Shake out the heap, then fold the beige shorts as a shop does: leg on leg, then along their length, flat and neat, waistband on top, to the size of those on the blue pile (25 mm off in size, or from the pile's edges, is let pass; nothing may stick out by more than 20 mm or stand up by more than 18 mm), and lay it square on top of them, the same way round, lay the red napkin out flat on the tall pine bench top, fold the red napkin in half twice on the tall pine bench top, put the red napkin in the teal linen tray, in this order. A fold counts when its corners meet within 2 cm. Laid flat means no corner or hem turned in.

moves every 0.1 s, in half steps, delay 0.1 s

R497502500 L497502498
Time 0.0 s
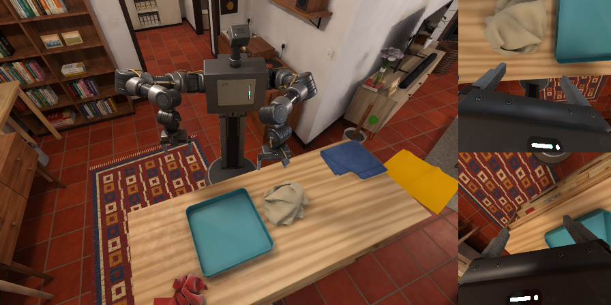C549 R433701428500600500600500506110e380628465 L544700400500600500400500494110e570628452

B500500502
L497502498 B501500508
B502500516
B502500523
R501504496 L502502497 B503500530
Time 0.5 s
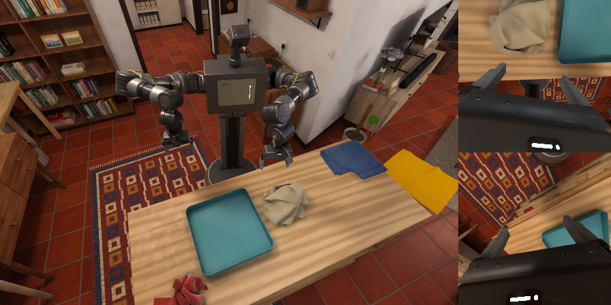C549 R438701425500600500599500510110e384628459 L550700401500600500401500489110e574628454

B504500538
B504500545
R500502497 L500502497 B505500550
B506500557
B506500562
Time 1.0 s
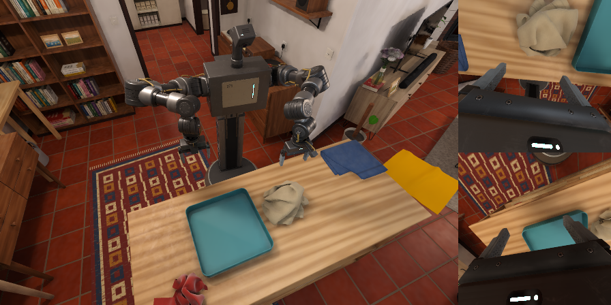C549 R459701414500600500597500526110e397628443 L573700409500600500403500474110e587628463

L500502497 B506500567
B507501572
L500500500 B508501575
B508501577
R500502497 B508501580
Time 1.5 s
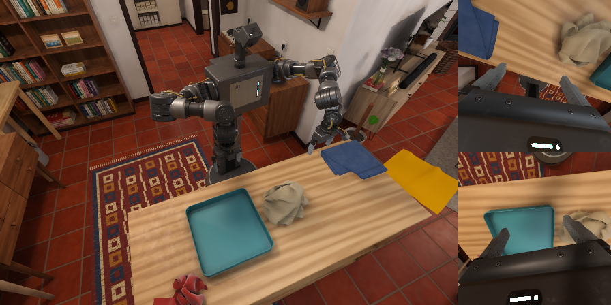C549 R497701404500600500586500550110e429628416 L609700430500600500414500450110e607628485

B508501582
B509501583
B509501582
B508501581
R505486532497498500500 B508501581
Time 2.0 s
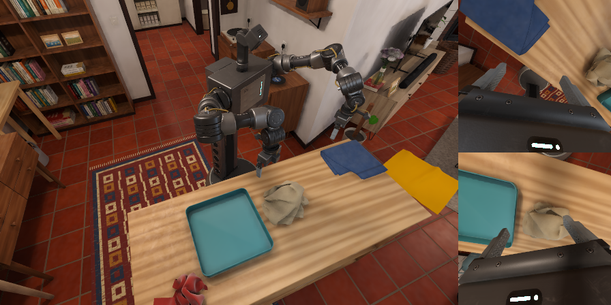C549 R543703402500600501567499574110e477626397 L642701460500600501433501425110e627627521

B508501579
B507501576
B507501573
B507501568
B507501562
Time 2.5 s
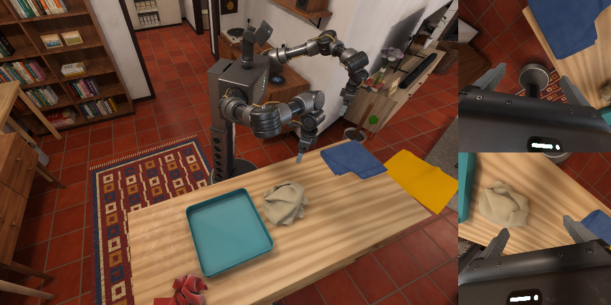C549 R586700421500600500541500591110e525626394 L663700506500600499458499409110e632627558

B506501559
B505501554
B504501548
L489500501 B504501541
R492504491 L489502491 B503501534
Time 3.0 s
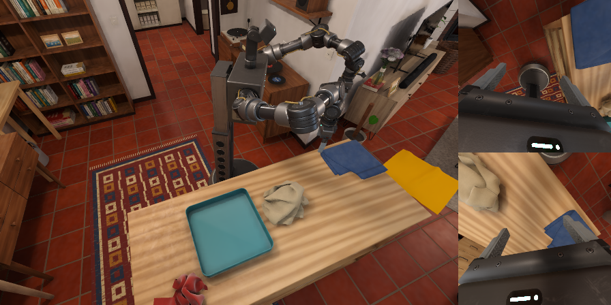C549 R611700439500600500522500598110e558626399 L670700538500600499478499403110e628627583

B502501526
B502501519
B502501512
R495498503 L492502504
R493500499 B500501496
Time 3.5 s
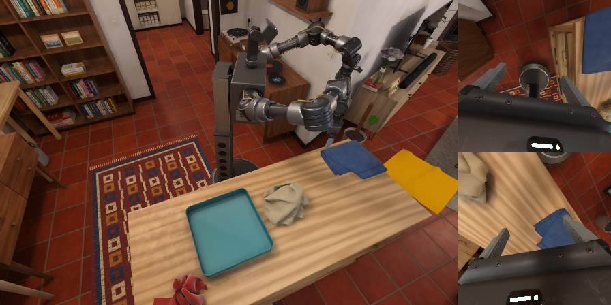C549 R620701446500600500514500599110e572626404 L671700549500600500485500401110e625627593

B501501486
B503501476
R497502498500502500500 L494504495 B504501467
R498502499 B505501458
R496502499 B506501450
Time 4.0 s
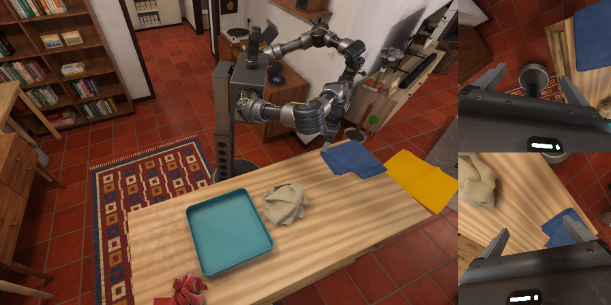C549 R613701437500600500523500597110e565626400 L672700536500600500477500403110e629627586

L493500499 B507500443
B508500437
B509500431
L494504501 B510500425
L494504501 B510500421
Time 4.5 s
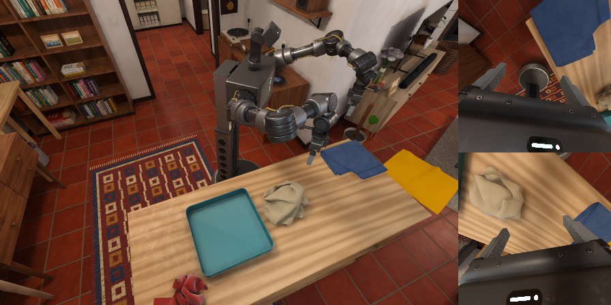C549 R591701415500600500544500590110e538626391 L671700498500600500456500410110e640627558

R493500502 B511500417
R493500502 B511500416
B511500415
B511500415
B511500416
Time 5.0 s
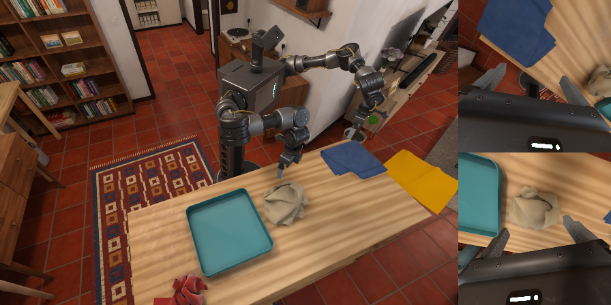C549 R557701396500600500569500572110e498626389 L658700451500600500431500427110e645627518

B511500419
L495502506 B510500422
B510500427
B509500433
B508500440
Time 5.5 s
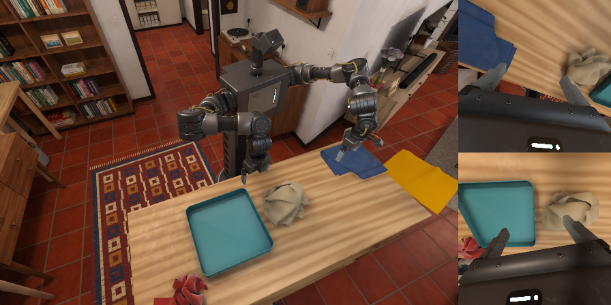C549 R520701388500600500586500551110e462626397 L633700413500600500414500449110e639627480

B507500448
B506500456
R507502495 L505502497 B505500466
L511510489 B504500475
R511506489 B503500483
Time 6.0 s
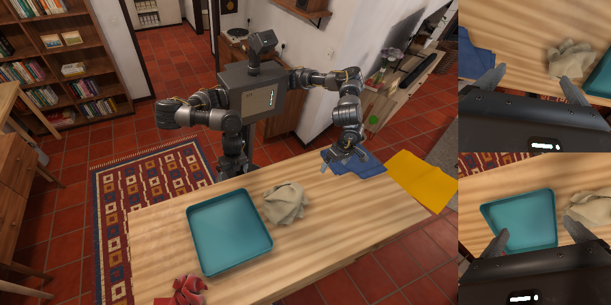C549 R498701389500600500593500536110e442626407 L613699396500600500407500464110e628628456

L504504495
R492502497
hold
hold
L491500495
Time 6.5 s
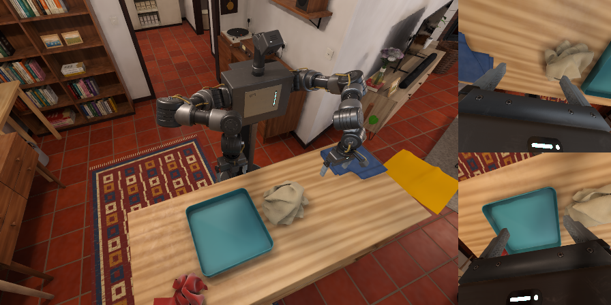C549 R497701389500600500594500534110e437627409 L611700393500600500406500466110e623628451

hold
hold
hold
hold
hold
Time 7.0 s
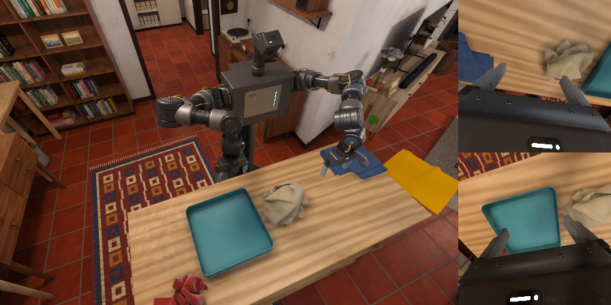C549 R498701388499600500594501534110e437627409 L613700393499600500406499466110e624628451

hold
R534510483500488500494e560472491 L500510497500514500496
R574516467500478500489e603452489 L507522495500528500492e520494510
R596522456500472500500e627448490 L508528493500534500500e516490512
R591524455500472500493 L506528492500534500495
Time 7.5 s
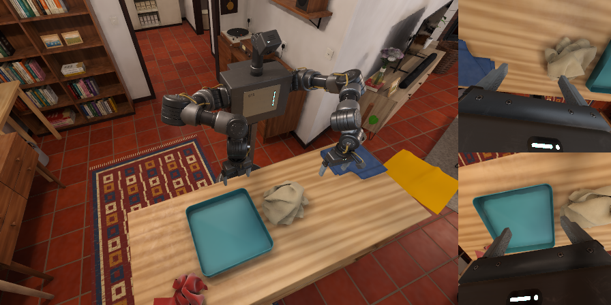C549 R506703384500600500590500543099e445623408 L612702393500600500403500477102e624628451

R579528458498472499500 L498526493500536500500e517498508
R572530460500472497495 L495524493500536500496
R570532463500472497500e607510487 L495522493500536500500
R574534464498472499495 L499526494500534500496
R574534467498472499500 L505528494500534500500
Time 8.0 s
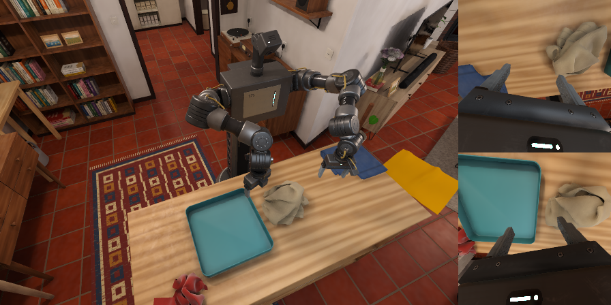C549 R528710373500600500576500565083e474624404 L612709391500600500401500512090e623628451

R569536468500472500494 L507528495500534500496
R562538470500472500500 L502526494500536500500
R555540472498472499495 L498524493500534500496
R551540474498472499500 L498524493498534499500
R550540476498472499494e583548501 L499524494498534499496e523516500
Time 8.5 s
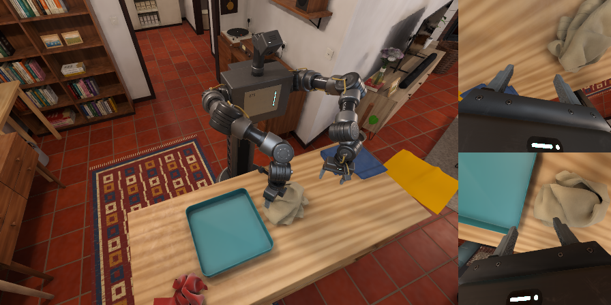C549 R543718367500600500559500581072e490630402 L613715390499600500408499538082e623630450

R549542477498472499500 L501526496500536500500
R544544479500474500495 L502526494500534500496
R540544481500474500500 L502526494500534500500
R536542483498472499494e574552515 L501524493500534500497e521520499
R531542486498472499500 L501524496501534498500
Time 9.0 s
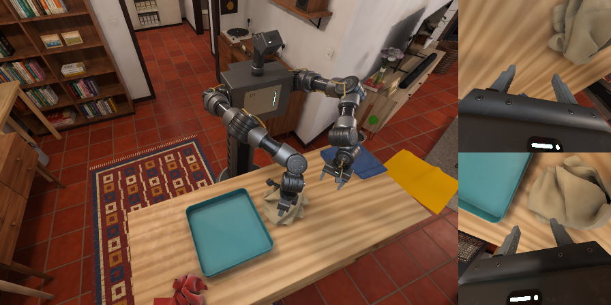C549 R555728361500600501538499592056e506641403 L614721389499600500424500565071e623633449

R527546488498472499495e566558519 L499526494501536498495
R523546490500472500500 L501526493500536500500e524522501
R519546492500474500500 L502526494500534500496
R518548494498484499500 L502526494500534500500
R515554497 L499526494498536499496
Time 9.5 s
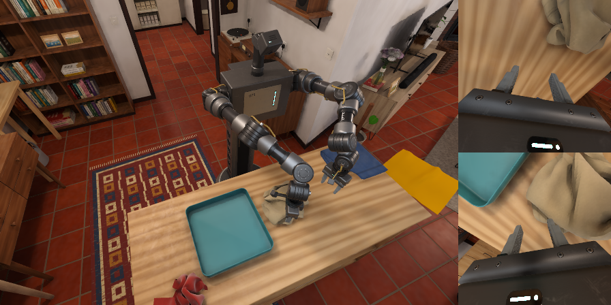C549 R562739358500600501515499599050e518654406 L615727388500600500447499585062e624639447

R510556497 L499526494498534499500e523522503
R508560499 L499526494500534500497
R507564501 L502526494500534500500
R506560502 L502524494500532500500e520518500
R500538503 L500516497500520500500
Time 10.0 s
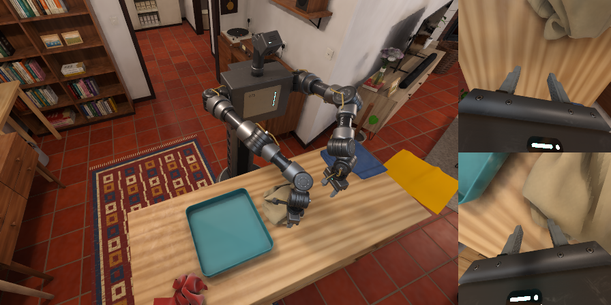C549 R565754358500600501515499599050e524667408 L616733387500600500475500597055e623643445

R496516502
R494504501
hold
L498502499
hold
hold
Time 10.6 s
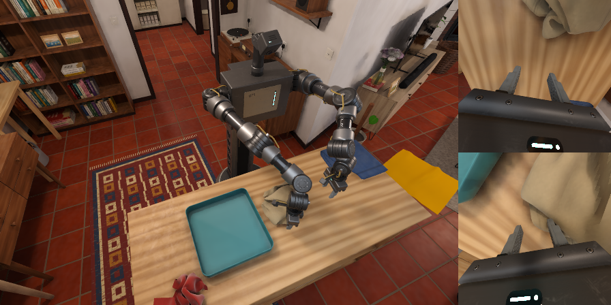C549 R566757358500600500515500599050e526672409 L616734387500600500481500598055e624645445

R493504502 L498504496
hold
hold
hold
hold
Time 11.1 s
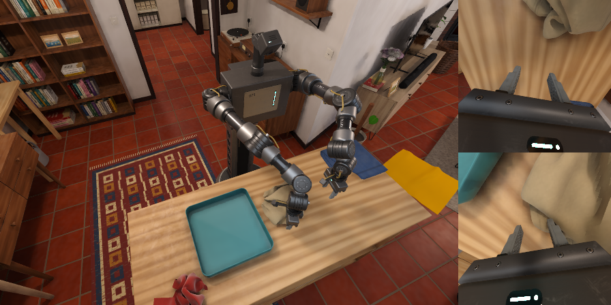C549 R565757358500600500515500599050e525672409 L616735386500600500481500598055e623645445

R501504518
R504508531
R502510532
R501510524
R499512514
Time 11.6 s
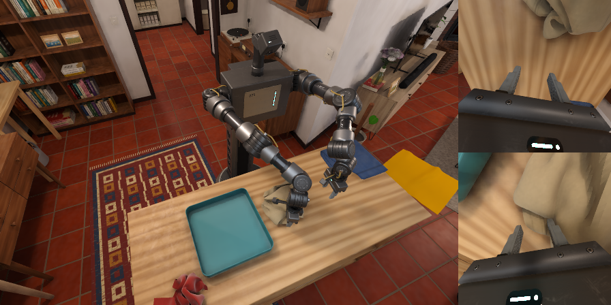C549 R566758363500600500515500599050e522669407 L616735386500600500481500598055e623645444

R499518507502500501500
R498524503
R498526503
R494524501
R494520501
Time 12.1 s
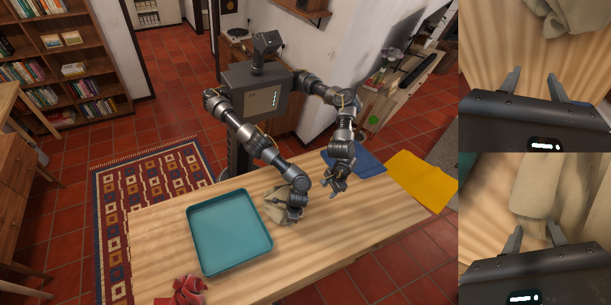C549 R567762364500600501515499599050e524672408 L616735386500600500481500598055e623645444

hold
R496518499
hold
R496518499
hold
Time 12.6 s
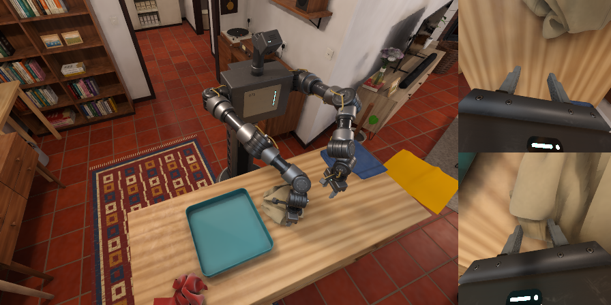C549 R567763364500600502515498599050e525673409 L616735387500600500481500598055e623645444

hold
hold
R496516499497500500496
R496514499497500500490
R496514499497500500490
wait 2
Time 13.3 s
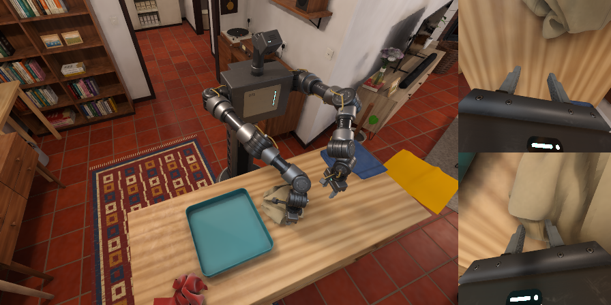C549 R567763364500600502515498599041e524673408 L616735387500600500481500598055e623645444

R495514496497500500494
hold
R495514496497500500495 L498504496
hold
R496512499497498500494
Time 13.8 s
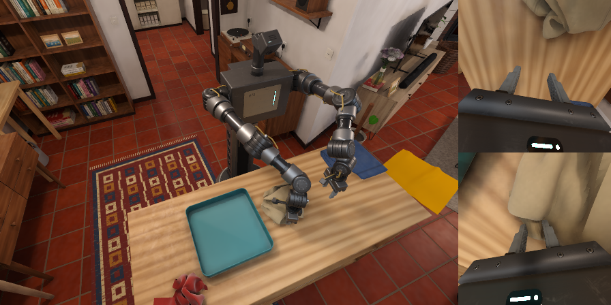C549 R567763364500600501515499599031e524673408 L616735387500600500481500598055e623645445

hold
R496512499498500499493
hold
R494512498500500500494
hold
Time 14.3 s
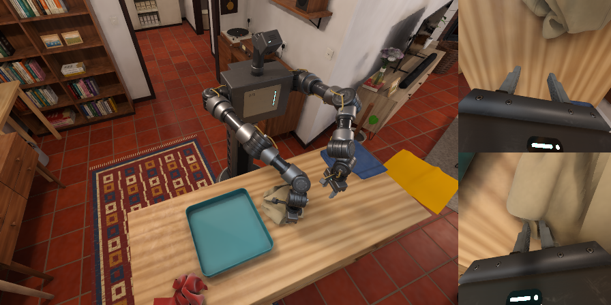C549 R567763364500600501514499599015e524673408 L615735387500600500481500598055e623645444

R496512499499500502495
R496512499
R496512499498500499494
R496512499498500499494
R496512499500500500500
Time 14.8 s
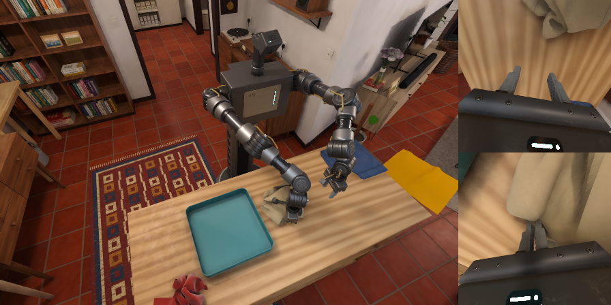C549 R567763364500600500515500599006e524673408 L615735387500600500481500598055e623645444

hold
hold
R494512501500500500490
hold
hold
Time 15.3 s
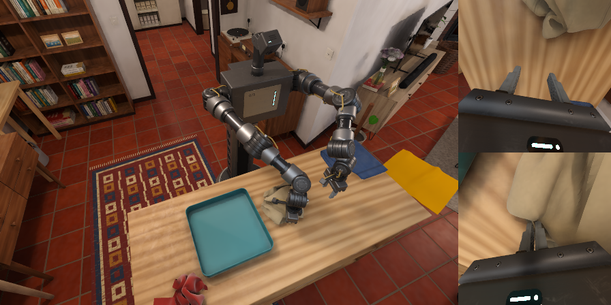C549 R567763364500600500515500599005e524673408 L615735387500600500481500598055e623645444

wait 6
R496494499
R495474496
R493460492
R491456493
R490456497
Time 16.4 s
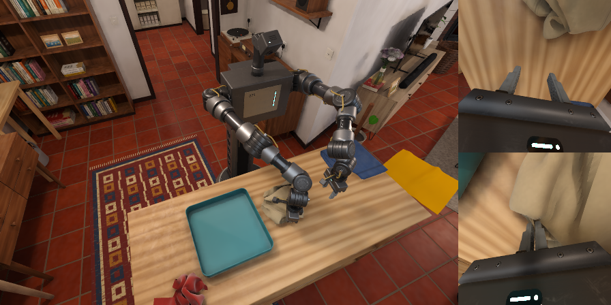C549 R567758363500600500515500599005e523669408 L616735386500600500481500598055e623645445

R488458499500498500500
R486460499500486500500
R481464498500472500500
R478464496500464500500e497472500
R475464496500464500500
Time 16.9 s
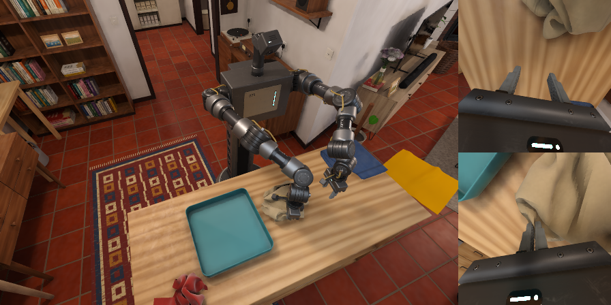C549 R564747362500600500505500600005e519660405 L616735386500600500481500598055e623645444

R469464494500464500500
R465468493500464500500
R460468489500464500500e484472498
R457468489502464501500
R453468491502462501500
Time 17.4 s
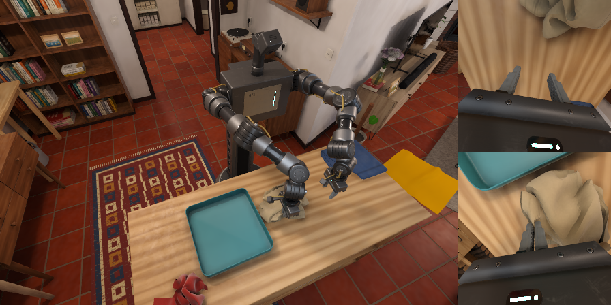C549 R556737360500600500471500596005e509651402 L616735386500600500481500598055e623646445

R450468489500462500500
R447470489500464500500
R447472489500466500500e472476496
R465484493500478500500
R484496498
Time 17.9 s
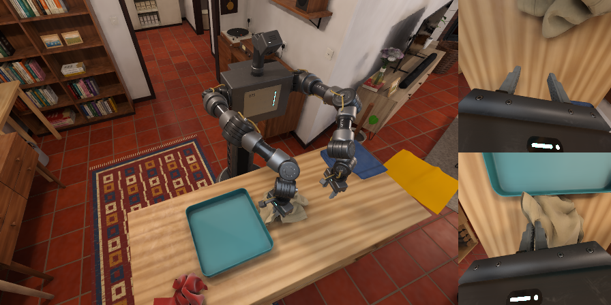C549 R545729357500600499443500582005e499643400 L616735386500600500481500598055e623645445

hold
hold
hold
R496502499
hold
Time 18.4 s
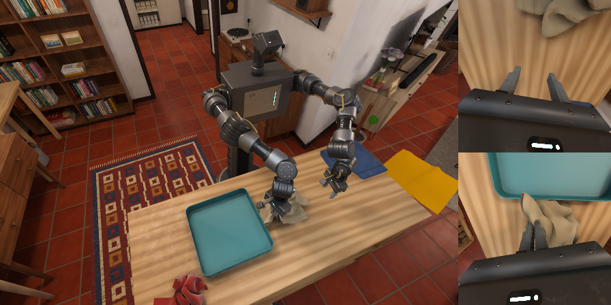C549 R544729357499600500442500581005e499643400 L616735386500600500481500598055e623645445

hold
hold
hold
L474512482499498502500
L448522462499494504500
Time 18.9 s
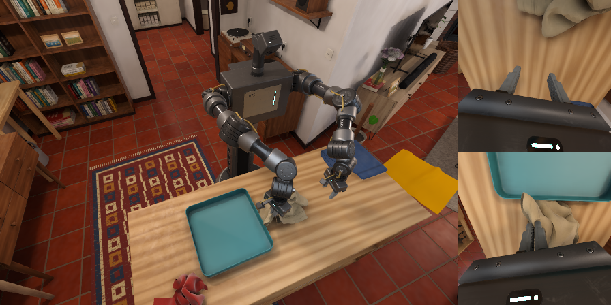C549 R544729357499600500442500582005e498643400 L616735386500600500481500598055e623645445

L435528454499492504500
R494504498501498498500 L439530455498490506500
L445532460498490506500
L453532463498490506500
L456532465498490506500
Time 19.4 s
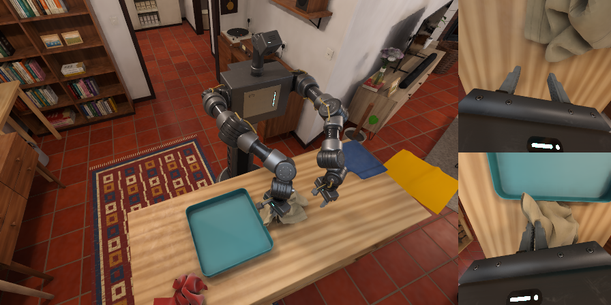C549 R544729357500600500442500581005e498643400 L602741377495600499474500597055e609656439

L459534468498490506503
L459536471496490505500
L464536474496490505500
L472536478498490506497
L478538483498492506500
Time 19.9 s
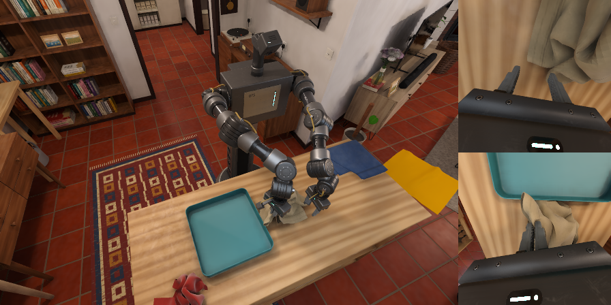C549 R544729357500600500442500581005e498643400 L592749370490599496466500594058e595668437

L481540485498494503500
L483544489
L487542490e506528502
L492538491e513520503
L495532493
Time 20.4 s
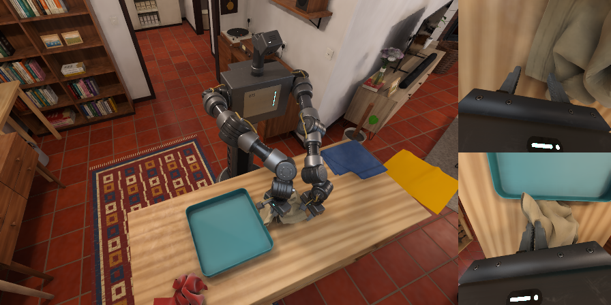C549 R544729357500600500442500581005e498643400 L588759368488599495462500592054e591678437

L498524493
L499516494
L497512495
hold
hold
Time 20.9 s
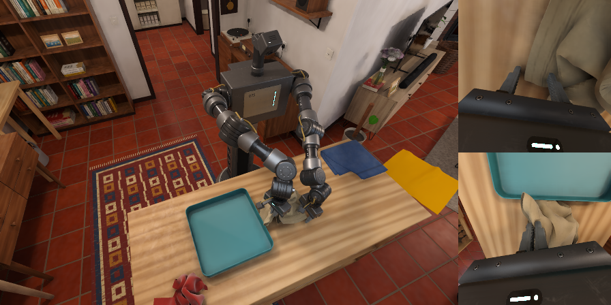C549 R544729357500600500442500581005e498643400 L587763368487599494462500592054e590681438

L499506494
hold
hold
hold
L498506493500500500494
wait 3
L499506492500500500494
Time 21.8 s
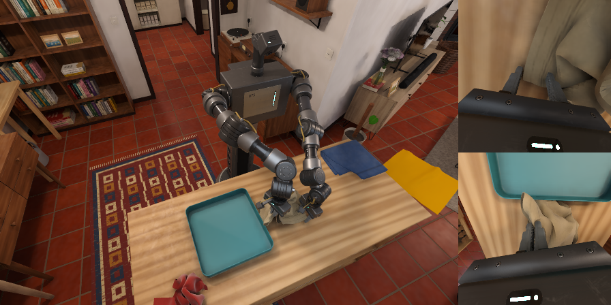C549 R544729357500600500442500581005e498643400 L587763368487599495462500592048e590681438

hold
L498506493498500499497
L502506494498500499490
hold
L501506493500500500503
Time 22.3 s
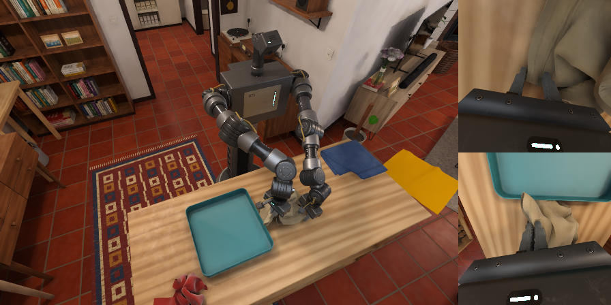C549 R544729357500600500442500581005e498643400 L587763368487599494462500592033e590681438

hold
L499506494501500498496
Le518492499
hold
hold
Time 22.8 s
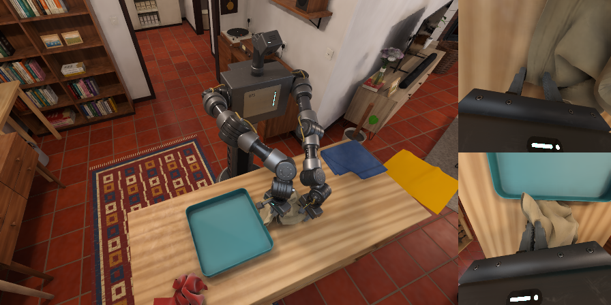C549 R544729357500600500442500581005e498643400 L587763368487599495462499592036e591681438

L502506494498500499490
hold
L498506493500500500504
hold
hold
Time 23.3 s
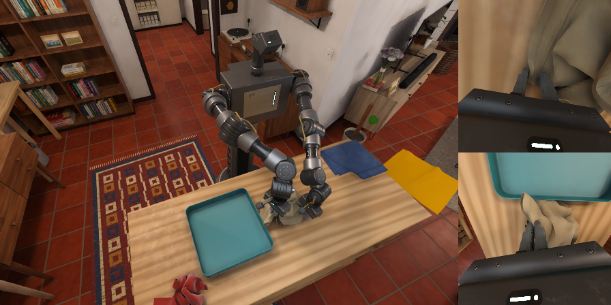C549 R544729357500600500442500581005e498643400 L587763368487599495462500592030e591681438

hold
L499506494498500499490
L499506494498500499490
L498506493500500500490e507508501
hold
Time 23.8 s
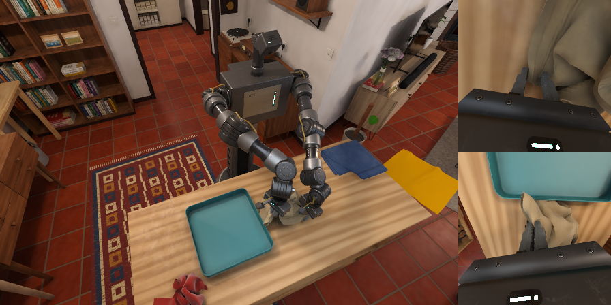C549 R544729357500600500442500581005e498643400 L587763368487599494462501592022e591680438

L498506493500500500504
hold
hold
hold
L497506495500500500490
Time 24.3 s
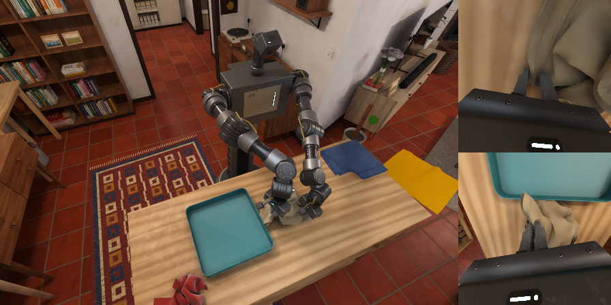C549 R544729357500600500442500581005e498643400 L587763368487599494462500592024e590681438

L498506496500500500490
hold
L499506494500500500503
hold
L498506493500500500496
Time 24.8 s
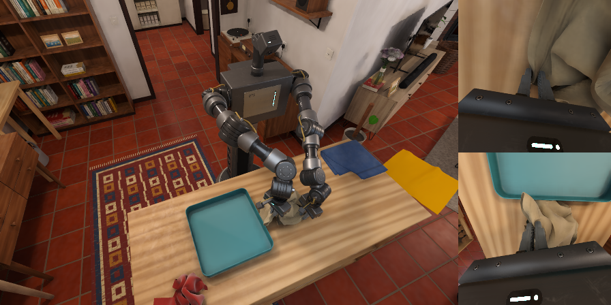C549 R544729357500600500442500581005e498643400 L587763368487599494462500592015e590681438

hold
hold
hold
L499506494500500500495
hold
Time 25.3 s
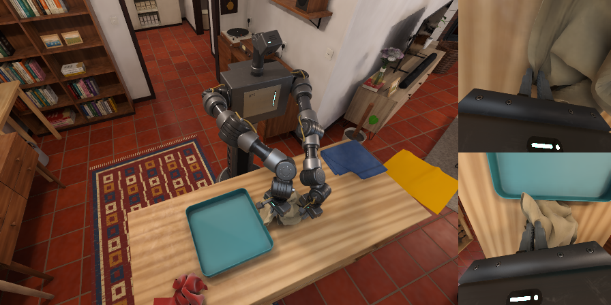C549 R544729357500600500442500581005e498643400 L587763368487599494462500592007e590681438

hold
hold
hold
L498508496501500498490
hold
hold
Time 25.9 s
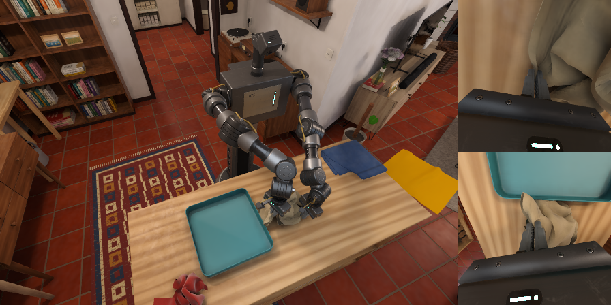C549 R544729357500600500442500581005e498643400 L587763368487599494462501592004e590681438

hold
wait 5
R497500500 L501490498e528474497
R497496500 L506470502
R497492500 L509454505
R498490503 L510450510
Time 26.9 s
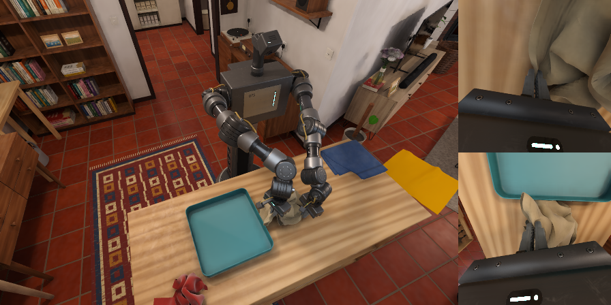C549 R544729357500600500442500581005e498643400 L588761368488599494462501592004e593677437

R498486503 L510446513
R496484502 L510444513
R496484502496504499500 L511442511498502496500
R498482503492506497500 L513440513495502493500
R497476508489508494500 L515436517493500489500
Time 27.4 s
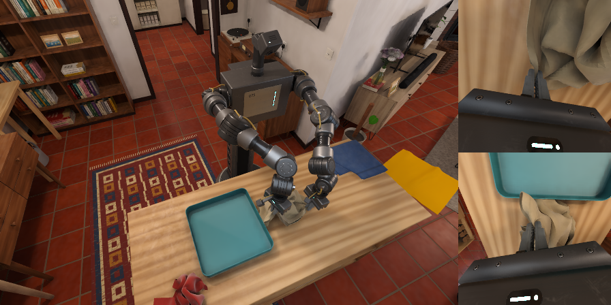C549 R544725358500600498443502582005e495639400 L592745372489599493462503593004e606658438

R495470509489508494500 L518432519491500488500
R497466510489508494500 L520430523491502488500
R497464510489508494500 L520428526492502491500
R499460512489508494500 L520428526493500489500e558428536
R498458516489508494500 L519428525491500488500
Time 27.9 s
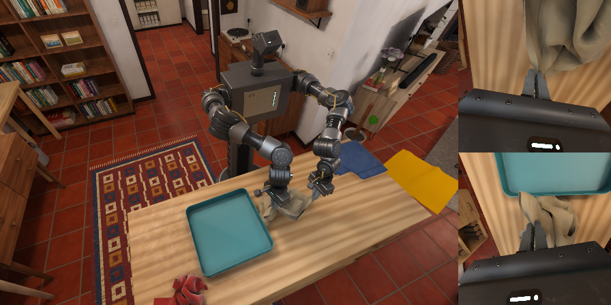C549 R544717359504599489449511585005e488634400 L596729378497599486464512592004e616644443

R496456518489508494500 L516428528491500488500
R496456518489508494500 L516428528493502489500
R496454515488508496500 L516428525493502489500
R498454516488508496500 L514428524490500490500e531440545
R499452514488506493500 L511428521489500491500
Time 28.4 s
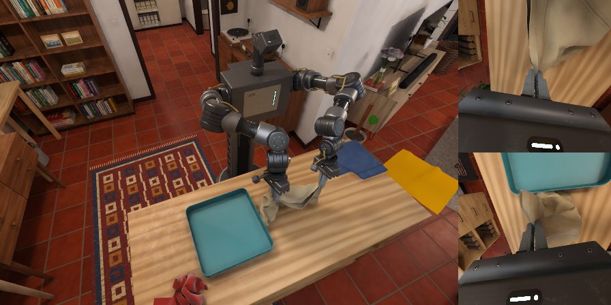C549 R544705364508597479456522587005e480626402 L601710385506597479466522591004e623628451

R497450513488504493500e498462522 L508428522488500493500
R496448515488502493500 L507428521487500494500
R498448516487502494500 L507430521487500494500
R499446517487502494500 L508430519487500494500
R499444514487502494500 L508428519487500494500
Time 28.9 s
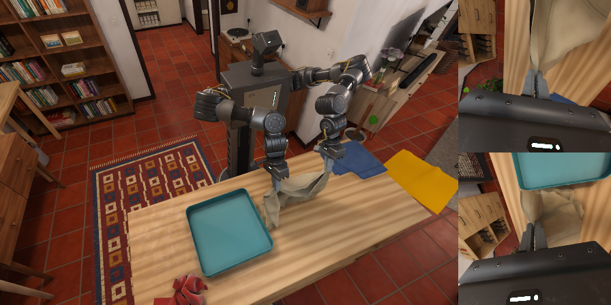C549 R544692368512594468460534585005e474618407 L604692390512594468467535588004e627615461

R499440514486502492500 L506426518487500494500
R498436516486502492500e508448539 L505428519487500494500
R498434519487502494500e512438550 L502428520487500494500
R498430522487502494500 L504428521488500493500e515452562
R501428521487502494500 L504426521487500494500e507446569
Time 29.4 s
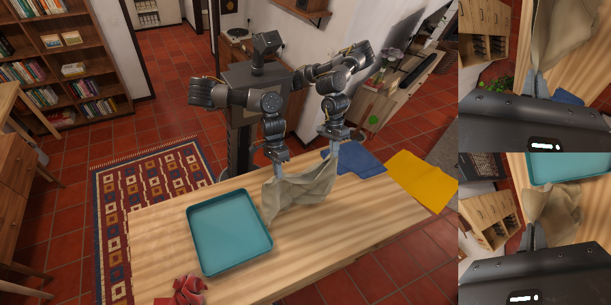C549 R544675372517588456464547581005e470605416 L606672396517588456470547583004e629602474

R498428519488502493500 L504426521487500494500
R498426519486502492500 L502428520487500494500
R498424519485502493500e514448557 L501428518485498493500
R500424520487502494500e518440568 L502428517485498493500
R501420521487502494500 L501426518487500494500
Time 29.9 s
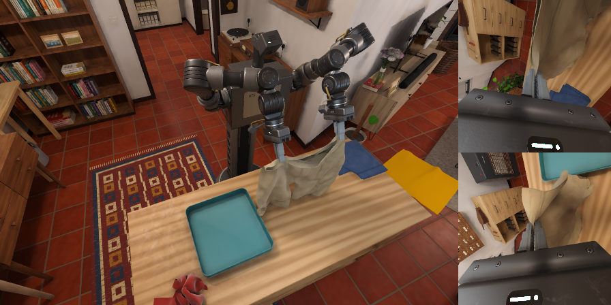C549 R545655377521581445469558575005e466595428 L607653401521581445472559576004e628592487

R500418523485502493500 L500424520487500494500
R500416523486504492500 L496424518487500494500e511476560
R498416522486504492500 L495426516485500493500
R498420519487502494500 L495430516487500494500
R497446513e525474540 L496454512491500495500
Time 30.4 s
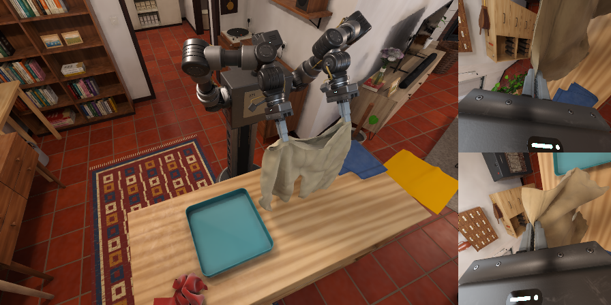C549 R545636383524574437474568569005e465588437 L608636406524574437474567569004e626586496

R499480504497500498500 L499482504
R500500497
hold
hold
hold
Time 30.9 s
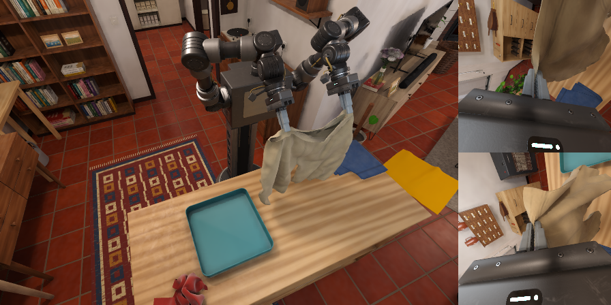C549 R546629385525571434475570566005e465586441 L608630407525571434476570567004e625585499

L496498502
R496500502 L495496503
R496500499 L494496501
hold
hold
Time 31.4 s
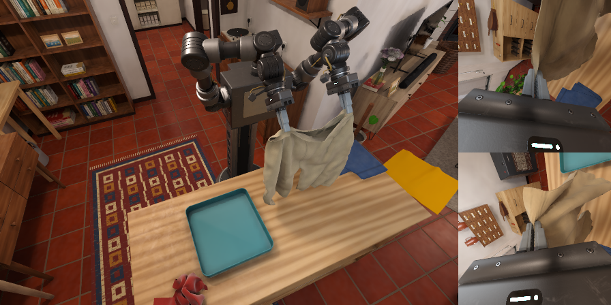C549 R546629385525571434475570566005e465586441 L607629408525571434476571567004e625585499

L496500499
hold
hold
hold
R496502499
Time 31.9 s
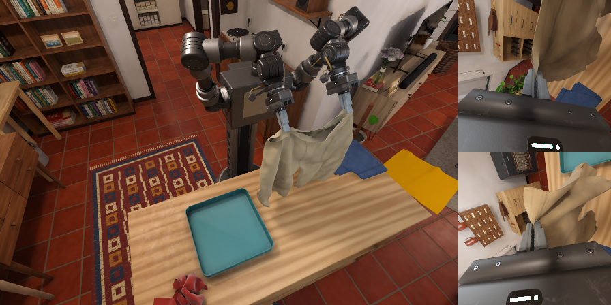C549 R545629385525571434475570566005e464586441 L607629408525571434476570567004e624584499

hold
hold
hold
hold
hold
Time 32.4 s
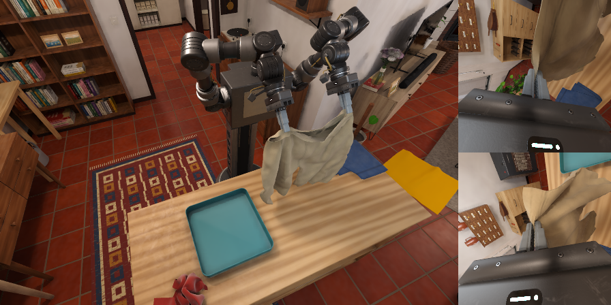C549 R545629385525571434475570566005e464586441 L607629408525571434476570567004e624584499

hold
hold
hold
hold
hold
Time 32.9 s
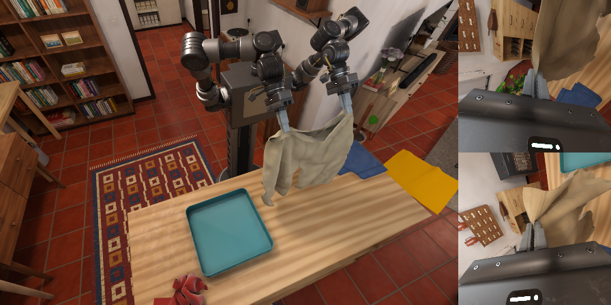C549 R545629385525571434475570566005e464586441 L607629408525571434476570567004e624585499

hold
hold
hold
hold
hold
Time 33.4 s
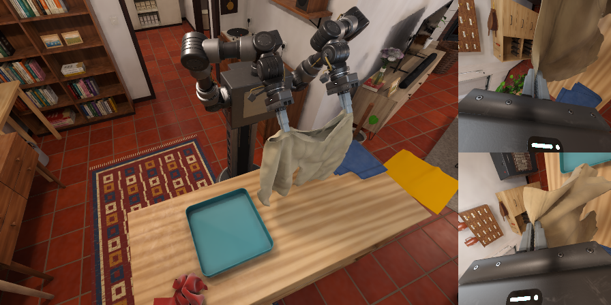C549 R545629385525571434475570566005e464586441 L607629408525571434476570567004e624585499

hold
hold
hold
hold
hold
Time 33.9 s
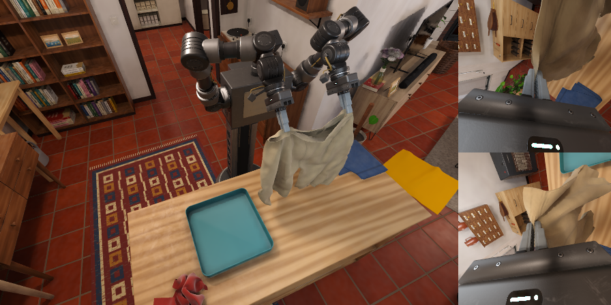C549 R545629385525571434475570566005e464586441 L607629408525571434476570567004e624585499

hold
hold
hold
hold
hold
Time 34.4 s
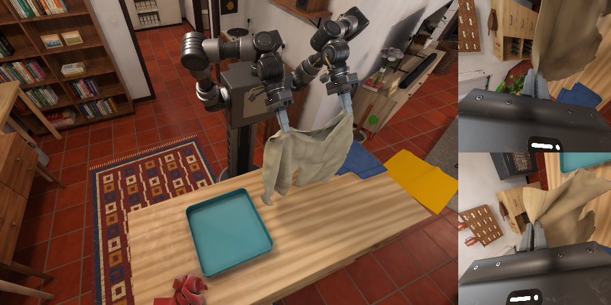C549 R545629385525571434475570566005e464586441 L607629408525571434476570567004e624585499

hold
hold
hold
hold
hold
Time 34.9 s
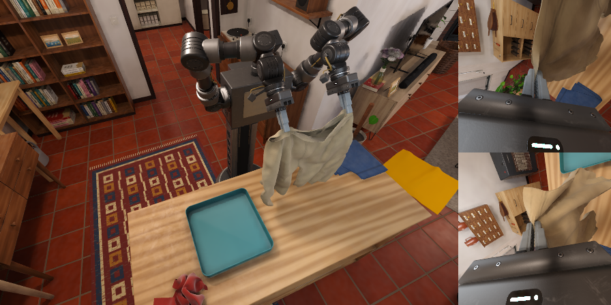C549 R545629385525571434475570566005e464586441 L607629408525571434476570567004e624585499

hold
hold
hold
hold
hold
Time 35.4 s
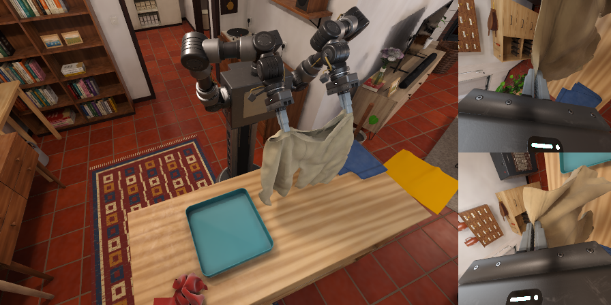C549 R545629385525571434475570566005e464586441 L607629408525571434476570567004e624585499

hold
hold
hold
hold
hold
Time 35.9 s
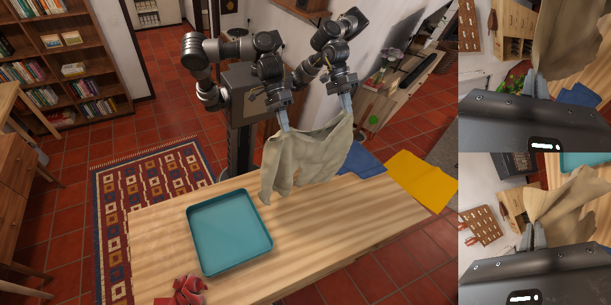C549 R545629385525571434475570566005e464586441 L607629408525571434476570567004e624585499

hold
hold
hold
hold
hold
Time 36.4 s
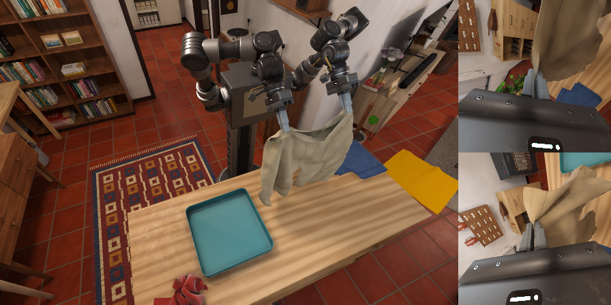C549 R545629385525571434475570566005e464586441 L607629408525571434476570567004e624585499

hold
hold
hold
hold
hold
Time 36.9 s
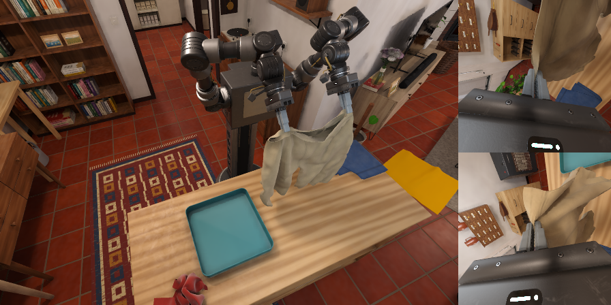C549 R545629385525571434475570566005e464586441 L607629408525571434476570567004e624585499

hold
hold
hold
hold
hold
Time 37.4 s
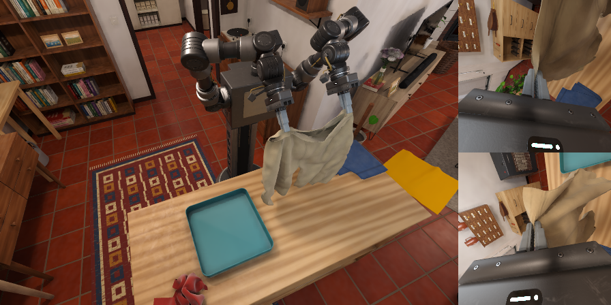C549 R545629385525571434475570566005e464586441 L607629408525571434476570567004e624585499

hold
hold
hold
hold
hold
hold
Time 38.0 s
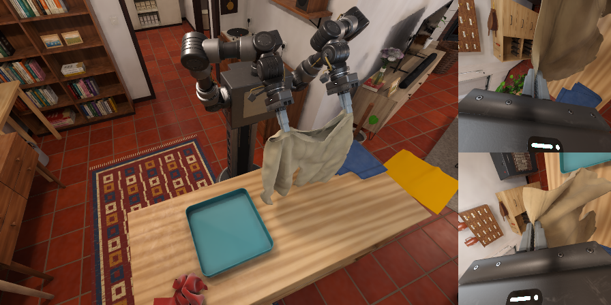C549 R545629385525571434475570566005e464586441 L607629408525571434476570567004e624585499

hold
hold
hold
hold
hold
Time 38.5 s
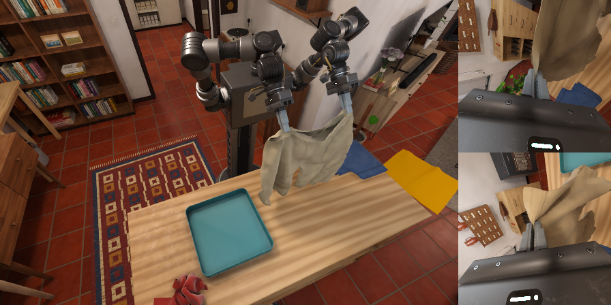C549 R545629385525571434475570566005e464586441 L607629408525571434476570567004e624585499

hold
hold
hold
hold
hold
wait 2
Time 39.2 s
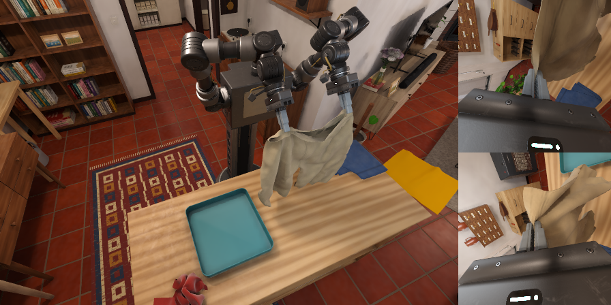C549 R545629385525571434475570566005e464586441 L607629408525571434476570567004e624585499

hold
hold
hold
hold
hold
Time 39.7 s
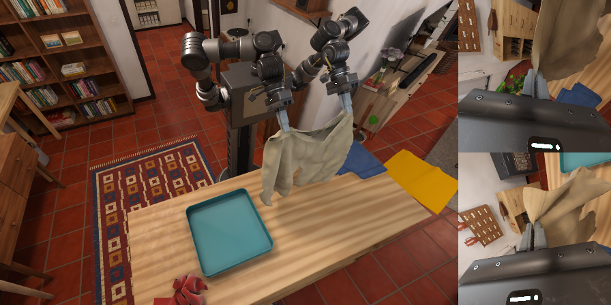C549 R545629385525571434475570566005e464586441 L607629408525571434476570567004e624585499

hold
hold
hold
hold
hold
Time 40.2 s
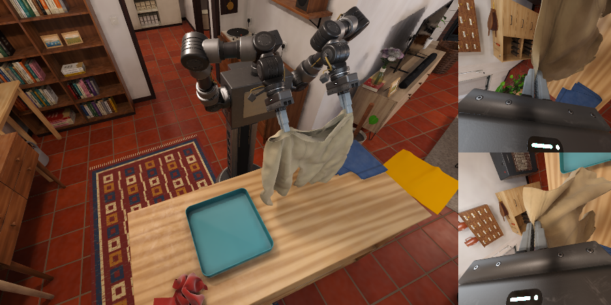C549 R545629385525571434475570566005e464586441 L607629408525571434476570567004e624585499

hold
hold
hold
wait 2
R511502499 L517502501
R525504497 L534502502
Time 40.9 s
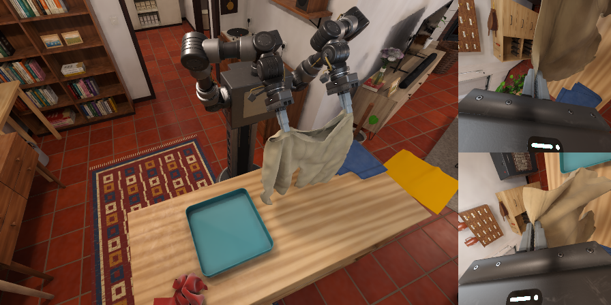C549 R545629385525571434475570566005e464586441 L607629408525571434476570567004e624585499

R537506496 L549504503
R539506495 L552504502499500502500
R537504496 L550504501
R532504498 L544504502e551516530
R528504497498500499500 L542502502
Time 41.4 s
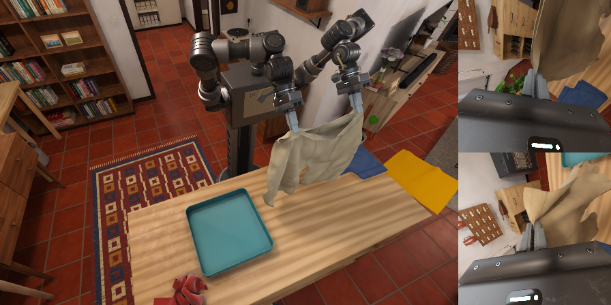C549 R555630384525571434475570567005e475586440 L620630408524571434475570567004e634588502

R528504497 L542500502
R531504496 L544502502498498499500
R534506496499500502540 L546504500498498499540
R521506496499500502540 L533504500500498500540
R504504498500502500540 L513502500500500500540
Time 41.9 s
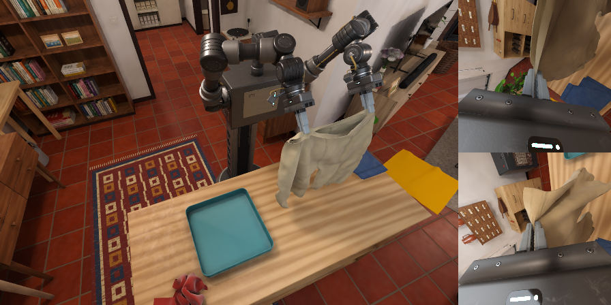C549 R564631383525571434474571566005e483587440 L631631409525571434475571566009e641590505

R491500498498500499540 L496500499500500500540
R488500499498500499540 L488498499500500497540
R491502498500500500540 L493498499501500498540
R498502499500500500540 L498500499500500500540
R503504500500500500540 L503502500500500500537
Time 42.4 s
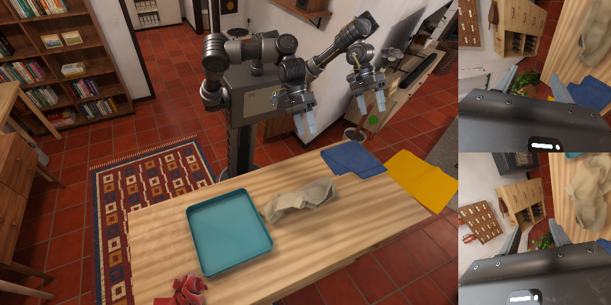C549 R563631383525570434475571566064e483587440 L631630409525571434475571566073e641590505

R503504500500500500531
L497502498500500500500
hold
hold
R495494496 L498492496
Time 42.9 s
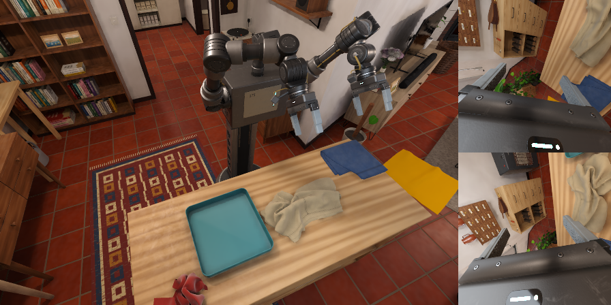C549 R564631383525571434475571566110e483587440 L632631409525571434475571566110e641590505

R506458477e546492529 L507458478
R513436464 L514438463
R501506488 L504508488
R485606526 L488606529
R478642541 L480642545
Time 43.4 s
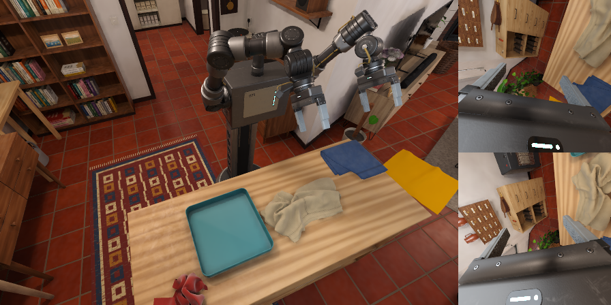C549 R565628380525571434475571566110e484587439 L633628406525571434475571566110e642592503

R485586529 L487588530
R497504500 L499504502e518506516
R509412469e547476550 L510410467e471472518
R514358450e573464585 L515352446e437456509
R502434478 L504432475e488490506
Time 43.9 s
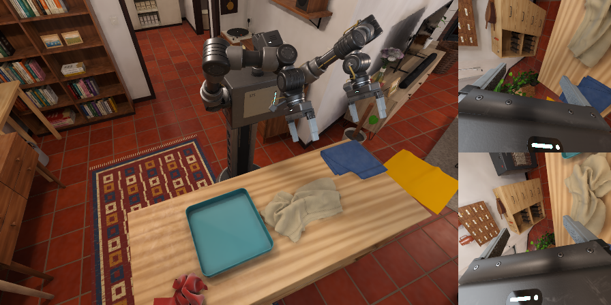C549 R565636382524571434475571566110e483588438 L633636408525571434475571566110e643592504

R485572526 L486570524
R481640544 L483640545
R492594527 L492592527
R498510503 L499510502
R502416478 L504416478e485484516
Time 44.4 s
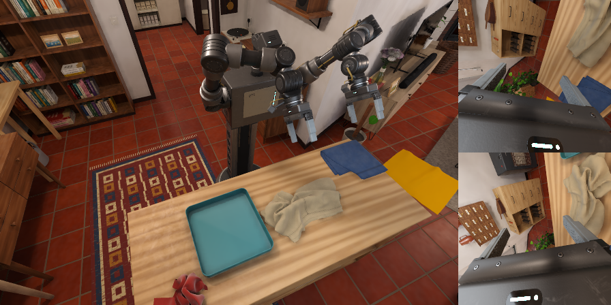C549 R564643385525570433475571566110e482587439 L632643411525570433475571566110e646594505

R498386473 L503384477
R493440492 L494436495
R493506509 L491504508
L498524506
R503514500
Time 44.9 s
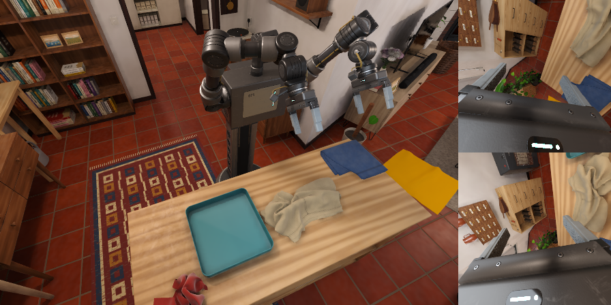C549 R563629383525570434475571566110e484585443 L631629409525571434475571566110e641590505

hold
hold
hold
hold
hold
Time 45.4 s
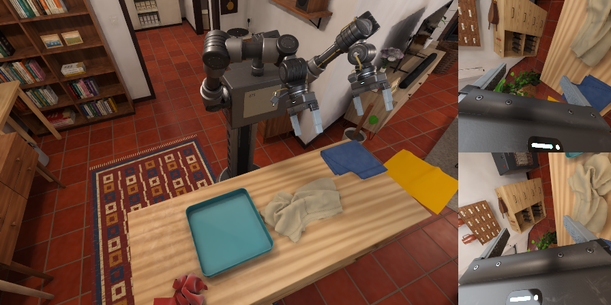C549 R564631383525570434475571566110e483585443 L632630409525571434475571566110e642590505

R499504494 L501504496
hold
hold
hold
hold
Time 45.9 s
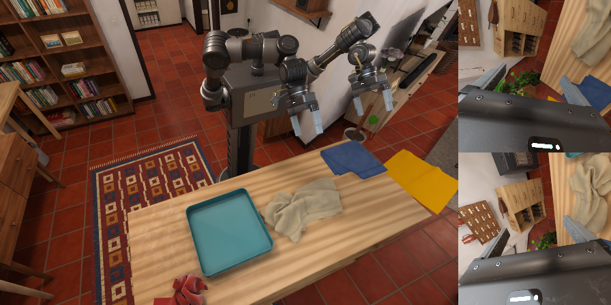C549 R564631382525571434475571566110e483585442 L633631409525571434475571566110e642591505

hold
R499536489507502498497 L499534489505500504497
R500568480512504497493 L500566480509498507493
R502586468515506497500 L501584473511498511500
R502586466517506495495e530530462 L501584470511498511496
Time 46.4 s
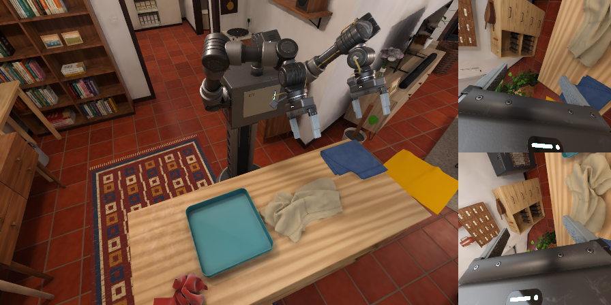C549 R564637381525573436477568569104e484588438 L632636408523573436473568568103e643593502

R499586469517504495500 L500582474511500511500
R498580473515504497497 L496578479511500509497e531534476
R499580476514506496500 L496578482511500509500
R501580473515506494496 L498580480513498510496
R502584471517504495500 L500584477511498511500
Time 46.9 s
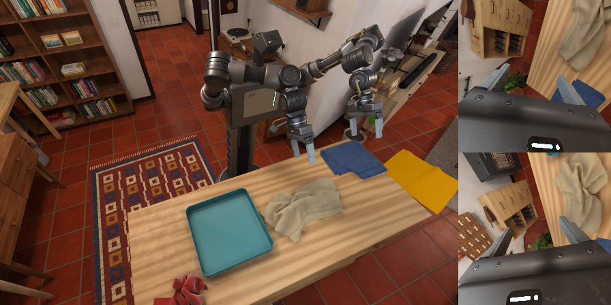C549 R565659373525581446483558579092e485599424 L633659401516582444466557575092e648602490

R502584468517504495496 L501582476511498511496
R501584470517506495500e530544468 L500582477511500511500e527544478
R500582474517506495497 L499578479511500511497
R499578476514504496500 L498576480510500510500
R499578476514504496496 L498578480510498510496
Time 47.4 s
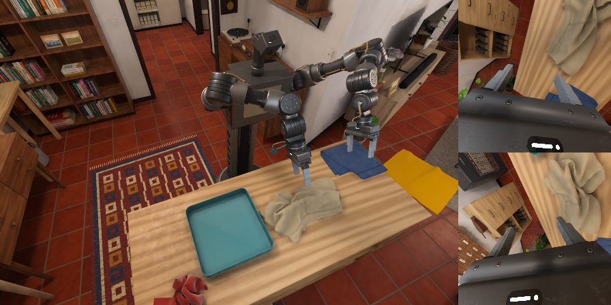C549 R566678366525586456488548587085e487609415 L633677396509588453461547579085e650610483

R501582473515506497500 L499582479511498509500
R502584471517506495497 L500582477513498510497
R504582472517504495500e533552475 L500580477511500511500e517548475
R501582473514504496496 L499578479511500511496
R500582474514506496500 L498578480510500510500
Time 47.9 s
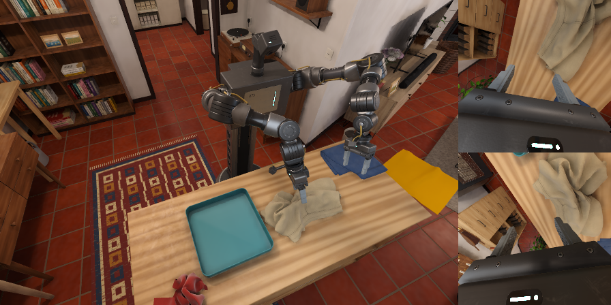C549 R567698360527591467494536593078e489623406 L634697391501592462456535583078e652622473

R500582474515506494496 L498578480510498510496
R502582471517506495500 L499578479510498510500
R502582471515504497497 L500578477513498510497
R504582472515504497500 L500580477513500510500
R504578472515506494496 L499578479510500510496
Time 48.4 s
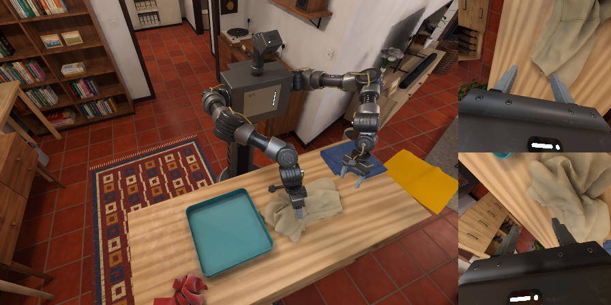C549 R568719353529593478499523597067e494639400 L634717386493595471452522585067e651635463

R503578474515506494500 L498578480510498510500
R500578474514506496496 L499576482510498510497e488556473
R501580473514504496500 L499578479511498509500
R501580473514504496497 L500578477510498510496
R504582472517506495500e580590527 L500580477511498511500
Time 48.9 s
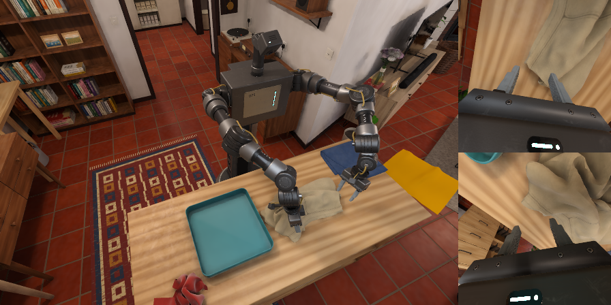C549 R569738346532594490504510599059e502657398 L634736380484597480450509586060e645649454

R503576474514506496500 L502574478510500510500
R504546485507504498500 L500546484506500505500
R499518494501502498500
hold
hold
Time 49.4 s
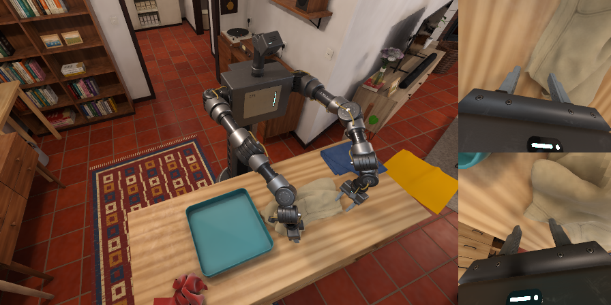C549 R571752341534594498508500600056e514675403 L635750376478597487449500586056e635664446

R497500500500500500500
hold
hold
hold
hold
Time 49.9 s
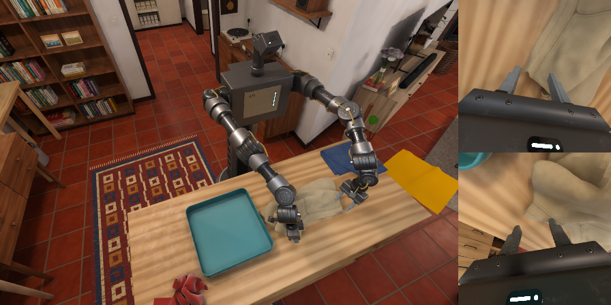C549 R571752341534594497508500600056e515675403 L635750376478597487449500586056e635663447

hold
R496500505 L497502500
L497502500
hold
hold
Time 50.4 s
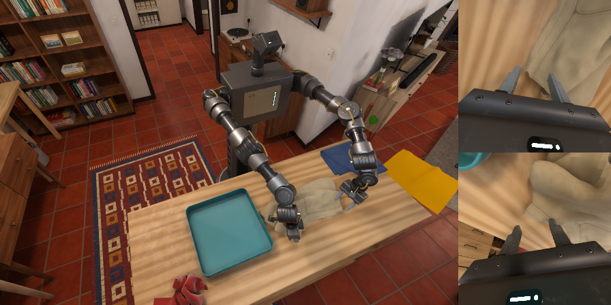C549 R571752342534594497508500600056e514674402 L634750377478597487449500586056e635663447

R496516502 L497518500
R498528503 L497536500
R500536503 L496544499
R502532501 L497540498
R500530503 L497534498
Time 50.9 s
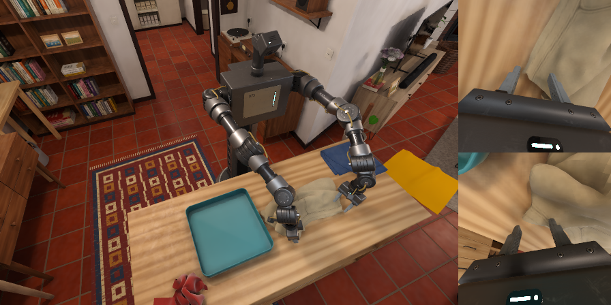C549 R571756342534594497508500600056e515678403 L634755377478597487449500586056e635667446

R499524502 L497530500
R496522502 L497524500
R497518500 L498522499
R498518503 L498516499
R499514502 L498514499
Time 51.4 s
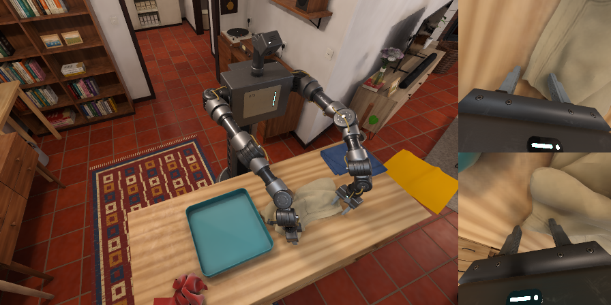C549 R571762342534594497508500600056e517684405 L634762376478597487449500586056e633673445

R497508500
hold
hold
L498504499
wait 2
R497506500500500500494 L498504499500500500494
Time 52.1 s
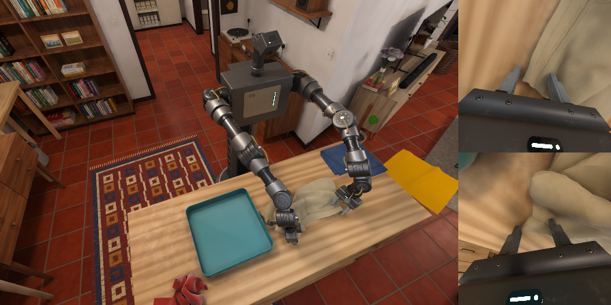C549 R571763342534594498508500600056e517686406 L634763376478597487449500586056e632674445

hold
hold
hold
R497506500500500500490 L500504497500500500490
R497506500500500500490 L500504497500500500490
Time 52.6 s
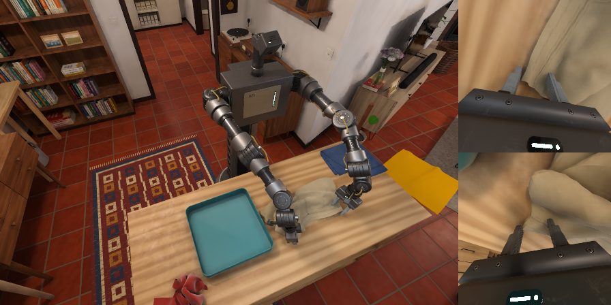C549 R571763342534594498508500600043e517686406 L634763377478597487449500586043e632674445

R497506500498500499503 L498504499500500500503
hold
R497506500500500500500
hold
hold
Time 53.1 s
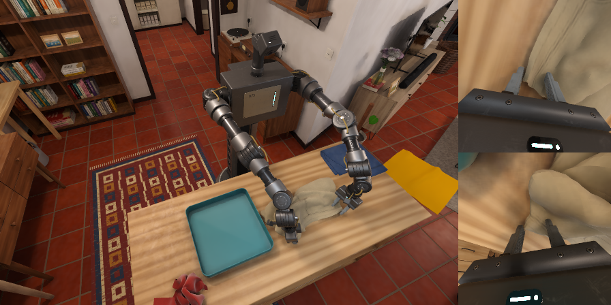C549 R571763342534594497508500600043e517686406 L634763377478597487449500586043e633674445

hold
R496506502500500500490 L498504499500500500492
R497506500500500500490
R497506500 L500506497498500499490
R497506500500500500504
L500506497500500500509
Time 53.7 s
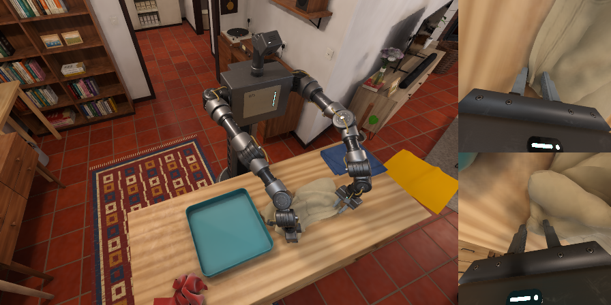C549 R571763342534594498508500600034e517686406 L634763377478597487449500586028e633674445

hold
hold
hold
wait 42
R497506500500500500490 L497506498500500500490
R497506500500500500490 L497506498500500500490
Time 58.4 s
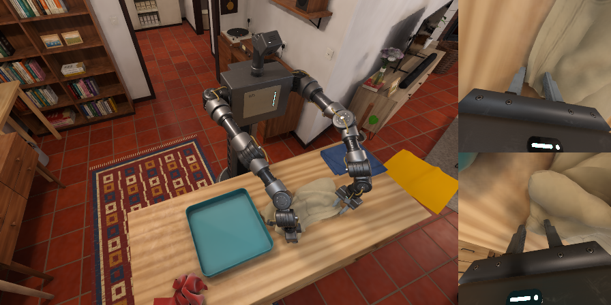C549 R571763342534594498508500600038e517686406 L634763377478597487449500586037e633674445

R497506500500500500490 L497506498500500500490
L498506499500500500504
R497506500499500502495 L498506499500500500497
hold
hold
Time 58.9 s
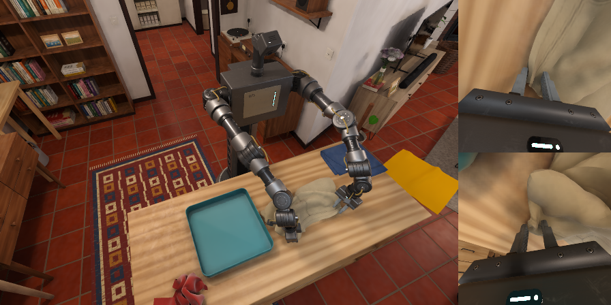C549 R571763342534594497508500600023e517686406 L634763377477596487449499586024e633674445

R497508498
R497508498500500500493 L500506497500500497491
hold
L500506497500500500503
hold
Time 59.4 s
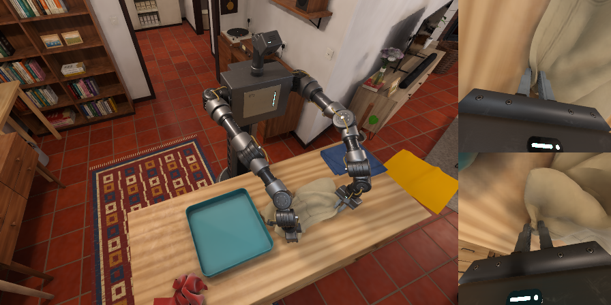C549 R571763342534594497508500600017e517686406 L634763377478597487449500586016e633674445

hold
hold
R497508500500500500494 L500506497500500500491
L500506497500500500491
L500506497500500500491
hold
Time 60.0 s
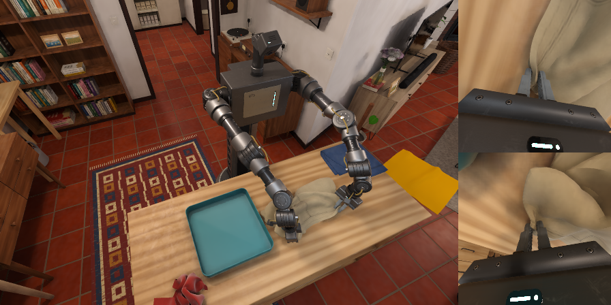C549 R571763342534594497507500600012e517686406 L634763377477596487449500586010e633674445

hold
hold
R497508500500500500495 L500506497501500498497
hold
hold
hold
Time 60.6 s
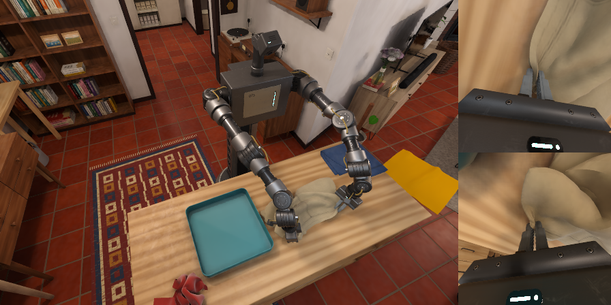C549 R571763342534594497507500600006e517686406 L634763377478597487449500586009e632674445

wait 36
R496508499 L497506498
hold
hold
hold
hold
hold
hold
hold
hold
hold
hold
hold
hold
hold
hold
hold
hold
hold
hold
hold
R495494503 L498490499
R493478505 L497474500
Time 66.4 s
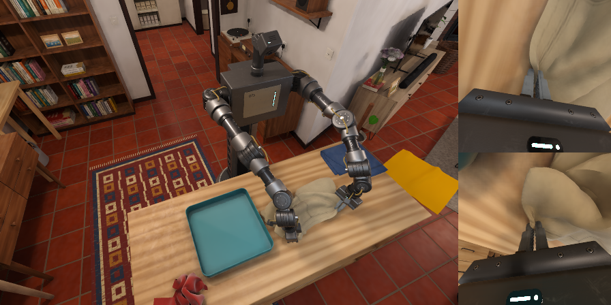C549 R571763342534594497508500600006e517685405 L634763377478597487449500586006e633674445

R493462509 L496460502
R492456514 L495454506
R490448515500500500490 L497448508
R491448518 L495448509498500499500
R489444517494496501500 L495444509495502496500
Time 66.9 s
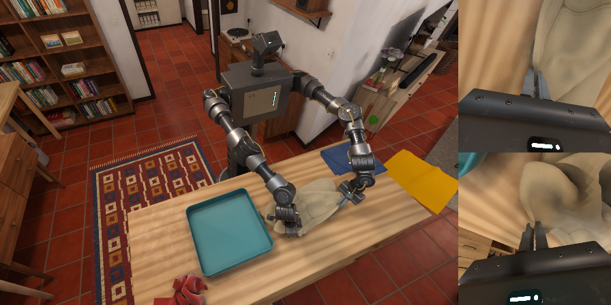C549 R570751345534594497508501600005e509670400 L633751378478597487449500586006e638664448

R486440517488492503500 L497442510491502493500
R482432519483490505500 L499434512489502489500
R481428524482490506500 L496428515489502489500
R480424525482492506500 L495422516489502489500
R479422527483492505500 L496420518489502489500
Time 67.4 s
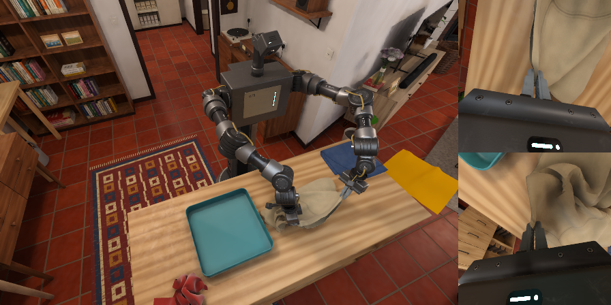C549 R566734350531594486500515599005e494653396 L633734381486597478451513586006e647649456

R479420527483490505500 L498420519489502489500
R479418524483490505500 L498416519487502487500
R479416524482490506500 L498416519487502487500
R479416524482490506500 L498416516489502489500
R483418522482490504500 L498420516489502489500e519446543
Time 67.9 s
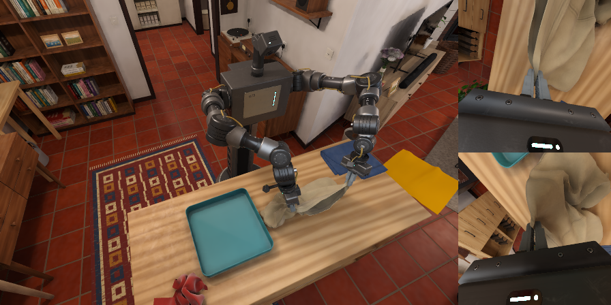C549 R562712357528592474491530595005e484636399 L633712386496594467454527585006e652635465

R485422519482492504500 L496420515489502489500
R486426517483494505500 L496422515489502489500
R488428516483496505500e509442530 L497424513489500489500
R489426514483498502500 L497424513489500489500
R489426514483498502500 L496426512489500489500
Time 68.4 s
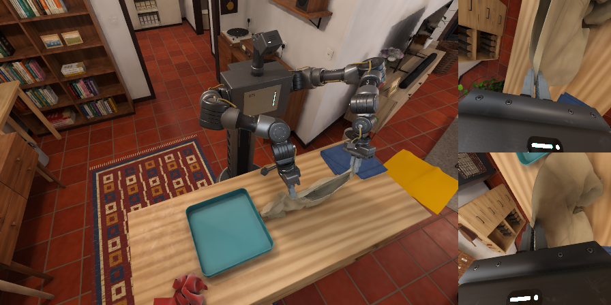C549 R559692361528588462486543589005e479622405 L633692390504590457459541582006e653622473

R487426513485498503500 L496426512486500489500
R486426512485498503500 L495426509486500489500
R489426511483498502500e515446540 L497426510487500487500e505462545
R490426513483498502500 L497424510489500489500
R490426510482498504500 L496424512487500487500
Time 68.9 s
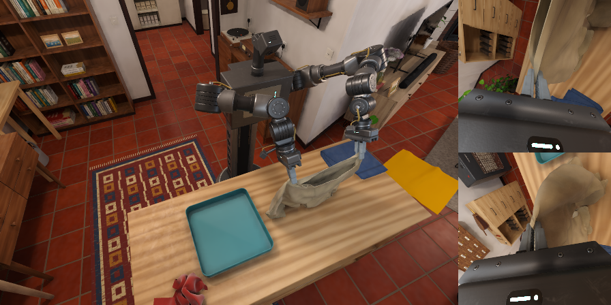C549 R557675364527583451483554583005e476613410 L632675392512585448463552577006e651614479

R490426510482498504500 L496424512487500487500
R490426510482498504500 L497424510486500489500
R491426508483498502500 L497424510487500490500e503468545
R489428507483498502500 L497426510487500487500
R489428507483498502500 L497428510487500487500
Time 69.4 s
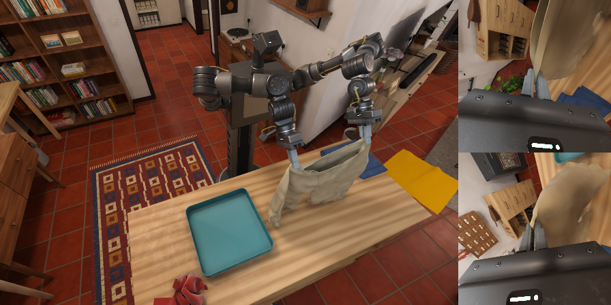C549 R556656367527575440481565573005e474603419 L632656395519577438468564570006e648604487

R489428507483498502500e520458546 L497426508487500487500
R491426505482498504500 L498426509486500489500
R491426505482498504500 L498426509486500489500
R492432504485498503500 L498434509489500489500
R493458502489498501500 L496456505493500492500
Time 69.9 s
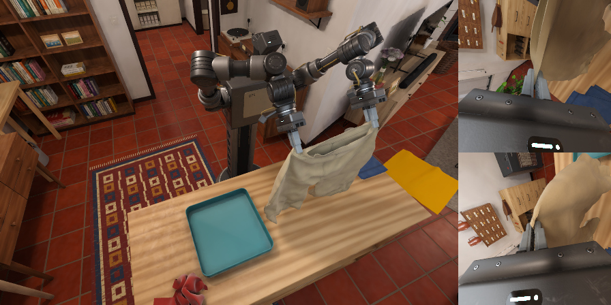C549 R555635369527566430478575562005e473593429 L631635398526566429476575561006e643596495

R494486498494500501500
hold
R497504495
hold
hold
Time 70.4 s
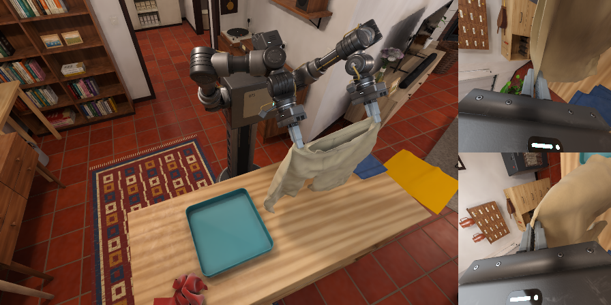C549 R554633369528564428477577560005e472593430 L631633398526565428477576561006e643595496

hold
hold
hold
hold
L501502498
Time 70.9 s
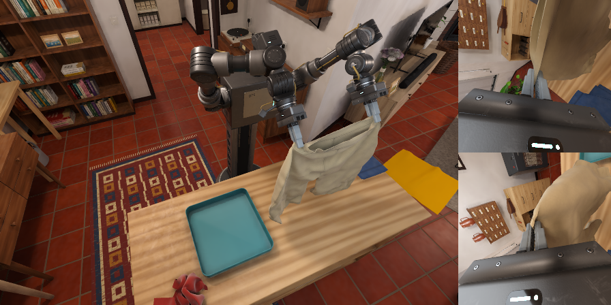C549 R554633369528564428477577560005e472593430 L631633398526565428477576560006e643595496

hold
hold
hold
hold
hold
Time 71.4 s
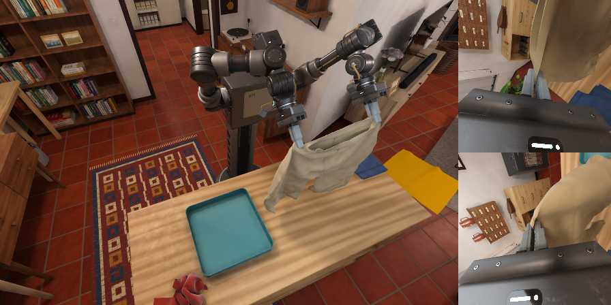C549 R554633369528564428477577560005e472593430 L631633398526565428477576560006e643595496

hold
hold
hold
hold
hold
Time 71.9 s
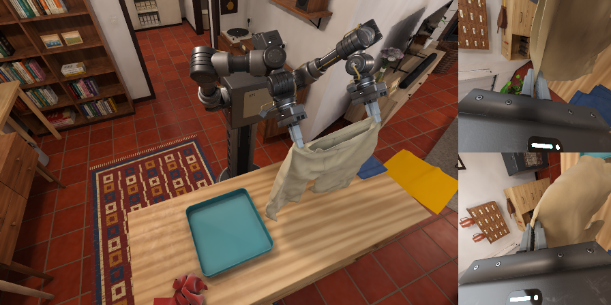C549 R554633369528564428477577560005e472593430 L631633398526565428477576560006e643595496

hold
hold
hold
hold
hold
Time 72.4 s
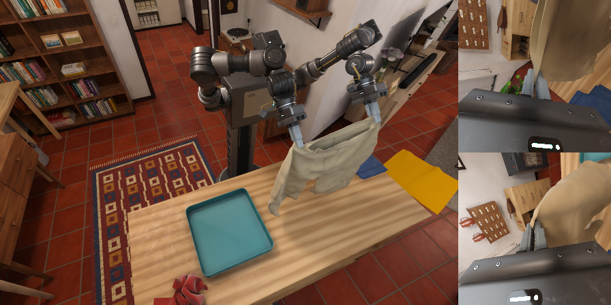C549 R554633369528564428477577560005e472593430 L631633398526565428477576560006e643595496

hold
hold
hold
hold
hold
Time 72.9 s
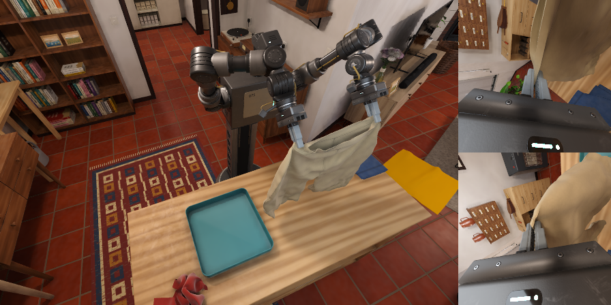C549 R554633369528564428477577560005e472593430 L631633398526565428477576560006e643595496

hold
hold
hold
hold
hold
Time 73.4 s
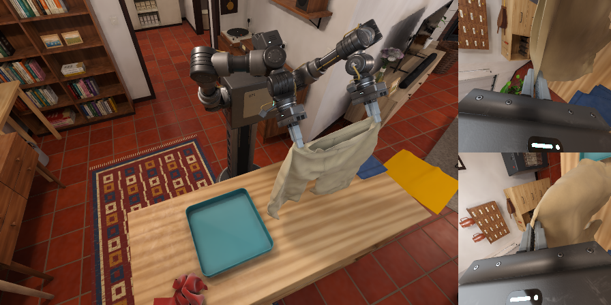C549 R554633369528564428477577560005e472593430 L631633398526565428477576560006e643595496

hold
hold
hold
hold
hold
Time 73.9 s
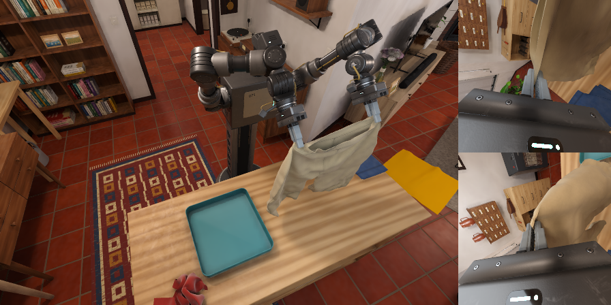C549 R554633369528564428477577560005e472593430 L631633398526565428477576560006e643595496

hold
hold
hold
hold
hold
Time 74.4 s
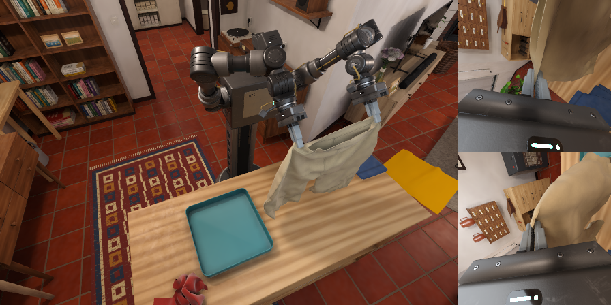C549 R554633369528564428477577560005e472593430 L631633398526565428477576560006e643595496

hold
hold
hold
hold
hold
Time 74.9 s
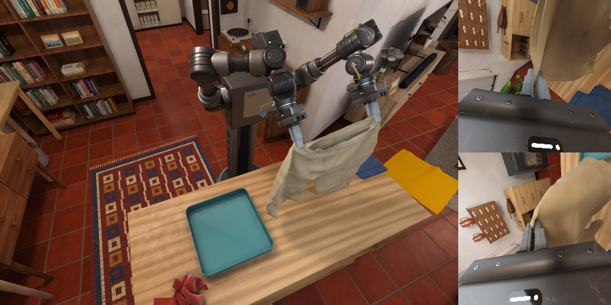C549 R554633369528564428477577560005e472593430 L631633398526565428477576560006e643595496

hold
hold
hold
hold
hold
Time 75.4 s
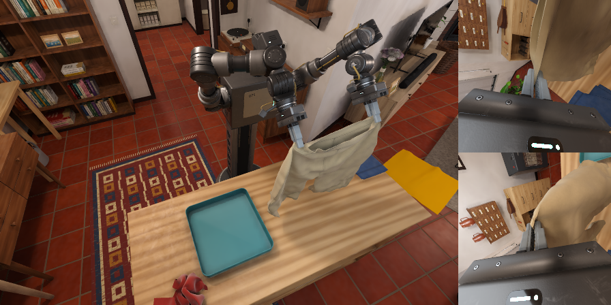C549 R554633369528564428477577560005e472593430 L631633398526565428477576560006e643595496

hold
hold
hold
hold
hold
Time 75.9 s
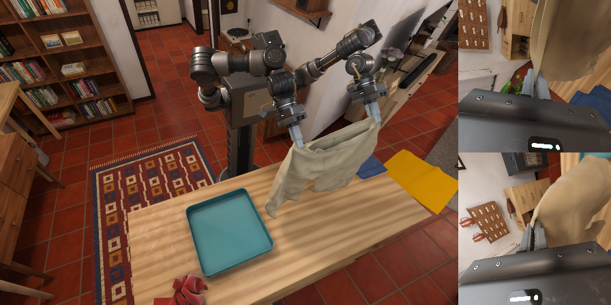C549 R554633369528564428477577560005e472593430 L631633398526565428477576560006e643595496

hold
hold
hold
hold
hold
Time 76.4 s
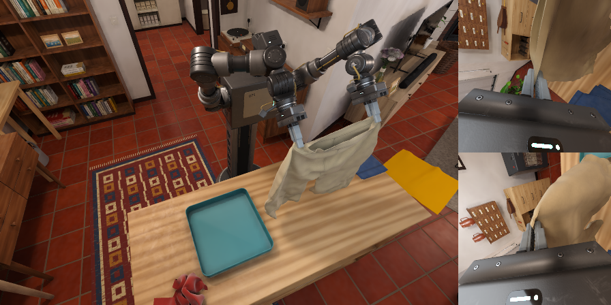C549 R554633369528564428477577560005e472593430 L631633398526565428477576560006e643595496

hold
hold
hold
hold
hold
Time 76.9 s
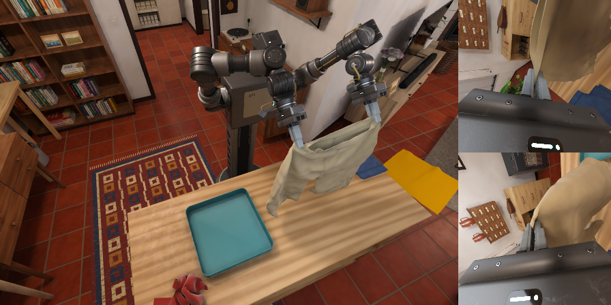C549 R554633369528564428477577560005e472593430 L631633398526565428477576560006e643595496

hold
R509506489 L513504490
R522508479 L529506479
R532512472 L541508474
R536512470 L542510472498498499500e526518505
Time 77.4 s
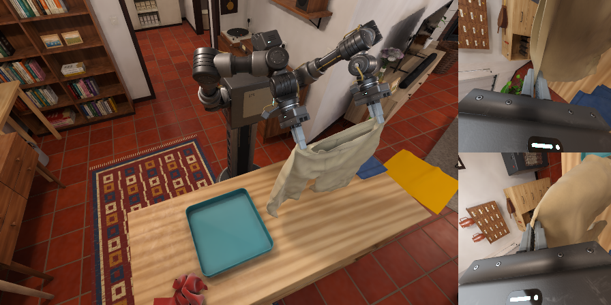C549 R557633367528564428477577560005e475593429 L634633396526565428477576560006e644596495

R533510470502502501500 L541510474
R528508474 L534506479
R515506484 L521504486501498498500
R503498490 L509496492
R502454478 L508454481
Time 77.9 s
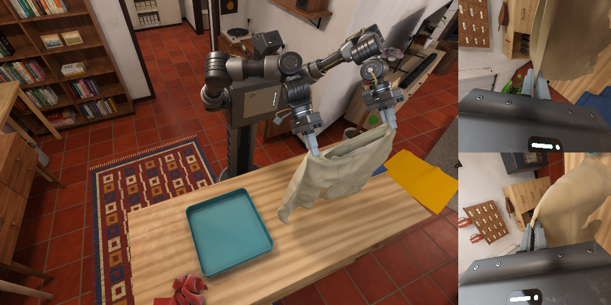C549 R566635362527565429477576561005e485596428 L642635391527564428477577560006e646599493

R503426470 L509426472
R496494492 L503492492
R486594522 L491592524
R480644535 L489640537
R484600523 L491598524
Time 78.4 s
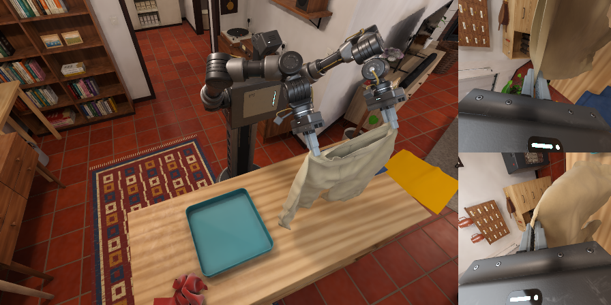C549 R565638362527564428478577560005e486597427 L642637391528564429477577560006e645599492

R492526501e520498503 L496524505
R501428476e549466548 L503428480e483476512
R508358458e581452579 L511356463e438446507
R502404478 L506402479
R489534514 L493532515e529506528
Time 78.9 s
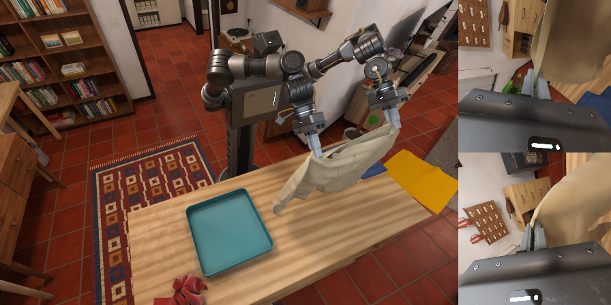C549 R567629358527565429477576561005e488594430 L643628388527564429477577560006e644598492

R481634534 L487634536
R487614523 L491614524500500500500
R493544505 L498544506
R499458489 L504458488
R499408482 L506406482e477478510
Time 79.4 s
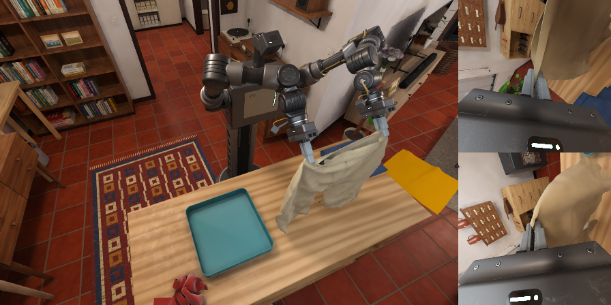C549 R565645363527565429477576561005e483596426 L642645392527564428477577560006e649600494

R496430489 L500428490
R493484499 L497482500
R494514501 L499514502
hold
hold
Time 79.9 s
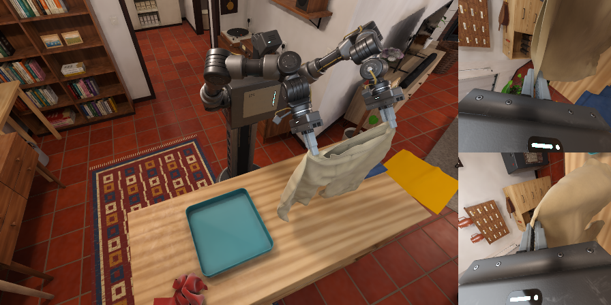C549 R565635362527565429477576561005e485594429 L642634391527564428477577560006e644597495

hold
hold
hold
hold
hold
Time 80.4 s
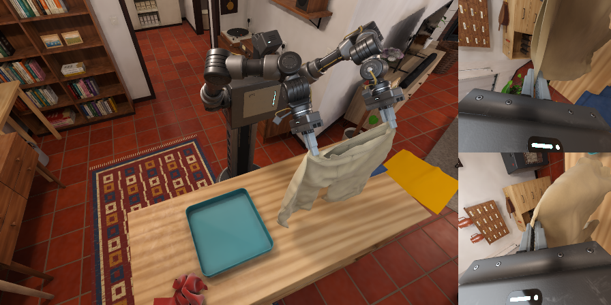C549 R565635362527565429478576561005e485594429 L642634391527564428477577560006e644597495

hold
hold
hold
hold
hold
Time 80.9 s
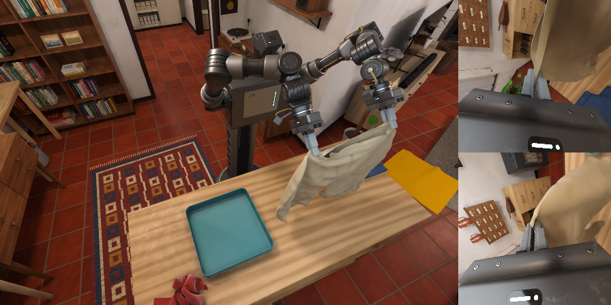C549 R565635362527565429477576561005e485594429 L642634391527564428477577560006e644597495

hold
hold
hold
hold
hold
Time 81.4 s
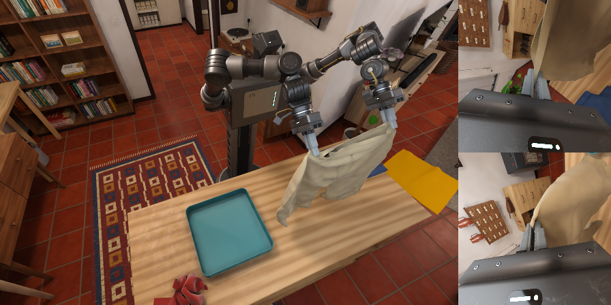C549 R565635362527565429477576561005e485594429 L642634391527564428477577560006e644597495

hold
hold
hold
hold
hold
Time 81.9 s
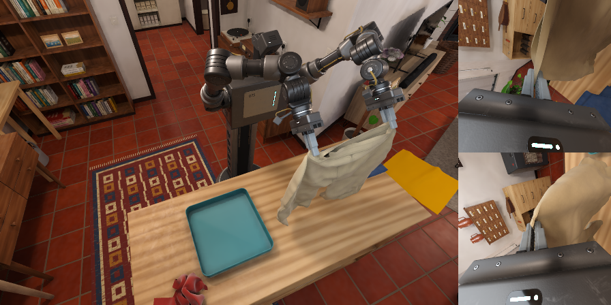C549 R565635362527565429477576561005e485594429 L642634391527564428477577560006e644597495

hold
hold
hold
hold
hold
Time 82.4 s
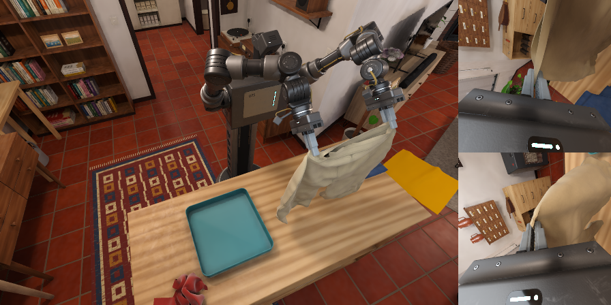C549 R565635362527565429477576561005e485594429 L642634391527564428477577560006e644597495

hold
hold
hold
hold
hold
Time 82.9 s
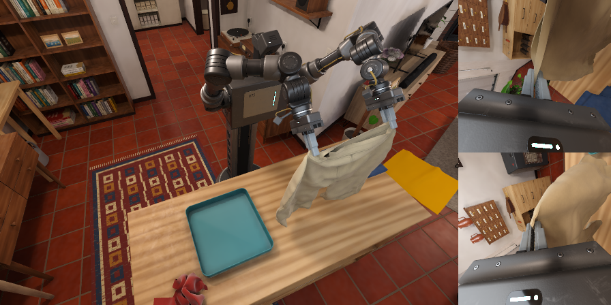C549 R565635362527565429477576561005e485594429 L642634391527564428477577560006e644597495

hold
hold
hold
hold
hold
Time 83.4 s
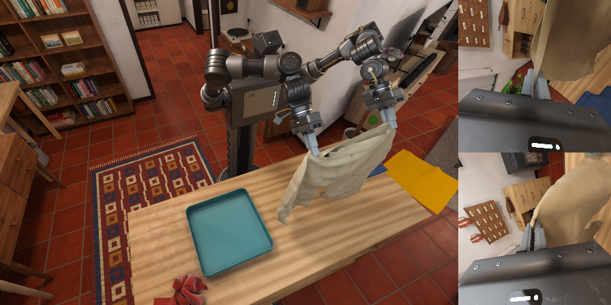C549 R565635362527565429477576561005e485594429 L642634391527564428477577560006e644597495

hold
hold
hold
hold
hold
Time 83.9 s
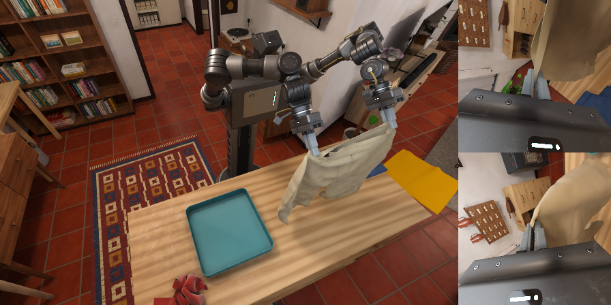C549 R565635362527565429477576561005e485594429 L642634391527564428477577560006e644597495

hold
hold
hold
hold
hold
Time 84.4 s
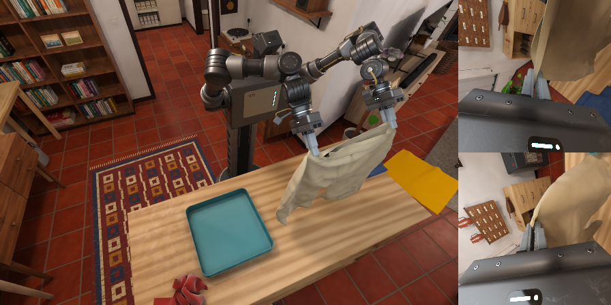C549 R565635362527565429477576561005e485594429 L642634391527564428477577560006e644597495

hold
hold
hold
hold
hold
hold
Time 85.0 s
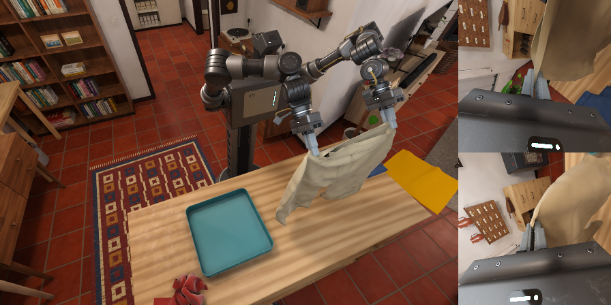C549 R565635362527565429477576561005e485594429 L642634391527564428477577560006e644597495

hold
hold
hold
hold
hold
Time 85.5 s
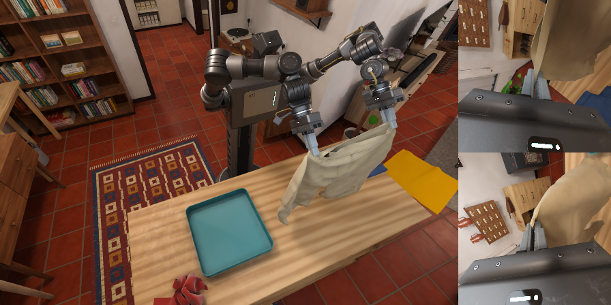C549 R565635362527565429477576561005e485594429 L642634391527564428477577560006e644597495

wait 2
R512504459493500499500 L518502461494500498500
R532504421487500497500e570526489 L538502423488500496500
R543510399485500496500 L548510400487498494500
R543512399484502495500 L551516400487498494500
R538514410482502494500 L544516412485500493500
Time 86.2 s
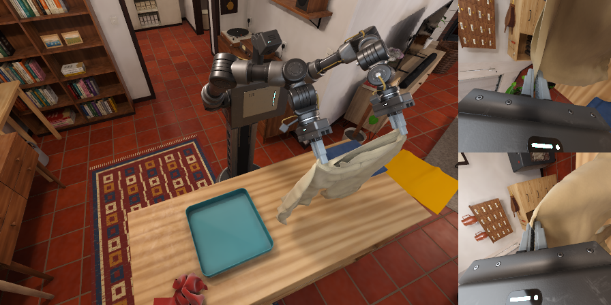C549 R572635348528559425479581555005e495601425 L649635377529558424479581554006e644603485

R531512422482500494500 L536512422483500492500
R525512433482500494500 L530510432483498492500e515538471
R521514438482500494500 L527514437482498494500
R519520441482500494500 L526518441484500495500
R519524446484500495500 L526524447485500493500
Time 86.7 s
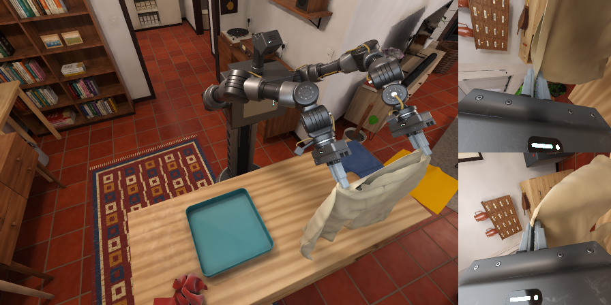C549 R580638330531547417483588544005e504611419 L657638359532546417483589543006e644611475

R517526455484500495500 L523524457485500493500
R512524466484500495500 L516524467484500495500
R503522477482502494500 L509522479482500494500
R498526486485502493500 L503524487485498493500
R495532493489500494500 L501530496491498495500e528520509
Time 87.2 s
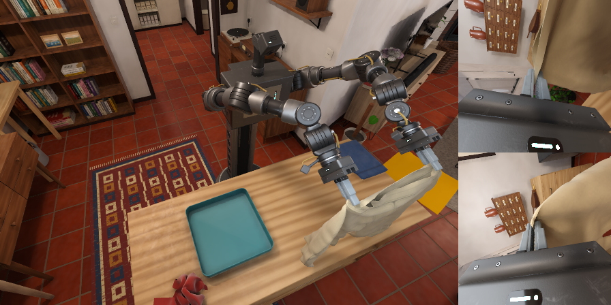C549 R585643321533535412487594533005e507617415 L662643350533535412487594533006e647618471

R494540498 L500538500
R493550502 L498548503498500499500
R493556505 L499556504
R492558507 L499560507e543542511
R492558507502502501500 L497558508
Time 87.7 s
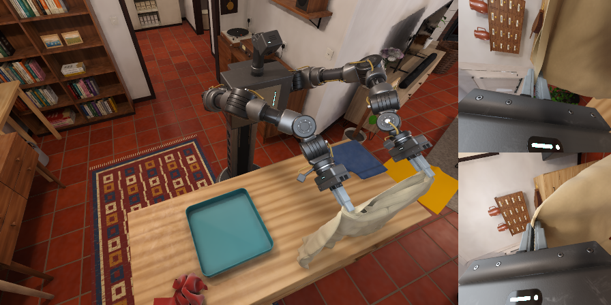C549 R585652321534531411489595529005e504621411 L661653350534531411489595529006e650622471

R489558511505502504500 L493556512506500502500
R486554517509500505500 L491552518510500503500
R481554528512500504500 L487552530512500504500
R479554537513502506500 L485552539513498506500
R477554545513502506500 L481550546513498506500
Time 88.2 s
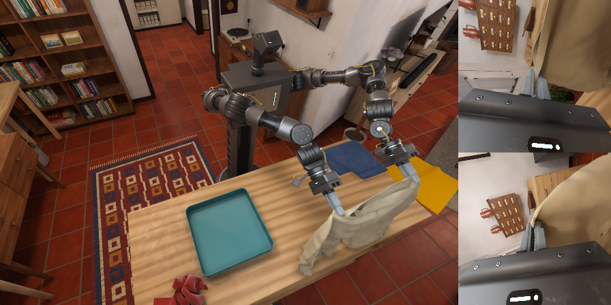C549 R583666325533536413487593534005e502624409 L660666354533536413487593534006e655627472

R476554553513500506500 L481552554513500506500
R474552556513500506500e503492505 L480552558513500506500e531500535
R471552556513502506500 L476552560515500504500
R471554559513502506500 L473554563515498504500
R470554561516500505500 L476554563515498504500
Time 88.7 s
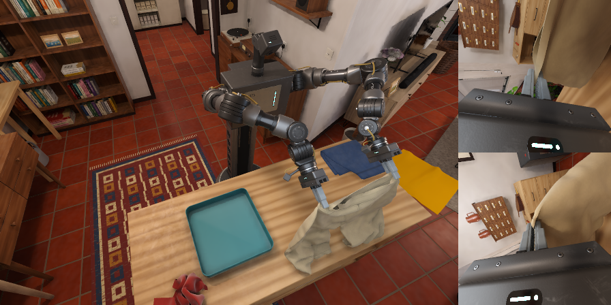C549 R578678338531547417483588544005e497623408 L655678367531547417483588544006e659627476

R473554557515500507500e513496506 L479554560515500504500
R474556556515502507500 L480554558516500505500
R475558554517502508500 L478556557518500506500
R475558554519500508500 L480556555519498508500e517506521
R474558553521500509500 L478558554521498509500
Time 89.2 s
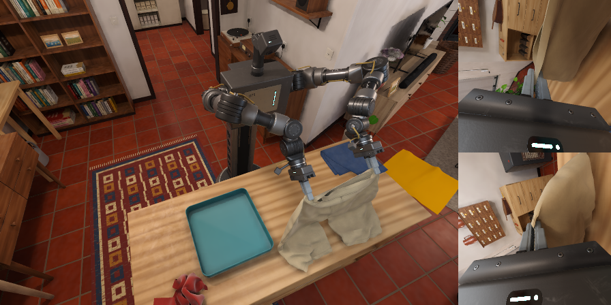C549 R573690353528558424479581554004e495623407 L650691382529558424480581555005e662628480

R471560553521502509500e522506504 L478558554522500507500
R471562553522502507500 L477558555522500507500
R475560554522500507500 L480560555522500507500
R475560554521500509500 L478560557522498507500
R474560556523502510500e529510502 L477560558522498507500
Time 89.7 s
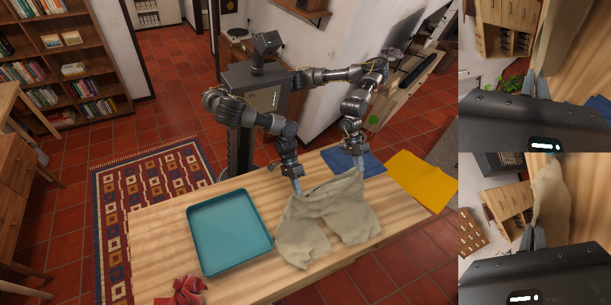C549 R567705368525573436474568568004e494626406 L644706397524573436474568569005e663629480

R474560556523502510500 L477558558522500507500
R473558557521500509500 L477558558522500507500e517514514
R473560560521500509500 L476558560522500507500
R471560559521500509500 L476556560522500507500
R471558559523500510500 L476556560522500507500
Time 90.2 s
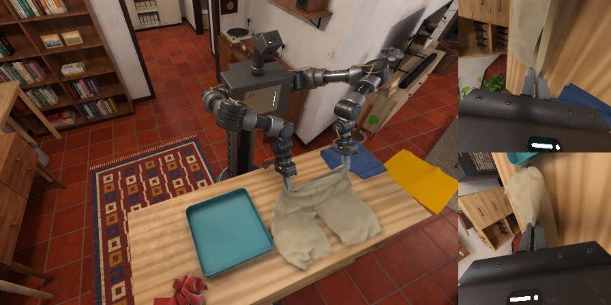C549 R562718381519583448470555578004e495629404 L639718409519584449471555578005e663631479

R473554557521500509500 L476554560521500506500
R473554560519502508500e530518501 L476554563518498506500
R472554562515502507500 L475552564516498505500
R473554563515500507500 L475552564516500505500
R472554565513500506500 L474552566515500504500
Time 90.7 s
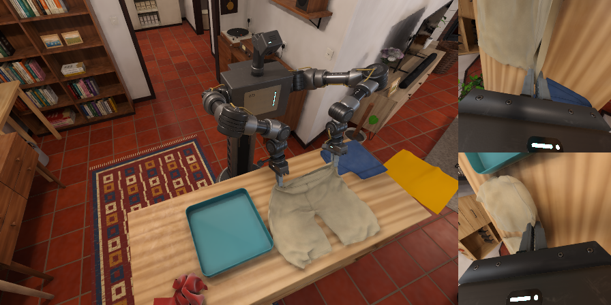C549 R556732397514592463468540586004e497636402 L633732426514592463467539586005e665636477

R473552563513500506500 L474552566513500506500e529548512
R472552565513500506500 L474552566513500506500
R472550565515500507500 L477550565513500506500
R471548563515500507500e539526505 L476546563515500504500
R470546561513500506500 L475544561515500504500
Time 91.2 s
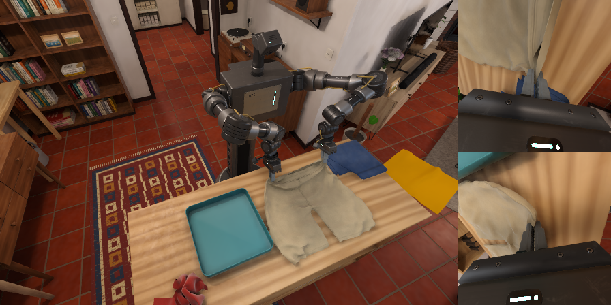C549 R551742412510595472466530589004e500642401 L628742440510596472466529589005e667643476

R471544559513500506500 L474542559515500504500
R476542557511500506500 L476540557510500503500
R476538553509500505500 L478536554509500502500
R478536551508500503500 L478534551506500502500
R477534548 L479530547506500502500
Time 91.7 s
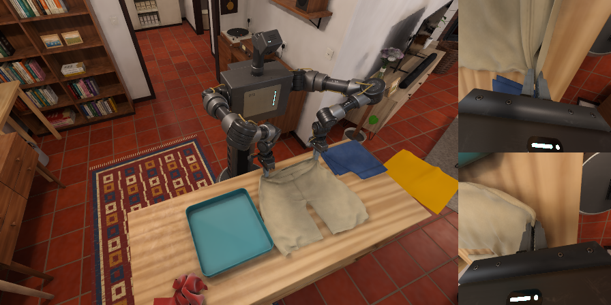C549 R545752426507598481465520591004e505649401 L623752454507598481466520592005e666650472

R476532547506500502500 L480530548506500502500e506530505
R478530544506500502500 L479530547507500501500e498512493
R479530542506500505500 L477528545507500501500e467470471
R480526538506500505500 L482524539507500501500e453450466
R483518525 L491516524e476468486
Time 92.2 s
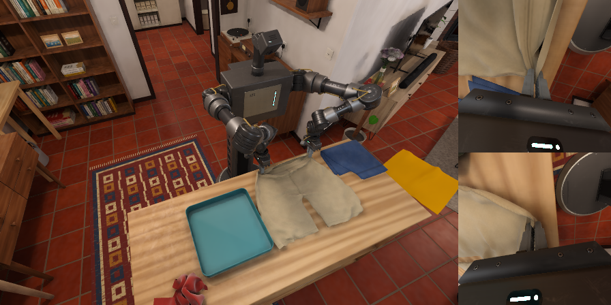C549 R541759438505599485465516592004e512658402 L618760466506599486465516593005e655649462

hold
R495504503
hold
hold
L496502502
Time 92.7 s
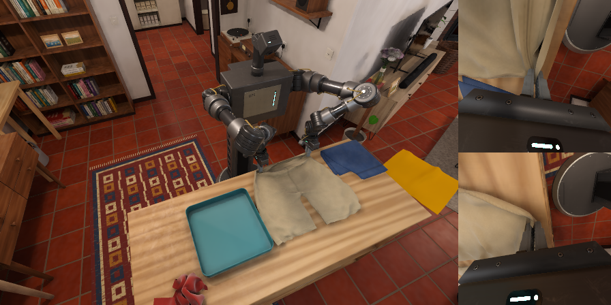C549 R540760440505599486465514592004e513658402 L618761468505599487465514593005e653647461

hold
hold
hold
R496510502503500502500
R494516501508500503500
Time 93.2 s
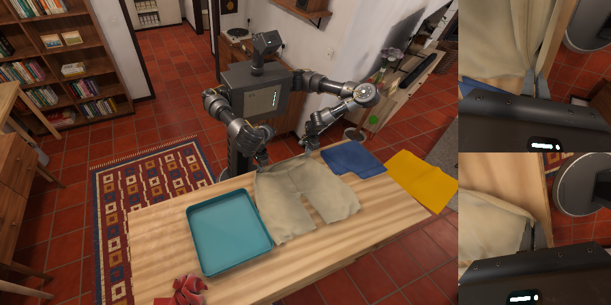C549 R540760440505599487465514592004e513659402 L617761468505599487465514593005e653647460

R492516501512500504500
R493514502512500504515
R493510505508500503507
R493508505503502502518
R495506506 L498502503502500501500
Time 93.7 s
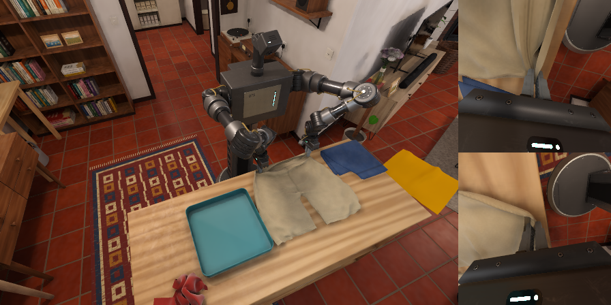C549 R539762440503600493464507593012e509661400 L617761468506599487465514593005e653647460

R496504505500500500519
R495504506
R494502508 L496502499
R492502514
R491502518500500500503e535494517
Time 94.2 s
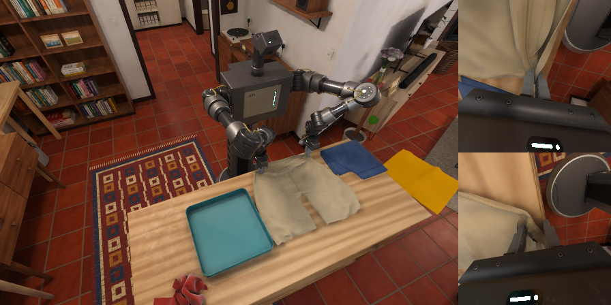C549 R539763442502600493465507593034e510662401 L618761468505599487465514593005e654647461

R487502523
R486502524500500500503
R488502521
R489500517502500501505
R493484505
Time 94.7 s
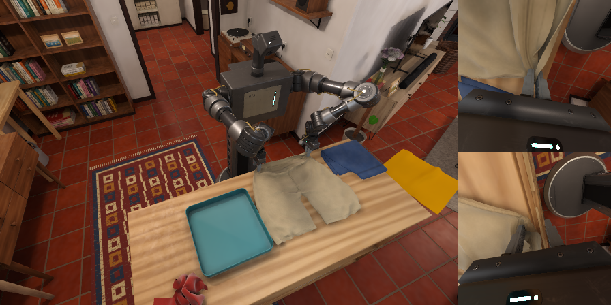C549 R536763448502600493465507593045e515662403 L617761468505599487465514593005e653647461

R497462495500500500505
R498442486
R499432482
R500436477500496500500
R500446474497490500500
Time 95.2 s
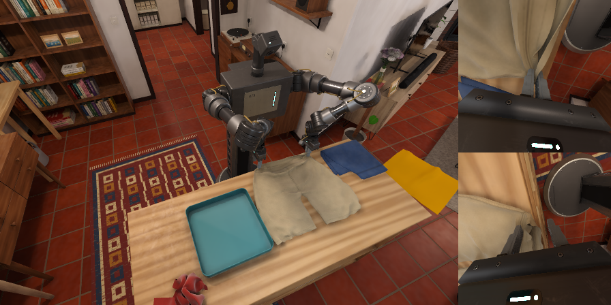C549 R536750446502600493465507593050e509647403 L617761468505599487465514593005e653647461

R500452467497488500500e484440510
R501452463497490500505
R502452456497490500500
R500454452496490499500
R500456444496488499497
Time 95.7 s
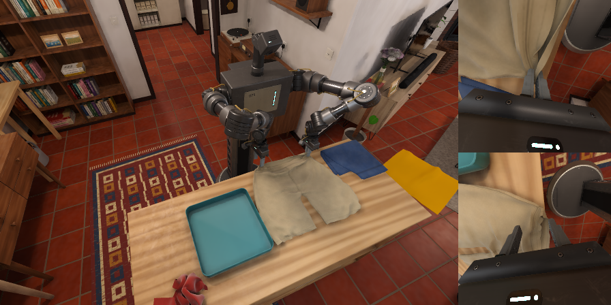C549 R536738438502600491457509590055e501636403 L618761468505599487465514593005e654647461

R500458442497488500500
R502458436497490500500
R503458431496490499500
R502460426494490501500
R503462421494490501500
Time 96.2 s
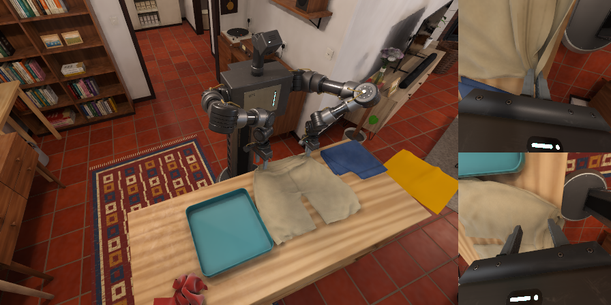C549 R537726421504599488448512584052e484627402 L617761468505599487465514593005e654647461

R503464416497490500505e483478509
R504466411497488500500
R503468406496488499500
R502472400496490499500
R503474396496490499500
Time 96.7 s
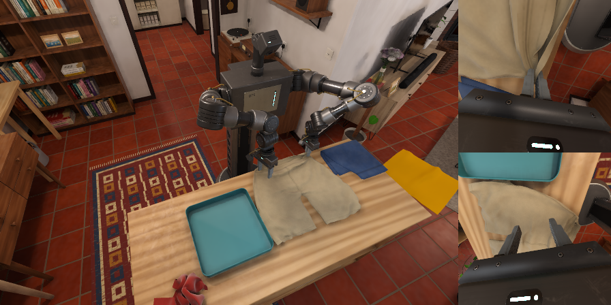C549 R539717402504599486440514579057e477625403 L617761468505599487465514593005e654647461

R502478400494490501500e519492505
R500488432
R498498473497498500503
R500502497
hold
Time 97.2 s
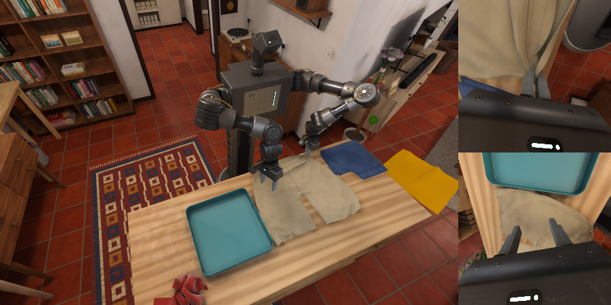C549 R539712383505599484436516575057e475625403 L618761468505599487465514593005e654647461

hold
R497504500500500500496
hold
hold
R498502499
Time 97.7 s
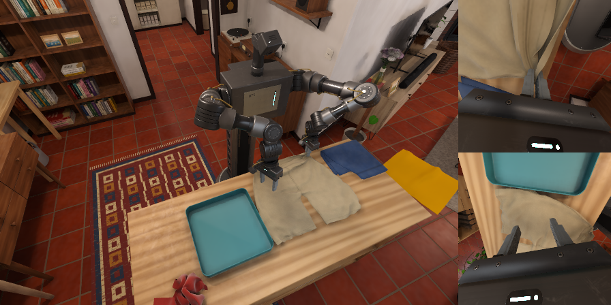C549 R539712383505598483435516575056e476625403 L617761468505599487465514593005e654647461

hold
R499504494500498500494
R508516473497486500500
R518528448495474503494
R522536433492468507500
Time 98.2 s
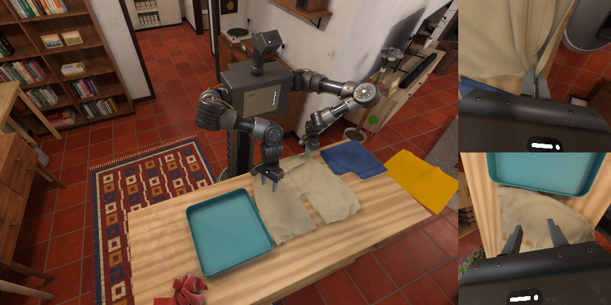C549 R541714380506598483431516570045e476625403 L617761468505599487465514593005e654647461

R523538432491466508495
R522538436489466507500e561520500
R520536439491466505494
R519536444491466505500
R519538444491466505495
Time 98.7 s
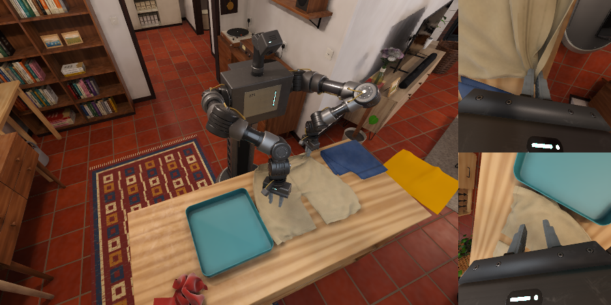C549 R547723364505597478413515546033e487632401 L618761468505599487465514593005e654647461

R519540446491466505500
R517538450491466508494e544542496
R515538456491466508500
R512540459491468505494e534546496
R511540463491468505500
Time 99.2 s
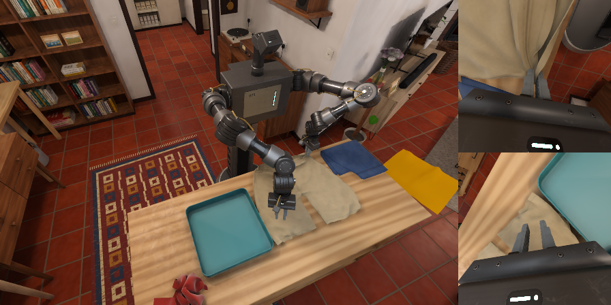C549 R552733350507596472402511515016e495643399 L618761468505599487465514593005e654647461

R510540467491466505495
R511538470491466505500e531536499
R510540475492466507496
R509540479492466507500e520544498
R506540482492468507495
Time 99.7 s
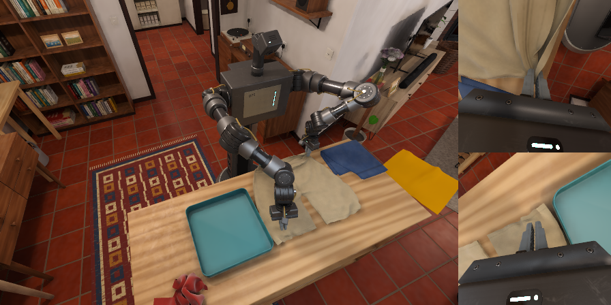C549 R555742344510594468401506487005e499651398 L617761468505599487465514593005e654647461

R501542486491468505500
R502542491491468505500e511534499
R499546494495480503500
R498552496
R495554496
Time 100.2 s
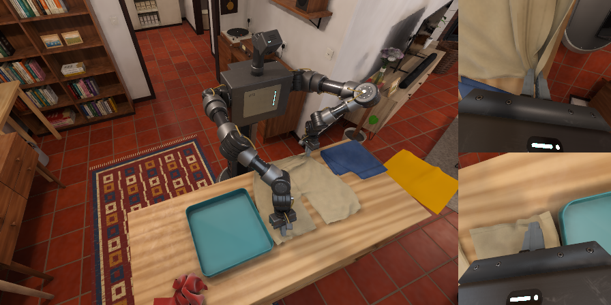C549 R556752341513593466406500465000e498661397 L617761468505599487465514593005e654647461

R497552498
R494542498
R492530497
R486516492
R482508491
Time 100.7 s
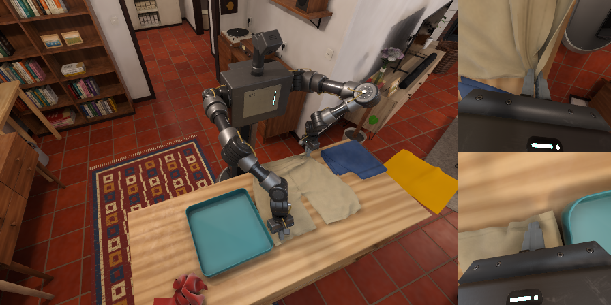C549 R555763340513593466406500465000e500669397 L617761468505599487465514593005e654647461

R479502488
R479502488
R480502490
R483500492
R491492495
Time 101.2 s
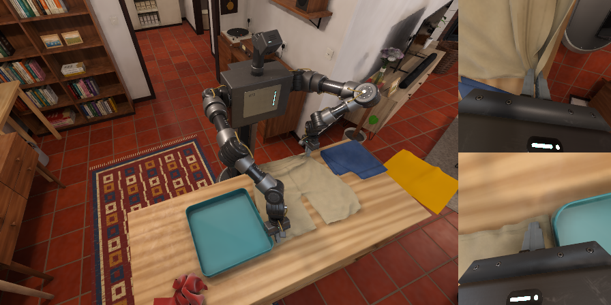C549 R550763337513593466406500465000e497669396 L617761468505599487465514593005e654647461

R497480500
R499466504
R499456504
R499452507
R501452508500498500514
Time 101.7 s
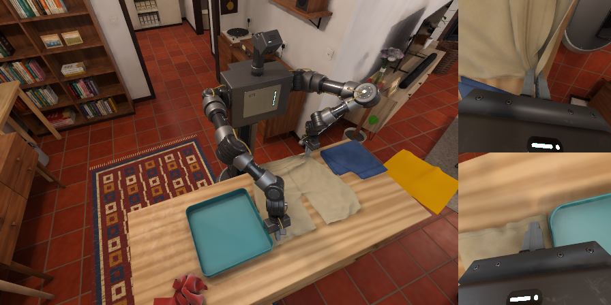C549 R550755338513593466406500465000e495664395 L617761468505599487465514593005e654647461

R502460514503498502500
R502468520506500502528
R503472528508500503500
R506472535509500502519
R508472545509500502500
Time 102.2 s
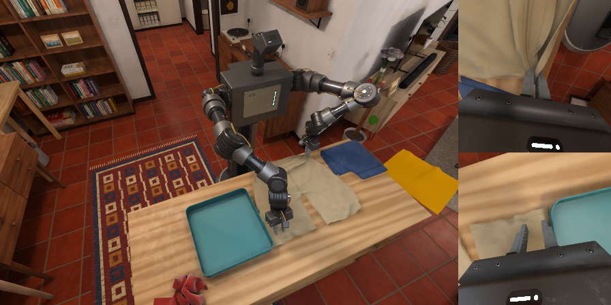C549 R551745343512594469407500464035e493656396 L618761468505599487465514593005e654647461

R511472554508500503516
R515474562509500505500
R517476569509500505515
R518480575510500503500
R517480579509500502515
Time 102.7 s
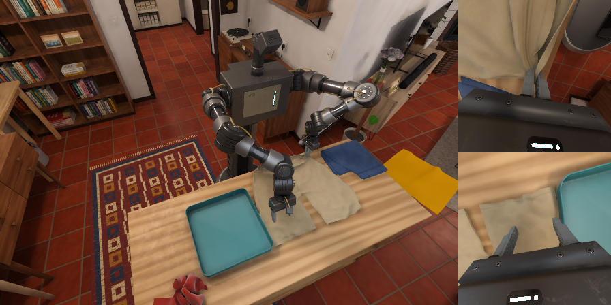C549 R555738358509597476407500464071e494649397 L617761468505599487465514593005e654647461

R519480586509500502500
R522482591509500505515
R525482598509500505500
R524484595508500503500
R515492562506500502500
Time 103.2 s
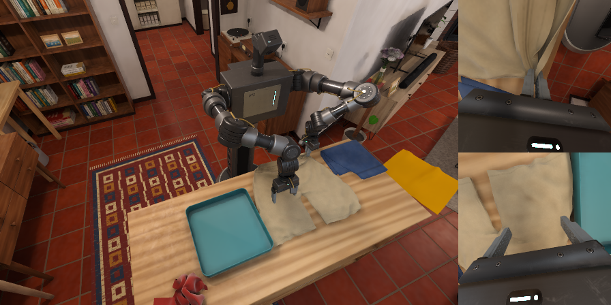C549 R562732383507598483406500465100e497643399 L618761468505599487465514593005e654647461

hold
hold
R497504498
hold
hold
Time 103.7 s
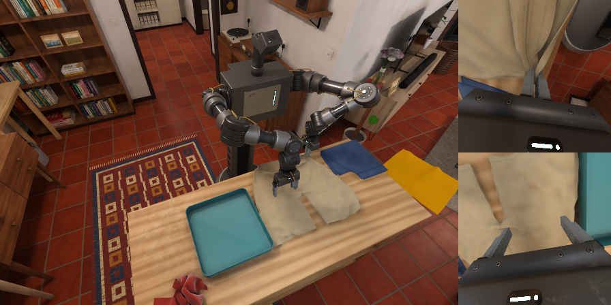C549 R562732386506599484406500465100e498642400 L617761468505599487465514593005e654647461

hold
R501502498
hold
hold
hold
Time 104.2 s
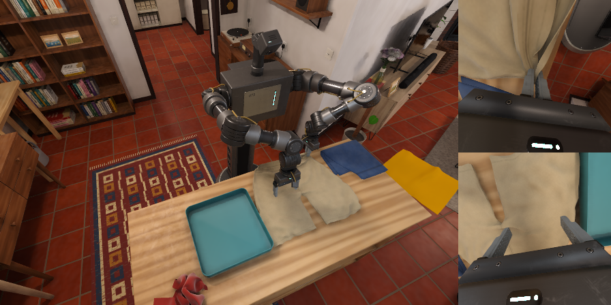C549 R563732386506599484406500465100e499642400 L617761468505599487465514593005e654647461

R495514545503500500504e524498509
R494526589506500502503
R492532611508500503500
R494532605508500503500
R493532596509500502500
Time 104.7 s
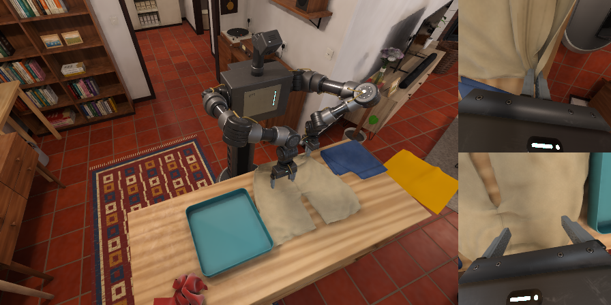C549 R562736403505599488406500465103e501643400 L617761468505599487465514593005e654647461

R492534591509500502503
R493534581508500503500
R492534572508500503505
R492534562508500503500e543520513
R490534551509500502500
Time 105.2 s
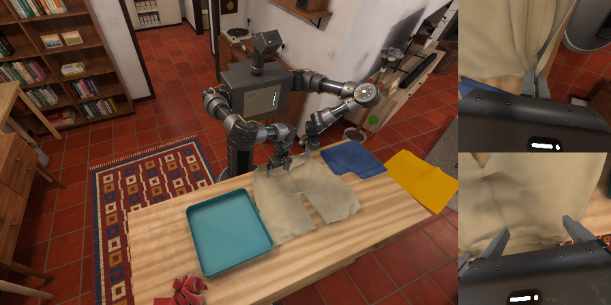C549 R561744424502600494406500465108e507650401 L617761468505599487465514593005e654647461

R490534538509498502500
R492536529509500502500
R494538518506500502500
R494538511
R495538506
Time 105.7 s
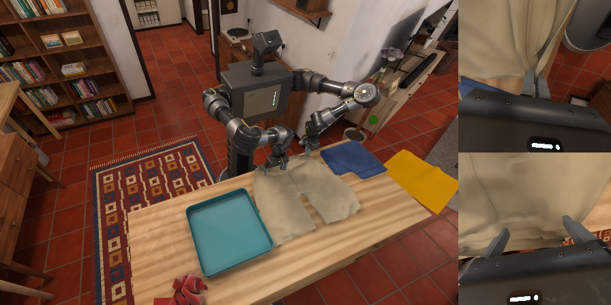C549 R560753432500600500406500465108e511657401 L617761468505599487465514593005e654647461

R496538505
R495536503
R495532503
R496526502
R498520503
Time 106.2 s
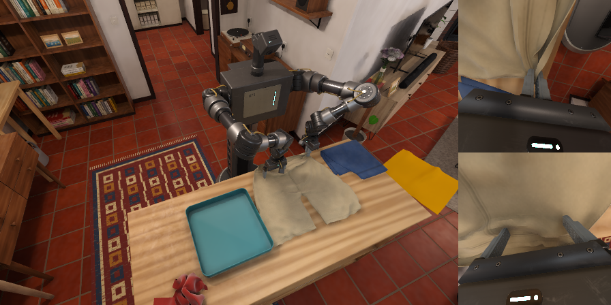C549 R559761433500600500407500465108e512664401 L617761468505599487465514593005e654647461

R498516503
R498512503
R496508502
hold
hold
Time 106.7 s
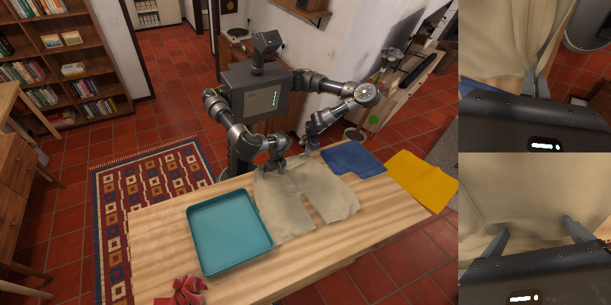C549 R559764434500600500406500465108e512666402 L617761468505599487465514593005e654647461

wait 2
R497506500
R496506502
R495506506
R494506511
R493506512
R494506513 L495500503503500500500
R494506513 L494498508506500502500e532508528
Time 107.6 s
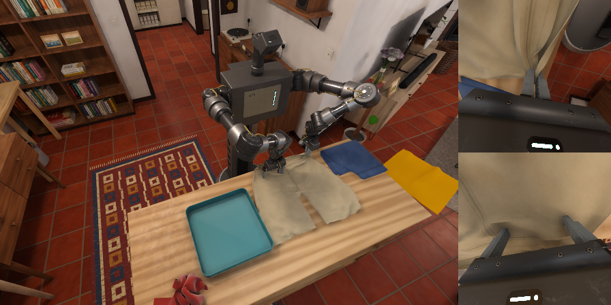C549 R558764435500600500406500465108e513667402 L618761468505599487465514593005e654647461

R493506515 L494498508508500503500e541512535
R493506515 L494500508508500503500e544518537
R495506516 L494502511509500502500
R493506515 L493502512510500503500e538518532
R493506515 L493502512510500503500
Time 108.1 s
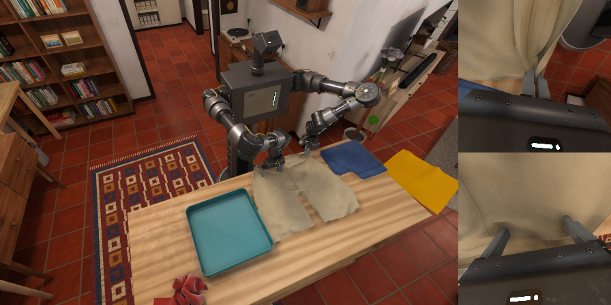C549 R558764439500600500406500465108e514667402 L617761471503600494465506593005e657649464

R493506515 L493502515508498503500e543522536
R492506517 L495502516508500503500
R492506517e524498514 L495500519508500503500e540522537
R492506519 L494500518509500502500
R492506517 L492500519509500502500e535522530
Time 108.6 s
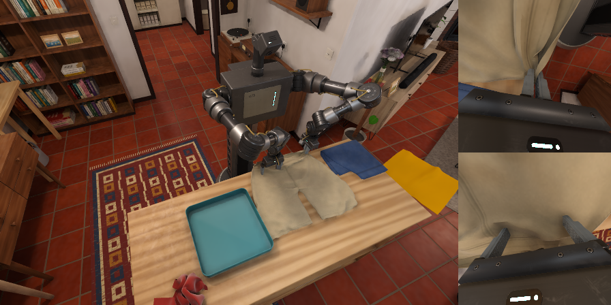C549 R557764442500600500406500465108e516667403 L616761474500600500465500594005e661652466

R493506512 L493502512506500502500
hold
hold
L497500500
hold
hold
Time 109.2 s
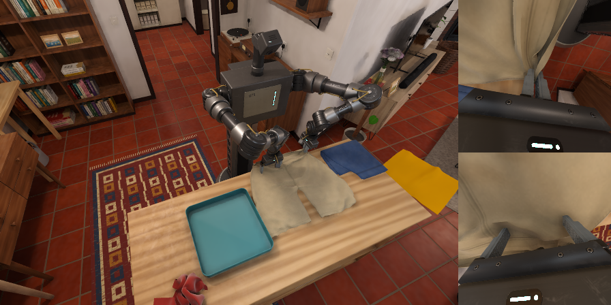C549 R556764444500600500406500465108e517667404 L615761477499600504464495593005e663654468

R497488500500500500497
R497470498500500500504
R496458492
R496456489
R497458485
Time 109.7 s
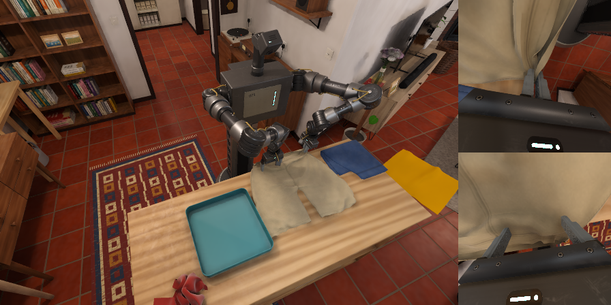C549 R556757444500600500406500465102e516663403 L615761477499600504464495593005e663654468

R498462483500500500493
R499464479497506498500
R499466476491510495495
R499466466488512496500
R499468459487514494495e507450513
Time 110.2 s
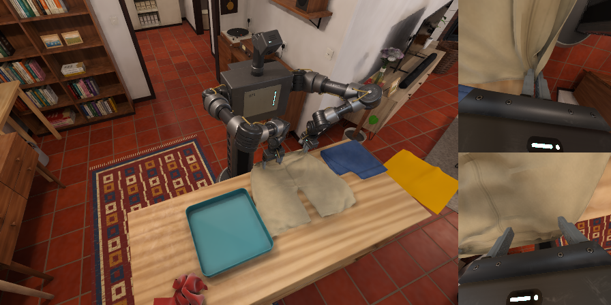C549 R556747439502600496405501469090e512654403 L615761477499600504464495593005e663654468

R500468449487514494500
R500470442487514494495
R499470433487514494500
R501470427487514494495
R501470422488512496500
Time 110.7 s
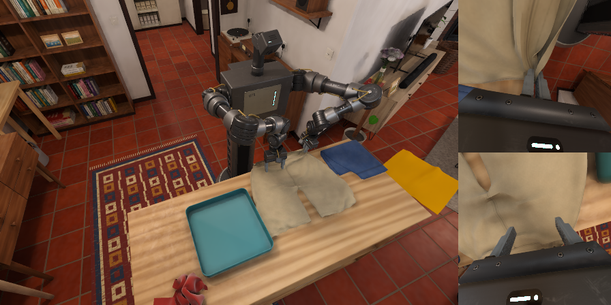C549 R556739424506598484402502481075e507644403 L615761477499600504464495593005e663654468

R501470414488512496495e486474504
R502472407487514494500
R501474402488514493496
R502474394488514493500
R499476388487514494495
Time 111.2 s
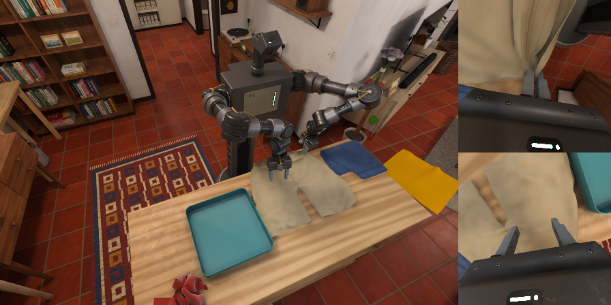C549 R557731402508596473400506492066e499639401 L615761477499600504464495593005e663654468

R502478384485514493500e503490502
R502478384487512494497
R504482398488510496500
R503490418491508495500
R502492433492506497500
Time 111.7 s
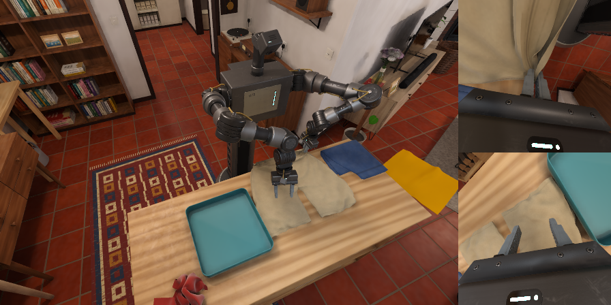C549 R558725374508592462400509502058e494638400 L615761477499600504464495593005e663654468

R501492440492506497500
R500496462
R500500484497502498503
hold
hold
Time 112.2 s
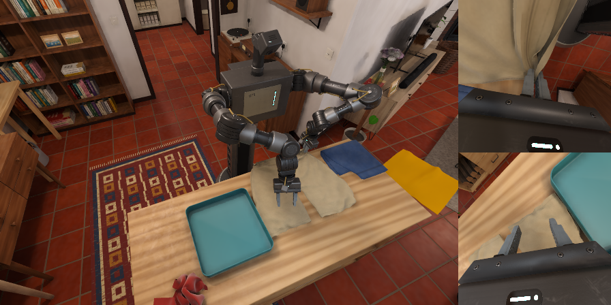C549 R559724364508591458401511505061e494639400 L615761477499600504464495593005e663654468

R497502500500500500495
hold
hold
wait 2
L496502499 B500499501
R500502500 L495502496 B500499503
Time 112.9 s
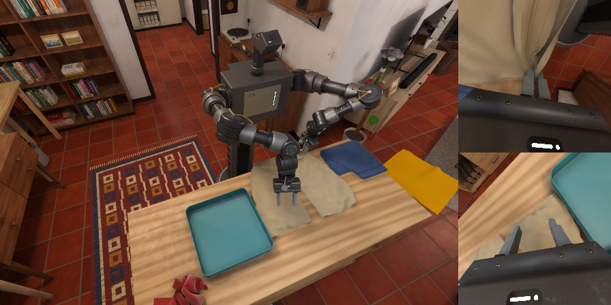C549 R559724364508591458401511505056e494639400 L615761477499600504464495593005e663654468

R504502501 B500499504
R507502501500498500500 L497500495500502500500 B500499506
R509502502 L497500495 B499499508
R510502503500498500500 L496502492500502500500 B499499510
R511500506 L496502492500504500500 B499499511
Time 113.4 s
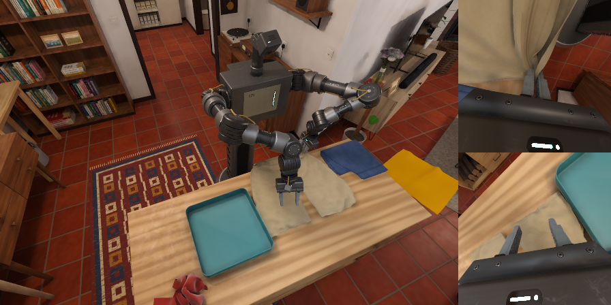C549 R564724365510591459401512502056e501639400 L615761478499600504463495593005e665654472

R512500504499498502500 L496500489 B500499512
R515500504 L498500486500504500500 B500499514
R515500504500498500500 L495502483500506500500 B499499518
R513500506500498500500 L494500482500506500500 B499499520
R509498505500498500500 L488498480500506500500 B499499519
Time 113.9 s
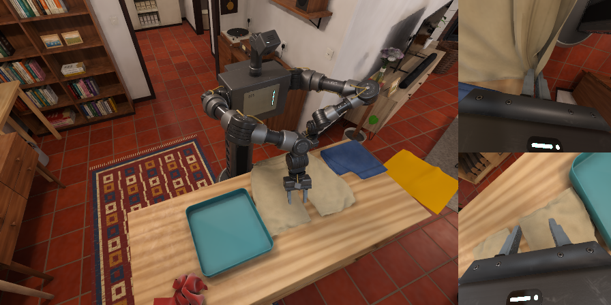C549 R574725368512591459401511496056e509640400 L616761479499600504462495592005e666654477

R503498502 L487498474500508500500 B499499519
R502500501 L485500473500508500500 B499499521
R502500504500498500500 L484500475500508500500 B499499523
R503496510 L483500476500508500500 B499499524
R499494514 L480498480500510500500 B499499523
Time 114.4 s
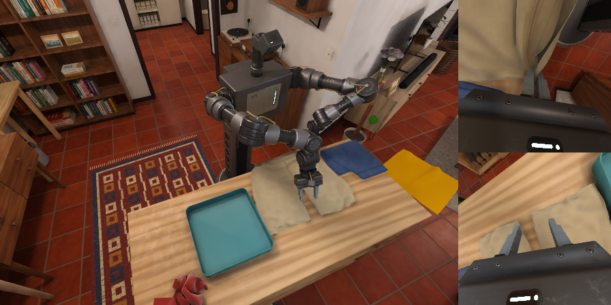C549 R589725373516591461402511486056e522639401 L618761479498600505461495592005e665653486

L479498478498510499500 B499499523
L478500473498510499500 B498499523
L480502467500510500500 B498499523
L482502465500510500500e480496477 B499499522
L482500465500510500500 B500499523
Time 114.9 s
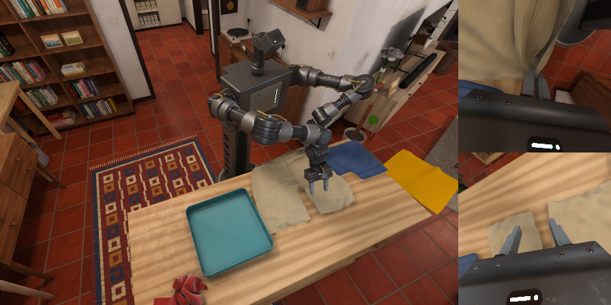C549 R601724381519591462403511478056e530639401 L617761481499600505461495592005e663653491

R498500503 L482500468500510500500 B499499524
R499500504 L482500471500510500495 B499499525
L482500471500510500500 B499499523
L482502468500510500500 B499499522
R494502501 L482502468500510500500 B499499522
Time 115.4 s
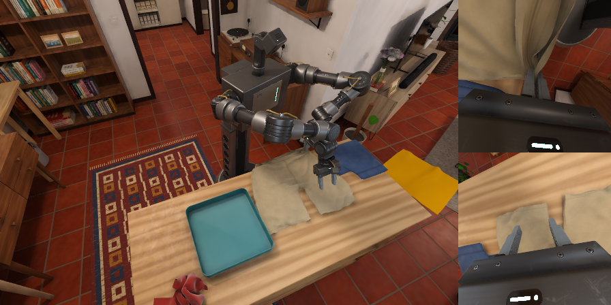C549 R615724390523591464406511468056e543639403 L617761481498600505461495592004e660652498

R491502498 L481500470500510500500 B499499521
L482500468500510500500 B499499520
R493500499 L482502471500508500500 B499499519
R493500499500502500500 L484502475500508500500 B499499517
R491502498 L485500473498508499500 B499499517
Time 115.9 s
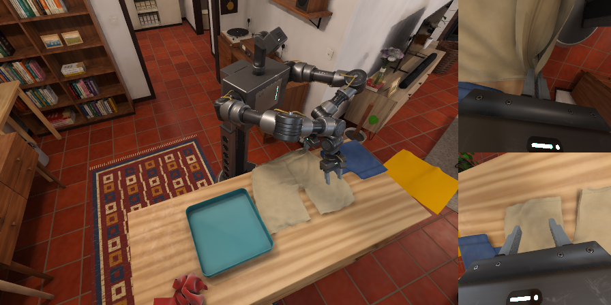C549 R624724397525591466409511461056e551638405 L617761480498600505461495592004e657653503

R491502498 L486500476498508499500e482498481 B499499515
R490502497e502506501 L486500479500506500500 B500499513
R488500496500502500500 L486500479500506500500 B500499512
R489500494 L486500479500506500500 B499499511
R491500498 L490502484500506500500 B499499509
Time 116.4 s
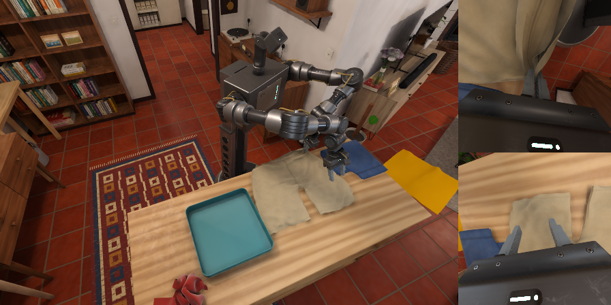C549 R629724401526591467410511458056e556638406 L617760479499600505462495592004e654652505

R490500497500502500500 L489502489 B500499506
R488500496 L490502490500504500500 B500499505
R488502493 L491502488 B500499504
R488502496500502500500 L493500492500502500500
R490500497 L494500495500502500500
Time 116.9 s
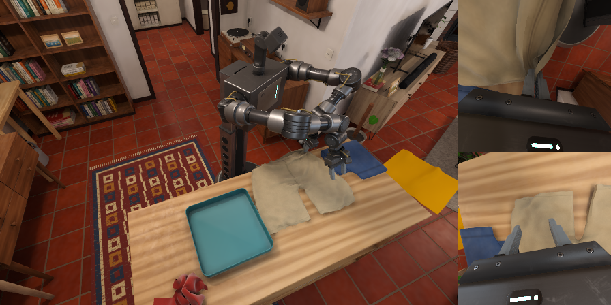C549 R630724402527591467410511457056e557638405 L616761477499600505464495593004e652652505

R491500498
R494500498 L496502499
R494502498
hold
hold
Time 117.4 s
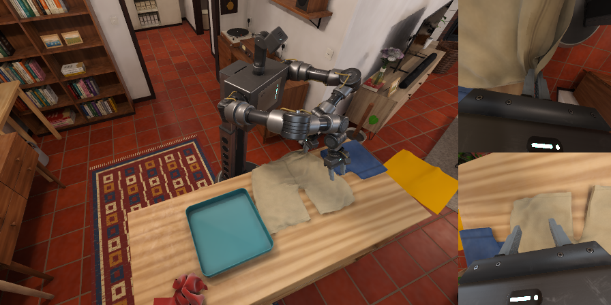C549 R629724401526591467410511457056e556638404 L615761477499600505465495593004e652652504

hold
R479514488502500501505 B500500500
R461526472505502504511
R450534460506502505500
R448536459508502506520
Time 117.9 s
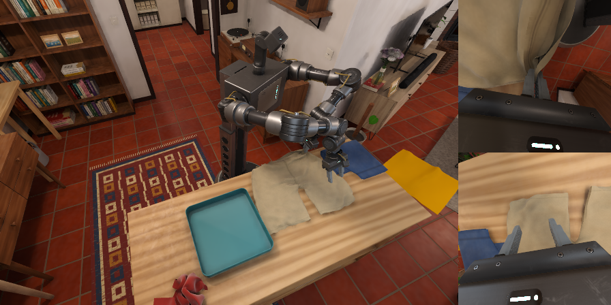C549 R626726398525591468410510458057e554639401 L616761477498600504464495593004e652652504

R437544453508502509500
R427554448511504511511
R424560445513504513500
R431560448513504513511
R442558457511504511500e485538480
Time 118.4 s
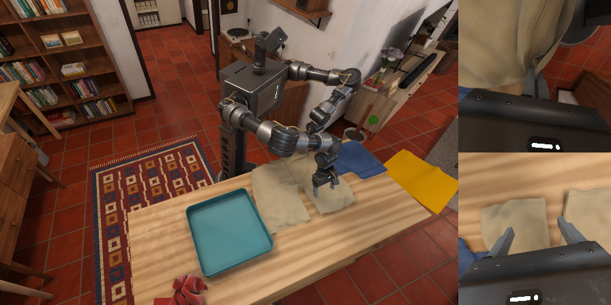C549 R610738386517596476408506461088e542646391 L615761477499600504464495593004e652652504

R454556471511504511511
R465552483511504511500
R476550491513504510500
R488550496508502506500
R494550501
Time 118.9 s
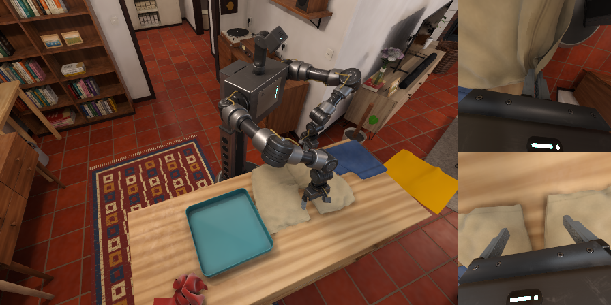C549 R600752378506599486407501464110e539654387 L615761477499600505464495593004e652652504

R498544503
R498538503
R499528502
R496520502
R496512502
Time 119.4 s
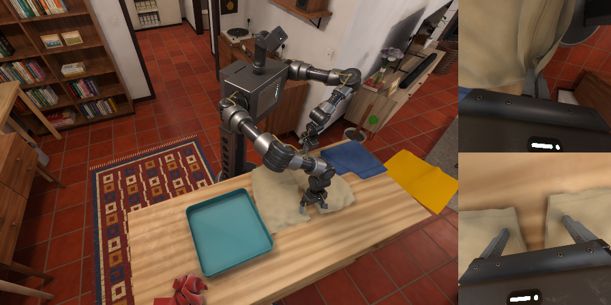C549 R600762378505599487407500464110e541662387 L615761476499600505464495593004e652652504

R496508502
R497506500 L497500500
R498506499 L498500499
R504506495 L499502494
R506506492 L500502490
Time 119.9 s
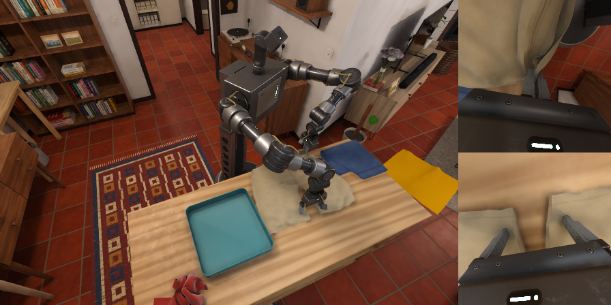C549 R600764378505599487407500464110e541663387 L615760476499600504464495593004e652652504

R509506489 L501502488
R509504489 L501502488
R510504487500500500500 L501502488
R510506487 L501502488
R511506489 L500500490
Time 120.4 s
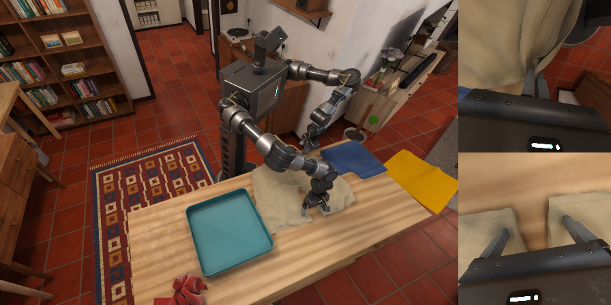C549 R602764375505599487407500464110e544663388 L616761474499600505464495593004e651652503

R509504492 L500502490
R508506493 L499502492
R505504494 L499502494
R502496497
R502486501
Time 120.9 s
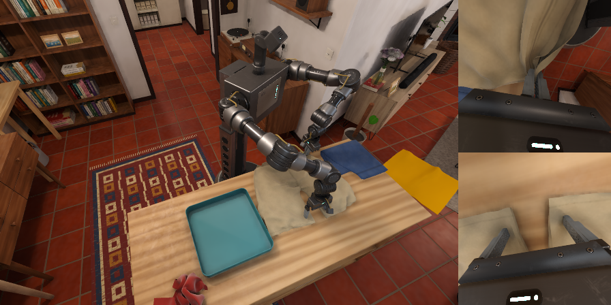C549 R605764372505599487406500465110e546664390 L617761471499600505464495593004e651652503

R500470503
R498456503
R496446502
R498446503
R498464503
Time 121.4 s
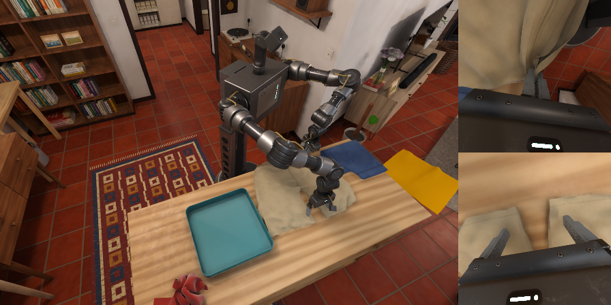C549 R606754372505599487407500464110e544657390 L617761471499600505464495593004e651652503

hold
R496500502
hold
hold
hold
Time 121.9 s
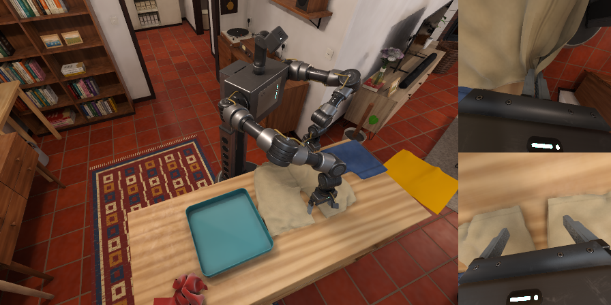C549 R606751372505599487407500465110e544656390 L617761471499600505464495593004e651652503

hold
R493500505e517504511 L499502504
hold
hold
L498502503
hold
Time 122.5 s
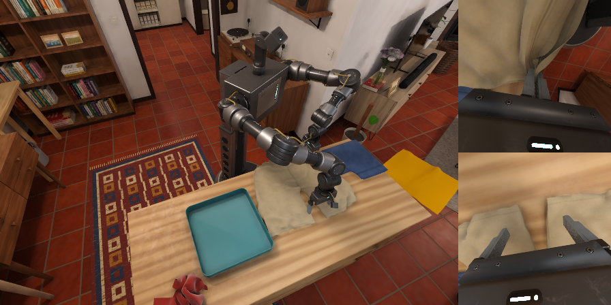C549 R605750373505599487406500465110e544655390 L617761471499600504464495593004e651652503

hold
hold
hold
R524502511492498497493
R554504519488494493486
R573504527483492492500
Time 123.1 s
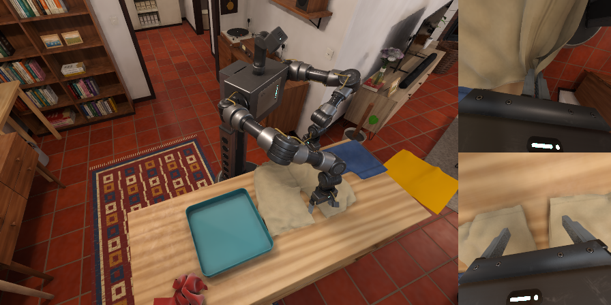C549 R609751374507599484407501463099e545655390 L617761471499600505464495593004e651653503

R574504525482494491493
R574502525480494490500
R570502524482492491493
R570502527482492491500
R570504527482492491493
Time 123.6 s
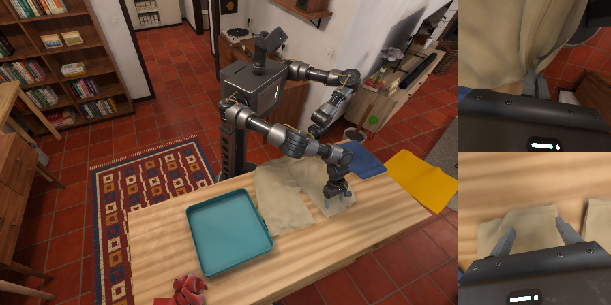C549 R628751379515594470410501457082e559658401 L617761472499600505464495593004e651653503

R570502527482494491500
R571502526482494491493e553548562
R569502526480492490500
R567502525482492491493
R566500526482492491500e549558574 Le502504501
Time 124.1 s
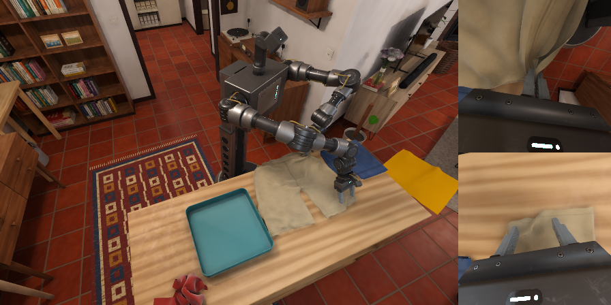C549 R649752386526586456413501451061e573666417 L617761472499600505464495593004e651653503

R567500528482494491493
R565502528482494491500
R560498527482494491500e539568599
R532498520488496493500
hold
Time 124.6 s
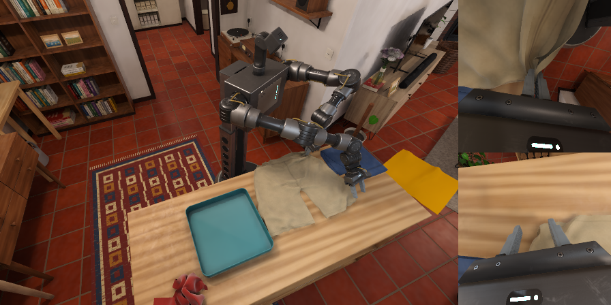C549 R666752392533577446416499446054e582677434 L617761472498600504464495593004e651652503

hold
hold
hold
hold
R490498503
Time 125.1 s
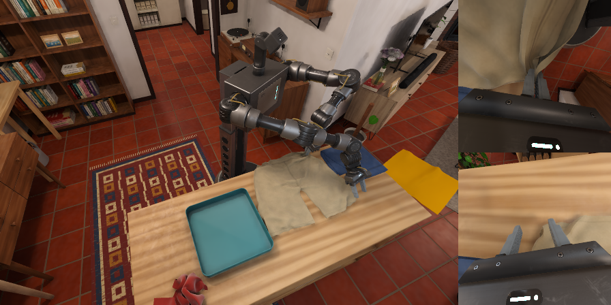C549 R666752392534577446416500446054e582677434 L617761472499600505464495593004e651652503

hold
hold
hold
R478514515502500501500
R468526528506502502500
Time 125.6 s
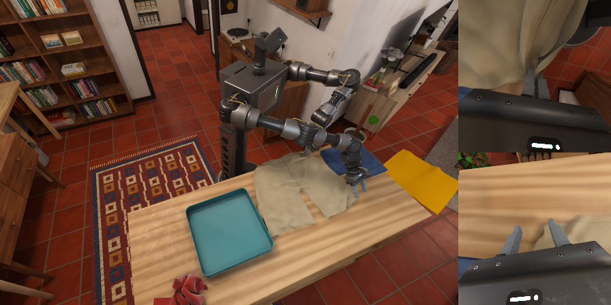C549 R666752392534577446416500446054e582678435 L617761472499600505464495593004e651652503

R465532531506502502500
R470530525506504502500
R476528521505504504500
R479524517505504504500
R486520512
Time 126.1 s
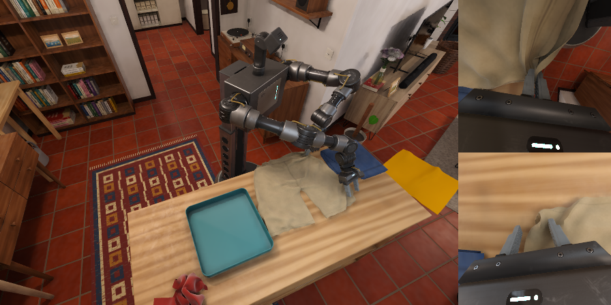C549 R661759398531580449414500448054e581679431 L617761472499600505464495593004e651652503

R491518505502500501500
R490516503
R489512501
R489508501
hold
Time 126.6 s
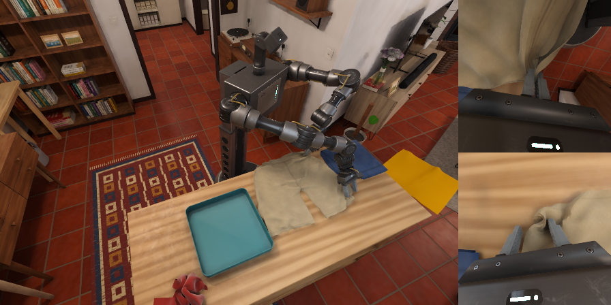C549 R661762398530580449414500449054e581682433 L617761472499600504464495593004e651652503

R490508500503500500500
R489508501503500500494
hold
hold
hold
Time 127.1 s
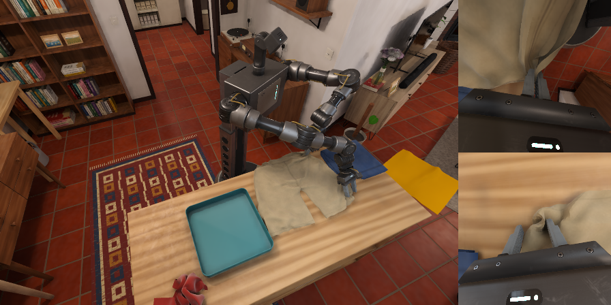C549 R660762398530581449414500449048e581682433 L617761472499600504464495593004e651653503

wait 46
R493508502503500500490
R493508502503500500490
R490508503503500500490
R490508503503500500503
R492508504501500498496
R490508503
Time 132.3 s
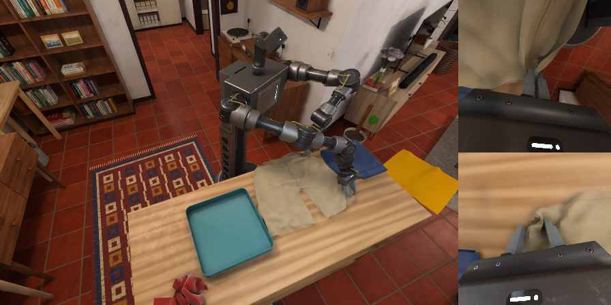C549 R661762398530581449414500449041e581682433 L617761472499600504464495593004e651652503

hold
hold
R492510504502500501493
hold
R492510504503500500494
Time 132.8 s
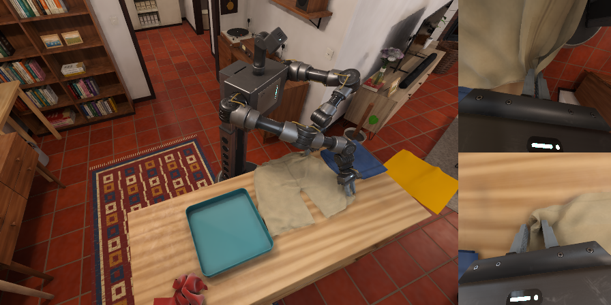C549 R660762398530580449414500449028e581682433 L617761472499600504464495593004e651652503

hold
R490510503503500500493
hold
R492510504503500500493
hold
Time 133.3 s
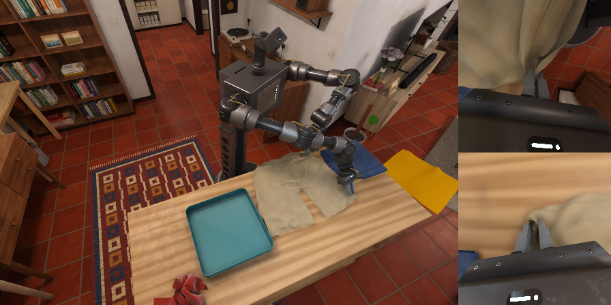C549 R660762398530580449414500449012e581682433 L617761472499600504464495593004e651653503

R492510504503500500496
hold
hold
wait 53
R492500504 L498494499499506502500
R490488503 L497488500499514504500
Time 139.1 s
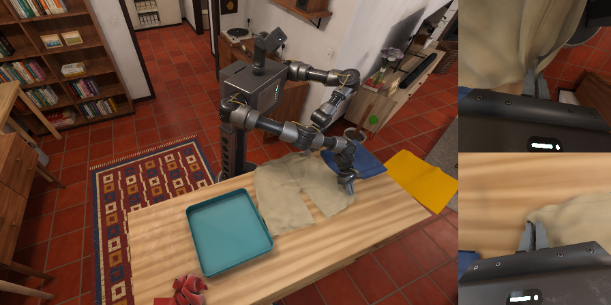C549 R660762398530580449414500449007e581682433 L617761472499600504464495593004e651653503

R490476500504500501500 L497482500499518504500
R489466501504500501495 L496480499499518504500
R486462502503500500500 L493478499499520502500
R483462499503502500500 L492478501498520503500
R484462498504502498500 L492478501498522503500
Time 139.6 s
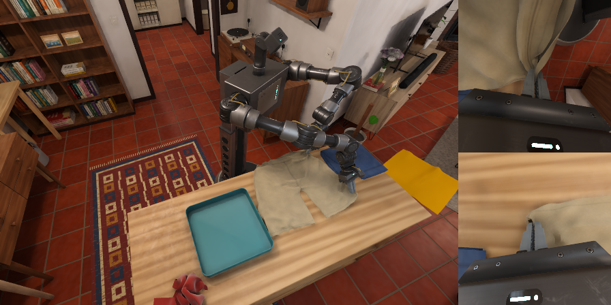C549 R660755398530582451414501449003e579675428 L616756471496600504480496598004e652648506

R484462498 L491478498498522503500
R484460498503500500500 L488476499498524503500
R480458497504500501500 L486474499496526505500
R477454494506502499500 L486472499496526505500e499478504
R474454495 L484472498496526505500
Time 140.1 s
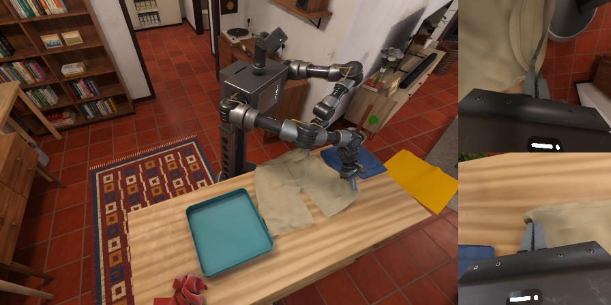C549 R657746397530583453414503450003e577668423 L615750471493600502499498600004e652644507

R472454493503502500500 L481474495496528505500
R469458491504502501500 L478474496496530505500
R466454488506500499500 L477472494495530503500
R460454489506500499500 L474472495495530503500
R456454488504502498500 L471472492495532503500
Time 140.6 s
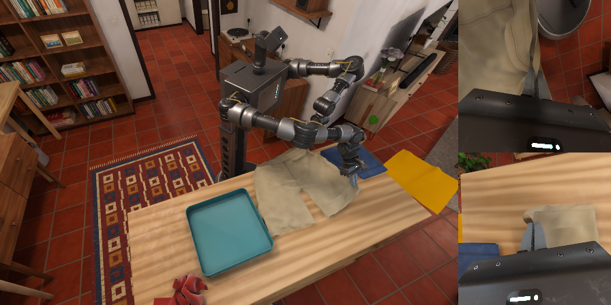C549 R651734395530584456413506451003e571659414 L611743469490599500523502597004e650637508

R454456487506502499500 L468474492495534503500
R451456484504502501500e470466474 L466474491493534505500
R447456484504502501500e466452478 L463474492493534505500
R444458484504502501500e462450478 L462476490493534505500e485486493
R440462483506502499500 L456478491493534505500
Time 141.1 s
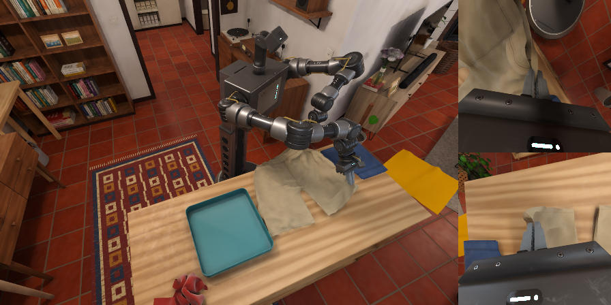C549 R639722390531586459413508452003e558645403 L602735467486599499552509585004e646632507

R436464481506502499500e454470469 L454478487492536504500
R433470478506502499500e450466473 L451482487492536504500
R433472478506502499500 L453482486491536505500
R430476478507502501500 L453484489491536505500
R429480477 L451488487489536504500
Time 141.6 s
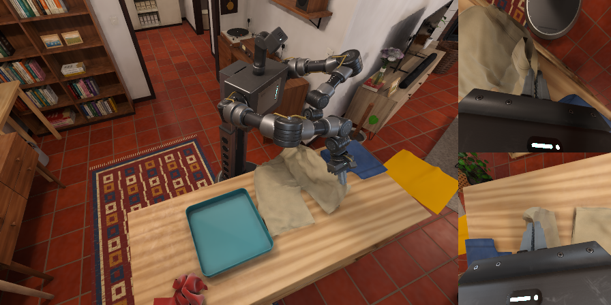C549 R625714385531587462412511454003e546637396 L592730463482598497573516566004e642629505

R427484476506502499500 L448492485490538503500
R425488476506502499500e438496469 L448494485490538503500
R423494475506502499500 L447496486489536504500
R423498475506502499500 L447498486488536503500
R425500476506502499500 L449502488488536503500
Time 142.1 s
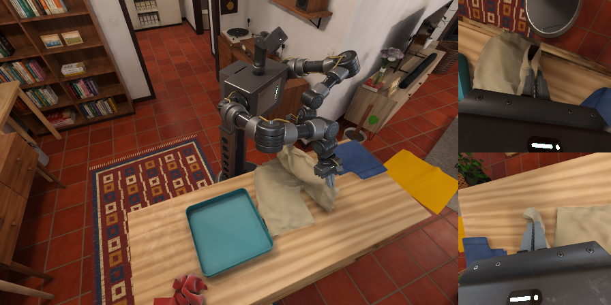C549 R607710378531589466411513456003e527634387 L580728459478597495590523537004e636628500

R425506476507502501500 L449504488488536503500e477508477
R425512476 L447508486488536503500
R427516476506502499500 L450510486488536503500
R429520477506502499500 L451514487488536503500
R432522480506502499500 L453514489486536502500
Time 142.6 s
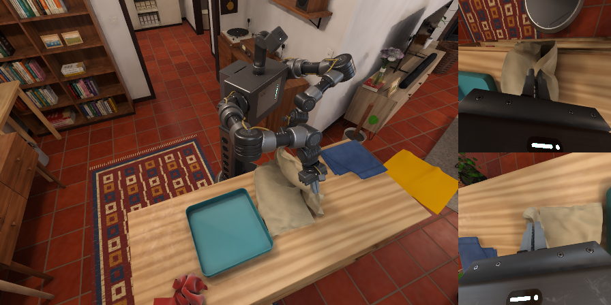C549 R589711372531590469411516457003e508637381 L568729456473596492596527505004e629629493

R434526481504500501500 L455516490486536502500
R438530482506502499500 L457520489486534502500
R441532481506502499500 L459522488486534502500
R444536481506502499500e458526495 L462524490487532500500
R447538484 L463524492487532500500
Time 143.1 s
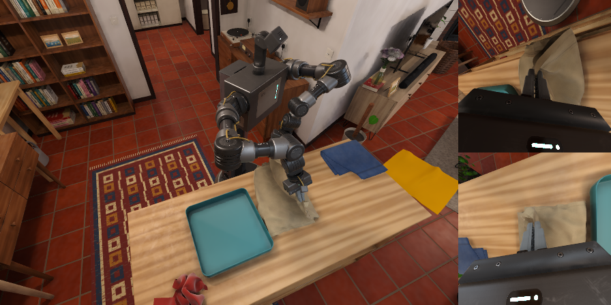C549 R573718366531591473410518459003e491645378 L557733452469595490592527472004e622633488

R453540486504502498500 L466524491486532502500e488522486
R454540487506502499500 L469524494486530502500
R459544488 L472526493486530502500
R461544488503502500500 L474528495487530500500e503540487
R467546490504502498500 L477528494487528500500e510548487
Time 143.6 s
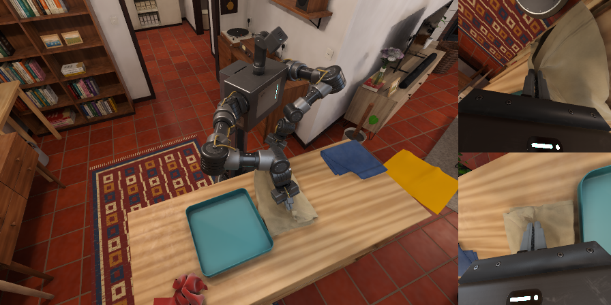C549 R562728362531592477410520461003e478652377 L549739450465593488581523445004e617638483

R469546491e487536497 L477530497487526500500
R472546493504500498500 L480530497487526500500e511548493
R474540495 L484528498487524500500e517552495
R484524498503502500500 L491516498493516499500
L496506502497506500500
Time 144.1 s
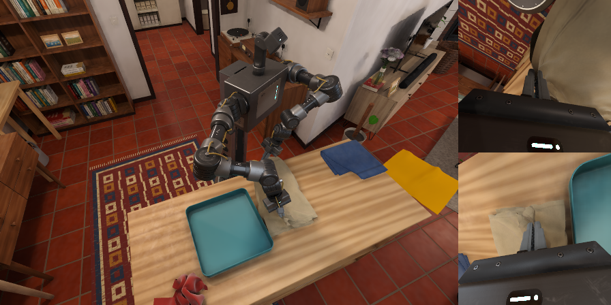C549 R554740359532593479410522463003e471660378 L544747448462592487564516425004e617650480

L498502503
hold
R498500503
hold
hold
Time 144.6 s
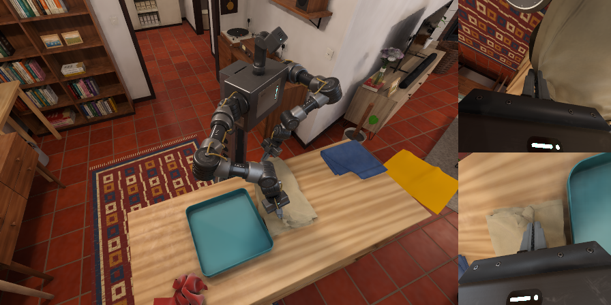C549 R554741359531593480410522463003e471660378 L544747448462591487563515424004e617650480

hold
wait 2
R488510493499500507500 L494510501493512499500
R475520483500500513500 L490516497487524500500e516532500
R470526479498502516500 L488520496484530500500e520548500
R472526481498502516500 L489520494483532499500e523552503
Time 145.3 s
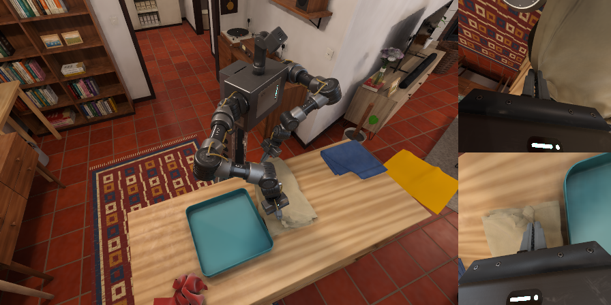C549 R552742357527594480409518463003e472660377 L543749448461591486557512419004e617652479

R476526486498502516500 L490520497483532499500e520550503
R479524488498502516500 L491518498484530498500
R482526491 L493518499490518500500e513528503
R487528494499500504500 L493520499e510534503
R488528496 L493518499e512540504
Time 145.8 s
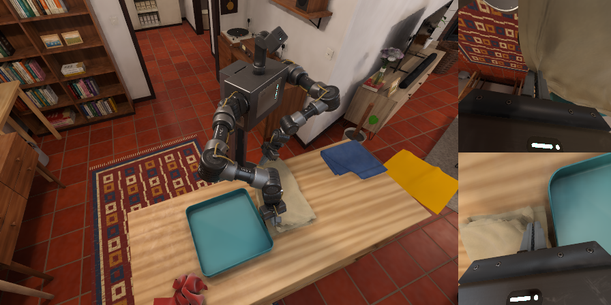C549 R546750353515596478407506464003e477661376 L541754446457589484535500406004e620663479

R488530496 L494518501
R491528495 L496514499
R492528497 L497516500
R494530498e525510494 L496516502
R496528499 L496516502e506520502
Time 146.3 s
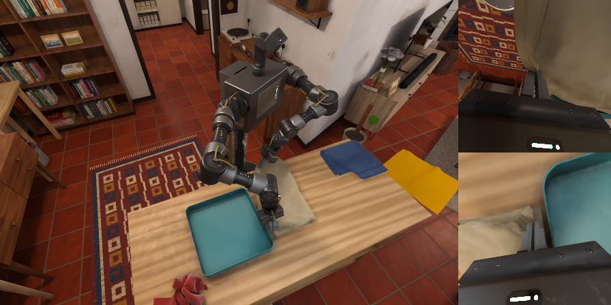C549 R544756351515596478407506464003e476665376 L540757446457589484535501406004e620668479

R496518502
R496510502
R499500502 L500500500
L499502502
hold
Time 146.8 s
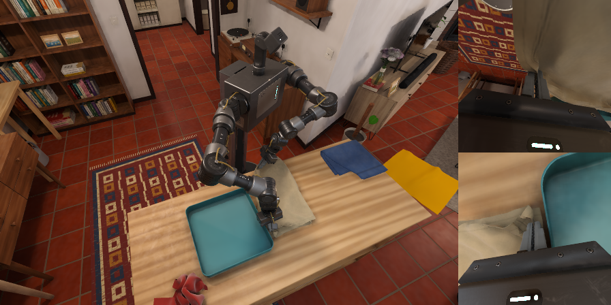C549 R544760351515596478407506464003e477666376 L540759445457589484536500407004e620670479

hold
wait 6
R502500504500500500514 L496502505498502499514
R506500505500500500510 L495502509498502499517
R506502505 L496502512
R505502504499502502516 L497502510500500500513
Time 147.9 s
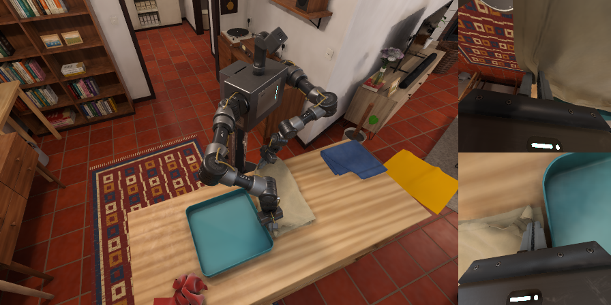C549 R545760351515596478407506464003e477666376 L539759446457589484535500406019e619670479

hold
R500502503 L498502503
R500502503 L498500503
R500500503
R500490503 L500490503
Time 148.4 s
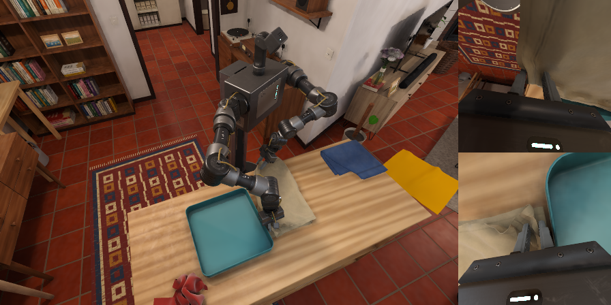C549 R546760352514596477406505465019e479666376 L539759447457589484535500406032e620670479

R500480503e522486497 L503480505500500497503
R502468504 L506464505
R503458505 L508454509500500500500
R503450505 L512446507
R502450504502502501500 L515448510500498500500
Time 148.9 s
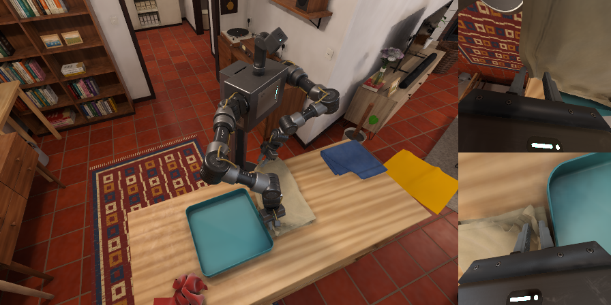C549 R546754352514596477406505465019e479663376 L541752448458589484535499406035e621664480

R498454503502508501500 L523452506504488495500
R493458505501514498500 L530458503508478493504
R488460506501518498500 L543460501509472492500
R482460506501520498500 L555460498509472492500
R477460510501520498500 L571458494509472492497
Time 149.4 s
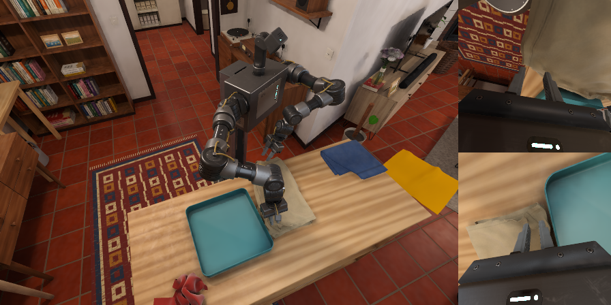C549 R545741353512597477403506475019e477657377 L549739448464592482549502413039e626651484

R473460512501518498500 L583458491510470490500
R467460512501518498500e493474505 L594460490510470490500
R465462513501518498500 L597462487509472492500
R469468511501516498500e496474505 L584470490508478493500
R473476509501512498500 L570476492507482495500
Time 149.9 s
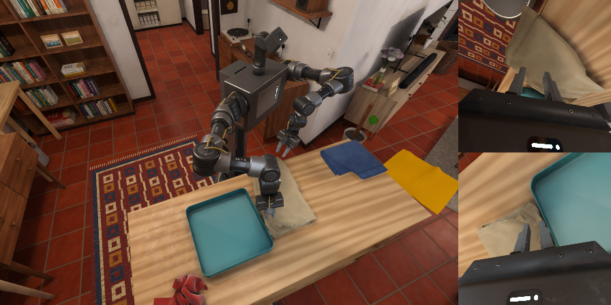C549 R538731355510597476401508491019e470652379 L572729446475595482569504428036e635640493

R475480509500510500500 L559482493505486494500
R478484508502510501500 L552484492504486495500
R485488506e513486500 L532488495
L513496500501496498500
hold
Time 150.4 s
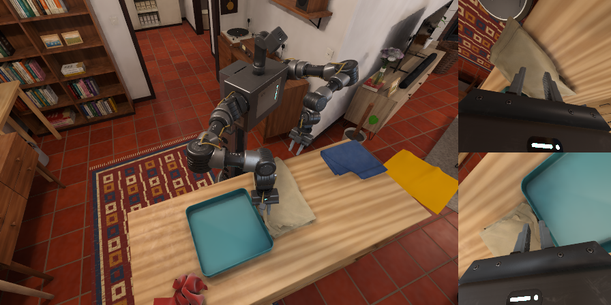C549 R534727356509597476400509498019e467650380 L584724443480596483576504436036e639637497

hold
hold
R517514498502494501497 L495522491502512494513
R535526494502488501494 L493540479505522491525
R545534492502484504500 L491550473504528488500
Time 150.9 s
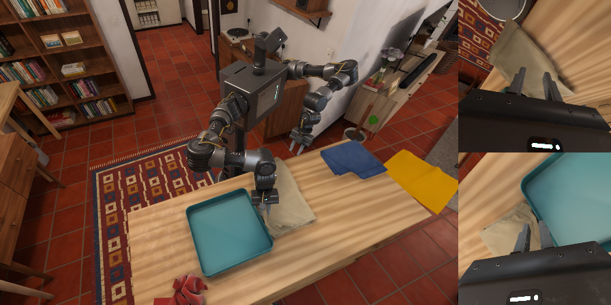C549 R535728356509597476400508497019e468650380 L584725443481597484575504434041e638637496

R544536489502484504492 L491548473504528488517
R539534492502484504500 L491546475504528488500
R534532496502484504500 L493544479504528488513
R531534496502482504500 L494544485504530488500
R528536497502484504497 L496544486504528488512
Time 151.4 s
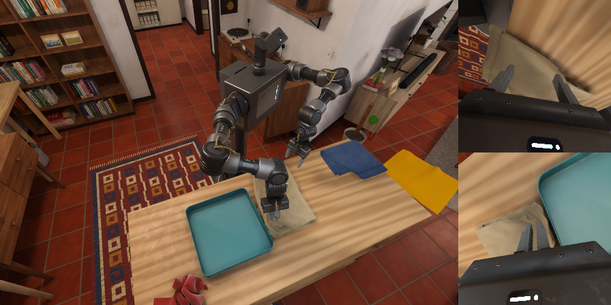C549 R546736353508598480402505483009e480651377 L583737436488599493557500418085e626642486

R524536496502484504500 L497544488504528488500
R517536498502484504495 L499542489504528488513
R511536499502484504500 L498540493504528488500
R506536499502486504500 L497538498503526490500e476546479
R502540501502490501500 L496538502502516494500e494558485
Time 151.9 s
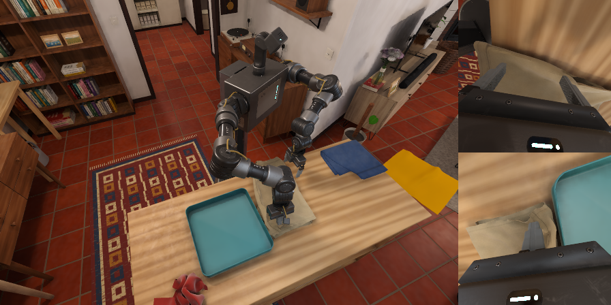C549 R552745352507598483405501469000e489654376 L583748432497600499534500406110e614647479

R500544500 L499542504501506496500e503560490
R498546499 L502542504
R498544499 L500540503e504548495
R498540503 L498534503500500500500
R499530502 L498528503e506540499
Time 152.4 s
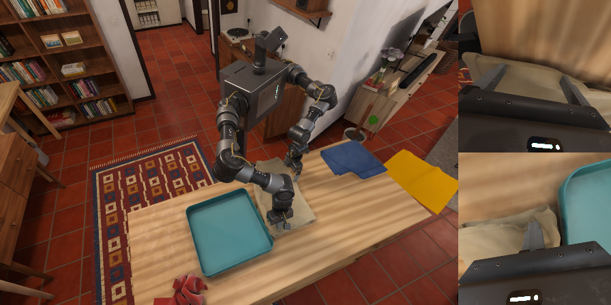C549 R552756351506599484406500465000e492660375 L583758432501600500527500404110e613659477

R499522502e528512499 L499520504
R497514500 L499516504e506528499
R497506500 L499510502
R494508501 L498510503
R491506498 L498506503
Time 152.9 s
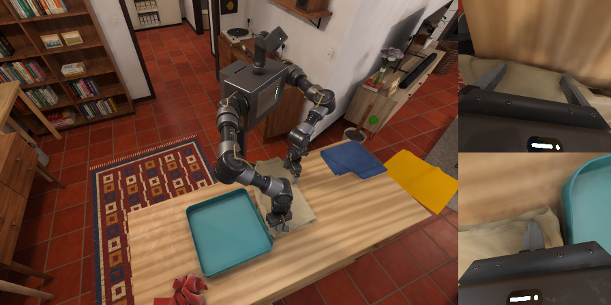C549 R552761351507598484406501465000e493662375 L583763432500600500527500404110e614665477

R488504496
R485500490
R481500488e506514499
R478500486
R478502486e501520498
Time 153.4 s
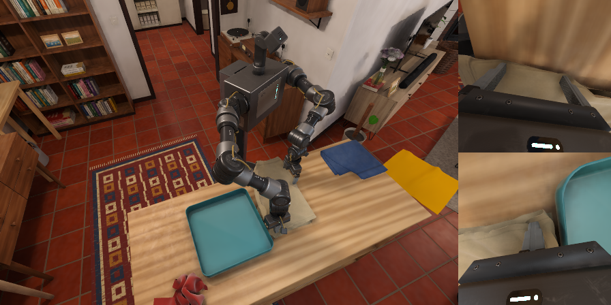C549 R549762349507598484406501465000e490663375 L583763432501600500527500404110e614666477

R480500487
R479502488
R486502492
R491498495
R493492499
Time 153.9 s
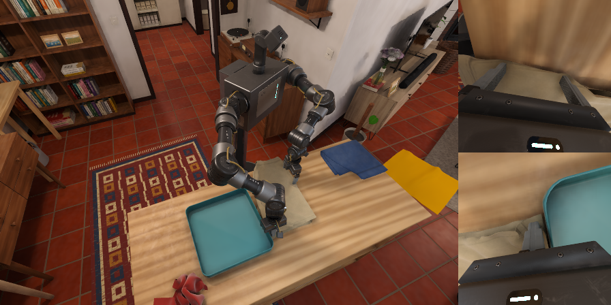C549 R545762345507598484406501465000e487665375 L583763432501600500527500404110e614665477

R493482502
R497464508
R499452512
R497440513
R496440515
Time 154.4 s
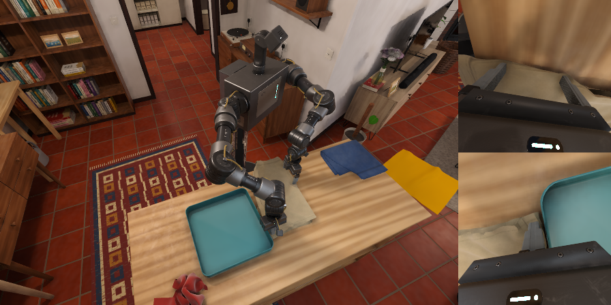C549 R544754346507598484406501465000e483660375 L583763432501600500527500404110e614665477

R497458510
hold
L499502502
hold
hold
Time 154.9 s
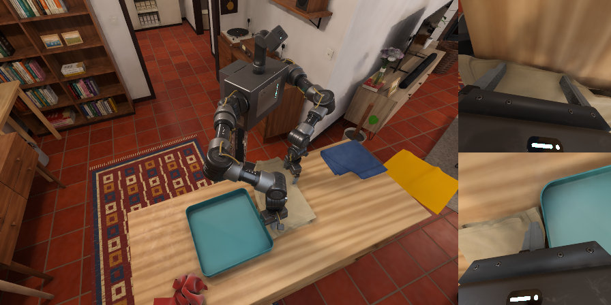C549 R544747347507598484406501465000e482658376 L583763432501600500527500404110e614665477

hold
hold
R499500504
hold
hold
hold
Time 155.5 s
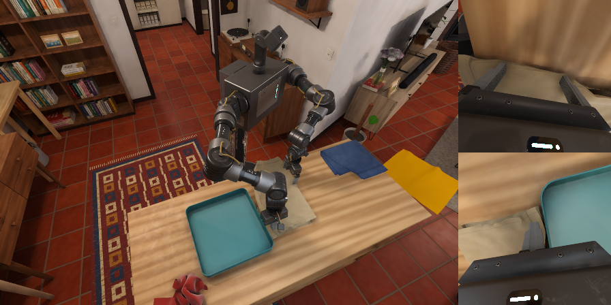C549 R544747348507598484406501465000e482658376 L583763432500600500527500404110e614665477

R514502508 L502480501498500509500
R530504513 L504458501495502519500
R539506518 L508450499494504523500
R539506518499500502500 L508458496494504523500
R530508516 L503470492493502522500
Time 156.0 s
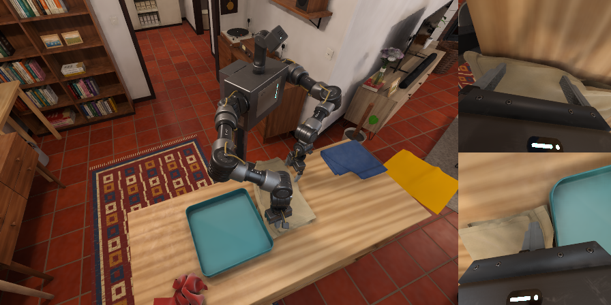C549 R550747350507598484406500465000e487658375 L584756432489599497525500403110e622662480

R526510513 L500480487494502521500
R520514510 L502494471496502515500
R517514508 L507500455
R511514506 L510506452
R508514503500500500500 L508508458
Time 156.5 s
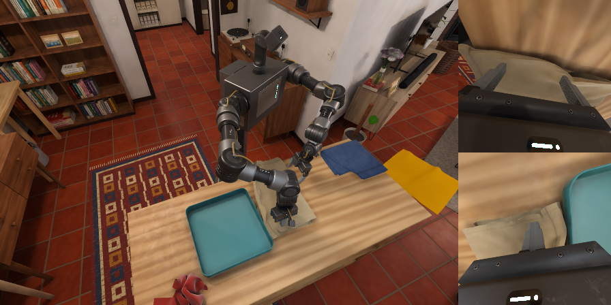C549 R557751352506598484406500465000e495659375 L586752423476597494523500403110e625662482

R502520501 L504516475
R499526502 L501522493
R496532502 L499528502
R497534500 L499532504
R497532500 L498530503
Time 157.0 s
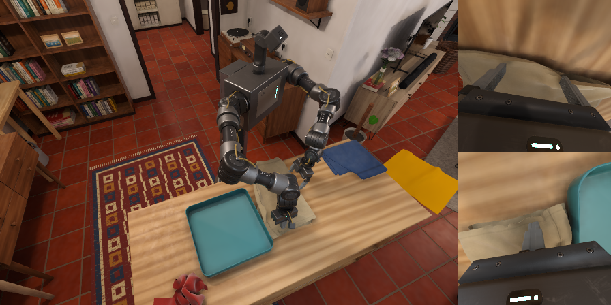C549 R557756352506598484406500465000e496662375 L587757419476597494523500403110e622665480

R494526501 L498526503
R497518500 L498522506
R497514500 L498516506
R497508500 L499512504
R494506501
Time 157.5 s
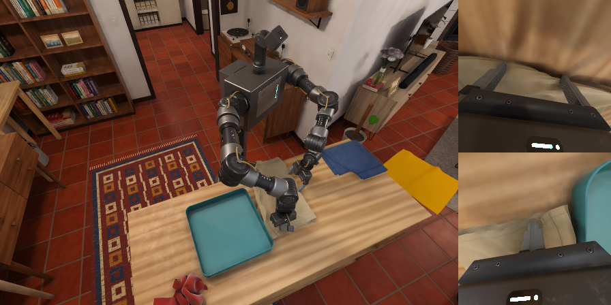C549 R557762351506599484406500465000e497665374 L587762419476597494524500403110e621669480

R493504499 L498506503
R491502498
R491500495
R488500493
R485500493
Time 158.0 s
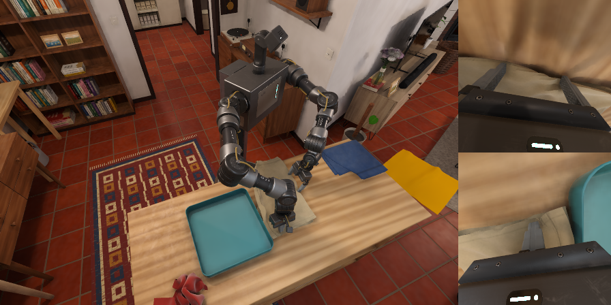C549 R556762350506598484406500465000e496666374 L587763419476597494524500403110e621670479

R482500494
R482500494
R484498495 L499498504
R486490499 L499490507
R486476504 L501478508
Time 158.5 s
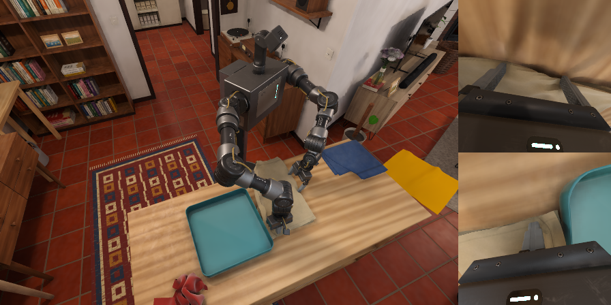C549 R552762348506598484406500465000e493666374 L587763419476597494524500403110e621670479

R485456509e502474501 L503458512
R482438514 L504438518
R481424518 L506424522
R480422520 L506424522
R487448513 L503448515
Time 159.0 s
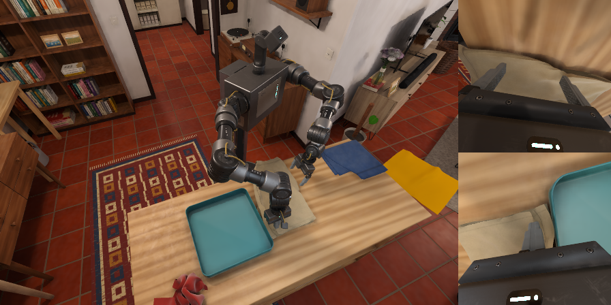C549 R548748351506598483406500465000e487659375 L588749422476597493524499403110e626661482

R495480506
hold
hold
hold
L498500506
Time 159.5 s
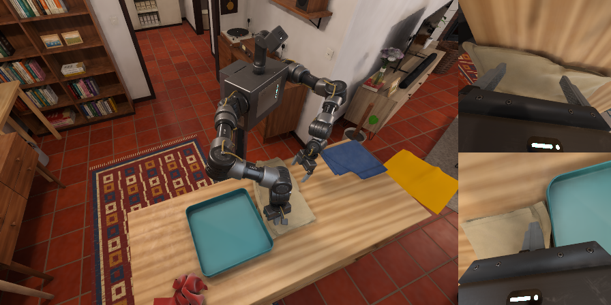C549 R548743351506598484406500465000e485656376 L589744423476597494524500403110e627656484

hold
R496498505
R498500503
hold
hold
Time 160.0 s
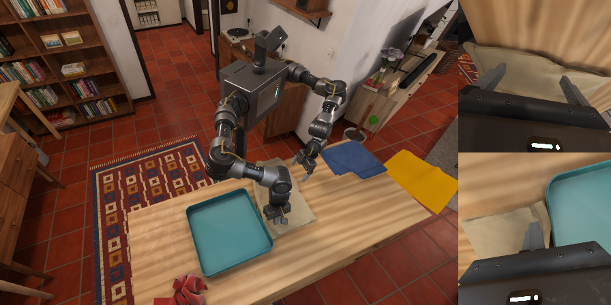C549 R547743351506598484406500465000e484656376 L589744423476597494524500403110e627656484

hold
B500500499
B497500492
B493500478
R493500502 L493500502 B488500463
R488500503 B484501449
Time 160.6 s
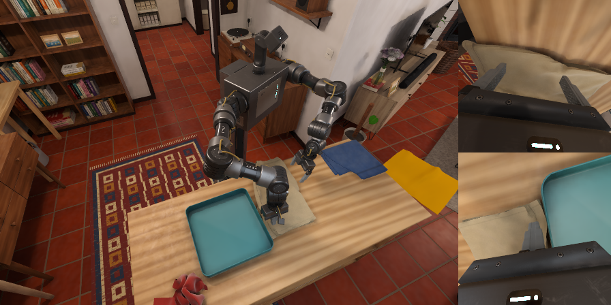C549 R539743352505599483405499469000e473656380 L583745422476597495519500402110e622656479

B481501439
L493500505 B479501433
R499498504 B477501430
B478501431
B479501434
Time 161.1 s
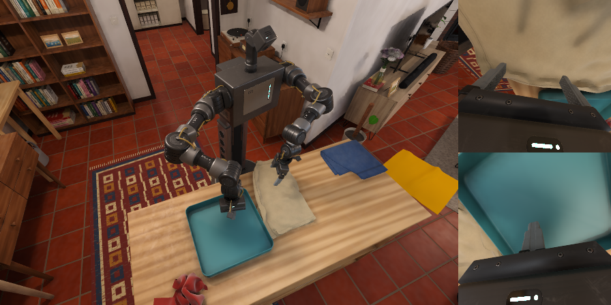C549 R493743360502599483401500490000e439656400 L551744419475597500498500400110e604656468

B482501443
B484501453
B489500465
R494518482 B494500481
R490526474 L488516473
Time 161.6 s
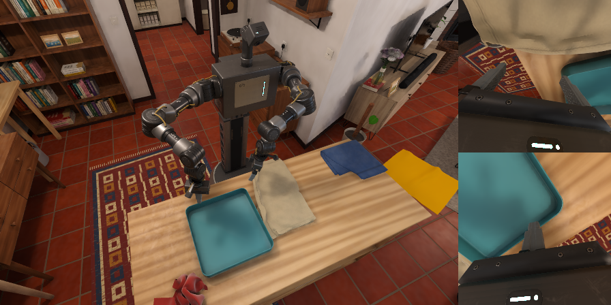C549 R456740381498598481400500510000e409657426 L524743427475597504478498402110e581657460

L494512478
hold
R509492505
L506500502
hold
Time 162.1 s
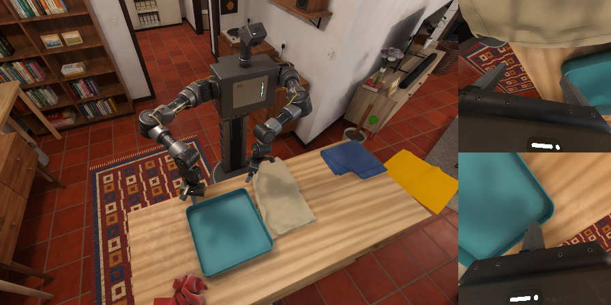C549 R452742380498598482401500511000e409657427 L521743425476597505477499403110e579658460

hold
hold
hold
hold
hold
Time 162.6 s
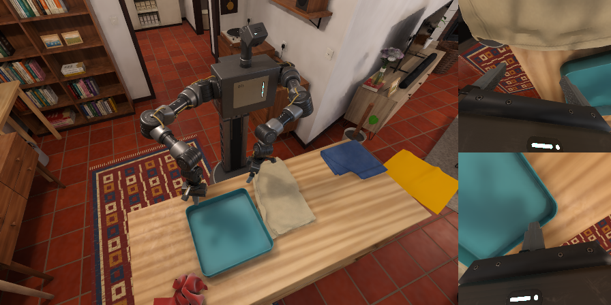C549 R454742379498598483401499511000e409657427 L523744424476597505477499403110e579658460

R491502495 L491498495
R489492494e513474493 L489486494e536478500
R494472495e517454491 L494470495e537462501
R500452500e517444491 L498454496e540448501
R504444501e516440492 L501448498e542444502
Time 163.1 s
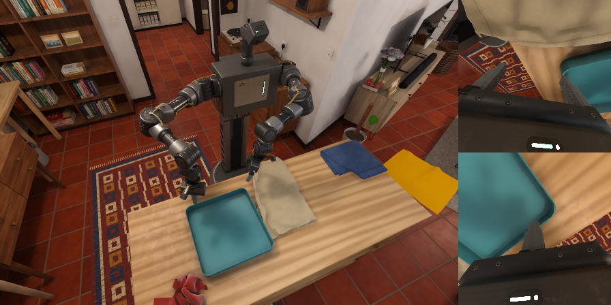C549 R452739378498598483401500511000e408654428 L522740424476597505477499403110e578654460

R504454498e516446492 L504454495e540448501
R502464494e516448492 L503462492e537454501
R501472493e513454493 L502470491e536460500
R501476493e513456493 L501476493e531462499
hold
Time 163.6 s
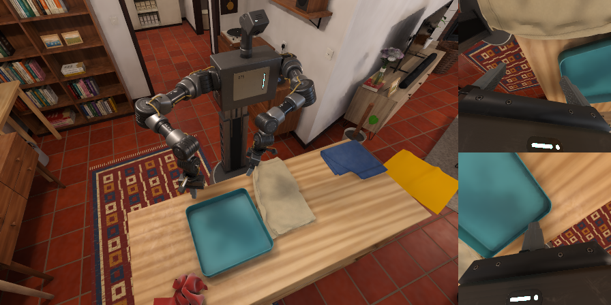C549 R453727379498598482401500511000e408642427 L522728425476597505477499403110e579643460

hold
hold
hold
hold
hold
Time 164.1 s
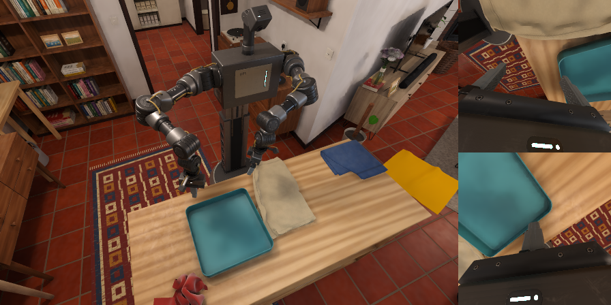C549 R454725379497598483401499511000e408640428 L523727424476597505477499403110e578640460

R502502501500502497514 L507502501501492498500
R509502505500504497508 L520502503501482498500
R512502507500506497500 L529502505503478500500
R513504506502506497503 L530504503504478498500
R515506504502506497500 L530504503504478498500
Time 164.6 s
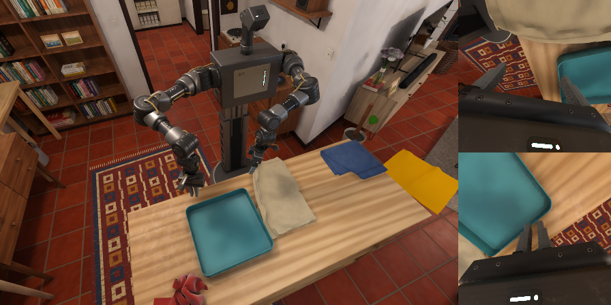C549 R454725380499598482401501513008e407640428 L525726426476597503487500401110e583640460

R513506503501506496506 L528506504504478498497
R512506504501506496500 L526504503502478497500
R508504506501506496500 L525504504502478497500
R507504508501506496500 L521502506502478497500
R504506508501506496505 L518502506502478497500
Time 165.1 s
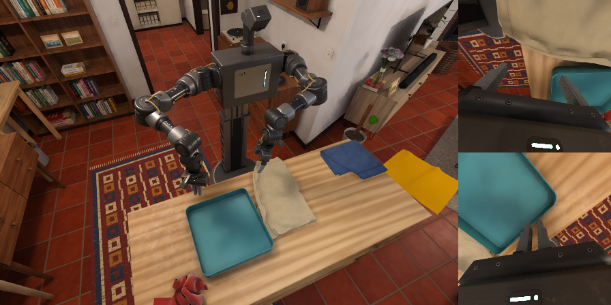C549 R458725382501599483402504518012e407641428 L533726428478597501506503400107e591641460

R504508508501506496500 L516502505502478497500
R507508508501506496503 L519504505504478498500
R511506509501506496500 L525504504504478498500
R514504508501506496503 L526504505502478497500
R514504511500506497500 L526504505502478497500
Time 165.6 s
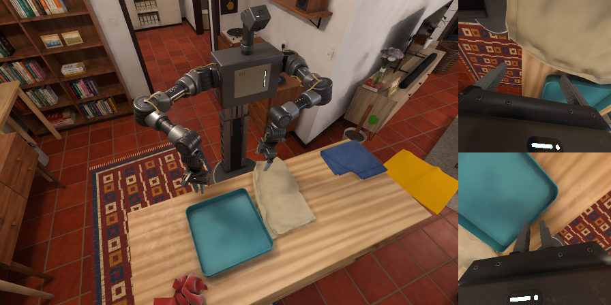C549 R460726385504598483403508524020e406641428 L538726430479598499526505403107e597642461

R513504510500506497500 L522504507503478500497
R510506510501506496500 L521504506503478500500
R510508510501506496505 L522504504502478497496
R511508509501506496500 L522502504502478497500
R511506509501506496503 L522502504502478497500
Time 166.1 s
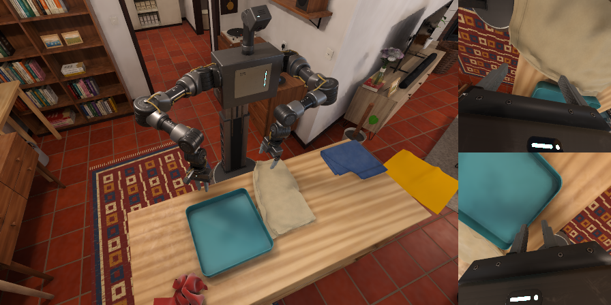C549 R463726388505598483405510529028e406642429 L545727432481598497544506411103e604642463

R513504510501506496500 L521504506504478498500
R513504510501506496504 L521504506504478498500
R513506510501506496500 L521502506502478497503
R513506510499506494500 L521502506502478497500
R511506511499506494500 L522502504502478497500
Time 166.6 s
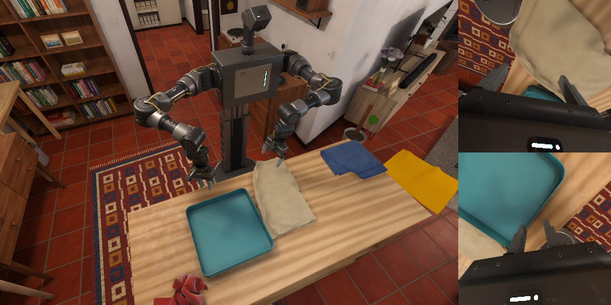C549 R467727391508598482407514535035e405643429 L552727435484599496563507422103e609643464

R513506513501506496505 L521504506502478497495e551492520
R513506513501506496500e528486484 L522504507502478497500
R514506511501506496503 L522504507504478498494
R513504510501506496500 L521504506503478500500
R513506513502506497500 L519504505502478501500
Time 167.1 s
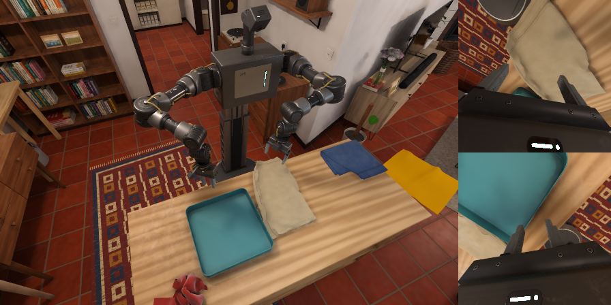C549 R471727395511598482410517540043e406643429 L557727437487599495577507436100e614642466

R514506514502506494500 L519504508502478501500
R514506514502508494505 L519504508502480501500
R514506514502508494500 L520504510502480501500
R514508514504506495500 L520504510502478501503
R517508514504506495500 L521506512502478501500
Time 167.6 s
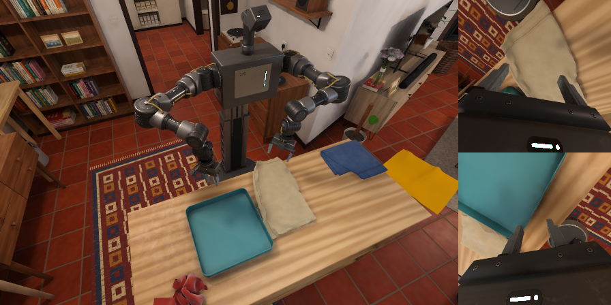C549 R474727398513597482413520545048e406644428 L562727439486599494586509450100e619643468

R517508514502508494504 L521506512502478501500
R518506516501508496500 L520508513502480501500
R515508517501508496503 L519508515502480501495
R518506516502506494500 L518508516502478501500
R518508516502506494500 L518506516502478501500
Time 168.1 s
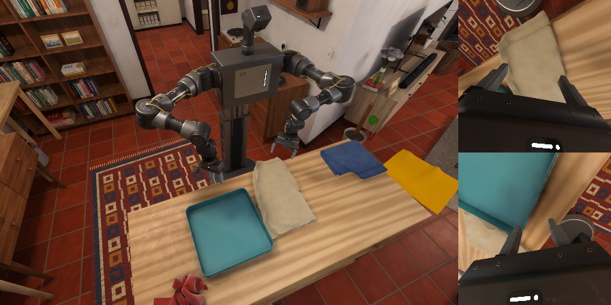C549 R480729403516597483417523551055e407645427 L569729443486599492595511469103e627646472

R518506516502506494500 L518506516502480501505
R518508516504506495505 L519508518503480502500
R518508516504508495500 L518508516502478501500
R519510518502508494500 L519508515502478501500e553502536
R519508518501508496500 L518508516502478501500e550488537
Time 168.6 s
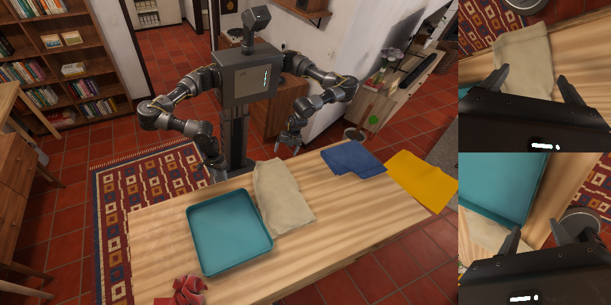C549 R484729407519597484421525556060e409646426 L573730448486599491598512486098e632647475

R516508518501506496505 L515508517502480501503e548484536
R516510518504506495500 L514510518502480501500
R518508516502506494503 L515508517502478501496
R519510518502506494500 L515510517503478502500
R519508518502508494500 L512508514502480501495
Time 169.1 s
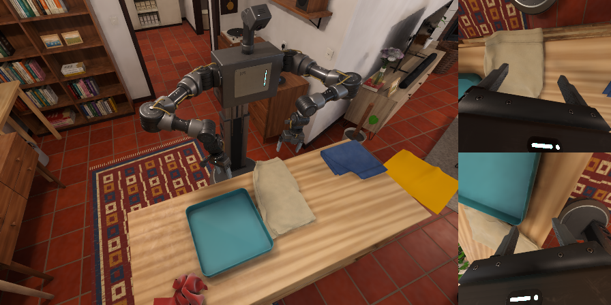C549 R489731413522596483426528561068e411647425 L578732453487599489599514505101e636645478

R518508516504508495500 L510510516502480501506
R518508516504506495504 L510508516502478501500
R516508515501506496500 L509508515502478501500
R515510517501508496500 L506508512502480501500
R515510517502508494500 L504510514502480501500
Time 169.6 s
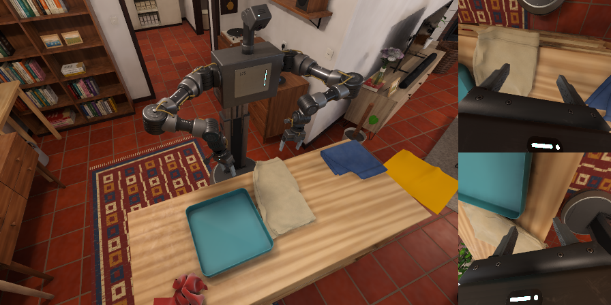C549 R495732418525595483432530567072e415649423 L581733457488598488595515526096e640647481

R516510515502506494505 L504510514502478501500
R516510515502506494500 L503508512502478501500e535504533
R515510517502506494503e557490473 L500508510502478501500
R513508516504508495500 L498508509502480501500
R515508517504508495500 L498508509502478504503
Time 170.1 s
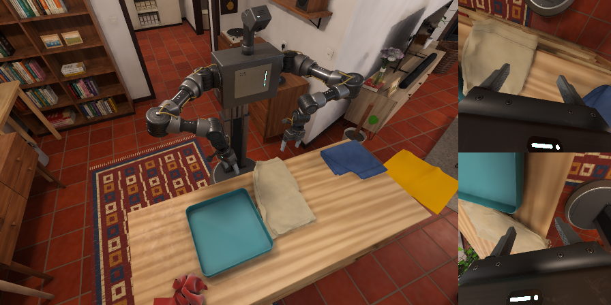C549 R499734423529594483438532571080e418650421 L583735460489598487589516543096e641648482

R521512522502506494500 L494510511502476507500
R526514528502504494500 L491512511500472510500
R528516529503504492500 L490514513499468514495
R528516529503506492503 L489514514499468514500
R528516529503506492500 L489514514499468514500
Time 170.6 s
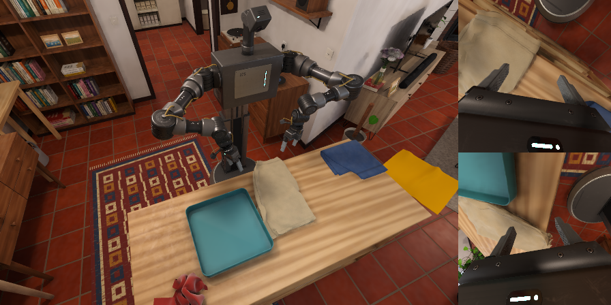C549 R506736429533593483443534575080e424654419 L582738464484597484574523563099e645653485

R528516529503506492504 L487514513499470514505
R527516531503504492500 L489514511499468514500
R525516530503504492500 L489512511499468514500
R525516530503506492500 L489512511499468514500
R525516530503506492500 L486514512499470514500
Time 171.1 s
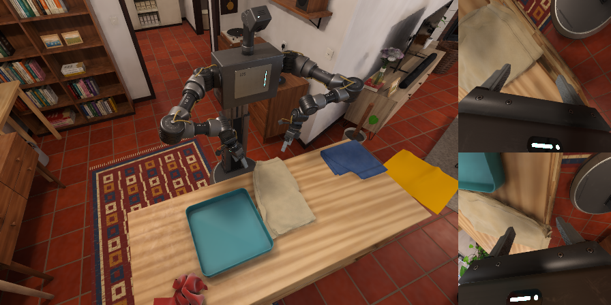C549 R513738437537591484448535578084e431658417 L580740467478595478553531579093e649658489

R525516530502506491500 L484514510499470514500
R523518529503504492505 L486514512499468514503
R523518529503504492500 L486514512499468514500e538526555
R525518527503506492500 L485514509499468514496
R523520529503506492500 L483512509499470514500
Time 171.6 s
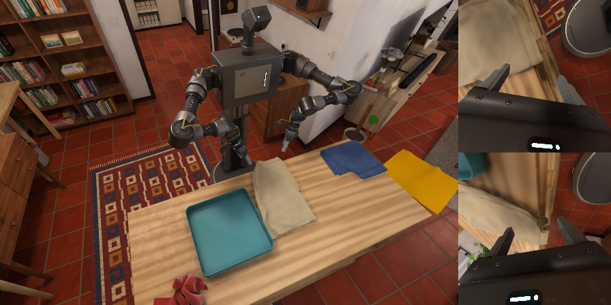C549 R520741445542589483455536581089e440664415 L577743470473591469525537589096e651665493

R522520527503504492500 L483512509499470514495
R521520524503504492500 L483512509499468514500
R520522523503506492500 L481512508500468516500
R520522523503506492500 L478514508502470514500
R518520522503504492500 L478512508500472513500
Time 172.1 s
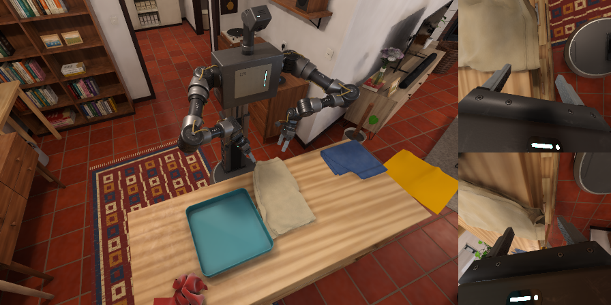C549 R527746454547587483462537585089e451673415 L574747472471587460491539592091e651674496

R511514511502502494500 L482506506500480510500
R503510502
hold
hold
hold
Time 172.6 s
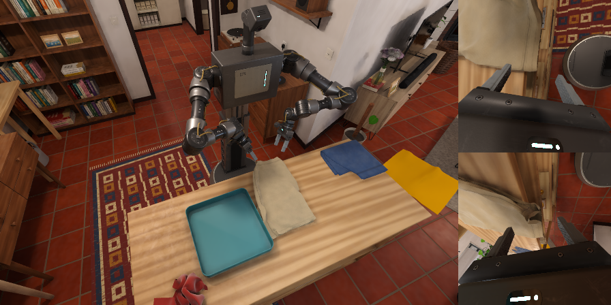C549 R529747457549585483465538586089e452676416 L572748473471585456479539590091e651677497

R505514507502502497504 L483504502501488506503
R512518517502504494500 L478508506500478510500
R510518513 L481506505499482507500
R502512501501502498497 L489500501500492503497
hold
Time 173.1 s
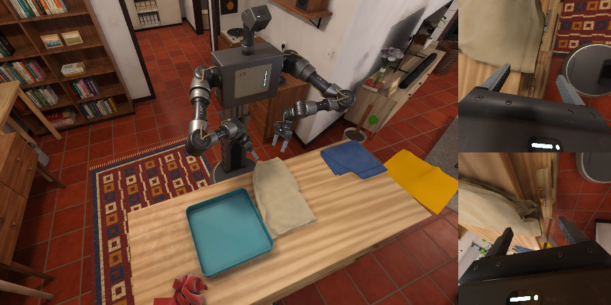C549 R532748460551584482467538587093e456679417 L570750474472584453467538587092e649680497

R495508493
hold
hold
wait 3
L490498500
L490498497
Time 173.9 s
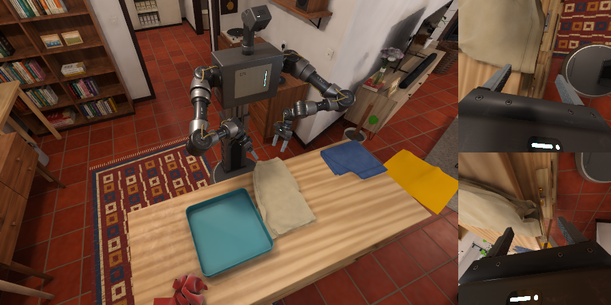C549 R531748460551584482468538587090e456679417 L570750474472584453467538587090e649680497

hold
L491496498
hold
hold
R512526491497498498504 L489512491496500499503
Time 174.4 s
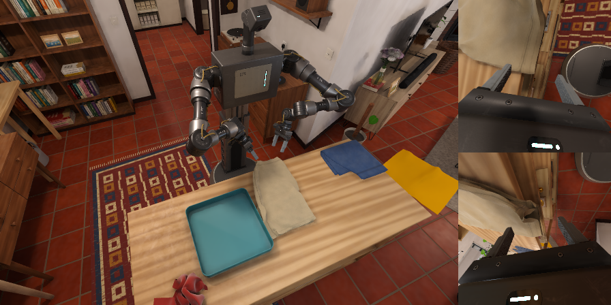C549 R531748460551584482468538587090e457679417 L570750473472584453467538587090e649680496

R524544489491498495507 L485526483490500497507
R529552489489500494500 L488532480489500494500
R527548488489500494508 L492530478488500493509
R523546487489498494500 L492528478487498494500
R519544489488498493504 L495526481487498494504
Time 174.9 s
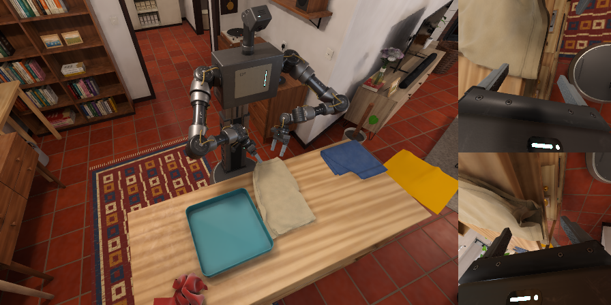C549 R538756458553581476468545583100e453691422 L568757469475580446469546583100e649693506

R516538492487498490500 L498522480488500496500
R510532487489498491500 L500522480489500494500
R502528481489500494500e493544535 L503520480489498494500
R502524478489500494500 L506520479491498495500e508524580
R501524483489500494500 L506518482491500498500
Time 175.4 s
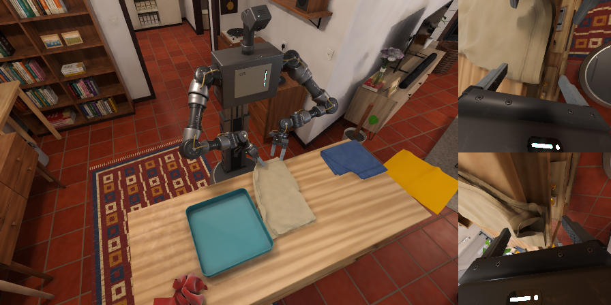C549 R542763455557576469470554578104e442705431 L569763465479576439471555578104e648710526

R504520482489500494500 L506518482491500498500
R504516482491500495500 L505514481491500498500
R504512482492500497500 L503512480492500497500
R503510480 L502508478
R503508480 L504506478
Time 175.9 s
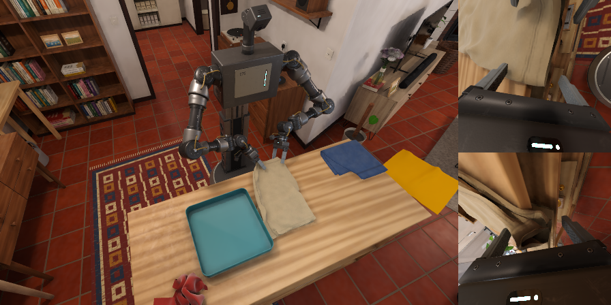C549 R544766451560572464471561574104e441708434 L571766461480572434473561575104e645715532

R506506477498500499500 L507504475
R506506477 L507504475
L504502482
hold
R497504500
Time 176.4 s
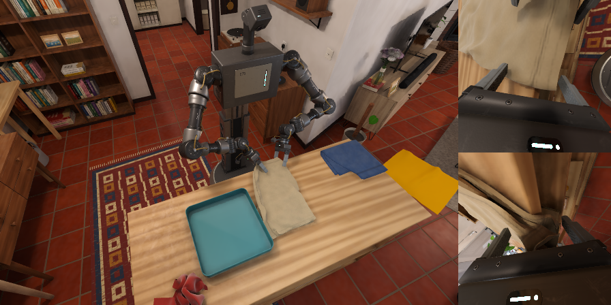C549 R545767446560571463472562573104e441707433 L572767456480572433473561574104e646713529

hold
hold
R498496496501500498503e532498492 L499496494500500500503
R499488492500500500497 L502488491500500500497
R499484492500500500500 L502482491
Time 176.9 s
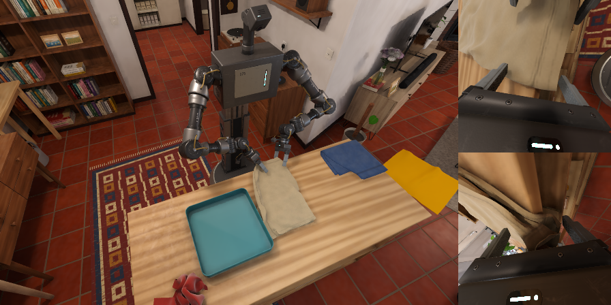C549 R546766445560571463472562574107e441706433 L572766456480572433473561574104e646713529

R498488496502500501493 L499484492500500500493
R497490498 L499486494
R497492498500500500489 L498488496500500500489
R497496500 L497490498
R495498503500500500489 L497492498500500500489
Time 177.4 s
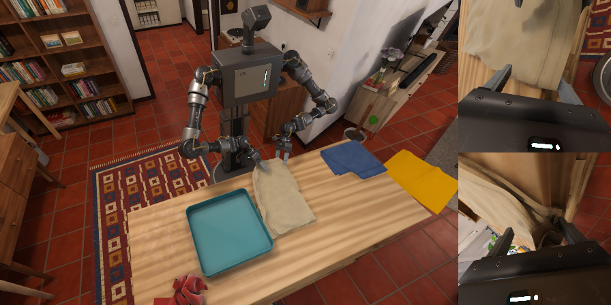C549 R546762444560571463472562574090e441703431 L573762454480572433473562574089e647711526

R493498505 L497494500
R495500506500500500488 L498496503501500498489
R494502508 L496496505
R493502509500500500489 L493496505500500500489
R493502509 L495498506
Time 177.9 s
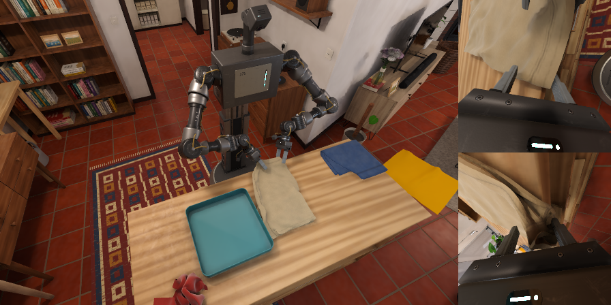C549 R545760446560571463472561574056e441703431 L572760456481572433473562574056e648710526

R494504508501500498488 L495500506500498500490
R493506509 L496502505500498500490
R493508509500500500488 L495504506500500500490
R494510508 L495504506500500500490
R494510508500500500490 L495506506500500500490
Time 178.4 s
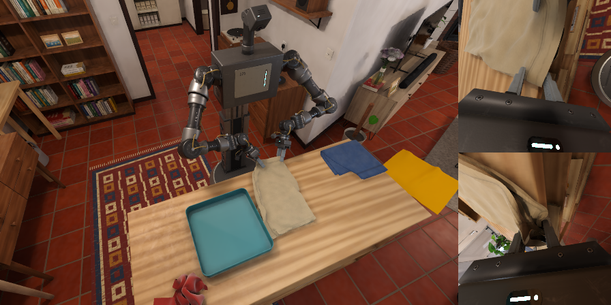C549 R545760448560571464472561574033e441704431 L572760458481572433472562574036e647712529

R493510509500500500490 L495506506500500500490
R493510509500500500490 L495506506500500500490
R494510508500500500490 L493506505501500498490
R494510508500500500493 L495506503500500500492
L496504502500500500492
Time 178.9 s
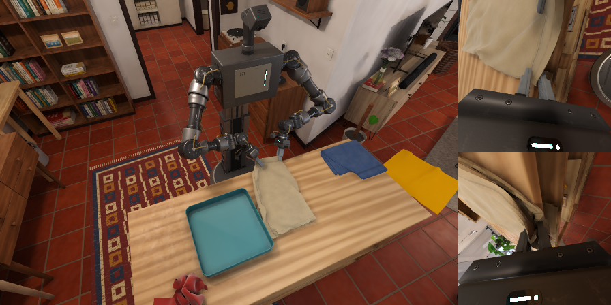C549 R544761449560571463472561574008e440705432 L571761459481572433473562574010e646713530

R493508505 L499504502500500500497
L497504500
R495508503500500500497
R496506502500500500505
R495506503500500500490
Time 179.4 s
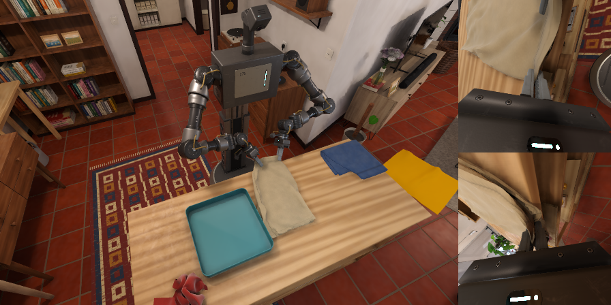C549 R544761450560571463472561574006e441706433 L571761460481571433472562574006e646714532

L497504500500500500490
hold
hold
hold
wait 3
R497496508506500502500 L498490499504500501500
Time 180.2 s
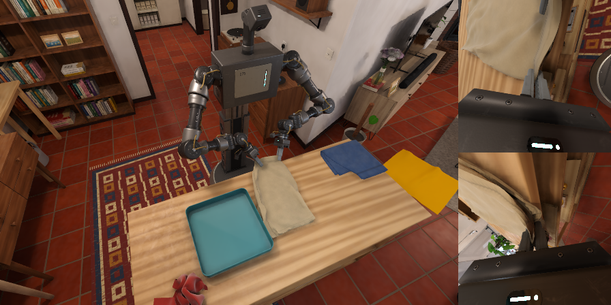C549 R544761450560571463472562574006e440706433 L571761460481571433472562573005e646715532

R497486510510500503500 L498476499509500502500
R496480505510500503500e559470467 L498466499512500504500
R494480501509500505500 L498464499512502504500
R496478499509500505500 L499464502512502504500
R495478496511502506500e617436457 L499462502512502504500
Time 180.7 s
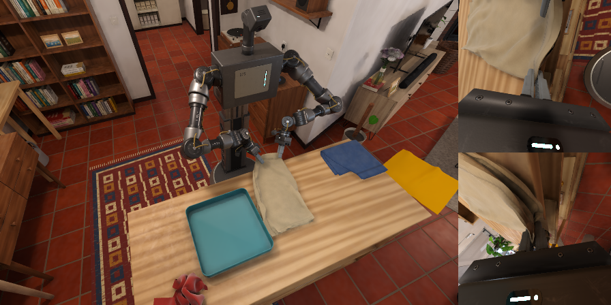C549 R545754451558575468471556577006e444700428 L571754460478574437471557577005e650704519

R495478496511502506500 L497460500512500504500
R497476495509502505500 L497462500513500503500
R498476496509500505500 L497462500513500503500
R501474496512500504500e602422474 L497462500513500503500
R502470497512500504500 L499462502513500503500
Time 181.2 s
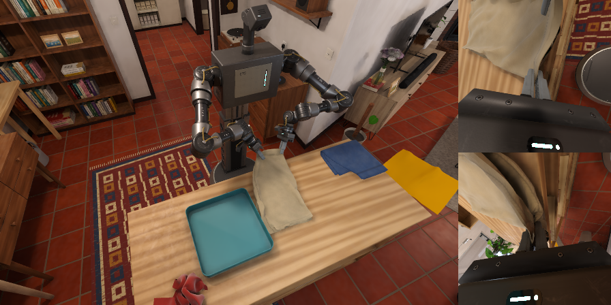C549 R545744451555579474470548582006e461683418 L572744461475579445469548582005e650681498

R502466497512498504500 L502460501513500503500
R505464497512498504500 L502460501513500503500
R505464497512500504500 L501460498513500503500
R505464497512500504500 L500462497512500504500
R504464495512500504500 L501462498512500504500e537452537
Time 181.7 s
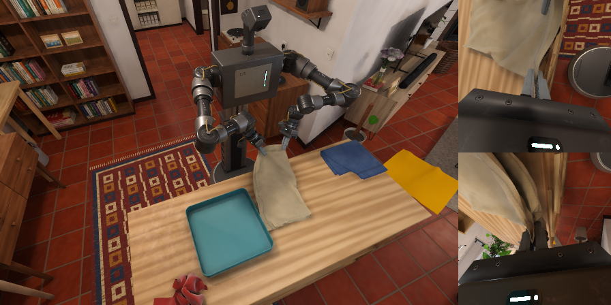C549 R547735451552583482468539586006e467669414 L574734460472584453468538587005e650666492

R505462497512500504500 L502462501512500504500
R504464498512500504500 L502460501512500504500
R503464500512498504500 L500462500512500504500
R501464498512498504500 L501462498510500503500
R501462498512500504500 L500464500510500503500
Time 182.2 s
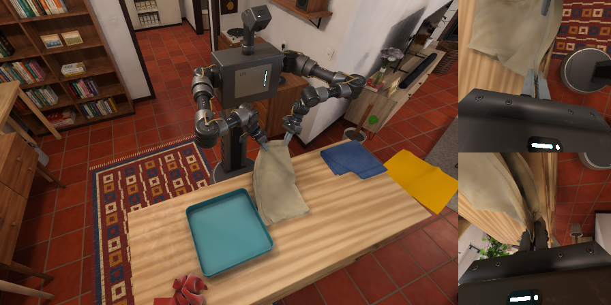C549 R548726451549586489466530589006e467660413 L575725461470587460467530590005e651655492

R501464498510500503500 L499464502512500504500
R500464500509500502500 L499462502510500503500
R500464500506500502500 L499464502507500501500
R500464503506500502500 L498464503506500502500
R500466503506500502500 L498464503506500502500
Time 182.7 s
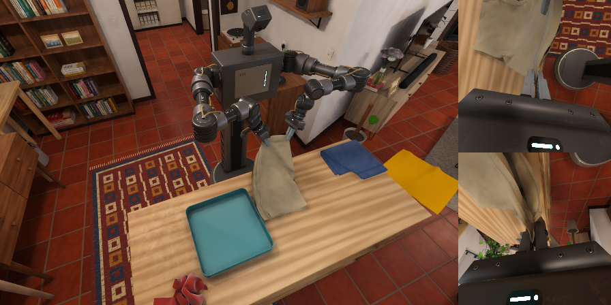C549 R549715451547588496466522591006e466649413 L576715461467589467466522592005e652644493

R500466503506500502500 L500464503506500502500
R500464503504500501500e542452508 L498464503506500502500
R500464503504500501500 L498464503
R498466503506500502500 L496466505504500501500e533474549
R499464502506500502500 L498464503506500502500
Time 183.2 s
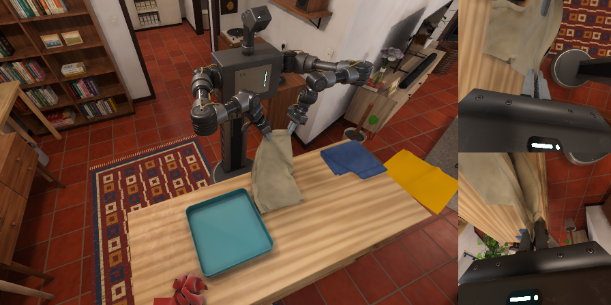C549 R550706453546589499466519592006e466642413 L577706462466589470466518592005e653638495

R497466500506500502500 L498464503506500502500
R496466502 L496466505506500502500
R498468503504500501500 L496468505504500501500
R498480503 L496480502
L497492500503500500500
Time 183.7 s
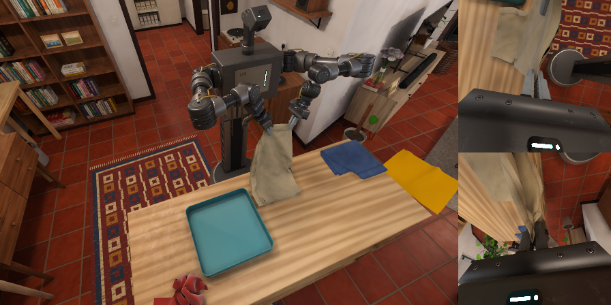C549 R550697454544590503466514593006e465634414 L576697464465590473465514593005e653629498

R497500498 L497500498
hold
hold
hold
hold
R495502496
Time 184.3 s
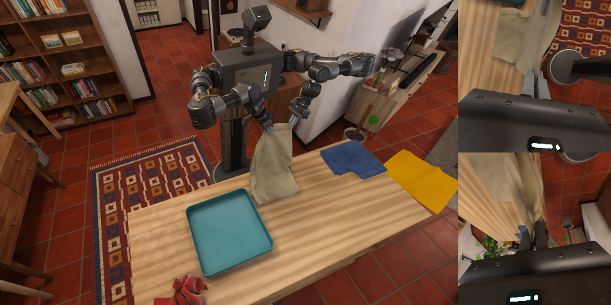C549 R550697454544590503466514593006e465634414 L576697464465590474465513593005e653629498

R493502492
hold
hold
R497502498
hold
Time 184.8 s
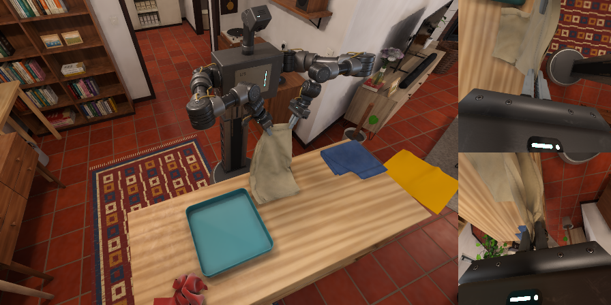C549 R549697453544590503466514593006e464634414 L576697464465590474465513593005e653629498

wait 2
R496500499 L497500500
R496488502 L496488502
R495476506503500500500 L496476505502500501500
R494468508504500501500 L494468508
R494468508 L494468511504500501500
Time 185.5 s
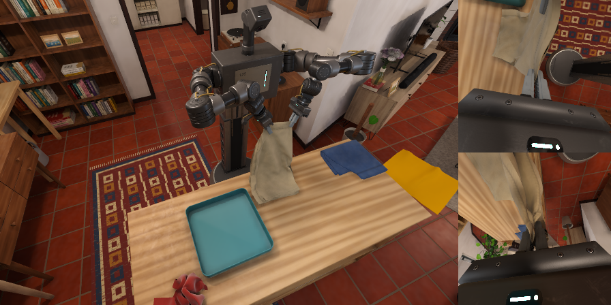C549 R549694454544590503466513593006e464632414 L576694464465590475465513593005e653627499

R494468508502498501500 L494470508
R495470509503498502500 L495470506
R495470509 L495468506502500501500
R497472508503500500500 L495470509504500501500
R496482505 L495482506
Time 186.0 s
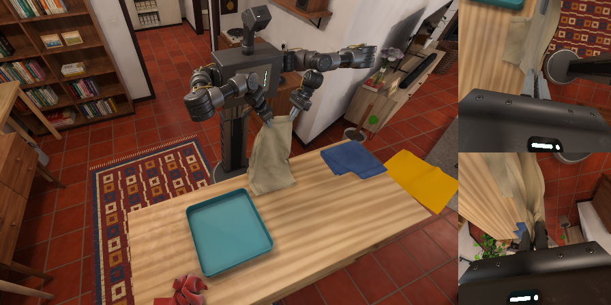C549 R548686456543590506465511593006e463626416 L576685467464590476465511593005e653621501

hold
hold
L498502496
hold
hold
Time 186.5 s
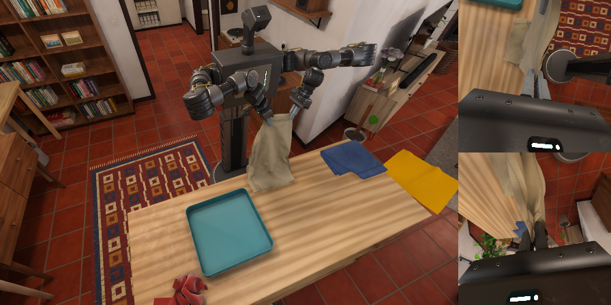C549 R548684457543590506465511593006e463624416 L576684467464590477465509593005e653619502

hold
hold
L496502499500500500500
hold
L497500498
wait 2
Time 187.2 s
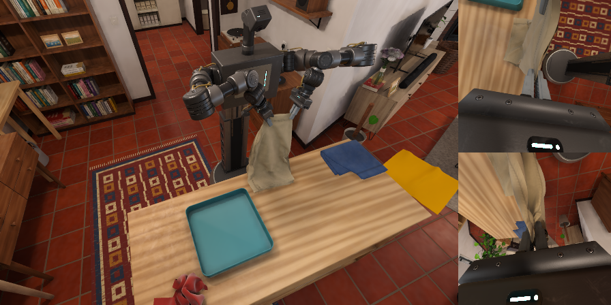C549 R548684457543590506465511593006e463624416 L576684467464590477465510593005e653619502

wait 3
R497512500502500501500 L497516498
R497524500 L496528499502500501500
R497532500503500502500 L497536500
R497534500 L498534499502500501500
R500532500504500501500e552508502 L498534499
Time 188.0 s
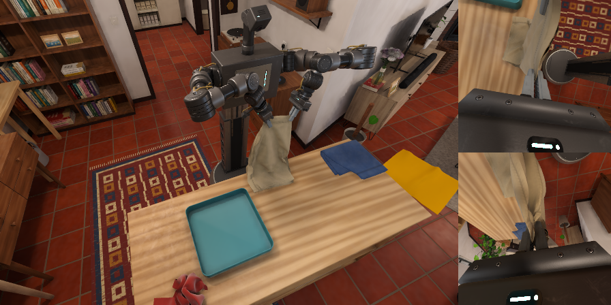C549 R548688457542590507465510593006e464627415 L575688468463590477465509593005e653622501

R499532502 L497534498502500501500
R496532499 L496534499
R496532499502500501500 L496534499503500502500
R497532498504500501500 L497532498504500501500e533532536
R498534496506500502500 L499534494506500502500
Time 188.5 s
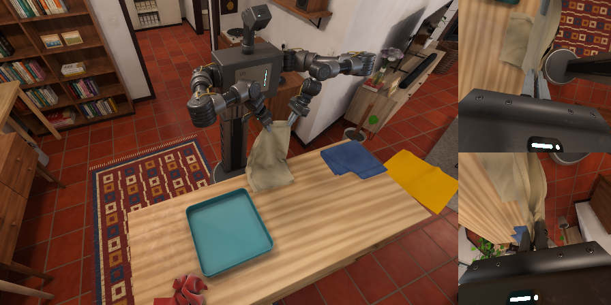C549 R549696458542590508465508593006e465632414 L575696467462590479465508593005e654629499

R499534489508500503500 L500534490506500502500
R501532486508500503500 L501534486506498502500
R502532484506500502500 L502532484506500502500
R504530482506500502500 L502530484506500502500
R504528478506500502500 L503526480506500502500
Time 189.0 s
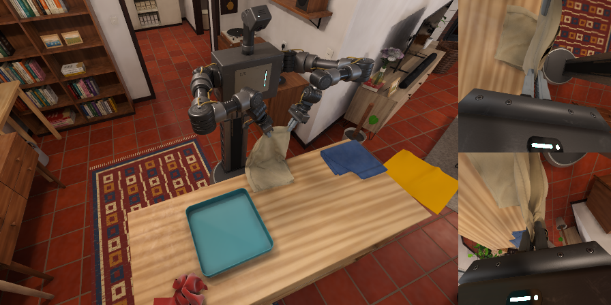C549 R549704456539591513464502593006e465640413 L576704465461590483465502594005e655636498

R504526475506500502500 L504526478506500502500
R505522471507502501500 L507524472506500502500
R509520466507502501500 L509522469506500502500
R511520463506500502500 L511520463506498502500
R511520463506500502500 L511518460506498502500
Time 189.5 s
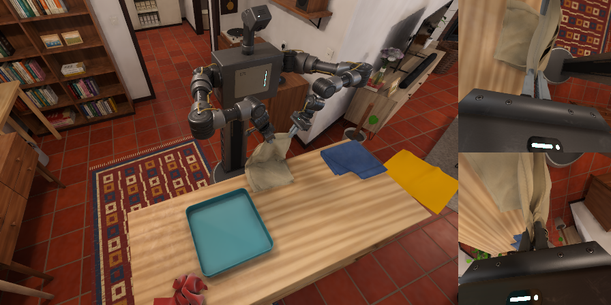C549 R552710448538591519465495594006e464647412 L579711459458590488465496594005e654642496

R511520460504500501500 L511520460506500502500e514510518
R512520459504500501500 L514520460506500502500
R512524459506500502500 L512522459506500502500
R511526460506500502500 L512524459504500501500
R512528459506500502500 L512528459504500501500
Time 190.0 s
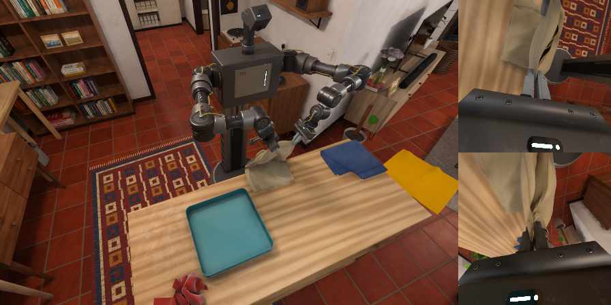C549 R555715440536590523465491593006e465650413 L582715450457590493465491593005e652644493

R512530459506500502500 L514532460507500501500
R512536459506500502500 L514536460509500502500
R513540457506502502500 L513538457506498502500
R513542457506502502500 L512542456506498502500
R513542457506500502500 L513542457506500502500
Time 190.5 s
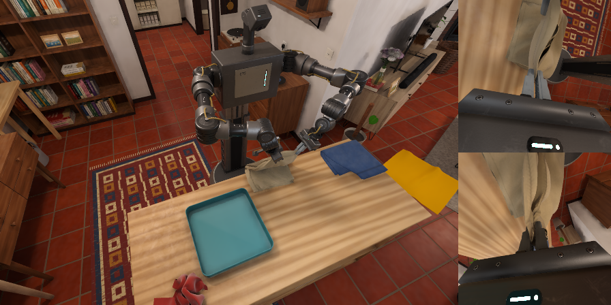C549 R559723429534590528465485592006e469654413 L586723439455589498465485593005e648648488

R512546459506500502500 L513542457506500502500
R512546459506500502500 L514546460506500502500
R510544462506500502500 L512546461506500502500
R510542465506500502500 L511544463506500502500
R509542469506500502500 L509542466506498502500
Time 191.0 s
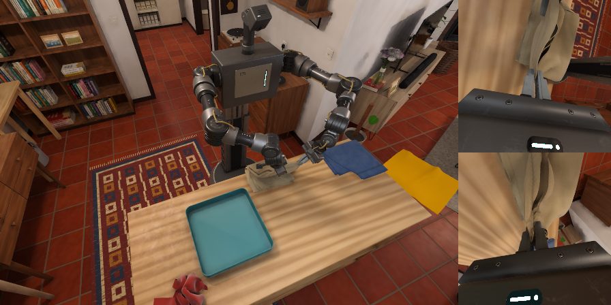C549 R563733419532589533465479591006e479658415 L590734429453588503466479592005e640654481

R508542471506500502500 L509542469507498501500
R509542472506502502500 L508542471507500501500
R508542473506502502500 L508544473506500502500
R506544477506500502500 L507546475506500502500
R505540481506500502500e592514544 L506542479504500501500
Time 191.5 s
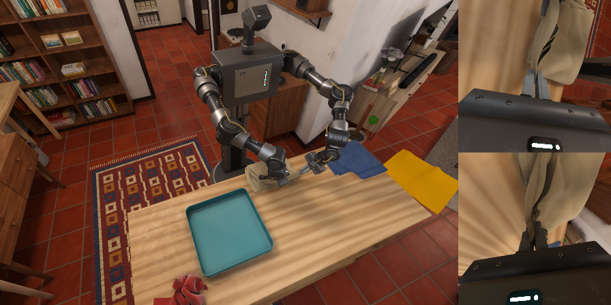C549 R566744412531587538466473590006e492663419 L592744422451587508466473590005e629659473

R504526488 L501526486503500500500
hold
hold
L497502500
hold
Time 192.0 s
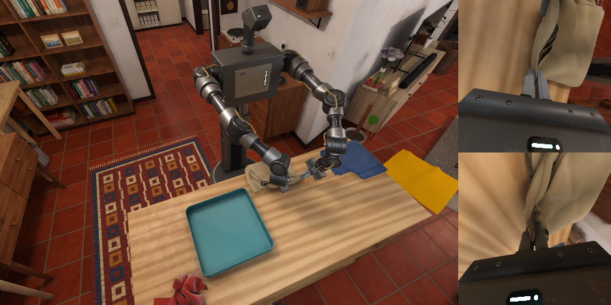C549 R567749409530587540466470589005e501665424 L593749419451587509466471590005e621663470

R494502501500500500500
hold
L498502499
L498502499
hold
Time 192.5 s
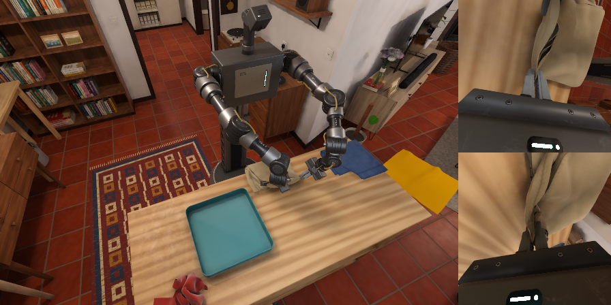C549 R567749409530587540466470589005e500665424 L594750419451587509466471590005e621663470

hold
R493484509498500499500 L495484509
R488464519496500499500 L492462517497500498500
R483450525494500498500 L489448524494500498500
R481450531494500498500 L485450529494500498500
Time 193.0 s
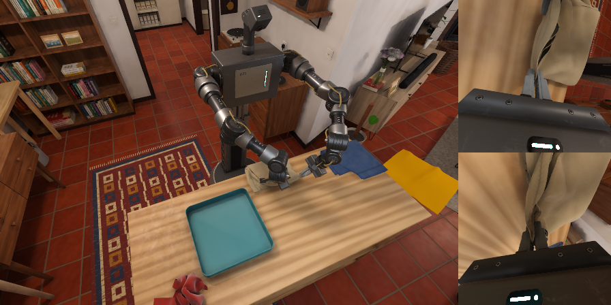C549 R566745411530587538466473590005e495663421 L593745421452587508466473590005e626660472

R482454532494500495500 L485452532496500499500e573470547
R484456533494500495500 L486454534496500499500
R482456536492498497500 L485456539494502498500
R481454541492498497500 L481454541492502497500
R480454548492500497500 L479454547491500495500
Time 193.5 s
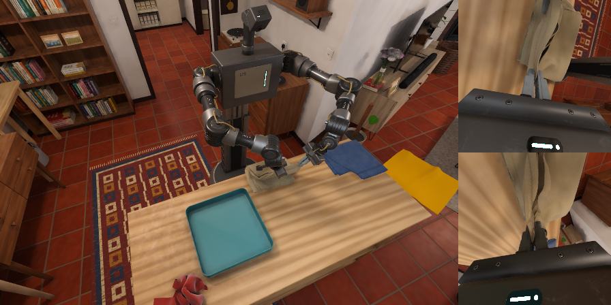C549 R562732419533589532465480592005e478659415 L590733430454589503466479592005e640653480

R479454552491500495500 L478454551490500497500
R478456554491500495500 L475456554490500497500
R475460554491500495500 L474460556491500498500
R475468554490500497500 L475466554492500497500
R475474554490498497500 L478472551492502497500
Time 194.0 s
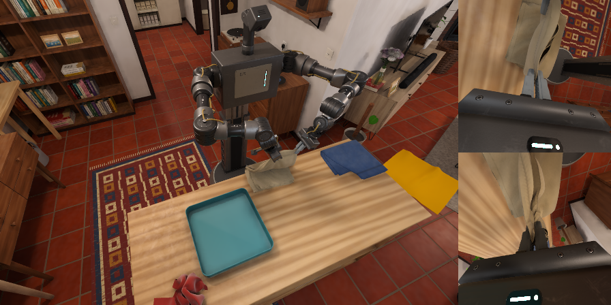C549 R557720434537590522465491593005e465655413 L584720445457590493464490593005e651648491

R478482551492498497500 L479480550492502497500
R480486548494500498500 L479486547492500497500
R480490545494500498500 L480490545494500498500
R480492545494500498500 L480490545494500498500e533492546
R481492544494500498500 L481492546494500498500
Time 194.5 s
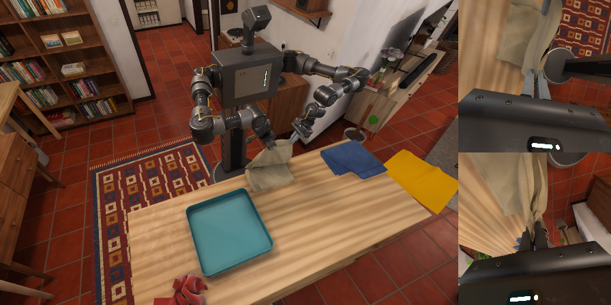C549 R552716446538591517465497594005e463653412 L580716456459590488465496593005e654647495

R481492544494500498500 L481492544492500497500
R481494544492498497500 L481494544494500498500
R482498539492498497500 L481498541494502498500
R487502523 L487500526
hold
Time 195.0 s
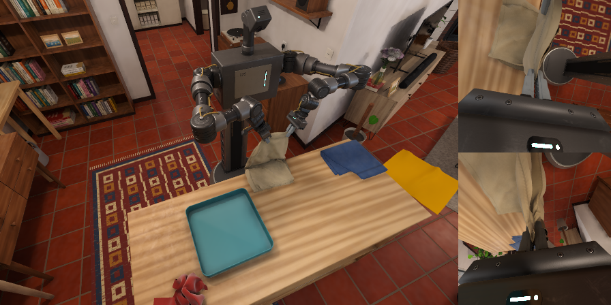C549 R548715457541591511465504593005e465652413 L575714467461590483465503594005e655644496

hold
R498502496
hold
hold
hold
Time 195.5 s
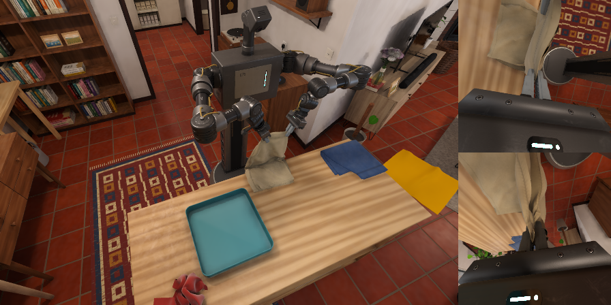C549 R548715457540591512465504593005e465652413 L576714467461590483465503594005e655644496

L494500501
hold
hold
hold
R501504486503500500500 L502504484503500500500
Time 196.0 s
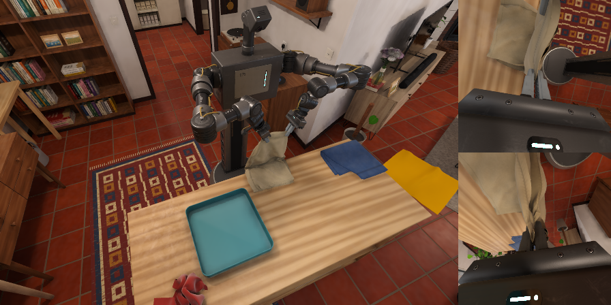C549 R548715457540591512465504593005e466652413 L575714468461590483465503594005e655644496

R508506473506500502500 L508506471504500501500
R511510463509500502500 L511510463506498502500
R511514460509500502500 L511514460508498503500
R511516460509502502500e533502503 L512518459509500502500
R514516460508502503500 L512520459507500501500
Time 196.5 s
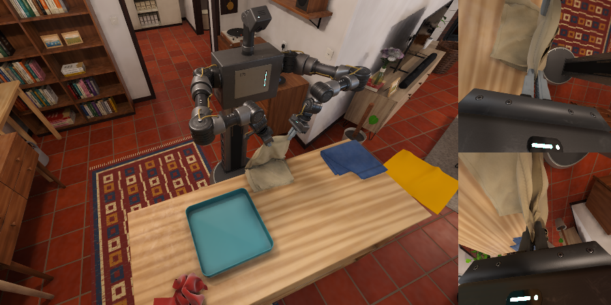C549 R551717449539591518465497594005e463654412 L578717459459591488465496594005e654646495

R514518460506500502500 L515522458506498502500
R511522460509500502500 L515524458506498502500
R512524456509500502500 L516526454508500503500
R514530450509500502500 L514530453509500502500
R516538447508500503500 L515536448509500502500
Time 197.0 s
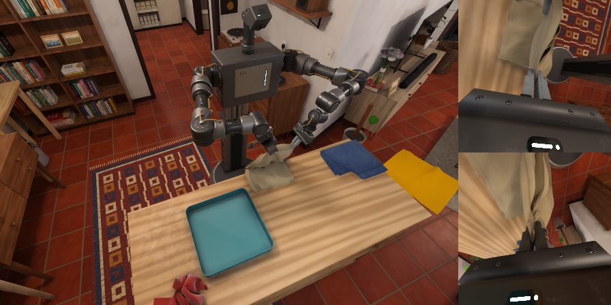C549 R555721440537590524465490593005e464656413 L582722450457590493465490593005e652649493

R518542445509500505500 L516542447509500502500
R519546446509500505500 L516548447510500503500
R520548449509502502500 L517550450509500505500
R516548454509502502500 L516548451508498503500
R512548459508500503500 L513546457509498502500
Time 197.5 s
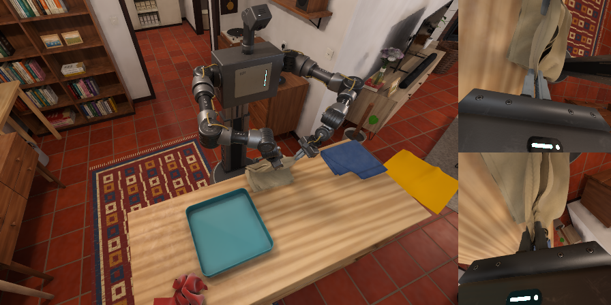C549 R560732427534589531466481592005e471661414 L587733437454589501466481592005e646655486

R510546462506500502500 L510544462507500501500
R509544466506500502500 L509544466506500502500
R508542468506500502500 L509542469506500502500
R509542472506500502500 L509542472506500502500
R508542473504502501500 L508540473504500501500
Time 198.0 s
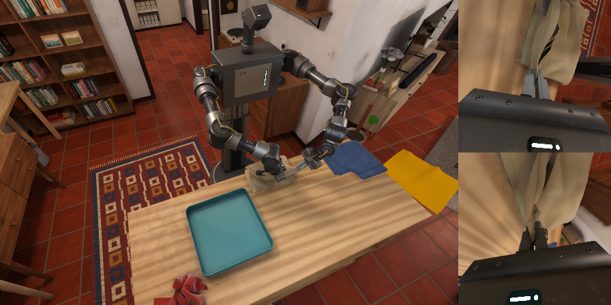C549 R563743418532587537466474590005e482665416 L590743428453588507466475591005e636660479

R507542478506502502500 L509542476504500501500
R505542481506500502500 L506540479504500501500
R504538485505500504500 L504538482506498502500
R502524491502500501500e560504527 L501526488
hold
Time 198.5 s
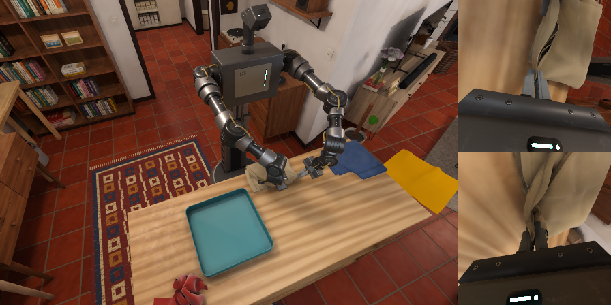C549 R565753413530586541466469589005e497669423 L592753423451586510466470589005e624666472

R494502501
hold
hold
hold
hold
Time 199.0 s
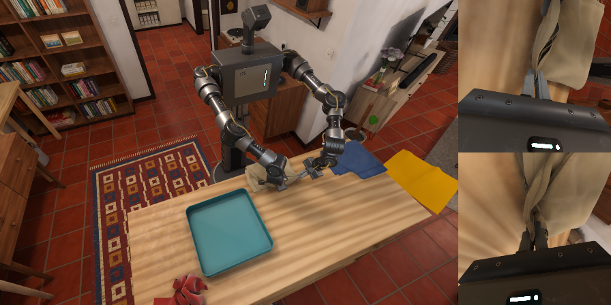C549 R565753413530586541466470589005e496669422 L592753423451587510466470589005e624666472

R498504503 L500504497
hold
hold
hold
hold
R501512498502500501500 L502512497503502500500
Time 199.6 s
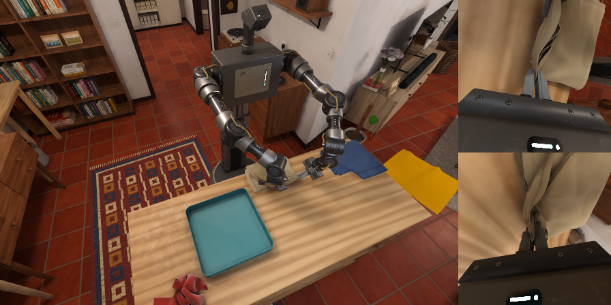C549 R565753413530586541466470589005e496669422 L592754422451587510466470589005e624666471

R502522497 L505520497
R505524497502500501500 L507524495
R504520495 L507520495
R504514495 L504516495
R501510496500500500514 L505510494498500499515
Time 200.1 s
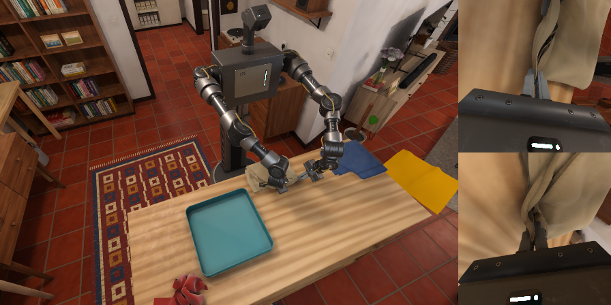C549 R567758412529586542467468589005e504672427 L594757422451586512467469589005e619669470

R501506496493500499504 L503508492494502495505
R502504491484500498510 L503504490489502491515
R500502490480500497500 L503502487486500489500
R499500489478498498516 L501500486483500489524
R500498487478498498500 L502498484481500488500
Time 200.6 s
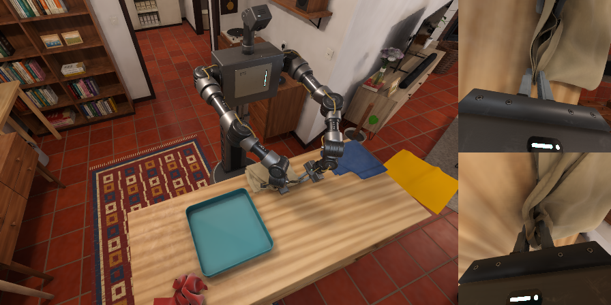C549 R568759410530589534466476591019e501672425 L595759420455589506466476591020e622668471

R503498487480500497515 L504498485481500488515e555488530
R505498484478500496500 L506498482481500488500
R505498481478500496515 L506500482481500488514
R503500480478500496500 L503500480481500488500
R502500481480500497500 L505500481483500486500
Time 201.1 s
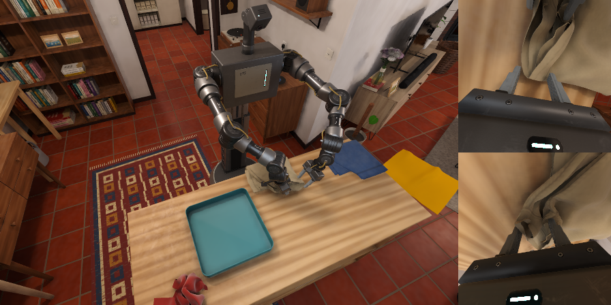C549 R570758405533593515465497594062e491671421 L596758415466593490465497593062e631666476

R505502481486500499500 L506502479487500490500
R505502481492500501500 L506504479495500493500
R506504479493500502500 L506504477498500496500
R507506478493500502503 L506504477498500496503
R506506479 L506504477497500495500
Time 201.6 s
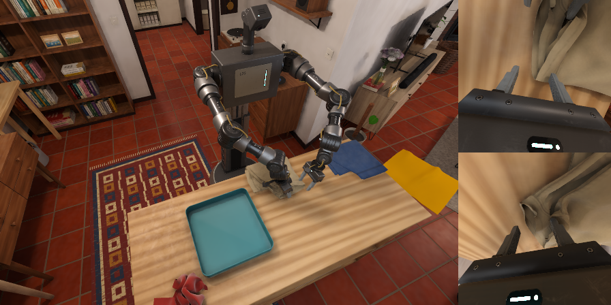C549 R571758401533594506465506594062e493670421 L598758411472594483465506593062e629666475

R505504481496500502500 L504504478498500493504
R502504484495500503500 L504504482498500493500
R501504488 L503506487
R499508492497502500500 L502510491
R498510496 L499512494
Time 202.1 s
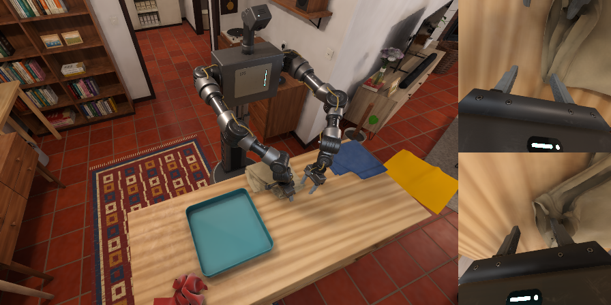C549 R573759396530595502465509593062e499670424 L600758406476595481465510593066e625666472

R497512500 L501514496
R497512500 L500512497498500499500
hold
R494504501
R494494501497500500500 L498494499
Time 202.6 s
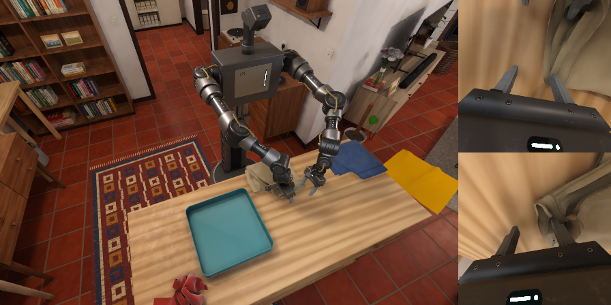C549 R573761395531595501466510593065e500671425 L600761406476595481465510593066e624667472

R494484501 L497482500498500499500
R495470503497500498500 L497468500497500498500
R496458505 L496460502
R493454505497500498500 L496454502497500500500
R494456508497500500503 L496456505497500500505
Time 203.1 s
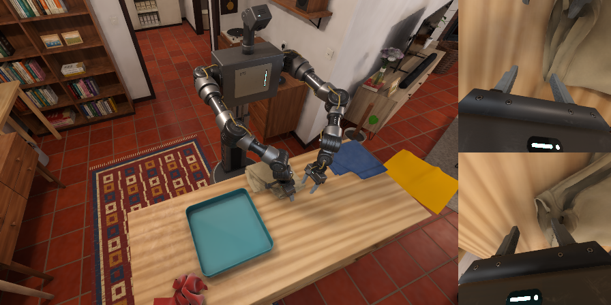C549 R573755396532595499466512593065e496668422 L600755406477595479465512593066e627663473

R487460507497500500500 L498460509497500498500
R483464509497500500505 L500464513
R467466510497500500500 L507468523498500496500e554472538
R456468514497500500500 L511468534
R441468517497500500500 L515468545497500498500
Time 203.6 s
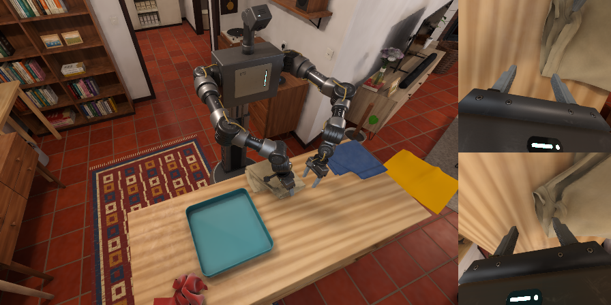C549 R570744398532595496466515593070e487662418 L601744409479595476465515593071e634657477

R428468520497500500505e456472485 L522466553498500499504
R419470523497500500500 L527470562500500497500
R409472522497500500500 L528470568500500497503
R399472525497500500500 L532470576497500498500
R393474526497498500504 L533470577497500498500
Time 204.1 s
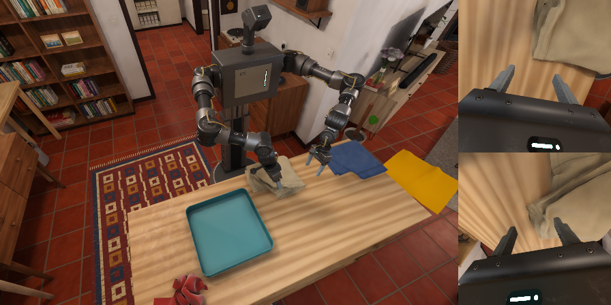C549 R550735404531595492466519592075e461656413 L608735425481595474466518592078e651649491

R407480524e447476499 L528476571
R424484519500500500500 L523484559501500498500
R435490515 L521488547
R440492511500500500500 L521490542501500498505e542490569
R461496508 L510494526
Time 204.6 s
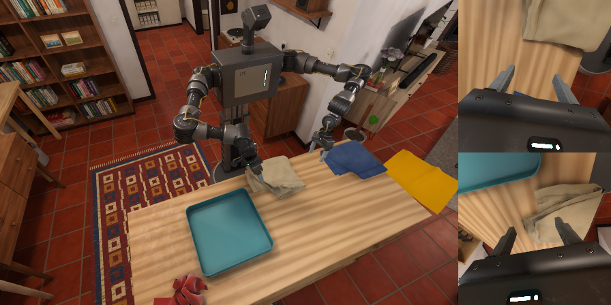C549 R531730409531594491466520592079e444653413 L615730440483595473466520592078e659647502

L501498511
L497502500500500500497
hold
hold
hold
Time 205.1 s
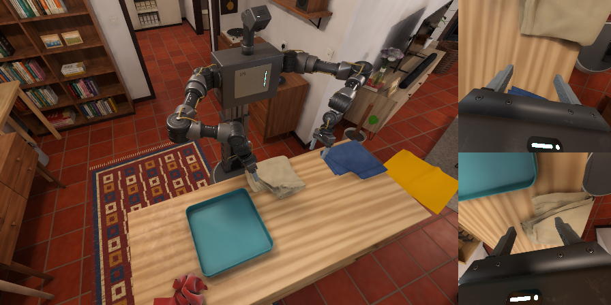C549 R526729410531594491466520592079e440653414 L616729444483595472466521592082e661645506

hold
hold
hold
hold
R498504496
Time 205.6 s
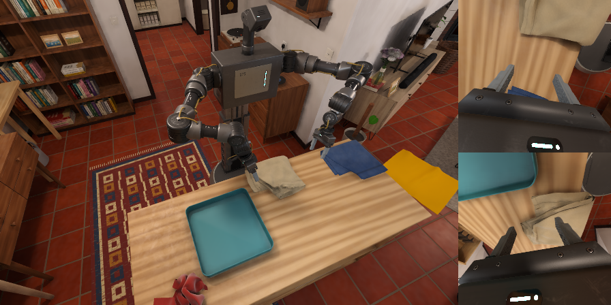C549 R526729410531594491466520592079e440653414 L616729444483595472466521592080e661645506

L496500499
hold
R497502498 L496500499
hold
hold
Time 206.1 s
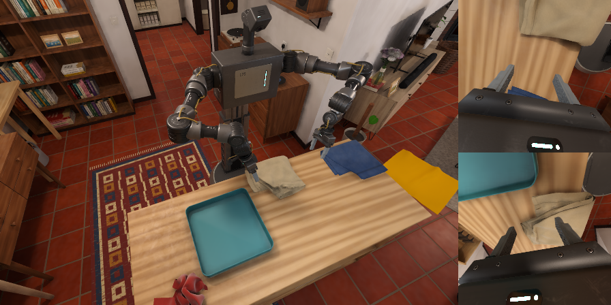C549 R526729410531594491466520592079e440653414 L616729444483595472466521592080e661645505

R512512497499486504496
R525518494498474509492
R533522493497466510500
R535522492497466510495
R533524493497466510500
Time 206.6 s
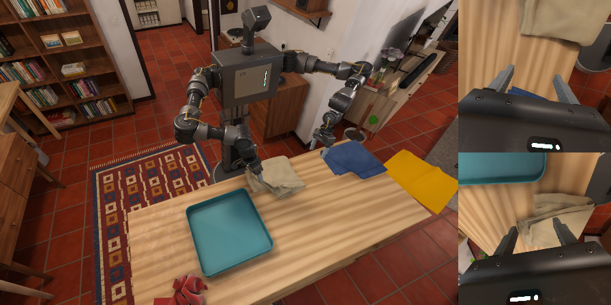C549 R532732409527596495446519582066e450653413 L616729444483595472466521592080e661645505

R531522493497466510496e601486495
R529520495497464510500
R531520493497464510495
R531522493497466510500
R531522493497466510496
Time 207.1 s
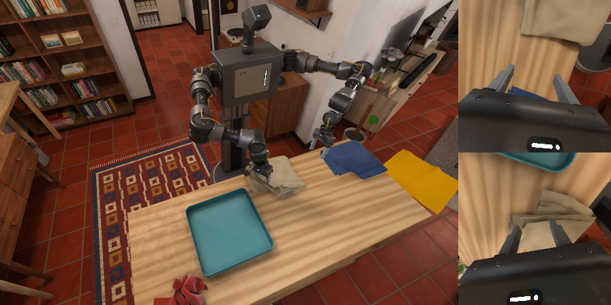C549 R540737408519598500424515563057e462652412 L616729444483595472466521592080e661645505

R531522493497466510500
R529522492495466509495
R529522492495466509500
R531522493497466510496
R531522493496466512500
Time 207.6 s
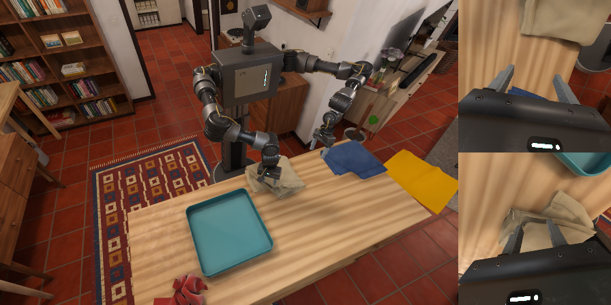C549 R549742406509600501407508535044e483652415 L616729444483595472466521592080e661645505

R532522492496466512496
R532522492497466510500
R529520492497468508500
R517512495496480505500
R504506498499492502500
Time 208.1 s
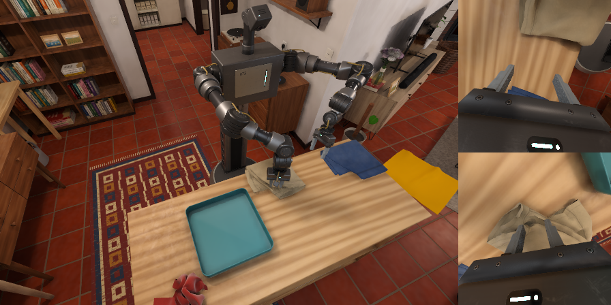C549 R556747404501600500400501509040e497653421 L616729444483595472466521592080e661645505

hold
R494502501500500500500
hold
R504502501500500500490 L478510503503500500495
R518506504 L443524508506500502500
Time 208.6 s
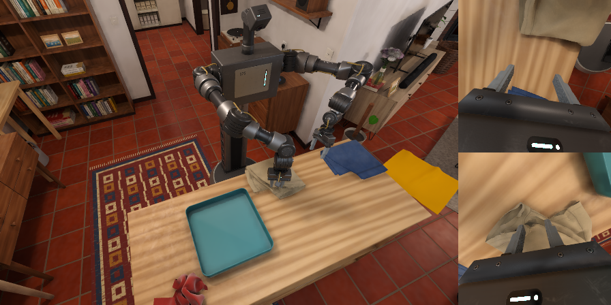C549 R557747404500600500400500508040e500653422 L616729444483595472466521592080e661645505

R525510507500500500480 L417534511508500503490
R527512508 L409536512510500503500
R522510507500500500488 L412536512510500503495
R519510508 L420534511509500505500
R514512508500500500490 L427536512509500505495
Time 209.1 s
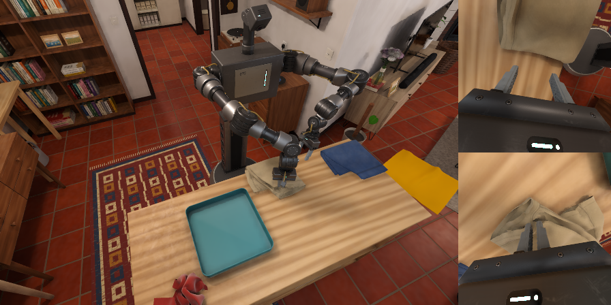C549 R563749405500600500400500508010e507655426 L596737447481596480465513593065e653650494

R508514506 L436534511509500505500
R502514504 L444534507510500503495e491524493
R496516502 L452534506510500503500
R492518504 L461534505508500503495
R489522507 L473534505508500503500
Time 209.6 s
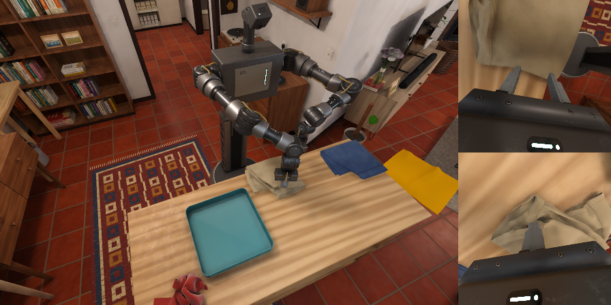C549 R566752407500600500400500507000e510658428 L581746449477597488465503593050e643658484

R493522509 L483532502508500503500
R493524509 L490536500
R492522507 L494536498
R491522505 L494536498
R489520507 L495534496
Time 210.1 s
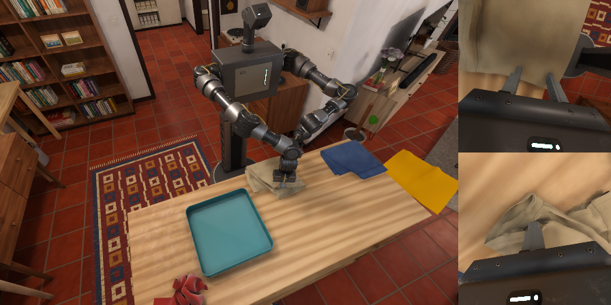C549 R565757408500600500400500507000e510660428 L579754450476597491465499594050e640663483

R489516507 L496530499
R493514505 L498524499
R495514503 L498518499e524506519
R493514505 L498516499
R492512504 L498510499
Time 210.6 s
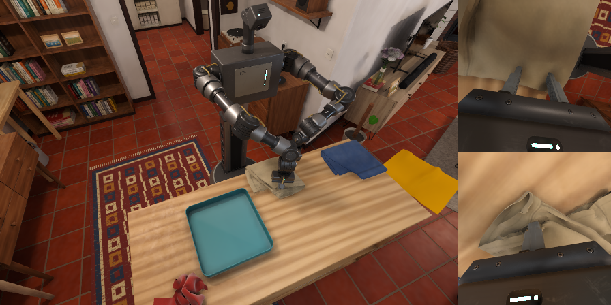C549 R564761410500600500400500508000e509664428 L579760449476597491465499594050e639667482

R493508502 L498508499
hold
R496506502
hold
hold
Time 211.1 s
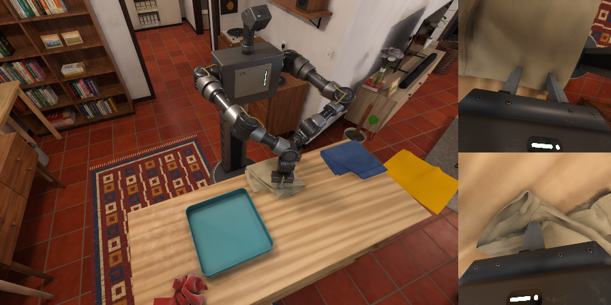C549 R564761410500600500400500508000e509664428 L579760450475597491465499594050e639668482

hold
hold
R496488499 L498488499
R496472499 L498472499
R494464498 L500464500498502499500
R493468499 L502464501
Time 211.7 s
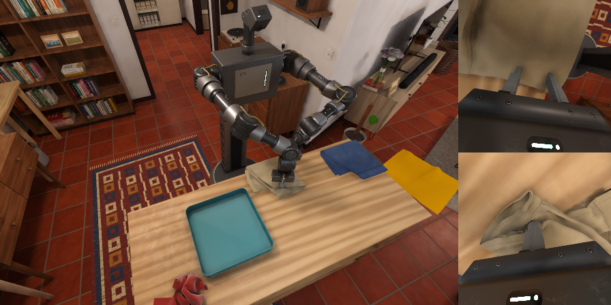C549 R564758410500600500400500507000e508662427 L579757449476597491465500594050e640666482

R494474498500502500500 L502464501
R496482499503504500514 L503466500
R496494499510512497510 L506470499
R493500499516522492520 L511472496
R490502500521530489500 L518474496
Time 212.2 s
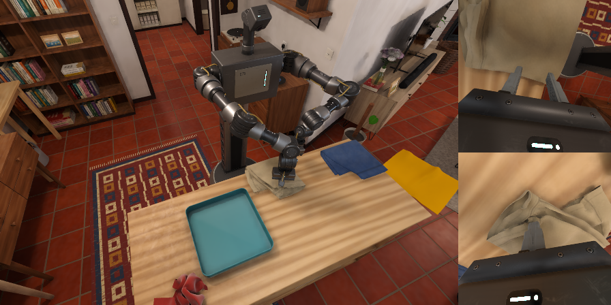C549 R564752409502600505401501516013e505659425 L581747450476597491465500594050e642659483

R485502496523532487517 L522472494
R484502495523530487500 L527472491
R481502495523530487510 L533474490
R478502493524530489500 L539478490
R473502489524532489510 L539480490e542478543
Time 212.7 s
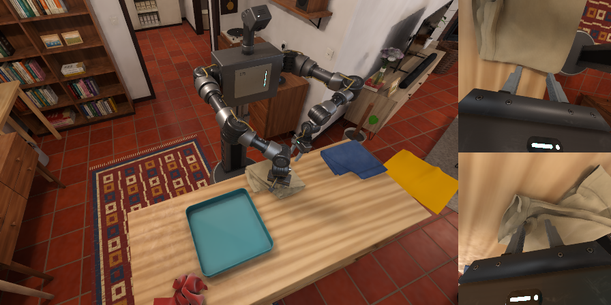C549 R561752408515597521409506540040e497663421 L588740448476597491465500594050e646654486

R471502488523532487500 L525488491
R468500485523530487510
R466502486523530487500
R464502484523530487510
R462504483523530487500 L498502499
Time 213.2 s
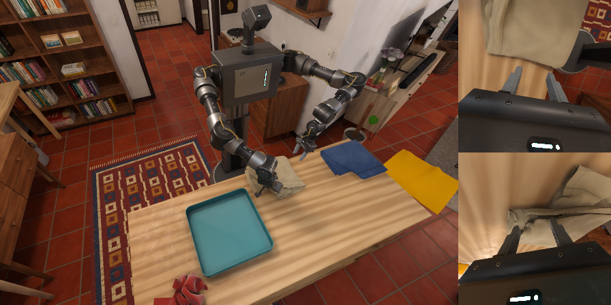C549 R553752405532589533424504564067e483668418 L592738447476597491465500594050e649651489

R466502481521528489500
R477502487515518494500
R489502494
R498502499501502498500
hold
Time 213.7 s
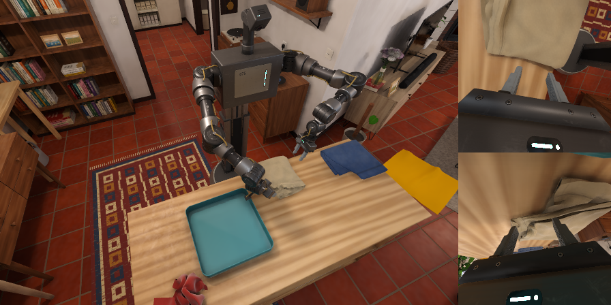C549 R548752402543582538435499576070e474673416 L592738447476597491465500594050e649651489

hold
B504500500
B516500500
B531500500
B540500501
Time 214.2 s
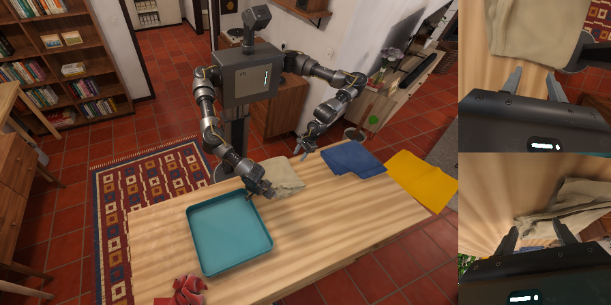C549 R549751397544582536436501576070e475673410 L594737442476597490466501594050e651651482

B542500502
B535500502
B521500501
hold
R488492519
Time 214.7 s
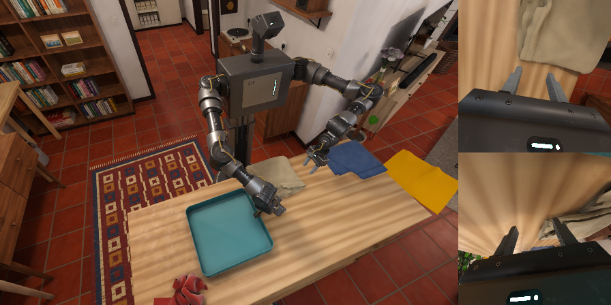C549 R557753379543582538435499576070e480673397 L602739424475597492465499594050e656651469

hold
hold
R498500503
hold
hold
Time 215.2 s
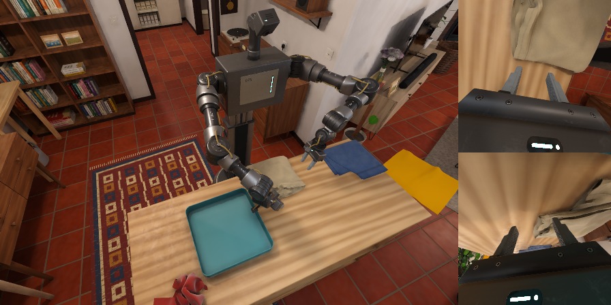C549 R555751384544582537435501576070e480673397 L599737430476597490465501594050e656651469

hold
hold
hold
hold
R504496501496486492503 L493510489500500500495
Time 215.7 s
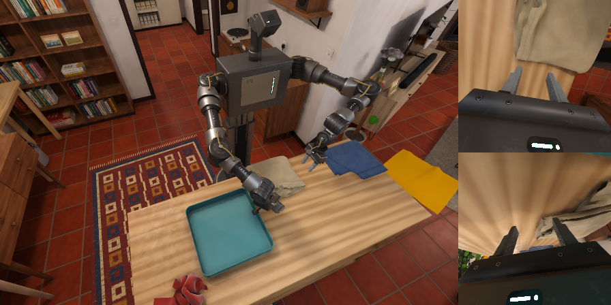C549 R555751382544582537435500576070e480673397 L600738428476597491465500594050e656651469

R512492504492474484500 L492518478500500500489
R514486511489466479496 L489520476
R510482516489466479494 L485516480500500500494
R509482517487466477500 L482514484
R510484516489466479500 L485514483500500500495
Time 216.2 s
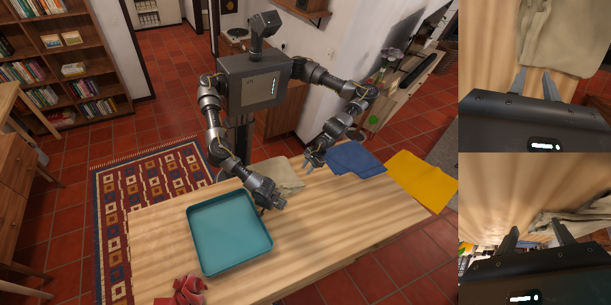C549 R559748385546578542419518556067e480671396 L597742423476597491465500594033e653653465

R512490514489466479500 L486516482
R511490511489466479500 L489518481500498500495
R512490514489466479500 L490518484
R510490513489466479503 L491516485500500500494
R509492515489466479500 L490516487
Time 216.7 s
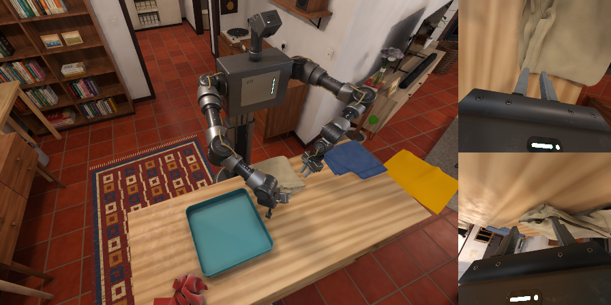C549 R562745389547574548412536530067e481669396 L595745419476597491465500594017e650656463

R507496513489466479496 L491518488500500500494
R510498513489466479500 L490518490
R510500513489468479500 L493518489498500499497
R512500514492470478500 L495516491
R509500515496472476500 L495516493500500500494
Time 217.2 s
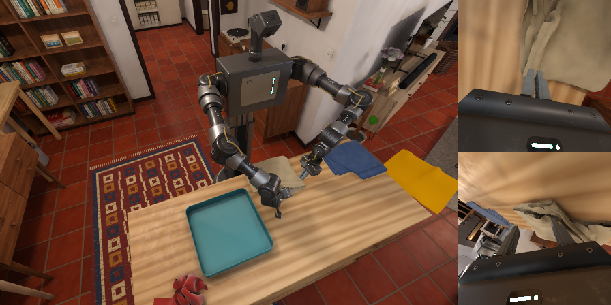C549 R565743393545570555417556497064e487667396 L594749417476597490465501594006e647659461

R510500516497474475500 L494516495
R510502516497474475500 L495518496
R510502516497474475500 L497520498
R512502514496474476500 L498520499
R510502516496474476500 L498520499
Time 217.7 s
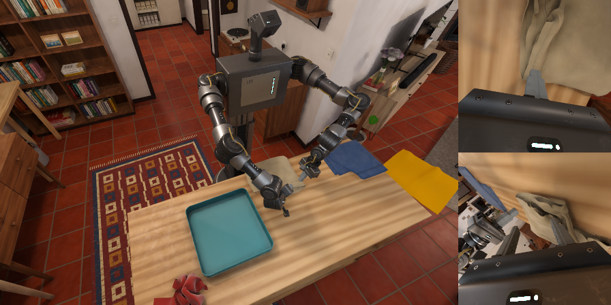C549 R568743397546562564434572478064e492668398 L593753416476597491465500594000e646662460

R510502516497474475500 L497520500
R509502515497474475500 L496520499
R509502515497474475500 L496520499
R507504513497474475500 L497518498
R506504512497474475500 L498516499
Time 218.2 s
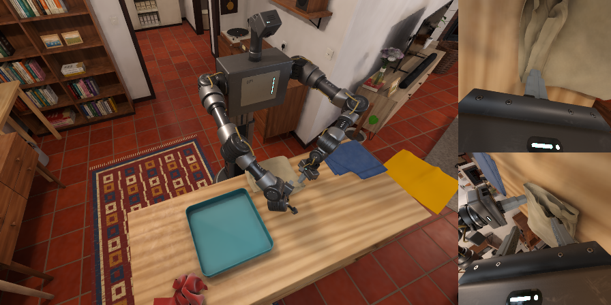C549 R571743400543555572456582464064e497670400 L593758416475597491465500594000e645665460

R504504511496474476500 L498514499
R501504511496476476500 L498514499
R498508509497484485500 L498510499
R499508504499494494500 L498508499
R499510504 L498506499
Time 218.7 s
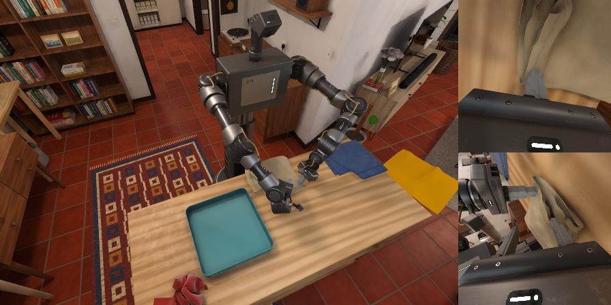C549 R572744403538550578478587455064e503673403 L593760416475597491465500594000e644667460

R499512504 L497508500
R499516504
R500516503 L497506498
R499518502
R497516500 L498504499
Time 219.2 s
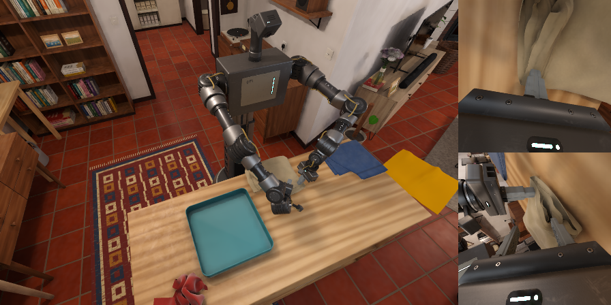C549 R572747404538550578478587455064e505677405 L593761416476597491465500594000e644668460

hold
hold
R497502500
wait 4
R496502502
hold
hold
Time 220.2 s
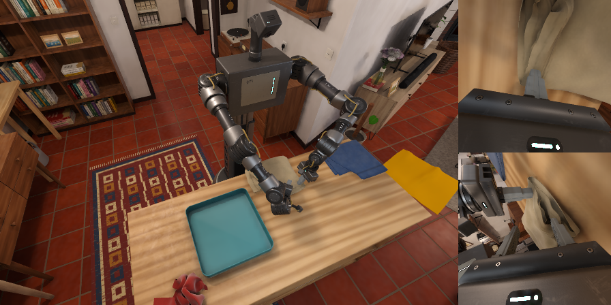C549 R572748404538550578478587455064e505678406 L593762416475596491465500594000e644668460

hold
R501506506
R506510512
R509512515
R507512513
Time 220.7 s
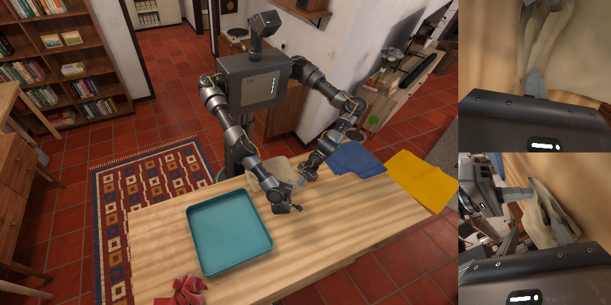C549 R573749405538550578478587455064e505678406 L593762416476597491465500594000e644668460

R506512512
R504510511
R504508511
R503508510
R501508511
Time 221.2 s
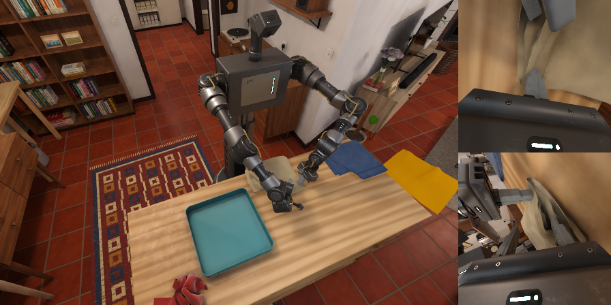C549 R575752408538550578478587455064e506679407 L593762416476597491465500594000e644668460

R501506511
R500506510
R499506507
R499504504
hold
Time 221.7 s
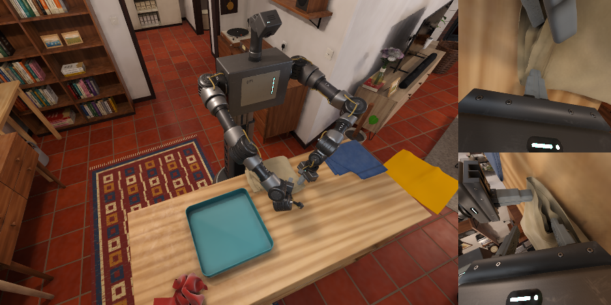C549 R576753410538550578478587455064e506680407 L593762416476597491465500594000e644668460

hold
hold
R498500506
R497500510
R497500510
R495500509
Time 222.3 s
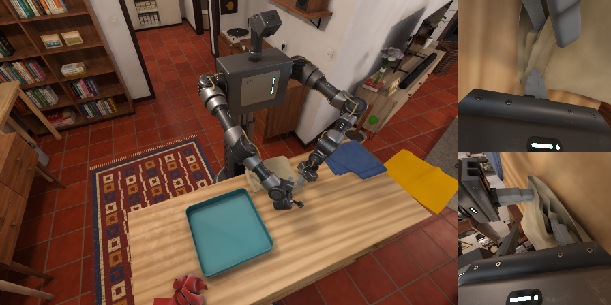C549 R576753412538550578478587455064e505679406 L593762416475596491465500594000e644668460

R495500509
R497500510
R497500513
R497500513
R494498513
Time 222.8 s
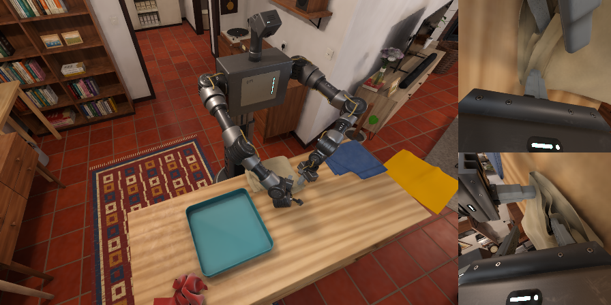C549 R576752415538550578478587455064e503678404 L593762416475596491465500594000e644668460

R494498513
R496500512
R497500510500500500496
R496498505
R496496502500500500495
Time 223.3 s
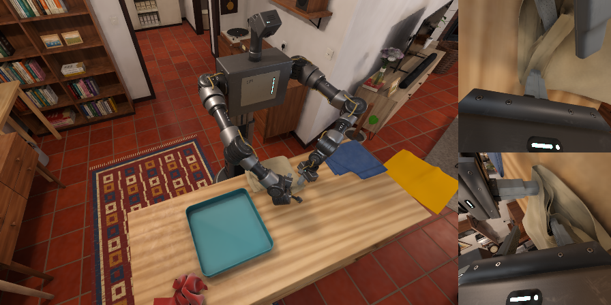C549 R576752417538550578478587455060e500677403 L593762416475596491465500594000e644668460

R496494499
R496494502501500498497
R496492502
R496490499500500500496
R494488498
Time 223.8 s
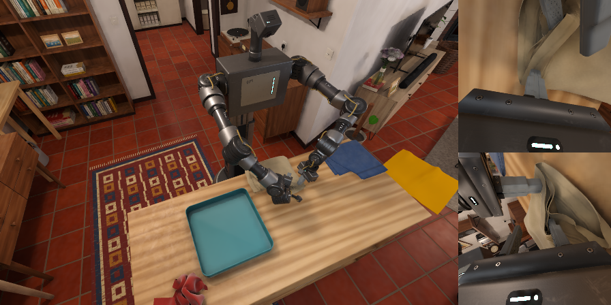C549 R575750418539550578478587455050e499675402 L593762416475596491465500594000e644668460

R493490499
R496494499
hold
R497502500
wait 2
R496508499500500500492 L498504499
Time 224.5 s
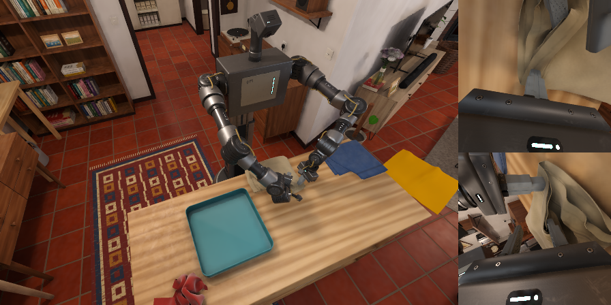C549 R575748417539550577478587455050e497673401 L593762416475596491465500594000e644668460

R494514498500500500483 L497506498
R494518498 L498508496
R494516498501500498486
R492514497 L498506499
R492512497500500500491
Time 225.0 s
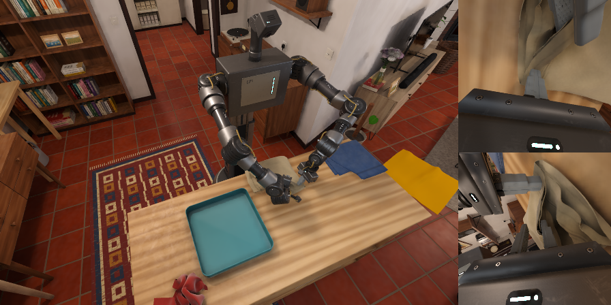C549 R574750417539550578478587455025e498675402 L593762416475596491465500594000e644668460

R492512497
R492510497
R491506495
R491504495
R490504497
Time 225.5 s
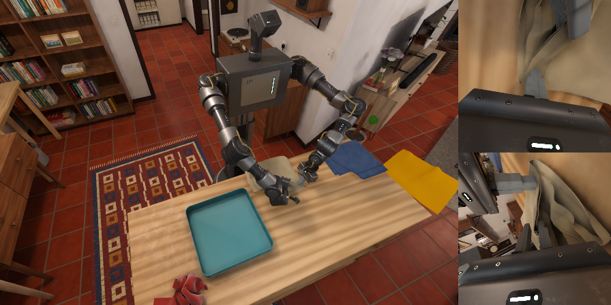C549 R573752416539550578478587455016e498677402 L593762416475596491465500594000e644668460

R488504499
R487502497
R488502496
R488502496
R488504496
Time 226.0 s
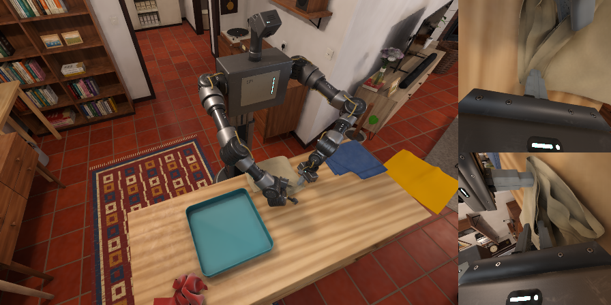C549 R570753416539550577478587455016e496676401 L593762416475596491465500594000e644668460

R487504494
R485502496
R485502496
R487502494
R484502495
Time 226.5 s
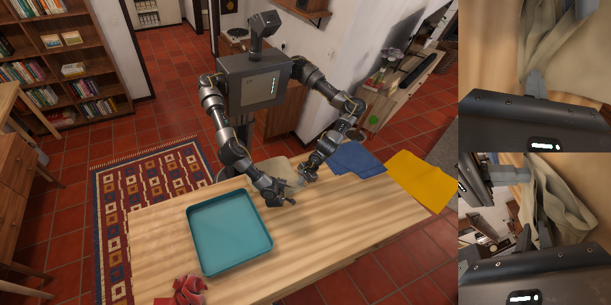C549 R567753415539550578478587455016e493676400 L593762416475596491465500594000e644668460

R484502495
hold
L498504499
hold
hold
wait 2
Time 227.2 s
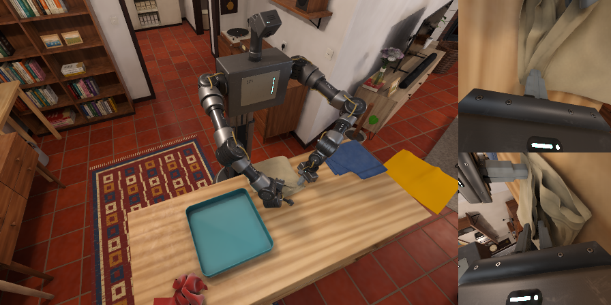C549 R565753414539550578478587455016e492676400 L593762416475596491465500594000e644668460

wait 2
R495502496500500500497
R492504497
R491504495
R490504497
R490504497
R490504497
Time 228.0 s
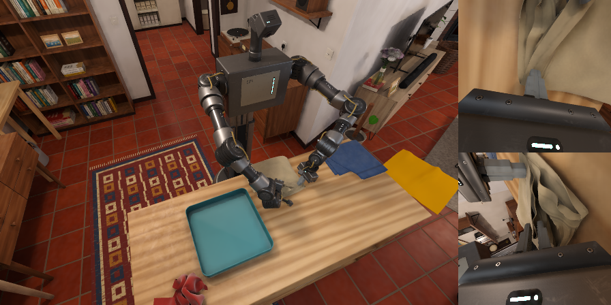C549 R564753414539550578478587455013e491675399 L593762416475596491465500594000e644668460

R490504497
R491504495500500500497
R491502495500500500509
R491502495
hold
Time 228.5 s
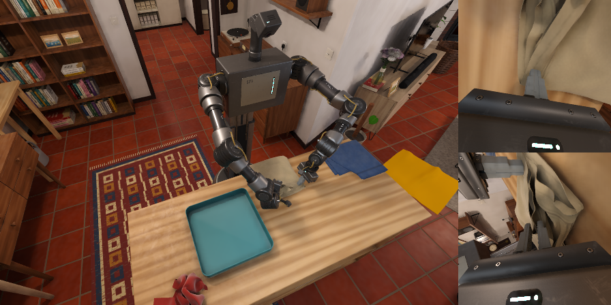C549 R562753413539550578478587455013e490675399 L593762416475596491465500594000e644668460

hold
hold
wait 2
R497504500500500500497
hold
R497502498
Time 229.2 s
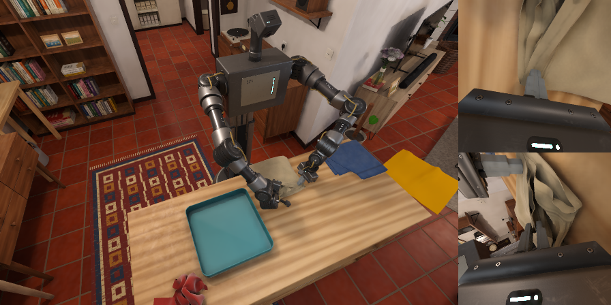C549 R561753413539550577478587455009e489675399 L593762416475596491465500594000e644668460

hold
R498502499500500500497
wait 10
R498502496
hold
R499502494
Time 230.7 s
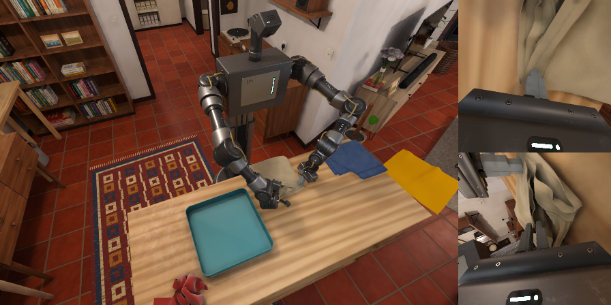C549 R561753413539550577478587455008e489675399 L593762416475596491465500594000e644668460

R501502493
R502502491
R502502491
R500502490
R500504487
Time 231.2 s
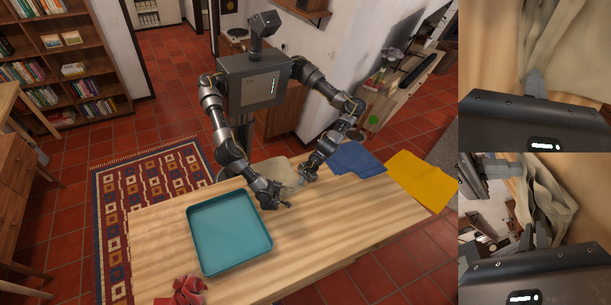C549 R562753411539550577478587455008e491675399 L593762416475596491465500594000e644668460

R501504486
R502502484
R502502484
R504502482
R504504482
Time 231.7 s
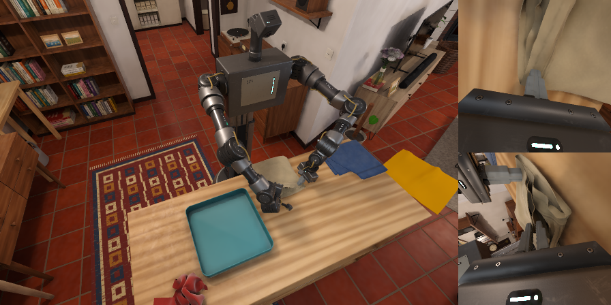C549 R563753408539550577478587455008e494676401 L593762416475596491465500594000e644668460

R502504484
hold
hold
hold
R498502496
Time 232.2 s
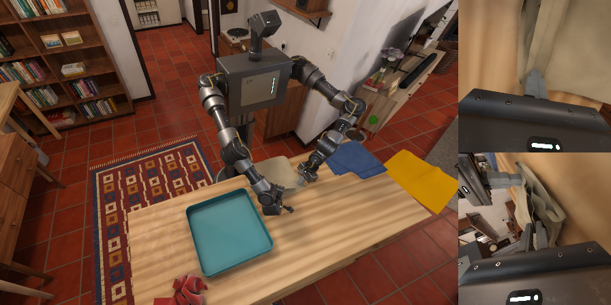C549 R563753405539550577478586455008e497678402 L593762416475596491465500594000e644668460

R500504490
R501506488
R501506486
R500506487
R501506488
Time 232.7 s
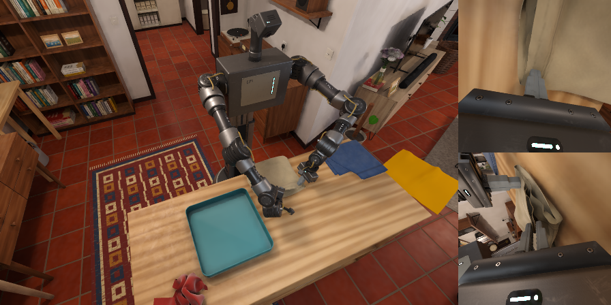C549 R564754403539550577478586455008e499680404 L593762416475596491465500594000e644668460

R501506488
R500506487
R500506487
R500506487
R501506488
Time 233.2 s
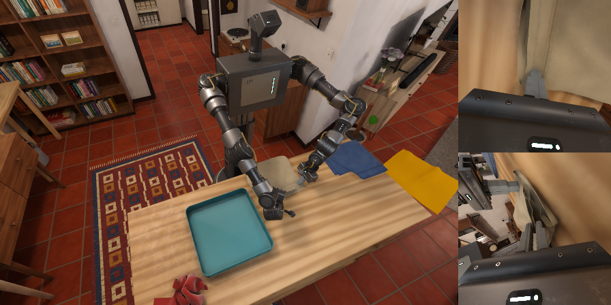C549 R564755400539550577478586455008e503683407 L593762416475596491465500594000e644668460

R501506488
R503504487501502498500
R499504492501500498500e536556551
R494504498500500500500 Le522494514
Re521516524
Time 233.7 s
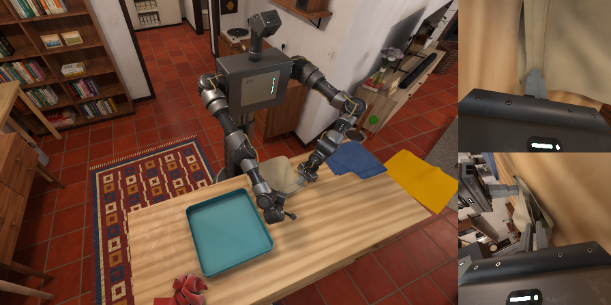C549 R565756397539550578478587455008e508693414 L593762416475596491465500594000e644668460

R497500500500500500500e509492502
Re507488495
Re515496504
R498502499e516496505
hold
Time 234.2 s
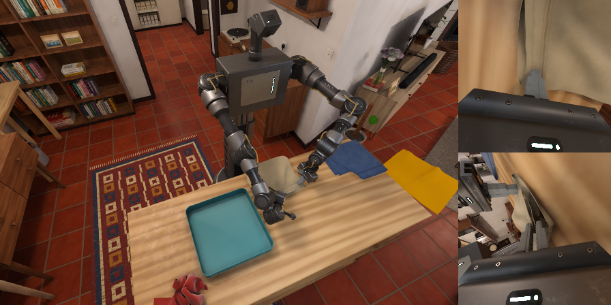C549 R565756398538550577478586455008e508696417 L593762416476596491465500594000e644667460

hold
R498504496496500502504e495492491
R500502497492502504500e477488477
R500498500491504505509e476482476
R500496503488504506500
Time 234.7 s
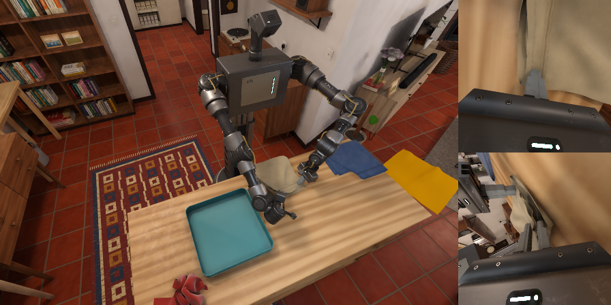C549 R565756397538554575476584452017e505696414 L593762416475596491465500594000e644667460

R501498506487504507509
R501496506485504506500e517502508
R502496504484504508500e532524530
R499500504488502506500
hold
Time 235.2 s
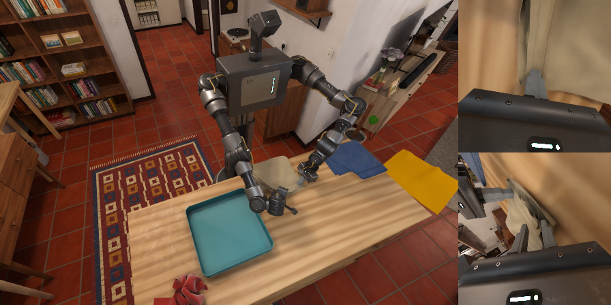C549 R566754398536566566469575442026e502695412 L593762416476597491465500594000e644667460

hold
hold
hold
hold
hold
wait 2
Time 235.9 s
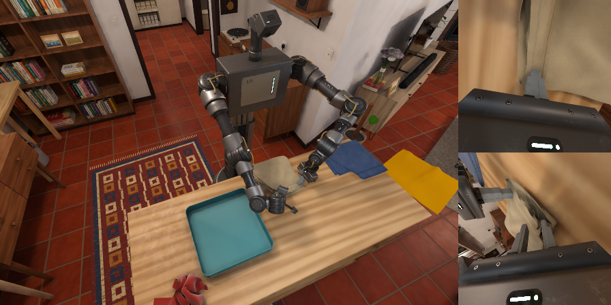C549 R566755399536567565468574441026e503697414 L593762416476596491465500594000e644667460

R498510499e522504514
R498516499
R498520499
R497518498
R497514498e522504514
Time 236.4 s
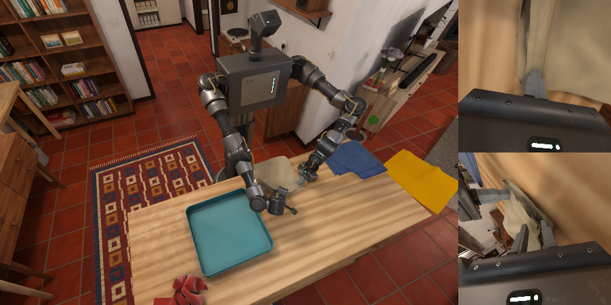C549 R566757398536567565469574441026e503698415 L593762416475596491465500594000e644667460

R498512496
R499508494
R499504492
R499504489
R497504488
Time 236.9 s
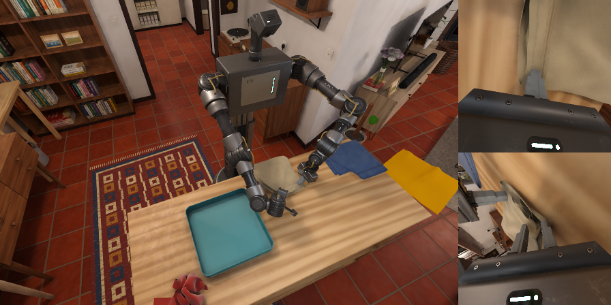C549 R566759397536567565469574441026e503698415 L593762416475596491465500594000e644667460

R498504486
R498502483
R500502484
R500502484
R500500487e518480496
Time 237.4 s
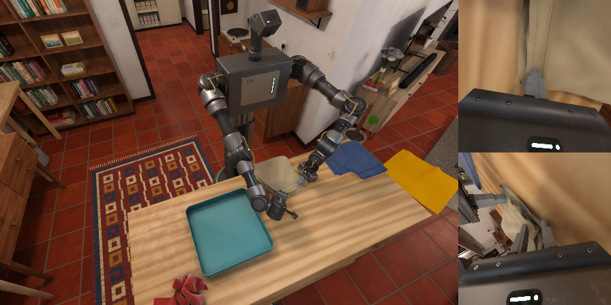C549 R566759394536567565469575441026e503695413 L593762416476597491465500594000e644667460

R499496489
R499490489
R499484489
R497476490
R497472490
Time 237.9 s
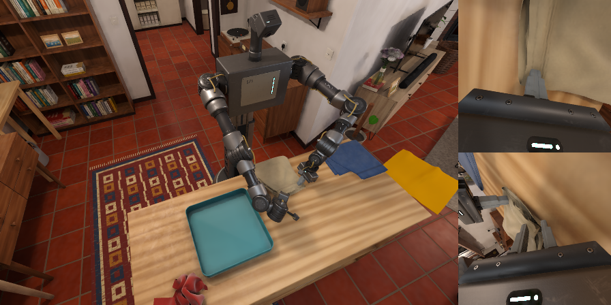C549 R566756391536567565468574441026e503692411 L593762416476597491465500594000e644667460

R499466489
R500462490e513468490
R499458492
R497454490e513472493
R496452492
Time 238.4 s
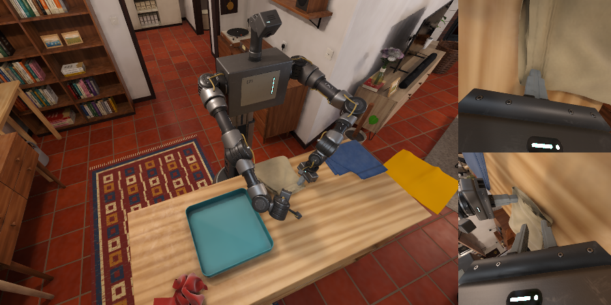C549 R566746389536567565468574441026e502686407 L593762416475596491465500594000e644667460

R498456493
R497470495
R497490498
hold
hold
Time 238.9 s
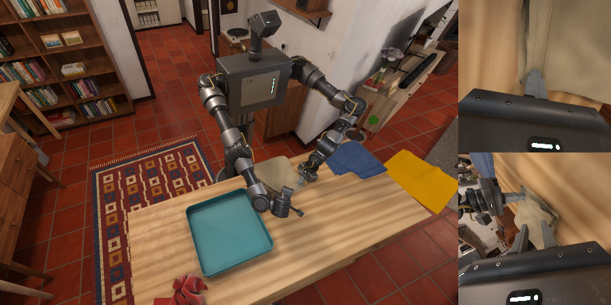C549 R566738387536567565468574441026e501681405 L593762416476596491465500594000e644667460

R500502500
R503502500504506501500
R511500499512516504500
R521500499519528508500e512488501
R528498499526540513500e507478495
R534498496532550518500e502474491
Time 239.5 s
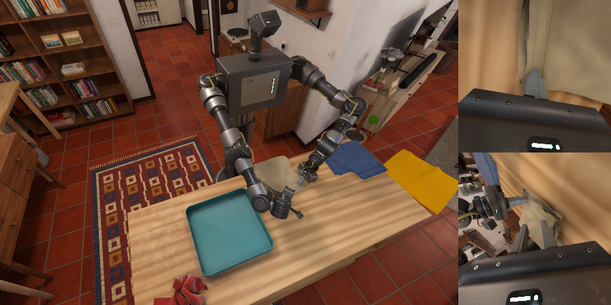C549 R570738388542562566458578454026e499680404 L593762416475596491465500594000e644667460

R538500494538558522500e500472490
R539506492543564529500e496468489
R538510494547568534500
R530518498548570543500
R519524508549570548500e485452483
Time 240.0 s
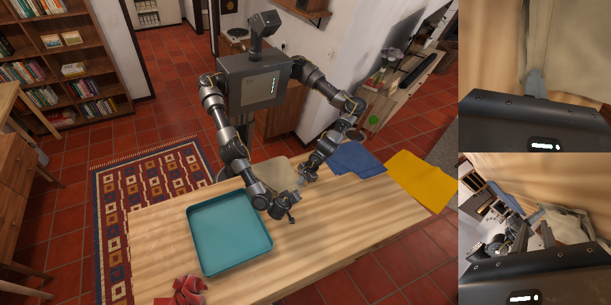C549 R579738387561552560432573505026e495675400 L593762416476597491465500594000e644667460

R506526515543568552500
R486528527538564558500e480450484
R469528537531558560500
R453522544524550560500e483452489
R436518549514544560500e487456490
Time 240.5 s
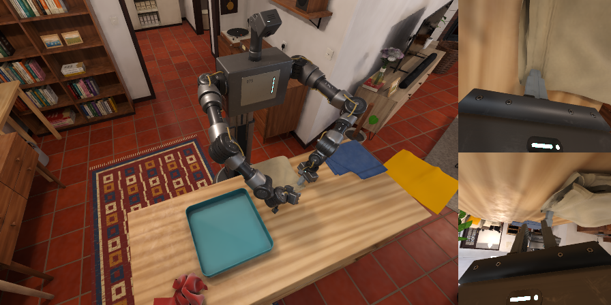C549 R579744392564563543431525568026e484664395 L593762416475596491465500594000e644667460

R426508546507538556500
R416500539498532552500e494458495
R414496529491526544500e495466496
R417488519486520537500e498468499
R424484509482516532500e508470499
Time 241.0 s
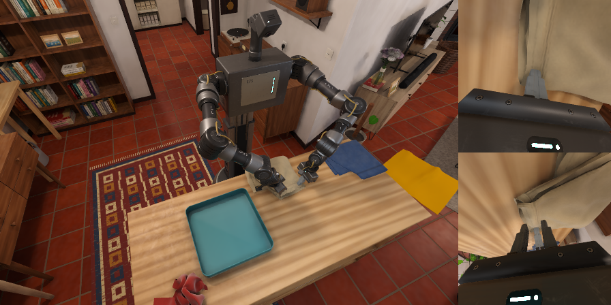C549 R559745403539588525456494589026e472653393 L593762416475596491465500594000e644667460

R436484503483512525500
R447488499485508519500e520480500
R462490496489506511500
R477496497494504508500
hold
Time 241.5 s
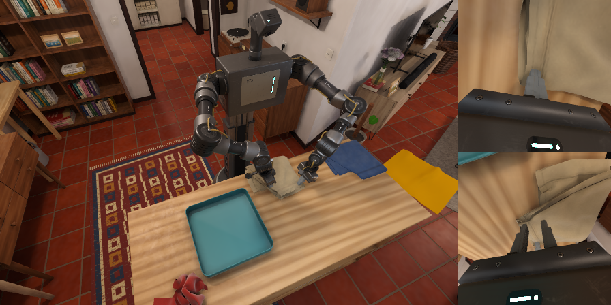C549 R545741404525596510465500594026e468648392 L593762416475596491465500594000e643667460

R497502498
hold
hold
R493504509497498498506 L498488499
R490504520494498495513 L500474500
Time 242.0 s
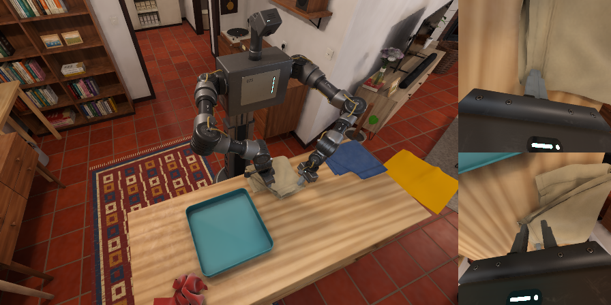C549 R545741404524597509465500594026e467648392 L593762416476597491465500594000e644666460

R487504526493500492500 L500466500
R486504527493500492514 L499466502
R486504527493498492500 L498472503
R486504524493498492506 L498476503500498500514
R487504523493500492500 L498480503496500499512
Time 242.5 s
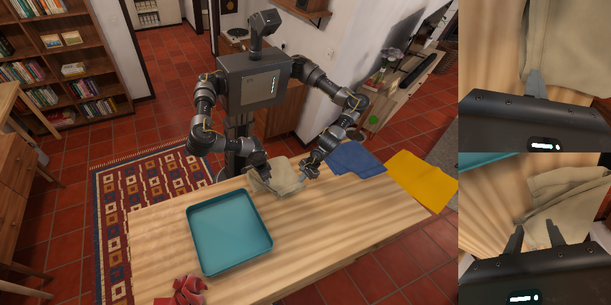C549 R542741410529596504464507593046e463650393 L593755416476596490465500594000e645662460

R487506523493500492507 L495484503490500500523
R487506526493498492500 L492486507487502500500
R486506527493498492506 L492486514487502500523
R487504526493500492500 L488486519487502500500
R486504524493500492507 L487486523488500503519
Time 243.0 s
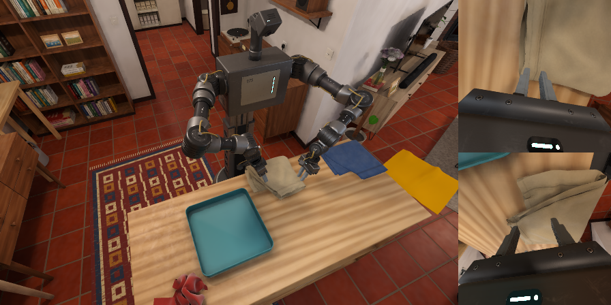C549 R539741418536593498464516592065e458654393 L592750419476595482466509593034e651660464

R487504526493498492500 L486488527488500503500
R487504526492498494506 L485488532487500500511
R487504526494500495500e548500494 L482488536487502500500
R486506524495500493507 L481490541487502500512
R486506524493498492500 L478492544489502501500
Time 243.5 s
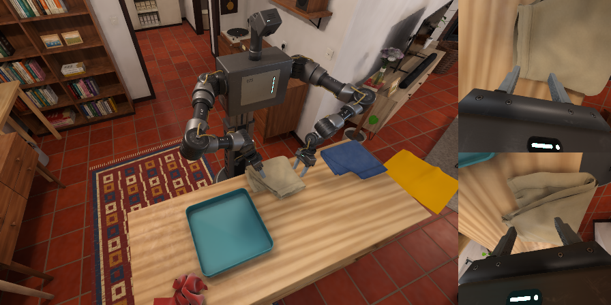C549 R537741424541591492465523591078e456656393 L589746426475593472466519592058e655661469

R486506522493498492506 L477492545489500501511e539510544
R486508522493500492500 L475494551487500500500
R486508522495500493507 L474494556487502500512
R486506524495498493500 L471494559487502500500
R486510524493498492506 L471496563489502501512
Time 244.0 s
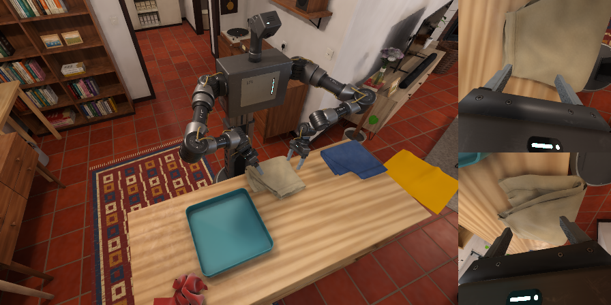C549 R534742430546588487466531589098e455662394 L584744439474588462467529590092e657663471

R484510523493500492500 L465496567488502503500
R485510519495500493500 L463494563488502503500
R490508510 L472496542
hold
hold
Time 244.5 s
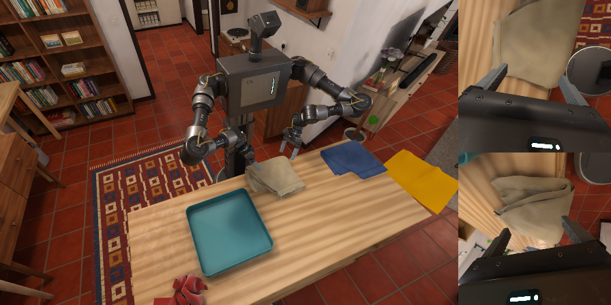C549 R531742437551585483467537587104e455668395 L578743453472583453467538587104e655668470

R498508493500500500500
hold
hold
hold
B496500500
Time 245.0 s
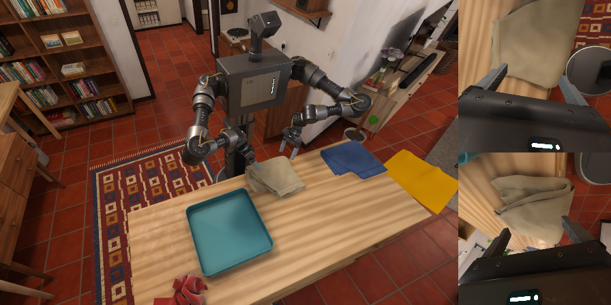C549 R532742437550585483467537587104e456668395 L578743454472584453467538587104e654668469

L492498501 B484500500
B469500500
R492504504 B459500500
B457500499
B465500500
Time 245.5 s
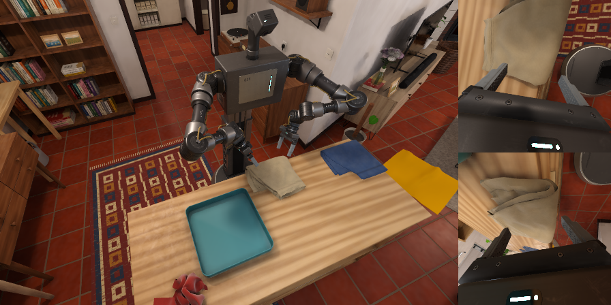C549 R527742450550585483467537587104e450668410 L573743467472584453467537587104e649668485

B480500500
hold
hold
hold
hold
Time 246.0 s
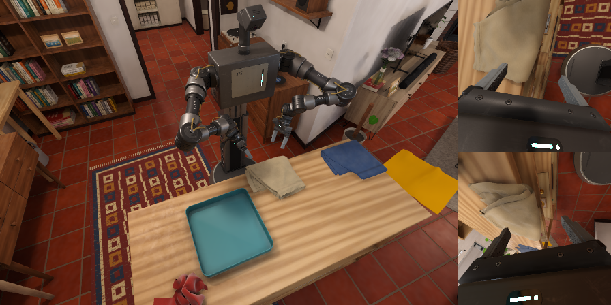C549 R522742456551584483468537587104e451667414 L568742474472584453468538587104e649669492

L502500504
R486504499
L473494499
hold
hold
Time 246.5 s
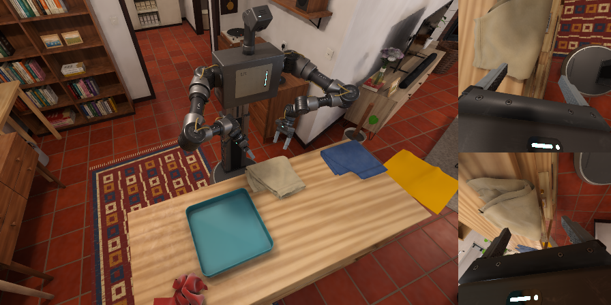C549 R524742457550585483467537587104e449667414 L571743473471584453467538587104e648669490

hold
R504508495 L499500502
hold
hold
hold
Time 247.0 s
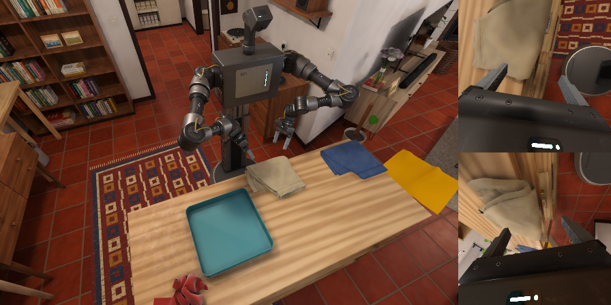C549 R525742457550585483467537587104e448667414 L571743474471584453467537587104e647669490

L489496501
hold
R503516492500500500500 L497506500498500499500
R501534486497500498500 L494522495496500499500
R497546485494500495500 L489532491494500498500
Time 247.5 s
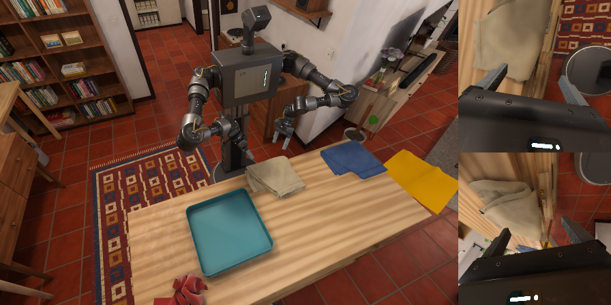C549 R524743456550584482467538587104e446671415 L571744473472583452468539586104e648672491

R496550486494498495500 L490534490492500497500
R497548488494498495500 L492532491491500495500
R498548486494500495500 L497530490491498495500
R500544487491500495500 L499528489491498498500
R498542486491500495500 L497524488491498498500
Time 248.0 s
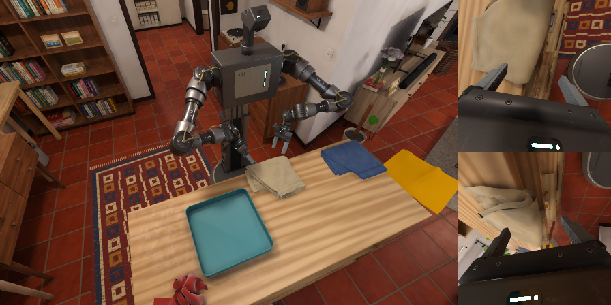C549 R525752454553582478468543584104e433687423 L571752471474581447469545584104e651687503

R500538490492498494500 L498522486492500497500
R499536489492498494500 L498520486491500495500
R500532487492500494500 L500520484491498495500
R503526487492500494500 L501520486492498497500
R504522485491500495500 L504518485492500497500
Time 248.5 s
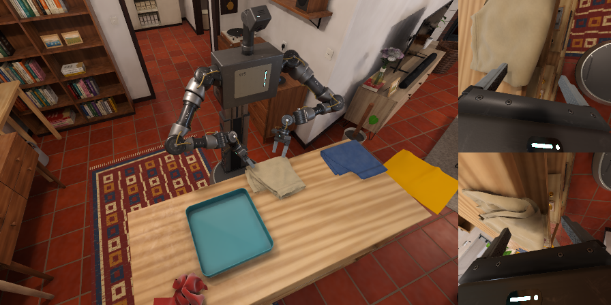C549 R526759451556578472469551580104e421701436 L572759468478578441470552580104e652704523

R502520484491500495500 L505516484491500498500
R502518484491500495500e512546533 L504514482491500498500
R501518486491500495500 L502512481491500498500
R502516484491500495500 L502512481491500498500
R505512481491500495500 L503510480491498498500
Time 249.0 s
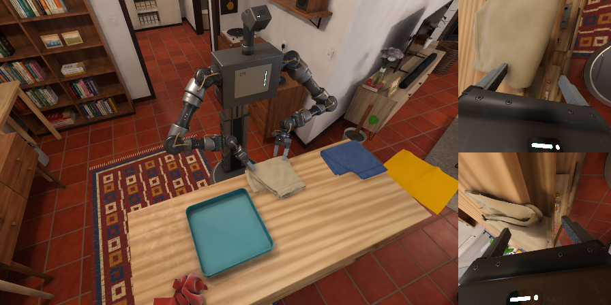C549 R527763447558574467471558576104e417709445 L573763465480574436472558576104e649712534

R504510478 L504508478494498498500
R506508477 L506506477497500498500
R505506474 L507504475
R507506475 L507504475
R506504479500500500503 L503502480500500500503
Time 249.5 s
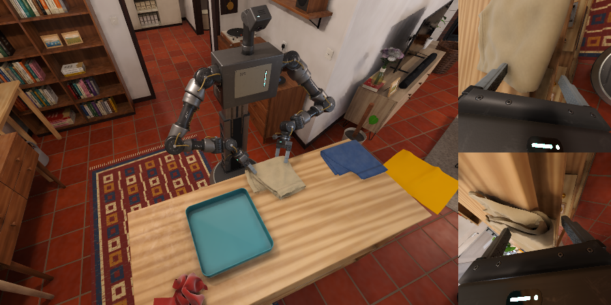C549 R529765442560572464472561574104e418710446 L575765460481571433472562573104e648714535

R504500485 L502498484500500500503
R502494491 L501492488500500500497
R501490493 L502488491
R499488492500500500493 L501488493
R499490494 L499490494
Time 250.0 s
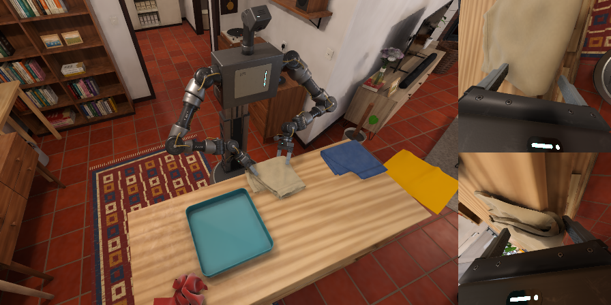C549 R531763439560571463472561574107e419709443 L577763456481571432472562573101e649712532

R498494496500500500484 L498492496502500501488
R497496500 L497492498
R496498502500500500488 L496494502500500500489
R496500505 L495496503
R495502506501500498489 L495498506501500498488
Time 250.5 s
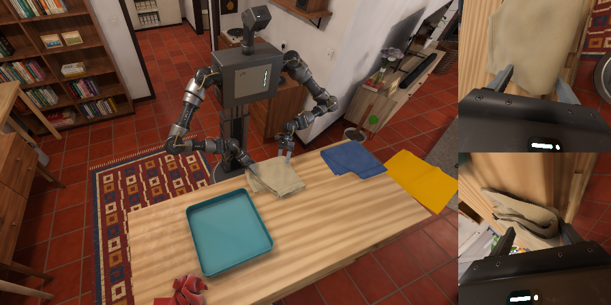C549 R531760438560571463472562574078e419707442 L577761456481571433472562573078e650710530

R494502508 L496498505
R492502507500500500489 L495500503500500500490
R495502506 L493500505
R495504506500500500488 L495500506500500500487
R497506508 L495502506
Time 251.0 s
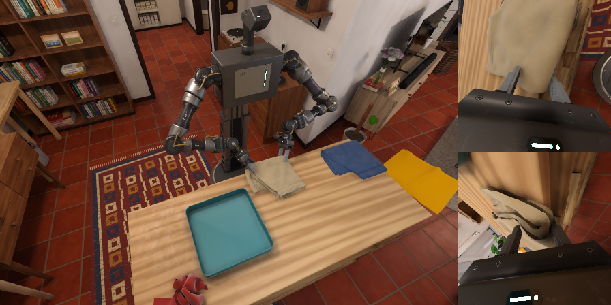C549 R530759440560571463472562574056e418707443 L576760458481571433472562573057e649711531

R494508508500500500490 L495504506500500500490
R494508511500500500490 L494506508
R493508509500500500490e528516497 L494506508500500500490
R494508508500500500490 L494506508500500500490
R495508506500500500490 L495506506500500500490
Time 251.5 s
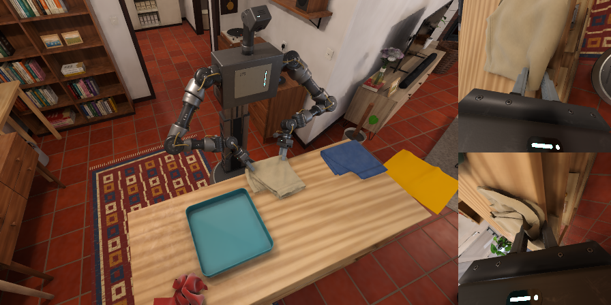C549 R529760442560571463472562574024e418709444 L575760460481571432472562573024e649712534

R495508506501500498490 L496506505500500500490
R495508506501500498492 L495506503500500500490
R495508503 L495506503502500501492
L496506502503500500492
R497506500 L497504500501500498500
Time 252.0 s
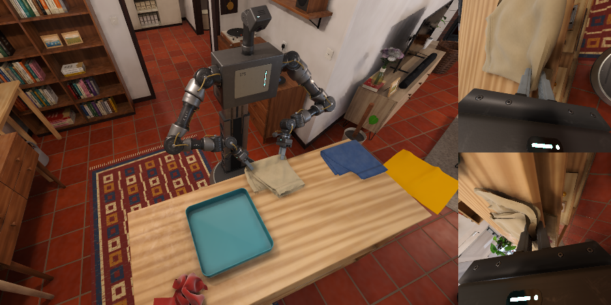C549 R528761444560571463472562574011e417710446 L575761461481571432472562573010e648714536

L497504500e520482520
hold
L497504500500500500495
hold
R497504500
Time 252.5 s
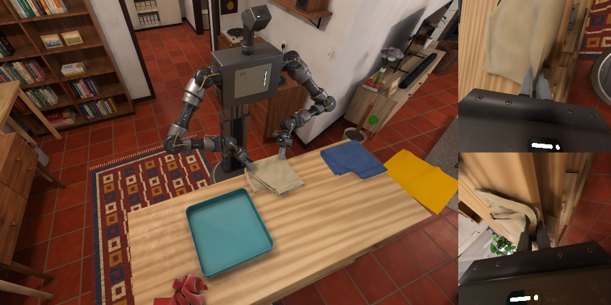C549 R528761444560571463472562574011e417710446 L574761461481571432472562573009e648713536

hold
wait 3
R497506500
R496506502
R496506502
hold
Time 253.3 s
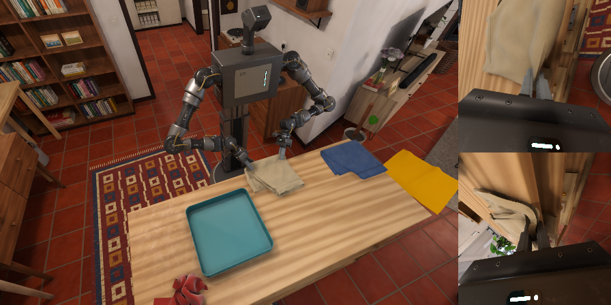C549 R528761444560571463472562574011e417710446 L574761461481571432472562573009e648714536

hold
R498494496 L499494494503500500500
R499482492502500501500 L502484491
R503476487503500502500 L503476487504500501500
R504476485 L502470484
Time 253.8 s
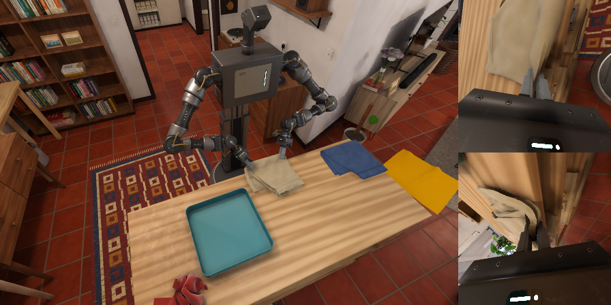C549 R528759443560571464472561574011e417709445 L575759461481572433472561574008e649712533

R503478487504500501500 L502468481
R501478486504500501500 L502466478503500502500
R501476483504500501500 L502462478
R502476481504500501500 L502460478504502501500
R503472477506500502500 L502460478507502501500
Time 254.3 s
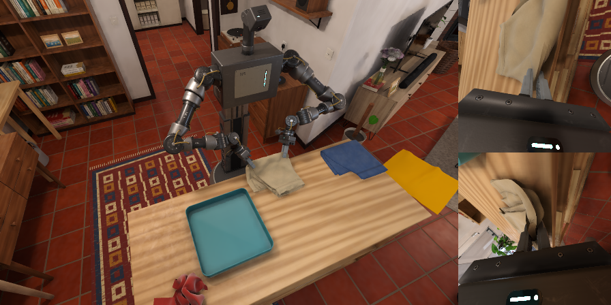C549 R530750439559573465471559575011e421699435 L576750456480572434471560574008e653700520

R504470475508500503500e593420423 L504458475509500502500
R504466472509500505500 L505456474510498503500
R505464471509500505500 L507454472510498503500
R506458467508500503500 L507450472509500502500
R508456468508500503500 L507450472509500502500
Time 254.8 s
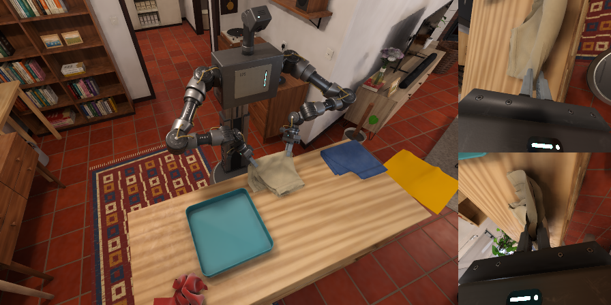C549 R533740433557576469470554579011e430682422 L579740450478576439470555578008e653682503

R510454467508500503500 L506448469509500502500
R510456467508500503500 L509450466509500502500e526440515
R509458466509500502500 L510454467509500502500
R509458469509500502500 L509456469508500503500
R509458469508500503500 L508456471508500503500
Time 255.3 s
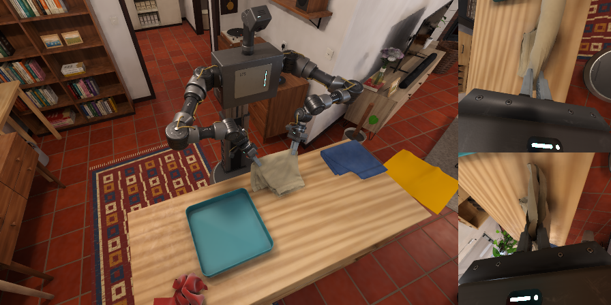C549 R536726424555579475469548582011e435664416 L582726441476580445469548582008e653663496

R509460469508500503500 L508456471508500503500
R509460466508500503500 L508458468509498502500
R510462465509500502500 L509462466508498503500
R510464465509500502500 L507462465506500502500
R509464466508500503500 L509462466506500502500
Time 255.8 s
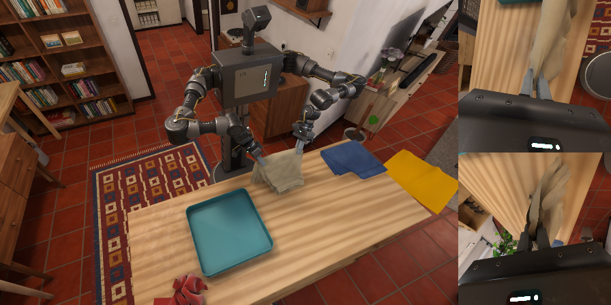C549 R539716416553582480468541585011e437655415 L585716434474583450468542585008e653654494

R508462471506500502500e551452490 L508462471508500503500
R507462475506500502500 L507462475508500503500
R505464481509500502500 L504464482509500502500
R503464487509500502500 L500462487507500501500
R499466492506500502500 L498462493506500502500e523472529
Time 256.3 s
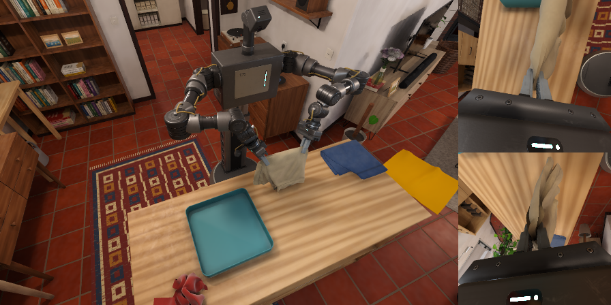C549 R541707411551585485467535588011e439648414 L587707428473585455467536587008e651648492

R497466498 L497464498
R498464499502500501500 L498464499503500502500
R497466500504500501500 L497464500
R497464498 L498462499504500501500
R495470496504500501500 L497466498
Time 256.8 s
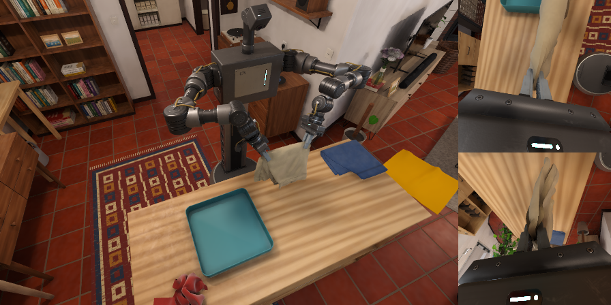C549 R541697411550586488467532589011e440641414 L587697428471586457466533588008e651641491

R495482496 L496480499
R497494498
hold
hold
R498502499
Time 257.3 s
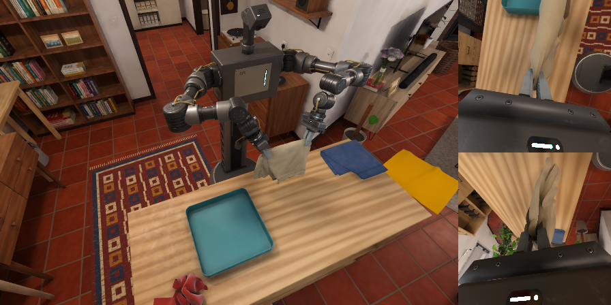C549 R541694411550586489466531589011e441638415 L587693428471586458466532589008e650637491

hold
L496500499
R496500499
L496500499
R497500498
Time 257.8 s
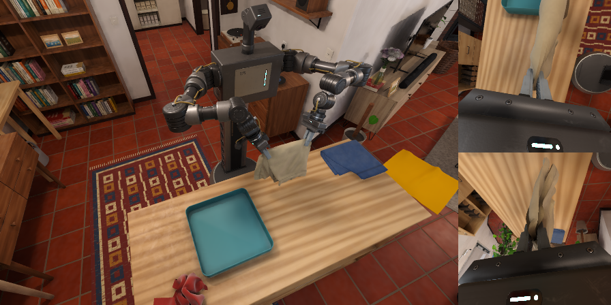C549 R541694411550586489466531589011e441638415 L587693428471586458466532589008e650637491

hold
hold
hold
hold
hold
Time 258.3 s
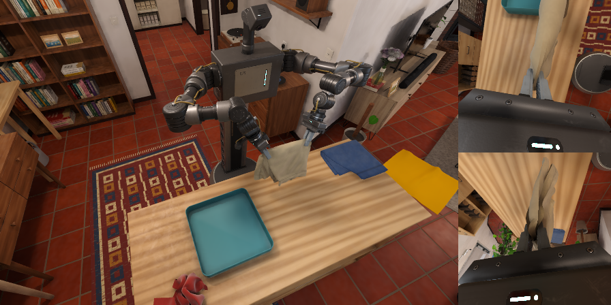C549 R541693410550586489466531589011e441638415 L587693428471586458466532589008e650637491

hold
hold
hold
hold
hold
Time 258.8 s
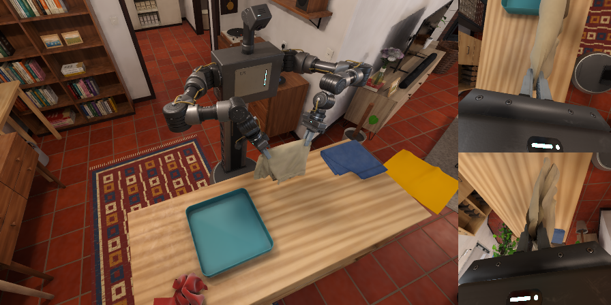C549 R541693410550586489466531589011e441638415 L587693428471586458466532589008e650637491

hold
hold
hold
hold
R491494511 L493494509
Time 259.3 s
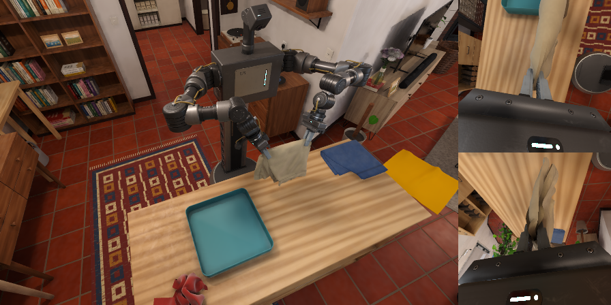C549 R541693410550586489466531589011e441638415 L587693428471586458466532589008e650637491

R487486523 L487486523
R484482530 L485480532
R482482532 L484480533e532480543
R484482530 L484480530e531470545
R486484527 L485482526
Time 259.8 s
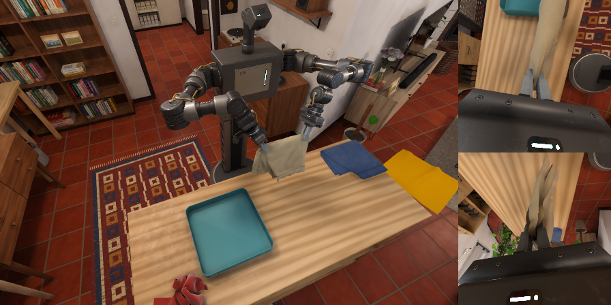C549 R538690417550586489467531589011e439635415 L585689434471586458466532589008e650634493

R490490515 L490490515
hold
hold
L498502499
hold
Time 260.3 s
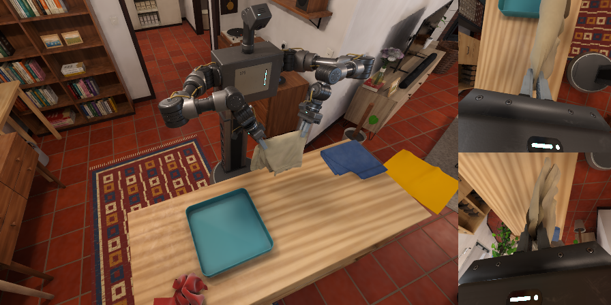C549 R537688420550586489466531589011e438633416 L584687437471586458466532589008e651630494

hold
hold
hold
hold
B500500498
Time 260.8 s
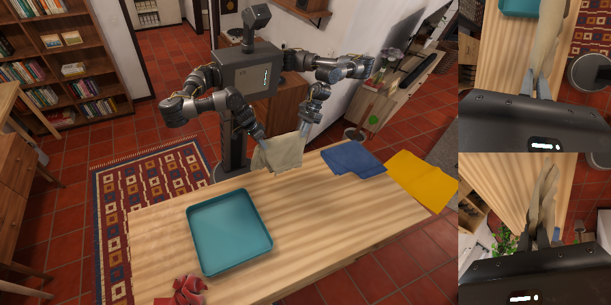C549 R537688420550586489466531589011e438633416 L584687437471586458466532589008e651630494

B500500494
R496502499 B500500487
B500500479
L492500497 B500500472
B500500467
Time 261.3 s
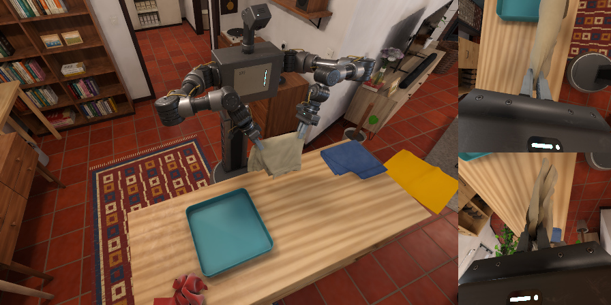C549 R530688419549586486472531591011e430633421 L577687433469586460472532591008e647630486

B500500461
R496502499 B500500455
B500500449
B500500445
R494502498 B500500438
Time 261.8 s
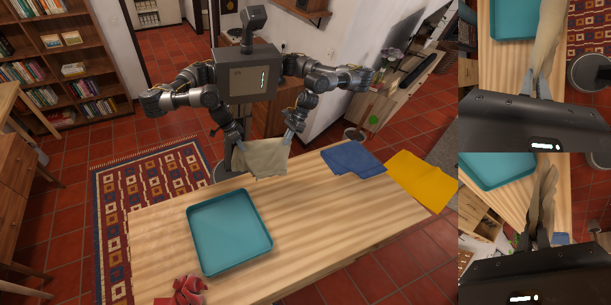C549 R510688418546586479486530594011e414633433 L559687425463586466486531594008e638630468

L493500499 B500500434
B500500430
R494500501 B500500427
B500500424
B500500421
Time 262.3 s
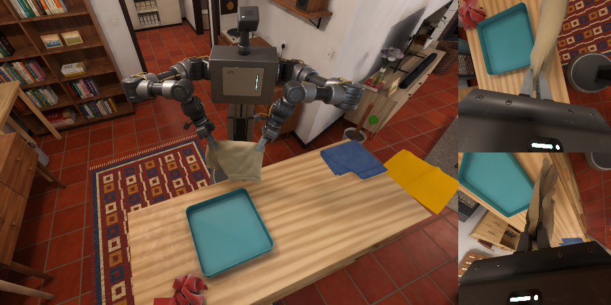C549 R476688423539586468511530595011e388633462 L525687417455586476511531594008e613630439

B500500418
B500500418
B500500417
R496502502 L496500502500502500500 B500500416
B500500417
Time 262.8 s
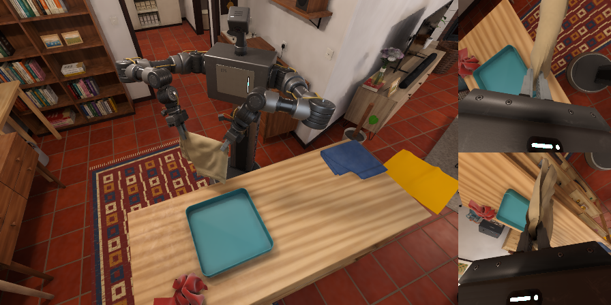C549 R439688440527586457540530586011e368633504 L484687419450586492540531586008e575630413

B500500417
B500500419
B500500419
B500500423
L504502495 B502499422
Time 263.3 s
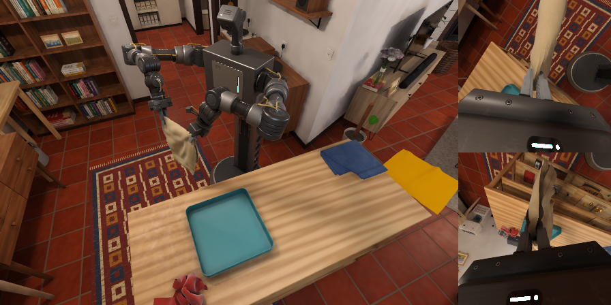C549 R410688470513586451564531570011e362633550 L446687437450587507565531569008e533630401

B501500428
B500500435
R505506471 L505510471 B500500439
L500500497500500500500 B500500442
B499500446
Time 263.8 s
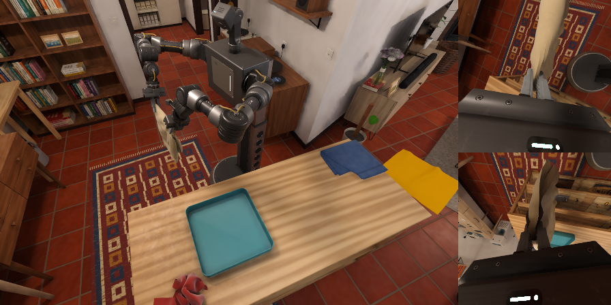C549 R394688495500587450580530552011e368633584 L420688453454586521580531551008e496633398

B499500452
R496502502 B499500458
L501504486 B500500465
L504504482 B500500472
B500500479
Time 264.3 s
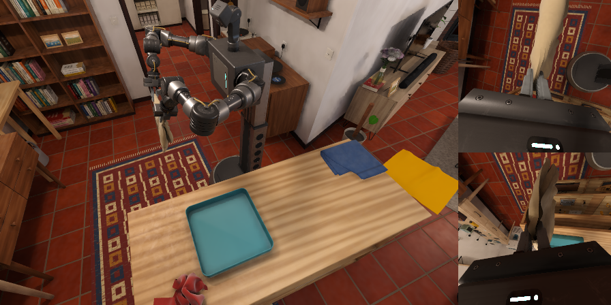C549 R387688518491586450588531537011e377633609 L406687472458587527587531537008e470632404

R496502502 B500500484
R496502505 L496500505500500500500 B500500490
L497502500 B499500497
B494500500
B486500501
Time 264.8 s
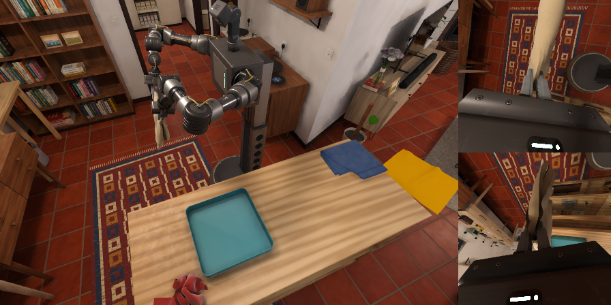C549 R386688524489586450589531534011e381633616 L403687477459587529589531534008e463632406

B477500501
B469500500
R503496505499500502500 B462500500
B456500500
B449500500
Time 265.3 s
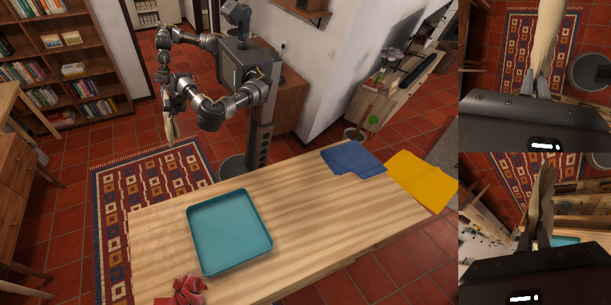C549 R401688529489586450589531534011e393633620 L418687483459586529589531534008e476632411

R501502496 B444500499
B440500500
B436500500
B431500500
B430500499
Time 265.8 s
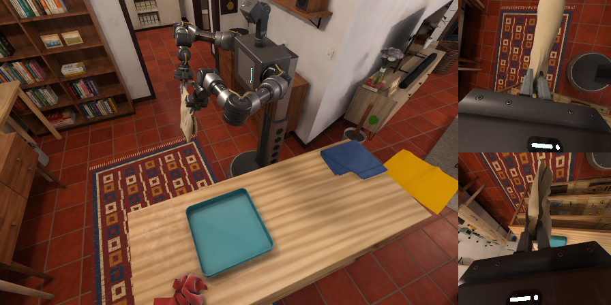C549 R435688541489586450589531534011e430632635 L452688495459586529589531534008e513631424

B430500500
B430500500
B431500500
B433500500
B437500500
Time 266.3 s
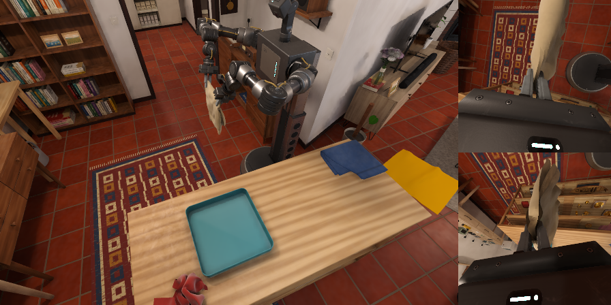C549 R470688555489586450589530534011e465632649 L487688509459586529589531534008e549631438

B441500499
B446500499
B452500500
B459500500
B466500500
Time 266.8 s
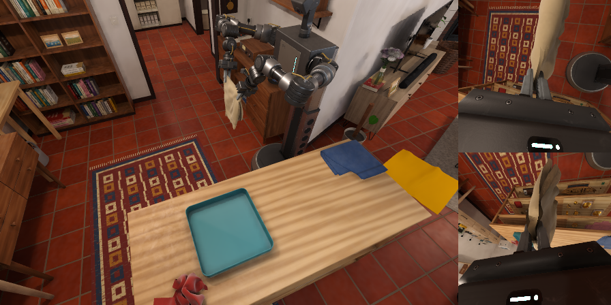C549 R497688566489586450589531534011e492632659 L514688519459586529589531534008e575631448

B473500500
B481500500
B490500500
B497500501
B500500506
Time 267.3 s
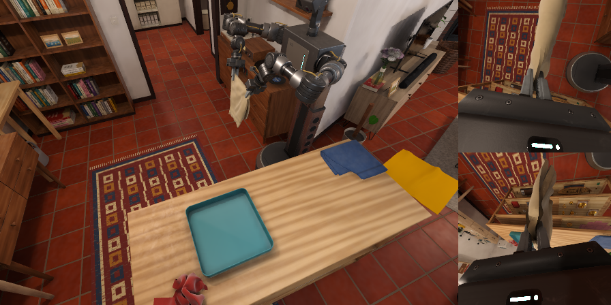C549 R506688569489586450589531533011e500632662 L523687523459586529589531533008e583631452

B501500512
B501500520
B500500526
B500500533
R502498497 L502498497 B500500539
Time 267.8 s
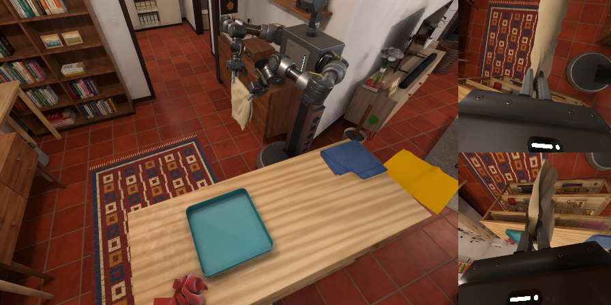C549 R507688560492586449587531539011e496632655 L527688515457586526586531539008e591631449

B500500544
B500500550
L503498500 B500500555
B500500561
B500500565
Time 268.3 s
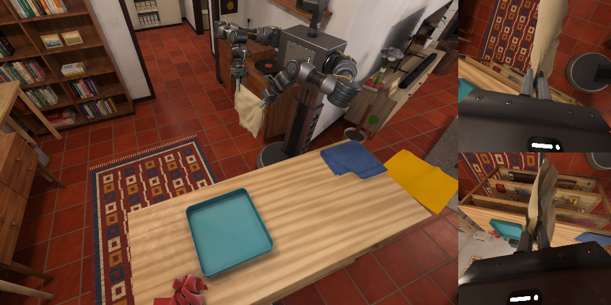C549 R515688537502586449578531555011e488632630 L543688497453586518578531555008e617631444

B500500570
R501500498 B500500573
L503500500 B500500576
L503498500500498500500 B500500579
B500500582
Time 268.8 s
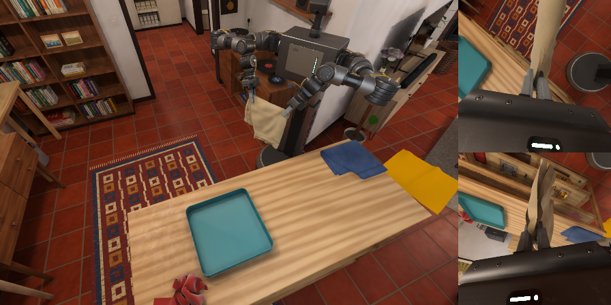C549 R534688507516586452560531574011e483632590 L573688476450586504560531574008e657631445

B500500583
B500500584
R502498501 B500500584
B500500584
B500500583
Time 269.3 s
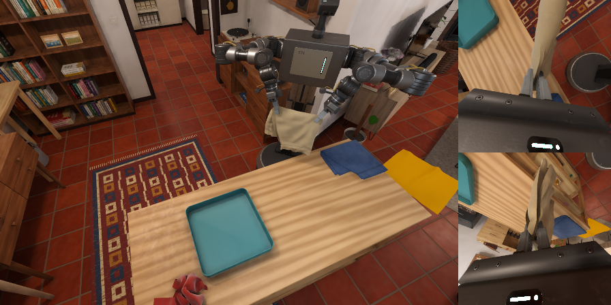C549 R567688481530586459533531589011e491632544 L613688464451587488533531589008e702631461

B500500582
B500500579
B500500578
B500500575
B500500571
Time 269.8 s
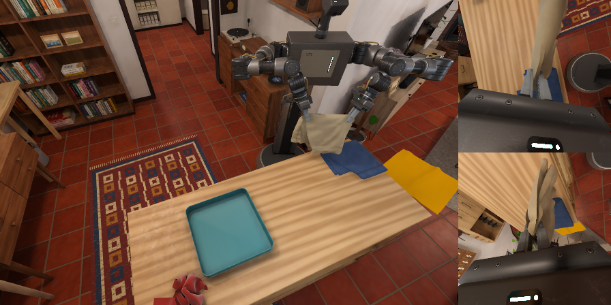C549 R604688466541586470505531595011e514632503 L653688464457586474504531595008e739631489

B500500567
B500500564
R498498503 B500500558
B500500554
L497500500 B500500549
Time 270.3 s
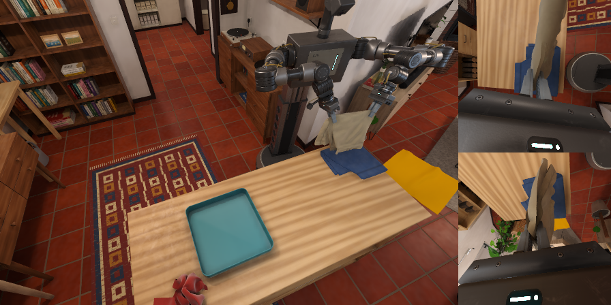C549 R638688464548586482480531593011e544632473 L686688474465586464479531593008e765631524

B500500543
B500500535
R496500499 L497498500 B500500530
B500500522
B500500516
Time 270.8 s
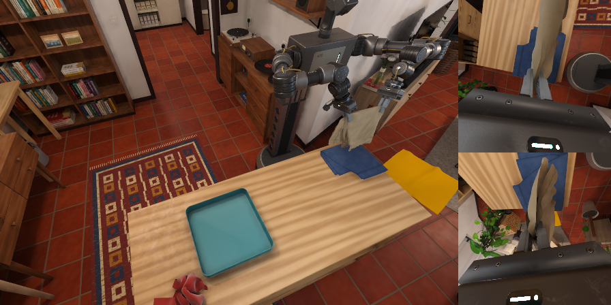C549 R653688465549586488469531590011e559632463 L700688482470586460468531590008e772631539

R497498500 L496498499 B500500509
R497498500
hold
hold
hold
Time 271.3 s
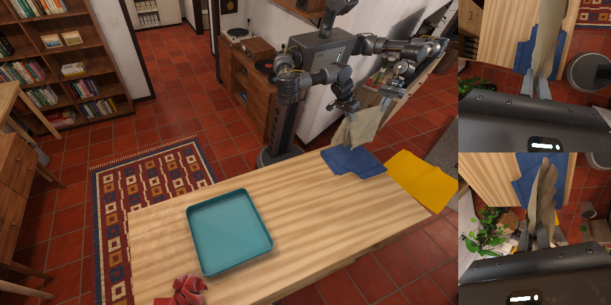C549 R656688466550586489467531589011e562632461 L702688483471587459466531589008e773631544

hold
hold
hold
hold
hold
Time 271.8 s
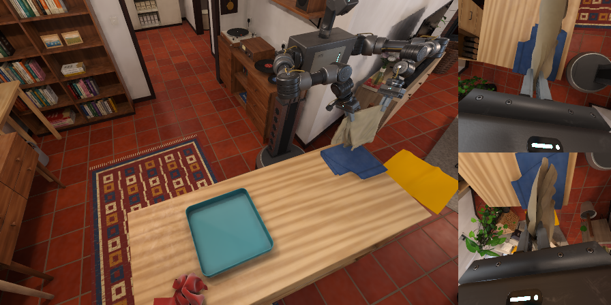C549 R656688466550586489467531589011e562632461 L702688483471587459466531589008e773631543

R509500476498500499500 L509500476
R517500452 L518500451497500500500
R522502436496500499500 L523502435496500499500
R523502429 L526502431
R528502413494500498500 L531504415494500498500
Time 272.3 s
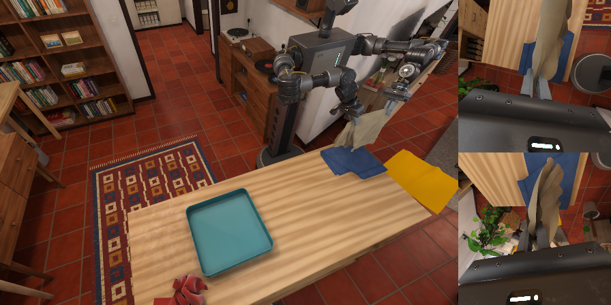C549 R659688456550586488466532589011e564633461 L705688473471586458467532588008e772633542

R535502398492500497500 L535504398492500497500
R537506392492500497500e539504495 L537506392492500497500e469504465
R536510393492502497500 L536508396491500498500
R534510402491502495500 L535512403491498498500
R532512414490502497500 L534512412491498498500
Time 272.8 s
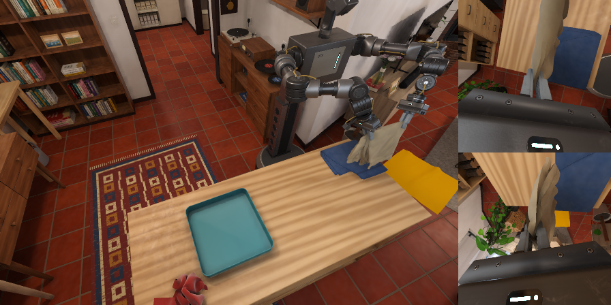C549 R668690431552584484467537587011e572635460 L714690448472584454468537587008e765634534

R529512421491500498500 L531512422492500497500
R526514429491500498500 L524512430492500497500
R523516439492500497500 L523516439491500495500
R518518448492502497500 L518516448490498497500
R517518460492502497500 L514518460491498498500
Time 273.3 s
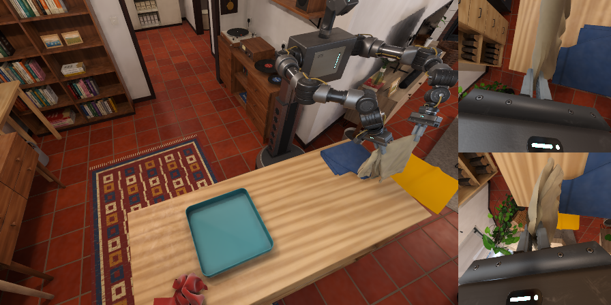C549 R675694412554582479468543584011e584638459 L721694430474582449469543585008e756637525

R512516469490500497500 L511518470491500498500
R509520479490500497500 L507522478490500497500
R505526484488500496500 L506526482488500496500
R503534487487500494500 L506532487487500494500
R501538488487500494500 L504536488487500494500
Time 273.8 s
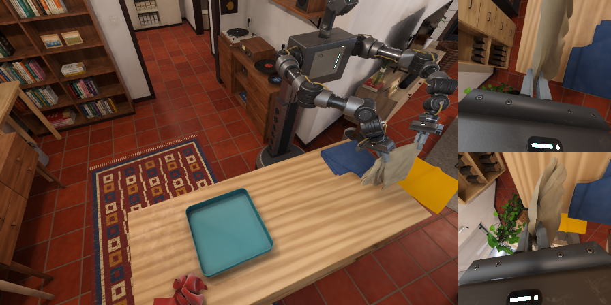C549 R677701405556578471469552580011e587644459 L724701422477578441470552580008e754644523

R503540492488500496500 L502540491487498494500e515530510
R504536495488500496500e485528496 L502536494487500497500
R500534503487500494500 L499534504487500497500
R496532512487500494500 L497530513488500496500
R491528524489500494500 L491528524487500494500
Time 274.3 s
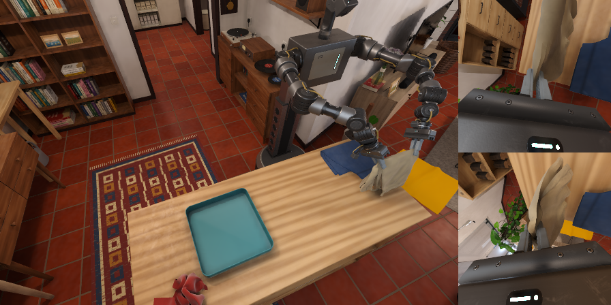C549 R678711404559572463472561574011e582652459 L724711422480572434472561574008e758652526

R485528532489500494500 L487528533487500494500
R483530540488500496500 L485530542488500496500
R483528545488500496500 L484528546488500496500
R483528545488500496500 L484530546487500497500e530526533
R484530543489500494500 L483530545487500497500
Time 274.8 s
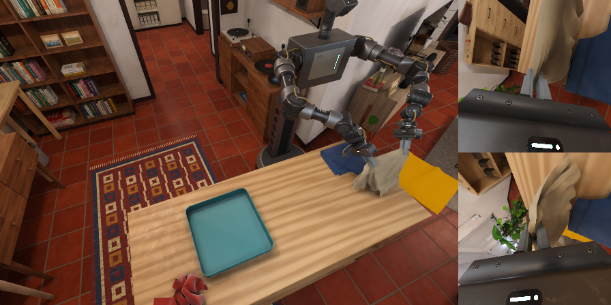C549 R674718413561566457474569568011e573659459 L721717430483566427475569568008e765658532

R485532542488500493500 L484530543488500496500
R483534540487500494500 L485532542488500496500
R486532540487500494500e471532511 L485532539487502494500
R485534542487500494500 L486534540487502494500
R485534542487500494500 L486534540485500496500
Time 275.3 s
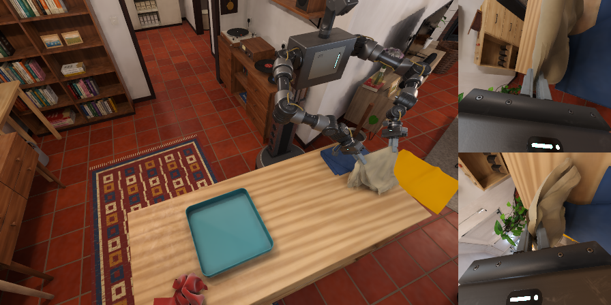C549 R671726423564558450478577560011e565667461 L717726441485558420478577560008e770666540

R484534543488500496500 L485536542485500496500
R484534543487500494500 L482534542487500494500
R482534542487500494500 L484534543487500494500
R483534540487500494500 L485532542487500497500
R485532542488500496500 L484532543487500497500
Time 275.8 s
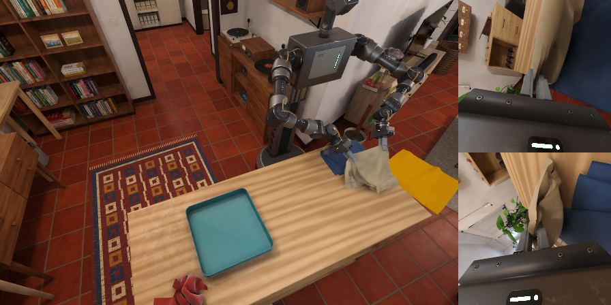C549 R666736435567549443481584550011e557680466 L712735452487549414481584550008e773679549

R484534543488500496500e490544520 L484532543488500496500e496544522
R483532545488500496500 L484532543488500496500
R483532545487500494500 L483532540487500494500
R484530543488500493500 L482530542487500494500
R484528543488500493500 L484528543488500496500
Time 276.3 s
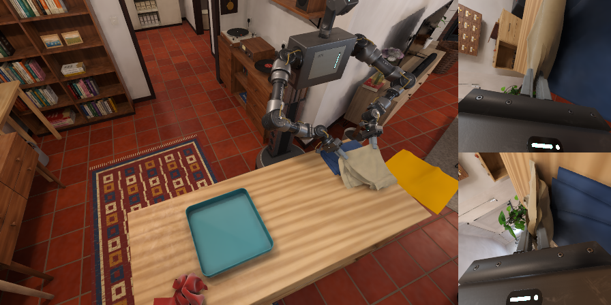C549 R662743445568541440483589542011e555690471 L709743462489541410485589543008e771689554

R484526543488500496500 L484526543487500497500
R485524542490500497500e502546527 L484524543490500497500
R486522540492500497500 L485524542491498498500e481542518
R486522540492500497500 L485522539491498498500
R483522540492500497500 L483524540492500497500
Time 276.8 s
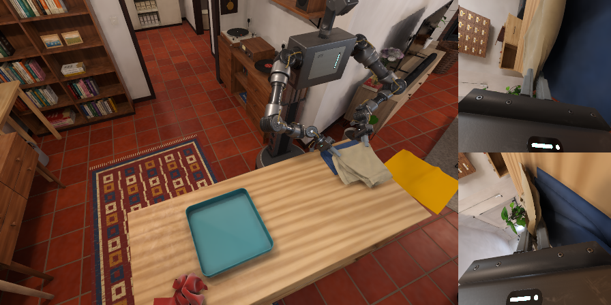C549 R659750455569534437487593535011e555702478 L705749473490534406487593535008e767701560

R485522539494502498500 L485522539492500497500
R486520537494500498500 L486520537494500498500
R488518539494500498500 L486518537494500498500
R487514533494500498500e501526524 L487516533494500498500
R493508522 L490510523
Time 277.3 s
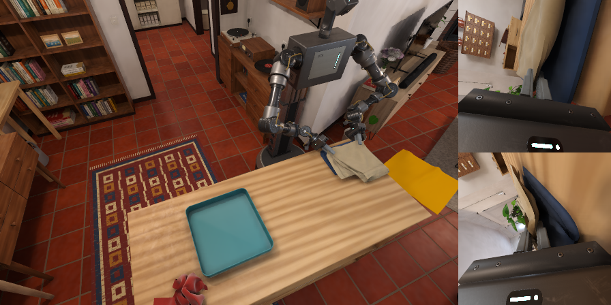C549 R655755465570529435488595530011e554711486 L701755482490529405489595530008e763710566

hold
hold
R500500500
hold
hold
hold
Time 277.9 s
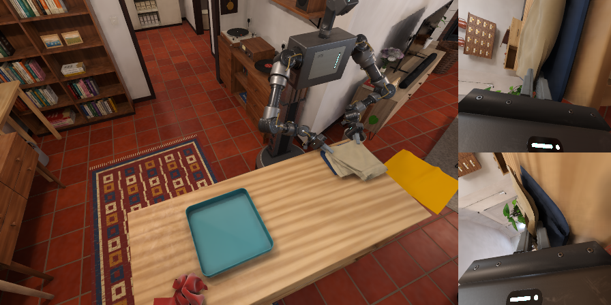C549 R654756467570528434489595529011e554713487 L701756484491528404489595529008e761712568

R502498501 L503500502
R503498502 L503498502
R503498502
hold
hold
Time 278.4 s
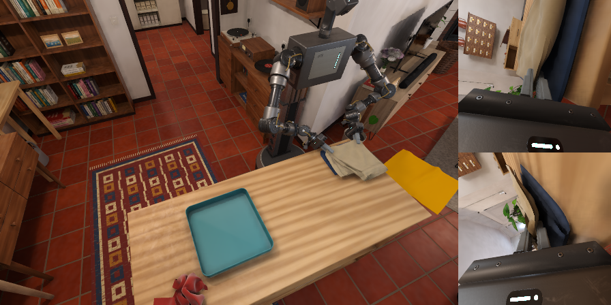C549 R655755467570528434489595529011e555713488 L701755484491528404489595529008e762712568

R498500506 L498500506
R495502509 L495502509
R493502512 L493502512
R493502512 L492502514
R493502512 L493502512
R491502511 L491502511
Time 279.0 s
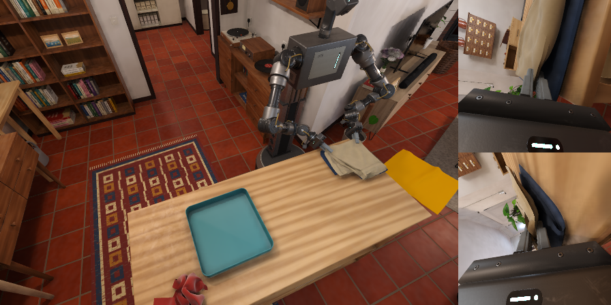C549 R654756469570528434489595529011e554714489 L700756486491528404489595529008e761714569

R491504511 L491502511
R491504511 L494502511
L497500508e497500498
hold
hold
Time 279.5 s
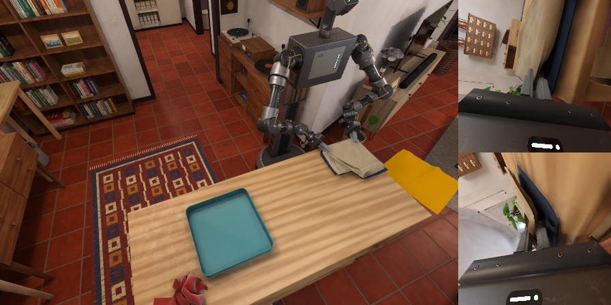C549 R652757471570528434489595529011e553715490 L698756489491528404489595529008e760715570

hold
hold
R500496500500500500507 L500496500500500500505
R500494500500500500514 L500494500500500500510
R500492500500500500507 L500492500
R499498502500500500504 L502494501500500500513
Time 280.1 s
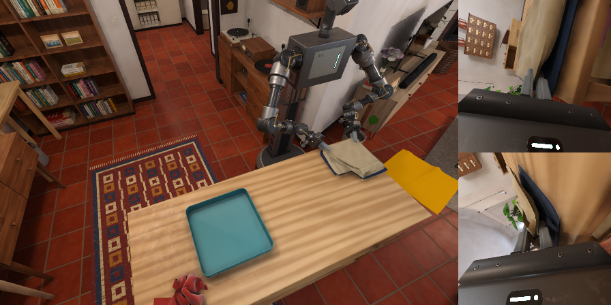C549 R652755471570528434489595529023e553715490 L698756488491528404489595529014e760715570

L502494501
R499496502
hold
hold
hold
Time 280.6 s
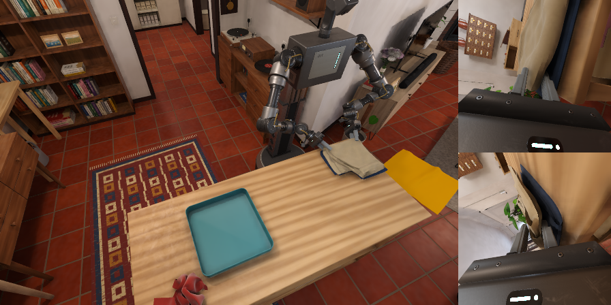C549 R652755471570527434489595528027e552715490 L698755489491528404489595529027e760714570

hold
R496500505 L499498504
R494500508 L497498510
R488500516 L498500519
R486500522 L497500526
R482500526e476516527 L495500532e499514530
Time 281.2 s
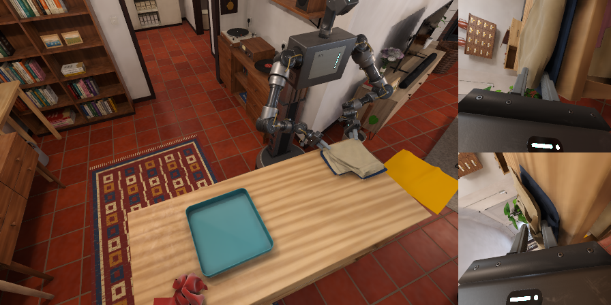C549 R650755473570528434489595529027e551715491 L698755491491528404489595529027e760715571

R482498529e468522538 L494498536e498518542
R479498530e467520542 L497498536
R479498530500500500500 L497498536e498514542
R479498527e477512530 L495498532
R484498523 L496498528e496514540
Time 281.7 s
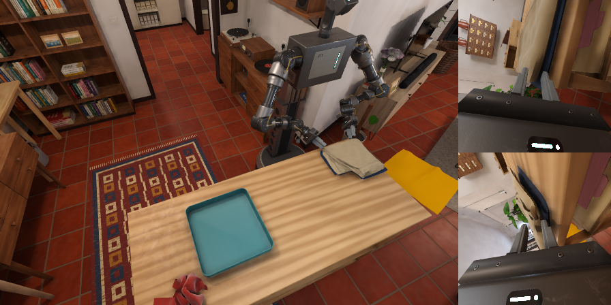C549 R645755481570528434489595529027e545719499 L697754500491528405489595529027e760718580

R486498517e480508525 L498496522
R491496511502500501505 L499498514502500501505
R495496506512502504500 L499498507510498503500
R500494500521502509500 L499496502522498507500
R501490498527502511500 L501488498528498509500
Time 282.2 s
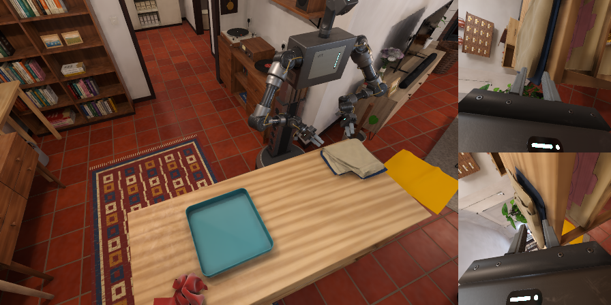C549 R643754484569533435487593534032e541721504 L697754504491533406487593534032e760720586

R501482498529502512500 L501480496531498509503
R502476497530502513500 L501476496531498509500
R504472495530502513505 L499472494530498511500
R505472497530502513500 L498470493530498511500e542430434
R508470496530500511503 L496470492530500511505
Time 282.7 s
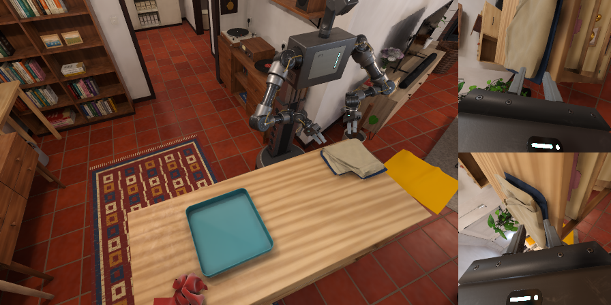C549 R644748483562557447478578558037e542711492 L696747503488557419478578558035e768709576

R511476499524500509500 L495476493525500510500
R502486497518502509500 L501486496521498506500
R507490508518500506500e571344390 L494490501516500505500
R499490502515500507503 L500490503516500502503
R494494498515500510500 L504494501519500505500e459318364
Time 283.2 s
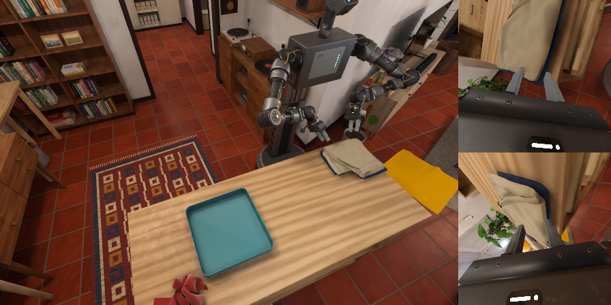C549 R646743483559568456474567569043e549686471 L695743501485568428474567569043e775683555

R491494488519502512500e642304439 L514494496520498503500
R492494484519502515503e634328468 L515496494524498501503e425344401
R498492480522502517500e607360490 L514492488527498501500e428364423
R502490478524502519504e570392502 L512488481532498502504e443390453
R507488472528504519500e536418506 L510486475533498503500e466416478
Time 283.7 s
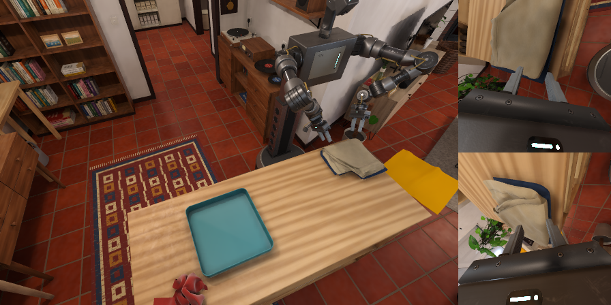C549 R646741479552579466470554579050e576647459 L698740499484579440471554579050e763646530

R510486467528502519503e511444506 L510486467533498503503e484442495
R514486463526502518500e496464505 L514488463532496505500e496464505
R517486460526502518503e492480504 L515486458532496505503e502478507
R519486456528502517500e494492501 L516486457532498505500e502490504
R519486456526502515504e500500500 L516486454529498505504e500500500
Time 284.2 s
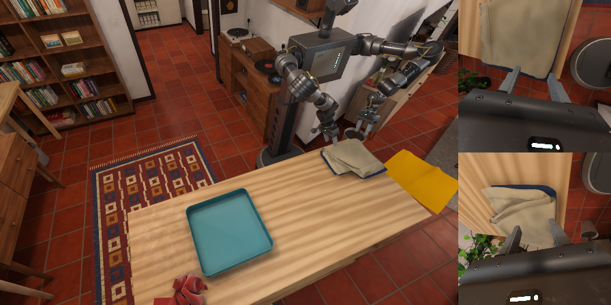C549 R649737470538591485465529589056e579634460 L701737490482591464467529590056e760633529

R520488455526502515500 L517486450529498505500e497514495
R521490453526502515500 L518488448529498505500
R517490465517502511500 L513492464522498504500
R508496483 L505496484
R500500500502500501500
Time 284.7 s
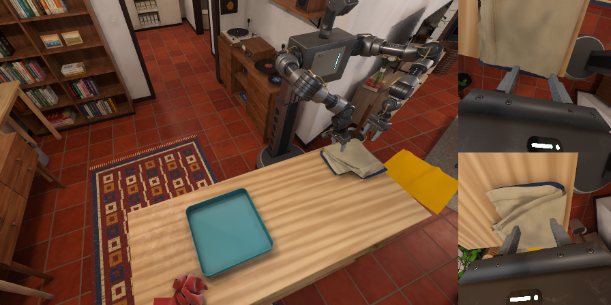C549 R654735460527596503465507593060e583633460 L705734479478596485465507593060e758634527

R498498503
hold
hold
L501502498
hold
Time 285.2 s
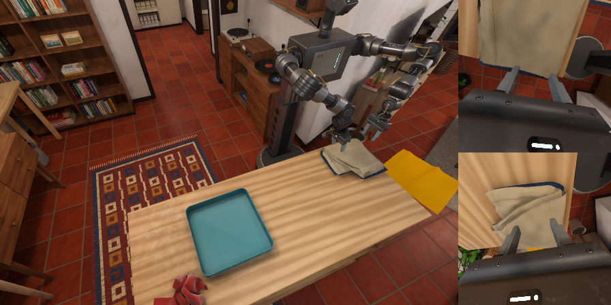C549 R654734460527596503465507593060e583633460 L705734479478596485465507593060e757634527

R500502500 L501502498
hold
R500500500
hold
hold
R519512528501500498491 L496510518500500503491
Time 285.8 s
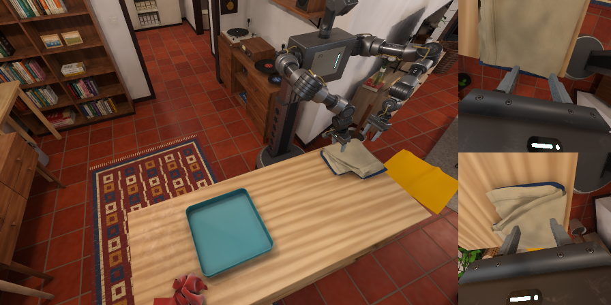C549 R654735460527596503465507593060e583633460 L705734479478596485465507593060e757634527

R536522554504500498481 L492522537501500506481
R547528570505500497500 L491530547502500507500
R547524563505500497479 L495528542502500507478
R541526558505500497500 L494528536502502507500
R533528552505500497490 L492528532502502507490
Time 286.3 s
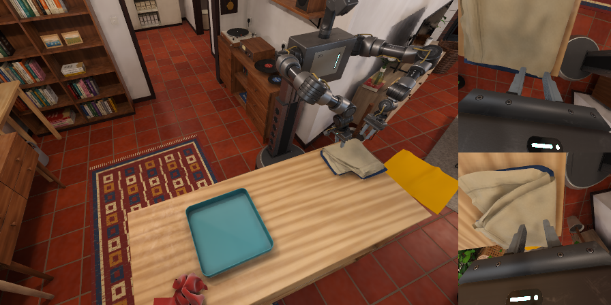C549 R663740473529596507465504594032e593640460 L703740487474595486465504593033e762640530

R528526542505500497500e530526503 L492528529
R523526536505500497491 L493528525502500504491
R519526525505500497500 L496528518502500507500
R511528519505500497500 L499528512502500507500
R507530508 L498530506
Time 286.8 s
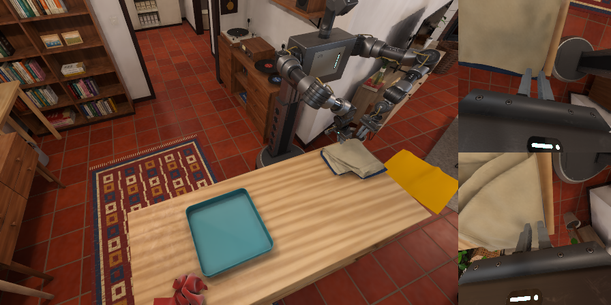C549 R669746482531595510465501594013e598646461 L702747493469594487465501594014e765646532

R502534504 L498532503
R500534500 L499534502
R500532500 L500532500
R501526498e506516502 L500526500
R500520500 L500518500
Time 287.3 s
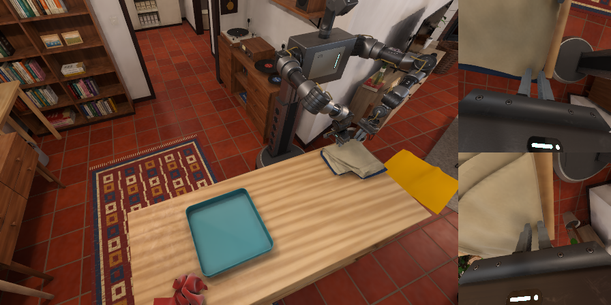C549 R670755483532594512465500594013e599653461 L702755494468594488465500594014e765652532

L500510500
hold
hold
L501502498
hold
R497506500
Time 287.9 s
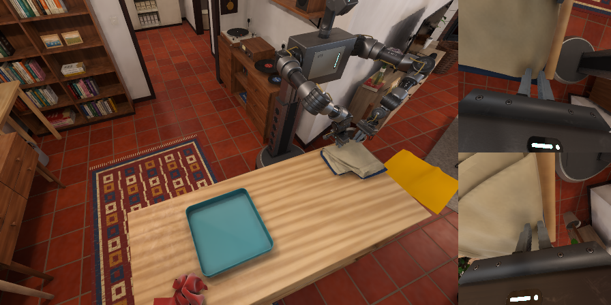C549 R670756483532594511465501594014e599654461 L702757494468594488465500594014e764654531

hold
R497494500 L500490500
R497474500 L500470500
R498462499 L501460498
R499462502 L500462500
R488474499 L487474497
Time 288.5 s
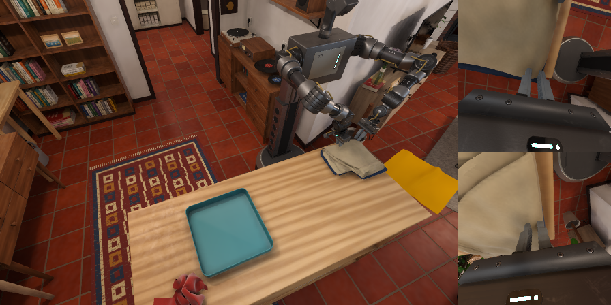C549 R670752483532594512465500594013e598651461 L702753494468594488465500594014e765651532

R469486491 L467486490e476488479
R454494481 L452494483
R446496478e452486493 L448496482
R457502484 L457502487
R479512494 L479512494
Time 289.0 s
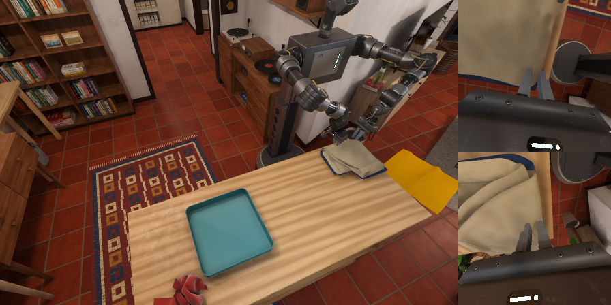C549 R662749480532594512465500594013e590648459 L694749491468594488465500594014e760648527

R497524500 L497524500
R504534501 L503534502
R503534500 L502534501
R498530499 L498530499
R496520499 L497518500
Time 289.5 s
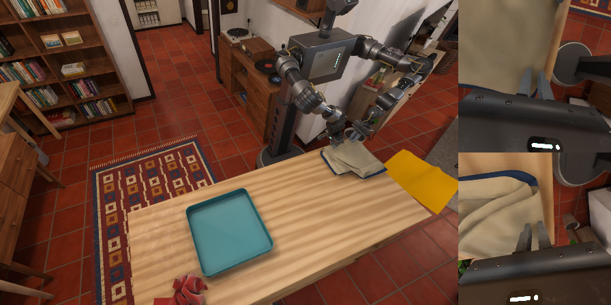C549 R660754479532594512465500594013e589652459 L692755490468594488465500594014e757654525

L500508500
R500494503 L502496501
R502478501 L502480501e500480500
R501464498 L500466500
R500460500 L498460499
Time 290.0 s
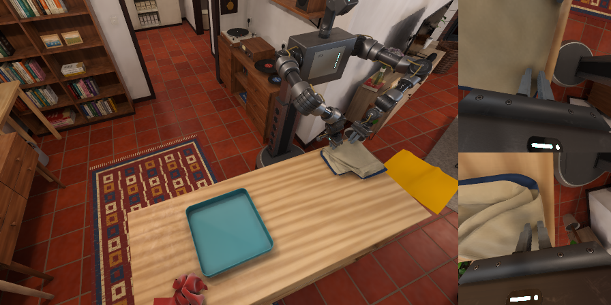C549 R659755479532594512465500594013e588652459 L691755490468594488465500594014e757654525

R487470497 L488470499
R470480489 L470480489
R456490481 L454492484
R449498480 L445498482
R460504483 L456504485e466504476
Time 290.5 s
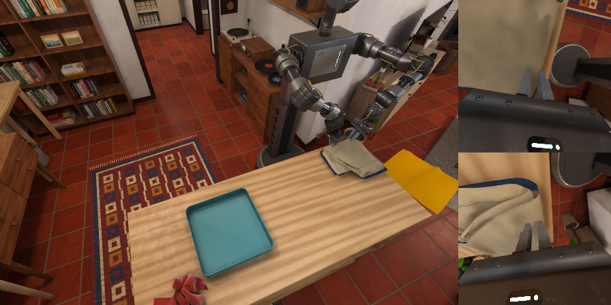C549 R655748477532594512465500594013e582647459 L686749489468594488465500594014e754650523

R478512493 L478512493
R494522501 L496522499
R503530502e497536500 L504530501
R503536502 L503536502e496524499
R498530499 L500530500
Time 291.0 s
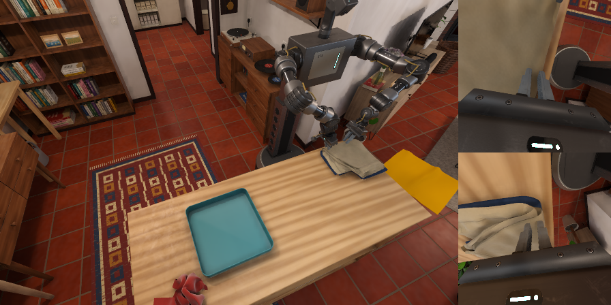C549 R649752475532594512465500594013e577651459 L681753487468594488465500594014e749653519

R497518498 L497518498
hold
R502494501 L502494501
R502482501 L502480501
R502468501 L500468500
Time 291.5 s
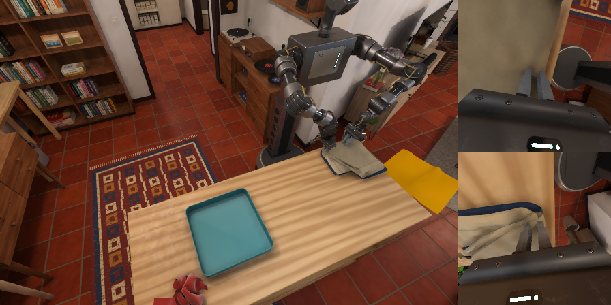C549 R649756475532594512465500594014e577654459 L681757487468594488465500594014e748656519

R500458500 L498458499
R502458497498500499500 L502458497
R506468492496500499500 L507466491496500499500
R516474480494500498500 L518474481494500498500
R526476467492500497500 L528476468492500497500e509474505
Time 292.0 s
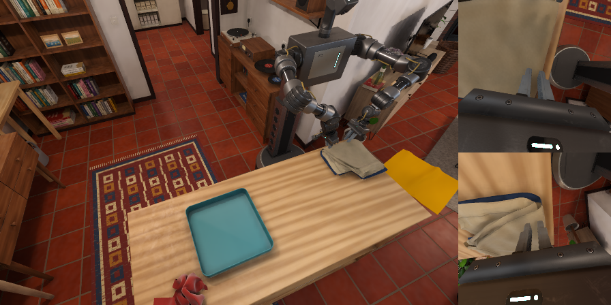C549 R649748474533594510465502594013e576648459 L681748486468594487465501594014e750650520

R536478452492500497500 L539476454492500497500
R544480443492500497500 L547478443491500498500
R554482431492500497500 L559480432491500498500
R564482418491500498500 L569482422492500497500e508484506
R564484418491500498500e559492506 L568486424492500497500
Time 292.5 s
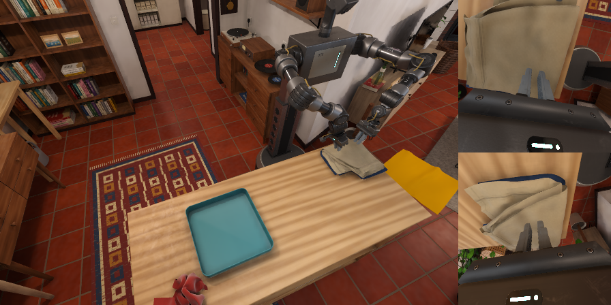C549 R661742460535593504465509593013e584645459 L693742472470593480465509593014e753644522

R554490431494500498500 L558490436494500498500
R545492439495500496500 L550492443
R539496447497500498500 L545494449497498498500
R540494445494500498500 L546496447494498498500
R544496441 L549498444494500498500
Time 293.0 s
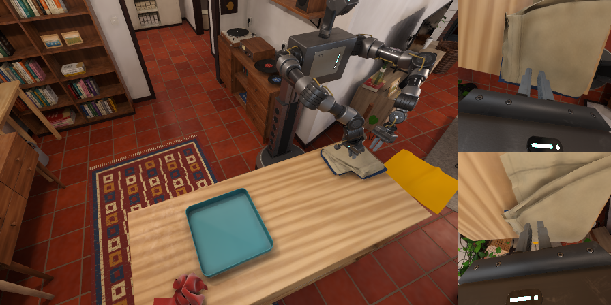C549 R672740445537593501465513593013e594645460 L706740458472593477465513593014e752644522

R548498439496500499500 L552500444496500499500
R549498437496500499500 L553500442497500498500e476506481
R538498451496502499500 L540500455497500498500
R520496475 L519498476
R502498494498500499500
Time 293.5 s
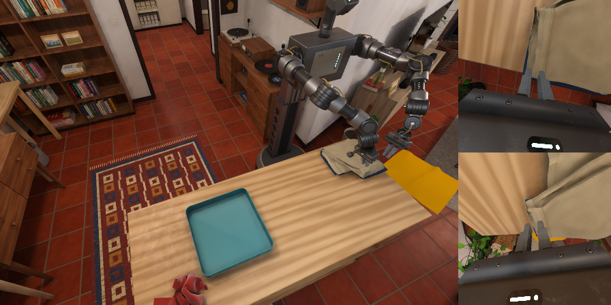C549 R684739429537593497465517592013e610649464 L719740443473593473466517592014e747646518

R499498502498500499500
hold
hold
R508514503503500502500
R513526506505500504500
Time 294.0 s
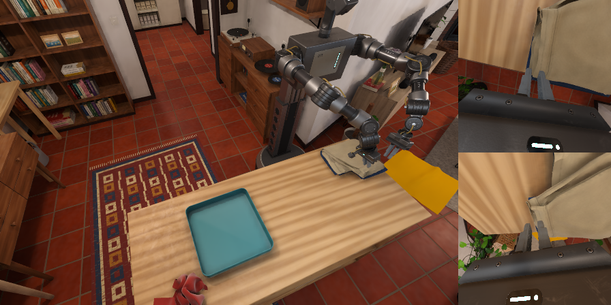C549 R684739429538593496465518592013e610649464 L719739443473593473466517592014e747646518

R517532508506500505500
R515528507506500505500
R512530507506500505500
R509528505505500504503
R505528504505502504500
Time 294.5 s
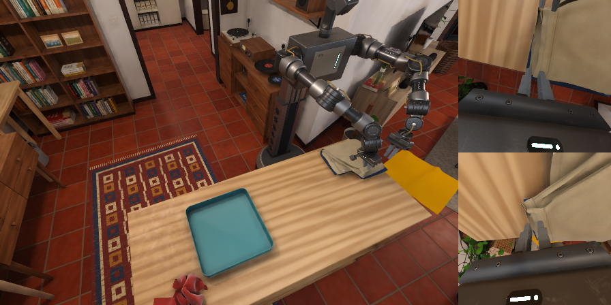C549 R688746431534594502465511593013e619656469 L719739443473593473466517592014e747646518

R503526502503502505500
R502524501502500504496
R500524500
R498522499
R497520498500500500500e502520501
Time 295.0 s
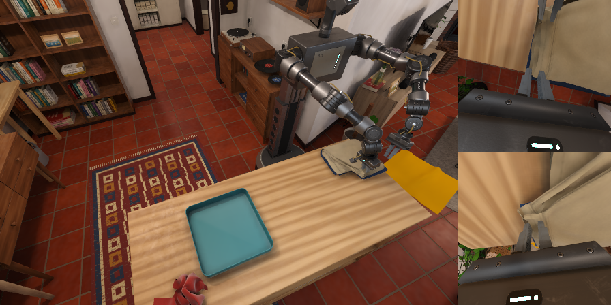C549 R689753431531595504465508593012e626662473 L719739443473593473466517592014e747646518

R495516496 L500500500
R495514496
R497510495
R495512496
R495508496
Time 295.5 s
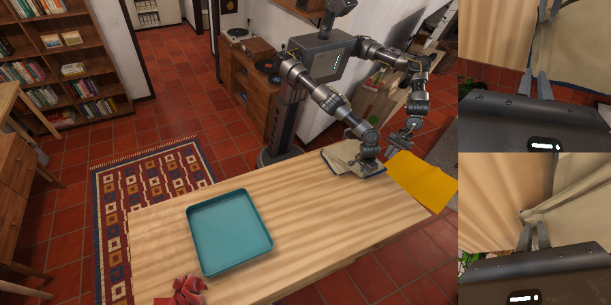C549 R688757430531595504465508593013e626667474 L719739443473593473466517592014e748647519

R495506496500500500497
R497506498500500500509
R498502499
R498484499
R497466500
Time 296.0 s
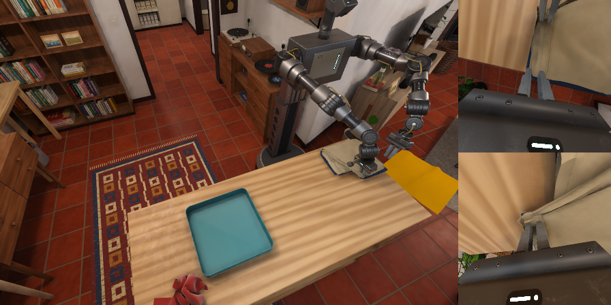C549 R687758430532595504465508593009e626668474 L719739443473593473466517592014e748647519

R499454502
R495454509
R479468530
R460484550
R449494564e408466458
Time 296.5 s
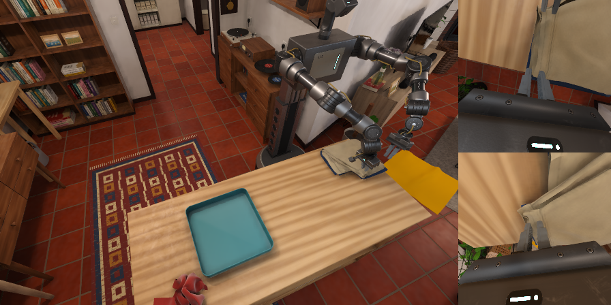C549 R685749433531595504465508593012e614656466 L719740443473592473466517592014e748647519

R451498563
R468506541
R488518519
R500532503
R503540500
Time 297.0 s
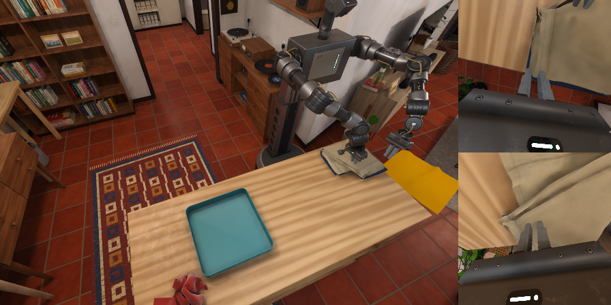C549 R677750444532595504465508593012e604655462 L719739443474593473466517592014e748647519

R501536498
R500526500
R497512500
R499502502
R500486500
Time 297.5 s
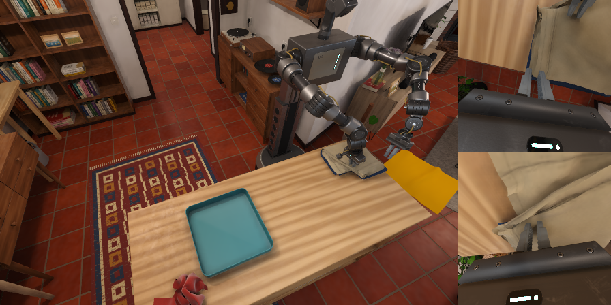C549 R677757443531595504465507593012e605660463 L719739443473593473466517592014e748647519

R500470500
R500458500
R496458505
R475472529
R452486554e441478484
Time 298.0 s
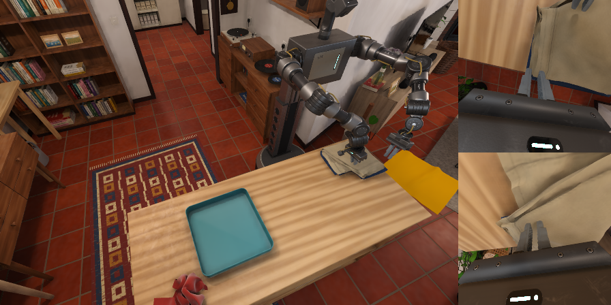C549 R676749444531595504465508593012e601654462 L719740443473593473466517592014e748647519

R436496569
R435500566
R458510543
R485518516
R500530503
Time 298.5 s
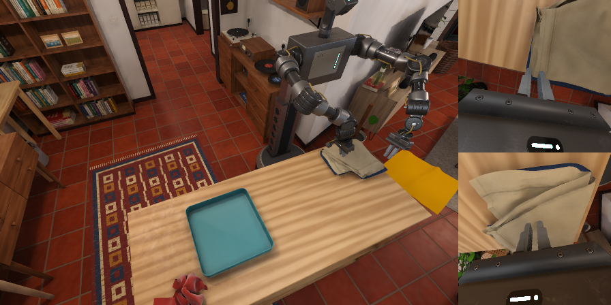C549 R663749458532595504465508593012e588653459 L719739443474593473466517592014e747646518

R503536500
R502532501
R499526502
hold
hold
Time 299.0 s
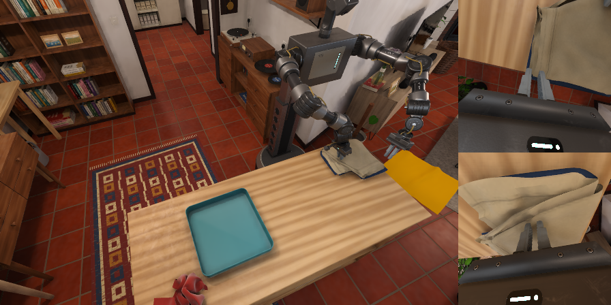C549 R664756458531595504465507593012e589658460 L719739443473593473466517592014e747646518

R500488500e501482498
R500474500
R500460500
R500456500
R504458495498500499500
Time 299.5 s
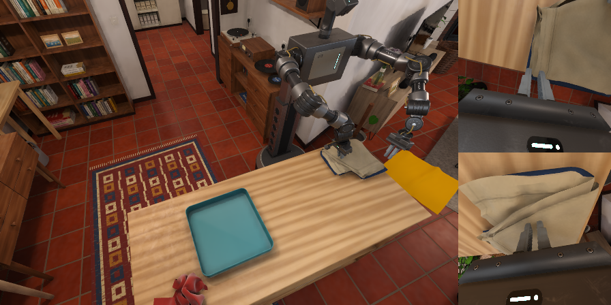C549 R664752458531595504465508593012e589654459 L719740443473593473466517592014e748647519

R507466488497500498504
R513470477495500496500
R518472468495500496500
R523472457495500496497
R531474448495500496500
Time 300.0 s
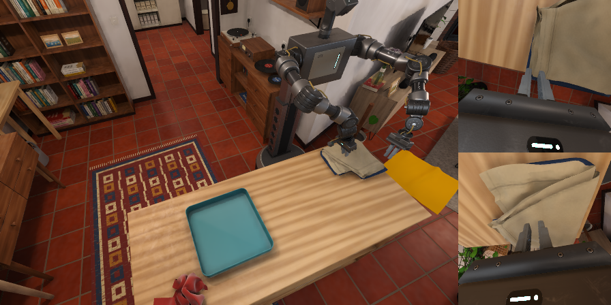C549 R666743454533594501465511593016e588649459 L719739443473593473466517592014e748647519

R535476439495500496500
R539480431495500496500
R542482424494500495500
R541484425e551498510
R527490450497500498500
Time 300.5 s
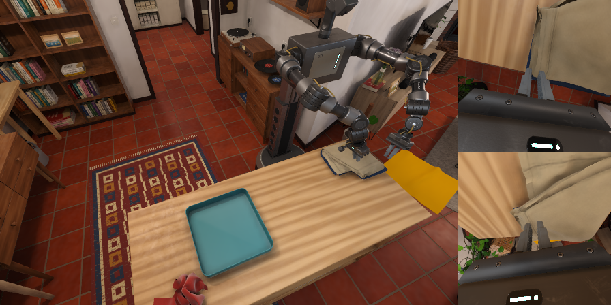C549 R676737436537593498465516592013e599648461 L719740443474593473466517592014e748647519

R510494480498500499504
R501496498498500499500
hold
R499500502498500499497
hold
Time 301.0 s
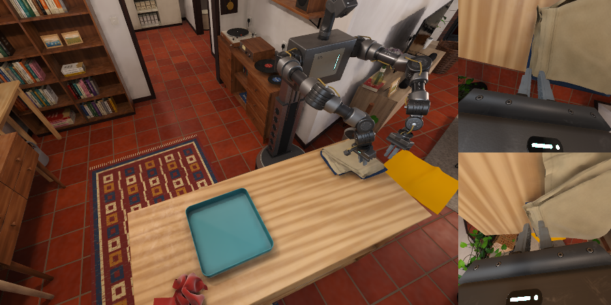C549 R678736431538593497465517592017e601647462 L719739443473593473466517592014e748647519

hold
R500500500
hold
hold
hold
R488492496495502503509 L505486507497498495509
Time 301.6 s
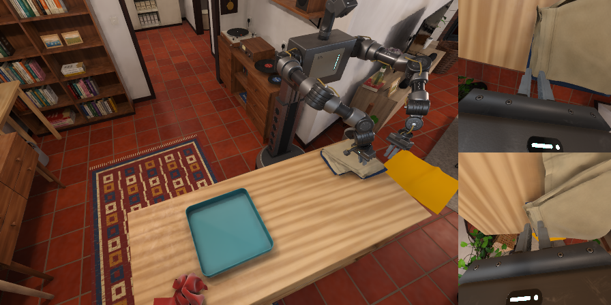C549 R678736431538592496465518592014e601648462 L719739443473593473466517592014e748647519

R477482490488502506518 L510474510494496488518
R470474489484504508500 L514466514492496484500
R466474491484504508509 L513466516492496484516
R466476491487504507500 L513466516492496484500
R470476489487502507509 L513466513492496484509
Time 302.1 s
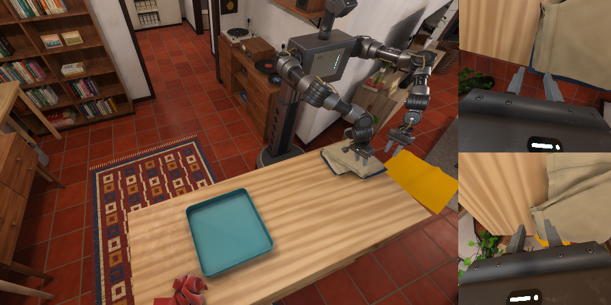C549 R673732429534593486467525591041e597642461 L722734446483593468465525590041e751641521

R471476488484504508500 L513468513492498484500
R472478491485504506500 L513470513494498485500
R479484494491502505500 L508480509
hold
L500500500
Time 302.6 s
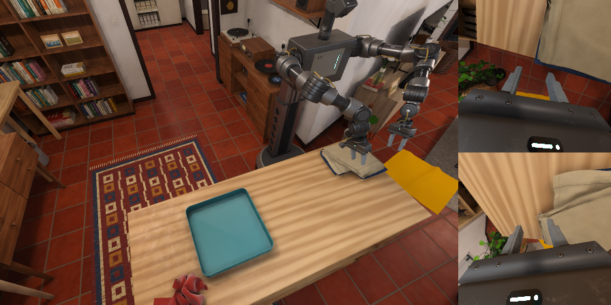C549 R666727427528593475467534588050e593636461 L724726449495592462467534588050e753633524

L501502498500500500500
hold
hold
L499498502
L499498502
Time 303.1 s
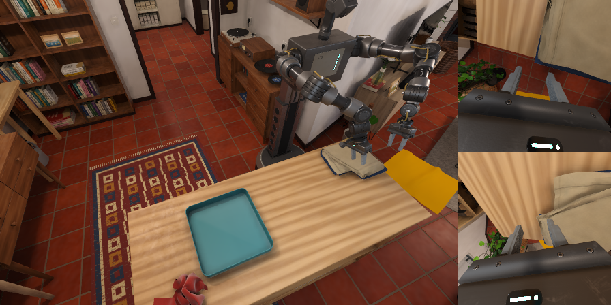C549 R666727427528593475467534588050e593636461 L725726448495592462467534588050e753633524

R499500502 L498496503
hold
R499498502
hold
hold
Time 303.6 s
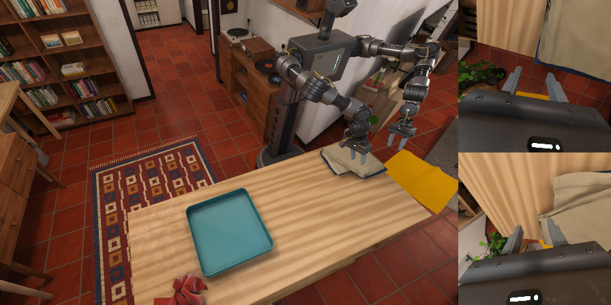C549 R666727427528593475467534588050e593636461 L724726449495592462467534588050e753633524

hold
hold
B500500495
B500500488
B500500480
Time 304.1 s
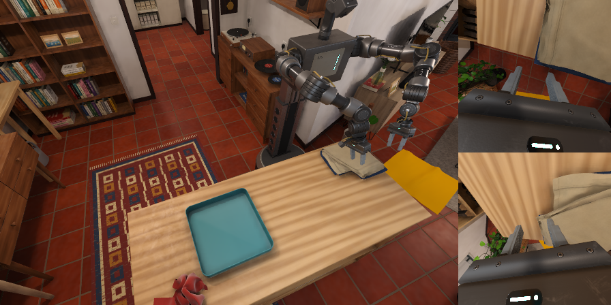C549 R664727427527593475468534588050e592636461 L723726448495592462468534588050e753633524

B500500473
R496500499 L494500498 B500500467
B500500460
B500500454
B500500448
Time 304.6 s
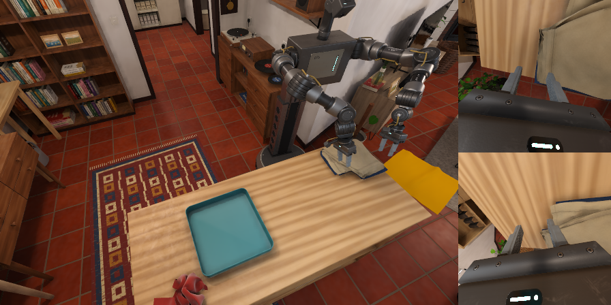C549 R640727424523593471481534592050e573636468 L701726437490592463480534592050e741633506

R497500500 B500500444
L497498500 B500500438
B500500433
B500500429
B500500425
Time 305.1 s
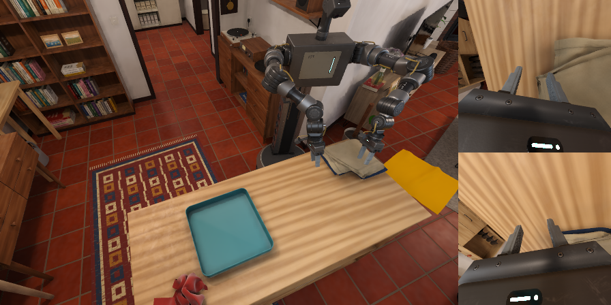C549 R604727426517593467500534594050e551636481 L666726425482592466500534594050e723633488

R499498502 B500500422
B500500421
B500500419
R500500503 B500500417
B500500415
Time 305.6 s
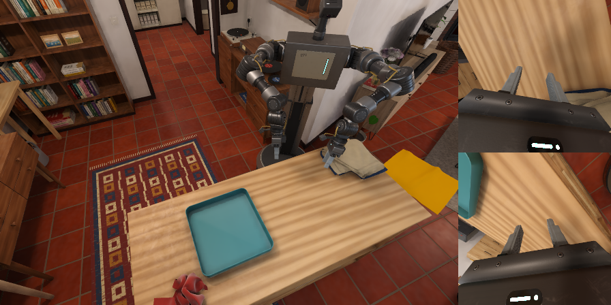C549 R555727442506593463529534590050e522636510 L615726423473592473528534590050e688633466

L499498502 B500500416
B500500416
B500500418
R502498501 B500500419
B500500424
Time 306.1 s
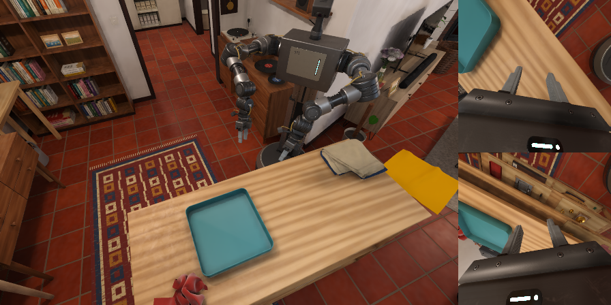C549 R512727473494593463555534576050e501636549 L562726437466593483555534576050e645633455

L503500500 B500500425
B500500429
B500500433
B500500436
R501498498 B500500443
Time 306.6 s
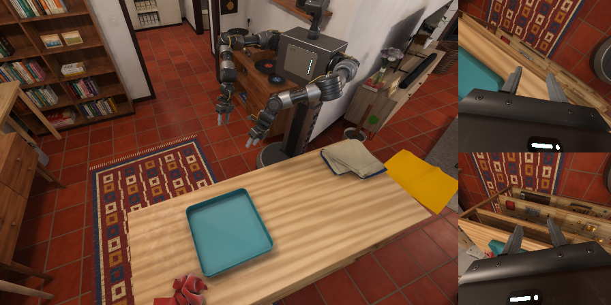C549 R484727511485593466574534558050e494636587 L522726461463592493574534558050e606633456

B500500448
B500500455
L502500497 B500500460
R501500498 B500500467
R501500498 B500500474
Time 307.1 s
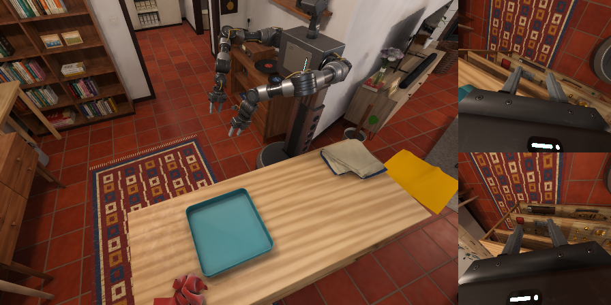C549 R471727538479593469583534544050e495636613 L501726483462592499583534544050e581633464

R502500497 B500500480
B500500487
R502500497 L502498497 B500500494
B501500499
L502500497 B504500500
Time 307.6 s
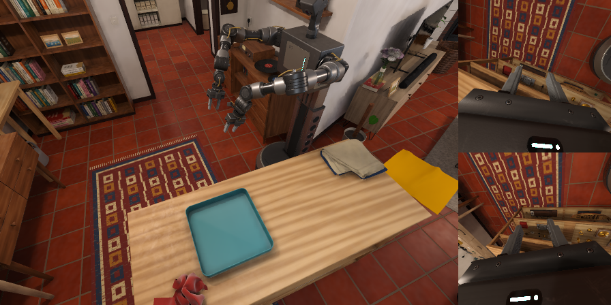C549 R469727546477593470585534540050e497636622 L495726490462592501585534540050e572633467

B508500500
B512500500
B516500501
B519500501
B522500500
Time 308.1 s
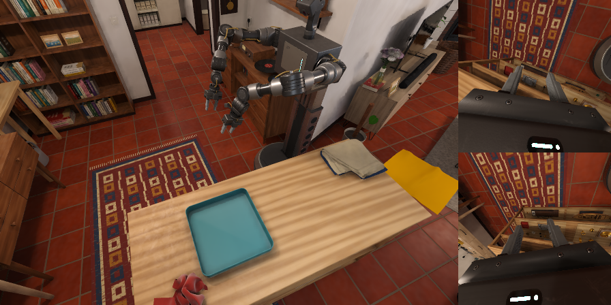C549 R462727543477593470585534540050e491636619 L489726487462592502585534540050e566633464

B526500500
B529500500
B533500500
B536500500
B539500500
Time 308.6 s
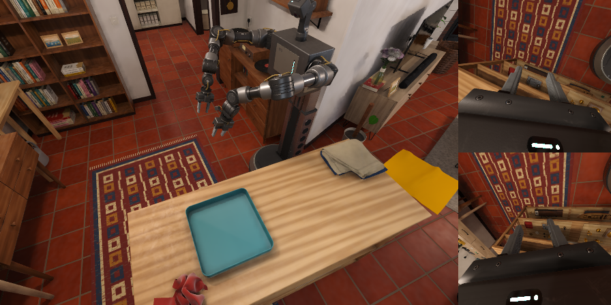C549 R449726537477593470585534540050e479636613 L476726481462592502585534540050e554633458

L500500500 B542500500
B545500500
B548500500
B550500500
B553500500
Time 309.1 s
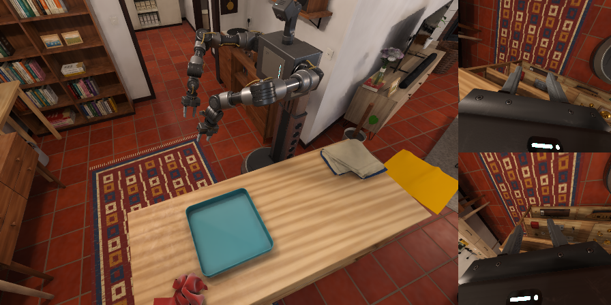C549 R427727527477593470585534540050e458636603 L454726470462592502585534540050e533633448

B555500500
B557500500
B560500500
B562500500
B562500499
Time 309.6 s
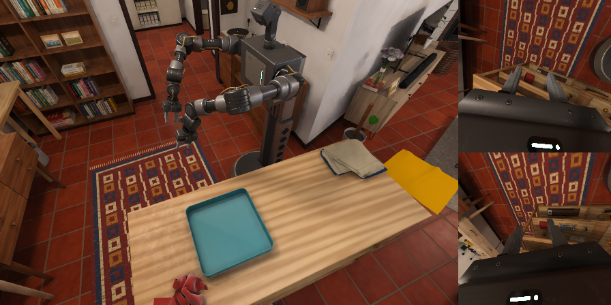C549 R399726513477593470585534540050e430636590 L425726457462592502585534540050e505633435

B564500499
B566500500
B567500500
B567500500
B570500501
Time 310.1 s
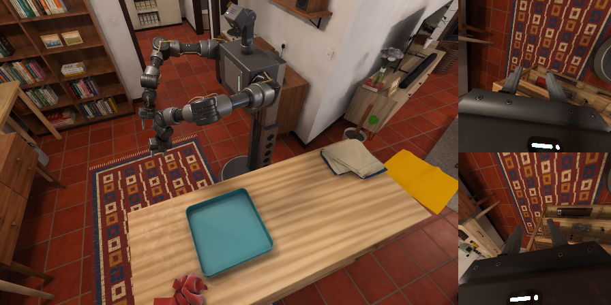C549 R367725498477593471585534540050e398637575 L393725441462592502585535540050e473633420

B569500500
B571500500
B571500500
B569500499
B568500500
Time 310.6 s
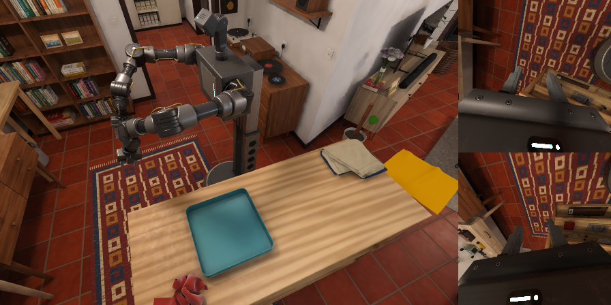C549 R330727481477593471586533540050e363638557 L357726425462593502585534540050e437634405

B570500501
B570500499
B569500499
B568500500
B566500500
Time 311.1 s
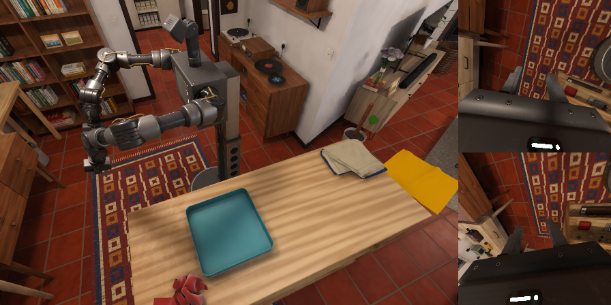C549 R297727466477593471585534539050e329638541 L323726409462592502585534540050e403634389

B564500500
B562500500
B561500500
B560500500
B558500500
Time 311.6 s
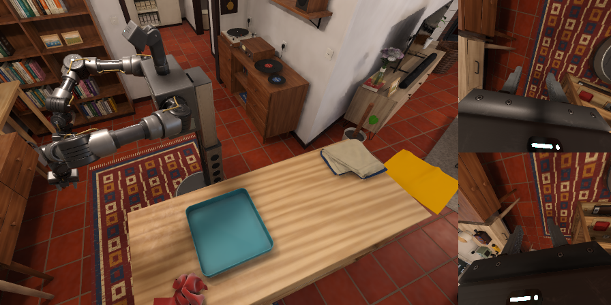C549 R262727449477593471586533540050e291637525 L288726393462593502585534540050e366633370

B555500500
B553500499
B550500500
B548500500
B546500500
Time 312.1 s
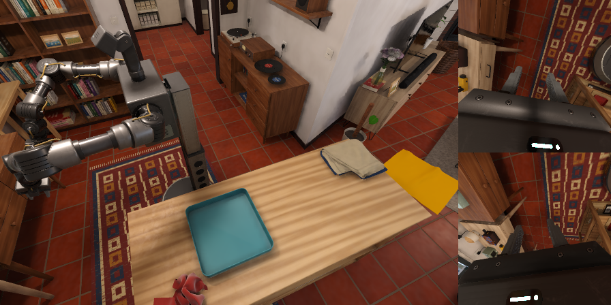C549 R238726438477593471586533540050e270636515 L265725381462593502585534540050e345633360

B543500500
B540500500
B536500500
B533500500
B529500500
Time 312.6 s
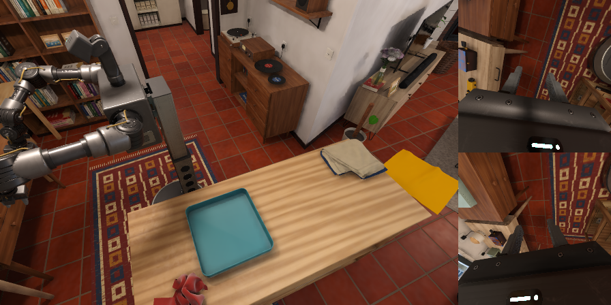C549 R217726428477593471586534540050e246636503 L243725371462593502585534540050e321633348

B526500500
B523500500
B520500500
B516500500
B512500500
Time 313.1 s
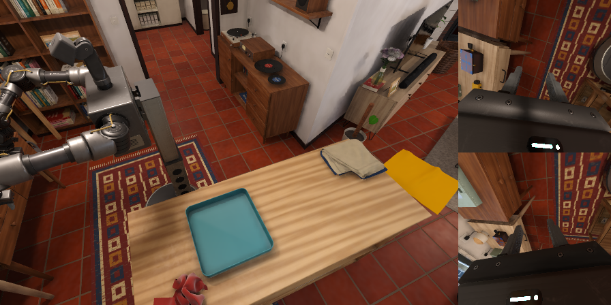C549 R207726423477593471586534540050e236636499 L233725367462592502585534540050e311633344

B509500500
B505500500
hold
B500500504
B500500511
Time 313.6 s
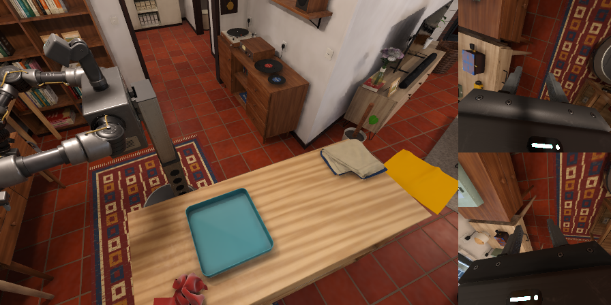C549 R204726422477593471585534540050e233636497 L230725365462592502585534540050e307633342

B500500519
B500500526
R501508496 L501508496 B500500532
L502508497 B500500538
L503506500500498500500 B500500545
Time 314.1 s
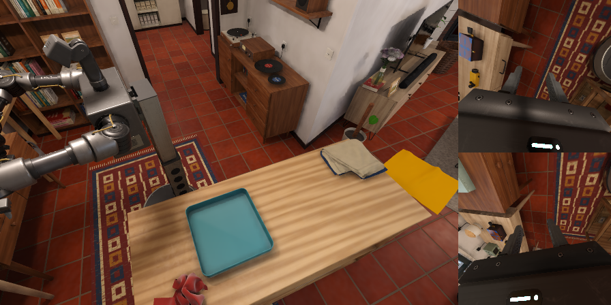C549 R210726404480593468581534549050e230636482 L242725351462592498580534549050e322633336

R503506500 L503508500 B500500550
B500500557
B500500561
R502508497 B500500567
L503506500 B500500570
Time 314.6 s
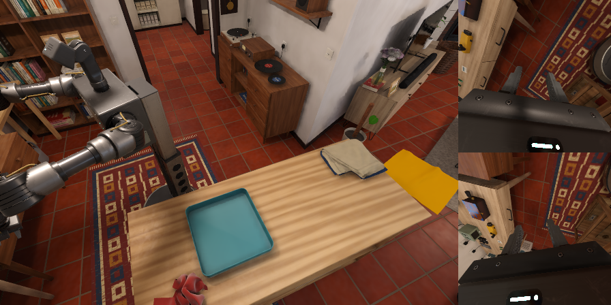C549 R228726371488593465568534565050e231636452 L271725326464593489567534566050e351633330

L503506500 B500500573
L503506500 B500500575
B500500579
B500500581
B500500583
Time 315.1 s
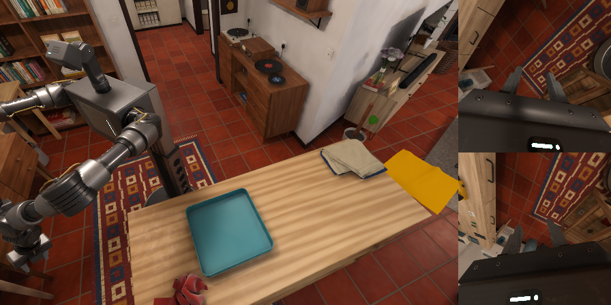C549 R258726338497593463549534580050e238636420 L312725306468593480548534581050e384633330

B500500584
B500500583
B500500583
B500500582
B500500581
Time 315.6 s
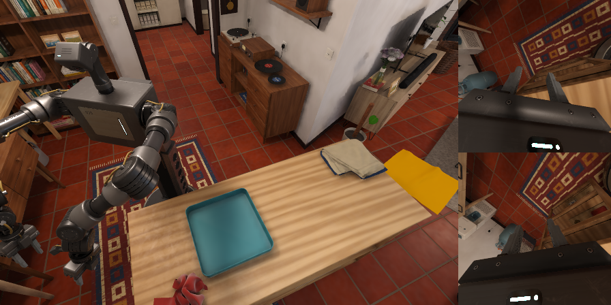C549 R310726308510593464518534592050e265636376 L371725297477593470517534592050e435633346

B500500578
B500500576
B500500572
B500500568
B500500564
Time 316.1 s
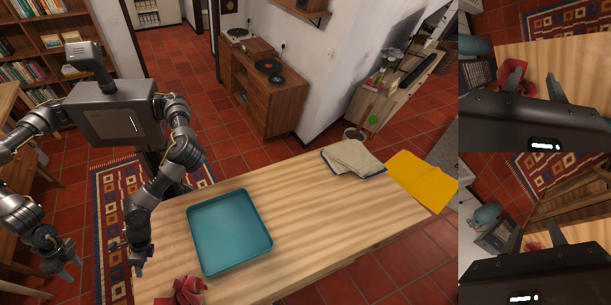C549 R353726299519593468494534594050e290636355 L415725303485592465493534594050e461633365

B500500559
B500500555
B500500549
R497506500 L497508500 B500500543
B500500536
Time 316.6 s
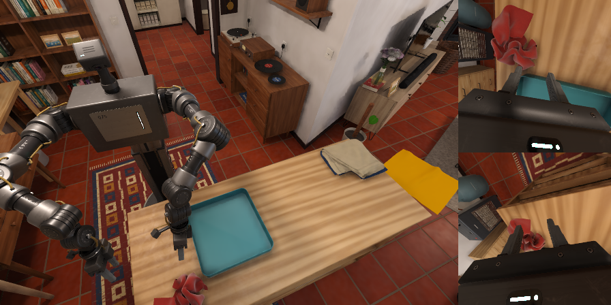C549 R388726300525593473474534591050e316636340 L448725317493592463473534590050e481633388

B500500530
R496508499 B500500523
L497506498 B500500516
B500500509
R497508500
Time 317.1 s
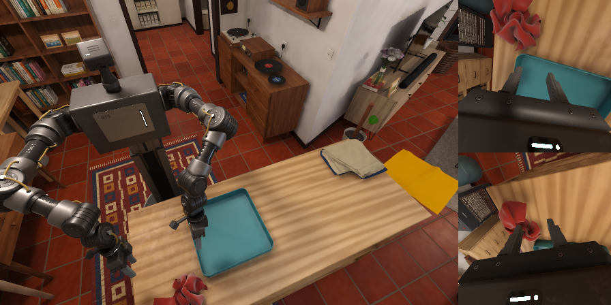C549 R403726302528593475466534588050e329636336 L461725325496592462465534587050e489633400

L497508500
hold
hold
hold
R500502500 L500502500
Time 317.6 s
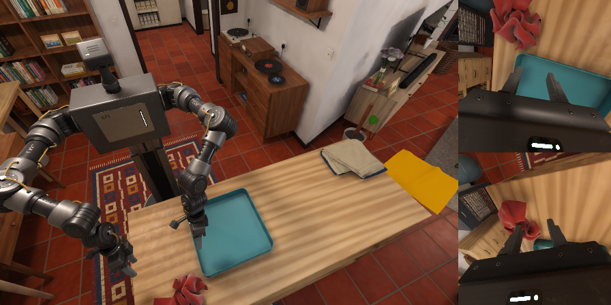C549 R403726302528593475466534588050e330636335 L461725325496592462465534587050e489633401

R497502500 B500500501
R493504499 L502504501 B500500503
R491508498500502500500 L505508504 B500500506
R490508497 L508508506500498500500 B500500508
R488508499500502500500 L509508507 B500500510
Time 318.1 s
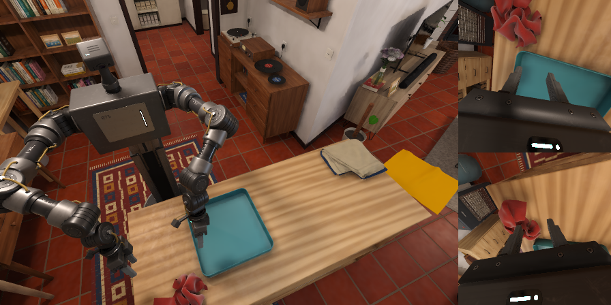C549 R404725302528593475466534588050e330636335 L463724327497593462464534587050e490632402

R484508498500504500500 L511508509500498500500 B500500512
R478506496 L511508509500498500500 B500500515
R474506495500504500500 L511506509 B500500516
R469506494500506500500 L511506509500498500500 B500500518
R463508492500506500500 L509508507500498500500 B500500519
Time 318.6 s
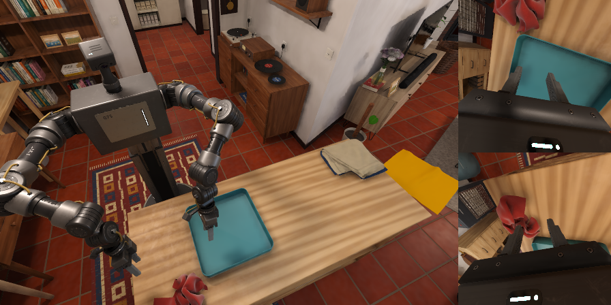C549 R407725303529593476464534587050e332636332 L473724334499593462458534584050e495632410

R459508491500508500500 L508508506500498500500 B500500521
R455508490500508500500 L506508505500498500500 B500500521
R452508490500508500500 L505508507500498500500 B500500522
R447508489500508500500e460492496 L503508505 B500500523
R447508489500508500500 L503508505 B500500524
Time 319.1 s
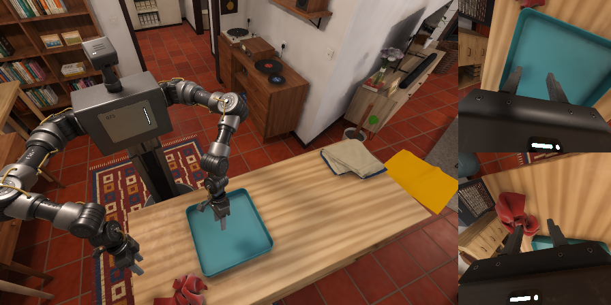C549 R410725304529593476462534586050e334635327 L487724346504592462449534579050e502632424

R446508488500510500500 B500500524
R444506487500510500500 L503506502 B500500524
R443508485500510500500 B500500523
R443508485500510500500 L498508499 B500500522
R444508487502510501500 L497508498 B500500521
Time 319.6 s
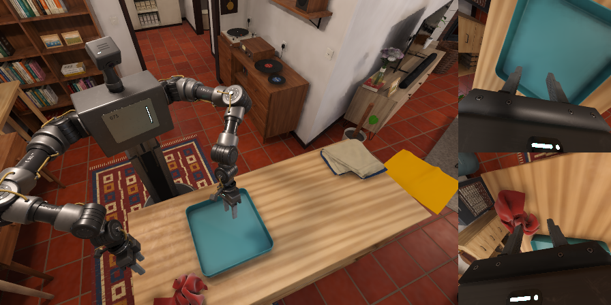C549 R410725304530593476462534586050e334635323 L498724357507592463442534574050e505632437

R446508488502510501500 L497508498 B500500520
R449508488500508500500e458494498 L497508498 B500500519
R450508489500508500500 L495508496 B500500518
R453508489500508500500 L495508493 B500500517
R456508491499508502500 L495508493500502500500 B500500514
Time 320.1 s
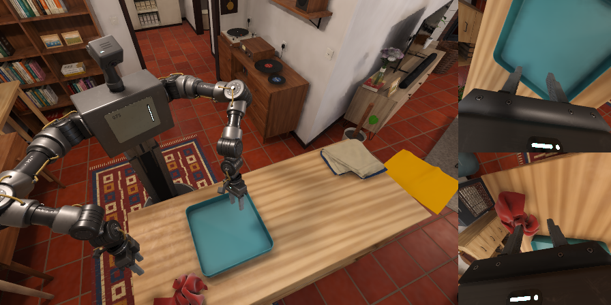C549 R410725304529593477463534586050e334634320 L504724365509592463438534570050e506632444

R459508491499508502500 L493508492 B500500512
R463508492500506500500 L492508491500502500500 B500500510
R469508491500506500500 L492508491500502500500 B500500508
R473508492 L493506489 B500500505
R478508496500504500500 L491506488500502500500 B500500503
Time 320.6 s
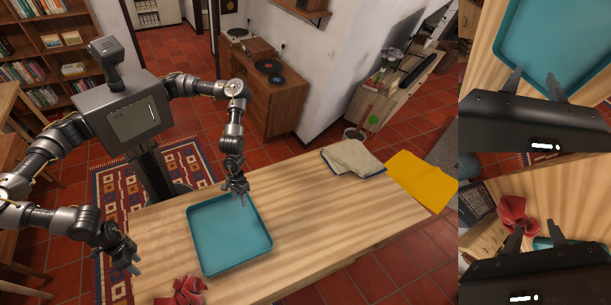C549 R407725303529593475464534587050e332634318 L506724368510593463436534569050e506633449

R482508496 L493508489500502500500
R487508497 L492508491500502500500
R491508498 L495508493500502500500
R496508499500502500500 L497508495
hold
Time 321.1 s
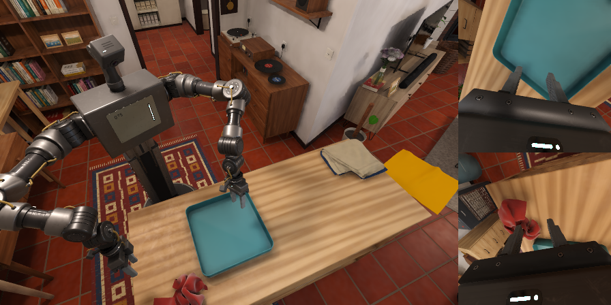C549 R404725303528593475465534587050e329635318 L505724367510593463437534570050e505633447

hold
hold
R509514489495486506500 L500502500
R517524478490474515500
R524534473488468519500
R524536476488468519500e547522499
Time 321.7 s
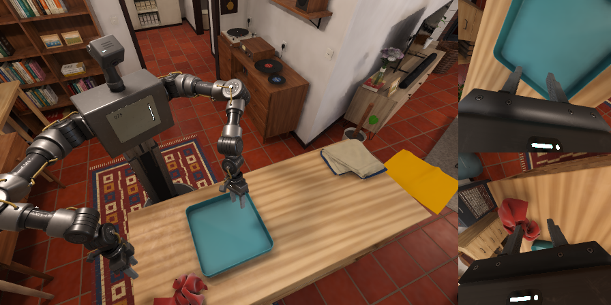C549 R405726300526593475457535583050e333635318 L504723366510593463437534570050e505633447

R521536476488466519500
R519536476488466519503
R517534475486468517500
R517534478486468517500e539526502
R517534478488466519496
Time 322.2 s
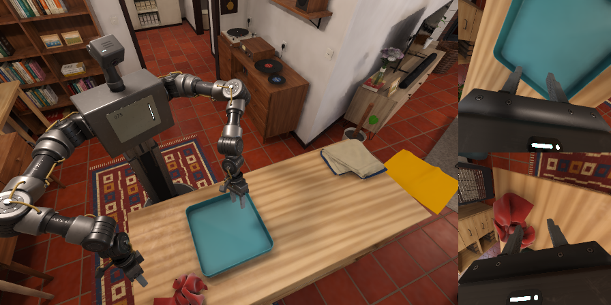C549 R410734294518594471430533563052e345639318 L505724366510593463437534570050e505633447

R514536478488466519494
R514534478488468519500e539518508
R512532481486468517496e532528505
R512532481486468517500
R511532483486468517500
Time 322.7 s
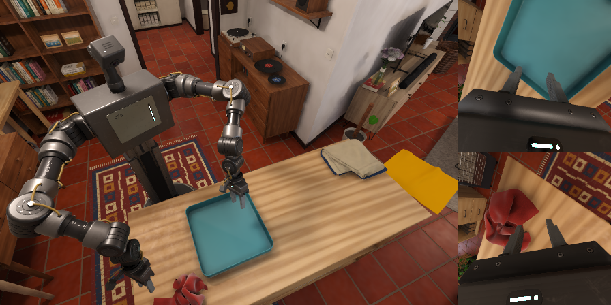C549 R414741289512593466410525536046e354645320 L505724366510593463437534570050e505633447

R511536483487466520500
R510532485488466519500e523526506
R510532485488466519503
R505532484488468519500
R506534487486468517500e516526505 Le500498500
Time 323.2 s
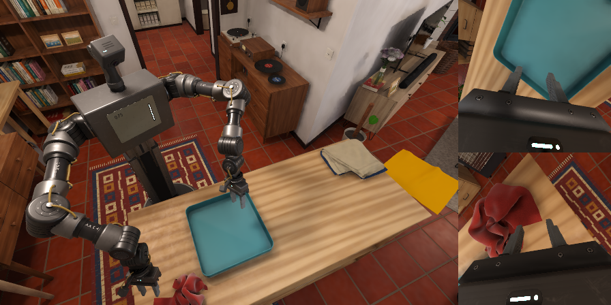C549 R417747284508591459401512506046e361651322 L505724366509593463437534570050e505633447

R504532488488470516495
R503534490491480511500
R503532490
R501534493
R501532493
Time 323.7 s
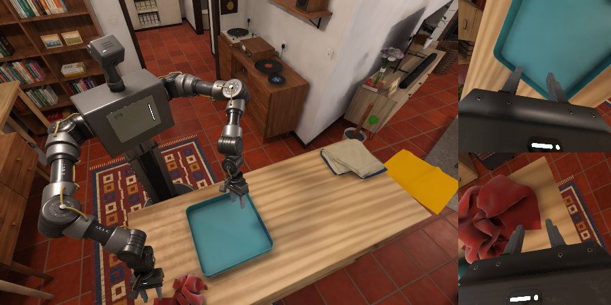C549 R418754281507588453401500485044e365657323 L505724366510593463437534570050e505633447

R499532494500500500500
R498532496
hold
R500512497
R500508500
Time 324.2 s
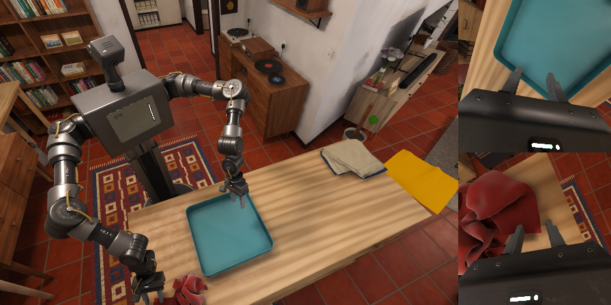C549 R418759280507588453401500485044e366661324 L505724366509593463437534570050e505633447

hold
hold
hold
hold
R500512500
R501514498
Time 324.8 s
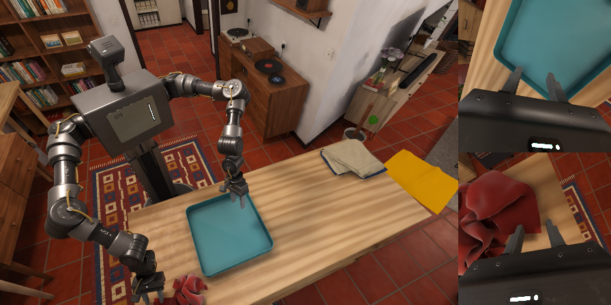C549 R418759280507588453401500485044e366661324 L505724366509593463437534570050e505633447

R501514498
hold
hold
hold
R500514497e496512499
R499522494
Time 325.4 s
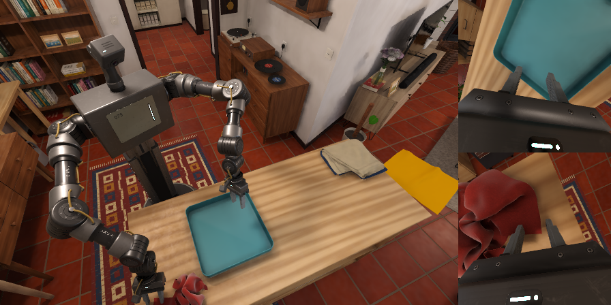C549 R418760279507588453401500485044e367662324 L505724366510593463437534570050e505633447

R498524493
R502520494e496518502
R500516497
R498514499
hold
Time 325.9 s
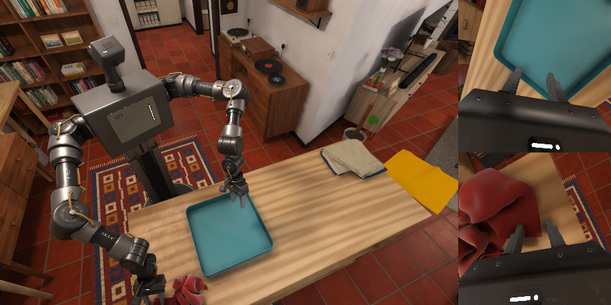C549 R418763278507588453401500485044e366666325 L505723366510593463437534570050e505633447

hold
R498514499502500501494
hold
hold
hold
R498514499499500502495
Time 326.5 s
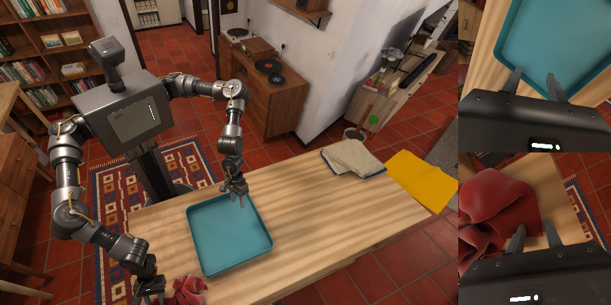C549 R419763278507588454401500485038e366666325 L505724366510593463437534570050e505633447

hold
hold
hold
R498514499502500501491
hold
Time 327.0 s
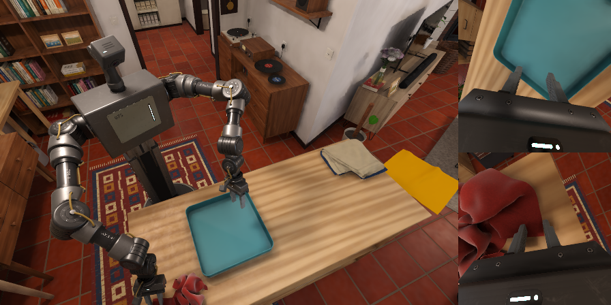C549 R419763278507588453401500485027e366666325 L505723366510593463437534570050e505633447

R497514500502500501503
hold
R497514500499500502495
hold
hold
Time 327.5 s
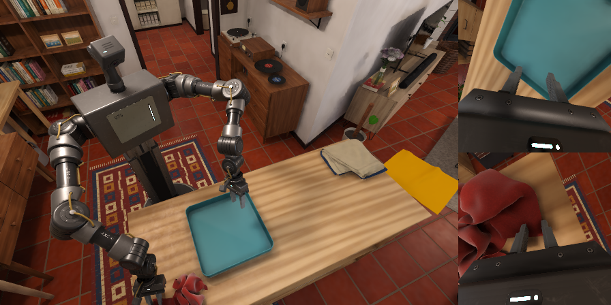C549 R419763278507588453401500485022e366666325 L505723366510593463437534570050e505633447

R498514499502500501500
R498514499502500501494
hold
R497514500
hold
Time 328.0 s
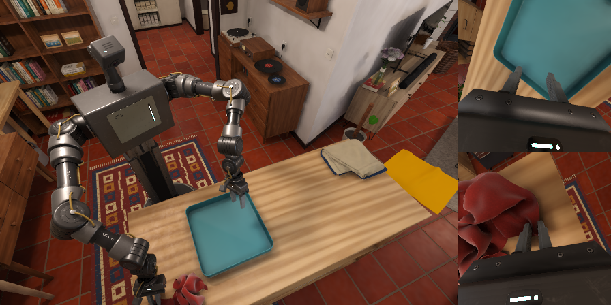C549 R419763278507588453401500485015e366666325 L505723366510593463437534570050e505633447

R497514500502500501495
hold
hold
hold
R497514500499498502497
hold
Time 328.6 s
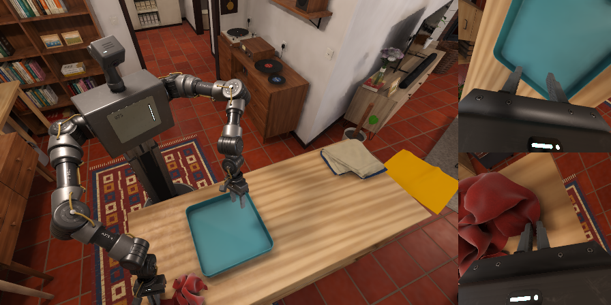C549 R419763278507588453401500485005e366666325 L505723366510593463437534570050e505633447

R497514500502500501503
hold
R497514500502500501495
hold
hold
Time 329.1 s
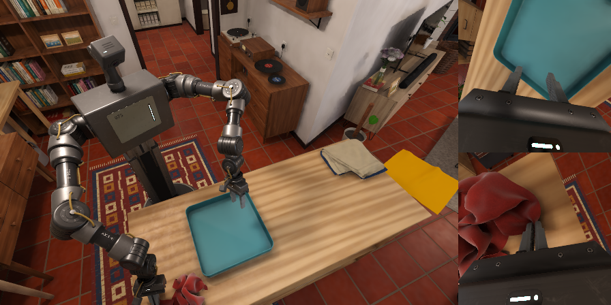C549 R419763278507588453401500485002e366666325 L505723366509593463437534570050e505633447

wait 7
R497506500
R497498500
R500488503
R501480506
R501474508
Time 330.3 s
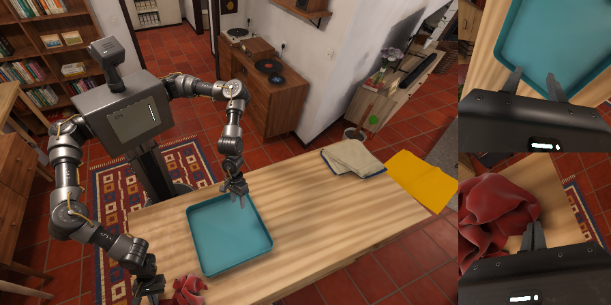C549 R418761278507588454401500485002e365665324 L505724366509593463437534570050e505633447

R498470509e495468496
R501464511497500500500
R502460514496498499500
R498454522496496499500
R499440524494496498500
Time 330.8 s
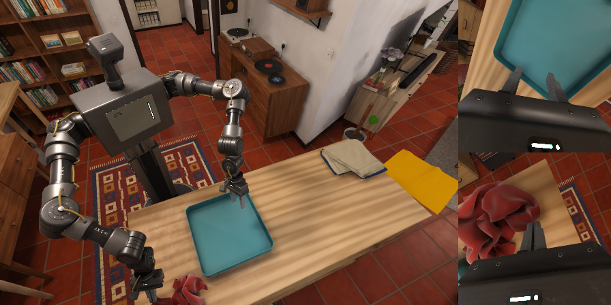C549 R419750281508587452401500484002e362655322 L505724366509593463437534570050e505632447

R498432532493498499500
R500426536494498501500
R500422536496496499500e490436500
R500420536496496499500
R499418537494498501500
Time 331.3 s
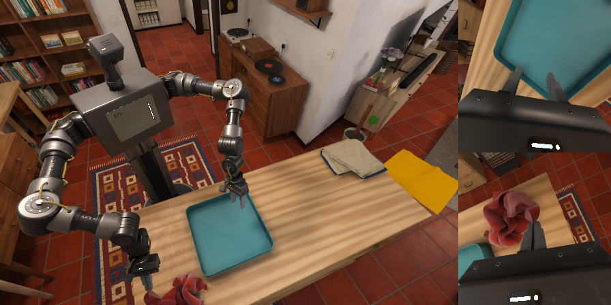C549 R418730289511585448402500480002e358640321 L505724366509593463437534570050e505632447

R500416538494498501500
R503418538494498501500e505424517
R503418535494496501500e508416522
R504418534490494497500e509410530
R505420532485494496500e508414532
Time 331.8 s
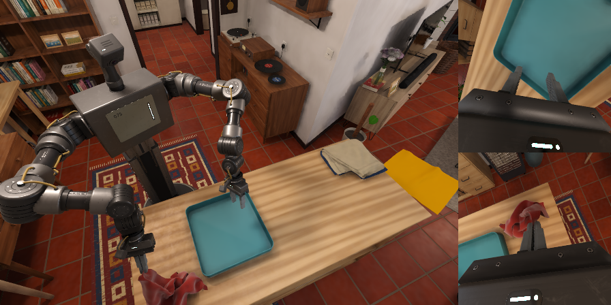C549 R419709298513582444402500478002e358626324 L505723366509593463437534570050e505632447

R505420532482494496500e512410543
R507416531481494495500
R509416530481492495500e507416549
R509416530481492495500e506414553
R508418529481492495500
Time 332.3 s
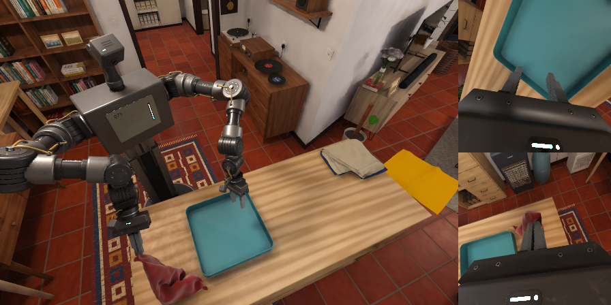C549 R420686306520572433404500472002e360604334 L505724366509593463437534570050e505632447

R507420531482492494500e500428556
R508424529482492494500e502428562
R507426526481492495500
R507432526484494495500
R509434525487494494500
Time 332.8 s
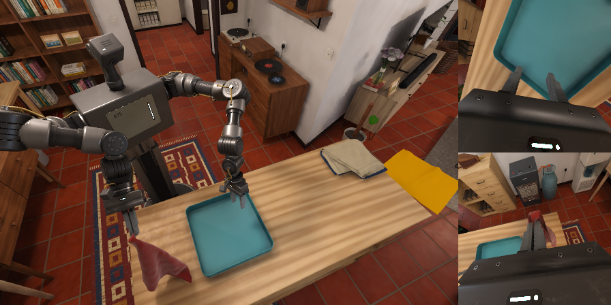C549 R422664313528559424406500465002e360586348 L505724366509593463437534570050e505632447

R508438522489494494500e483456545
R507440521488494496500e483450558
R508440522488494496500e482454555
R509442525489492494500
R507446523489492494500
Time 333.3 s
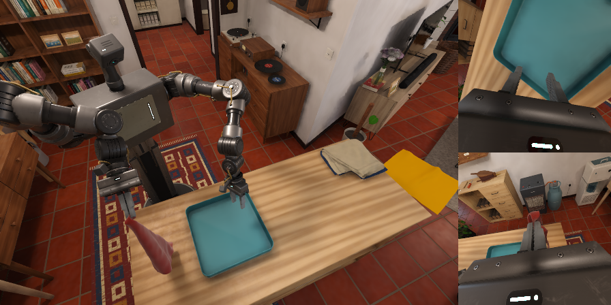C549 R425645319535548420408500460002e355573362 L505724366509593463437534570050e505632447

R507448521488494496500
R506450518488494496500
R509452517489494494500e482478529
R508454519488492493500
R508458516488494496500
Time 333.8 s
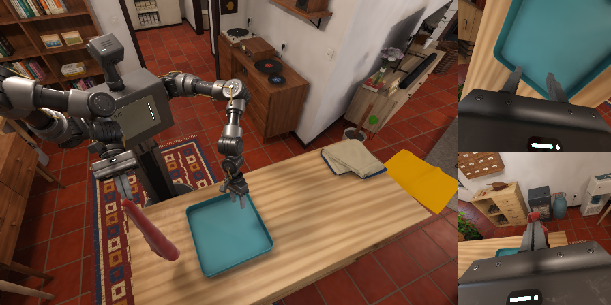C549 R426631324541540418411500455002e351569367 L505724366509593463437534570050e505632447

R503476510492496497500
hold
hold
hold
hold
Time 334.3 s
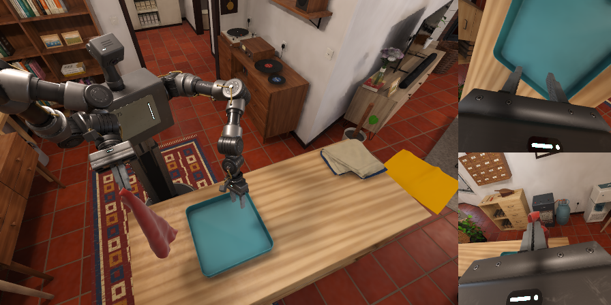C549 R427625326545534417412500452002e349567370 L505724366509593463437534570050e505632447

hold
hold
hold
R500508500
hold
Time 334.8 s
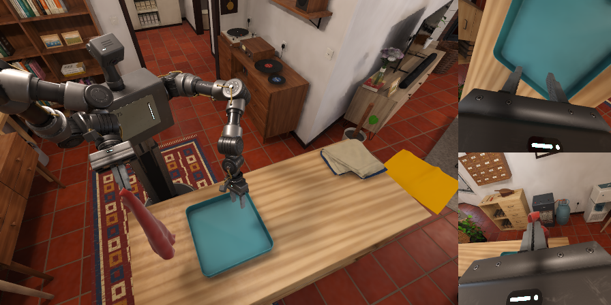C549 R427625326545534417412500452002e349567370 L505724366509593463437534570050e505632447

hold
hold
hold
hold
hold
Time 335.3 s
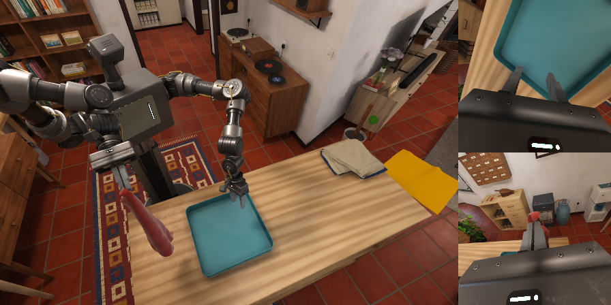C549 R427625326545534417412500452002e349567370 L505724366509593463437534570050e505632447

hold
hold
hold
hold
hold
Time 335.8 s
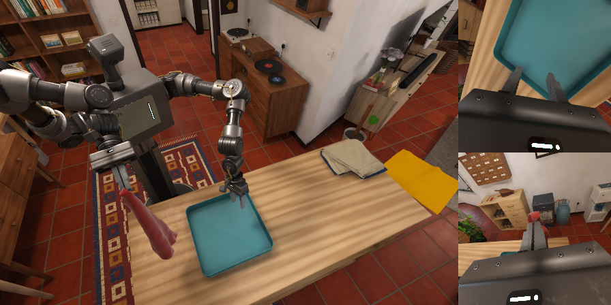C549 R427625326545534417412500452002e349567370 L505724366509593463437534570050e505632447

hold
hold
hold
hold
hold
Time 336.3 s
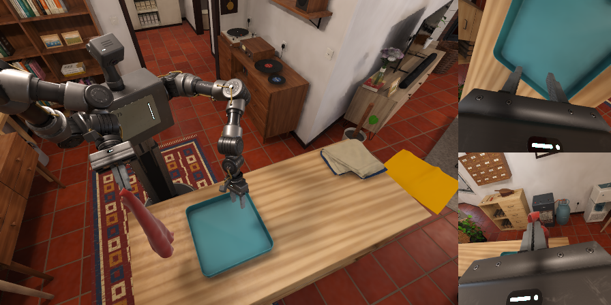C549 R427625326545534417412500452002e349567370 L505724366509593463437534570050e505632447

hold
hold
hold
hold
hold
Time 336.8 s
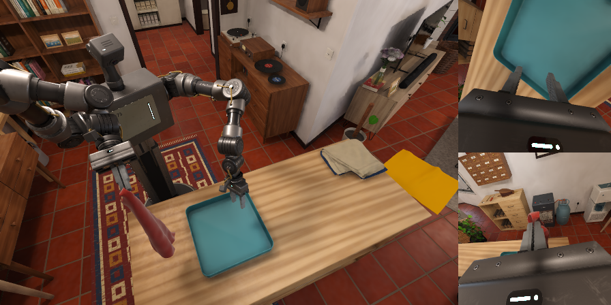C549 R427625326545534417412500452002e349567370 L505724366509593463437534570050e505632447

hold
hold
hold
hold
hold
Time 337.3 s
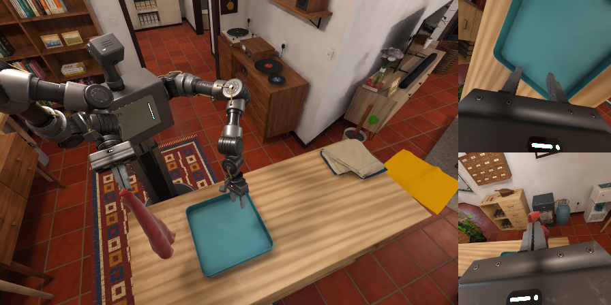C549 R427625326545534417412500452002e349567370 L505724366509593463437534570050e505632447

hold
hold
hold
hold
hold
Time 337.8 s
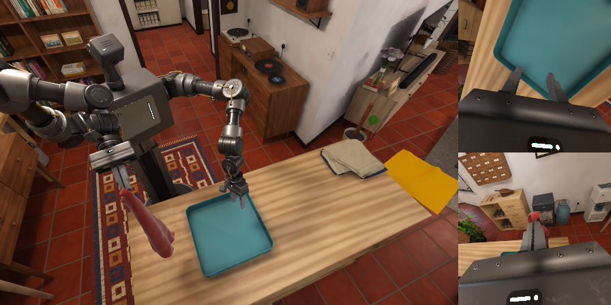C549 R427625326545534417412500452002e349567370 L505724366509593463437534570050e505632447

hold
hold
hold
L492502501498508496500
L483498502496516492504
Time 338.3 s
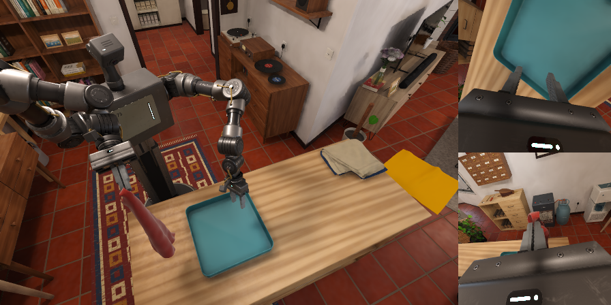C549 R427625326545534417412500452002e349567370 L504723366510592463438535571050e505632447

L479494504494520488500
L479494504494520488500
L479496504494520488500
L480496502496520489500
L480496502496520489500
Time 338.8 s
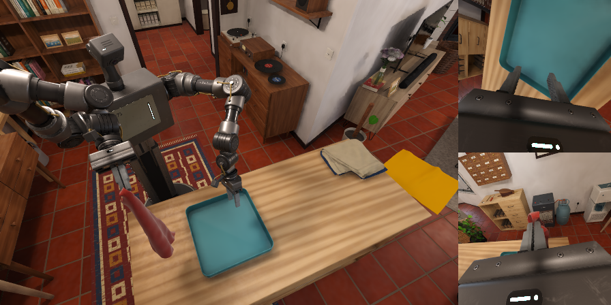C549 R427625326545534417412500452002e349567370 L499720367512589457456544578054e506629449

L478494503496520489500
L478496503494520488503
L478496503494520488500
L479496504494520488500
L480496502496520489497e499484504
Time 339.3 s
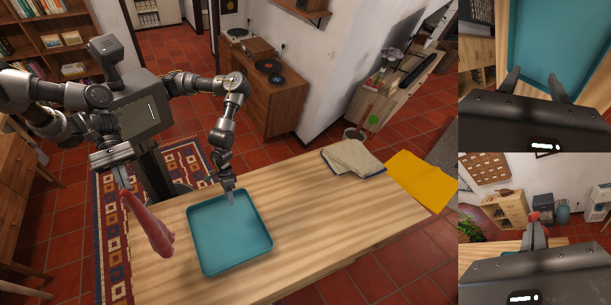C549 R427625326545534417412500452002e349567370 L494717367513586451473550582057e506627450

L480496502496518489500
L480498502496518489500
L479498501495520491500
L480496502493520489500
L480496502494520488500
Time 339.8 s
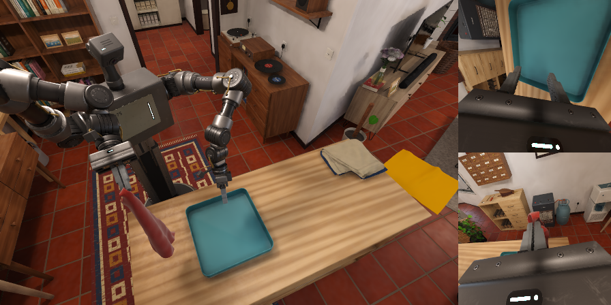C549 R427625326545534417412500452002e350566370 L489715368512583446492556583054e506624452

L479496504496520489505e505502509
L479496504496520489500e510512513
L482498504494520488500
L480498502494520488500
L482498501496520489500
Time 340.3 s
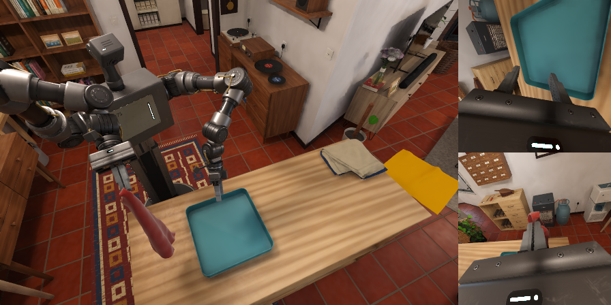C549 R427625326545534417412500452002e349567370 L484712369511579440513559580059e507624454

L480498502496520489500
L480498502493520489500
L480500502493520489500
L480500502496520489500
L480500502496520489500
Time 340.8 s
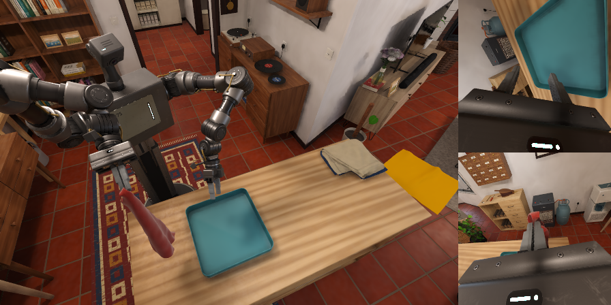C549 R427625326545534417412500452002e349567370 L479709369507575435532560573059e508624456

L480500502496520489500
L482500504494520488500
L482500504493518489504
L482500504495518491500
L480500502494520488500e500496503
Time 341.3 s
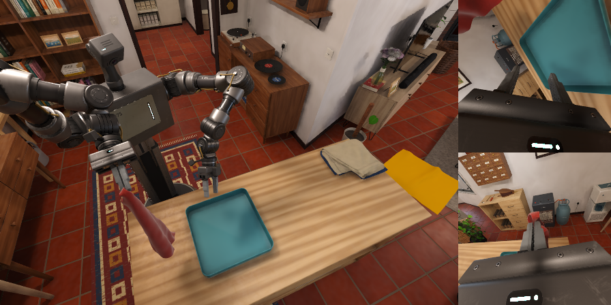C549 R427625326545534417412500452002e349567370 L475707370503572430550559563059e509625458

L476496501488520483497
L470494502483520479500
L468494502479518478500
L466492501479518478500
L468492502479518478500
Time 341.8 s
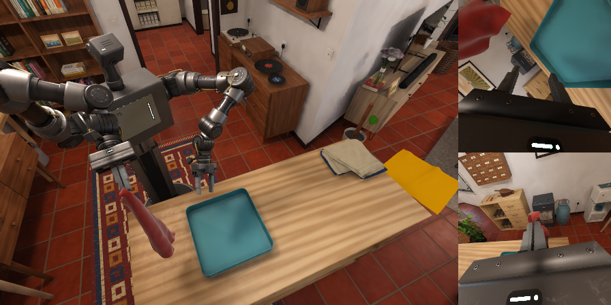C549 R427625326545534417412500452002e349567370 L467704370501561421570556544060e511628459

L468492502477520477500
L468494502477520477500
L468494502477520477500e518562519
L468494502477518477500
L466494504477518477500
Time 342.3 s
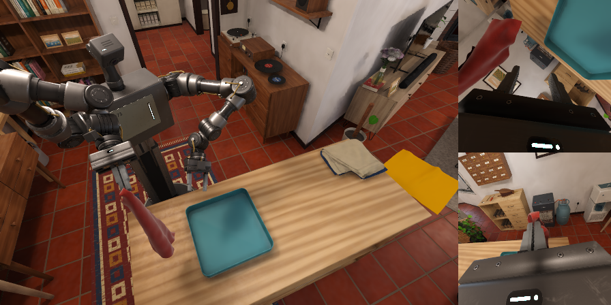C549 R427625326545534417412500452002e349567370 L459701371498546411585547523060e514638461

L468492502477520477500
L470494502476520479500
L472494503476520479500
L471496505477520477500
L469494504477520477500e495572519
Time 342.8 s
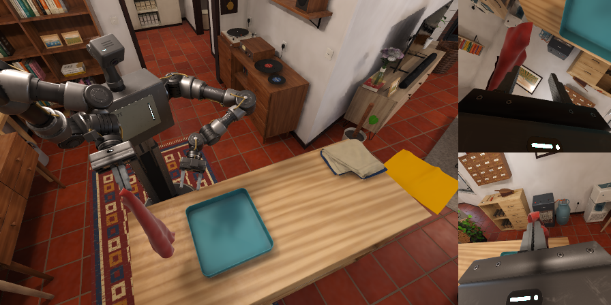C549 R427625326545534417412500452002e349567370 L452697372491530405595531501060e517660468

L469496504476520479500
L469496504476520479500
L472498503477518477500
L472498503477518477500
L473500505478518480500e493526505
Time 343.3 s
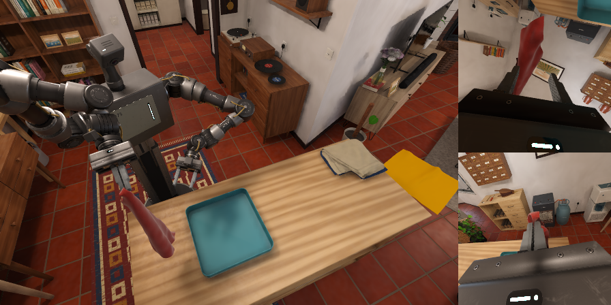C549 R427625326545534417412500452002e349567370 L444694373478513403597508479060e515677472

L482504504486512486500
hold
hold
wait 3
L498510499
L500514497
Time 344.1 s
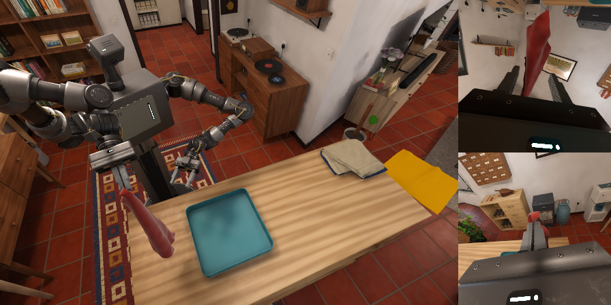C549 R427625326545534417412500452002e349567370 L442694373474509404596500474060e514678473

L501516498
L500514500
hold
hold
hold
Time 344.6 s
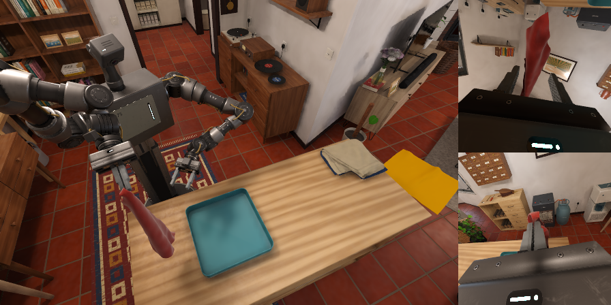C549 R427625326545534417412500452002e349567370 L442695373474509404596500474060e514679473

R497512498509508495500 L500510500
R495518496519516489500 L500514500
R497522495526522487500 L498518499
R498522496526522487500 L498518499499500502500
R495520496526522487500 L497518500
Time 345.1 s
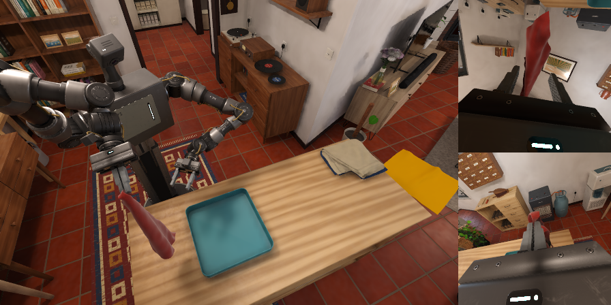C549 R427627325537543418407514465002e351568370 L441697373474508404596500474060e514681473

R492520497524522486500 L497518500497500500500
R492520497524522486500 L497516500
R495520496526522487500e507502498 L498518499
R495520496524522489500 L498518499
R497520498524522489500 L497518500
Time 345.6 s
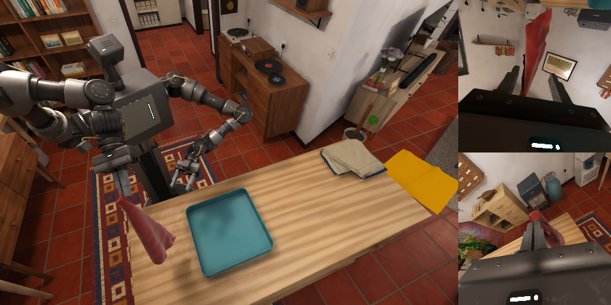C549 R425630324528556422405528486002e351569368 L441699373474507404596500474060e513683473

R497522498524522486500 L497516500
R495520496524524486500 L498516499
R494520498524522486500 L498516499497500500500
R496520499526522487500 L498518499
R496520499526522487500 L497518500
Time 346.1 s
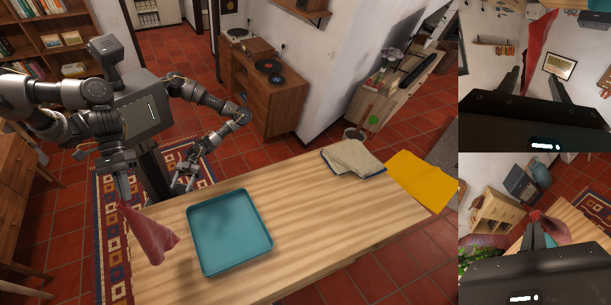C549 R424633324521568430409540511002e352570365 L440701373474506404596500474060e512686473

R497520498526522487500 L500518500
R497522498524522486500e495502493 L498518499
R496522499524522486500e494496501 L498518499
R496518502524522486500 L497516500499500502500
R496518502526522487500 L497516500
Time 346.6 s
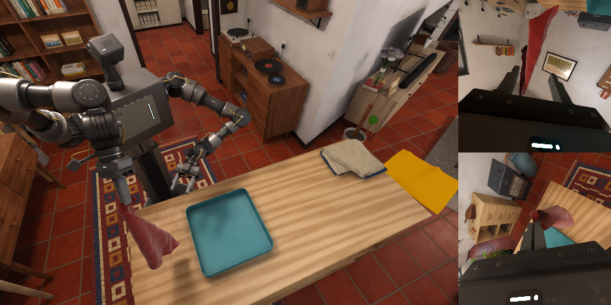C549 R423637323517580443419545538002e351572363 L440704372474506404596500474060e511688473

R497520500526522487500 L497518500
R500520497526522487500 L498518499498500499500
R500520497526522487500 L498518499
R498518499524522486500 L497518500
R497518500524522486500 L497518500499500502500
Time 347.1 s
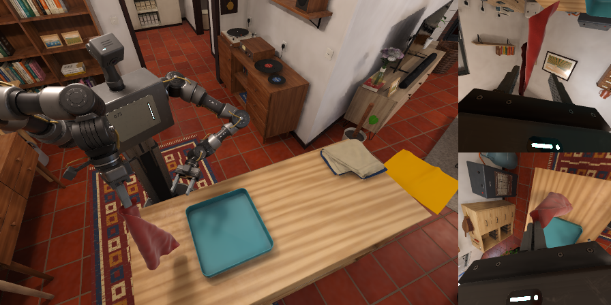C549 R423640323518589458434542562002e350575357 L440706372474505404596500474060e509691474

R498518503524522486500 L497516500
R497518500526522487500 L498516499
R498516499524520489500 L498516499
R500514497516514492500 L498514499
Re496500499
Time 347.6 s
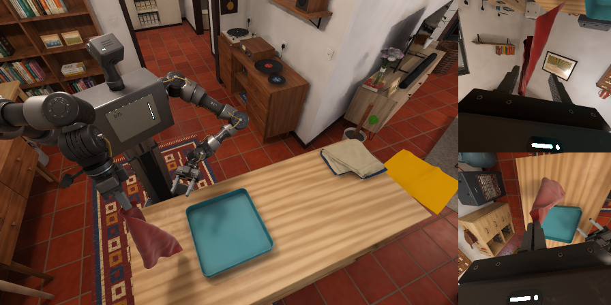C549 R423642323522594474451534581002e346579350 L439708372474504404596500474060e508693474

R500508503
hold
hold
hold
hold
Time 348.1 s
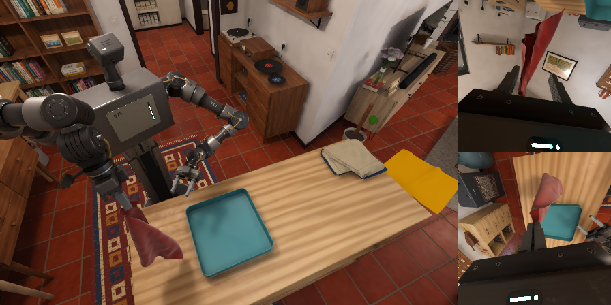C549 R423642323522594474453533582002e346579350 L439708372474504404596500474060e508693474

R500508497
hold
hold
hold
hold
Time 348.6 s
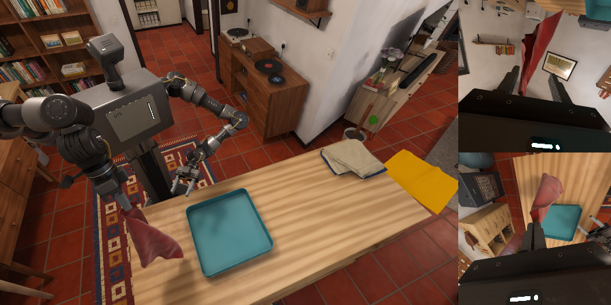C549 R423642323522594474453533582002e346579350 L439708372474504404596500474060e508693474

hold
hold
hold
hold
hold
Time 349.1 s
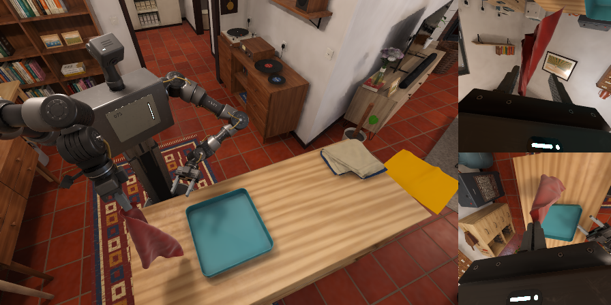C549 R423642323522594474453533582002e346579350 L439708372474504404596500474060e508693474

hold
hold
hold
hold
hold
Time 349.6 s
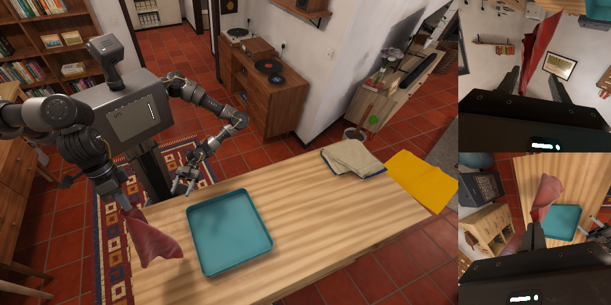C549 R423642323522594474453533582002e346579350 L439708372474504404596500474060e508693474

hold
hold
hold
hold
hold
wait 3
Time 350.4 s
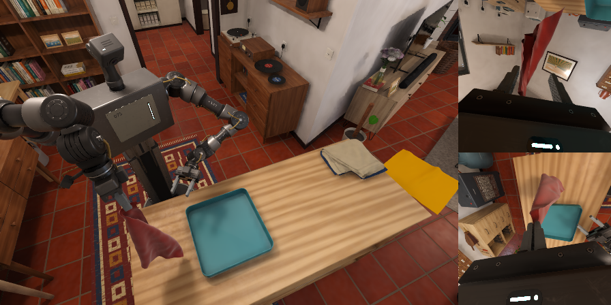C549 R423642323522594474453533582002e346579350 L439708372474504404596500474060e508693474

L481508475498504499497
L464508452498506499504e482498442
L456508440500506500500
L456510440502506501496
L459508445500506500500
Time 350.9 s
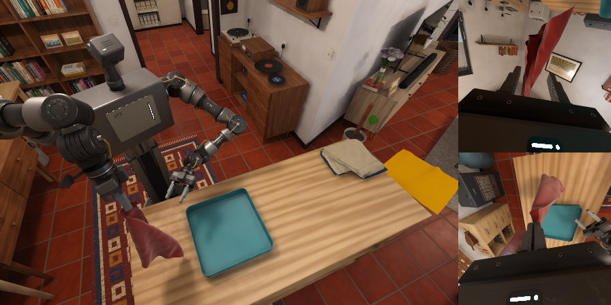C549 R423642323522594474453533582002e346580350 L432709363470503405595500470050e505693465

L463508450500506500497
L465508454500506500500e477490449
L469508455500506500497
L471508457500508500500
L474510459501508498496
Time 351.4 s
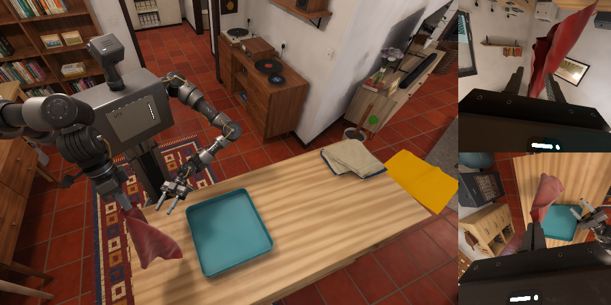C549 R423642323522594474453533582002e346580350 L423709350465503406594500465044e499692452

L478508463501506498500
L482508465500504500500
L483506469500504500500
L485508473
L487508474
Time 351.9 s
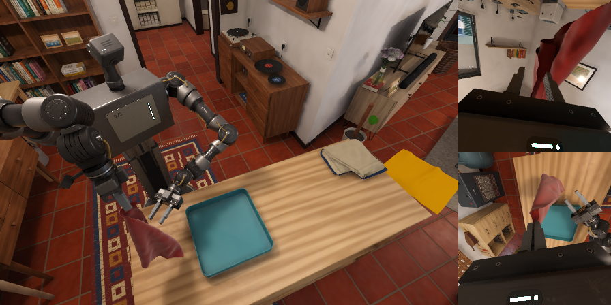C549 R423642323522594474453533582002e346580350 L418709341460503408592500460040e494690444

L490508477
L493506487
L498506496
hold
hold
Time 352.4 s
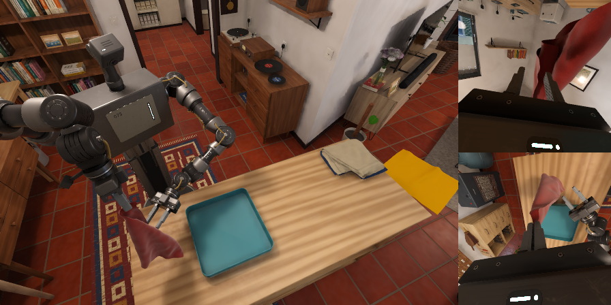C549 R423642323522594474453533582002e346580350 L416709337460504408592500460040e491690440

hold
L499510492
L495510483
L493510479
L493510479500500500503
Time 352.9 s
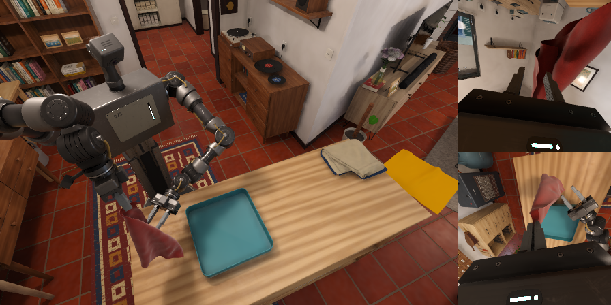C549 R423642323522594474453533582002e346580350 L416709335460504408592500460040e490690439

L495510481
L492508481500500500495
L492508481e485494483
L492508481500500500494
L494508485
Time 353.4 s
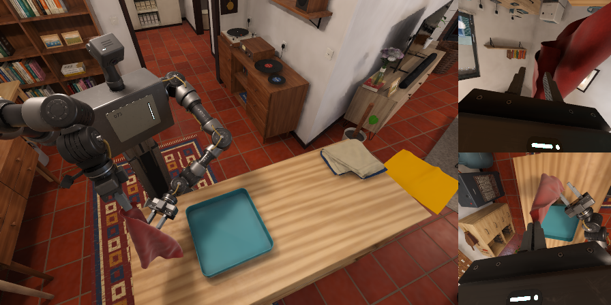C549 R423642323522594474453533582002e346580350 L414709330460504408592500460036e486690436

L495508491
L498508496
hold
hold
L500508500500500500491
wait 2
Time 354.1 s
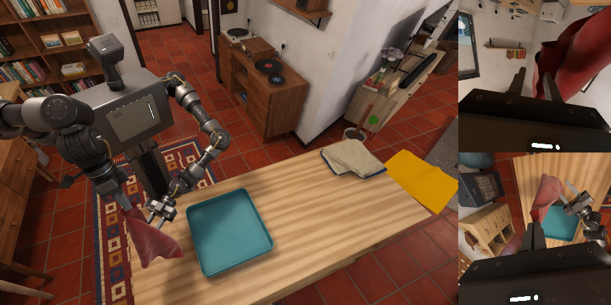C549 R423642323522594474453533582002e346579350 L413709328460504408592500460036e485690434

hold
hold
hold
L499506502500500500491
hold
L500508500
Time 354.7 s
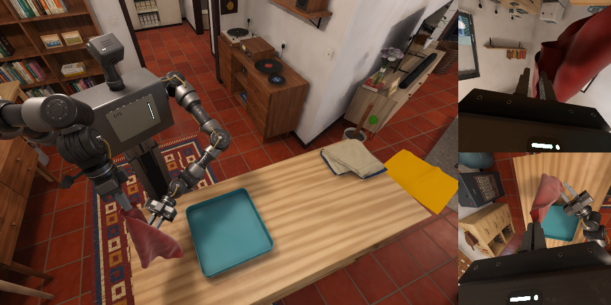C549 R423642323522594474453533582002e346579350 L413709328460504408592500460018e485690434

hold
L500508500500500500491
hold
hold
hold
L500508500500500500492
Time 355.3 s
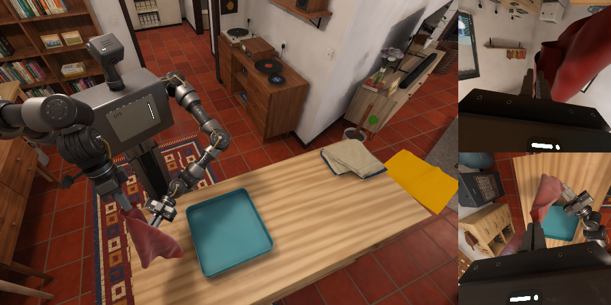C549 R423642323522594474453533582002e346579350 L413709328460504408592500460008e485690434

hold
hold
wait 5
R507510491491496493500 L506500518503494505500
R516512482482492484500 L512492533509488512500
R519512479476492479500 L516490541510486513500
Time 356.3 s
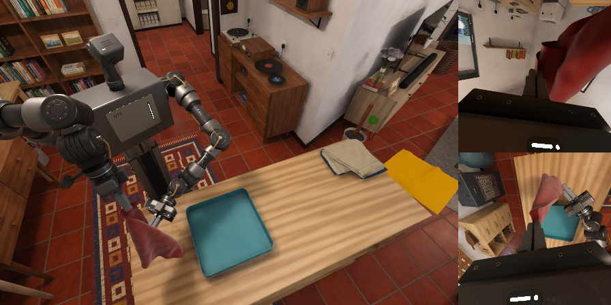C549 R424643321525592471452538579002e344580348 L414709330462504407593503462002e487690436

R519510479475492477500 L513488541510486513500
R518508481476492479500 L515488540510486513500
R520508480477490477500 L516488538512484514500
R520510480477490477500 L519488538512484514500
R519510482476492479500 L520488536513486513500e519492515
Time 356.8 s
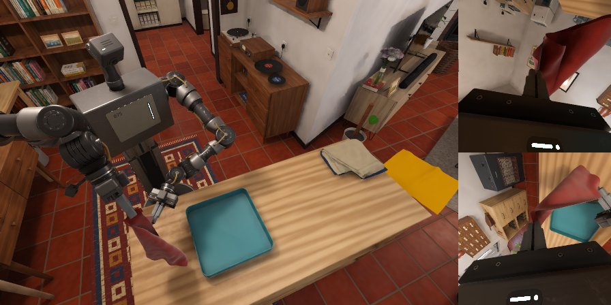C549 R429643316544578456456562566002e336585343 L418704340474510404595517476002e492691442

R518510484476492479500 L521488534511486511500
R518510486476490479500 L522486533510486513500
R517508488476490479500e482520481 L524486531512484514500
R516508487478492480500 L525486530512484514500
R514510488478492480500 L527484527510484513500
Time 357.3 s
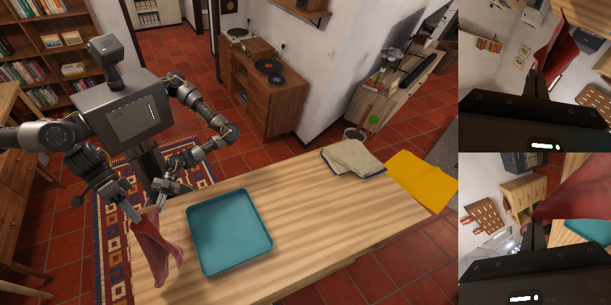C549 R433644313559561447464579550002e333589339 L423699348483517403595529489002e495689445

R516512490476490479500 L530484523510486513500
R516510492476490479500 L531484519513486513500e525456504
R513510493479492478500 L532486518513488510500
R511512496492498478500 L529484518514492496500e529406489
R510514497502502478500 L532484518516498480500e525362474
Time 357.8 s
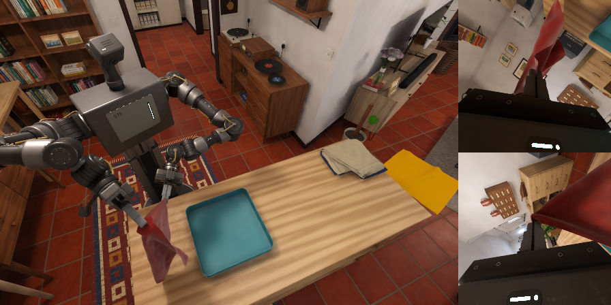C549 R437644310572538442476592531002e330597333 L431693354493525403592539504002e501682447

R511514499509504479500 L538480517518500471500
R510516500510504480500 L545482517519500469500
R510516500510504480500e504518488 L548480517518500468500
R513516500512504479500 L550478517519500466500
R513516500512504479500 L548476517520500468500
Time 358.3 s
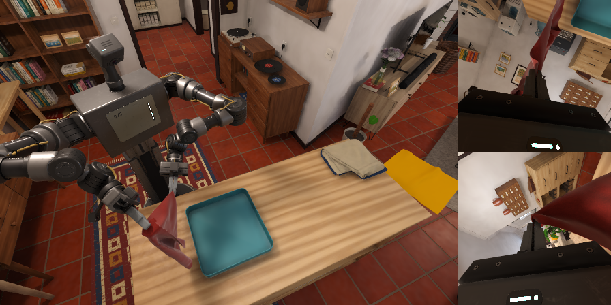C549 R440646310576528442494593536002e330604329 L440685358501537407598518508002e503648442

R513518500512504479500 L549474518520500468500
R510518500510504480500 L548474517519500466500e478398508
R510516500510504480500 L546476519519500466500e478402515
R510516500510504480500 L545476520518500468500
R510516500510504480500 L545478520519500469500
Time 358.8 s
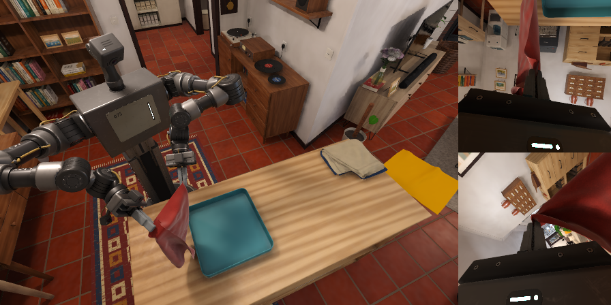C549 R443649309578520441512588545002e331610325 L452677363512549414599488507002e499621443

R510516500512506479500 L545480520518502468500
R510516503512506479500e510524490 L542482518518502468500e482444516
R510514503510504480500 L540486517518502468500e472438513
R509512502510504480500 L534490514516500470500e466438511
R506512502513504480500 L527494511512502479500
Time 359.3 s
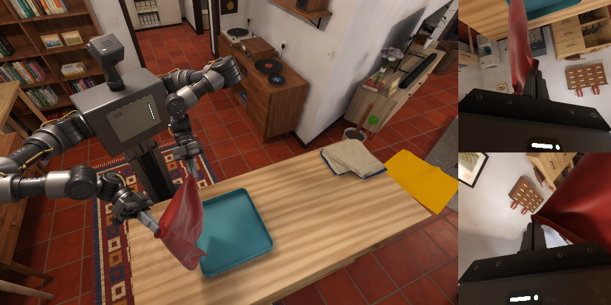C549 R445651310578512439529580553002e333617323 L463670367526556421592461502002e494606447

R505512504516502482500 L519498508509502489500
R505512504518502486500 L518502506505502494500
R508512503518502486500 L516504505505502494500
R506512502518502486500 L515504507505502494500
R503512502520502485500e502508497 L513502506505502494500e504492511
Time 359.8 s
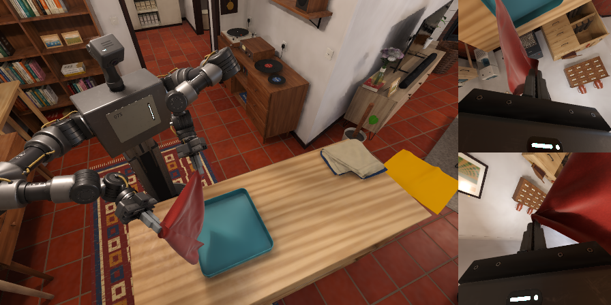C549 R447652310578509438541566562002e335622321 L469668369531558425587450497002e493601451

R502510501518502484500 L515502504505504494500
R503510502517502485500 L515500504505504494500
R505512504518502486500 L516502505505502494500
R505510504520502485500 L515502504505502494500
R503510502520502485500e502508497 L515502504505502494500
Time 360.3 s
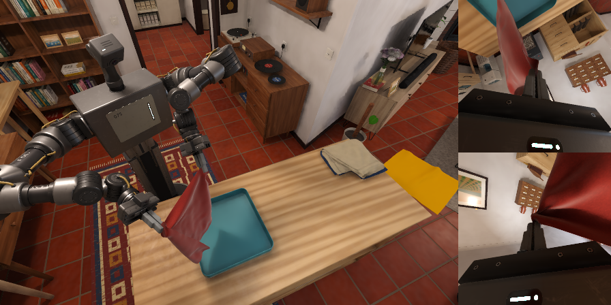C549 R448653311578509439550549571002e335625320 L472666370533560427584446493002e494600454

R502510501518502486500 L513502503502502494500
R503510502518502486500 L515502504503502492500
R505512504520502485500 L515502504505504494500
R505510504518502484500 L515502504505504494500
R503510502517502485500 L515504504505502494500
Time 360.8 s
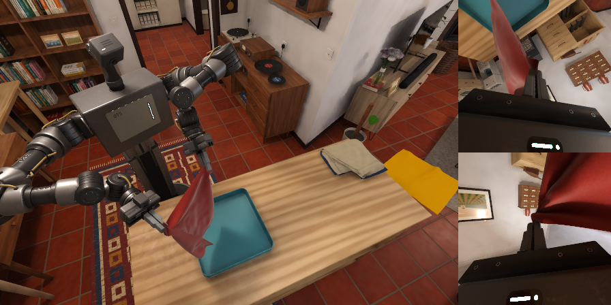C549 R449653311578509439557530577002e336628319 L476665371535561429580441489002e496600456

R503510502518502486500e503508500 L515502504505502494500
R503510502520502485500 L514502501505502494500
R503510505520502485500 L513502503504502495500
R503510505518502486500 L515502504505502494500
R503512505518502486500e504508498 L516502502505502494500
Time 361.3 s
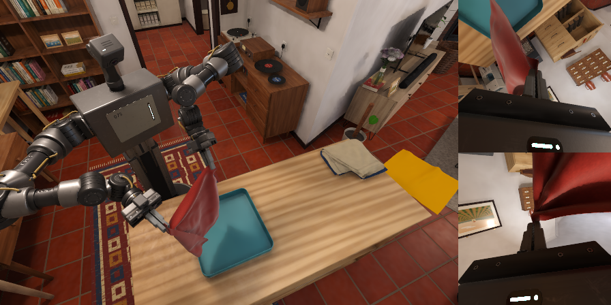C549 R450654312578509439561509579002e337631319 L480664372536562430577438485002e497600458

R503510502517502485500 L514504501505502494500
R503510502518502484500 L513504500505504494500
R503510502520502485500 L512504501505504494500
R502512504518502486500 L514504501505502494500
R503510505518502486500e503508500 L516504502505502494500
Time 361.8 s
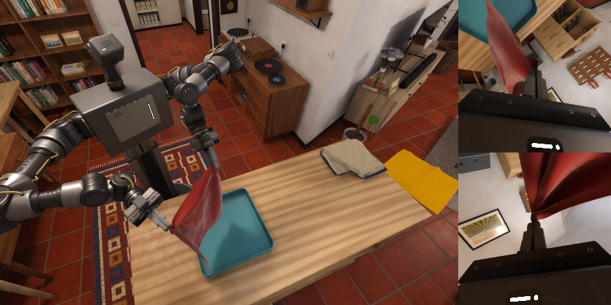C549 R451655313578509439562487577002e338635318 L484662372538563432573434480002e497599460

R503512505520502485500 L514504501505502494500
R503508505518502484500 L512502501504502495500
R502510504517502485500 L512504501502502494500
R502512504518502486500 L513504500503504492500
R502510504520502485500e503510500 L514504498505504494500
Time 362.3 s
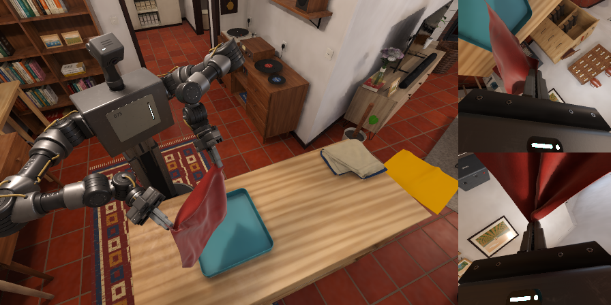C549 R451656314578509439561468573002e338638318 L487662372540564434569432477002e498599461

R503510505520502485500 L514504498505502494500
R503510505517502485500 L513504500505502494500
R502510507518502486500 L512504501505502494500
R501508506520502485500 L511504499505504494500
R502510504520502485500 L511502499505504494500
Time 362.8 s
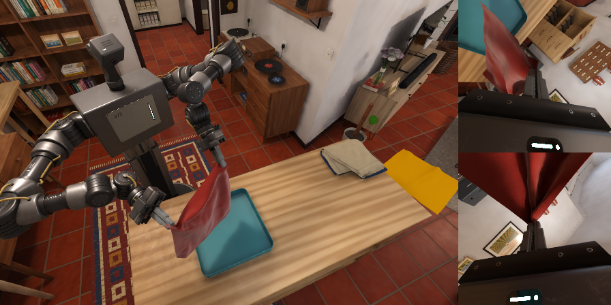C549 R452657315578509439556447564002e339642317 L491661372542564436564429471002e498599461

R502510504517502485500e501510498 L511504499505502494500
R502510504517502485500 L514504498505502494500
R501508506520502485500 L512506497505502494500
R502508504520502485500 L511506499505502494500
R503510505520502485500e503540500 L511506499505502494500
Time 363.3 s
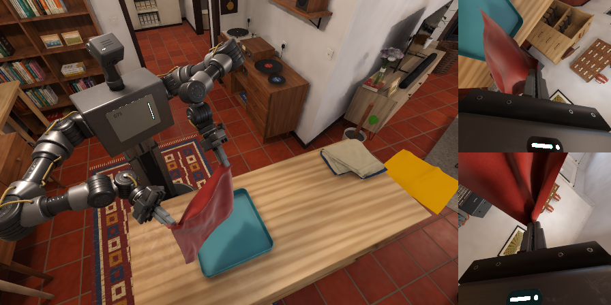C549 R452657316579509439550432554002e340645317 L494660372544565437560427467002e498599461

R503510505517502485500e503552500 L514506498505504494500
R501510506517502485500e503554500 L512506497505504494500
R502508507518502486500e503550502 L512506497505502494500e496494502
R502506507520502485500e505550504 L511504499502502494500
R501506506520502485500e505550507 L510504497503502492500
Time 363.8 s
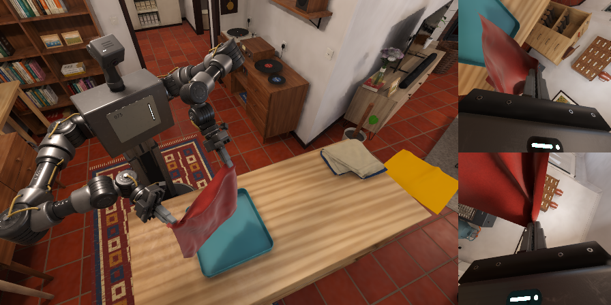C549 R453658317579509439541419541002e341657317 L497660371546565439556426462002e497599461

R501510506518502484500e505554509 L511508499505502494500
R503508505517502485500 L511506496505502494500
R502508504510502490500e505530507 L507506498502502497500
L503506500
hold
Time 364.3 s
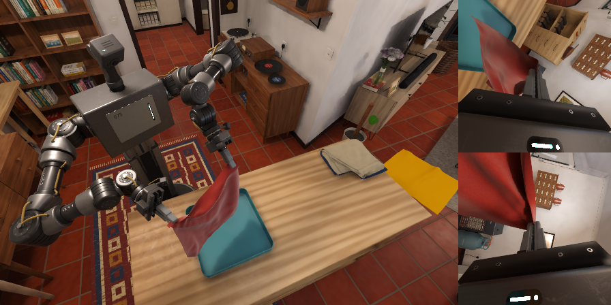C549 R454658318579508439531409528002e342668319 L499659370548565440551424459002e497598461

hold
hold
hold
hold
hold
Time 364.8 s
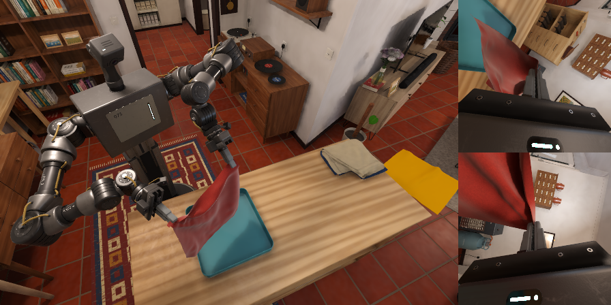C549 R454658318578508439531409528002e342668319 L499659370548565440551424459002e497598461

hold
hold
R500508503509500495500e503522505 L504508498502502497500
R502508504516502490500e509542512 L508508496504502495500
R502510507520502485500e512552514 L511506496505502494500
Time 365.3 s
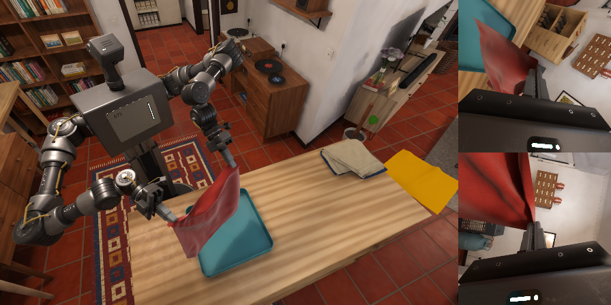C549 R454658319579509439529408524002e342670319 L500659370548565441550424458002e497598461

R502510507518502484500e512550514 L511506496505502494500
R501508506518502484500 L508506496505504494500
R501506506518502486500e512548520 L508506496505502494500
R501506506518502486500e513550523 L508506496505502494500
R499508507517502485500e514544521 L508508496505502494500
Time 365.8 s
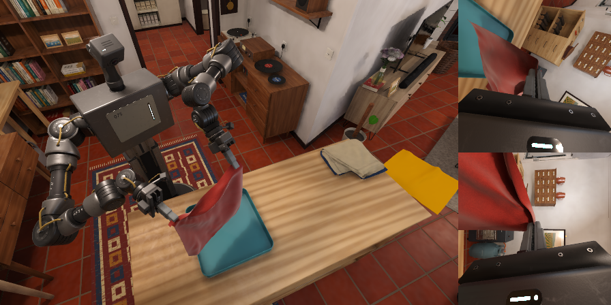C549 R454659320579509439518402508002e345683323 L503658369550565442545424454002e496598460

R499506504510502490500
R500506503504502495500
R500506500
hold
hold
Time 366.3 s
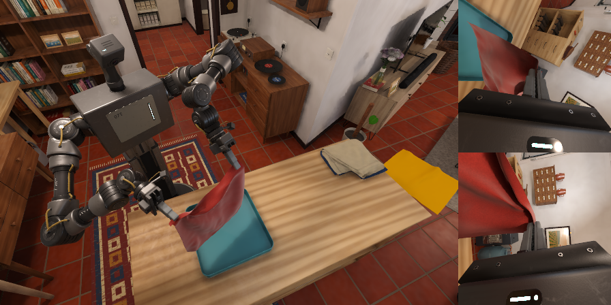C549 R454659321578508438512401502002e347688326 L503659368551564443543423452002e496598459

L500508500
hold
hold
hold
hold
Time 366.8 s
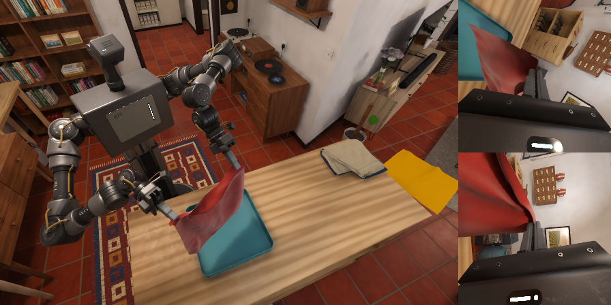C549 R454659321578508438512401502002e347688326 L503659368551564443543424452002e496598459

hold
hold
hold
hold
hold
hold
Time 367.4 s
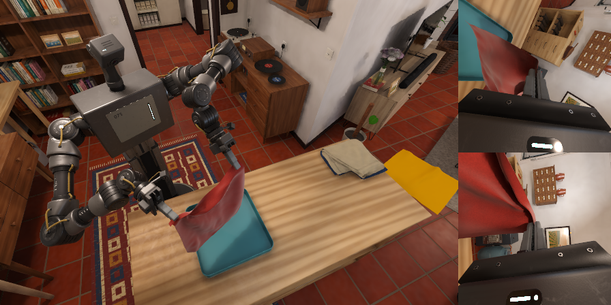C549 R454659321578508438512401502002e347688326 L503659368551564443543424452002e496598459

hold
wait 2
B500500502
B500500508
B500500516
B500500525
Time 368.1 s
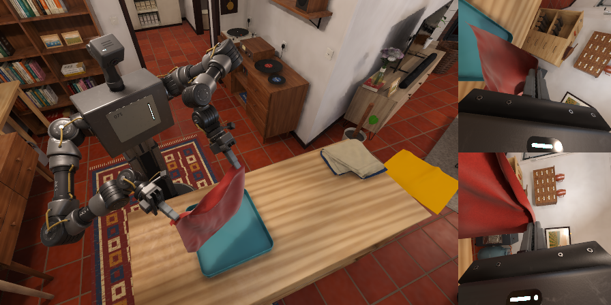C549 R456659321579508439512401502002e348688325 L504659369552564444544424453002e496598460

R503506502 L503508505 B500500533
B500500540
R503506502 B500500548
B500500554
R500508503 B500500560
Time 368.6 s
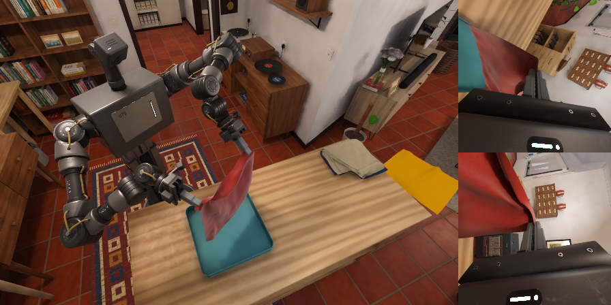C549 R475659335586508450511401503002e368688324 L516659389559564451550424459002e496598477

L500508503 B500500565
B500500570
R500506503500498500500 B500500575
L500506503 B500500578
B500500581
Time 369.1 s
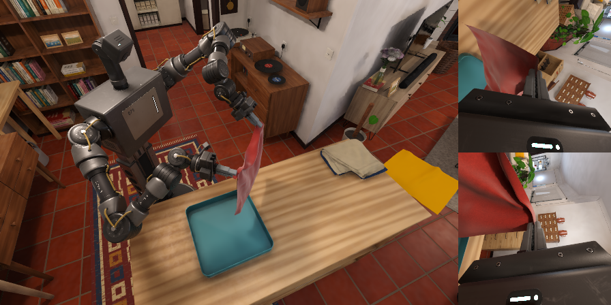C549 R505659366596508474510401506002e404688329 L532659429569564467558424473002e489598510

R499506502 B500500582
B500500582
B500500581
B500500579
B500500578
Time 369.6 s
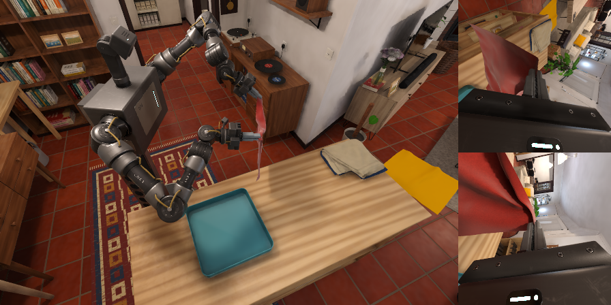C549 R530659414600508505508401509002e445689348 L536659482576564490564424492002e471598545

B500500575
B500500572
B500500567
R498508499 B500500561
B500500555
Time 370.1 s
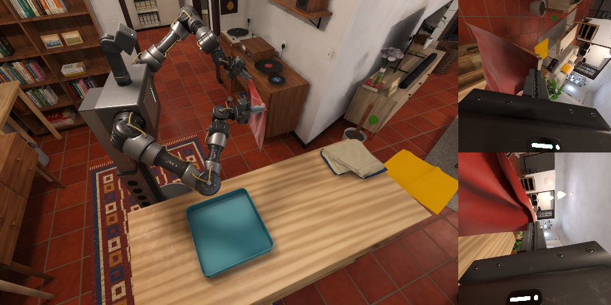C549 R538659465593508535505401511002e479689379 L524659532575564513563424512002e440598574

B500500548
L501508496 B500500542
R500508497 B500500534
L500508497 B500500526
R501506496 B500500518
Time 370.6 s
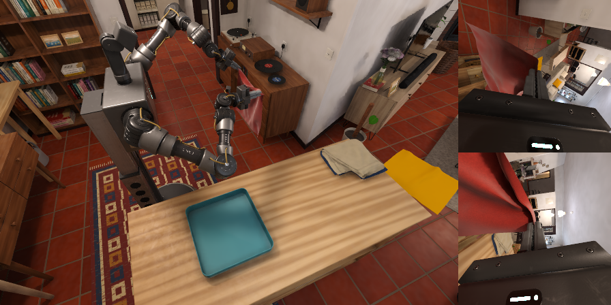C549 R537659491587508549503401512002e490688394 L512659555572564525561423521002e426598583

R499506494 L501506496 B500500509
B501500502
B505500500
B511500500
B517500500
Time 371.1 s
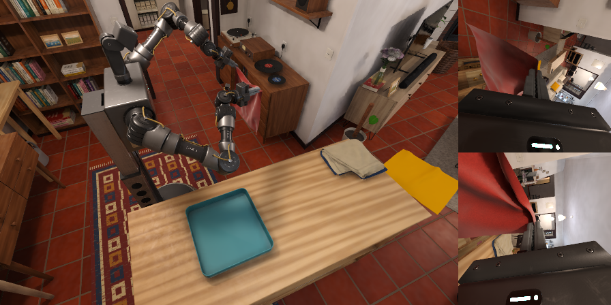C549 R536658496585508552502401512002e493689399 L509658559572564527560423523002e423598585

R506512505499502502500 B523500499
B529500499
B534500500
B540500500
B544500500
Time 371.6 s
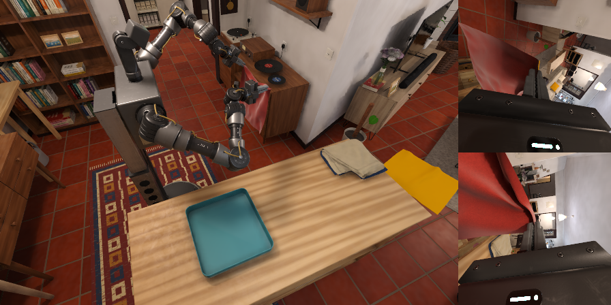C549 R551658502586509551503401512002e510689406 L524658565572564527560423523002e440598591

B548500499
B553500500
B558500500
B560500500
B562500499
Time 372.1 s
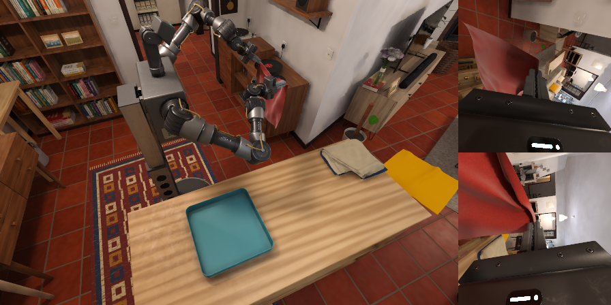C549 R575658511586509551503401512002e531689414 L548658574572564527560423523002e461598599

B565500500
B567500500
B570500500
B571500499
B571500500
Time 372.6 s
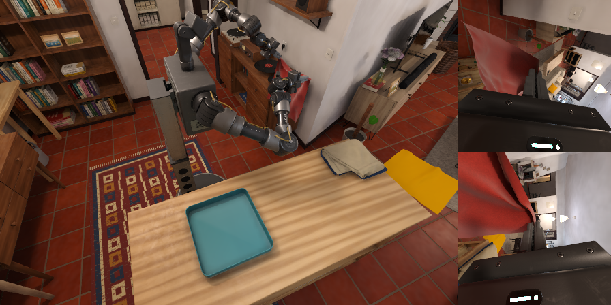C549 R612658525586509551503401512002e572689429 L586658588572564527560423523002e502598615

B571500500
B570500500
B569500499
B567500499
B565500500
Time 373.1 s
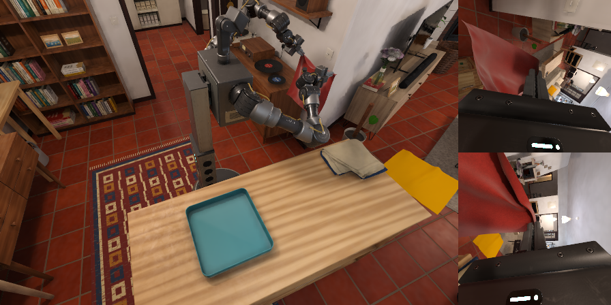C549 R648661538586510551504401512002e601689439 L622661601571565527561424523002e530596626

B563500500
B560500500
B557500501
B553500499
R491496495 B548500499
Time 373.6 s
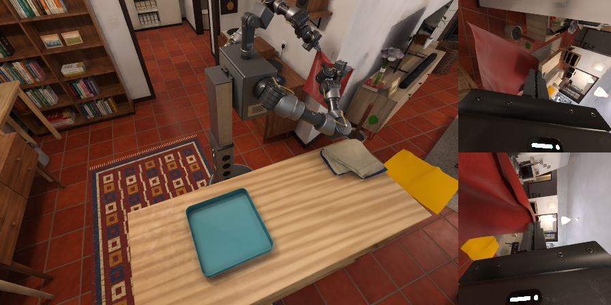C549 R678660550586509551504401512002e633689451 L652660613571565527560424523002e562596637

B544500500
B540500500
B535500500
B529500500
B523500500
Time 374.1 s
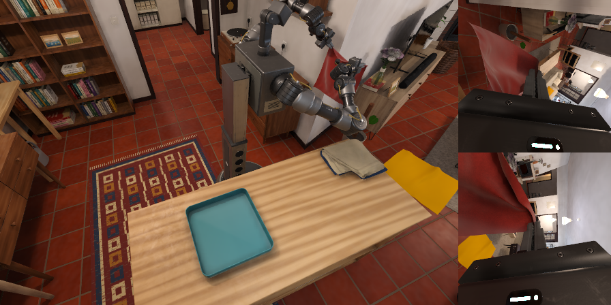C549 R700659557586509551503401512002e655689459 L673659620572564527560423523002e584596646

B518500500
B512500500
L491498495 B506500500
B501500498
B500500493
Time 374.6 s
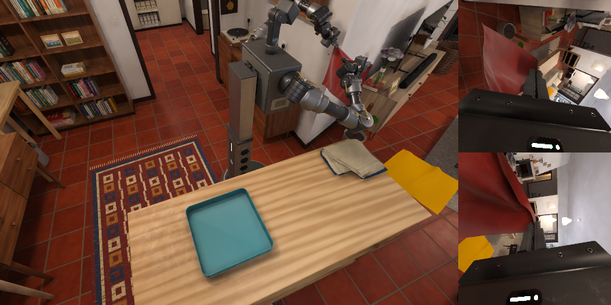C549 R708660560586509550503401512002e663689462 L681659623572564527560424523002e592596649

B500500487
B500500480
R499502494 L499502494 B500500473
B500500466
L498500493 B500500460
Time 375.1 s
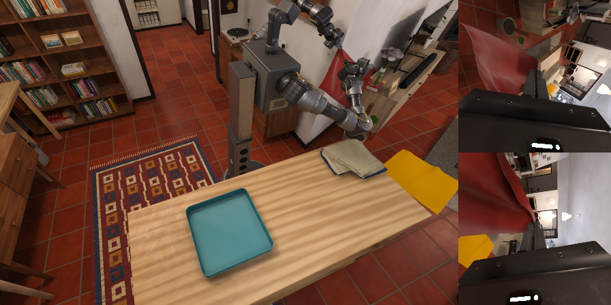C549 R709660548589509544504401512002e656689452 L687660613573564522562424519002e602596643

B500500454
R495498496 B500500449
L495500496 B500500443
B500500438
L497500495500502500500 B500500434
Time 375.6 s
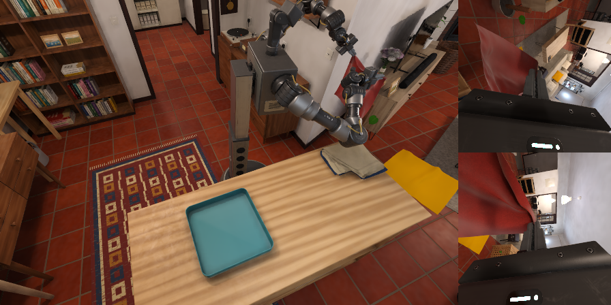C549 R709659519595509529506401511002e642690435 L699659587576564509564424508002e619596632

R497500495 L497500495 B500500431
B500500427
B500499425
B500499422
B500499418
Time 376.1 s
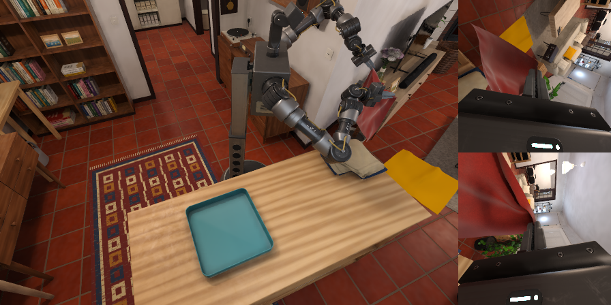C549 R700660473600509502509401509002e612690410 L708659541575565488564424490002e642597607

B500499418
B500499416
B500499415
B499499415
R496500502 B498499413
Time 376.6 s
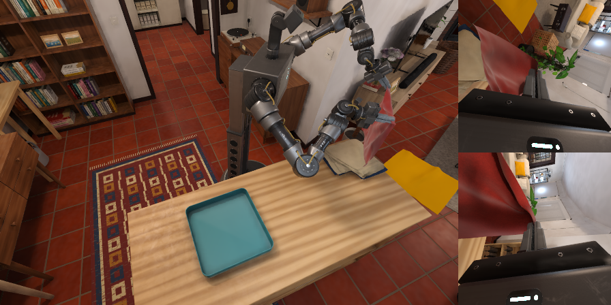C549 R674660426595509472511401506002e572690393 L703659489568565465558424471002e661597572

L492500501 B498499415
B499499418
B500499421
B501499425
B500499429
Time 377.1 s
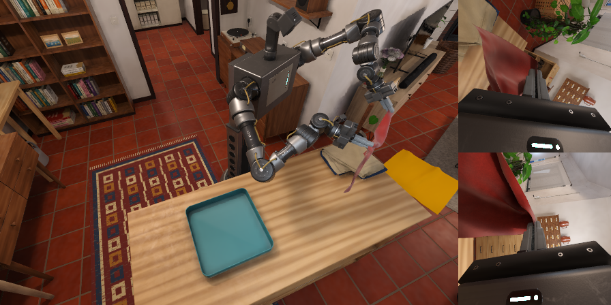C549 R633659390582509443512401502002e526690390 L679659440554564446545423454002e667597531

L511504496 B500499432
B500499436
R506506492 B500499443
B500499446
L494494511498500499500 B500499451
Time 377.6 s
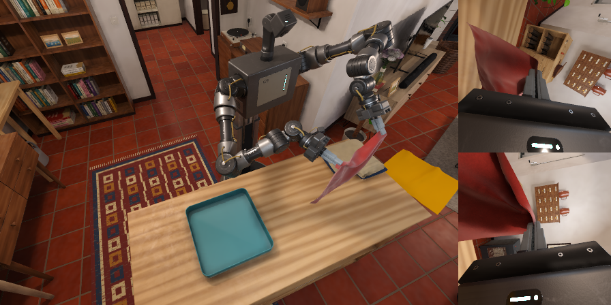C549 R596660370565509425513401499002e492690398 L653660407539565434533424444002e663598498

R497494508 B499499457
R503498502 B499499464
L506502499 B499499470
L506502499 B500499477
R502500501 B500499483
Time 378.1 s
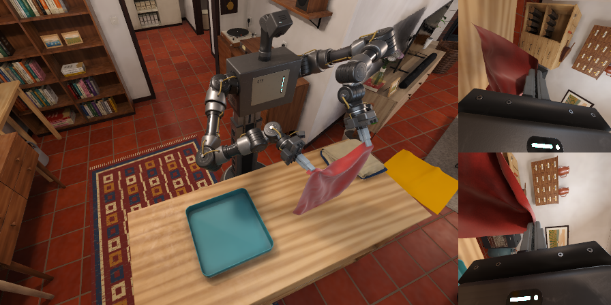C549 R570660364553509415512401497002e472690406 L632660392528564429524423440002e656598480

R502498504 L502498504 B499499490
hold
hold
hold
hold
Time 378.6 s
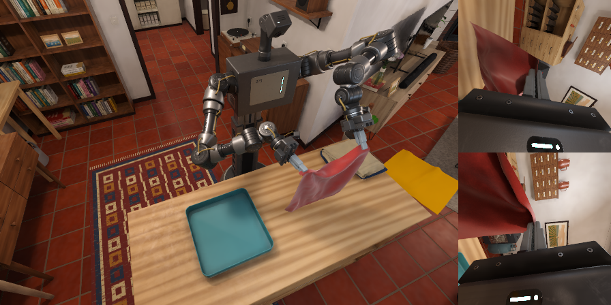C549 R564659364549509414512401497002e468690409 L628659389526564428522423440002e655598476

hold
hold
R499500502
hold
L500500500
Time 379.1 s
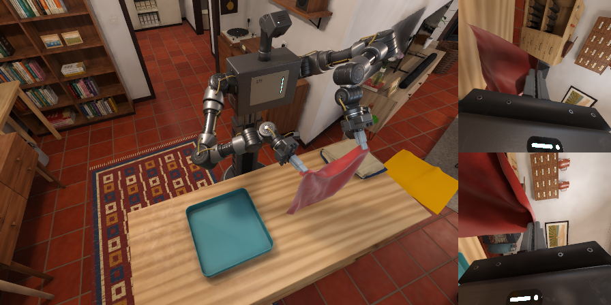C549 R564659363550509414512401497002e468689409 L628660389526564428522423440002e655598476

hold
hold
B500500500
hold
hold
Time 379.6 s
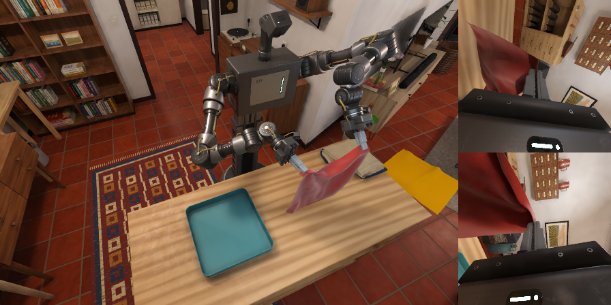C549 R564660363550509414512401497002e468689409 L628660389526564428522423440002e655598476

hold
hold
hold
hold
hold
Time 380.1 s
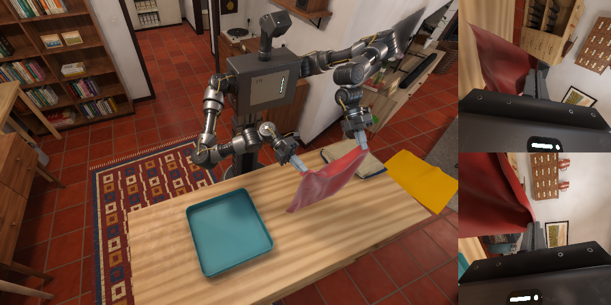C549 R564660363550509414512401497002e468689409 L628660389526564428522423440002e655598476

hold
R502500494 L504500495
R511506463503500500500e521520506 L517506465498500499500
R520514426504502498500 L533516432496500499500
R526522409507502498500 L541522415494500498500
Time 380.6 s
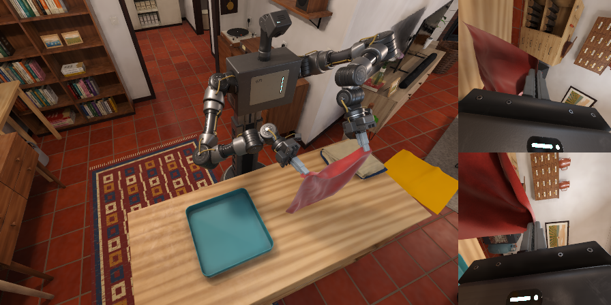C549 R565660359549510414512401496002e469691409 L629660385526564427522423440002e655599475

R525524407 L544524415492500497500
R522524423506500499500 L537524427492500497500
R516522434504502498500 L531524438492500497500
R513522444505502497500e522494494 L524524447492500497500
R511526450505502497500 L523528452491500498500
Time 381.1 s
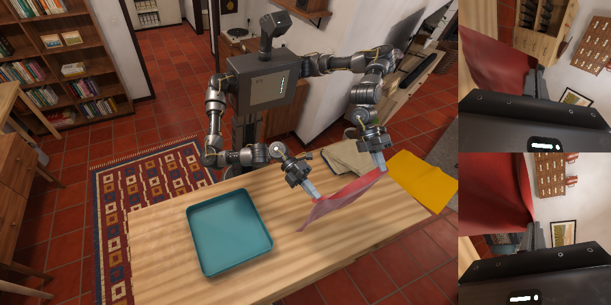C549 R571667338548513413510401491002e477691409 L639667366528559425520420444002e655610468

R511530457506502499500 L521532458491498498500
R510534465506502499500 L516532467492498497500
R506534477506500499500 L512532479492500497500
R501534488506500499500 L507534488494500498500
R498536499504502498500e496510505 L502538497
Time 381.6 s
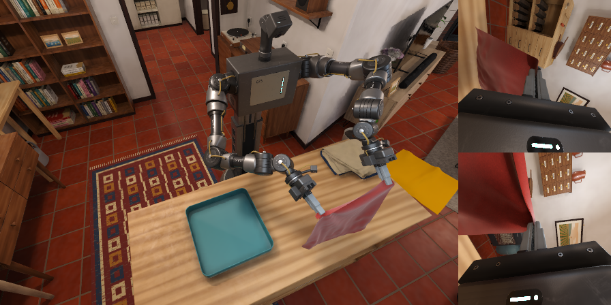C549 R574675329548517414509401486002e481692408 L643675357530554421519416449002e654618463

R498540503503502500500 L499542502498500499500
R496544505 L498544506
R497542508502500501500 L495544509
R492536519503500502500 L492536519502500501500
R487526533 L488526531504500501500
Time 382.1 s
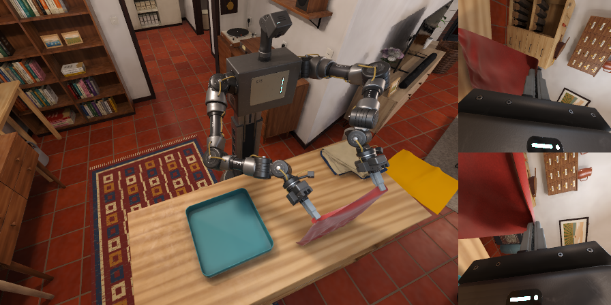C549 R573685330547519414509402483002e480696410 L643686358530553421518415450002e655624462

R482522549504500501500e469518514 L482520549506500502500e510490510
R477520561 L476518563508500503500
R474520569502500501500 L476520570508500503500
R473524570503500502500e458520518 L476524570506500502500
R475526564 L477528565509498502500
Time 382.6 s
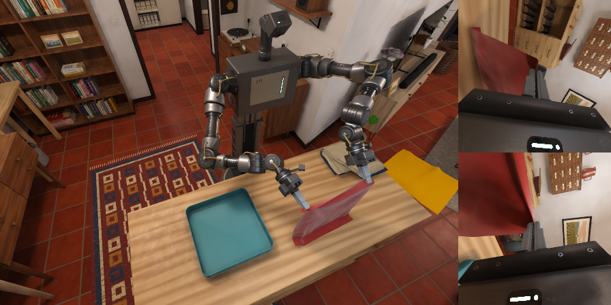C549 R568691344547522414511402481002e472701414 L638691372528558423520418446002e658623464

R477532561503500502500 L476534563510498503500
R479538560505500504500 L477538561510500503500
R476540560506502502500e470512515 L476542563510500503500
R476544563506502502500 L476544563510500503500
R476546563 L476544563510500503500
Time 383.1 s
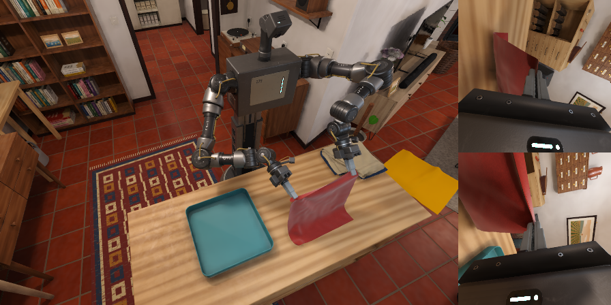C549 R562700360546526415512403477002e464705419 L632701388527564428523423440002e660624465

R477548561503500502500 L477546561510500503500
R477548558503500502500 L477550561510500503500e486510486
R477552558505500504500 L477554561510500503500
R476554560505502504500e512544537 L479554562510500503500
R475558561503502502500 L478556564510500503500
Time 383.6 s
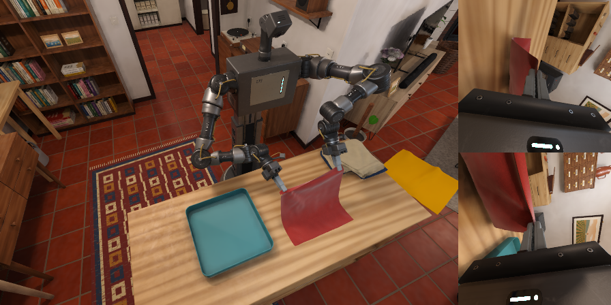C549 R556712376546530417515405474002e460711424 L626713404525571434525429434002e658627462

R476558560503502502500e512568565 L476556563510500503500
R476558560505502504500e508578587 L476558563510498503500
R477558561506502502500e504578602 L475560564512498504500
R476558560506502502500e495570610 L476558563513500506500
R477558561505502504500 L476558563515500504500e469524478
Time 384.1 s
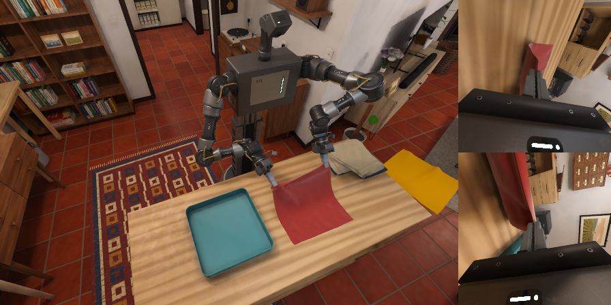C549 R550727392545535418517406469002e462727442 L620728420522577440527436428002e652634457

R477558561505500504500e482540588 L477558561513500506500e456514475
R477558561505500504500e479534588 L477556558512500504500
R476556557506500502500 L478554557512500504500
R480552555506500502500 L480552555512500504500
R482550552505500504500 L482552552510500503500
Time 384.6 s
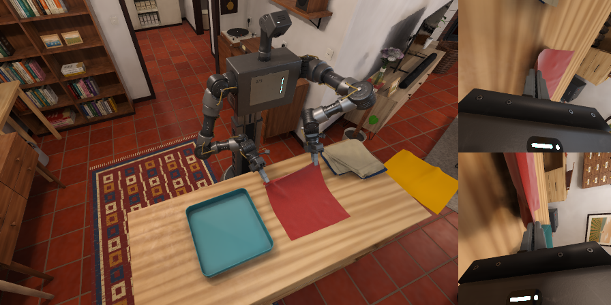C549 R544741407544540420519408465002e457737465 L614742434519584449529445422002e644641452

R482550552506502505500 L483550550510500503500
R480548548508500503500 L483548548510500503500
R483544545506500502500 L483544545509500502500
R489528527 L491528528506500502500
R496510512502500501500 L496510512
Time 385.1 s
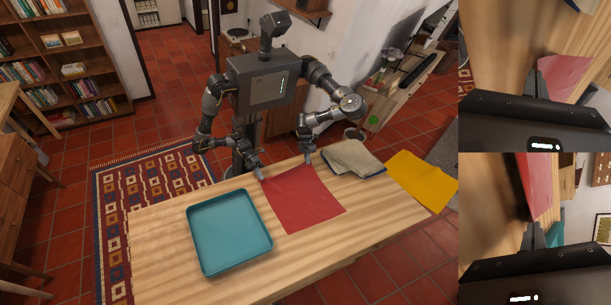C549 R540753419543545422521411460002e451738476 L610754446517588456530453417002e638653449

hold
R501500498
hold
hold
hold
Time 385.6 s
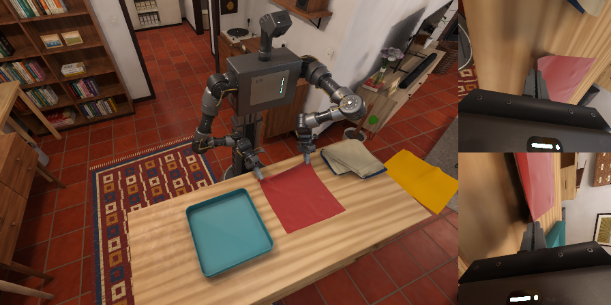C549 R540754419543546422522411460002e451738477 L610754447516588456531453417002e638655449

hold
R500496500 L500496500
R500492500 L500494500
R499492502 L500494500
hold
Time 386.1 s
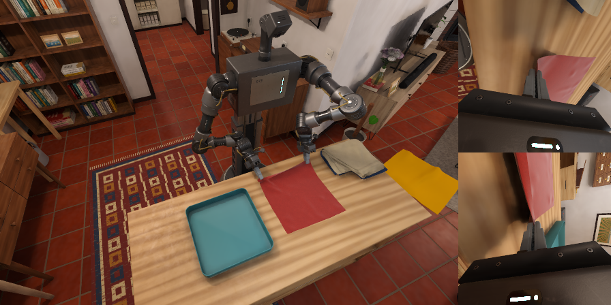C549 R540753419543545422522411460002e451738477 L610753447516588456531453417002e638654449

hold
hold
R494512511502500501500 L494512513
R489524524503500502500e488500529 L488524529504500501500
R485530532503502502500e485502544 L483530538
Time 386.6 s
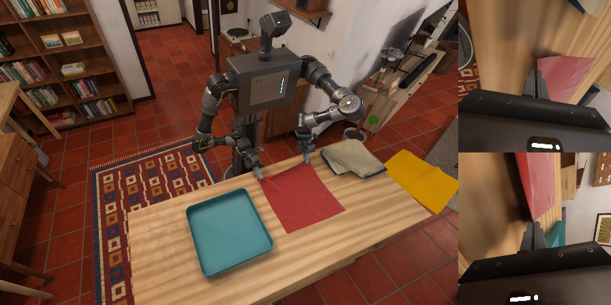C549 R539754421543546422522411460002e451738478 L609755448516589457531454417002e637655449

R485530532504502501500 L483528538504498501500e460530489
R485530532506500502500e485498532 L485530539506498502500e455524490
R487530530 L487530533e450516489
R492520519503500502500 L491520521
hold
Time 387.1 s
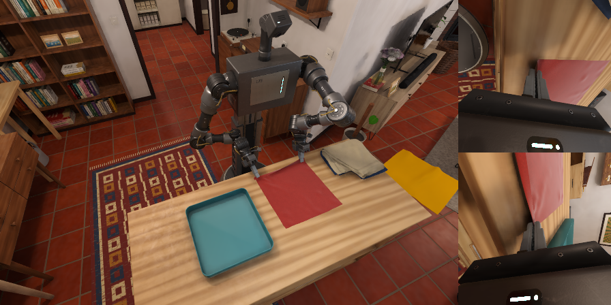C549 R535761429542550424524413456002e446737487 L605762457515590460532457416002e624662446

L499502504502500501500
hold
L502502501
hold
hold
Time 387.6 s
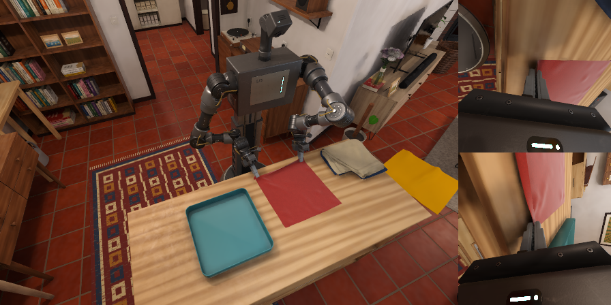C549 R536762429541550424524414456002e447738487 L605762458515590460532457415002e625662446

R500498500500500500515 L500500500500500500515
R500494500500500500507 L500500503500500500510
R500494500
R500494500500500500506 L499500502502500501515
R500496500 L499498502
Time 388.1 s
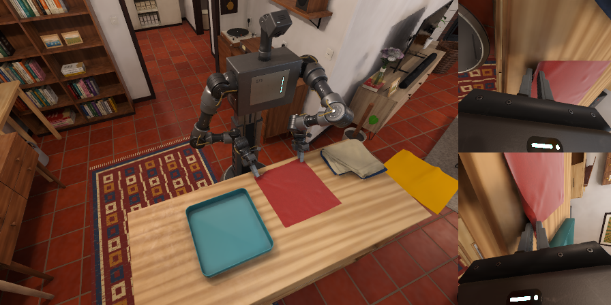C549 R535761429541550424524413456011e447738488 L605762458515591460532457415014e625662446

R499496502 L499496504500500500505
R497498508 L495496509501500498500
R492498517 L494496513503500500500
R488500529 L492496519504500501500
R486500537 L491496524503500502504
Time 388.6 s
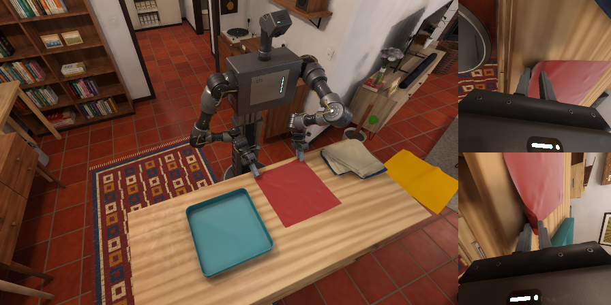C549 R534760431541550424524413456014e446738489 L604762460515591461532459415019e622662445

R485498539 L491496528503500502500
R482500539 L492496527504500501500
R485500532e488496539 L491494521
R491498521500500500506 L493492515503500500505
R494492511499500502500 L497486508504500501500
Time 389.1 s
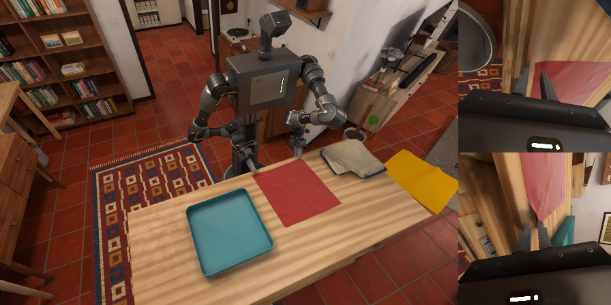C549 R531760440541550424524414456014e443736498 L602760466514592464533462414028e615663445

R498486503495498503513 L499480502506500502504
R501478498493496505500 L500474500508500503500
R504470495493496505507e509502517 L501466498508500503504
R502460494493496505500 L501460498508500503500
R503452492493496505506e522506533 L501454496508500503504e536434506
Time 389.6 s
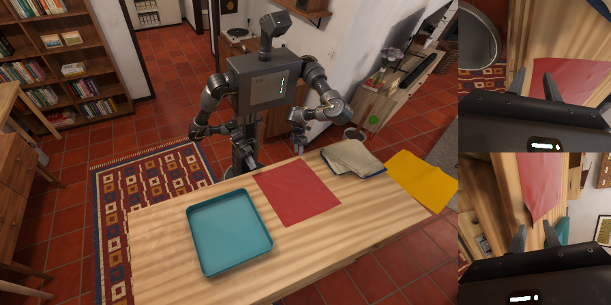C549 R531754440542548423529413461034e444736503 L602753466511595470533468411036e622654445

R506446487493496505500 L503448492508500503500e522408507
R507446485495496506500e541512535 L505448491506500502500e487374510
R504464488 L503466492504500501500e475400509
hold
hold
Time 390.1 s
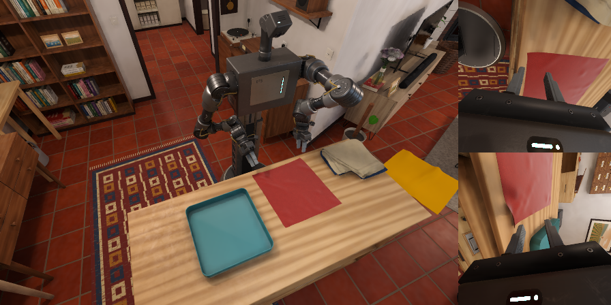C549 R531744437542547423533413464040e452739510 L603743465510596474534472410040e621632446

hold
hold
L500500500
R500498497499498502500 L498498499500498500500
R504496482491492511500 L504494488499486504500e532496508
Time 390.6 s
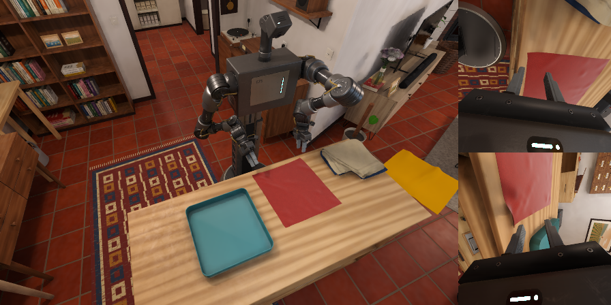C549 R532744437542547422533413464040e452739510 L603743465510596474534472410040e621632446

R507492465486484522503e497500465 L509492476499472507500e563496514
R511492457482478529500 L515492468500462510500e578500518
R512492456482478529497 L516492470500460510500e574506520
R509494459482478529500 L515492471500460510500e570510522
R507492459482480529493 L512490471498462509505e562510521
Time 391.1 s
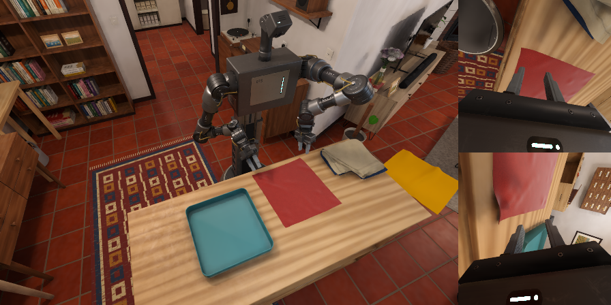C549 R534742427545546423557419485039e451740498 L606741458510597477561476425040e638633451

R505492461482480529500 L512490469498462509500
R510492462482478529500 L513492470498462509500
R508492463482478529500 L513492470498462509497
R507494465482478526500 L513492470498462509500
R506494467482478526500 L513492470500462510500
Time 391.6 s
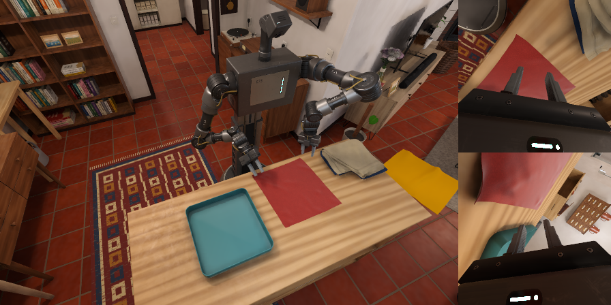C549 R536740418547545424576436509036e449739485 L609739450510597479584481450042e648632455

R506494469482478529497 L512494471500462510500
R508494473482480529507e487482449 L512494471498462509500
R506494477482480529500 L515494471498462509500
R504494478482478529500 L513494470500462510500
R504496482482478529500 L512496471500462510505
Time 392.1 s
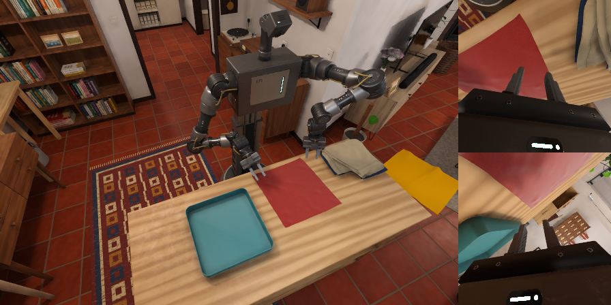C549 R538739411550546426586461533033e445734472 L613738443508598482598488482042e654631459

R504496485482478529500 L511496473498462509500
R504496488483478528497 L513498474498462509500e513498510
R502498491482478529507 L511498473498462509497
R501498496481478528505 L512498471498462509500
R500500500483476528500 L512498471500464510500
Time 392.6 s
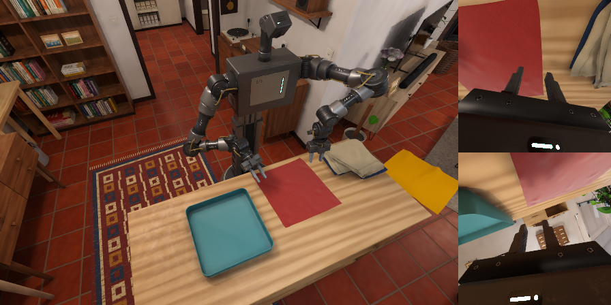C549 R538738408552547428584489553030e441731465 L616737436506598483599496515044e657631461

R503500502486474527506 L514500473501468508500
R503502502489472527500 L514500473504470508500
R503502502491472528497 L514500473504470508500
R500502503489472530500 L517500472504468508500
R501502506488472529500 L515502474501468508500
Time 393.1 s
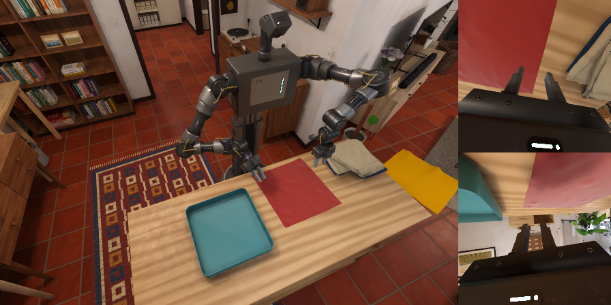C549 R539738408555552435570513570023e435722454 L619737429503599487592502539044e660633462

R501502506488470529500 L515502474501468508500
R501502506489470527495 L514502473502470507500e503504500
R500502503491472528500 L516502470502470507500
R501504506491472528500 L516502470502470507500
R501504506489472530500 L518502471503468510500
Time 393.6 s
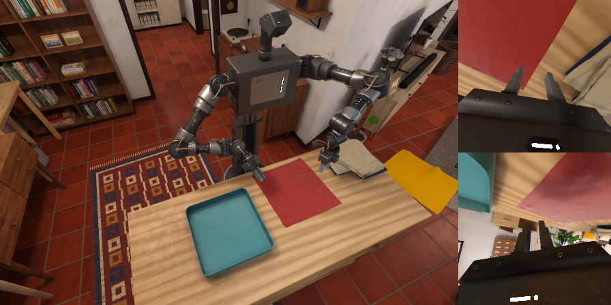C549 R539739409556560443542538582018e430703435 L623738421500599490576507565044e662636463

R501504506489472530496 L518502474503468510500
R501504506488472529500 L517504472501468508500
R499504504489470527497 L514504473502470507500
R499506504491470528500 L514502473502470507500
R498504503489472530500e553434432 L515502471504468508500
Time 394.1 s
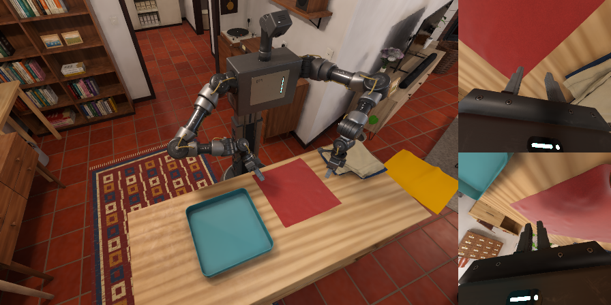C549 R539740410554568450510554584011e436689421 L627738414495599491554510584044e663639463

R500504503489472530500 L517504472504468508500
R500504503489472530497 L515504474501470508500
R500504503489472530505 L516502477501470508500
R499506504491474528500 L514502478502470507500
R500508510505484527500 L512504479504468508500
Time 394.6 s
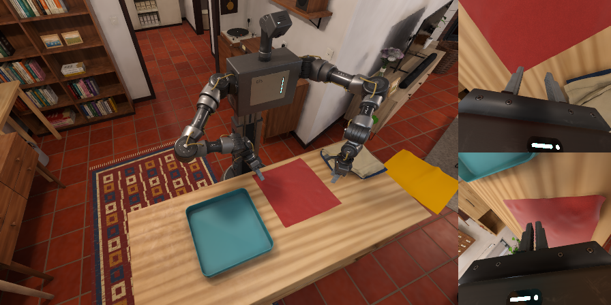C549 R539740411548575455479560577006e447678411 L631739408490599492531511594044e663643463

R498514516520496526500 L510504477502468507500e494510495
R496520525529504528500 L512504479502468507500
R496526535532504528503 L513504480501470508500
R495530545533504526503e572472483 L509504482503470510500
R494534549531504525492e570476486 L506502482503468510500
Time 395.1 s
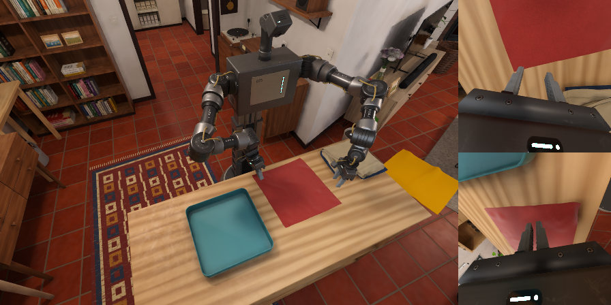C549 R538745416531591472465538586008e466666402 L634740403486599491504510599044e663646462

R493536548530504526500 L504502482502468507500
R493536545530504526500 L505502484502470507500
R493534541531504525500e545496497 L505500484501480506500
R490532535530504523500e544490499 L504502488502488504500
R491528524519502515500 L503502487502494501500
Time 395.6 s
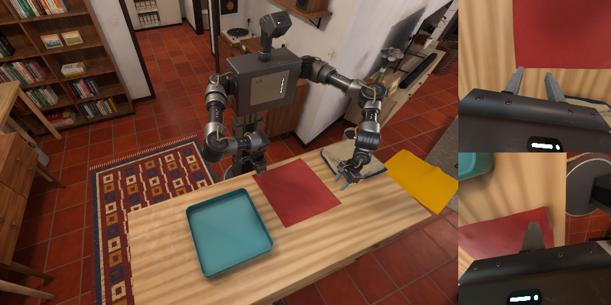C549 R535755428507600499464504593000e483663400 L635741398482598489479507598044e662650462

R493526515 L503504487502496501500
R494526511 L501504488500496503500
R495524509 L501502488502496504500
R497520510 L503502490503494502500
R498518509 L503504490502494501500
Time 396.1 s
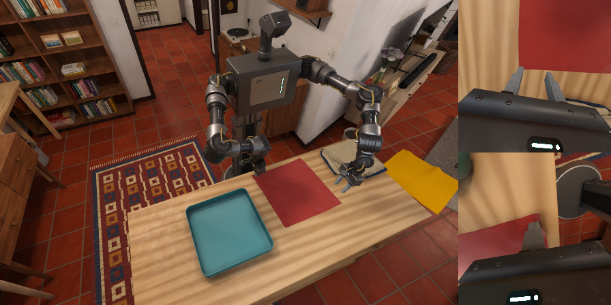C549 R534761431505600502464499593000e484666400 L636742395480597490476505597044e660651460

R498516509 L503504490500494503500
R498514509 L501502488500496503500
R498510506 L499502489500496503500
R498508503 L499502492502494501500
R498504503 L499504492503494502500
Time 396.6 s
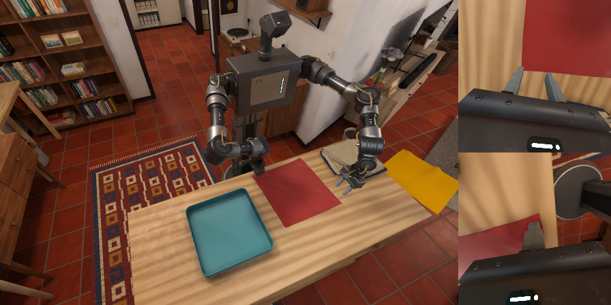C549 R534764433505600502464500593000e484670401 L636743393479597490471503596044e657653458

L499504492503496502500
L498504493500496503500
L498504493500494503500
L498504496502494501500
L497502495502494501500
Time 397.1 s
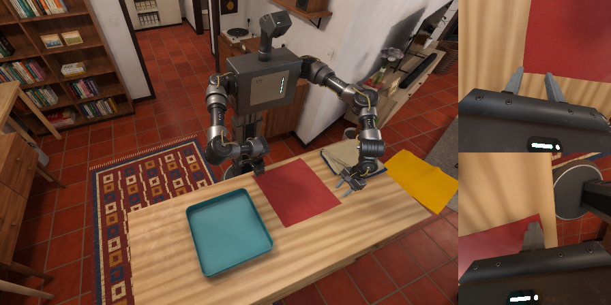C549 R534764433505600502464500593000e484670401 L636744391477597491466501594044e654654457

hold
hold
R499496502
R499488502
R499474502
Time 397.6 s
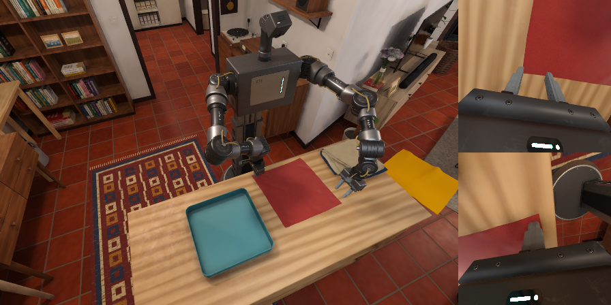C549 R534764433505600502464500593000e484670401 L636744390477597491465501593044e653655456

R499462502e505464494
R500452500
R500450503
R500466503
hold
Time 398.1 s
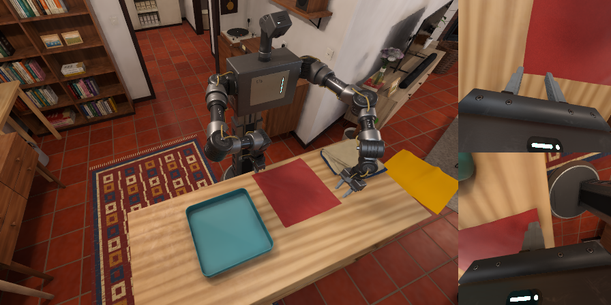C549 R534753433505600502464500593000e485662400 L636744390477597491465501593044e653655456

hold
R498500499
hold
R506504499
R517512501
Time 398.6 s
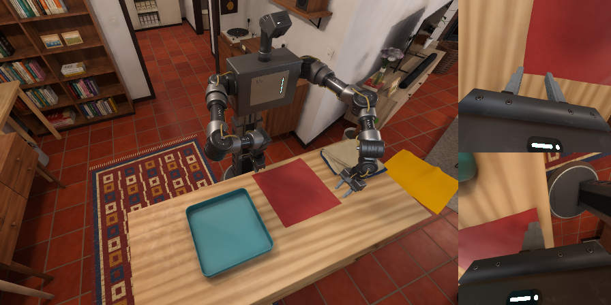C549 R533753433505600502464499593000e485661400 L636744390477597491465501593044e653655456

R523518500
R523522500
R517522501
R512520501
R506520502
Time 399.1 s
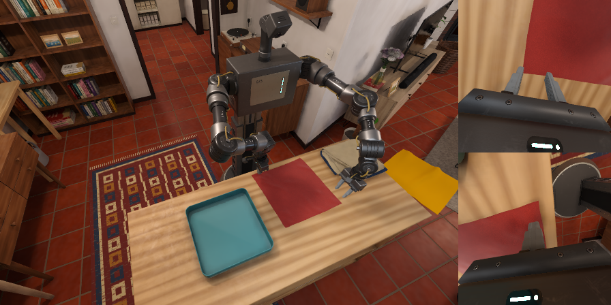C549 R538758433504600502464499593000e489665400 L636744390477597491465501593044e653655456

R500522503
R499522504
R498522506
R498518506
R499514504
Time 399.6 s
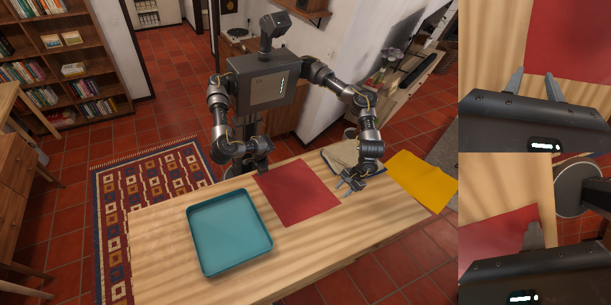C549 R538764435505600502464499593000e490670401 L636744390477597491465501593044e653655456

R500508503
hold
R499504502
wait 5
R499498502
R500484500
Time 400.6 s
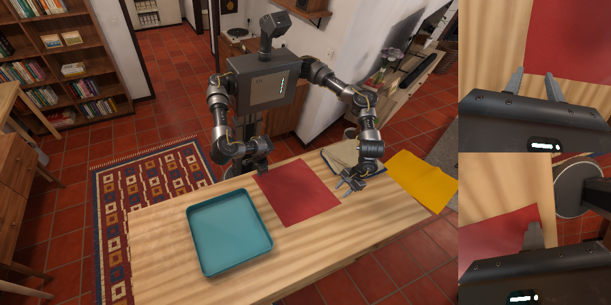C549 R539764435505600502464500593000e490671401 L636744390477597491465501593044e653655456

R501466498
R501446496
R501442496e503446492
R502448494
R503462492501500498514
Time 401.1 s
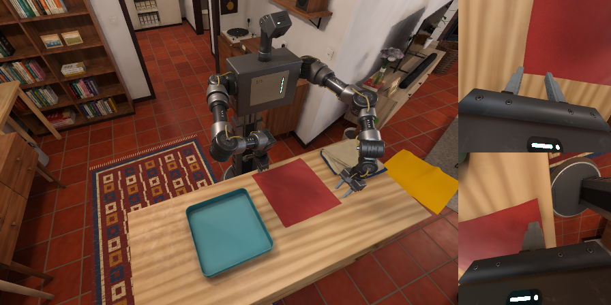C549 R539753434505600502464500593000e490661400 L636744390477597491465501594044e653655456

R506474487502500497507
R508482481502500494510
R511486473503500492500
R514486466503500492508
R519486456503500492500
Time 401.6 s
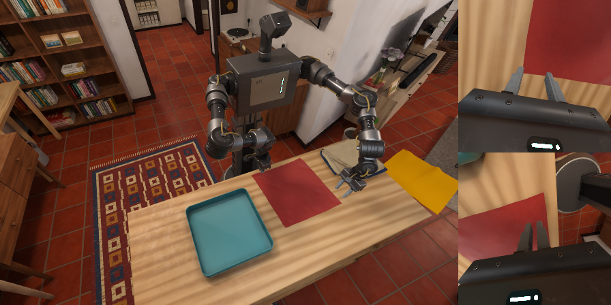C549 R541748429509600504464499593014e486657399 L636744390477597491465501593044e653655456

R524488447502500491505
R525490439502500491500
R526490431502500491505
R528490425503500492500e493490499
R531492418503500492505 Le498496499
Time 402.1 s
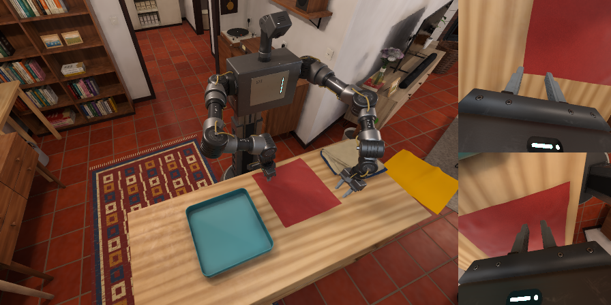C549 R547745414516599507464500593024e480656399 L636744390477597491465501593044e653655456

R536492412502500491500
R540492404502502491505
R539496398503502492500
R537494404503500492500
R529496421501500493500
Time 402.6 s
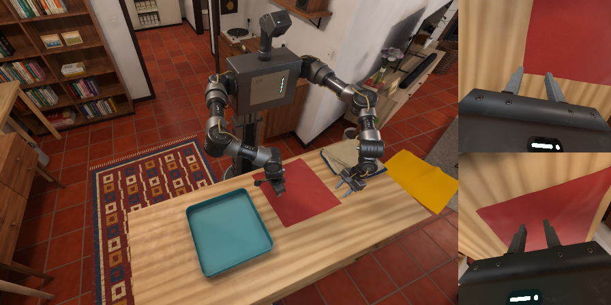C549 R556743390522597510464499593034e484654399 L635744390477597491465501593044e653655456

R524498437499500494505
R522498443
R523498442500500497500
R525498439501500496500
R525500436501500496505
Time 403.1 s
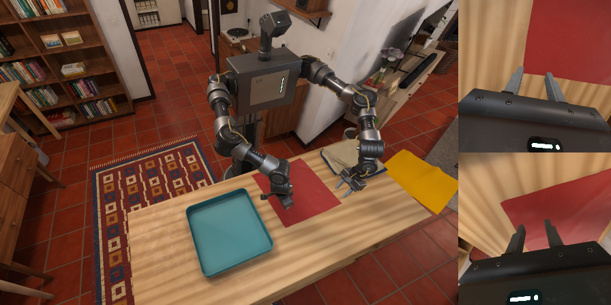C549 R563742372527596511464499593039e498655400 L635744390477597490465501593044e653655456

R525502436500502497500
R520500449500502497500
R511498473
hold
hold
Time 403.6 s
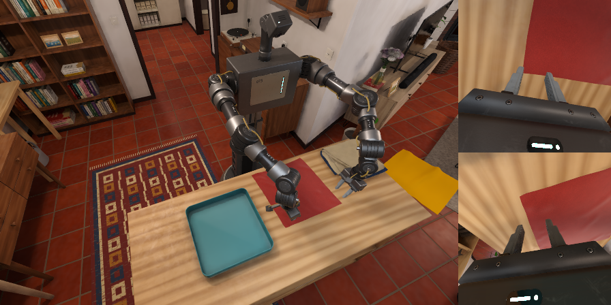C549 R567742363529595512464499593044e511657403 L636744390477597491465501593044e653655456

hold
L500502500
R502510501e497506498 L500512500e498510499
R502526501e498522499 L500526500e498526499
R500542500e500538500 L500542500e498540499
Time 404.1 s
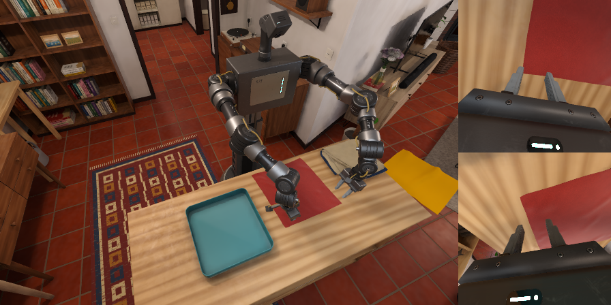C549 R567745363529595511464500593044e511659403 L636746390477597491465501594044e653657456

R498550499e502546501 L500548500e498546499
R498546499e502544501 L500544500e498542499
R500534500e500536500 L500534500e500534500
R502516501e497520498 Le502522501
L499504502
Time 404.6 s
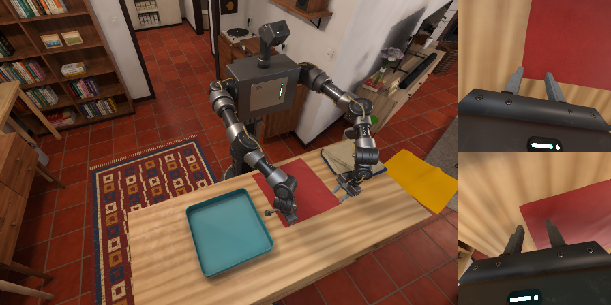C549 R567754362529595511465499593044e511667404 L636756390477597491465500594044e653665456

hold
hold
hold
hold
R501506496 L502506497
R501512493 L505510494
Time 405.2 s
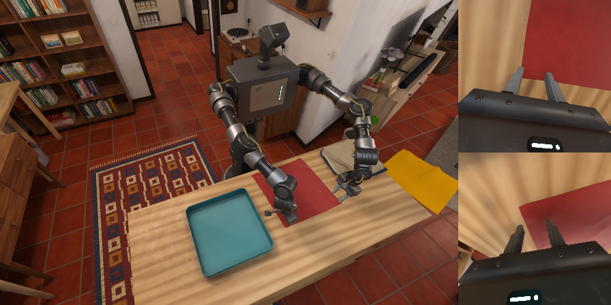C549 R567754363529595511465499594044e511668403 L635756390477597491465501593044e653667456

R501516493 L506514492
R502516491 L505514491502500501500
R502516491 L503514492
R502516491498500499500 L503512492
R501516493 L506512492
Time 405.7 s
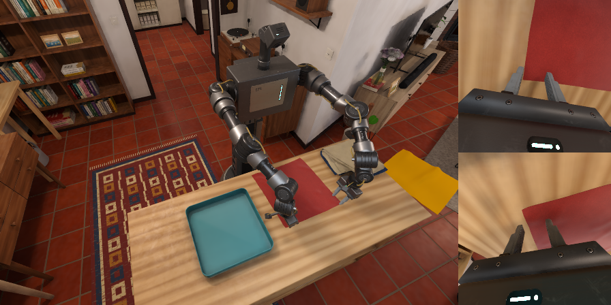C549 R567758360529595511465499594044e516672406 L637759388476597491465500594044e648670454

R503514492 L505514491
R502514491 L505516491499500502500
R502514491 L505514491
R502510497 L502508494
R501504498
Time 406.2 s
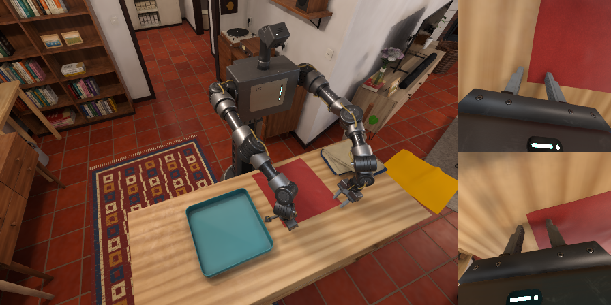C549 R568762358529595511465500593044e521677408 L638763386475596491465500594044e643674452

hold
hold
L502500501
hold
hold
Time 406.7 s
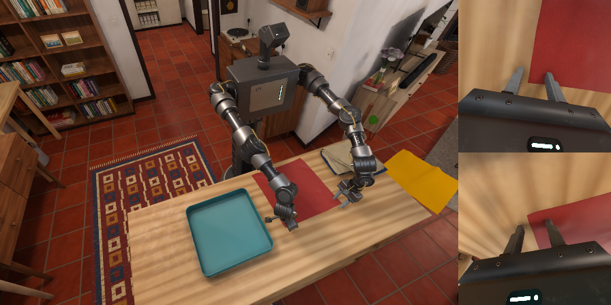C549 R568762358529595511465500594044e521677408 L638763386475596491465500594044e643674452

L500500500
hold
hold
R498504499 L499504502
R497508500 L497506500501500498500
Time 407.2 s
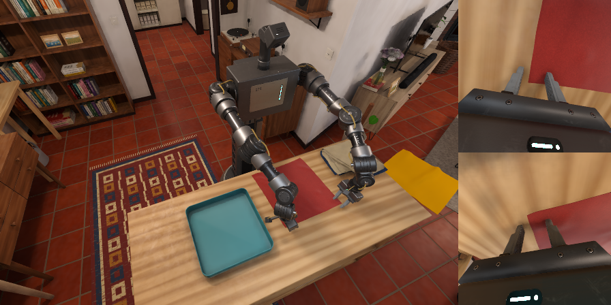C549 R568762358529595511465500594044e521677408 L638763386475596491465500594044e643674452

R499510502 L497506500
R499506502 L497504500
hold
R499504502500500500494 L499504502500500500495
hold
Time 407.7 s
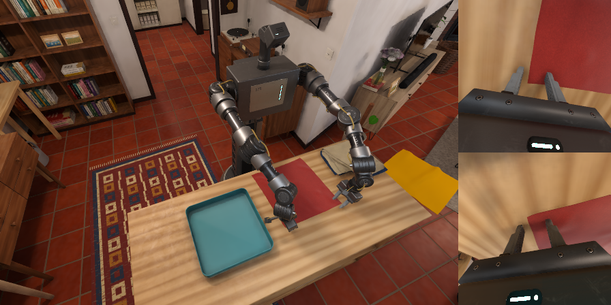C549 R568763358529595511465500594044e521678408 L638764386476597491465500594044e642674451

hold
hold
R500504497500500500495 L501502498500500500494
hold
hold
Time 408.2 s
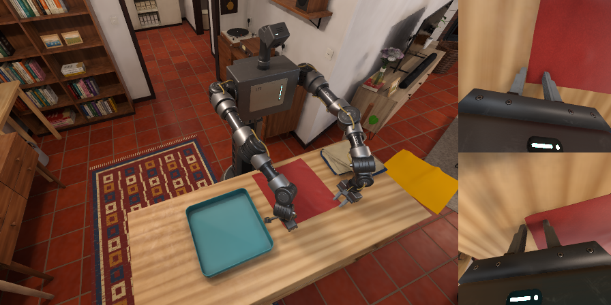C549 R568763358529595511465500593033e521678408 L638764386476597491465499594033e642674451

hold
R500504500499500502494 L500502500498500499495
hold
L501504498500500500500
hold
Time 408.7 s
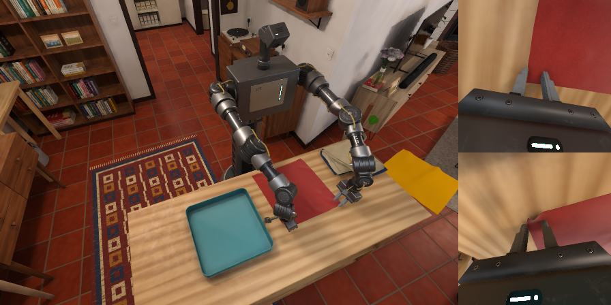C549 R568763358529595511465500594028e521678408 L638764386476597491465500594028e643674452

hold
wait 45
R500504500500500500492 L498502499500500500490
L498502499500500500490
R500504500500500500492 L498504499500500500490
hold
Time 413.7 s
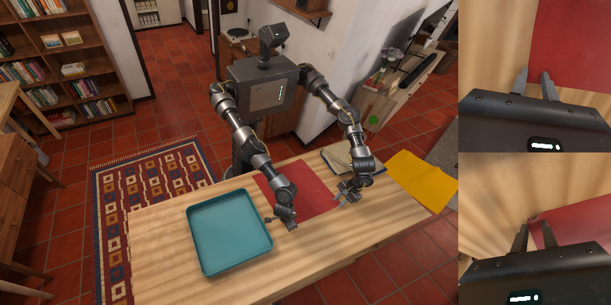C549 R568763358529595510465500594028e521677408 L638764386476597491465500594020e642674451

L501504498500500500504
R500504500500500500504
hold
hold
hold
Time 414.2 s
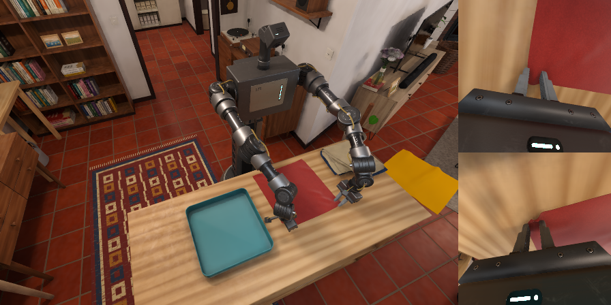C549 R568763358529595510465501594021e521677408 L638764386476597491465500594022e642674451

hold
R500504500500500500504
hold
R500504500502500501496
hold
hold
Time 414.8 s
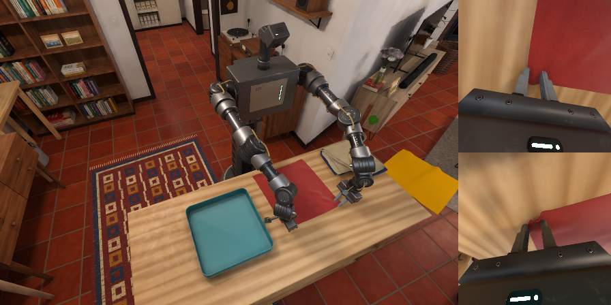C549 R568763358529595511465500594024e522678409 L638764386476597491465500594022e642674451

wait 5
R500504500500500500504
hold
hold
hold
R500504500500500500496
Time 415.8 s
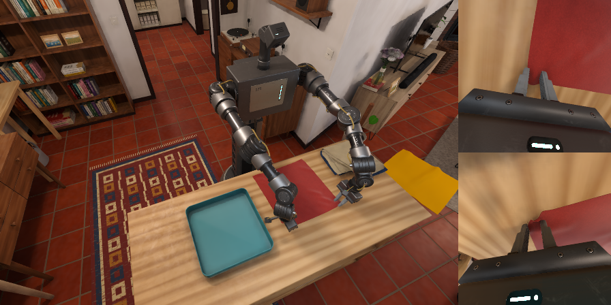C549 R568763358529595511465500594024e522678409 L638764386476597491465500594022e642674451

hold
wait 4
R500504500500500500504
hold
hold
hold
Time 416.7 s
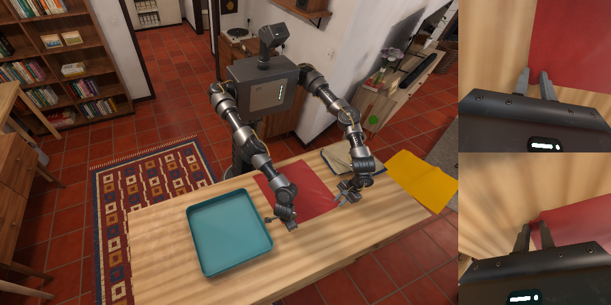C549 R568763358529595511464500593024e522678408 L638764386476597491465500594022e642674451

R500504500500500500496
hold
hold
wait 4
R500504500500500500504
hold
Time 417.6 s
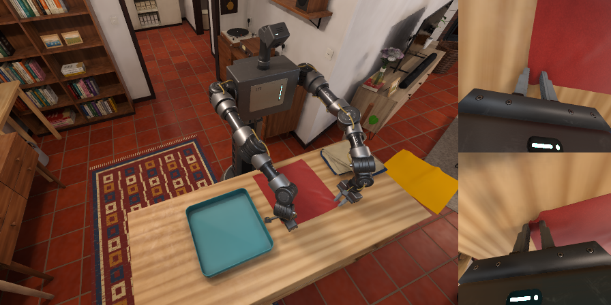C549 R568763358529595511465500593021e521678408 L638764386476597491465500594022e642674451

hold
R500504500500500500496
hold
hold
hold
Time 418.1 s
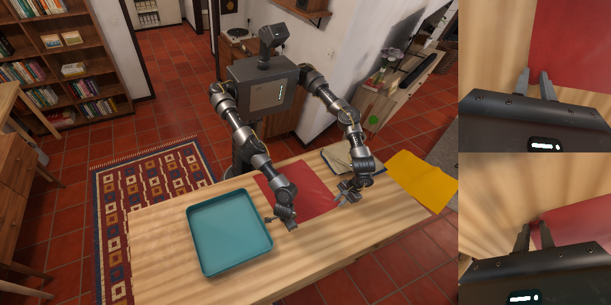C549 R568763358529595511465500594021e521678408 L638764386476597491465500594022e642674451

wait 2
R500504500500500500494 L500502500500500500490
L500502500500500500490
L500504500500500500490
L500504500500500500497
L500504500500500500504
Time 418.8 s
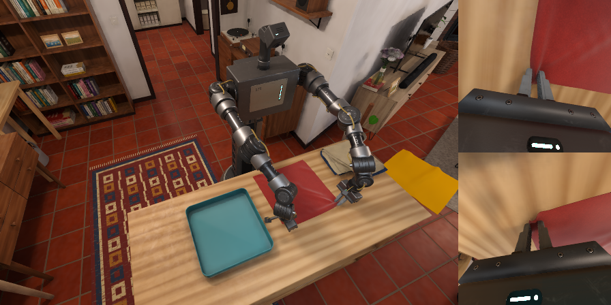C549 R568763359529595511465500594015e521677408 L638764386476597491465500594013e642674451

hold
R501504498500500500494 L500504500500500500493
hold
L500504500500500500493
hold
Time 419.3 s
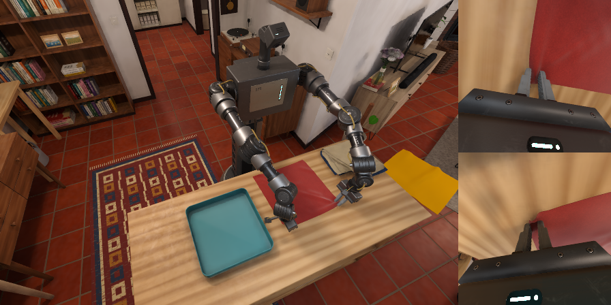C549 R568763358529595510465501594009e521678408 L638764386476597491465500594009e643674452

hold
R500504500502500501497 L501504498500500500497
hold
R499504502500500500505
hold
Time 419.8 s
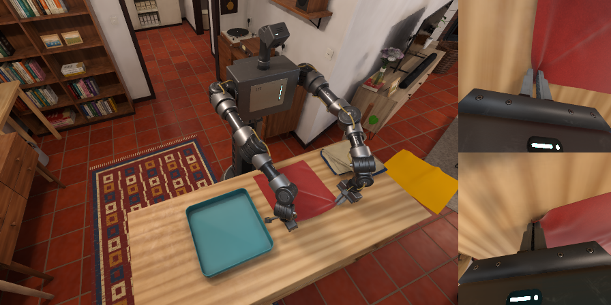C549 R568763358529595511465500594002e522678409 L638764386476597491465500594004e643674451

L500504500500500500503
R500504500
hold
hold
R500504500500500500495 L501504498500500500495
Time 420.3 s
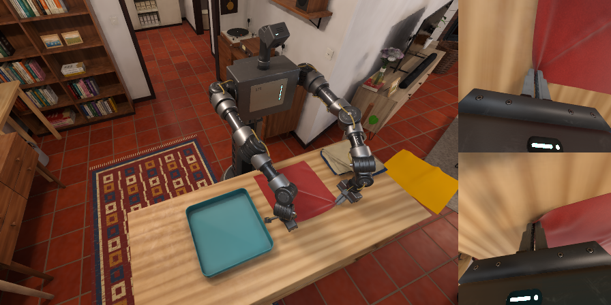C549 R568763358529595510465501594005e521678408 L638764386476597491465500594005e643674452

hold
hold
hold
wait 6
R499498502 L500498500
R498492503 L500490503
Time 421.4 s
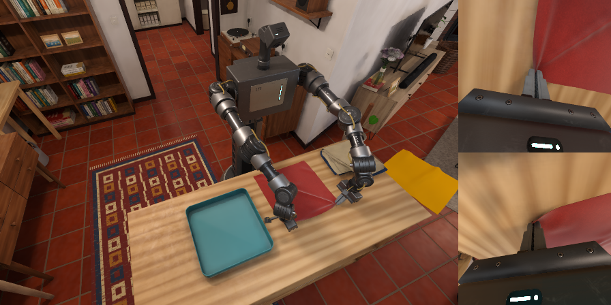C549 R568763358529595510465501594002e521677408 L638764386476597491465500594003e643674452

R496484502 L499482504
R493478505 L498476506
R493474509 L498474509
R491474511 L497472510
R492468514497500500500 L496468515498500499500
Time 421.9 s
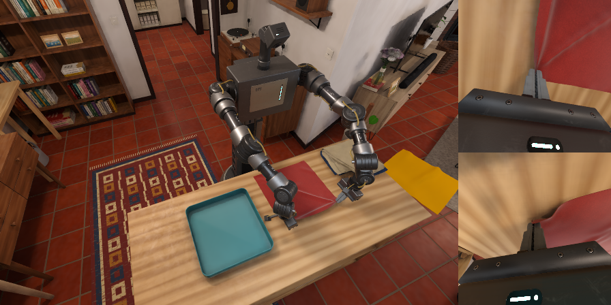C549 R567760359529595510465501594002e516673406 L637759387476597491465500594002e647671453

R489462517496500499500 L494462518495500496500
R487456526494500498500 L492456527492500497500
R485450532491500498500 L488450531492500497500
R484450536491500498500 L486448534491500498500
R483452535491500498500 L484452536492500497500e550464537
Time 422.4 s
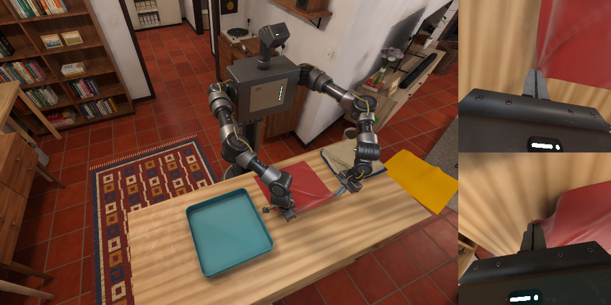C549 R564749366530595505465507593002e495664400 L635748393478597486465506593002e662662462

R482458536492500497500 L486456537492500497500
R482460536491500498500 L485460539490500497500
R482460539490500497500 L483460540490500497500
R481462544490500497500 L482462542490500497500
R480468545490500497500 L481468544490500497500
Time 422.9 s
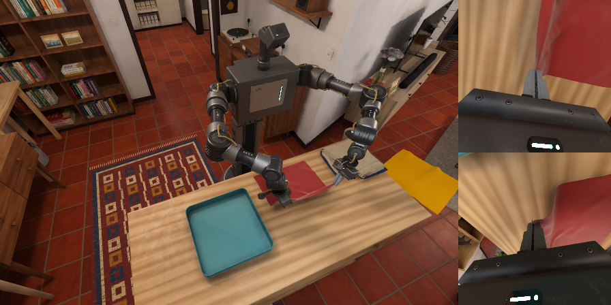C549 R560738375533594497465516592002e480659399 L631738403481596477465515592002e673655471

R480474545490500497500 L481474544491500495500
R481482544490500497500 L482480542489500494500
R481486544490500497500 L482484542488500496500
R481488544488500499500 L481488544488502496500
R480490545487500497500 L481488544488502496500e515488520
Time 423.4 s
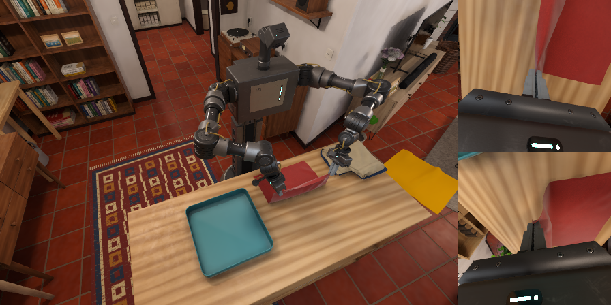C549 R556733385536593488466524591002e472657400 L626733412485594469465524591002e678654477

R481492544488500496500 L481490544488500496500
R478494544488500496500 L480494545488500496500
R480500545487500497500 L480502545488500496500
R481504544487500497500e490496503 L482506542488500496500
R482512542488500496500 L482512542488500496500
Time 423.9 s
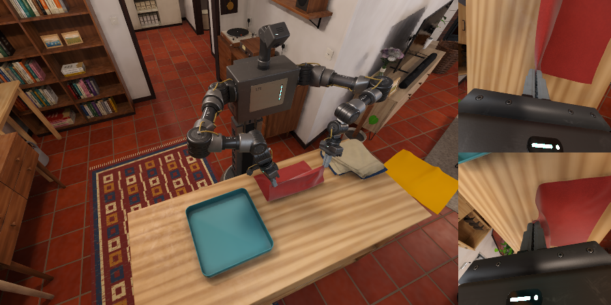C549 R551731396539590478467536587002e466657401 L621731423488590459467535588002e681652481

R482516542488500496500 L482516542488500496500
R481520541488500499500 L481520541489500494500
R482524539487500497500 L482524542489500494500
R483528538487502497500 L483528540488500496500
R483530538487502497500 L486530537487500494500
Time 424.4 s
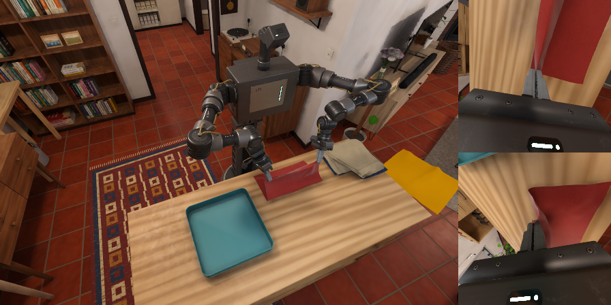C549 R547735407541585468468546583002e466660401 L617735434492586450469546583002e680656480

R483534538488500496500 L486534537487500494500
R484538536488500496500 L486536534488500496500e462522458
R485538532488500496500e548520497 L482538532488500496500e448508446
R487536526487500497500 L485536526489500494500e422468428
R490532523490500497500e557508499 L490532523491500495500e411456425
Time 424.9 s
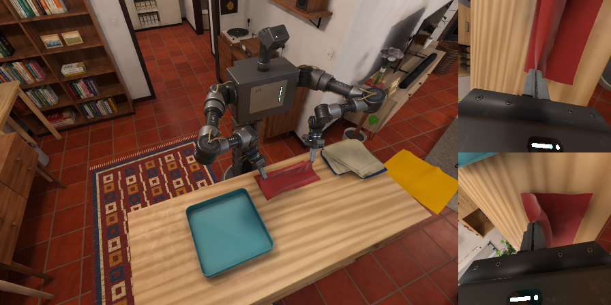C549 R543744416545579458471557577002e476668399 L612744444495579439471557577002e668660467

R490536523491500498500e565504498 L494534521494500495500e408476433
R491532518494500498500 L494532518494500498500
R493528515494502501500e586488504 L495528516494500498500e423488455
R494528513496502499500e599478507 L495530516e489500494
R497520508494500501500e591472508 L498518509497500498500e555516533
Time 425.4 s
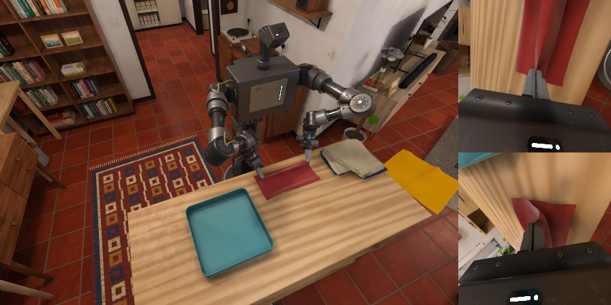C549 R540752421546576454472562574002e488669399 L610752448497576435472562574002e652658455

R498518506496500499500e562482508 L499514507496500499500
R500512503 L498508506e535532523
Le519522512
Le509506507
Le502500501
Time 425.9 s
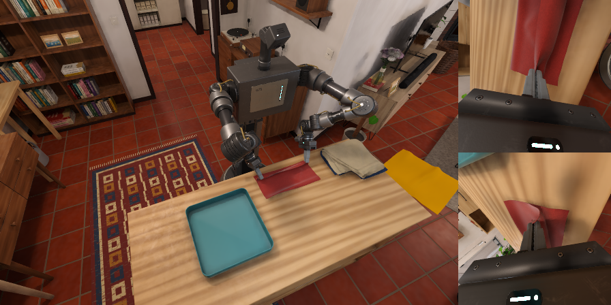C549 R540756423546574451473564572002e502666401 L610756450498574433473564572002e659662460

Le500500500
Le500500500
Le502500501
Le502500501
Le500500500
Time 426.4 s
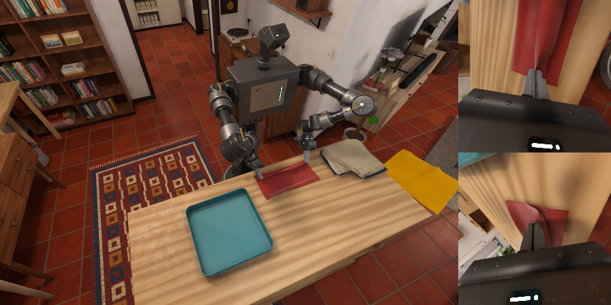C549 R540756422546574451473564572002e502666401 L610756450498574433473564572002e660662460

R506498502503500500500e459528493 L501494496502500501500e488482493
R508492493504500501500e389568492 L506482487504500501500e476456486
R503486480505502504500e356580496 L507474478507500501500
R499480469508502503500e367550505 L508468471509500502500e522452520
R506476469510500503500 L512464469510500503500e549460541
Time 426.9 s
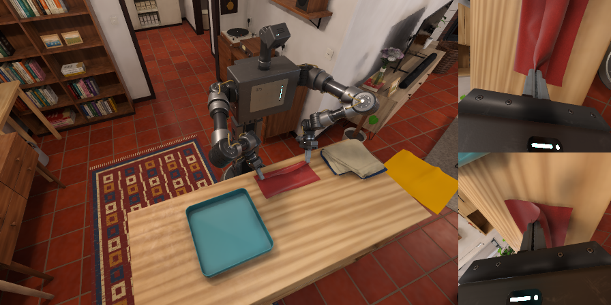C549 R541755421545576453472562574002e485676400 L611753447497576435472562574002e658656459

R516472470510500503500 L518460468512500504500e556462552
R519466469512500504500 L520454465512500504500e553462552
R516468470513500506500 L517454465513500506500e549470551
R512466466513500506500 L514452463513500506500
R513462464515500504500 L515452461515500507500
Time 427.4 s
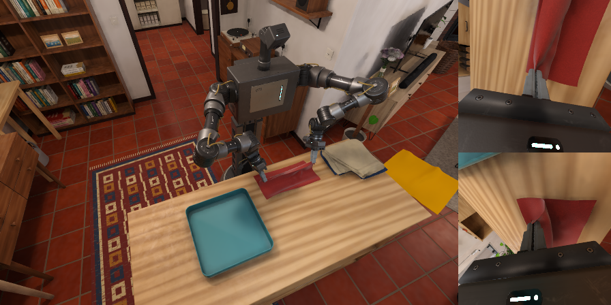C549 R544748413542582461470553579002e469672401 L614743439494582443470553580002e670646470

R514458463516500505500 L517452462516500505500
R517458462515500507500 L518456464516500505500
R516460464515500507500 L518462464516500505500
R514460466513500506500 L517468462513500506500
R516456464512500504500 L516472464512498504500
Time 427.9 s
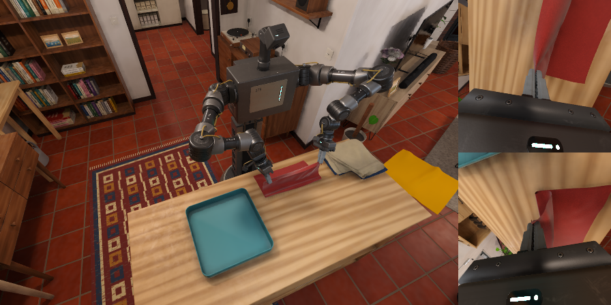C549 R548737403537589474468539586002e466660401 L619730428489589456468539587002e675635480

R516460464509500505500 L513478464509498505500
R514468466509500505500 L512484466508500503500
R514482466508500503500e513480500 L514498466508500503500
R516498464506500502500 L518514461506500502500
R514514466504500501500 L517532462504500501500
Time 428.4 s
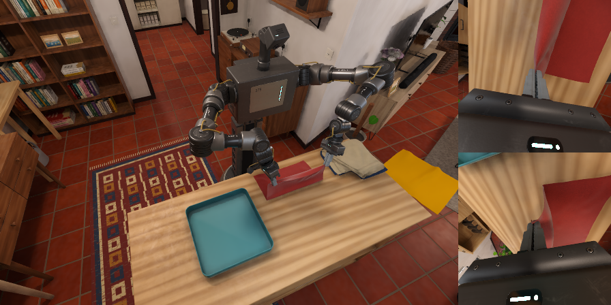C549 R552729394534592481466531589002e469654401 L622727419487592463466531589002e674635479

R512522471504500501500 L513540467504500501500e490524477
R507524485 L504540482502500501500
R499524502496500499500 L498530499496500499500
R491526518491500495500 L494528518491500495500
R486526527491500495500 L490524525490500497500
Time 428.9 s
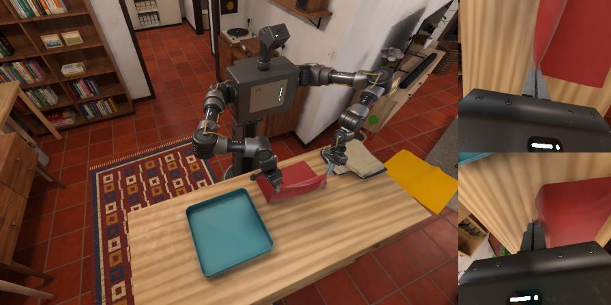C549 R554734389534592483466529589002e471658400 L624735414486593465466529590002e673640475

R484528533490500497500 L487526530488500496500
R484530536487502494500 L485528529487500494500
R483532540485500493500 L484530533487500494500
R483530545485500493500 L483532540487500494500e513548503
R480530548485500496500 L483530545484500495500
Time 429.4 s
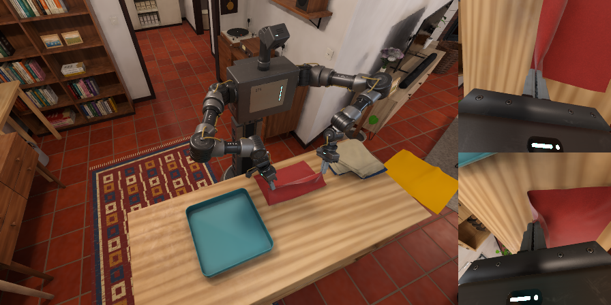C549 R550742398538588473468540586002e467665401 L621742421490589455468540586002e675646475

R480530548484500495500 L483530545484500495500
R481530546485500496500 L482528542484500495500
R480532545488500496500 L481530541487500494500
R482530542488500496500 L482528539488500496500e498552493
R482530542488500496500e520526500 L483528538488500496500e501566498
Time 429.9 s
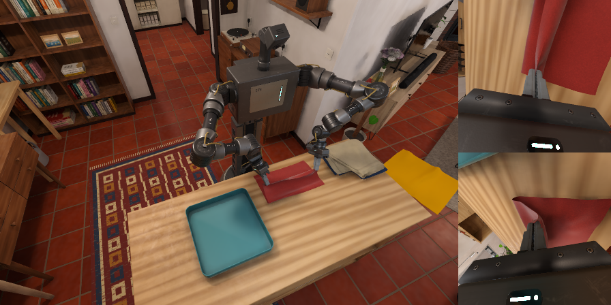C549 R545750410542582461470553579002e468676401 L616751433494582443470553579002e676661474

R483528540488500496500 L485526539487500494500
R483526540490500497500e533522500 L488524539487500494500
R485526539492500497500 L486524537488500496500
R486522537e589490494 L484520533492500497500
R490522538498500499500e651442492 L485518529492500497500e493550502
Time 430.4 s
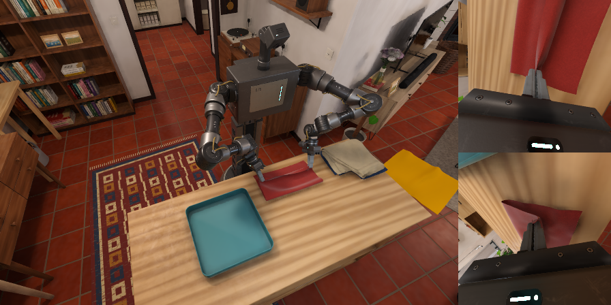C549 R541756420545577455472560575002e474681401 L613756441497576435472562574002e676673475

R490518533497500500500e682406501 L489516524494500498500e507564523
R488512519e647414514 L496512522494500498500e518568539
L498504516
hold
R494500498500500500500
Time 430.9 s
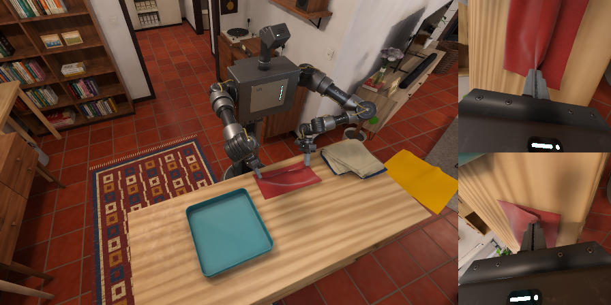C549 R539760427545576453472562574002e506666402 L611760448498573432474566571002e676686479

hold
hold
hold
hold
hold
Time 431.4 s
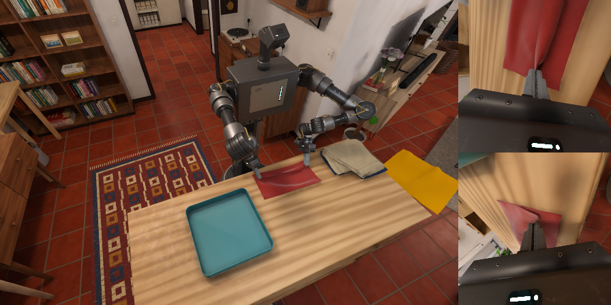C549 R539760427545576453472562574002e507665402 L611760447499573432474566571002e676686479

L496498499e496490492
hold
hold
hold
hold
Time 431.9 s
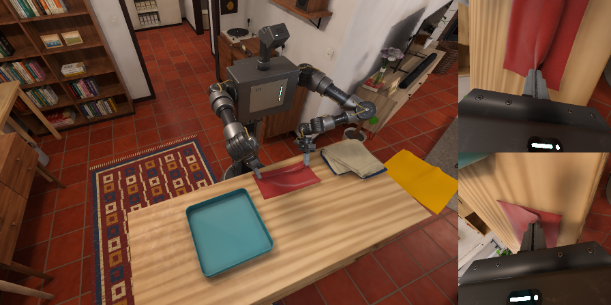C549 R539760426545576453472562574002e507665402 L610760447499573432474566571002e676685478

hold
hold
L500500500
hold
R499500502
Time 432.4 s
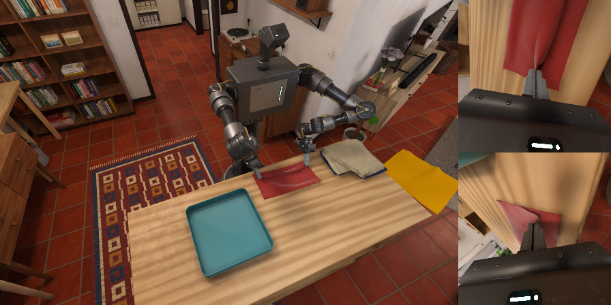C549 R538760426545576453472562574002e507665402 L610760447499573432474566571002e676685478

R498500503e487504497 L498500503e497496495
R495502506e477506494 L498502506e495492491
R494504511503500500500e468508492 L495504509
R494504513e467510494 L494504508502500501500
R496502512503500500500e467510494 L495502509
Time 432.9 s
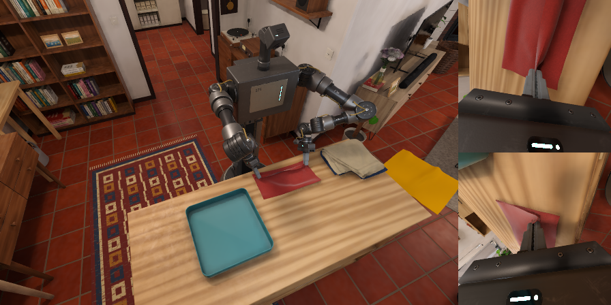C549 R538761428545577454472561574002e502666401 L610760449499573432474566571002e675684477

R496502512502500501500e471512495 L495502509
R494504513503500500500e472514496 L494504511e489492489
R496502512503500500500e474512497 L495504509502500501500
R498502509e480508497 L496502505
hold
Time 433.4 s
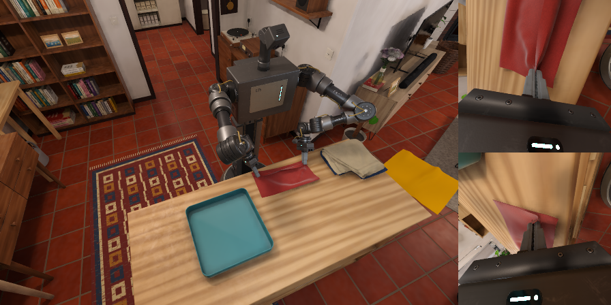C549 R536761430544578455472560575002e497669400 L609761451498574432473565571002e674683475

R500500503
hold
hold
hold
hold
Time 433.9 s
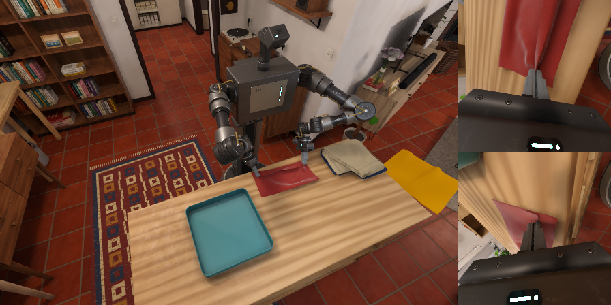C549 R536761431545578455472559575002e495670400 L608761451498574433473564572002e674683475

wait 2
R500498500502500501514e493494499 L497498500501500498515
R500496500503500502509 L497498500503500500509e486470479
Le483458474
R499498502503500500500e503490500 L500498500503500502507e481458472
R499496502504500501505e528486504 L500496500503500502500e476450466
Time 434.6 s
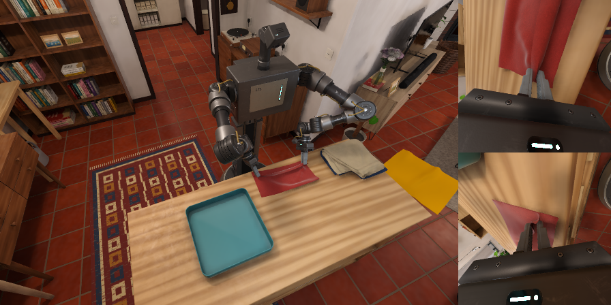C549 R536761431544579456471558576011e496667400 L608761451498575434473564572011e672679472

R500496500e559480509 L501496498
R501496498e554484509 L500498500503500500500
Re529494505 Le487480484
Re509498502 Le487484487
Re504500501 Le498496496
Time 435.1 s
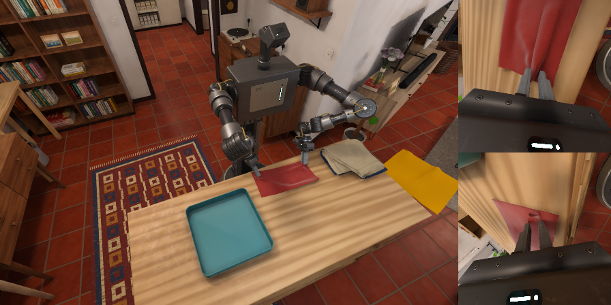C549 R537760431543580458471556577016e503665401 L608760451497576435473562574016e668672467

Re503498500 Le500498500
Re500498500 Le500500500
Re500498500 L502500501e500500500
Re500498500 Le500500500
Re500500500 Le500500500
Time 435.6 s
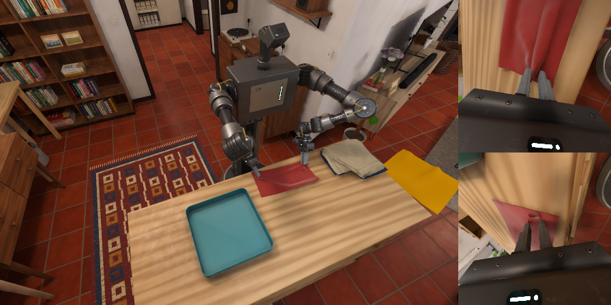C549 R536760431543580458471556577016e504665401 L608760451497576435473562574016e667671466

Re500500500 Le500500500
Re500500500 Le500500500
Re500500500 Le500500500
Re500500500 Le500500500
hold
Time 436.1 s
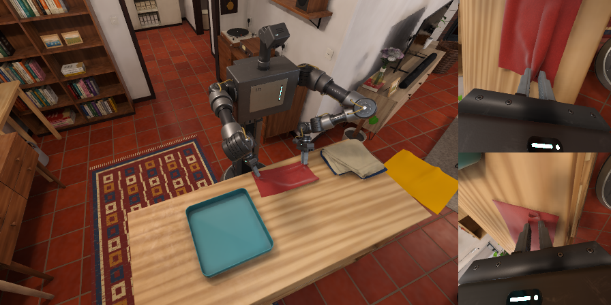C549 R536760431543580458471556577016e504664401 L608760451497576435473562574016e667671466

Le519514518
Re500500500 Le532524533
Le539530541
Re504498501 Le535532540
Le526520528
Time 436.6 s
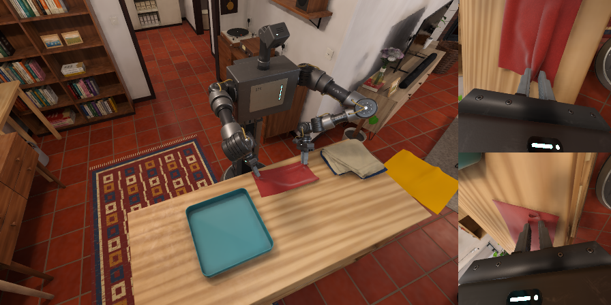C549 R536760431543580458471557577016e503665401 L608760451497576435473562574016e670673469

Re504498501 Le550554562
Le559568577
Le559570580
Re503498500 Le559570580
Le559570580
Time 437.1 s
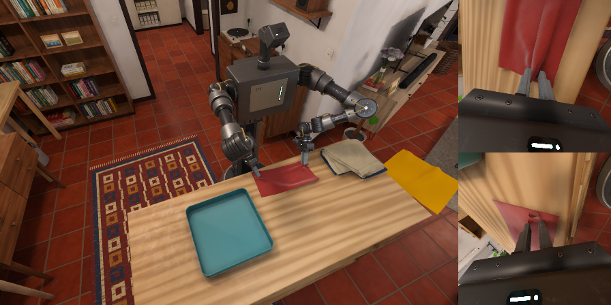C549 R536760431543580458471557577016e503665401 L608760451497576435473562574016e670673469

Le559570580
Re503498500 Le559568580
Le559568580
Re504496501 Le559568580
Le559568580
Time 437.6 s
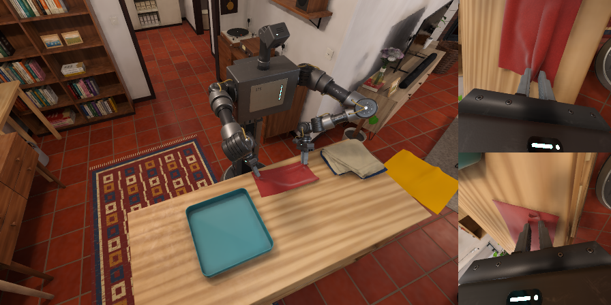C549 R536760431543580458471557577016e503665401 L608760451497576435473562574016e670673469

Re504496501 Le559566580
Re504496501 Le559566580
Re504498501 Le559566580
Le559566580
Re500500500 Le558564579
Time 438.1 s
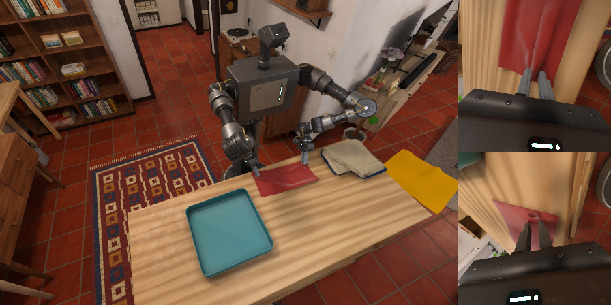C549 R536760431543580458471557577016e504665401 L608760451497576435473562574016e670673469

Le559566580
Le558564579
Re503498500 Le559564577
Re509494502 Le552554566
R502492504506500502500e523474506 L500492500504498501500e502482497
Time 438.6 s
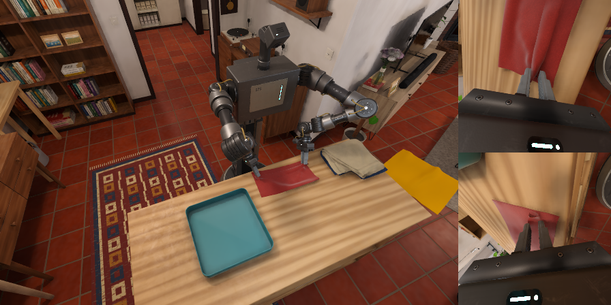C549 R536760431543580458471557577016e504665401 L608760451497576435473562574016e670673469

R500484503511502506500e543454511 L499482502512498501500e455424454
R499480502513502510500 L498476503517496501500
R496482502515502510500e515438510 L498476503518496499500e342398391
R491488498511500506500e530442513 L500474500520494498500e391436438
L508468496520494498500e468466482
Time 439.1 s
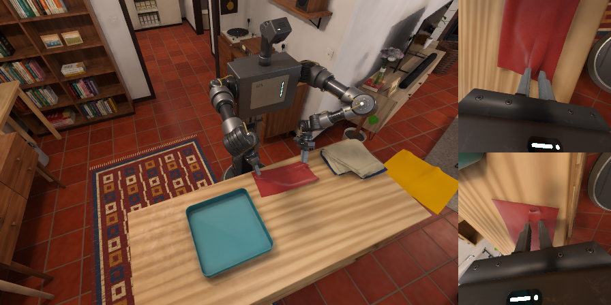C549 R537757432538585464470548582016e506656402 L607757452495581442471554579016e654659457

R505494504502500501500e499492502 L512478501e517510511
L509492505506498499500e535548517
Le534570519
R497504498 Le531582519
Le522568517
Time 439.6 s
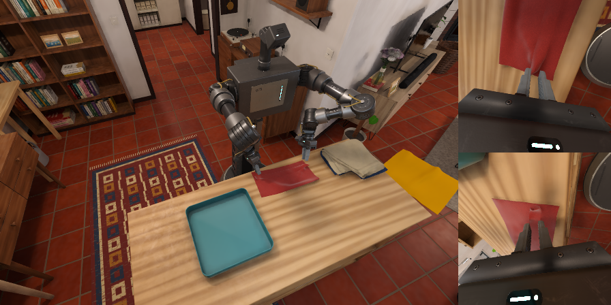C549 R537756432537586466469546583016e510651404 L608753452497587450469547583016e656663458

Le508536509
Le500508500
Le497500498
Le498500499
Le498500499
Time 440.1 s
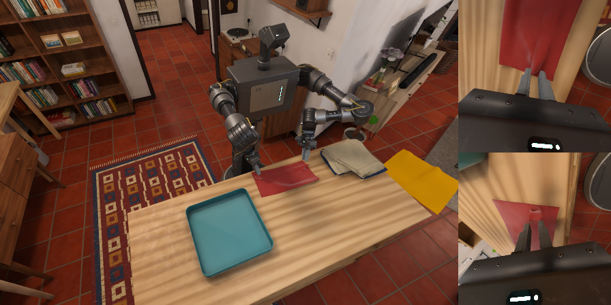C549 R537756432537586466469546583016e509652403 L608753452497586450469547583016e659672460

Le498500499
hold
hold
L500500497e505502504
R501500496 L501500496e509506507 B498500500
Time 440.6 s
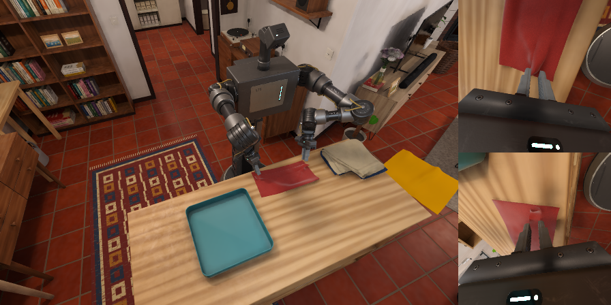C549 R536756432537586466469546583016e509652403 L608753452497586450469547583016e659672460

R502500491 L503500492e516512515 B496500500
R504498488 L504498488e525518523 B493500500
R507498485 L505498484e533524529 B491500500
R508500481 L508498481e537528534 B489500500
R509500476 L509500476e536532536 B488500500
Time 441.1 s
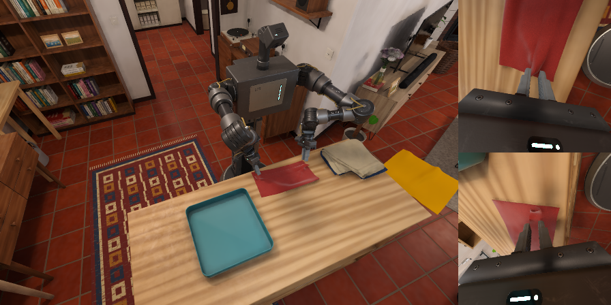C549 R536756432537586466469546583016e503652405 L608753452497587450469547583016e663675467

R509500472 L509500472e532534538 B486500500
R511500470 L511500470e529536538 B485500500
R511498470 L511498470e526534535 B485500500
R509498472 L511500473e521534532 B485500500
R511498470 L511500470e515532527 B485500500
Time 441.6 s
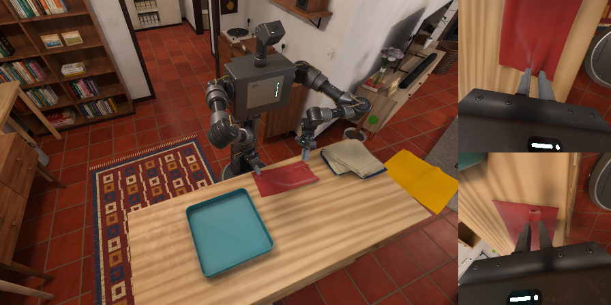C549 R536756432537586466469546583016e488653410 L608753452498587450469547583016e668683483

R509500472 L509500472e511528524 B486500500
R511500473 L508498473e508526522 B487500500
R509500476 L509500476e505524519 B488500500
R506500482 L508500481e504520514 B491500500
R506500487 L507500485e502512507 B493500500
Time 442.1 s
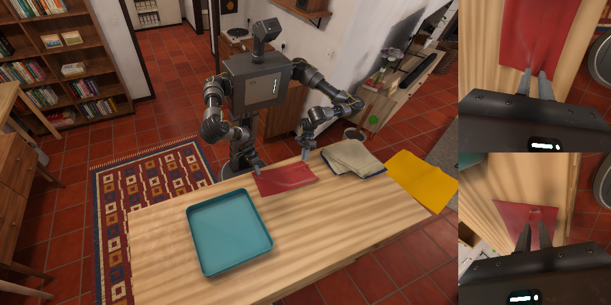C549 R536756432537586466469546583016e480653416 L608753452497587450469547583016e668690496

R504500488 L504500488e502506504 B495500500
Le500504503 B497500500
R500500497 L500500497e500502503
Le499502502
L500500500e500502500
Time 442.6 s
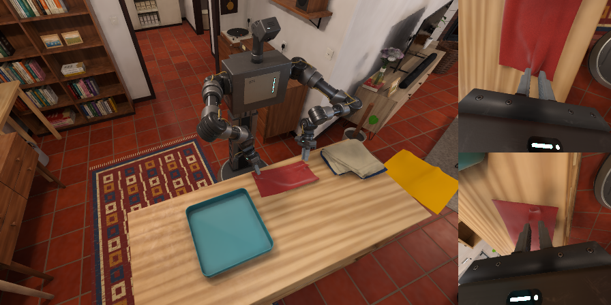C549 R536756432537586466469546583016e478653419 L608753452497586450469547583016e668692499

hold
hold
R500498500
hold
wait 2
R510498485508502509496e507490501 L502500484512498501496e497478485
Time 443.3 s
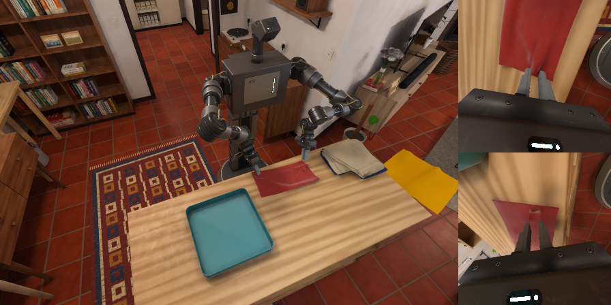C549 R536756432537586466469546583016e478652419 L608753452497586450469547583016e668692499

R518498471518502516493 L508498468523498500493e491456470
R523496465522502520500e516484502 L509496459527498501500e484444462
R519498469522504520500e514498501 L507498462530498501500e481444462
R515500474521504522500e516508500 L506500467529496502500e477446461
R513500477521504522492e523512500 L505498474529496502491e474448462
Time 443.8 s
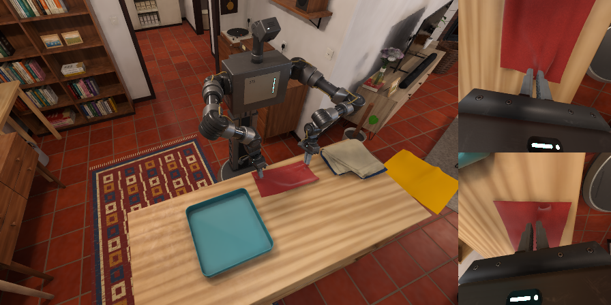C549 R540755426525594477466531589008e480650419 L609753445498594466468532589009e665682492

R509500482521504522500 L506500482528498499500e473452463
R508498486521504519500 L507500485527498501500e470456467
R506506489516502515500 L504508488522498502500
R505512491510500510500 L503516490513498503500e481486482
R503522492505500509500 L502530494509500502500e484492488
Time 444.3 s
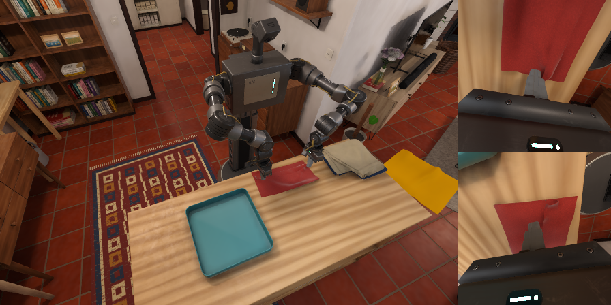C549 R543756421508600494465508593000e487651419 L611753440497599489465510593000e658672484

R503526492505500509500 L501534493509500502500e481492485
R501528496507500508500 L502534494510500503500
R500524497505500507500 L502528497509500502500e484502488
R499516502 L500518503
R498510506 L497510508
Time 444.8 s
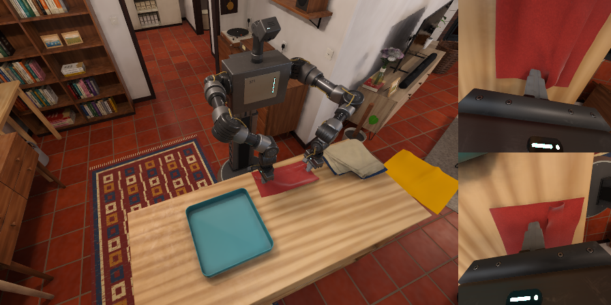C549 R543762420501600500465500594000e493655420 L611761438495600497465501594000e654671480

R495504509 L496504512500500500500
R496502512 L494502513
R494502513 L494502513
R494502513 L494502513
R496500515 L493500515
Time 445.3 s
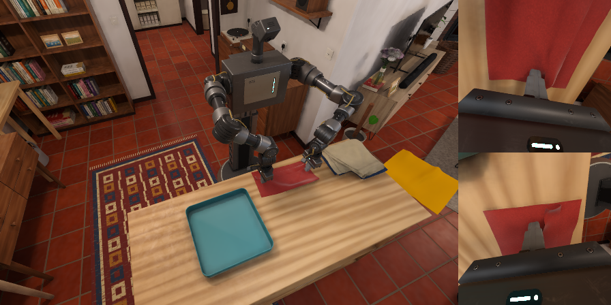C549 R542764422500600500465500594000e493657420 L610763441495600498465500594000e654672481

R495498516 L494500518
R495498516 L494500518
R495500516 L494500518
R495502516 L492498517
R495500516 L492500517
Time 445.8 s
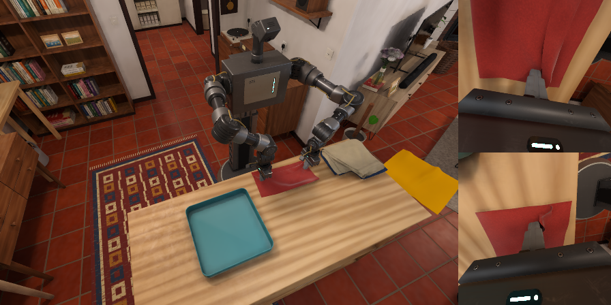C549 R541764426500600500465500594000e492657420 L608763445495600498465500594000e656672482

R494500518 L492500517
R494500518 L492500517
R494500518 L492498517
R493498515 L493498515
R494498513 L493498515e498492499
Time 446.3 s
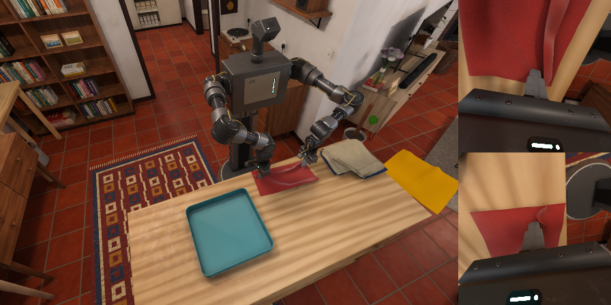C549 R540764430500600500465500594000e492657419 L607763449495600498465500594000e657673482

R496498515 L493498515e498482496
R495500516 L492498514
R495500516 L493498515e500486497
R496494515 L493494515
R496496515 L493496515
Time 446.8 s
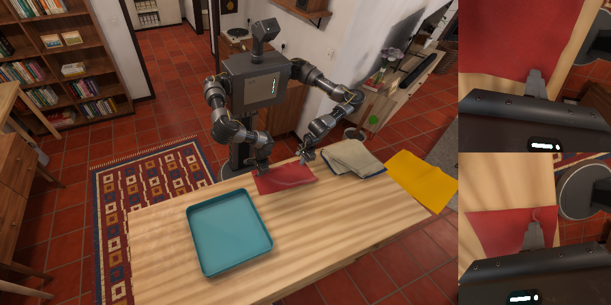C549 R538763434500600500465500594000e491657419 L605762453495600498465500594000e657670482

R497498510 L494498511
hold
L500500500
hold
hold
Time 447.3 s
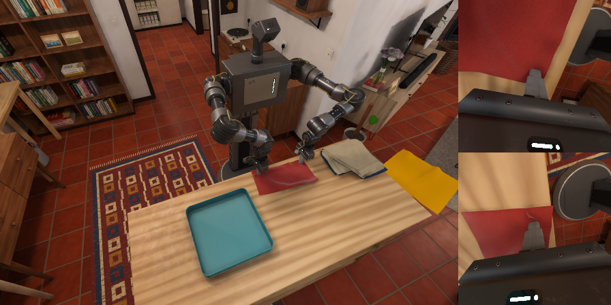C549 R538763436500600500465500594000e491657419 L604762455495600498465500594000e657669482

hold
R500492500
R501486498
R501482498
R500484497
R500484497
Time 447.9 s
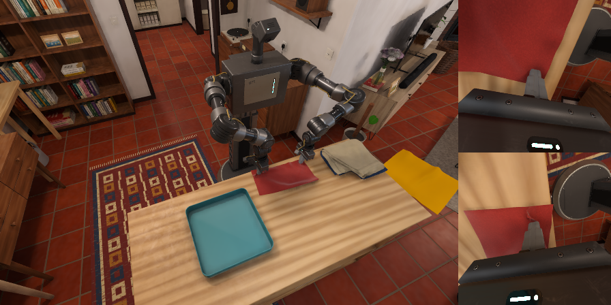C549 R538761436500600500465500594000e491655420 L604762455495600498465500594000e657669482

R500482497e502480501
R500482497
R500484497
hold
hold
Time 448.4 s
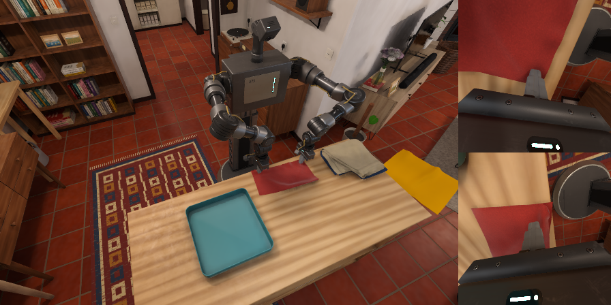C549 R538757435500600500465500594000e491651420 L604762455495600498465500594000e656669482

R500498500
hold
hold
R497510500 L502498501501500498500
R494522501 L504496501
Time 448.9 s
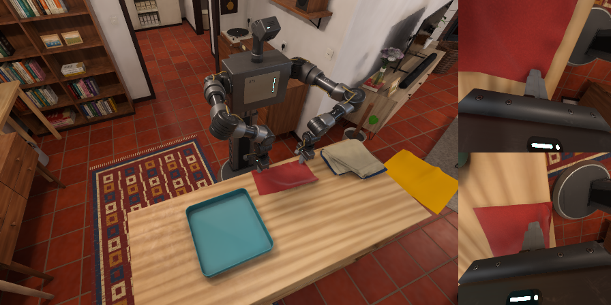C549 R538756435500600500465500594000e490651420 L604762455495600498465500594000e656669482

R492526501 L507496501501500496500
R492522501 L507496501
R492516504 L507498501502500497500
R491512505 L506498502502500497500
R488508509 L506500502
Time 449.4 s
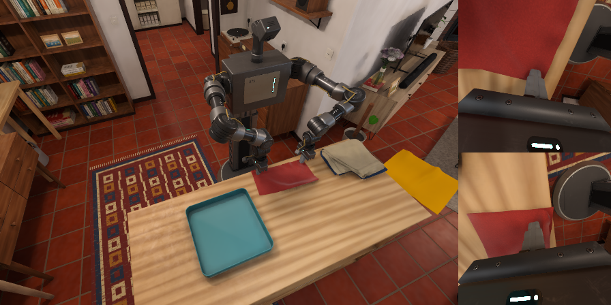C549 R536761435500600500465500594000e490655419 L606761455498600499465500594000e656668482

R483506512 L505500504
R478504515 L506502505500500497500
R478502518 L505502507
R482502516 L503502505
R486502512 L505504504501500498500
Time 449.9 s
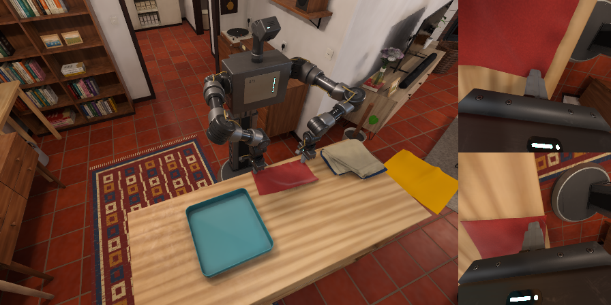C549 R532762438500600500465500594000e487656419 L607761456500600500465500594000e656668482

R491504508 L505506504
R495506506 L503508502
R498508503 L502510501
R499508502 L502512501
R500508500 L502510501
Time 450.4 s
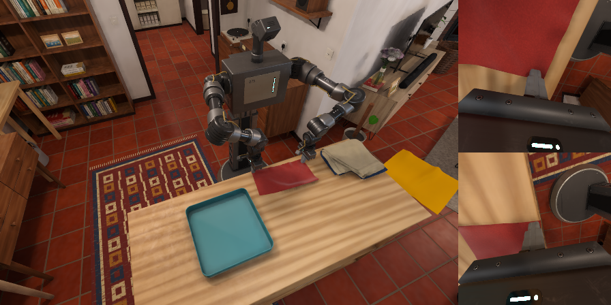C549 R530764440500600500465500594000e486658419 L608763457500600500465500594000e656669482

L500508500
R500506500
hold
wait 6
R500500500 L500500500
R500492497 L500494500
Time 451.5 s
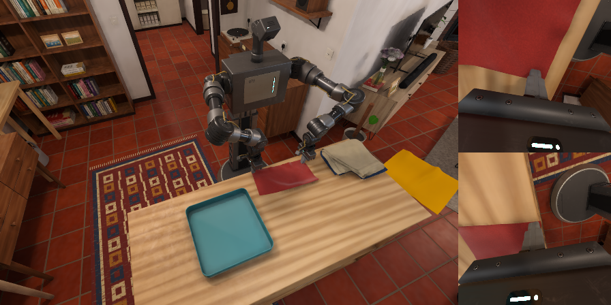C549 R530764440500600499465501594000e486658419 L608764457500600500465500594000e656670482

R501478496e499474502 L501482498
R502462494 L502470497e501466498
R502452494 L502462497e498448496
R502448494 L501460496
R501468496 L500474497
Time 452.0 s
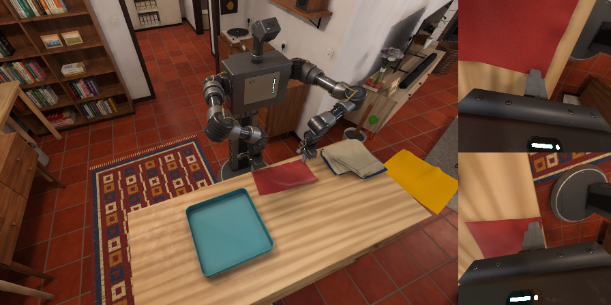C549 R530758439500600500465500594000e485652419 L609759456500600500465500594000e656664482

R500486497
hold
hold
hold
R500500500 L500498490500508500514
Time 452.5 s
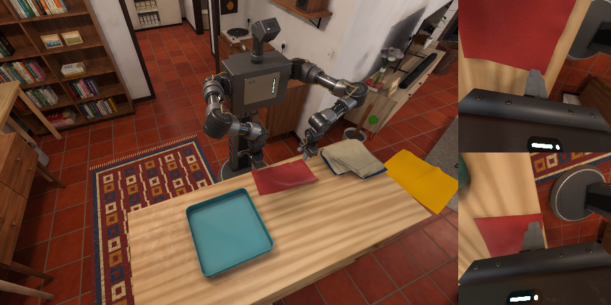C549 R530753438500600500465500594000e484648420 L609756455500600500465500594000e656661482

L502498481500516500507
L503498474500520500500
L503500474500522500500
L504500475500522500500
L504500475500522500505
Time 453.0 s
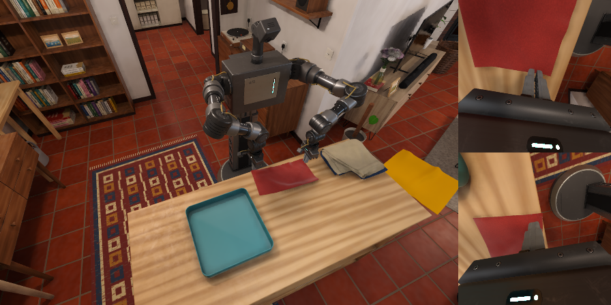C549 R530753438500600500465500594000e484648419 L609755451500600500477500597004e655660480

L503498477500522500500
L503498477500520500506
L503500477500520500500
L503500477498520499500
L502500478497522500500
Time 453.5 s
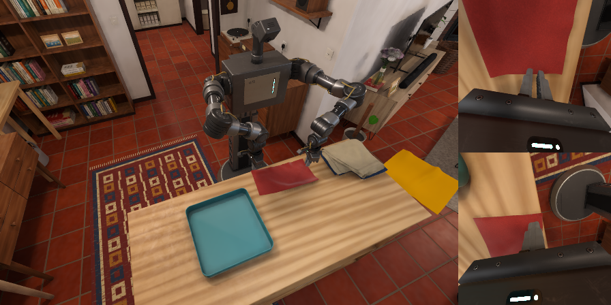C549 R530753438500600500465500594000e484648419 L610755445500600501496499600010e652659479

L502498478499522502505e488490493
L503498480500522500500
L503498480500520500500
L504502482500520500500
L502500481500522500504
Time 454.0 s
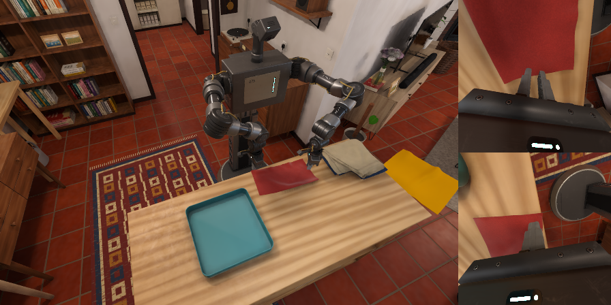C549 R530753438500600500465500594000e484648419 L611755440500600500514500599015e649657477

L502500481500522500500
L502498481498520499500
L504498482498520499500
L504498482500522500504
L502500484500522500500
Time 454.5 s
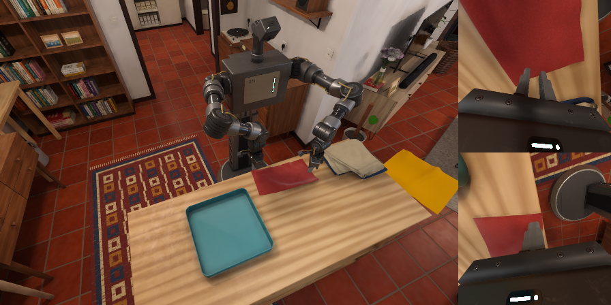C549 R530753438500600500465500594000e484648419 L611755435500600500532500595019e647657475

L502500484500522500500
L502500484500520500500
L502498484500520500504
L501500486500520500500
L501500486500522500500
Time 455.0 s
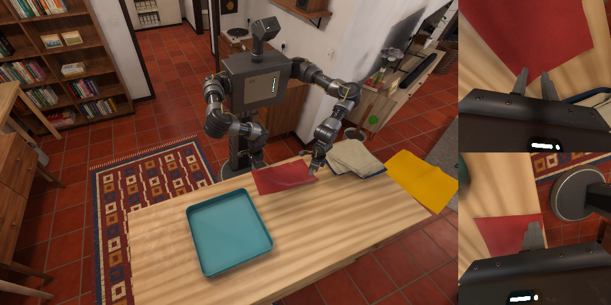C549 R530753438500600500465500594000e484648419 L612755430500600500551500586027e643656473

L501500486500522500500
L503500487500522500504
L501500488500520500500
L501500488500520500503
L501498488498520499500
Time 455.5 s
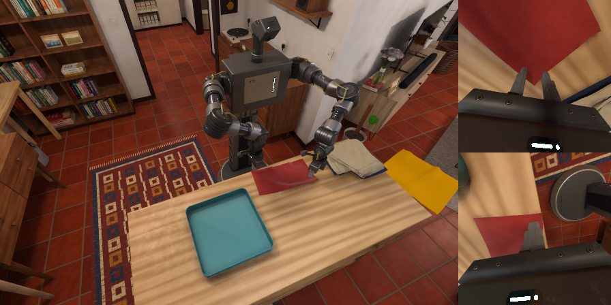C549 R530753438500600500465500594000e484648419 L613755427500600500565500576031e641655472

L501498488500522500500
L502498491500522500500
L502500491500522500504
L502500491499520502500
L500500490499520502500
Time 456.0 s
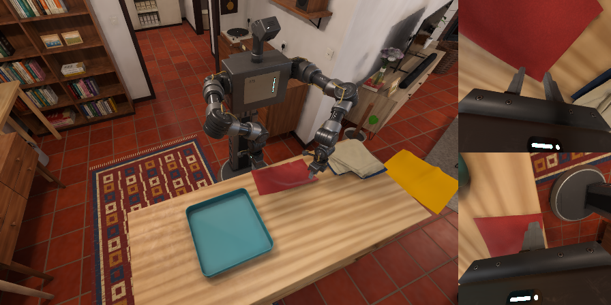C549 R530753438500600500465500594000e484648419 L613755424500600500579500561038e638654471

L502500491500522500500
L501500493500522500504
L502500494500520500500
L502500494500520500500
L501500496500522500500
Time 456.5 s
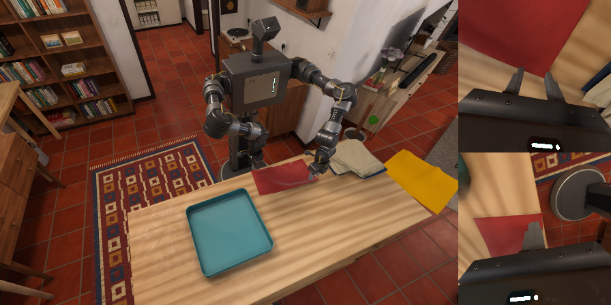C549 R530753438500600500465500594000e484648419 L613755422500600500588500547042e637654471

L501500496500522500504
L501500496498520499500e500504500
L501500496498520499500
L501510496e503516500
L501518496
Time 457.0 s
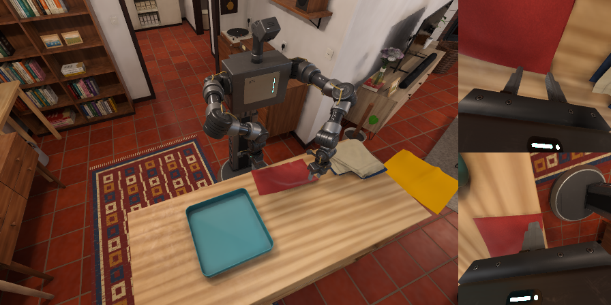C549 R530753438500600500465500594000e484648419 L614755421500600500595500530046e636654470

L502534497
L501540496
L501538496
L500528497
L501516498
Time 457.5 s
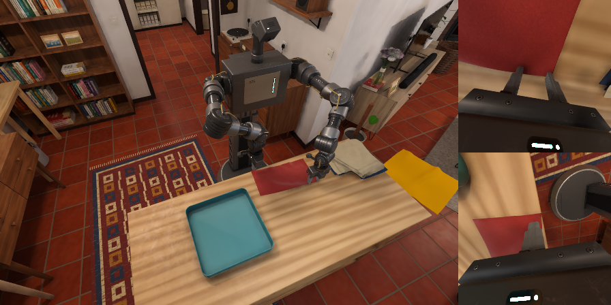C549 R530753438500600500465500594000e484648419 L614763420500600500596500528046e634661469

hold
hold
hold
hold
R501500498500498500514 L500502500
R501500498498490503506 L500492500
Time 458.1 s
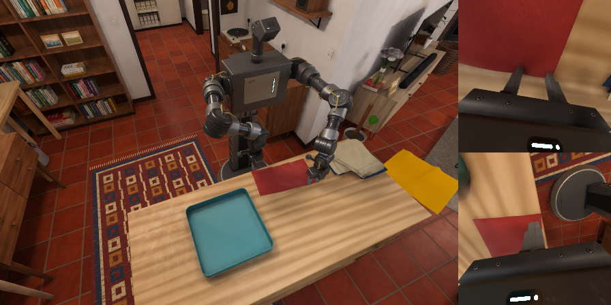C549 R530753439500600500465500594000e484648419 L614764420500600500596500528046e634662469

R501500498495480503508 L497478500
R504500498492476504500 L494466498
R504500501492474504507 L490464497
R506500502491474505500 L475474493
R509500502491474505504 L459488491
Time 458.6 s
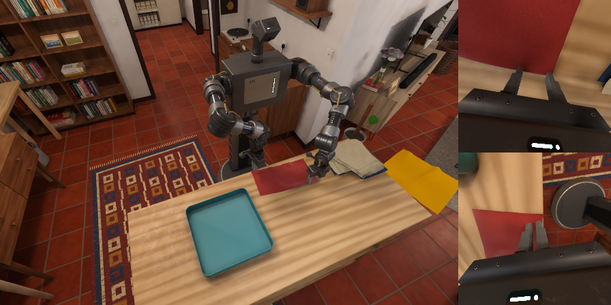C549 R531753438497600493447504584008e490647420 L612758419500600499596500528046e634657469

R512500501492474504500 L440498486
R513500500492474504500 L431498481
R514500501492474504500 L434498481
R516500502490474503505 L447498486
R519500502489474504500e541494512 L469506491
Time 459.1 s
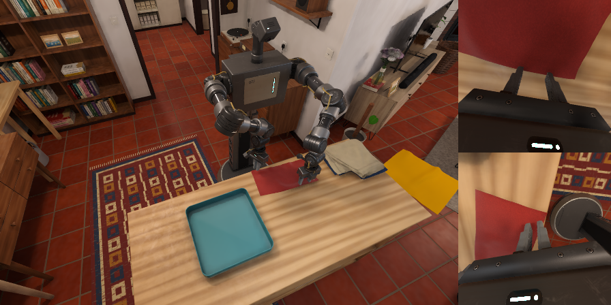C549 R534753438496599486430507571017e497647422 L598757415500600500596500528046e623659466

R522502502491474505503 L485516493
R523502503492474504500 L497526495
R525500504492474504503 L498532493
R525500504492476504500 L498530496
R526500503492476504503 L498522496
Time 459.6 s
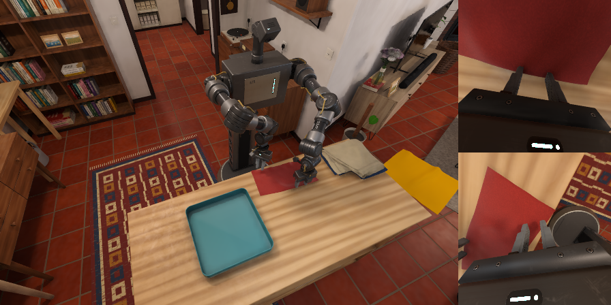C549 R541754439497597477414509551023e508646425 L595763413500600500596500528046e617664464

R528502504492474504500
R529502505491474505503
R531502506491474505500 L500504500
R529500505492474504503e542496521
R532500505492474504500
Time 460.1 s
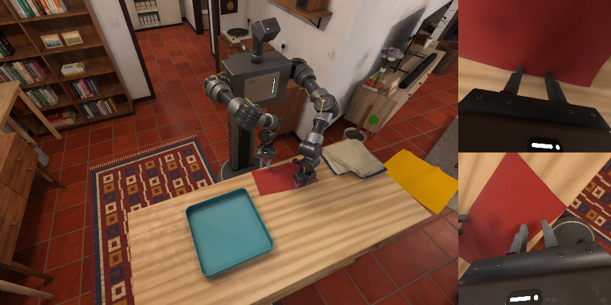C549 R548754441499595469405509529032e518647429 L594764413500600500596500528046e616665464

R533500503492474504500 L500502500
R533502506492474504500 L497490500
R532502505492476504500 L497480500
R520502503493484502500 L498480499
R508500503497494500506
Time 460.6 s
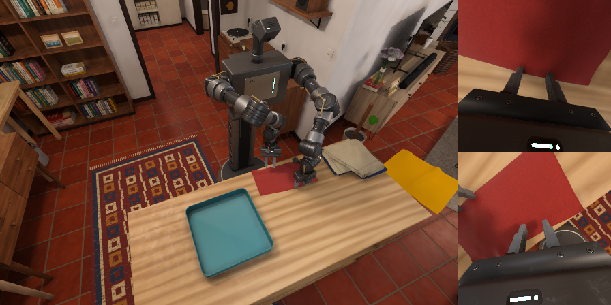C549 R555754441503593463401507510032e525647433 L594762413500600500596500528046e617664464

hold
hold
hold
R500500500500500500497
hold
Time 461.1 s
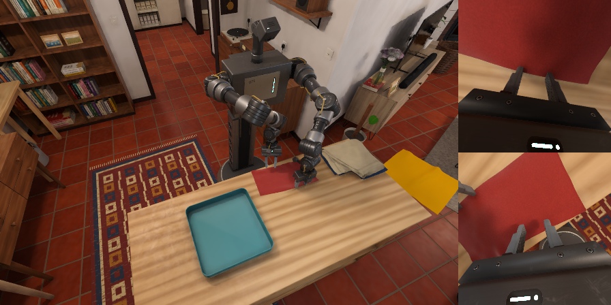C549 R556754442503593463401507509038e527647434 L594761413500600500596500528046e617663464

hold
hold
R513500503496490502500 L494486501
R529500505493480502506 L492472501
R537500508492474504500e524514514 L484474500
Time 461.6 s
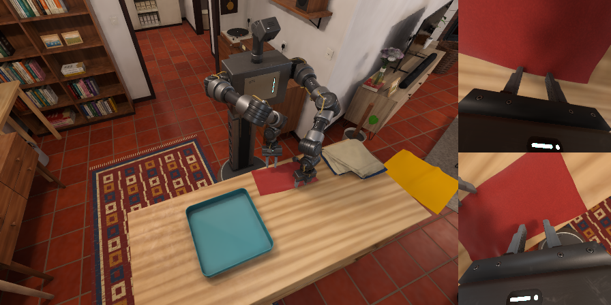C549 R557754442504592462400506504035e527647434 L593760413500600500596500528046e617662464

R538500507492474504508e517524508 L479486501
R536500506492474504500 L464494500
R536502506492474504503 L456496498
R536500506491474505500 L446496498
R534502509492476504500 L444498500
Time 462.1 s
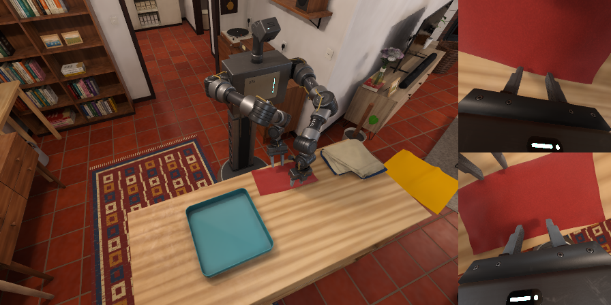C549 R568755444511589457402501479046e535651439 L584757413500600500596500528046e611660463

R523500506494484501500 L463500502
R509500502497494500500 L484500500
hold
R500500500
hold
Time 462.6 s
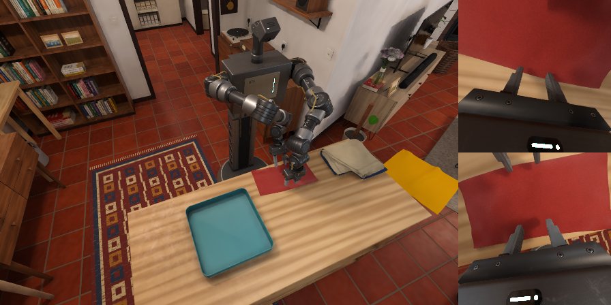C549 R571755444513588455404500472046e537651440 L579756413500600500596500528046e607661463

hold
R500510500 L500508500
R501520498 L502518501
R502524497 L502524501
R504522498e493530492 L503520500
R503520500e490536490 L500518500e494508501
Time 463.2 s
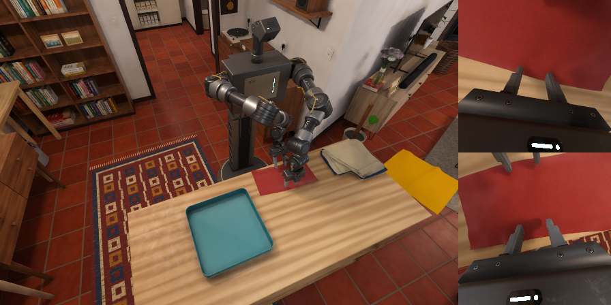C549 R571758444513588455404500472046e537654440 L579759413500600500596500528046e607663463

R501516498 L499516502
R501512498 L499512502
R500512500 L502512501
R502512501 L503510500
R500510500 L500508500
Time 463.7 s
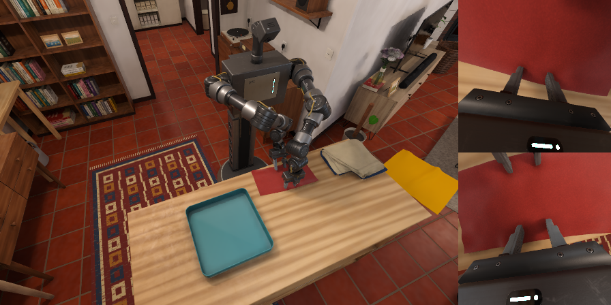C549 R571762444513588455404500472046e536660439 L580763413500600500596500528046e606666463

R500506500 L500506500
R500506500 L498504499
hold
hold
L500506500
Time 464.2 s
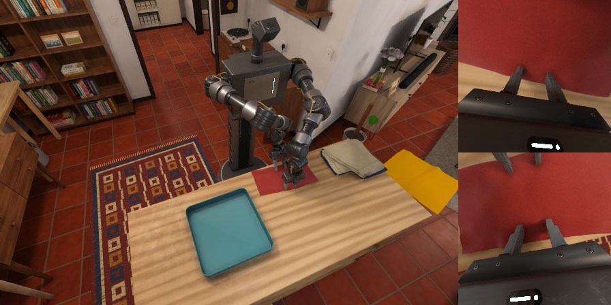C549 R571763444513588454404500472046e536661439 L580764413500600499596500528046e605666462

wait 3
R498506499502500501493 L500506500502502501493
hold
L499506502500500500493
hold
L498506499
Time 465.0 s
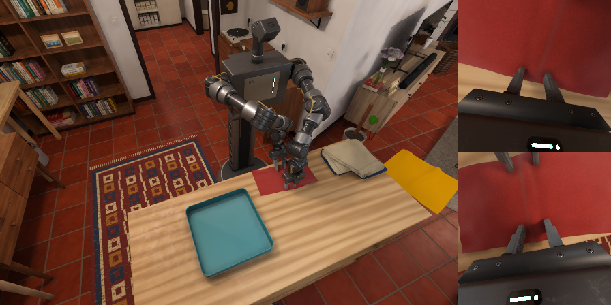C549 R571763444513588455404500472039e536661439 L580764413500600499596500528039e606666462

hold
R498506499500500500495 L500506500502500501495
hold
hold
hold
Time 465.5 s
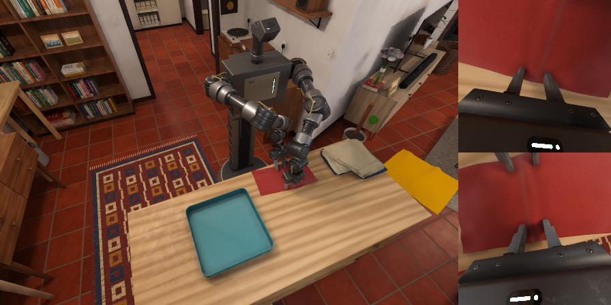C549 R571763444513588454404500472035e536661439 L580764413500600500596500528035e606666463

hold
hold
R500506500502500501494 L498506499500500500494
hold
R498506499502500501494
hold
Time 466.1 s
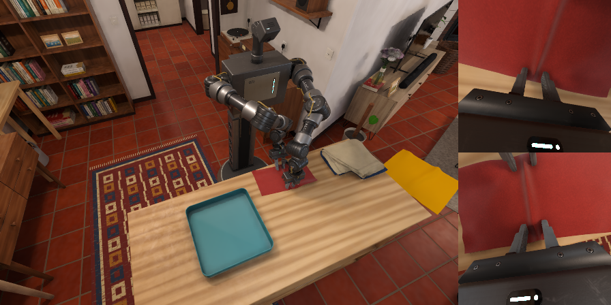C549 R572763444513588454404500472029e536661439 L580764413500600500596500528029e605666462

R498506499502500501494 L500506500500500500495
hold
hold
hold
R498506499500500500495 L500506500500500500494
hold
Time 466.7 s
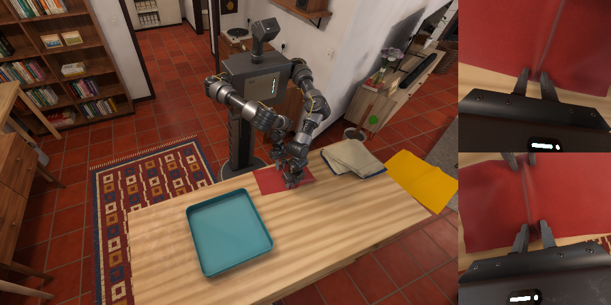C549 R572763444513588455404500472024e536661439 L580764413500600500596500528025e606666463

hold
hold
R498506499502500501493 L500506500500500500494
hold
hold
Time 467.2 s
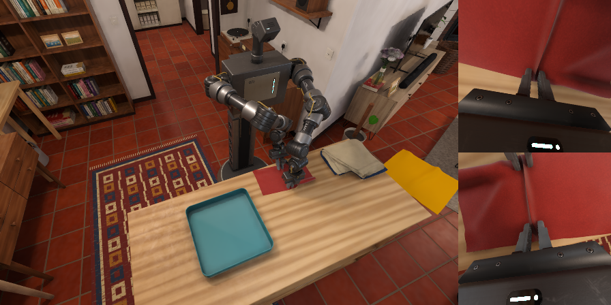C549 R571763444513588454404500472014e536661439 L580764413500600499596500528014e606666463

hold
R498506499502502501495 L498506499502500501495
hold
hold
L500506500
R498506499500500500496 L500506500500500500497
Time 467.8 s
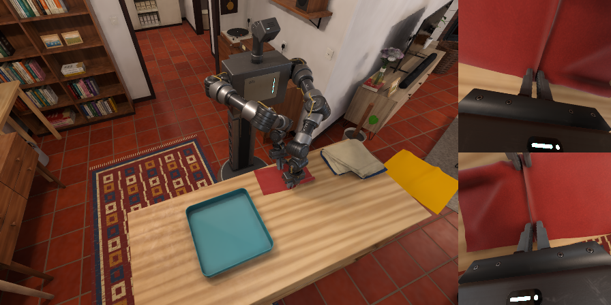C549 R571763444513588455404500472010e536661439 L580764413500600500596500528010e606666463

L500506500500500500497
R498506499502500501504
hold
R498506499503500500495
hold
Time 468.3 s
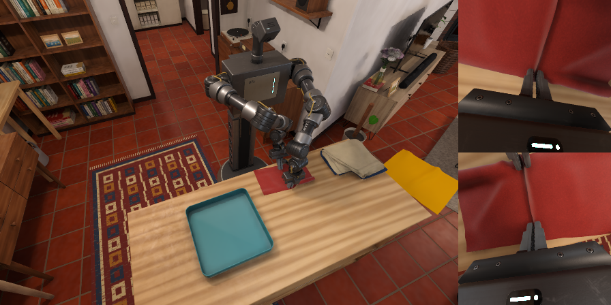C549 R571763444513588455404500472003e536661439 L580764413500600500596500528008e606666463

R498506499500500500500
hold
hold
hold
hold
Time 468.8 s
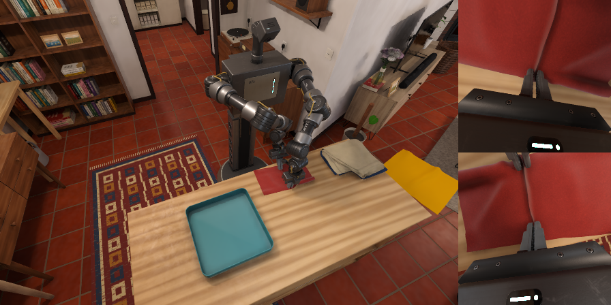C549 R571763444513588454404500472002e536661439 L580764413500600500596500528008e606666463

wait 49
R501496498 L498496499
R501484498 L500486497
R500476497 L501476498
R500474500 L501472498
R500474500 L500474500
R501474498 L500476500
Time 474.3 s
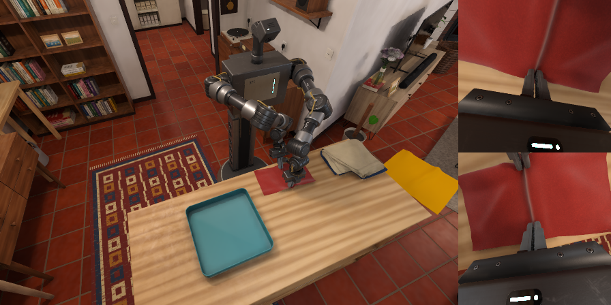C549 R571759443513588455404500472002e535658439 L580760413500600500596500528005e607663463

R501476498 L501474498
R500476500 L501474498500500500495
R500474500 L501474498
R500474500 L501474498
R498476499 L501474498
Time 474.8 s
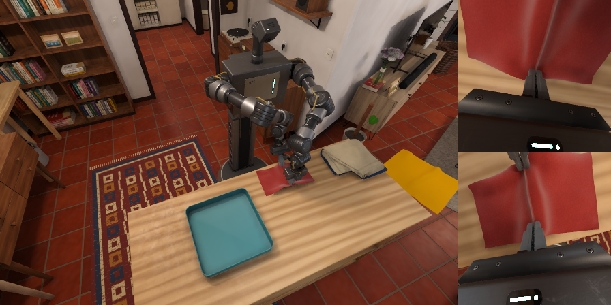C549 R572753443513588455404500472002e534652439 L580754413500600500596500528002e608659463

R500478497 L501476498
R500486500
R500494500 L498494499
hold
L500500500
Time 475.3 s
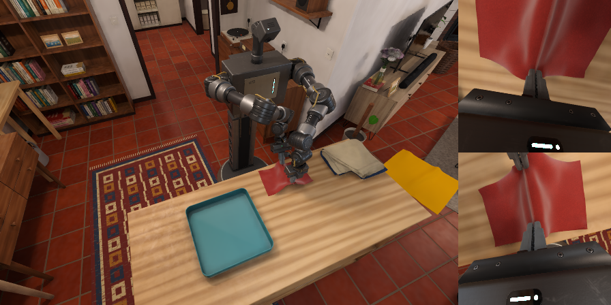C549 R572748443513588455404500472002e533649438 L580749413500600500596500528002e608655463

hold
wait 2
R500484500 L500484500
R500468500e498460506 L501468498
R498458499e500442513 L500458497
R500458500 L498458499
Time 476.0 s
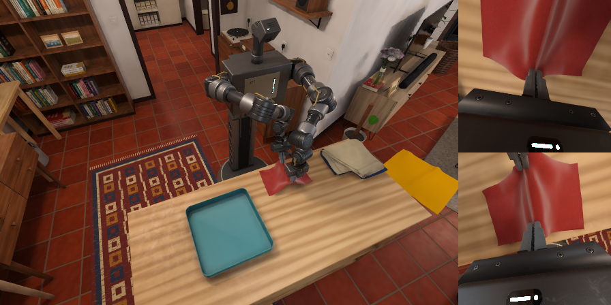C549 R572745442513588455404500472002e533645439 L580746412500600500596500528002e608653463

R501458498 L498460499
R500460497 L502460497
R501460496 L504460495
R502462497 L501460496
R502460497 L501460496
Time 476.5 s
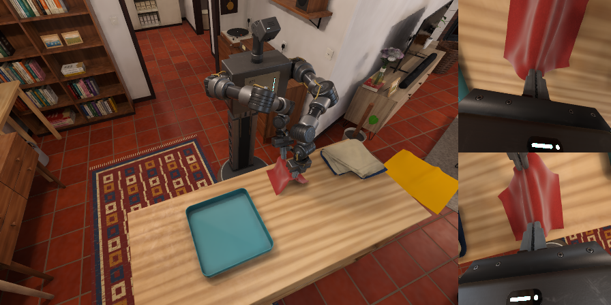C549 R572735442513588455404500472002e531635440 L580736412500600500596500528002e608646464

R501460498e487464507 L501460496
R501460496 L502458494
R502458494 L502458494
R501458493e478478496 L503458492
R501460493 L501460493
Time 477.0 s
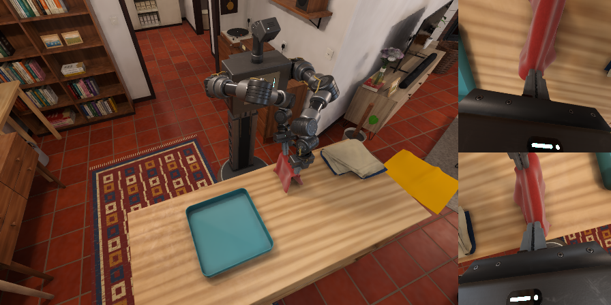C549 R572725441513588455404500472002e527626442 L581726410500600500596500528002e607640465

R501464493 L499462492
R502466491 L499466492
R502474491 L502474491
R500480490500498500500 L505480491500498500500
R498486486499486502500 L507488491499486502500
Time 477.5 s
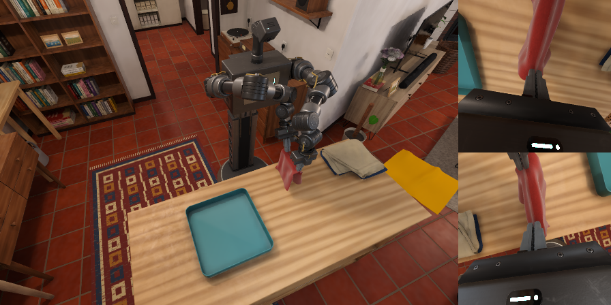C549 R573716438513588455404500472002e523621441 L581717408500600500596500528002e604636466

R495490481499472504500 L509492489499472502500
R487494474499464504500 L516496487498464503500
R479496471498462503500 L518498486498464503500e516500500
R476498466498462503500 L521498486496464505500
R478498463498462503500 L523496487498462506500
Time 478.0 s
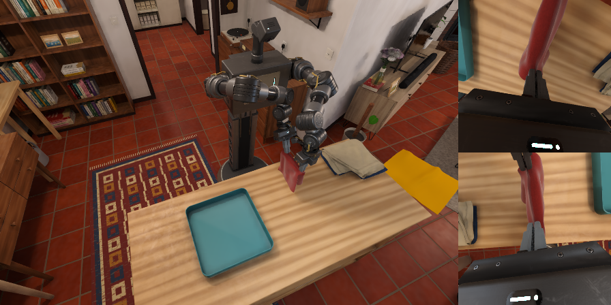C549 R571713433520588458413497451002e513621436 L584715406498600498587503549002e605636466

R484500459496462505500 L524498486496462505500
R489500456495462506500 L524500483495462503500
R491500450493460505500 L523500480493460505500
R492498448493460505500 L523500477492460507500
R492500445493460505500 L520500478493460505500
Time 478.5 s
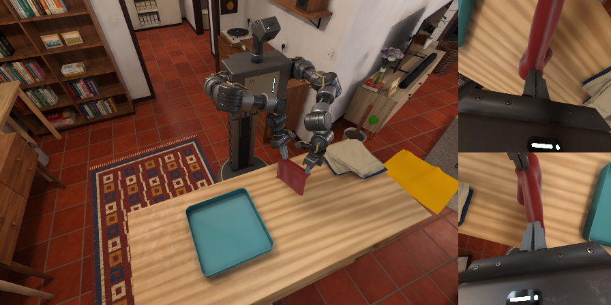C549 R567713422530588463434491425002e496625428 L590714402495600493566509574002e610638466

R493500444493460505500 L519500479493460505500
R496500443492460504500 L515500481492462504500
R497500442490460503500e455516493 L515500481490462503500
R499500443490460503500 L514500483490460503500e520502503
R499498443490462503500 L512500484490460503500
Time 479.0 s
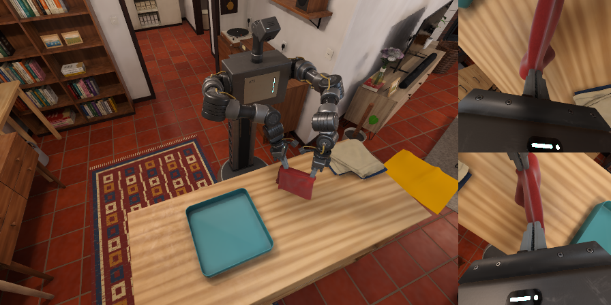C549 R566714408539587469464483408002e482630424 L594714396494599485537516592002e615641466

R499498443490462503500 L511500483490460503500
R500502444490460503500 L510504485490462503500
R502504446492462501500 L508502483490464500500
R504504447491468498500 L507502485491468498500
R504504450491470498500 L504502485493470499500
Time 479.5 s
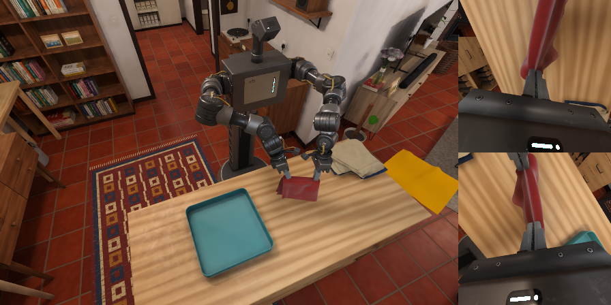C549 R566714394546586477497475403002e476634422 L597715392499597475504525597002e618642466

R503504451491470498500 L503504487493470499500e484498498
R504504452493470499500 L501504486491470498500
R506504457493472499500 L501504486491472498500
R508504458493470499500 L500504484493470499500
R508506461493472499500 L500506487494472498500
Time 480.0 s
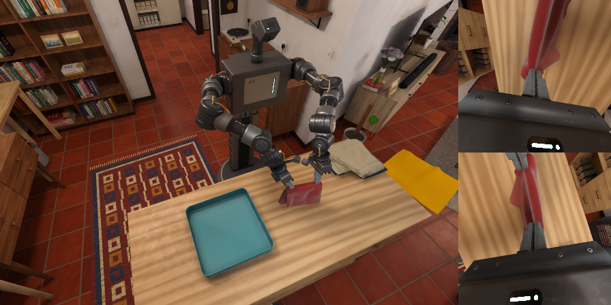C549 R567715381553584484521469407002e477638421 L597716388507595469479531593002e615643466

R505502474496482499500 L499504492497482498500
hold
hold
hold
hold
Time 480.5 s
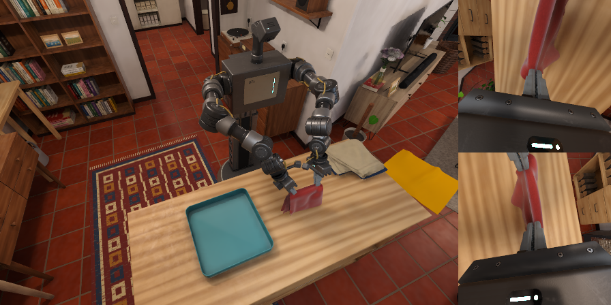C549 R568716376555583489533466412002e481640421 L597717386512594468467534588002e610645465

hold
hold
hold
R499500502
hold
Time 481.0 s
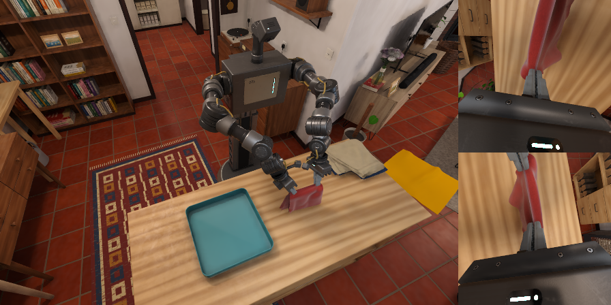C549 R568716376555583489533466412002e481640421 L597717386512594468467534588002e610645465

hold
hold
hold
hold
hold
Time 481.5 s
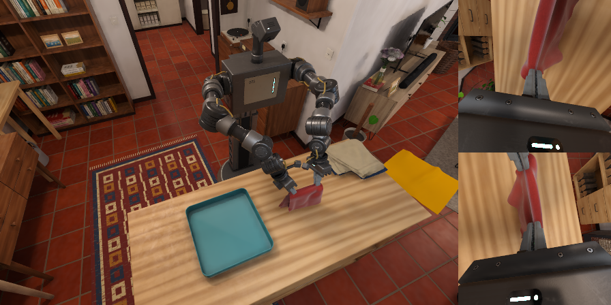C549 R568716376555583489533466412002e481640421 L597717386512594468467534588002e610645465

hold
hold
hold
hold
hold
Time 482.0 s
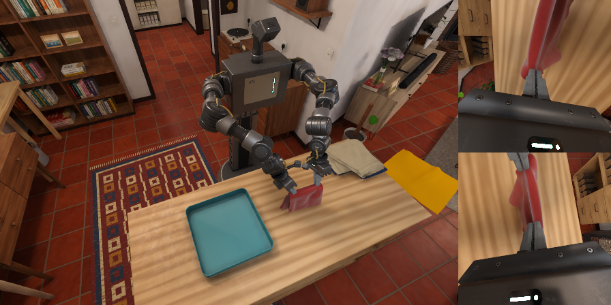C549 R568716376555583489533466412002e481640421 L597717386512594468467534588002e610645465

hold
hold
hold
hold
hold
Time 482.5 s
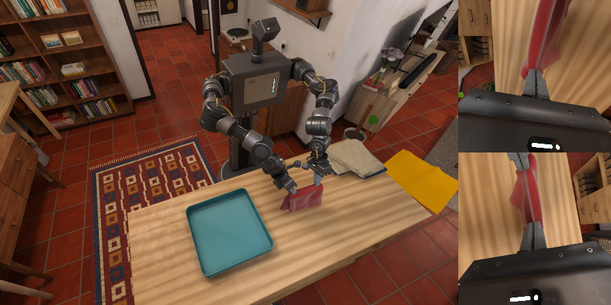C549 R568716376555583489533466412002e481640421 L597717386512594468467534588002e610645465

hold
hold
hold
R499508502 L499508504
R496518505 L498518506
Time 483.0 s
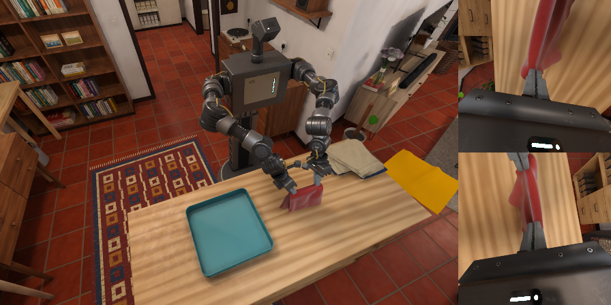C549 R568716376555583489533466412002e481641421 L597717386512594468467534588002e610645465

R494522508 L497522508
R493520509 L494520508
R491518511 L493518509
R491516511 L493516512
R490516513497500500500 L490514513497500500500
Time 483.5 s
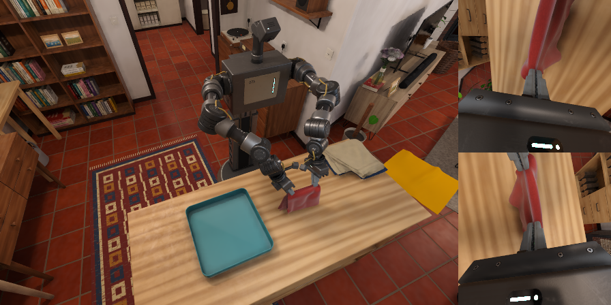C549 R567721378555583489533466412002e479643420 L596722388512594468467534588002e612647464

R486514514 L488514516
R484512518497500500500 L485512516
R481510518498500499500 L482510519498500499500
R478512518498500499500 L480510520497500498500
R478512518498500499500 L480512520
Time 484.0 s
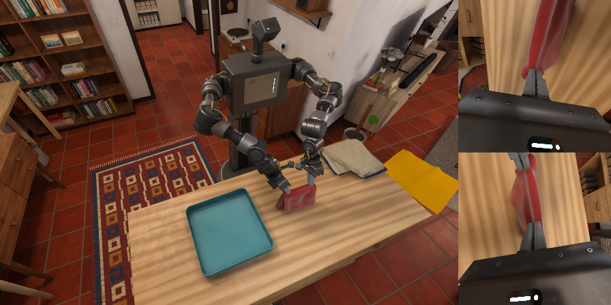C549 R563724381555583487533464413002e474644420 L593725392512594467467535588002e616648465

R480512520497500500500 L482512519
R481512521497500500500 L484512520497500500500
R482514519 L484514520
R484516520498500499500 L486516522498500499500
R486518522e482504501 L486518522498498499500
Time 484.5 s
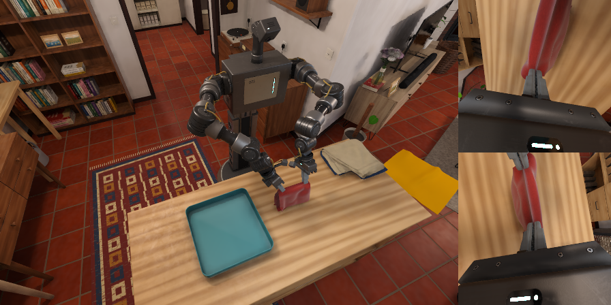C549 R559727386555582485532462413002e467645420 L588728397513593464468538587002e618650465

R484520520497500498500 L486518522
R486518522 L486520522498500499500
R487520523497500500500 L487522523
R487520523497500500500 L489522524498500499500e500504500
R487522523 L490520523497500498500e497494500
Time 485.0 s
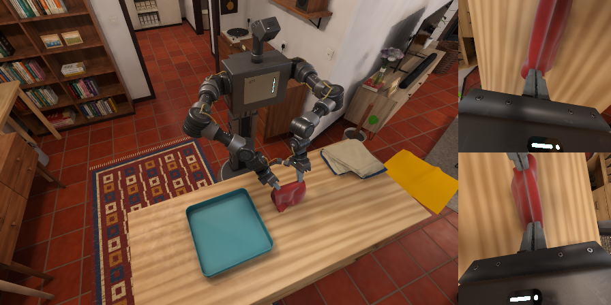C549 R555733392556581483532460414002e462648420 L584734403514592463468539586002e619653465

R487522523497500500500 L490520523e494490501
R487522523496500499500 L489522524498500499500
R489524524 L490524525497500500500
R490522523 L491522524
R491526524498500499500 L491526524498500499500
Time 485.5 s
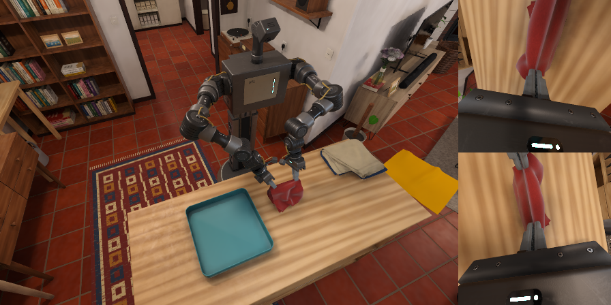C549 R552738397557580482532458415002e459651420 L581739408515591461468542585002e618653465

R490528525 L490528525497500498500
R489528524496500499500 L489528524
R487528526 L489528524497500498500
R489526524496500499500 L490528525
R491524524e483532502 L492526527497498500500
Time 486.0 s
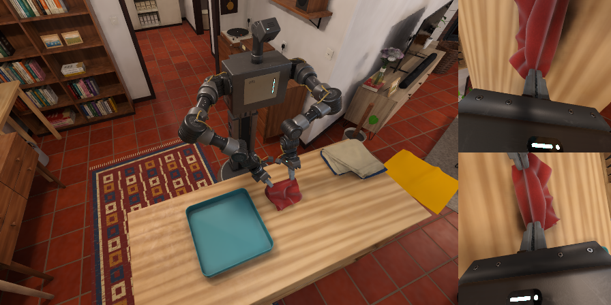C549 R549745404557579480531456416002e456656420 L579745414516590459469544584002e618657464

R491526524498500499500 L491524524497498500500
R491524524498500499500 L491524524497500498500
R489524524496498499500 L491524524
R490522523 L491522524498500499500
R491522524498500499500 L493522522497500500500
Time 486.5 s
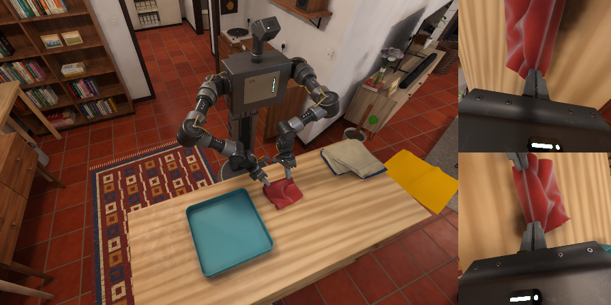C549 R547752410558578478532453417002e452664421 L576752421517589457469546583002e616663464

R491520524498502499500 L493520522
R491518521 L493518522497500498500e485508496
R491516521497500500500 L491516524
R491516521496498499500 L491516521497500498500e482504496
R491516521 L492516519e482500496
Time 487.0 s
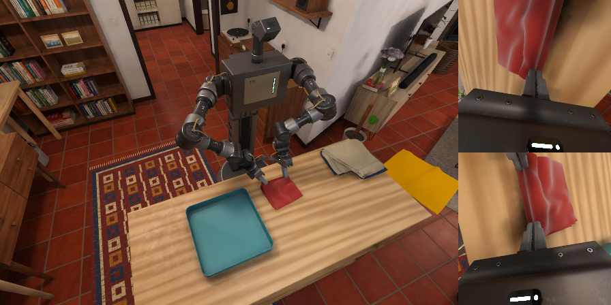C549 R545756415559577477531452418002e451668422 L574757426517587455470548582002e614665463

R493516522498500499500 L494518521
R492514519 L494516521497498500500e481500498
R494506511498500499500
R496504505 L498504506
hold
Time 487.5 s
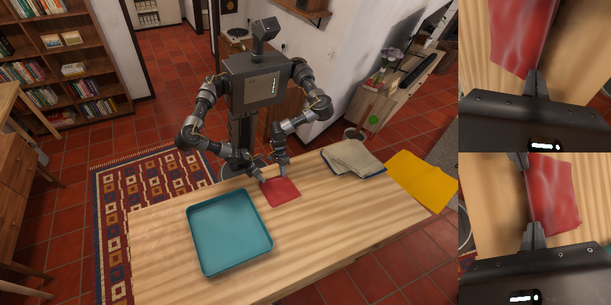C549 R543759420560576475531450419002e449672423 L573760430518586453469550581002e610665463

hold
hold
hold
hold
R498504503497500500500 L499502504498500499500
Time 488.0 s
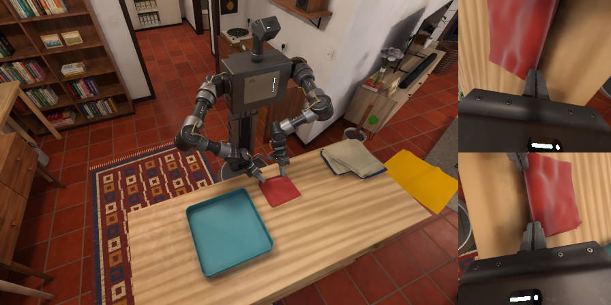C549 R543760420560576475530450419002e448673423 L573761430518586453469550581002e610665463

R497506508 L499504507497500498500
R495508509496500499500 L498506509497500498500
R494508508496500499500 L497504508497500498500
R496506505496500499500 L498504506497500498500
R498502503496500499514 L499502504494500498514
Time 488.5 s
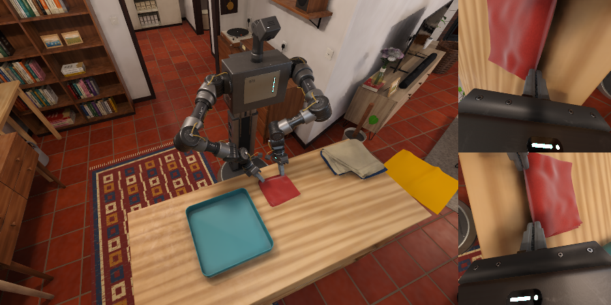C549 R543761422561575473530447421002e447675424 L572761432519585451470553580002e608666463

R500500503496500499506 L500500503496500499507
R500498503498502499512 L500496503498500499510
R502494501 L499494502
R500494500500500500508 L499494502500500500514
R499494502 L500494500
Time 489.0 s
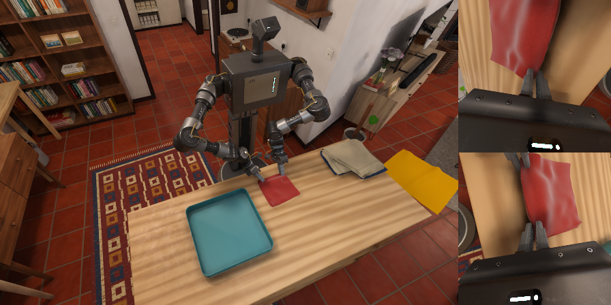C549 R542760422561574471529445421015e446676424 L572761433519584449471555578015e606666463

R499494504 L500494503
R499494507 L499496507
R499496512 L496498512
R494498518502500501500 L492498517502500501500e484490498
R490500523 L490498523
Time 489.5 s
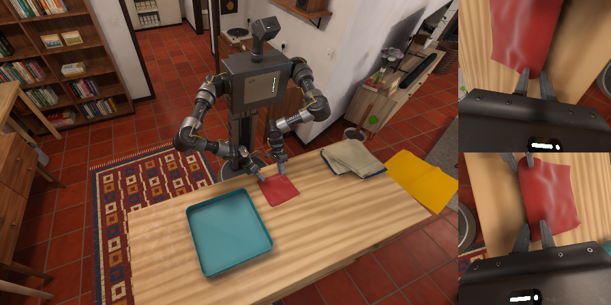C549 R542759424561574471529445422022e446675424 L571760434519584449471555578022e606666463

R489500527 L489500527e472482496
R492496527 L489498527
R491500524502500501500 L491500524503500500500
R492502519 L495500519
R497494510506500502500 L496494512506500502500
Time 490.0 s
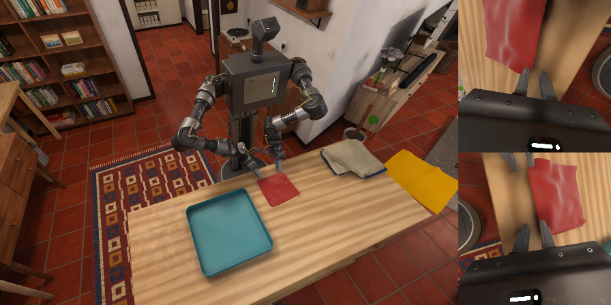C549 R539759430560575472530447421022e444677425 L569760440519585450471553579022e601663462

R498488509510500503500 L498488509510500503500e512480501
R498476506512500504500e504472495 L499476507512500504500
R497468508513500506500 L497468508513500506500
R498462506513500506500 L497462508513500506500
R499462504512500504500 L498462503512500504500e516456505
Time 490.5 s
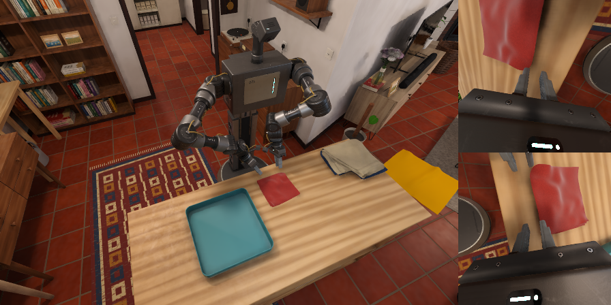C549 R538753432558579480531456416022e445669424 L568754443516590459469544584022e605656463

R499476502508500503500 L499474502
R499490502
hold
hold
R501500498
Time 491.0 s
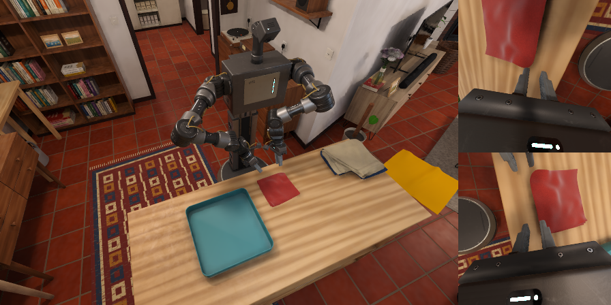C549 R538750433557581483532459414022e446664423 L568750443515591462468541585022e606652463

hold
L502500501
R502500501 L503500500
R503500500
L502502501
hold
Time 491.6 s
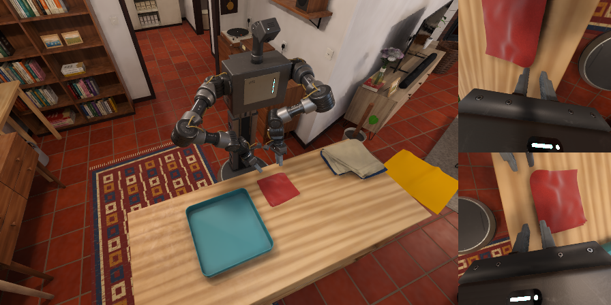C549 R539750432557581483532459415022e446664423 L568750443515591462468541585022e606652463

hold
L500498500
R501498498503504500500
R501496493504512501500
R500496490507518501500
R500496490509520502500
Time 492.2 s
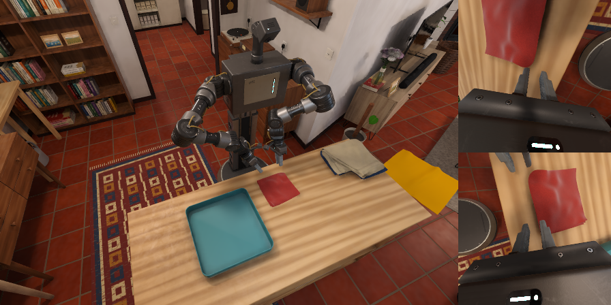C549 R539749432556581482529461413022e447664423 L568750443515591462468541585022e606652463

R501496488509520502503
R500496487509520502500
R500496487510520500500
R499496489510520500497
R500496490509520502500
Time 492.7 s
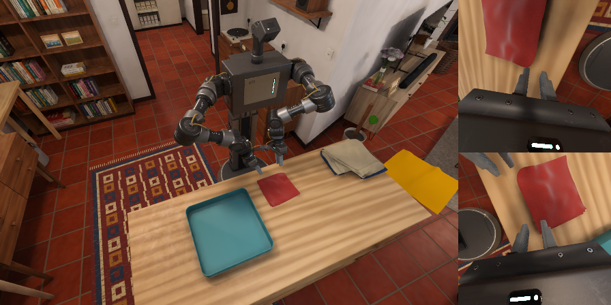C549 R539748428551583479512469406025e451660422 L568750443515591462468541585022e606652463

R500498490509518502500
R501498488509518502500
R501496488509520502500
R501496488509520502500
R500498490509520502500
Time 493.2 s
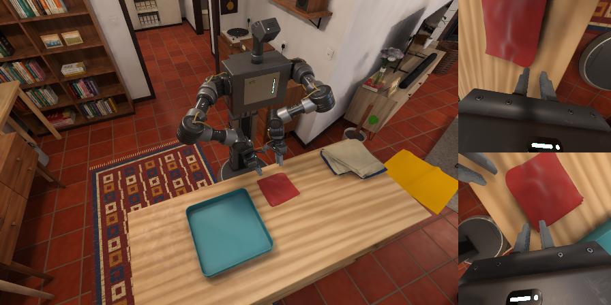C549 R539748426547585478497476403020e454658421 L568750443515591462468541585022e606652463

R500498490510520500503
R501496488510520500500
R501496488509520502497e520480498
R501498488509520502500
R500498490509520502500
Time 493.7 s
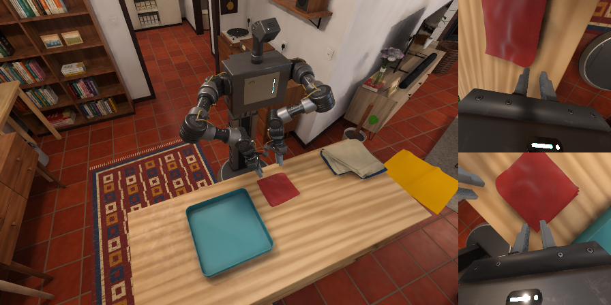C549 R539747423542588477480484403023e458655420 L568750443515591462468541585022e606652463

R502498491510520503500
R500498490509520502500
R500498490509520502500
R500498490509520502500
R500498490509520502503
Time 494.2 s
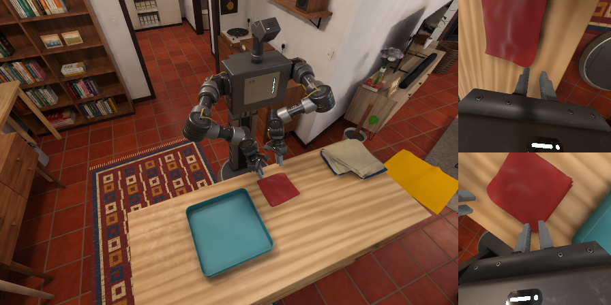C549 R539747420537590477464492407017e462652420 L568750443515591462468541585022e606652463

R502498491510520500500
R500498490510520500500
R500500490509518502494
R500500490509518502500
R502500491509520502500
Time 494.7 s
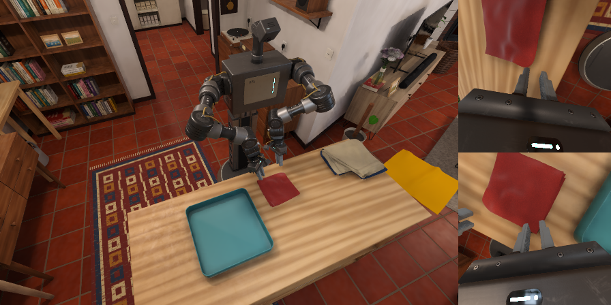C549 R540746418532592479448499415019e465651420 L568750443515591462468541585022e606652463

R503498490509520502500
R502498491509520502500
R502498491510520500500e513492500
R502500491510520500500 L500500500502500501503
R502500491509520502503
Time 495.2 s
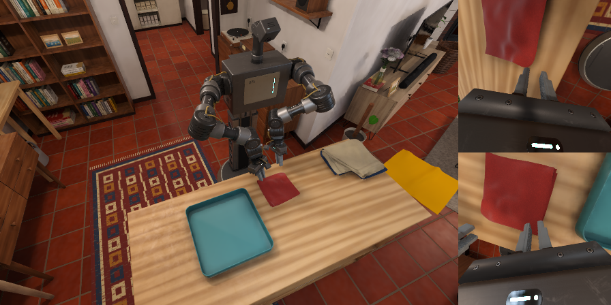C549 R540746415528594481434505425014e468650419 L568750443515591462468541585022e606652463

R502500491509520502500 L501500498503500502500
R503498492509520502500 L501500498503500502495
R502500491509520502496 L501500496503500502494
R502500491510520500500 L501500496
R502500491510520500500 L502500494502500501500
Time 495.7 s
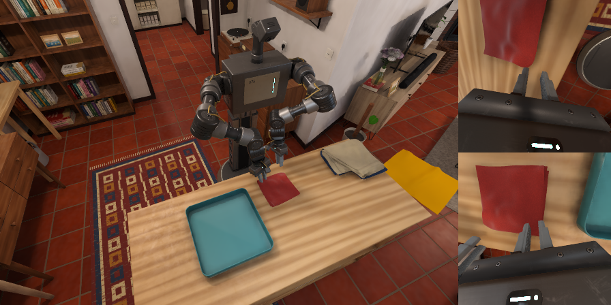C549 R541746413524596484422509438017e471649419 L568751442513592464468539586021e608652463

R502500491509520502500 L503500492502500501500
R502500491509518502500 L505500491503500502500
R503498492509518502500 L505500491
R503498490509520502500 L505500491
R502500491509520502503 L505500491500500503503
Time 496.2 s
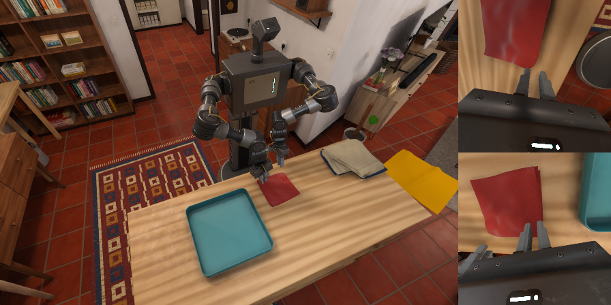C549 R541746411520597489412513454012e472650419 L569751440512593466467536587019e611652464

R503500490510524500500 L507500485502500504496
R507500485508532499495 L510500477505500504500
R510500480506538499500 L514500473505502504492
R509502479506540499500 L516500470505502504500
R510502480506540499500e520502500 L517502465505500504500e522498504
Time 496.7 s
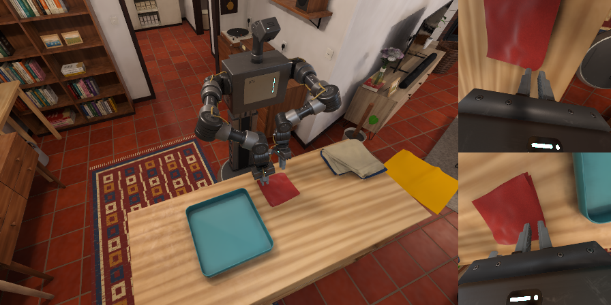C549 R542746407518598491404516478011e475651419 L571751436509594468467533588014e616653464

R510502480507540501500 L517502462505500504500
R510502477507540501500 L520502462503500505497
R510504477506538499500 L520502462503502505500
R513504477506540499500 L518502461505502504500
R514504478506540499503 L519500459505500504500
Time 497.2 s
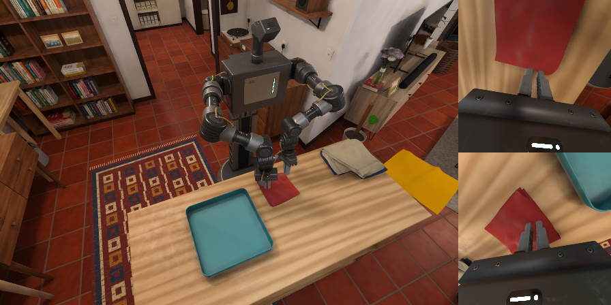C549 R545747402515599491402516513009e480653419 L576751427505596472466528590011e621654465

R513504480506540499503 L518500461505500504500
R510506480506538499503 L518500461503500505500
R512506481506538499495 L520500462502500504497
R512506481506540499500 L518500464503500502500
R512506481507540501500 L517500465505500504500e490500497
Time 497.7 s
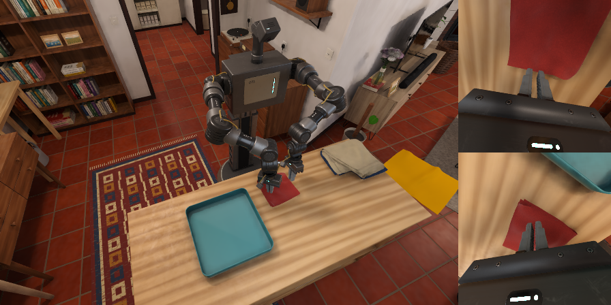C549 R548748396513599492413515547004e485657419 L581752416502597475465524591011e623655466

R511506483507540501500 L514502466505502504500
R511508483506540499495 L515500468505502504500
R510510485506540499500 L514502473
R508510486506538499500 L514502476502500504494
R508508486506540499500 L512502479503500505500
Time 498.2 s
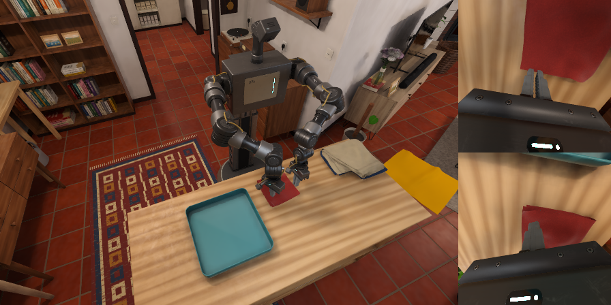C549 R551750392510599494435511575000e491661419 L585752408499598480466519592006e620656465

R507510488506540499500 L508502483505500504500
R506510489506540499500 L504502488505500504500
R505514491507530501500 L503508490506500502500
R501520493508516503500 L503518492508500503500
R501528496508504506500 L501528496509500502500
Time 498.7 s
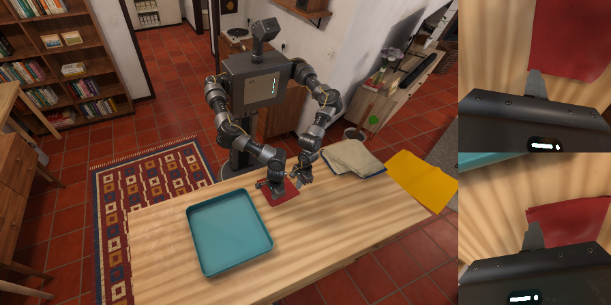C549 R553753389509600497464506593000e498666421 L587753404495599484465513593000e617660464

R499532494508500506500 L503534500510500500500
R501530496506500505500 L501532498507500501500
R498528493 L504526498504500501500
R497522490 L504522498
R496520492499500502500 L504518498
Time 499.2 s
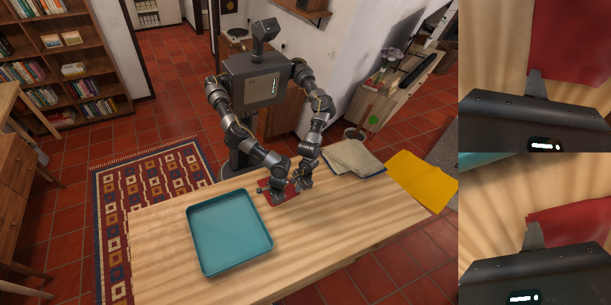C549 R553761387505600502465500594000e506671423 L588761403494599491465507593000e611667463

R498516493 L504516498502500501500
R498512496499500502500 L502512497
R500508497 L501508498
hold
hold
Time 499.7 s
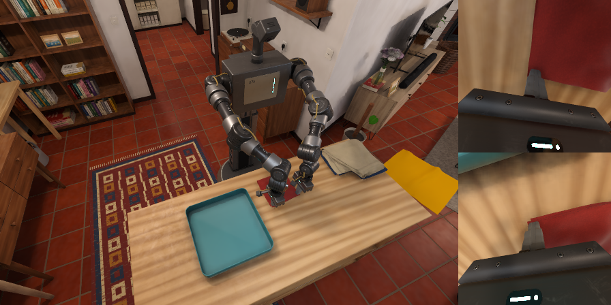C549 R552764386504600502465500594000e508673424 L588764403494599491465506593000e610669463

hold
L501502498
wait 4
L500502500501500498500
hold
R498502499
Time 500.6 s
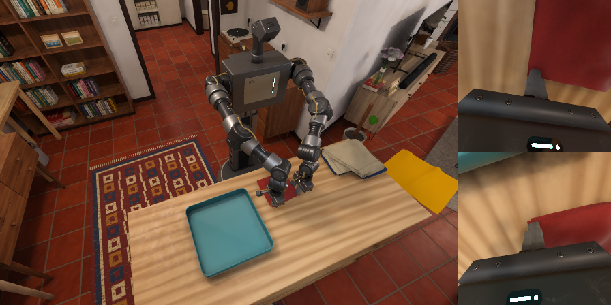C549 R552764386504600501465500594000e508673424 L588764403494599492465506594000e609669463

R500496500 L500496500499500502500
R500488500498500499500 L500488500497500500500
R499474504498500496500 L499474502494500501500
R498462509497500495500e461466485 L496462505493500499500
R497452510497500495500 L495450506
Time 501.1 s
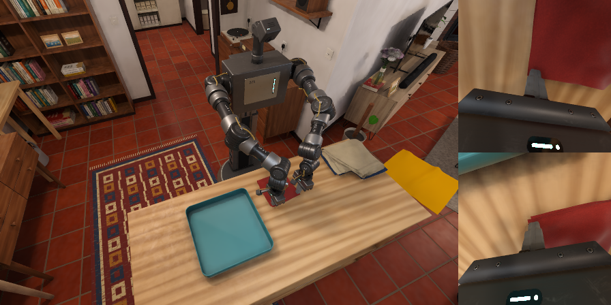C549 R552759387506600500465502594000e503669422 L588760403494599489465509593000e614665464

R497452510498500496500 L495450509496500499500
R498468506 L498468506
L499488502
R502500501
hold
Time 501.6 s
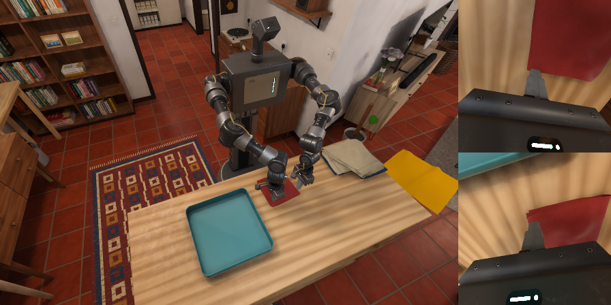C549 R552753388507600499465503594000e498664421 L587753404494599487465511593000e617660464

hold
hold
hold
R499500502
hold
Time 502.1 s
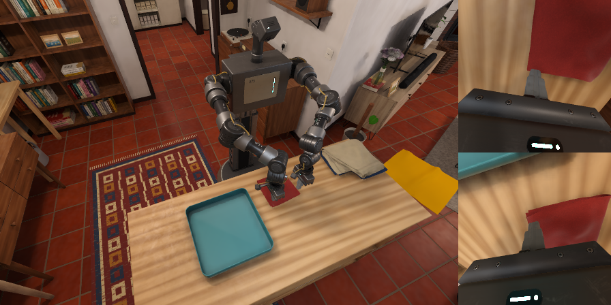C549 R552753388507600499465503594000e499664421 L587753404494599487465511593000e617660464

L499500502
R499500502
hold
hold
R488500539500500497514 L481500534502500501514
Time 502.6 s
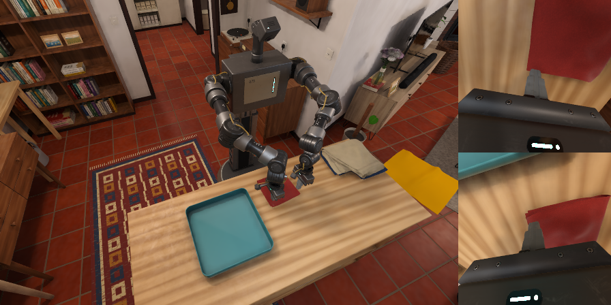C549 R551753388508600499465503594000e498665421 L587753404494599487465510593000e617660464

R475498574500500497511 L464498566500500503511e537484511
R467496594501500496500e419502487 L456496582
R470494593501500496515 L456496582502500501515
R476494585 L458496573503500502500
R479502578501498498512 L462504567505502504507
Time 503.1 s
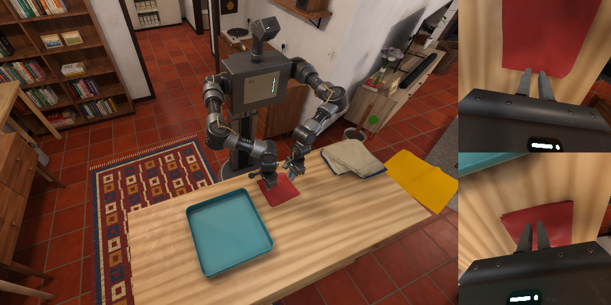C549 R546752407510599499465505594011e483665418 L578752420493599487465510593017e624656466

R481500566502498497500 L466500557
R481500559502500497505 L470500551503500502505
R484500553501500496500 L473498545
R487500543501500496506 L480498535502500504506
R492500529 L487500526
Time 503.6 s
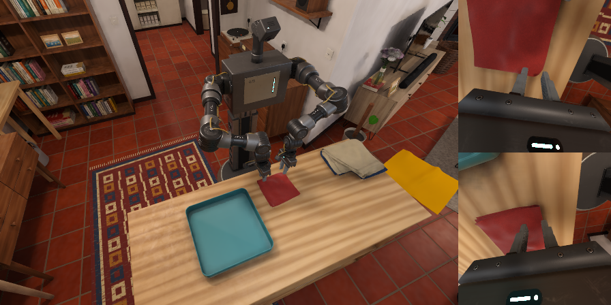C549 R541753422513599499465505593034e475667418 L570752434491599489465507593034e626657466

R496500518501500498500 L493502515
R499508507501500498500 L497508508502500501500
R500516503 L498516503
R500526500 L499526502
R500532500 L500532500
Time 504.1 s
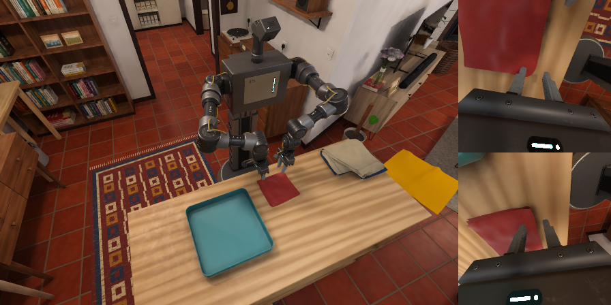C549 R540755425515599500465505594034e472669418 L569755436489599490465506593034e627659466

R500534500e502516501 L501534498
R499530502 L500532500
R499524502 L499526502
R500518500 L500518500
R500514500 L500514500
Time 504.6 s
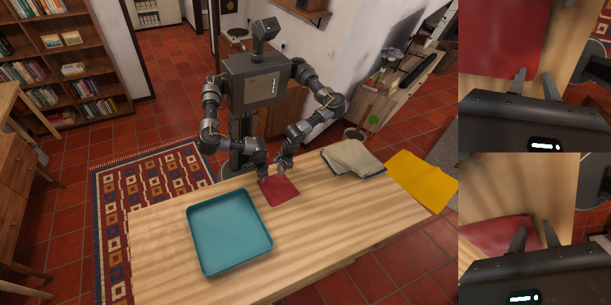C549 R540762426515599500465505594034e473674419 L569763436489599490465505593034e626665466

R499510502 L500510500
R499506502 L500504500
hold
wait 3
L501500498
hold
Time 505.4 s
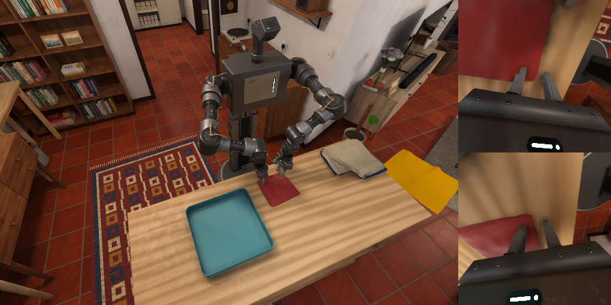C549 R540764426515599500465505593034e473675419 L569764436489599490465506593034e625666466

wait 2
R500496497498500499500 L500494497
R502490494 L500490497498500499500
R503488492496500499500 L501488496
R502490494496500499500 L501492498498500499500
R501496496 L501498498
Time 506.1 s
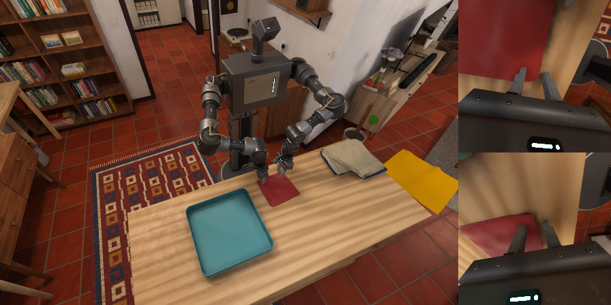C549 R541762424516599498465508593034e473674419 L569762435490599489465507593034e625665466

R501502496498500499500 L501504498
R501508496 L501508498
R500512497 L500508500
R501510498 L500508500
R500506500 L500506500
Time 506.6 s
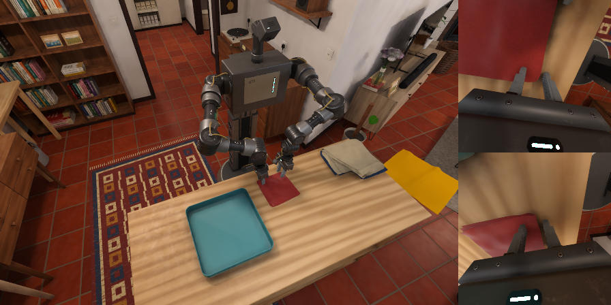C549 R541763423516599497465509593034e473675419 L569763435490599489465507593034e625666466

R500504500
hold
hold
R500502500500500500496 L500500497500500500496
hold
R501502498
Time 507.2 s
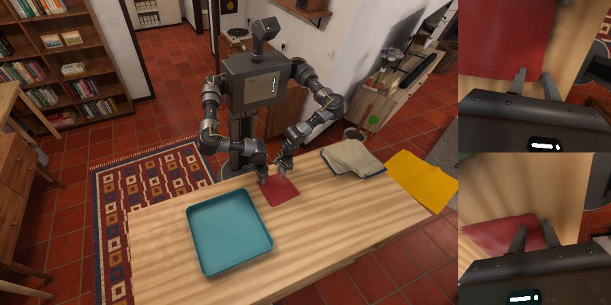C549 R541764423516599497465509593034e473675419 L569764435490599489465507593034e625666466

hold
hold
R500502500500500500496 L500500500500500500495
L501500498
R500504500500500500497
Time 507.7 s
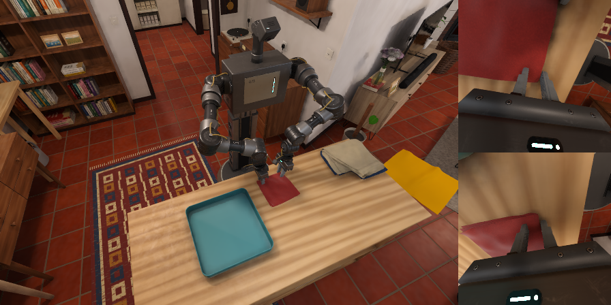C549 R541764423516599497465509593026e473675419 L569764435490599489465507593025e625666466

hold
R500502500500500500496 L500502500500500500494
L501502498
R500504497502500501494 L501502498500500500496
hold
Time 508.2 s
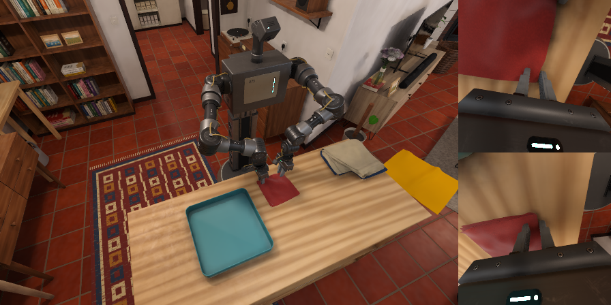C549 R541764423516599496465509593021e473675419 L570764435490599489465507593020e625666466

R501504496 L501502498
hold
R501504498500500500495 L500502497500500500496
L500502497
hold
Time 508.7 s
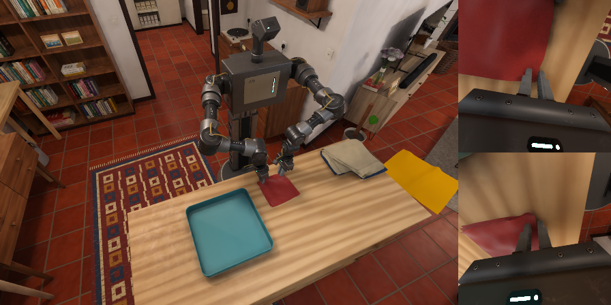C549 R541763423516599497465509593013e473675419 L570764435490599489465507593013e625666466

R500504497
R500504497500500500495 L500502497500500500495
hold
R500506497
hold
R500506497500500500496 L501502498500500500497
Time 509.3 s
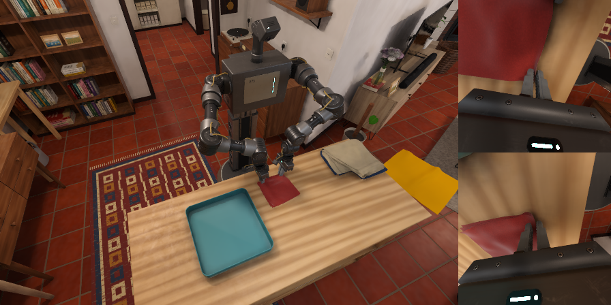C549 R541763423516599496465509593010e473675419 L570764434490599489465507593007e625666466

hold
L502502497500500500505
L500502497
L500502497500500500495
R498508496
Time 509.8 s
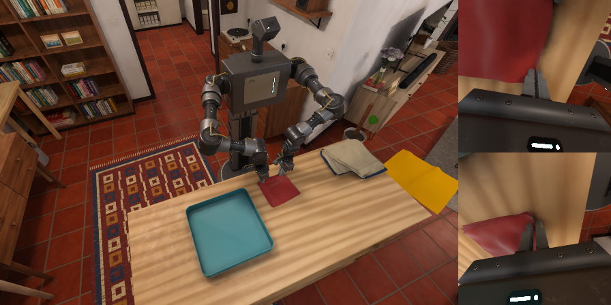C549 R542763423516599496465509593007e473675419 L570764434490599488465507593004e625666466

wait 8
R498506499
R497506500 L501500498
R497504500 L500498500
R497502500
R497500500 L500496500
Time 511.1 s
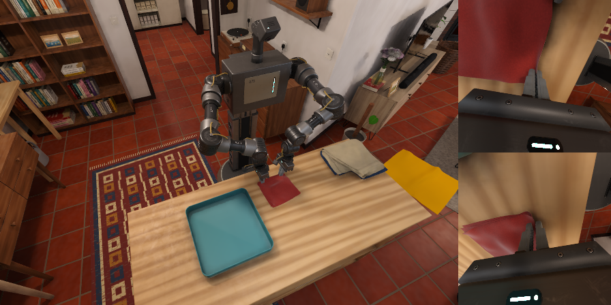C549 R541763423516599496465510593007e473675419 L570764434490599488465507593002e625666466

R497496500 L500494500
R497494500503500500500 L500492500e498488499
R498490499503500500490 L501490498
R500486497502500501500 L502486497
R501482496 L501482496
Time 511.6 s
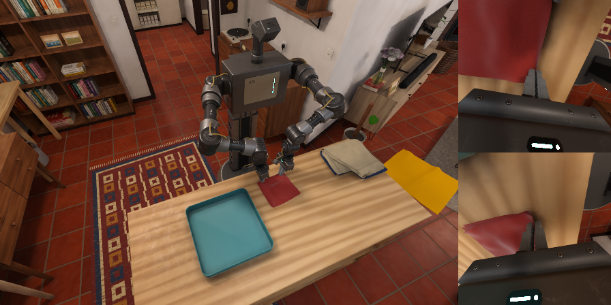C549 R541761422516599497465509593003e473674419 L570762434490599488465507593002e625664466

R502482497502500501500 L501480496
R504478495 L502478494
R503474492e504474498 L503474492
R502472491502500501500 L503472492
R505468491 L503468490
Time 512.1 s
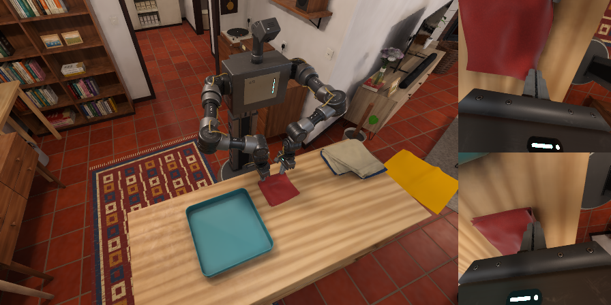C549 R542755421516599498465508593002e473669418 L570756432490599488465507593002e626659466

R505470491 L503470490
R502478494 L502478494
hold
hold
hold
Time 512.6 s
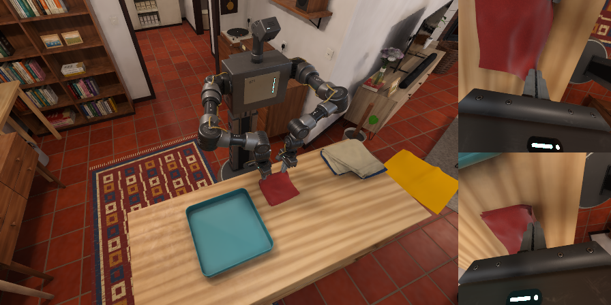C549 R542750420515599498465507593002e474666418 L571751431490599488465507593002e626656466

hold
hold
R503486492 L503486492
R507472485498500499500 L507470485
R508462481 L508460481498500499500
R508462481e504462498 L506462482
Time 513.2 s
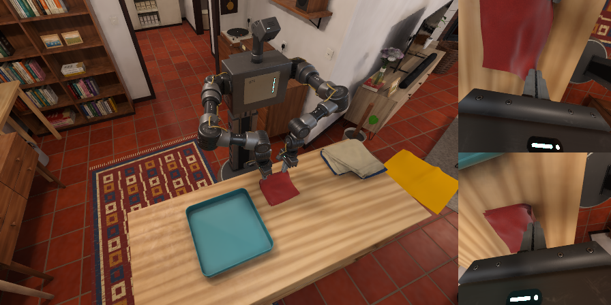C549 R543748418516599498465507593002e474664418 L571748429490599488465507593002e626655467

R506464482497500500500e509452502 L506462482497500500500
R508464481 L508464483497500500500
R508466483 L510464485498500499500e499472504
R509460482498500499500 L508460483
R505464484 L505464484498500499500
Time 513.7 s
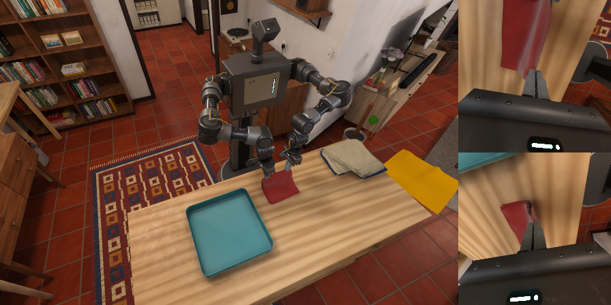C549 R545739413516599497465509593002e475655418 L574739425490599487465509593002e627648468

R504464485497500498500e503466505 L504466485
R505462484e505454507 L505462484497500498500
R508462483497500500500 L506462482
R508462483497500500500 L506462482497500500500
R506464482 L506464482497500500500
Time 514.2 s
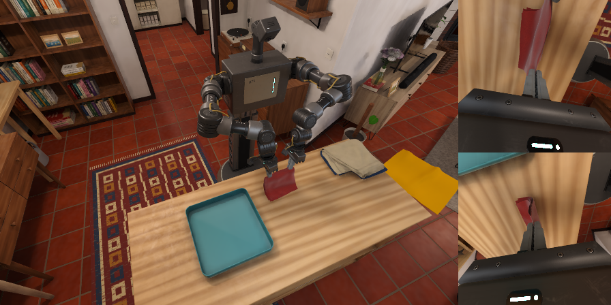C549 R547729409517598495465511593002e476646419 L575729421492599485465511593002e625641468

R506464482497500498500 L506464482
R504464485 L507464485497500498500
R503462490 L506462489
R502460494497500500500e501460511 L503460492
R501462498e502452514 L502460497497500500500
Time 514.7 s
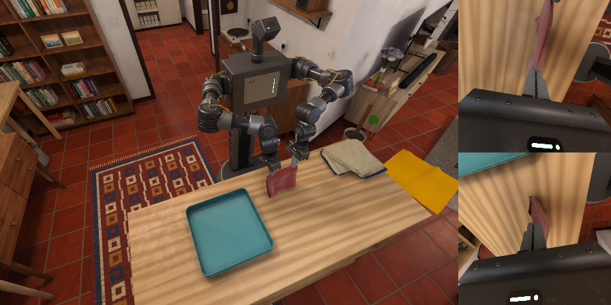C549 R548719405518598493465513593002e477638421 L577719416492598483465514593002e624635470

R501460498496500499500 L500458500
R500458500 L499458502497500498500
R500458500 L497458500
R499458502498500499500 L497458500498500499500e496466512
R499456504 L499456502497500500500
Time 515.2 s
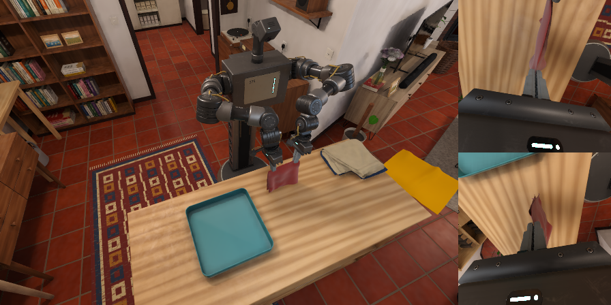C549 R548709405518598491465515592002e476630424 L576709416493598481465516592002e624628472

R498454506497500500500e494466513 L499456504
R499456507497500500500e496460518 L499458507498500499500
R498472506 L498472506
R499488502 L498488503
hold
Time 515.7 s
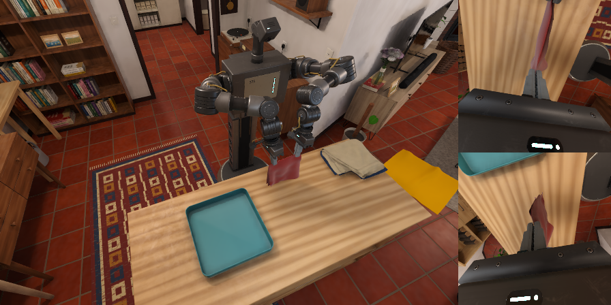C549 R548699406519598489465517592002e475624426 L576699417493598479465517592002e623622475

hold
hold
hold
R500498503
L500498503
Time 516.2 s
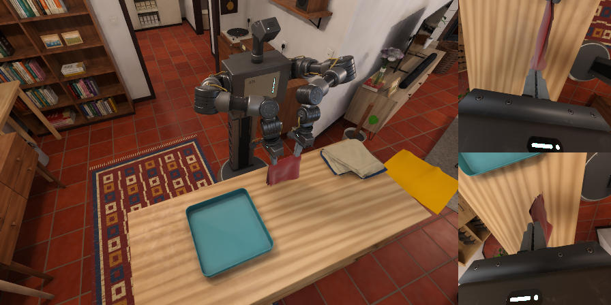C549 R548700406519598489465517592002e475624426 L576700417493598480465517592002e623622475

L500500503
hold
hold
hold
hold
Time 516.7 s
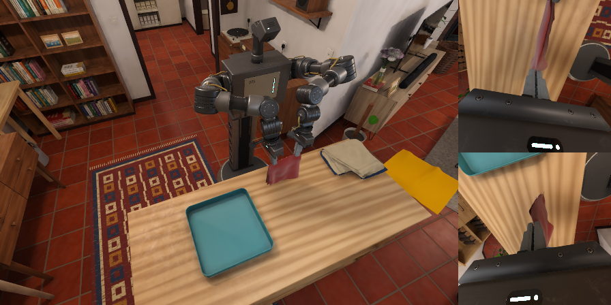C549 R548699406519598489465517592002e475624426 L576700417493598479465517592002e623622475

hold
hold
hold
hold
hold
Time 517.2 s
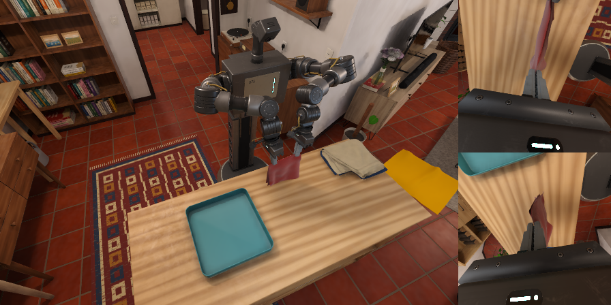C549 R548699406519598489465517592002e475624426 L576700417493598479465517592002e623622475

hold
hold
hold
hold
hold
B500500497
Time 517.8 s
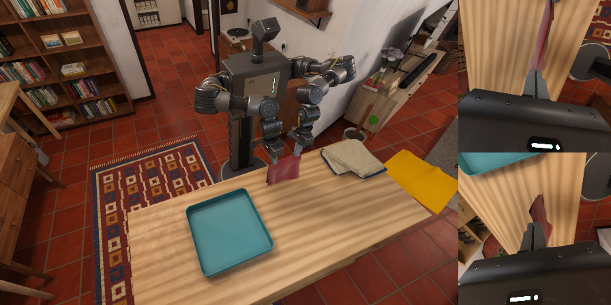C549 R548699406519598489465517592002e475624426 L576700417493598479465517592002e623622475

B500500492
B500500485
B500500478
B500500471
R494500501498500499500 B500500464
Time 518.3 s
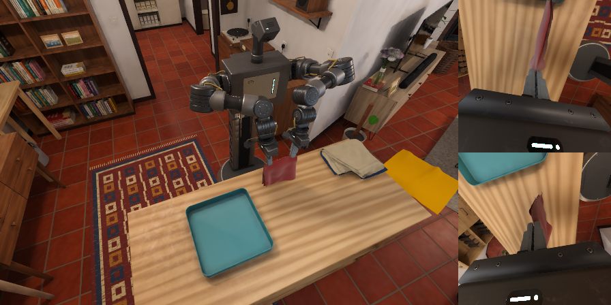C549 R538699405518598488471517594002e467624430 L567700415492598480471517594002e618622469

L497498500 B500500459
L497498500 B500500453
L497498500498502499500 B500500448
B500500441
L497500500 B500500437
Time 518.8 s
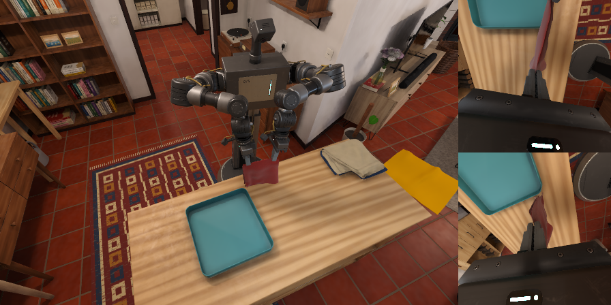C549 R514699406516597485487517598002e450624441 L545699411489598481488518598002e606622458

B500500433
B500500429
B500500424
R486504502 L487502500500500500500 B501500421
B501500419
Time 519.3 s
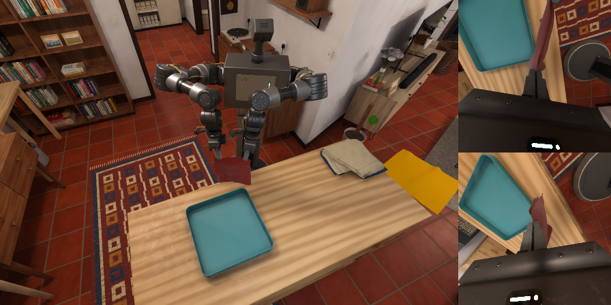C549 R480698416510598481513518598002e423624466 L511699413483597485514518597002e577622443

R466510501501502496500 L466506501 B500500417
B500500417
B500499417
B500499416
B499499417
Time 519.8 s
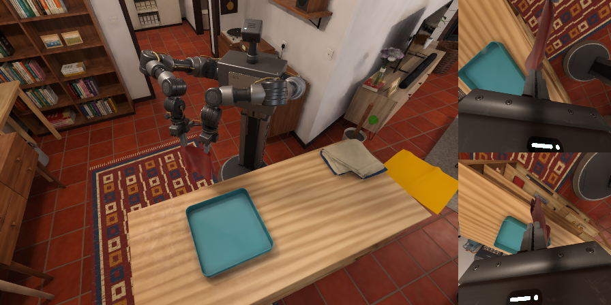C549 R434699444505597478546518587002e397625514 L461699430480597491546518587002e531622435

B499499417
B500499418
B501499420
B500499424
B499499427
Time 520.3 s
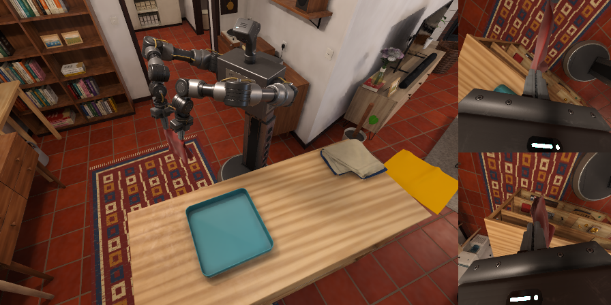C549 R407700474499598478569517571002e392625549 L429700454478598497569517571002e502622439

B499499431
B500499435
B500499440
L494504501 B500499444
L496502502 B500499450
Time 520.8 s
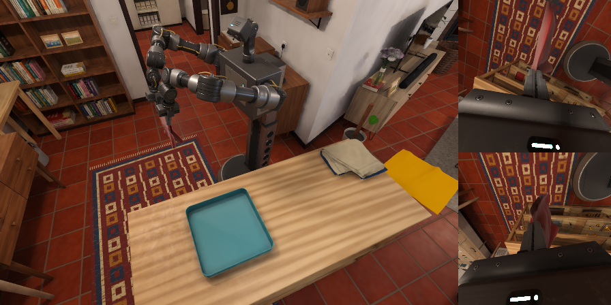C549 R392699508493598479584517552002e396625585 L409699482478597503584518551002e474622450

R500500503 B500499455
B499499462
R501500496502500501500 B500499468
B502499474
L501506470 B502499481
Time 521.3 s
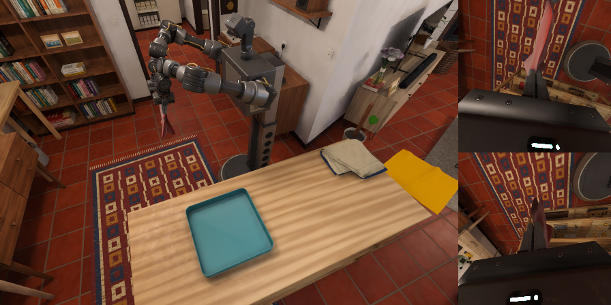C549 R386699536490597479591518537002e405624604 L399698508479598504591518536002e458622458

R504504462 B501499490
R514498463 L515502461
B504499501
R510496497 B513499501
B524500502
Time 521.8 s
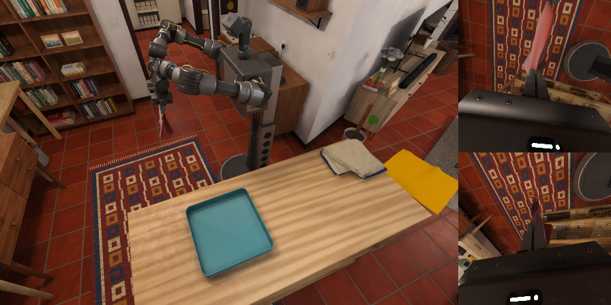C549 R387698533488598481592518535002e406623602 L398698505478597507592518534002e457623454

B533500507
B543500507
B551500507
B556501508
B559501508
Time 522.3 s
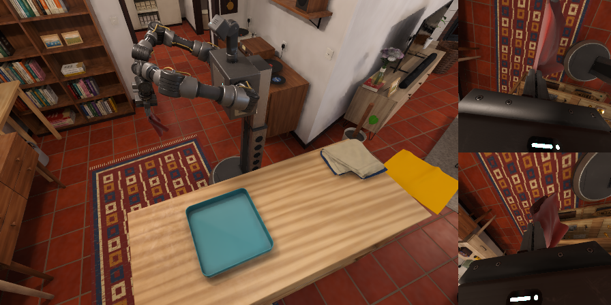C549 R362700528489598481592517534002e386625600 L374700500479598506593517534002e434624453

B561501506
B561501504
B560502503
B555501501
B549502502
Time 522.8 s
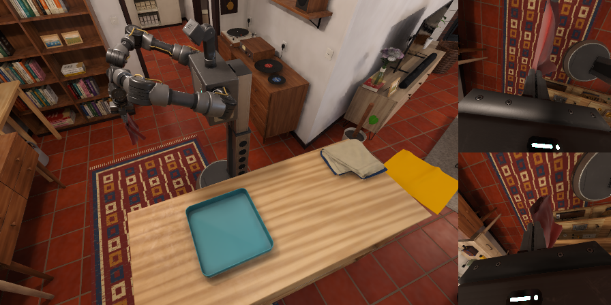C549 R333699515489598481592517535002e355625587 L345699486479598507592518535002e404624441

B539502501
B528502500
B518501497
hold
B501501501
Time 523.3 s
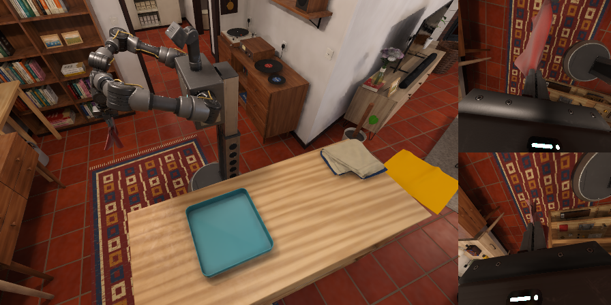C549 R317699508489598481592517536002e336625579 L329699479479597507592518535002e387624434

B500501508
B502501516
B503501524
R495506491 B504501530
L495504493 B504502536
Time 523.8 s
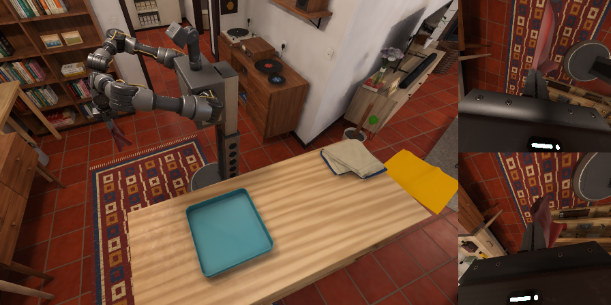C549 R318699498490598480589517542002e332625570 L332699470478597505589518541002e392624428

R497502498 B505502541
L500500500500498500500 B506502547
L498502499 B507502553
B507502558
B508502561
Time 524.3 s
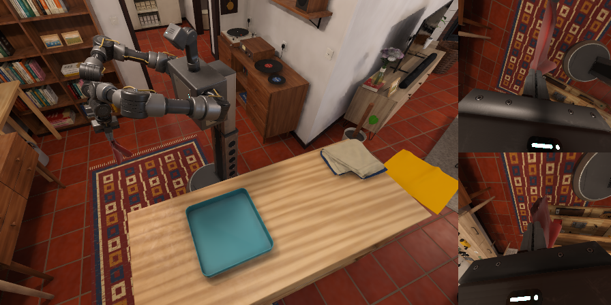C549 R322699473494597479581518556002e324625549 L340699448478597501581518556002e404624417

R498502496500498500500 B509502566
R500502497 L500502497 B509502570
B509502572
B511502577
B511502578
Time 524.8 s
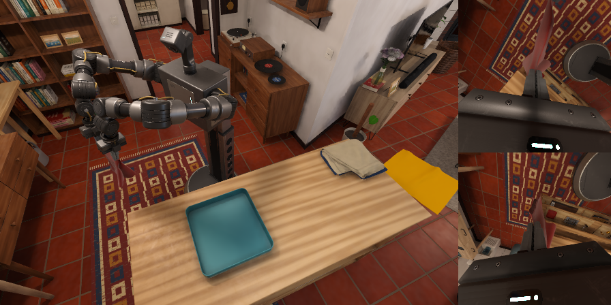C549 R336700433500598478562517576002e319625511 L360700414479598495563517576002e431623403

R511494509 B510502580
B509502581
B509502584
B509502582
B510502580
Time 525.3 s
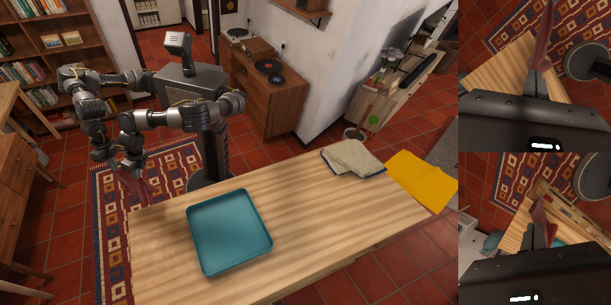C549 R367698397507597479535518592002e325623465 L396698386481597488535518592002e466622397

B511503577
B511503577
R503506502 B509503575
B508503575
B507503571
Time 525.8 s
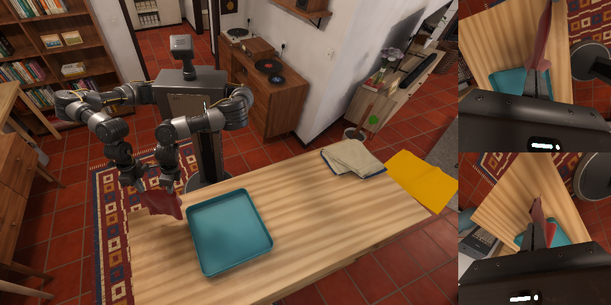C549 R406699370513598482506517598002e345624422 L436699369485598483506518598002e500622401

B507503568
B507503564
B506503559
R497508500 B505503554
B505503551
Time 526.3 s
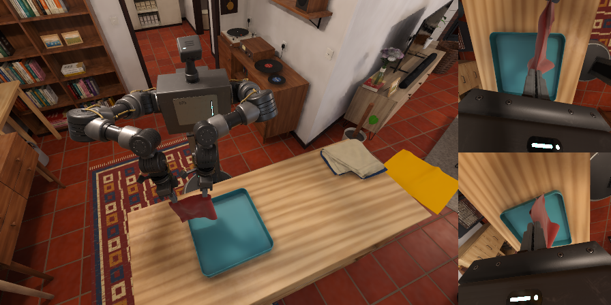C549 R445699358517598486479517596002e376624389 L474699365490598480480517596002e530622414

B504503547
L500506500 B503503540
L497508500 B503503535
R496506502 B503503529
B502503521
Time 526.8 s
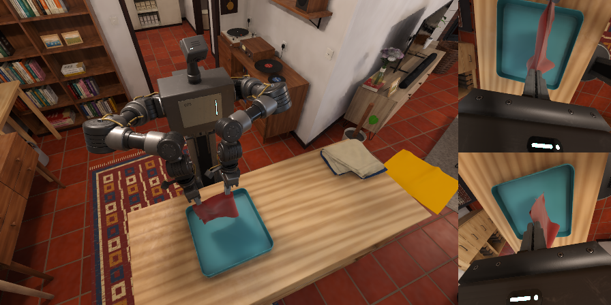C549 R466698356519598489466517592002e394624377 L495699367493597479466518592002e543622424

L497506500 B500503514
R496508499 L496506499 B500503508
hold
hold
R500508500
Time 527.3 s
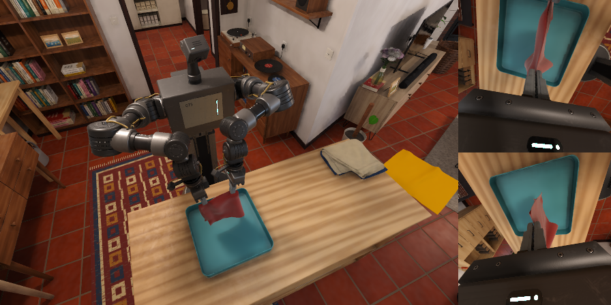C549 R470698356519597489463517591002e397624375 L498698368494598479464518591002e544622426

hold
hold
hold
hold
hold
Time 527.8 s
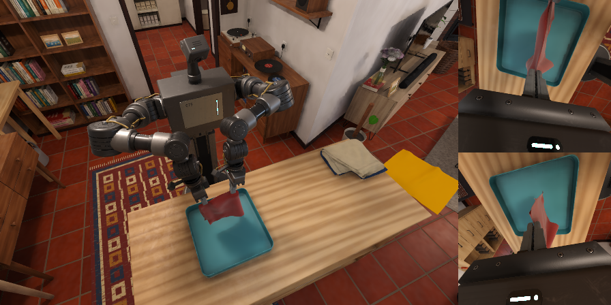C549 R470698356519598489463517591002e397624375 L498698368494598479464518591002e545622426

R500502500 L500502500 B500500500
hold
hold
hold
hold
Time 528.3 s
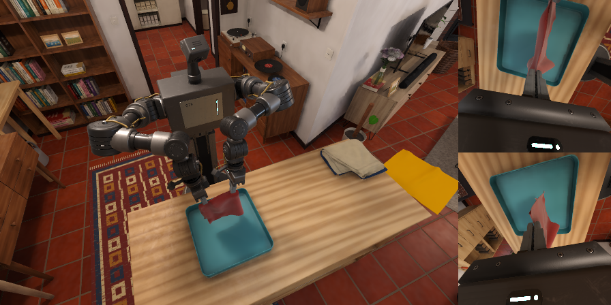C549 R470698356519598489463517591002e397623375 L498698368494598479464518591002e544622427

hold
hold
hold
hold
hold
hold
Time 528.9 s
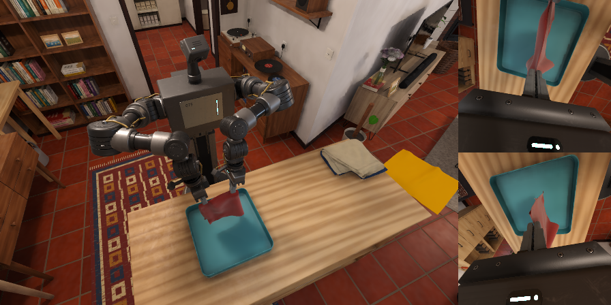C549 R470698356519598489463517591002e397623375 L498698368494598479464518591002e544622427

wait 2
R504518508503500492500 L502510507503500492500
R508528516505502484500 L504512514505500484500e464480500
R507534521506502479500 L503512515506502479500e450470502
R507532521507502478500 L500510516506502479500
R507532521509500479500 L502510517508502481500e448476502
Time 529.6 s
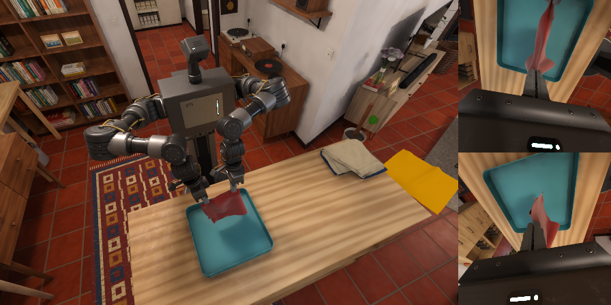C549 R471701359527596492466518592002e392628374 L499698370502598482466518592002e539619427

R510534520508500481500 L506512518508500481500e442474505
R512534520508500481500 L509512517508500481500
R512532520508502481500 L508510516508502481500
R509532517506502479500 L505510517508502481500
R508532519506502479500 L505510517507502478500e442490503
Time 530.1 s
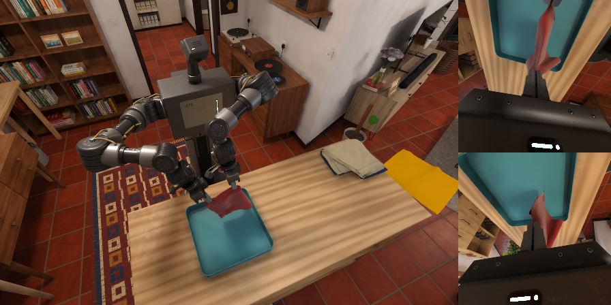C549 R474707364544590498469517594002e382638371 L500699374519598488470517594002e526614427

R510532520507500478500 L505510517507500478500e437486506
R510532520509500479500 L505510517506500479500
R510532520508502481500 L505510517508502481500
R509530517506502482500 L505510517508502481500
R506522512504500488500
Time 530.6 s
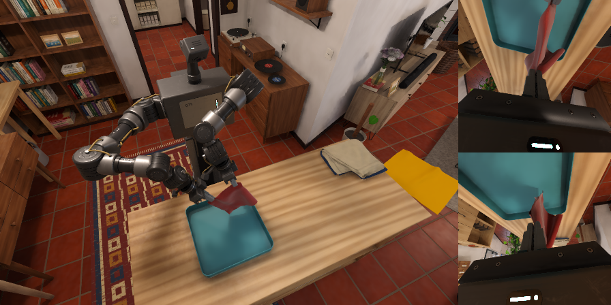C549 R476714368559581502474517595002e374650370 L501700378536593493474517595002e513613428

R502512504502500494500
R502508501 L502508501
hold
L502508501
hold
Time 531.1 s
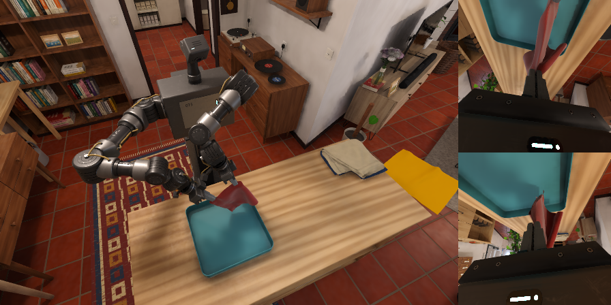C549 R477715370563577504475516596002e371654371 L502700379541591495475516596002e509613428

hold
R499510502 L498510499
R500514500 L498514499
R500516500 L500516500
L500512500
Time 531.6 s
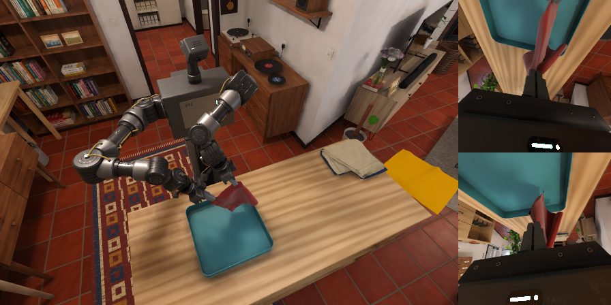C549 R477716370563577504475516595002e371654371 L502701379541591495475516596002e509614427

hold
hold
hold
hold
hold
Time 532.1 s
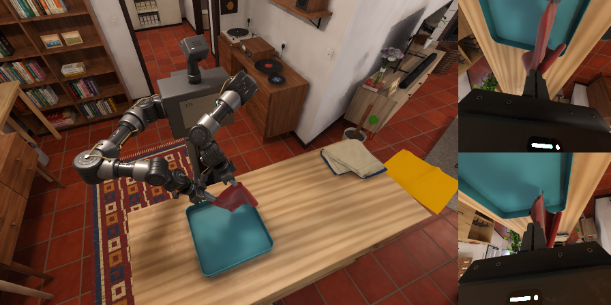C549 R477717370563577504475516596002e371655371 L502701379540591495475516596002e509614427

hold
hold
hold
R489504504497500508500 L492512507498500506500
R478502508494498513500 L484514513496498512500
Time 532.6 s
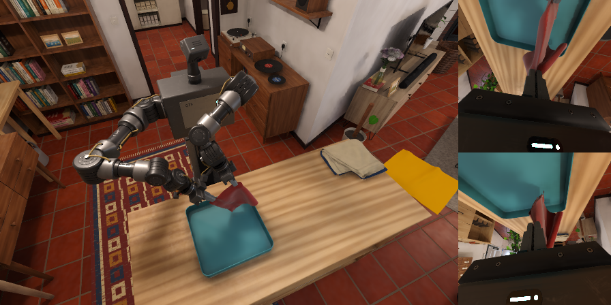C549 R477717370563577504475516596002e371655371 L502701379541591495475516596002e509614427

R474502510494498518500 L482516516495498516500
R475504509494498518500 L483518515494498518500
R478504506494498518500 L485522509494500518500
R479506504494498518500 L487524507494498518500
R483506502495498519500 L486524504495498519500
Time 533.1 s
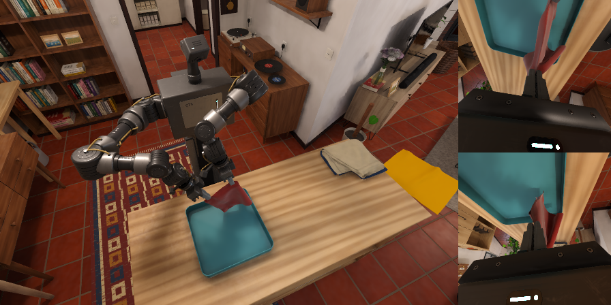C549 R471715371553585500472518594002e373648371 L498704382529595491472518594002e519613427

R484506500495500519500e527464501 L489526504494498518500
R487508500494500518500 L490526503494500518500
R488508499494498518500 L492526501494500518500
R490508500494498518500 L492528501494498518500
R491508498494498518500 L493530499494498518500
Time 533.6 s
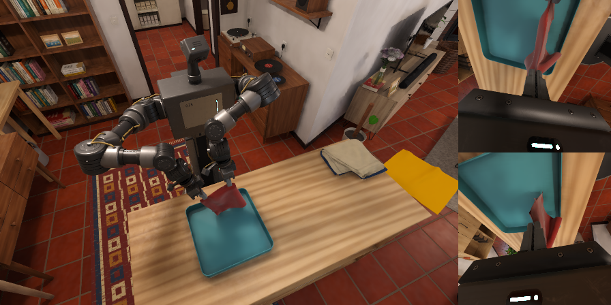C549 R467715372539592496468518593002e380641371 L495708383514598486469518593002e530616427

R491508498494498518500 L496530499494498518500
R492510497494498518500 L496530499494498518500
R499516494496498512500 L500532497496498512500
R505522491497498508500 L502534491497498508500
R506532482498498506500 L507538485498498506500
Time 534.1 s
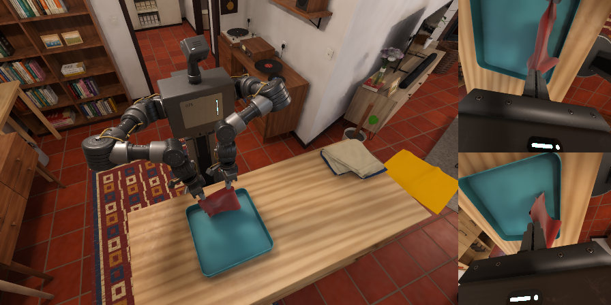C549 R466716371526596492464517592002e389636371 L494714382500598481464518592002e541622426

R509536479 L508538481499498504500
R514534476498498503500 L512536479499498504500
R516530477498498503500 L514532478498498503500
R517526475498498503500 L517530478498498503500
R518524474498498503500 L520528475498498503500
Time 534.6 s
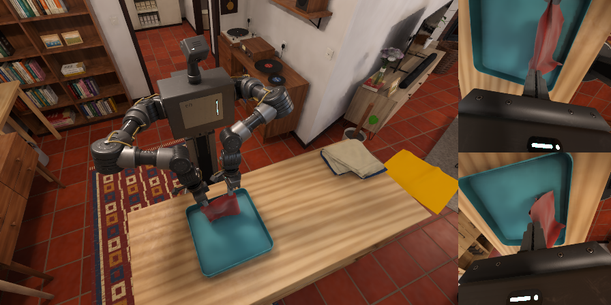C549 R468722365522597491462517591002e394639370 L496721378497598480462518591002e544628424

R517524472 L518526474
R517524472499498502500e526504500 L517528472499498502500
R517526472499498502500 L515528474499498502500
R518524474 L516528477
R515526474 L516526477499498502500
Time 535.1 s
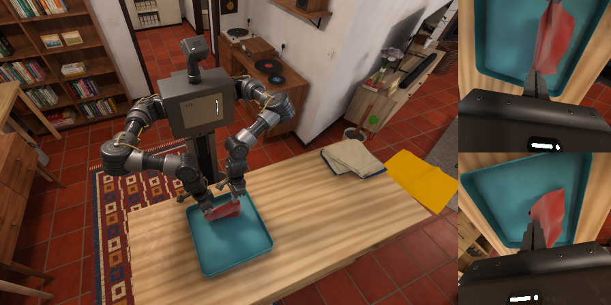C549 R473727358520598490460517590002e402642369 L501727370495598479460518590002e547635422

R514528476500498500500 L514526476
R514530476 L514528476500498500500
R513526477498498499500 L512528479
R510520485 L508520486
hold
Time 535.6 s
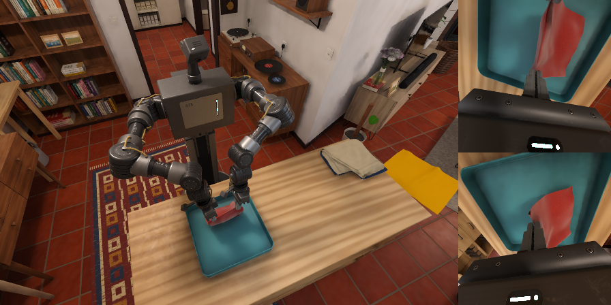C549 R477731352520598490459517590002e405646369 L504731365495598479459517590002e546639421

hold
hold
hold
hold
R497492500500500503500 L500492500e498484503
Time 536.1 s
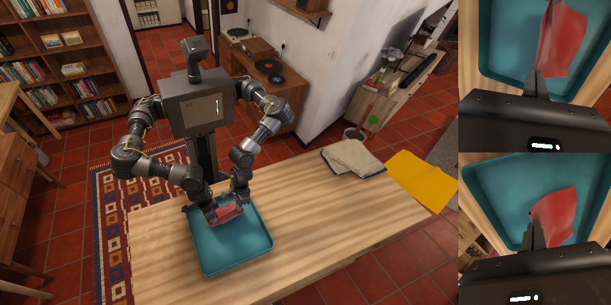C549 R477732351520597490459518589002e406646369 L504732365495597478459518590002e546639421

R498476503 L498478503499500502500
R498466506 L495468506
R497466508499500502500 L497470508499498502500
R494466508 L497470508500500503500
R495470509499500504500 L495472509500500503500
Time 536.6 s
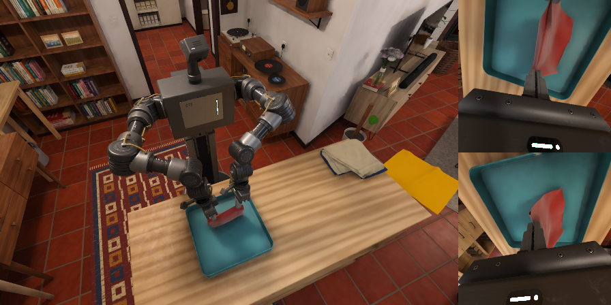C549 R476725352519598490459518589002e406641370 L504725365494597477459518589002e547634422

R495470509 L494472511500500503500
R496470512 L496472512
R493468515499500502500 L494470513499500502500e506470515
R491468518 L491468518
R488464521e490464513 L488466521499502502500
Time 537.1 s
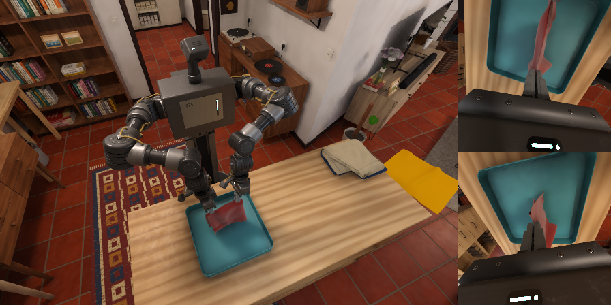C549 R475715355517598489458517589002e405635371 L503716368492597477458517589002e549628425

R486464524500500503500 L487466523
R486466527 L487468526
R488470529499502502500e487462513 L486472527
R487480530e488458516 L487480530500502503500
R485488532 L485490532
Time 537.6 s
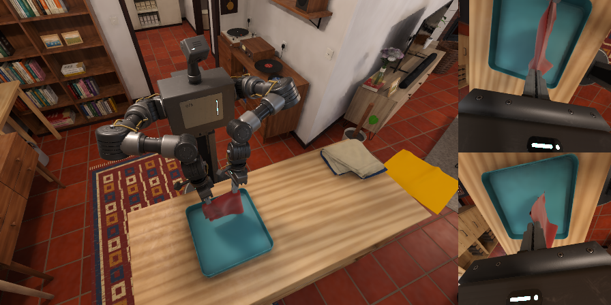C549 R472705361516598488459518589002e401626375 L500706374491597476459518589002e550621429

R486498534502500501500 L486498534
R484502536503502502500 L486504534502500501500
R482506539 L483508538502502501500
R481506544 L482510542502502501500
R480506548502500501500e488488506 L481508546e499488507
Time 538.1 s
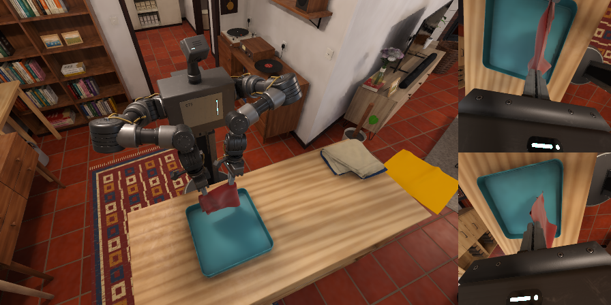C549 R468702370514598488460517590002e398621376 L496703382489597477460517590002e552618431

R480506551 L480506548503500502500
R479508552503502502500 L480506551
R479508552 L482506549502502501500
R480508551 L482508549503502500500
R480508548502500501500 L481508546504502501500
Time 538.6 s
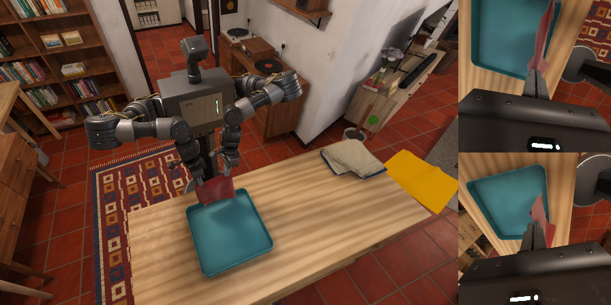C549 R462702384513599489461515591002e396618378 L491703396488597478461515591002e552616433

R481508546503500502500 L480508545
R484508543503502502500 L481508544502502501500e492488504
R486508540 L485510539502502501500
R487508536e501486508 L487508533
R489508530502500501500 L489508527503500502500
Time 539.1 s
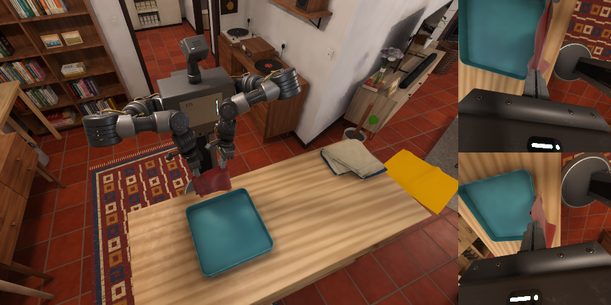C549 R459702394512599490462514591002e396617379 L487703406487597480462514591002e551614434

R490508523503500502500 L490508523
R492512517 L492514517
R496520512 L494520513502502501500
R497530510503500500500 L496530512
R497540510 L498540509
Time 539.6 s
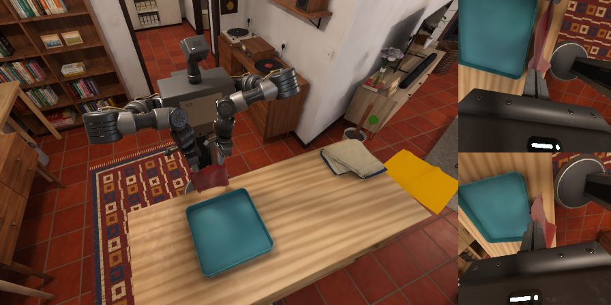C549 R456703399511599492462512592002e396615380 L484705411486597482462512592002e550614433

R497548508 L498548506
R498554506 L498552506
R496556505502500501500 L498554506502500501500
R498554503 L498554506
R499538502 L499538504
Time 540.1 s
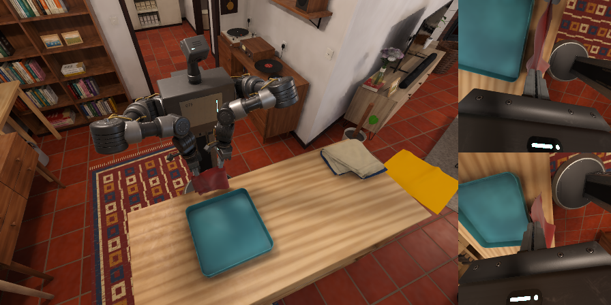C549 R455714401511599493462510592002e401625375 L484716413485597483462511592002e549623428

L499520502
Le494494501
hold
hold
L500508500
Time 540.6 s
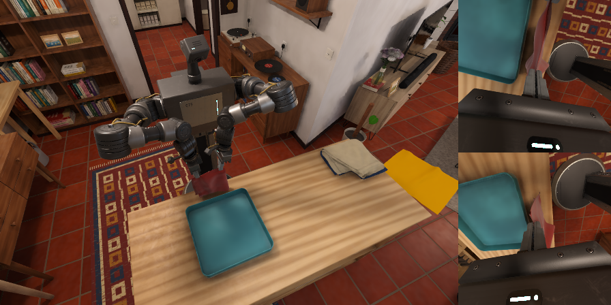C549 R455717401511599493462510592002e401626374 L483718413485597483462511592002e548624427

hold
hold
R502508501 L503508500
hold
hold
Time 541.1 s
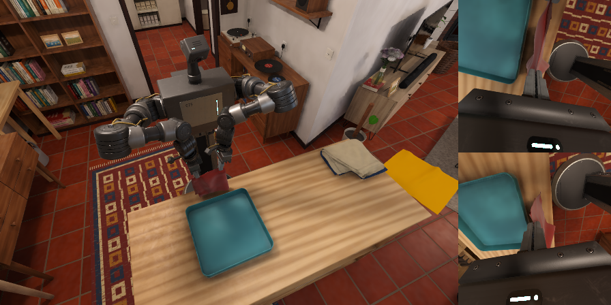C549 R456717401511599493462510592002e401626374 L484719413485597483462510592002e549624427

hold
hold
R504508488 L504508488
R510508475498500499500 L509508476498500499500
R513510467 L513510467
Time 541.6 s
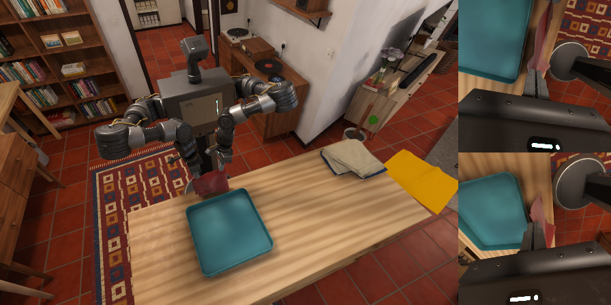C549 R456717400511599493461510592002e401626374 L484719412485597483463511592002e549624427

R513510467e498502499 L513512464
R512512469497500500500 L513512467498498499500
R512512469 L512514469
R513514470498500499500 L512514469497500500500
R513514467498500499500 L513516467
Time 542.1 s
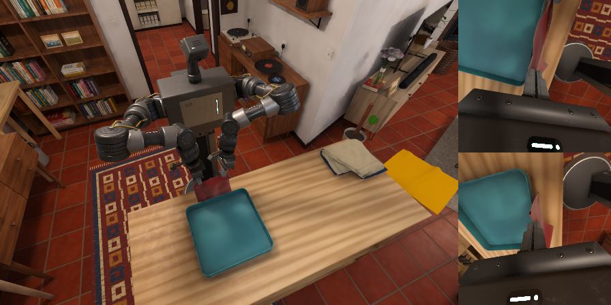C549 R459718392511599492462512592002e401628373 L488720403486597482462512592002e551626427

R513516467 L513516467498500499500
R513518467498500499500 L513518467
R513518467497500498500 L512518469498500499500
R510518467 L513518470497500500500
R512520466 L513518467496500499500
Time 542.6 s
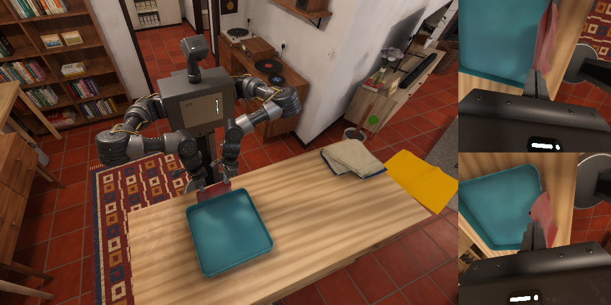C549 R463720383512599491462513591002e400631372 L491722395486597481463513592002e553629426

R514520466498500499500 L514520466
R516524464 L516524464498498499500e495510496
R517528462497500498500 L517528462498498499500
R517530462e510514497 L517530462
R515532461497498498500 L516532464497498498500
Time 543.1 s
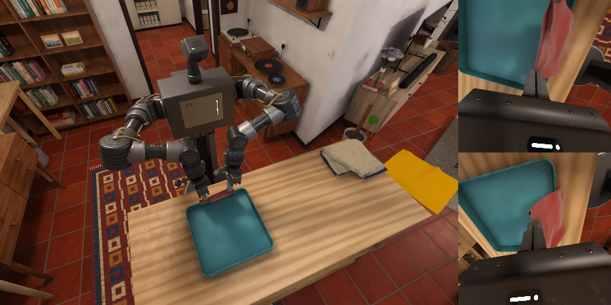C549 R467724374513599490462515591002e401636371 L495726386487597479462515591002e553633425

R514534463 L514532466
R514536466 L513532467
R512536469497500498500 L512536469500500497500
R511538473 L511536473
R510538475500498497500 L510536477500498497500
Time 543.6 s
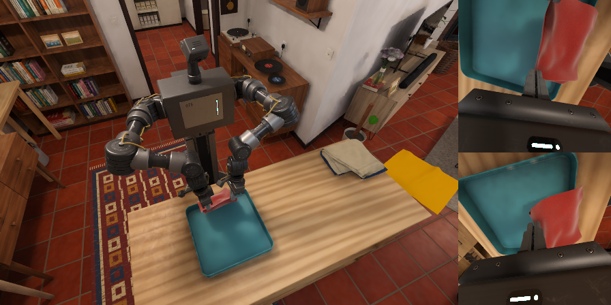C549 R470732364515598488461517591002e404642369 L498734377489597478462517591002e552640423

R510538477500498497500 L510538480
R509540479500498497500 L510540480500498497500
R509544482 L508542481
R508546483501500496500 L506542482500498497500
R508548483 L507544485e483520489
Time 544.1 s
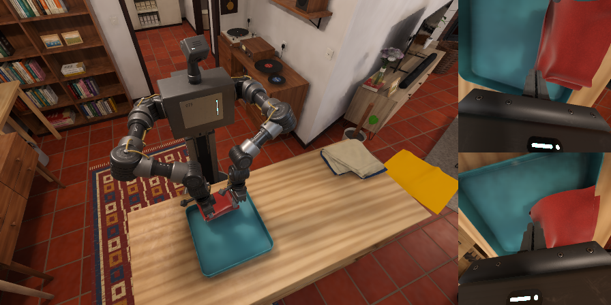C549 R473741359517598489461517590002e405649368 L501742372491597478461517590002e550646420

R507548485501498496500 L507544485501500496500
R507550488 L506546487501500496500
R506552489 L506550489
R506550492501500498500 L507546491500498497500
R505536494 L504532495
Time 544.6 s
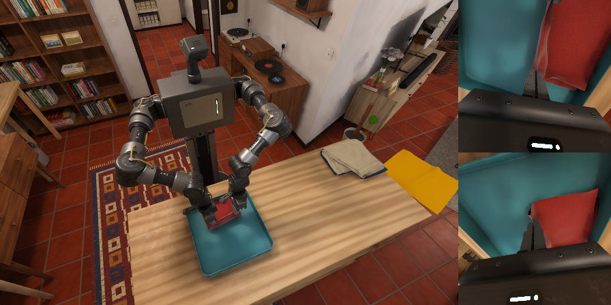C549 R475752356519598490460517590002e406658367 L502752368494598479461517590002e546653418

hold
L499508502
hold
hold
hold
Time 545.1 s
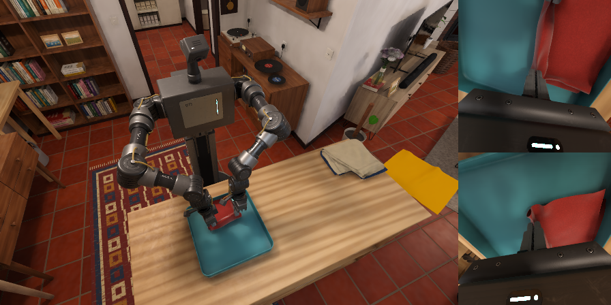C549 R475753356519598490460517590002e407659367 L502753368495597478461518590002e545654418

R506516489500498500500 L505518491
R509524479e510506500 L508526481500498500500
R510530475 L511530476
R511528473500498500500 L513528474500498500500
R513526474 L511524476
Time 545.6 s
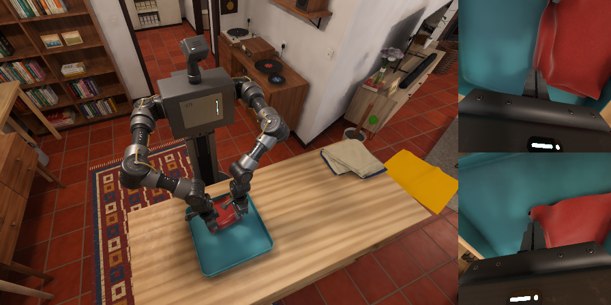C549 R476756352519598490460517590002e409660368 L504756365495598478460518590002e544657417

R513520474498498499500 L509520476
R510516475 L510514475
R510512475 L510512475498498499500
R510512475498498499500 L511512476
R511512473 L511512476
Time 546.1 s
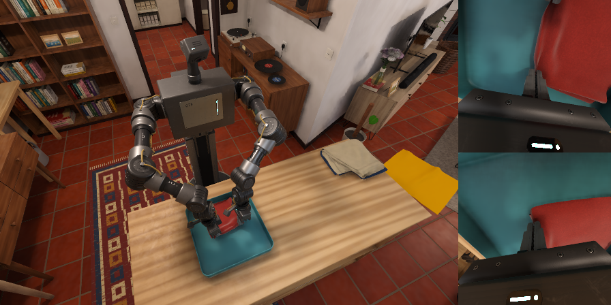C549 R479759345520597490458517589002e413663368 L507759358495598478459518589002e542660416

R511510473 L511510476497500500500
R511510476497500500500 L511510476
R511510476 L511510476498498499500
R511510473 L511512473498498499500
R509510472498500499500 L511512473
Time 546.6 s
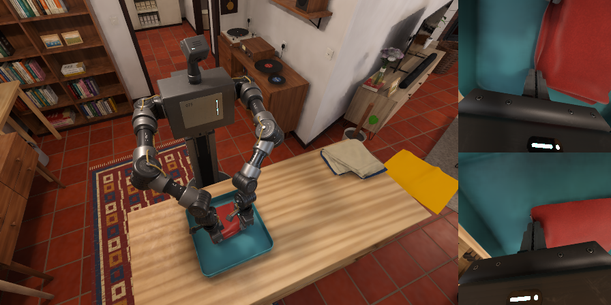C549 R482759339520597489458519589002e417665369 L509759352496597477458519589002e539662416

R509512472 L511512473
R511510473498498499500 L509510472498500499500
R511510473 L509510472
R510510475 L511510473496498499500
R509510476497500500500 L510508475
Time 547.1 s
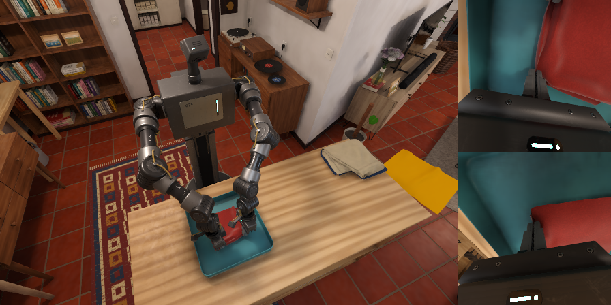C549 R485760331521597489457520588002e423667371 L512760345496597476458520588002e534666415

R507508485 L505508484
R502508491498500499500
hold
L500508500
R500508500
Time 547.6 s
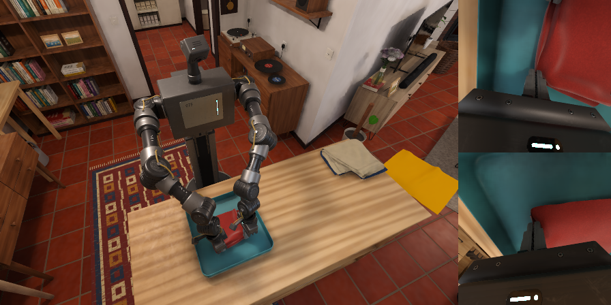C549 R486760329522597488457521588002e425668371 L513760343497597475458521588002e532667414

hold
R500508500500500500514 L501508498500500500514
R500506500500500500506 L501508498500500500505
R501506498498500499508 L500508500498500499508
L500508500
R502508497497500500506 L500506497498500499509
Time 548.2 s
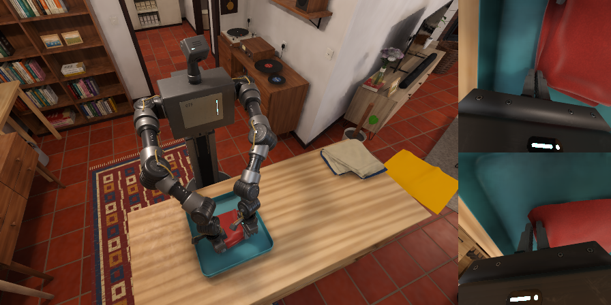C549 R486760329522597487457522588006e424668371 L513760342497597474458522588010e532667414

R502506497 L500506497
R501506496498500499500 L501506496498500499500
R501506493497500498500 L502506494497500498500e503508502
R503506490494500498500e500494500 L503506490494500498500
R506506487494500498500 L506508487494500498500e502512501
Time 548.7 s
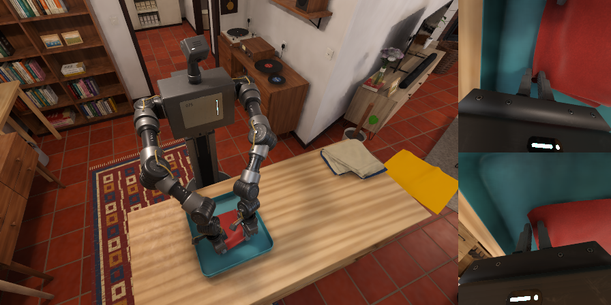C549 R486760327523596485458524587014e424668371 L513759341498596473458524587014e532668414

R508504483494500498500 L508506483494500498500
R506510487495500496500 L507510485494500498500
R507506485495500496500 L505506484494500498500
R503508487494500498500 L503508490495500496500
R503502492494500498500 L502504494495500496500
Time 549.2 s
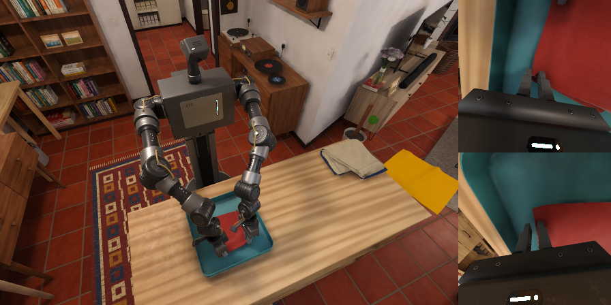C549 R488759324525595481458528586014e425668371 L515759338500595468458529586014e532670414

R501494498 L504494498
R500482503498502499500 L502482501497502500500
R499472504 L500470503
R499466507500502500500 L502464504500502500500
R500468510 L499468507
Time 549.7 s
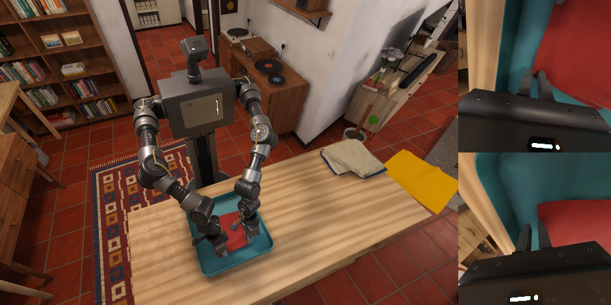C549 R488755323526594478459531586014e423665371 L515755337501594466459532586014e534666415

R499474512502502501500 L498476509502502501500
R496482512503504502500 L499484512503504502500
R495490516504504501503 L498488516504504501503
R494494523506504502500 L494490521504504501500
R491494531506504502497e488478499 L492492527506504502494
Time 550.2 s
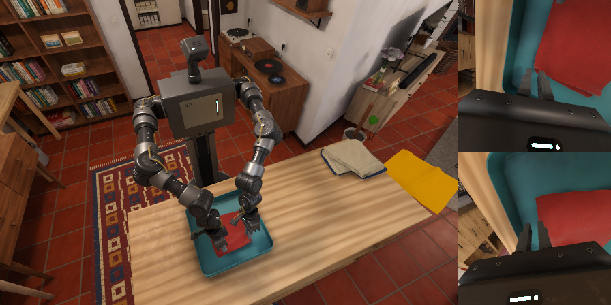C549 R487747326525595479461530587014e420659370 L515747339499595467461530587017e538659415

R490492535 L491494531506504502500
R489496540504502501493 L492498537506504502493
R488500544506504502500 L490500538
R490504535 L494504531503502502500
R495506519 L495506516
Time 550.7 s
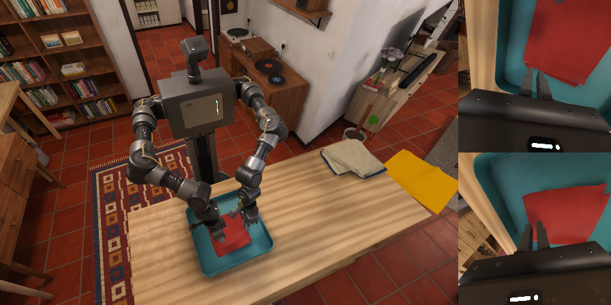C549 R485744336523596482463525590010e416655369 L513744347497596471464526590010e544655417

L499508504
hold
hold
hold
hold
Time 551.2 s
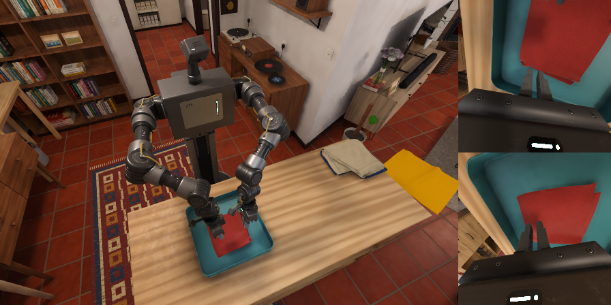C549 R484744338522596483464525590010e415654369 L512744349496596472464525590010e545655418

hold
R499508502 L499508502
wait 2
R500508500
hold
R498510503502500501500 L500508503
R485514519506500499500 L492512517503500500500
R472520536510500497503 L484514530506502502503
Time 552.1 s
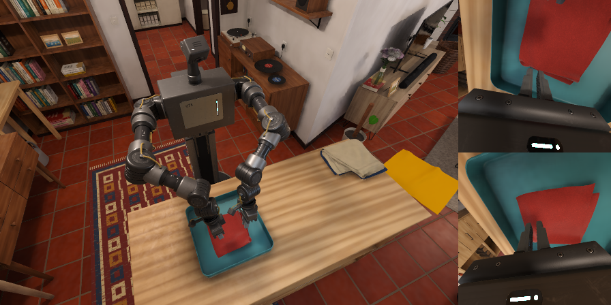C549 R484744338522596484464524590010e415655369 L512744350496596472464524590010e545655418

R465522544511500496503 L478516538506502505503
R465522544512500494503 L478516538506502505503
R469524542512500494495 L482518536506500505495e506498502
R472526539514500496500e460510496 L484516533508500503500
R474526536514500496500 L484514530508502503500
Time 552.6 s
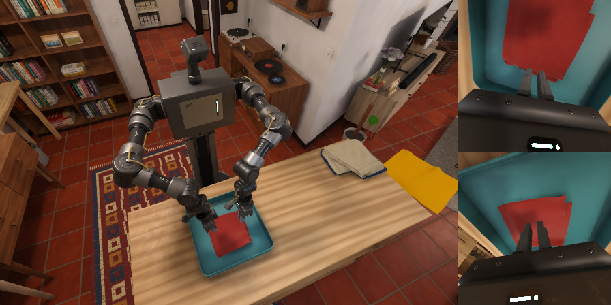C549 R476748349526596493465516592006e404657367 L507746359493597478464518591013e548655418

R475524531514500496500 L483514528506502505500
R477524530512500497500 L487516526506502505500
R482522526512500497495 L488514521506500505487
R486524524512500494500 L491512518506500505500
R487526520512500494500 L493510515506502502500
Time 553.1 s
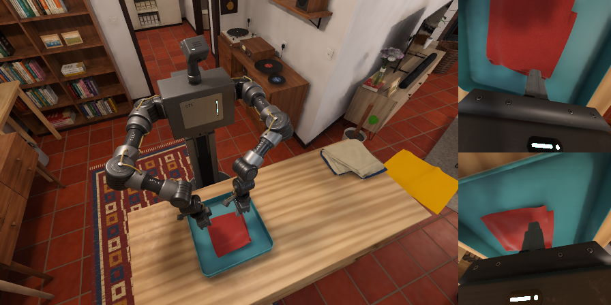C549 R470752357529596503465507593000e396661367 L504748365489598483464512593000e549655419

R490524515512500494500 L496510512506502502500
R494524511512500497500 L494508508505502504500
R498526506 L498508503505500504500
R500526503
R500526503 L502508501
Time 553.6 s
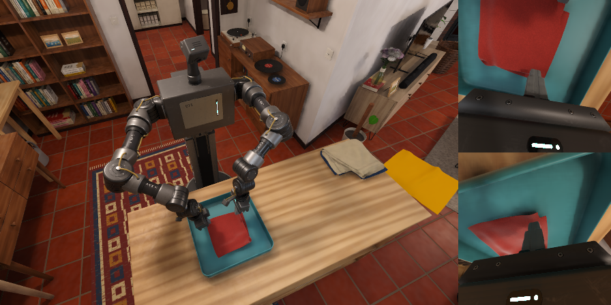C549 R468756360532594512465500594000e392665367 L503748367486598488465507593000e550656419

R498524503
R498524503
R499524502
R500520500
hold
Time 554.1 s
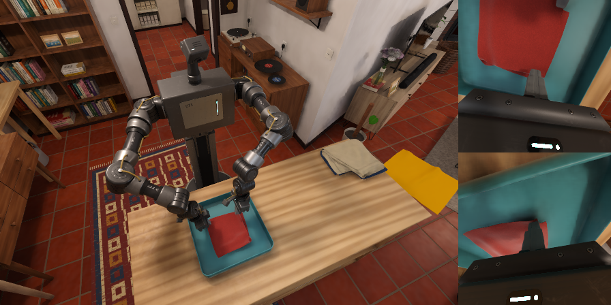C549 R468761360532594512465500594000e393668367 L503748368486598488465507593000e550656419

L500508500
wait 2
R503512500
R506516499
R506518499
R504514498
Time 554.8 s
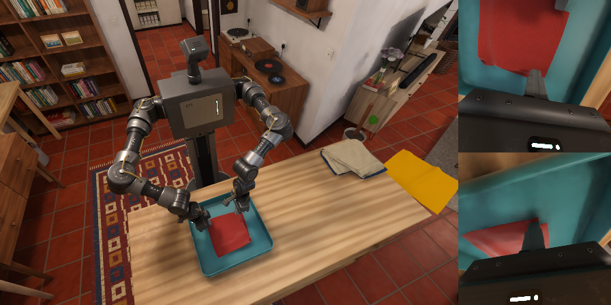C549 R469762360532594512465500594000e393669367 L503748367486598488465507593000e549656419

hold
hold
hold
R503510505
R506510512
R508510516
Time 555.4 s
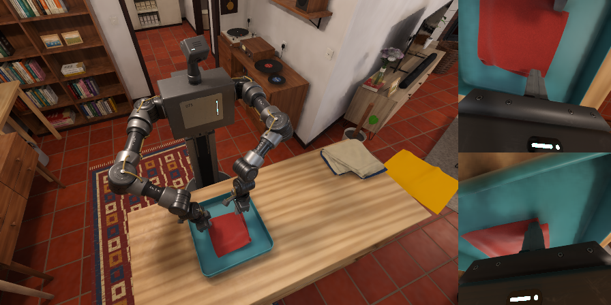C549 R469762360532594511465500594000e394670367 L503748368486598488465507593000e549656419

R508510516
R506510515
R504510511
R503510510
R504510508
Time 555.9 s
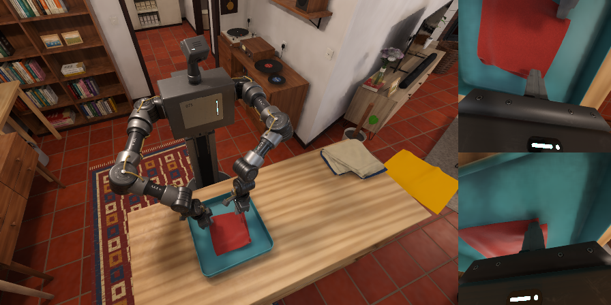C549 R471762363532594511465500594000e395670367 L503748368486598488465507593000e549656419

hold
R502510504
hold
hold
hold
R497502500e497490500
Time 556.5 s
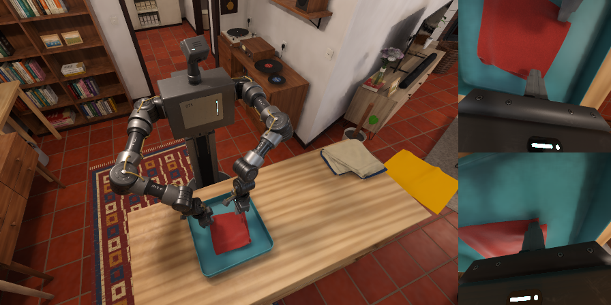C549 R472762364532594511465500594000e395670367 L503748368486598488465507593000e549656419

R497494500
R498488499
R498488499
R498494499 L499510502
R499498502 L499512502502500501500
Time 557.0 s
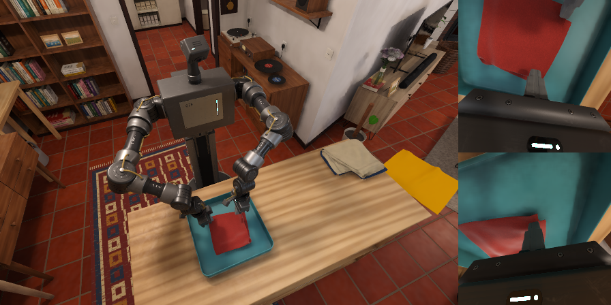C549 R471759364532594511465500594000e394668367 L503748367486598488465507593000e549656419

R500504503501498506500 L499518502504500501500
R501506506497498513500 L499522502504500501500
R504510511496500518500 L498528503504500501500
R506512515496500518500 L498530503503500502500
R508512519496500518500 L498534503503500502500
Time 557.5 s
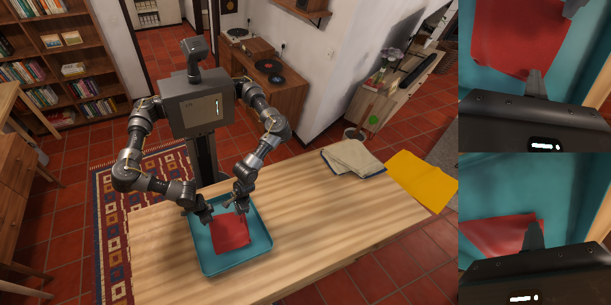C549 R471758366524597510465499594000e399665367 L502752368485598491465503594000e548658418

R508512522495500516500 L496538505504500501500
R510514526495500516500 L495540503504500501500
R513514526495500516500 L496540502
R509512517499500512500 L499530502502500501500
hold
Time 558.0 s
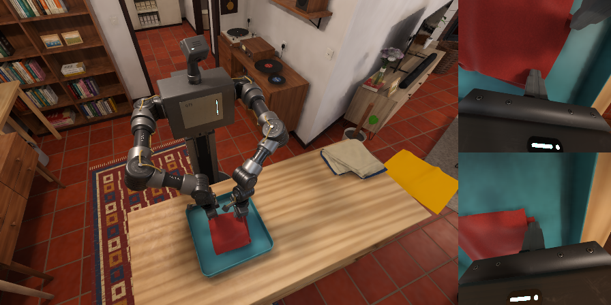C549 R474760371510599507465497594000e411664368 L501759369484599494465500594000e546664418

R499508502
hold
hold
L500508500
hold
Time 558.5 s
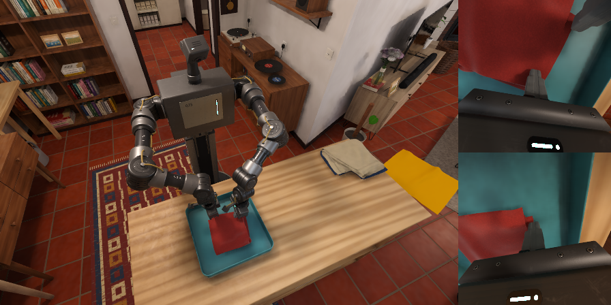C549 R474760372509599507465496594000e413664368 L501759369484598494465500594000e546665417

R500514500 L502510501
R500520500 L500512503
R500524500 L500514503
R500522500 L500514503
R499518502
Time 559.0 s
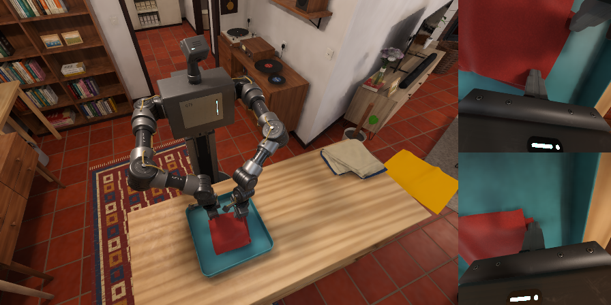C549 R474762372509599507465496594000e414666368 L502761369484598494465500594000e546666418

R499514502
R500512500
R500512500
L500510500
L502510501
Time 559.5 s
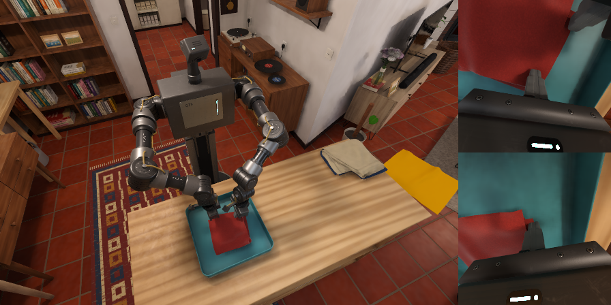C549 R474763372509599507465497594000e414666369 L502761369484598494465500594000e546666418

L504508501
L504506501
L507508501
L509508502
L512508501
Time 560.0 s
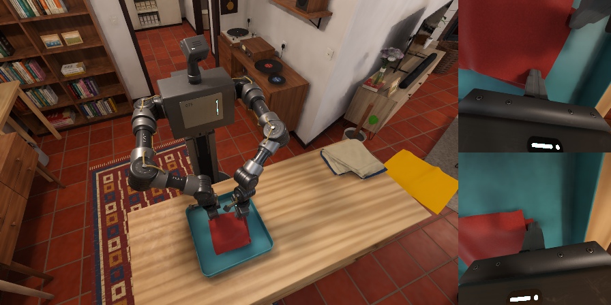C549 R474763372509599507465497594000e414666369 L503761370484598494465500594000e547666418

L512508501
L514508501
L516508502
L519508502
L520508503
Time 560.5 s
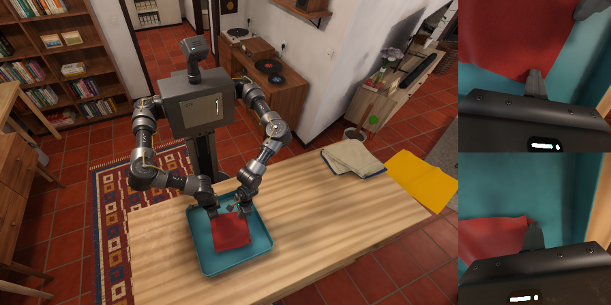C549 R474763372509599507465497594000e414666369 L507761370484598494465500594000e551665419

L522508504
L519508505
L513508503
hold
hold
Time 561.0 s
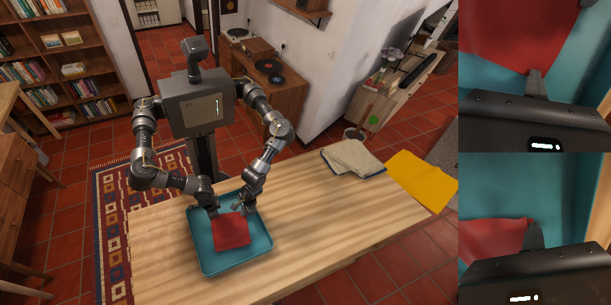C549 R474763372509599507465497594000e414666369 L511761371484598494465500594000e554665420

hold
hold
L500512500501500496500
L500516500503500492500
L498518499505500491500
L500518500503500490500
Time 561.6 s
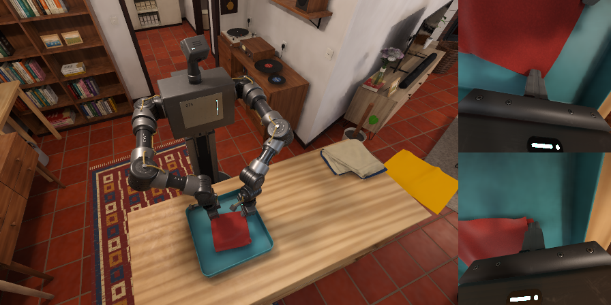C549 R474763372509599507465497594000e414666369 L511762371488599496465500594000e550665419

L500514503503500490500
L502512501502500491500
L502510501502500494500
hold
L500510500
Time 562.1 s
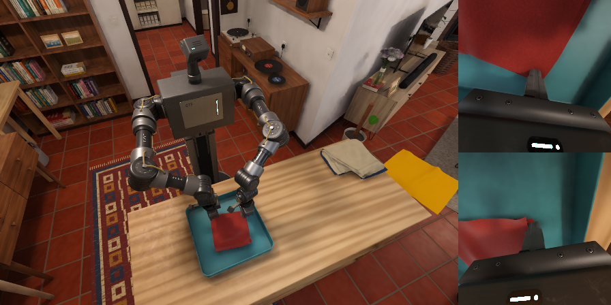C549 R474763372509599507465497594000e414666369 L511763371494600497465500594000e547665418

hold
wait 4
R499510502 L500506500499500502500
R499508502 L500500497500500503500
R500502500 L501492496499500504500
R500498500e503486500 L501484493
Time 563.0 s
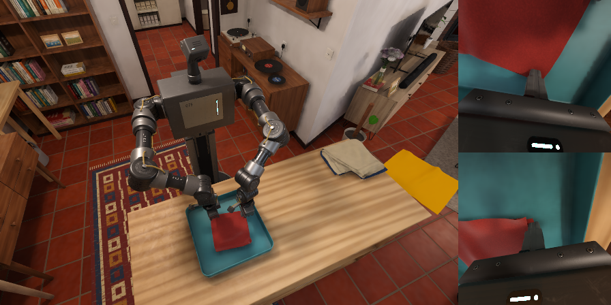C549 R474763372509599507465497594000e414666368 L511762371492600498465500594000e547665418

R500494500 L501478496498500503500
R499494502 L501478496
R499498502 L501488498
hold
hold
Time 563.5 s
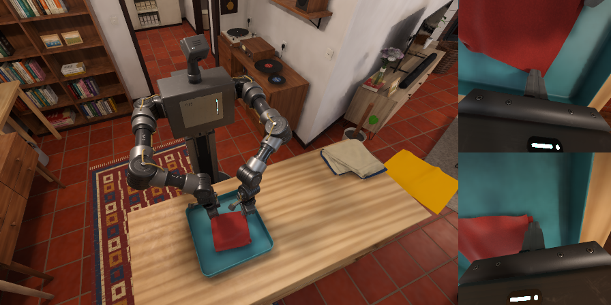C549 R474760372509599507465496594000e414663368 L511756370491599496465500594000e549661418

hold
R502506501501500496500 L495506483498514496514
R503506502502500491500 L489502469495528491516
R502506504503500487500 L485502460493536487500
R500508503504500485500 L485502460494536485508e436484485
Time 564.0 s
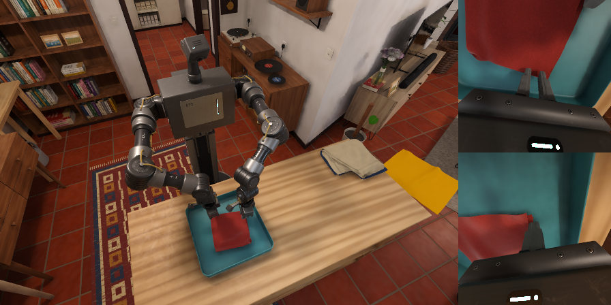C549 R475760372513599508465497594000e412664368 L510755366494600495477503597016e545660417

R502506504506500487500 L486504463494536485500
R503506505504500488500 L487504465494536485508
R503504505504500488500 L489504466493536487500e449508493
R503508505504500488500 L489504466493534487508e457516494
R502508504503502487500 L490506467493536487500
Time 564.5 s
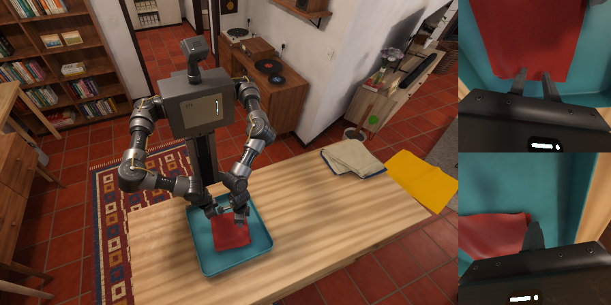C549 R475759373524596512465497593000e404666367 L506754357504599490509509599038e529659414

R503508502503500487500 L489506469494536485508e460516496
R502504501504500485500 L489504469494536485500
R503506502504500488500e474506500 L489506471493536487508e470518499
R502506501503502492500 L493504474493536487500
L493506477493536487508e483514499
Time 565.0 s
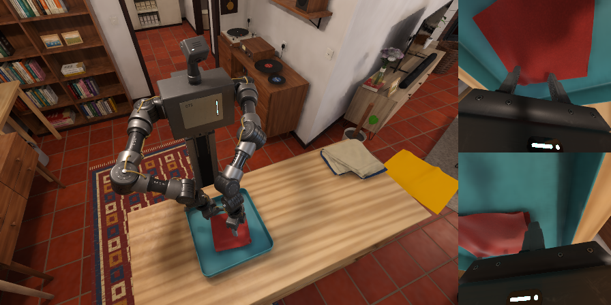C549 R476759374534593514465498594000e396669367 L503753348512598482544511589056e519663413

L493508477493536487500
L493506477493534487508e490512500
L493504477493536487500
L493506479494536485508e497508500
Re500498500 L496506482494536485500
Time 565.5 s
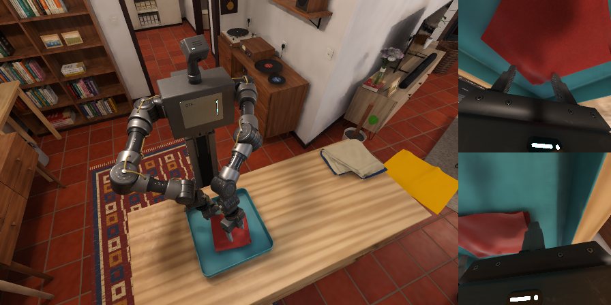C549 R476759374535593515465498594000e396669367 L502753343516595472569510572079e516665413

L495506483493536487508e508504499
L497504485493536487500
R499512502 L496510489493534487508e520512500
L497506488493534487500
L499508489494534488500e523504500
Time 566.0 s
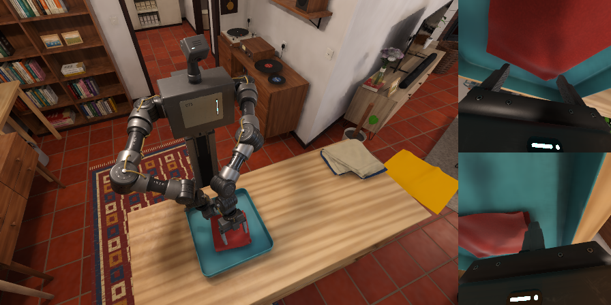C549 R476759374535593515465498594000e396669367 L501753339517591462588503547096e518666413

L499514492496522492500
L498522493e503522502
L499532494
L501538496
L500538497
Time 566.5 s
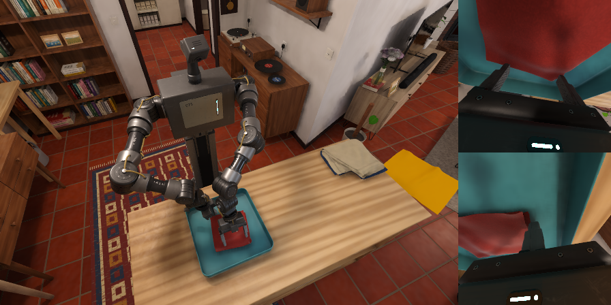C549 R476759374535593515465498594000e396669367 L501756337516589458594500535096e520670414

L498534499
R500510500 L498526499
R500514503 L500520500
R500516503 L502518501
R500518500
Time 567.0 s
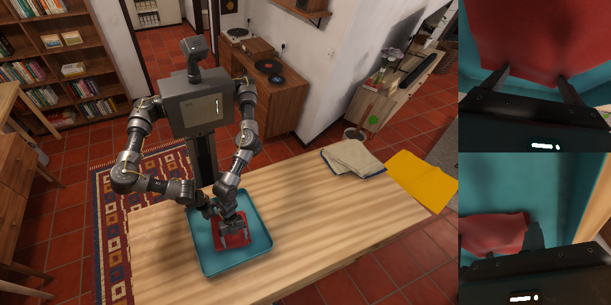C549 R476760374535593514465498594000e396670367 L500761337516589458594500535096e517674414

hold
L500512500
hold
hold
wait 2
R502508497
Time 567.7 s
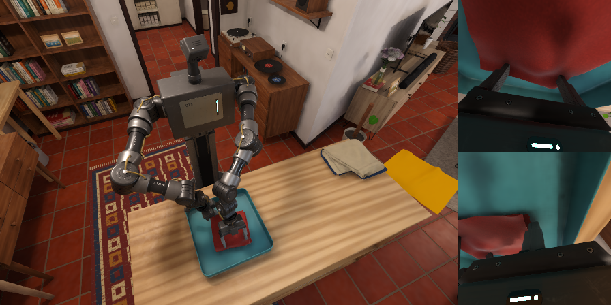C549 R476761374535593514465498594000e396670367 L500762337516589458593500535096e517675414

R503510492 L500512500e506512502
R502512494 L500514500
R502516497
R501518498 L500516500
R500518500
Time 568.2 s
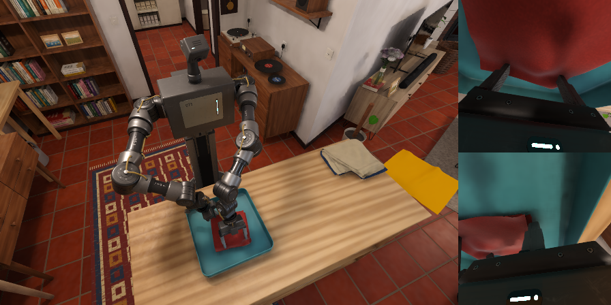C549 R476762373535593515465498594000e397671367 L500762337516589457593500536096e518676414

R500514500
hold
R498512499
hold
R497512498
R494512498
R491512495
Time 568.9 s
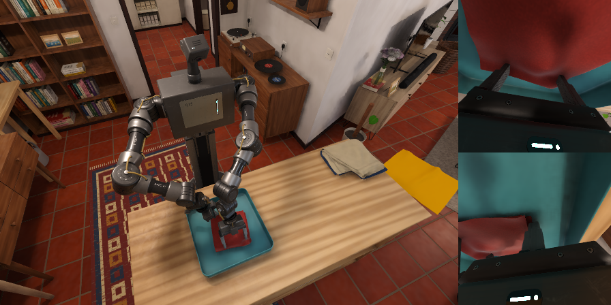C549 R476762373535593514465499594000e396672367 L500762337516589457593500536096e518676414

R489512494
R488514493
R487514494
hold
hold
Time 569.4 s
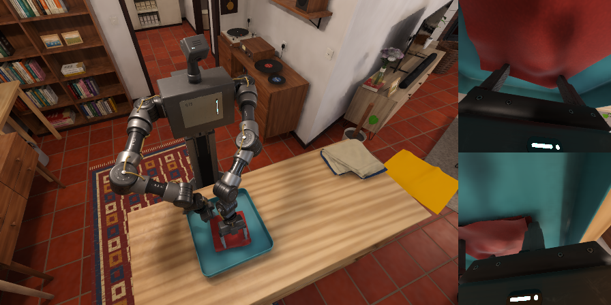C549 R474762372535593514465499594000e394672367 L500762337516589457593500536096e518676414

R497514498
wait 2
R494514498
R492514497
R492512497
R492512497
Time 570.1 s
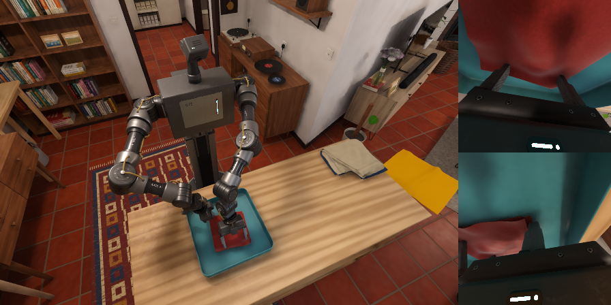C549 R473762372535593514465499594000e393672367 L500762337516589457593500536096e518676414

R490512497
R490512497
R490512497
R492512497
hold
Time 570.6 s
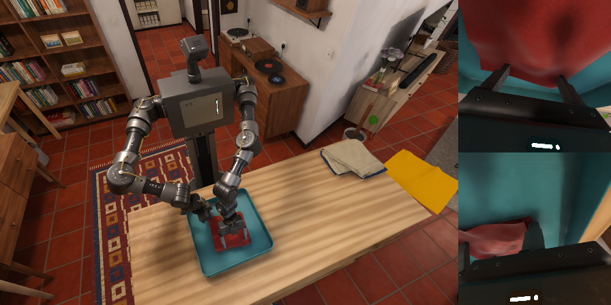C549 R471762371535593514465499594000e392671367 L500762337516589457593500536096e518676414

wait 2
R498512496
R498512493
hold
R499512494
R501512493
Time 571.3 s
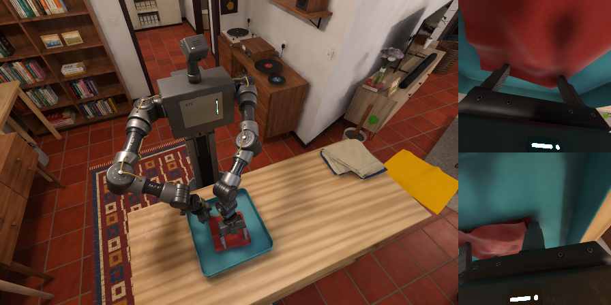C549 R471762371535593514465499594000e391671367 L500762337516589457593500536096e518676414

R502512491
R501512493
R501512493
hold
hold
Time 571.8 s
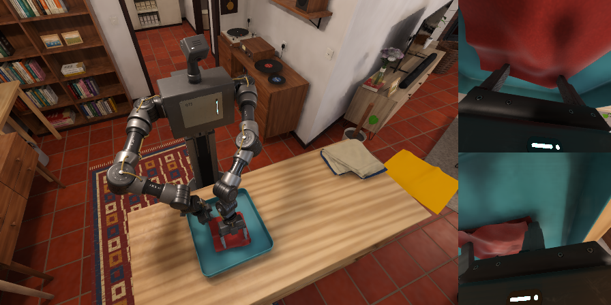C549 R471762369535593515465498594000e392671367 L500762337516589457593500536096e518676414

hold
L502514501
L502512501
L503508500
L503504500502502501500
L503498500
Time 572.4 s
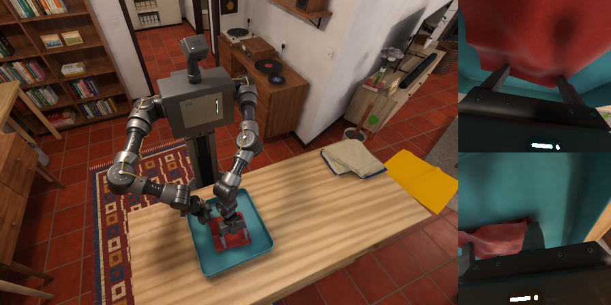C549 R471762369535593515465498594000e392671367 L501761337516589458594500535096e519676414

L503492502
L502488504
L504482508
L506478512
R498512499 L508472516
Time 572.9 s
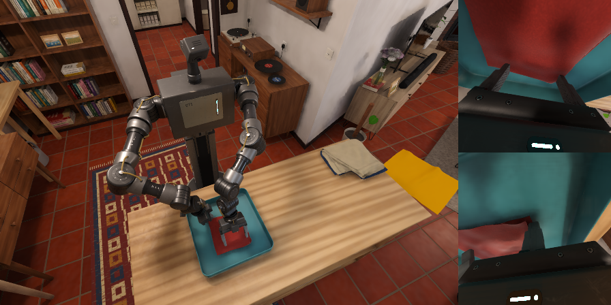C549 R471762369535593515465498594000e392671367 L501757338516589458594500535096e522672414

L507468521
L507468521
L506480515
hold
hold
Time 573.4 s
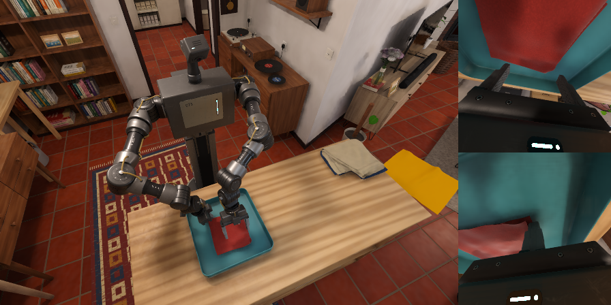C549 R471762369535593515465498594000e392671367 L503748343516589457594500535096e530665414

hold
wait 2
L500510500
L500510497
L500510497
hold
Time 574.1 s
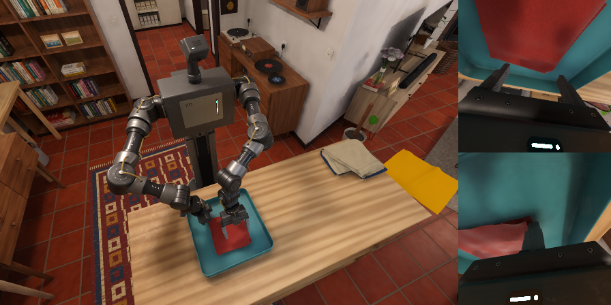C549 R471762369535593515465498594000e392671367 L503748342516589458594500535096e530665414

hold
L504508508502488504503
L506510515504478508495
L506510518505472509500
R498510499 L506508518505470509490
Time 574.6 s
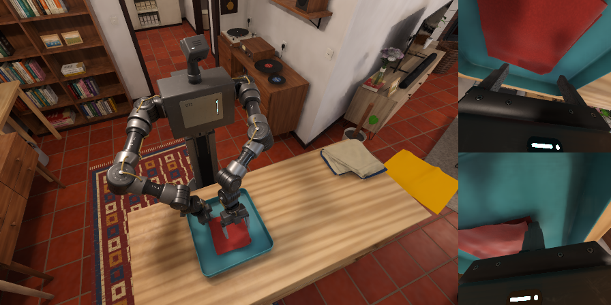C549 R471762369535593515465498594000e392671367 L504749344516591461590503544095e530665414

L505508517505470509500
R498510499500498500500 L506508518504472511497
R500508500 L505508519504472511500
L505508519505472509500
R500506500 L504508518507470511500
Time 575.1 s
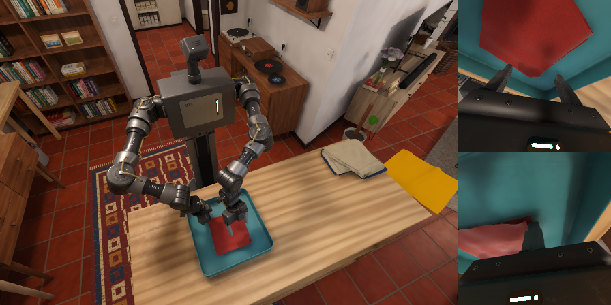C549 R471762369535593515464498593000e392671367 L505748349517593469575508565086e531666414

L504508518505470509496
L505508519504470511500
R500504500 L505508519504472511500e508494499
Re501494498 L505508519504472511500e506486499
R499504502 L505508519505472509495e503484500
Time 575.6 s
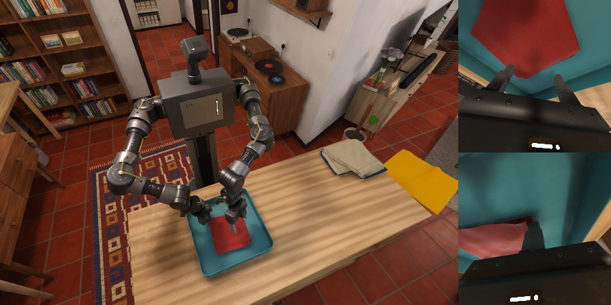C549 R471762369535593515464498593000e392671367 L506749354515596477555511583082e532667414

R499502502 L504506518505472509500e504486501
R499506502 L504508518505472509500e504486501
Re498498499 L504506518504472511500e509486502
R500504500e501498498 L505506519506470512495e512484501
R500504503 L504510521507472511500
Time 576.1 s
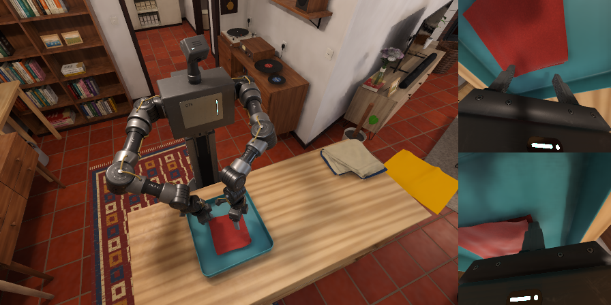C549 R471761369535593515464498593000e392669367 L507749358511598484532511594072e533663415

R502500501 L504506518505472509500e512486501
R499504502e498500499 L504510518504472511500e513484503
R500502500 L504506518504470511495
R500500500 L504506518504472511500e522492504
R500502500 L502508520505472509500
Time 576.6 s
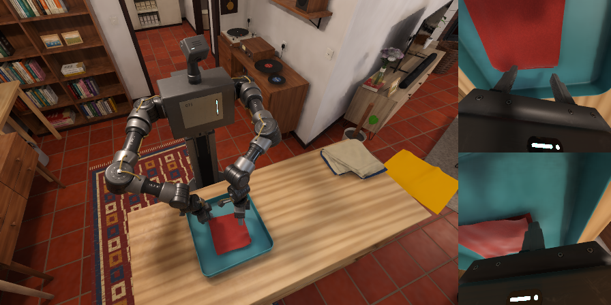C549 R471759369535593515464498593000e392669367 L508748363505599491506509599067e537660415

R500502500 L504508518505472509500
R499504502 L502510520504472511496e525502507
R500500500e498498499 L502506517504472511500
R500500500 L505506517504470511497e527490508
R500504503 L502510520507472511500
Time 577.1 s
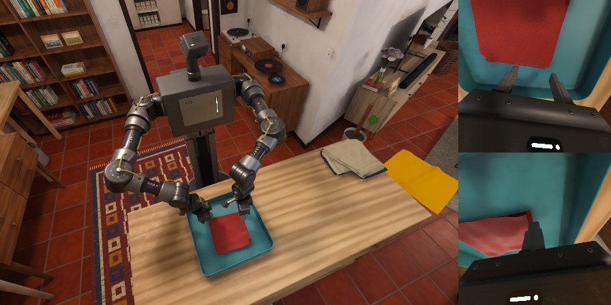C549 R471758369535593515464498593000e392667367 L509749367498600495480504598060e543660417

R501496498 L504502514505472509500
L501506511504482508500
hold
hold
hold
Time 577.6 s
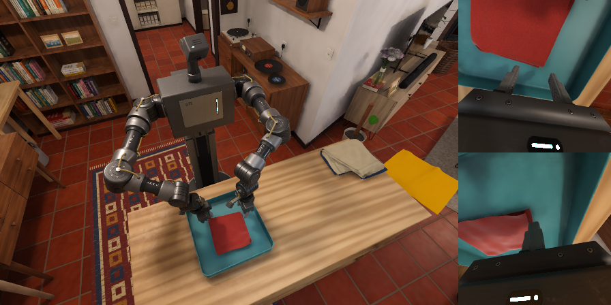C549 R471757369535593515464498593000e391667367 L510748370493600498465500594060e548660418

hold
L499508502
R499494502499500502514 L500498503500500500506
R494472501499500502510 L503482505e505472504
R492454501499500504520 L508466509500500497513
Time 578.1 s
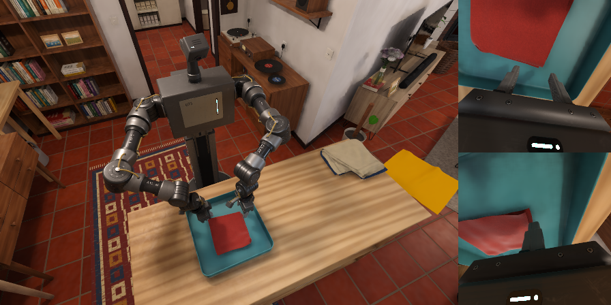C549 R471755369534593514465499593005e391667367 L509747370493600498465500594064e549660418

R488452503 L512462514
R486450504499500504520 L512460517500500500507
R485456506 L515466520500500500500e523462513
R487456507498500503515 L517468524501500498505
R481458508498500503500 L519468528
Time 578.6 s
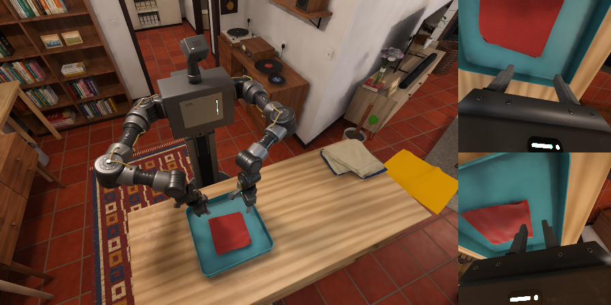C549 R468741370532594514465498594037e388658367 L513736374494600497465501594085e553651421

R477460513499500504514 L520470536500500500505e534458524
R472460516499500504500 L524470544e539446531
R470460522499500504514 L527470557500500500505
R467462525499500504500 L528472565
R465464526499500504513 L532474573502500501505
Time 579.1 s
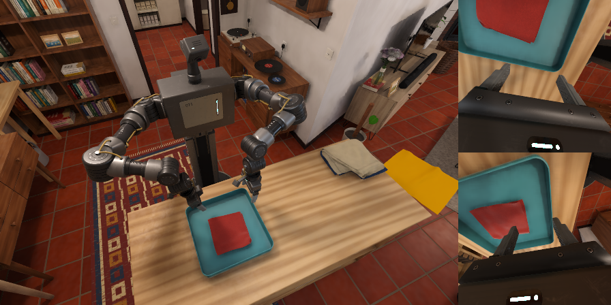C549 R461729374529595512465499594071e383649369 L518726385494600497465501594095e562639427

R462466529499500504500e469462514 L535474578
R457466532499500504513 L539476587502500501505
R453468537499498504500 L541478593e561472561
R451470540499498504514 L542478599501500498505e555458569
R449472542499500504500 L545480604e553452578
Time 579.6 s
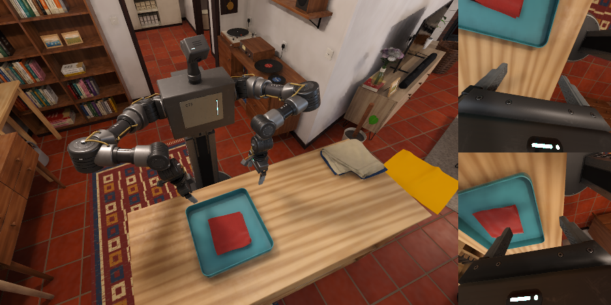C549 R449717383525596510465499594110e372639373 L529717409494600497465501594110e581631444

R457480535 L534486586
R478492518 L520496546
hold
R501510496
R501510496502500501500
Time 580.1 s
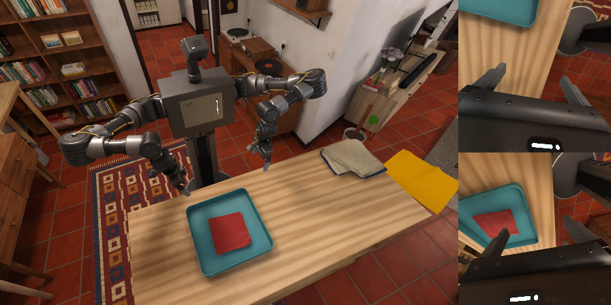C549 R444713387524597510465499594110e367636376 L534715420494600497465501594110e586627453

hold
hold
R499506504 L499506504
R500506503 L499504504
hold
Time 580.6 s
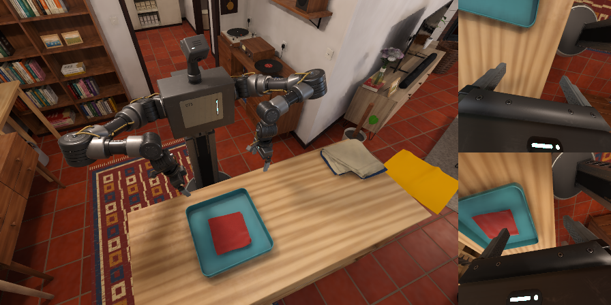C549 R444713388523597510465498594110e367636376 L533714420494600498465500594110e586627453

hold
hold
hold
hold
hold
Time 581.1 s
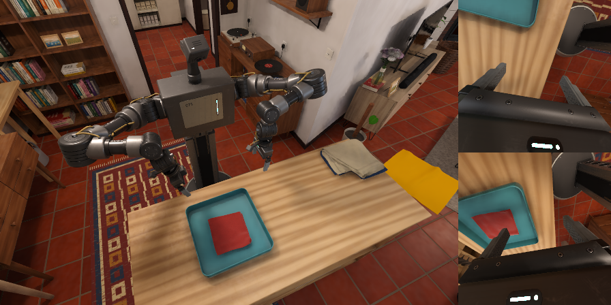C549 R444713388523597510465498594110e367636376 L533714420494600498465500594110e586626453

hold
hold
hold
hold
hold
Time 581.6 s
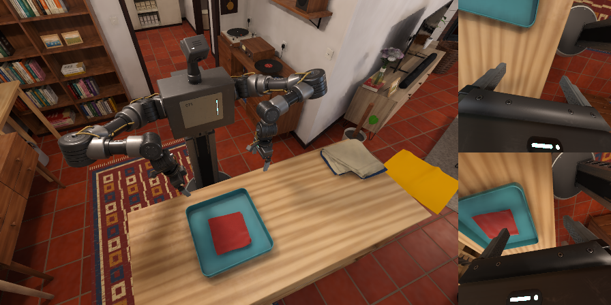C549 R444713387523597510465498594110e367636376 L533714420494600498465500594110e586626453

done
